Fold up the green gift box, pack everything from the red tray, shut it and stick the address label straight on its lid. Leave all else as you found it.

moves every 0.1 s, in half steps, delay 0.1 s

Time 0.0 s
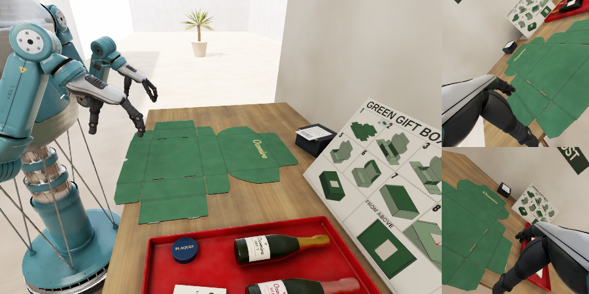C531 R433562374500600500600500503096t515488623i521606624m504606625e372570346 L413579476500600500400500497096t515512623i521394624m504394625e347583501

hold
Lt507496501i500497499m500499500
Lt537473501i501491496m500491499
Lt558443487i503475486m500478495
Lt551418467i505469479m500461483
Lt512411453i505470475m500464479
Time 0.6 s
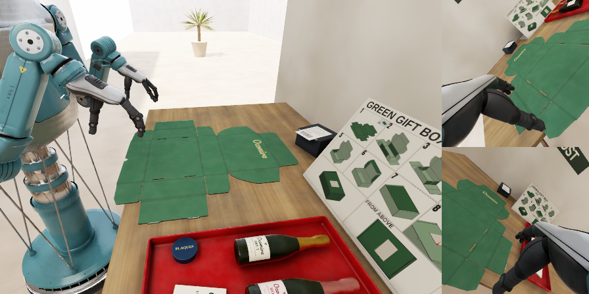C531 R433562374500600500600500503096t515488623i521606624m504606625e372570346 L413579476500600500400500497083t563477620i523379617m504378623e347583501

Lt487436462i503484485
Lt479466480m500490491
Lt486488494i500497496m500496496
Lt491495499i500499498
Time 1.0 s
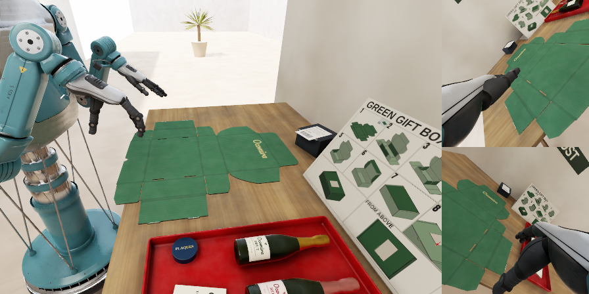C531 R433562374500600500600500503096t515488623i521606624m504606625e372570346 L413579476500600500400500497033t562400577i527358599m504347603e347583501

R505506508t500506501i500494501m500494500e500498496 L497508501500504500500m500499498e492500516
R514516520500498500500t500511501i500489501m500488500e502494489 L494522501501508498500i500499499m500498498e480498540
R521524534500496500500t500511501i500488501m500488500e505496496 L488534504499512497500t499499499i500499499e461498551
R526528542500494500500t500512500i500488500m500488500e507502511 L485542505499516497500t501500499m500497497
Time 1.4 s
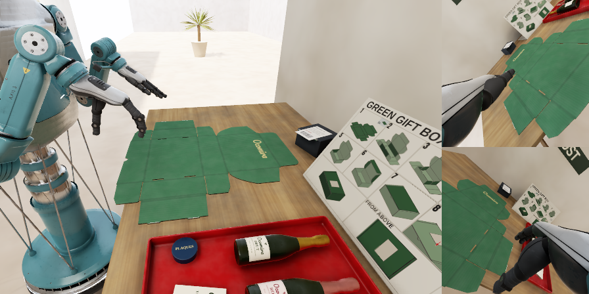C531 R435564376500600500600500504087t515496624i521597626m504598625e373569345 L412582476501600501400501501029t556397576i526359600m504347604e342583508

R528530546t500512500i500489500m500488500e507506523 L481548505499520497500t501500498i500499498m500498497
R531532549501494498500t500512500i500489500m500488500 L479550504499522494500t500499499
R532536550501494498500t500513500i500489500m500488500 L476552501499524494500
R535538554500494500500t500511500i500489500m500488500 L474550500499524494500i501497496m500499498
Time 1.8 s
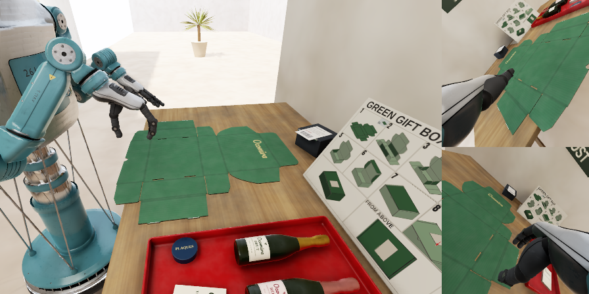C531 R441571386500600500600500508059t515510624i521583626m504583625e375570351 L408592477504600500401504516028t556396574i526360601m504347603e328581517

R537540555500494500500t500510500i500488500m500488500 L477546500498524496500
R537540555501494498500t500509500i500494500m500495500 L478542498498522496500m500499498
R534542551501494498500t500502500i500495500m500495500 L474538496499522494500i500497496m500497497
R532544550501494498500t500503500 L468532495499522494500
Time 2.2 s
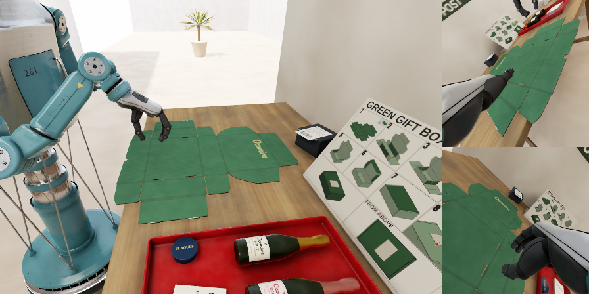C531 R448579397499600500599501511036t515521625i521572626m504572625e377570356 L404601477506600498405506531027t556396574i527359600m504349605e321577523

R531544549501494498500t500503499i500496499 L465530492498524496500
R530542547501496498500t501514497i500490498m500495499e517492515 L461528490498524496500
R529540541500496500500t500502500i500498500m500499500e520488505 L456526487496524495500m500498497
R525540532500496500500t500498501i500503501m500501500e516488505 L450524486496526495500
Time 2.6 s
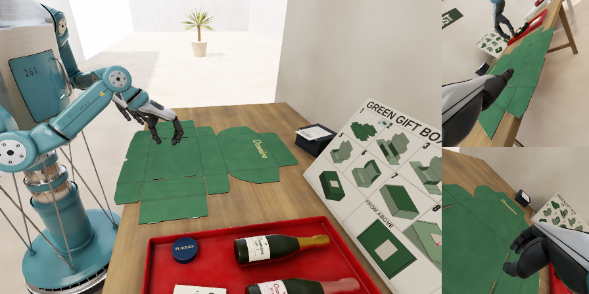C531 R456589408500600500599500515022t516529623i521564624m504568625e381569362 L395608475509599495413511549028t556396574i526359600m504347603e311570533

R518536528e512490500 L450524486496526495500
R514534520i500503500e508494498 L452524487496524495500m500499498
R511534513 L457524486497522498500m500498497
R506532513 L464526485497520498500
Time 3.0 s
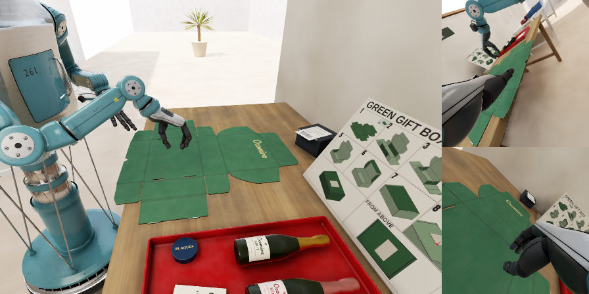C531 R459597414500600500599501517030t515525625i521569625m504569625e383568363 L385613471512599491424515564027t556396574i526359600m504349605e307563540

R504532512e499502502 L474526489497516498500m500497497
R505532508e502494492 L481528493498514499500
R505530503e504494490 L489532495500512500500m500497496
R505528503 L495538497500508500500m500498497
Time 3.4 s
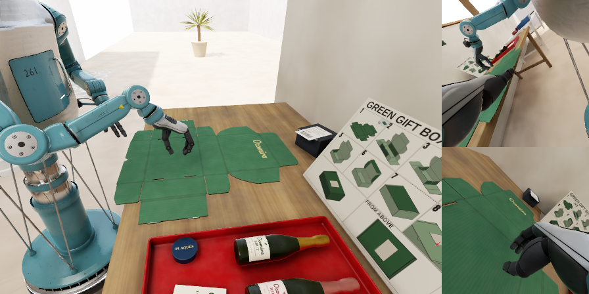C531 R461604416500600500599500517030t515524625i521569625m504570625e383567363 L380619469512599488433517572028t556396574i526359600m504347603e309561542

R504528505 L500542500500506500500m500500499
R501524506 L504544500500506500500
R500518504 L504542500
R501514503 L502534501500502500500
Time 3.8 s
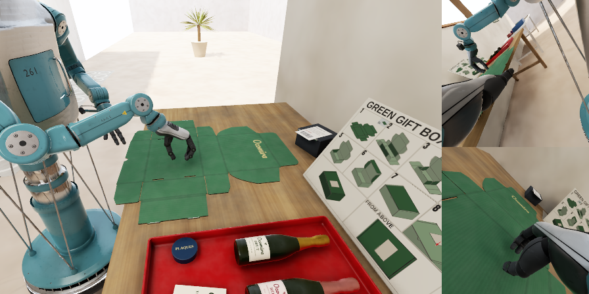C531 R461609417500600500599500517030t515524625i521569625m504570625e383568364 L380628469511599487436517575028t556396574i526359600m504347601e312563542

R502508501 L500520500
R502504501
hold
R500500500 L500500500
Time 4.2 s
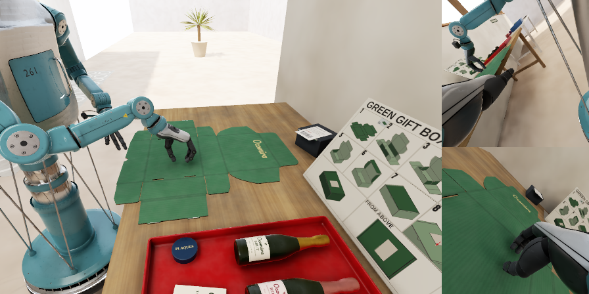C531 R461611417500600500599500517030t515524625i521569625m504570625e383568365 L380631469511599487437517575028t556396574i526359600m504347601e313563542

hold
R500506500
R500512500
R500518500
R500518500
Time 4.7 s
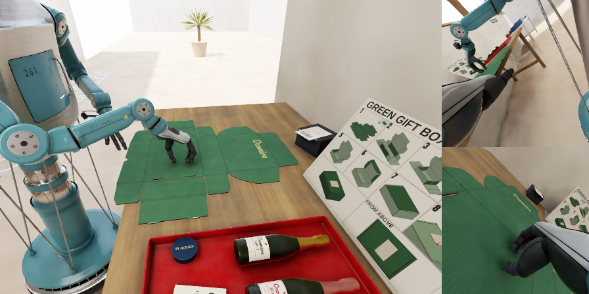C531 R461613417500600500599500517030t515524625i521569625m504570625e382569365 L380631469511599487437517575028t556396574i526359600m504347601e313563542

R500516500
R498514499
R498512499
hold
R498510499t501501500
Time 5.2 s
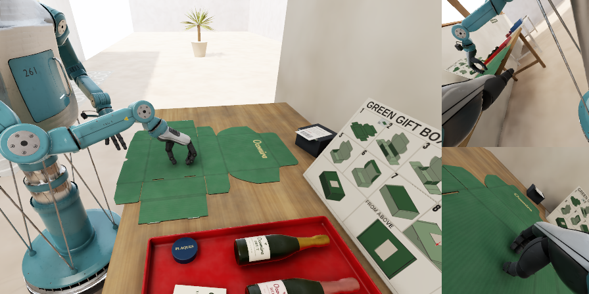C531 R462614417500600500599500517031t515524624i521569625m504570625e382569365 L380631469511599487437517575028t556396574i526359600m504347601e313563542

hold
R498508499
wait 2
L513500501
Rt501502500 L527498502500502500500
L536498503
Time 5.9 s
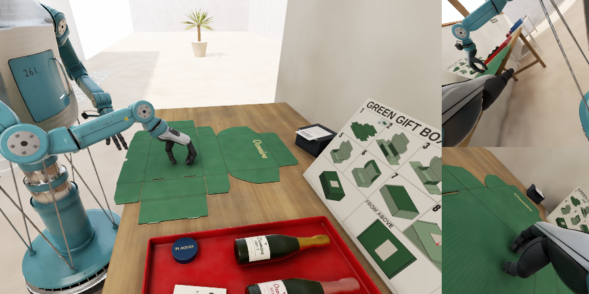C531 R461614417500600500599500517031t515524624i521569625m504570625e382569365 L382631469511599487437517575028t556396574i526359600m504347601e313564542

L535498505497500501500
L530498504
L524494503m500500501
Rt501500500 L513486501m499500500
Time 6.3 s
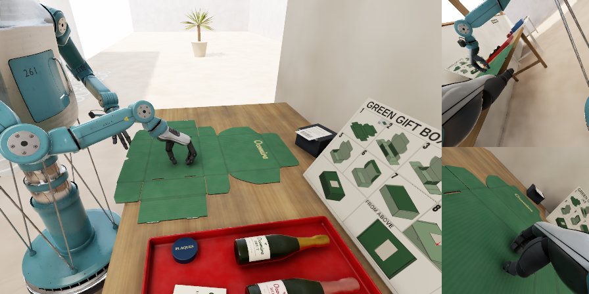C531 R462614417500600500599500517029t516526624i521570625m504570625e382569365 L388631470511598486437518576028t556396574i526359600m505348603e321564543

Ri500500501 L506476499502498501500m499499499
R497510498 L502464497
R497510498t500498500 L503458495502496501500m498497496
Ri500499500 L506460494502494501500m498496496
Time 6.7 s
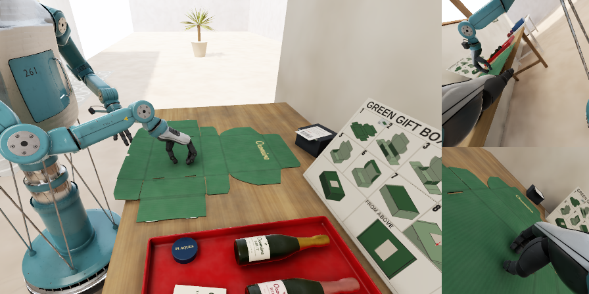C531 R462613417501600500599499517028t516527624i521570626m504570625e382569365 L389625470510599488436516575027t556396574i526359600m505349605e320564544

Rt499497500 L509462496m498496495
Rt499496501i500498499 L511462497500494500500m497495494
Rt498495501 L515464498500494500500m497496495
R496512495 L515466498500494500500m497494492
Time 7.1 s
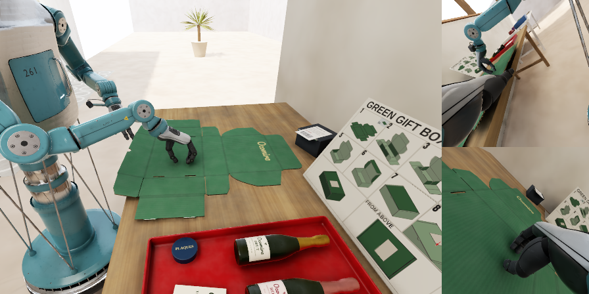C531 R462613418500600501599500517026t517528623i521569625m504570625e382569365 L390617469509599490433514573025t556396574i526359600m505352609e320565543

Rt497493502 L519466500500494500500m497492490
Rt496491502i500501500 L523470500500494500500m497491489
R496512495t496490502 L528472501500494500500m497491488
Rt496488502 L531476500500494500500m497491487
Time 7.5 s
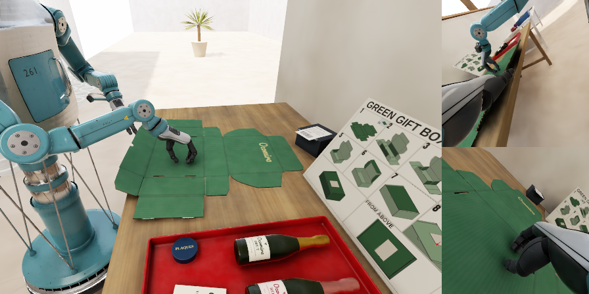C531 R462613417500600500599500517025t516530623i521569625m504570625e382569365 L394612470508599491431512571026t556396574i526359600m505352608e322566542

Rt497488502 L531478500500494500500m497491487
Rt498488502 L531482500500494500500m498491487
Rt499488501 L531484500500494500500m498491487
R496510500t500489501 L526490500m498492487
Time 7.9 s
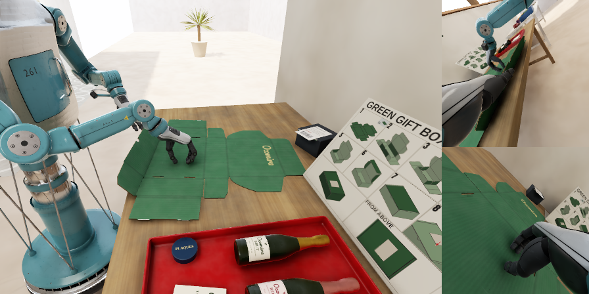C531 R462613417500600500599500517030t513524625i521569625m504570625e382569365 L400608470507599493428510568027t556396574i526359600m504349605e328568540

L523494500498496499500m498492486
R497510498t501493501 L521498501500496500500m498492486
Rt502495501 L521500501500496500500m498493486
L523500500500496500500m498494489
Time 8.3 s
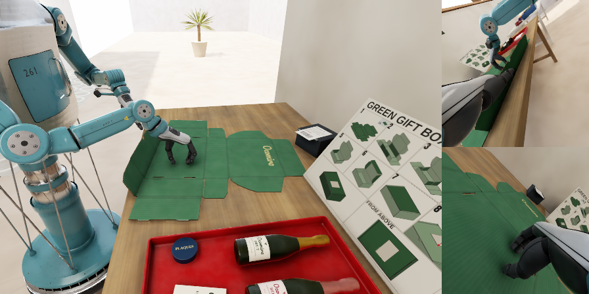C531 R462613417500600500599500517035t514520625i521569625m504570625e382569365 L404607470507600493426509567029t556396574i526359600m505345597e331569539

Rt502497500 L523500500500496500500
Rt502498500 L522504499500496500500m498495494
R498510499t501499500 L517504499500496500500m498496496
Rt501500500 L512504500m497497498
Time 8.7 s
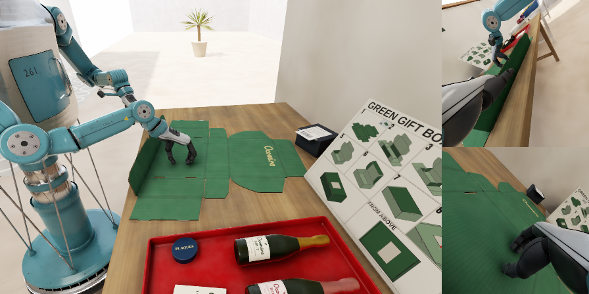C531 R462614417500600500599500517034t515520625i521569625m504570625e382569365 L408608470506600494425509565030t556396574i526359600m505343594e334570538

Lm497498499
Rt501501500 Lm497499500
Rt500506499i500497499m500498499 L502502501m497500501
Rt501513498i500493499m500496499 Lm497500501
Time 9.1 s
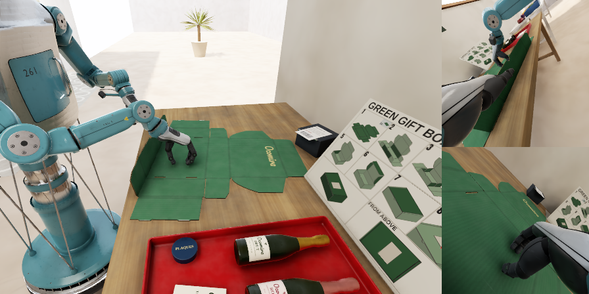C531 R462614417500600500599500517033t515521625i521569625m504569625e382569365 L408608470507600493425510565030t556396574i526359600m505342595e334570538

Rt501519495i500489497m500495498 Lm497500501
R498508499t501514496i500492498m500496499 Lm498500501
Rt500506499i500498500m500499500 Lm498501502
R498506499t499488503i500510503m500505502
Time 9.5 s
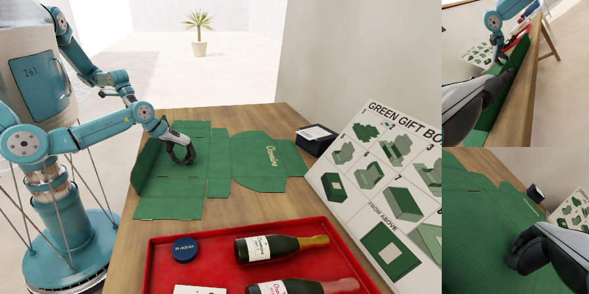C531 R462614417500600500599500517009t516538621i521559623m504564623e382569365 L408608470507600493425510565029t556396574i526359600m504344598e334570538

Ri500513503m500506503 Lm497500500
R500510500t499488503i500514503m500507503 L502504501502498501500m497501501
Rt499491502i500512502
R498510499t500497501i500506501m500502501 Lm497501501
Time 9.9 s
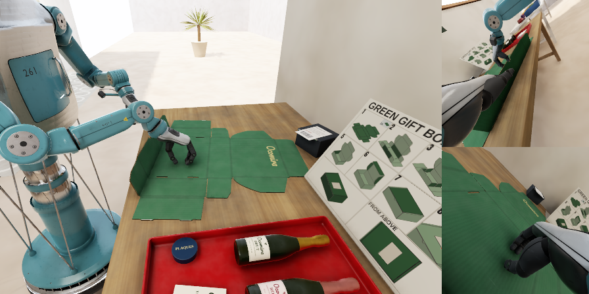C531 R462614417501600500599499517026t515528624i521569625m504568625e382569365 L408608470507600494425510565029t556396574i526359600m505345600e334571537

Rt500504500i500497500m500495500 L497504501501500503500m497501501
Rt500505500i500495500 L488502497502502501500
Ri500494500 L479500492502504501500
Rt500505500i500494500m500494500 L472498488502506501500m498499499
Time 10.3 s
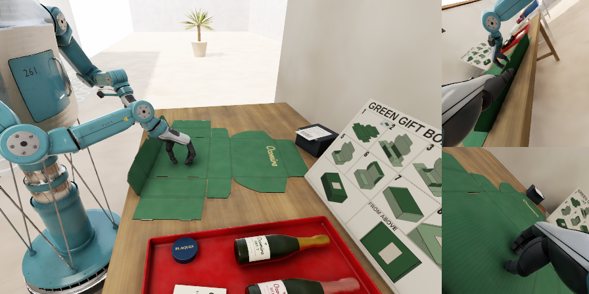C531 R461614417500600500599500517024t515528625i521568626m504564625e382569365 L405608469507600494426509566027t556396574i526359600m503348603e333570538

Rt500506500i500493500m500495500 L471498487502506501500
Ri500492500m500495500 L469500486500506500500m500498498
R498510499499498502500t500506500i500491499m500494500 L468500483499508502500
R499508502t500505500i500490499m500494500 L470500484501508503500m501499499e483504494
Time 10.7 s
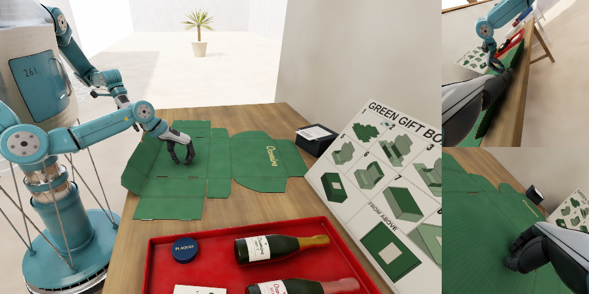C531 R462613417501600501598499517012t515533625i521563627m504558626e382569365 L399607466506600494429508570028t556396574i526359600m502347602e330570538

R500502507498494503500t500505500i500490499m500494500 L473502483502506501500m502500500e482506491
R504496512498492503500t500506499i500492499m500495499 L474504482500504500500
R507492516501492503500t501506499i500494499 L475504480500506500500
R507490516501492503500t501505500m500498500 L476506478500506500500
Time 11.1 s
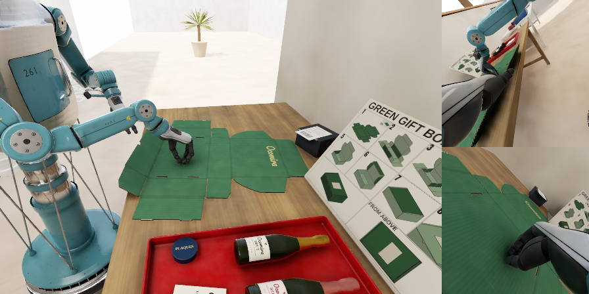C531 R463613420499600500598501522000t515539624i521552625m504551625e384567366 L393608462506600494432508573028t556396574i526359600m504347602e327571536

R505494515499492502500t500504500m500499500 L477508476500506500500
R504496517499492502500t502517493i499488495m500494497 L477510476500506500500
R502500520499492502500t504531484i498478489m501489494 L477510476500506500500
R500502523501490503500t506538476i497472484m501486492 L480512476500506500500
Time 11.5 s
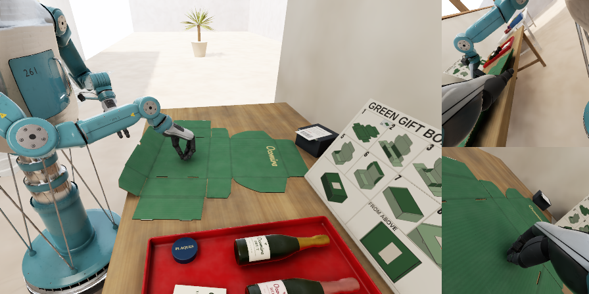C531 R463612423497600499596503528000t514544623i522550625m505549624e386566369 L388610457506600494436508576028t556396574i526359600m504347602e325573533

R501504522501492503500t506535478i496473485 L481512477
R500504519499492502500i497473485 L483508478499504502500
R501502517499494502500 L485506482
R501502514499494502500 L491506488500502500500
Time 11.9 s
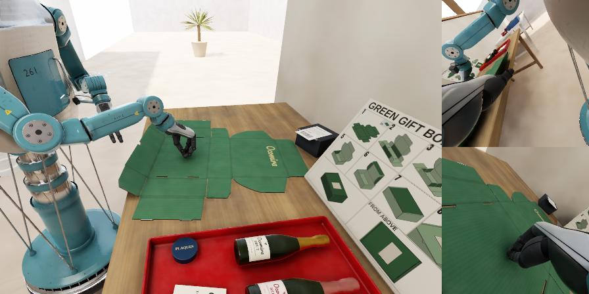C531 R463613427496600498594504533000t513547622i521549625m504548624e388564372 L385612453505600494438508578028t556396574i526359600m504347602e323574530

R499502509t506528484i497479488m501491494 L495506490500502500500
Ri497479489m501491495
Rt506527485i497480489 L500500500
Rt506528484i497479488
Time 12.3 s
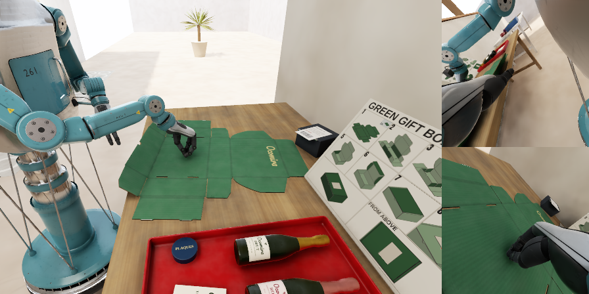C531 R463613429495600498594505535000t515546622i522550625m506549624e388564373 L384612451505600494438508578028t556396574i526359600m504347602e323575530

Rt506532481i496475486m499489494
Rt506534479i496474485m498488493
R500502500t505531481i496476486m499489493
R500506500t505519490i497485492m502494496
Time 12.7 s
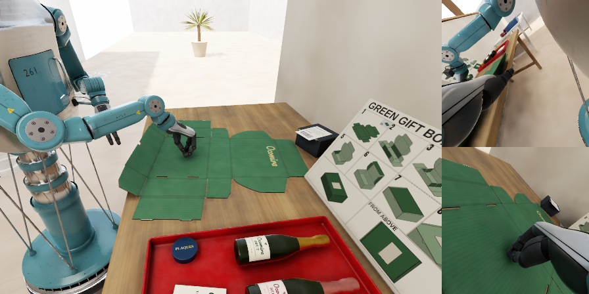C531 R463613429495600498594505535000t513548622i522548625m503548624e388564373 L384612451505600494438508578028t556396574i526359600m504347602e323574530

R500510500t505521489i497484492m502493496
R500510500t506527485i496480489m501491495
R500510500t506531481i495477487m500489493
R500512500t506530481i496478487
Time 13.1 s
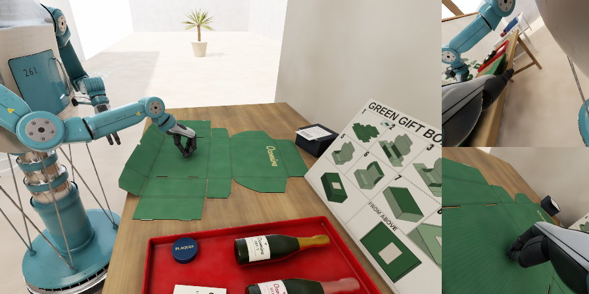C531 R463614429496600498594504535000t514548622i522547624m505549624e388564373 L384612451505600494438508578028t556396574i526359600m504347602e323574530

R497512498t506529483i496479488m500489494
R491512495499496502500t506531481i496478487m500488493
R485512493499494502500t507530482i497479488m500489494
R481512493499494502500t506523488i497483491m502492496
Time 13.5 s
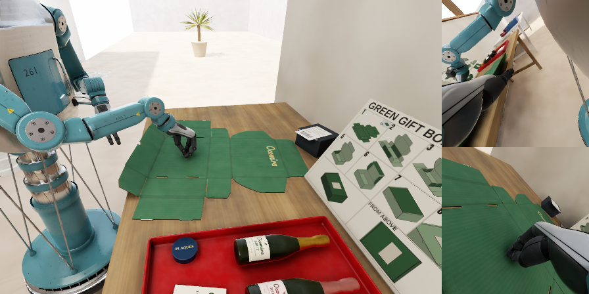C531 R463614429496600498593504537000t513550621i521547624m503549624e387565372 L384612452505600494438508578028t556396574i526359600m504347602e323574530

R478512494499492502500t506523486m502491495
R475514494498490503500t506527484i497480489m500489494
R475514494498490503500
R474514493500490504500t506531480i496477486m498487493
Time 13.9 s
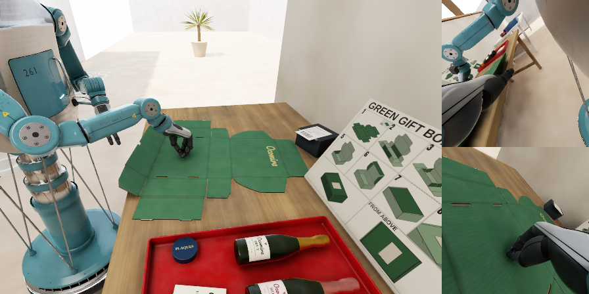C531 R459614428497600498590504543000t514549622i522547624m506549624e386566369 L384612451505600494438508578028t556396574i526359600m504347602e323574530

R474512493501490503500t506530481m499488493
R474512493499490502500i497478487
R475512494499490502500t507531480i497478487m500487493
R477512495498490503500t507530481m500488493
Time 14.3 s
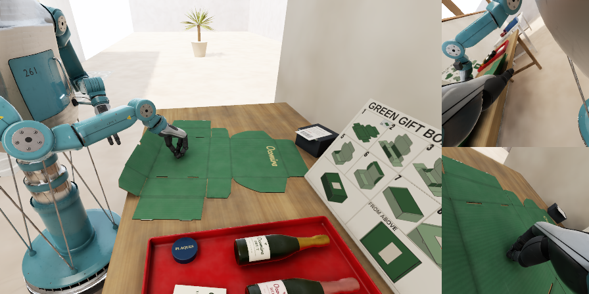C531 R455614427497600498587504549000t513550621i521546624m504549624e384568365 L384612451505600494438508578028t556396574i526359600m504347602e323574530

R480512495500492504500t507528483i497480488m501489494
R483512494501494503500t507526484i497481489
R487512494499496502500t507525485m502490495
Rt507523487i498484491m503491496
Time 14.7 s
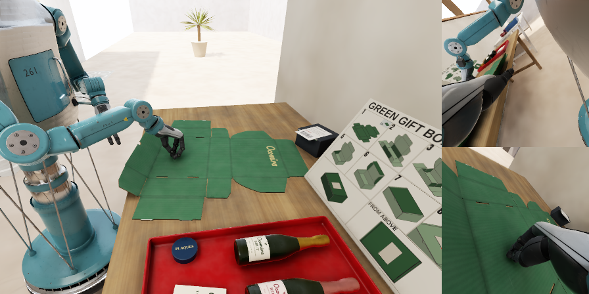C531 R452614427497600498584504554000t513551621i521545624m502548623e382568363 L384612451505600494438508578028t556396574i526359600m504347602e323574530

hold
Rt507524486i497482490
Rt507530481i497479487m500488493
Rt507530480i497478487 L503500499
R498506499500504504500i497479487 L510502504
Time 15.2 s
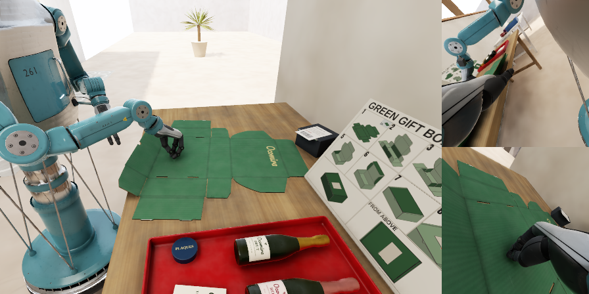C531 R452614427497600498584504554000t514550621i521545624m505549624e383568363 L384612451505600494438508578028t556396574i526359600m504347602e323575530

R502500501500506504500 L518506509498500499500
R508494502499508502500 L524508515
R514492504499510502500 L527510517
R520494503499510502500 L530510516
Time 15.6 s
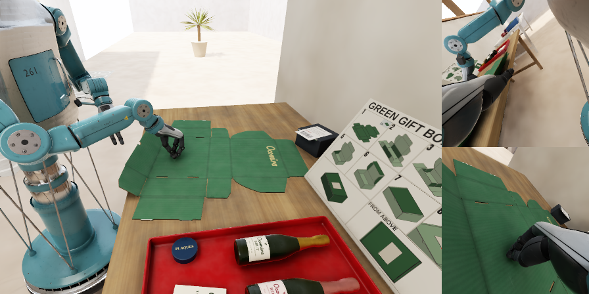C531 R453614427495600497586506550000t514550621i521545623m505549624e383568364 L387613453505600493438509578028t556396574i526359600m504347602e325574531

R526500504500512500500 L532510517498500499500
R532500505500514500500 L533510518
R534500506500514500500 L536510517
R532500505500510500500 L532510517
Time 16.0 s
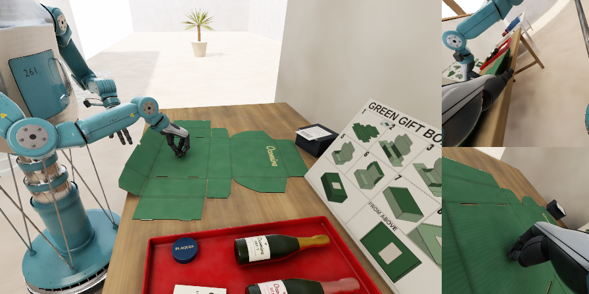C531 R459613428494600498591507541000t514550621i521545623m505549624e387565370 L395616457506600493438509578028t556396574i526359600m504347602e331573534

R527500505501506498500 L528508515499500497500
R518504502 L523506512
R509506501 L518506509
R504504500
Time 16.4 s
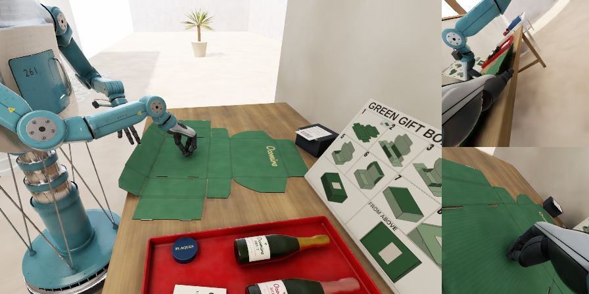C531 R464614429494600498592506538000t514550621i521545623m505549624e389563373 L401617460507599492439510578028t556396574i526359600m504347602e334572535

hold
hold
hold
R498506499
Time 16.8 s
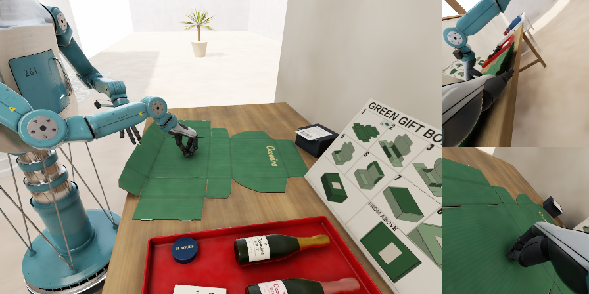C531 R464614429494600498592506538000t514550621i521545623m505549624e389563373 L401617460507599492439510578028t556396574i526359600m504347602e334572535

R498514499
R498522499
R498528499499502502500
R498528496m500488494
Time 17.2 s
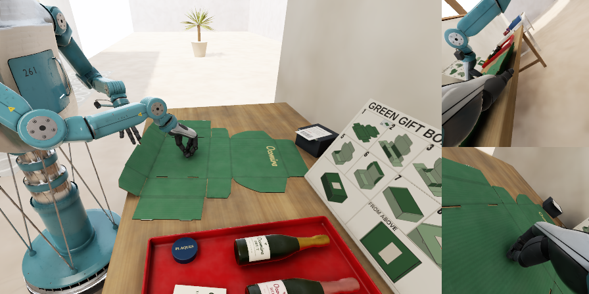C531 R464614429495600499593505538000t514550621i521544623m505548623e389563374 L401617460507599492439510578028t556396574i526359600m504347602e334572535

hold
R496526495
R496524495
hold
hold
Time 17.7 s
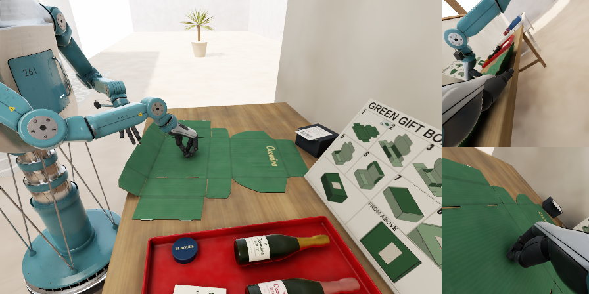C531 R464614429495600499593505537000t513550621i521544623m503548623e389563374 L401617460507599492439510578028t556396574i526359600m504347602e334572535

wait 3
L513490498501498503500
L524480496504494505500
L532474494506494506500
Rt507529481 L534472495506494506500
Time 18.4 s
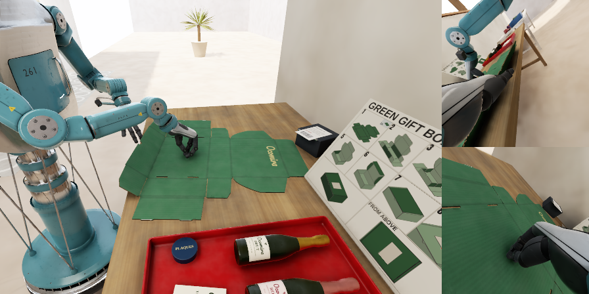C531 R464614429495600499593505537000t513550621i521544623m503548623e389563374 L405614460504600495436507577028t556396574i526359600m505347602e338573533

L533474497504494505500
L531476495504496505500
L530480497502496504500
L531482500503496502500
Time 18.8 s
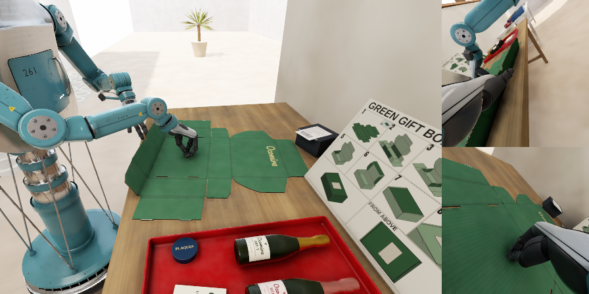C531 R464614429495600499593505537000t513550621i521544623m503548623e389563374 L410609459501600498434503575027t556396574i526359600m506349604e346574530

L531486500502496501500m497497496
L532488498502496501500m495496496
L531492500501496503500
L530494497502496501500m494495494
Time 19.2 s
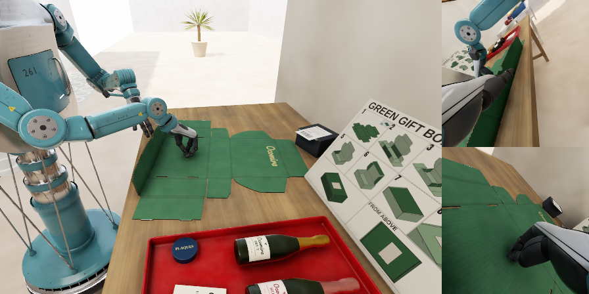C531 R464614429495600499593505537000t513550621i521544623m503548623e389563374 L415607459500600500433500574027t556396574i526359600m508350606e350574528

L530498497502496501500m493494492
L530500497
L529502499502494501500m493494492
L529502499m493494492
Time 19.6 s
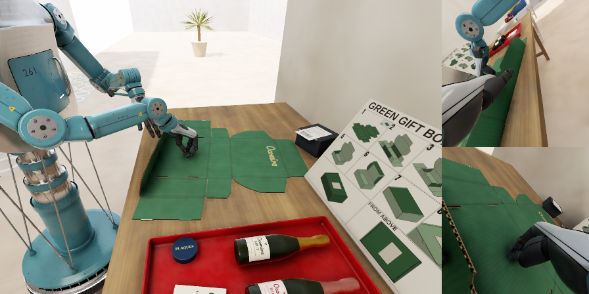C531 R464614429495600499593505537000t513550621i521544623m503548623e389563374 L420606459498600501432498573028t556396574i526359600m506348603e356574525

L527504498502494501500
L526508500m493495494
L522510502502496501500m494497497
L518510502
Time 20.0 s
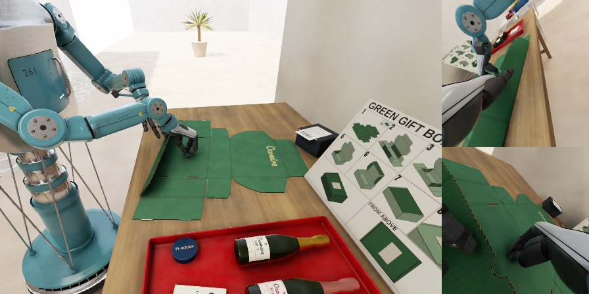C531 R464614429495600499593505537000t513550621i521544623m503548623e389563374 L425607459498600502431497572030t556396574i526359600m503343597e359574523

L512508500m496499499
Lm497500500
L504504500501498503500
Lm498500500
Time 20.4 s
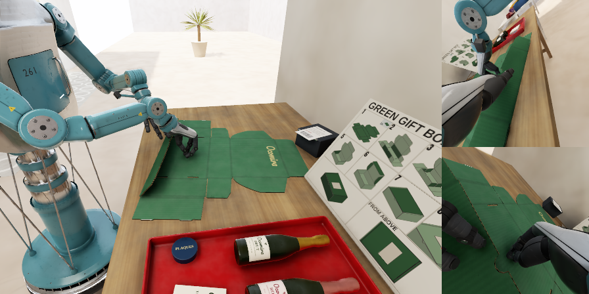C531 R464614429495600499593505537000t513550621i521544623m503548623e389563374 L426607458497600502430497572030t556396574i526359600m502343597e359574523

Lm498501501
Lm499501502
hold
Lm499502502
Lm499502503
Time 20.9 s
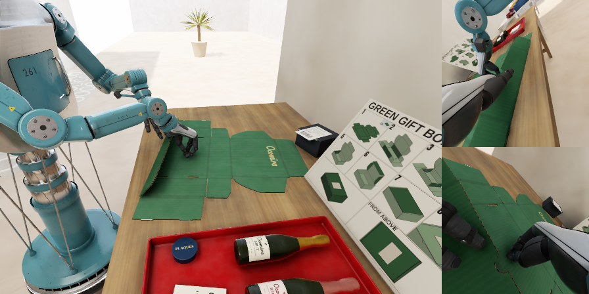C531 R464614429495600499593505537000t513550621i521544623m503548623e389563374 L426607458497600502430497571030t556396574i526359600m503344599e360574522

L495502504500500500500m500503503
L483498508m500503503
L474492512500502500500
L470490514498504499500
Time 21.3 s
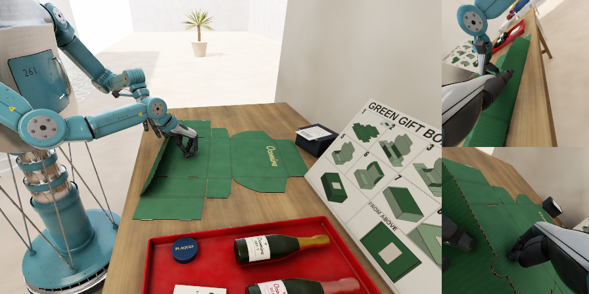C531 R464614429495600499593505537000t513550621i521544623m503548623e389563374 L423606459499600501431498572028t556396574i526359600m504348604e358574524

L470490519498506499500m499499498
L470488522498506499500
L471488524497506498500m498498496
L473486525497506498500m498497494
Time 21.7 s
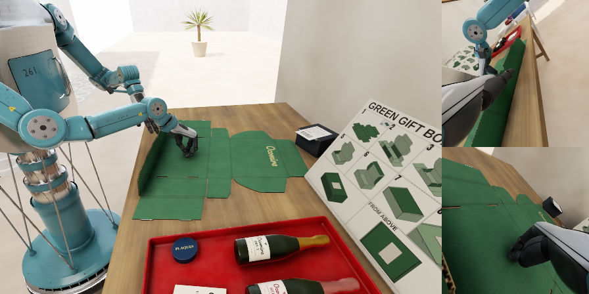C531 R464614429495600499593505537000t513550621i521544623m503548623e389563374 L416603464501600499434501576026t556396574i526359600m505351607e351572532

L475488525498506499500m498496493
L479492522498506499500m499496493
L487496513m499496492
Lm501500500
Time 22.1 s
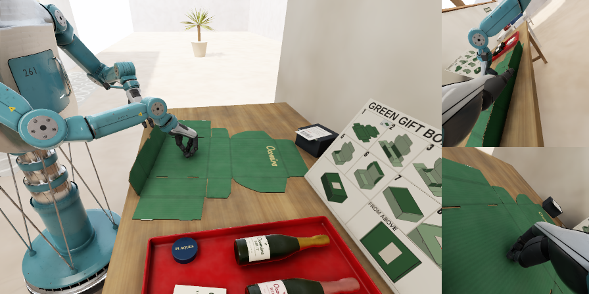C531 R464614429495600499593505537000t513550621i521544623m503548623e389563374 L411601468502600498437503578028t556396574i526359600m503347600e347569537

L502502501m501502503
Lm501501504
Lm501502504
Lm501500501
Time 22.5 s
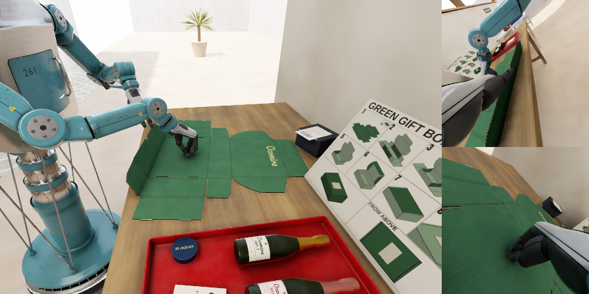C531 R464614429495600499593505537000t513550621i521544623m503548623e389563374 L411601468502600498438503578028t556396574i526359600m504347602e346569538

hold
L504502500m500499499
Li500500499
hold
hold
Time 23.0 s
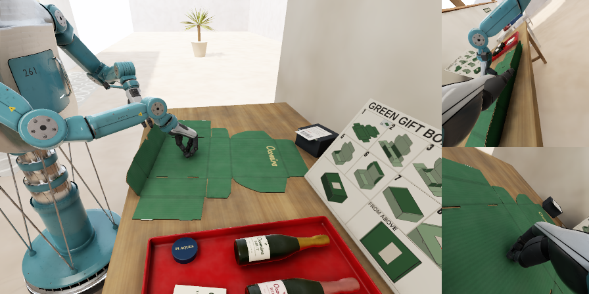C531 R464614429495600499593505537000t513550621i521544623m503548623e389563374 L411601468502600498437503578028t556396574i526359600m505347602e346569538

R496514495 L503492507i500499499
R495506497 L504480512500502500500i501496495
R494496499498502503500 L502472520498504499500
R493486500496504502500t507528483i498481489m502490495 L497470524497506501500e496484521
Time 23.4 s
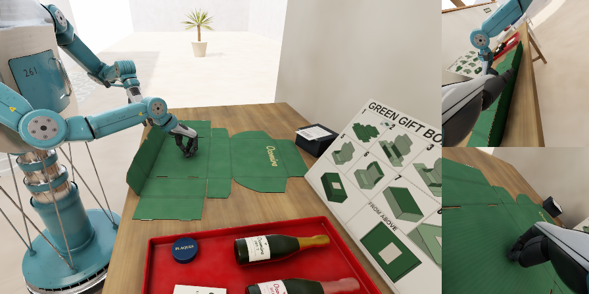C531 R464614429494600498593506537000t513551621i521544623m503548623e389564374 L412598470502600498438503579028t556396574i526360601m504347602e347566541

R493480503497504501500t507526485i498483490 L498476529497504501500i500497496e494482522
R493484507499504502500t507524486i498483490m502490495 L501484533498504499500
R491492511498506503500t506522487i498484491m502491495 L505492538498504499500
R488494516498508503500t506522487 L507498542498504499500
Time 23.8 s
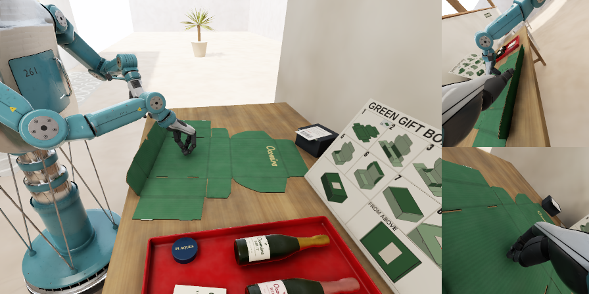C531 R463611430493600497594508534000t513551621i521545623m503549624e389563374 L411594476503600496441505580028t556396574i526360601m504347602e346563545

R479496522500510504500t506525485i498482490m502490494 L511504551498502499500
R473498525500512504500t507528482i497480488m501488493 L514506558497502498500
R469500528500512504500t507526484i497481489m502489494 L520506564497502498500
R467498531500514504500t507522487i498484491m503491496 L522506567497502498500
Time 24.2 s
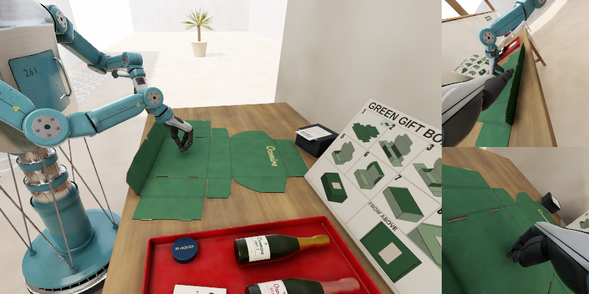C531 R458610434490599497596511527000t512552620i521545623m502548624e388564378 L413594486504600494443507582028t556396574i526360601m504347602e342557551

R469498528497514505500t507525484i497481489m502489494 L528506569497502498500
R473498525497512505500t506525485i497482489m502489494e500498516 L532506566497502498500
R476500520499510506500t506527483i497480488m501488493e506494509 L533506560497502498500
R479502520499508506500t506525484i497482489m501489494e505494508 L534508556498502496500
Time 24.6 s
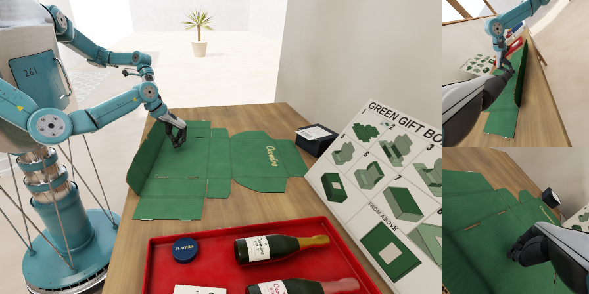C531 R451610440486599496597515517000t513552620i521545623m503549624e387565382 L420595502505599491444511582028t556396574i526360601m504347602e341551556

R481504519499508506500t506522487i498484491m502490495e503494511 L532510548498502496500
R482504517500508504500t506525484i497482489m501489494e504494512 L532510540497504498500
R483504516500508504500t506527482i497479488m499488493e505494508 L537516535497504498500
R484504514501508506500t506528481e505494508 L544522527497504498500
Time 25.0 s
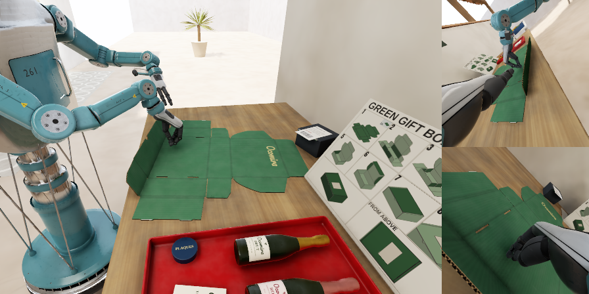C531 R447610444482598497598518511000t515551621i522545623m506549624e387564385 L427597512507599488447514583028t556396574i526360601m504347602e345552555

R489506510500506504500e506494506 L553530525495504497500
R491506506500504504500t506527482i497480487e505494503 L558536524493504496500
Rt506525484i497480488 L564542523493504496500
Rt506526483 L564544518496506495500
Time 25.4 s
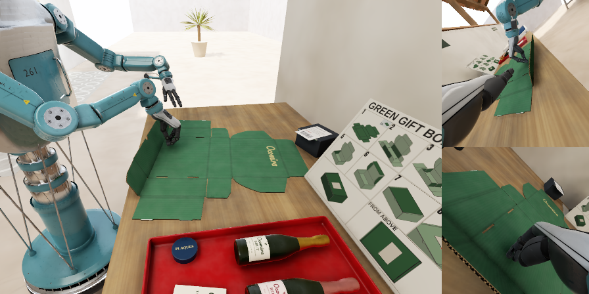C531 R444611446479598497597521507000t514553620i521545623m504549624e388563385 L437603517509598483449519584028t556396574i526360601m504347602e353556550

Ri497480488 L561542516496506495500
L554540515495504497500
L547534512497502498500
L535528508499502497500
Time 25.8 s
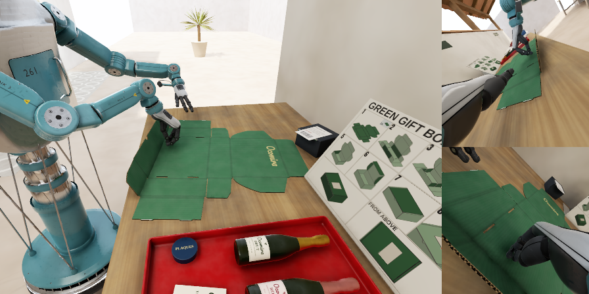C531 R444611446478598498597522507000t514553620i521544623m504549624e388563385 L451612520511597477454525585028t556396574i526360601m504347602e373556537

L521516504
hold
hold
hold
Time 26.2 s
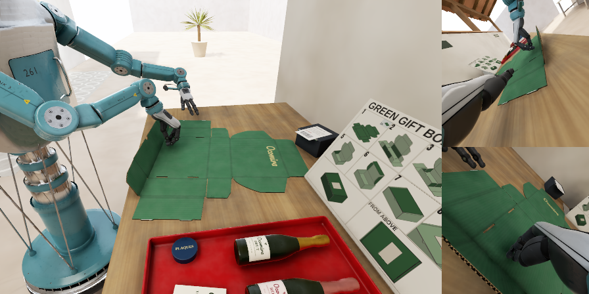C531 R444611446478598498597522507000t514553620i521544623m504549624e388563385 L455615521512597477455526586028t556396574i526360601m504347602e377555534

hold
hold
L497500501
hold
hold
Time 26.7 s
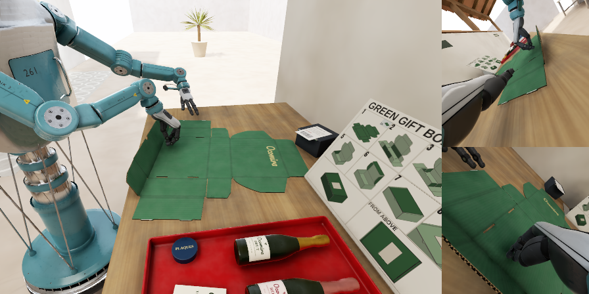C531 R444611446478598498597522507000t514553620i521544623m504549624e388563385 L455615521512597478455525586028t556396574i526360601m504347602e377555535

hold
hold
Ri497480488
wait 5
Ri497481488
Rt506525484
hold
R497500501t506526483i497480488
R494502501
R492504502e505498491
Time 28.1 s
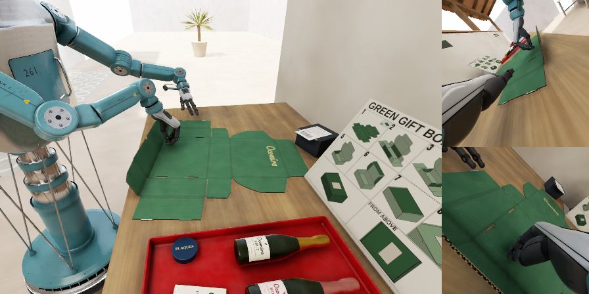C531 R444611446478598498597522507000t514554620i521545623m504549624e388563385 L455615521512597477455525585028t556396574i526360601m504347602e377555535

R489504503t506525483e506496487
R486504501501500498500i497480488e501500487
R482504498
R479504499
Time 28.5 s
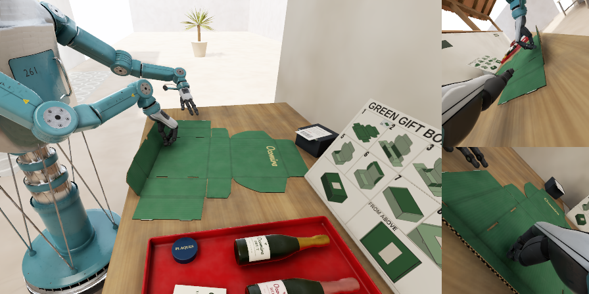C531 R441612447479598498598521507000t514554619i521545623m504549624e388563383 L455615521512597477455525585028t556396574i526360601m504347602e377555535

R479502499
R476502497500498500500
R470500496500496500500
R464500494500494500500t506522486i497481489m501487494
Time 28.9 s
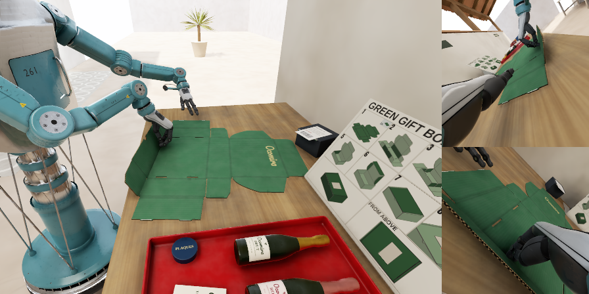C531 R435612446480598498597521509000t514554619i521545623m504549624e386566380 L455615521512597477455525585028t556396574i526360601m504347602e377555535

R460500492500494500500t505518490i497484492m501489495
R459502491500494500500t504514492i498487493m501490495
R459502491500494500500t504510495i498489495m502493496
R460502489498492499500t504506498i498492497m502495498
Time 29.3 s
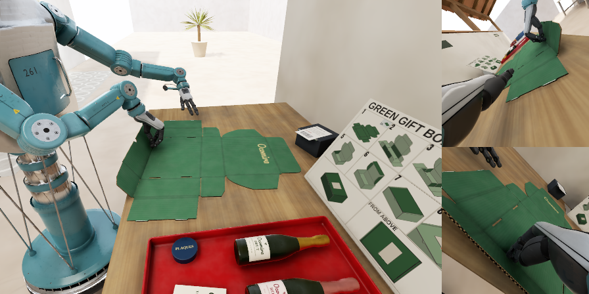C531 R428612444480598498597520512000t513554620i521545624m503548625e383568377 L455615521512597477455525585028t556396574i526360601m504347602e377555535

R461502490498494499500t502501500i499495498m500496498
R463502491500494500500t502496502i499497499m500497499
R463502491500494500500t502495502i500497499e490508478
R464500490500496500500t502496502
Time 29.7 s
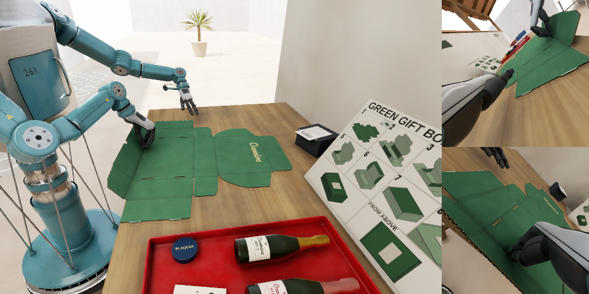C531 R419612442482598496597519518000t513552620i521547625m503549625e379571371 L455615521512597477455525585028t556396574i526360601m504347602e377555535

R465500492500496500500
R465502492500496500500
R466502494500496500500
R469502493500496500500
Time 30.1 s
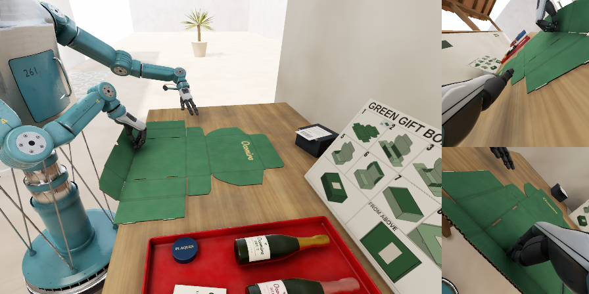C531 R413612441482598496596518520000t514552621i522547625m504548625e377573368 L455615521512597477455525586028t556396574i526360601m504347602e377555535

R469502493500496500500
R473502495500496500500
R479502496
R484502495500498500500
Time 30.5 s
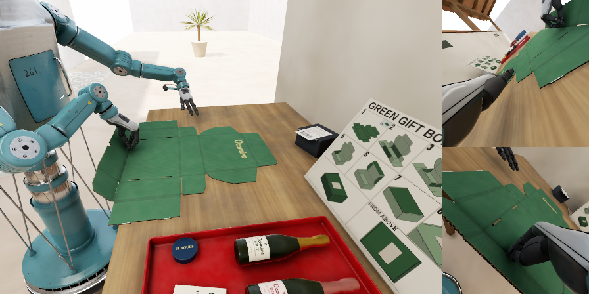C531 R407612439483598496596518523000t514552621i522547625m504548625e374574366 L455615521512597477455525585028t556396574i526360601m504347602e377555535

hold
R496500500
R499500502
hold
hold
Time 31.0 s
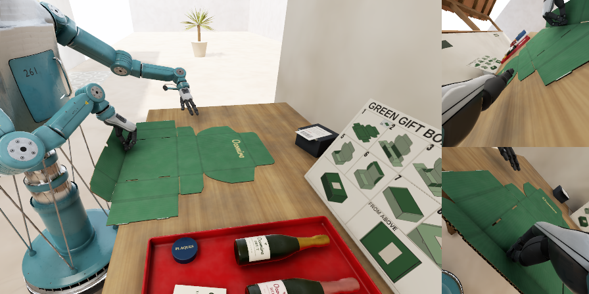C531 R405613439483598496596518524000t514552621i522547625m504548625e373575365 L455615521512597477455525585028t556396574i526360601m504347602e377555535

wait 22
R503500499 L500502500
R504502500501500498500 L500506500
R504502500t502492504i499502501m501502500 L501508498
R504504500499500497500t502492503 L501510498
R506504501 L503512499
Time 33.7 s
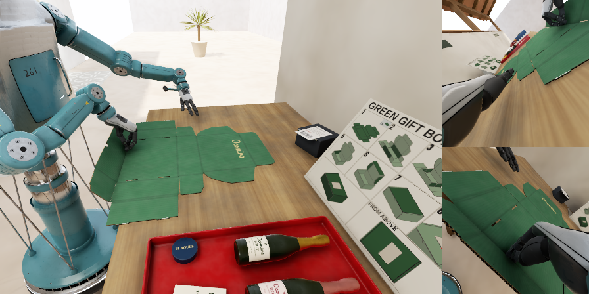C531 R406613439483599496596517524000t514552621i522547625m504549625e373575364 L455616521512597477455525585028t556396574i526360601m504347602e377555534

R503504502501500498500t502493502i499500499m500500499 L503514499500498500500
R502504501502500497500t502496502i499498499m500499499 L502514497
R500506500 L502516497
R502508501500500496500t502497502 L501516498
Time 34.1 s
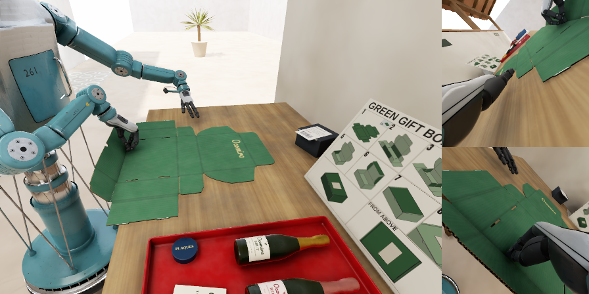C531 R407614439485599496596515524000t513552621i521548625m504549625e373575364 L455619520512597477454526585028t556396574i526360601m504347602e379555533

R502510501501500494500t502497501i499498499 L503516499
R501512498501500494500 L503514499
R501514498500500496500t503498501m501499500 L502514497500498500500
R501514498500500496500t503500501i499498499 L503514499
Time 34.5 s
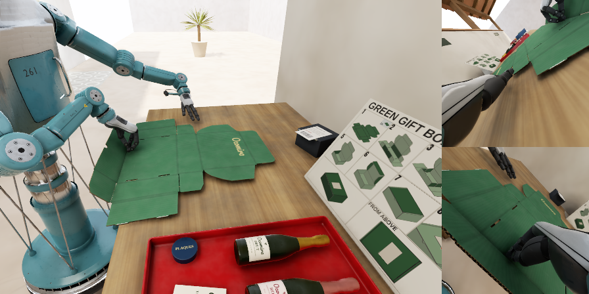C531 R407615439490599497597511524000t513551621i521547624m504549624e372575364 L456622520512597477454526585028t556396574i526360601m504347602e382554530

R499514497500500496500 L502512501
R501512498500500496500 L503508499
R501510498500500496500t502498500i500499499 L501506498
R501508498t502498501
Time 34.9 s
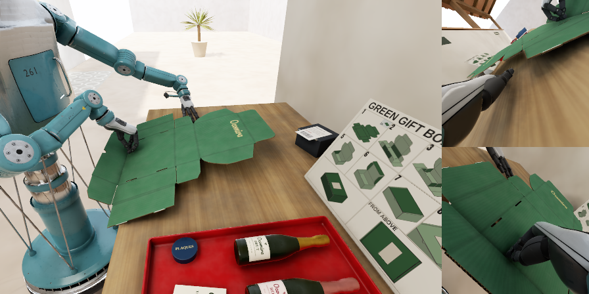C531 R407617439493600498597507524000t513551621i521547624m504549625e371576363 L456625520512597477453526585028t556396574i526360601m504347602e385553528

Rt502499500
Rt502501500i499497499m500499499 L502502501
hold
Rt502502500i499497498
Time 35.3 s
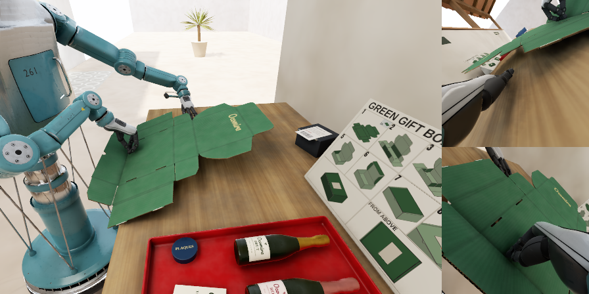C531 R407617439494600498597506524000t514551621i521546624m504548625e371576363 L456625520512597478453526585028t556396574i526360601m504347602e385552528

Rt503502500i499496498m501498499
Rt504510495i498490495m501495497
Rt504513494i498488494m501494497
Rt504513493
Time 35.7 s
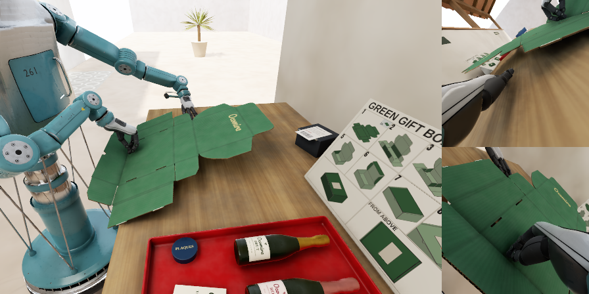C531 R407617439494600498597506524000t513553621i521547624m503549624e371576363 L456625520512597478453526585028t556396574i526360601m504347602e386552527

Rt505515492i499486493m501493496
Rt505514493i499487494m502493497
Rt505515492i498487493 L500500500
Ri499486493
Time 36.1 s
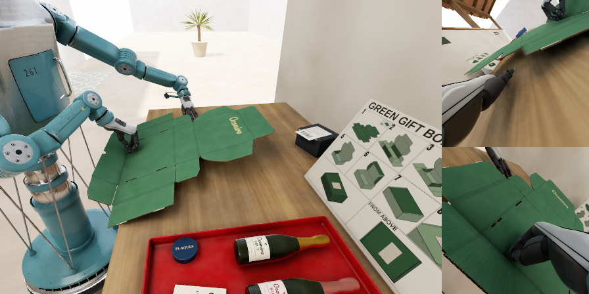C531 R407617440494600498597506524000t513553620i520547624m503549624e371576363 L456625520512597477453526585028t556396574i526360601m504347602e386552527

Rm501492496
Rt504518490i497485492
hold
Rm500492495
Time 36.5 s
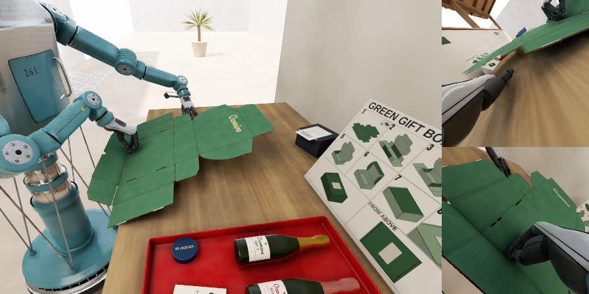C531 R407617439494600498597506524000t514554620i521546624m504548624e371576363 L456625520512597477453526585028t556396574i526360601m504347602e385552528

Rt505518489i497484491
Rt505517490i498485492
Rm503493497 L500498500
Rt506520488i498484491m503492496 L499488497497502498500
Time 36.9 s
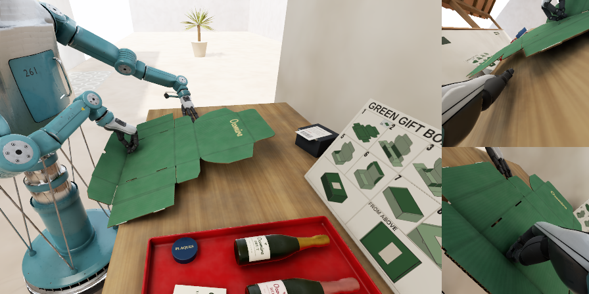C531 R407617440494600498597506524000t513554620i521545623m502547623e371576363 L456625520512597477453526585028t556396574i526360601m504347602e385553528

Rt506521487i498483490 L498476496493504496500
Rt506525483i497480487m500488493 L496464495489504495500
Ri497481489m499489494 L494458494485504493500
Ri497482489 L495458492484506492500
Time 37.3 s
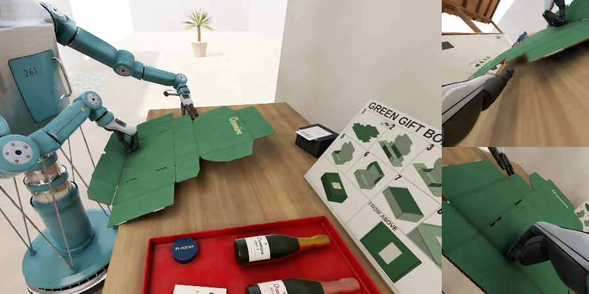C531 R407617439494600498597506524000t515555619i521543622m506548623e371576363 L455619519515595472456532584028t556396574i526360601m504347602e380555532

L496462491484506492500
L496466491484506492500
L492470490484506492500
L493472489479504492500
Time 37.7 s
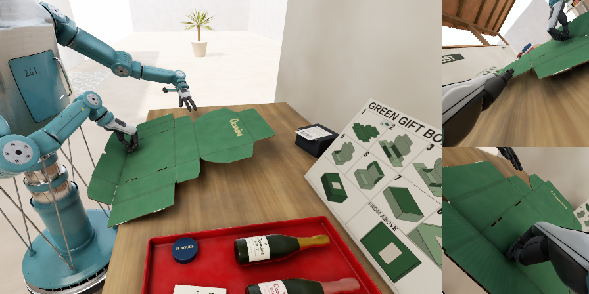C531 R407617439494600498597506524000t514555619i521543622m505547624e371576363 L455612517518590462461543582028t556396574i526360601m504347602e378556533

Rt506524484 L494474487477504491500
L494474487477506491500
L493476489479506492500
L495478490479506492500
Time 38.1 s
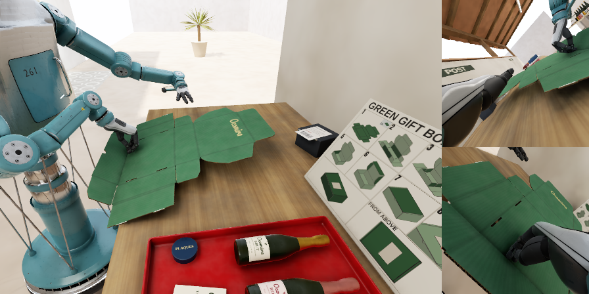C531 R407617439494600498597506524000t514555619i521543622m505547624e371576363 L453605514523582448468557575028t556396574i526360601m504347602e378556533

L495482490481506493500
L496488491484504495500
L497492493489502495500
L500496496492502498500
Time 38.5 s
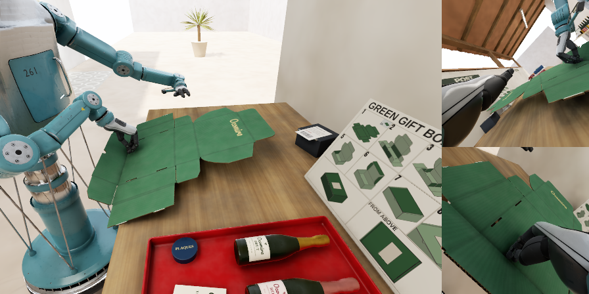C531 R407617439494600498597506524000t514555619i521543622m505547624e371576363 L452601511525573436474569568028t556396574i526360601m504347602e381555531

hold
L501500498
hold
hold
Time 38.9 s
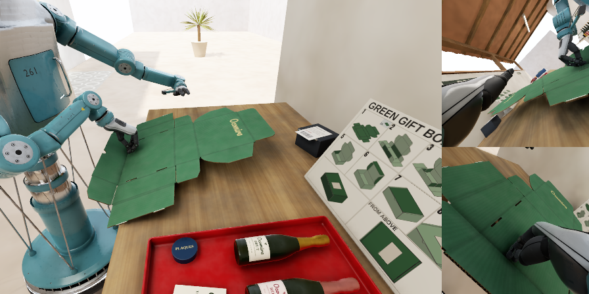C531 R407617439494600498597506524000t514555619i521543622m505547624e371576363 L452600510525570433475571566028t556396574i526360601m504347602e383553530

hold
Lt509506503i500501500m500501501
Lt522529518i498511510m500511509
Lt516559537i496519516m500526518
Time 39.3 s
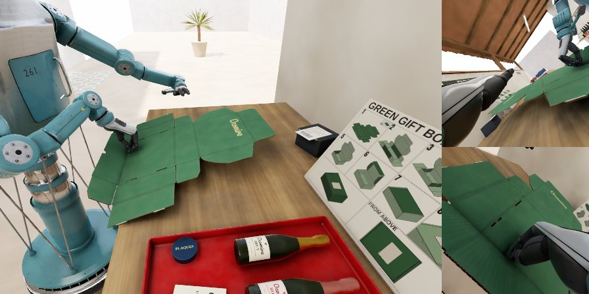C531 R407617439494600498597506524000t514555619i521543622m505547624e371576363 L452600510525570433475571566029t560399576i526362603m504348603e383553530

Lt486584546i496527517m500540520
Lt444587535i497519511m500533514
Lt443564515i499514506m500521506
Lt467531502m500509502
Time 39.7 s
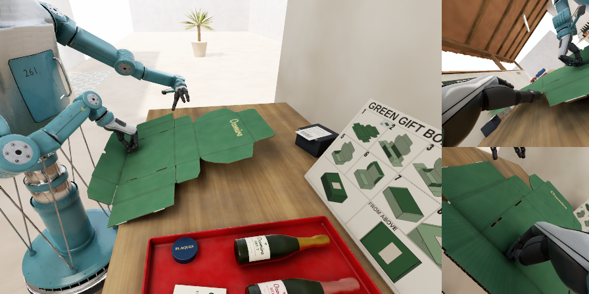C531 R407617439494600498597506524000t514555619i521543622m505547624e371576363 L452600510525570433475571566084t542489626i522391623m505388625e383553530

Lt489515496i500502501
Lt494506498
hold
hold
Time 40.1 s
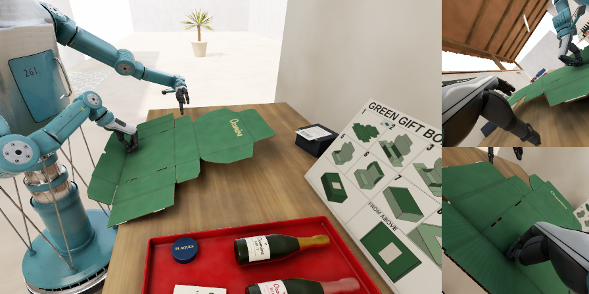C531 R407617439494600498597506524000t514555619i521543622m505547624e371576363 L452600510525570433475571566096t518511623i522394624m505393626e383553530

L501500498t498497501
L502502489498500499500t499491501i500506501m500506499
L501506479497500498500i500512501m500512499
L501508468495500497500i500512501
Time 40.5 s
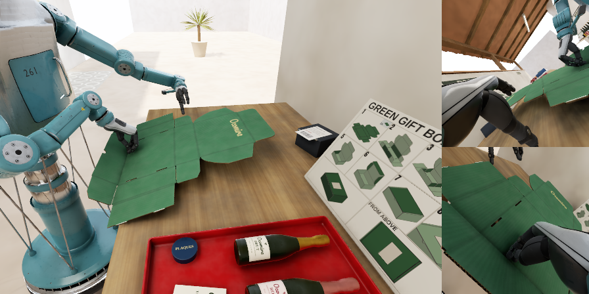C531 R407617439494600498597506524000t514555619i521543622m505547624e371576363 L452600509525570433475572565094t515506624i521398625m505397625e382555529

L502508462495500497500t500496500i500505500m500505500
L504508458492500498500t500499500
L506508456492498498500t500488501i499507501m500505501
L506508456t500498500i500502500m499503500
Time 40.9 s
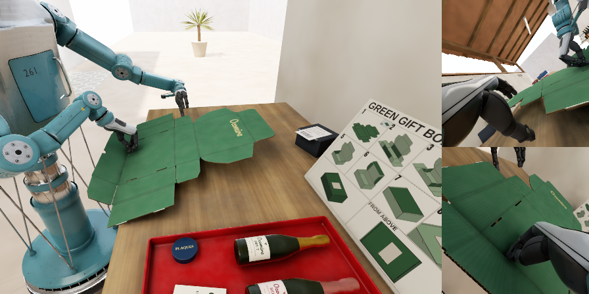C531 R407617439494600498597506524000t514555619i521543622m505547624e371576363 L452602502526567430477575562081t515501624i521406625m505404625e380558527

L503506460498500499500t500491500i500506500m500504500
L504504463t501479499i500513500m500508500
L506502464t500502500i500498500m500500501
L509502466m500498500
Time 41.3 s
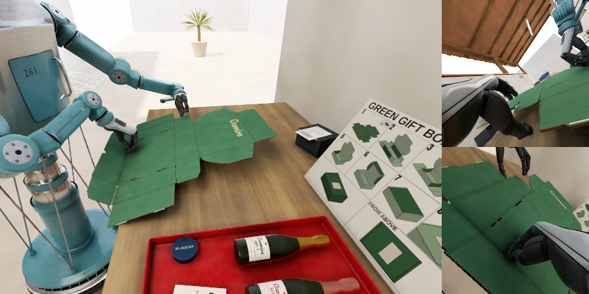C531 R407617439494600498597506524000t514555619i521543622m505547624e371576363 L454603492527565429477576561056t515485625i521417626m504412625e377564522

L511502467
L510502469t500506499
L508500472
L506502478
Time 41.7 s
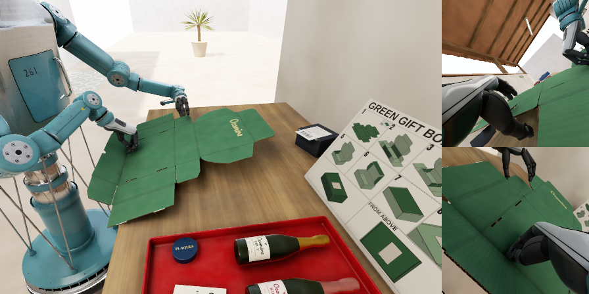C531 R407617439494600498597506524000t514555619i521543622m505547624e371576363 L456603485527565429477576561074t515497625i521408626m504408625e378565519

L505502484
L504502490
Le502496504
hold
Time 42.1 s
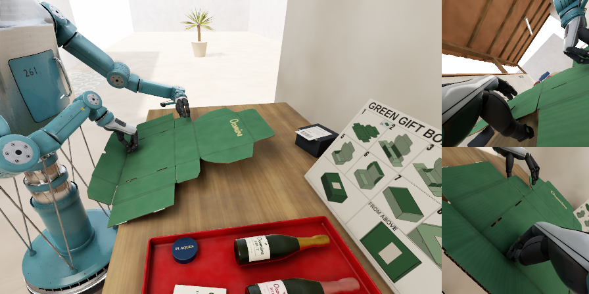C531 R407617439494600498597506524000t514555619i521543622m505547624e371576363 L456603482527565429477576561075t515498624i521408626m504408625e378565518

hold
R500504500 L502500501
R500502500501500503500 L503500499
R501496498500502504500 L504498498
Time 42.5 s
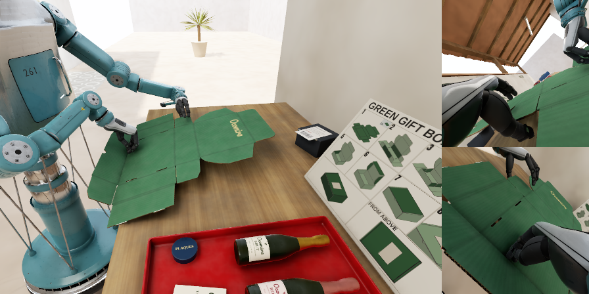C531 R407617439494600498597506524000t514555619i521543622m505547624e371575363 L457603482527565429477576561075t515498624i521408626m504408625e379564518

R501494498 L504498498502502501500
R503490499499500502500e512496500 L504498498
R503490499i497482489 L503498495502502501500
R503488499499500502500t506523485m501490494 L503498495
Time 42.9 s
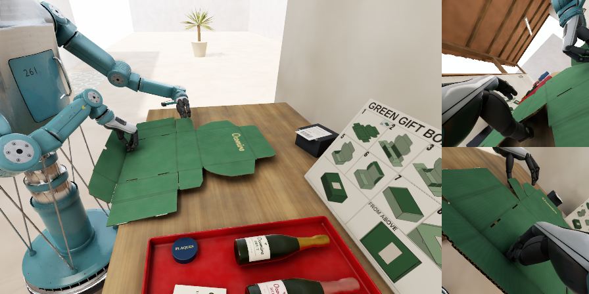C531 R407615439492600498597508523000t514555619i521543622m505547624e372575363 L457603482526565429477576561075t515498624i521408626m504408625e379564518

R503484499i497483490 L502498497502502501500
R507482497500498500500t505521487i498484491m501491495 L502500497503502502500
R512480496501496498500t505517490i498487493m502493496 L502500497
R518478490501494498500t505515491i498487493m502494496 L502498497504500500500t500500501
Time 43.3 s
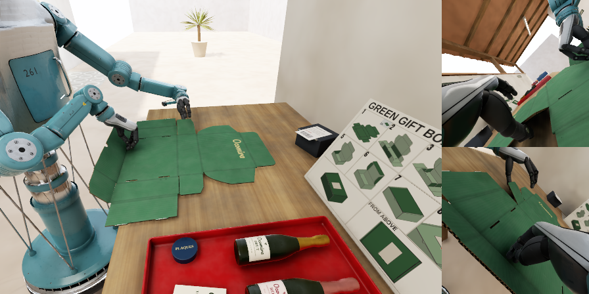C531 R408611439492600498597509524000t513556619i521544623m503547624e374574363 L458603481525567430477574563075t515498624i521408626m504408625e380563518

R522476488501492498500t505517490i498486492m502493495 L502498497504500500500
R526480485502490497500t506519488i498484491m502492495 L502498497504502500500
R529486483500490496500t506524484i497481488m501489493 L502500497505502503500t501499500
R532494482500492496500i497483490 L503500495505502503500t501498500
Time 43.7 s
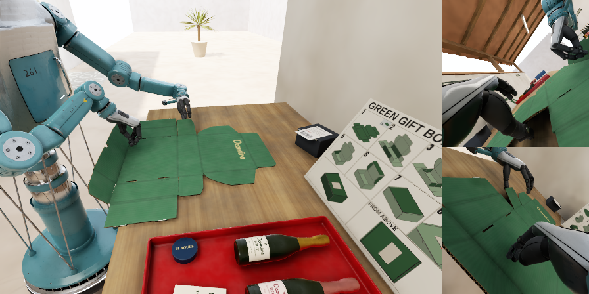C531 R412607437493600498595507530000t516556619i521542622m506547623e376572360 L458603480524569431478573565076t515499625i521408626m504408625e380563518

R534498479502492497500m499494497 L502498497504502500500
R537502478502490497500 L502498497504502500500
R540504477502490497500i497482489 L502498497504500500500
R541504478502490497500e512480472 L502498497503500502500
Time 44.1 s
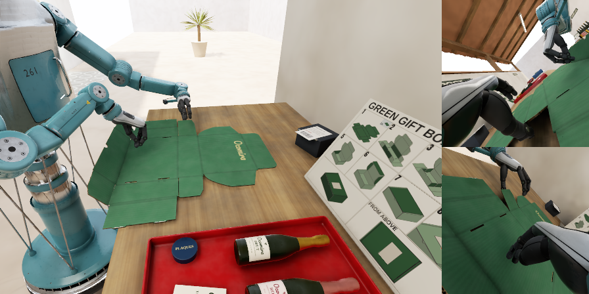C531 R420607432496600499593504536000t514556619i521543622m505544621e378569354 L458603479522571434478570568075t515498625i521408626m504408625e381563518

R539504479502492497500 L501500498503502502500
R530504481502494497500 L501500498504502500500t500499499
R524504484501494498500 L501500498
R513502489
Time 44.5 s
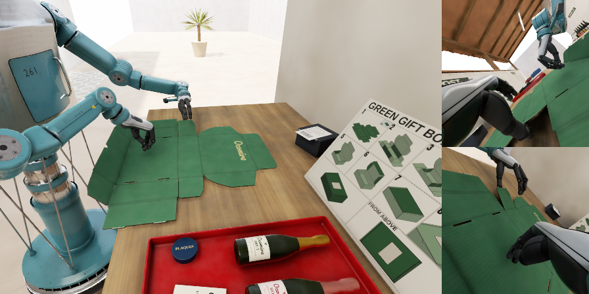C531 R428607428499600500591501542000t514556619i521543622m505543621e380566350 L459602479521574436478568570075t516498625i521408626m504408625e381562518

Lt499500500
R500500500
Lt499501500
R500502500
R500510500
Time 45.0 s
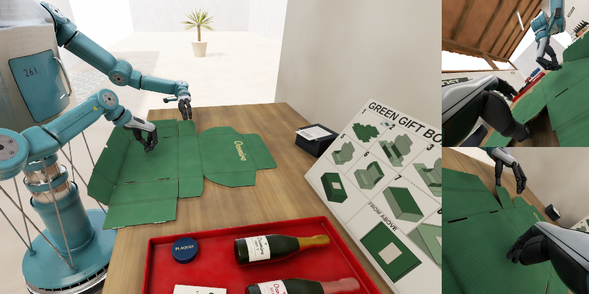C531 R430608427499600500590501543000t514556619i521543622m505543621e380565348 L459603479521574436478567570075t515498624i521408626m504408625e381562518

R501520498
R501526498501500498500
R502528497 Lt500499501
R503530495
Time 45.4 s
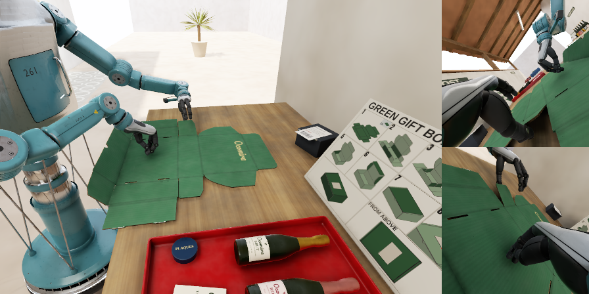C531 R430611427499600500590501543000t514556619i521543622m505543621e379566348 L459603479521574436478567570076t515499624i521408626m504408625e381562518

R502530497
R499530497
R497530493498500499500 Lt501499500
R495526492i498485491
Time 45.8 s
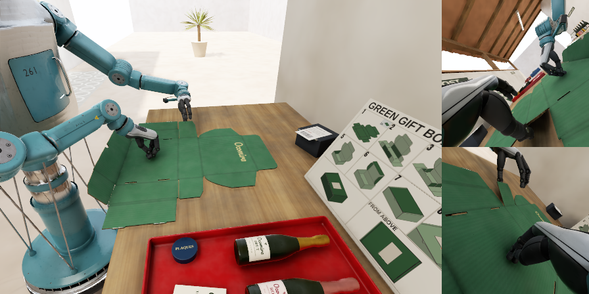C531 R431615427501600501590498543000t514556619i520540621m505543621e378567348 L459602479521574436478568570076t515499625i521408626m504408625e381562518

R495524492
R495522492 Lt501499500
R495520492
hold
R497518493
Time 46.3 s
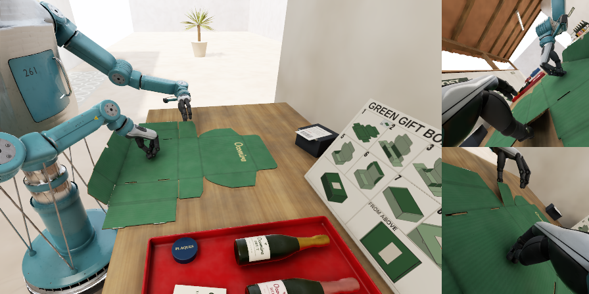C531 R431615427501600501590498543000t514556619i520541621m505543621e378567348 L459602479521574436478568570075t515498625i521408626m504408625e381562518

Lt500498500
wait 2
L504500498505502503500t500501500i500504500m500506500
L509500494510504504500i500510500m500511500
L512498491514506504500i500510500m500512500
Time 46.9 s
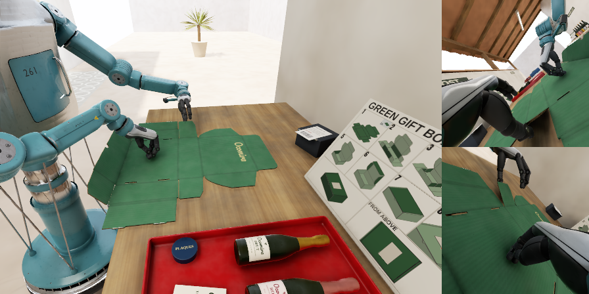C531 R431615427501600501590498543000t514556619i520541621m505543621e378567348 L459603479520575437478566571074t515498624i521409626m504409625e381562518

L513500489516506505500i500510500m500512500
L515498488517506506500i500511500m500512500
L511498486519506507500i500512500m500512500
L508498484522506506500i500513500m500512500
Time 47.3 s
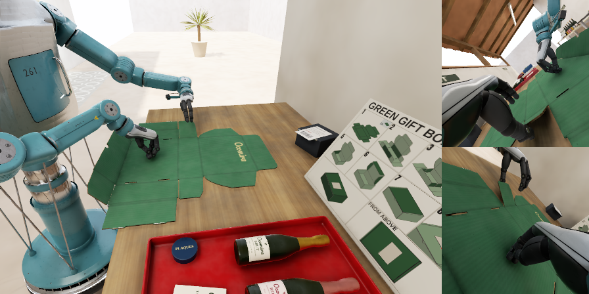C531 R431615427501600501590498543000t514556619i520541621m505543621e378567348 L461602477514583446479556580060t515500624i521424626m504426625e386558517

L506500483523506505500i500514500m500511500
L505498480525506506500t500489501i500505498m500500499
L505496477527504505500t501473499i499510495m500502497
L504498479527504505500t502458495i499516492m500505496
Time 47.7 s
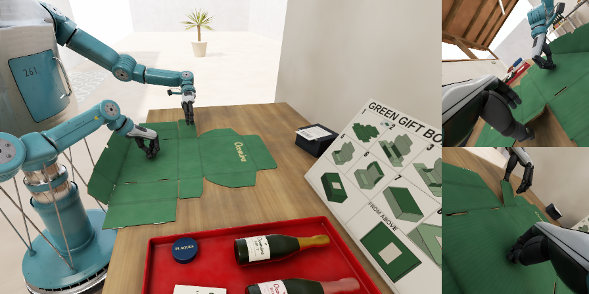C531 R431615427501600501590498543000t514556619i520541621m505543621e378567348 L462602474508592461480540590045t515496625i521438625m504435625e388556516

L503500480526504507500t502461492i499517492m500508496
R497520493 L505500480527504505500t502469489i500515494m500511497
L505502480527504505500t502478489i499517495m500517497
L504504479526504504500i499518495
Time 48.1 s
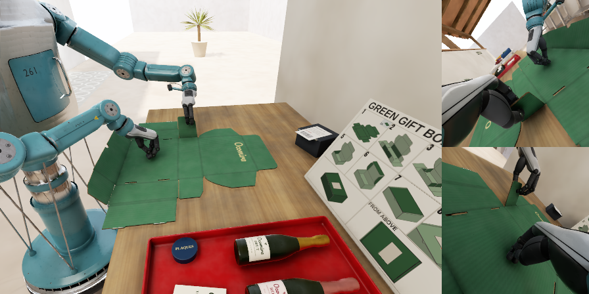C531 R431615427501600501590498543000t514556619i520541621m505543621e378567348 L462602471504597478481522596001t517463621i520450619m504443621e390554515

L502508482526504504500t502479490i498521492m501512498
L502512485523504505500t502475489i498519492m501509499
L503514488518504504500t502479492i499514495m501505500
Lt501485495i499508498m500500502
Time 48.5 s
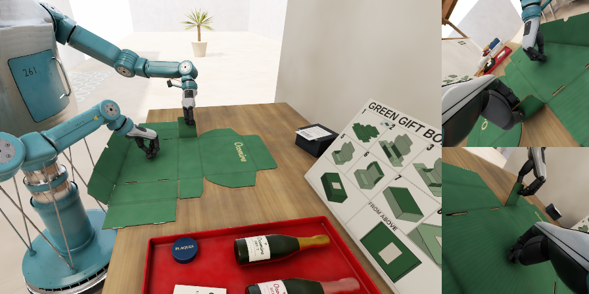C531 R431615427502600501590498543000t514556619i520541621m505543621e378567348 L463601467500600498484502599000t516469623i520457621m504456622e395550510

Lt500491498i500503500m501497502
Lt499496499i499500500m500496502
Lt499499500i498500500
Lt499501500i499499500
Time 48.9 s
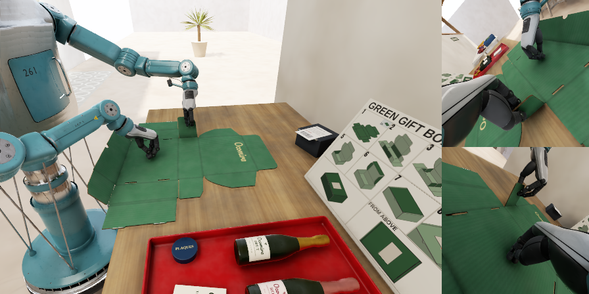C531 R431615427502600501590498543000t514556619i520541621m505543621e378567348 L463602467500600501484499599000t517470623i521456623m504454624e395550510

Lt500501500i501497501
hold
Lt500496500i501499501m500503500
hold
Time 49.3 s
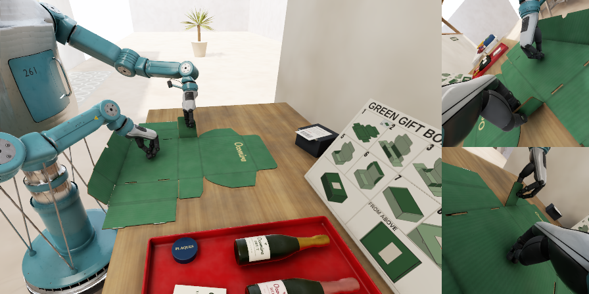C531 R431615427501600501590498543000t514556619i520541621m505543621e378567348 L463603467500600500485500599004t516474624i520458622m504452624e395550509

Lt500492499i500499500m500503500
L503498499t501487497i499503498m500503499
L502496501t502483495i499506497m500504498
L502494501m500503498
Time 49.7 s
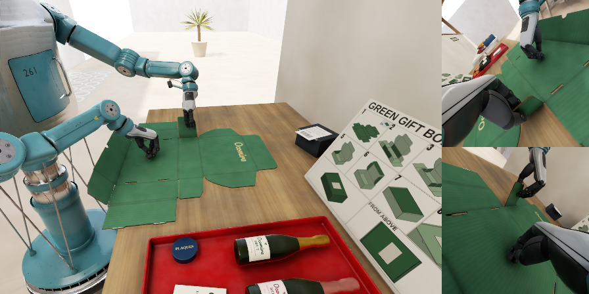C531 R431615427501600501590498543000t514556619i520541621m505543621e378567348 L463603467500600500485500599000t516471624i521456623m504455624e395550509

L499490502
L496486500501500498500t501486496i498508496
L491484499500498496500i497509496
L485484498501500494500e483510532
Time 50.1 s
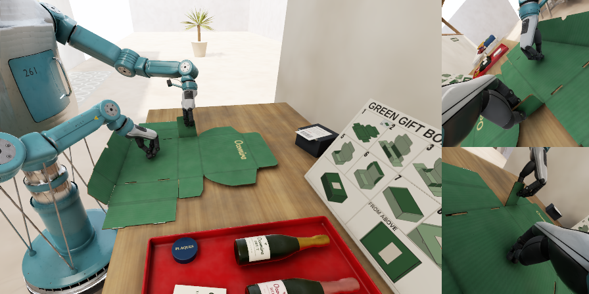C531 R431615427501600501590498543000t514556619i520541621m505543621e378567348 L462602467500600500485500599000t517469624i522455624m504455624e394550511

R497520493 L479486496502500492500
L474488496502500492500
R498520492 L473492495501500491500t502486496i497509496m501502500
L474494496500500493500
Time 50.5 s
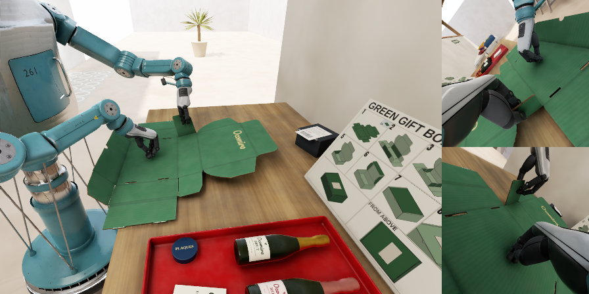C531 R431614427501600501590498544000t514556619i520541621m505543621e378567348 L458599466508600502484500599000t516469624i522457623m504455624e388555519

R501518491 L475496494501500494500
R502518492 L474496493501500494500
L471496494501500494500
L473496495500500496500t504485495i496509495m500500499
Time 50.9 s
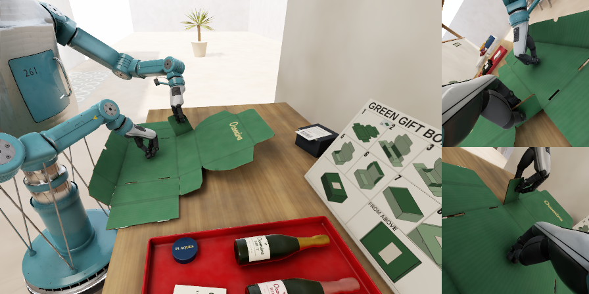C531 R430614427501600501590498544000t514556619i520541621m505543621e378567348 L453598466514599502484500599000t515470624i523457623m505456625e383557523

L474500493500502496500
L474502493501502494500
L472504492501500494500
L474508493501500494500t505486496m500500501
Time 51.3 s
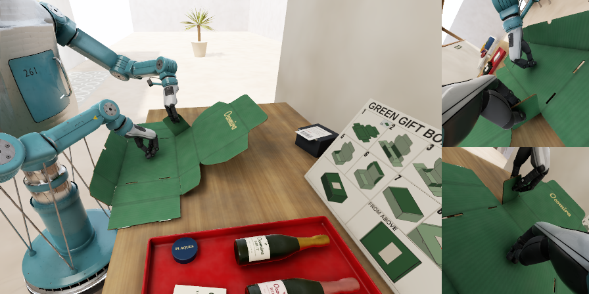C531 R430615427501600501590499544000t514556619i520541621m505543621e378567348 L449597465519598503484500599000t515469624i521456623m505455624e380559526

L473512495501500494500
L474512493501500494500m500504498
L472516492501500494500
R503516495 L474520493501502494500
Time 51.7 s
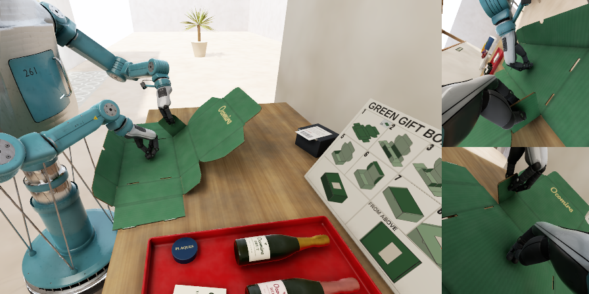C531 R430615426501600501590499544000t514556619i520540621m505543621e378567348 L444598464526597504484500599000t516469624i521456623m504456624e374562529

L474524493501502494500t505487496m500501499
L473530495503500495500
L474532496502500497500
R503518495 L480530497502500497500t503486496m500499501
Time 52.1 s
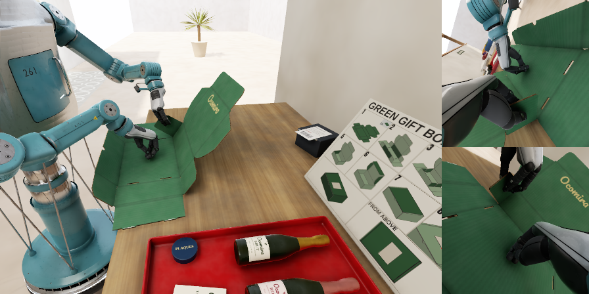C531 R430615426501600501590499544000t514556619i520540621m505543621e378567348 L439600463531595505484500599000t517470624i521458623m504457623e370564531

L487526499501500498500
L494522501500500500500
L499518502m500503498
L502516501
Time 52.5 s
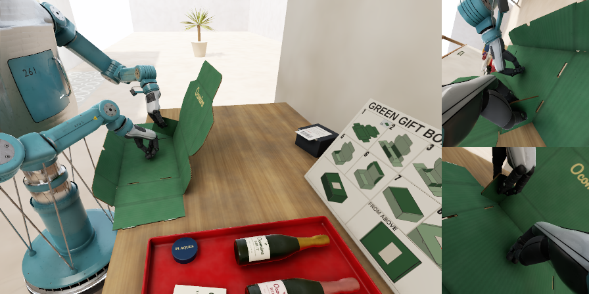C531 R430615426501600501590498544000t514556619i520540621m505543620e378567348 L436602462534594505484500599000t517470624i521458622m504456624e367565532

hold
Lt503486496m501501499
hold
hold
L503516499502498501500m500501500
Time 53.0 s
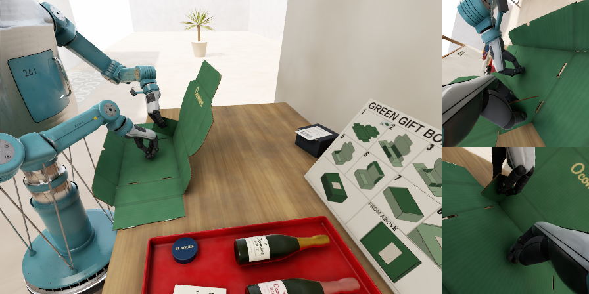C531 R430615426501600501590498544000t514556619i520540621m505543620e378567348 L436602462534594505484500599000t517470624i521458622m505456623e367565532

L502518497500496500500
L501518494500494500500t502486496i498508496m500500501
L502520492500492500500
L504522490500490500500
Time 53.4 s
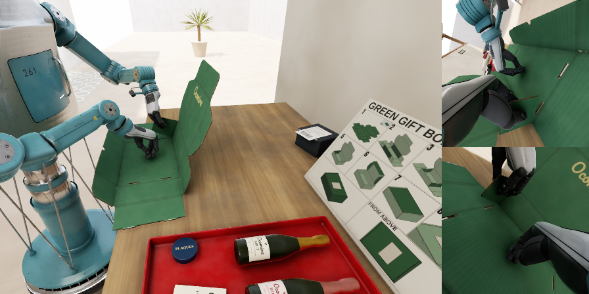C531 R430615426501600501590498544000t514556619i520540621m505543620e378567348 L436603462535594506481500598000t518470624i521458622m505456624e367566531

L502522489503490499500t502487496i497509495m500503498
L504522490503490499500
L504524490501490498500
L504524490501490498500i498508496m500500499
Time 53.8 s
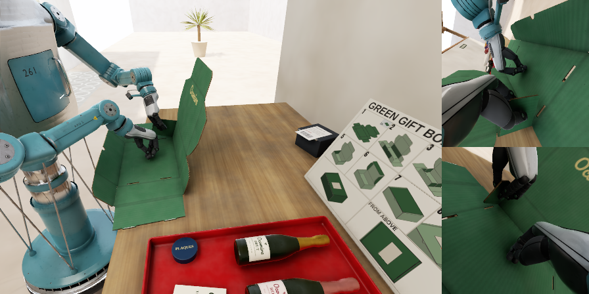C531 R430615426501600501590498544000t514556619i520540621m505543620e378567348 L437604459536593510473500596000t518471624i521458622m505458623e366569527

L504524493500492500500
L504524493500492500500t501486497m500499501
L504524493503490499500
L503524495503490499500m500501500
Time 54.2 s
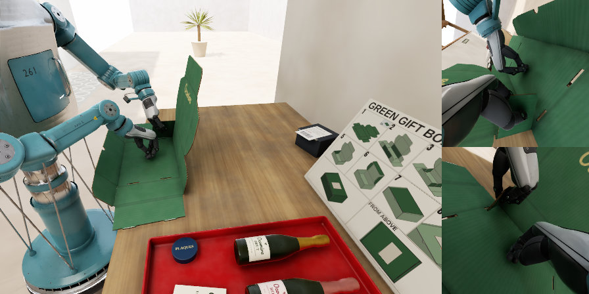C531 R430615426501600501590498544000t514556619i520540621m505543620e378567348 L437605457537592512467500594000t518470623i520456623m505457623e364571524

L503522495501492498500
L504522498501492498500
L504520500
L503518502502498501500
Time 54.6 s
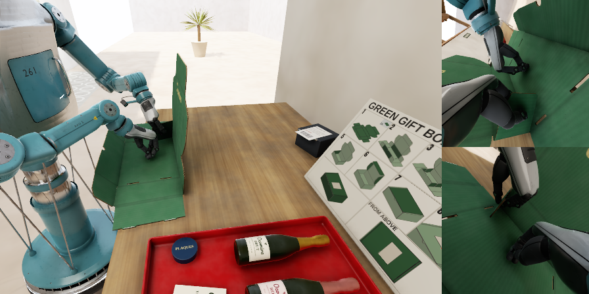C531 R430615426501600501590498544000t514556619i520540621m505543620e378567348 L437607455538591515461501592000t519470624i520456623m505458623e363573522

Lt499488497
hold
hold
hold
L502516504501496503500
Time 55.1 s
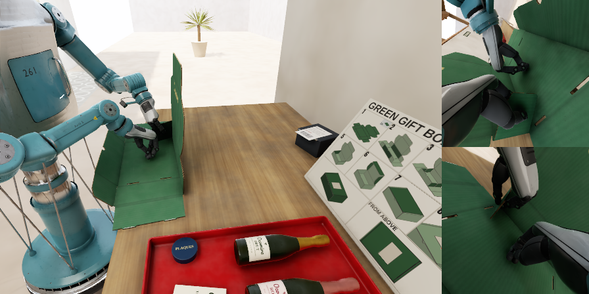C531 R430615426501600501590498544000t514556619i520540621m505543620e378567348 L437607455538591516461500592000t519470624i520456623m505458623e363573522

L501518503501492503500
L500518500502490501500
L500518500502490501500
L498518499501488503500t499487496
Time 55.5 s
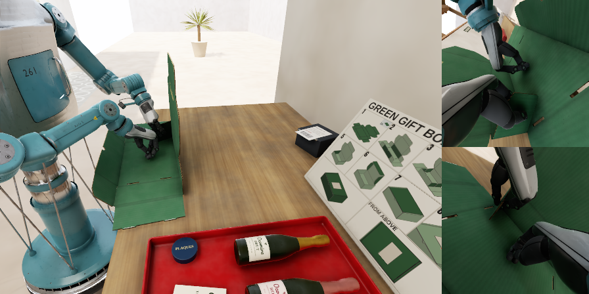C531 R430615426501600501590499544000t514556619i520540621m505543620e378567348 L436608455537591518456500590000t518470624i520456623m505458623e362574520

L498518499499488502500
L498516499500490500500
L498516499502494501500
hold
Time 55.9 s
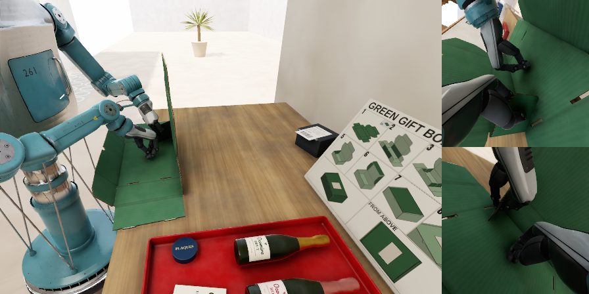C531 R430615426501600501590499544000t514556619i520540621m505543620e378567348 L436608455536591521449500586000t517470624i520456623m505458623e360576517

L498516499501498503500t500488497i499509496m500499500
hold
hold
Lm500502499
hold
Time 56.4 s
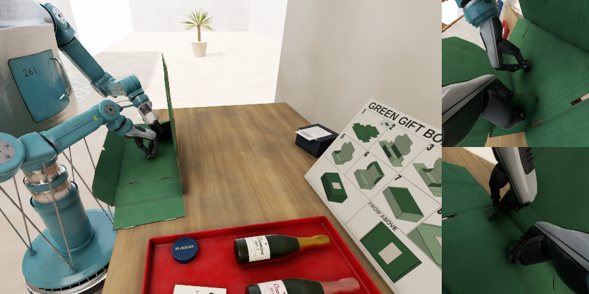C531 R430615426501600501590499544000t514556619i520540621m505543620e378567348 L436608455536591521448500585000t516471624i522457623m505457623e360576517

hold
R501510494t506520487i498488493m500496498 Lt503476491i497514492m500503498
R500504496t504506497i500499499m500503502 Lt504465484i496521487m501506496
R501494494t502487504i501511503m499511504 Lt504464484i496522486
R500486496499500502500t501480505i501516504m499513504 Lt504464484i496523485
R499480497t501480506m499514505 Lt504465484
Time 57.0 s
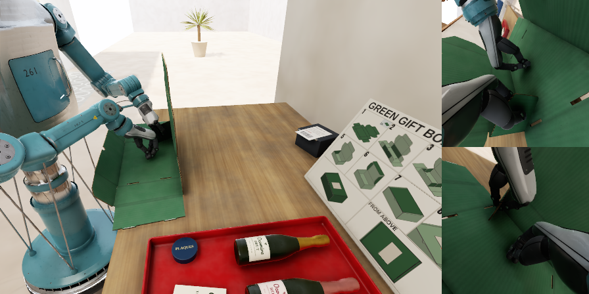C531 R430614425501600500590499543000t514556618i521544621m505544620e378567348 L436609455535591522448500585000t517469623i520457623m504458622e360576517

R498480496499500502500 Lm501505497
R496486495i501513505
R496490495499500502500
R492494486498500503500 Li496524484
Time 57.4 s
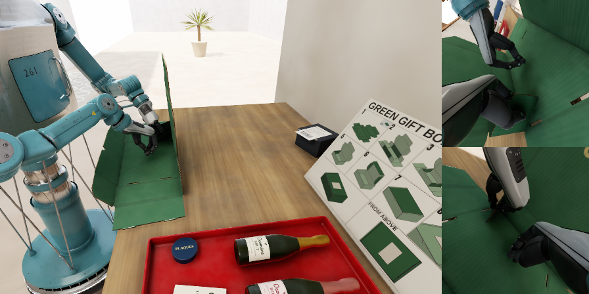C531 R429610425500600500590500543000t514556617i521544620m505545619e378566347 L436608455535591522448500585000t517469624i521457623m504458623e360576517

R487496471496502507500
R481498451495504509500
R478498437496504510500 Lt504466485m500504498
R478498437496504510500
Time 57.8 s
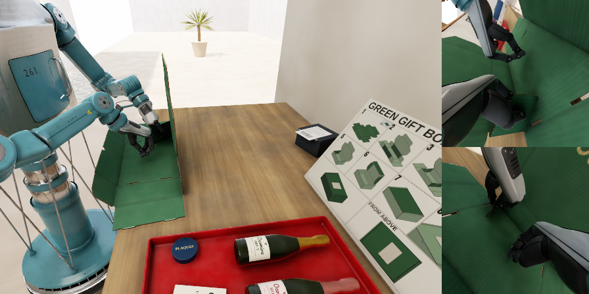C531 R426609417495600497591506542000t514556617i521544620m505545619e376564339 L436608455535591521448500585000t517469624i521457623m505458623e360576517

R480498445495506511500
R483502455496506510500e491482469 Li496525483m499503498
R485504463496506507500
R488506467496506507500
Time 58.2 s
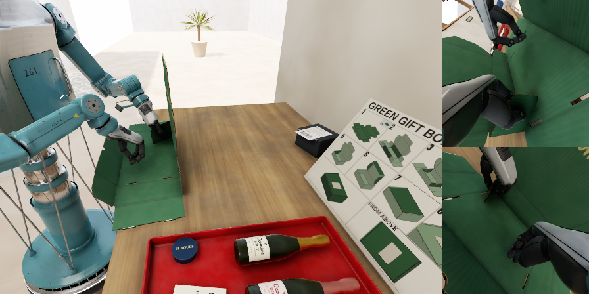C531 R421609406488599495592513538000t514556617i521544620m505545619e373561332 L436608455535591521448500585000t517469624i521457623m506458623e360576517

R489508472498506508500
R492508479499504506500
R495506485497504505500
R498504492 Lt504465484i496526482m499502499
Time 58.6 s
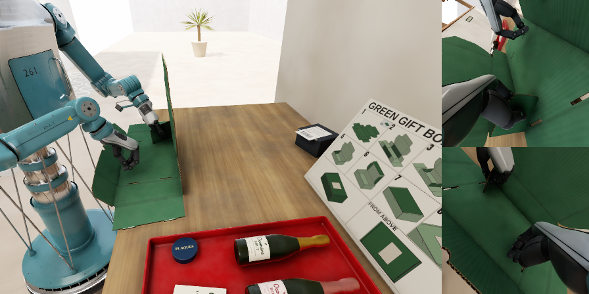C531 R419610400484598493592518534000t514556617i521544620m505545619e371560329 L436608455535591522448500585000t517469624i521457623m506458623e360576517

hold
hold
hold
R500506500
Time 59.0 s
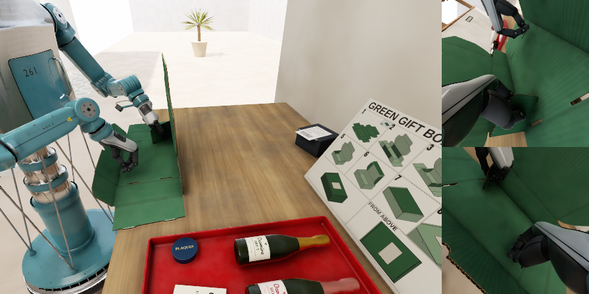C531 R419610400483598493592519533000t514556617i521544620m505545619e371560329 L436608455535591522448500585000t517469624i521457623m505458623e360576517

R497512498503500499500
R494516499 Lm499501500
R492516498
R490514496
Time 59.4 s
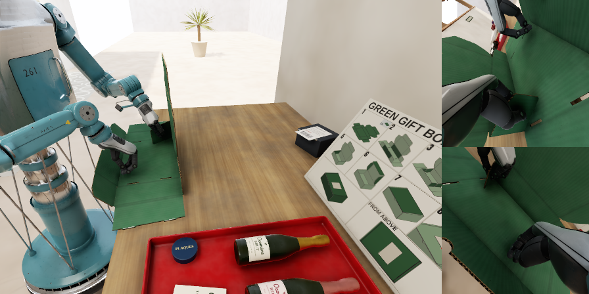C531 R417613399483598494593518533000t514556617i521544620m505545619e369560329 L436608455535591522448500585000t517469624i521457623m504458623e360576517

R490510496501502498500
R489506498
R489504498500502500500
R487502499500502500500
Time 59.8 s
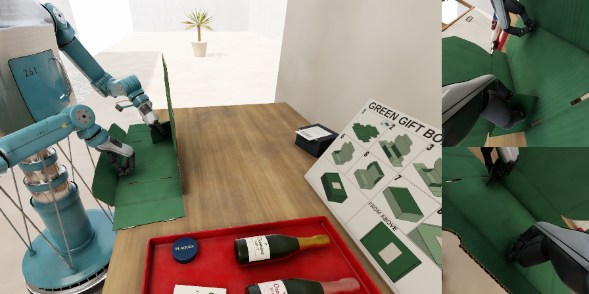C531 R415614399484599495593517533000t514556617i521544620m505545619e368561328 L436608455535591521448500585000t517469624i521457623m504458624e360576517

R483500501500504500500
R482500503500506500500
R482500506
R482500506499504502500
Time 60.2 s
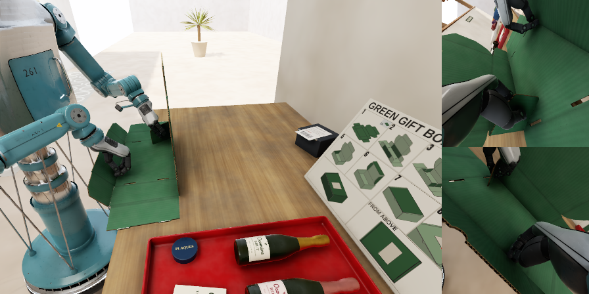C531 R412614399484599495594517529000t514556617i521544620m505545619e366561327 L436609454535591521448500585000t517469623i521457623m504457624e360576517

R482502506499504502500
R486504503500504500500 L501514503
R489504503
hold
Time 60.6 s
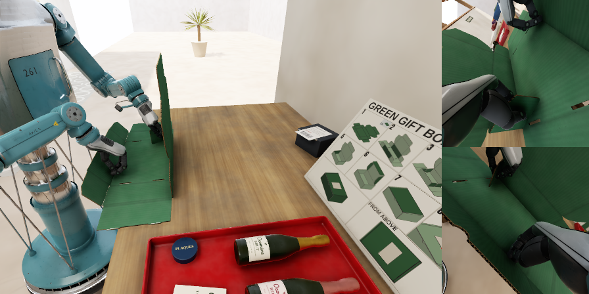C531 R408614400484599496595517527000t514556617i521544620m505545619e364563328 L436609454535591521448500585000t516469623i520457623m504457624e360576517

hold
hold
R500494500501502503500t501477507i501516505m499515506 L501516503m501501500
R500486500t501471507i501522505m499516505
R503478502500502500500t502468507i502527505m499522506 L500520504
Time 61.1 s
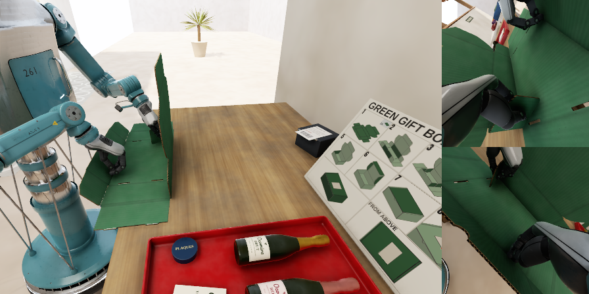C531 R408613400483598496595518526000t514556617i521545620m504545619e364563328 L436609454535591521448500585000t516469623i520458623m504456625e360576517

R504472505500502500500t502465508i502527506m499527507 L500522504
R505468508t501457509i501536507m499532508 L499524506t505466485m500502499
R501468510t500455510i501537508m499537509 L499526506
R494466513t500456510m499535509 Lt504465484i497520488m501510493
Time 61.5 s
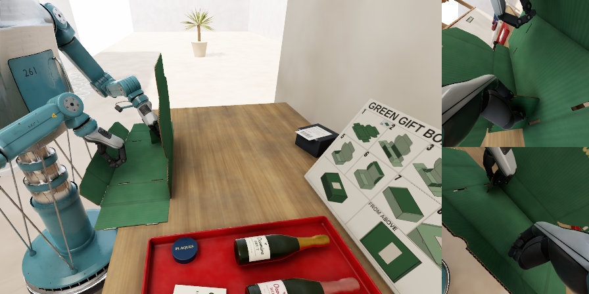C531 R408607401483598496595518525000t514557614i521546617m504549615e366562329 L436609454536591521448501585000t516469623i520458623m505456625e359576517

R488462516499496502500i501535508e520496510 L500528504
R479460522499492502500e522496511
R472462527500488500500m499531511
R472470527500488500500t500455511
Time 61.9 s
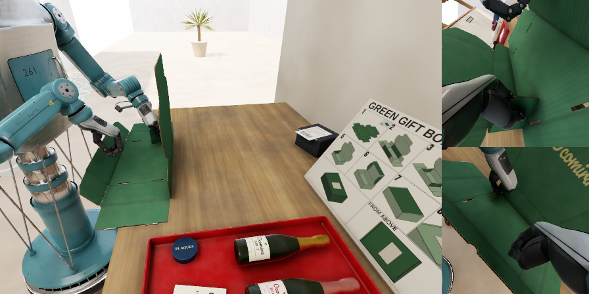C531 R404599405483598495594518529000t514557614i521547617m504551614e370562331 L436609454536591521448501585000t516469623i520458623m504457624e359576517

R475480525499490502500
R482492526500492500500
R488502528500494500500
R490508527500494500500
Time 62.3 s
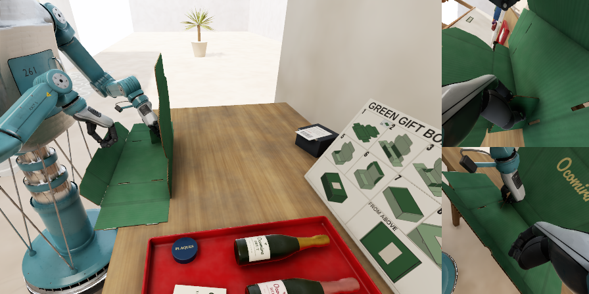C531 R399595411484599494592517535000t514557614i521547617m504551614e372564335 L436609454536591521448501585000t516469623i520458623m504457624e359576517

R492508525501494498500
R494510522
R495514516500498500500
R496520510500498500500
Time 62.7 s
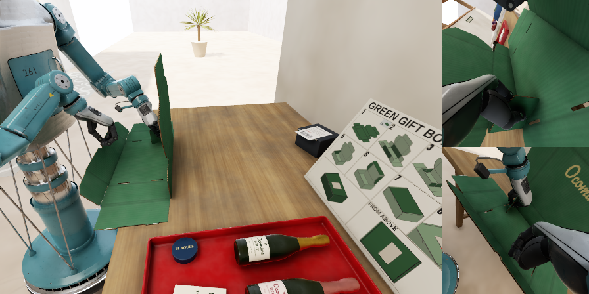C531 R397597416485599494591516538000t514557614i521547617m504551614e372566339 L436609454536591521448501585000t516469623i520458623m504457624e359576517

R497524505
R502530501
R503534499
R500532500
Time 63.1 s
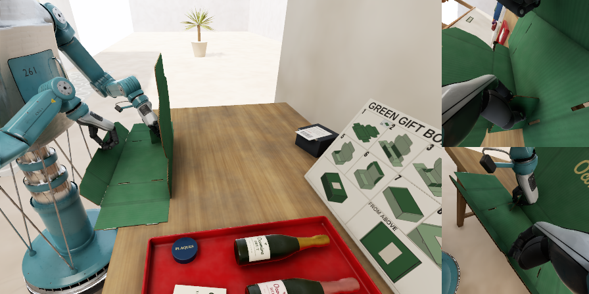C531 R396603417485599494591516539000t514557614i521547617m504551614e370568339 L436609454536591521448501585000t516469623i520458623m504457624e359576517

R500526500
R500516500
hold
hold
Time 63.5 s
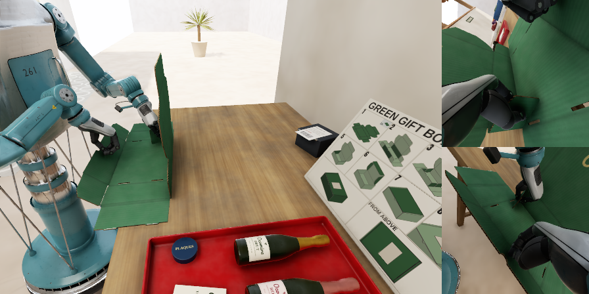C531 R396607417485599494591516539000t514557614i521547617m504551614e368568339 L436609454536591521448501585000t516469623i520458623m504457624e359576517

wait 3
R504502500
R506502501
hold
hold
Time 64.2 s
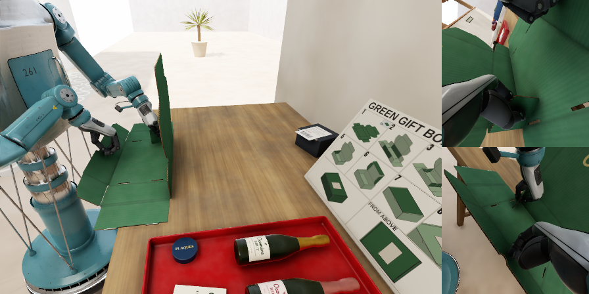C531 R396607417485599494591516539000t514557614i521547617m504551614e368568339 L436609454536591521448501585000t516469623i520458623m504457624e359576517

hold
hold
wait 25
R506492499t501470510i501520508m499519511
R510482499t501465510i501524508m499520511
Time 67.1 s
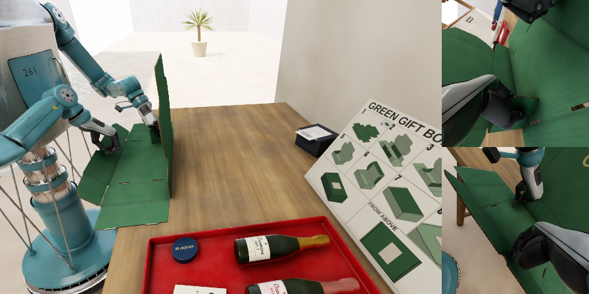C531 R396607417485599494591516539000t514557614i521547617m504551614e369568339 L436609454536591521448501585000t516469623i520458623m504457624e359576517

R513472498t501461510i502528508m499526511
R513468501t500457509i502534508m499529510
R516466500t500456510i503540509m499530510e524490503
R516468500t499449511i501539509m499535510e524488503
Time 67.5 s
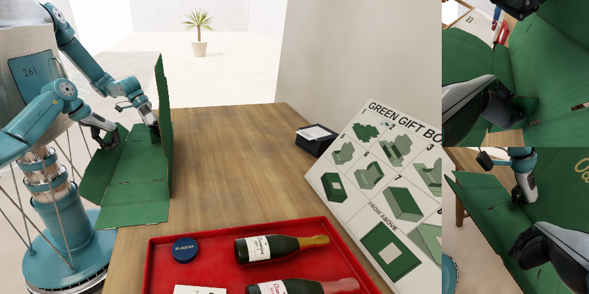C531 R398600417485599494591516539000t514556614i521546617m504551614e372567340 L436609454536591521448501585000t516469623i520458623m504457624e359576517

R514474499500500500500t498443511i502549510m498545512
R511478502t501434509i501557508m498548511
Rt497434509i501553509m498545512
R504496500t502454500i499533497m502528503
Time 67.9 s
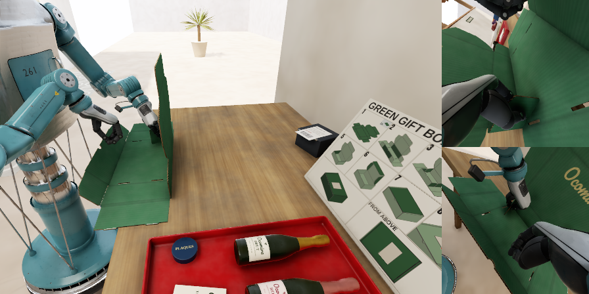C531 R401595417485599494591516539057t513515626i523588628m502586626e375565341 L436609454536591521448501585000t516469623i520458623m504457624e359576517

Rt502484497m502514499
Ri499505498
Rm500506499
hold
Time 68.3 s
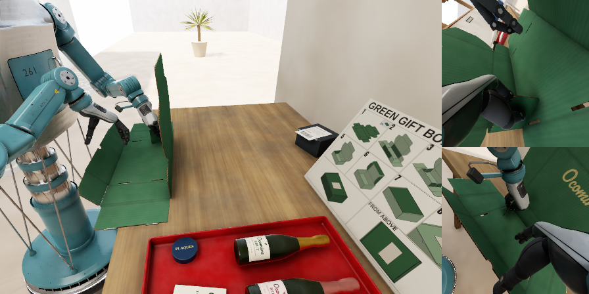C531 R401594417485599494591516539096t515488623i521603625m504605625e375565341 L436609454536591521448501585000t516469623i520458623m504457624e359576517

hold
R501520503500498500500
R500538504
R500548504498500499500
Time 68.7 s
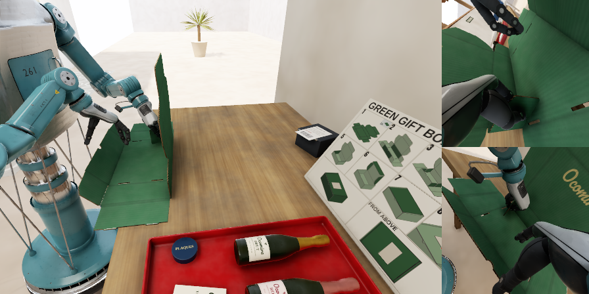C531 R400597417485599494590516540096t515487623i521601626m504606625e374566341 L436609454536591521448501585000t516469623i520458623m504457624e359576517

R500550504
R500544504
R502532504
R509518505501498498500
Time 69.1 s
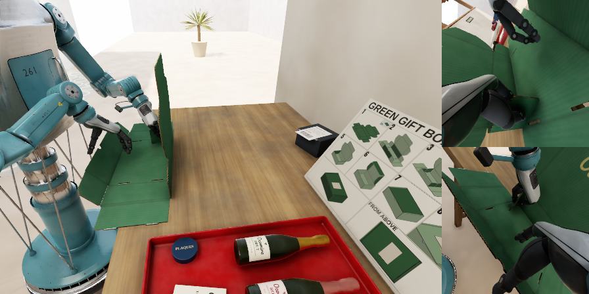C531 R400606418486599493591516539096t515487623i521601626m504606625e370568341 L436609454536591521448501585000t516469623i520458623m504457624e359576517

R517506506
R525500506501500498500
R531500507501502498500
R532500505502502497500t500504501
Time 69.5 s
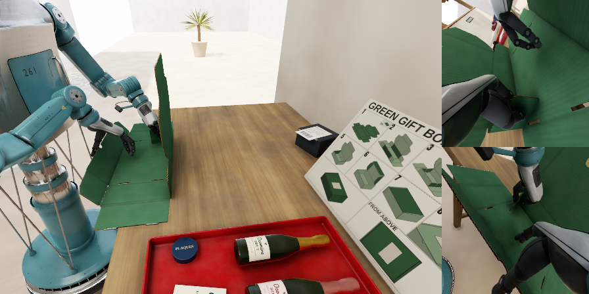C531 R403607419487599494590514540096t515484622i521601626m504606625e372568342 L436609454536591521448501585000t515469623i520458623m504457624e359576517

R533498504t500505502
R533494504501502494500t500505502
R533490504501502494500t500504501
R533488504503504495500t500504501e518492502
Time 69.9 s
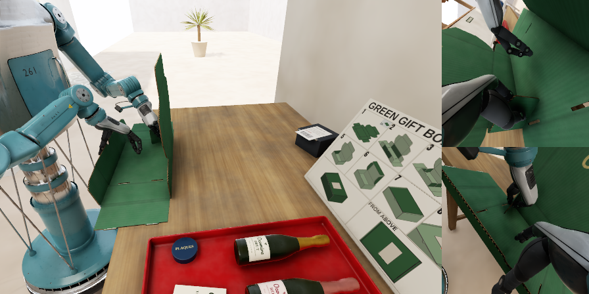C531 R410606421490599495591511539096t515487623i521601626m504606625e374567343 L436609454536591521448501585000t515469623i520458623m504457624e359576517

R533488504503504495500t500504501e518492502
R528488503e511494505
R524488503502502497500e509496505
R515494502
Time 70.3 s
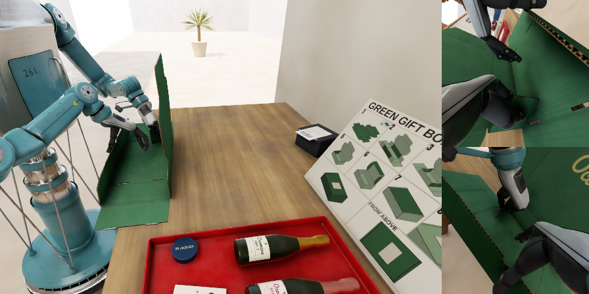C531 R415604421493600497592508538096t516489623i521601626m504606625e376566344 L436609454536591521448501585000t516469623i520458623m504457624e359576517

hold
Rt499501500
hold
Rt499503501i501500500m500497500
R507498500i500494500m500491500
R513496498t500503501i500491499m500487500
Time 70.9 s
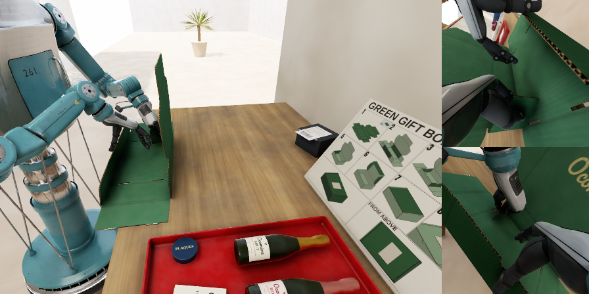C531 R417603421494600497593506537096t515489623i521601626m504606625e377566344 L436609454536591521448501585000t515469623i520457623m504457624e359576517

R515496498500500500500i500492499m500487500
R514498497501500498500i500492499m500488500
R512502496i500489500m500488500
R510506495502502497500i500487500m500488500
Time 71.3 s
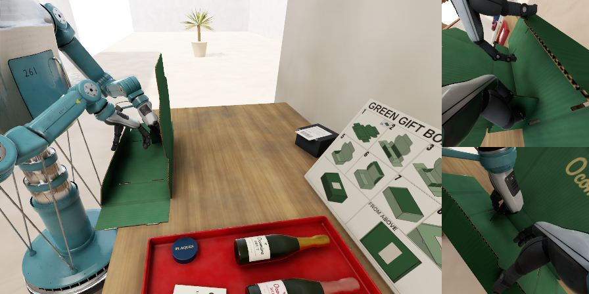C531 R419602421495600498593505537084t516490623i521589625m504589625e378565343 L436609454536591521448501585000t515469623i520457623m504457624e359576517

R509510496500502496500i500488500m500488500
R508512498500502496500t499506501i500499500m500501500
R510512499502502497500t499520504i500495500m500500499
R513514498503502495500t500537503i499486497m500496498
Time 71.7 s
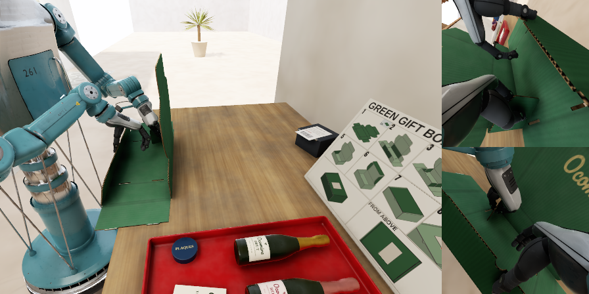C531 R421603420498600499593502535073t516491624i521578625m504580625e377566343 L436609454536591521448501585000t515469623i520457623m504457624e359576517

R516516500501502494500t501548500i499478495m500489498
R517518503500502496500t501538498i500484496m500492498
R517518503502502497500t502526494i500491498m500492499
R520522503503502495500t504516495i500499500m500496500
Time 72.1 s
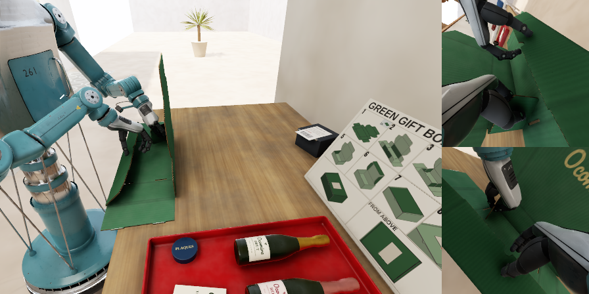C531 R422605420500600499594500534032t512518627i520558621m504571623e376566343 L436609455536591521448501585000t515469623i520457623m504457624e359576517

R520526503t504510497i500504502m500499501
R518528502t504502499i501514504m500502503
Rt505508499i501516504m500506502
Rt505513499
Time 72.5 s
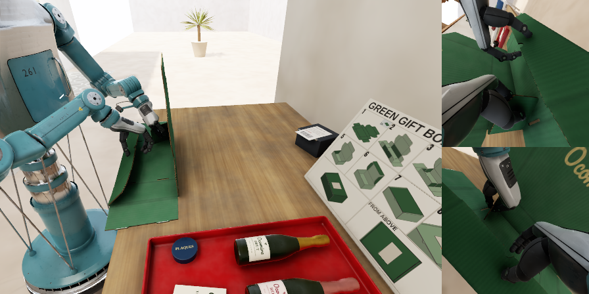C531 R425606421501600500594499534044t512509625i521566624m504570625e376566344 L436609455536591521448501585000t515469623i520457623m504457624e359576517

Rt506517499
R506524499t506519499
Rt507521499
Rt507522498
Rt507524498
Rt508526498
Rt508527498
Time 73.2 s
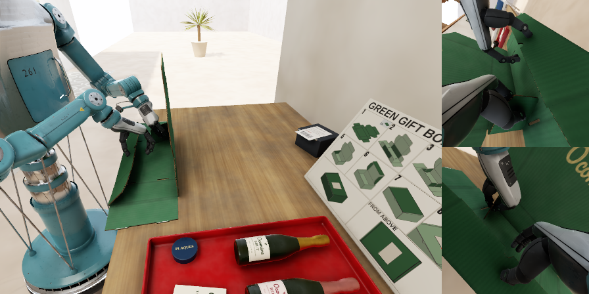C531 R424607421500600500594500534049t513511624i521574626m504574625e376566344 L436609455536591521448501585000t515469623i520457623m504457624e360576517

Rt508529497
Rt509530497
Rt509531496
R509520501t509532495
R508510498t510533495
R505498496t510533494
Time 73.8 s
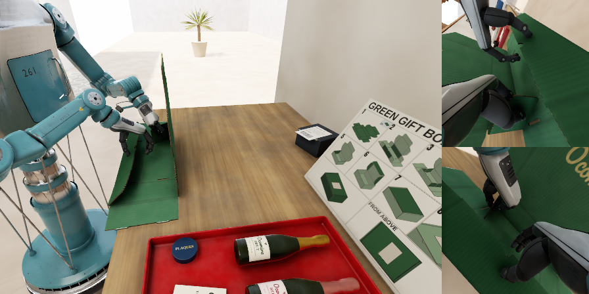C531 R424606420500600499594500534046t514513625i521574626m504574625e376566344 L436609455536591521448501585000t515469623i520457623m504457624e360576517

R501488498502500497500t509530494
R497480501
R491482499500500500500
R484486495t500509497
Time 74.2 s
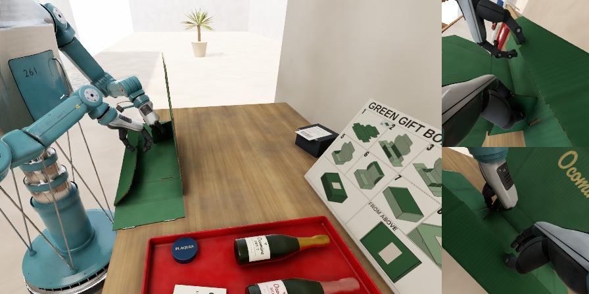C531 R423603419501600500594499534022t522537622i521574626m504574625e376566342 L437609455536591522448501585000t515469623i520457623m504458623e360576517

R477490495500500504500t498500499
R473494495499500506500t496494501
R471498494499500506500t495489503e497496493
R471500494499498506500t495487503
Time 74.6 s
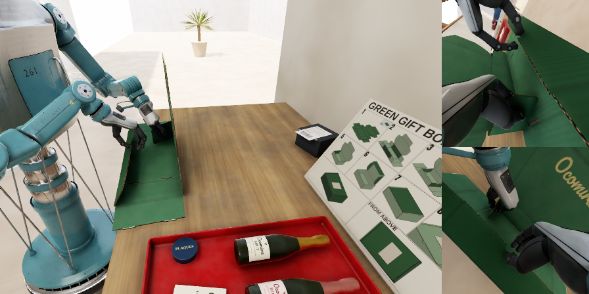C531 R416601418497600499594503534023t519536621i521574626m504574625e375565341 L437609455536591522448501585000t515469623i520457623m504458623e360576517

R474500493498496508500t496487503
R478496494498494508500t497488501
R487482490496492507500t497490501
R494470487497490505500t498492500
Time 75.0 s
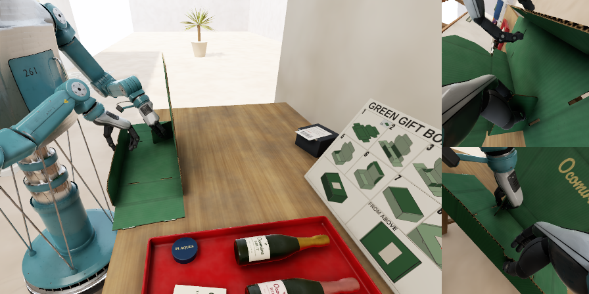C531 R412600417493600497593508537037t516522624i521574626m504574625e374565339 L437609455536591522448501585000t515469623i520457623m504458623e359576517

R499462483500488504500t499497500
R505460477500486504500t501500500
R511468471499486502500t501502500
R516476466500486500500
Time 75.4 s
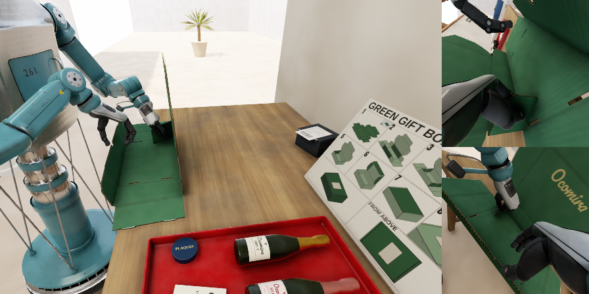C531 R412591412491599495588510547041t515518624i521574626m504574625e377559334 L437609455536591522448501585000t515469623i520457623m504458623e359576517

R521482461501486498500
R525484464502486497500
R524488468502488497500
R518492474501492498500
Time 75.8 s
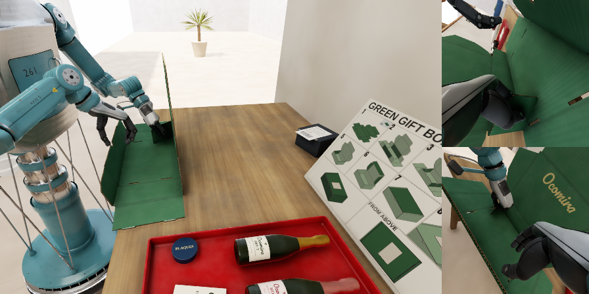C531 R417587404494600495583508555040t515519624i521574626m504574625e375553326 L437609455536591522448501585000t515469623i520457623m504458623e359576517

R511498486
hold
hold
R520502479503498499500
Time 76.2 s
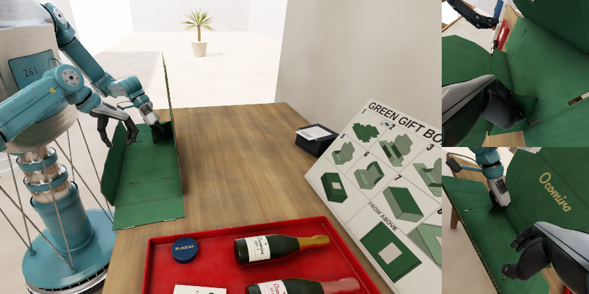C531 R418587403494600495582508557040t515519624i521574626m504574625e375552324 L437609455536591522448501585000t515469623i520457623m504458623e359576517

R538504457508494498500
R553504441511492497500
R564506434511492497500
R573510430511490497500
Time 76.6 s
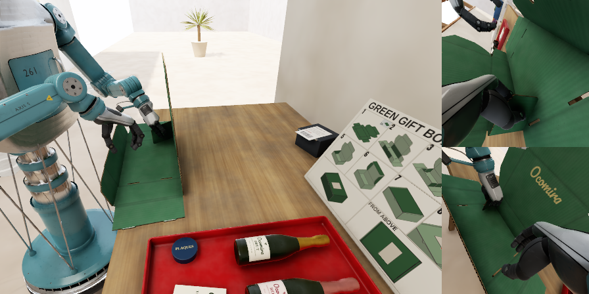C531 R428588392495600501579503561040t515519624i521574626m504574625e370546316 L437609455536591522448501585000t515469623i520457623m504458623e359576517

R578510430514490497500
R577510435514490497500
R574510440513488498500
R573510446514488499500
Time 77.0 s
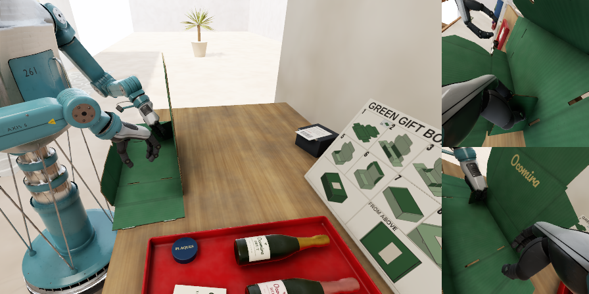C531 R444589378496599511574495567040t515519624i521574626m504574625e371542315 L437609455536591522448501585000t515469623i520457623m504458623e359576517

R574512452513488501500
R574514456513486501500
R571516461513486501500
R564520471512488500500
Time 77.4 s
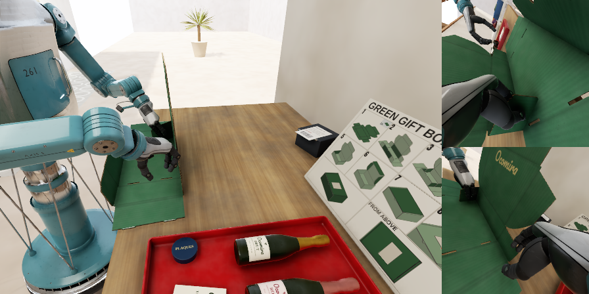C531 R460592369494598521567488573040t515519624i521574626m504574625e380544322 L437609455536591522448501585000t515469623i520457623m504458623e359576517

R554526484507492500500
R542528497503496499500
R531530507
R522532514
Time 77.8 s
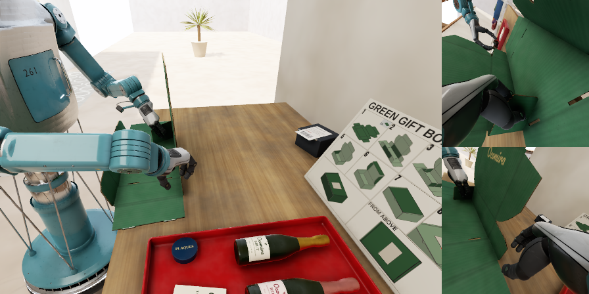C531 R469597369493596525564485576040t515519624i521574626m504574625e390545333 L437609455536591522448501585000t515469623i520457623m504458623e359576517

R514534516
R503536518
R490536520
R478524512500498500500
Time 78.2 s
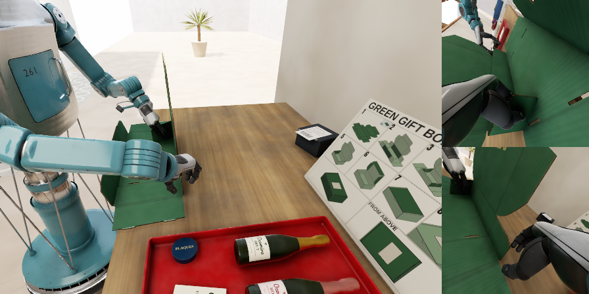C531 R469604373493597525564486576040t515519624i521574626m504574625e391548338 L437609455536591522448501585000t515469623i520457623m504458623e359576517

R471510501500494500500
R464504494500490500500
R459504494500488500500e474500470
R462504498500488500500e477498472
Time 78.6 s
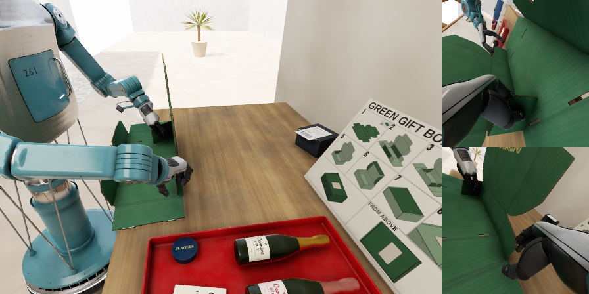C531 R462606372492597524559486579040t515519624i521575626m504574625e385550332 L437609455536591521448501585000t515469623i520457623m504458623e359576517

R464502501500488500500
R465504507501488503500
R470502510501488503500
R472502516500488500500
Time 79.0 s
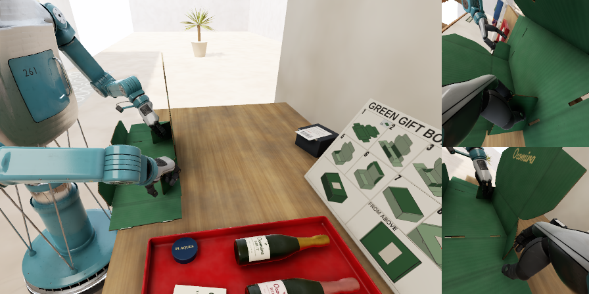C531 R454606373489597523552486584040t515519624i521575626m504574625e381550328 L436609455536591521448501585000t515469623i520457623m504458623e359576517

R471502520500488500500
R475502522500488500500
R478502524500488500500
R481502528502488501500
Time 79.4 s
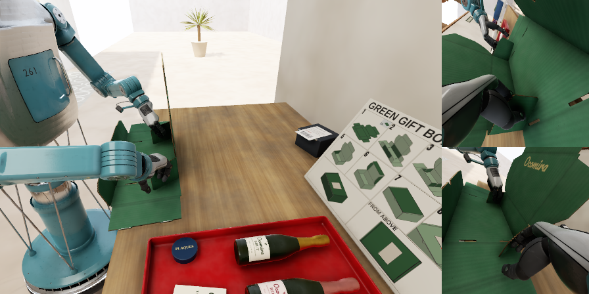C531 R449606378488597522545486588040t515519624i521574626m504574625e379551327 L436609455536591521448501585000t515469623i520457623m504458623e359576517

R484502530502488501500
R487500529500490500500
R492500525500492500500
R495502520i501505500
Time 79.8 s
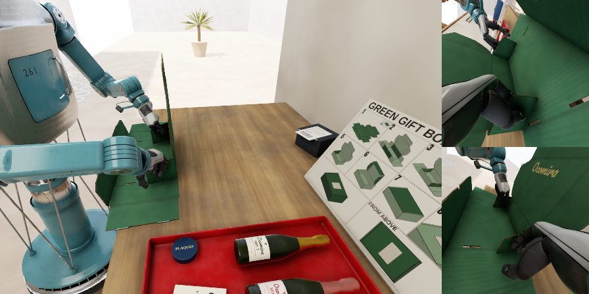C531 R446606382487597521539485591037t515519624i520569625m504574625e379552328 L436609454536591521448501585000t515469623i520457623m504458623e359576517

Ri501507500
Ri501508500
R499502509i501510500
Ri502510501
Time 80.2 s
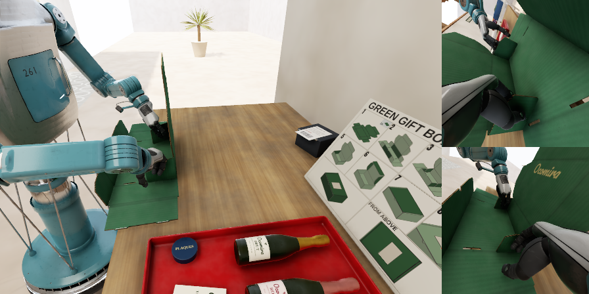C531 R445606383486597522538485591038t515519624i520570624m504574625e379552328 L436609455536591521448501585000t515469623i520457623m504458623e359576517

Ri502510501
Rt500499500i502511501m500501500
R497498493497498498500t500493500i502517500m500507500
R493498472495498497500t500487500i502525499m500512500
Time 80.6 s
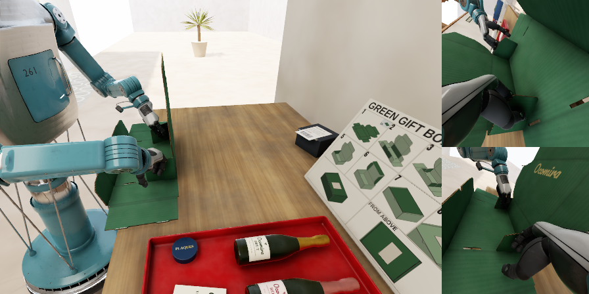C531 R445606383486597521538485591040t515519624i521573625m504575625e379552328 L436609455536591521448501585000t515469623i520457623m504458623e359576517

R489494453494500494500t500483500i502530497m500516500
R485492439494500491500t500482500i501529495m500518500
R478492433492498490500t500482499i499511499m500518500
R469490432492496490500t500485499i498500502m500515500
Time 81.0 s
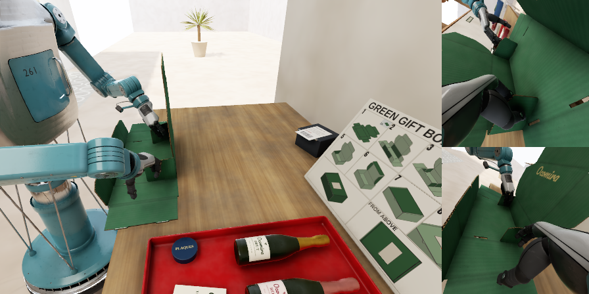C531 R441604371492598516536488592092t515497624i523610622m504597625e373549320 L436609455536591521448501585000t515469623i520457623m504458623e359576517

R464488429491494488500i498496503
R459488426491490488500
R456488433489488487500
R455488444489488487500e452452456
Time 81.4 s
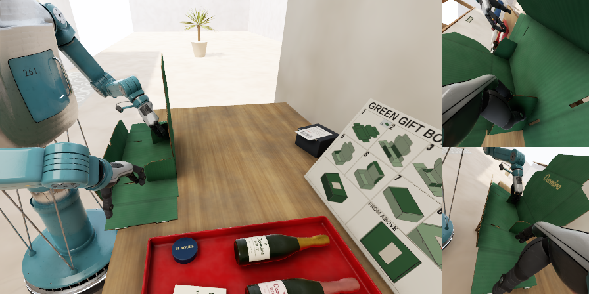C531 R434602357500599510530490595096t515488623i521605624m504606625e364544312 L436609455536591521448501585000t515469623i520457623m504458623e359576517

R453488455489488487500
R450490463491490488500
R451494472491490488500
R453494478489490487500
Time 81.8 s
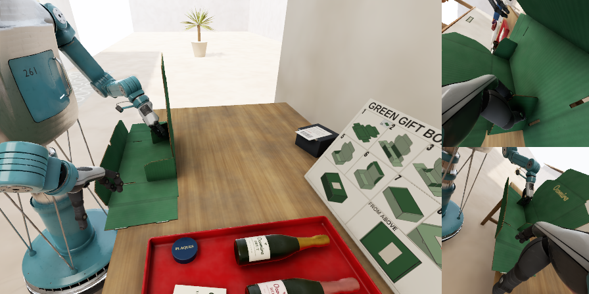C531 R424599347510599503522495597096t515488623i521605625m504606625e354533304 L436609455536591521448501585000t515469623i520457623m504458623e359576517

R454496483489488487500
R457498486491488488500
R459504491496490488500
R458512500498492487500
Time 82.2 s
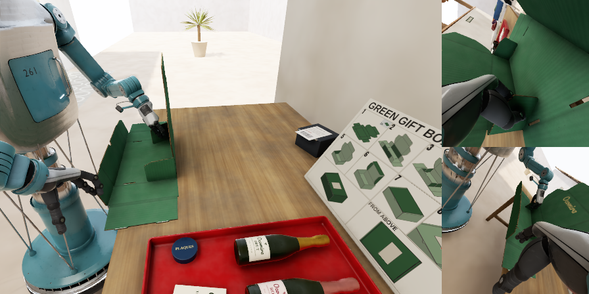C531 R414598344520598497513500599096t515488623i521605625m504606625e346520299 L436609455536591521448501585000t515469623i520457623m504458623e359576517

R463518510500490488500
R471524520499490490500
R487530532500490493500
R504536543500490496500
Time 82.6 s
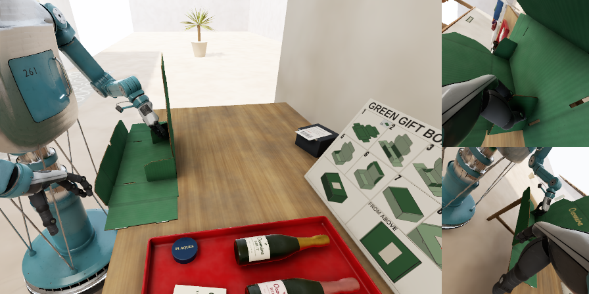C531 R407603348529596499505500600096t515488623i521605625m504606625e344515298 L436609455536591521448501585000t515469623i520457623m504458623e359576517

R525522536500492496500
R539504521500492500500
R548490510499490502500
R555486510501490503500
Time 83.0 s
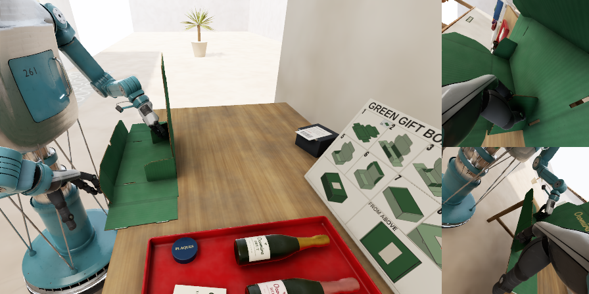C531 R413606353530595501500500600096t515488623i521605625m504606625e346524300 L436609455536591521448501585000t515469623i520457623m504458623e359576517

R554486515500490504500
R550488521499490506500
R545488530499490506500m499501500
R541488539500490507500
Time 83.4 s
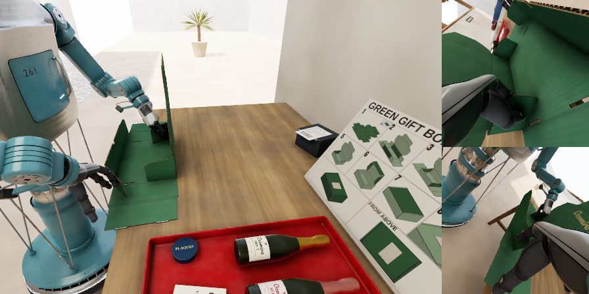C531 R424602358526596503491500600096t515488623i521605625m505606626e355538306 L436609455536591521448501585000t515469623i520457623m504458623e359576517

R535490543499488509500
R528492546499486509500
R521494546499484509500
R515496544498484508500
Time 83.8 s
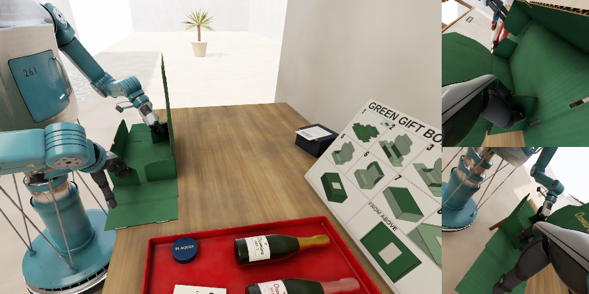C531 R429600366521598504482499598096t515488623i521605625m504606626e363543311 L436609455536591521448501585000t515469623i520457623m504458623e359576517

R509498543498484508500m500502499
R507498539499486506500
R504498535499486506500
R501500533500486504500
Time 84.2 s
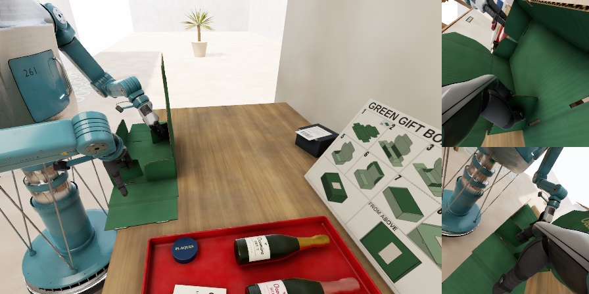C531 R431600376514599505469500595096t515488623i521605625m504607625e373547319 L436609455536591521448501585000t515469623i520457623m504458623e359576517

R497502531500486504500
R496504530497484505500
R496504526497484505500
R496504521498488503500
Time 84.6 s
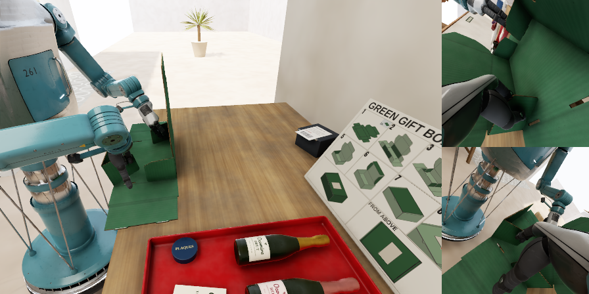C531 R430600382510599505459500591096t515488623i521604625m504607625e378549324 L436609455536591521448501585000t515469623i520457623m504458623e359576517

R499502513499492502500
R499502506m500499500
hold
Ri501503499
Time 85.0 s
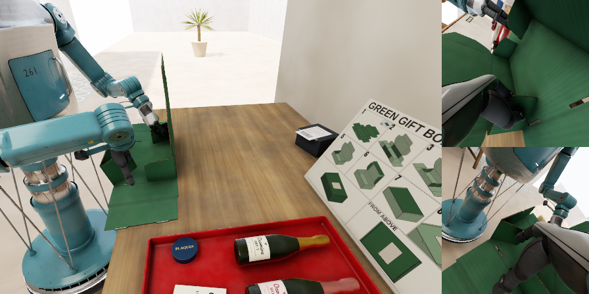C531 R429600384510599505455500589096t515488623i521604625m504607625e379549325 L436609455536591521448501585000t515469623i520457623m504458623e359576517

hold
Ri501504499
hold
hold
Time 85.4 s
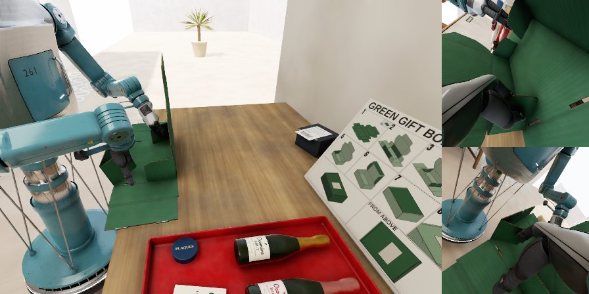C531 R429600384510599505455500589096t515488623i522606624m504607625e379549325 L436609455536591521448501585000t515469623i520457623m504458623e359576517

hold
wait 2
Ri499501500
hold
hold
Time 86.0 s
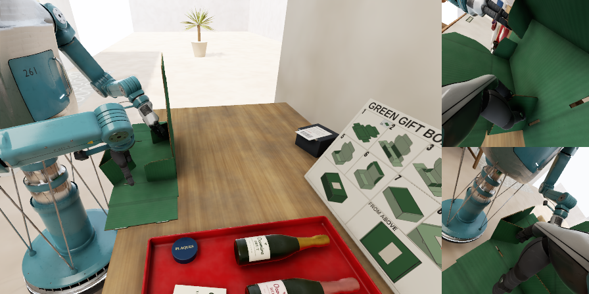C531 R429600384510599505455500589096t515488623i521607624m504607625e379549325 L436609455536591521448501585000t515469623i520457623m504458623e359576517

hold
Ri500501500
Rt500503501i501500500m500498501
R502500492501504498500t500510501i500494501m500492500
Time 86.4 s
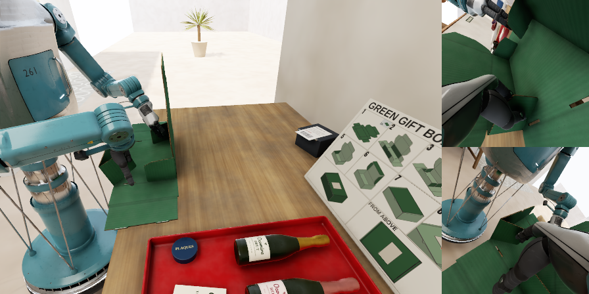C531 R429600384510599505455500589096t515488623i521606624m504607625e379549325 L436609455536591521448501585000t515469623i520457623m504458623e359576517

R505500480503510495500t500516501i500488501m500487500
R506500466504516490500i500486501m500488500
R507498458504518486500t500501500i500498500m500499500e461482460
R504500451506518483500t500513500i500491500m500494500
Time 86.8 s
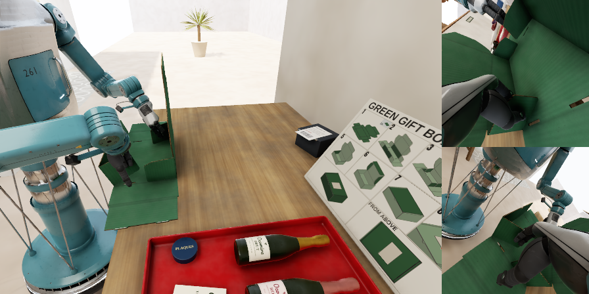C531 R430600378517598506465500594076t515503624i521593626m504594625e373547319 L436609455536591521448501585000t515469623i520457623m504458623e359576517

R502502447507516481500t501528498i500481500m500489500
R496502446506514478500t502542493i500472498m500483499
R491502443506514478500t500491499i500504499m500499500
R483504440506512475500t499477501m500505500
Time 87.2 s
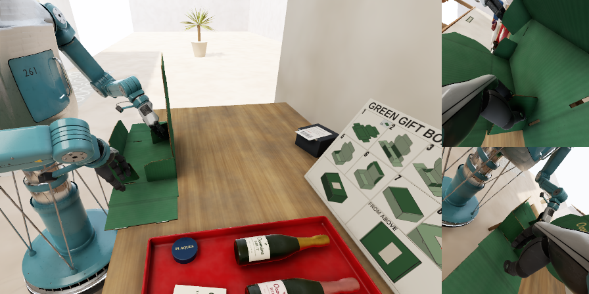C531 R430600366533594508476500597030t516532622i521573625m504582625e361542310 L436609455536591521448501585000t515469623i520457623m504458623e359576517

R476506443505510473500
R470508446506508471500i500506500
R464508448508506472500t500497500
R462510451507504474500
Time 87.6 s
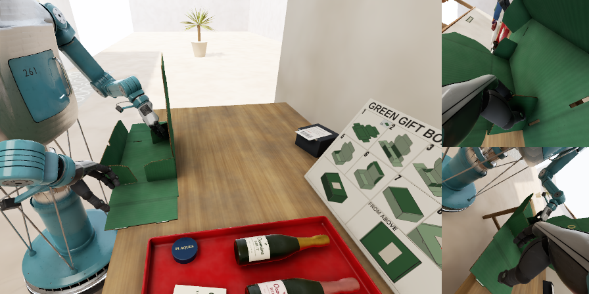C531 R424600354552585510482500598070t515504624i521590625m504589625e346531302 L436609455536591521448501585000t515469623i520457623m504458623e359576517

R464510455505504473500
R467516461503504476500
R471526466501502479500
R476536471503502480500e455530505
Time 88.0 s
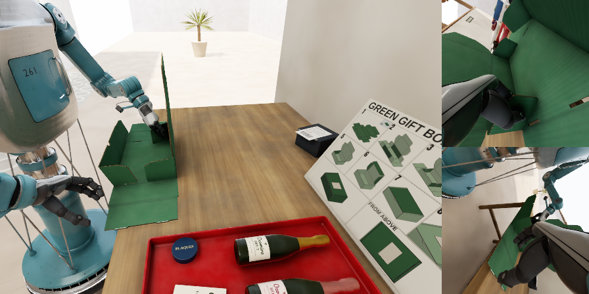C531 R418602347565575511484500599070t515504624i521590625m504589625e341523299 L436609455536591521448501585000t515469623i520457623m504458623e359576517

R477544472502502482500e438562516
R481548474500502484500e437576527
R485550482502502485500e446580535
R493554489503500483500e457586544
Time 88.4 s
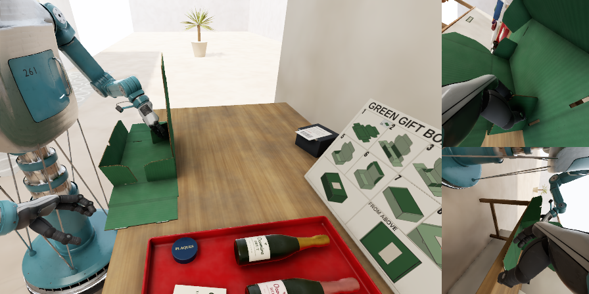C531 R414612341575565511486500599070t515504624i521590625m504589625e327537304 L436609455536591521448501585000t515469623i520457623m504458623e359576517

R502558492503500480500e466594556
R509556496502500482500e475598567
R513550501501500487500e487596574
R522538506501500491500e504576566
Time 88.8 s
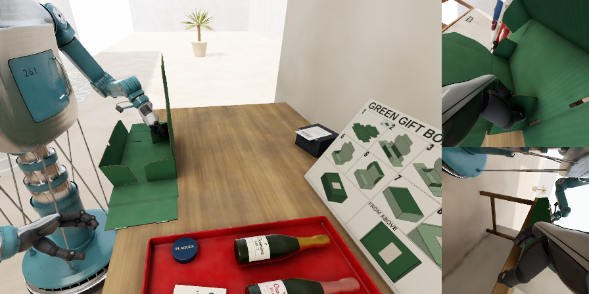C531 R415622340582555512485500599070t515504624i521590625m504589625e322553314 L436609455536591521448501585000t515469623i520457623m504458623e359576517

R534526509e523548542
R541516509
R542510507
R534494506501502503500
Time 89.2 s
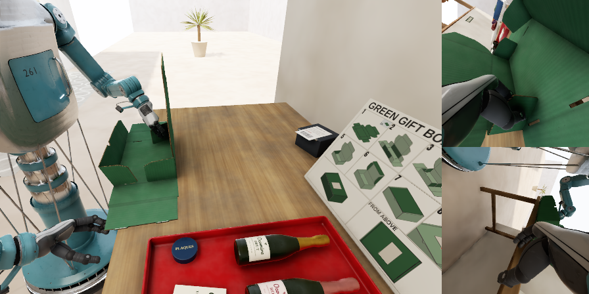C531 R423627342584553513485500599070t515504624i521590625m504589625e328566324 L436609455536591521448501585000t515469623i520457623m504458623e359576517

R520474503503502502500
R509456501506500501500
R504444500511500502500
R508442502515500502500
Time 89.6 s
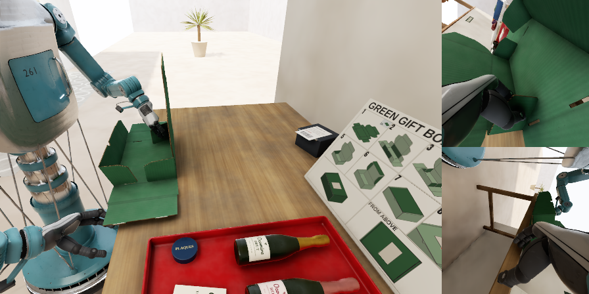C531 R425619342583553514486495599070t515504624i521590625m504589625e328563321 L436609455536591521448501585000t515469623i520457623m504458623e359576517

R512448507522498502500
R516454512526498504500e514494492
R519458514526498504500m499501501e519498495
R516464517526498504500e519502500
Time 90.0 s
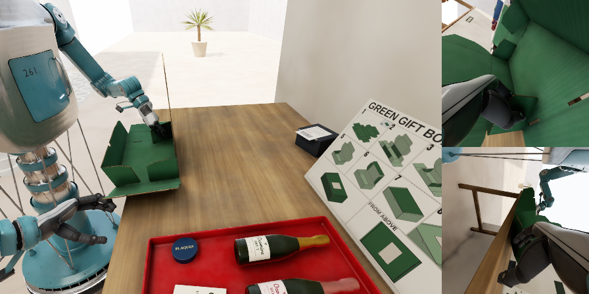C531 R428609344582552523485481597070t515504624i521590625m505589625e329562320 L436609455536591521448501585000t515469623i520457623m504458623e359576517

R513470517525496506500
R514474520523496509500
R515476521522496511500
R512480522519496511500m499501499
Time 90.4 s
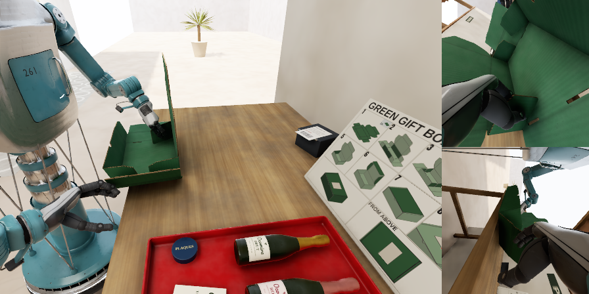C531 R430602349578552535484462591070t515504624i521590625m504589626e334562320 L436609455536591521448501585000t515469623i520457623m504458623e359576517

R512482522517496510500
R511486521514496511500
R509490515511496509500
R506494509506498506500m500501500
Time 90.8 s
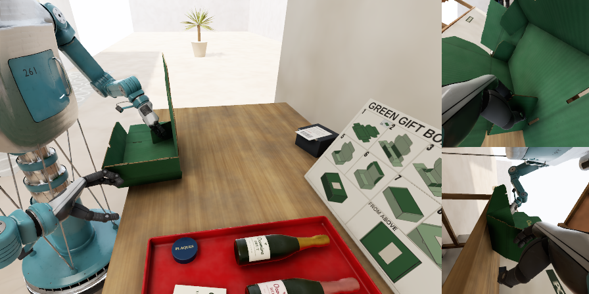C531 R432599353573553543485452586070t515504624i521590625m504589625e337562320 L436609455536591521448501585000t515469623i520457623m504458623e359576517

hold
hold
R502502501502500501500
R508502502505498503500
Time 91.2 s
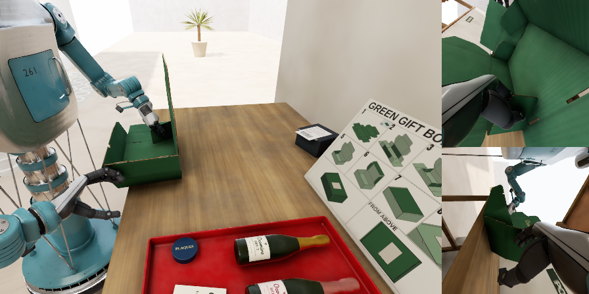C531 R432599354572554544485450585070t515504624i521590625m504590625e338563320 L436609455536591521448501585000t515469623i520457623m504458623e359576517

R515500507509494508500
R520500510512492512500
R524500510513490513500
R524500510515490514500
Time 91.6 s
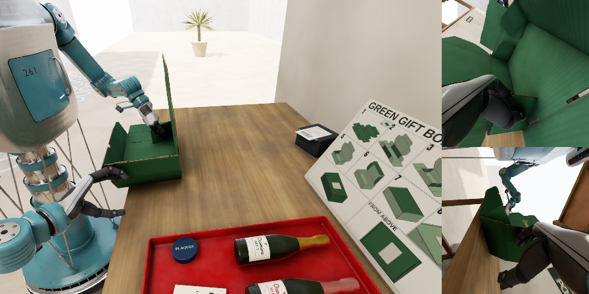C531 R436599356565554553484442580070t515504624i521590625m504590625e346563322 L436609455536591521448501585000t515469623i520457623m504458623e359576517

R524498510515490514500m501500500
R523498512513490513500
R524500510512490512500
R523500509509492512500
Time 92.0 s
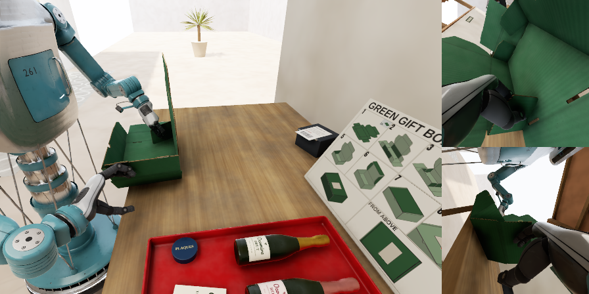C531 R439598359557554562484433573070t515504624i521590625m505590625e354564324 L436609455536591521448501585000t515469623i520457623m504458623e359576517

R522500511509494512500
R519500511508494510500
R519498511508494510500m499501500
R519498511506494509500 L496522502
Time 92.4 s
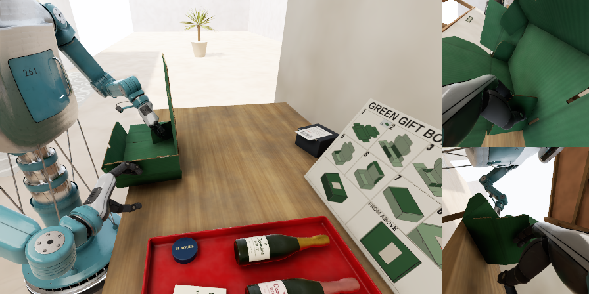C531 R443598361548554569486427566070t515504624i521590625m505589625e365563329 L436609455536591521448501585000t515469623i520457623m504458623e359576517

R519498511505494508500 L496518502
R514500511505494508500 L497514501
R509500508503496507500 L498510499
R505498508502498504500 L500506500
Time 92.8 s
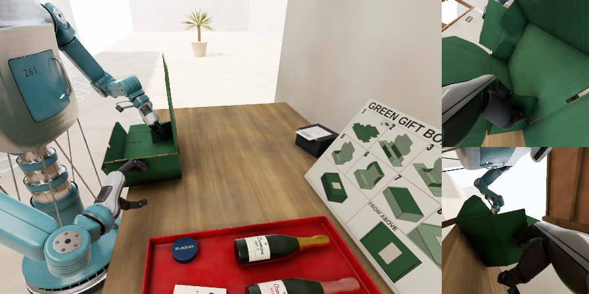C531 R446597363543553573487424563070t515504624i521589625m504589625e371562331 L436609455535591522448500585000t515469623i520457623m504458623e360576517

R502498508502498504500 L500502500
R503498507m500501501 L501498498
R502500504502498501500 L501498498
R501500503i501501500m501500500 L501500498
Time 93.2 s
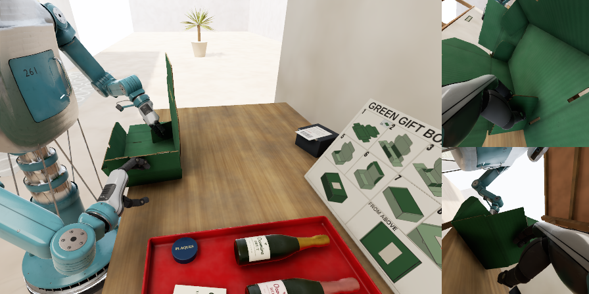C531 R446597365541553575488422562070t515504624i521589625m504590626e373561333 L436608455535591522448500585000t516469623i521457623m504458624e360576517

Rm500499499
hold
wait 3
R497502501
hold
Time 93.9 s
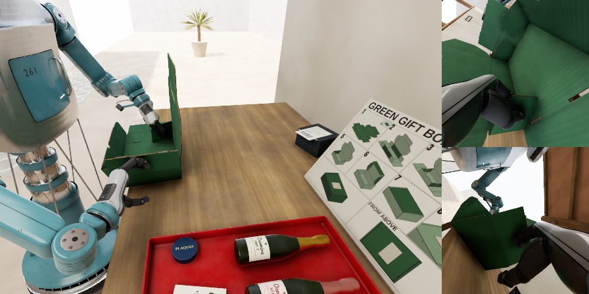C531 R446597365541553575488422561070t515504624i521589625m504589625e373561333 L437608455534591522448500585000t516469623i521457623m504458624e360576517

Ri500502500
hold
hold
R498496511502498501500
R496490521504496505500
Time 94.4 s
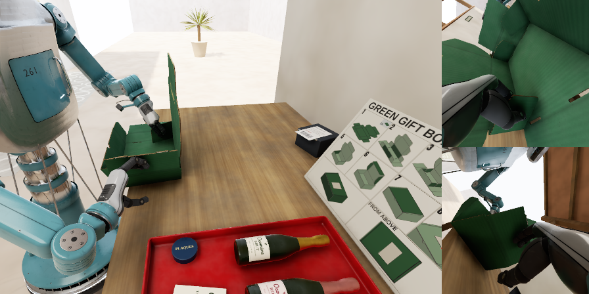C531 R446597365540553575488422561070t515504624i521589625m504589625e372562333 L437608455534591522448500585000t516469623i521457623m504458624e360576517

R496488530506494506500
R495486535506492506500e496502500
R496488537506492506500 Lt503465484m501509494
R495490535504492505500
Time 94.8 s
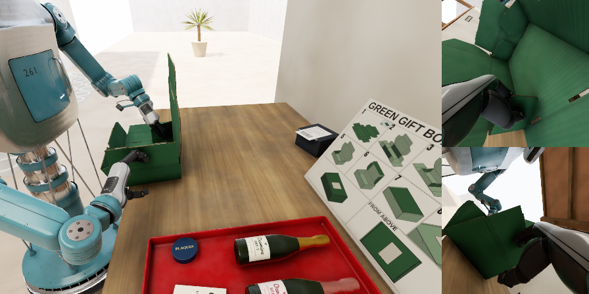C531 R445594372534551579488419558070t515504624i521589626m504589625e372563333 L437608455534591521448500585000t516469623i521457623m504458624e360576517

R494494534503490507500
R494496534503490507500
R495496535503490507500
R496498533503490507500
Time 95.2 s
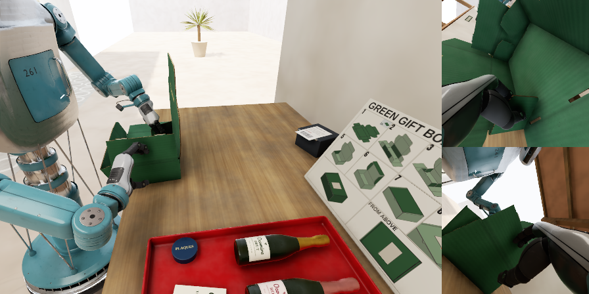C531 R443593379527551582488417555070t515504624i521589626m504589625e373564335 L437608454534591522448500585000t516469623i521457623m505457624e360576517

R496500530501490506500
R497500528501490506500
R497500528500490504500
R497500531498492503500i500503499
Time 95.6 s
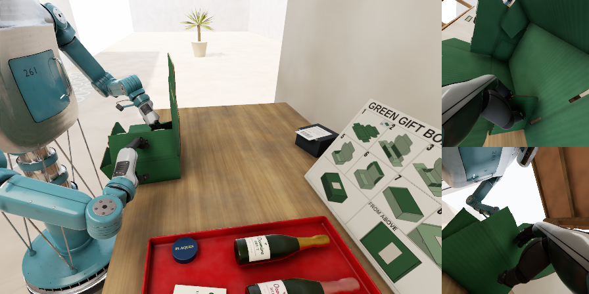C531 R442592385518550584488416553070t515504624i521589625m504589625e375564338 L437608454534591522448500585000t516469623i521457623m505458624e360576517

R499500532495490504500
R500502531492490505500 L500502500
R500504526492492502500i500502500
R498504522490492501500
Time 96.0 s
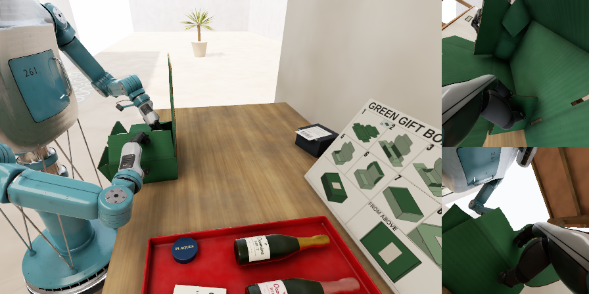C531 R441592391511554584486417555071t515504624i521591625m504589625e378563341 L437608455534591522448499585000t516469623i521457623m505458624e360576517

R498502518487492502500i500500501
R500502512486492501500
R499504509481494500500i501499501
R499504509477494500500i501498500
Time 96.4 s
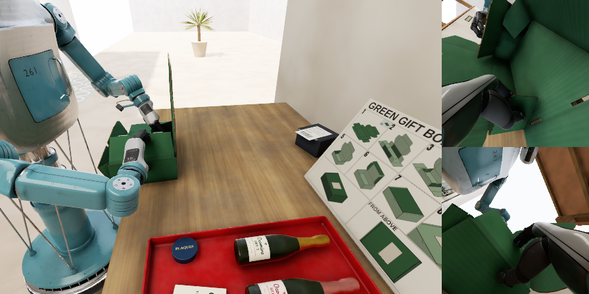C531 R441593394506561579483422561071t515504624i520591625m504589625e379562340 L437608455534591522448499585000t516469623i521457623m505458624e360576517

R498504508475496499500
R498504508475496499500i501498500e503486480
R498506508476496501500
R499506509474494500500i501498500
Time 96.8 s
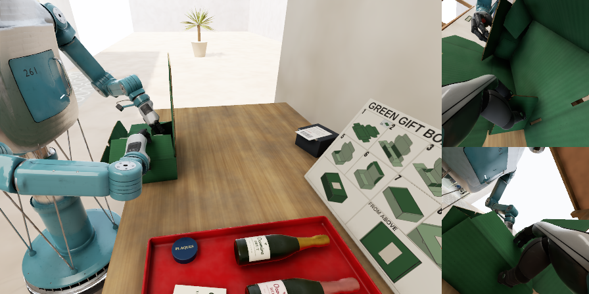C531 R440594396504574567481435573071t515504624i521591625m504589625e379559337 L437608455534591522448500585000t516469623i521457623m505457624e360576517

R499506509475494499500
R498506508477496500500i501498500
R499506506479498499500i501498501
R499504506484498500500
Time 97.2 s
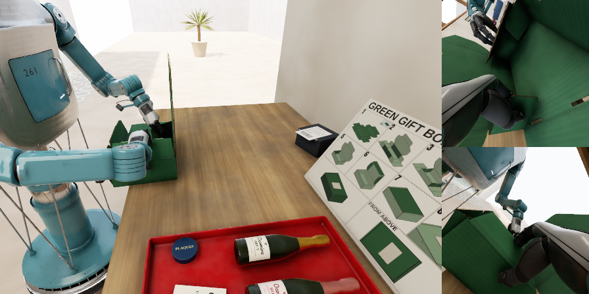C531 R440595397501584553478448583070t515504624i521590625m504589625e381557335 L437608455534591522448499585000t516469623i521457623m505458624e360576517

R498504503491498499500i501498501
Li497520488m501510493
hold
hold
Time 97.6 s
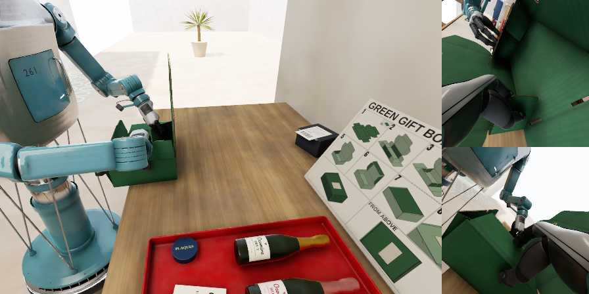C531 R440595397501587549477453585070t515504624i521589626m504589625e381556335 L437608455534591522448500585000t516469623i521457623m505458624e360576517

R499504502496500500500i501498500
R498506503490500501500
R498508503486500501500
R496508502484500500500
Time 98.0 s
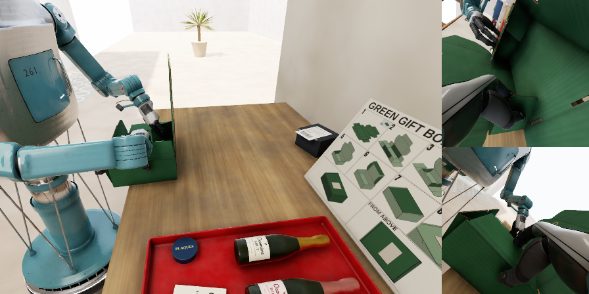C531 R439596397501589546478455587070t515504624i521589626m504589625e381556335 L437608455534591522448499585000t516469623i521457623m504458624e360576517

R496510502485500498500
R498510503485500498500
R498510503486500501500i501499499
R498510503486500501500
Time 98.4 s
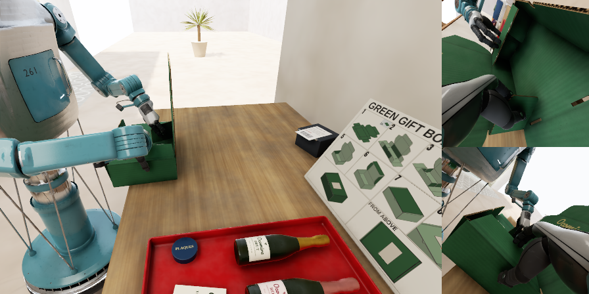C531 R439597397502594535478466591070t515504624i521589626m504589625e382555334 L437608455534591522448499585000t516469623i521457623m504458624e360576517

R498510503486500501500
R498510503486500501500
R499508502488500500500i500500501m501500501
R499508502490500501500
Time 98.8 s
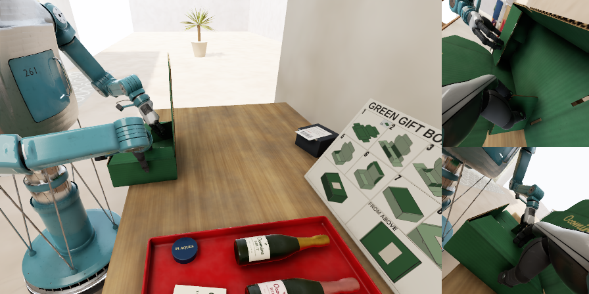C531 R439598398502596527478474594069t515504624i522588625m504589625e383554334 L437608455534591522448499585000t516469623i521457623m504458624e360576517

hold
hold
hold
R498502499504500500500i500501500
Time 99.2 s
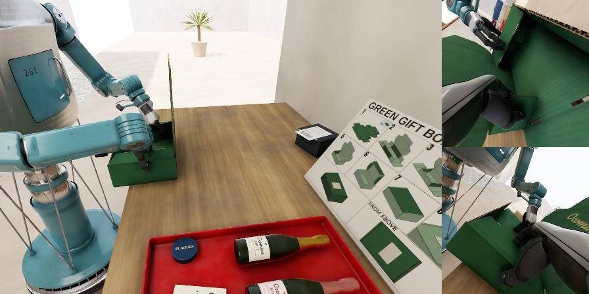C531 R439599398502597523478477595070t515504624i522589626m504589625e383554334 L437608455534591522448499585000t516469623i521457623m504458624e360576517

R499500497509500501500
R500498496513500501500i499501500
R500498496515500502500
R499496497515500502500
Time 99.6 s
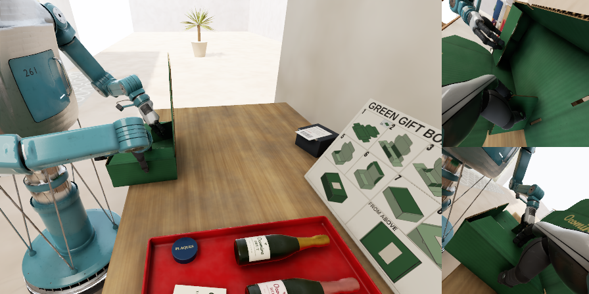C531 R438598397501595531478470593070t515504624i521589626m504590626e382555334 L437608455534591521448500585000t516469623i521457623m504458624e360576517

R498496499513500501500m500499500
hold
R500502500
Ri501500500
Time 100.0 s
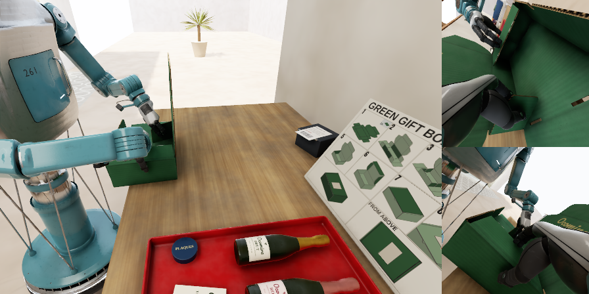C531 R438598397500593538479463591070t515504624i520590626m504590626e381556334 L437608455534591522448500585000t516469623i521457623m504458624e360576517

hold
Rm499499500
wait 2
R500504500493500500500i500499500
R500506500487500499500
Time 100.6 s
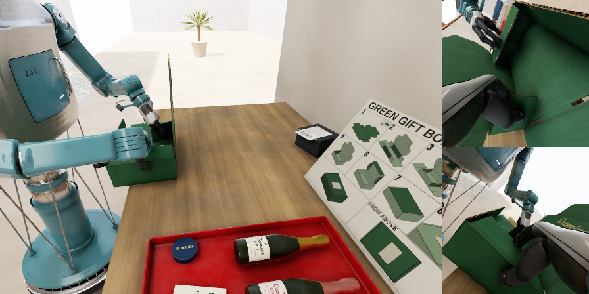C531 R438598397500593536479465591070t515504624i521590625m504590626e381556334 L437608455534591522448499585000t516469623i521457623m504458624e360576517

R501506503482500498500e509486494
R501506503478500498500 Lt502466485
R501508503476500497500m501499500
R498508503478500498500
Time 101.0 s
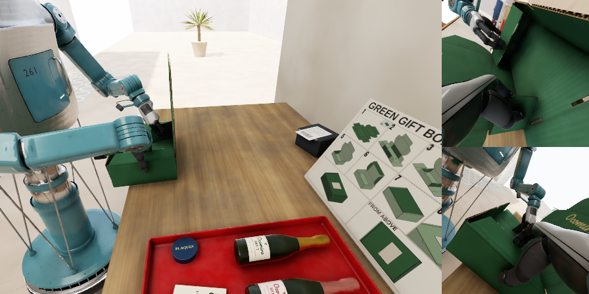C531 R438599397502598522478479595070t515504624i521589625m504589625e383553333 L437608455534591522448499585000t515469623i521457623m504458624e360576517

R498508503482500498500
R499506502485500498500
R500504500491500499500
R500502500
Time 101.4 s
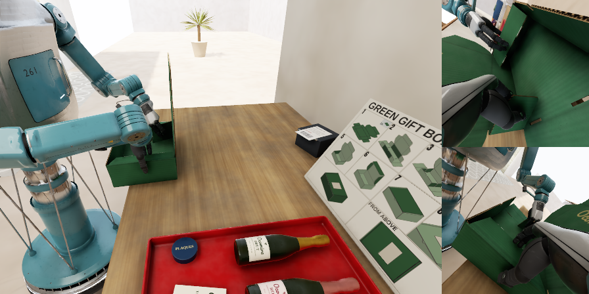C531 R438600397503599511478490597070t515504624i521589625m504589625e385552334 L436608455534591522448500585000t515469623i521457623m504458624e360576517

hold
Rm500500499
Rt500503500i500498500m500497500
R501508494497500501500t500505500i500495500m500495500
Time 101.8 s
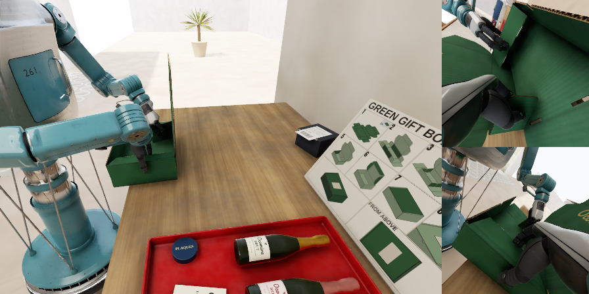C531 R438600398503599511478490597069t515505624i521589625m504589625e385552334 L437608455534591521448500585000t515469623i521457623m504458624e360576517

R502514489493498500500t500505500
R502516485490498501500t500505500i500495500m500495500
R502514485492500502500t500505500i500501500m500501500
R502512485493500500500i500501500m500501500
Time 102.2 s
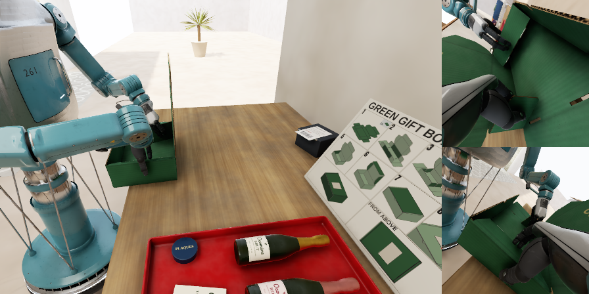C531 R438603395502600507478494597061t515510624i521586625m504586625e385551334 L436608454534591521448500585000t515469623i521457623m504457624e360576516

R502512485493500500500t500504500
R500510484492500502500t500504500
R501508487493500503500t500504500i500499500m500499500
R502506489493500503500t500503500i500499500m500499500 Lm502512491
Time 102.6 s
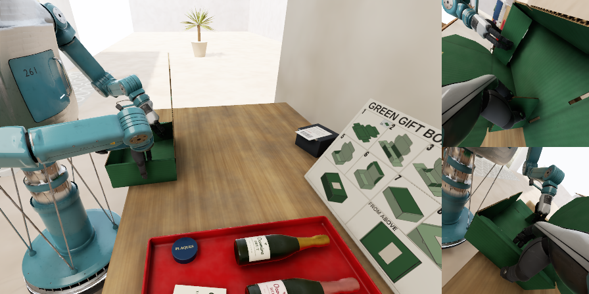C531 R438605392501600502478499598059t515515624i521589625m504589625e386551334 L436608454534591521448500585000t515469623i521457623m504457624e360576516

R501506491t500503500i500499500m500499500
Rt500503500m500499500
Rm500499500
R501500498t500502500
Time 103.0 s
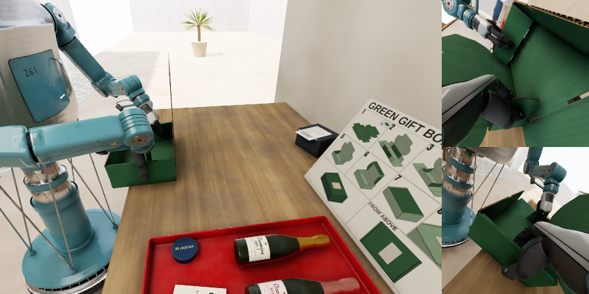C531 R438606391500600500478500598056t515518624i521590625m504590625e386551334 L436608454534591521448500585000t515469623i521457623m504456624e360576516

Rt500502500m501500500
Rt500502500
Rt500502500
Rt500502500
hold
Rt499502500
hold
Rt500502500
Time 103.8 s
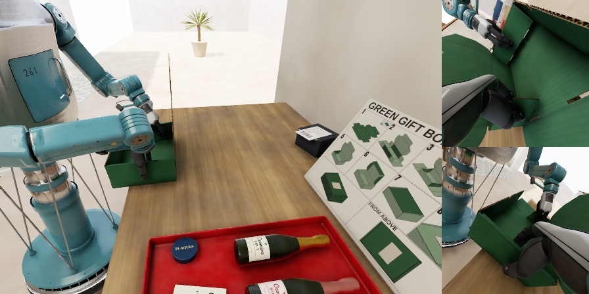C531 R439605391500600500478500598053t515522624i521590625m504590625e386551334 L436608454534591522448499585000t515469623i520458623m504456624e360576517

Rt500502500 Lt504466485i497518489
Rt500502500
Rt500502500
Rt500502500
Rt500502500
Rt500502500
Rt500502500
Rt500502500
Rt500502500
Rt500502500
hold
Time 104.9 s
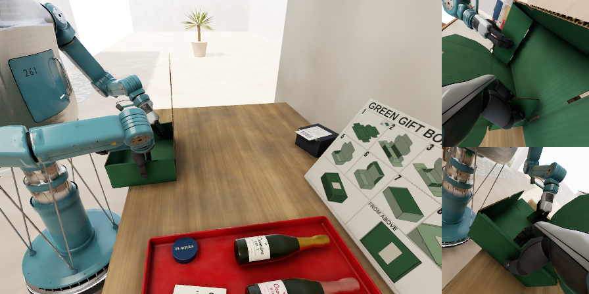C531 R439605391500600500478500598046t516530624i521590625m504590625e386551334 L436608454534591522448499585000t515469623i521458623m504456624e360576517

Rt500502500
hold
Rt499502500
hold
Rt500502500
hold
Rt500497500
Rt500503498i500494500m500497500
hold
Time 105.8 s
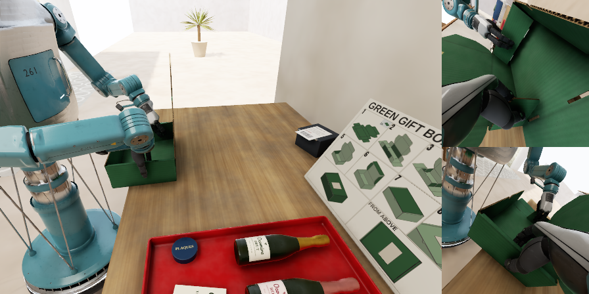C531 R439605391500600500478500598045t515531625i521590625m504590625e386551334 L436608454534591522448499585000t515469623i521458623m504456624e360576517

hold
hold
Lt505466484
hold
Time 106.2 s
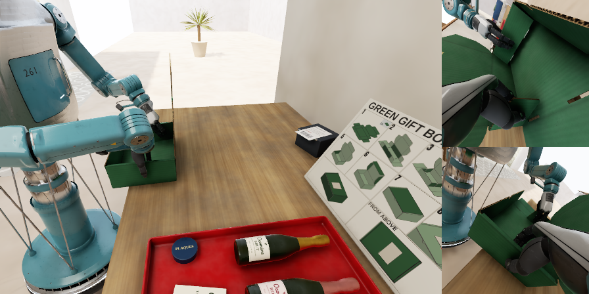C531 R439606391500600500478500598042t516531624i521587625m504588625e386551334 L437608455534591522448499585000t515469623i521458623m504456623e360576517

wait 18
Rt501502500
Lt506466484m502513490
hold
hold
R500502500
R501502498502500501500
hold
R499504497504500500500
Rt500502500
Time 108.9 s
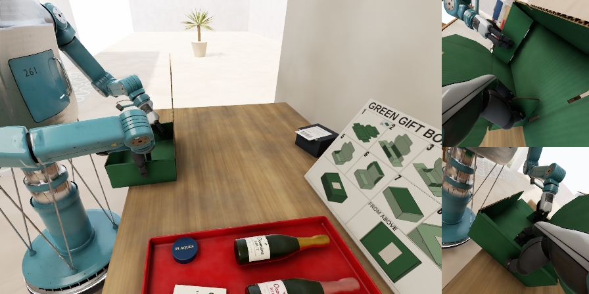C531 R439606391500600502478498597041t516532624i521587625m504588625e386551334 L437608455534591522448499585000t515469623i521458623m504456623e360576517

R501502498502500501500
hold
R500502500m500498500
hold
Rt500502499
Rt500503499i500496500
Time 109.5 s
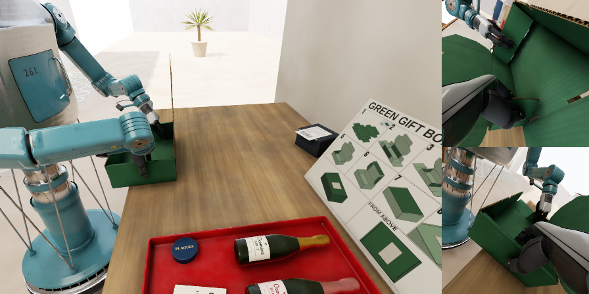C531 R439606391499600503478497597040t516532624i521587625m504588625e386551334 L437608455534591522448499585000t515469623i521458623m504456623e360576517

hold
Rt500504499i500495500
Rm500498500
Rt500505499i500494501
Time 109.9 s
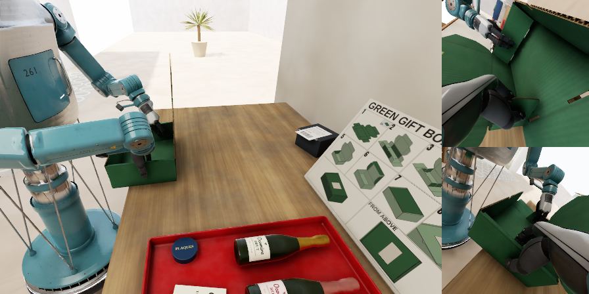C531 R439606390499600503478497597039t515533623i521586625m504587625e386551334 L437608455534591522448499585000t515469623i521458623m504456623e360576517

R500502500t500507498m500497499
Rt500508498i500494500
R500504500502500501500t500508498i500493500m500498500
R500504500t501509497m500498500
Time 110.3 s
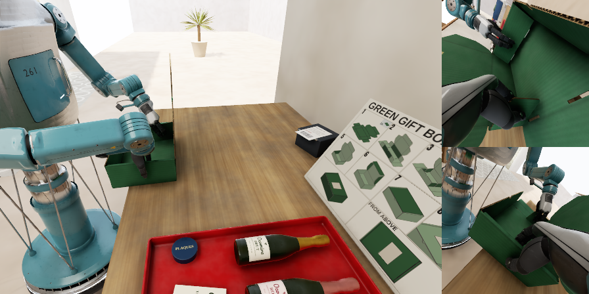C531 R439606390499600503478497597036t515534623i521584626m504585624e386551334 L437608454534591522448499585000t515469623i521458623m504456623e361576517

R499506502503498499500t501510497i500492499m500498500
R499506502t501510497i500492499m500497500
R501508503t501510497i500491499
R501508503502500501500t501511497m500497500
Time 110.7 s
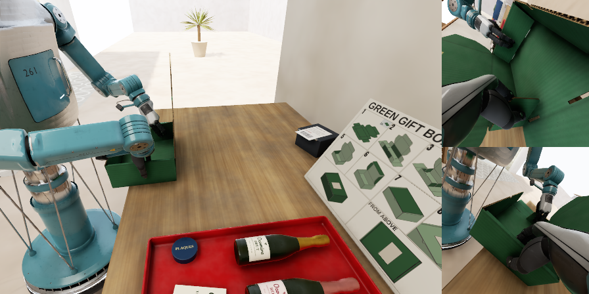C531 R439607390499600504477496597030t515537622i521581625m504583625e385551334 L437608455534591522448499585000t515469623i521457623m504456623e361576517

R501508503t501512497i500491500m500497500
R498508503t501513496i500491499
R498510503502500501500t501513496i500490499m500496500
R498510503t501514495i499489498m500496499
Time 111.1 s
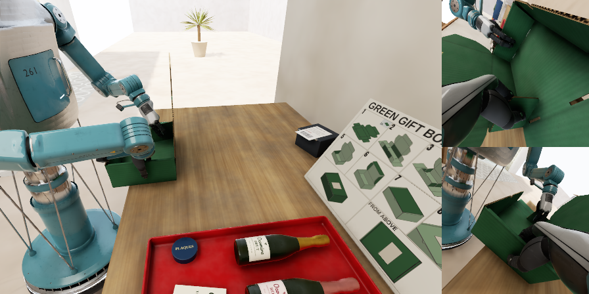C531 R439608390499600505478495597021t516542622i521576625m504579625e385552335 L437608455534591522448499585000t516469623i521457623m504457623e361576517

R500510504t501514495i499489498m500496499
R500512504502498501500t501515495i499488498m500496499
R498514503t501516494i500487497
R498516503502500501500t502517493
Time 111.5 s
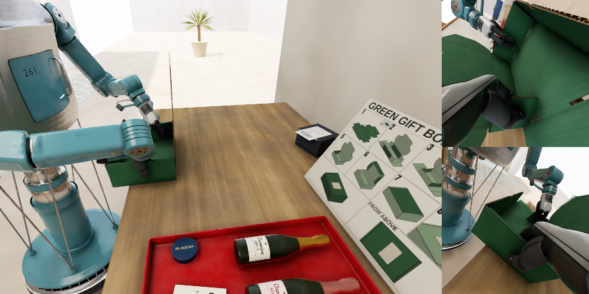C531 R439608390499600506477494597019t516542622i521576625m504577624e385552335 L437608455534591522448499585000t515469623i521457623m504457623e360576517

Rt502518492i500486497m500496499
R498516503500500500500
R501516503t502519491i499485497
R501518503
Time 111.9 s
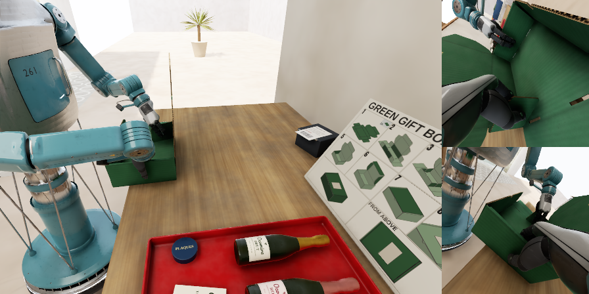C531 R439609390499600507478493597019t516542622i521576625m504577624e385552335 L437608455534591522448499585000t515469623i521457623m504457623e360576517

Rt503523489i499483497m500494499
hold
Rt503524488i499482497
Rt503525487i499481496m500493499
hold
Rt504526486i499480496
Rt504527485i499479495m500492498
hold
Rt504529484i499478495
hold
R498514503500500500500t504530482i499477494m500491498
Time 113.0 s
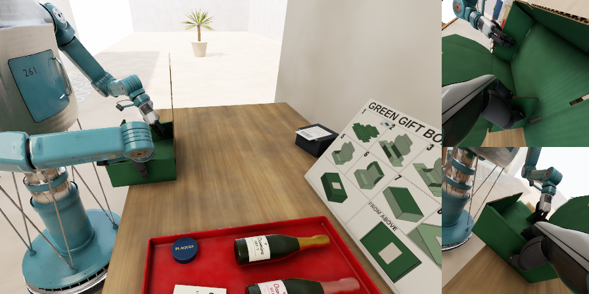C531 R439609390499600508477492597018t516543622i521576625m504577624e385552335 L437608455535591522448499585000t515469623i521457623m504457623e361576517

R499512502503500502500
R500510500505500503500
R500508500506500501500t505530482i500476494m500490498
R500504500506500501500 Lm502512492
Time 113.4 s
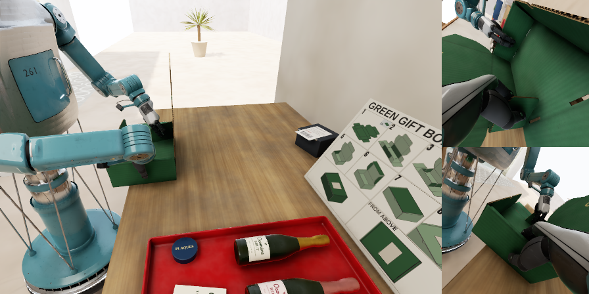C531 R439609389497599511477488597017t516544621i520576625m504577624e385553335 L437608455534591522448499585000t515469623i521457623m504457623e361576517

R500502500508500502500
R499500502506500501500
R501498503506500501500
R501496503
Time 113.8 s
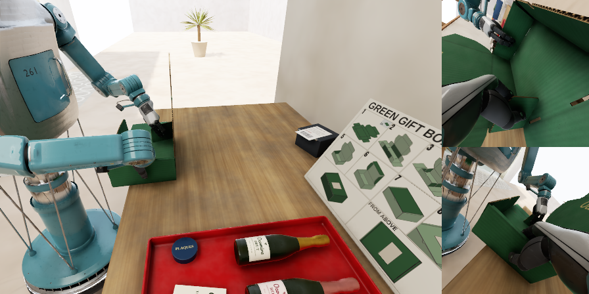C531 R439609389496599516477484596013t516546621i521574625m504575624e385553335 L437608455534591522448499585000t516469623i521457623m504457623e361576517

Rt504529483i499476493m500490497
hold
hold
hold
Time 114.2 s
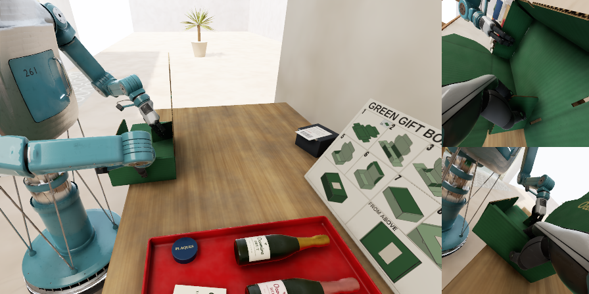C531 R439608389496598517477482596005t516550620i521570624m504571623e385553335 L437608455534591522448499585000t516469623i521457623m504458623e361576517

Rt504525486i500480494m500494499
hold
hold
R500500504497500498500t504525484m500493497
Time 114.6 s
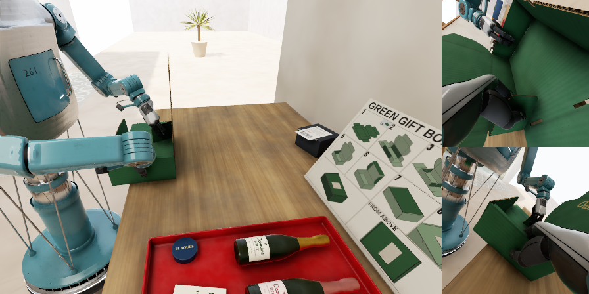C531 R439608389496598517478482596003t516552620i522569625m504570624e385553335 L437608455534591522448499585000t516469623i521457623m504458623e360576517

R500500504492500498500i498478492
R500500504488500497500
R501502506486500496500
R501502506484500495500
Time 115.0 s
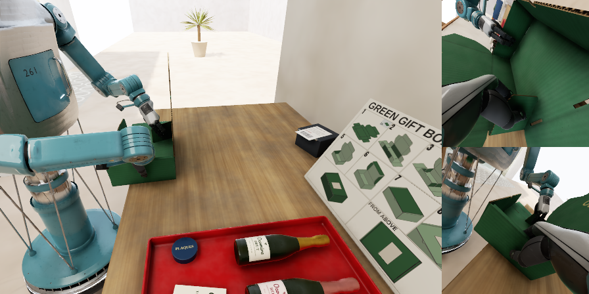C531 R439609389498599510477490597003t516552620i520569624m504570623e385553335 L437608455534591522448499585000t516469623i521457623m504458623e360576517

R501502506482500496500
R502504504482500496500
R502506504484500495500
R503508502486500496500 Lt504466484i497520488m501510493
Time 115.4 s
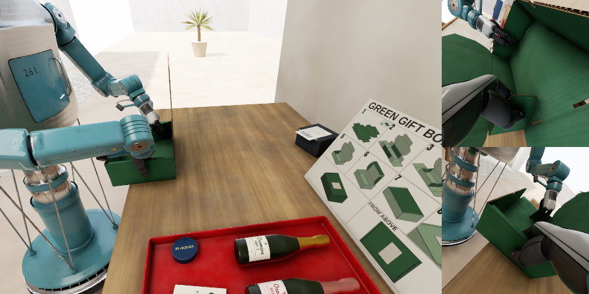C531 R439609389501600497477503597003t516551620i520569624m504570623e386551335 L437608455534591522448499585000t516469623i521457623m504458623e360576517

R502510501489500498500
hold
R503510499496502500500
hold
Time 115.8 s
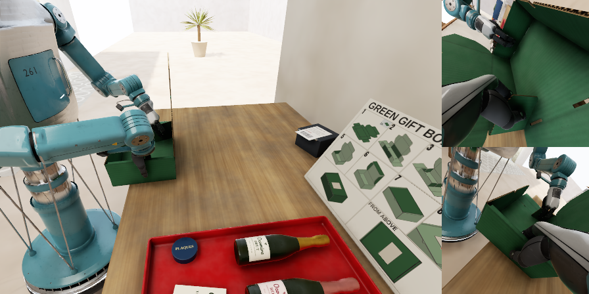C531 R439608389502600493477507597003t516551620i520569624m504570623e386551335 L437608455534591522448499585000t516468623i521456623m505457623e360576517

hold
R503510499498500499500
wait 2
Lt501482494i499511495m500506497
Lt500501500i500501500m500501500
Rt503525484i500479493 Li500499500m500499500
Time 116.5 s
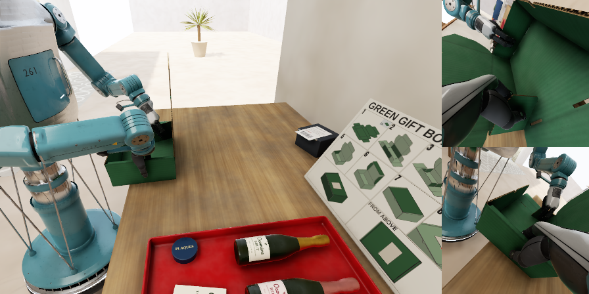C531 R439608389502600493477507597003t516551620i520569624m504570623e386551335 L437608455534591522448499585000t516470624i520456623m505457624e360576517

Lt500501500i500498501m500498500
Lt501500500i500497501m500497500
Lt501501500i500497501m500497500
Lt500506500i501487501m500486501
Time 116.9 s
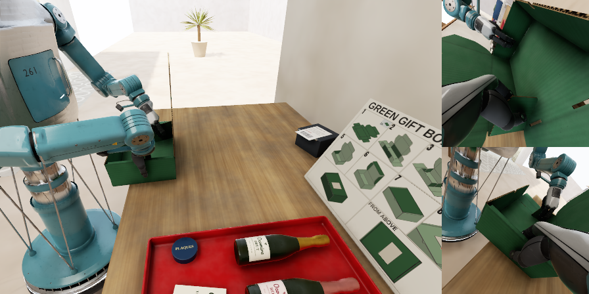C531 R439608389502600493477507597004t516551620i520569624m504570623e386551335 L436608455534591522448499585003t516472624i520454624m505454623e360576517

Lt500512500i501479501m500483501
Lt500519500i501476501m499480501
Lt500523499i500476500m499481501
Lt500525498i500480500m499481501
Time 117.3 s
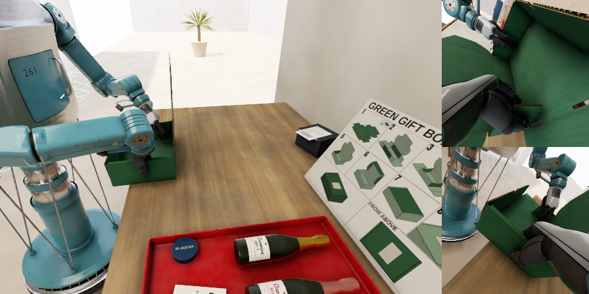C531 R439608389502600493477507597004t516551620i520569624m504570623e386551335 L436608455535591522448500585045t516491624i521429625m504433625e360576517

Lt500516498m500483501
Lt500501500
Lt500494501
Lt501492502
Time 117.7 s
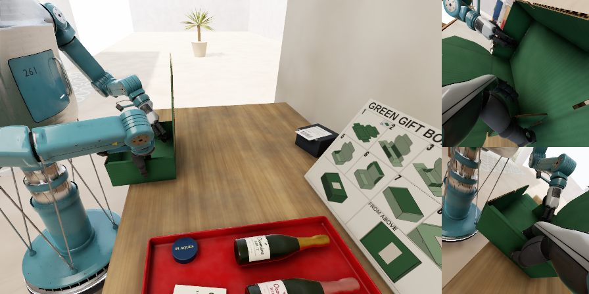C531 R439608389502600493477507597004t516551620i520569624m504570623e386551335 L436608455535591521448500585072t515503623i521416625m504417626e360576517

Lt501494501
Lt500495501
hold
hold
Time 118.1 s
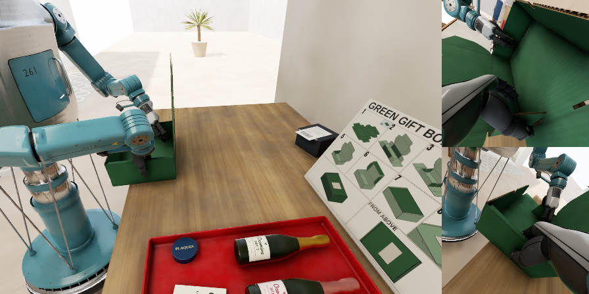C531 R439608389502600493477507597004t516551620i520569624m504570623e386551335 L436608455535591521448500585065t516496625i521416625m504416626e360576517

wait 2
Lt500501500
hold
Rt502525485m501493498 Lt499501499
Lt499501499
Lt499501499
Lt500501500
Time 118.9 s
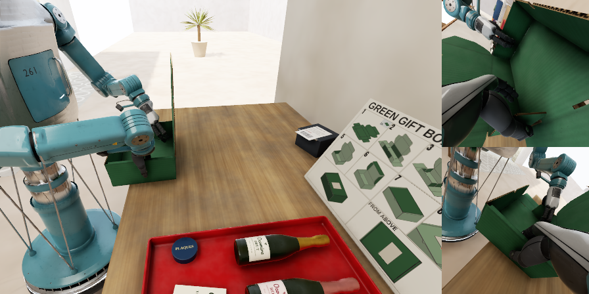C531 R439608389502600493477507597004t516551621i520569624m505569623e386551335 L436608455535591522448500585066t515497624i521416625m504416626e360576517

hold
L498500499500502500500
L494496499500506500500
L490494496499510502500
L488490493499514502500
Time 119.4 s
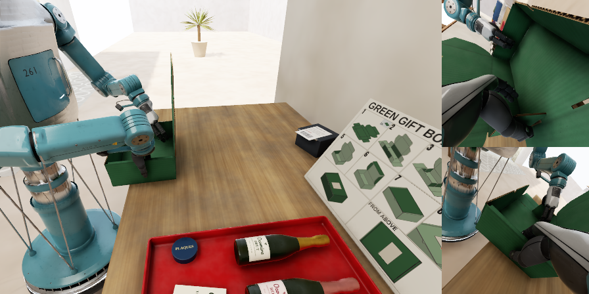C531 R439608389502600493477507597004t516551621i520569624m505569623e386551335 L435608454535591520450500587066t515497624i521416625m504416626e360575518

L489488487500516500500
L493488481500518500500
L497490475500520500500
L499490467500520500500
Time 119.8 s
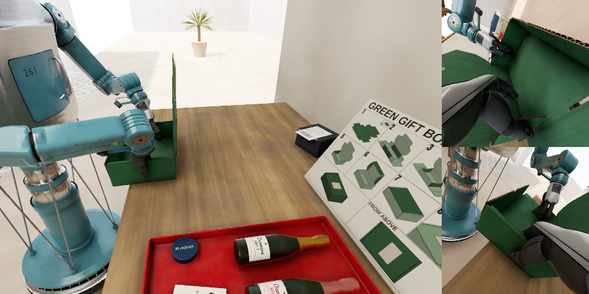C531 R439608389502600493477507597004t516551621i520569624m505569623e386551335 L433606452537591516460500592066t515497624i521416625m504416626e362574519

L502492466500516500500
L505494473500514500500
L506496478499512502500
L508496484499508502500
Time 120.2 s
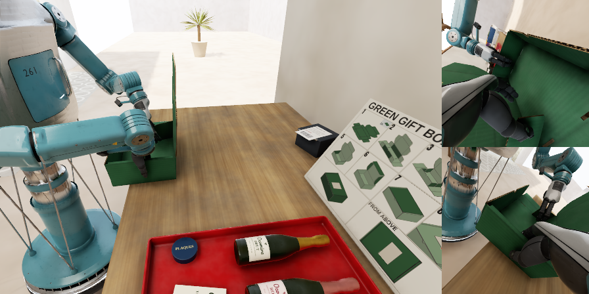C531 R439608389502600493477507597004t516551621i520569624m505569623e386551335 L434604445539591511473500596067t515498624i521416625m504416626e367572517

L505498489500506500500
hold
L503500499t500499501
hold
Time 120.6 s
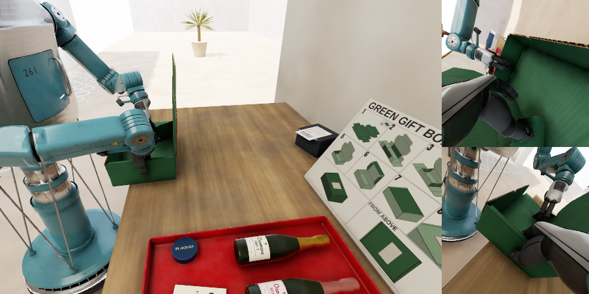C531 R439608389502600493477507597004t516551621i520569624m505569623e386551335 L434603443539591510476500597067t515498625i521416625m504416626e368572516

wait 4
L503502499t499499499
hold
L503502499
hold
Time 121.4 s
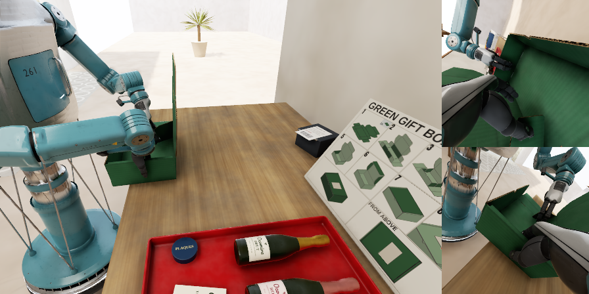C531 R439608389502600493477507597004t516551621i520569624m505569623e386551335 L435603443539591510476500597066t515497624i521416625m504416626e368572516

hold
L505502496
L509502494500502500500
L510502492500504500500
L510502492500504500500
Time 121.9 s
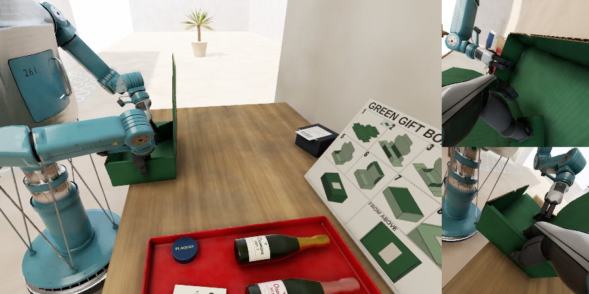C531 R439608389502600493477507597004t516551621i520569624m505569623e386551335 L436603442540591509478500597066t515497624i521416625m504416626e369572515

L511502493
L511500493501502498500
L511500493501504498500t500500501
L513502494
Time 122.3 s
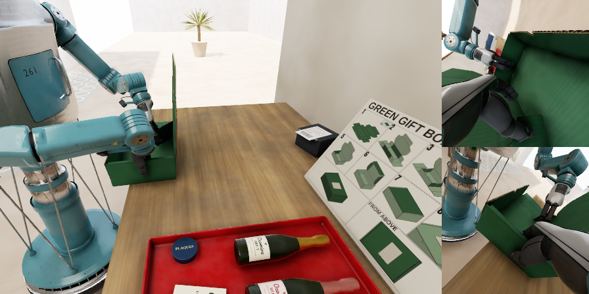C531 R439608389502600493477507597004t516551621i520569624m505569623e386551335 L437603440540591509479500598066t515497624i521416625m504416626e371571514

L513502494500504500500
L511500493t499500500
L512502496
L512502496499502497500
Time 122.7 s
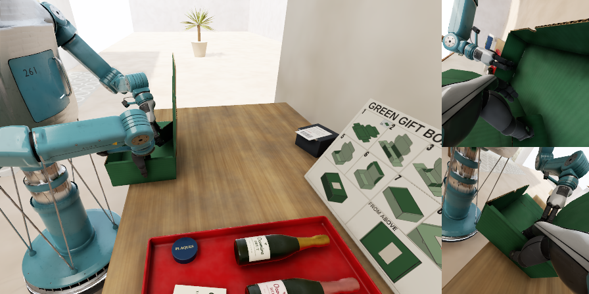C531 R439608389502600493477507597004t516551621i520569624m505569623e386551335 L440603439541591508481499598067t515498625i521416625m504416626e373570513

L512500496
L512502496500502500500t499500499
L512502496500504500500
L512502496
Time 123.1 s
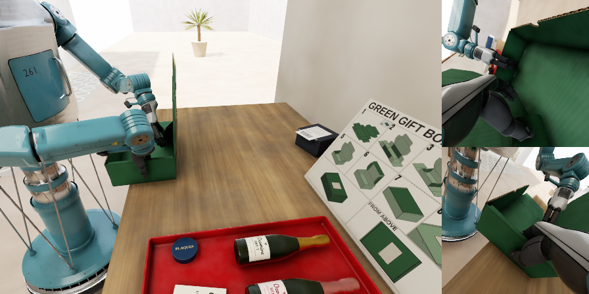C531 R439608389502600493477507597004t516551621i520569624m505569623e386551335 L442603438542591507483500599067t515498624i521416625m504416626e375570512

L514502497501502498500t499499500
L513502498
L510502499500502500500
L506502499t499499500
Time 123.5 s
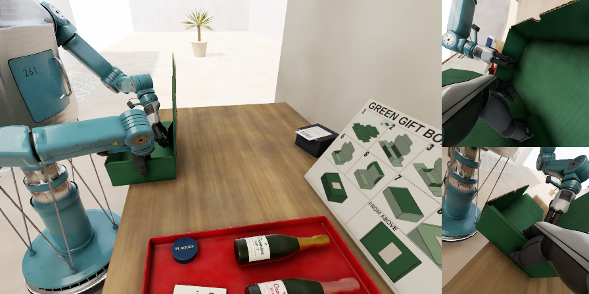C531 R439608389502600493477507597004t516551621i520569624m505569623e386551335 L444604438543590507484500599067t515498624i521416625m504416626e376569511

hold
hold
L511500493501500498500t499502500i500497500m500496500
L519500488t499505500i500495500m500494500
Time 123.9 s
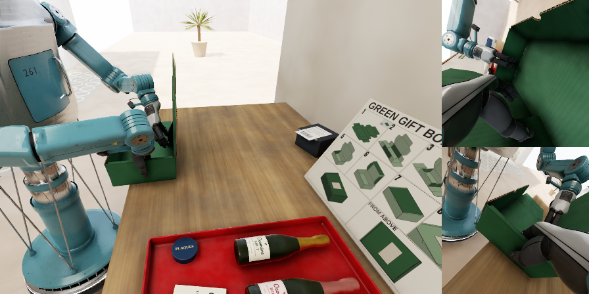C531 R439608389502600493477507597004t516551621i520569624m505569623e386551335 L445604437543590507485500599067t515497624i521416625m504416626e376569511

L508498491500498500500t499505500m500495500
L488498500498496503500t499504500
R501510498 L474498505499496506500t500503500
L466498510499496509500
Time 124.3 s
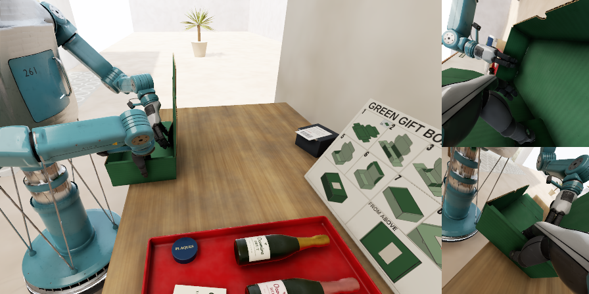C531 R439608389502600493477507597004t516551621i520569624m505569623e386551335 L445603436542591507483500599077t514503624i521411625m504411626e377569509

L462498516499494509500
L459498524499494509500
L464498536498496511500t500498500
L468498544496496510500
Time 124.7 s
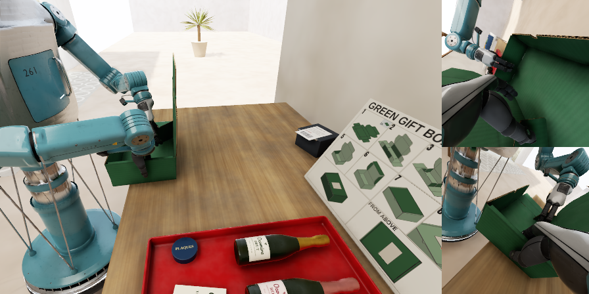C531 R439608389502600493477507597004t516551621i520569624m505569623e386551335 L435602442535593508479500598078t515504624i521411625m504411626e371571516

L480500549498496511500
L490500548497498512500
L493500550497498512500t500499500
L489500552497498512500t500498500
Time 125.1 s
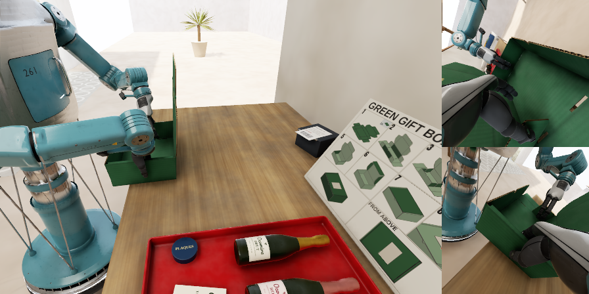C531 R439608389502600493477507597004t516551621i520569624m505569623e386551335 L431602452527596506477500597076t515502624i521411625m504411626e368569524

L478498555497498512500t500497500
L467496557498500511500t500496500
L453496558499500509500t500496500
L441496558499500509500t500496500
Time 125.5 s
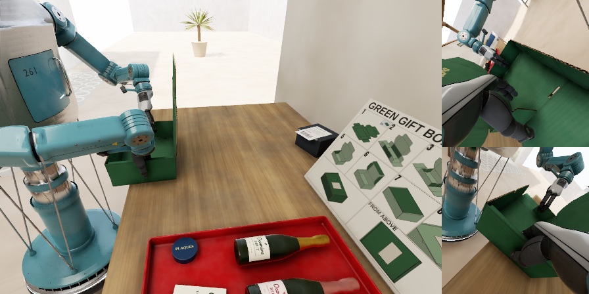C531 R439609389502600493477507597004t516551621i520569624m505569623e386551335 L423601464520598505476500597072t515498624i521411625m504411626e361566535

L436496559498500511500e443478559
L435498564498500511500
L440500576498500511500
L445500586498502511500
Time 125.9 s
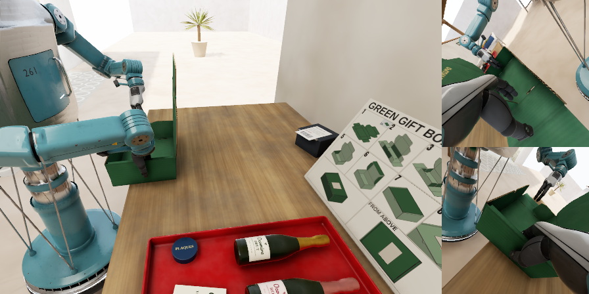C531 R439609389502600493477507597004t516551621i520569624m505569623e386551335 L411601476514599503476500597070t515496624i521411625m504411626e351561545

L446498580498502511500
L447498564498502511500
L448500539499504509500
L449502518500504507500
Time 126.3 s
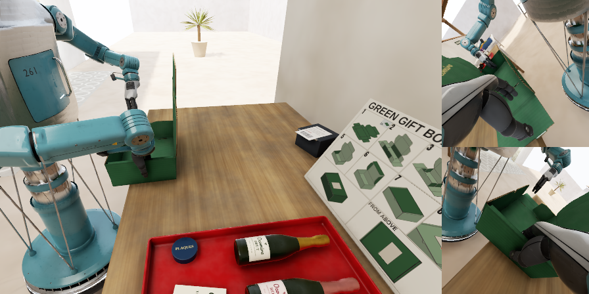C531 R439609389502600493477507597004t516551621i520569624m505569623e386551335 L397600492507600502478500598070t515496624i521411625m504411626e338544561

L450502505499502506500
L453504497
Rt502524485i501479493m499493497 L459512479
L467520461
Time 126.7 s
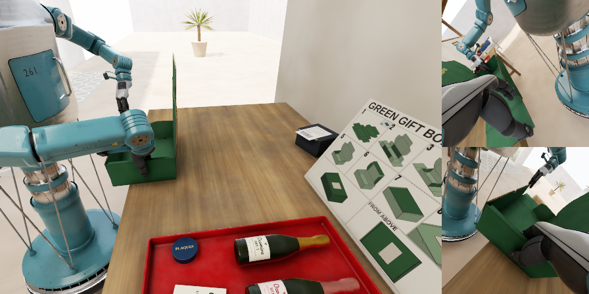C531 R439609389502600493477507597004t516551621i520569624m505569623e386551335 L388601491504600501479500598070t515496624i521411625m504411626e334537564

L492520455
Rt502525485i499481494m500494498 L515524460501502503500
L536518475503502502500m499487501
Rt505529481m501495500 L548514490m499477503
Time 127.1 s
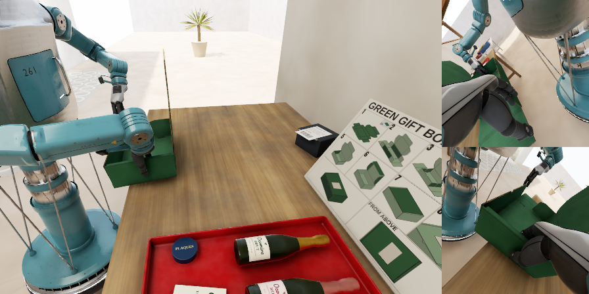C531 R439607389503600493478508597004t515549621i521567624m503568622e386550335 L388603484506600499480502598060t515496624i521411625m505430622e335547559

L556512501504500500500m498472503
L559514503m498469502
L558512493m499466502
L555512480m500467501
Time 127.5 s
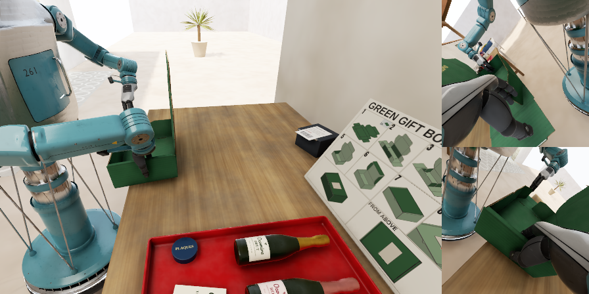C531 R440608388503600493478508597004t515550621i521568624m504569623e387551335 L399602485507600499479503598067t515495624i521411625m503416624e339550557

L558502470504502500500m501493500
L551500463503504499500m501511501
L542500458502506501500m501515501
L534498455501506503500m501511500
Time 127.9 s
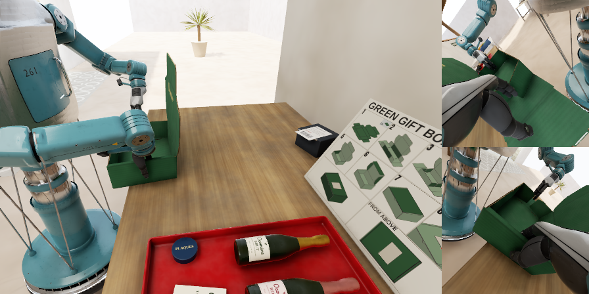C531 R439609389502600493478508597004t515550621i521568624m504570623e386551335 L410604477505600501482500598072t515496624i521411625m504405625e352560546

L526498453501506503500m500505500
L520500451499506502500i499499500
Rt506528482i499481494m500492498 L511500451499508502500
L504500451500508504500
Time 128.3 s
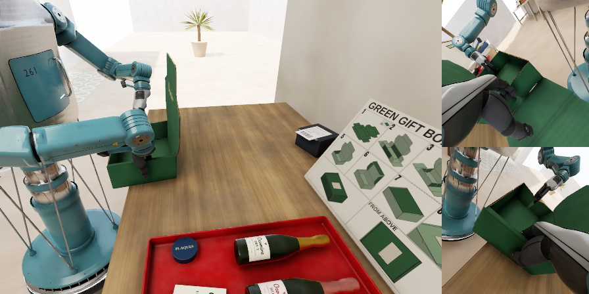C531 R439609389502600493478508597004t515550621i521568624m504570623e386551335 L415603467504600500487500599070t515496624i521411625m504410625e361564538

L497502451500506504500i500499500
L491502450500506504500
L482502454500506504500i501499500e509518466
L477502458499506506500
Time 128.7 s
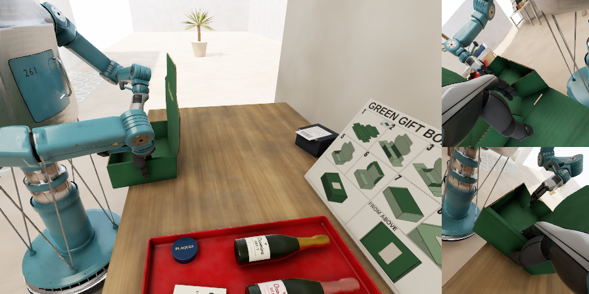C531 R439609389502600493478508597004t515550621i521568624m504570623e387551335 L413604456500600500492500600070t515495624i520411625m504410625e365567531

L473504464500504504500
L475504473500504504500
L483502485
L494502494
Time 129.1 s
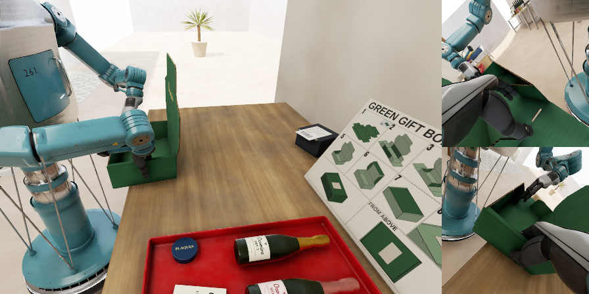C531 R439609389502600493478508597004t515550621i521568624m504570623e387551335 L408604450497600500495500600070t515495624i521410625m504410625e365569527

hold
hold
R496514502 L500498500500498500500
R496518502 L498498499
R497522501 L495498497500496500500
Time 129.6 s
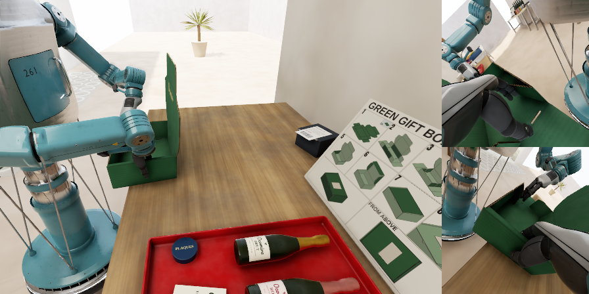C531 R439609389502600493478507597004t515550621i521568624m504570623e386551335 L407604450497600500494500600070t515495624i521410625m504410625e365569527

R497524501 L493498496500494500500
L494498494500494500500
L494498494500494500500
R497524501m500494499 L490500489500494500500
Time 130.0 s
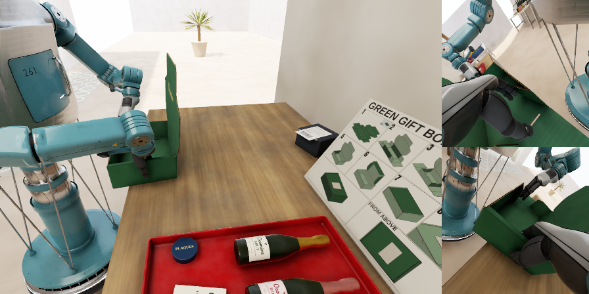C531 R440609389502600494478507597004t515550621i521568624m504570623e386551335 L406603449497600500491500600070t515495624i521410625m504410625e364569527

L487500487500494500500
L486500484i501500500
L489500487500498500500
L492500490
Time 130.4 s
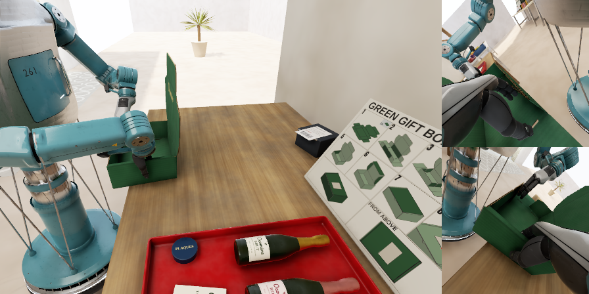C531 R440609389502600494477507597004t515550621i521568624m504570623e386551335 L403603447497600500487500599070t515495624i521411625m504410625e362571526

L499500497
L512500512501498498500i500499500
L523500528500496496500
L529500544501496491500i500499500
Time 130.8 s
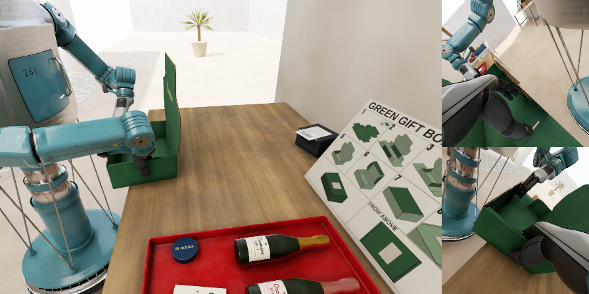C531 R440609389502600494477507597004t515550621i521568624m504570623e387551335 L403603447498600500486500599070t515495624i522411625m504410625e362571526

L532500555502496489500
L520500555502494489500
L508502552502494489500
L499502551503496488500
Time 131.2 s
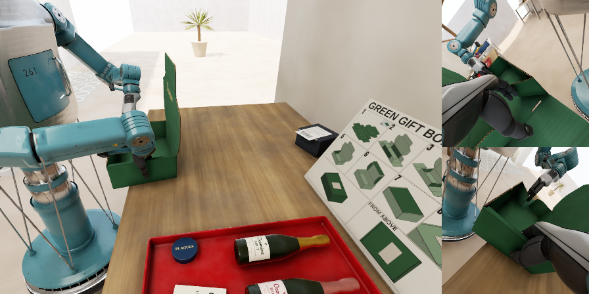C531 R440609389502600494477507597004t515550621i521568624m504570623e387551335 L408603457505600501482500598070t515495624i521410625m504410625e359568534

L494502552503496488500
L484502553500498488500i500501500
L475502553498500487500
L466500552497502486500
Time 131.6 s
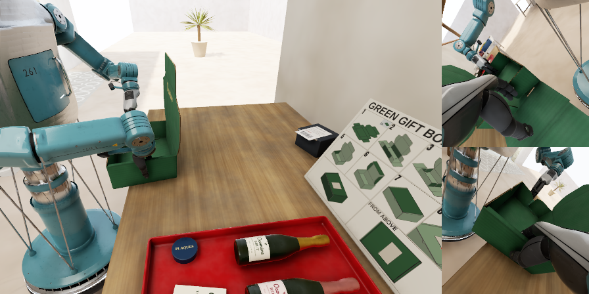C531 R440609389502600494477507597004t515550621i521568624m504570623e387551335 L407603469514599502479501598070t515495624i522410625m504410625e350563544

L458500549496502483500
L452506548494500480500
L446514549493500477500
L442518549494498475500e427414547
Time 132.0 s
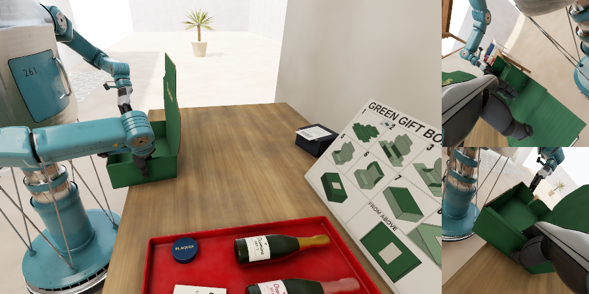C531 R440609389502600494477507597004t515550621i521568624m504570623e386551335 L398603479526596499480507598070t515495624i522411625m504410625e336551556

L441520546493496472500e435416533
L446522538494498475500
L454520528494498480500
L473514517497498489500
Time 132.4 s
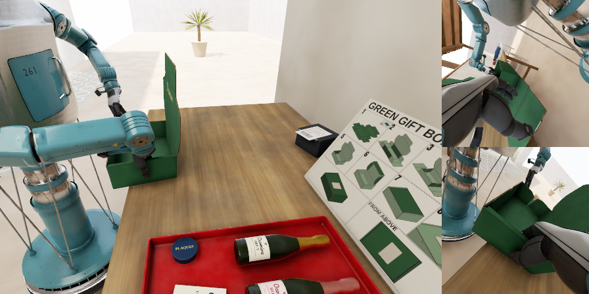C531 R440609389502600494477507597004t515550621i521568624m504570623e386551336 L385607489546589494481516597070t515495624i522411625m504410625e320532564

hold
hold
L503502499500500500500
hold
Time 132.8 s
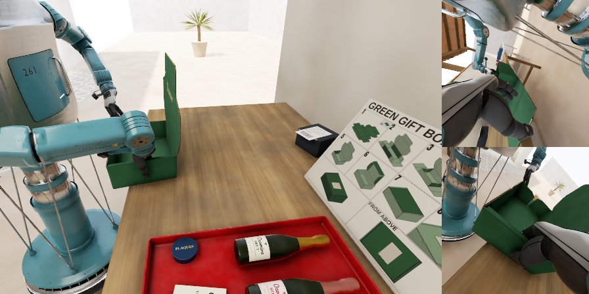C531 R440609389502600494477507597004t515550621i521568624m504570623e386551336 L383608491549587494481517597070t515495624i522411625m504410625e318532564

hold
L483510497502496489500
L464520497505492480500
L452526499508490472500
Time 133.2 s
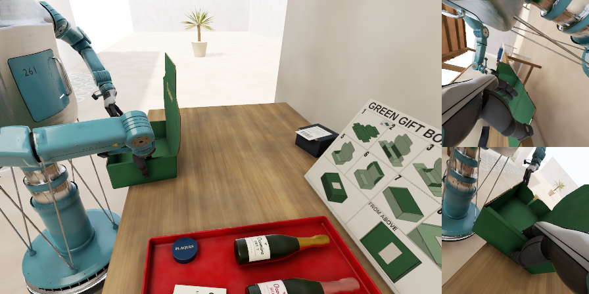C531 R440609389502600494477507597004t515550621i522568624m504570623e386551336 L381609490554584496480518596070t515495624i522411625m504410625e308535560

L453530500510488469500
L460536501512486470500
L471538501513486471500
L485542502517488473500
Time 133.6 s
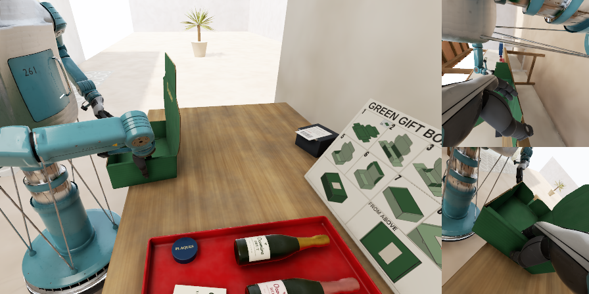C531 R440609389502600494477507597004t515550621i521568624m504570623e386551336 L372616491571570507475515596070t515495624i522411625m504410625e286541542

L494544501517490475500
L504542500515492479500
L511536502514492485500
L523526505507492493500
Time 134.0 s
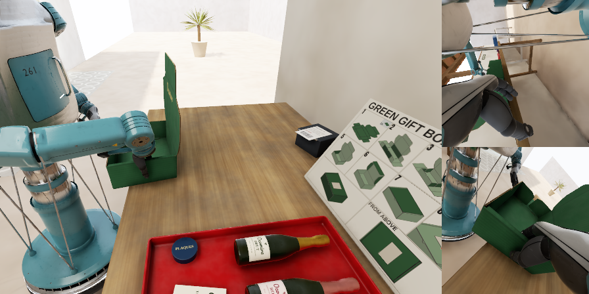C531 R440609389502600494477507597004t515550621i521568624m504570623e386551336 L371623492581556519471509595070t515495624i522411625m504410625e280548530

L536518510501492498500
L544512513500494500500
L544506513
L534486509496498502500
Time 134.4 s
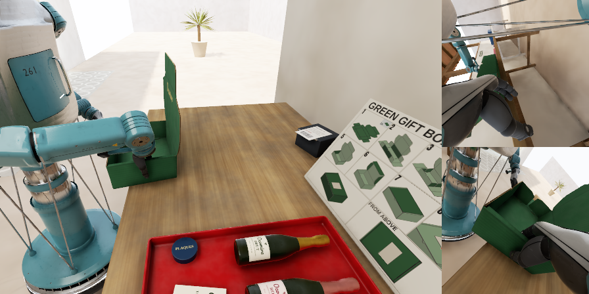C531 R440609389502600494477507597004t515550621i521568624m504570624e386551336 L379627494581552525466507594070t515495624i522411625m504410625e283555526

L522466506492500502500
L516450505486500501500
L516444505481500500500
L520448503477500500500
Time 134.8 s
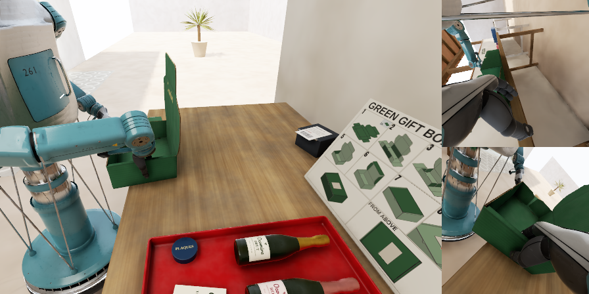C531 R440609389502600494477507597004t515550621i521568624m504570623e386551336 L383619495581555521466514593070t515495624i522411625m504410625e284551532

L522456502473502498500
L524464499471502498500
L528468496469504500500
L526472495472504499500
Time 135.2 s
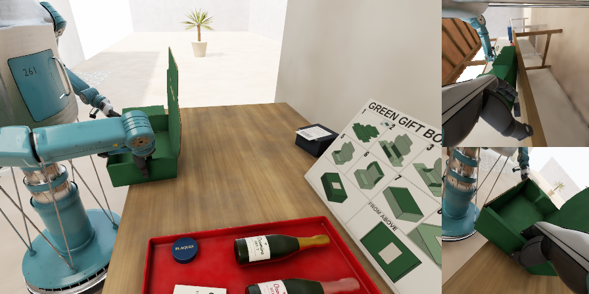C531 R440609389502600494478506597004t516550621i521568624m504570623e386551336 L387611495582557511467530590070t515495624i522411625m504411625e288549539

L523478493474504500500
L521482492474504500500
L523482493476504501500
L524484491477506503500
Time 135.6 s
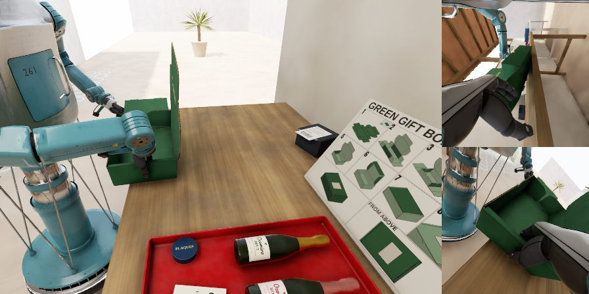C531 R440609389502600494478506597004t516549621i521568624m504569623e386551336 L392605493582557495471550582070t515495624i522411625m504411625e297548547

L525484490479506504500
L525484490478506505500
L526484488478508505500
L527484486478510505500
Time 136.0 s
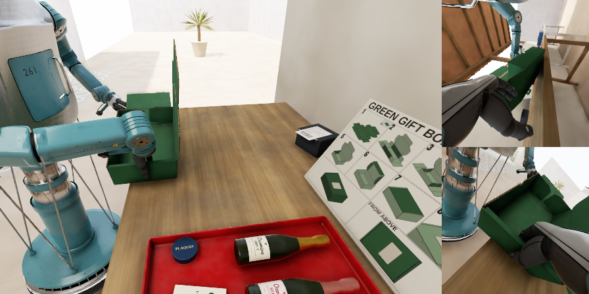C531 R440609389502600494478506597005t516549622i521568624m504568623e386551336 L396602491580557481473562574070t515495624i522411625m504411625e305548551

L531482484478510505500
L532482482478512505500
L533484480478512505500m500499501
L528486482481512505500
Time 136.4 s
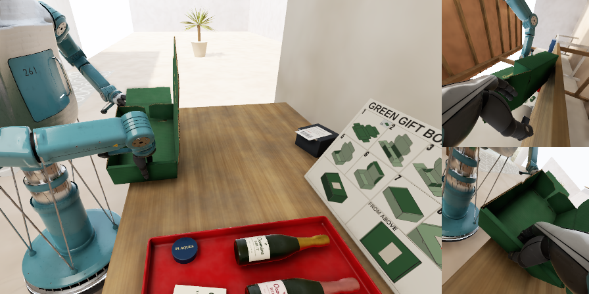C531 R440609389502600494478506597005t516548622i521567623m504568623e386551336 L402598487577555468476571566070t515495624i522411625m504411625e312549554

L521488485485510505500
L513492489
Lm500500499
L503500499500500500500
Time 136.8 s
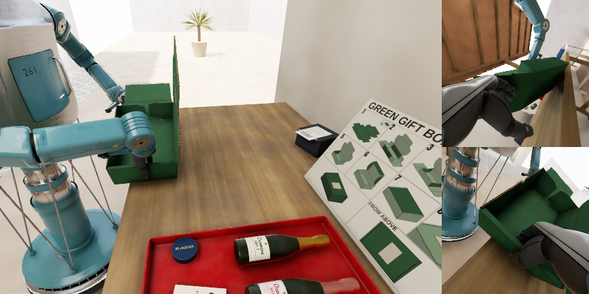C531 R440609389502600495478506597005t516547622i521567623m504568623e386551336 L406595483573553457478578559070t515495624i522411625m504411626e320550555

hold
hold
R496520500 L496506514509498501500
R496518500 L492514528521496501500m500498500
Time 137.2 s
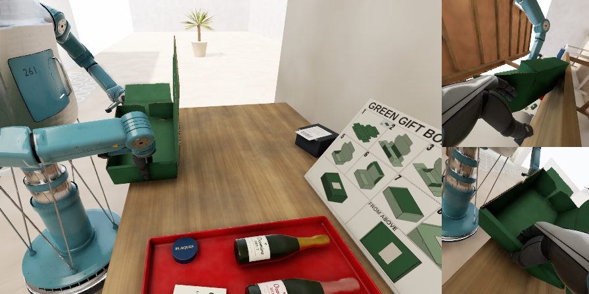C531 R440609389502600495478506597005t516547622i521567623m504568623e386551336 L406596484573553457478577559069t515495624i522411625m504412625e320550555

R496516500 L488520539529496499500
R498516499496498500500 L486522543534496498500
R498514499 L484524542536494499500
R498512496497500501500 L486526538536494499500
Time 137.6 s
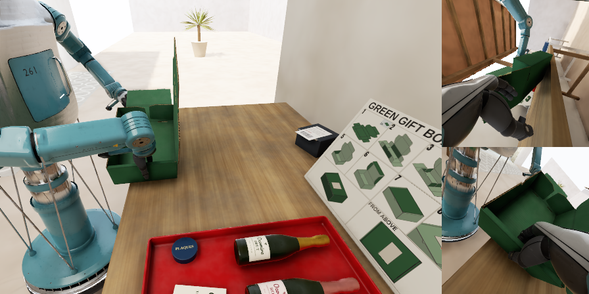C531 R440609389502600495477506597005t516548622i521567623m504568623e386551336 L403601494574562474476560576070t515495624i522411625m504410625e315543558

R498510496 L488528530535496496500
R500510496498500499500 L488530523534496495500
R500508496 L484530518534496495500
R500508493498500499500 L483532516533496492500
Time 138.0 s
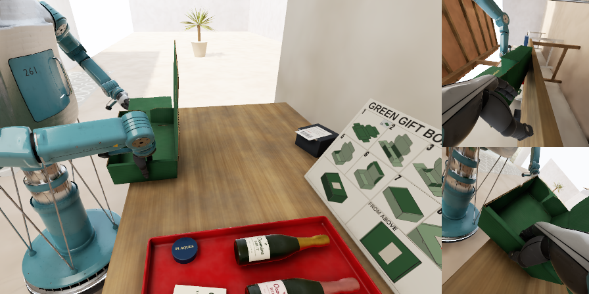C531 R440609390502600495478505597005t516549622i521568624m504569623e386551336 L400606500577564491476543587070t515495624i522411625m504410625e310543557

R500506496t504529481i499480493m500494497 L485534512530496493500
R500506496 L488534509528498493500
L490536505525500494500
L491540504522500495500m500500499
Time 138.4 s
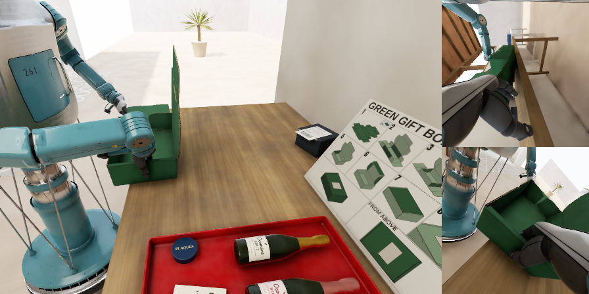C531 R440609389502600495478505597004t516550621i521569624m504570623e386551335 L397614503580559507476522595070t515495624i522411625m504410625e303548551

R501506498500500500500 L493542503519500495500
Rt505527483m501492498 L494540501517502496500m500501500
L496536500513502498500
L497528501508502498500
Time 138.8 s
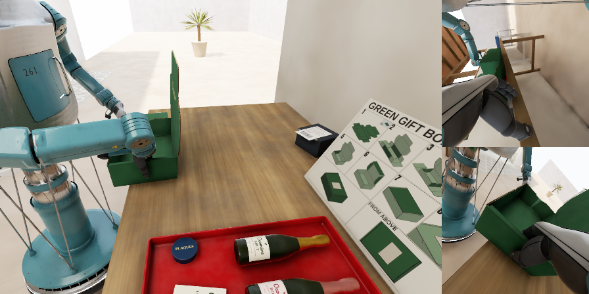C531 R440609389502600496478504597004t516551621i521569624m504570624e386551335 L396622504582555513478511597070t515495624i522411625m504411625e301553546

L498516499506502499500
hold
Rt505525484i499478493m500491497
hold
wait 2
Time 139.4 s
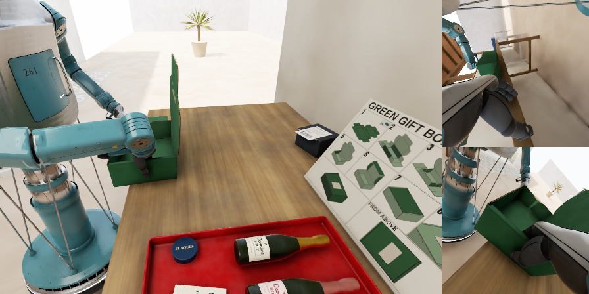C531 R440609389502600496477504597004t515551620i520569624m504570624e386551335 L396624504583554514479508597069t515495624i522411625m504411625e301554545

Lm499499500
L500498500
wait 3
R502504501497500501500t503513493i500488497m500495498
R501504506t500501500i500499500m500499500 Lm501500500
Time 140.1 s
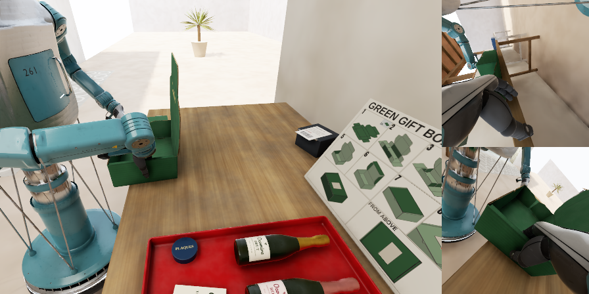C531 R440609389502600496477505597004t516551621i520569624m504570624e386551336 L395624504583554514478508597070t515495624i522411625m503410625e301554545

R500502507499500502500t500499500i500501500m500501500
R499498509t500499499i500502500m500502500
R498490511502500501500t500499499i500503500m500503500
R499478509504500500500t500499499i500503500m500503500e504490493
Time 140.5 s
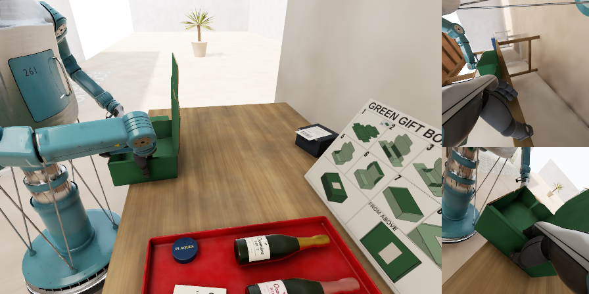C531 R440608391501600496477504597010t515547621i521571624m504572624e387551336 L396624504583554514478508597070t515495624i522411625m504410625e301554545

R499466506504500500500t500484502i500509501m500508501e505486489 Lm500501501
R498458503504500500500t500475503m500506501
R499452506t500477503i500505501m500503501
R499450506i500499500m500499500 Lm500500499
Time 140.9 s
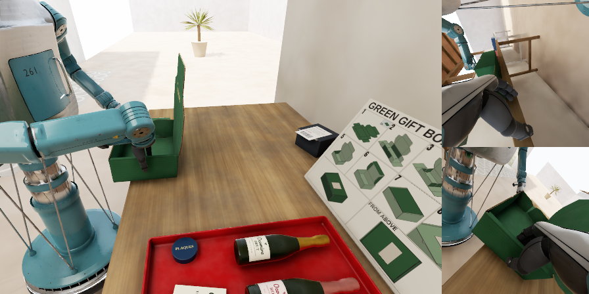C531 R439600392501600499477501597037t515527624i521580625m504579625e387548334 L396624504583554514478508597069t515495624i522411625m504411626e301554545

R499454506499502502500i501497500m500497500
R500462512i501496500m500496500
R498476522502504501500i500496500m500496500 Lm499499500
R495490535502504501500i500496500m500496500
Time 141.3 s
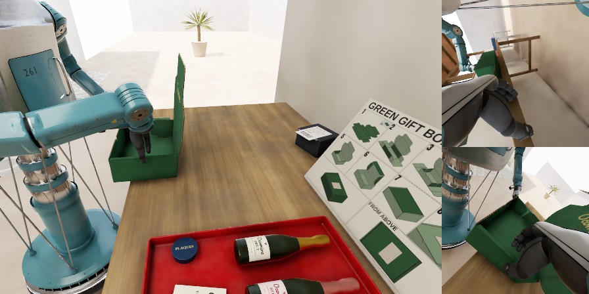C531 R439592395500600499479501598038t515522624i521576625m504575625e389546333 L396624504583554514478508597069t515495624i522411625m504411625e301554545

R493496545500504500500i500497500
R491500553500506500500i500498500
R492516556500506500500
R491534553500504500500
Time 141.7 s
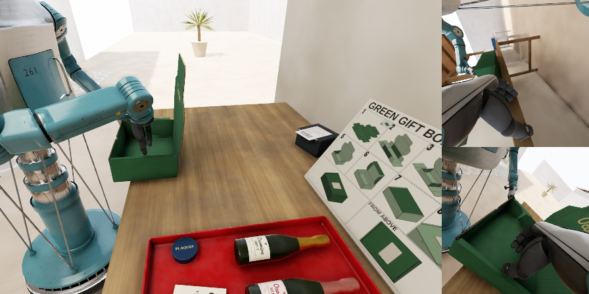C531 R437592406500600499483501599036t515522624i521573625m504572625e390548338 L395624504583554514478508597070t515495624i522411625m504411625e301554545

R491550549500504500500
R490558543501504498500 Lm501500500
R494558534501504498500
R497556524500504500500
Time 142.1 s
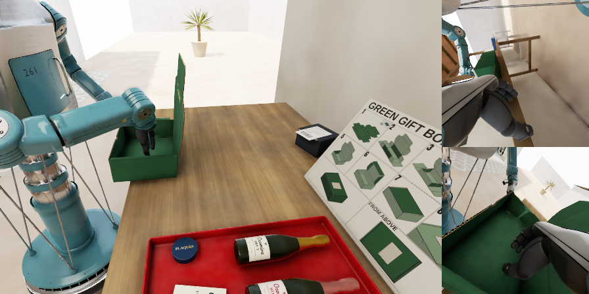C531 R435604415500600499486501599036t515522624i521573625m504572625e390554344 L395624504583554514478508597070t515495624i522411625m504411625e301554545

R498550518
R497544512501502498500
R499536506
R499530502
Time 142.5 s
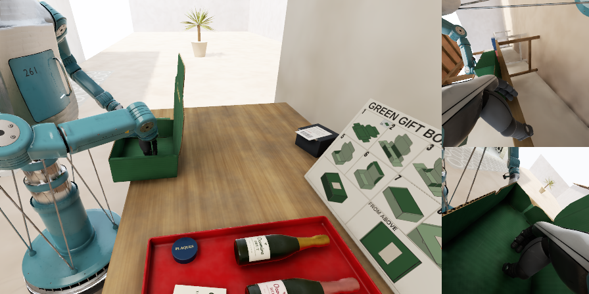C531 R435613417500600499487501599036t515522624i521572625m504572625e389557347 L396624504583554514478508597070t515495624i522411625m505411625e301554545

R500520500 Lm499500500
R500522496
R500522496
Rt500506499i500498500m500499500
Rt501513498i499494499m500497499
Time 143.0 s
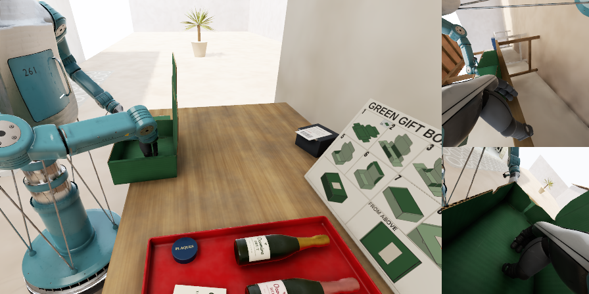C531 R435614418501600500487500599036t516521624i521571625m504572625e388558349 L395624504583554514478508597070t515495624i522411625m504411625e301554545

Rt501518496i499490498m500495499
Ri499491498 L503498499
R500522493497500501500t500508498i499493499m500498500 L503486499497498501500
Rt499486503i500505502m500505502 L501472498494496501500
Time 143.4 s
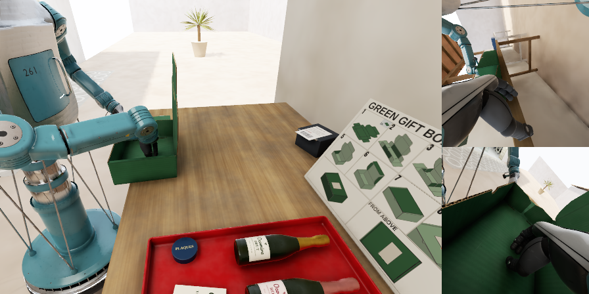C531 R435614419500600501487499599015t516537621i521567623m504567624e388558349 L395623504583554514478509597070t515495624i522411625m504411625e301553545

Ri500507503m500507502 L499462497492496502500
R503502499500500500500i500507503m500507502 L503508499503502499500
R501504503t499490502i500507502m500506502
Rt499493501m500503501
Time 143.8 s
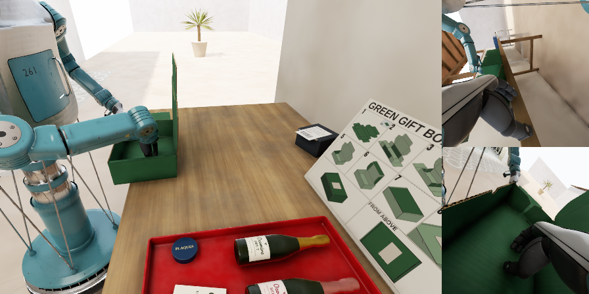C531 R435614419500600502487498599033t516524624i521571626m504573626e388558349 L395622503583555514478509597070t515495624i522411625m504411625e300552546

Rt499495501i500505501m500499500
Rt498495501i500504500 L500500500
L500498500
R499510497 L500488500497498501500
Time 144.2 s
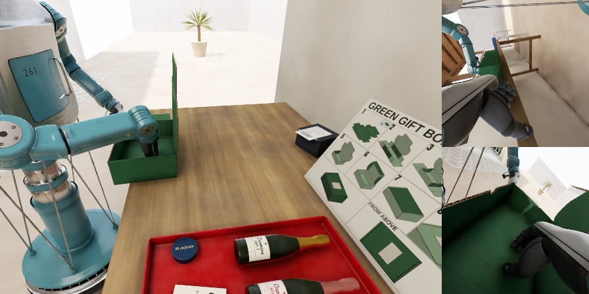C531 R435614419500600501487499599038t516521624i521574626m504573626e388558349 L395622504583554514478509597070t515495624i522411625m504411625e300553545

R500512496i500499500 L499476497494496501500m500499500
R500512496i500497499 L499468497492496502500
Ri500496499 L502464497487498502500
Ri500496499 L509462496479498499500
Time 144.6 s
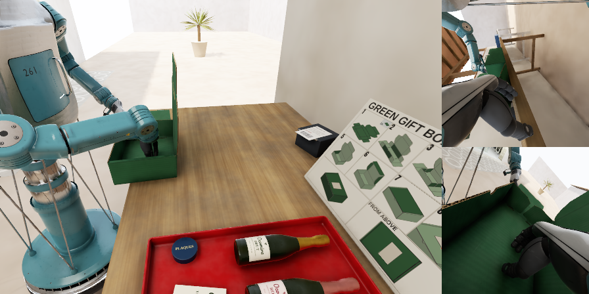C531 R435614419500600501487499599038t516521625i521574625m504573626e389558349 L395616503582556512476515596070t515495624i522411625m504411625e299550547

Rm500499499 L517464496472500499500
Rt498497500 L522466495467500501500
L526468492464500501500
L522472490466502502500
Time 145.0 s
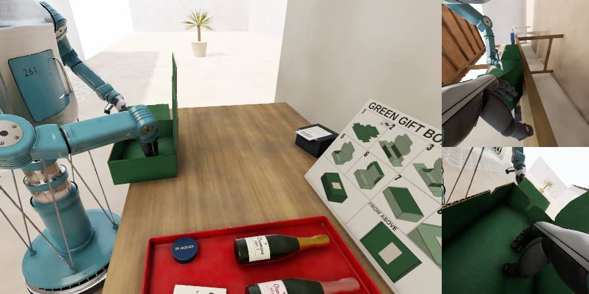C531 R435614419500600500487500599036t516521624i521572625m504572625e389558349 L399609502582557499475536590070t515495624i522411625m504411625e303547551

Rt497497501i500501501 L522478490472504504500
L522482490476504504500
L523482489477506503500
L522484488477506503500
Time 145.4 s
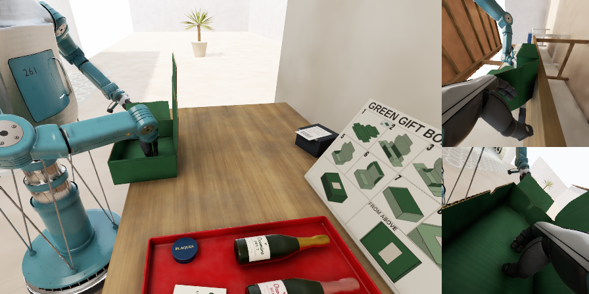C531 R435614419500600500487500599036t516521625i521572626m504572625e389558349 L404604499580558485477552582070t515495624i522411625m504411625e310546555

Rt497497500 L522486488478506505500
L522484488480508506500
Ri500501499 L524484487480510506500
L526484485478510505500
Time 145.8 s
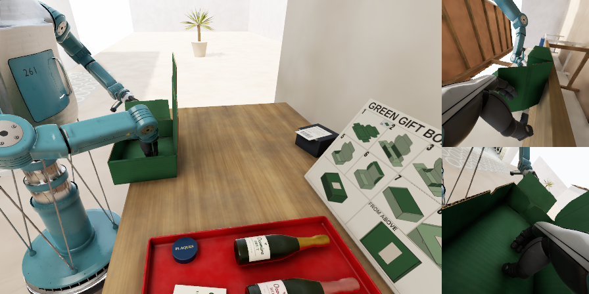C531 R435614419500600501487499599036t516521625i521572626m504572625e389558349 L407601496578557474479563575070t515495624i522411625m504411625e316546557

L526484485478510505500
L526484481479510508500
L527486479481512507500
Rt497497500 L525488478482512506500
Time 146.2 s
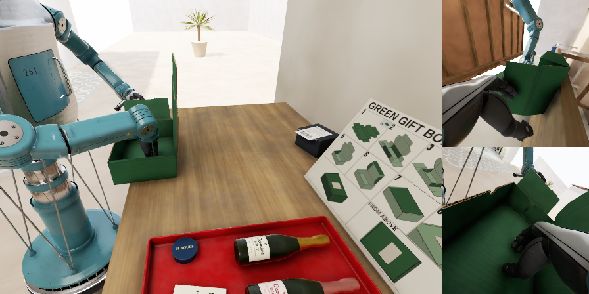C531 R435614419500600500487500599037t515521624i521573625m504572625e389558349 L413597491572555457482574565070t515495624i522411625m504411625e326548558

L522488476485510505500
L517488473488508504500
Ri500499501 L514488473491508504500
Rt496497501 L512490472492506505500i500498500
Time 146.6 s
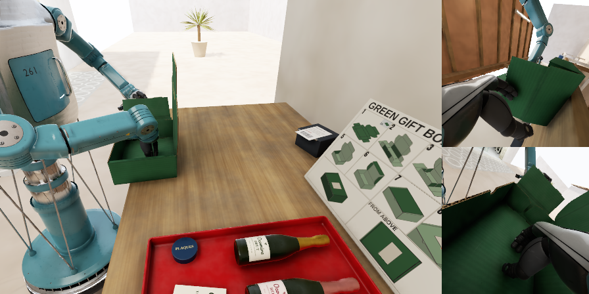C531 R435614419500600500487500599037t515521624i521573625m504572625e389558349 L417595486567552447484580558069t515495624i521413626m504410625e332550557

L512490472493506503500i499498500m500501500
Rt496498501 L513492468493506503500i499497500
L515492464493506503500
L517496461493508503500
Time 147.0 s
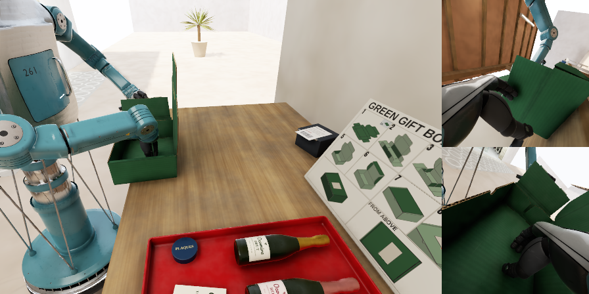C531 R435614419500600500487500599036t515521625i521572626m504572625e389558349 L419593479563551441485582555069t515495624i521411626m504411625e335553555

L518498459492512505500
L516500458494512506500
Rt497498500 L515500460496512507500i501498499
L514500466499512506500
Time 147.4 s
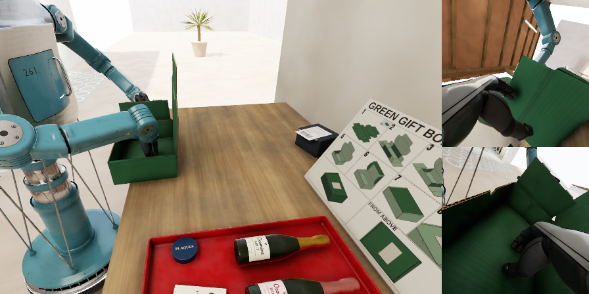C531 R435614419500600500487500599036t515521625i521572626m504572625e389558349 L422592471557550435486584552070t515495624i520411626m504411625e341556552

Rt497498499i500500499 L512500470501510506500
L510500473504508505500
L510502476504508505500i501497500
L509502477506508506500
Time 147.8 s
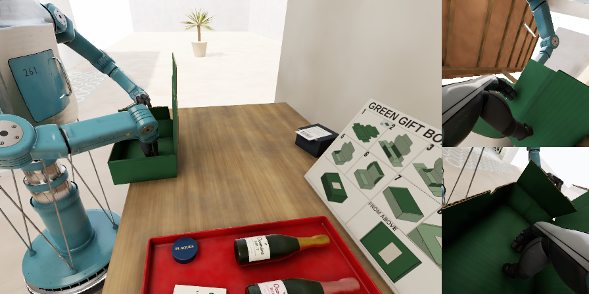C531 R435614419500600500487500599037t515521624i521572625m504572625e389558349 L424592465550553431487583554070t515495624i521410625m504411625e348556550

L510502480507506507500
L507504485509506508500i501499501
Rt497499501 L505504489514506508500
Ri500500501 L505504489518506509500
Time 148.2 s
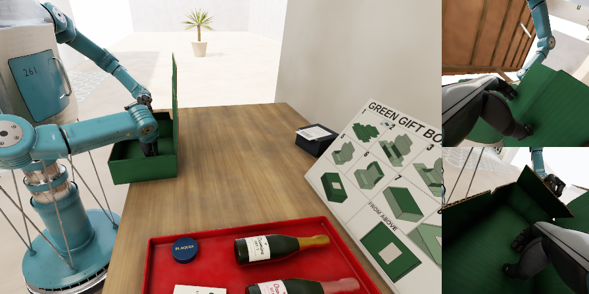C531 R435614419500600501487500599037t515521624i521572625m504572625e389558349 L425593461543560432485579560071t515495624i521409625m504411625e354554551

L506502490522506511500i500501500
L505504491523506512500
L505504491523506512500i500502500
L505506491525506513500
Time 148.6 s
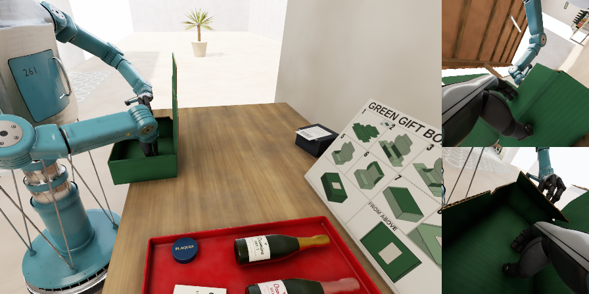C531 R435614419500600501487499599036t515521624i521572626m504572625e389558349 L425594460536571440483569571071t515495624i521409625m504411625e359549553

L506506490527506514500
L506508490528506515500i500502500
L506508490529506513500
L505508491526504511500
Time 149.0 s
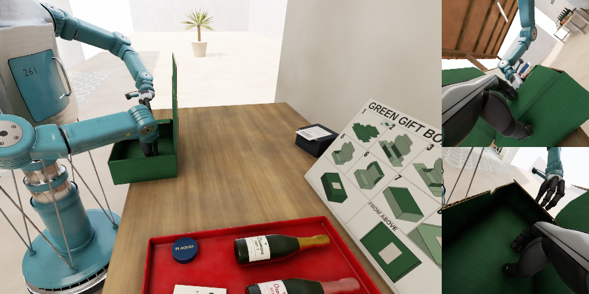C531 R435614419500600501487499599036t515521624i521572626m504572625e389558349 L426595459526584453480552583070t515495624i521411625m504411625e371537553

Ri500500499 L503508495520502510500
hold
hold
hold
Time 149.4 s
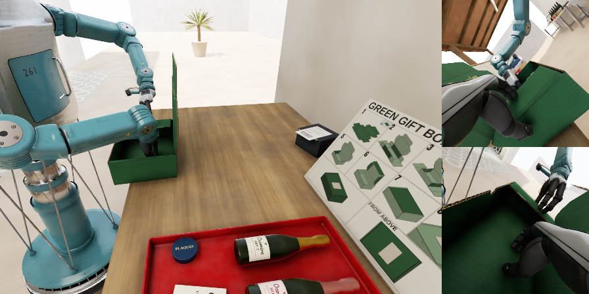C531 R435614419500600500487500599036t515521624i521572625m504572625e389558349 L426596458521590463479542588070t515495624i521411625m504411625e381526550

L503504495507502504500
L502508492515502507500
L504510493521502508500
L504514493524502510500
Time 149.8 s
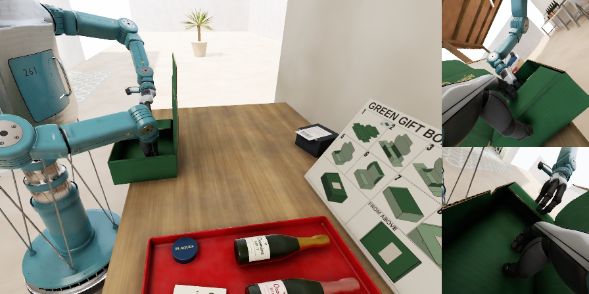C531 R435614419500600500487500599036t515521624i521572625m504572625e389558349 L426598457517594470478533592069t515495624i521411625m504411625e387520546

L504514493528502512500
L504514493527502514500i500499500m500499500
L503512495522502511500
L504510498516502508500
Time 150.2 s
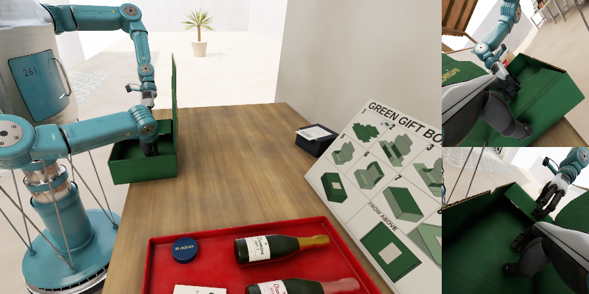C531 R435614419500600500487500599036t515522624i521572625m504572625e389558349 L426600457509599487478515596070t515495624i521411625m504410625e398506534

hold
L504504498504500500500
hold
L501502498502500501500m500501501
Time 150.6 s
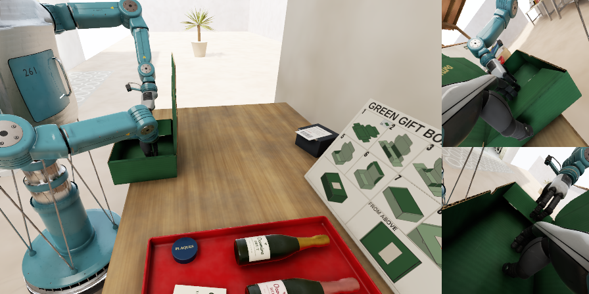C531 R435614419500600500487500599036t515521624i521572625m504572625e389558349 L426601457508599491478510597070t515495624i521411625m504410625e400504530

hold
L502502501t500496500i500503500m500503500
Rt497498500 L501506506503500502500t500494500i500505500m500505500
L500510512505500503500i500505500
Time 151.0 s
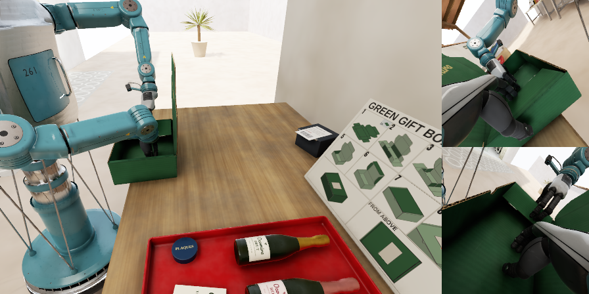C531 R435614419500600500487500599036t515521624i521572625m504572625e389558349 L426601457507599491478510597068t515494624i521411625m504410626e400504530

L499514513507500504500t500495500i500505500
Ri500500501 L495514516507500504500t500495500i500501500m500500499
L495512516506500506500m500499500
L495510516t500496500
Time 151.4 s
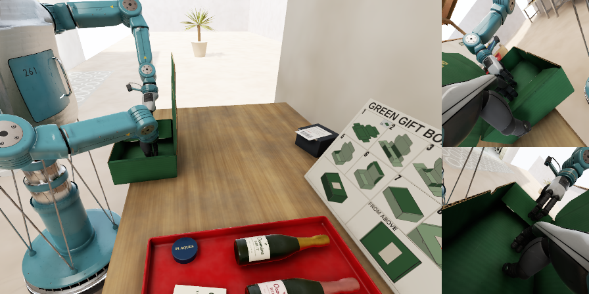C531 R435614419500600500487500599036t515521624i521572625m504572625e389558349 L425603460504600496477505597061t515487624i521412625m504411625e400502528

L496510514502502504500t500496500i500501500
L497508512502502504500i500501500m501500500
L498506511t500497500
Ri500501500 L498506508501500503500t500497500
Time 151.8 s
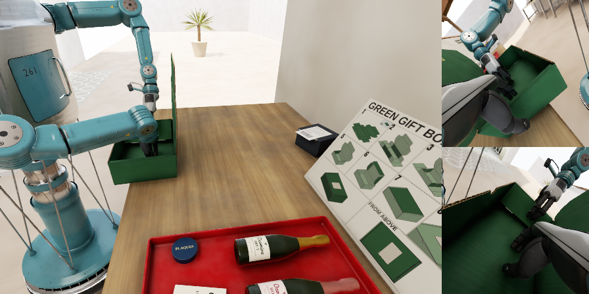C531 R435614419500600501487499599036t515521624i521572626m504572625e389558349 L425604462502600497478503597059t516483624i521409625m504409626e400502529

L499506506m500500499
L501506506t499498500m499500500
Rt497498501 L501506503t499498500
L499506502i500502500m500501500
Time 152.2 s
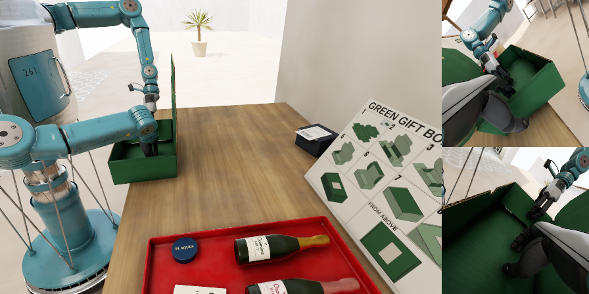C531 R435614419500600501487499599036t515521624i521572625m504572625e389558349 L425605463501600497478503597057t515481624i521409625m504408625e400503529

Lt500498500
L499506502
hold
L499506502t500499500i500502501
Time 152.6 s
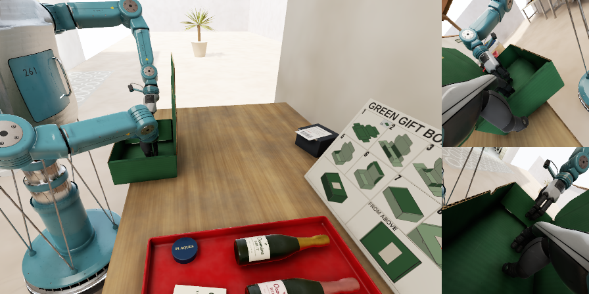C531 R435614419500600500487500599036t515522625i521572625m504572625e389558349 L424606463501600497478503597056t515479624i521409625m504408625e400504529

Lt500498500i500506501m500502501
Lt500497499i500507501m500503500
Rt497497500 L502504501
L501506503t500498499i500506500
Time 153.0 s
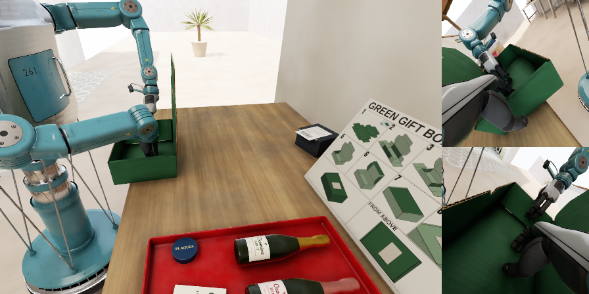C531 R435614419500600500487500599036t515522625i521572625m504572625e389558349 L424606464501600497478503597051t515476624i521412625m504410625e400504529

L501506503t500498500i500506500
L501506503m500501500
L502506501m500502500
Rt498497500 L502506501499500502500t500499500i500505500
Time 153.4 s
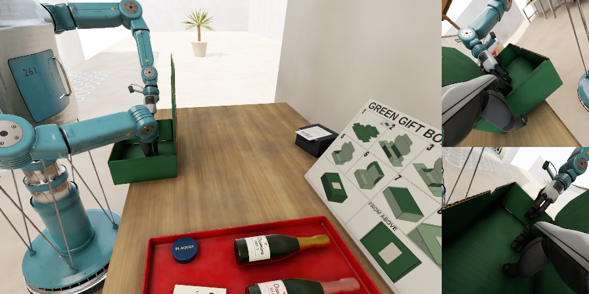C531 R435614419500600500487500599036t515521625i521572625m504572625e389558349 L424607464501600497478503597047t515475624i521414625m504411625e400505530

L501506503t500498500i500505500m500502500
L501508503498500499500i500505500m500502500
Lt500498500i500505500
L501506503t500498500i500505500m500502500
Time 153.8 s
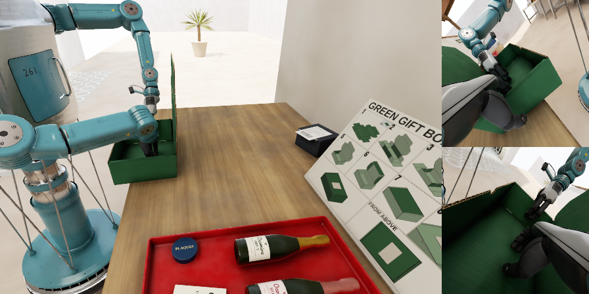C531 R435614419500600501487499599036t515521624i521572625m504572625e389558349 L424608464501600495478505597043t515473624i520416625m504414625e399506531

L501508503t500497499i500506500m500502500
L501508503500500500500t500496499i500507500m500503500
L501506503t500495499i500507500m500503500
L501506503t500495499i500507500m500503500
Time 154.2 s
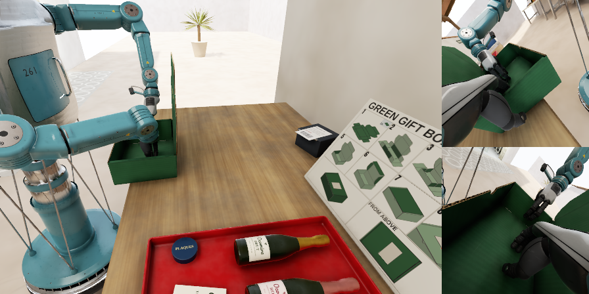C531 R435614419500600501487499599036t515521624i521572625m504572625e389558349 L424609464501600495478505597036t516469623i520419625m504417625e399507531

Rt498498500 L502506501497500501500t500495499i500508499m500503499
L501506503t500495499i500509499m500503500
Lt501494499i500509499m500503500
L500506504t501494499i500510499m500503500
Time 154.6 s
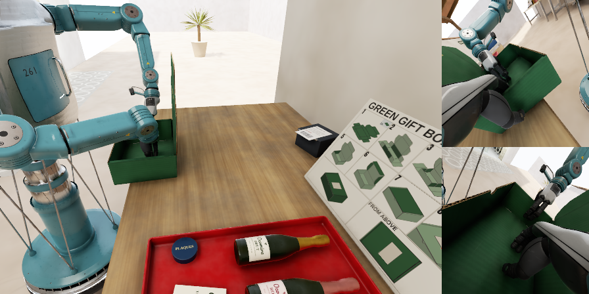C531 R435614419500600501487499599036t515521624i521572625m504572625e389558349 L424609464501600493478507597028t516463622i521421625m504419625e398509532

Ri500499500 Lt501494499i500511499m500504500
Rt498498501 L501508506t500495498i500512498m500505499
Lt500495498i500513498m500505499
Lt500494498i500514498m500505499
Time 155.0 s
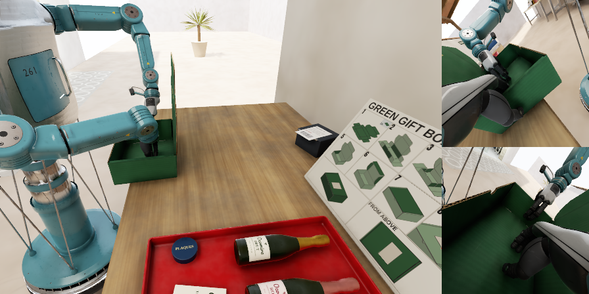C531 R435614419500600501487499599036t515521624i521572625m504572625e388558349 L424609464501600493478507597022t517459621i521422625m504421625e398509532

Lt500493498i500514498m500505499
Li500514498
Ri500501500 Lt501492497i500515498m500505499
Lt501491496i500516498m500506499
Rt498497501 Lt501490496
Lt501489495i499517497
Lt501488495i499518497m500506499
Li499518496
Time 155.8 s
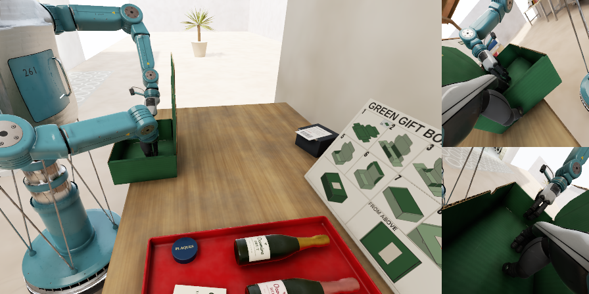C531 R435614419500600500487500599036t515522625i521572625m504572625e389558349 L424609464501600493478507597020t516458621i521423625m504422625e398509533

Rt498496500 Lt501487494i500519496m500507499
Lt502486494i500520496
Lt502485493m500508499
Lt502484492i500521495m500508498
Lt502483492
Lt502482491i499522495
Lm500509498
Lt502481490i499523495
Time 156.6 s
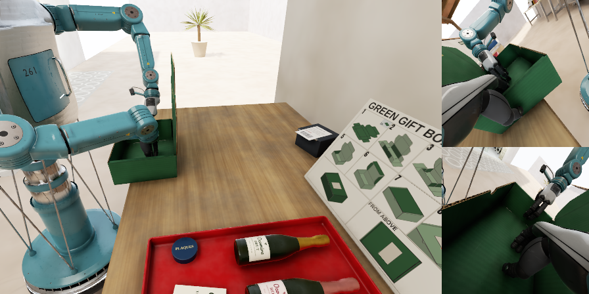C531 R435614419500600501487499599036t515521624i521572625m504572625e389558349 L424609464501600493478507597019t517458621i521424625m504423625e398509533

Lt503480490
Lt503479489i500524494m500510498
hold
L499506506498500499500t503478488i499526493
L500506507497500498500t503477487i499526493m501511497
L500504507494500499500
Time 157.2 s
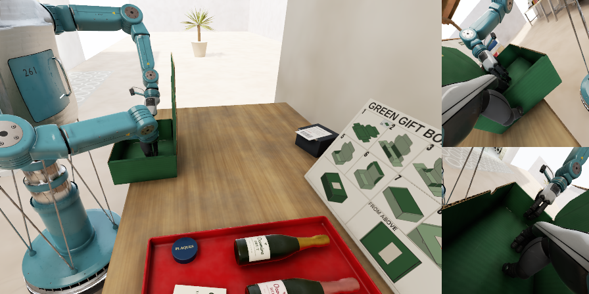C531 R435614419500600501487499599036t515522624i521573625m504572625e389558349 L424609464502600492478508597019t517457621i521424625m504423625e398510534

L500502507493500500500t503476487i500527493
L500500507491500499500
L501498506492500498500t504475486i500528492m500512497
L501496503492500498500
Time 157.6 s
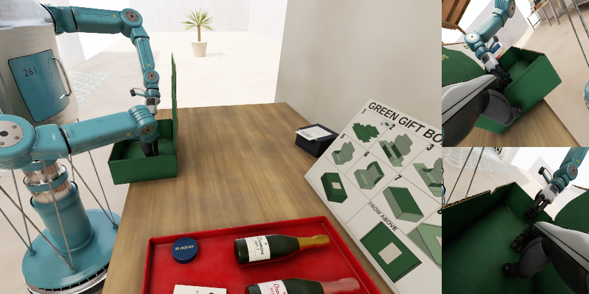C531 R435614419500600501487499599036t515521624i521572625m504572625e389558349 L424609465503599485478515596013t517454620i521427625m505426624e394515539

L501494503494500499500t503475486i499527491m500511497
Lt503475486m500510497
L501496498498500499500m500507498
Lt504476486i499522492
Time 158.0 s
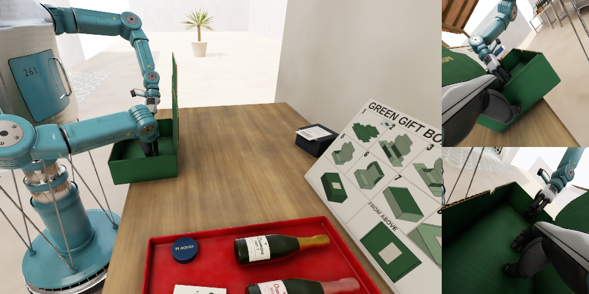C531 R435614419500600501487499599037t515521624i521572625m504572625e389558349 L424609465504598482478518596003t517451619i521434624m504433623e392517541

Lt504475485i499523492m500508498
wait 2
Lt504473484i500524490m500509496
Rt498498500
hold
L501500498504500500500
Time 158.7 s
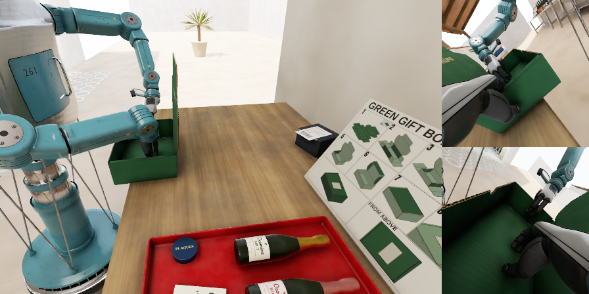C531 R435614419500600501487499599037t515521624i521572625m504572625e389558349 L424609465504598482478518596003t515452620i518434625m503433624e392517541

L502500497508500502500
L502500497512500503500
Rt498499500 L502500497514500504500
Ri501501500 L503502495517500503500
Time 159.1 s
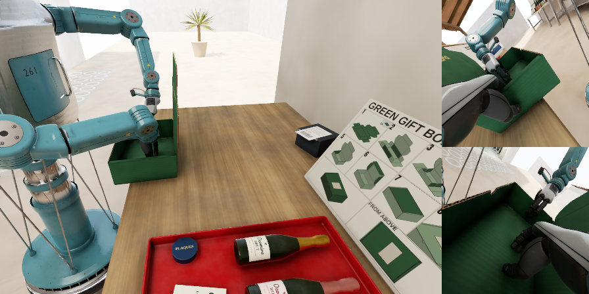C531 R435614419500600501487499599037t515521624i521572625m504572625e389558349 L424609465502599487478513597003t515452620i518434625m503433624e395513537

L503504495518498504500
L502506497518498504500e525468455
L501508498517500503500e517480464
Ri500500501 L501508498514500504500e512488472
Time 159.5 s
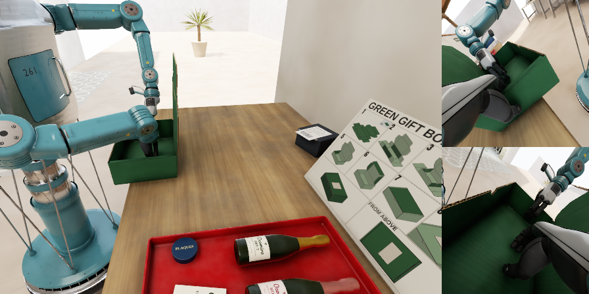C531 R435614419500600501487499599037t514521624i522573625m504572625e389558349 L424609465500600500478500598003t515453621i518435624m503434623e401505527

Rt499499501 L501510498512500503500e510496480
Lt505471482i502522492m501507498
Rt499500500 L502510501
Rt499500500
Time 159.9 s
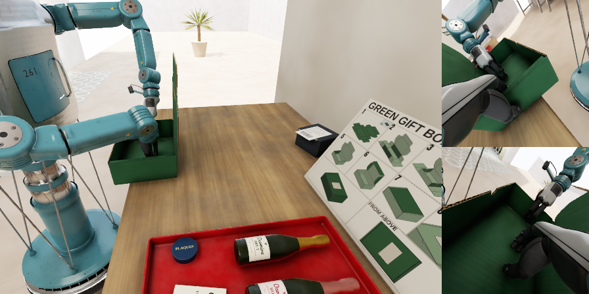C531 R435614419500600501487499599037t514521624i521572626m504572625e389559349 L424609465499600506478494597003t516453621i519435624m504434623e402504525

hold
Ri500501500
Rt500501501
hold
Ri499501499
Ri499500499
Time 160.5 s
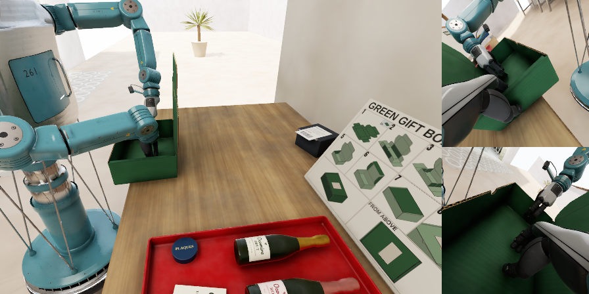C531 R435614419500600501487499599036t515521625i522573626m504572625e389559349 L424609465499600506478494597003t516453621i520435624m504434623e402504526

L499512502503500502500
hold
Rt500500499 L498514503503500502500
L498516503505500503500
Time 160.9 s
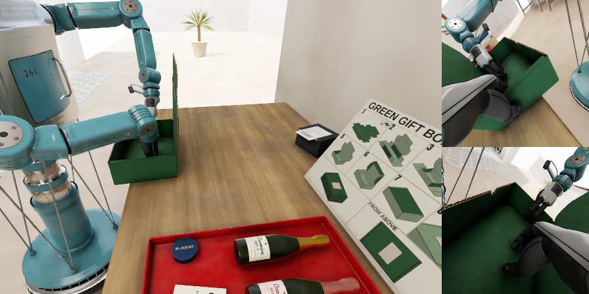C531 R435614419501600500487500599036t515522625i521572625m504572625e389559349 L424609465498600507478493597003t516453621i520435624m504434623e402503525

L498518503506500501500
L497518505506500501500
Ri501500501 L499520506i500524491m500508498
L499520506505500503500
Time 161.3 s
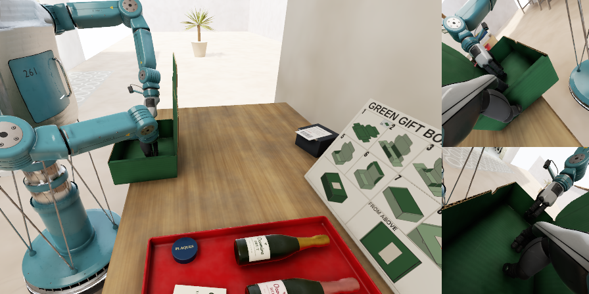C531 R435614419501600500487500599036t515522624i521572625m504572625e389559349 L424609465499600509478491597003t516453621i520435624m504434623e403503524

hold
hold
Rt500500501
hold
hold
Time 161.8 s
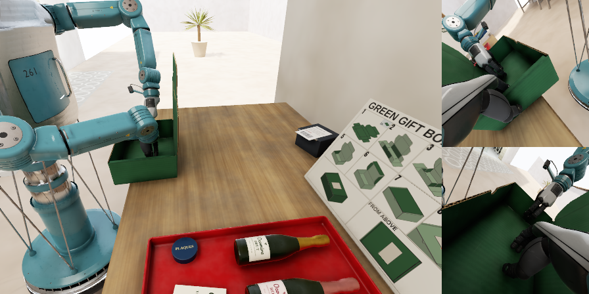C531 R435614419501600501487499599036t515521624i521572626m504572625e389559349 L424609465498600509478491597003t516453621i521435624m504434623e403503523

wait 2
Rt501500500 L498522508
hold
Ri500501499 L498524508
Rt501499500 L498526508505500503500
L498528508
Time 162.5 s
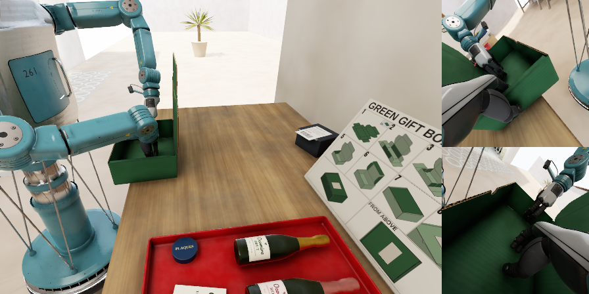C531 R435614419501600501487499599036t515522624i521572625m504572625e389559349 L424609465498600509478491597003t516453621i521435624m504435623e403503523

L498530508
Ri500499501 L498530508505500503500
hold
Rt502499501 L496532510
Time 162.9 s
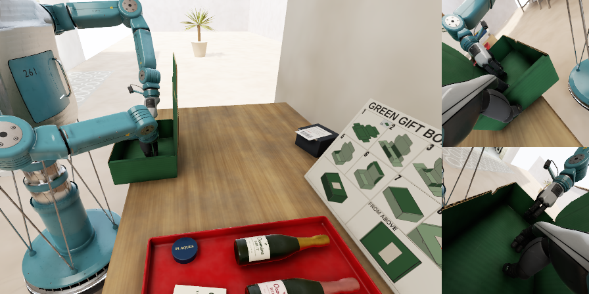C531 R435614419501600501487500599036t514521624i521573625m504572625e389559349 L424609465498600510478490597003t517453621i521436624m504435623e403503523

Rt502500501
hold
L496530510507500504500
Ri500500499
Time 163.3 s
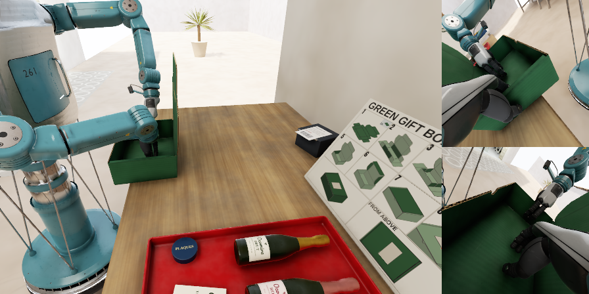C531 R435614419501600501487499599036t515521625i521572626m504572625e389559349 L424609465498600510478490597003t517453621i521436624m504435623e403503523

Rt503500500
hold
Rt503499500
R499510497t503496500i500503500m500503500 Le502520497
R498502499t503489500i500509500m500509500 L498528508503500502500
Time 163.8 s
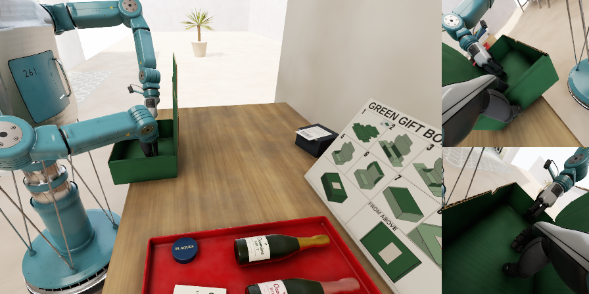C531 R435614419501600501487500599036t515522624i521572625m504572625e389558349 L424609465498599510478489597003t517453621i521436624m504435623e403503523

R498490499t503481500i500514501m500514501 L499524506
R501470498499502502500t502475499i500517501m500517501 L500518504
R504452498t499482499i500516500m500516500 L500514504503500502500
R500446496t498492500 L501510503502502501500
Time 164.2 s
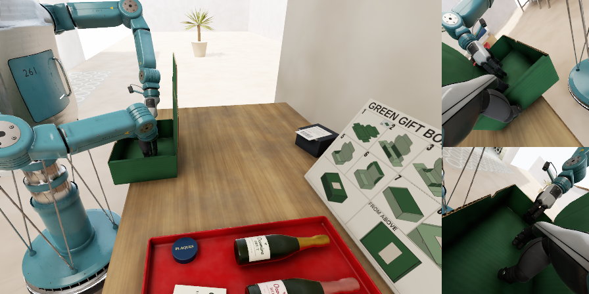C531 R435609419500600500488500599073t518501624i521589626m504588626e389557347 L424609465498599510478490597003t517454621i521436624m504435623e403503524

R500444493500500500500 L501508503
R501434487500500496500m500502500 L510508504502502501500
R499426478500500493500t499501500 L517508506502502501500
R501426468500500488500 L523506512502504501500
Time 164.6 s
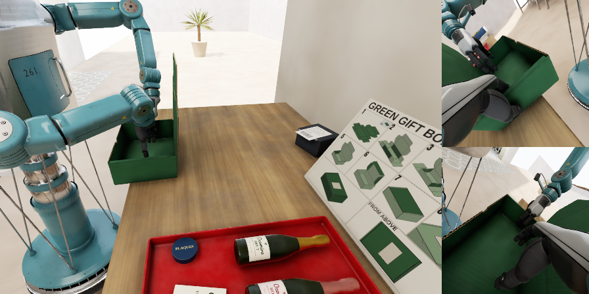C531 R435596416503600500488500599084t516497624i522596625m504596625e390552342 L426609465498599510479490597004t517454621i521436624m504435624e402506526

R502432459502500485500 L529506513502506501500
R503448445503502483500 L536508515502508501500
R502462431505504484500 L537510516502508501500
R505470416507506485500 L541510518503508499500
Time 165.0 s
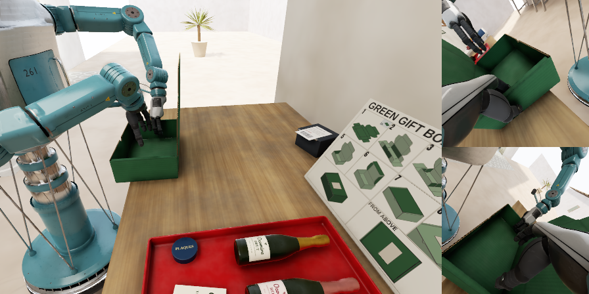C531 R435583408513599501489500599084t515497624i522596625m504596625e388548334 L431609467498599510483490598004t516454621i521436624m504434624e400511529

R507476401508506484500 L542508519503508499500
R508480392509508485500e434466424 L542508519500508500500
R507482389509510485500 L540508520500508500500
R507486396509508485500 L538510519502508501500m500509496
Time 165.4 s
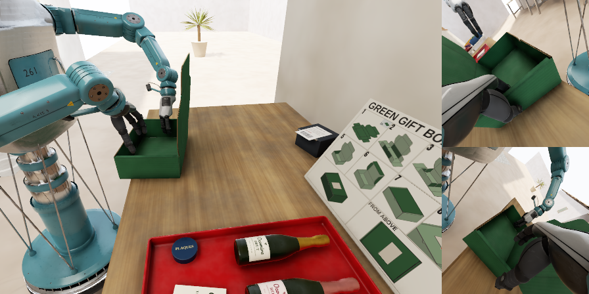C531 R437577388525597506493495600084t515497624i522596625m504596625e376543318 L440609470499600510490490599004t516454621i521436624m504434624e399518530

R505490407508506486500 L537510516502508501500
R503494418508504486500 L534508514503506499500
R503498427507504485500 L529508513503506499500
R501500433507502485500 L523508512
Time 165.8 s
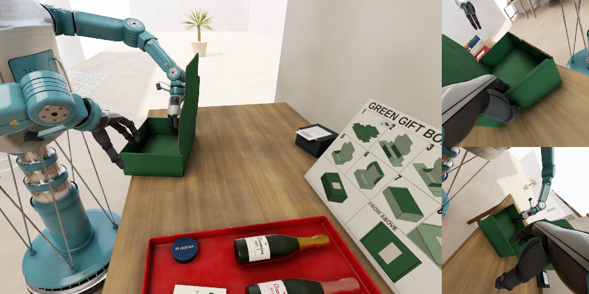C531 R438574368535593511497489599084t515497624i522596625m504596625e362536307 L448609472500600510495490599004t516454621i521436624m504434623e400522526

R500500439506502487500 L518508509502504501500
R500500451506502490500 L510508506
R499500464505502491500
R500500481
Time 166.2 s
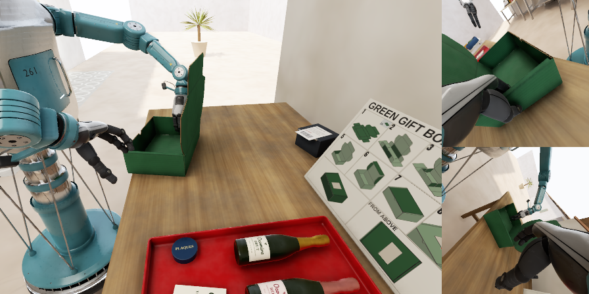C531 R439574354545588516498484599084t515497624i522596625m504596625e353531303 L452609474500600510498490600004t515454621i521436624m504434623e401524523

Lt506471482
hold
hold
hold
B504495502
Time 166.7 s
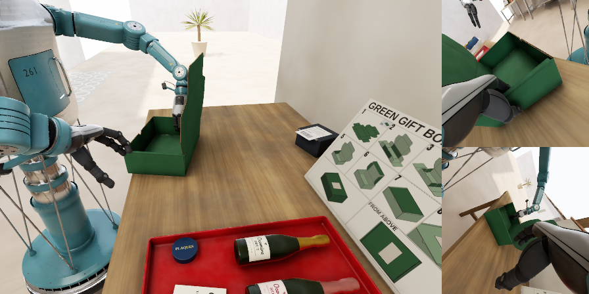C531 R439574353546587516498483599084t515497624i522596625m504596625e352530302 L452609474500600510499490600004t516454621i521436624m504434623e401524523

B511487505
B518477508
B525469511
B531462514
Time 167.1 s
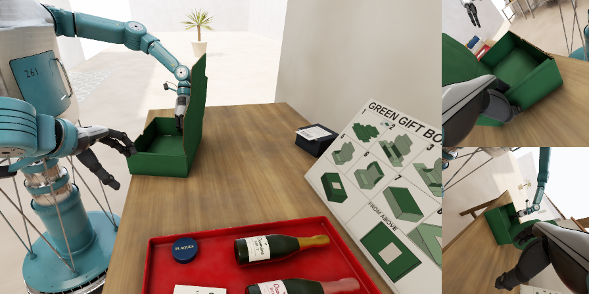C531 R444574350546587516496483599084t515497624i522596625m504596625e359530298 L456609471500600510497490599004t516454621i521436624m504434623e404524519

B536456516
B539453517
B540451517
Lt507470482i499522491 B540451518
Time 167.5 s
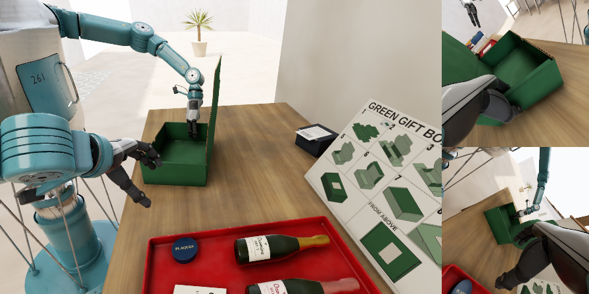C531 R467574336545587519491483598084t515497624i522596625m504596625e387530277 L472609457499599510492490599004t516454621i521436624m504434623e420524501

B538453517
B535457516
B531463514
R499500502 B525469511
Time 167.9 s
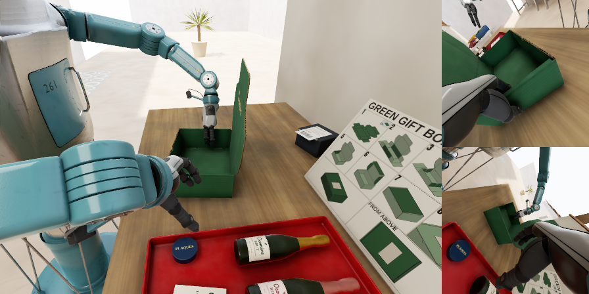C531 R489574323544587521486483598084t515497624i522596625m504596625e412530262 L488609445499599510487490599004t516454622i522437624m504434623e433524487

B518477508
B511486505
hold
hold
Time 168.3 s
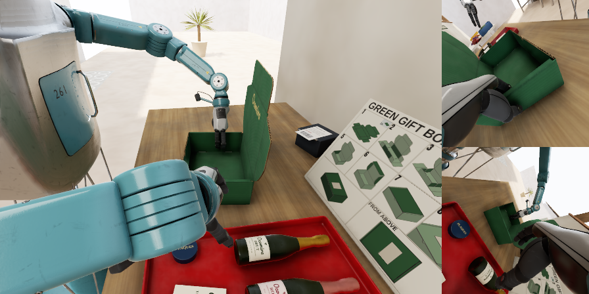C531 R499574319544587522484483597084t515497624i522596625m504596625e420530257 L495609440498599510485490598004t516454622i523437624m504434623e437524482

hold
hold
Lt507470481
hold
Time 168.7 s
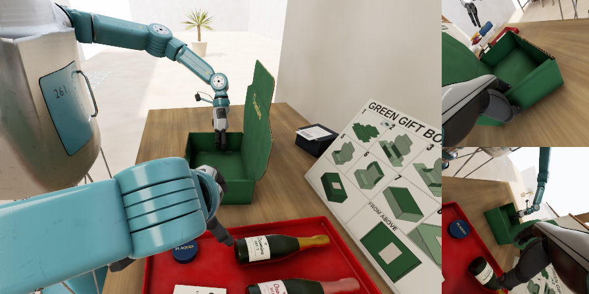C531 R498574319544587522484483597084t515497624i522596625m504596625e420530257 L495609440499599510484490598004t516454622i523437624m504434623e437524482

hold
L501500498500500500500t505477488i498516494m500507498
L499500497t501493497i499505498m500502499
L499500494t500501500i500499500m500499500
L499498494t500501500i501499500
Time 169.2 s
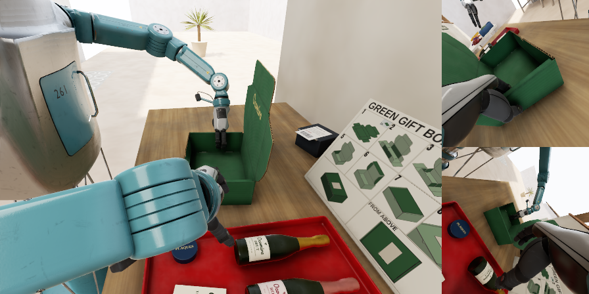C531 R498574319544587522484483597084t515497624i522596625m504596625e420530257 L495609440499600510485490598006t516455622i522436624m504433623e437524482

L500498496t500501500i501498500m500498500
L501498498t500501500i500498500m500497500
L500498500t500509500i500493500m500493500
L500496500t500521501i499490501m500490501
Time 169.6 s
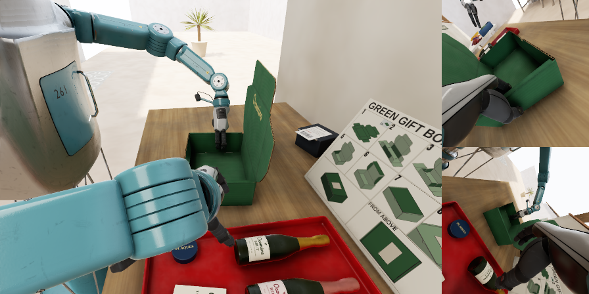C531 R498574319544587522484483597084t515497624i522596625m504596625e420530257 L495609439499600510484490598011t516458623i523433625m504430624e438524482

L500490500t500520501i499493500m500493501
L498480499t499513501i499498500m500497501
L498468499i499502500m500501501
L500456500t500502501m500503501
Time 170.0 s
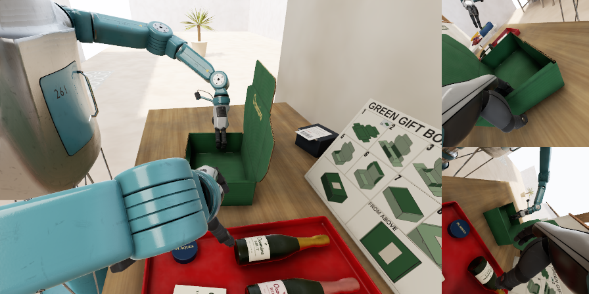C531 R498574319544587522484483597084t515497624i522596625m504596625e420530257 L495605439499600510484490598038t515477624i522426625m504422625e437521484

L498450499m500504501
L497448501i500501500m500504500
L497450501
L496454502
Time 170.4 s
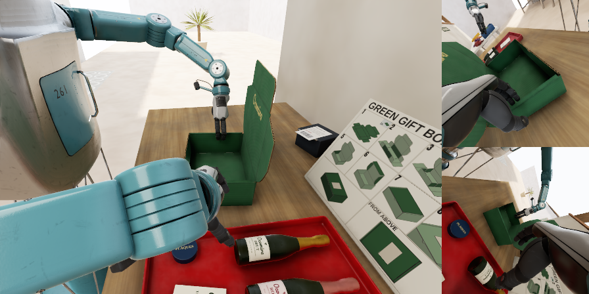C531 R498574319544587522484483597084t515497624i522596625m504596625e420530257 L494596439499599510484490598037t515479624i521427625m504426626e437515486

L494462506500498500500
L493468512499496497500
L492470521499494494500
L490470527497492493500
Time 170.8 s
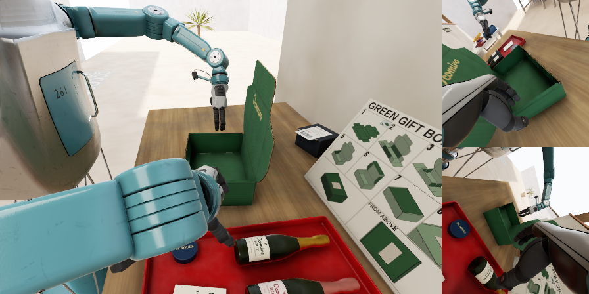C531 R498574319544587522484483597084t515497624i522596625m504596625e420530257 L493587441500600510482490598036t515479624i521428625m504427625e433508491

L488472535496490491500
L487472541497488489500
L485474544497488489500
L486476543497488489500
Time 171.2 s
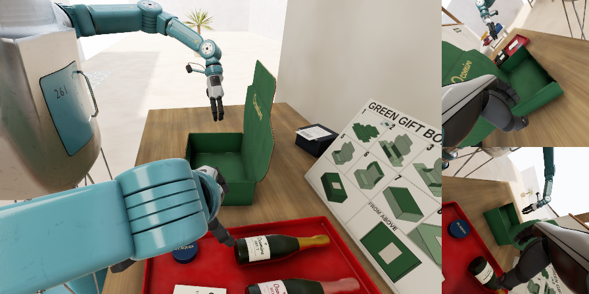C531 R498574319544587522484483597084t515497624i522596625m504596625e420530257 L491580449507599508474494596036t515479624i521428625m504427625e424504500

L487478541497486489500
L486482538496488491500
L489488533497490493500
L493492526497492493500
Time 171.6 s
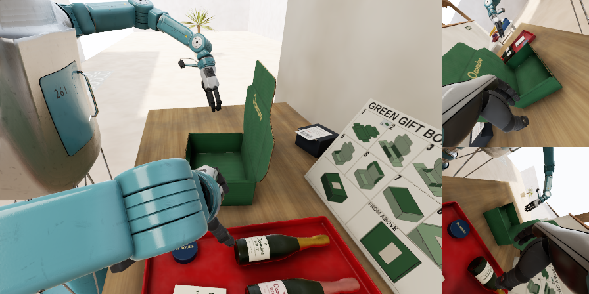C531 R498574319544587522484483597084t515497624i522596625m504596625e420530257 L488576456513599507466498594036t515479624i521428625m504427625e417502506

L496496514
hold
hold
L497496517500496500500
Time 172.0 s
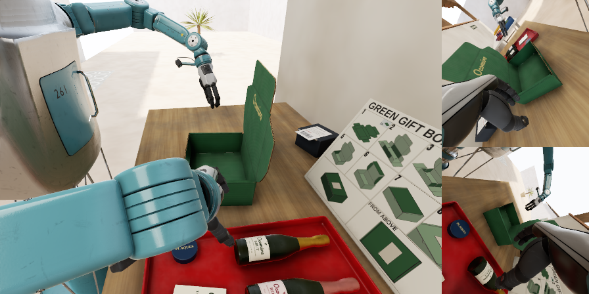C531 R498574319544587522484483597084t515497624i522596625m504596625e420530257 L487575460516599506462500593036t515479624i521428625m504427625e413502508

L491492537500492500500
L488488554500490500500
L486486562501488503500
L486484569501486503500
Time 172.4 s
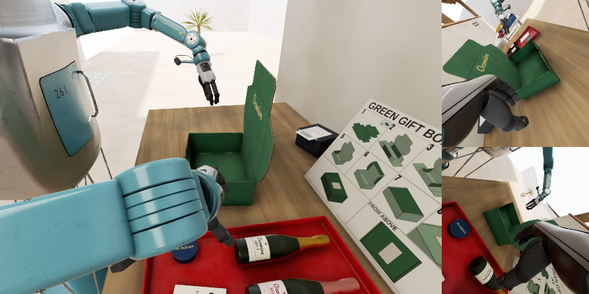C531 R498574319544587522484483597084t515497624i522596625m504596625e420530257 L485573468515599507457500590036t515479624i521428625m504427625e406502512

L484486572499486502500
L483486569499486502500
L485486563501486503500
L488488551501490503500
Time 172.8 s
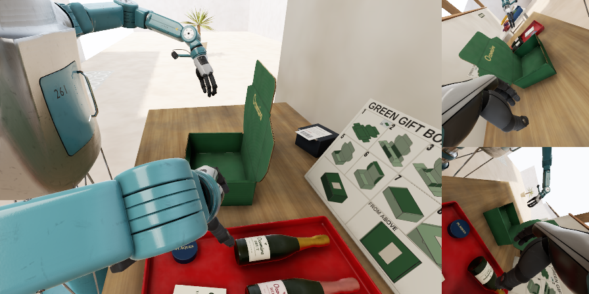C531 R498574319544587522484483597084t515497624i522596625m504596625e420530257 L482571481513599508449500586036t515479624i521428625m504427625e399503515

L490492539499492502500
L494496522
hold
hold
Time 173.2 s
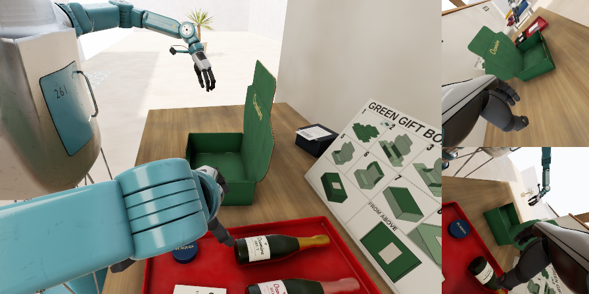C531 R498574319544587522484483597084t515497624i522596625m504596625e420530257 L480569490512599508444500583036t515479624i521428625m504427625e395503516

hold
hold
L505498496498500499500
L510492487494500494500
L517486480489502491500
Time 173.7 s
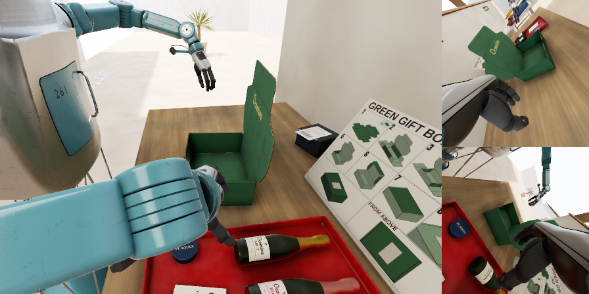C531 R498574319544587522484483597084t515497624i522596625m504596625e420530257 L480568489512599508444500583036t515479624i521428625m504427625e395503516

L524480472483502485500
L532472468478500482500
L538464465476498478500
L545456462473496474500
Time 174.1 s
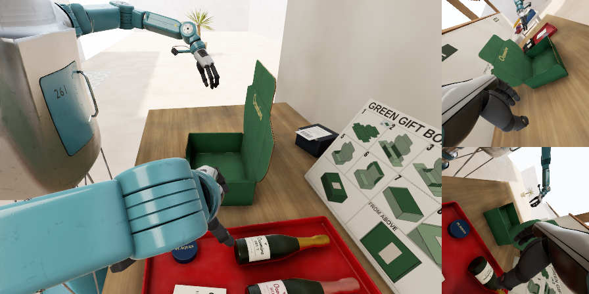C531 R498574319544587522484483597084t515497624i522596625m504596625e420530257 L486563482524597494445518582036t515479624i521428625m504427625e396505516

L550448465470494472500
L554440472468490468500
L558434482466484467500
L559430492464478466500
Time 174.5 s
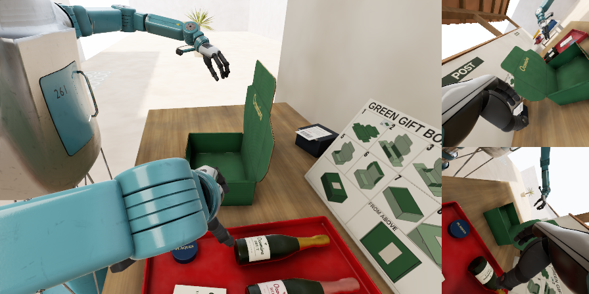C531 R498574319544587522484483597084t515497624i522596625m504596625e420530257 L497553476541588478447543573036t515479624i521428625m504427625e397508516

L562428505463472468500e507524497
L562432521463466473500e508524495
L561440535463460480500e508530495
L558452547462456486500e509536494
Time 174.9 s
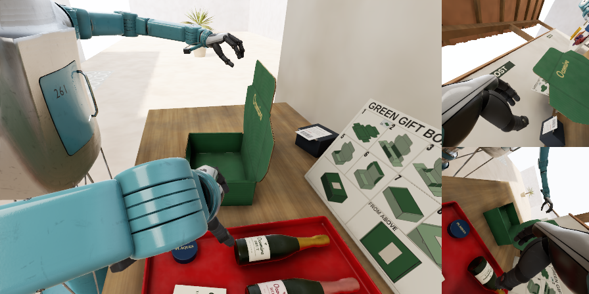C531 R498574319544587522484483597084t515497624i522596625m504596625e420530257 L512535477567567468448573543036t515479624i521428625m504427625e399515515

L553470556461456495500
L545490560461456507500
L535516557460458515500
L523538554458462526500e508548486
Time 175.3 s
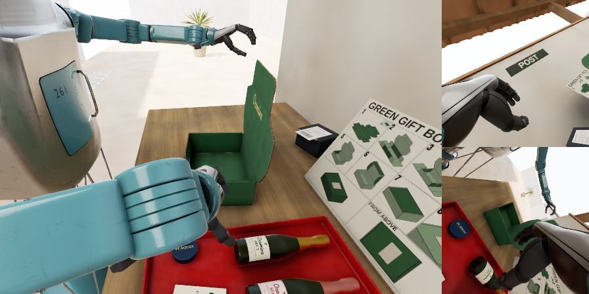C531 R498574319544587522484483597084t515497624i522596625m504596625e420530257 L523530489577559474440580503036t515479624i521428625m504427625e402522513

L511558547459468536500e507552485
L497578540458474545500e502552485
L482586533459484548500e499548486
L467584524462494547500e497542486
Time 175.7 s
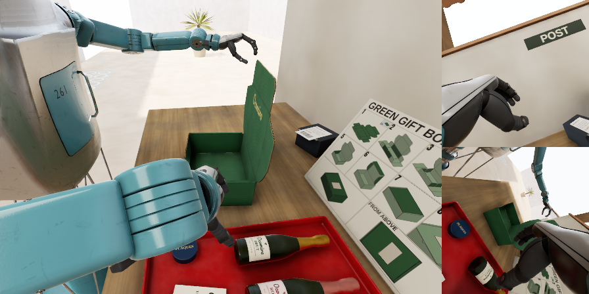C531 R498574319544587522484483597084t515497624i522596625m504596625e420530257 L524544498565570470424556467036t515479624i521428625m504427625e402532510

L453580516465504549500e494538487
L443566509467512546500e493530489
L435548502468520537500e491524492
L434530497472526527500e491520495
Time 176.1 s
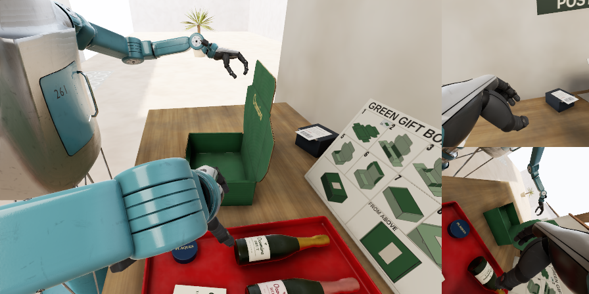C531 R498574319544587522484483597084t515497624i522596625m504596625e420530257 L514559501541577451411522460036t515479624i521428625m504427625e401538508

L436518494473528521500e493516496
L440506494476528513500e495514497
L445498494477528507500e495510497
L450494493480526502500e496508495
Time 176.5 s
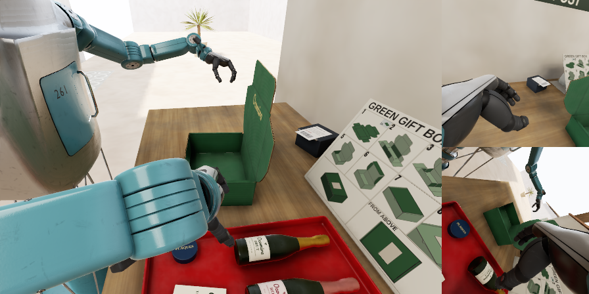C531 R498574319544587522484483597084t515497624i522596625m504596625e420530257 L498563499516568429402500479036t515479624i521428625m504427625e399543507

L458490496484522500500e498506496
L465492495487518499500e497506498
L475494499489512498500e498504499
L484494500494508499500e498502499
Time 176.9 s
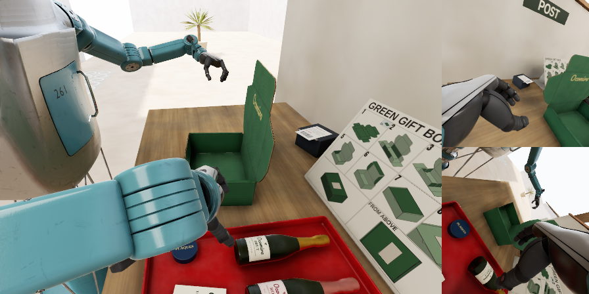C531 R498574319544587522484483597084t515497624i522596625m504596625e420530257 L489561497505559420400500494036t515479624i521428625m504427625e398544506

hold
hold
hold
hold
hold
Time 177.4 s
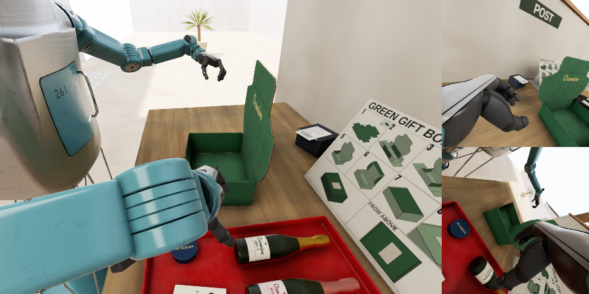C531 R498574319544587522484483597084t515497624i522596625m504596625e420530257 L487560497503558418400500496036t515479624i521428625m504427625e398544506

R497508493498502503500t500494500i500506500m500506500
R496516488496504510500t500493500i500507500m500507500
R492524483494504513500
R491528480494506513500
R486534477494506517500
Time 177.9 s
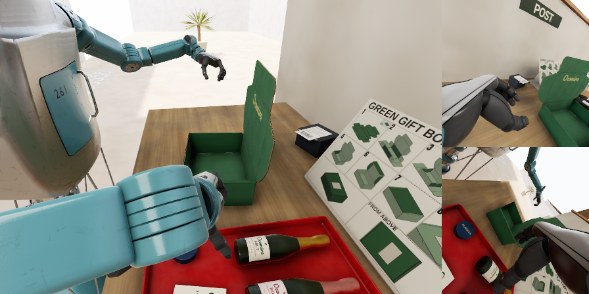C531 R497577317539590519487485598096t515491624i522603625m504603625e420530257 L487560497503558418400500496036t515479624i521428625m504427625e398544506

R484536476493508519500
R487538476493508519500
R486540473492508521500
R486540473492508521500
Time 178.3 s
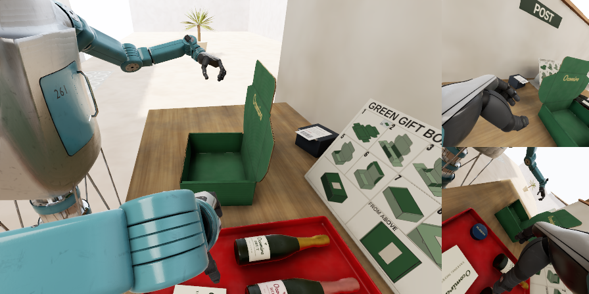C531 R493586311526596512495489599096t515490624i522603625m504603625e420531257 L487560497503558418400500496036t515479624i521428625m504427625e398544506

R485538474492508521500
R487538476492508521500
R490536475491508518500
R491532476492506516500
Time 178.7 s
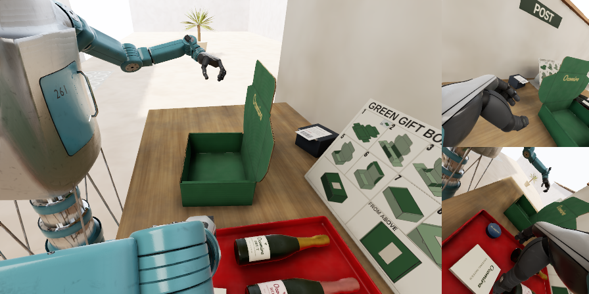C531 R490594305512599505502494600096t515490624i522603625m504603625e421534259 L487560497503558418400500496036t515479624i521428625m504427625e398544506

R492528479493506515500
R493524484494506513500
R493518489496504510500
R496508495
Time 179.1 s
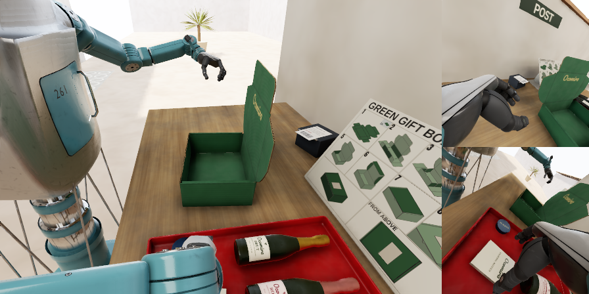C531 R488600300502600501507499600096t515490624i522603625m504603625e423536260 L487560497503558418400500496036t515479624i521428625m504427625e398544506

R498504499499500502500
hold
R500500500
hold
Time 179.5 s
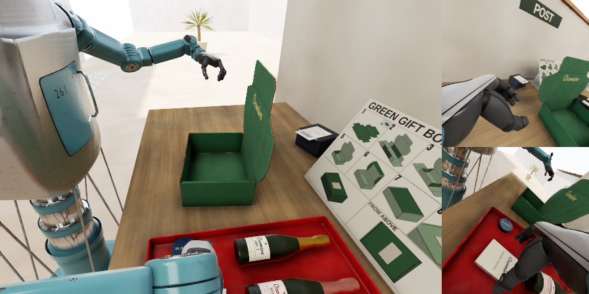C531 R488601300500600500507500600096t515490624i522603625m504603625e423536260 L487560497503558418400500496036t515479624i521428625m504427625e398544506

hold
hold
R500498500
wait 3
R500514500t500504501
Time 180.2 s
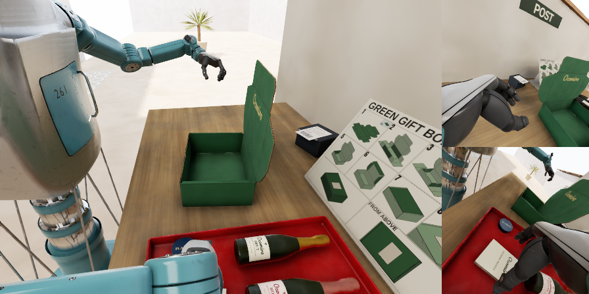C531 R488601300500600500507500600096t515490624i522603625m504603625e423536260 L487560497503558418400500496036t515479624i521428625m504427625e398544506

R498528499t500508502i499497501m500498500
R499540502t500503501i499500500m500499500
R499542502500498500500t500499500i500499500m500499500
R500538504
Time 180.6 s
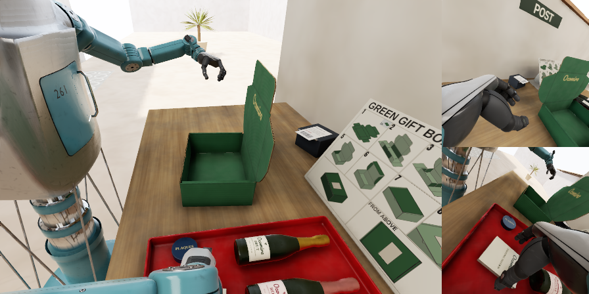C531 R487608300500600500507500600093t515494625i521602625m504602625e423540262 L487560497503558418400500496036t515479624i521428625m504427625e398544506

R499530502
R499516502
hold
hold
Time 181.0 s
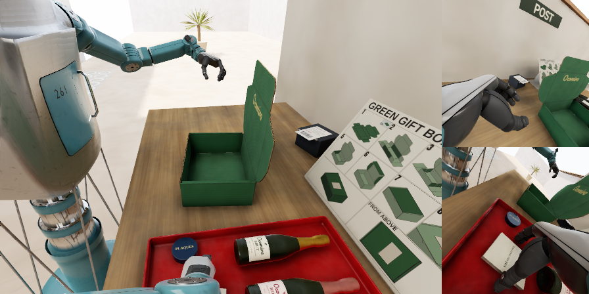C531 R487612300500600500506500600094t515493624i521601625m504602625e424542263 L487560497503558418400500496036t515479624i521428625m504427625e398544506

R500500500
hold
R500502500
R500504500
R500506500
R500508500
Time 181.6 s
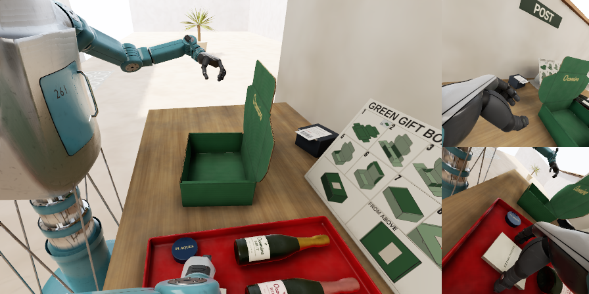C531 R487613300500600500506500600094t515493624i521601625m504602625e424542264 L487560497503558418400500496036t515479624i521428625m504427625e398544506

R500508500
R500506500
R500500500m500499500
hold
hold
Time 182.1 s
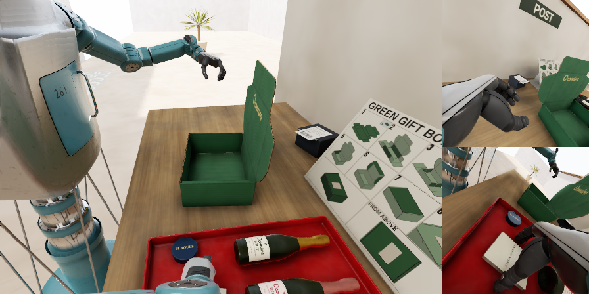C531 R487613301500600501506499600094t515492624i521601625m504602625e424543264 L487560497503558418400500496036t515479624i521428625m504427625e398544506

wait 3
Rt500504500i500495500m500495500
Rt500510500i500489500m500489500
R498500499t500511500i500488500m500488500
Rt500510499i500489499m500488500
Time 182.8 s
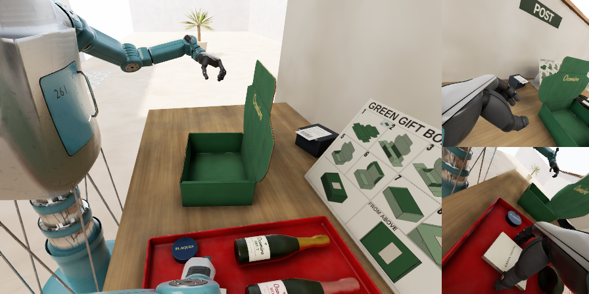C531 R487613301500600500506500600080t515499625i521593626m504595625e424543264 L487560497503558418400500496036t515479624i521428625m504427625e398544506

R500502500t500510500i500490500m500489500
Rt500504500i500495500m500495500
Ri500498500m499500500
Rt500510500i500495500m500499500
Rt500517500i500491500m500497500
Rt501518499i499489500m500495500
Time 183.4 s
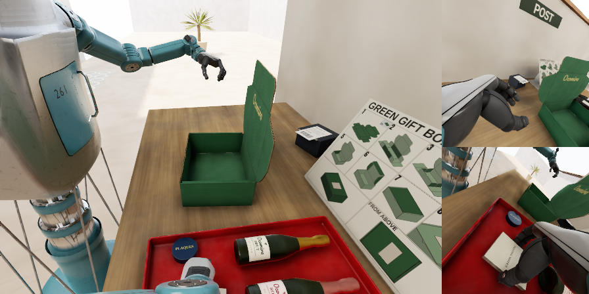C531 R487613300500600500506500600066t515506625i521586625m504587625e424543264 L487560497503558418400500496036t515479624i521428625m504427625e398544506

R500504500t501518499i499488500m500494500
Rt501517499
R500502500
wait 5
R500492500
R500484500
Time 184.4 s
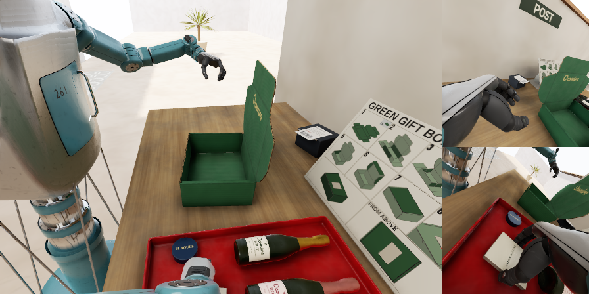C531 R487613300500600500506500600065t515506625i521586626m504587625e424542263 L487560497503558418400500496036t515479624i521428625m504427625e398544506

R502476501
R501470503497500501500
R501464503
R502462504
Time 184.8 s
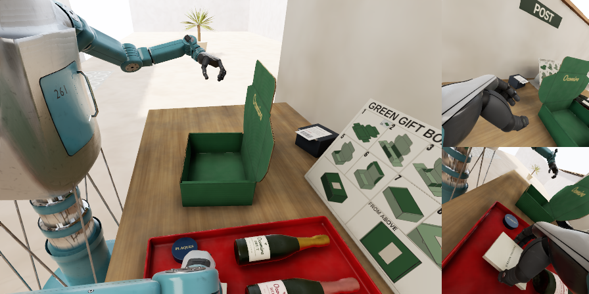C531 R487607301500600499506501600065t515506625i521586626m504587625e423539262 L487560497503558418400500496036t515479624i521428625m504427625e398544506

R503462507
R501464510
R502464520
R503462530
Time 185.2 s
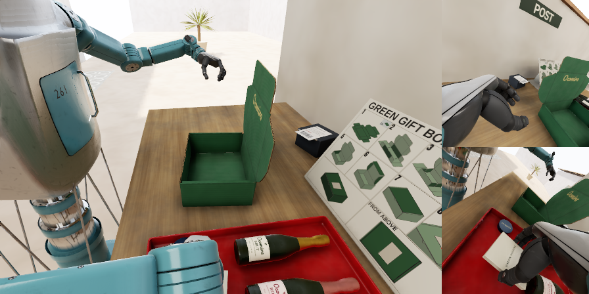C531 R488599303500600499506501600065t515506625i521586626m504587625e423536260 L487560497503558418400500496036t515479624i521428625m504427625e398544506

R506462548500498500500
R508462568
R509464581502498501500
R509466585502498501500
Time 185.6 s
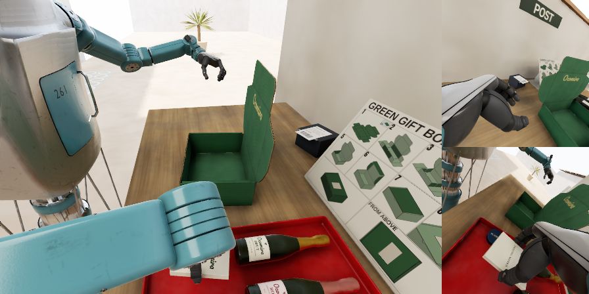C531 R489591317500600499505501600065t515506625i521586626m504587625e428538263 L487560497503558418400500496036t515479624i521428625m504427625e398544506

R509474585
R507482584501498498500
R508490582501496498500
R510492579
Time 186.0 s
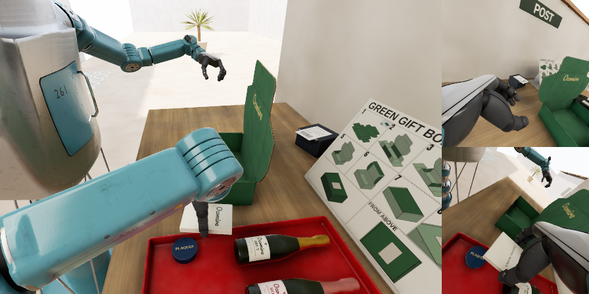C531 R491587335500600499503501600065t515506625i521586626m504587625e435543271 L487560497503558418400500496036t515479624i521428625m504427625e398544506

R510496579500498500500
R511496582500498500500
R512496584500496500500e542512554
R514496584e541508556
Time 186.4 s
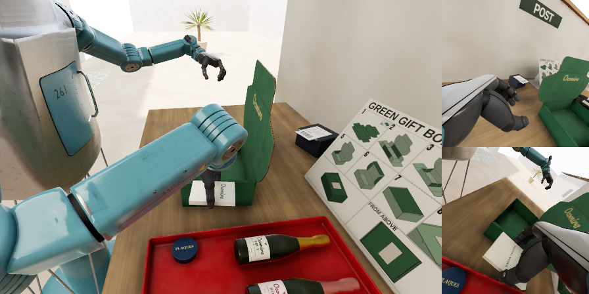C531 R493586352500600499501501600065t515506625i521586626m504587625e444546282 L487560497503558418400500496036t515479624i521428625m504427625e398544506

R516498580501498498500
R514500577503496499500
R513500574
R512502568500498500500
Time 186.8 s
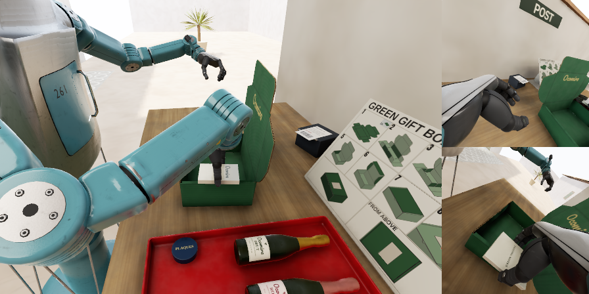C531 R496586369500600500499500600065t515506625i521586626m504587625e451548294 L487560497503558418400500496036t515479624i521428625m504427625e398544506

R512504564
R513508562500498500500
R513518559501498498500
R513526555501498498500
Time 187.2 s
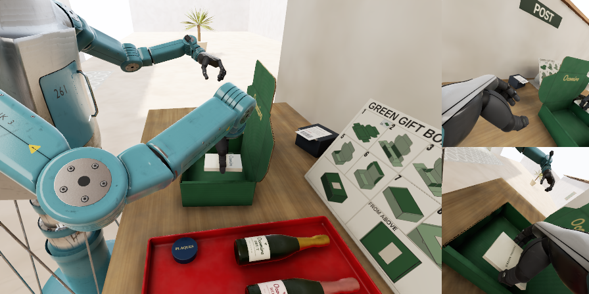C531 R499588382499600499497501600065t515506625i521586626m504587625e456549306 L487560497503558418400500496036t515479624i521428625m504427625e398544506

R511530544
R507530530
R503534514
R500538504
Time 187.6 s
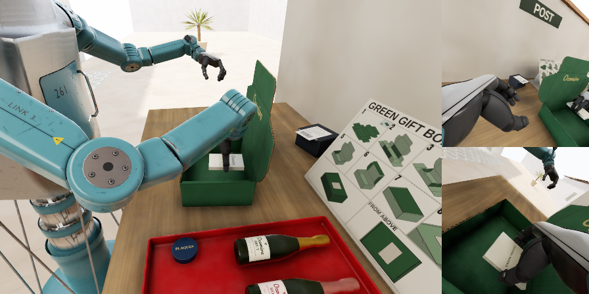C531 R500595389499600499497500600065t515506625i521586626m504587625e456551314 L487560497503558418400500496036t515479624i521428625m504427625e398544506

R501544498
R501548498
R501550498
R500548500
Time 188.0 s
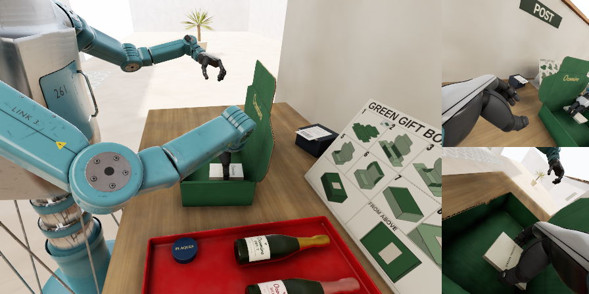C531 R500605389500600500497500600065t515506625i521586626m504587625e454554315 L487560497503558418400500496036t515479624i521428625m504427625e398544506

R500540500
R500534500
R500520500
hold
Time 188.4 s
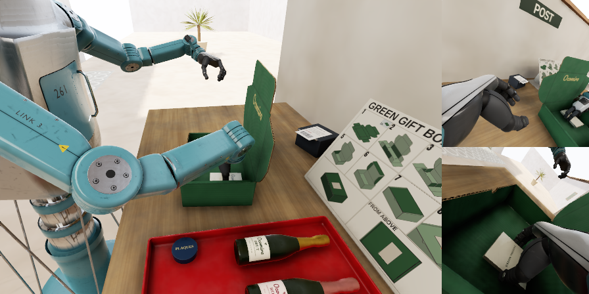C531 R500612389500600500497500600065t515506625i521586626m504587625e453556317 L487560497503558418400500496036t515479624i521428625m504427625e398544506

hold
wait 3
R500502500
R500504500500498500500
R500506500
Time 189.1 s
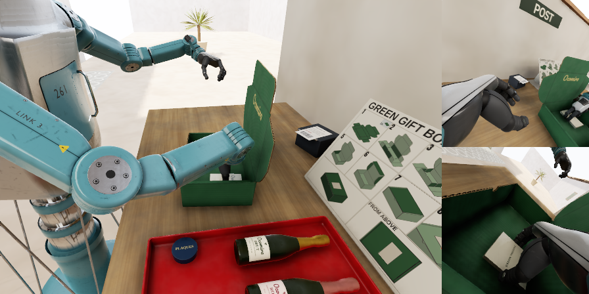C531 R501612389500600500497500600065t515506625i521586626m504587625e453556317 L487560497503558418400500496036t515479624i521428625m504427625e398544506

R500508500
R500508500
R500506500
hold
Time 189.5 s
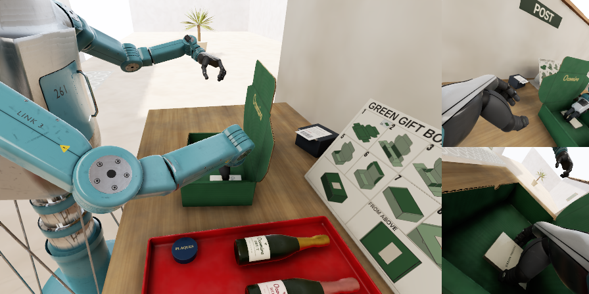C531 R501614389500600500496500600065t515506624i521586626m504586625e453557318 L487560497503558418400500496036t515479624i521428625m504427625e398544506

R500500500
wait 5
R498500499t500511500i500493500m500496500
R498500496t500503500i500498500m500499500
R498500496t500499500i500501500m500501500
R497498498t500499500i500501500m500501500
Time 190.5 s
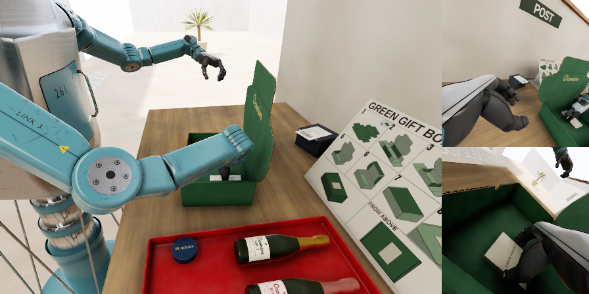C531 R500614389500600500496500600067t515505624i521587626m504587626e452557318 L487560497503558418400500496036t515479624i521428625m504427625e398544506

R498488499t500498500i500502500m500502500
R498476499t500498500i500503500m500503500
R500460500t500494500i500506500m500506500
R502448501t500496500
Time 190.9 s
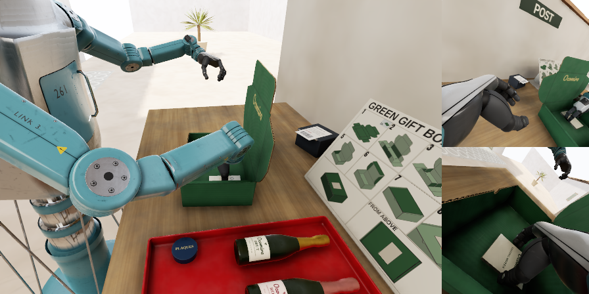C531 R500609388500600500496500600074t515502624i521591626m504591626e453556316 L487560497503558418400500496036t515479624i521428625m504427625e398544506

R502438501
R499436502
R497444501
R498454499
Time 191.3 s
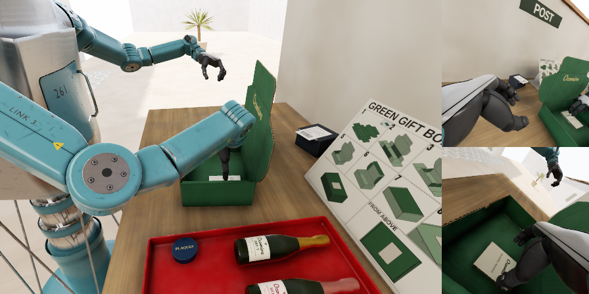C531 R500597389500600500496500600080t515499624i521594626m504594626e455553314 L487560497503558418400500496036t515479624i521428625m504427625e398544506

R498464492500504500500
R494470482500508500500
R492474471500512500500
R490478459500516500500
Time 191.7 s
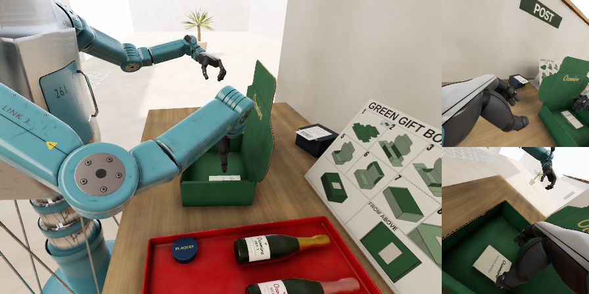C531 R499589385500600500502500600080t515499624i521594626m504594626e455551308 L487560497503558418400500496036t515479624i521428625m504427625e398544506

R489484453500518500500
R488490450501520503500
R486496454501522503500
R482500456500522500500
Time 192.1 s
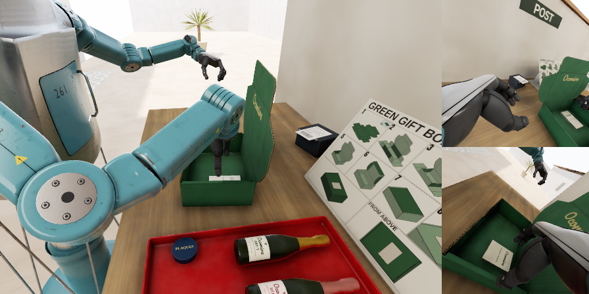C531 R497586376500600500514500599080t515499624i521594626m504594626e452551300 L487560497503558418400500496036t515479624i521428625m504427625e398544506

R479502454500522500500
R475502452500524500500
R471502452500528500500
R466502451500530500500
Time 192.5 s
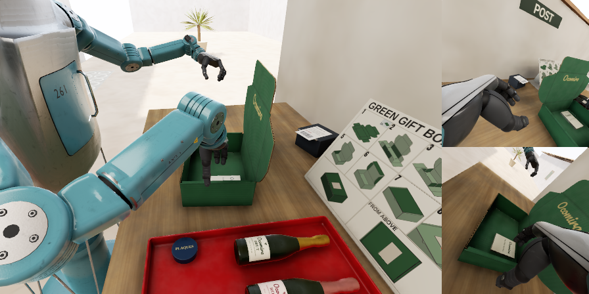C531 R492587366500600500532500595080t515499624i521594626m504594626e445552288 L487560497503558418400500496036t515479624i521428625m504427625e398544506

R465502450500530500500
R466504449499530502500
R468504450499530502500
R471504452500530500500
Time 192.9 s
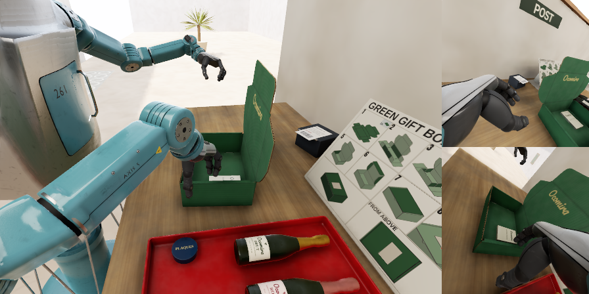C531 R484587354500600500555500584080t515499624i521594626m504594626e432550274 L487560497503558418400500496036t515479624i521428625m504427625e398544506

R474504454500530500500
R477504458500530500500
R482504461499528502500e470476468
R485506463499528502500
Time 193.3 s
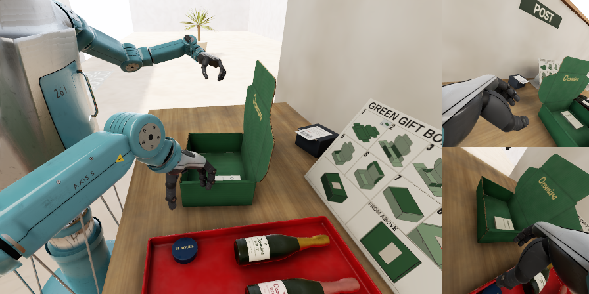C531 R479588345500600500572500570080t515499624i521594626m504594626e424546266 L487560497503558418400500496036t515479624i521428625m504427625e398544506

R491512464500528500500
R494518464500526500500
R497526463500526500500
R499532464498528499500
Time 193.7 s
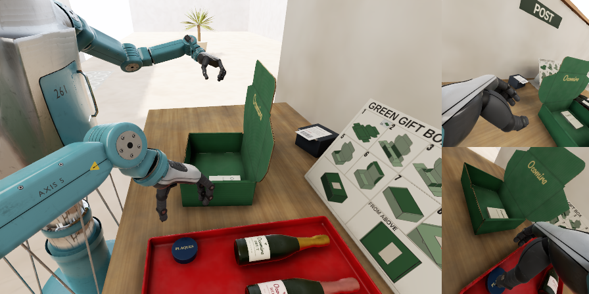C531 R477592337500600500584500554080t515499624i521594626m504594626e418543261 L487560497503558418400500496036t515479624i521428625m504427625e398544506

R497536467498528499500
R496536472500524500500
R497530477500520500500
R499524483500514500500
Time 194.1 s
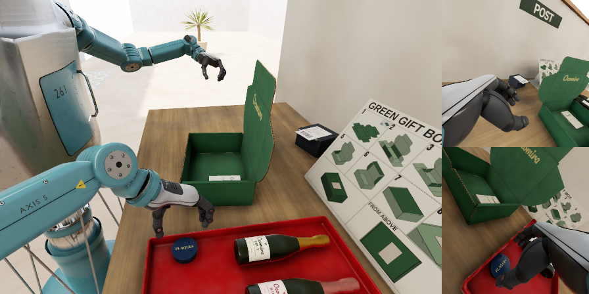C531 R477599330500600500593500538080t515499624i521594626m504594626e413544261 L487560497503558418400500496036t515479624i521428625m504427625e398544506

R500516493500508500500
hold
hold
hold
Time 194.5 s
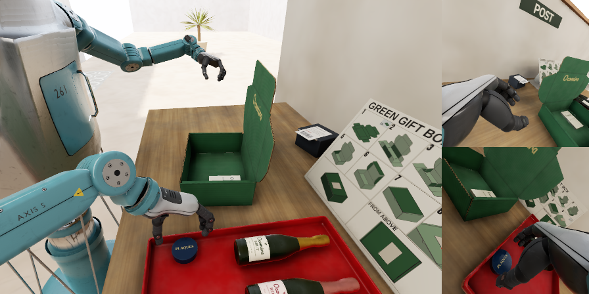C531 R477601330500600500594500534080t515499624i521594626m504594626e413545261 L487560497503558418400500496036t515479624i521428625m504427625e398544506

hold
R500510500
R501520498
R501528498
R502532501
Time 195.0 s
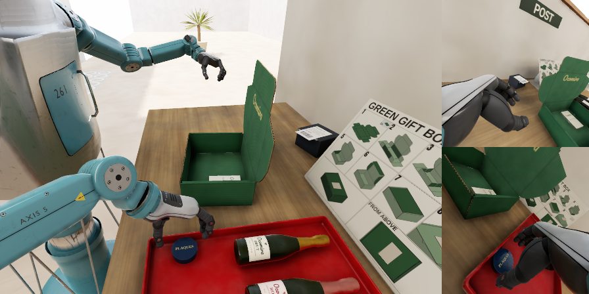C531 R477604329500600500594500534080t515499624i521594626m504594626e412546261 L487560497503558418400500496036t515479624i521428625m504427625e398544506

R502534501
R501534498
R500530500
R500522500
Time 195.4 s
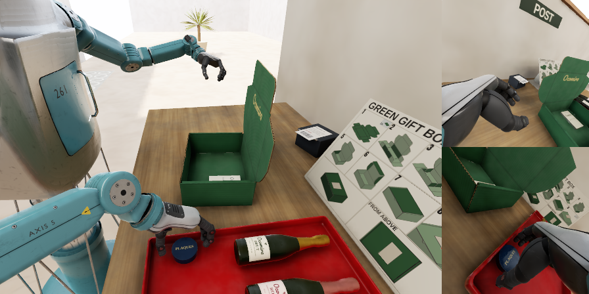C531 R477612329500600500594500534080t515499624i521594626m504594626e411550263 L487560497503558418400500496036t515479624i521428625m504427625e398544506

R500512500
hold
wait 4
R503500499
hold
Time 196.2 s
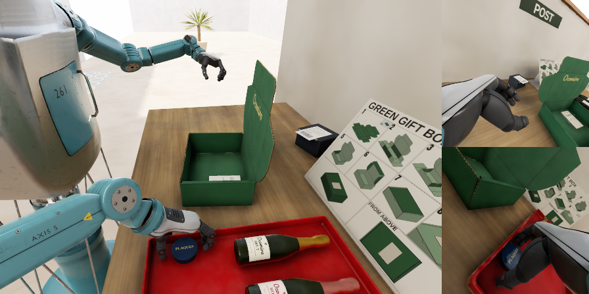C531 R477613329500600500594500534080t515499624i521594626m504594626e410551264 L487560497503558418400500496036t515479624i521428625m504427625e398544506

hold
hold
Rt500505500i500495500m500495500
Rt500511500i500490500m500489500
Rt500512500i500489500m500488500
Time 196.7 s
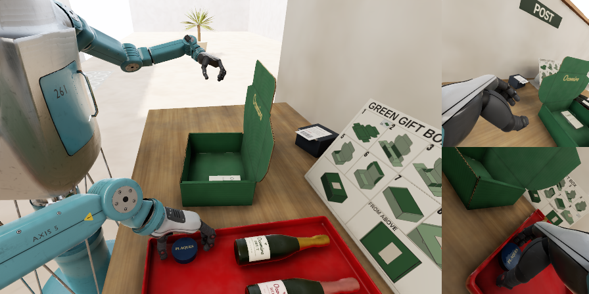C531 R478613329500600500594500534071t515504624i521589626m504589626e410551264 L487560497503558418400500496036t515479624i521428625m504427625e398544506

Rt500511500i500489500m500488500
Rt500510500i500489500m500490500
Rt500508500i500495500m500495500
Rt500502500i500499500m500499500
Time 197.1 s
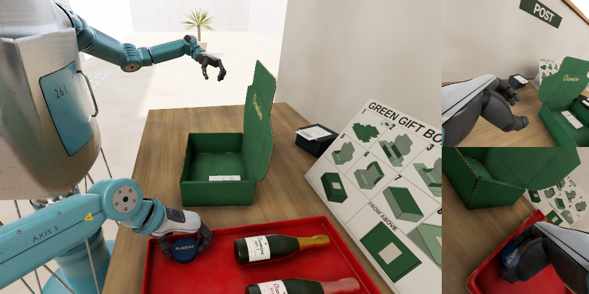C531 R478613329500600500594500534053t515512625i521579626m504579626e410551264 L487560497503558418400500496036t515479624i521428625m504427625e398544506

Rt501509499i500496499m500498499
Rt501516498i500490499m500495499
R500500500t501518497i500489498m500494498
Rt501519497i499486498m500492498
Rt501519497i499486498m500491498
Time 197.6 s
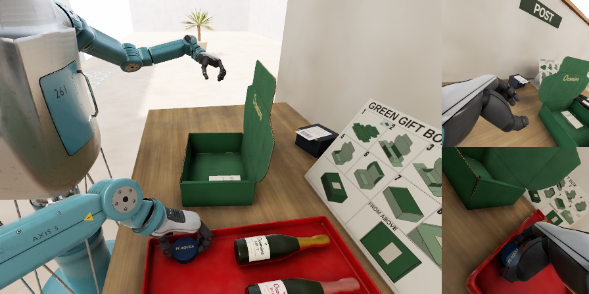C531 R478613329500600500594500534051t515513624i521579626m504579626e410551264 L487560497503558418400500496036t515479624i521428625m504427625e398544506

hold
hold
hold
hold
R500490500
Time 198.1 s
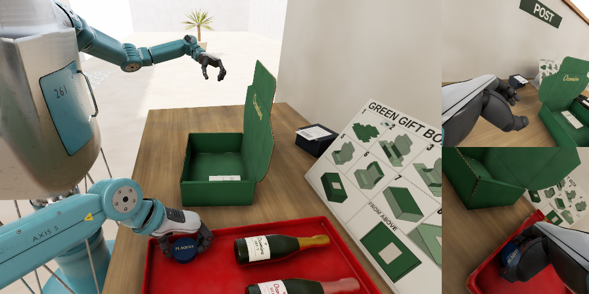C531 R478613329500600500594500534050t515513624i521579625m503578625e410551264 L487560497503558418400500496036t515479624i521428625m504427625e398544506

R500482500498498499500
R501474498
R501470498499498502500
R500468500
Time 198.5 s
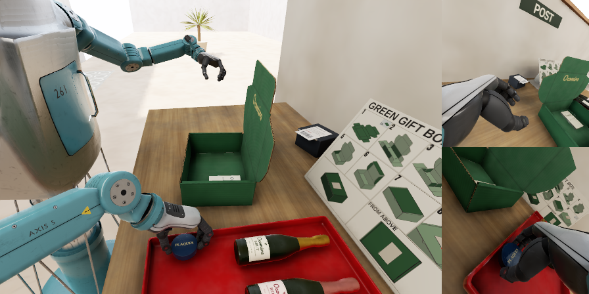C531 R478608329500600499594500535050t515513624i521579625m503578625e412548263 L487560497503558418400500496036t515479624i521428625m504427625e398544506

R500466500500496500500
R500466500500496500500
R500468500500496500500
R501468506500492500500
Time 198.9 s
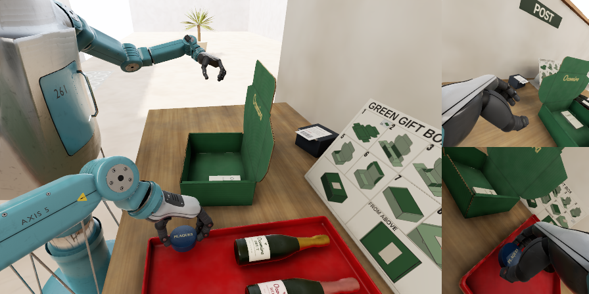C531 R478601329500600499593500538050t515513624i521579625m503578625e413544261 L487560497503558418400500496036t515479624i521428625m504427625e398544506

R502468513500488500500
R501466524500482500500
R501466533500476500500
R503466542502470501500t500520497m501493499
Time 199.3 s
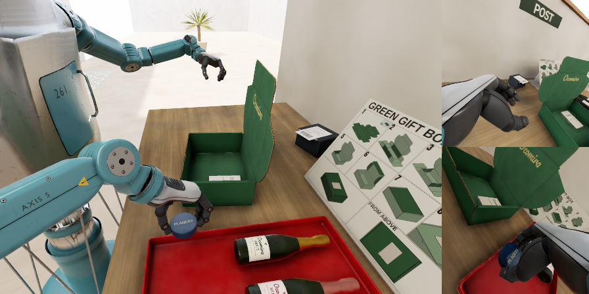C531 R478594334500600499587500549050t515513624i521579625m503578625e417543261 L487560497503558418400500496036t515479624i521428625m504427625e398544506

R502468546502468501500
R504474547500468500500
R505480545500470500500
R504486547502470501500
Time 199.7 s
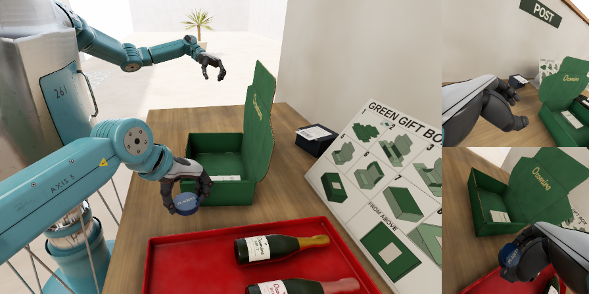C531 R479588344500600499573500568051t515513624i521579625m504578626e424545265 L487560497503558418400500496036t515479624i521428625m504427625e398544506

R503490549502470501500
R503494549500468500500
R505496550500468500500
R505496553500468500500
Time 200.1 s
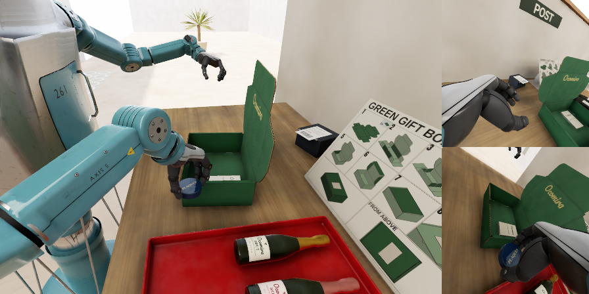C531 R479587354500600500555500583051t515513624i521579625m504578626e431549272 L487560497503558418400500496036t515479624i521428625m504427625e398544506

R505498553500468500500
R503498553500468500500
R503496553500470500500
R503496553500472500500
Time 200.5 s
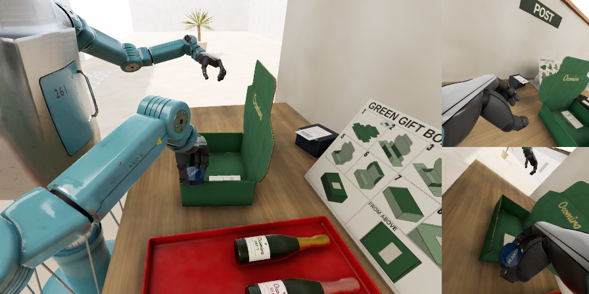C531 R480586366500600499534501594051t515513624i521579625m504578626e439552282 L487560497503558418400500496036t515479624i521428625m504427625e398544506

R501500552502476501500
R499506556502478501500
R500510561501480498500
R499516563501480498500
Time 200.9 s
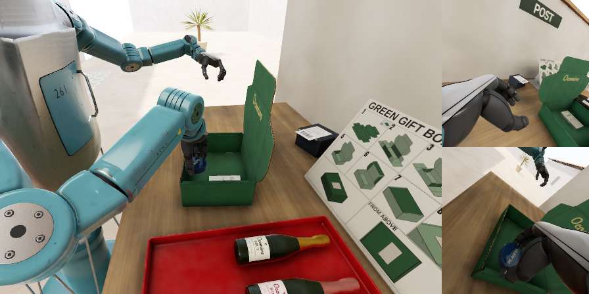C531 R480587378500600500518500598051t515513624i521579625m504578626e445554292 L487560497503558419400500496036t515479624i521428625m504427625e398544506

R499520558500482500500
R500524547500486500500
R499530532500492500500
R498536518500496500500
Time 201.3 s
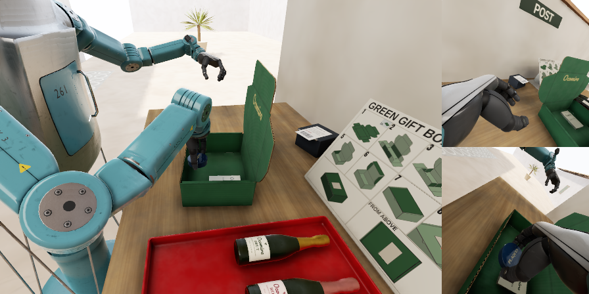C531 R480592388500600499507501600051t515513624i521579625m504578626e448557302 L487560497503558418400500496036t515479624i521428625m504427625e398544506

R499540506
R499546502
R500550500
R498550499
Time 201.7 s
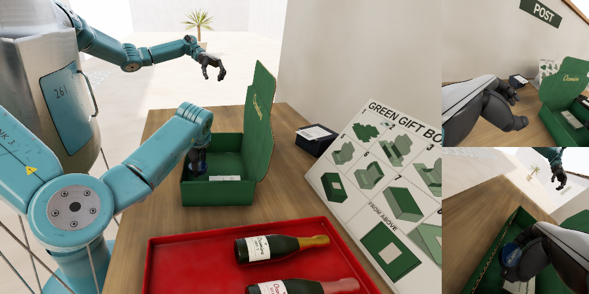C531 R480602389500600499506501600051t515513624i521579625m504578626e446560303 L487560497503558418400500496036t515479624i521428625m504427625e398544506

R497548498
R496542500
R497534501
R499518502
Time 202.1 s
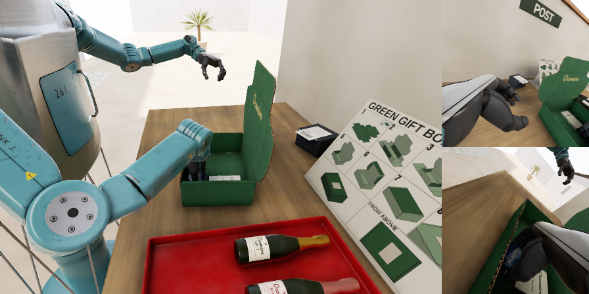C531 R479611389500600499506501600051t515513624i521579625m504578626e443562304 L487560497503558418400500496036t515479624i521428625m504427625e398544506

R500506500
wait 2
R500500500
R500502500
R500504500
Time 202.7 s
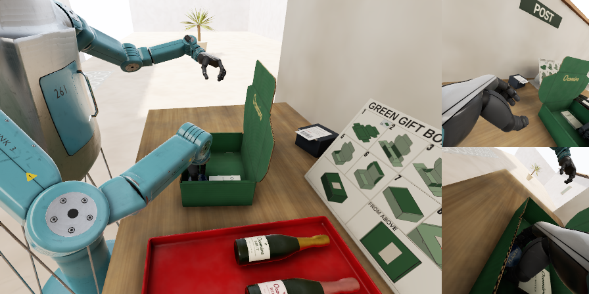C531 R479612389500600499506501600051t515513624i521579625m504578626e443563304 L487560497503558418400500496036t515479624i521428625m504427625e398544506

R500506500
R500506500501500498500
R501504498
R501502498t502519497m501492498
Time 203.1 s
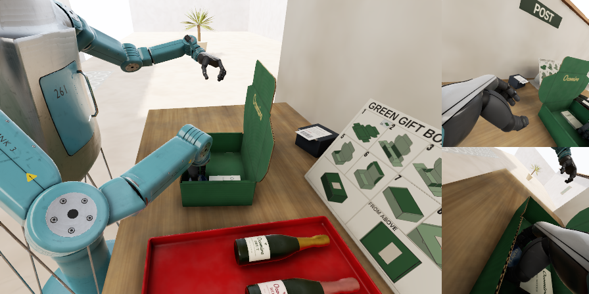C531 R479613389500600500506500600051t515513624i521579625m504578626e443563304 L487560497503558418400500496036t515479624i521428625m504427625e398544506

hold
hold
R502500501502502501500t501515498i499490499m500494499
Rt500505500i500497500m500498500
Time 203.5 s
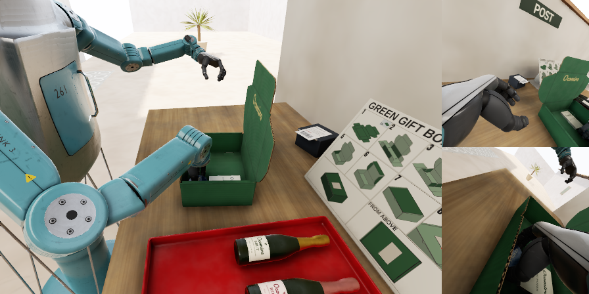C531 R479614388500600500506500600051t515513624i521579625m504578625e443563304 L487560497503558418400500496036t515479624i521428625m504427625e398544506

Rt499500500i500501500m500501500
R500498500t500499500i500501500m500501500
R497488501t500499500i500502500m500502500
R498476499t500498500i500502500m500502500
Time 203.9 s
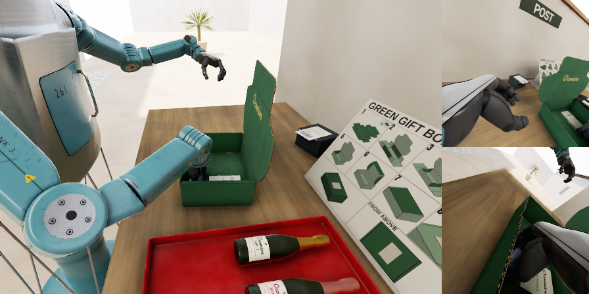C531 R479613389500600501507500600054t515511624i521580626m504580626e443563304 L487560497503558418400500496036t515479624i521428625m504427625e398544506

R500458500t500495500i500506500m500507500
R503446499t500490500i500510500m500511500
R502438501t500493500
R502434501
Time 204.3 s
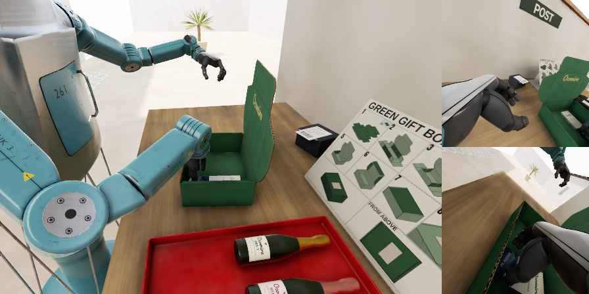C531 R479604389500600501507499600069t515504625i521588626m504588626e445560302 L487560497503558418400500496036t515479624i521428625m504427625e398544506

R502438501
R501446498
R505458489
R509464477501498498500
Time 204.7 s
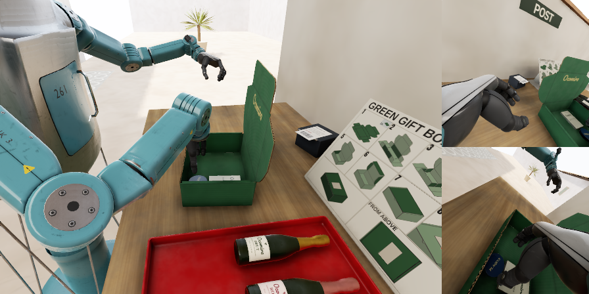C531 R480591388500600501507499600074t515502624i521591626m504591626e448556301 L487560497503558418400500496036t515479624i521428625m504427625e398544506

R513468459502494497500
R515470441504492493500
R519474427506492494500
R520478421506492494500
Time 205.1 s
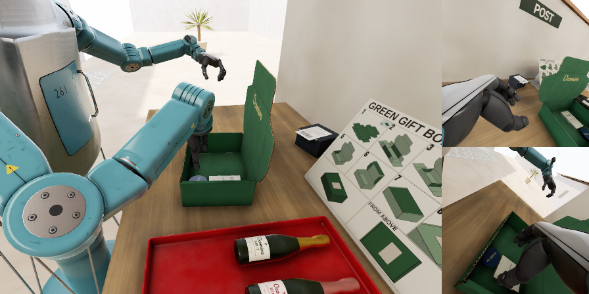C531 R483584379504600503503497600074t515502624i521591626m504591626e447552292 L487560497503558418400500496036t515479624i521428625m504427625e398544506

R524480423504492493500
R525480424504492493500
R526484427506494494500
R528488428506494494500
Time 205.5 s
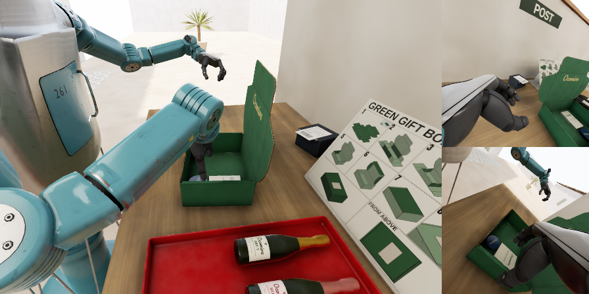C531 R488580362508599508497493600074t515502624i521591626m504591626e442547281 L487560497503558418400500496036t515479624i521428625m504427625e398544506

R529492426506494494500
R532492426506494494500
R533492427506494494500
R533492431506496494500
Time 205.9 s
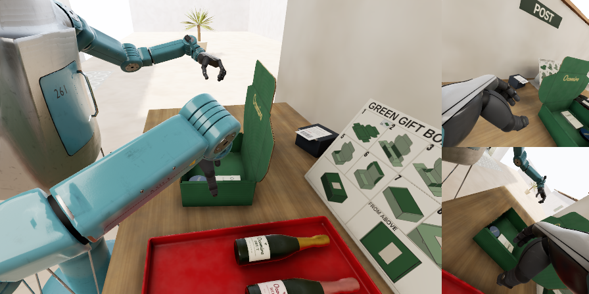C531 R495578347512598513492488599074t515502624i521591626m504591626e438544274 L487560497503558418400500496036t515479624i521428625m504427625e398544506

R534492441505496496500
R537492450505496496500
R544494463505496496500
R548498471505496496500
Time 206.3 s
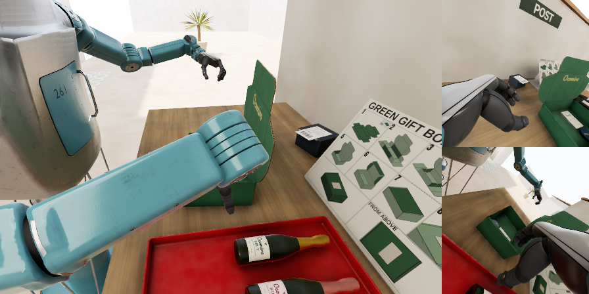C531 R503576335515597518488484598074t515502624i521591626m504591626e439542274 L487560497503558418400500496036t515479624i521428625m504427625e398544506

R553498474503498495500
R556498478504498493500
R555500482503498495500
R553500486503498495500
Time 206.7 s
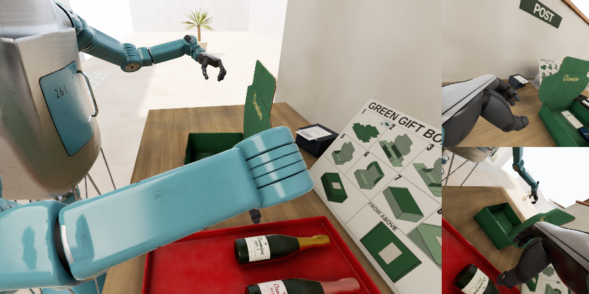C531 R514576330518596522485480597074t515502624i521591626m504591626e446541280 L487560497503558418400500496036t515479624i521428625m504427625e398544506

R544498489502498497500
R534498495
R520500498499500497500
R507500500
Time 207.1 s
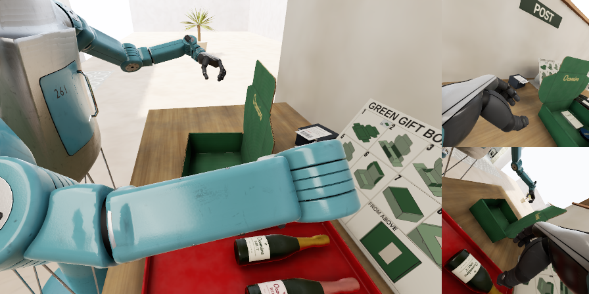C531 R523575328520595524484479596074t515502624i521591626m504591626e452539286 L487560497503558418400500496036t515479624i521428625m504427625e398544506

hold
hold
R500502500 L500502500
R500512500e501514503 L500512500e505516496
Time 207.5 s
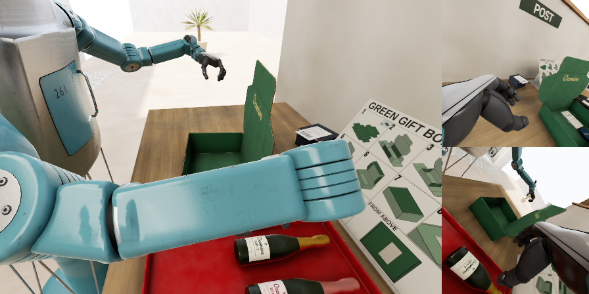C531 R523575328521595524484479596074t515502624i521591626m504591626e452539286 L487560497503558418400500496036t515479624i521428625m504427625e398544506

R500528500e503540507 L500528500e507540493
R500544500501500503500e504562509 L503544499e510556492
R502554501e503570511 L504554500e510562492
R502552501e502566508 L500552500499500502500e506560494
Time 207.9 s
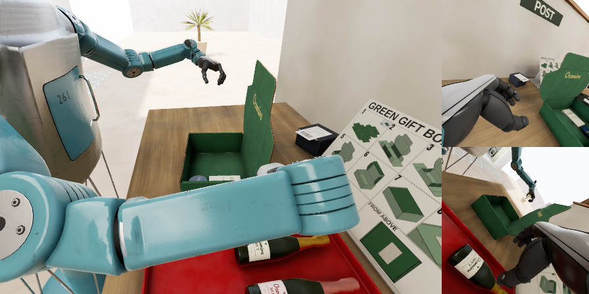C531 R523583328519595524484479596074t515502624i521591626m504591626e452550288 L488567497503558418400500496036t515479624i521428625m504427625e399555504

R500544500e501560503 L498544499e504556498
R500542500e502560501 L500542500e504554498
R500540500e502560501 L500540500e504554498
R499532502e503556499 L500530500e503552499
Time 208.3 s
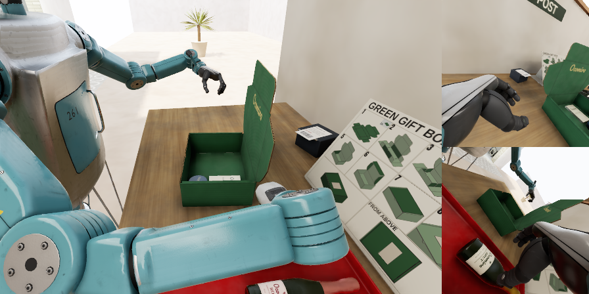C531 R523591328520595524484479596074t515502624i521591626m504591626e453560288 L487576497503558418400499496036t515479624i521428625m504427625e400564504

R498514499499500497500e503542499 L498514499501500498500e502538501
L498502499e503516499
hold
R500500500
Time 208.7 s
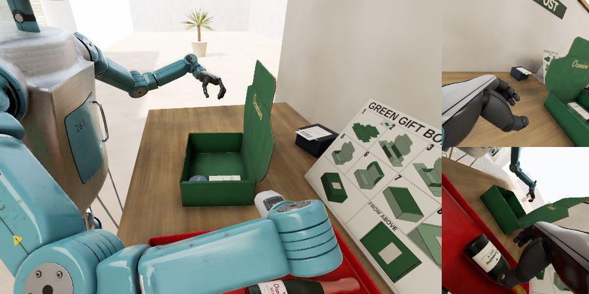C531 R523595328521595524484479596074t515502624i521591626m504591626e453569288 L487580497503558419400500496036t515479624i521428625m504427625e400571504

hold
hold
R500508500
R500516500
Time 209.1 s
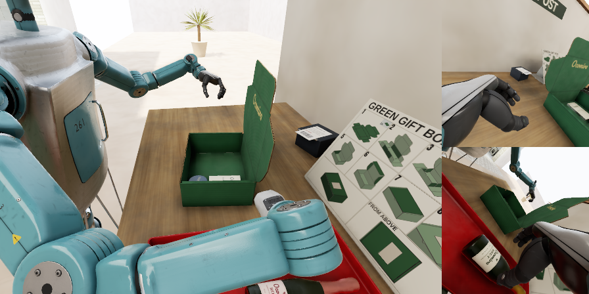C531 R523595328521595524484479596074t515502624i521591626m504591626e453569288 L487580497503558418400500496036t515479624i521428625m504427625e400571504

R502524501
R503530502
R502534504
R501534503
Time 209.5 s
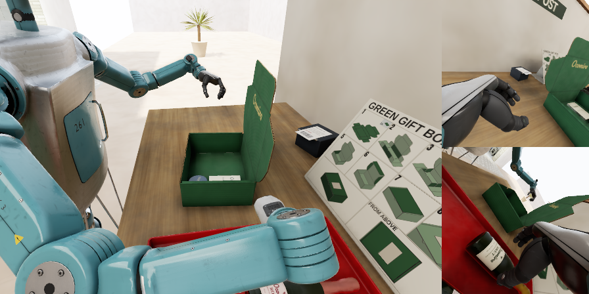C531 R524601328521595524484479596074t515502624i521591626m504591626e453570290 L487580497503558418400500496036t515479624i521428625m504427625e400572504

R502534501500498500500
R502532501
R501528503
R501522503
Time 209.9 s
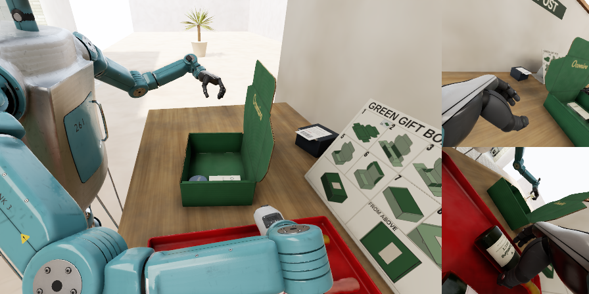C531 R524608329520595524483479596074t515502624i521591626m504591626e452572291 L487580497503558418400500496036t515479624i521428625m504427625e400572504

R500514500
hold
hold
hold
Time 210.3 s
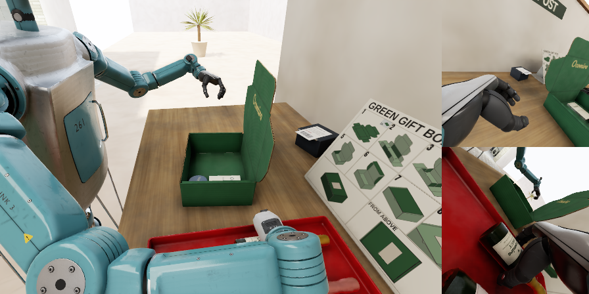C531 R524610329520595524483479596074t515502624i521591626m504591626e452572292 L487580497503558418400500496036t515479624i521428625m504427625e400571504

Rt500501500m500499500
Rt500507500i500494500m500494500
Rt500512500i500489500m500488500
Rt500512500i500489500m500488500
Rt500511500i500489500m500488500
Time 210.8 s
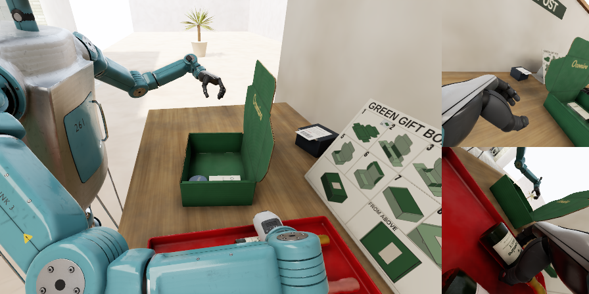C531 R524610329520595524483479596055t515511624i521582626m504581626e452572292 L487580497503558418400500496036t515479624i521428625m504427625e400572504

Rt500498500i500488500m500488500
Rt500503499i500498499m500499499
Rt501519497i499492498m500497498
Rt503537491i499485496m500494497
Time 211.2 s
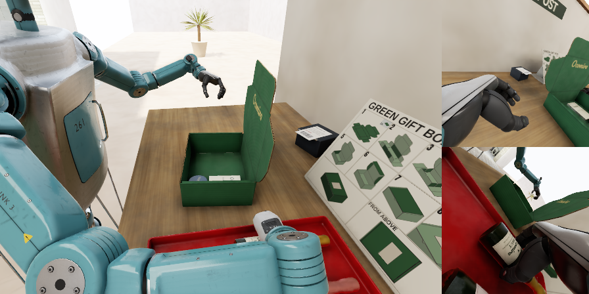C531 R524610329520595524483479596049t515512624i521575625m504575626e452572292 L487580497503558418400500496036t515479624i521428625m504427625e400572504

Rt503538490i499480495m501490497
Rt503538488i499475493m501484495
Ri499474493m501483495
hold
hold
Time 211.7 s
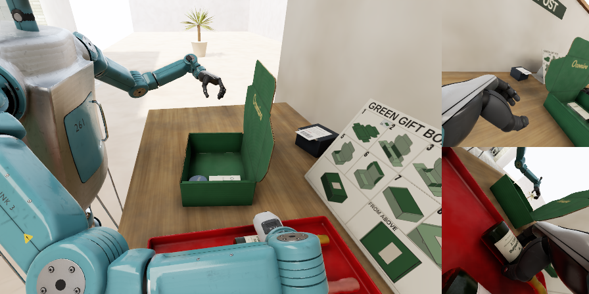C531 R524610329520595524483479596044t516517624i521575625m504576625e452572292 L487580497503558418400500496036t515479624i521428625m504427625e400572504

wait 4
R500496500
hold
R500496500
Rt502538488m500484496
hold
hold
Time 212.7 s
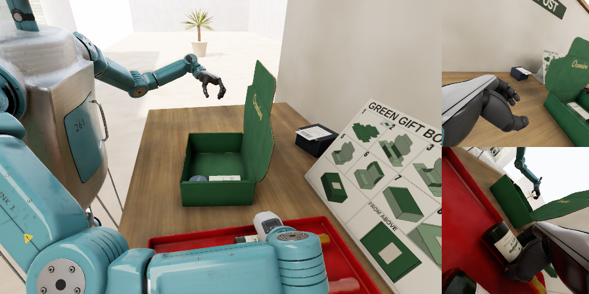C531 R524610329520595524483479596044t516517624i520575625m504576625e452572292 L487580497503558418400500496036t515479624i521428625m504427625e400572504

R498488499
R497474501
R497460501
R494448501
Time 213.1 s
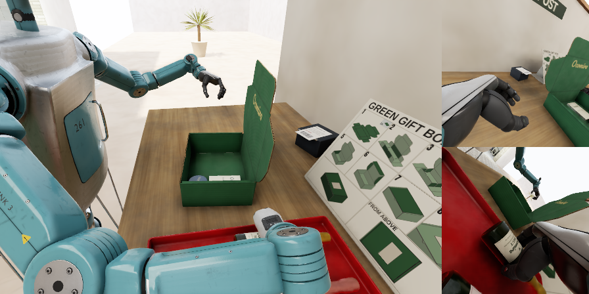C531 R524606329520595524483479596044t516517624i520575625m504576625e452571291 L487580497503558418400500496036t515479624i521428625m504427625e400572504

R494446501
R494450501t501538488i500475493
R496466500
R498484499
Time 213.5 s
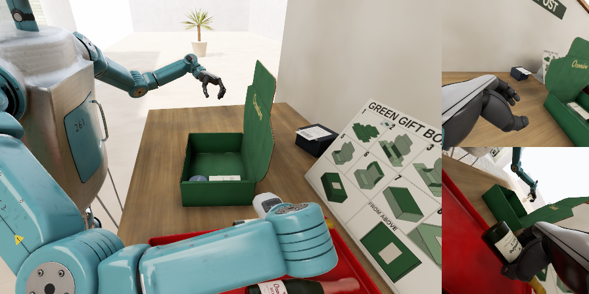C531 R523596329520595524483479596044t515517624i521575625m504576626e453569289 L487580497503558418400500496036t515479624i521428625m504427625e400571504

hold
hold
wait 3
R499500502
hold
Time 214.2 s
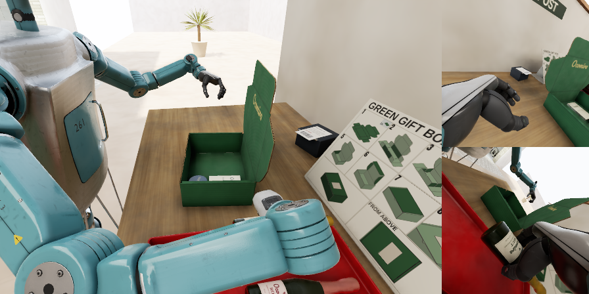C531 R523596329520595524483479596044t515517624i521575625m504576626e453569289 L487580497503558418400500496036t515479624i521428625m504427625e400572504

hold
hold
R492482502497506501500
R482466506497512501500
R474458512496518500500
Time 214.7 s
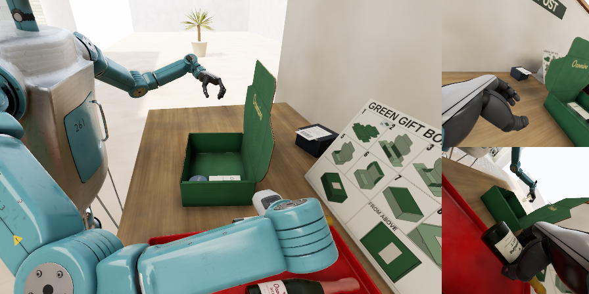C531 R522594330521595523486480597044t515517624i521575625m504576626e451570287 L487580497503558418400500496036t515479624i521428625m504427625e400572504

R466462517496524500500
R461466521496530500500
R460470523494532501500
R461474525494534501500
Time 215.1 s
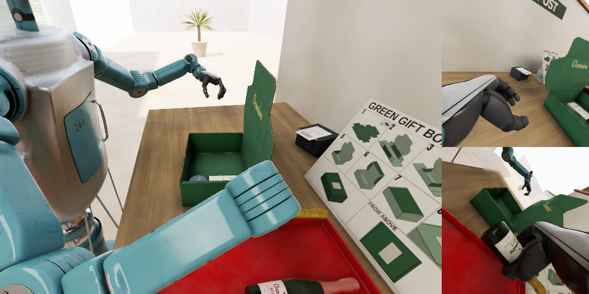C531 R516588332524596516501483599044t514517624i521575625m504576626e445572283 L487580497503558418400500496036t515479624i521428625m504427625e400572504

R463478529497534501500
R466484533497532501500
R470488538497532501500
R472492546499532502500
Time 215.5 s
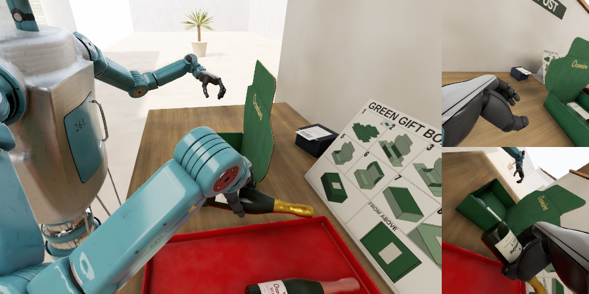C531 R507583339527596505529488595044t514517624i521575625m504576626e439575279 L487580497503558418400500496036t515479624i521428625m504427625e400572504

R470494552498534503500
R470494557496536502500
R471494562497536501500
R474494566499536502500
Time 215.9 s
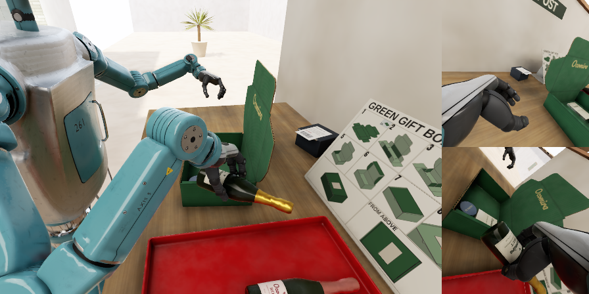C531 R501582350526597495552490585044t514517624i521575625m504576626e442578286 L487580497503558419400500496036t515479624i521428625m504427625e400571504

R478494566499536502500
R485494566499534502500
R491496565499532502500
R495498565500532500500
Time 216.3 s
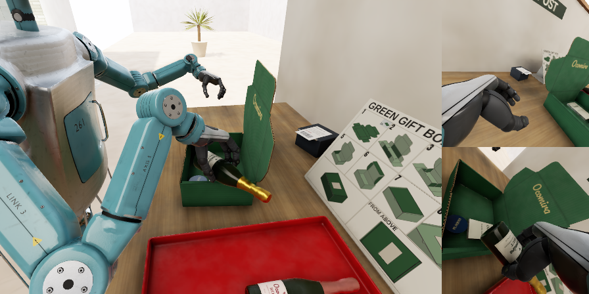C531 R497582362523597489570491570044t514517624i521575625m504576626e447581298 L487580497503558419400500496036t515479624i521428625m504427625e400571504

R499500567500532500500
R500498568500530500500
R502498569500530500500
R504498573500530500500e526482579
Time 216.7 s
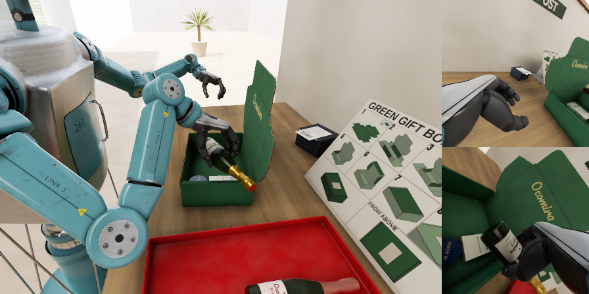C531 R496582376519597484585492552044t514517624i521575625m504576626e453582316 L487580497503558419400500496036t515479624i521428625m504427625e400571504

R504500573500528500500e534466568
R508500571501526498500e531460564
R508500568501524498500e529456560
R505500564500522500500e536440548
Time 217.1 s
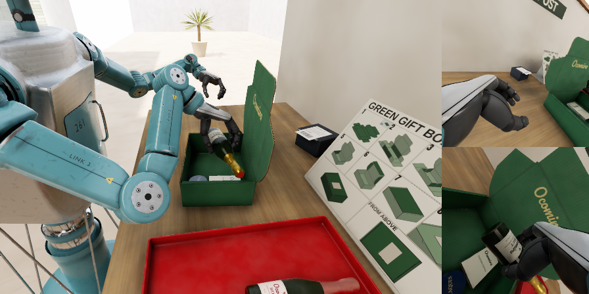C531 R497582391515597480594492532044t514517624i521575625m504576626e459576332 L487580497503558419400500496036t515479624i521428625m504427625e400572504

R505500557500520500500e532438543
R508504552501518498500e516458547
R507510554502514497500e503472549
R508516552502512497500e501476545
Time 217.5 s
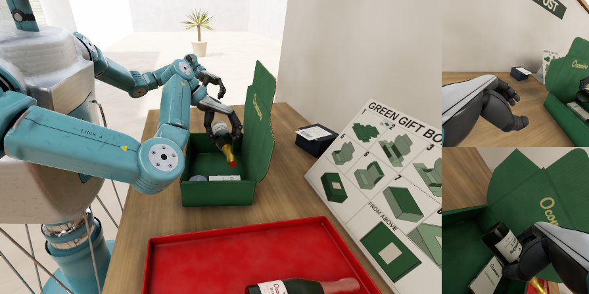C531 R499583404512597477598491517044t514517624i521575625m504576626e465565342 L487580497503558419400500496036t515479624i521428625m504427625e400572504

R508520547501510494500e499476539
R507522535501508494500e500480531
R504524524501506494500e501482517
R504526512501506494500e503486507
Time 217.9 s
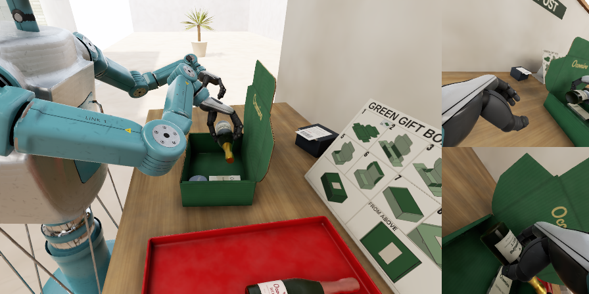C531 R501589414514596477599487508044t514517624i521575625m504576626e465559352 L487580497503558419400500496036t515479624i521428625m504427625e400572504

R506528506e504490500
R506532501502502497500t504538488m500483495e506494499
R504536500500502496500e504494498
R503538499500502496500e502494501
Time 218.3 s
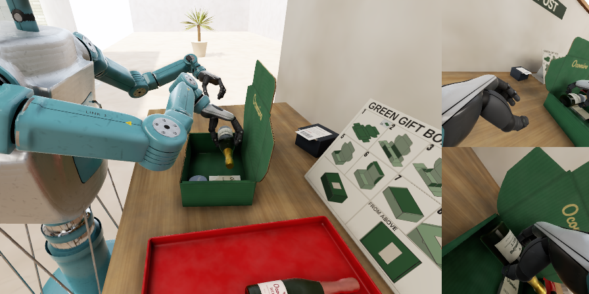C531 R502595415517596477599484506044t514517624i521575625m504576626e465558352 L487580497503558418400500496036t515479624i521428625m504427625e400572504

R500536500500502496500e499502502
R500534500500502496500
R500532500
R500526500501500498500
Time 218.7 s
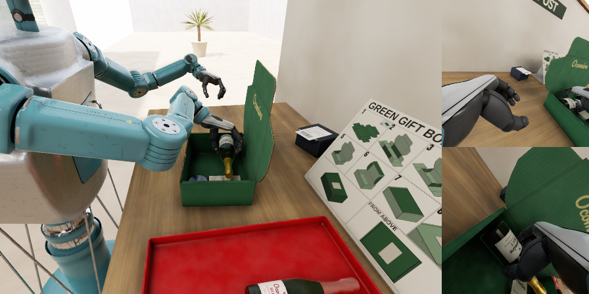C531 R502604415520595476598481504044t515517624i521575625m503576626e465560352 L487580497503558418400500496036t515479624i521428625m504427625e400572504

R500520500501500498500
R500510500
hold
R500498500
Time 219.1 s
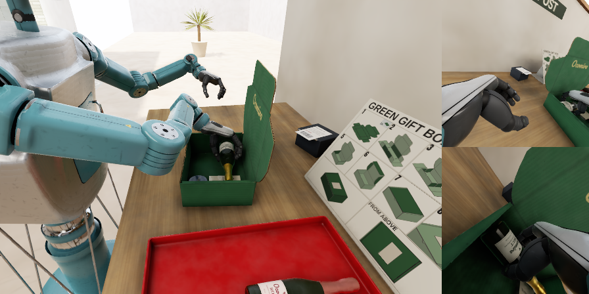C531 R503608415521595477598480504044t515517624i521575625m503576626e464561352 L487580497503558418400500496036t515479624i521428625m504427625e400572504

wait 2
R500500500500502500500
R502502501
R501506503
R501508503499500497500
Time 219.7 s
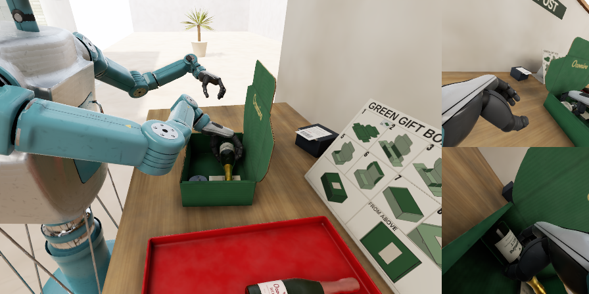C531 R503608415520595477598480503044t515517624i521575625m503576626e464562352 L487580497503558418400500496036t515479624i521428625m504427625e400572504

R499508502
R499508502
R500506500
R500504500
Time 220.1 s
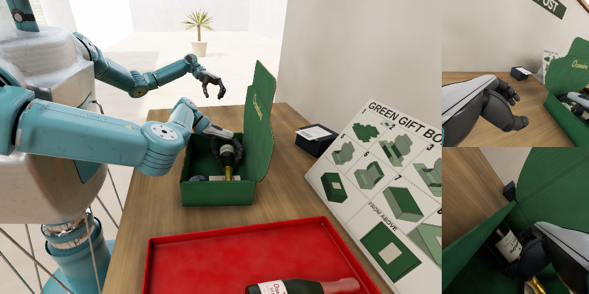C531 R503611415521595476598479503044t515517624i521575625m503576626e463563353 L487580497503558418400500496036t515479624i521428625m504427625e400572504

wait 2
R500502500t501520496i500487498m501491498
R498502499t500499500i500499500m500499500
R497502501i500501500m500501500
R497502501t500499500i500502500m500502500
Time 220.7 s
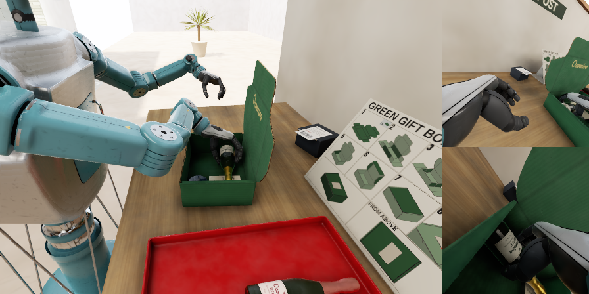C531 R503611415522595476598478503047t515514624i521576625m503577626e463563353 L487580497503558418400500496036t515479624i521428625m504427625e400572504

R496496500t500499500i500502500m500502500
R496490500t500498500i500502500m500502500
R497482501t500492500i500508500m500508500
R499476502t500490500i500512500m500511499
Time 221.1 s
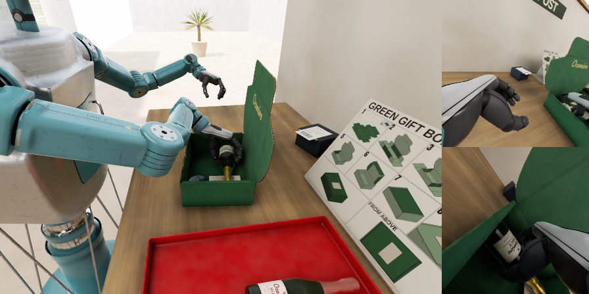C531 R502610415521595477598479503052t515513624i521579625m503580626e463563353 L487580497503558418400500496036t515479624i521428625m504427625e400572504

R497468501499500502500t500494500i500509500m501507499
R494458499500500504500t500499500i500502500m501501500e514474497
R491448499500498504500i500497500e522458495
R491442499500496504500i500497500e522452495
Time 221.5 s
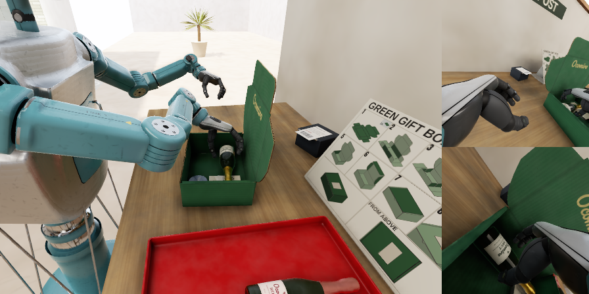C531 R501601416520595477598481504066t515506624i521588625m504587626e466557352 L487580497503558418400500496036t515479624i521428625m504427625e400572504

R489446498499496506500m500499500e518454494
R489456498499496506500e515458495
R494476499500498504500e509474496
hold
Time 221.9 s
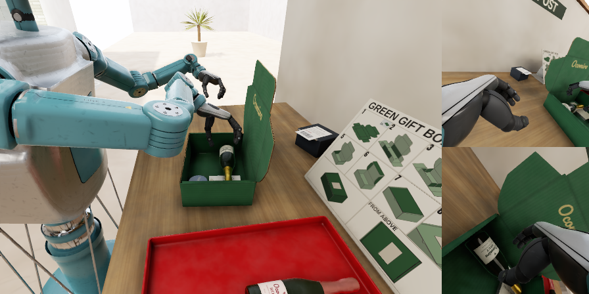C531 R499592415517596477598484507064t515507624i521586625m504586626e469549351 L487580497503558418400500496036t515479624i521428625m504427625e400572504

hold
hold
R497490493499496502500t500495500i500505500m500505500e509484489
R493480484500490504500e517470473
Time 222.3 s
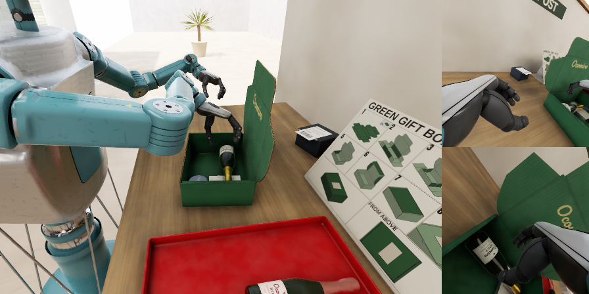C531 R499592415516596477599485507065t515507624i521586625m504586626e469549351 L487580497503558418400500496036t515479624i521428625m504427625e400572504

R492478467499484506500e520474451
R492482453499480506500e519484434
R492484441499476506500e519490420
R493484435499474506500e515488411
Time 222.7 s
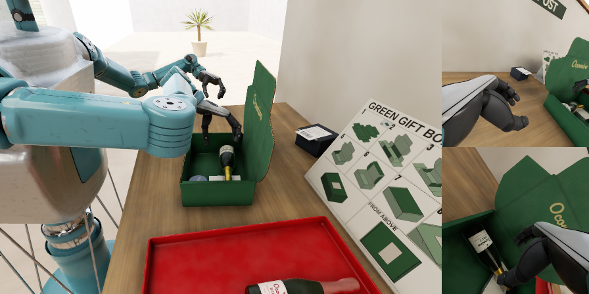C531 R497587406516596479597489522074t515502624i521591625m504591626e474543337 L487580497503558418400500496036t515479624i521428625m504427625e400572504

R494488429498472508500
R497490425498470508500
R497494425499470506500
R498496426500472504500
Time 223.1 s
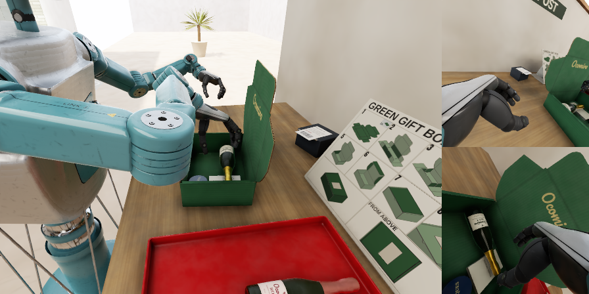C531 R496585392516597480591493541074t515502624i521591625m504591626e475542321 L487580497503558418400500496036t515479624i521428625m504427625e400572504

R501498426498470503500
R504500425498470503500
R507500420498470503500
R510498415498468503500
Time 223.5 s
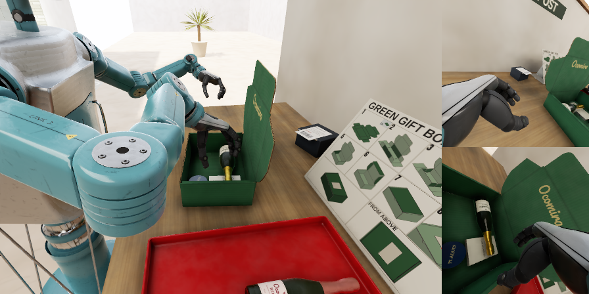C531 R497584374518597484578496562074t515502624i521591625m504591626e468540293 L487580497503558418400500496036t515479624i521428625m504427625e400572504

R512498411498466503500
R512498411496466502500
R512500411497464501500
R515500411499464502500
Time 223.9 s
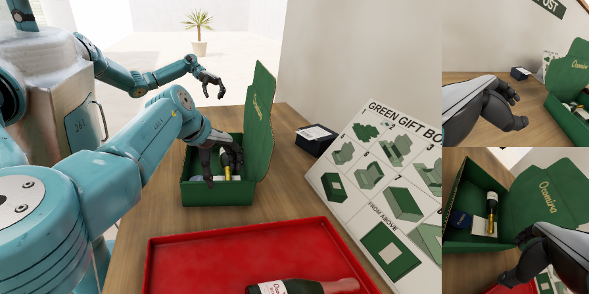C531 R499584357521597486562498578074t515502624i521591625m504591626e457538277 L487580497503558418400500496036t515479624i521428625m504427625e400572504

R517500412498466503500
R519498415497468501500
R520500425497468501500
R518502432499470502500
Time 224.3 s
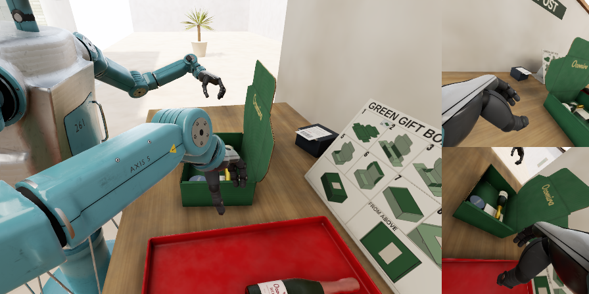C531 R503584339523597490541499591074t515502624i521591625m504591626e443534264 L487580497503558418400500496036t515479624i521428625m504427625e400572504

R523504436499472502500
R526508438498472499500
R531512442498472499500
R536518442499472502500
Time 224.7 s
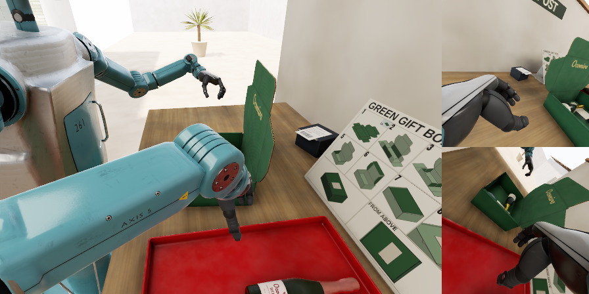C531 R508585326524597495521500598074t515502624i521591625m504591626e438534260 L487580497503558418400500496036t515479624i521428625m504427625e400572504

R538522446499472502500
R537526450498472499500e527506517
R541526452498474499500
R542524455498476499500
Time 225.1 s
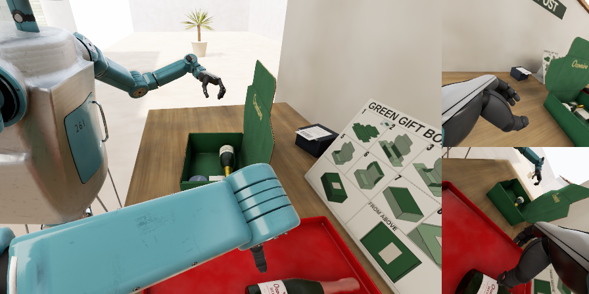C531 R517590313524597500499500600074t515502624i521591625m504591626e444536264 L487580497503558419400500496036t515479624i521428625m504427625e400572504

R538524460500480500500
R534522464498484499500
R527518472498486499500
R521514480500490500500
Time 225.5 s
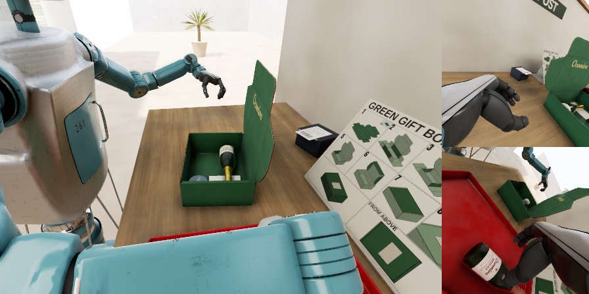C531 R525595306524597504485500599074t515502624i521591625m504591626e451539271 L487580497503558419400500496036t515479624i521428625m504427625e400572504

R512508488500494500500
R504502498498498499500
R500500500
hold
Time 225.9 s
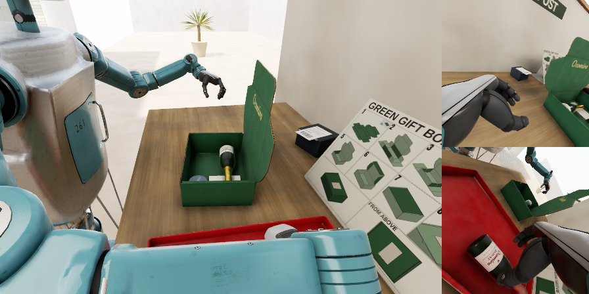C531 R526596305524597504483500598074t515502624i521591625m504591626e453540272 L487580497503558419400500496036t515479624i521428625m504427625e400572504

hold
hold
R502508501
R503516499
R503524499
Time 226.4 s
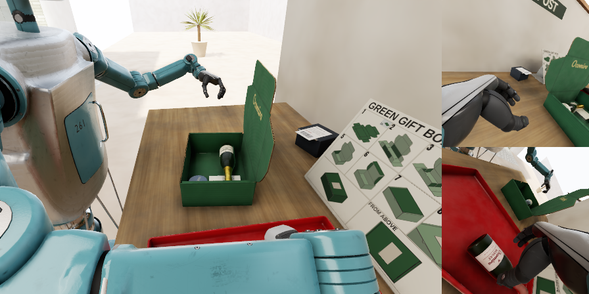C531 R526598305524597504483500599074t515502624i521591625m504591626e454541273 L487580497503558418400500496036t515479624i521428625m504427625e400572504

R503530499
R504532500
R506532499
R506532499
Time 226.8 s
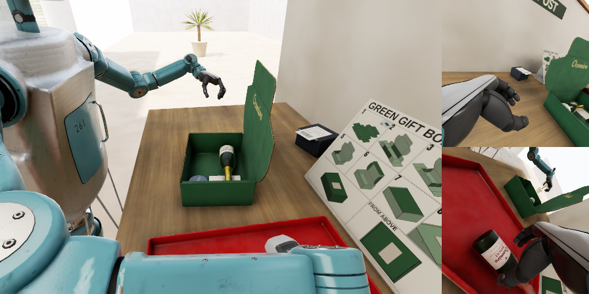C531 R527604305524597504483500599074t515502624i521591625m504591626e455544275 L487580497503558418400500496036t515479624i521428625m504427625e400572504

R504530498
R503524499
R503518499
R503510499
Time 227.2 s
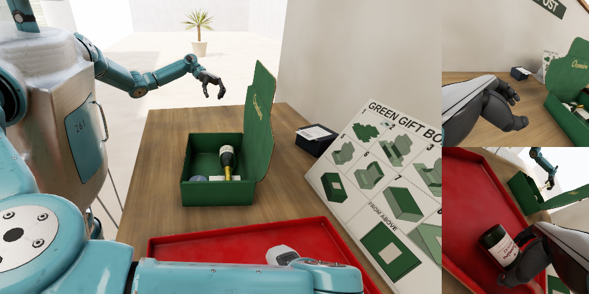C531 R528609304524597504483500599074t515502624i521591625m504591626e456546277 L487580497503558418400500496036t515479624i521428625m504427625e400572504

hold
R500500500
hold
Rt500503500i500497500m500497500
Rt500509500i500492500m500492500
Rt500513500i500488500m500488500
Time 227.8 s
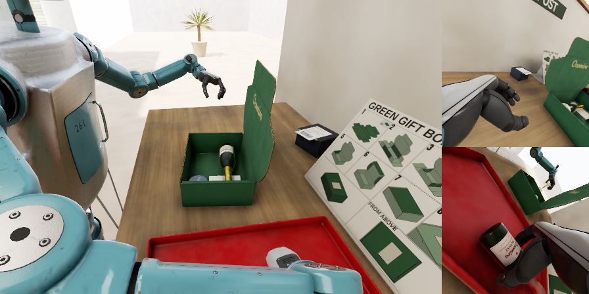C531 R528610304524597504483500599073t515503624i521591625m504591626e456546277 L487580497503558418400500496036t515479624i521428625m504427625e400572504

Rt500512500i500488500m500488500
Rt500511500i500488500m500488500
Rt500499500i500499500m500499500
Rt501509499i500496499m500499499
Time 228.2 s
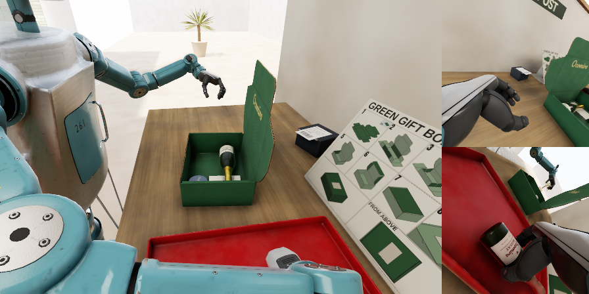C531 R528610304524597504483500599049t515513625i521577626m504577626e456546277 L487580497503558418400500496036t515479624i521428625m504427625e400572504

Rt502525495i499487497m500495497
Rt503538489i499478494m500489496
Rt503536490i499478495m500489497
Rt503538488i500474493m500485496
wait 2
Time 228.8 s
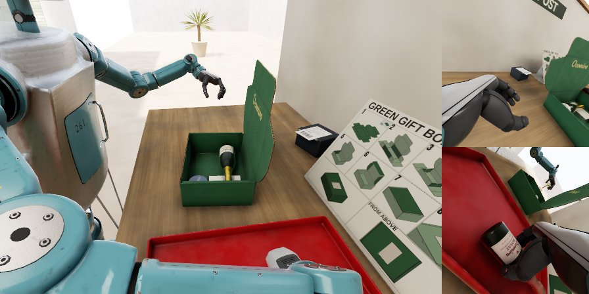C531 R528610304524597504483500599045t515516624i521576625m504577625e456546277 L487580497503558418400500496036t515479624i521428625m504427625e400572504

Ri499474493
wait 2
R500486500
R498470499
R497456501501500498500e492474486
R496448502
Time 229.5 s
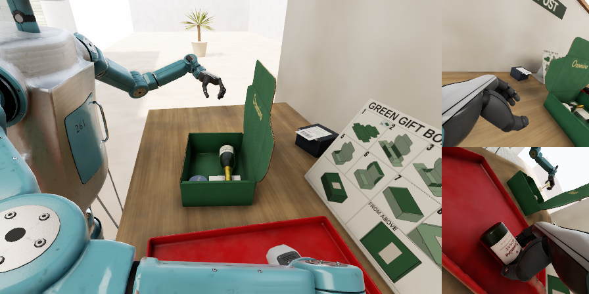C531 R528607304524597504483500599045t515516624i522576625m504577625e456545277 L487580497503558418400500496036t515479624i521428625m504427625e400572504

R495446504
R492452505
R484458511500504500500
R472460518500512500500
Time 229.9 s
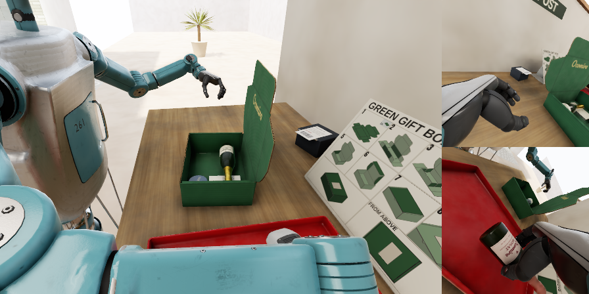C531 R527596305524597504483500599045t515516624i522576625m504577625e453539272 L487580497503558418400500496036t515479624i521428625m504427625e400572504

R461460530502522501500
R452460541502528501500
R444464550502534501500
R439470557500538500500
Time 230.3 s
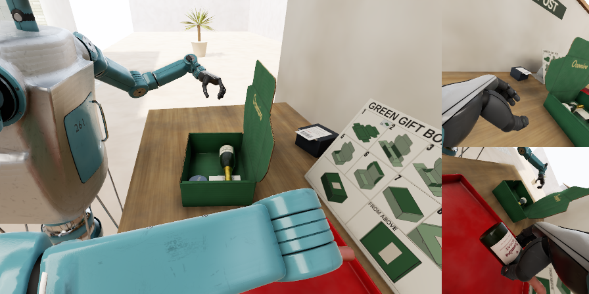C531 R518588312524597500500500600045t515516624i522576625m504577625e442535263 L487580497503558418400500496036t515479624i521428625m504427625e400572504

R442476561500538500500
R449482565502536501500
R457486567503534502500
R460490569503534502500
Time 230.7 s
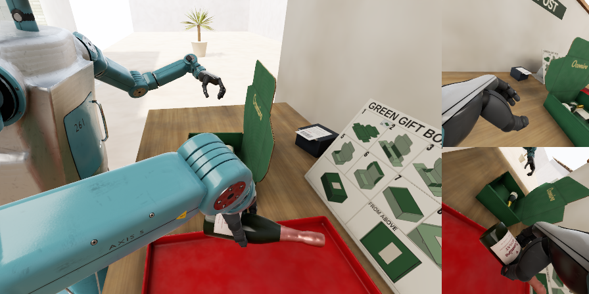C531 R506584325524597493528500596045t515516624i522576625m504577625e436533259 L487580497503558418400500496036t515479624i521428625m504427625e400572504

R463492576502534501500e523496512
R466492582502536501500e540498522
R471490585503536499500
R473492587503536499500
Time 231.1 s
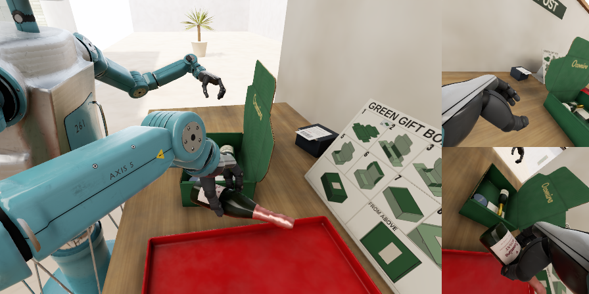C531 R499583341521597488551500586045t515516624i522576625m504577625e444533264 L487580497503558418400500496036t515479624i521428625m504427625e400572504

R475494588500536500500
R476496589500536500500
R480496586502532501500
R483496581502530501500
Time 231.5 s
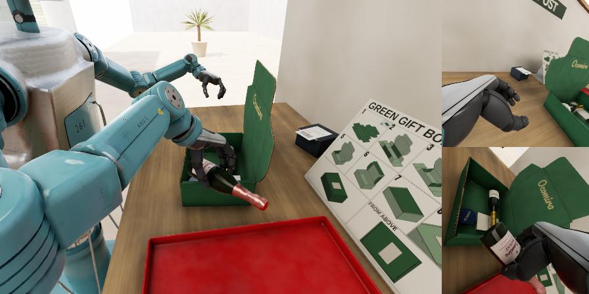C531 R494582357518597483570500572045t515516624i522576625m504577625e456536275 L487580497503558419400500496036t515479624i521428625m504427625e400572504

R486496576500528500500
R490498574500528500500e551504601
R490500574500526500500e542502601
R489500571500524500500e534504601
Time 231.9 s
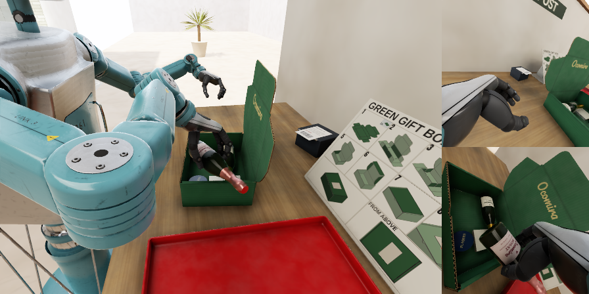C531 R490582373513597480583500555045t515516624i522576625m504576625e469538296 L487580497503558419400500496036t515479624i521428625m504427625e401572504

R488500570500524500500e525506600
R489498568500524500500e518506598
R490498566501522498500e510496591
R492500563500518500500e508478582
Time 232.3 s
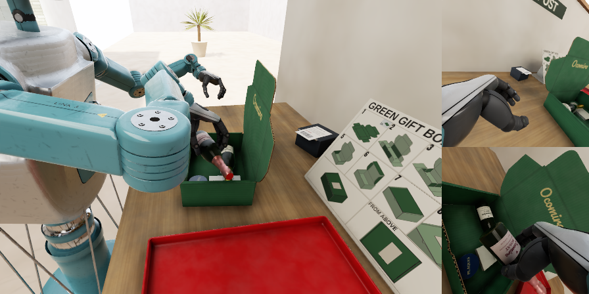C531 R488582390509597478593500537045t515516624i522576625m504576625e475539322 L487580497503558419400500496036t515479624i521428625m504427625e400572504

R495498558500516500500e504464573
R494498552500514500500e500468566
R495502551501510498500t503538488m501486497e494484560
R496508549501508498500e492500556
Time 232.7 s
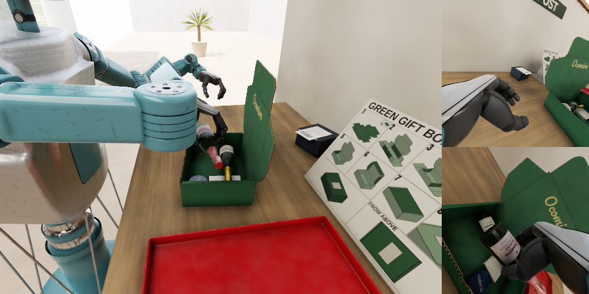C531 R486583401506597477596500527045t515516624i522576625m504577625e476534334 L487580497503558419400500496036t515479624i521428625m504427625e400572504

R495516546502508501500e489510552
R494522544502506501500e490514548
R497524536501504498500
R499524525501504498500e490524527
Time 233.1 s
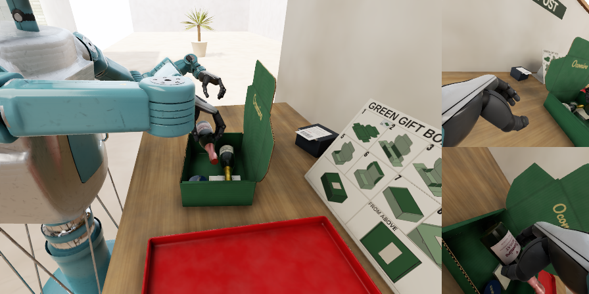C531 R485587412505597477598500521045t515516624i522576625m505577625e473536347 L487580497503558419400500496036t515479624i521428625m504427625e400572504

R499526513e492526514
R500530504
R500534500499498502500
R500538500
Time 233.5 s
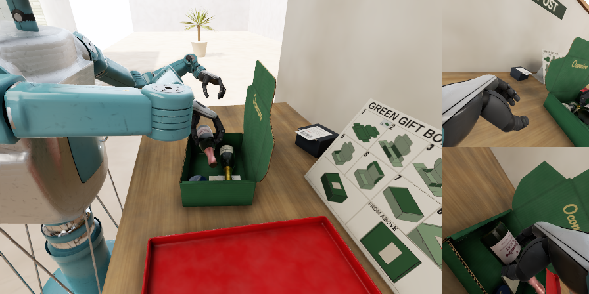C531 R485593414505597477598500519045t515516624i522576625m505577625e472541348 L487580497503558419400500496036t515479624i521428625m504427625e400572504

R500540500501500503500
R502540501e493532500
R502538501499500502500e490540501
R502534501499500502500
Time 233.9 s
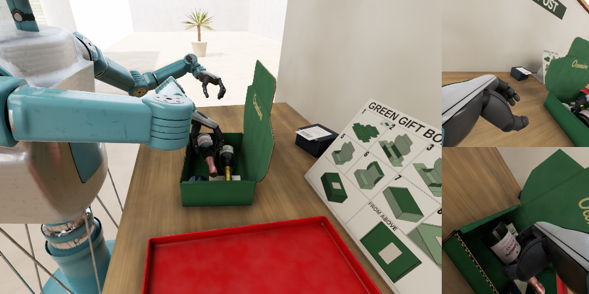C531 R485602414503597477598501519045t515516624i522576625m505577625e470548348 L487580497503558419400500496036t515479624i521428625m504427625e400572504

R502526501501500503500
R502518501
R500510500
hold
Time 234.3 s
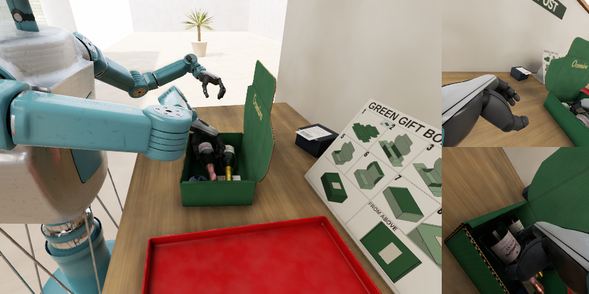C531 R485608415502597476598503520045t515516624i522576625m505576625e469551348 L487580497503558418400500496036t515479624i521428625m504427625e400572504

hold
R503500499
R506500499498502499500
R510500499499506497500e495512504
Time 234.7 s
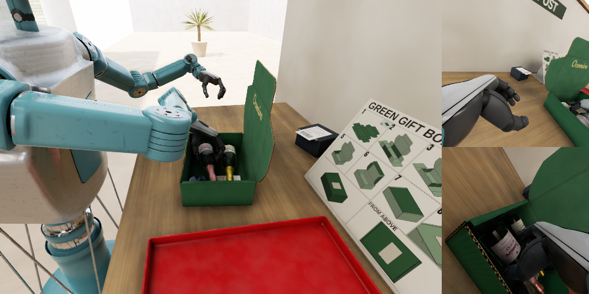C531 R485608415502597476598502519045t515516624i522576625m505576625e469551348 L487580497503558418400500496036t515479624i521428625m504427625e400572504

R512502500499506497500e492518505
R510506499e493518503
R503504502500502500500
R499502502
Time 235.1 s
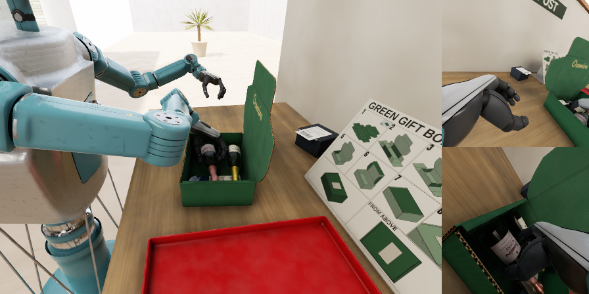C531 R488609414503597476599501516045t515516624i522576625m505576625e468554349 L487580497503558418400500496036t515479624i521428625m504427625e401572504

R497504501
R498506499
R498504499
R498502499
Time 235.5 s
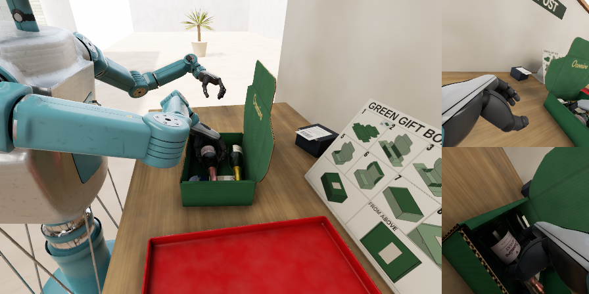C531 R487610414503597476599501516045t515516624i522576625m505576625e468555349 L487580497503558418400500496036t515479624i521428625m504427625e400572504

hold
Rt504539487
hold
hold
R500498500
hold
hold
hold
R500498500
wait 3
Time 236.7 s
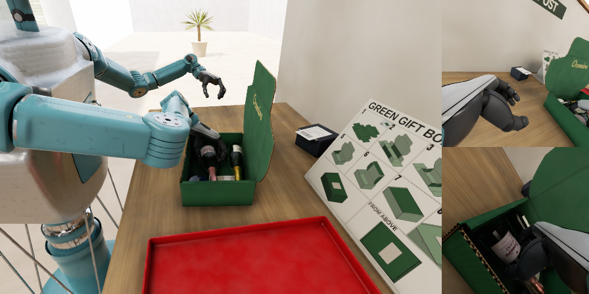C531 R487610414503597476599501516045t515516624i522576625m505577625e468555349 L487580497503558418400500496036t515479624i521428625m504427625e400572504

R500500500t503528493i498482496m500490498
Rt501508499i499495499m500497499
Rt500499500i500501500m500501500
Rt500499500i501501500
Rt500499500i501502500m500502500
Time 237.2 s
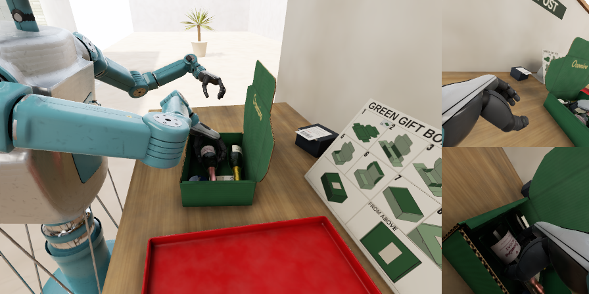C531 R487610414503597476599501516049t515514624i521577625m505578625e468555349 L487580497503558418400500496036t515479624i521428625m504427625e400572504

Rt500499500i500502500m500502500
Rt500494499i500506500m500506500
Rt500491499i500509500m500509500
Rt500494500i499507500m500506500
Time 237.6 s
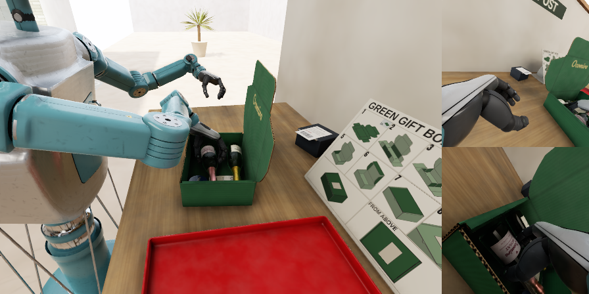C531 R487610414503597476599501516053t515512624i522580625m505580626e468555349 L487580497503558418400500496036t515479624i521428625m504427625e400572504

Rt500498500i499502500
Rm499500500
Rt500502500
R499500502
R497498501
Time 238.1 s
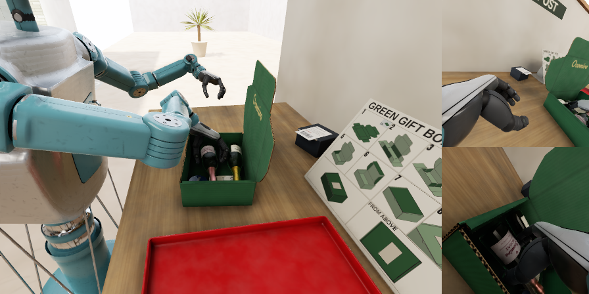C531 R487610414503597476599501516064t515507624i521586625m504586626e468555349 L487580497503558418400500496036t515479624i521428625m504427625e400572504

R498496499
R501496498
hold
hold
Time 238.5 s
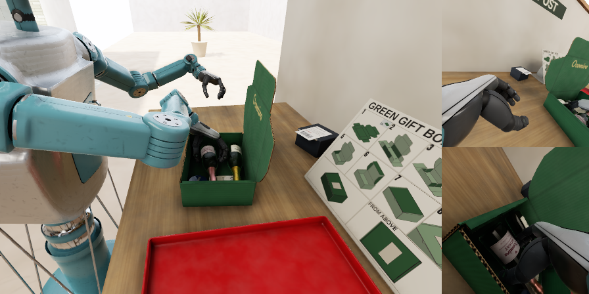C531 R487610414503597476599501516063t515508624i521586625m504586626e468555349 L487580497503558418400500496036t515479624i521428625m504427625e400572504

hold
R499494502e493508500 L500494500
R499478502499500497500e479518499 L500478500e503482495
R497462501e466516498 L497462501e504468493
R498450499e461508499 L497450501501500498500e504456493
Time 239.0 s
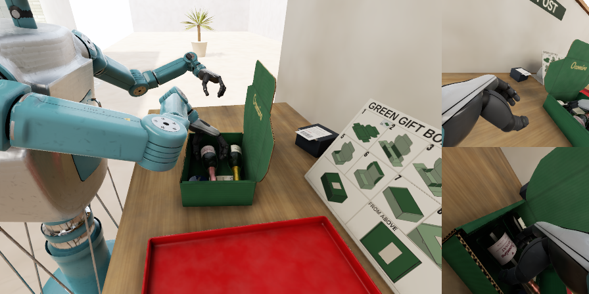C531 R487605415504597476599500516063t515508624i521586625m504586626e464557349 L487576497503558418400500496036t515479624i521428625m504427625e401568503

R500448500e461498502 L498446499e504452493
R500454500e465490504 L501452498e505454491
R500458500e465488504 L502458501e505454491
R500460500e464488506 L500460500e505454491
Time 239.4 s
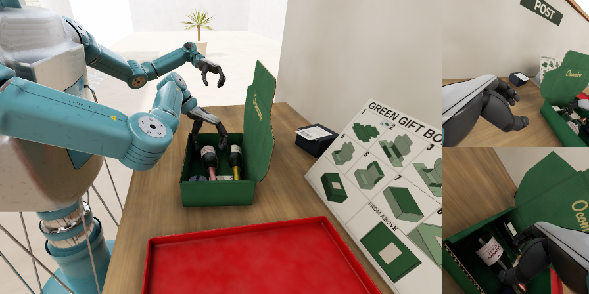C531 R487595415504597475599500516063t515508624i521586625m504586626e458556349 L487566497504558419400501496036t515479624i521428625m504427625e402560502

R500466500500500500500e460490508 L500466500e505456491
R500478500e457498509 L500478500499500502500e505462489
R500494500500500500500e464510509 L502494501
R500502500e482512506
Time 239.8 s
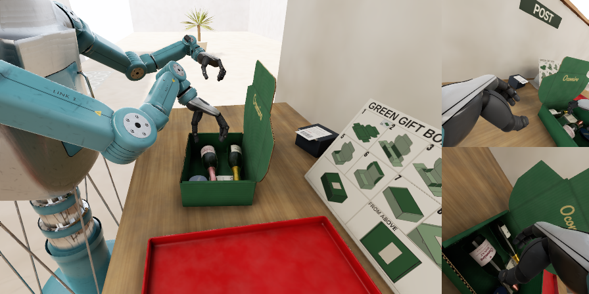C531 R487589415504597476599500516063t515508624i521586625m504586626e448555351 L487560497503558418400500496036t515479624i521428625m504427625e403550499

hold
hold
hold
R501476498506498499500t500497500i500503500m500503500e513492487 L510500495
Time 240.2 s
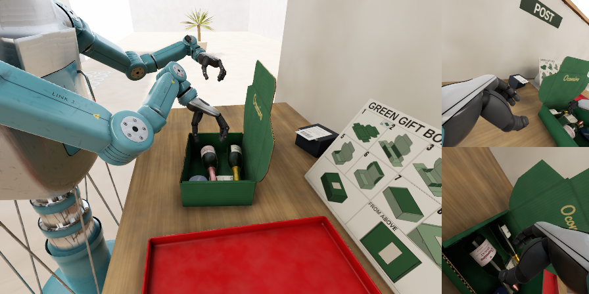C531 R487590414504597475599500516063t515508624i521586625m504586626e447556351 L487560497503558418400500496036t515479624i521428625m504427625e403551500

R502454497514496497500t500492500i500509500m500508500e527482475 L522502490498500499500
R504436493519496495500i500508500e538470465 L531502484
R504426493521494496500t500494500e543460461 L533500480497500501500
R506420494521494496500e539460463 L537502478497500501500
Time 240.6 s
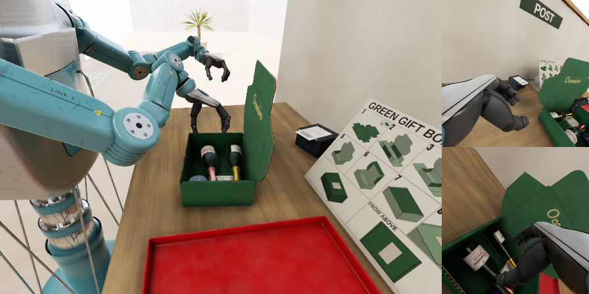C531 R488579414507599486598496518078t515501624i521593625m504593626e452553347 L492561494503557418400500496036t515479624i521428625m504427625e406550498

R508420495524494496500e529470468 L541502476497500501500
R507418497524492496500e522474471 L544502473497500498500
R507418497521492496500e528460470 L545502469497500498500
R506416499521490496500e536440464 L545500469
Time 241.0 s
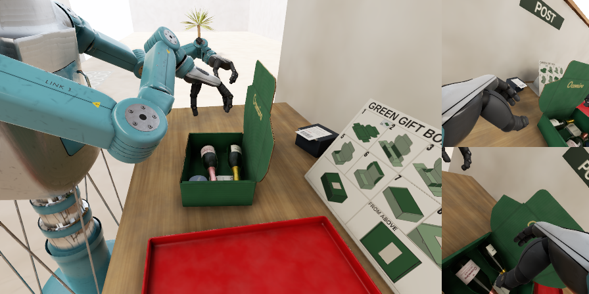C531 R489560414511599505597488523080t515499624i521594625m504594626e461543338 L502561488503554416400500497036t515479624i521428625m504427625e416547494

R507414500523490497500e538428457 L546500472497498501500
R508416498523490497500e532428456 L544502471497498501500
R509422496523490497500e520446460 L540504466496500500500
R511434497520490498500 L538502465
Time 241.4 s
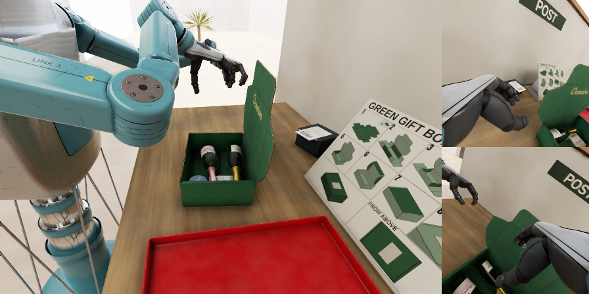C531 R491542414512597522594482528080t515499624i521594625m504594626e467529329 L512561481503552415400500497036t515479624i521428625m504427625e423544489

R512444500519490500500 L535502465498500499500
R516454500517490499500 L531502465
R524462503516490500500 L524502465
R534468506516490500500 L516502466498498499500
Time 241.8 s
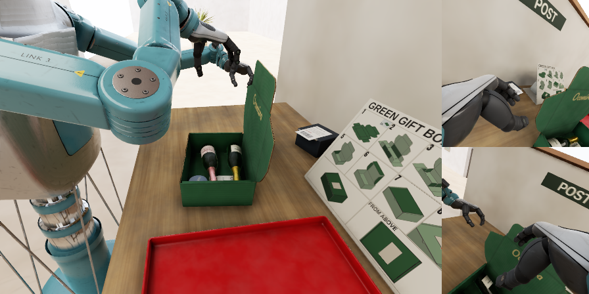C531 R494531415510593535592478532080t515499624i521594625m504594626e468527325 L518562474503551414400500497036t515479624i521428625m504427625e428542485

R541472509516490500500 L511502467
R546476509514492499500 L505502465
R549478509512494500500 L501500463
R547484508509494501500 L502500459
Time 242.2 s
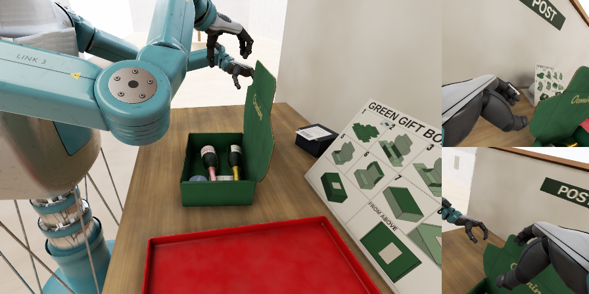C531 R504526417507589545590475535080t515499624i521594625m504594626e468527324 L520562466504550414400501496036t515479624i521428625m504427625e427547482

R545492507507496500500 L503498457
R550502503 L502500454
R551510501 L500504453
R544518501500500500500 L501502452
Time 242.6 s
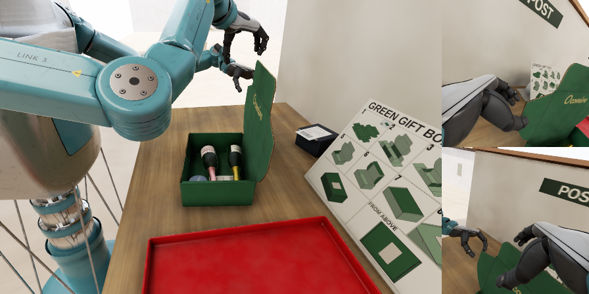C531 R513525418506588548590474536080t515499624i521594625m504594626e468526326 L520562458504551414400501496036t515479624i521428625m504427625e426550479

R533522499 L500502453
R517526499e499506494 L499500455
R503528499 L500500458
R496530500 L501500463
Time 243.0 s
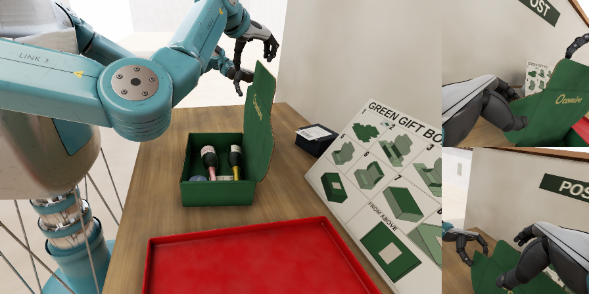C531 R518531418506588548589474537080t515499624i521594625m504594626e468528326 L520562447504551414400501496036t515479624i521428625m504427625e425555475

R493532500e492530498 L501500468
R493528500e491528499 L500502474
R494522499 L501500479
R497512498 L500500488
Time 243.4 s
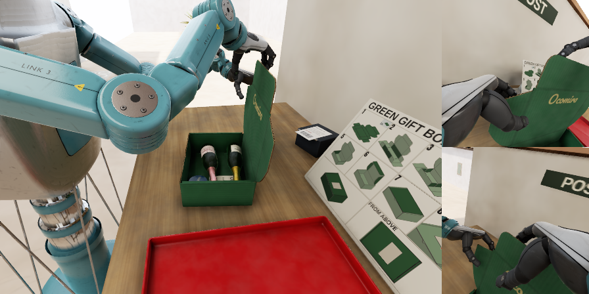C531 R517537418506588548589474536080t515499624i521594625m504594626e466533325 L521562441504550414400501496036t515479624i521428625m504427625e425556473

hold
hold
hold
L499498497t500495500i500505500m500506500
R499500497 L500500496499502502500t500489500i500510500m500511500
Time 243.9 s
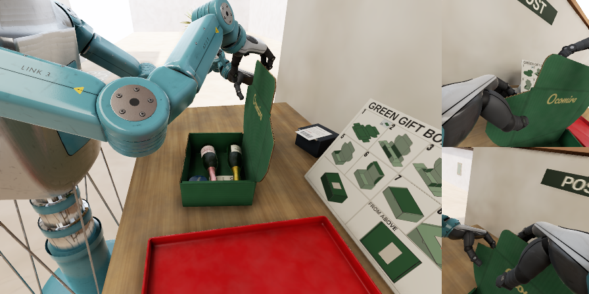C531 R517537418506588548589474536080t515499624i521594625m504594626e466533325 L520562440504550414400501496034t515478624i521429625m504429625e425557472

R499500494 L500500493t500488500i500511500m500512500
R499500494 L500500493t500494500i500506500m500504500
R498500496 L499500494t500490497i499506498m500504498
R495502497 L500500496t500499500i500502500m500503500
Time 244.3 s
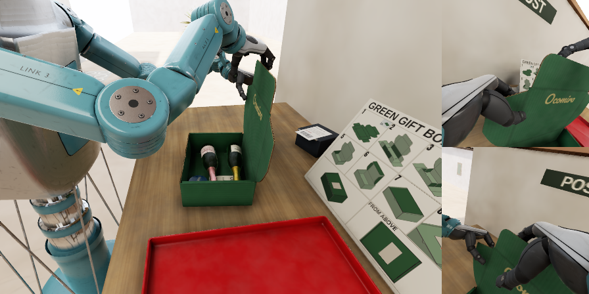C531 R517537417506588548589474536080t515499624i521594625m504594626e466533324 L520562439503550413400500497013t516467624i521439625m504438625e425557472

R494502499 Lt500496499i500503500m500502500
R491500499 Lt502484494i500511496m501505498
R488498500501498498500 Lt500501500i500500501m500501500
R487500499502500497500 Lt500496499i500502499m500502499
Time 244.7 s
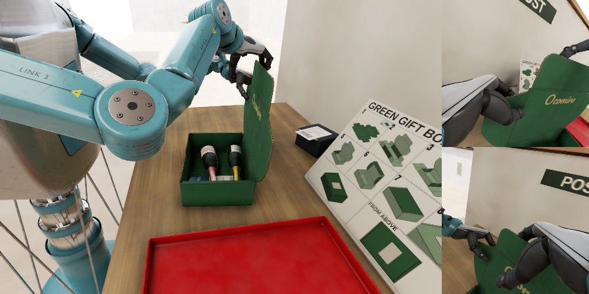C531 R515538417506588548589474537080t515499624i521595625m504594626e465534323 L520563439503550413400500497001t516460622i521445624m504443624e425557472

R486500501502500497500 Lt501485494i499509496m500505498
R484500500502500497500 Lt503471486i499518491m500509496
R484502500501500494500 Lt503474488i499514494
R482504498501500494500 Lt503477489
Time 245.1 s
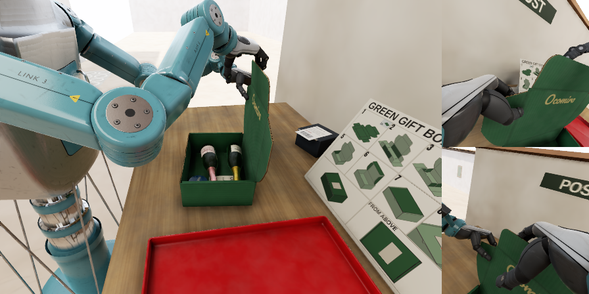C531 R512538417509587549589470536081t515499624i521596625m504594626e465536322 L520563439503550413400500497000t516459622i522447623m504447623e425557472

R479504499502498492500i501497501 Lt502480491i498511496m501503499
R478506501502498492500 L502500501t502484494i499508497m501502500
R478510501505500491500i501495501 Lt501489496i500504499m500500501
R478512501505500491500i501494501 Lt501493498i500501500m500499501
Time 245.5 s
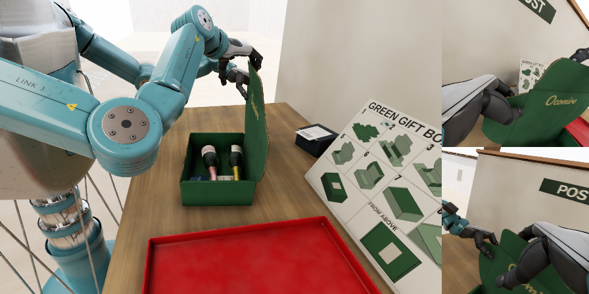C531 R508539416514585551587464535082t515499624i521598625m504594626e463540319 L520562439502550413400500497000t516461623i520448623m504447623e425557472

R480514502502498492500 Lt500495498i501498500m500498500
R482516503502498492500i501493501 Lt500497499i500497501m500498501
R482520503501498494500i501492501 Lt500498499m500498501
R483522501501498494500i500491502 Lt499500501i500496502m500497502
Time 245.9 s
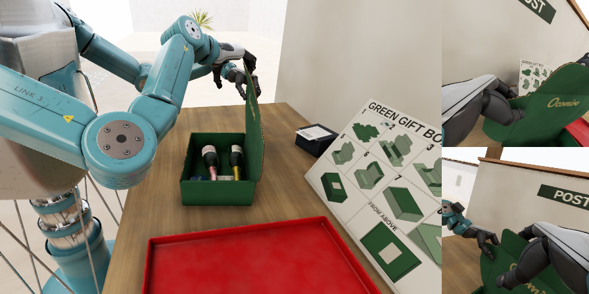C531 R505540416519582554584458534082t515499624i522598625m504594626e461544318 L520562439503550413400500497007t516467624i521445624m504444624e425557472

R502500501500500500500i500490502 L502502501t499497500m500498501
Lt499494499
Ri500492501 Lt500491498
Lt499490498
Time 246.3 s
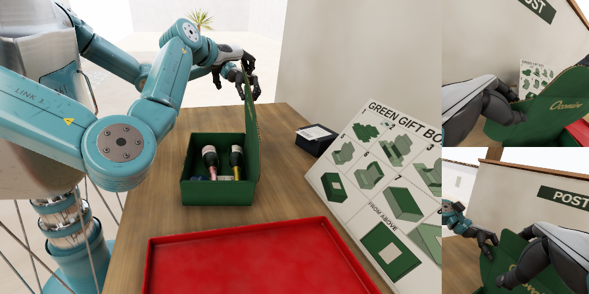C531 R505540417519582554584458534080t515499624i521593626m504594626e461544318 L520562439503550413400500497013t515471626i521443625m504443625e425557472

Lt499489498
Ri500495500 Lt499489497i500499500m500499500
R496502500 L504502498t500491497i500496500m500496500
R491504499i500496500 L506502499
R486506501501498498500 L507502500t500491497
R483508501 L509502501t500490497
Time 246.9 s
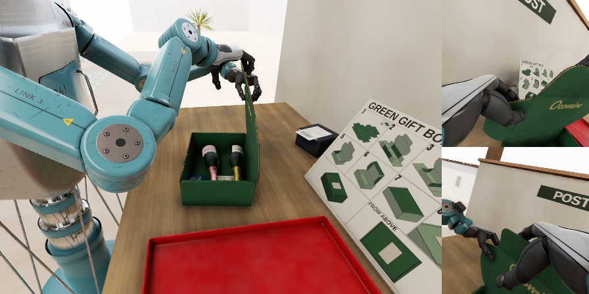C531 R504541416519582554584458534080t515499624i521594625m504594626e460545317 L520562439502550413400500497016t515471625i521439625m504439625e425557472

R481510500499498497500 L510500499t500489496
R481510500499500497500 L510500499500498500500t499488496
R483510501500500496500 Lt500488496
R484510500
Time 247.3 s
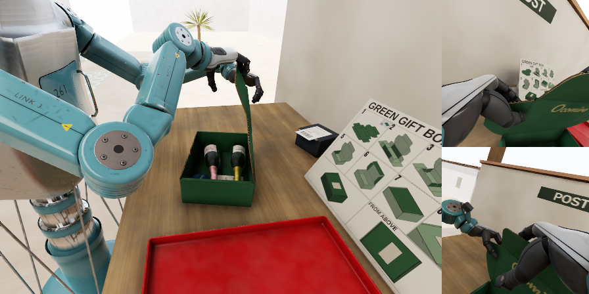C531 R501542416521581554583456533081t515499624i521595625m504594626e459547317 L521563438503550413400500497015t514469624i521439625m504439625e426556471

R485510498501498498500
R487512499501498498500
R490516501 Lt503490498
R490522501499500497500i500491501
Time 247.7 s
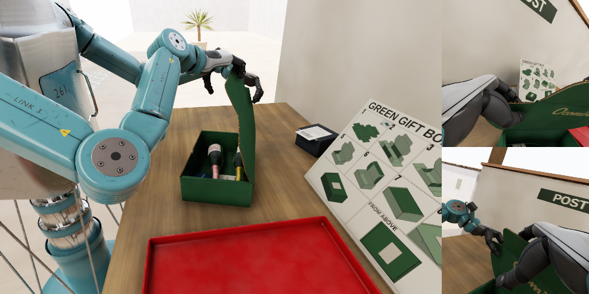C531 R499544416523580555582454533082t515499624i521597625m504594626e457549316 L521563438503550413400500497014t513468624i521439625m504439625e426556471

R490526501499500497500i500490501
R492528502501498498500i500489501 Lt504489498
R494528501500498500500i500488502 Lt505488497
R496526500498500499500i499488502
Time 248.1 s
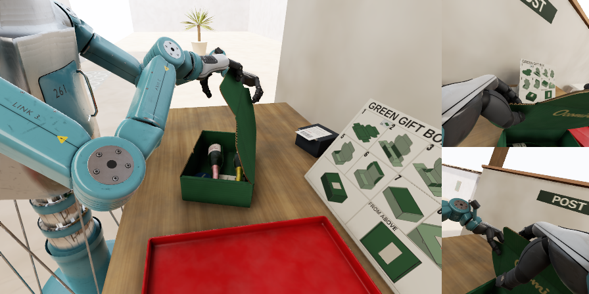C531 R497547416525579556581451533081t515499624i522596625m504594625e455553315 L521563438503550413400500497013t513466624i521439625m504439625e426556471

R496524500498500499500
R494522501 Lt505492498
Lt505494498
R497512501499500502500i499492500 Lt505495499
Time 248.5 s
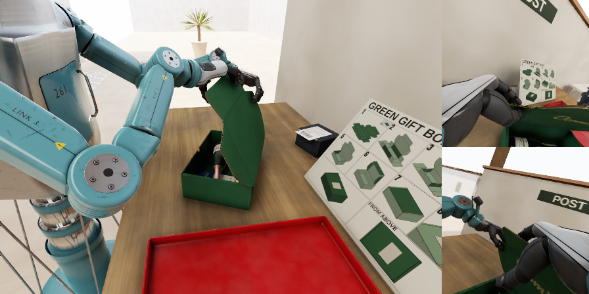C531 R496550416526578556580450533080t515499624i522593626m504594625e453554314 L521563438503550414400500497011t514464624i521439625m504439626e426556471

Lt505496499
Lt505496499
R500508500t500503500i499494500m500499499 Lt506496499
R507502500499502502500t500508500i500499500m500494500 Lt506497499
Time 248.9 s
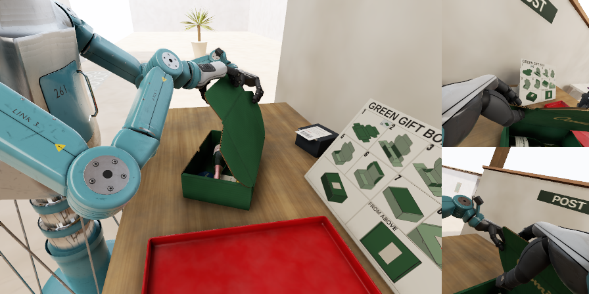C531 R496551416526578557580450532080t515499624i521593625m504594625e453555314 L521563439503550414400500497011t514465624i521439625m504439626e426556471

R516494500498506503500t500514500i500500501m500488500
R524486503497510505500t500513500i500500501m500488500 Lt505498499
R526480507497514505500t500512500i500498500m500492500e519480526
R524478510498512503500t500510500i500501500m500503500 Lt502499500
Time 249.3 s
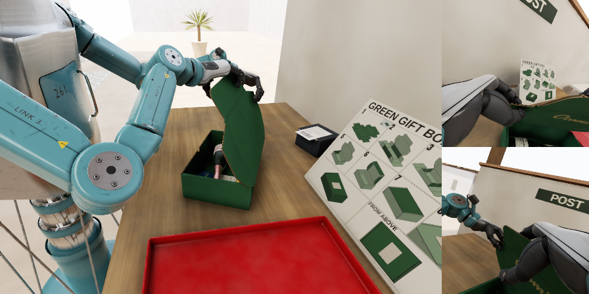C531 R500548416528579554583452528062t515512624i521594626m504584625e456552318 L522562438503550413400500496011t518464623i521439625m504438626e426556471

R521478515498508503500t500499500i500501500m501500500 Lt500501500
R514482523497506505500t500509499i500492501m501494499 Lt497503501m500502499
R506486529497502505500t501522495i500481500m500487498 Lt496504501
R500490535499500506500t500500501i500500499m500498500 Lm500503499
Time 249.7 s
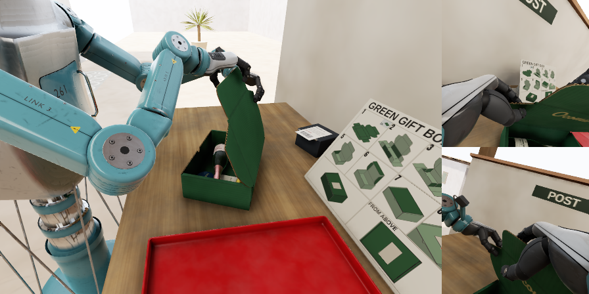C531 R504545419528581551586455524056t515517624i521593626m504583625e458549323 L522562438503550413400500496012t519465623i521439625m504437626e426556471

R496492537499500506500t500498501i500501499m500498501
R491496530500500504500i500502499m500497501 Lt499501500m500503499
R487504520i500501500m500495500
R487510513t500510498i500493500m500497499
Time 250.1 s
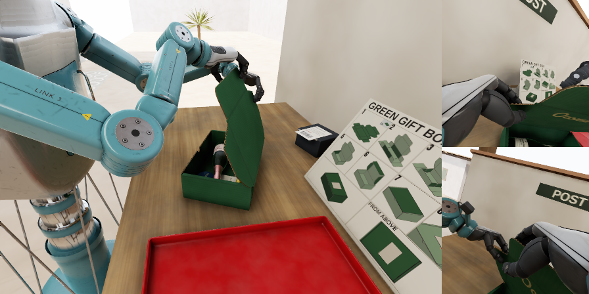C531 R503543427525583550588459525043t515523624i521586625m504576625e459547332 L522563438503550413400500496014t516468624i521439625m504439625e426556471

R485510509t502524493i500485499m500494498 Lm500499500
R483512508t503535486i499475497m500490497
R483514508499500497500t503527488
R482514506500500496500t498480506i500503501m500501502 Lt501497500
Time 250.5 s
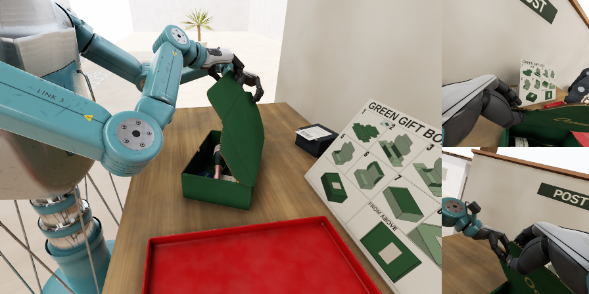C531 R500545429525582551588458525015t517544618i521575625m504571624e458549333 L521563439503550413400500496017t514471625i521439625m504439625e426556471

R482516503502500497500t497467510i501499501 Lt502494499
R485518502502498497500t497465509m500504503 Lt503492499
R485520505500498496500t499487502i501495500 Lt504491499
R487520506500500496500t500499500i501494500 Lt505490498
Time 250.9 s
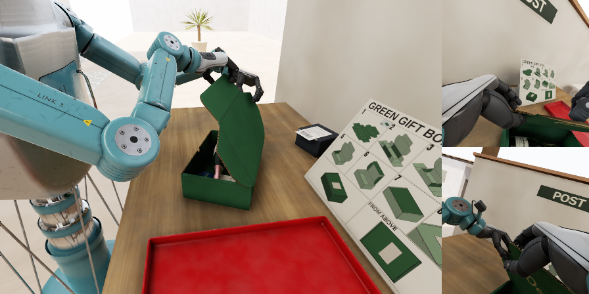C531 R497547429528581552586455524036t515523625i521575626m504572626e456552332 L521563439503550414400500497020t512473625i521439625m504439625e426556471

R488520504499500497500i501493499e493508496 Lt506488498
R488522504499498497500m501499499e494508494 Lt507487497
R488522504i500492499m501498499e493510496 Lt508486497
R487520502501498498500t500501500i500491499 Lt508486497
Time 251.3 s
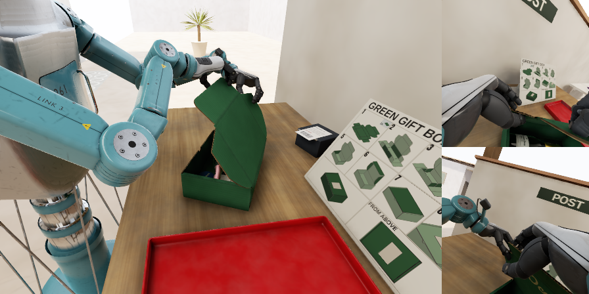C531 R495551430531579552584451523038t515521625i522575626m504574626e454554332 L521564439502550414400499497019t511473625i521439625m504439625e426557471

R489518503i499491499m500496499 Lt509485497
R492514502i499491499
Ri499491498m500495498 Lt510484496
Ri499491498m500494498
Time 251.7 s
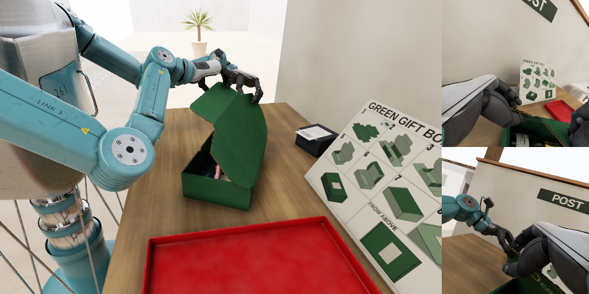C531 R494553430532579553584450523037t515522625i521573626m504575626e453556331 L521564438502550414400499497017t512471625i521439625m504439625e426557471

Lt510484496
Rm500493499 Lt510484495
Ri500493498m500493498 Lt511484495
hold
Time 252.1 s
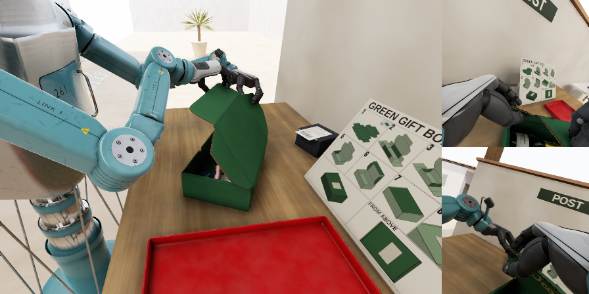C531 R494553430532579553583450523035t515522625i521570625m504574626e453556331 L521564438502550414400499497015t514469625i521439625m504439625e426557471

Rm500492498
Ri500496499
R497508501499500502500i500497499m501492498
R494510501496506500500i500498500m501491498
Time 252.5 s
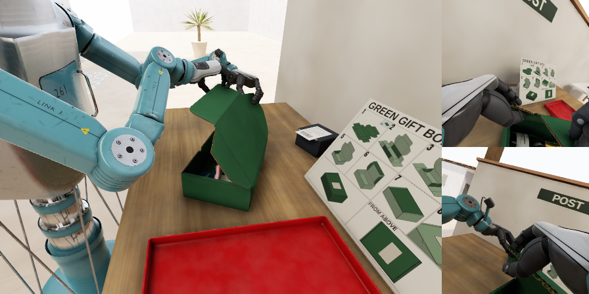C531 R494552430532579553583450523034t515522625i521568624m504574625e453556331 L521564438502550414400499497014t514468624i521439625m504438625e426557471

R493512503492512498500 Lt510486495
R491514506490516496500i500499500
R490514505489520495500i500499500m500490498 Lt510486495m499501500
R491516504489522495500i500500501
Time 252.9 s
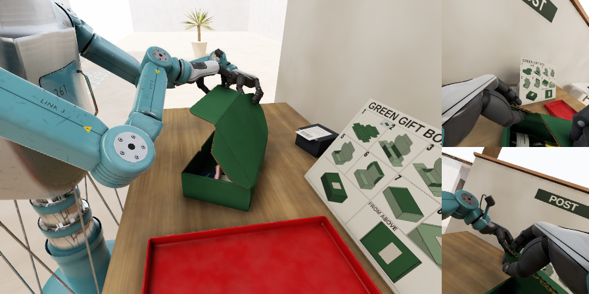C531 R493553431540580546584448518034t515522625i521568625m505574626e452556337 L521564438502550414400499497014t515467624i521439625m504438625e426557471

R492516505487522494500i500501500m500489497 Lm499502500
R495520504487522494500i500501500e501486536 Lm500502500
R498520503487522494500i500502500m499488496e509476531 Lm500503500
R498522503489522495500m499487496e511472532
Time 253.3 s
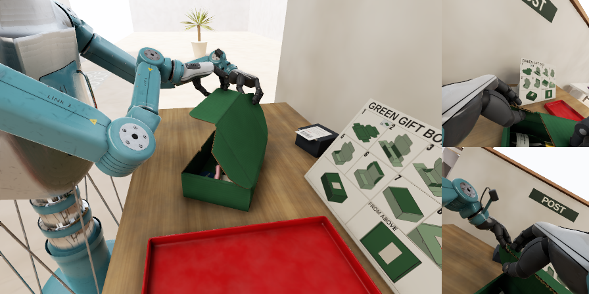C531 R493555431549580534583445510034t515522625i521569625m505574626e451555343 L521564438503550414400500497014t515467624i521439625m503437626e426557471

R498524503489520495500i500502500e507474535 Lt509488496
R501524503489518495500e503478530 Lm501503499
R503522502490516496500e499484528 Lt508489497
R504520500493514496500m500496499e499488521 Lt507490497m501504498
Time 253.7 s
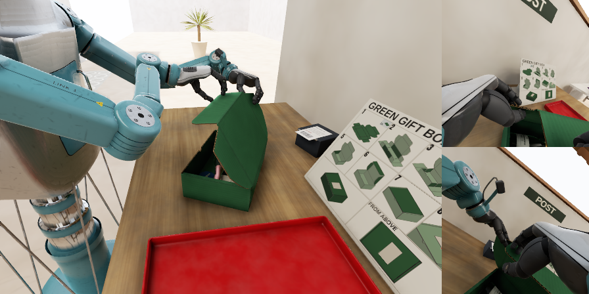C531 R493559432558579518580441502031t515522625i521571625m504566623e453549351 L521563438503550414400500497012t518465624i521439625m504437627e426556471

R506520499496510495500m500498500e501492514 Lt505492498
R508520498496508495500m500500501e499496509 Lt504494498m500506497
R511522497495506497500m500501501
R511518497497504498500m500502501 Lt503496498
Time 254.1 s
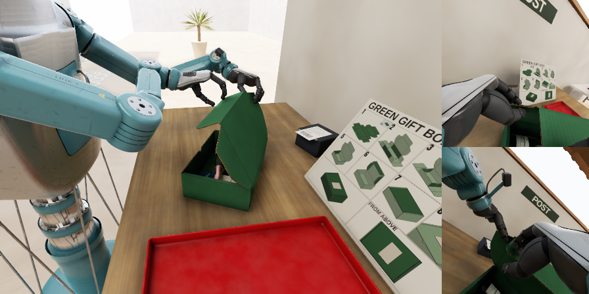C531 R494562432562577511578437499031t515522625i521571625m504565623e452548354 L522563438503550413400500496010t519463623i521439625m505437626e426556471

R509516496499504497500m500503501 Lt502497499m500506497
Rm500504502 Lt501498499m500507497
R504508498m500504502 Lt501498500
Rm500505502 Lt500499500
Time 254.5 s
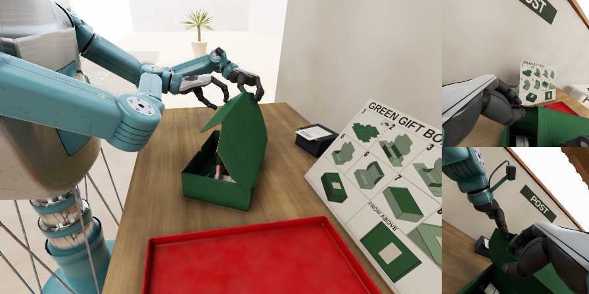C531 R495564431564576510577436498032t515522625i521571625m504567624e452548354 L522562438503550413400500496010t518463623i521439625m504438625e426556471

Rm500505502 Lt500499500
Rm500506502 Lt500501500
Rm500506502 Lt499501500
Rm500506502 Lt499502500
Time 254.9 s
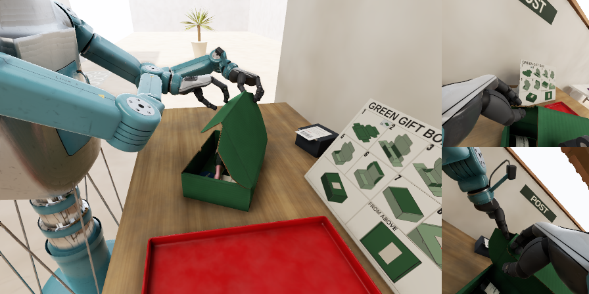C531 R495565431564576510577436498033t515522625i521571625m504569625e452548354 L522562438503550413400500496011t518464624i521439625m504439625e426556471

R506502499m500506502 Lt499502500m499506497
R514502497500498500500 L500502500t498502501
R523502493501498498500 L504500498502498501500t498502501m500505498
R532502487500498496500m500505501 L509498496502496501500
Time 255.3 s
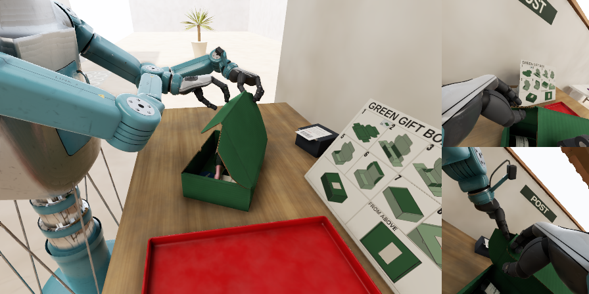C531 R496565431564576510576436498034t515522625i521571625m504571625e452548353 L522562438503550413400500496012t516467624i521439625m503440624e427556471

R537502485501498494500 L510496495500494500500
R540502485501498494500 L510496495499494502500m500503499
R539502486 L510496495501496503500
R536500487502500497500 L513496494502496501500
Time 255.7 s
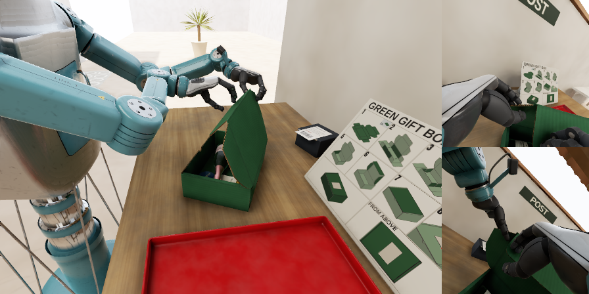C531 R502565430567574512574433499034t515522625i521571625m504571625e454548350 L524561437507550413400500492014t515468625i521439625m504440625e427556470

R533498488500500496500m499506502 L514496492500494500500
R533498488e510488487 L514498492500494500500m501504498
R534498486499500497500e510488487 L513498494502496501500
R533498485e510492487 L515498495502496501500
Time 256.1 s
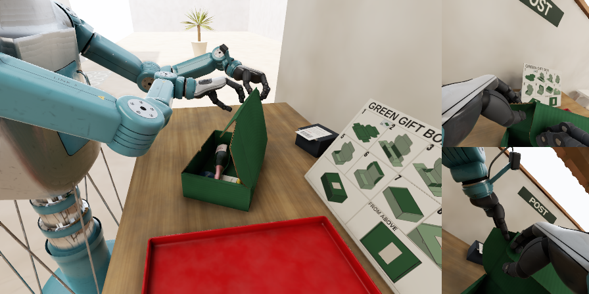C531 R509564427569572513572431499034t515522625i521571625m504571625e456546348 L528559436510550414401500488014t515468625i521439625m504438625e429554469

R530498486499500497500m500506502 L516500493499494502500
R526498488 L514500492
R521496489 L511500493502496501500
R514498492501502498500 L508500495
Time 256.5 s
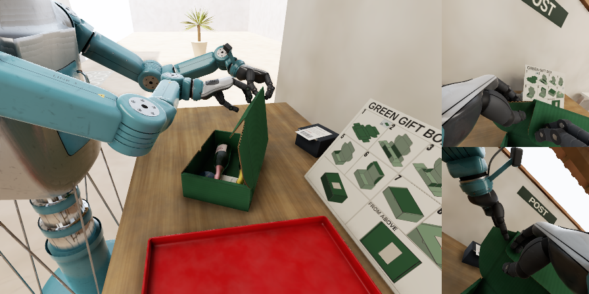C531 R514563426569571513571430500034t515522625i521571625m504572625e457545346 L531559435513550414401500485014t515468625i521439625m504438625e431553467

Lm500505498
L498502499500500500500
L498502499
R505500496m499504502 Lt500501499i500499500
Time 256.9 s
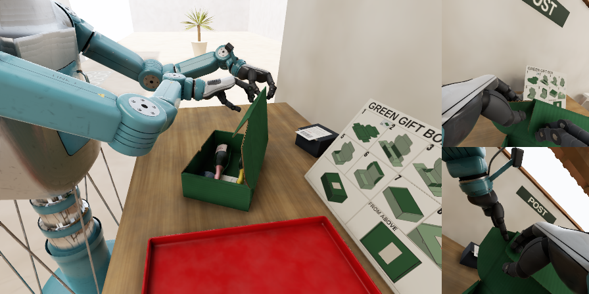C531 R514563425570570513571429499035t515522625i521571625m504572626e457545346 L532558435514550414401500484014t515468625i521439625m504438625e431552467

L498504503t500507500i500493500m500498499
R505498496499500502500e508486498 L498506508499502502500t500512500i500488500m500491499
R505496496m500504501 L497510512497502501500t500517500i500484500m500484499
R507496497501500503500m500503500 L498510515498502499500t500518500i500482500m500480499
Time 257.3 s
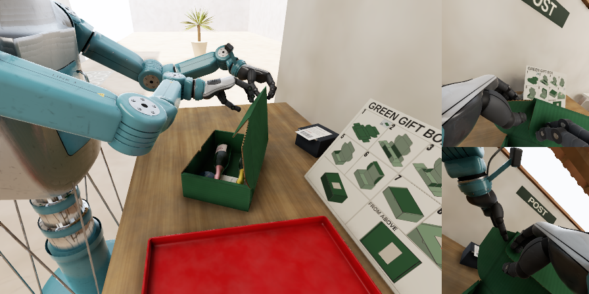C531 R514563425570570513571430499035t515522625i521571625m504573627e458544346 L532559436513549414401500485030t515476625i521430625m504431625e431552467

R505496496501498503500 L495512516498504499500t500519500i500482500m500475498
R502496497501496503500m500501500 L492512516497504501500t500519500i500482500m500473497
R502496497502496504500m500499500 L491512515497504501500t500515500i500486500m500483500
R502496497m500498500 L489512514i500490499m500495501
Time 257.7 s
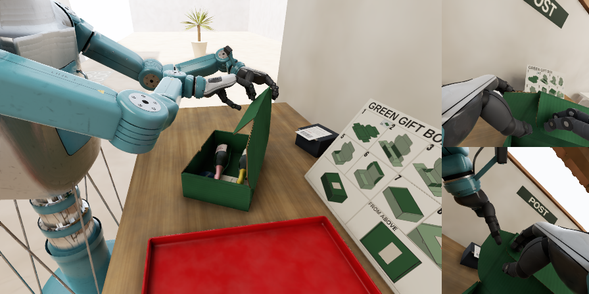C531 R514561425568572515572431500036t515522625i521571625m504575626e459543344 L530561439511548413401500488079t515498625i521407626m504401623e431552469

R501496498502496501500 L487512513498502499500i500495499m500503502
R501498498502496501500m500498500 L487512511497502501500i500497500
R501500498503496502500m500499500 L483510508499502502500
R501500498503494502500 L478510505500502500500
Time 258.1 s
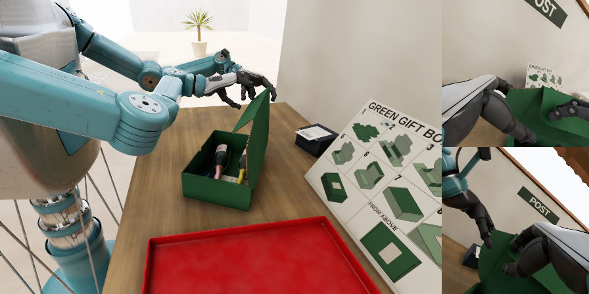C531 R514561425567572518573432501035t515522625i521571625m504572626e459543342 L528563441509547412401500489090t515505625i521398625m504401625e428554470

R501500498503492502500 L472510504500502500500i499503501
R501500498503492502500m500501500 L470508503i499504501
R501500498503492502500 L469508500500502500500i499505501
R501498498503492502500 L471510498m500501501
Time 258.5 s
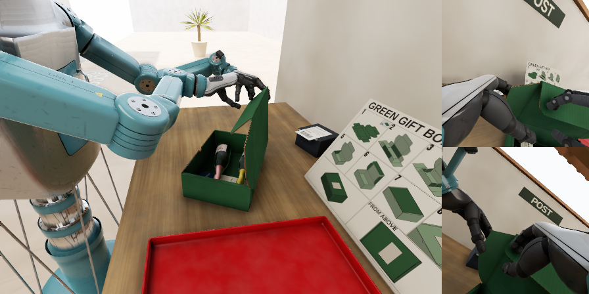C531 R514560425565572523574433504033t515522625i521571625m504569624e460543339 L522565442509547412400500490090t515505625i521399625m504400625e423559472

R501498498505492503500m499504501 L473510498499504502500i500504500m500502501
R499496497505492503500 L475508494
R499496497502492504500m499505502 L477508491500504500500i500504500m499503500
R498494499502492504500 L478506489500506500500m499503500
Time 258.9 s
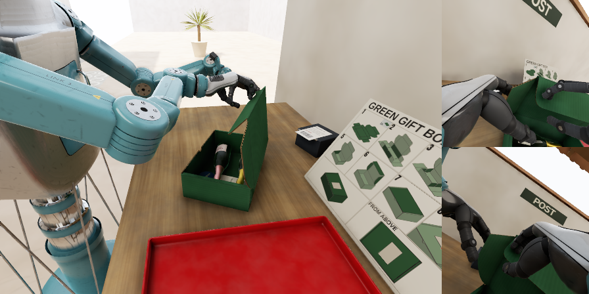C531 R514560425562573529575434506033t515522625i521571625m504570624e461543335 L516566442507547412400500492089t515505625i521400625m505400626e419562473

R498492499504492505500m500505502 L481506486
R498492499504492505500 L483506485i499505501m500502500
R500494500m500505501 L488504488m500501500
Lm500499500
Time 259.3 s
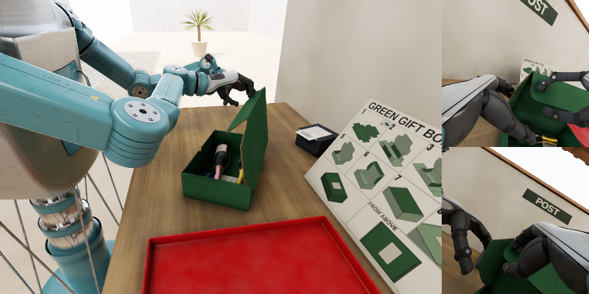C531 R512558425558574534576436509034t515522625i521571625m504571625e461543333 L512567439506547412400500494088t515505625i521401625m504403625e416565472

hold
hold
R497498501502498501500 L498504496i500505502
R494494501502496504500e506490494 L496506495502504501500
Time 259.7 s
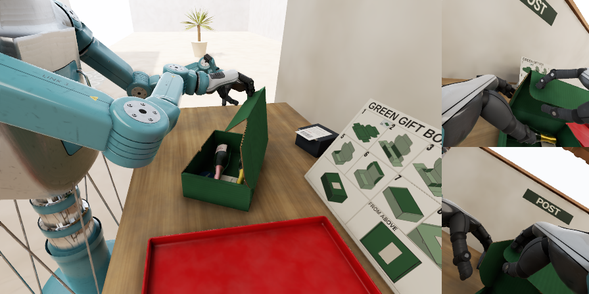C531 R513558425558574534576436509035t515522625i521571625m504572625e461543333 L512567439505547412400500494088t515505625i521401625m504402625e416565473

R492492502501494506500m500502501 L494508491
R493490503501492506500 L493508489i500505501
R493490503504494505500m500501501 L491508488
R493490503504494505500m500500501 L492506486
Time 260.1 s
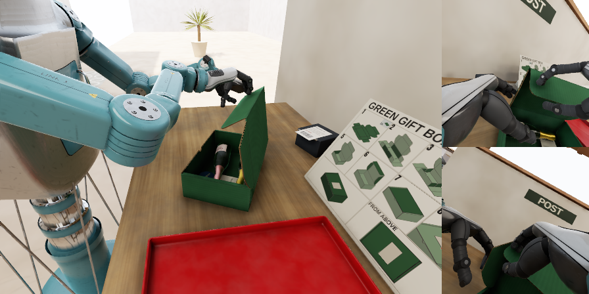C531 R511556426554575538578438512035t515522625i521571625m504573626e462541331 L510569438504547412400500495087t515505625i521403626m504402625e415566472

R497492501502494504500 L493506481499500502500
R500492500502494504500 L493506477i499502500
R501492498m499500500 L494506475500498500500
R501492498503496502500 L494504475500498500500i500501500
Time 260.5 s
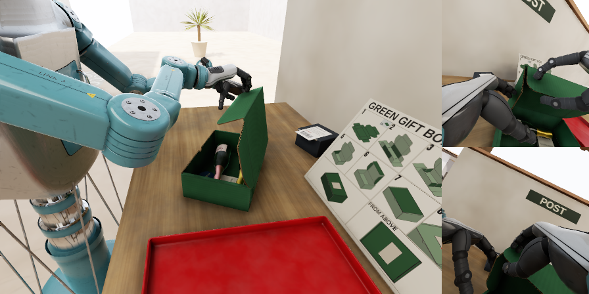C531 R510554426551576541579440513035t515522625i521571625m504573626e463540329 L509570435504547412400499495087t515505625i521404626m504402625e413567471

Rm500499500 L496504476500498500500
R501498498502498501500 L496500479500498500500i501501500
L498500487
hold
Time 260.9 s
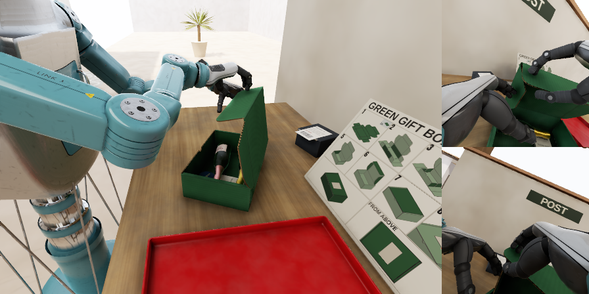C531 R510553426549576543579441514035t515522625i521571625m504572626e463540328 L508570431507547412400500492087t515505625i521402626m504402625e411569469

R500500500
Rm500499499
R500498500t500498500i500503500m500502499 Lt500499500i500504500m500503500
R496492500501500503500t500492500i500508500m500508499 L501500506t500493500i500509500m500508500
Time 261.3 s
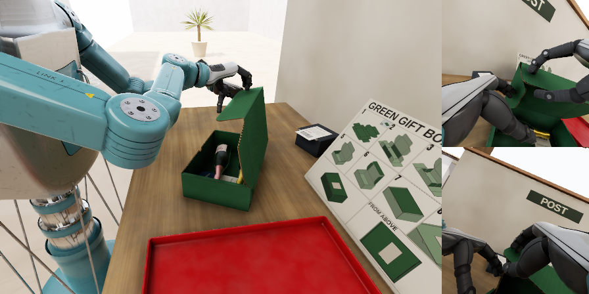C531 R510553426549576543579441514035t515522625i521571625m504572626e463540328 L508570430507547412400500492088t515505625i521402625m504402625e411569469

R491484499t500489500i500510501m500513500 L502500515500500500500t500489500i500513500m500512500
R490476501501498503500m500513500 L503498523500498500500i501513501m500512500
R489472503502498504500i500504500m500505500 L503500525t500491499i501513500m500512500
R491470499504498505500m500499500 L502500527500498500500t500491500i501512500m500512500
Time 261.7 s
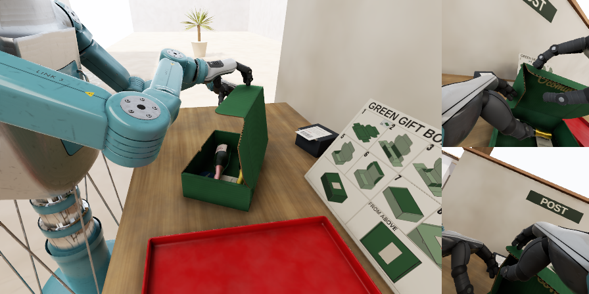C531 R508549426547576544580442514056t515512625i521581626m504585625e464538328 L508570434507547412400499491065t515494625i521414626m504415625e411569471

R491470495503496507500e508480491 L501500524500496500500t500490500i500511500m500512500
R495468481504496509500 L498500518500496500500t500489500i500512500m500512500
R496468465507496511500 L495502511500496500500t500490500i500512500m500512500
R496470441511494516500 L493502503500494500500t500490500i500513500m500513500
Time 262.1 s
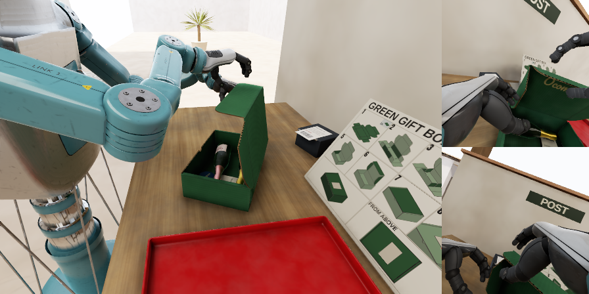C531 R506542423541578548583447515056t515511625i521582625m504583625e465535323 L508571439510547412401500489039t515482625i521428626m504430626e410569472

R496472422516492519500 L491502495500492500500t500489500i500511500m500506500
R495474408519492523500e487490396 L486502484500492500500t500489500i500506500m500506500
R494476403519492523500e476486389 L481504477500490500500t500496499i500502499m500502499
R494480403520494521500e466488390 L483504473500488500500t501490497i499508497m501507498
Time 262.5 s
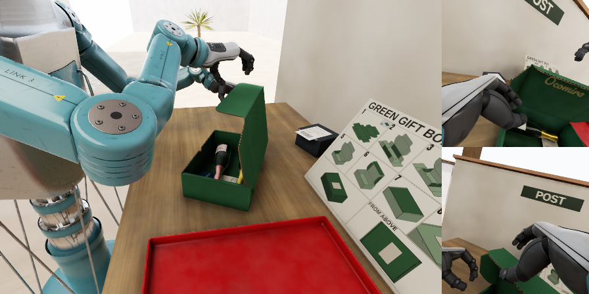C531 R505537409529577557589456514056t515511625i521582625m504583625e464534308 L507571437514547413401499484018t515472625i521440626m504439626e407571472

R497490405521496520500e456492396 L484504469500486500500t500498500i500502500m500502500
R507498408522500518500e448496405 L485502463500486500500t500497501i500500501
R515502411523502516500e443494413 L485500456500486500500m500498501
R522508406526504516500e439492416 L484498446500486500500t501492498i500505498m500502499e478520468
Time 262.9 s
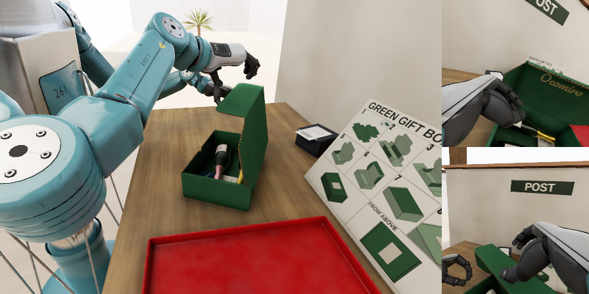C531 R505534387516569570595469509056t515511625i521582625m504583625e452532282 L503572430523547415404500473009t515467624i521442625m504442625e399576465

R530512401528506515500 L483498436500486500500t500498500i500499500m500499500e480518476
R537514398528506515500 L485496430500484500500i500499500e483514478
R539518402527506514500 L485494425500484500500t499503501e488510474
R540520412526508511500 L483494424500484500500e492510467
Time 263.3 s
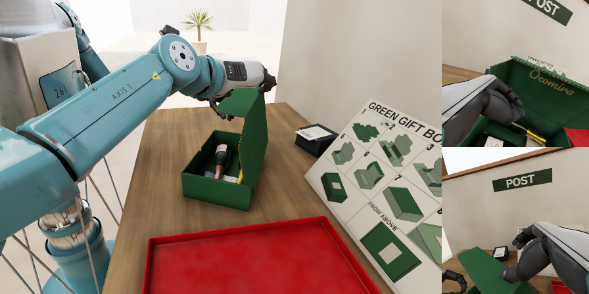C531 R511536367512555583598479500056t515511625i521582625m504583625e439528267 L500571416533547418407499462007t515464624i521442625m504442625e396579459

R539522425524508510500 L483496424500486500500e492508463
R533518443521506508500 L486494431500486500500e499506464
R527518460516504505500 L493492435500486500500e506502466
R519528477511504502500 L500494434500486500500e518500467
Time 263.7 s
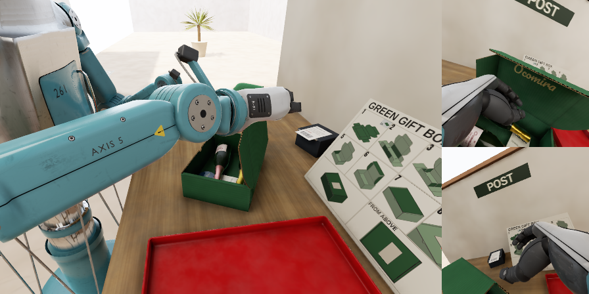C531 R519540352512542590599486493056t515511625i521582625m504583625e434525263 L497570401542547422412499452008t515465625i521442625m504441625e396581452

R515538488507502500500 L509494433500488500500e528494466
R511552493506502499500 L517494431500488500500e536490464
R510556495507502497500e509504508 L525492433500488500500e545484462
R508562495505502496500e516492508 L526492434500488500500e549478466
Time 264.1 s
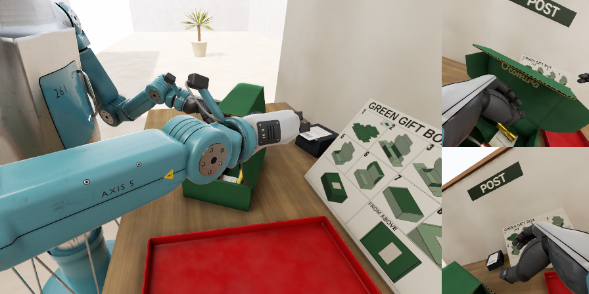C531 R522548350514536592599486490056t515511625i521582625m504583625e435527264 L500568386549547427417499444008t515465625i521442625m504441625e403579444

R508558495e517494510 L526490438500488500500e551474470
R504552498502502497500e513506510 L523492451500492500500e546474479
R503542499e508514510 L521494466500494500500e539478486
R503524499 L513496482e523486493
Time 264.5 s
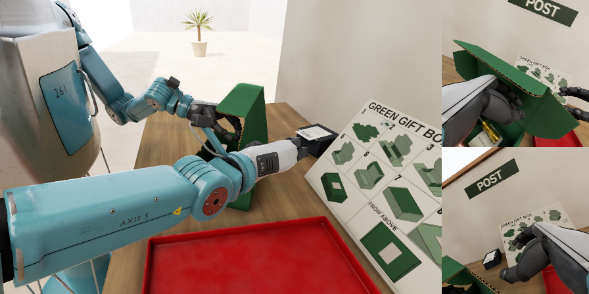C531 R523559349516534593598484489056t515511625i521582625m504583625e438527266 L505567375554547430421499439008t515465625i521442625m504441625e411574439

R500510500500500500500 L504498493e508496498
hold
hold
R498498499 L503500499
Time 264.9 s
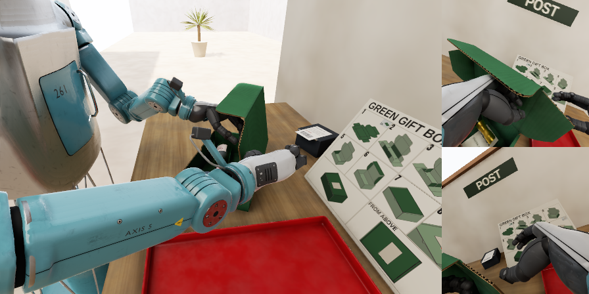C531 R523562349517533593598484488056t515511625i521582625m504583625e438528266 L507566373555547431422499437008t515465625i521442625m504441625e414573439

R494500499500498500500 L507500500e512492507
R490500501 L509498496e519488511
R488500500498498499500 L509498496e520488510
R486502501498496499500 L508498495e516490508
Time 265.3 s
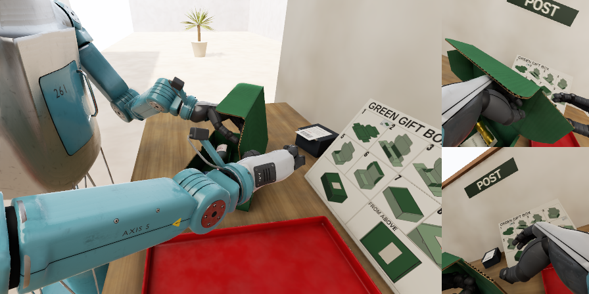C531 R522562349516533593598484489056t515511625i521582625m504582625e437527265 L508566372555547431422500437008t515465625i521442625m504441625e417571440

R485502502 L507500497501498498500e515490507
R484502507500496500500 L506500499e514490508
R483504508499496502500 L503500499500500500500e512492512
R483504508497494501500 Le512492512
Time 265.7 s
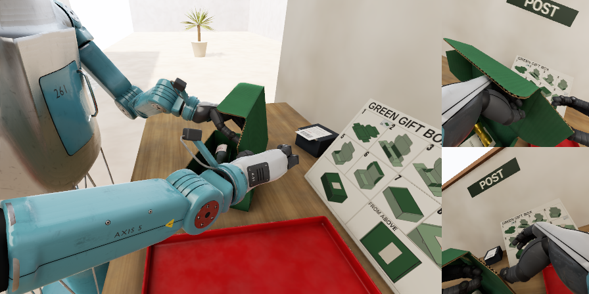C531 R519562350514534593598483492056t515511625i521582625m504583625e437527265 L510566372556547432423500437008t515465625i521443625m504441625e419569441

R481504512500494500500 Li500498501
R480504514500494500500 Le510490511
R478506512
R479506515500496500500t500495500 Li501497501
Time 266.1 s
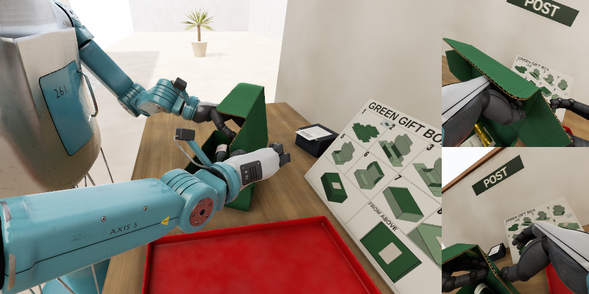C531 R515563352510534593598483496053t515515624i521582625m504583625e436526264 L510566372556547432422500437008t515465625i521443625m504441625e421568444

R481506516499494502500t501493500
R481504519t501492500 Li501496501
R482504522498496499500t501491500
R484504526500496500500t501491500 Li501495501
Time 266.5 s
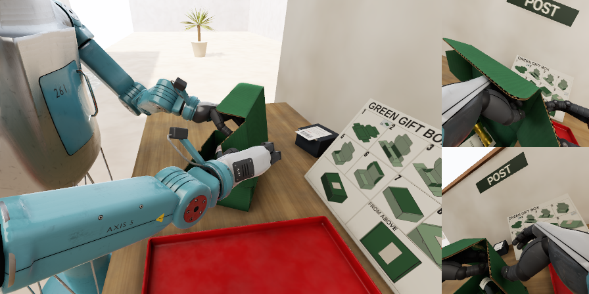C531 R511564355507535593599484499053t515514624i521582625m504583625e435528264 L510566372556547431422500437008t515465625i521443625m504441625e422567444

R488504528500496500500t501492500
R490504527500496500500t501493500
R494504522 L502498501i500496501
R497504512t501497500
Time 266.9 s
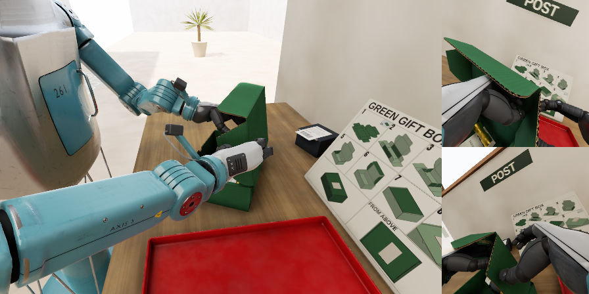C531 R508565360505536593599483502059t515509624i521582625m504583625e435531265 L510566372556547431422500437008t515465625i522442625m504441625e422567444

Rt501499500
R502500501500500500500t501500500
Rt501501500 Li500497501
Rt501502500
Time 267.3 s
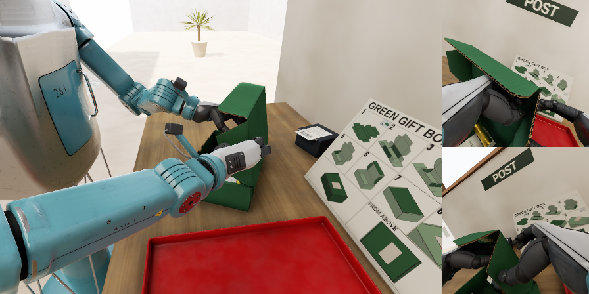C531 R508565361504536593599483502060t515507624i521582625m504583625e436532266 L510566372556547431422500437009t515465625i521441625m504441625e422567444

R500500500 L498502503i500498501
Rt500503500 L492504514500502500500e498502522
L485506528500506500500i500501500
Rt500504500 L478508543500508500500i500503499
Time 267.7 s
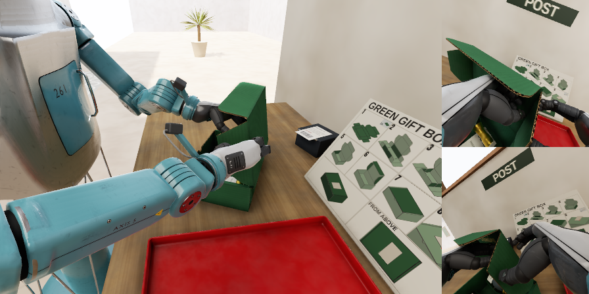C531 R508565361504536593599484502059t515508624i521582625m504583625e435532266 L509566374555547431422500438010t515465625i521439626m504441625e421568448

L475512553500510500500
Rt501504501 L476512558500512500500
Rt501504501 L479510562500512500500e477496580
L479510565500514500500e477486584
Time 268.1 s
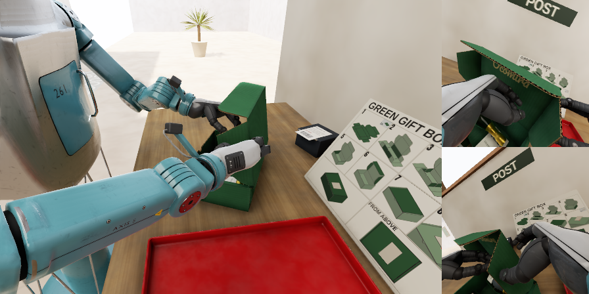C531 R508565361504536593599483502057t515510624i521582625m504583625e435532266 L504568384551547428418500443009t515465625i521441625m504441625e417569459

L483508567500516500500e476480586
L486506573499518502500e476472589
L488504577500520500500e476460593
L490504581500520500500e476448593
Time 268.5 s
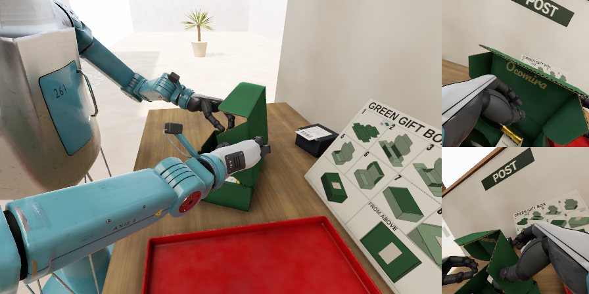C531 R508565361504536593599483502056t515512625i521582625m504583625e435532266 L499570398542547422412500452009t515465625i521442625m504441625e411565477

Rt501502499 L494504583500522500500
L502502581500520500500
Rt501501499 L512500580500520500500
L519500580500518500500
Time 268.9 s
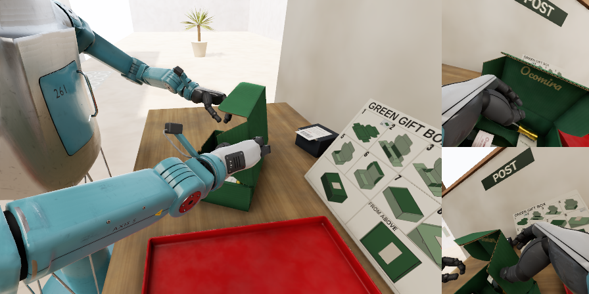C531 R508565361504536593599483502055t515513624i521582625m504583625e435532266 L498571415530547417406501466009t515465625i521442625m504441625e407553495

L524498580500516500500
L521498565498512499500
Rt501500500 L517496545498508499500
L512498533500506500500
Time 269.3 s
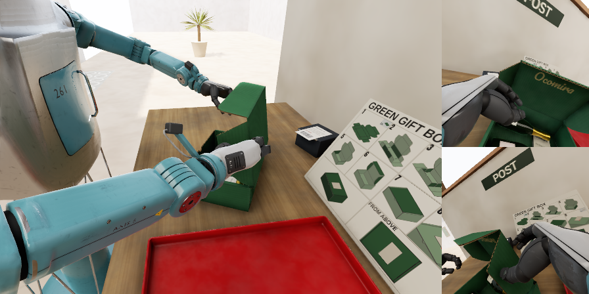C531 R508565361504536593599483502055t515512624i521582625m504583625e435532266 L502570431520546414402501478009t515465625i521442625m504441625e411530506

Rt501500501 L512500533500504500500
L513500536500504500500
L517500548499508497500
L524500564500512496500
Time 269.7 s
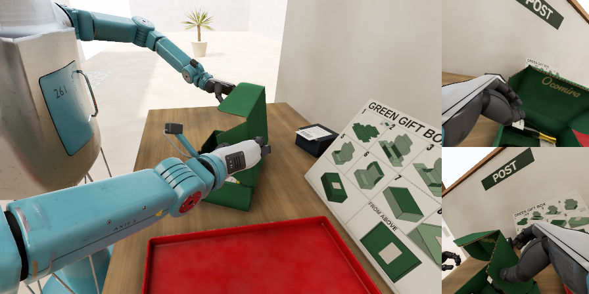C531 R508565361504536593599483502056t515511625i521582625m504583625e435532266 L505569439518546413402503482009t515465625i521442625m504441625e418514505

L525498562500514496500e529472480
L521498546500512496500e519498484
L520498524499510494500e517512484
L523496505499510494500e520518482
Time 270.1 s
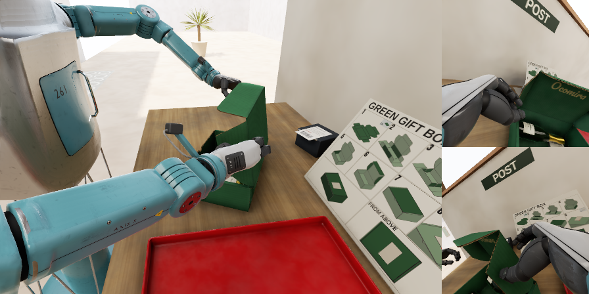C531 R508565361504536593599484502056t515511625i521582625m504583625e435532266 L509569450512545411401506490009t515465625i521442625m504441625e422510502

L534498490499510494500e527526475
L549494485498508492500e537530462
L555494482498508492500e541534452
Rt501501499 L557496483498506492500
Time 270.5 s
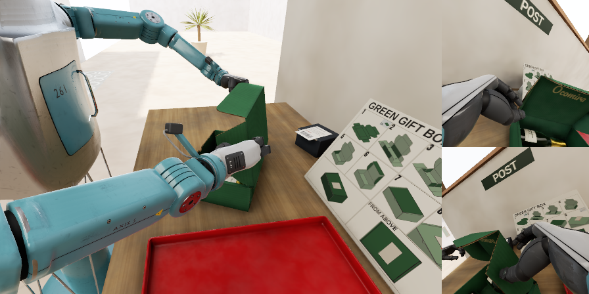C531 R508565361504536593599483502056t515511625i521582625m504583625e435532266 L518567449507543410401512498009t515465625i521442625m504441625e430517493

L552498485500504493500
L544496485500504493500
L530498490
hold
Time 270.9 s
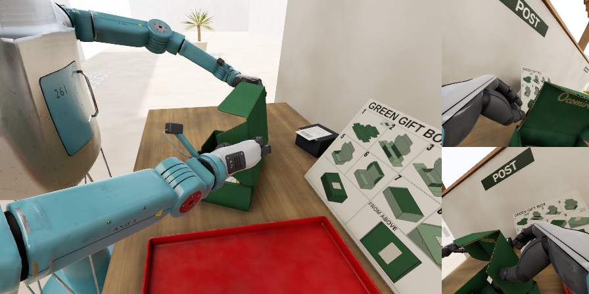C531 R508565361504536593599483502055t516512624i521582625m504583625e435532266 L527567446505543410401516502010t515466625i521442625m504441625e437522484

Lt501497499
Rt500499501 L501500498
Lt501496499
R502502501t500498501 L504498498t501496499
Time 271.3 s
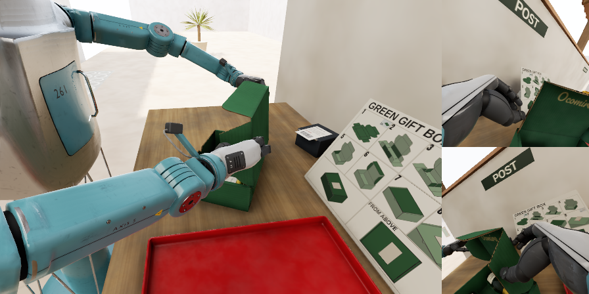C531 R508565361504536593599483502055t516512624i521582625m504583625e435532266 L528567446505542410401517502010t515467625i521442625m504441625e438524481

R502504501 L504496500t501496499
R502506501 L506496501498498499500t502496499
R503506502t500499500 L508496502t502496499
L505496496t502495499
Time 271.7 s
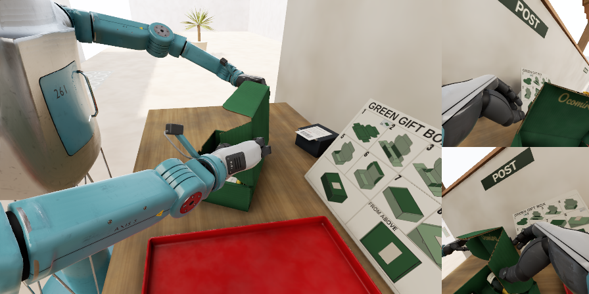C531 R508565361504535593599483502057t516511625i521583625m504583625e436532266 L529566446506542409401517501009t514466624i521442625m504441625e438524481

R502504501 L502498489t503495499
Rt499500500 L499500483
Ri500498500 L498500480
R501502503t500502500 L494500480
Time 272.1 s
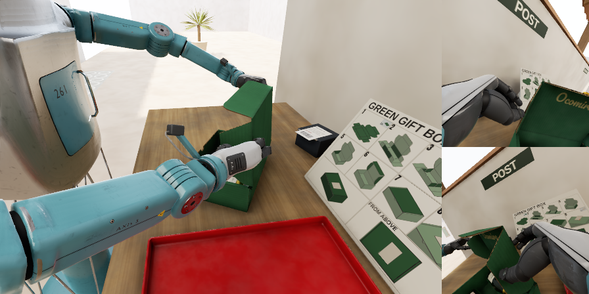C531 R508566361504536593599483502058t515510625i521583625m504583625e436532266 L529566443506542409401517501006t515463624i521442625m504441625e438523481

R499504506t500507500i500495500m500498500 L491500480t502499500
R498504511500498500500t501513499i500492500m500496500 L487502483500502500500
R501504514t501514498i500491499m500495499 L486504484t502499500
R501504517500498500500i500492499m500495499 L486502484500502500500t502499500
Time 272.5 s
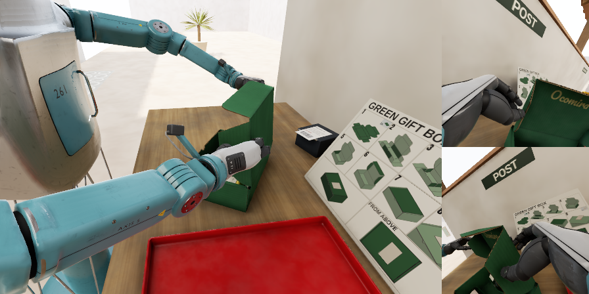C531 R508566363503536593599483503048t515517624i521580625m504580625e436533267 L527566440506542409401517502007t515464624i521442625m504441625e437522483

R498502518t501505500m500495500 L487500487
R500502519499498502500t500501500 L489500487500502500500t501499500
R503502518 L491502485t501500500
R504500517500498500500t500499500 L493500484500502500500
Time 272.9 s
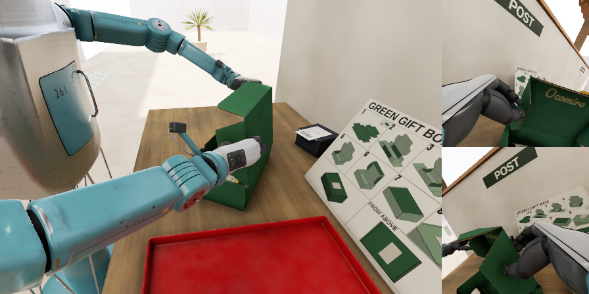C531 R508567366502536593599484504038t515521624i521575625m504575625e437535268 L524566437504542409402517503008t516464624i521442625m504441625e436520486

R505500515 L492500486
R506500513500498500500t501499500 L494500487500502500500
R504500512i500500501 L495500490
R505500508t501499501 L497500493
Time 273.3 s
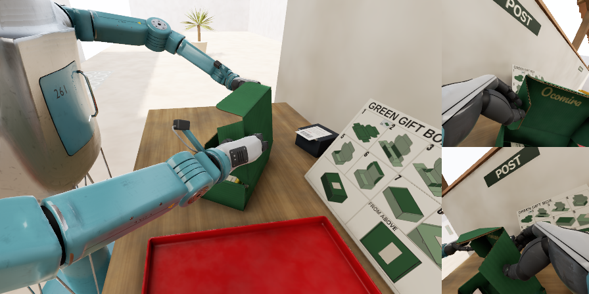C531 R509566369501536593599484505040t514519624i521574625m504574625e439537270 L523566434503542409402517504008t516464624i521442625m504441625e435520487

L498500496
Lt499500500
Rt502497500i500503500m500504500
Rt502491500i500508500m500508500
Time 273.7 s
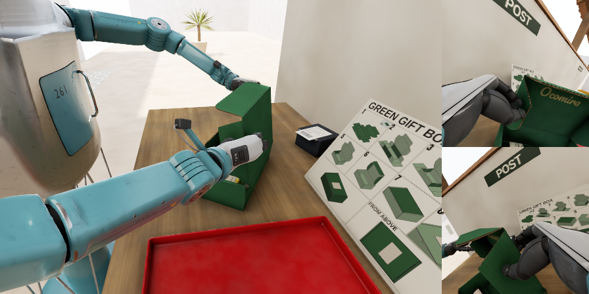C531 R509566369501536593599484506042t514518624i521575625m504575625e439537271 L523566433503542409402517504008t516465624i521442625m504441625e435520487

Rt502490500
Rt502492500
Rt502495500
Rt502498500
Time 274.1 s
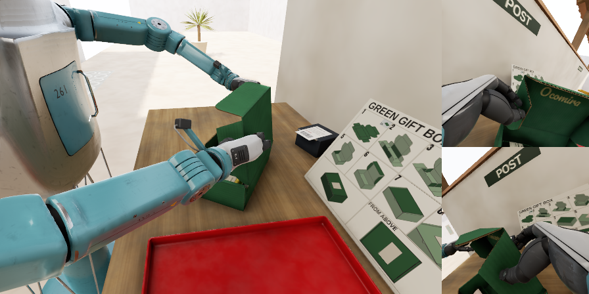C531 R509566369501536593599484506058t515509624i521582625m504582625e439537271 L523566433503542409402517504008t515465624i521442625m504441625e435520487

hold
Rt501501500
R499500502499500497500t501502500 L497502501
R494502506497500493500t501503500 L493506503499500497500
R489504507495500490500e502496501 L488510504499500494500
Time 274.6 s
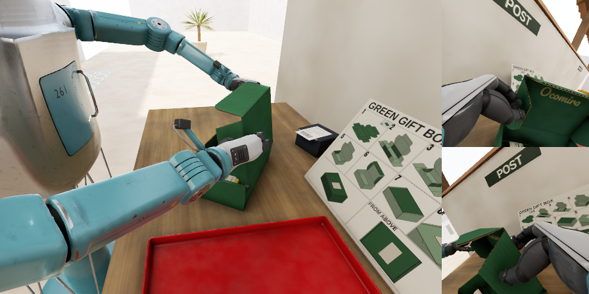C531 R509567370501537593598482506059t515508624i521582625m504582625e440536271 L522567434504542409402518504008t515465624i521442625m504441625e435520488

R486506508494500487500t501503500e503492499 L485514505497500493500
R486508508493500484500t501503500 L482514506497500493500
R485508509493500484500t501503500 L482516506497500493500
R486508508492502486500t501504500 L484514507497500493500
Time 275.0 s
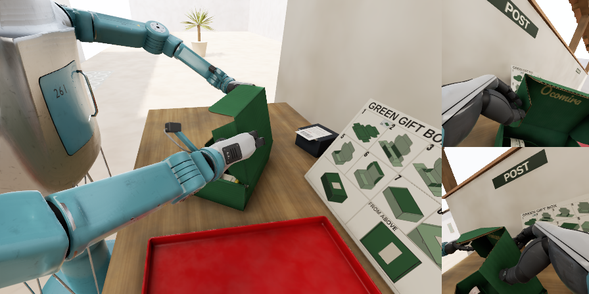C531 R505568371505541591596472507057t516510624i521582625m504582625e440535271 L519570435506540408403523504008t515465624i521441625m504441625e432523490

R484508507494502487500 L486516508
R484508507494500487500t500503500 L487514506496502495500
R486510508494500487500t499502501 L488516504497502493500
R488510509495500485500 L488516504497500493500i500501500
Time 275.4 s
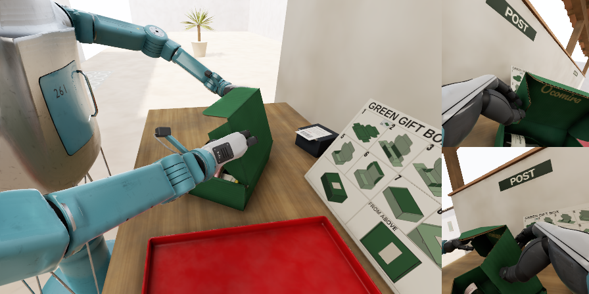C531 R503570372510544589592463508054t516513624i521582625m504582625e440535270 L516573436507538408404527504008t515465624i521441625m504441625e430527491

R486510508495500485500t499500501 L487516506499500494500
R489508507495500490500t499500500 L490514505498500496500
hold
Rt499500500 Li500501500
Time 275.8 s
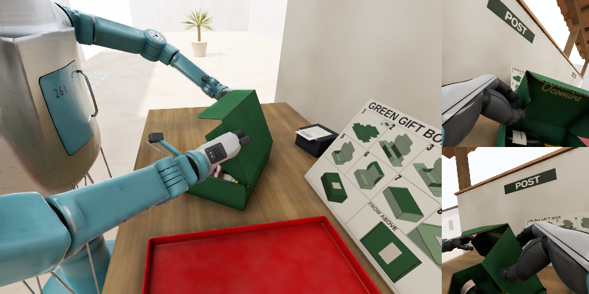C531 R500571373513546588589456510055t515513625i521583625m504582625e440536271 L514575437508536407405530503008t515465624i521441626m504441625e428530492

Rt499499500
hold
R499504502499500497500 L498504499
R493506503499500494500 L494508501499500497500
R490510505497500493500t500500499 L493514503
R487514506496500491500i500499500 L491516506498500496500
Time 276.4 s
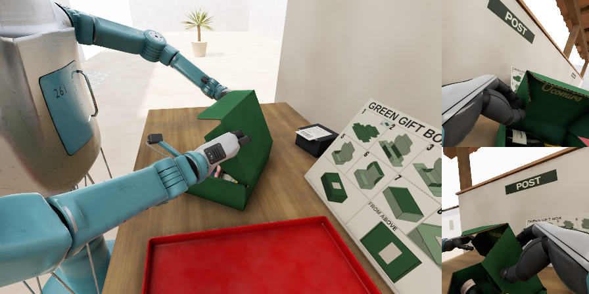C531 R500572373514547587588454510056t515511625i521583625m504582625e440536271 L513576437509536407405531503008t515465624i521442626m504441625e428531492

R486516508495500490500 L490518505499500494500
R486518508495500490500i500498500 L490518505499500494500i500500499
R486516508496500491500 L491518506498500496500
R489516507496500491500i500497499 L492520502498500496500
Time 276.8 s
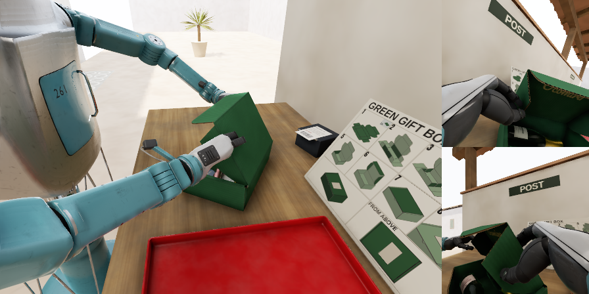C531 R497575375517548586585449512057t515511624i521584625m504582625e439538271 L512579439510535407406534502008t515465624i521443625m504441625e427534492

R491516506496500491500t500500501i500497500 L492518502498500496500
R492516505496500491500i500497500 L492518502498500496500
R493516503495500492500 L494516501499500494500i500499501
R493514503497500493500t501501500i499496500 L494516501
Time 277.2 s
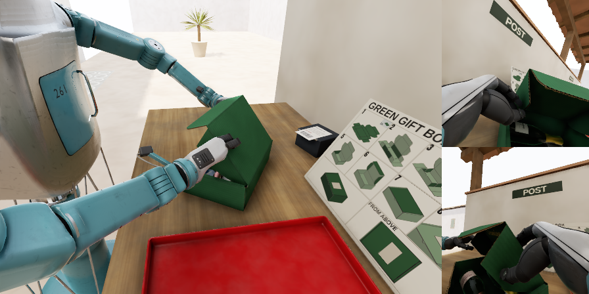C531 R495578376521549584581443513057t515511624i522583625m504582625e439540273 L510584439511532406407537502008t515465624i521442625m504441625e426539490

R495514504497500493500 L494514501499500497500
R496512502 L496514500
R497510501497500498500
R499506502498500499500
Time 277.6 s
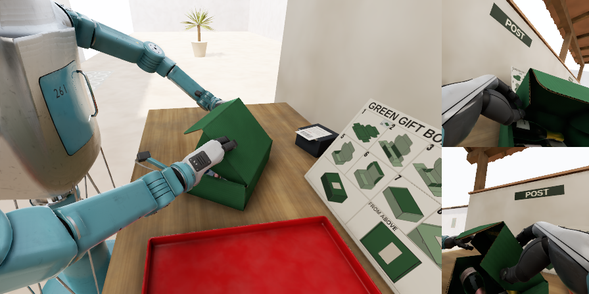C531 R494580376523550584579440514057t515511624i521583625m504582625e439542273 L509586440512532406408539502008t515465624i521442625m504441625e426540489

hold
L500500500
hold
Rt500502500i500496500 L500502500
R499508502498500499500 L500506500
R498512503498500496500 L499508502
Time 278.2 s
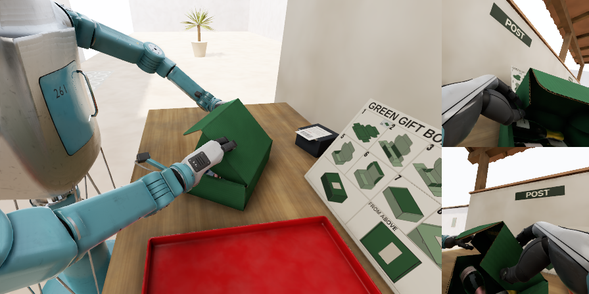C531 R494580376524550583578439515057t515511624i521583625m504582625e439542273 L509587440512532406408539502008t515465624i521442625m504441625e426541489

R498514503499500494500 L498510503
R496514502498500496500i499496500 L498512503
R496512502498500496500 L499510502
R499510502i499496500 L500506500i500499500
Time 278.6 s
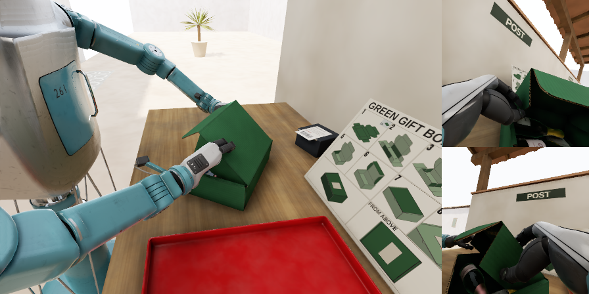C531 R493582377525550583576436516057t515511624i521582625m504582625e438543274 L508589441512532406408538502008t515465624i521442625m504441625e426543487

hold
hold
Rm500500501
hold
Rt500503500 L503498507t500506500i500493500m500495500
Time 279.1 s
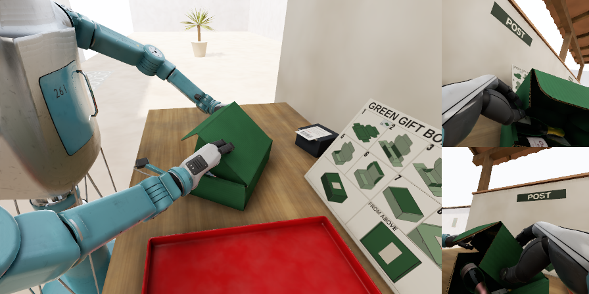C531 R493583377526550583575436516057t515511624i521582625m504583626e438544274 L508590441512532406408538502008t515465624i521442625m504441625e426543487

Rm500499500 L505494519501500503500t500511500i500485500m500489500
Ri500496500 L505488534504500505500t500516500i500478499m500484500
L507482542506500506500t500518500i500475499m500482500
L503476542507500507500t500519500i500483500m500482500
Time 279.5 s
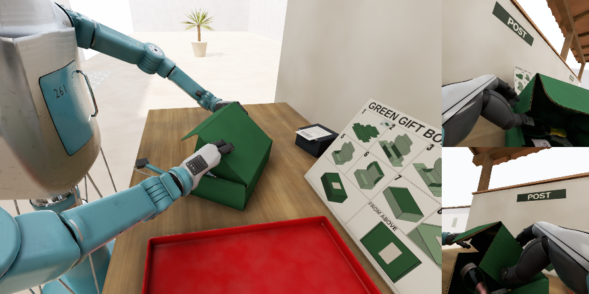C531 R493583377526550583575436516057t515511624i521582625m504583626e438544274 L509587447511534407407536502041t515479625i521421625m504426625e426540489

L500470535510500506500t500515500m500486500
Rm500499499 L494462525513504506500
L491450515516506505500e493432538
L487438511521512504500
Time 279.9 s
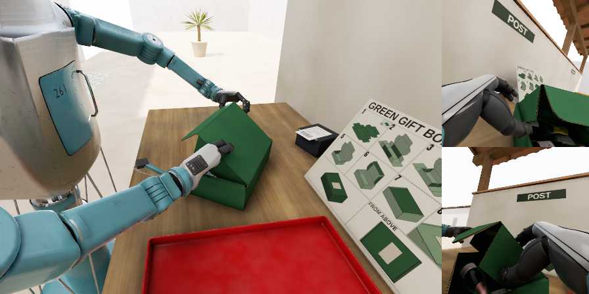C531 R493583377526550583575436516056t515511624i521582625m504582625e438544274 L508579452507543410405531507067t515494625i521412625m504412625e424529497

L485426509524518503500
L486428508527522502500
L491440506527522502500
L494458494527524502500e509454496
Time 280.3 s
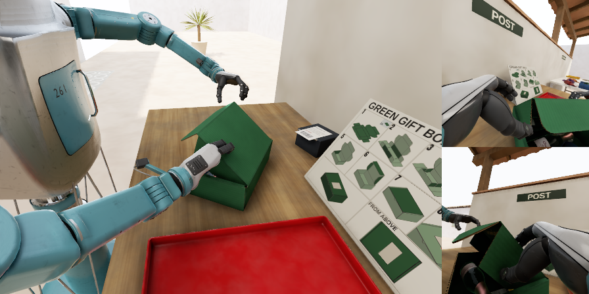C531 R493583377526550583575436516056t515511624i521582625m504582625e438544274 L504566454494559420407527526068t515494625i521412625m504412625e424512501

Re504496500 L492476474526526500500e512472491
L487490452525526497500e513472487
Rm499499500 L482490430525526494500
L476494420522524495500
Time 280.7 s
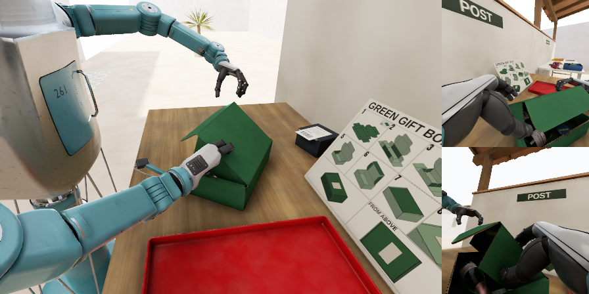C531 R493583377526550582575436516056t515511624i521582625m504582625e439543274 L502563448483572433413521545068t515494625i521412625m504412625e426507499

Rm500500501 L478494421518520497500
Rt501503500 L483498431514516497500
L491506445510510499500
L498512454507506500500
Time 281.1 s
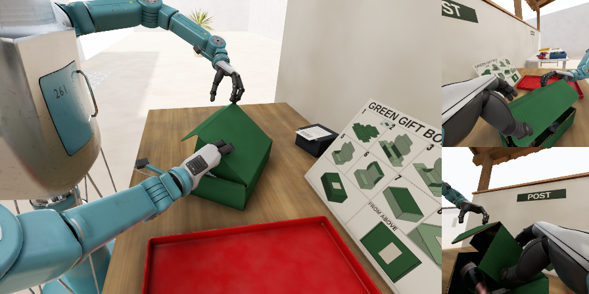C531 R493583377526550582575436516056t515511624i521582625m504583626e439543274 L497562431476581446421517559068t515494625i521412625m504412625e430499493

Ri499497500 L500516458507504500500
Rm500500499 L500518462506504499500
L499518471504502500500
Rm500499499 L502514482502502501500
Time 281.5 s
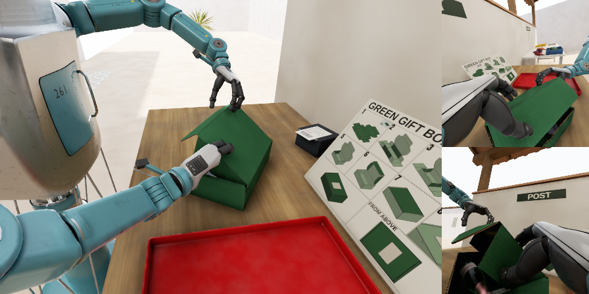C531 R493583377526550582575436516056t515511624i521582625m504583625e439543274 L497566423475583450423514562068t515494625i521412625m504412625e434499489

Rt500503500
hold
hold
hold
L501506498
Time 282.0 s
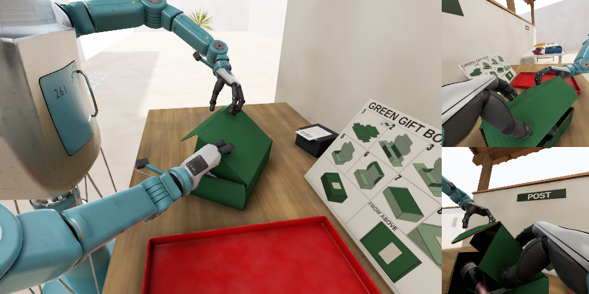C531 R493583377526550582575436516056t515512624i521582625m504582625e439543274 L498567422474583450423514563068t515494625i521412625m504412625e435500488

L500512496501498498500
L503516495
L505516496
Ri500497499 L508516495
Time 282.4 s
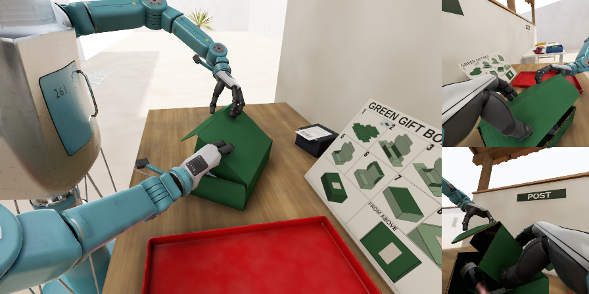C531 R493583377526550582575436516056t515512624i521582625m504582625e439543274 L498569422475583450423514562068t515494625i521412625m504412625e435501488

L509514494
L510512495
Ri500498500 L510512495
Rm500500501 L508512495
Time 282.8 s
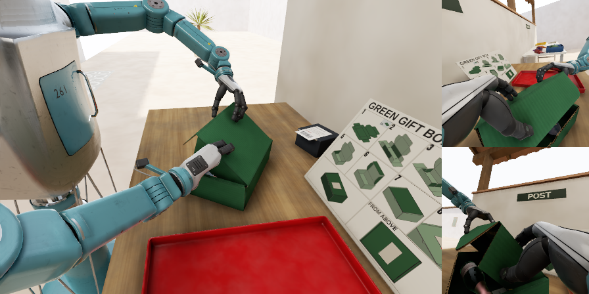C531 R493583377526551582575436516056t515512624i521582625m504582625e439543274 L500572420475583450423514562069t516496625i521412625m504412625e437504486

L508510495
L509510496t499498500
Rt500502500i500498501 L509510496499500497500
L507508497t499497500
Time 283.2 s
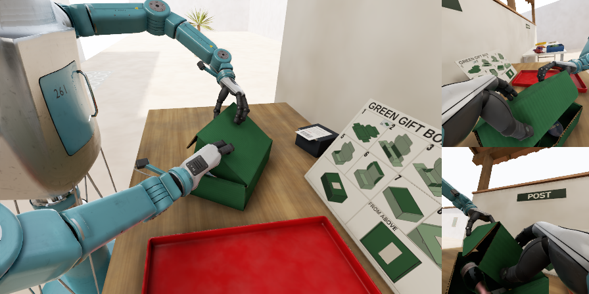C531 R493583377526551582575436516056t515512624i521582625m504582626e439543274 L502574420476583450423515562070t516496624i521412625m504411625e438506484

L505504496
L504502498
Lt498497500
hold
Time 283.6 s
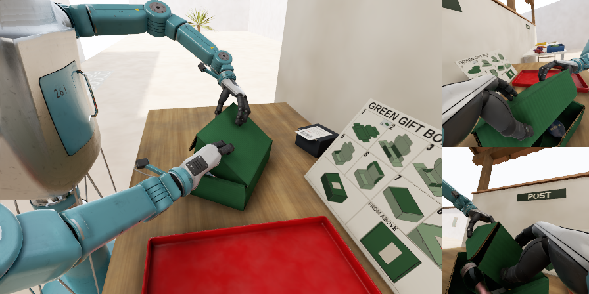C531 R493583377526551582575436516056t515511624i521581626m504582626e439543274 L502575419476583450423515562069t515496624i521412625m504412625e438507484

Lt498496500
R499498497i501499499
R492486483 L503502499
R480472467 L504502500498500499500t499496500
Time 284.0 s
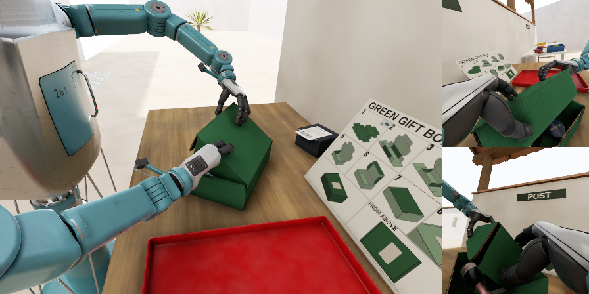C531 R493583376526551582575436516055t515511624i521581625m504582626e439543274 L502575419476583450423515562069t515495624i521412625m504412625e438507484

R475464457i500501500 L504502500498500496500
R474464454t501500500 L502504501
R477468458t500499500 L499508502497500493500
R479472461499500502500t500498500i499501500 L496512502496500491500
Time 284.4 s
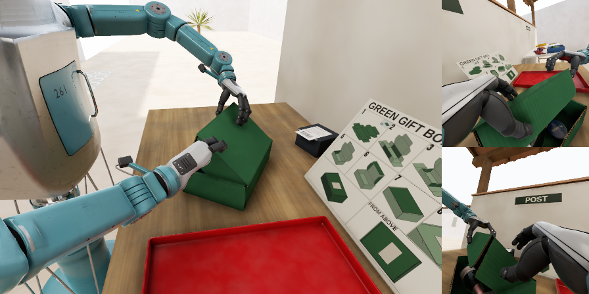C531 R488575367526551582575436516054t515513624i522581625m504582626e433536266 L503575419478583449423517562067t516494624i521412625m504412625e438508484

R481476462499502502500 L491520504496500488500t498498500
R482476463499502502500 L487526506494500487500
R483478466501502503500 L487528506492500486500
R483476466500502504500 L489528507492500486500t498499500m500501500
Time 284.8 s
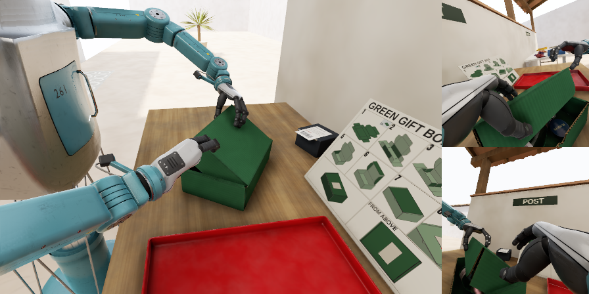C531 R483570359526552581576437515056t515511624i521582625m504582626e427529259 L501579420485583446425526561068t515494624i521412625m504411625e436512488

R484478469498502503500 L491524506494500487500
R486480470498502503500 L492522505496500488500
R489484472500502504500 L492522505496500488500m500502500
R490484475499502506500 L492522505494500487500t498499500
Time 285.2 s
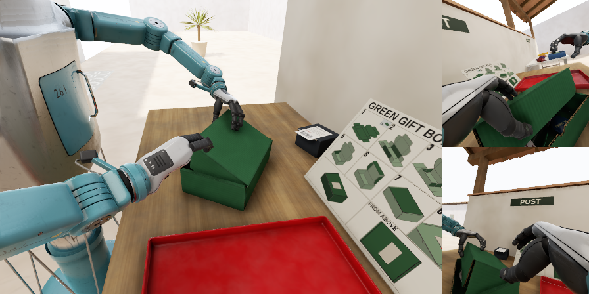C531 R480566352526554580578440515056t515511624i521582625m504582626e420522255 L500583421494582443428536560068t515494624i521412625m504410625e432519492

R489488479 L493520503495500490500
R490490482498502503500 L496516502496500491500m499503500
R492494486498502503500 L496514502497500493500t498499500
R494496491499502502500 L496512502497500493500
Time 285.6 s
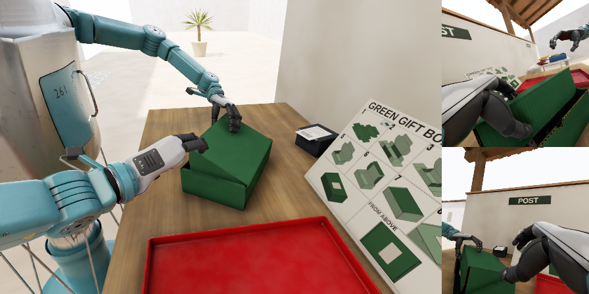C531 R477563347526556579581443514056t515511624i521582625m504582626e415516252 L499586421500580440432544558069t515494624i521412625m504410625e428527494

R498498496 Lt498499500
Lm500504500
hold
hold
L498502503506500509500t498505500i500495500m500498500
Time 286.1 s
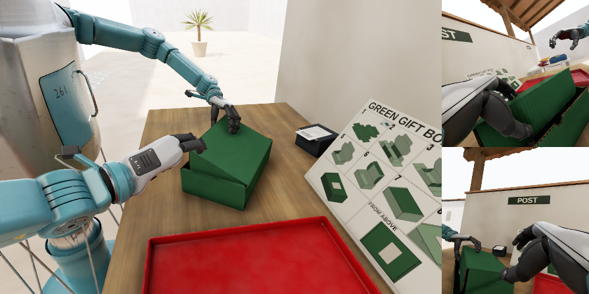C531 R477563346526556579581443514056t515511624i521582625m504582626e414516252 L498587422502579439432546558069t515495624i521412625m504411625e427528494

L496502507512500519500t498512500i500489500m500491500
L494500510514500523500t498515499i500490501m499487500
L494500510514498523500t499514497m499488500
L494502506513498517500t501505499i500496500m499492499
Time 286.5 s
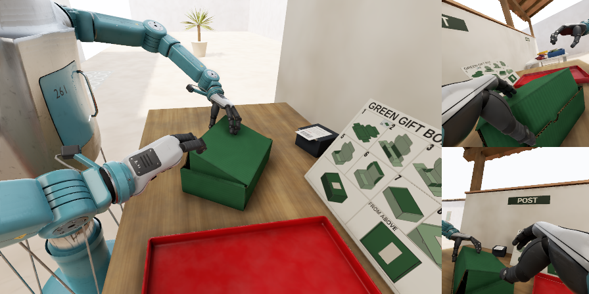C531 R477563346526556579581443514056t515511624i521582625m504582626e414516252 L497587424490584446426531560096t513510623i521400626m504397625e431519493

L495504504509500512500t502499500m499496499
L496506502505500510500
L497510501504500509500t501498501m499502501
L497514501504500509500m499504501
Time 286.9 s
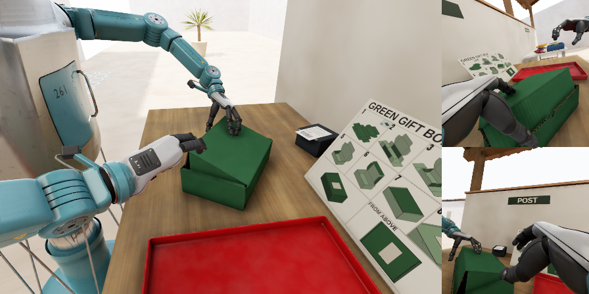C531 R477563346526556579581443514056t515511624i521582625m504582626e414516252 L496587424485585450424523561096t515509624i521398625m504391624e432516491

L496518500505502510500m499506502
L496516500505502510500m499507501
L496516500504500509500m499508502
L496512500m499508501
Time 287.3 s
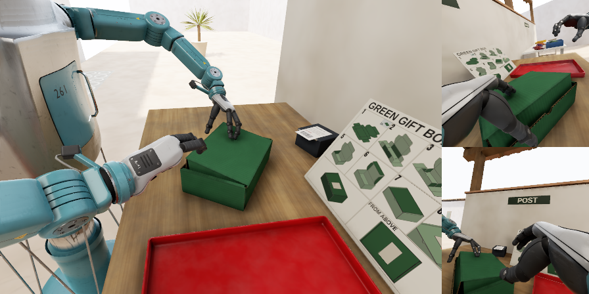C531 R477563346526556579581443514056t515511624i521582625m504582626e414516252 L495590425479585452423517562096t515509624i521398625m504393624e434515490

Lm499509501
hold
Lm500508501
hold
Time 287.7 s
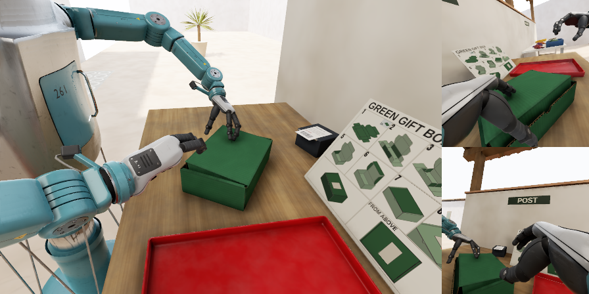C531 R477563346526556579581443514056t515511624i521582625m504582626e414516252 L495591425479585452423516562096t515509624i521398625m504396625e434515489

L497506501501500503500m500507501
L497510501
L498512499502500504500
L498512499
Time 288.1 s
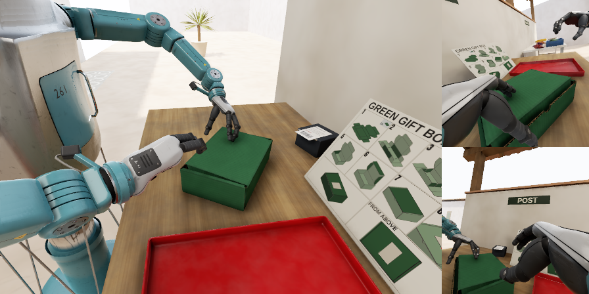C531 R477563346526556579581443514056t515511624i521582625m504582626e414516252 L495592425478585452423514562096t515509624i521398625m504399625e435516488

L497514501502502504500m499504501
L497514501m499503501
L497512501502500504500m499502501
L499510502
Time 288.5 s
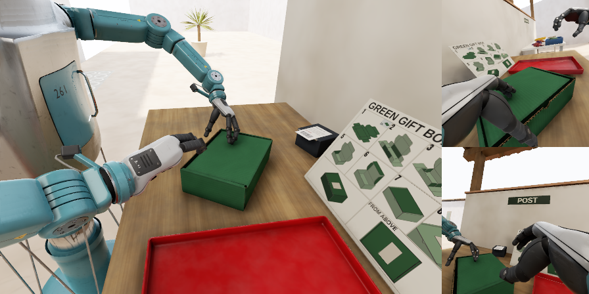C531 R477563346526556579581443514056t515511624i521582625m504582626e414516252 L494594425476585453423513562096t515509624i521398625m504400626e435517488

L498508499501500503500m499502500
L498508499m498502500
Lm498501500
hold
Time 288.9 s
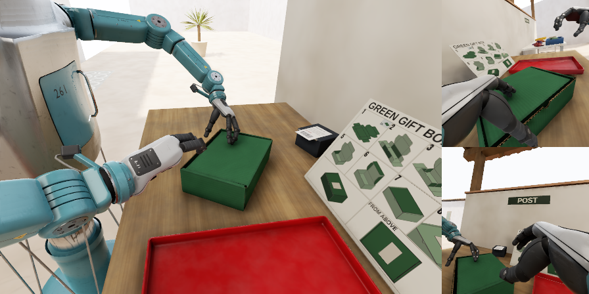C531 R477563346526556579581443514056t515511624i521582625m504582626e414516252 L494594425476585453423513562096t515509624i521398625m505399625e435517487

L498504499t500496500i500501500m498504500
L500492500t500490500i500507500m499509500
L503476499t500487500i500511500m499513500
L504462498t500488500i500511500m500512500
L503460499t500487500i500510500m500512500
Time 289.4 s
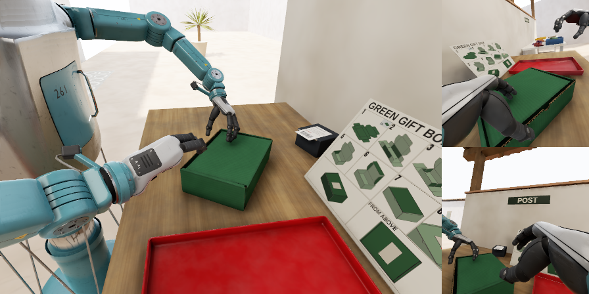C531 R477563346526556579581443514056t515511624i521582625m504582626e414516252 L495591425475585453423512562075t515498624i521407626m504409625e435515488

L504468500503502499500t500487500i500511500m500512500
L506474501503504499500t500487500i500510500m500512500
L508478502505506496500t500489500i500511500m500512500
L510478506508510495500t500491500i500512500m500505500
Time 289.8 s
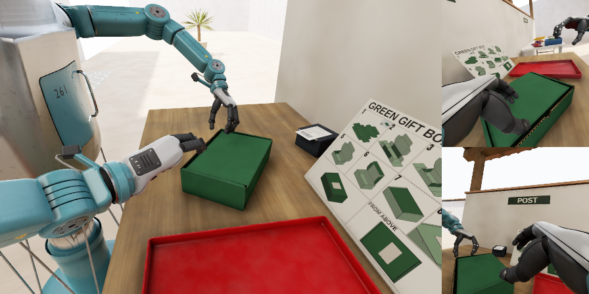C531 R477563346526556579581443514056t515511624i521582625m504582626e414516252 L496584425475586456424511564044t515482624i521421626m504425625e436509488

L512478507511514493500t500498500i500505500m500505500
L514478508512514491500t500498500i500506500m500503500e507484488
L516478508515516491500t500498500i500504500m500501500e507486488
L515480509518520490500t501485496i500512497m500504498e509486485
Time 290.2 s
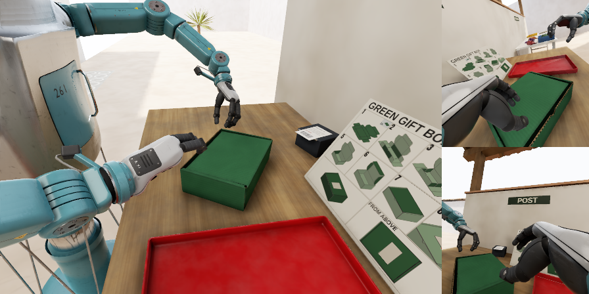C531 R477563347526556579581443514056t515511624i521582625m504582626e414516252 L499579428476591467432509573033t515478624i521430626m504430625e437505485

L519482511519522488500t500499500i500502500m500501500e510488483
L522480514520522486500t500501500i500498500
R500500500 L519484514521524485500
L520484517523526486500
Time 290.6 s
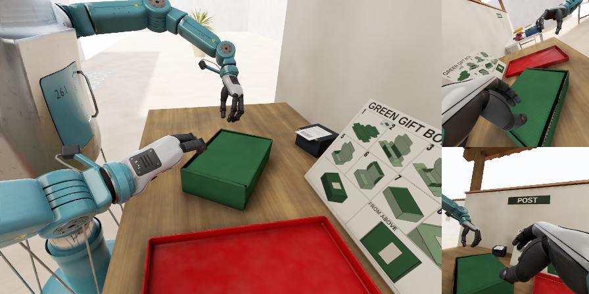C531 R477563346526556579581443514056t515511624i521582625m504582626e414516252 L503576431482597485446503584029t515475624i521431625m504431625e440502481

L520486517523526486500e511494478
L521486515524526484500e510496480
L520488517524526484500
L520488517523526486500
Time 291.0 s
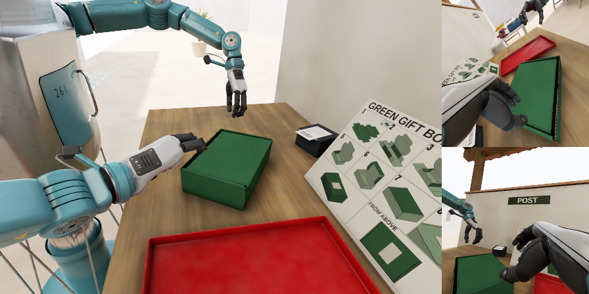C531 R477563347526556579581443514056t515511624i521582625m504582626e414516252 L508573435492600504463493593030t515475624i521431625m504431625e442500476

L520490517523524486500
L518490516523524486500
L517490515520524486500e502496489
L515492514520522486500e502498492
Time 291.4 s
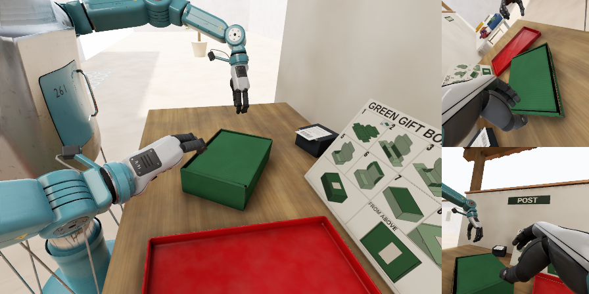C531 R477563346526556579581443514056t515511624i521582625m504582626e414516252 L512571440504598521480481596030t515475624i521431625m504431625e443498472

L513496513519520488500
L513496510516518489500
L510498511515516491500
L506498509511514493500
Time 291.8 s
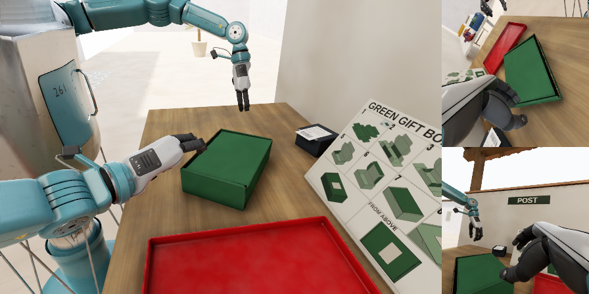C531 R477563346526556579581443514056t515511624i521582625m504582626e414515252 L515570442514594530489471595030t515475624i521431625m504431625e444497471

L504500505508508495500
hold
hold
hold
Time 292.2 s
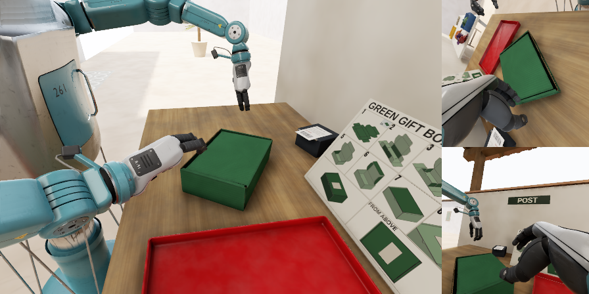C531 R477563346526556579581443514056t515511624i521582625m504582626e414515252 L516570443518592534493467594030t515475624i521431625m504431625e444496470

L499500502
R502500504 L499500506 B500500498
R502500508500498500500 L496500510500498500500 B500500495
R504500512500496500500 L494500513 B500500493
R506500513500496500500 L491500518500496500500 B500500491
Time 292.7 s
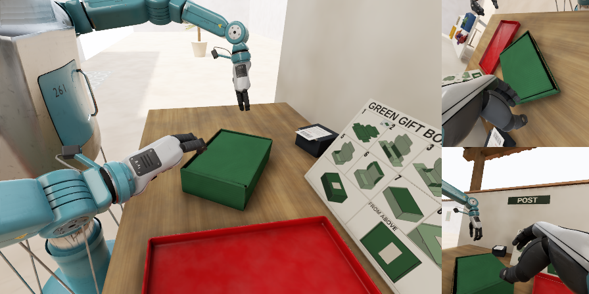C531 R477563346526556579581443514056t515511624i521582625m504582626e414516252 L516570443519592534494467594030t515475624i521431625m504431625e444496471

R506500518500496500500 L490500524500494500500 B500500489
R506500520500494500500 L488500528500494500500 B500500487
R507500523500494500500 L487500532500494500500 B500500485
R510500525500494500500 L485500536500494500500 B500500483
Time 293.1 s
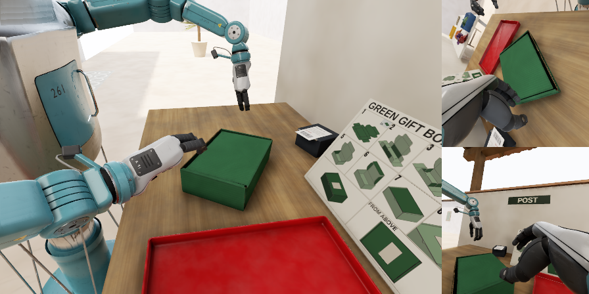C531 R477563347526556579581443514056t515511624i521582625m504582626e412519251 L516570443519592534493467594030t515475624i521431625m504431625e446494473

R511500528500492500500 L483500539499492502500 B500500481
R510498530500492500500 L482500541499492502500 B500500480
R509500531500492500500 L483500543500492500500 B500500479
R511500532500492500500 L482500545500490500500 B500500479
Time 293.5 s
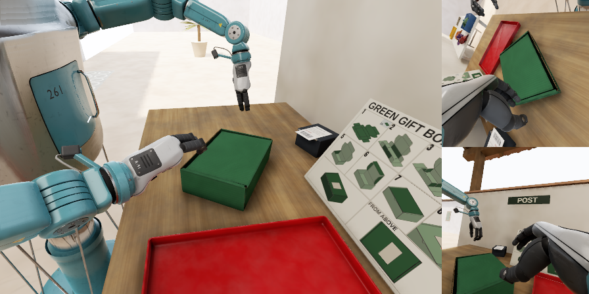C531 R477563346526556579581443514056t515511624i521582625m504582626e408522251 L516570443519592534494467594030t515475624i521431625m504431625e447492475

R511500535500490500500 L479500546500490500500 B500500478
R513500536500490500500 L478500547500492500500 B500500477
R513500536500490500500 L480500549500490500500 B500500476
R511500535500492500500 L481500547500490500500 B500500477
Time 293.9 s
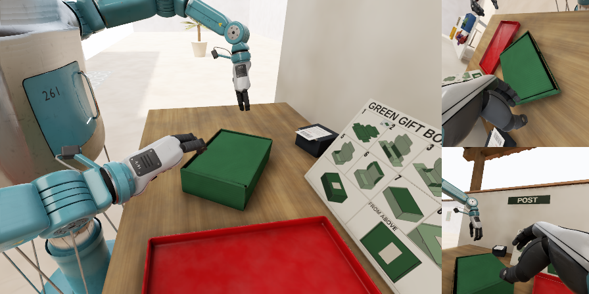C531 R477563346526556579581443514056t515511624i521582625m504582626e405527251 L516570443519592534493467594030t515475624i521431625m504431625e449490478

R512500533500492500500e532510513 L481500547500490500500 B500500477
R512500533500490500500 L481500547500492500500 B500500478
R512500533500490500500 L482500545500492500500 B500500478
R512498531500492500500 L481500542502492501500 B500500479
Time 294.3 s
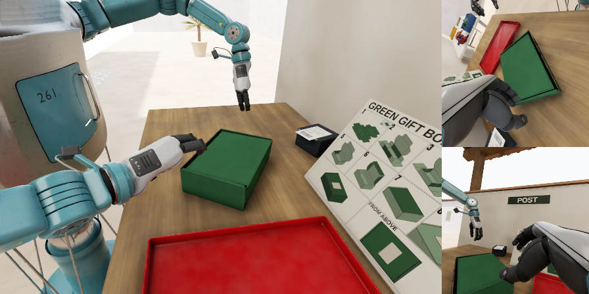C531 R477563346526556579581443514056t515511624i521582625m504582626e403529252 L516570443519592533494467594030t515475624i521431625m504431625e451489480

R510500530500492500500 L482500541502492501500 B500500480
R509500527500494500500 L483500539499492502500e481492523 B500500482
R508500526500494500500 L485500536499492502500 B500500483
R507500523500494500500 L487500529500494500500 B500500485
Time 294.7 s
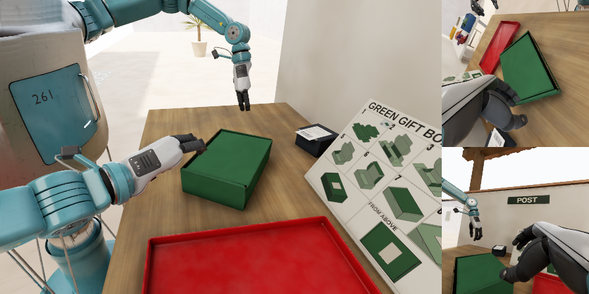C531 R477563346526556579581443514056t515511624i521582625m504582626e401531252 L516570443518592533494467594030t515475624i521431625m504431625e452487481

R507500519500494500500 L489500526500494500500 B500500487
R507500516 L491500523500496500500 B500500489
R504500512500498500500 L493500519500496500500 B500500491
R504500509500498500500 L494500513 B500500493
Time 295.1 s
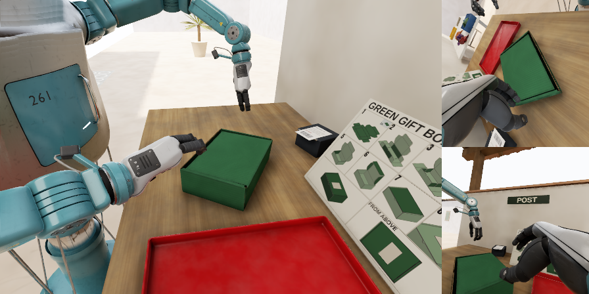C531 R477563346527556579581443513056t515511624i521582625m504582626e399533253 L516570443519592533494467594030t515475624i521431625m504431625e453487481

R502500508500498500500 L496500510 B500500496
hold
L499500502
hold
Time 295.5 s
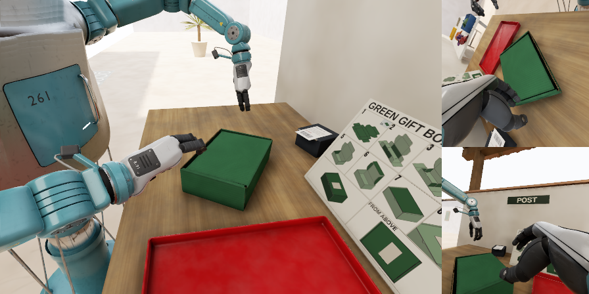C531 R477563346526556579581443513056t515511624i521582625m504582626e399533253 L516570443519592533494467594030t515475624i521431625m504431625e453487482

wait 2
R500498500 L500498500
Re504500498 Le498504503
Re506500494 Le497508505
R500500500e508500491 Le496512507
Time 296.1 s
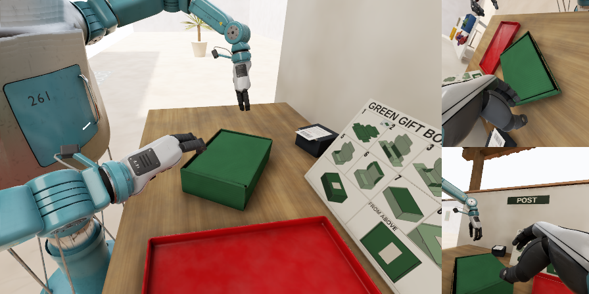C531 R477563346527556579581443513056t515511624i521582625m504582626e400533252 L516570443519592533494467594030t515475624i521431625m504431625e453488482

Re511500490 L500498500e496516507
Re512502488 Le495520509
R500498500e512504488 Le495522509
Re512504488 Le495524509
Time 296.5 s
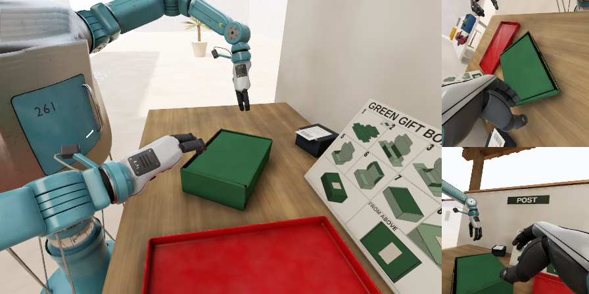C531 R477563346527556579581443513056t515511624i521582625m504582626e402533250 L516570443519592533494467594030t515475624i521431625m504431625e452492484

Re511504490 Le495526509
Re508506491 Le495526509
R500500500e508506491 L500500500e496524507
Re507506493 Le497522505
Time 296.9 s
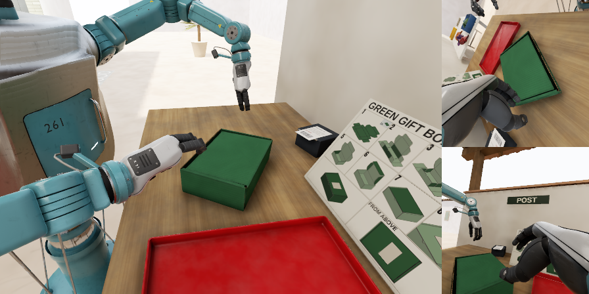C531 R477562346527556579581443513056t515511624i521582625m504582626e404534248 L516569443519592533494467594030t515475624i521431625m504431625e451497486

Re506506494 Le498520503
R500500500 L500502500
R500502500e504504498 Le501512503
hold
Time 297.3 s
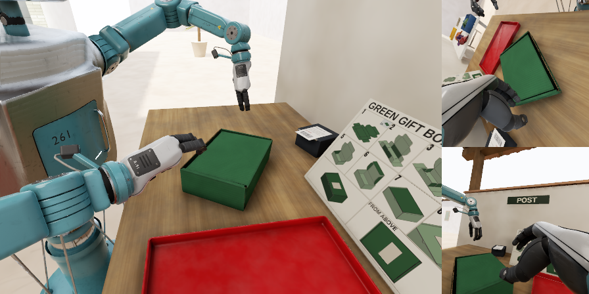C531 R477563346527556579581443513056t515511624i521582625m504582626e405535247 L516570443519592533494467594030t515475624i521431625m504431625e450500486

hold
hold
hold
hold
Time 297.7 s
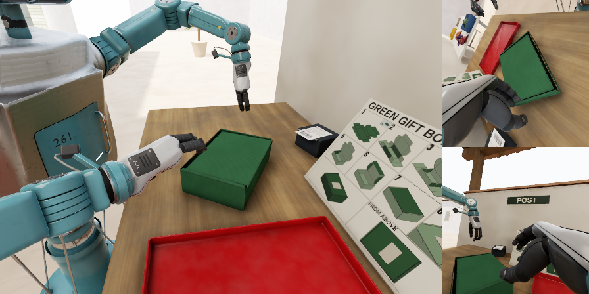C531 R477563346527556579581443513056t515511624i521582625m504582626e405535247 L516570443519592533494467594030t515475624i521431625m504431625e450501487

L506502506504504498500
L511500513509510494500e503508502
L514502516511512493500e504514505
L516504517512514491500e507518504
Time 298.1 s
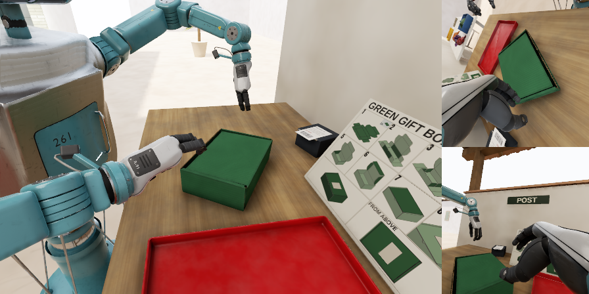C531 R477563346527556579581443513056t515511624i521582625m504582626e405535247 L517570445523590536497464593030t515475624i521431625m504431625e451502487

L517506518515516491500e505518503
L519508519516518489500e506516501
L522508518516520489500e508518502
L522506518519520488500e508518502
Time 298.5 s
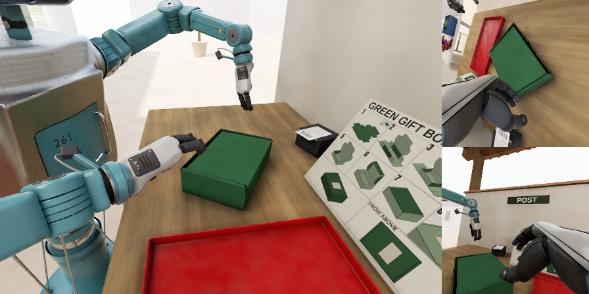C531 R477563346526556579581443513056t515511624i521582625m504582626e405535247 L522571449534584542506453588030t515475624i521431625m504431625e452506488

L522508518520520486500e508520502
L523512516520522486500e505520503
L523512516520524486500e505520503
L523512516520524486500e504522505
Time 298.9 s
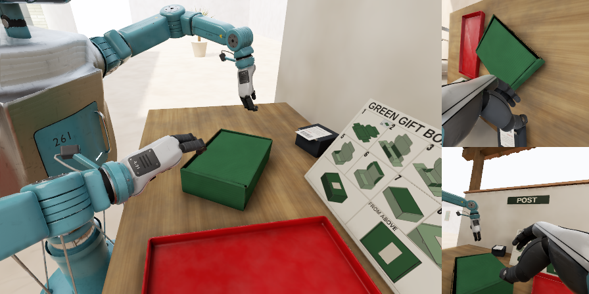C531 R477563346526556579581443513056t515511624i521582625m504582626e405536247 L526572452547575547513442580030t515475624i521431625m504431625e453509488

L524512515521524485500e505520503
L526514516523524486500e503516502
L527514514523524486500e503516502
L527512514521524485500e504520505
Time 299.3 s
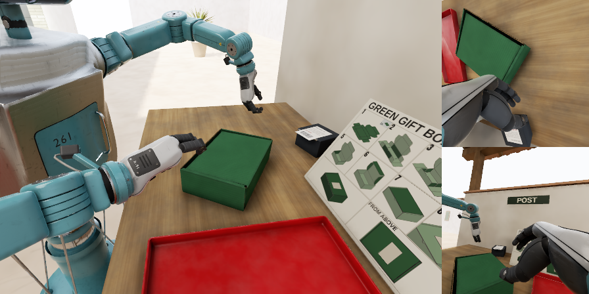C531 R477563346527556579581443513056t515511624i521582625m504582626e405536247 L532574456562562548520429567030t515475624i521431625m504431625e454513489

L526514511521522485500
L525514508521522485500
L523518505520524486500
L522516502520524486500
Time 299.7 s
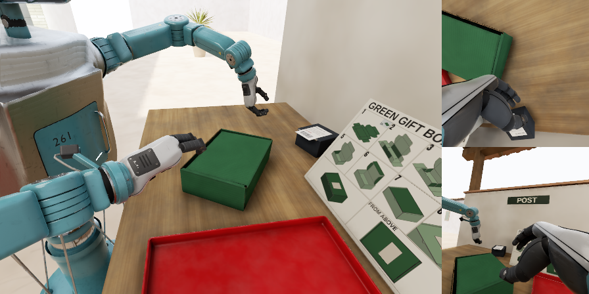C531 R477563346527556579581443513056t515511624i521582625m504582626e405536247 L539577458578545544522416549030t515475624i521431625m504431625e455517489

L521516501519520488500e504522500
L520516498517520487500
L520518494517520487500
L519520488517520487500
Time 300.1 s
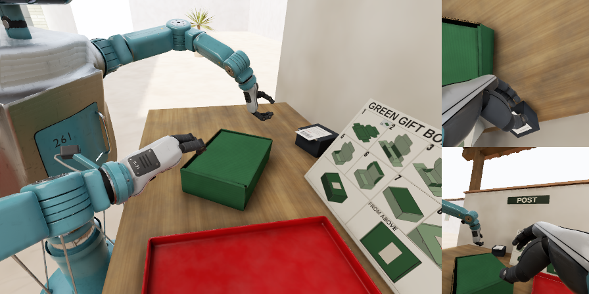C531 R477563346526556579581443513056t515511624i521582625m504582626e405536247 L544580458586534537521409535030t515475624i521431625m504431625e456520489

L518528483520522486500
L518536478520522486500
L518540474520522486500
L518542474519522488500
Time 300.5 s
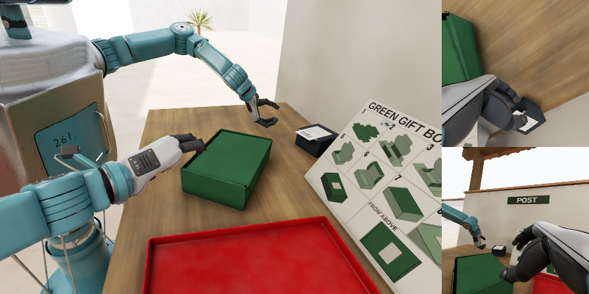C531 R477563346527556579581443513056t515511624i521582625m504582626e405536247 L549586454595519525515403517030t515475624i521431625m504431625e460524485

L521540473516520489500e516534482
L523536474513516489500e517534480
L522530479511512493500
L523526481508508495500
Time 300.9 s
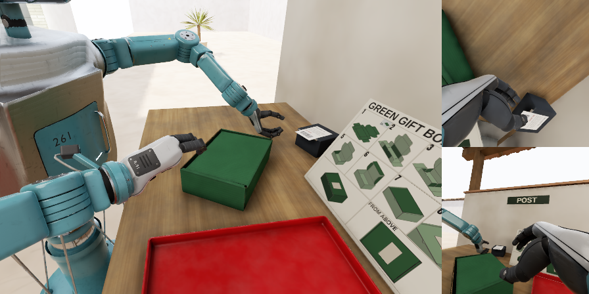C531 R477563346526556579581443513056t515511624i521582625m504582626e405536247 L553594448599509514508400504030t515475624i521431625m504431625e464531480

L524520484
L525516490
L526514492
L525512494
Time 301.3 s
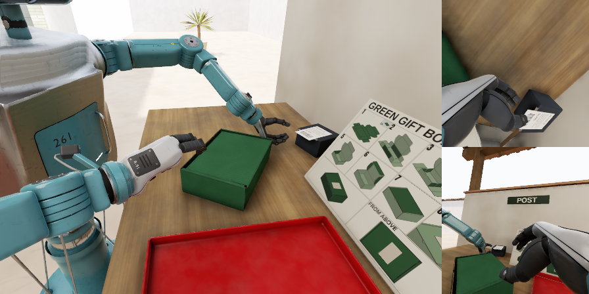C531 R477563346527556579581443513056t515511624i521582625m504582626e405536247 L558597445599507512507400501030t515475624i521431625m504431625e467533476

L520508494
L516506493
L508502498
hold
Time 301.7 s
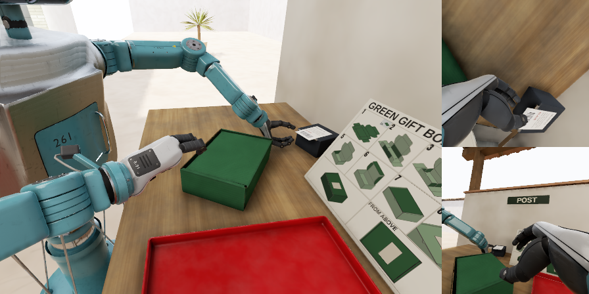C531 R477563346527556579581443513056t515511624i521582625m504582626e405536247 L563599444599507512507400501030t515475624i521431625m504431625e469535472

L500500500
hold
hold
L508498498
L517498496
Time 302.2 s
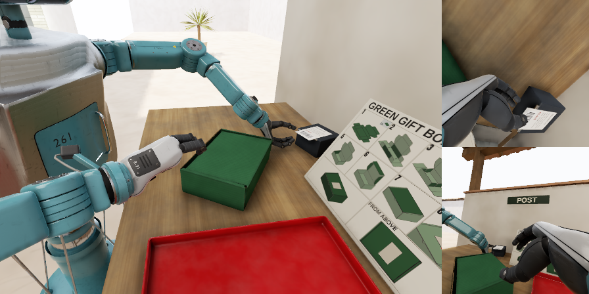C531 R477563346526556579581443513056t515511624i521582625m504582626e405536247 L563599444599507512507400501030t515475624i521431625m504431625e469535472

L522498495
L525498494
L528498493502502501500
L528498493
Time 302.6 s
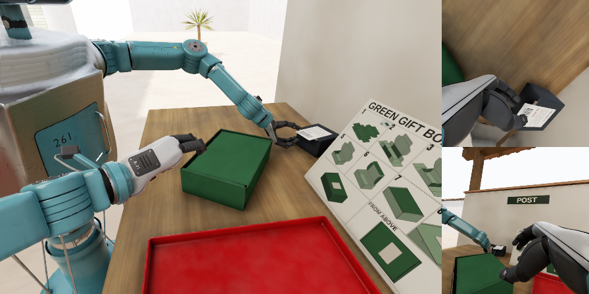C531 R477563346527556579581443513056t515511624i521582625m504582626e405536247 L568599443599507512507400501030t515475624i521431625m504431625e471536468

L523498493e511498474
L516498493
L509498496
L503500499
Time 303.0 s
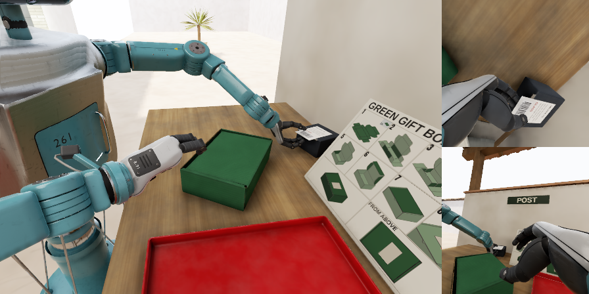C531 R477563346526556579581443513056t515511624i521582625m504582626e405536247 L573598441599507511507400500030t515475624i521431625m504431625e473536463

hold
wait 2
Lt500499500i500502500m500503500
Lt500496500i500505500m500505500
hold
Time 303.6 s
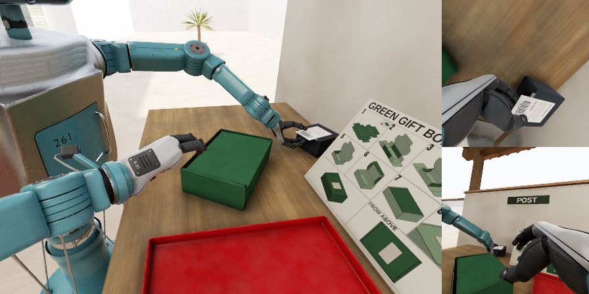C531 R477563346526556579581443513056t515511624i521582625m504582626e405536247 L573599441599507511507400500027t515474624i521433625m504433625e473536463

Li500505500m500505500
Lt500497500i500505500m500505500
Li500505500m500505500
Lt500497500i500505500m500505500
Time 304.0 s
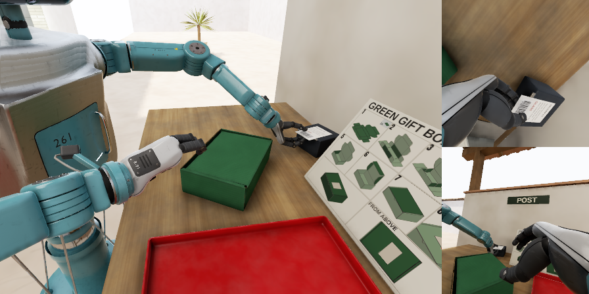C531 R477563346526556579581443513056t515511624i521582625m504582626e405536247 L573599441599507511507400500017t515471624i521439625m504439625e473536463

Lt500497500i500505500m500505500
Lt500497500i500505500m500505500
Lt500497500i500505500m500505500
Lt500496500i500506500m500505500
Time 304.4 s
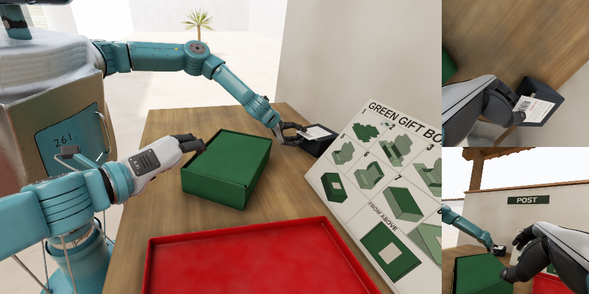C531 R477563346526556579581443513056t515511624i521582625m504582626e405536247 L573599441599507511507400500008t516467624i521445626m504445625e473536463

Li500505500m500505500
Lt499496501m500503500
Lt499496501
Lt500495500
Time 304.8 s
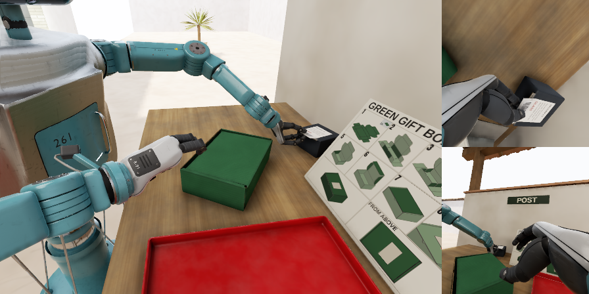C531 R477563346526556579581443513056t515511624i521582625m504582626e405536247 L573599441599507511507400500000t515464625i521449626m504449625e473536463

Lt500496499i500503499m500501500
Lt501491496i499508497m500503498
Lt501486494i499512495m501505497
Lt502484494i499513495m501505497
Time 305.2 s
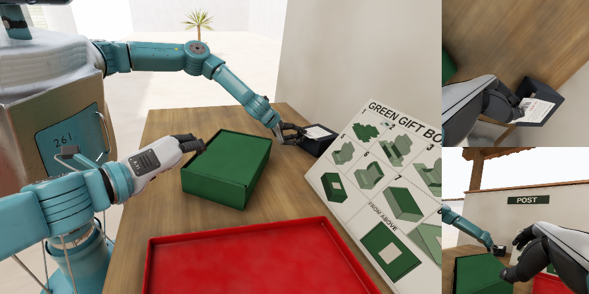C531 R477563346526556579581443513056t515511624i521582625m504582626e405536247 L573599441599507511507400500000t515462624i521450626m504450625e473536463

hold
Li498510496m500505498
hold
hold
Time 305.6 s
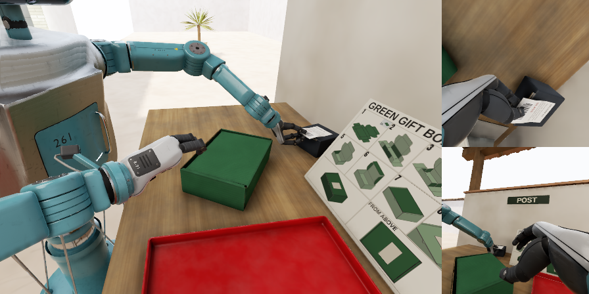C531 R477563346526556579581443513056t515511624i521582625m504582626e405536247 L573599441599507511507400500000t515461624i521451625m504451625e473536463

hold
hold
L500494500499500502500
L500490500500500504500
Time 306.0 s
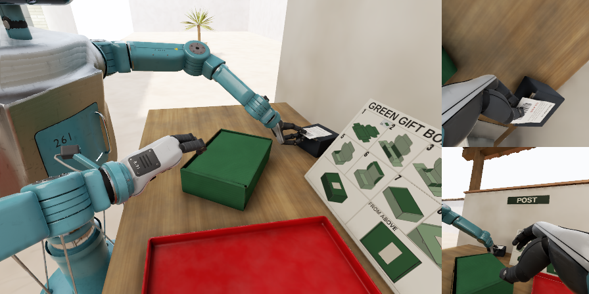C531 R477563346526556579581443513056t515511624i521582625m504582626e405536247 L573598441599508511508400501000t515461624i520451625m504451625e473536463

L502488501500500507500
L502488501500500507500
L502486501499500506500
L502486501499500506500
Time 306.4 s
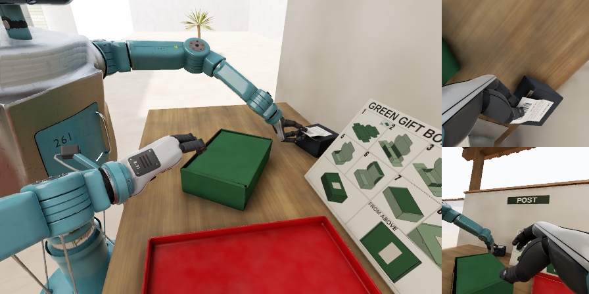C531 R477563346526556579581443513056t515511624i521582625m504582626e405536247 L573596441599512511512401501000t515461624i520451625m504451625e474534463

L501486503499500506500
L502486501499500506500
L502488501500500504500
L503488499500500504500
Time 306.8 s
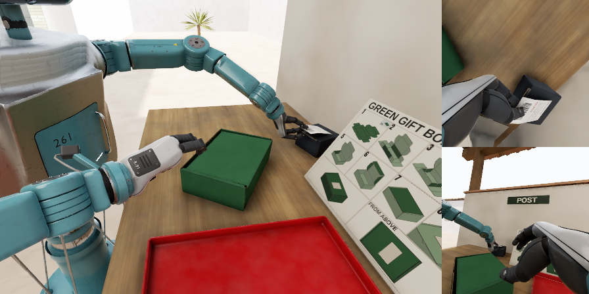C531 R477563346526556579581443513056t515511624i521582625m504582626e405536247 L573593442598517511517401502000t515461624i520451625m504451625e474532463

L502488501500500504500
L500486500500500504500
L500486500
L502488501501500503500
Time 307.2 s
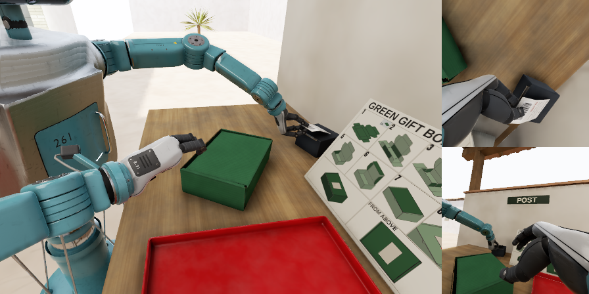C531 R477563346526556579581443513056t515511624i521582625m504582626e405536247 L574590442597520511520402502000t515461624i520451625m504451625e474530463

L502490501500498504500
L503488499
L501488498501500503500t501486495
L500488500501500503500
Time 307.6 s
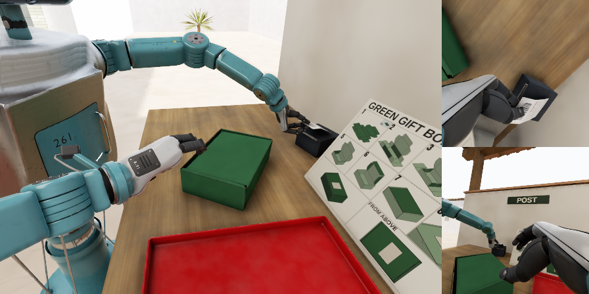C531 R477563346526556579581443513056t515511624i521582625m504582626e405536247 L574588442597522511522403502000t515461624i520451625m504451625e474529462

L500488500498500503500
L502488501
L501492503
hold
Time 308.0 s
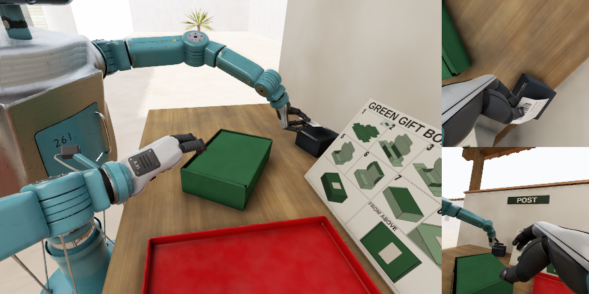C531 R477563346526556579581443513056t515511624i521582625m504582626e405536247 L574586442596524511524403503000t515461624i520451625m504451625e474528462

L500500500
hold
L498498499
L496490500502504501500
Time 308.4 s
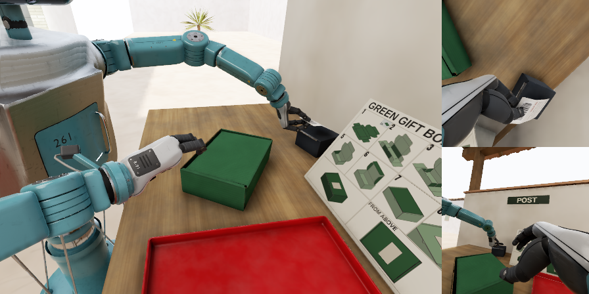C531 R477563346526556579581443513056t515511624i521582625m504582626e405536247 L574586442596524511524403503000t515461624i520451625m504451625e473528462

L492478498502506501500
L484470495499508502500e490472520
L477464495499510502500
L469464493499512502500m501506497
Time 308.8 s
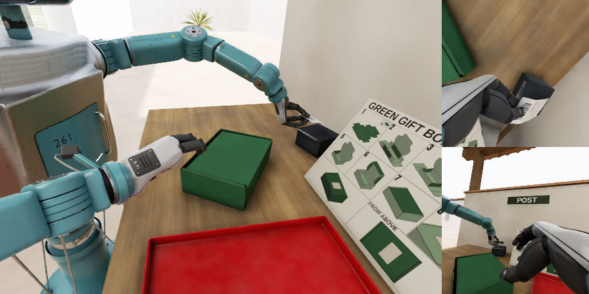C531 R477563346526556579581443513056t515511624i521582625m504582626e405536247 L571581441597525507525403501000t515461624i520451625m504451625e472525465

L464464490501514503500
L461472490501514503500
L460480489499516502500
L451486484499518502500
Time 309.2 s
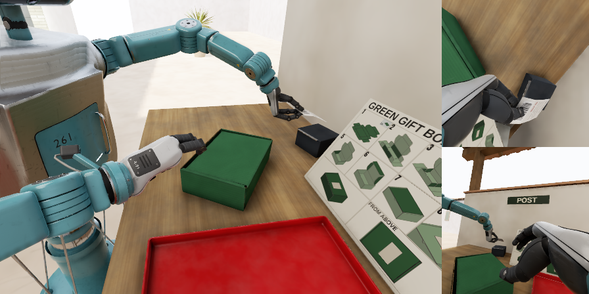C531 R477563346526556579581443513056t515511624i521582625m504582626e405536247 L562574438596526495526403498000t515461624i520451625m505451625e466519475

L439488477496518502500
L424494463495520504500
L413498454492522505500e469492540
L406498447491522506500e469494535
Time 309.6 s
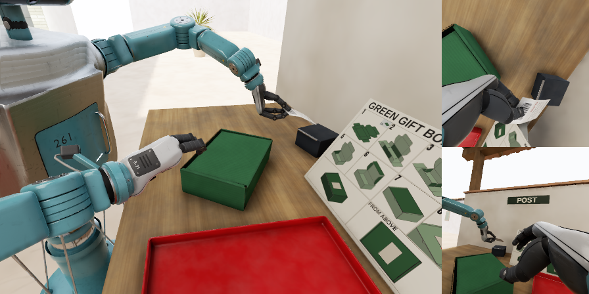C531 R477563346526556579581443513056t515511624i521582625m504582626e405536247 L549572432595527482527404498000t515461624i520451625m505451625e461517482

L404498446491522506500e471498532
L411496450492524505500e476500528
L418498457495524504500e478502524
L428504465497522505500e481504519
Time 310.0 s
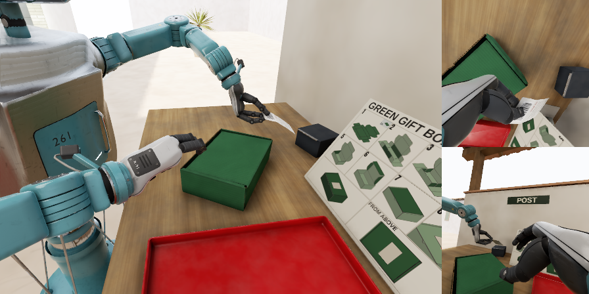C531 R477563346526556579581443513056t515511624i521582625m504582626e405536247 L527572419588529464531405498000t515461624i520451625m505451625e454517490

L434506469498522503500e485504517
L435508472501524503500
L436508475501524503500
L440510480501522503500
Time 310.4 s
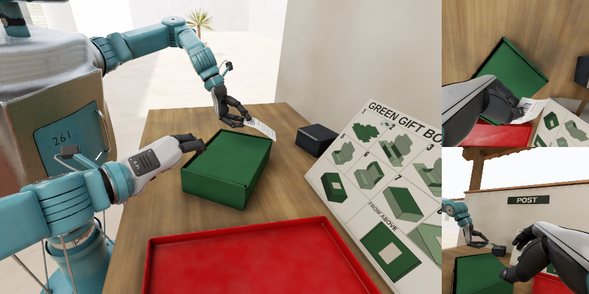C531 R477563346526556579581443513056t515511624i521582625m504582626e405535247 L515573413582531451532405493000t515461624i520451625m505451625e451517492

L444514484501522503500
L449514488501520503500
L456512487501518503500
L466510491499516502500
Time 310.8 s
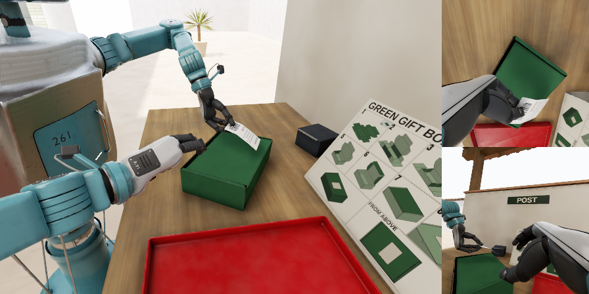C531 R477563346526556579581443513056t515511624i521582625m504582626e405535247 L502576409572533439532406487000t515461624i520451625m505451625e448520496

L475508494499512502500
L488504497
hold
hold
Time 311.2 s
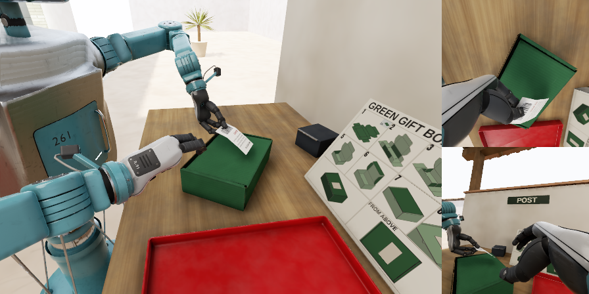C531 R477563346526556579581443513056t515511624i521582625m504582626e405535247 L498577408568533435532406486000t515461624i520451625m505451625e447521497

L500500500
R501500503t500503500i500497500m500497499
R507500511492498502500t500505500i500495500m500494499 L501504503
R515502521483496504500t500505500m500495500 L502510504500502500500
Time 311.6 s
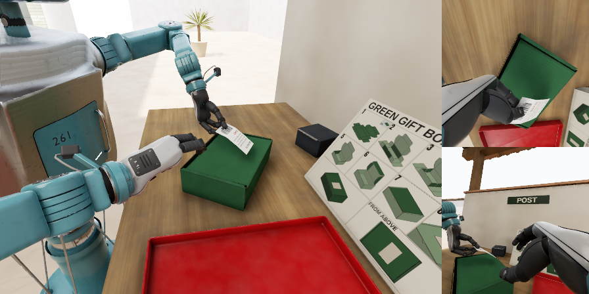C531 R477563346526556578581443514053t515512624i521581625m504581625e405535247 L498577408568533435532406486000t515461624i520451625m505451625e447521497

R523502528476496504500t500505500i500495500m500495500e559422527 L503514507
R528504531472496504500t500504500i500495500m500496500e568402542 L503516507500502500500e497500501
R533504534469496505500t500504500m500496500e570388562 L501514506e499500502
R533504541466494505500t499500500i501500500m500500501e569382582 L500512504501502498500e498506503
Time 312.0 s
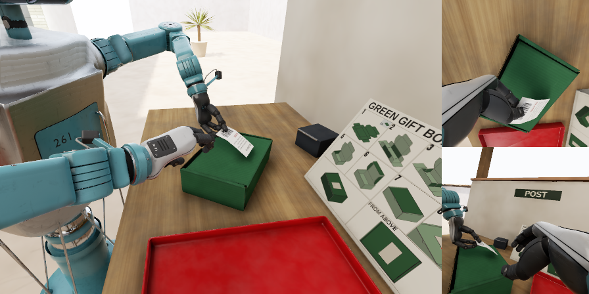C531 R483564353521572566582450528040t515519624i521574625m504574625e421515256 L499580409567533434531406486000t515461624i520451625m505451625e446522497

R534506544464494506500t500509498i500495499m500497499e562380601 L500514504e498514503
R535506547464494506500t500502500i500499500m500499500e553382620 L500512504e498514503
R536506548465492504500t501509499i500495500m500496499e542396631 L501510503
R535508547466492502500t502517496i500489498m500493498e530418631 L499510502
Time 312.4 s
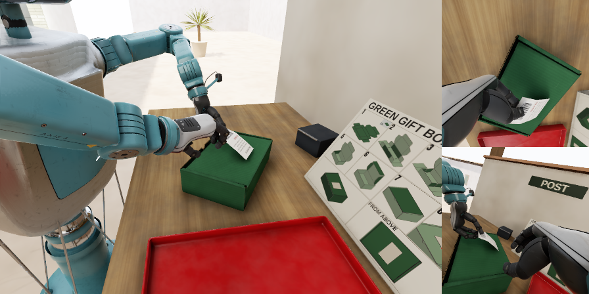C531 R490566362515587546582463544033t515523624i521571625m504572625e432491280 L499583410567533433531406485000t515461624i520451625m505451625e446525498

R534512544468492502500t500498500i500501500m500501500e522442621 L500512500
R531512545471492501500t499493501m500503501e518462612 L501510498
R528514546475492499500e517478599 L501508498
R528516546478490498500i500503501e515492591 L500508500
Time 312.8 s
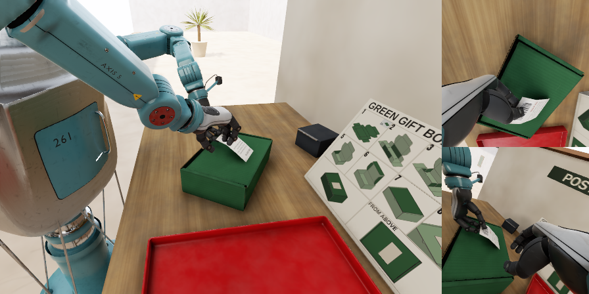C531 R497569371512595527579474556034t515523624i521571625m504572625e436483304 L499585409567533433531406485000t515461624i520451625m505451625e446525498

R532520548478488498500e518504586 L498508499501500503500
R532524550478488498500 L497508501501500506500
R531526552478486498500 L497508501504500509500
R530528551479486499500 L496510502506500513500
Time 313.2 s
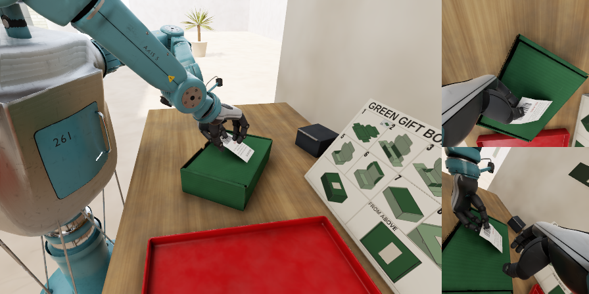C531 R504574381511599512573483567036t515522624i521572626m504573625e441486321 L498587410566536434535408484000t515461624i520451625m505451625e447525497

R529528548480484497500 L497506501508500514500
R527528547482484496500e526548537 L497504501508500517500t502487496i500510496
R527528544483486497500 L497504501508500517500
R528528538485486498500 L497506501507502516500
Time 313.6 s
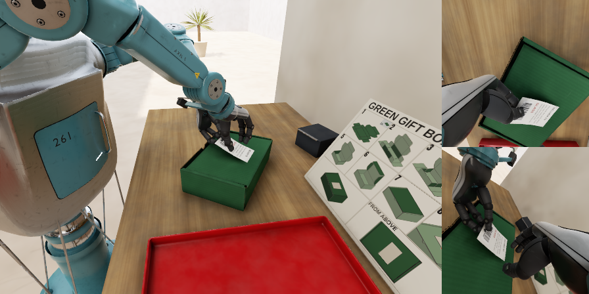C531 R510580391512599500565493576036t515522624i521572626m504573625e446496330 L497588410561547436545413479000t515462624i521451625m505451625e450523494

R525526536485486498500e522558521 L499504502506500513500
R520522533488488497500e520554517 L497502501505500510500i499509496m500506496e512488488
R516518528492490498500e515546514 L497500501503500507500
R512512522495492497500e509536512
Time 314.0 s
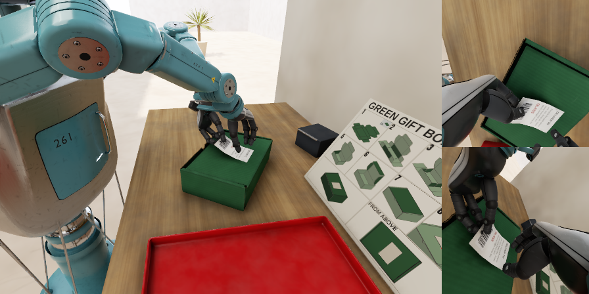C531 R514585398514599492557499582036t515522624i521572626m504573625e450508333 L497589410557554438552418476000t515462624i521451625m505451625e452521492

R506508513497496498500e506522509
hold
hold
R501498498500500500500
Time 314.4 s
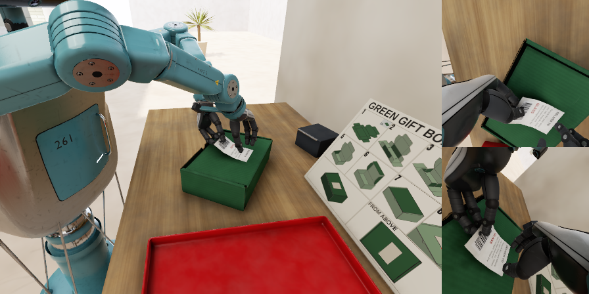C531 R515586399515598490556500583036t515522624i521572626m504573625e451510334 L497589410557554438552418476000t515461624i521451625m505451625e452522493

hold
hold
R500500500
hold
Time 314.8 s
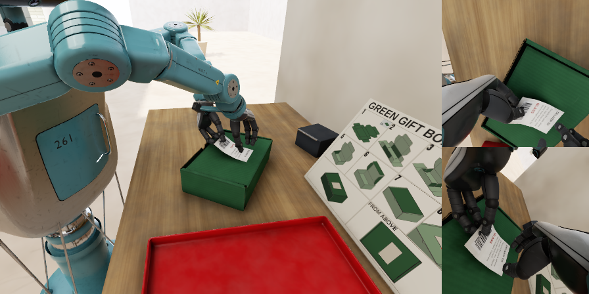C531 R515586399514599490556500583036t515522624i521572626m504573625e451511334 L497589410557554438552418476000t515461624i521451625m505451625e452522493

R499502502
R499508502
R497510501
R497510501
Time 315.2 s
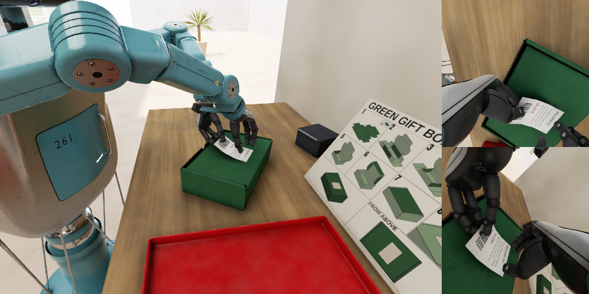C531 R515588399514599490556500583036t515522624i521572626m504573625e451511335 L497589410557554438552418476000t515461624i521451625m505451625e452522493

R496510502e505510496
R498512503
R499512502
R499510502
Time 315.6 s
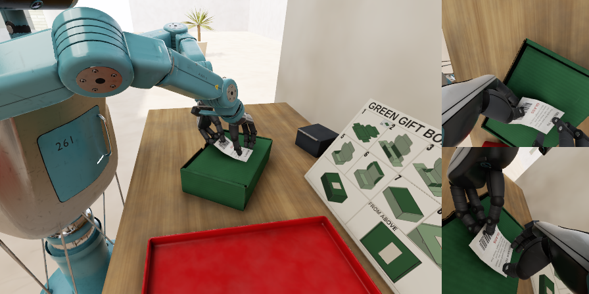C531 R514590400514599490556500583036t515522624i521572626m504573625e452513334 L497589410556554438552418476000t515461624i521451625m505451625e452523493

R497512501 L500500500
R498512499e505512496
R498512499e504512493
R500510500e503512495
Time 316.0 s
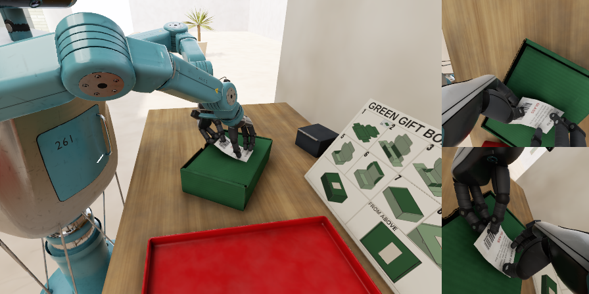C531 R514592400514598490556500583036t515522624i521572626m504573625e452515334 L497589410557554438552418476000t515461624i521451625m505451625e452522493

R499510502e503512495 Lm500505497
R502508501e503510495
R500510500e502510497
R499512497e503510495
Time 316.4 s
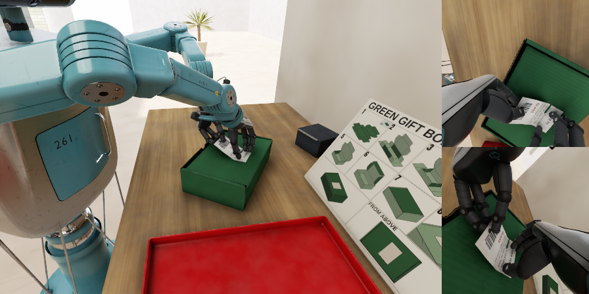C531 R514593400515599491556499583035t515522624i521571625m504573625e453517333 L496589410557554438552418476000t515461624i521451625m505451625e452522493

R501500498e499498502
Ri500502500
Ri500502500 L502500501
R498502499500500500500
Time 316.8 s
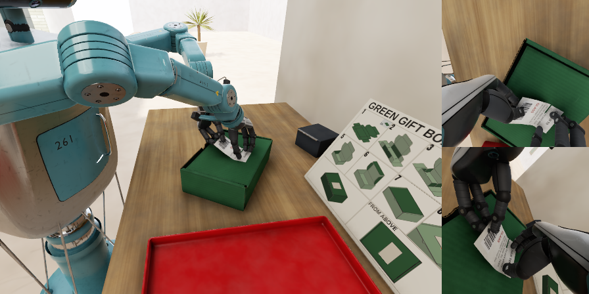C531 R514593400514599491556500583036t515522624i521572625m504573625e453516333 L497589410557554438552418476000t515461624i521451625m505451625e452522493

hold
hold
hold
R500504500
R500506500i501500501
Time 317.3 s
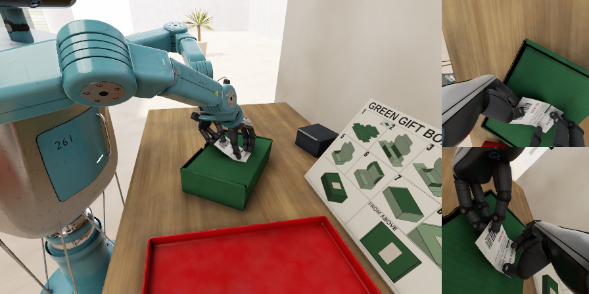C531 R514593400515599491556499583036t515521624i521573625m504573625e453516333 L497589410557554438552418476000t515461624i521451625m505451625e452522493

hold
hold
R499508497
hold
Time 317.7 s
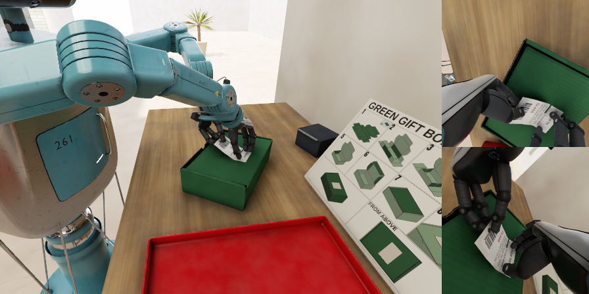C531 R514593400515599491556499583036t515521624i521572626m504573625e453516333 L497589410557554438552418476000t515461624i521451625m505451625e452522493

R498508499i500501500
hold
hold
Lt501492498i500505498m500503499
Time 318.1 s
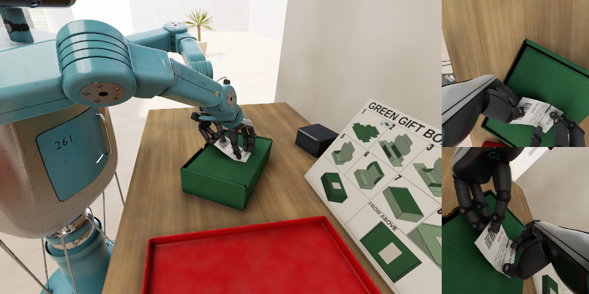C531 R514593400515599492556499583036t515521624i521572625m504573625e453516333 L497589410557554438552418476000t515461624i521451625m505451625e452522493

Lt500499500i500501500m500501500
Lt500501500i500499500m500499500
Lt500502500i500499500m500498500
Lt500502499i500496500m500498499
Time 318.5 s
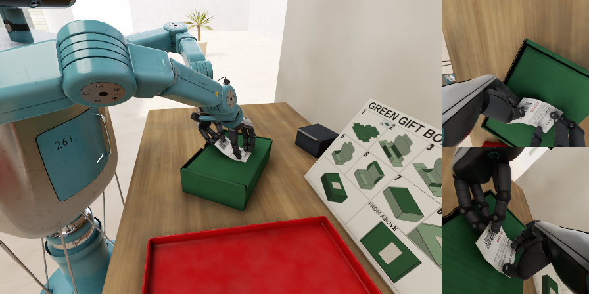C531 R514593400515599492556499583036t515521624i521572625m504573625e453516333 L497589410557554438552418476000t515463625i521450626m505450625e452522493

Lt500502499i500496500m500497500
L500500500t500506499i500490499m500491500
Lt500507500i500488499m500491501
Ri500501500 Lt500504500i500482497
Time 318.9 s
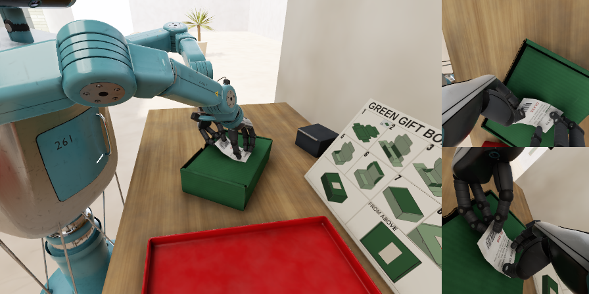C531 R514593400515599492556499583036t515521624i521572625m504573625e453516333 L497589410557554438552418476007t515468624i521447626m505444625e452522493

L500500500t500499501i500484498
Ri500502500 Lt500497500i500489499m499499500
Li500502502
Li500508502
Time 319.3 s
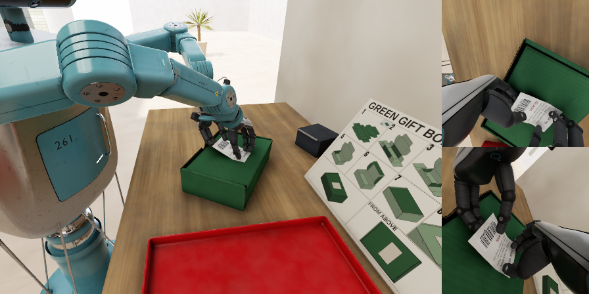C531 R514593400515599492556499583036t515521624i521572625m504573625e453516333 L497589410557554438552418476019t515468624i521429623m505439626e452522493

Lm499499499
Li500505500
L499500502i500502500
Ri500502501 L496500502
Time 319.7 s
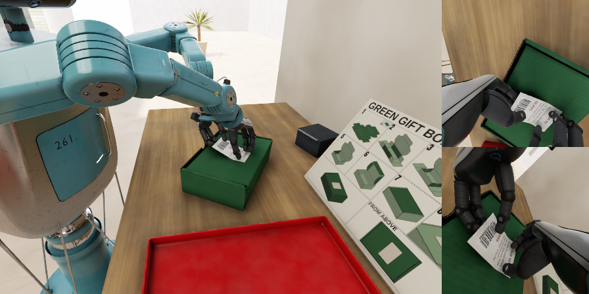C531 R514593400515599492556499583036t515521624i521572625m504573625e453516333 L497589410557554438552418476015t515468624i521438625m503438625e452522493

L493500503m500501500
L491500504
L492498505m501501500
L492498505
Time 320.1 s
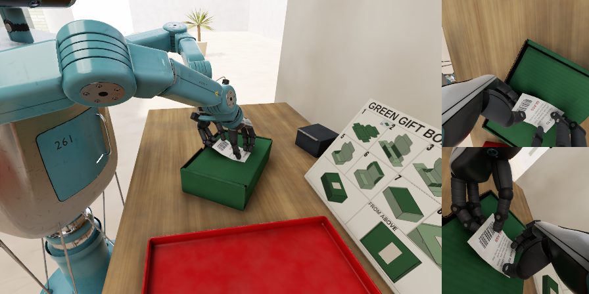C531 R514593400515599492556499583036t515521624i521572625m504573625e453516333 L495589411557554438552418476014t515468624i521438625m503438625e451523494

L492498505
L492498505
L491498506
L491500506
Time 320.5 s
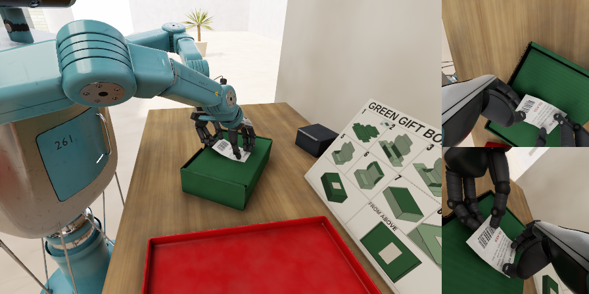C531 R514593400515599492556499583036t515521624i521572625m504573625e453516333 L493589412557554438552418476014t515468624i521438625m504439625e450523495

Ri500503501 L491500506
L493498507
L493498507
L493498507
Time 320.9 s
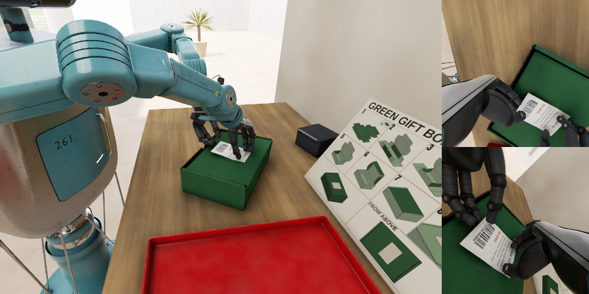C531 R514593400515599492556499583036t515521624i521572626m504573625e453516333 L491588413557554438552418476014t515468624i521438625m504439625e447524497

Ri500503500 L493498507
L493498507
L492498509
L492498509
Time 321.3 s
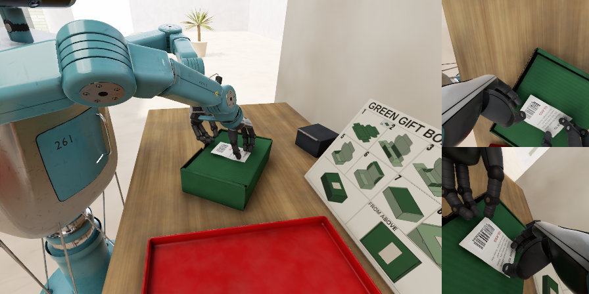C531 R514593400515599492556499583036t515521624i521572625m504573625e453516333 L490588415557554438552418476014t515468624i521438625m504439625e445524499

L493498507
L493498507
L495498509
L495498509
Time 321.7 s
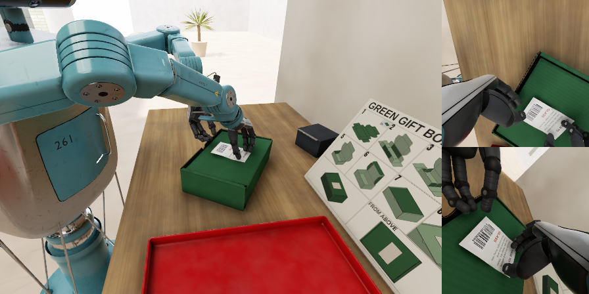C531 R514593400515599492556499583036t515521624i521572625m504573625e453516333 L488587417557554438552418476014t515468624i521438625m504439625e443525500

L496498507
hold
L500500500
hold
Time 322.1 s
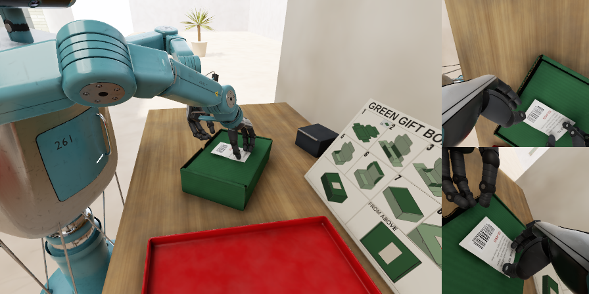C531 R514593400515599492556499583036t515521624i521572625m504573625e453516333 L487587418557554438552418476014t515468624i521438625m504439625e441526501

Lt500502500i500498500m500498500
R500502500i501503501 L504494509t500508500i500493500m500492500
R499498502499500502500 L508486521t500513500i500487500m500487500
R496492502501500503500e504506490 L514480534t500517500i500484500m500484500
R496488502502500504500i500501500 L519476542t500518500i500482500m500483500
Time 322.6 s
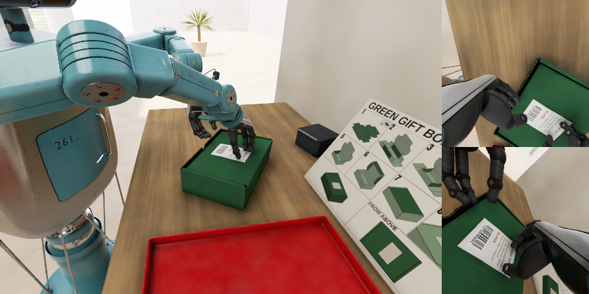C531 R513593400514599491556499583037t515521624i522575626m504573625e453516333 L488585421557554438552418476032t515477624i521429625m504429625e439526502

R493492503504500505500i499498499 L523472547t500516500i500484500m500484500
R489496507504500505500e505510489 L525470551t500511500
R486500508505500508500 L530468558
R484500507506500509500i500499500 L535464561
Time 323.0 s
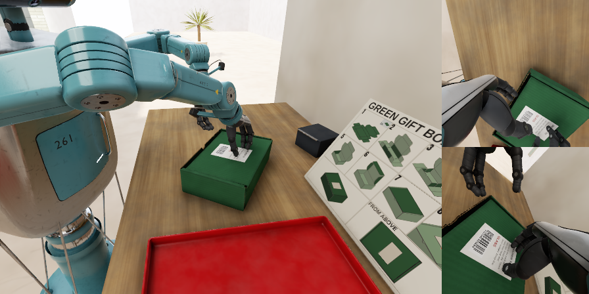C531 R511591402510599494556499583036t515521624i521573625m504573625e454518329 L494577433556554438552418476069t515495624i521411625m504411625e431528506

R486500508505500508500 L537464562
R489500507503500507500e502510492 L539464563
R492502505e504514490 L538466561
Re504512490 L535470557
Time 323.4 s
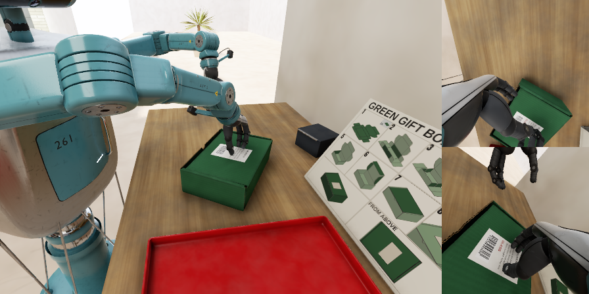C531 R508591403505600497556500583036t515521624i521572625m504573625e455520327 L502570447556554438552418476070t515496624i521411625m504411625e428529508

R497504501 L531474549
R497506501 L526478542
Re500508496 L518486525
R500502500 L506496509
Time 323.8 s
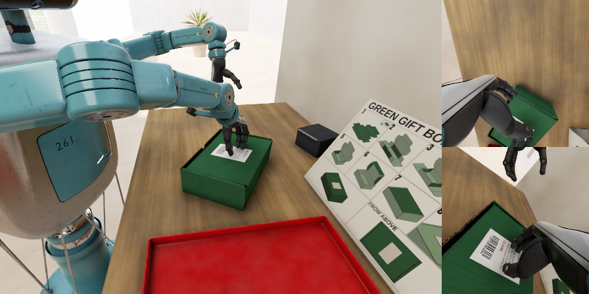C531 R508592403505600497556500583036t515521624i521572625m504573625e455522327 L507565455556554438552418476070t515496624i521411625m504411625e429529507

hold
hold
hold
R500502500
R500506500503500499500
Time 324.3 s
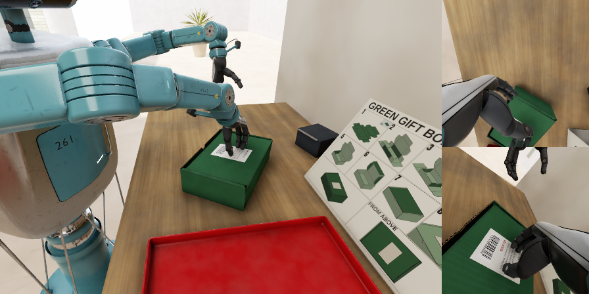C531 R508592403505600497556500583036t515521624i521572625m504573625e455523327 L507565455557554438552418476070t515496624i521411625m504411625e429529507

R500510500e502516489
R501510498e504520490
R501508498e501518494
R500500500e499496502
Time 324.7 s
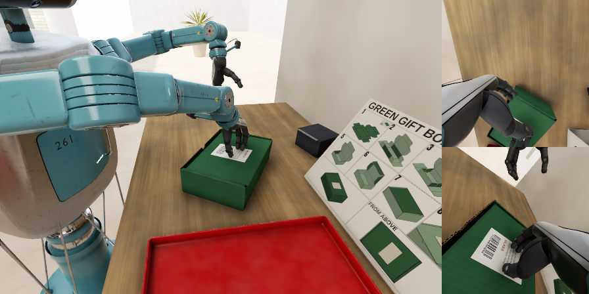C531 R508593403505600499556498583036t515521624i521572625m504573625e456526325 L507565455557554438552418476070t515496624i521411625m504411625e429528507

hold
hold
hold
hold
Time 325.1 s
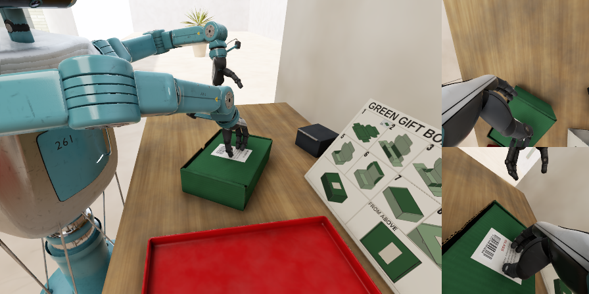C531 R508593403505600498556498583036t515522624i521572625m504573625e456524326 L507565455557554438552418476070t515496624i521411625m504411625e429528507

hold
R501504498
R501506498e501512494
Rt500499501
hold
R497498501
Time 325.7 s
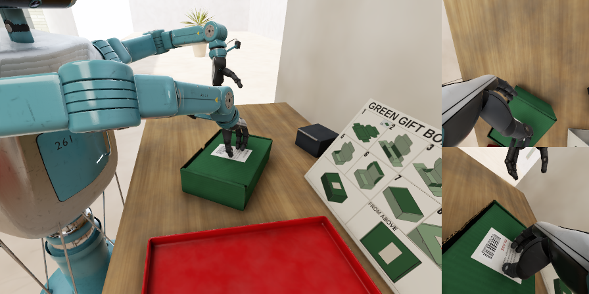C531 R508593403505600498556498583036t515522624i521572625m504573625e456526325 L507565455557554438552418476070t515496624i521411625m504411625e429529507

R492490502e500498493
R481486507t500499500e500500488
R472490511e500500488
R477498511t500500499e501504494
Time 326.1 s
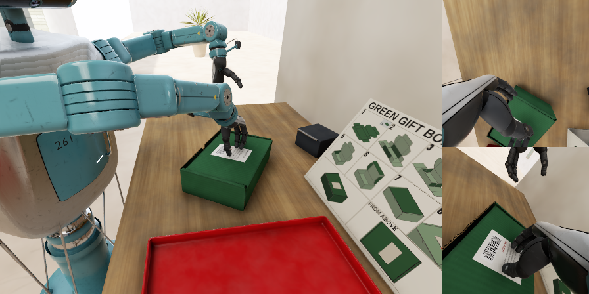C531 R505591404505600498556498583037t515521625i521572625m504573625e456525323 L507565455557554438552418476070t515496624i521411625m504411625e429528507

R486502508e500506496
R492502505
hold
L500500500
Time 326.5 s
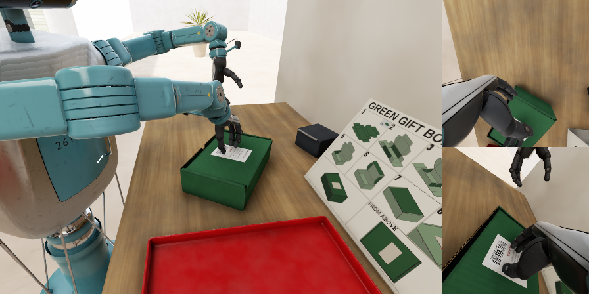C531 R503592405505600498556498583037t515521624i521572625m504573625e456526323 L507565455557554438552418476070t515496624i521411625m504411625e429529507

hold
hold
R498504503
R499508506e502516501
R499510506502500501500e501522498
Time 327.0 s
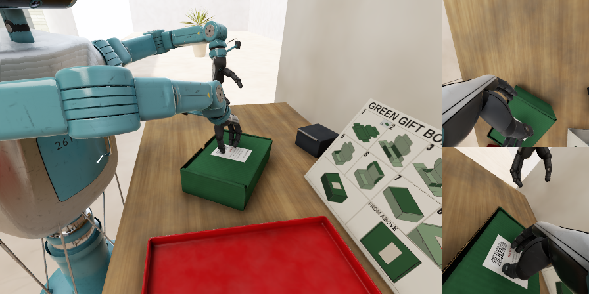C531 R502592406505600498556498583037t515521624i521572625m504573625e456527323 L507565455557554438552418476070t515496624i521411625m504411625e429529507

R501510503e502520497
R500510500e499516497
R500512500e499520497
R500500500t500501500e500498500
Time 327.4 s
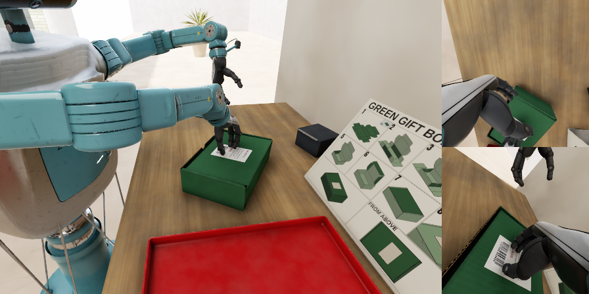C531 R502594407505600499556498583037t515521624i521572625m504573625e456530323 L507565455557554438552418476070t515496624i521411625m504411625e429529507

hold
hold
L500500500
Rt500500501
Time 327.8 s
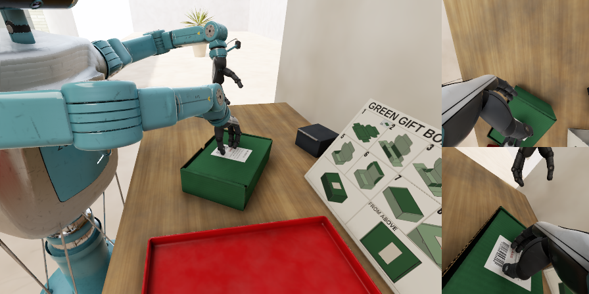C531 R502593407505600499556498583036t515521624i521572625m504573625e456530323 L507565455557554438552418476070t515496624i521411625m504411625e429529507

hold
R501502498 L500500500
R501504498
R500506500e501512498
Rt500499500
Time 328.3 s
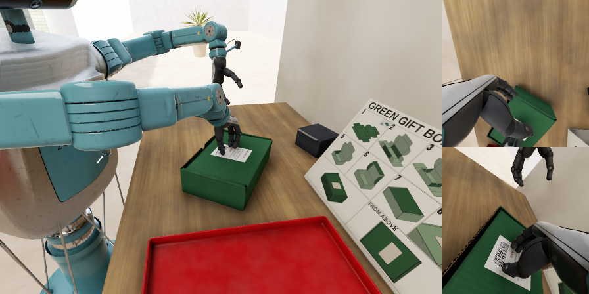C531 R502593407505600499556498583036t515522625i521572625m504573625e456531323 L507565455557554438552418476070t515496624i521411625m504411625e429529507

hold
R497498501t500499499
R491490504e500504496
R480486509e500510493
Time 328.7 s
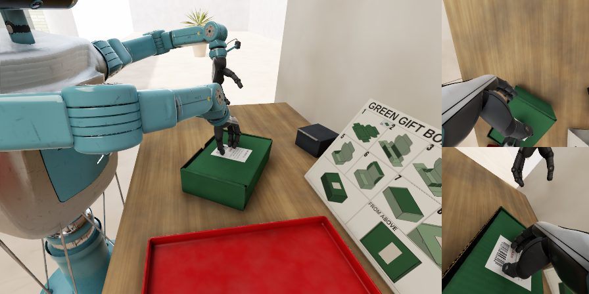C531 R502593407505600499556498583036t515521624i521572625m504573625e456531323 L507565455557554438552418476070t515496624i521411625m504411625e429529507

R471490513e501514494
R477498511t500500501e501514498
R486502508e500514500
R492502505
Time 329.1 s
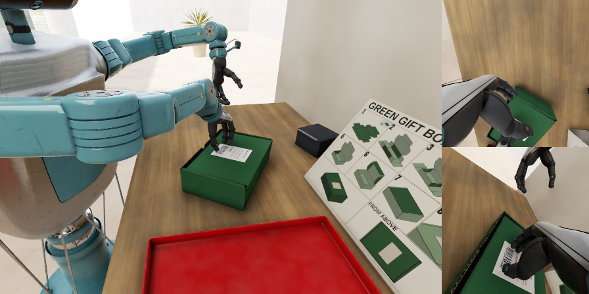C531 R496592409505600499556498583037t515521625i521572625m504573625e456534322 L507565455557554438552418476070t515496624i521411625m504411625e429529507

hold
R500500500
hold
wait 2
R500504500
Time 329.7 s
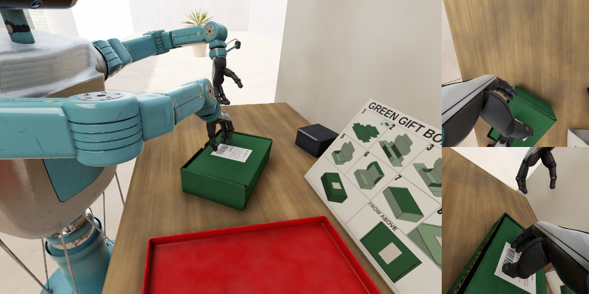C531 R496592409505600499556498583037t515521625i521572625m504573625e456534322 L507565455557554438552418476070t515496624i521411625m504411625e429529507

R499508497498500499500e501512498
R499510497e499518497
R499510497e499520497
R500508500e498520499
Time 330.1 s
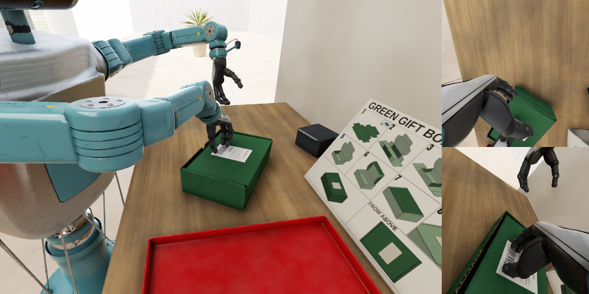C531 R496593409505600498556498583037t515521625i521572625m504573625e456537321 L507565455557554438552418476070t515496624i521411625m504411625e429529507

R500510500e498520499
R500500500e500498500
hold
Rt500500499
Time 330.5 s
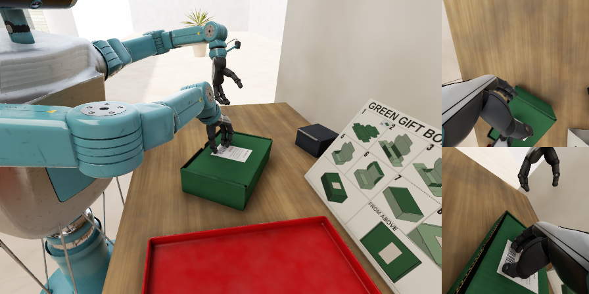C531 R496594409505600498556499583037t515521625i521572625m504573625e456538321 L507565455557554438552418476070t515496624i521411625m504411625e429529507

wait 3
R500502500
R500504500t500500501e498512499
R500504500e498514499
R501502498
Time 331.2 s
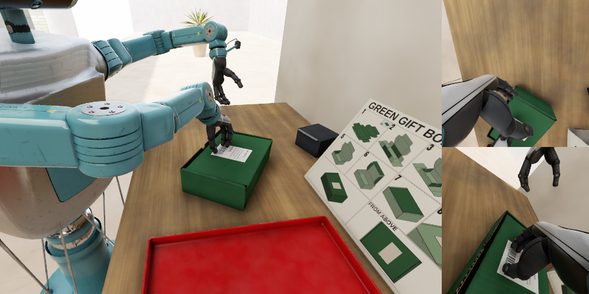C531 R496594409505600498556498583036t515521624i521572625m504573625e456540321 L507565455557554438552418476070t515496624i521411625m504411625e429529507

R501494498
R499482497e500500496
R499466494
R496458491
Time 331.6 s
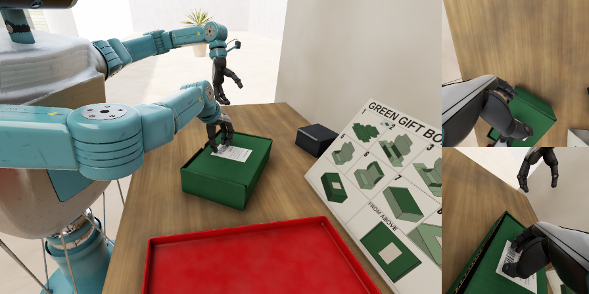C531 R496591408505600498556498583036t515521625i521572625m504573625e456539320 L507565455557554438552418476070t515496624i521411625m504411625e429529507

R494456482
R492462479
R494476487
hold
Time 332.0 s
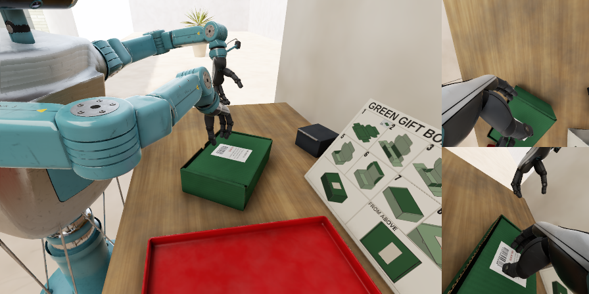C531 R495583405506600499556498583036t515521625i521572625m504573625e456535316 L507565455557554438552418476070t515496624i521411625m504411625e429529507

R500500500
hold
R503500499e493492503 Le497484501
R511502497
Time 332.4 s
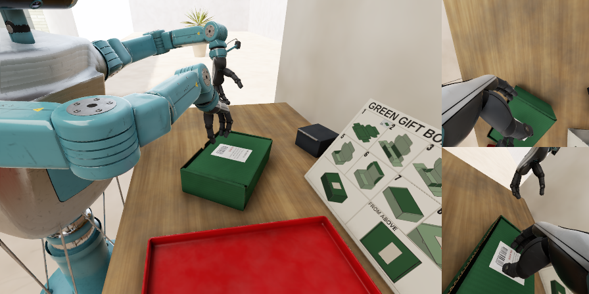C531 R495582405505600498556498583036t515521625i521572625m504573625e456535316 L507565455557554438552418476070t515496624i521411625m504411625e429528507

R518506497
R529514494
R538508495
R536508494
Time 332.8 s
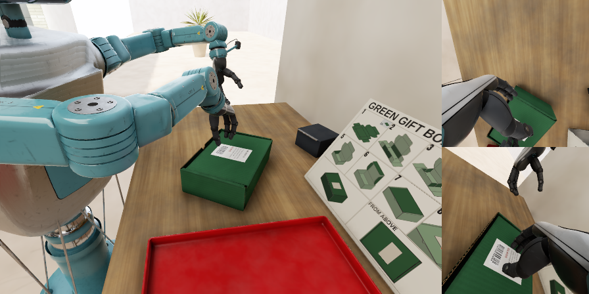C531 R501584404505600498556499583036t515521625i521572625m504573625e456536318 L507565455557554438552418476070t515496624i521411625m504411625e429527507

R533512492
R532516494
R532518494
R529518494
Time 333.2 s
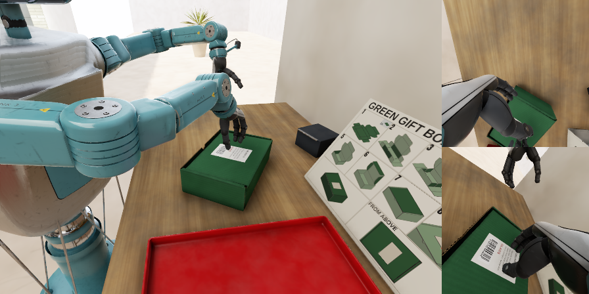C531 R508587402505600498556499583036t515521625i521572625m504573625e455538321 L507565455557554438552418476070t515496624i521411625m504411625e429527507

R526518495
R522516495
R517512496
R508508498
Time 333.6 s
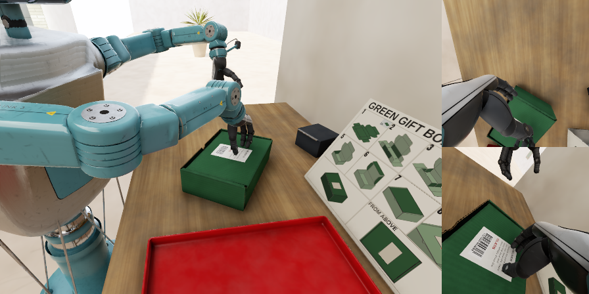C531 R512590401505600498556498583036t515521625i521572625m504573625e455541323 L507565455557554438552418476070t515496624i521411625m504411625e429527507

hold
hold
hold
R500502500
R503506499
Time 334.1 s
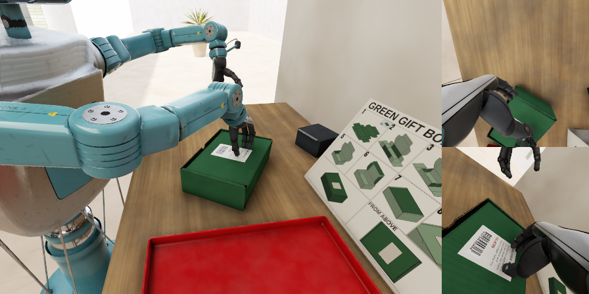C531 R513591401505600498556498583036t515521625i521572625m504573625e455541324 L507565455557554438552418476070t515496624i521411625m504411625e429527507

R503510499
R501512498
R500512500
R502512501
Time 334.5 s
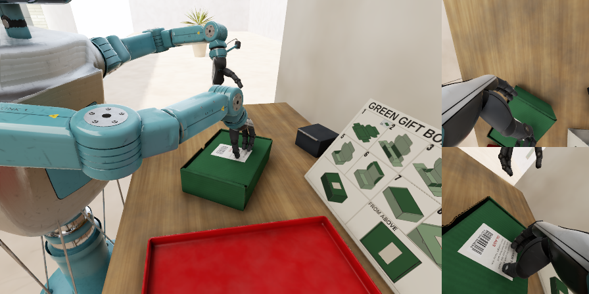C531 R513593401505600498556498583036t515521625i521572625m504573625e455542324 L507565455557554438552418476070t515496624i521411625m504411625e429527507

R500500500
hold
hold
hold
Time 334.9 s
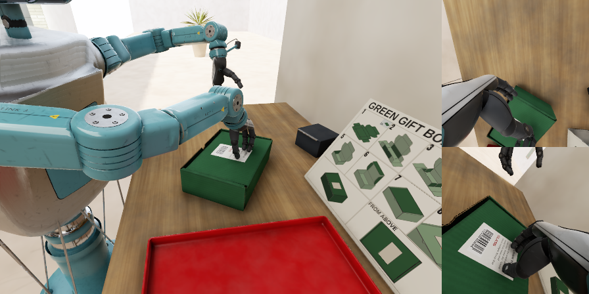C531 R513593401505600498556499583036t515521625i521572625m504573625e455542324 L507565455557554438552418476070t515496624i521411625m504411625e429527507

hold
R502500501
hold
R502502501t500500499
R500506500
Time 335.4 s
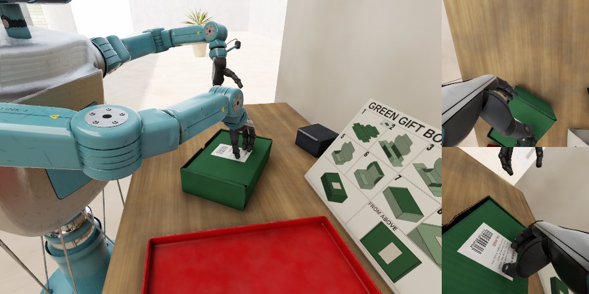C531 R513593401505600498556498583037t515521625i521572625m504573625e455542324 L507565455557554438552418476070t515496624i521411625m504411625e429527507

hold
hold
R500498500
R500486500t501501501
R497470493
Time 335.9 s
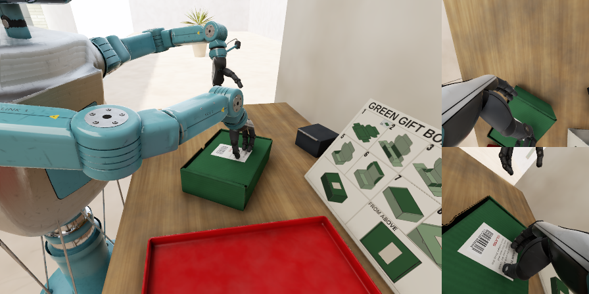C531 R513593401505600498556499583037t515521624i521572625m504573625e455542324 L507565455557554438552418476070t515496624i521411625m504411625e429527507

R488456485
R477446476
R468444468
R473460474
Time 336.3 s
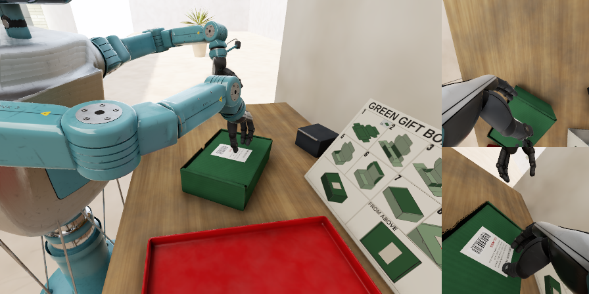C531 R511585398506600498556498583036t515522625i521572625m504573625e455538319 L507565455557554438552418476070t515496624i521411625m504411625e429527507

R488482488
hold
hold
R489486484504504498500t500499500i500501500 Lm500499500
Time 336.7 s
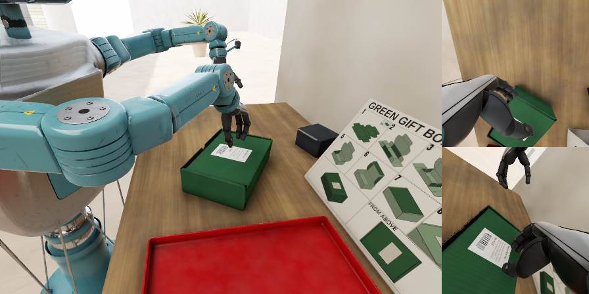C531 R507579395506600498556498583036t515522625i521572625m504573625e455536313 L507565455557554438552418476070t515496624i521411625m504411625e429527507

R475470468506506494500t500494500i500506500m500506500e495482443 Lt500506500i500494500m500494500
R465462453507508493500t500488500i500512500m500511500 Lt500512500i500488500m500488500
R461462448508510491500t500484500i500516500m500516500 Lt500515499i500488500m500484500
R457466443511512490500t500482500i500517500m500517500 Li500492499
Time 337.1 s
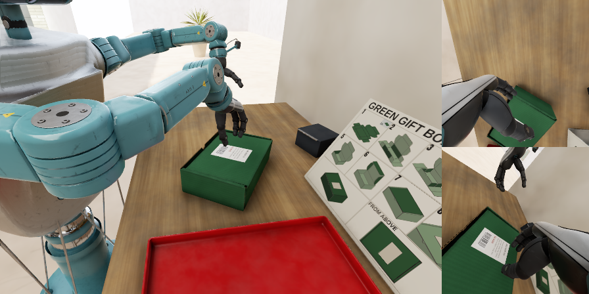C531 R503574389509600502559493581046t515517625i521578625m504578625e454533303 L507565455557554438552418476082t515501625i521405626m504405625e429527507

R456468438510514487500t500481500i500518500m500518500 Li500495499m500494500
R453470431510514487500t500482498i500517499m500518500
R449472426511516486500t500488498
R445474424509516485500
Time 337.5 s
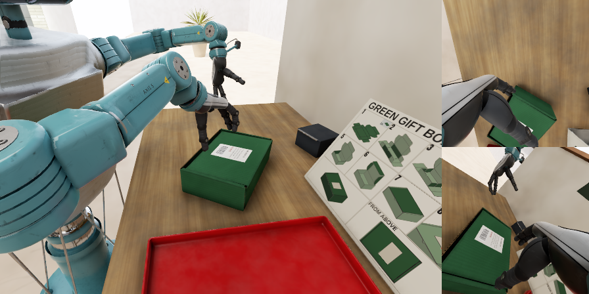C531 R493566374521597509566479572096t515492624i521603625m504603626e446533280 L507565455557554438552418476096t515512623i521396625m504394625e429527507

R445474424509516485500e441502420
R450478429509516485500e441502428
R454480437508516486500
R462486446507512488500
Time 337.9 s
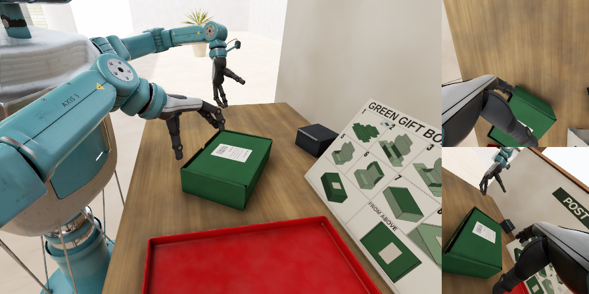C531 R483561361533594513570467563096t515488623i521605624m504606626e436533267 L507565455557554438552418476096t515512623i521395624m504394625e429527507

R471490459505508491500
R484496476502506497500
R495500492
R500502500498500499500
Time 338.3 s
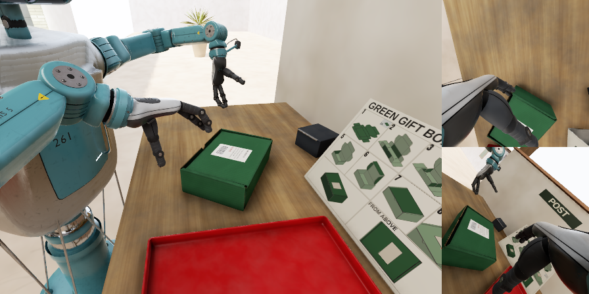C531 R477558352540591514572459556096t515488623i521605624m504606626e427535259 L507565455557554438552418476096t515512623i521395624m504394625e429527507

hold
hold
hold
hold
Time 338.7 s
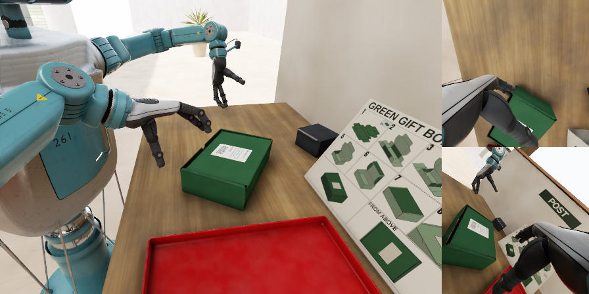C531 R477559352540590514572459557096t515488623i521605624m504606626e427535259 L507565455557554438552418476096t515512623i521395624m504394625e429527507

hold
hold
hold
hold
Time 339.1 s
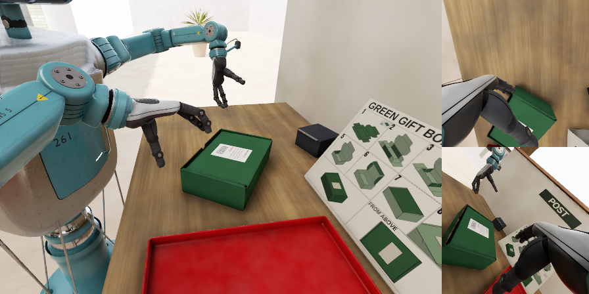C531 R477559352540590514572459557096t515488623i521605624m504606626e427535259 L507565455557554438552418476096t515512623i521395624m504394625e429527507

hold
hold
hold
hold
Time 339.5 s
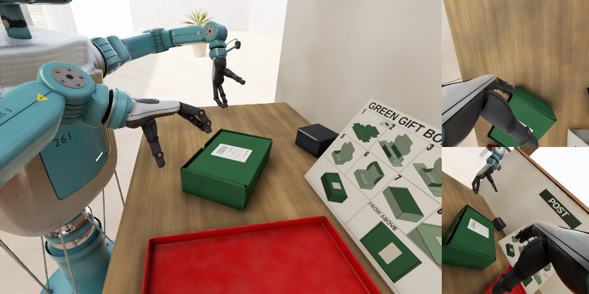C531 R477559352540590514572459557096t515488623i521605624m504606626e427535259 L507565455557554438552418476096t515512623i521395624m504394625e429527507

done
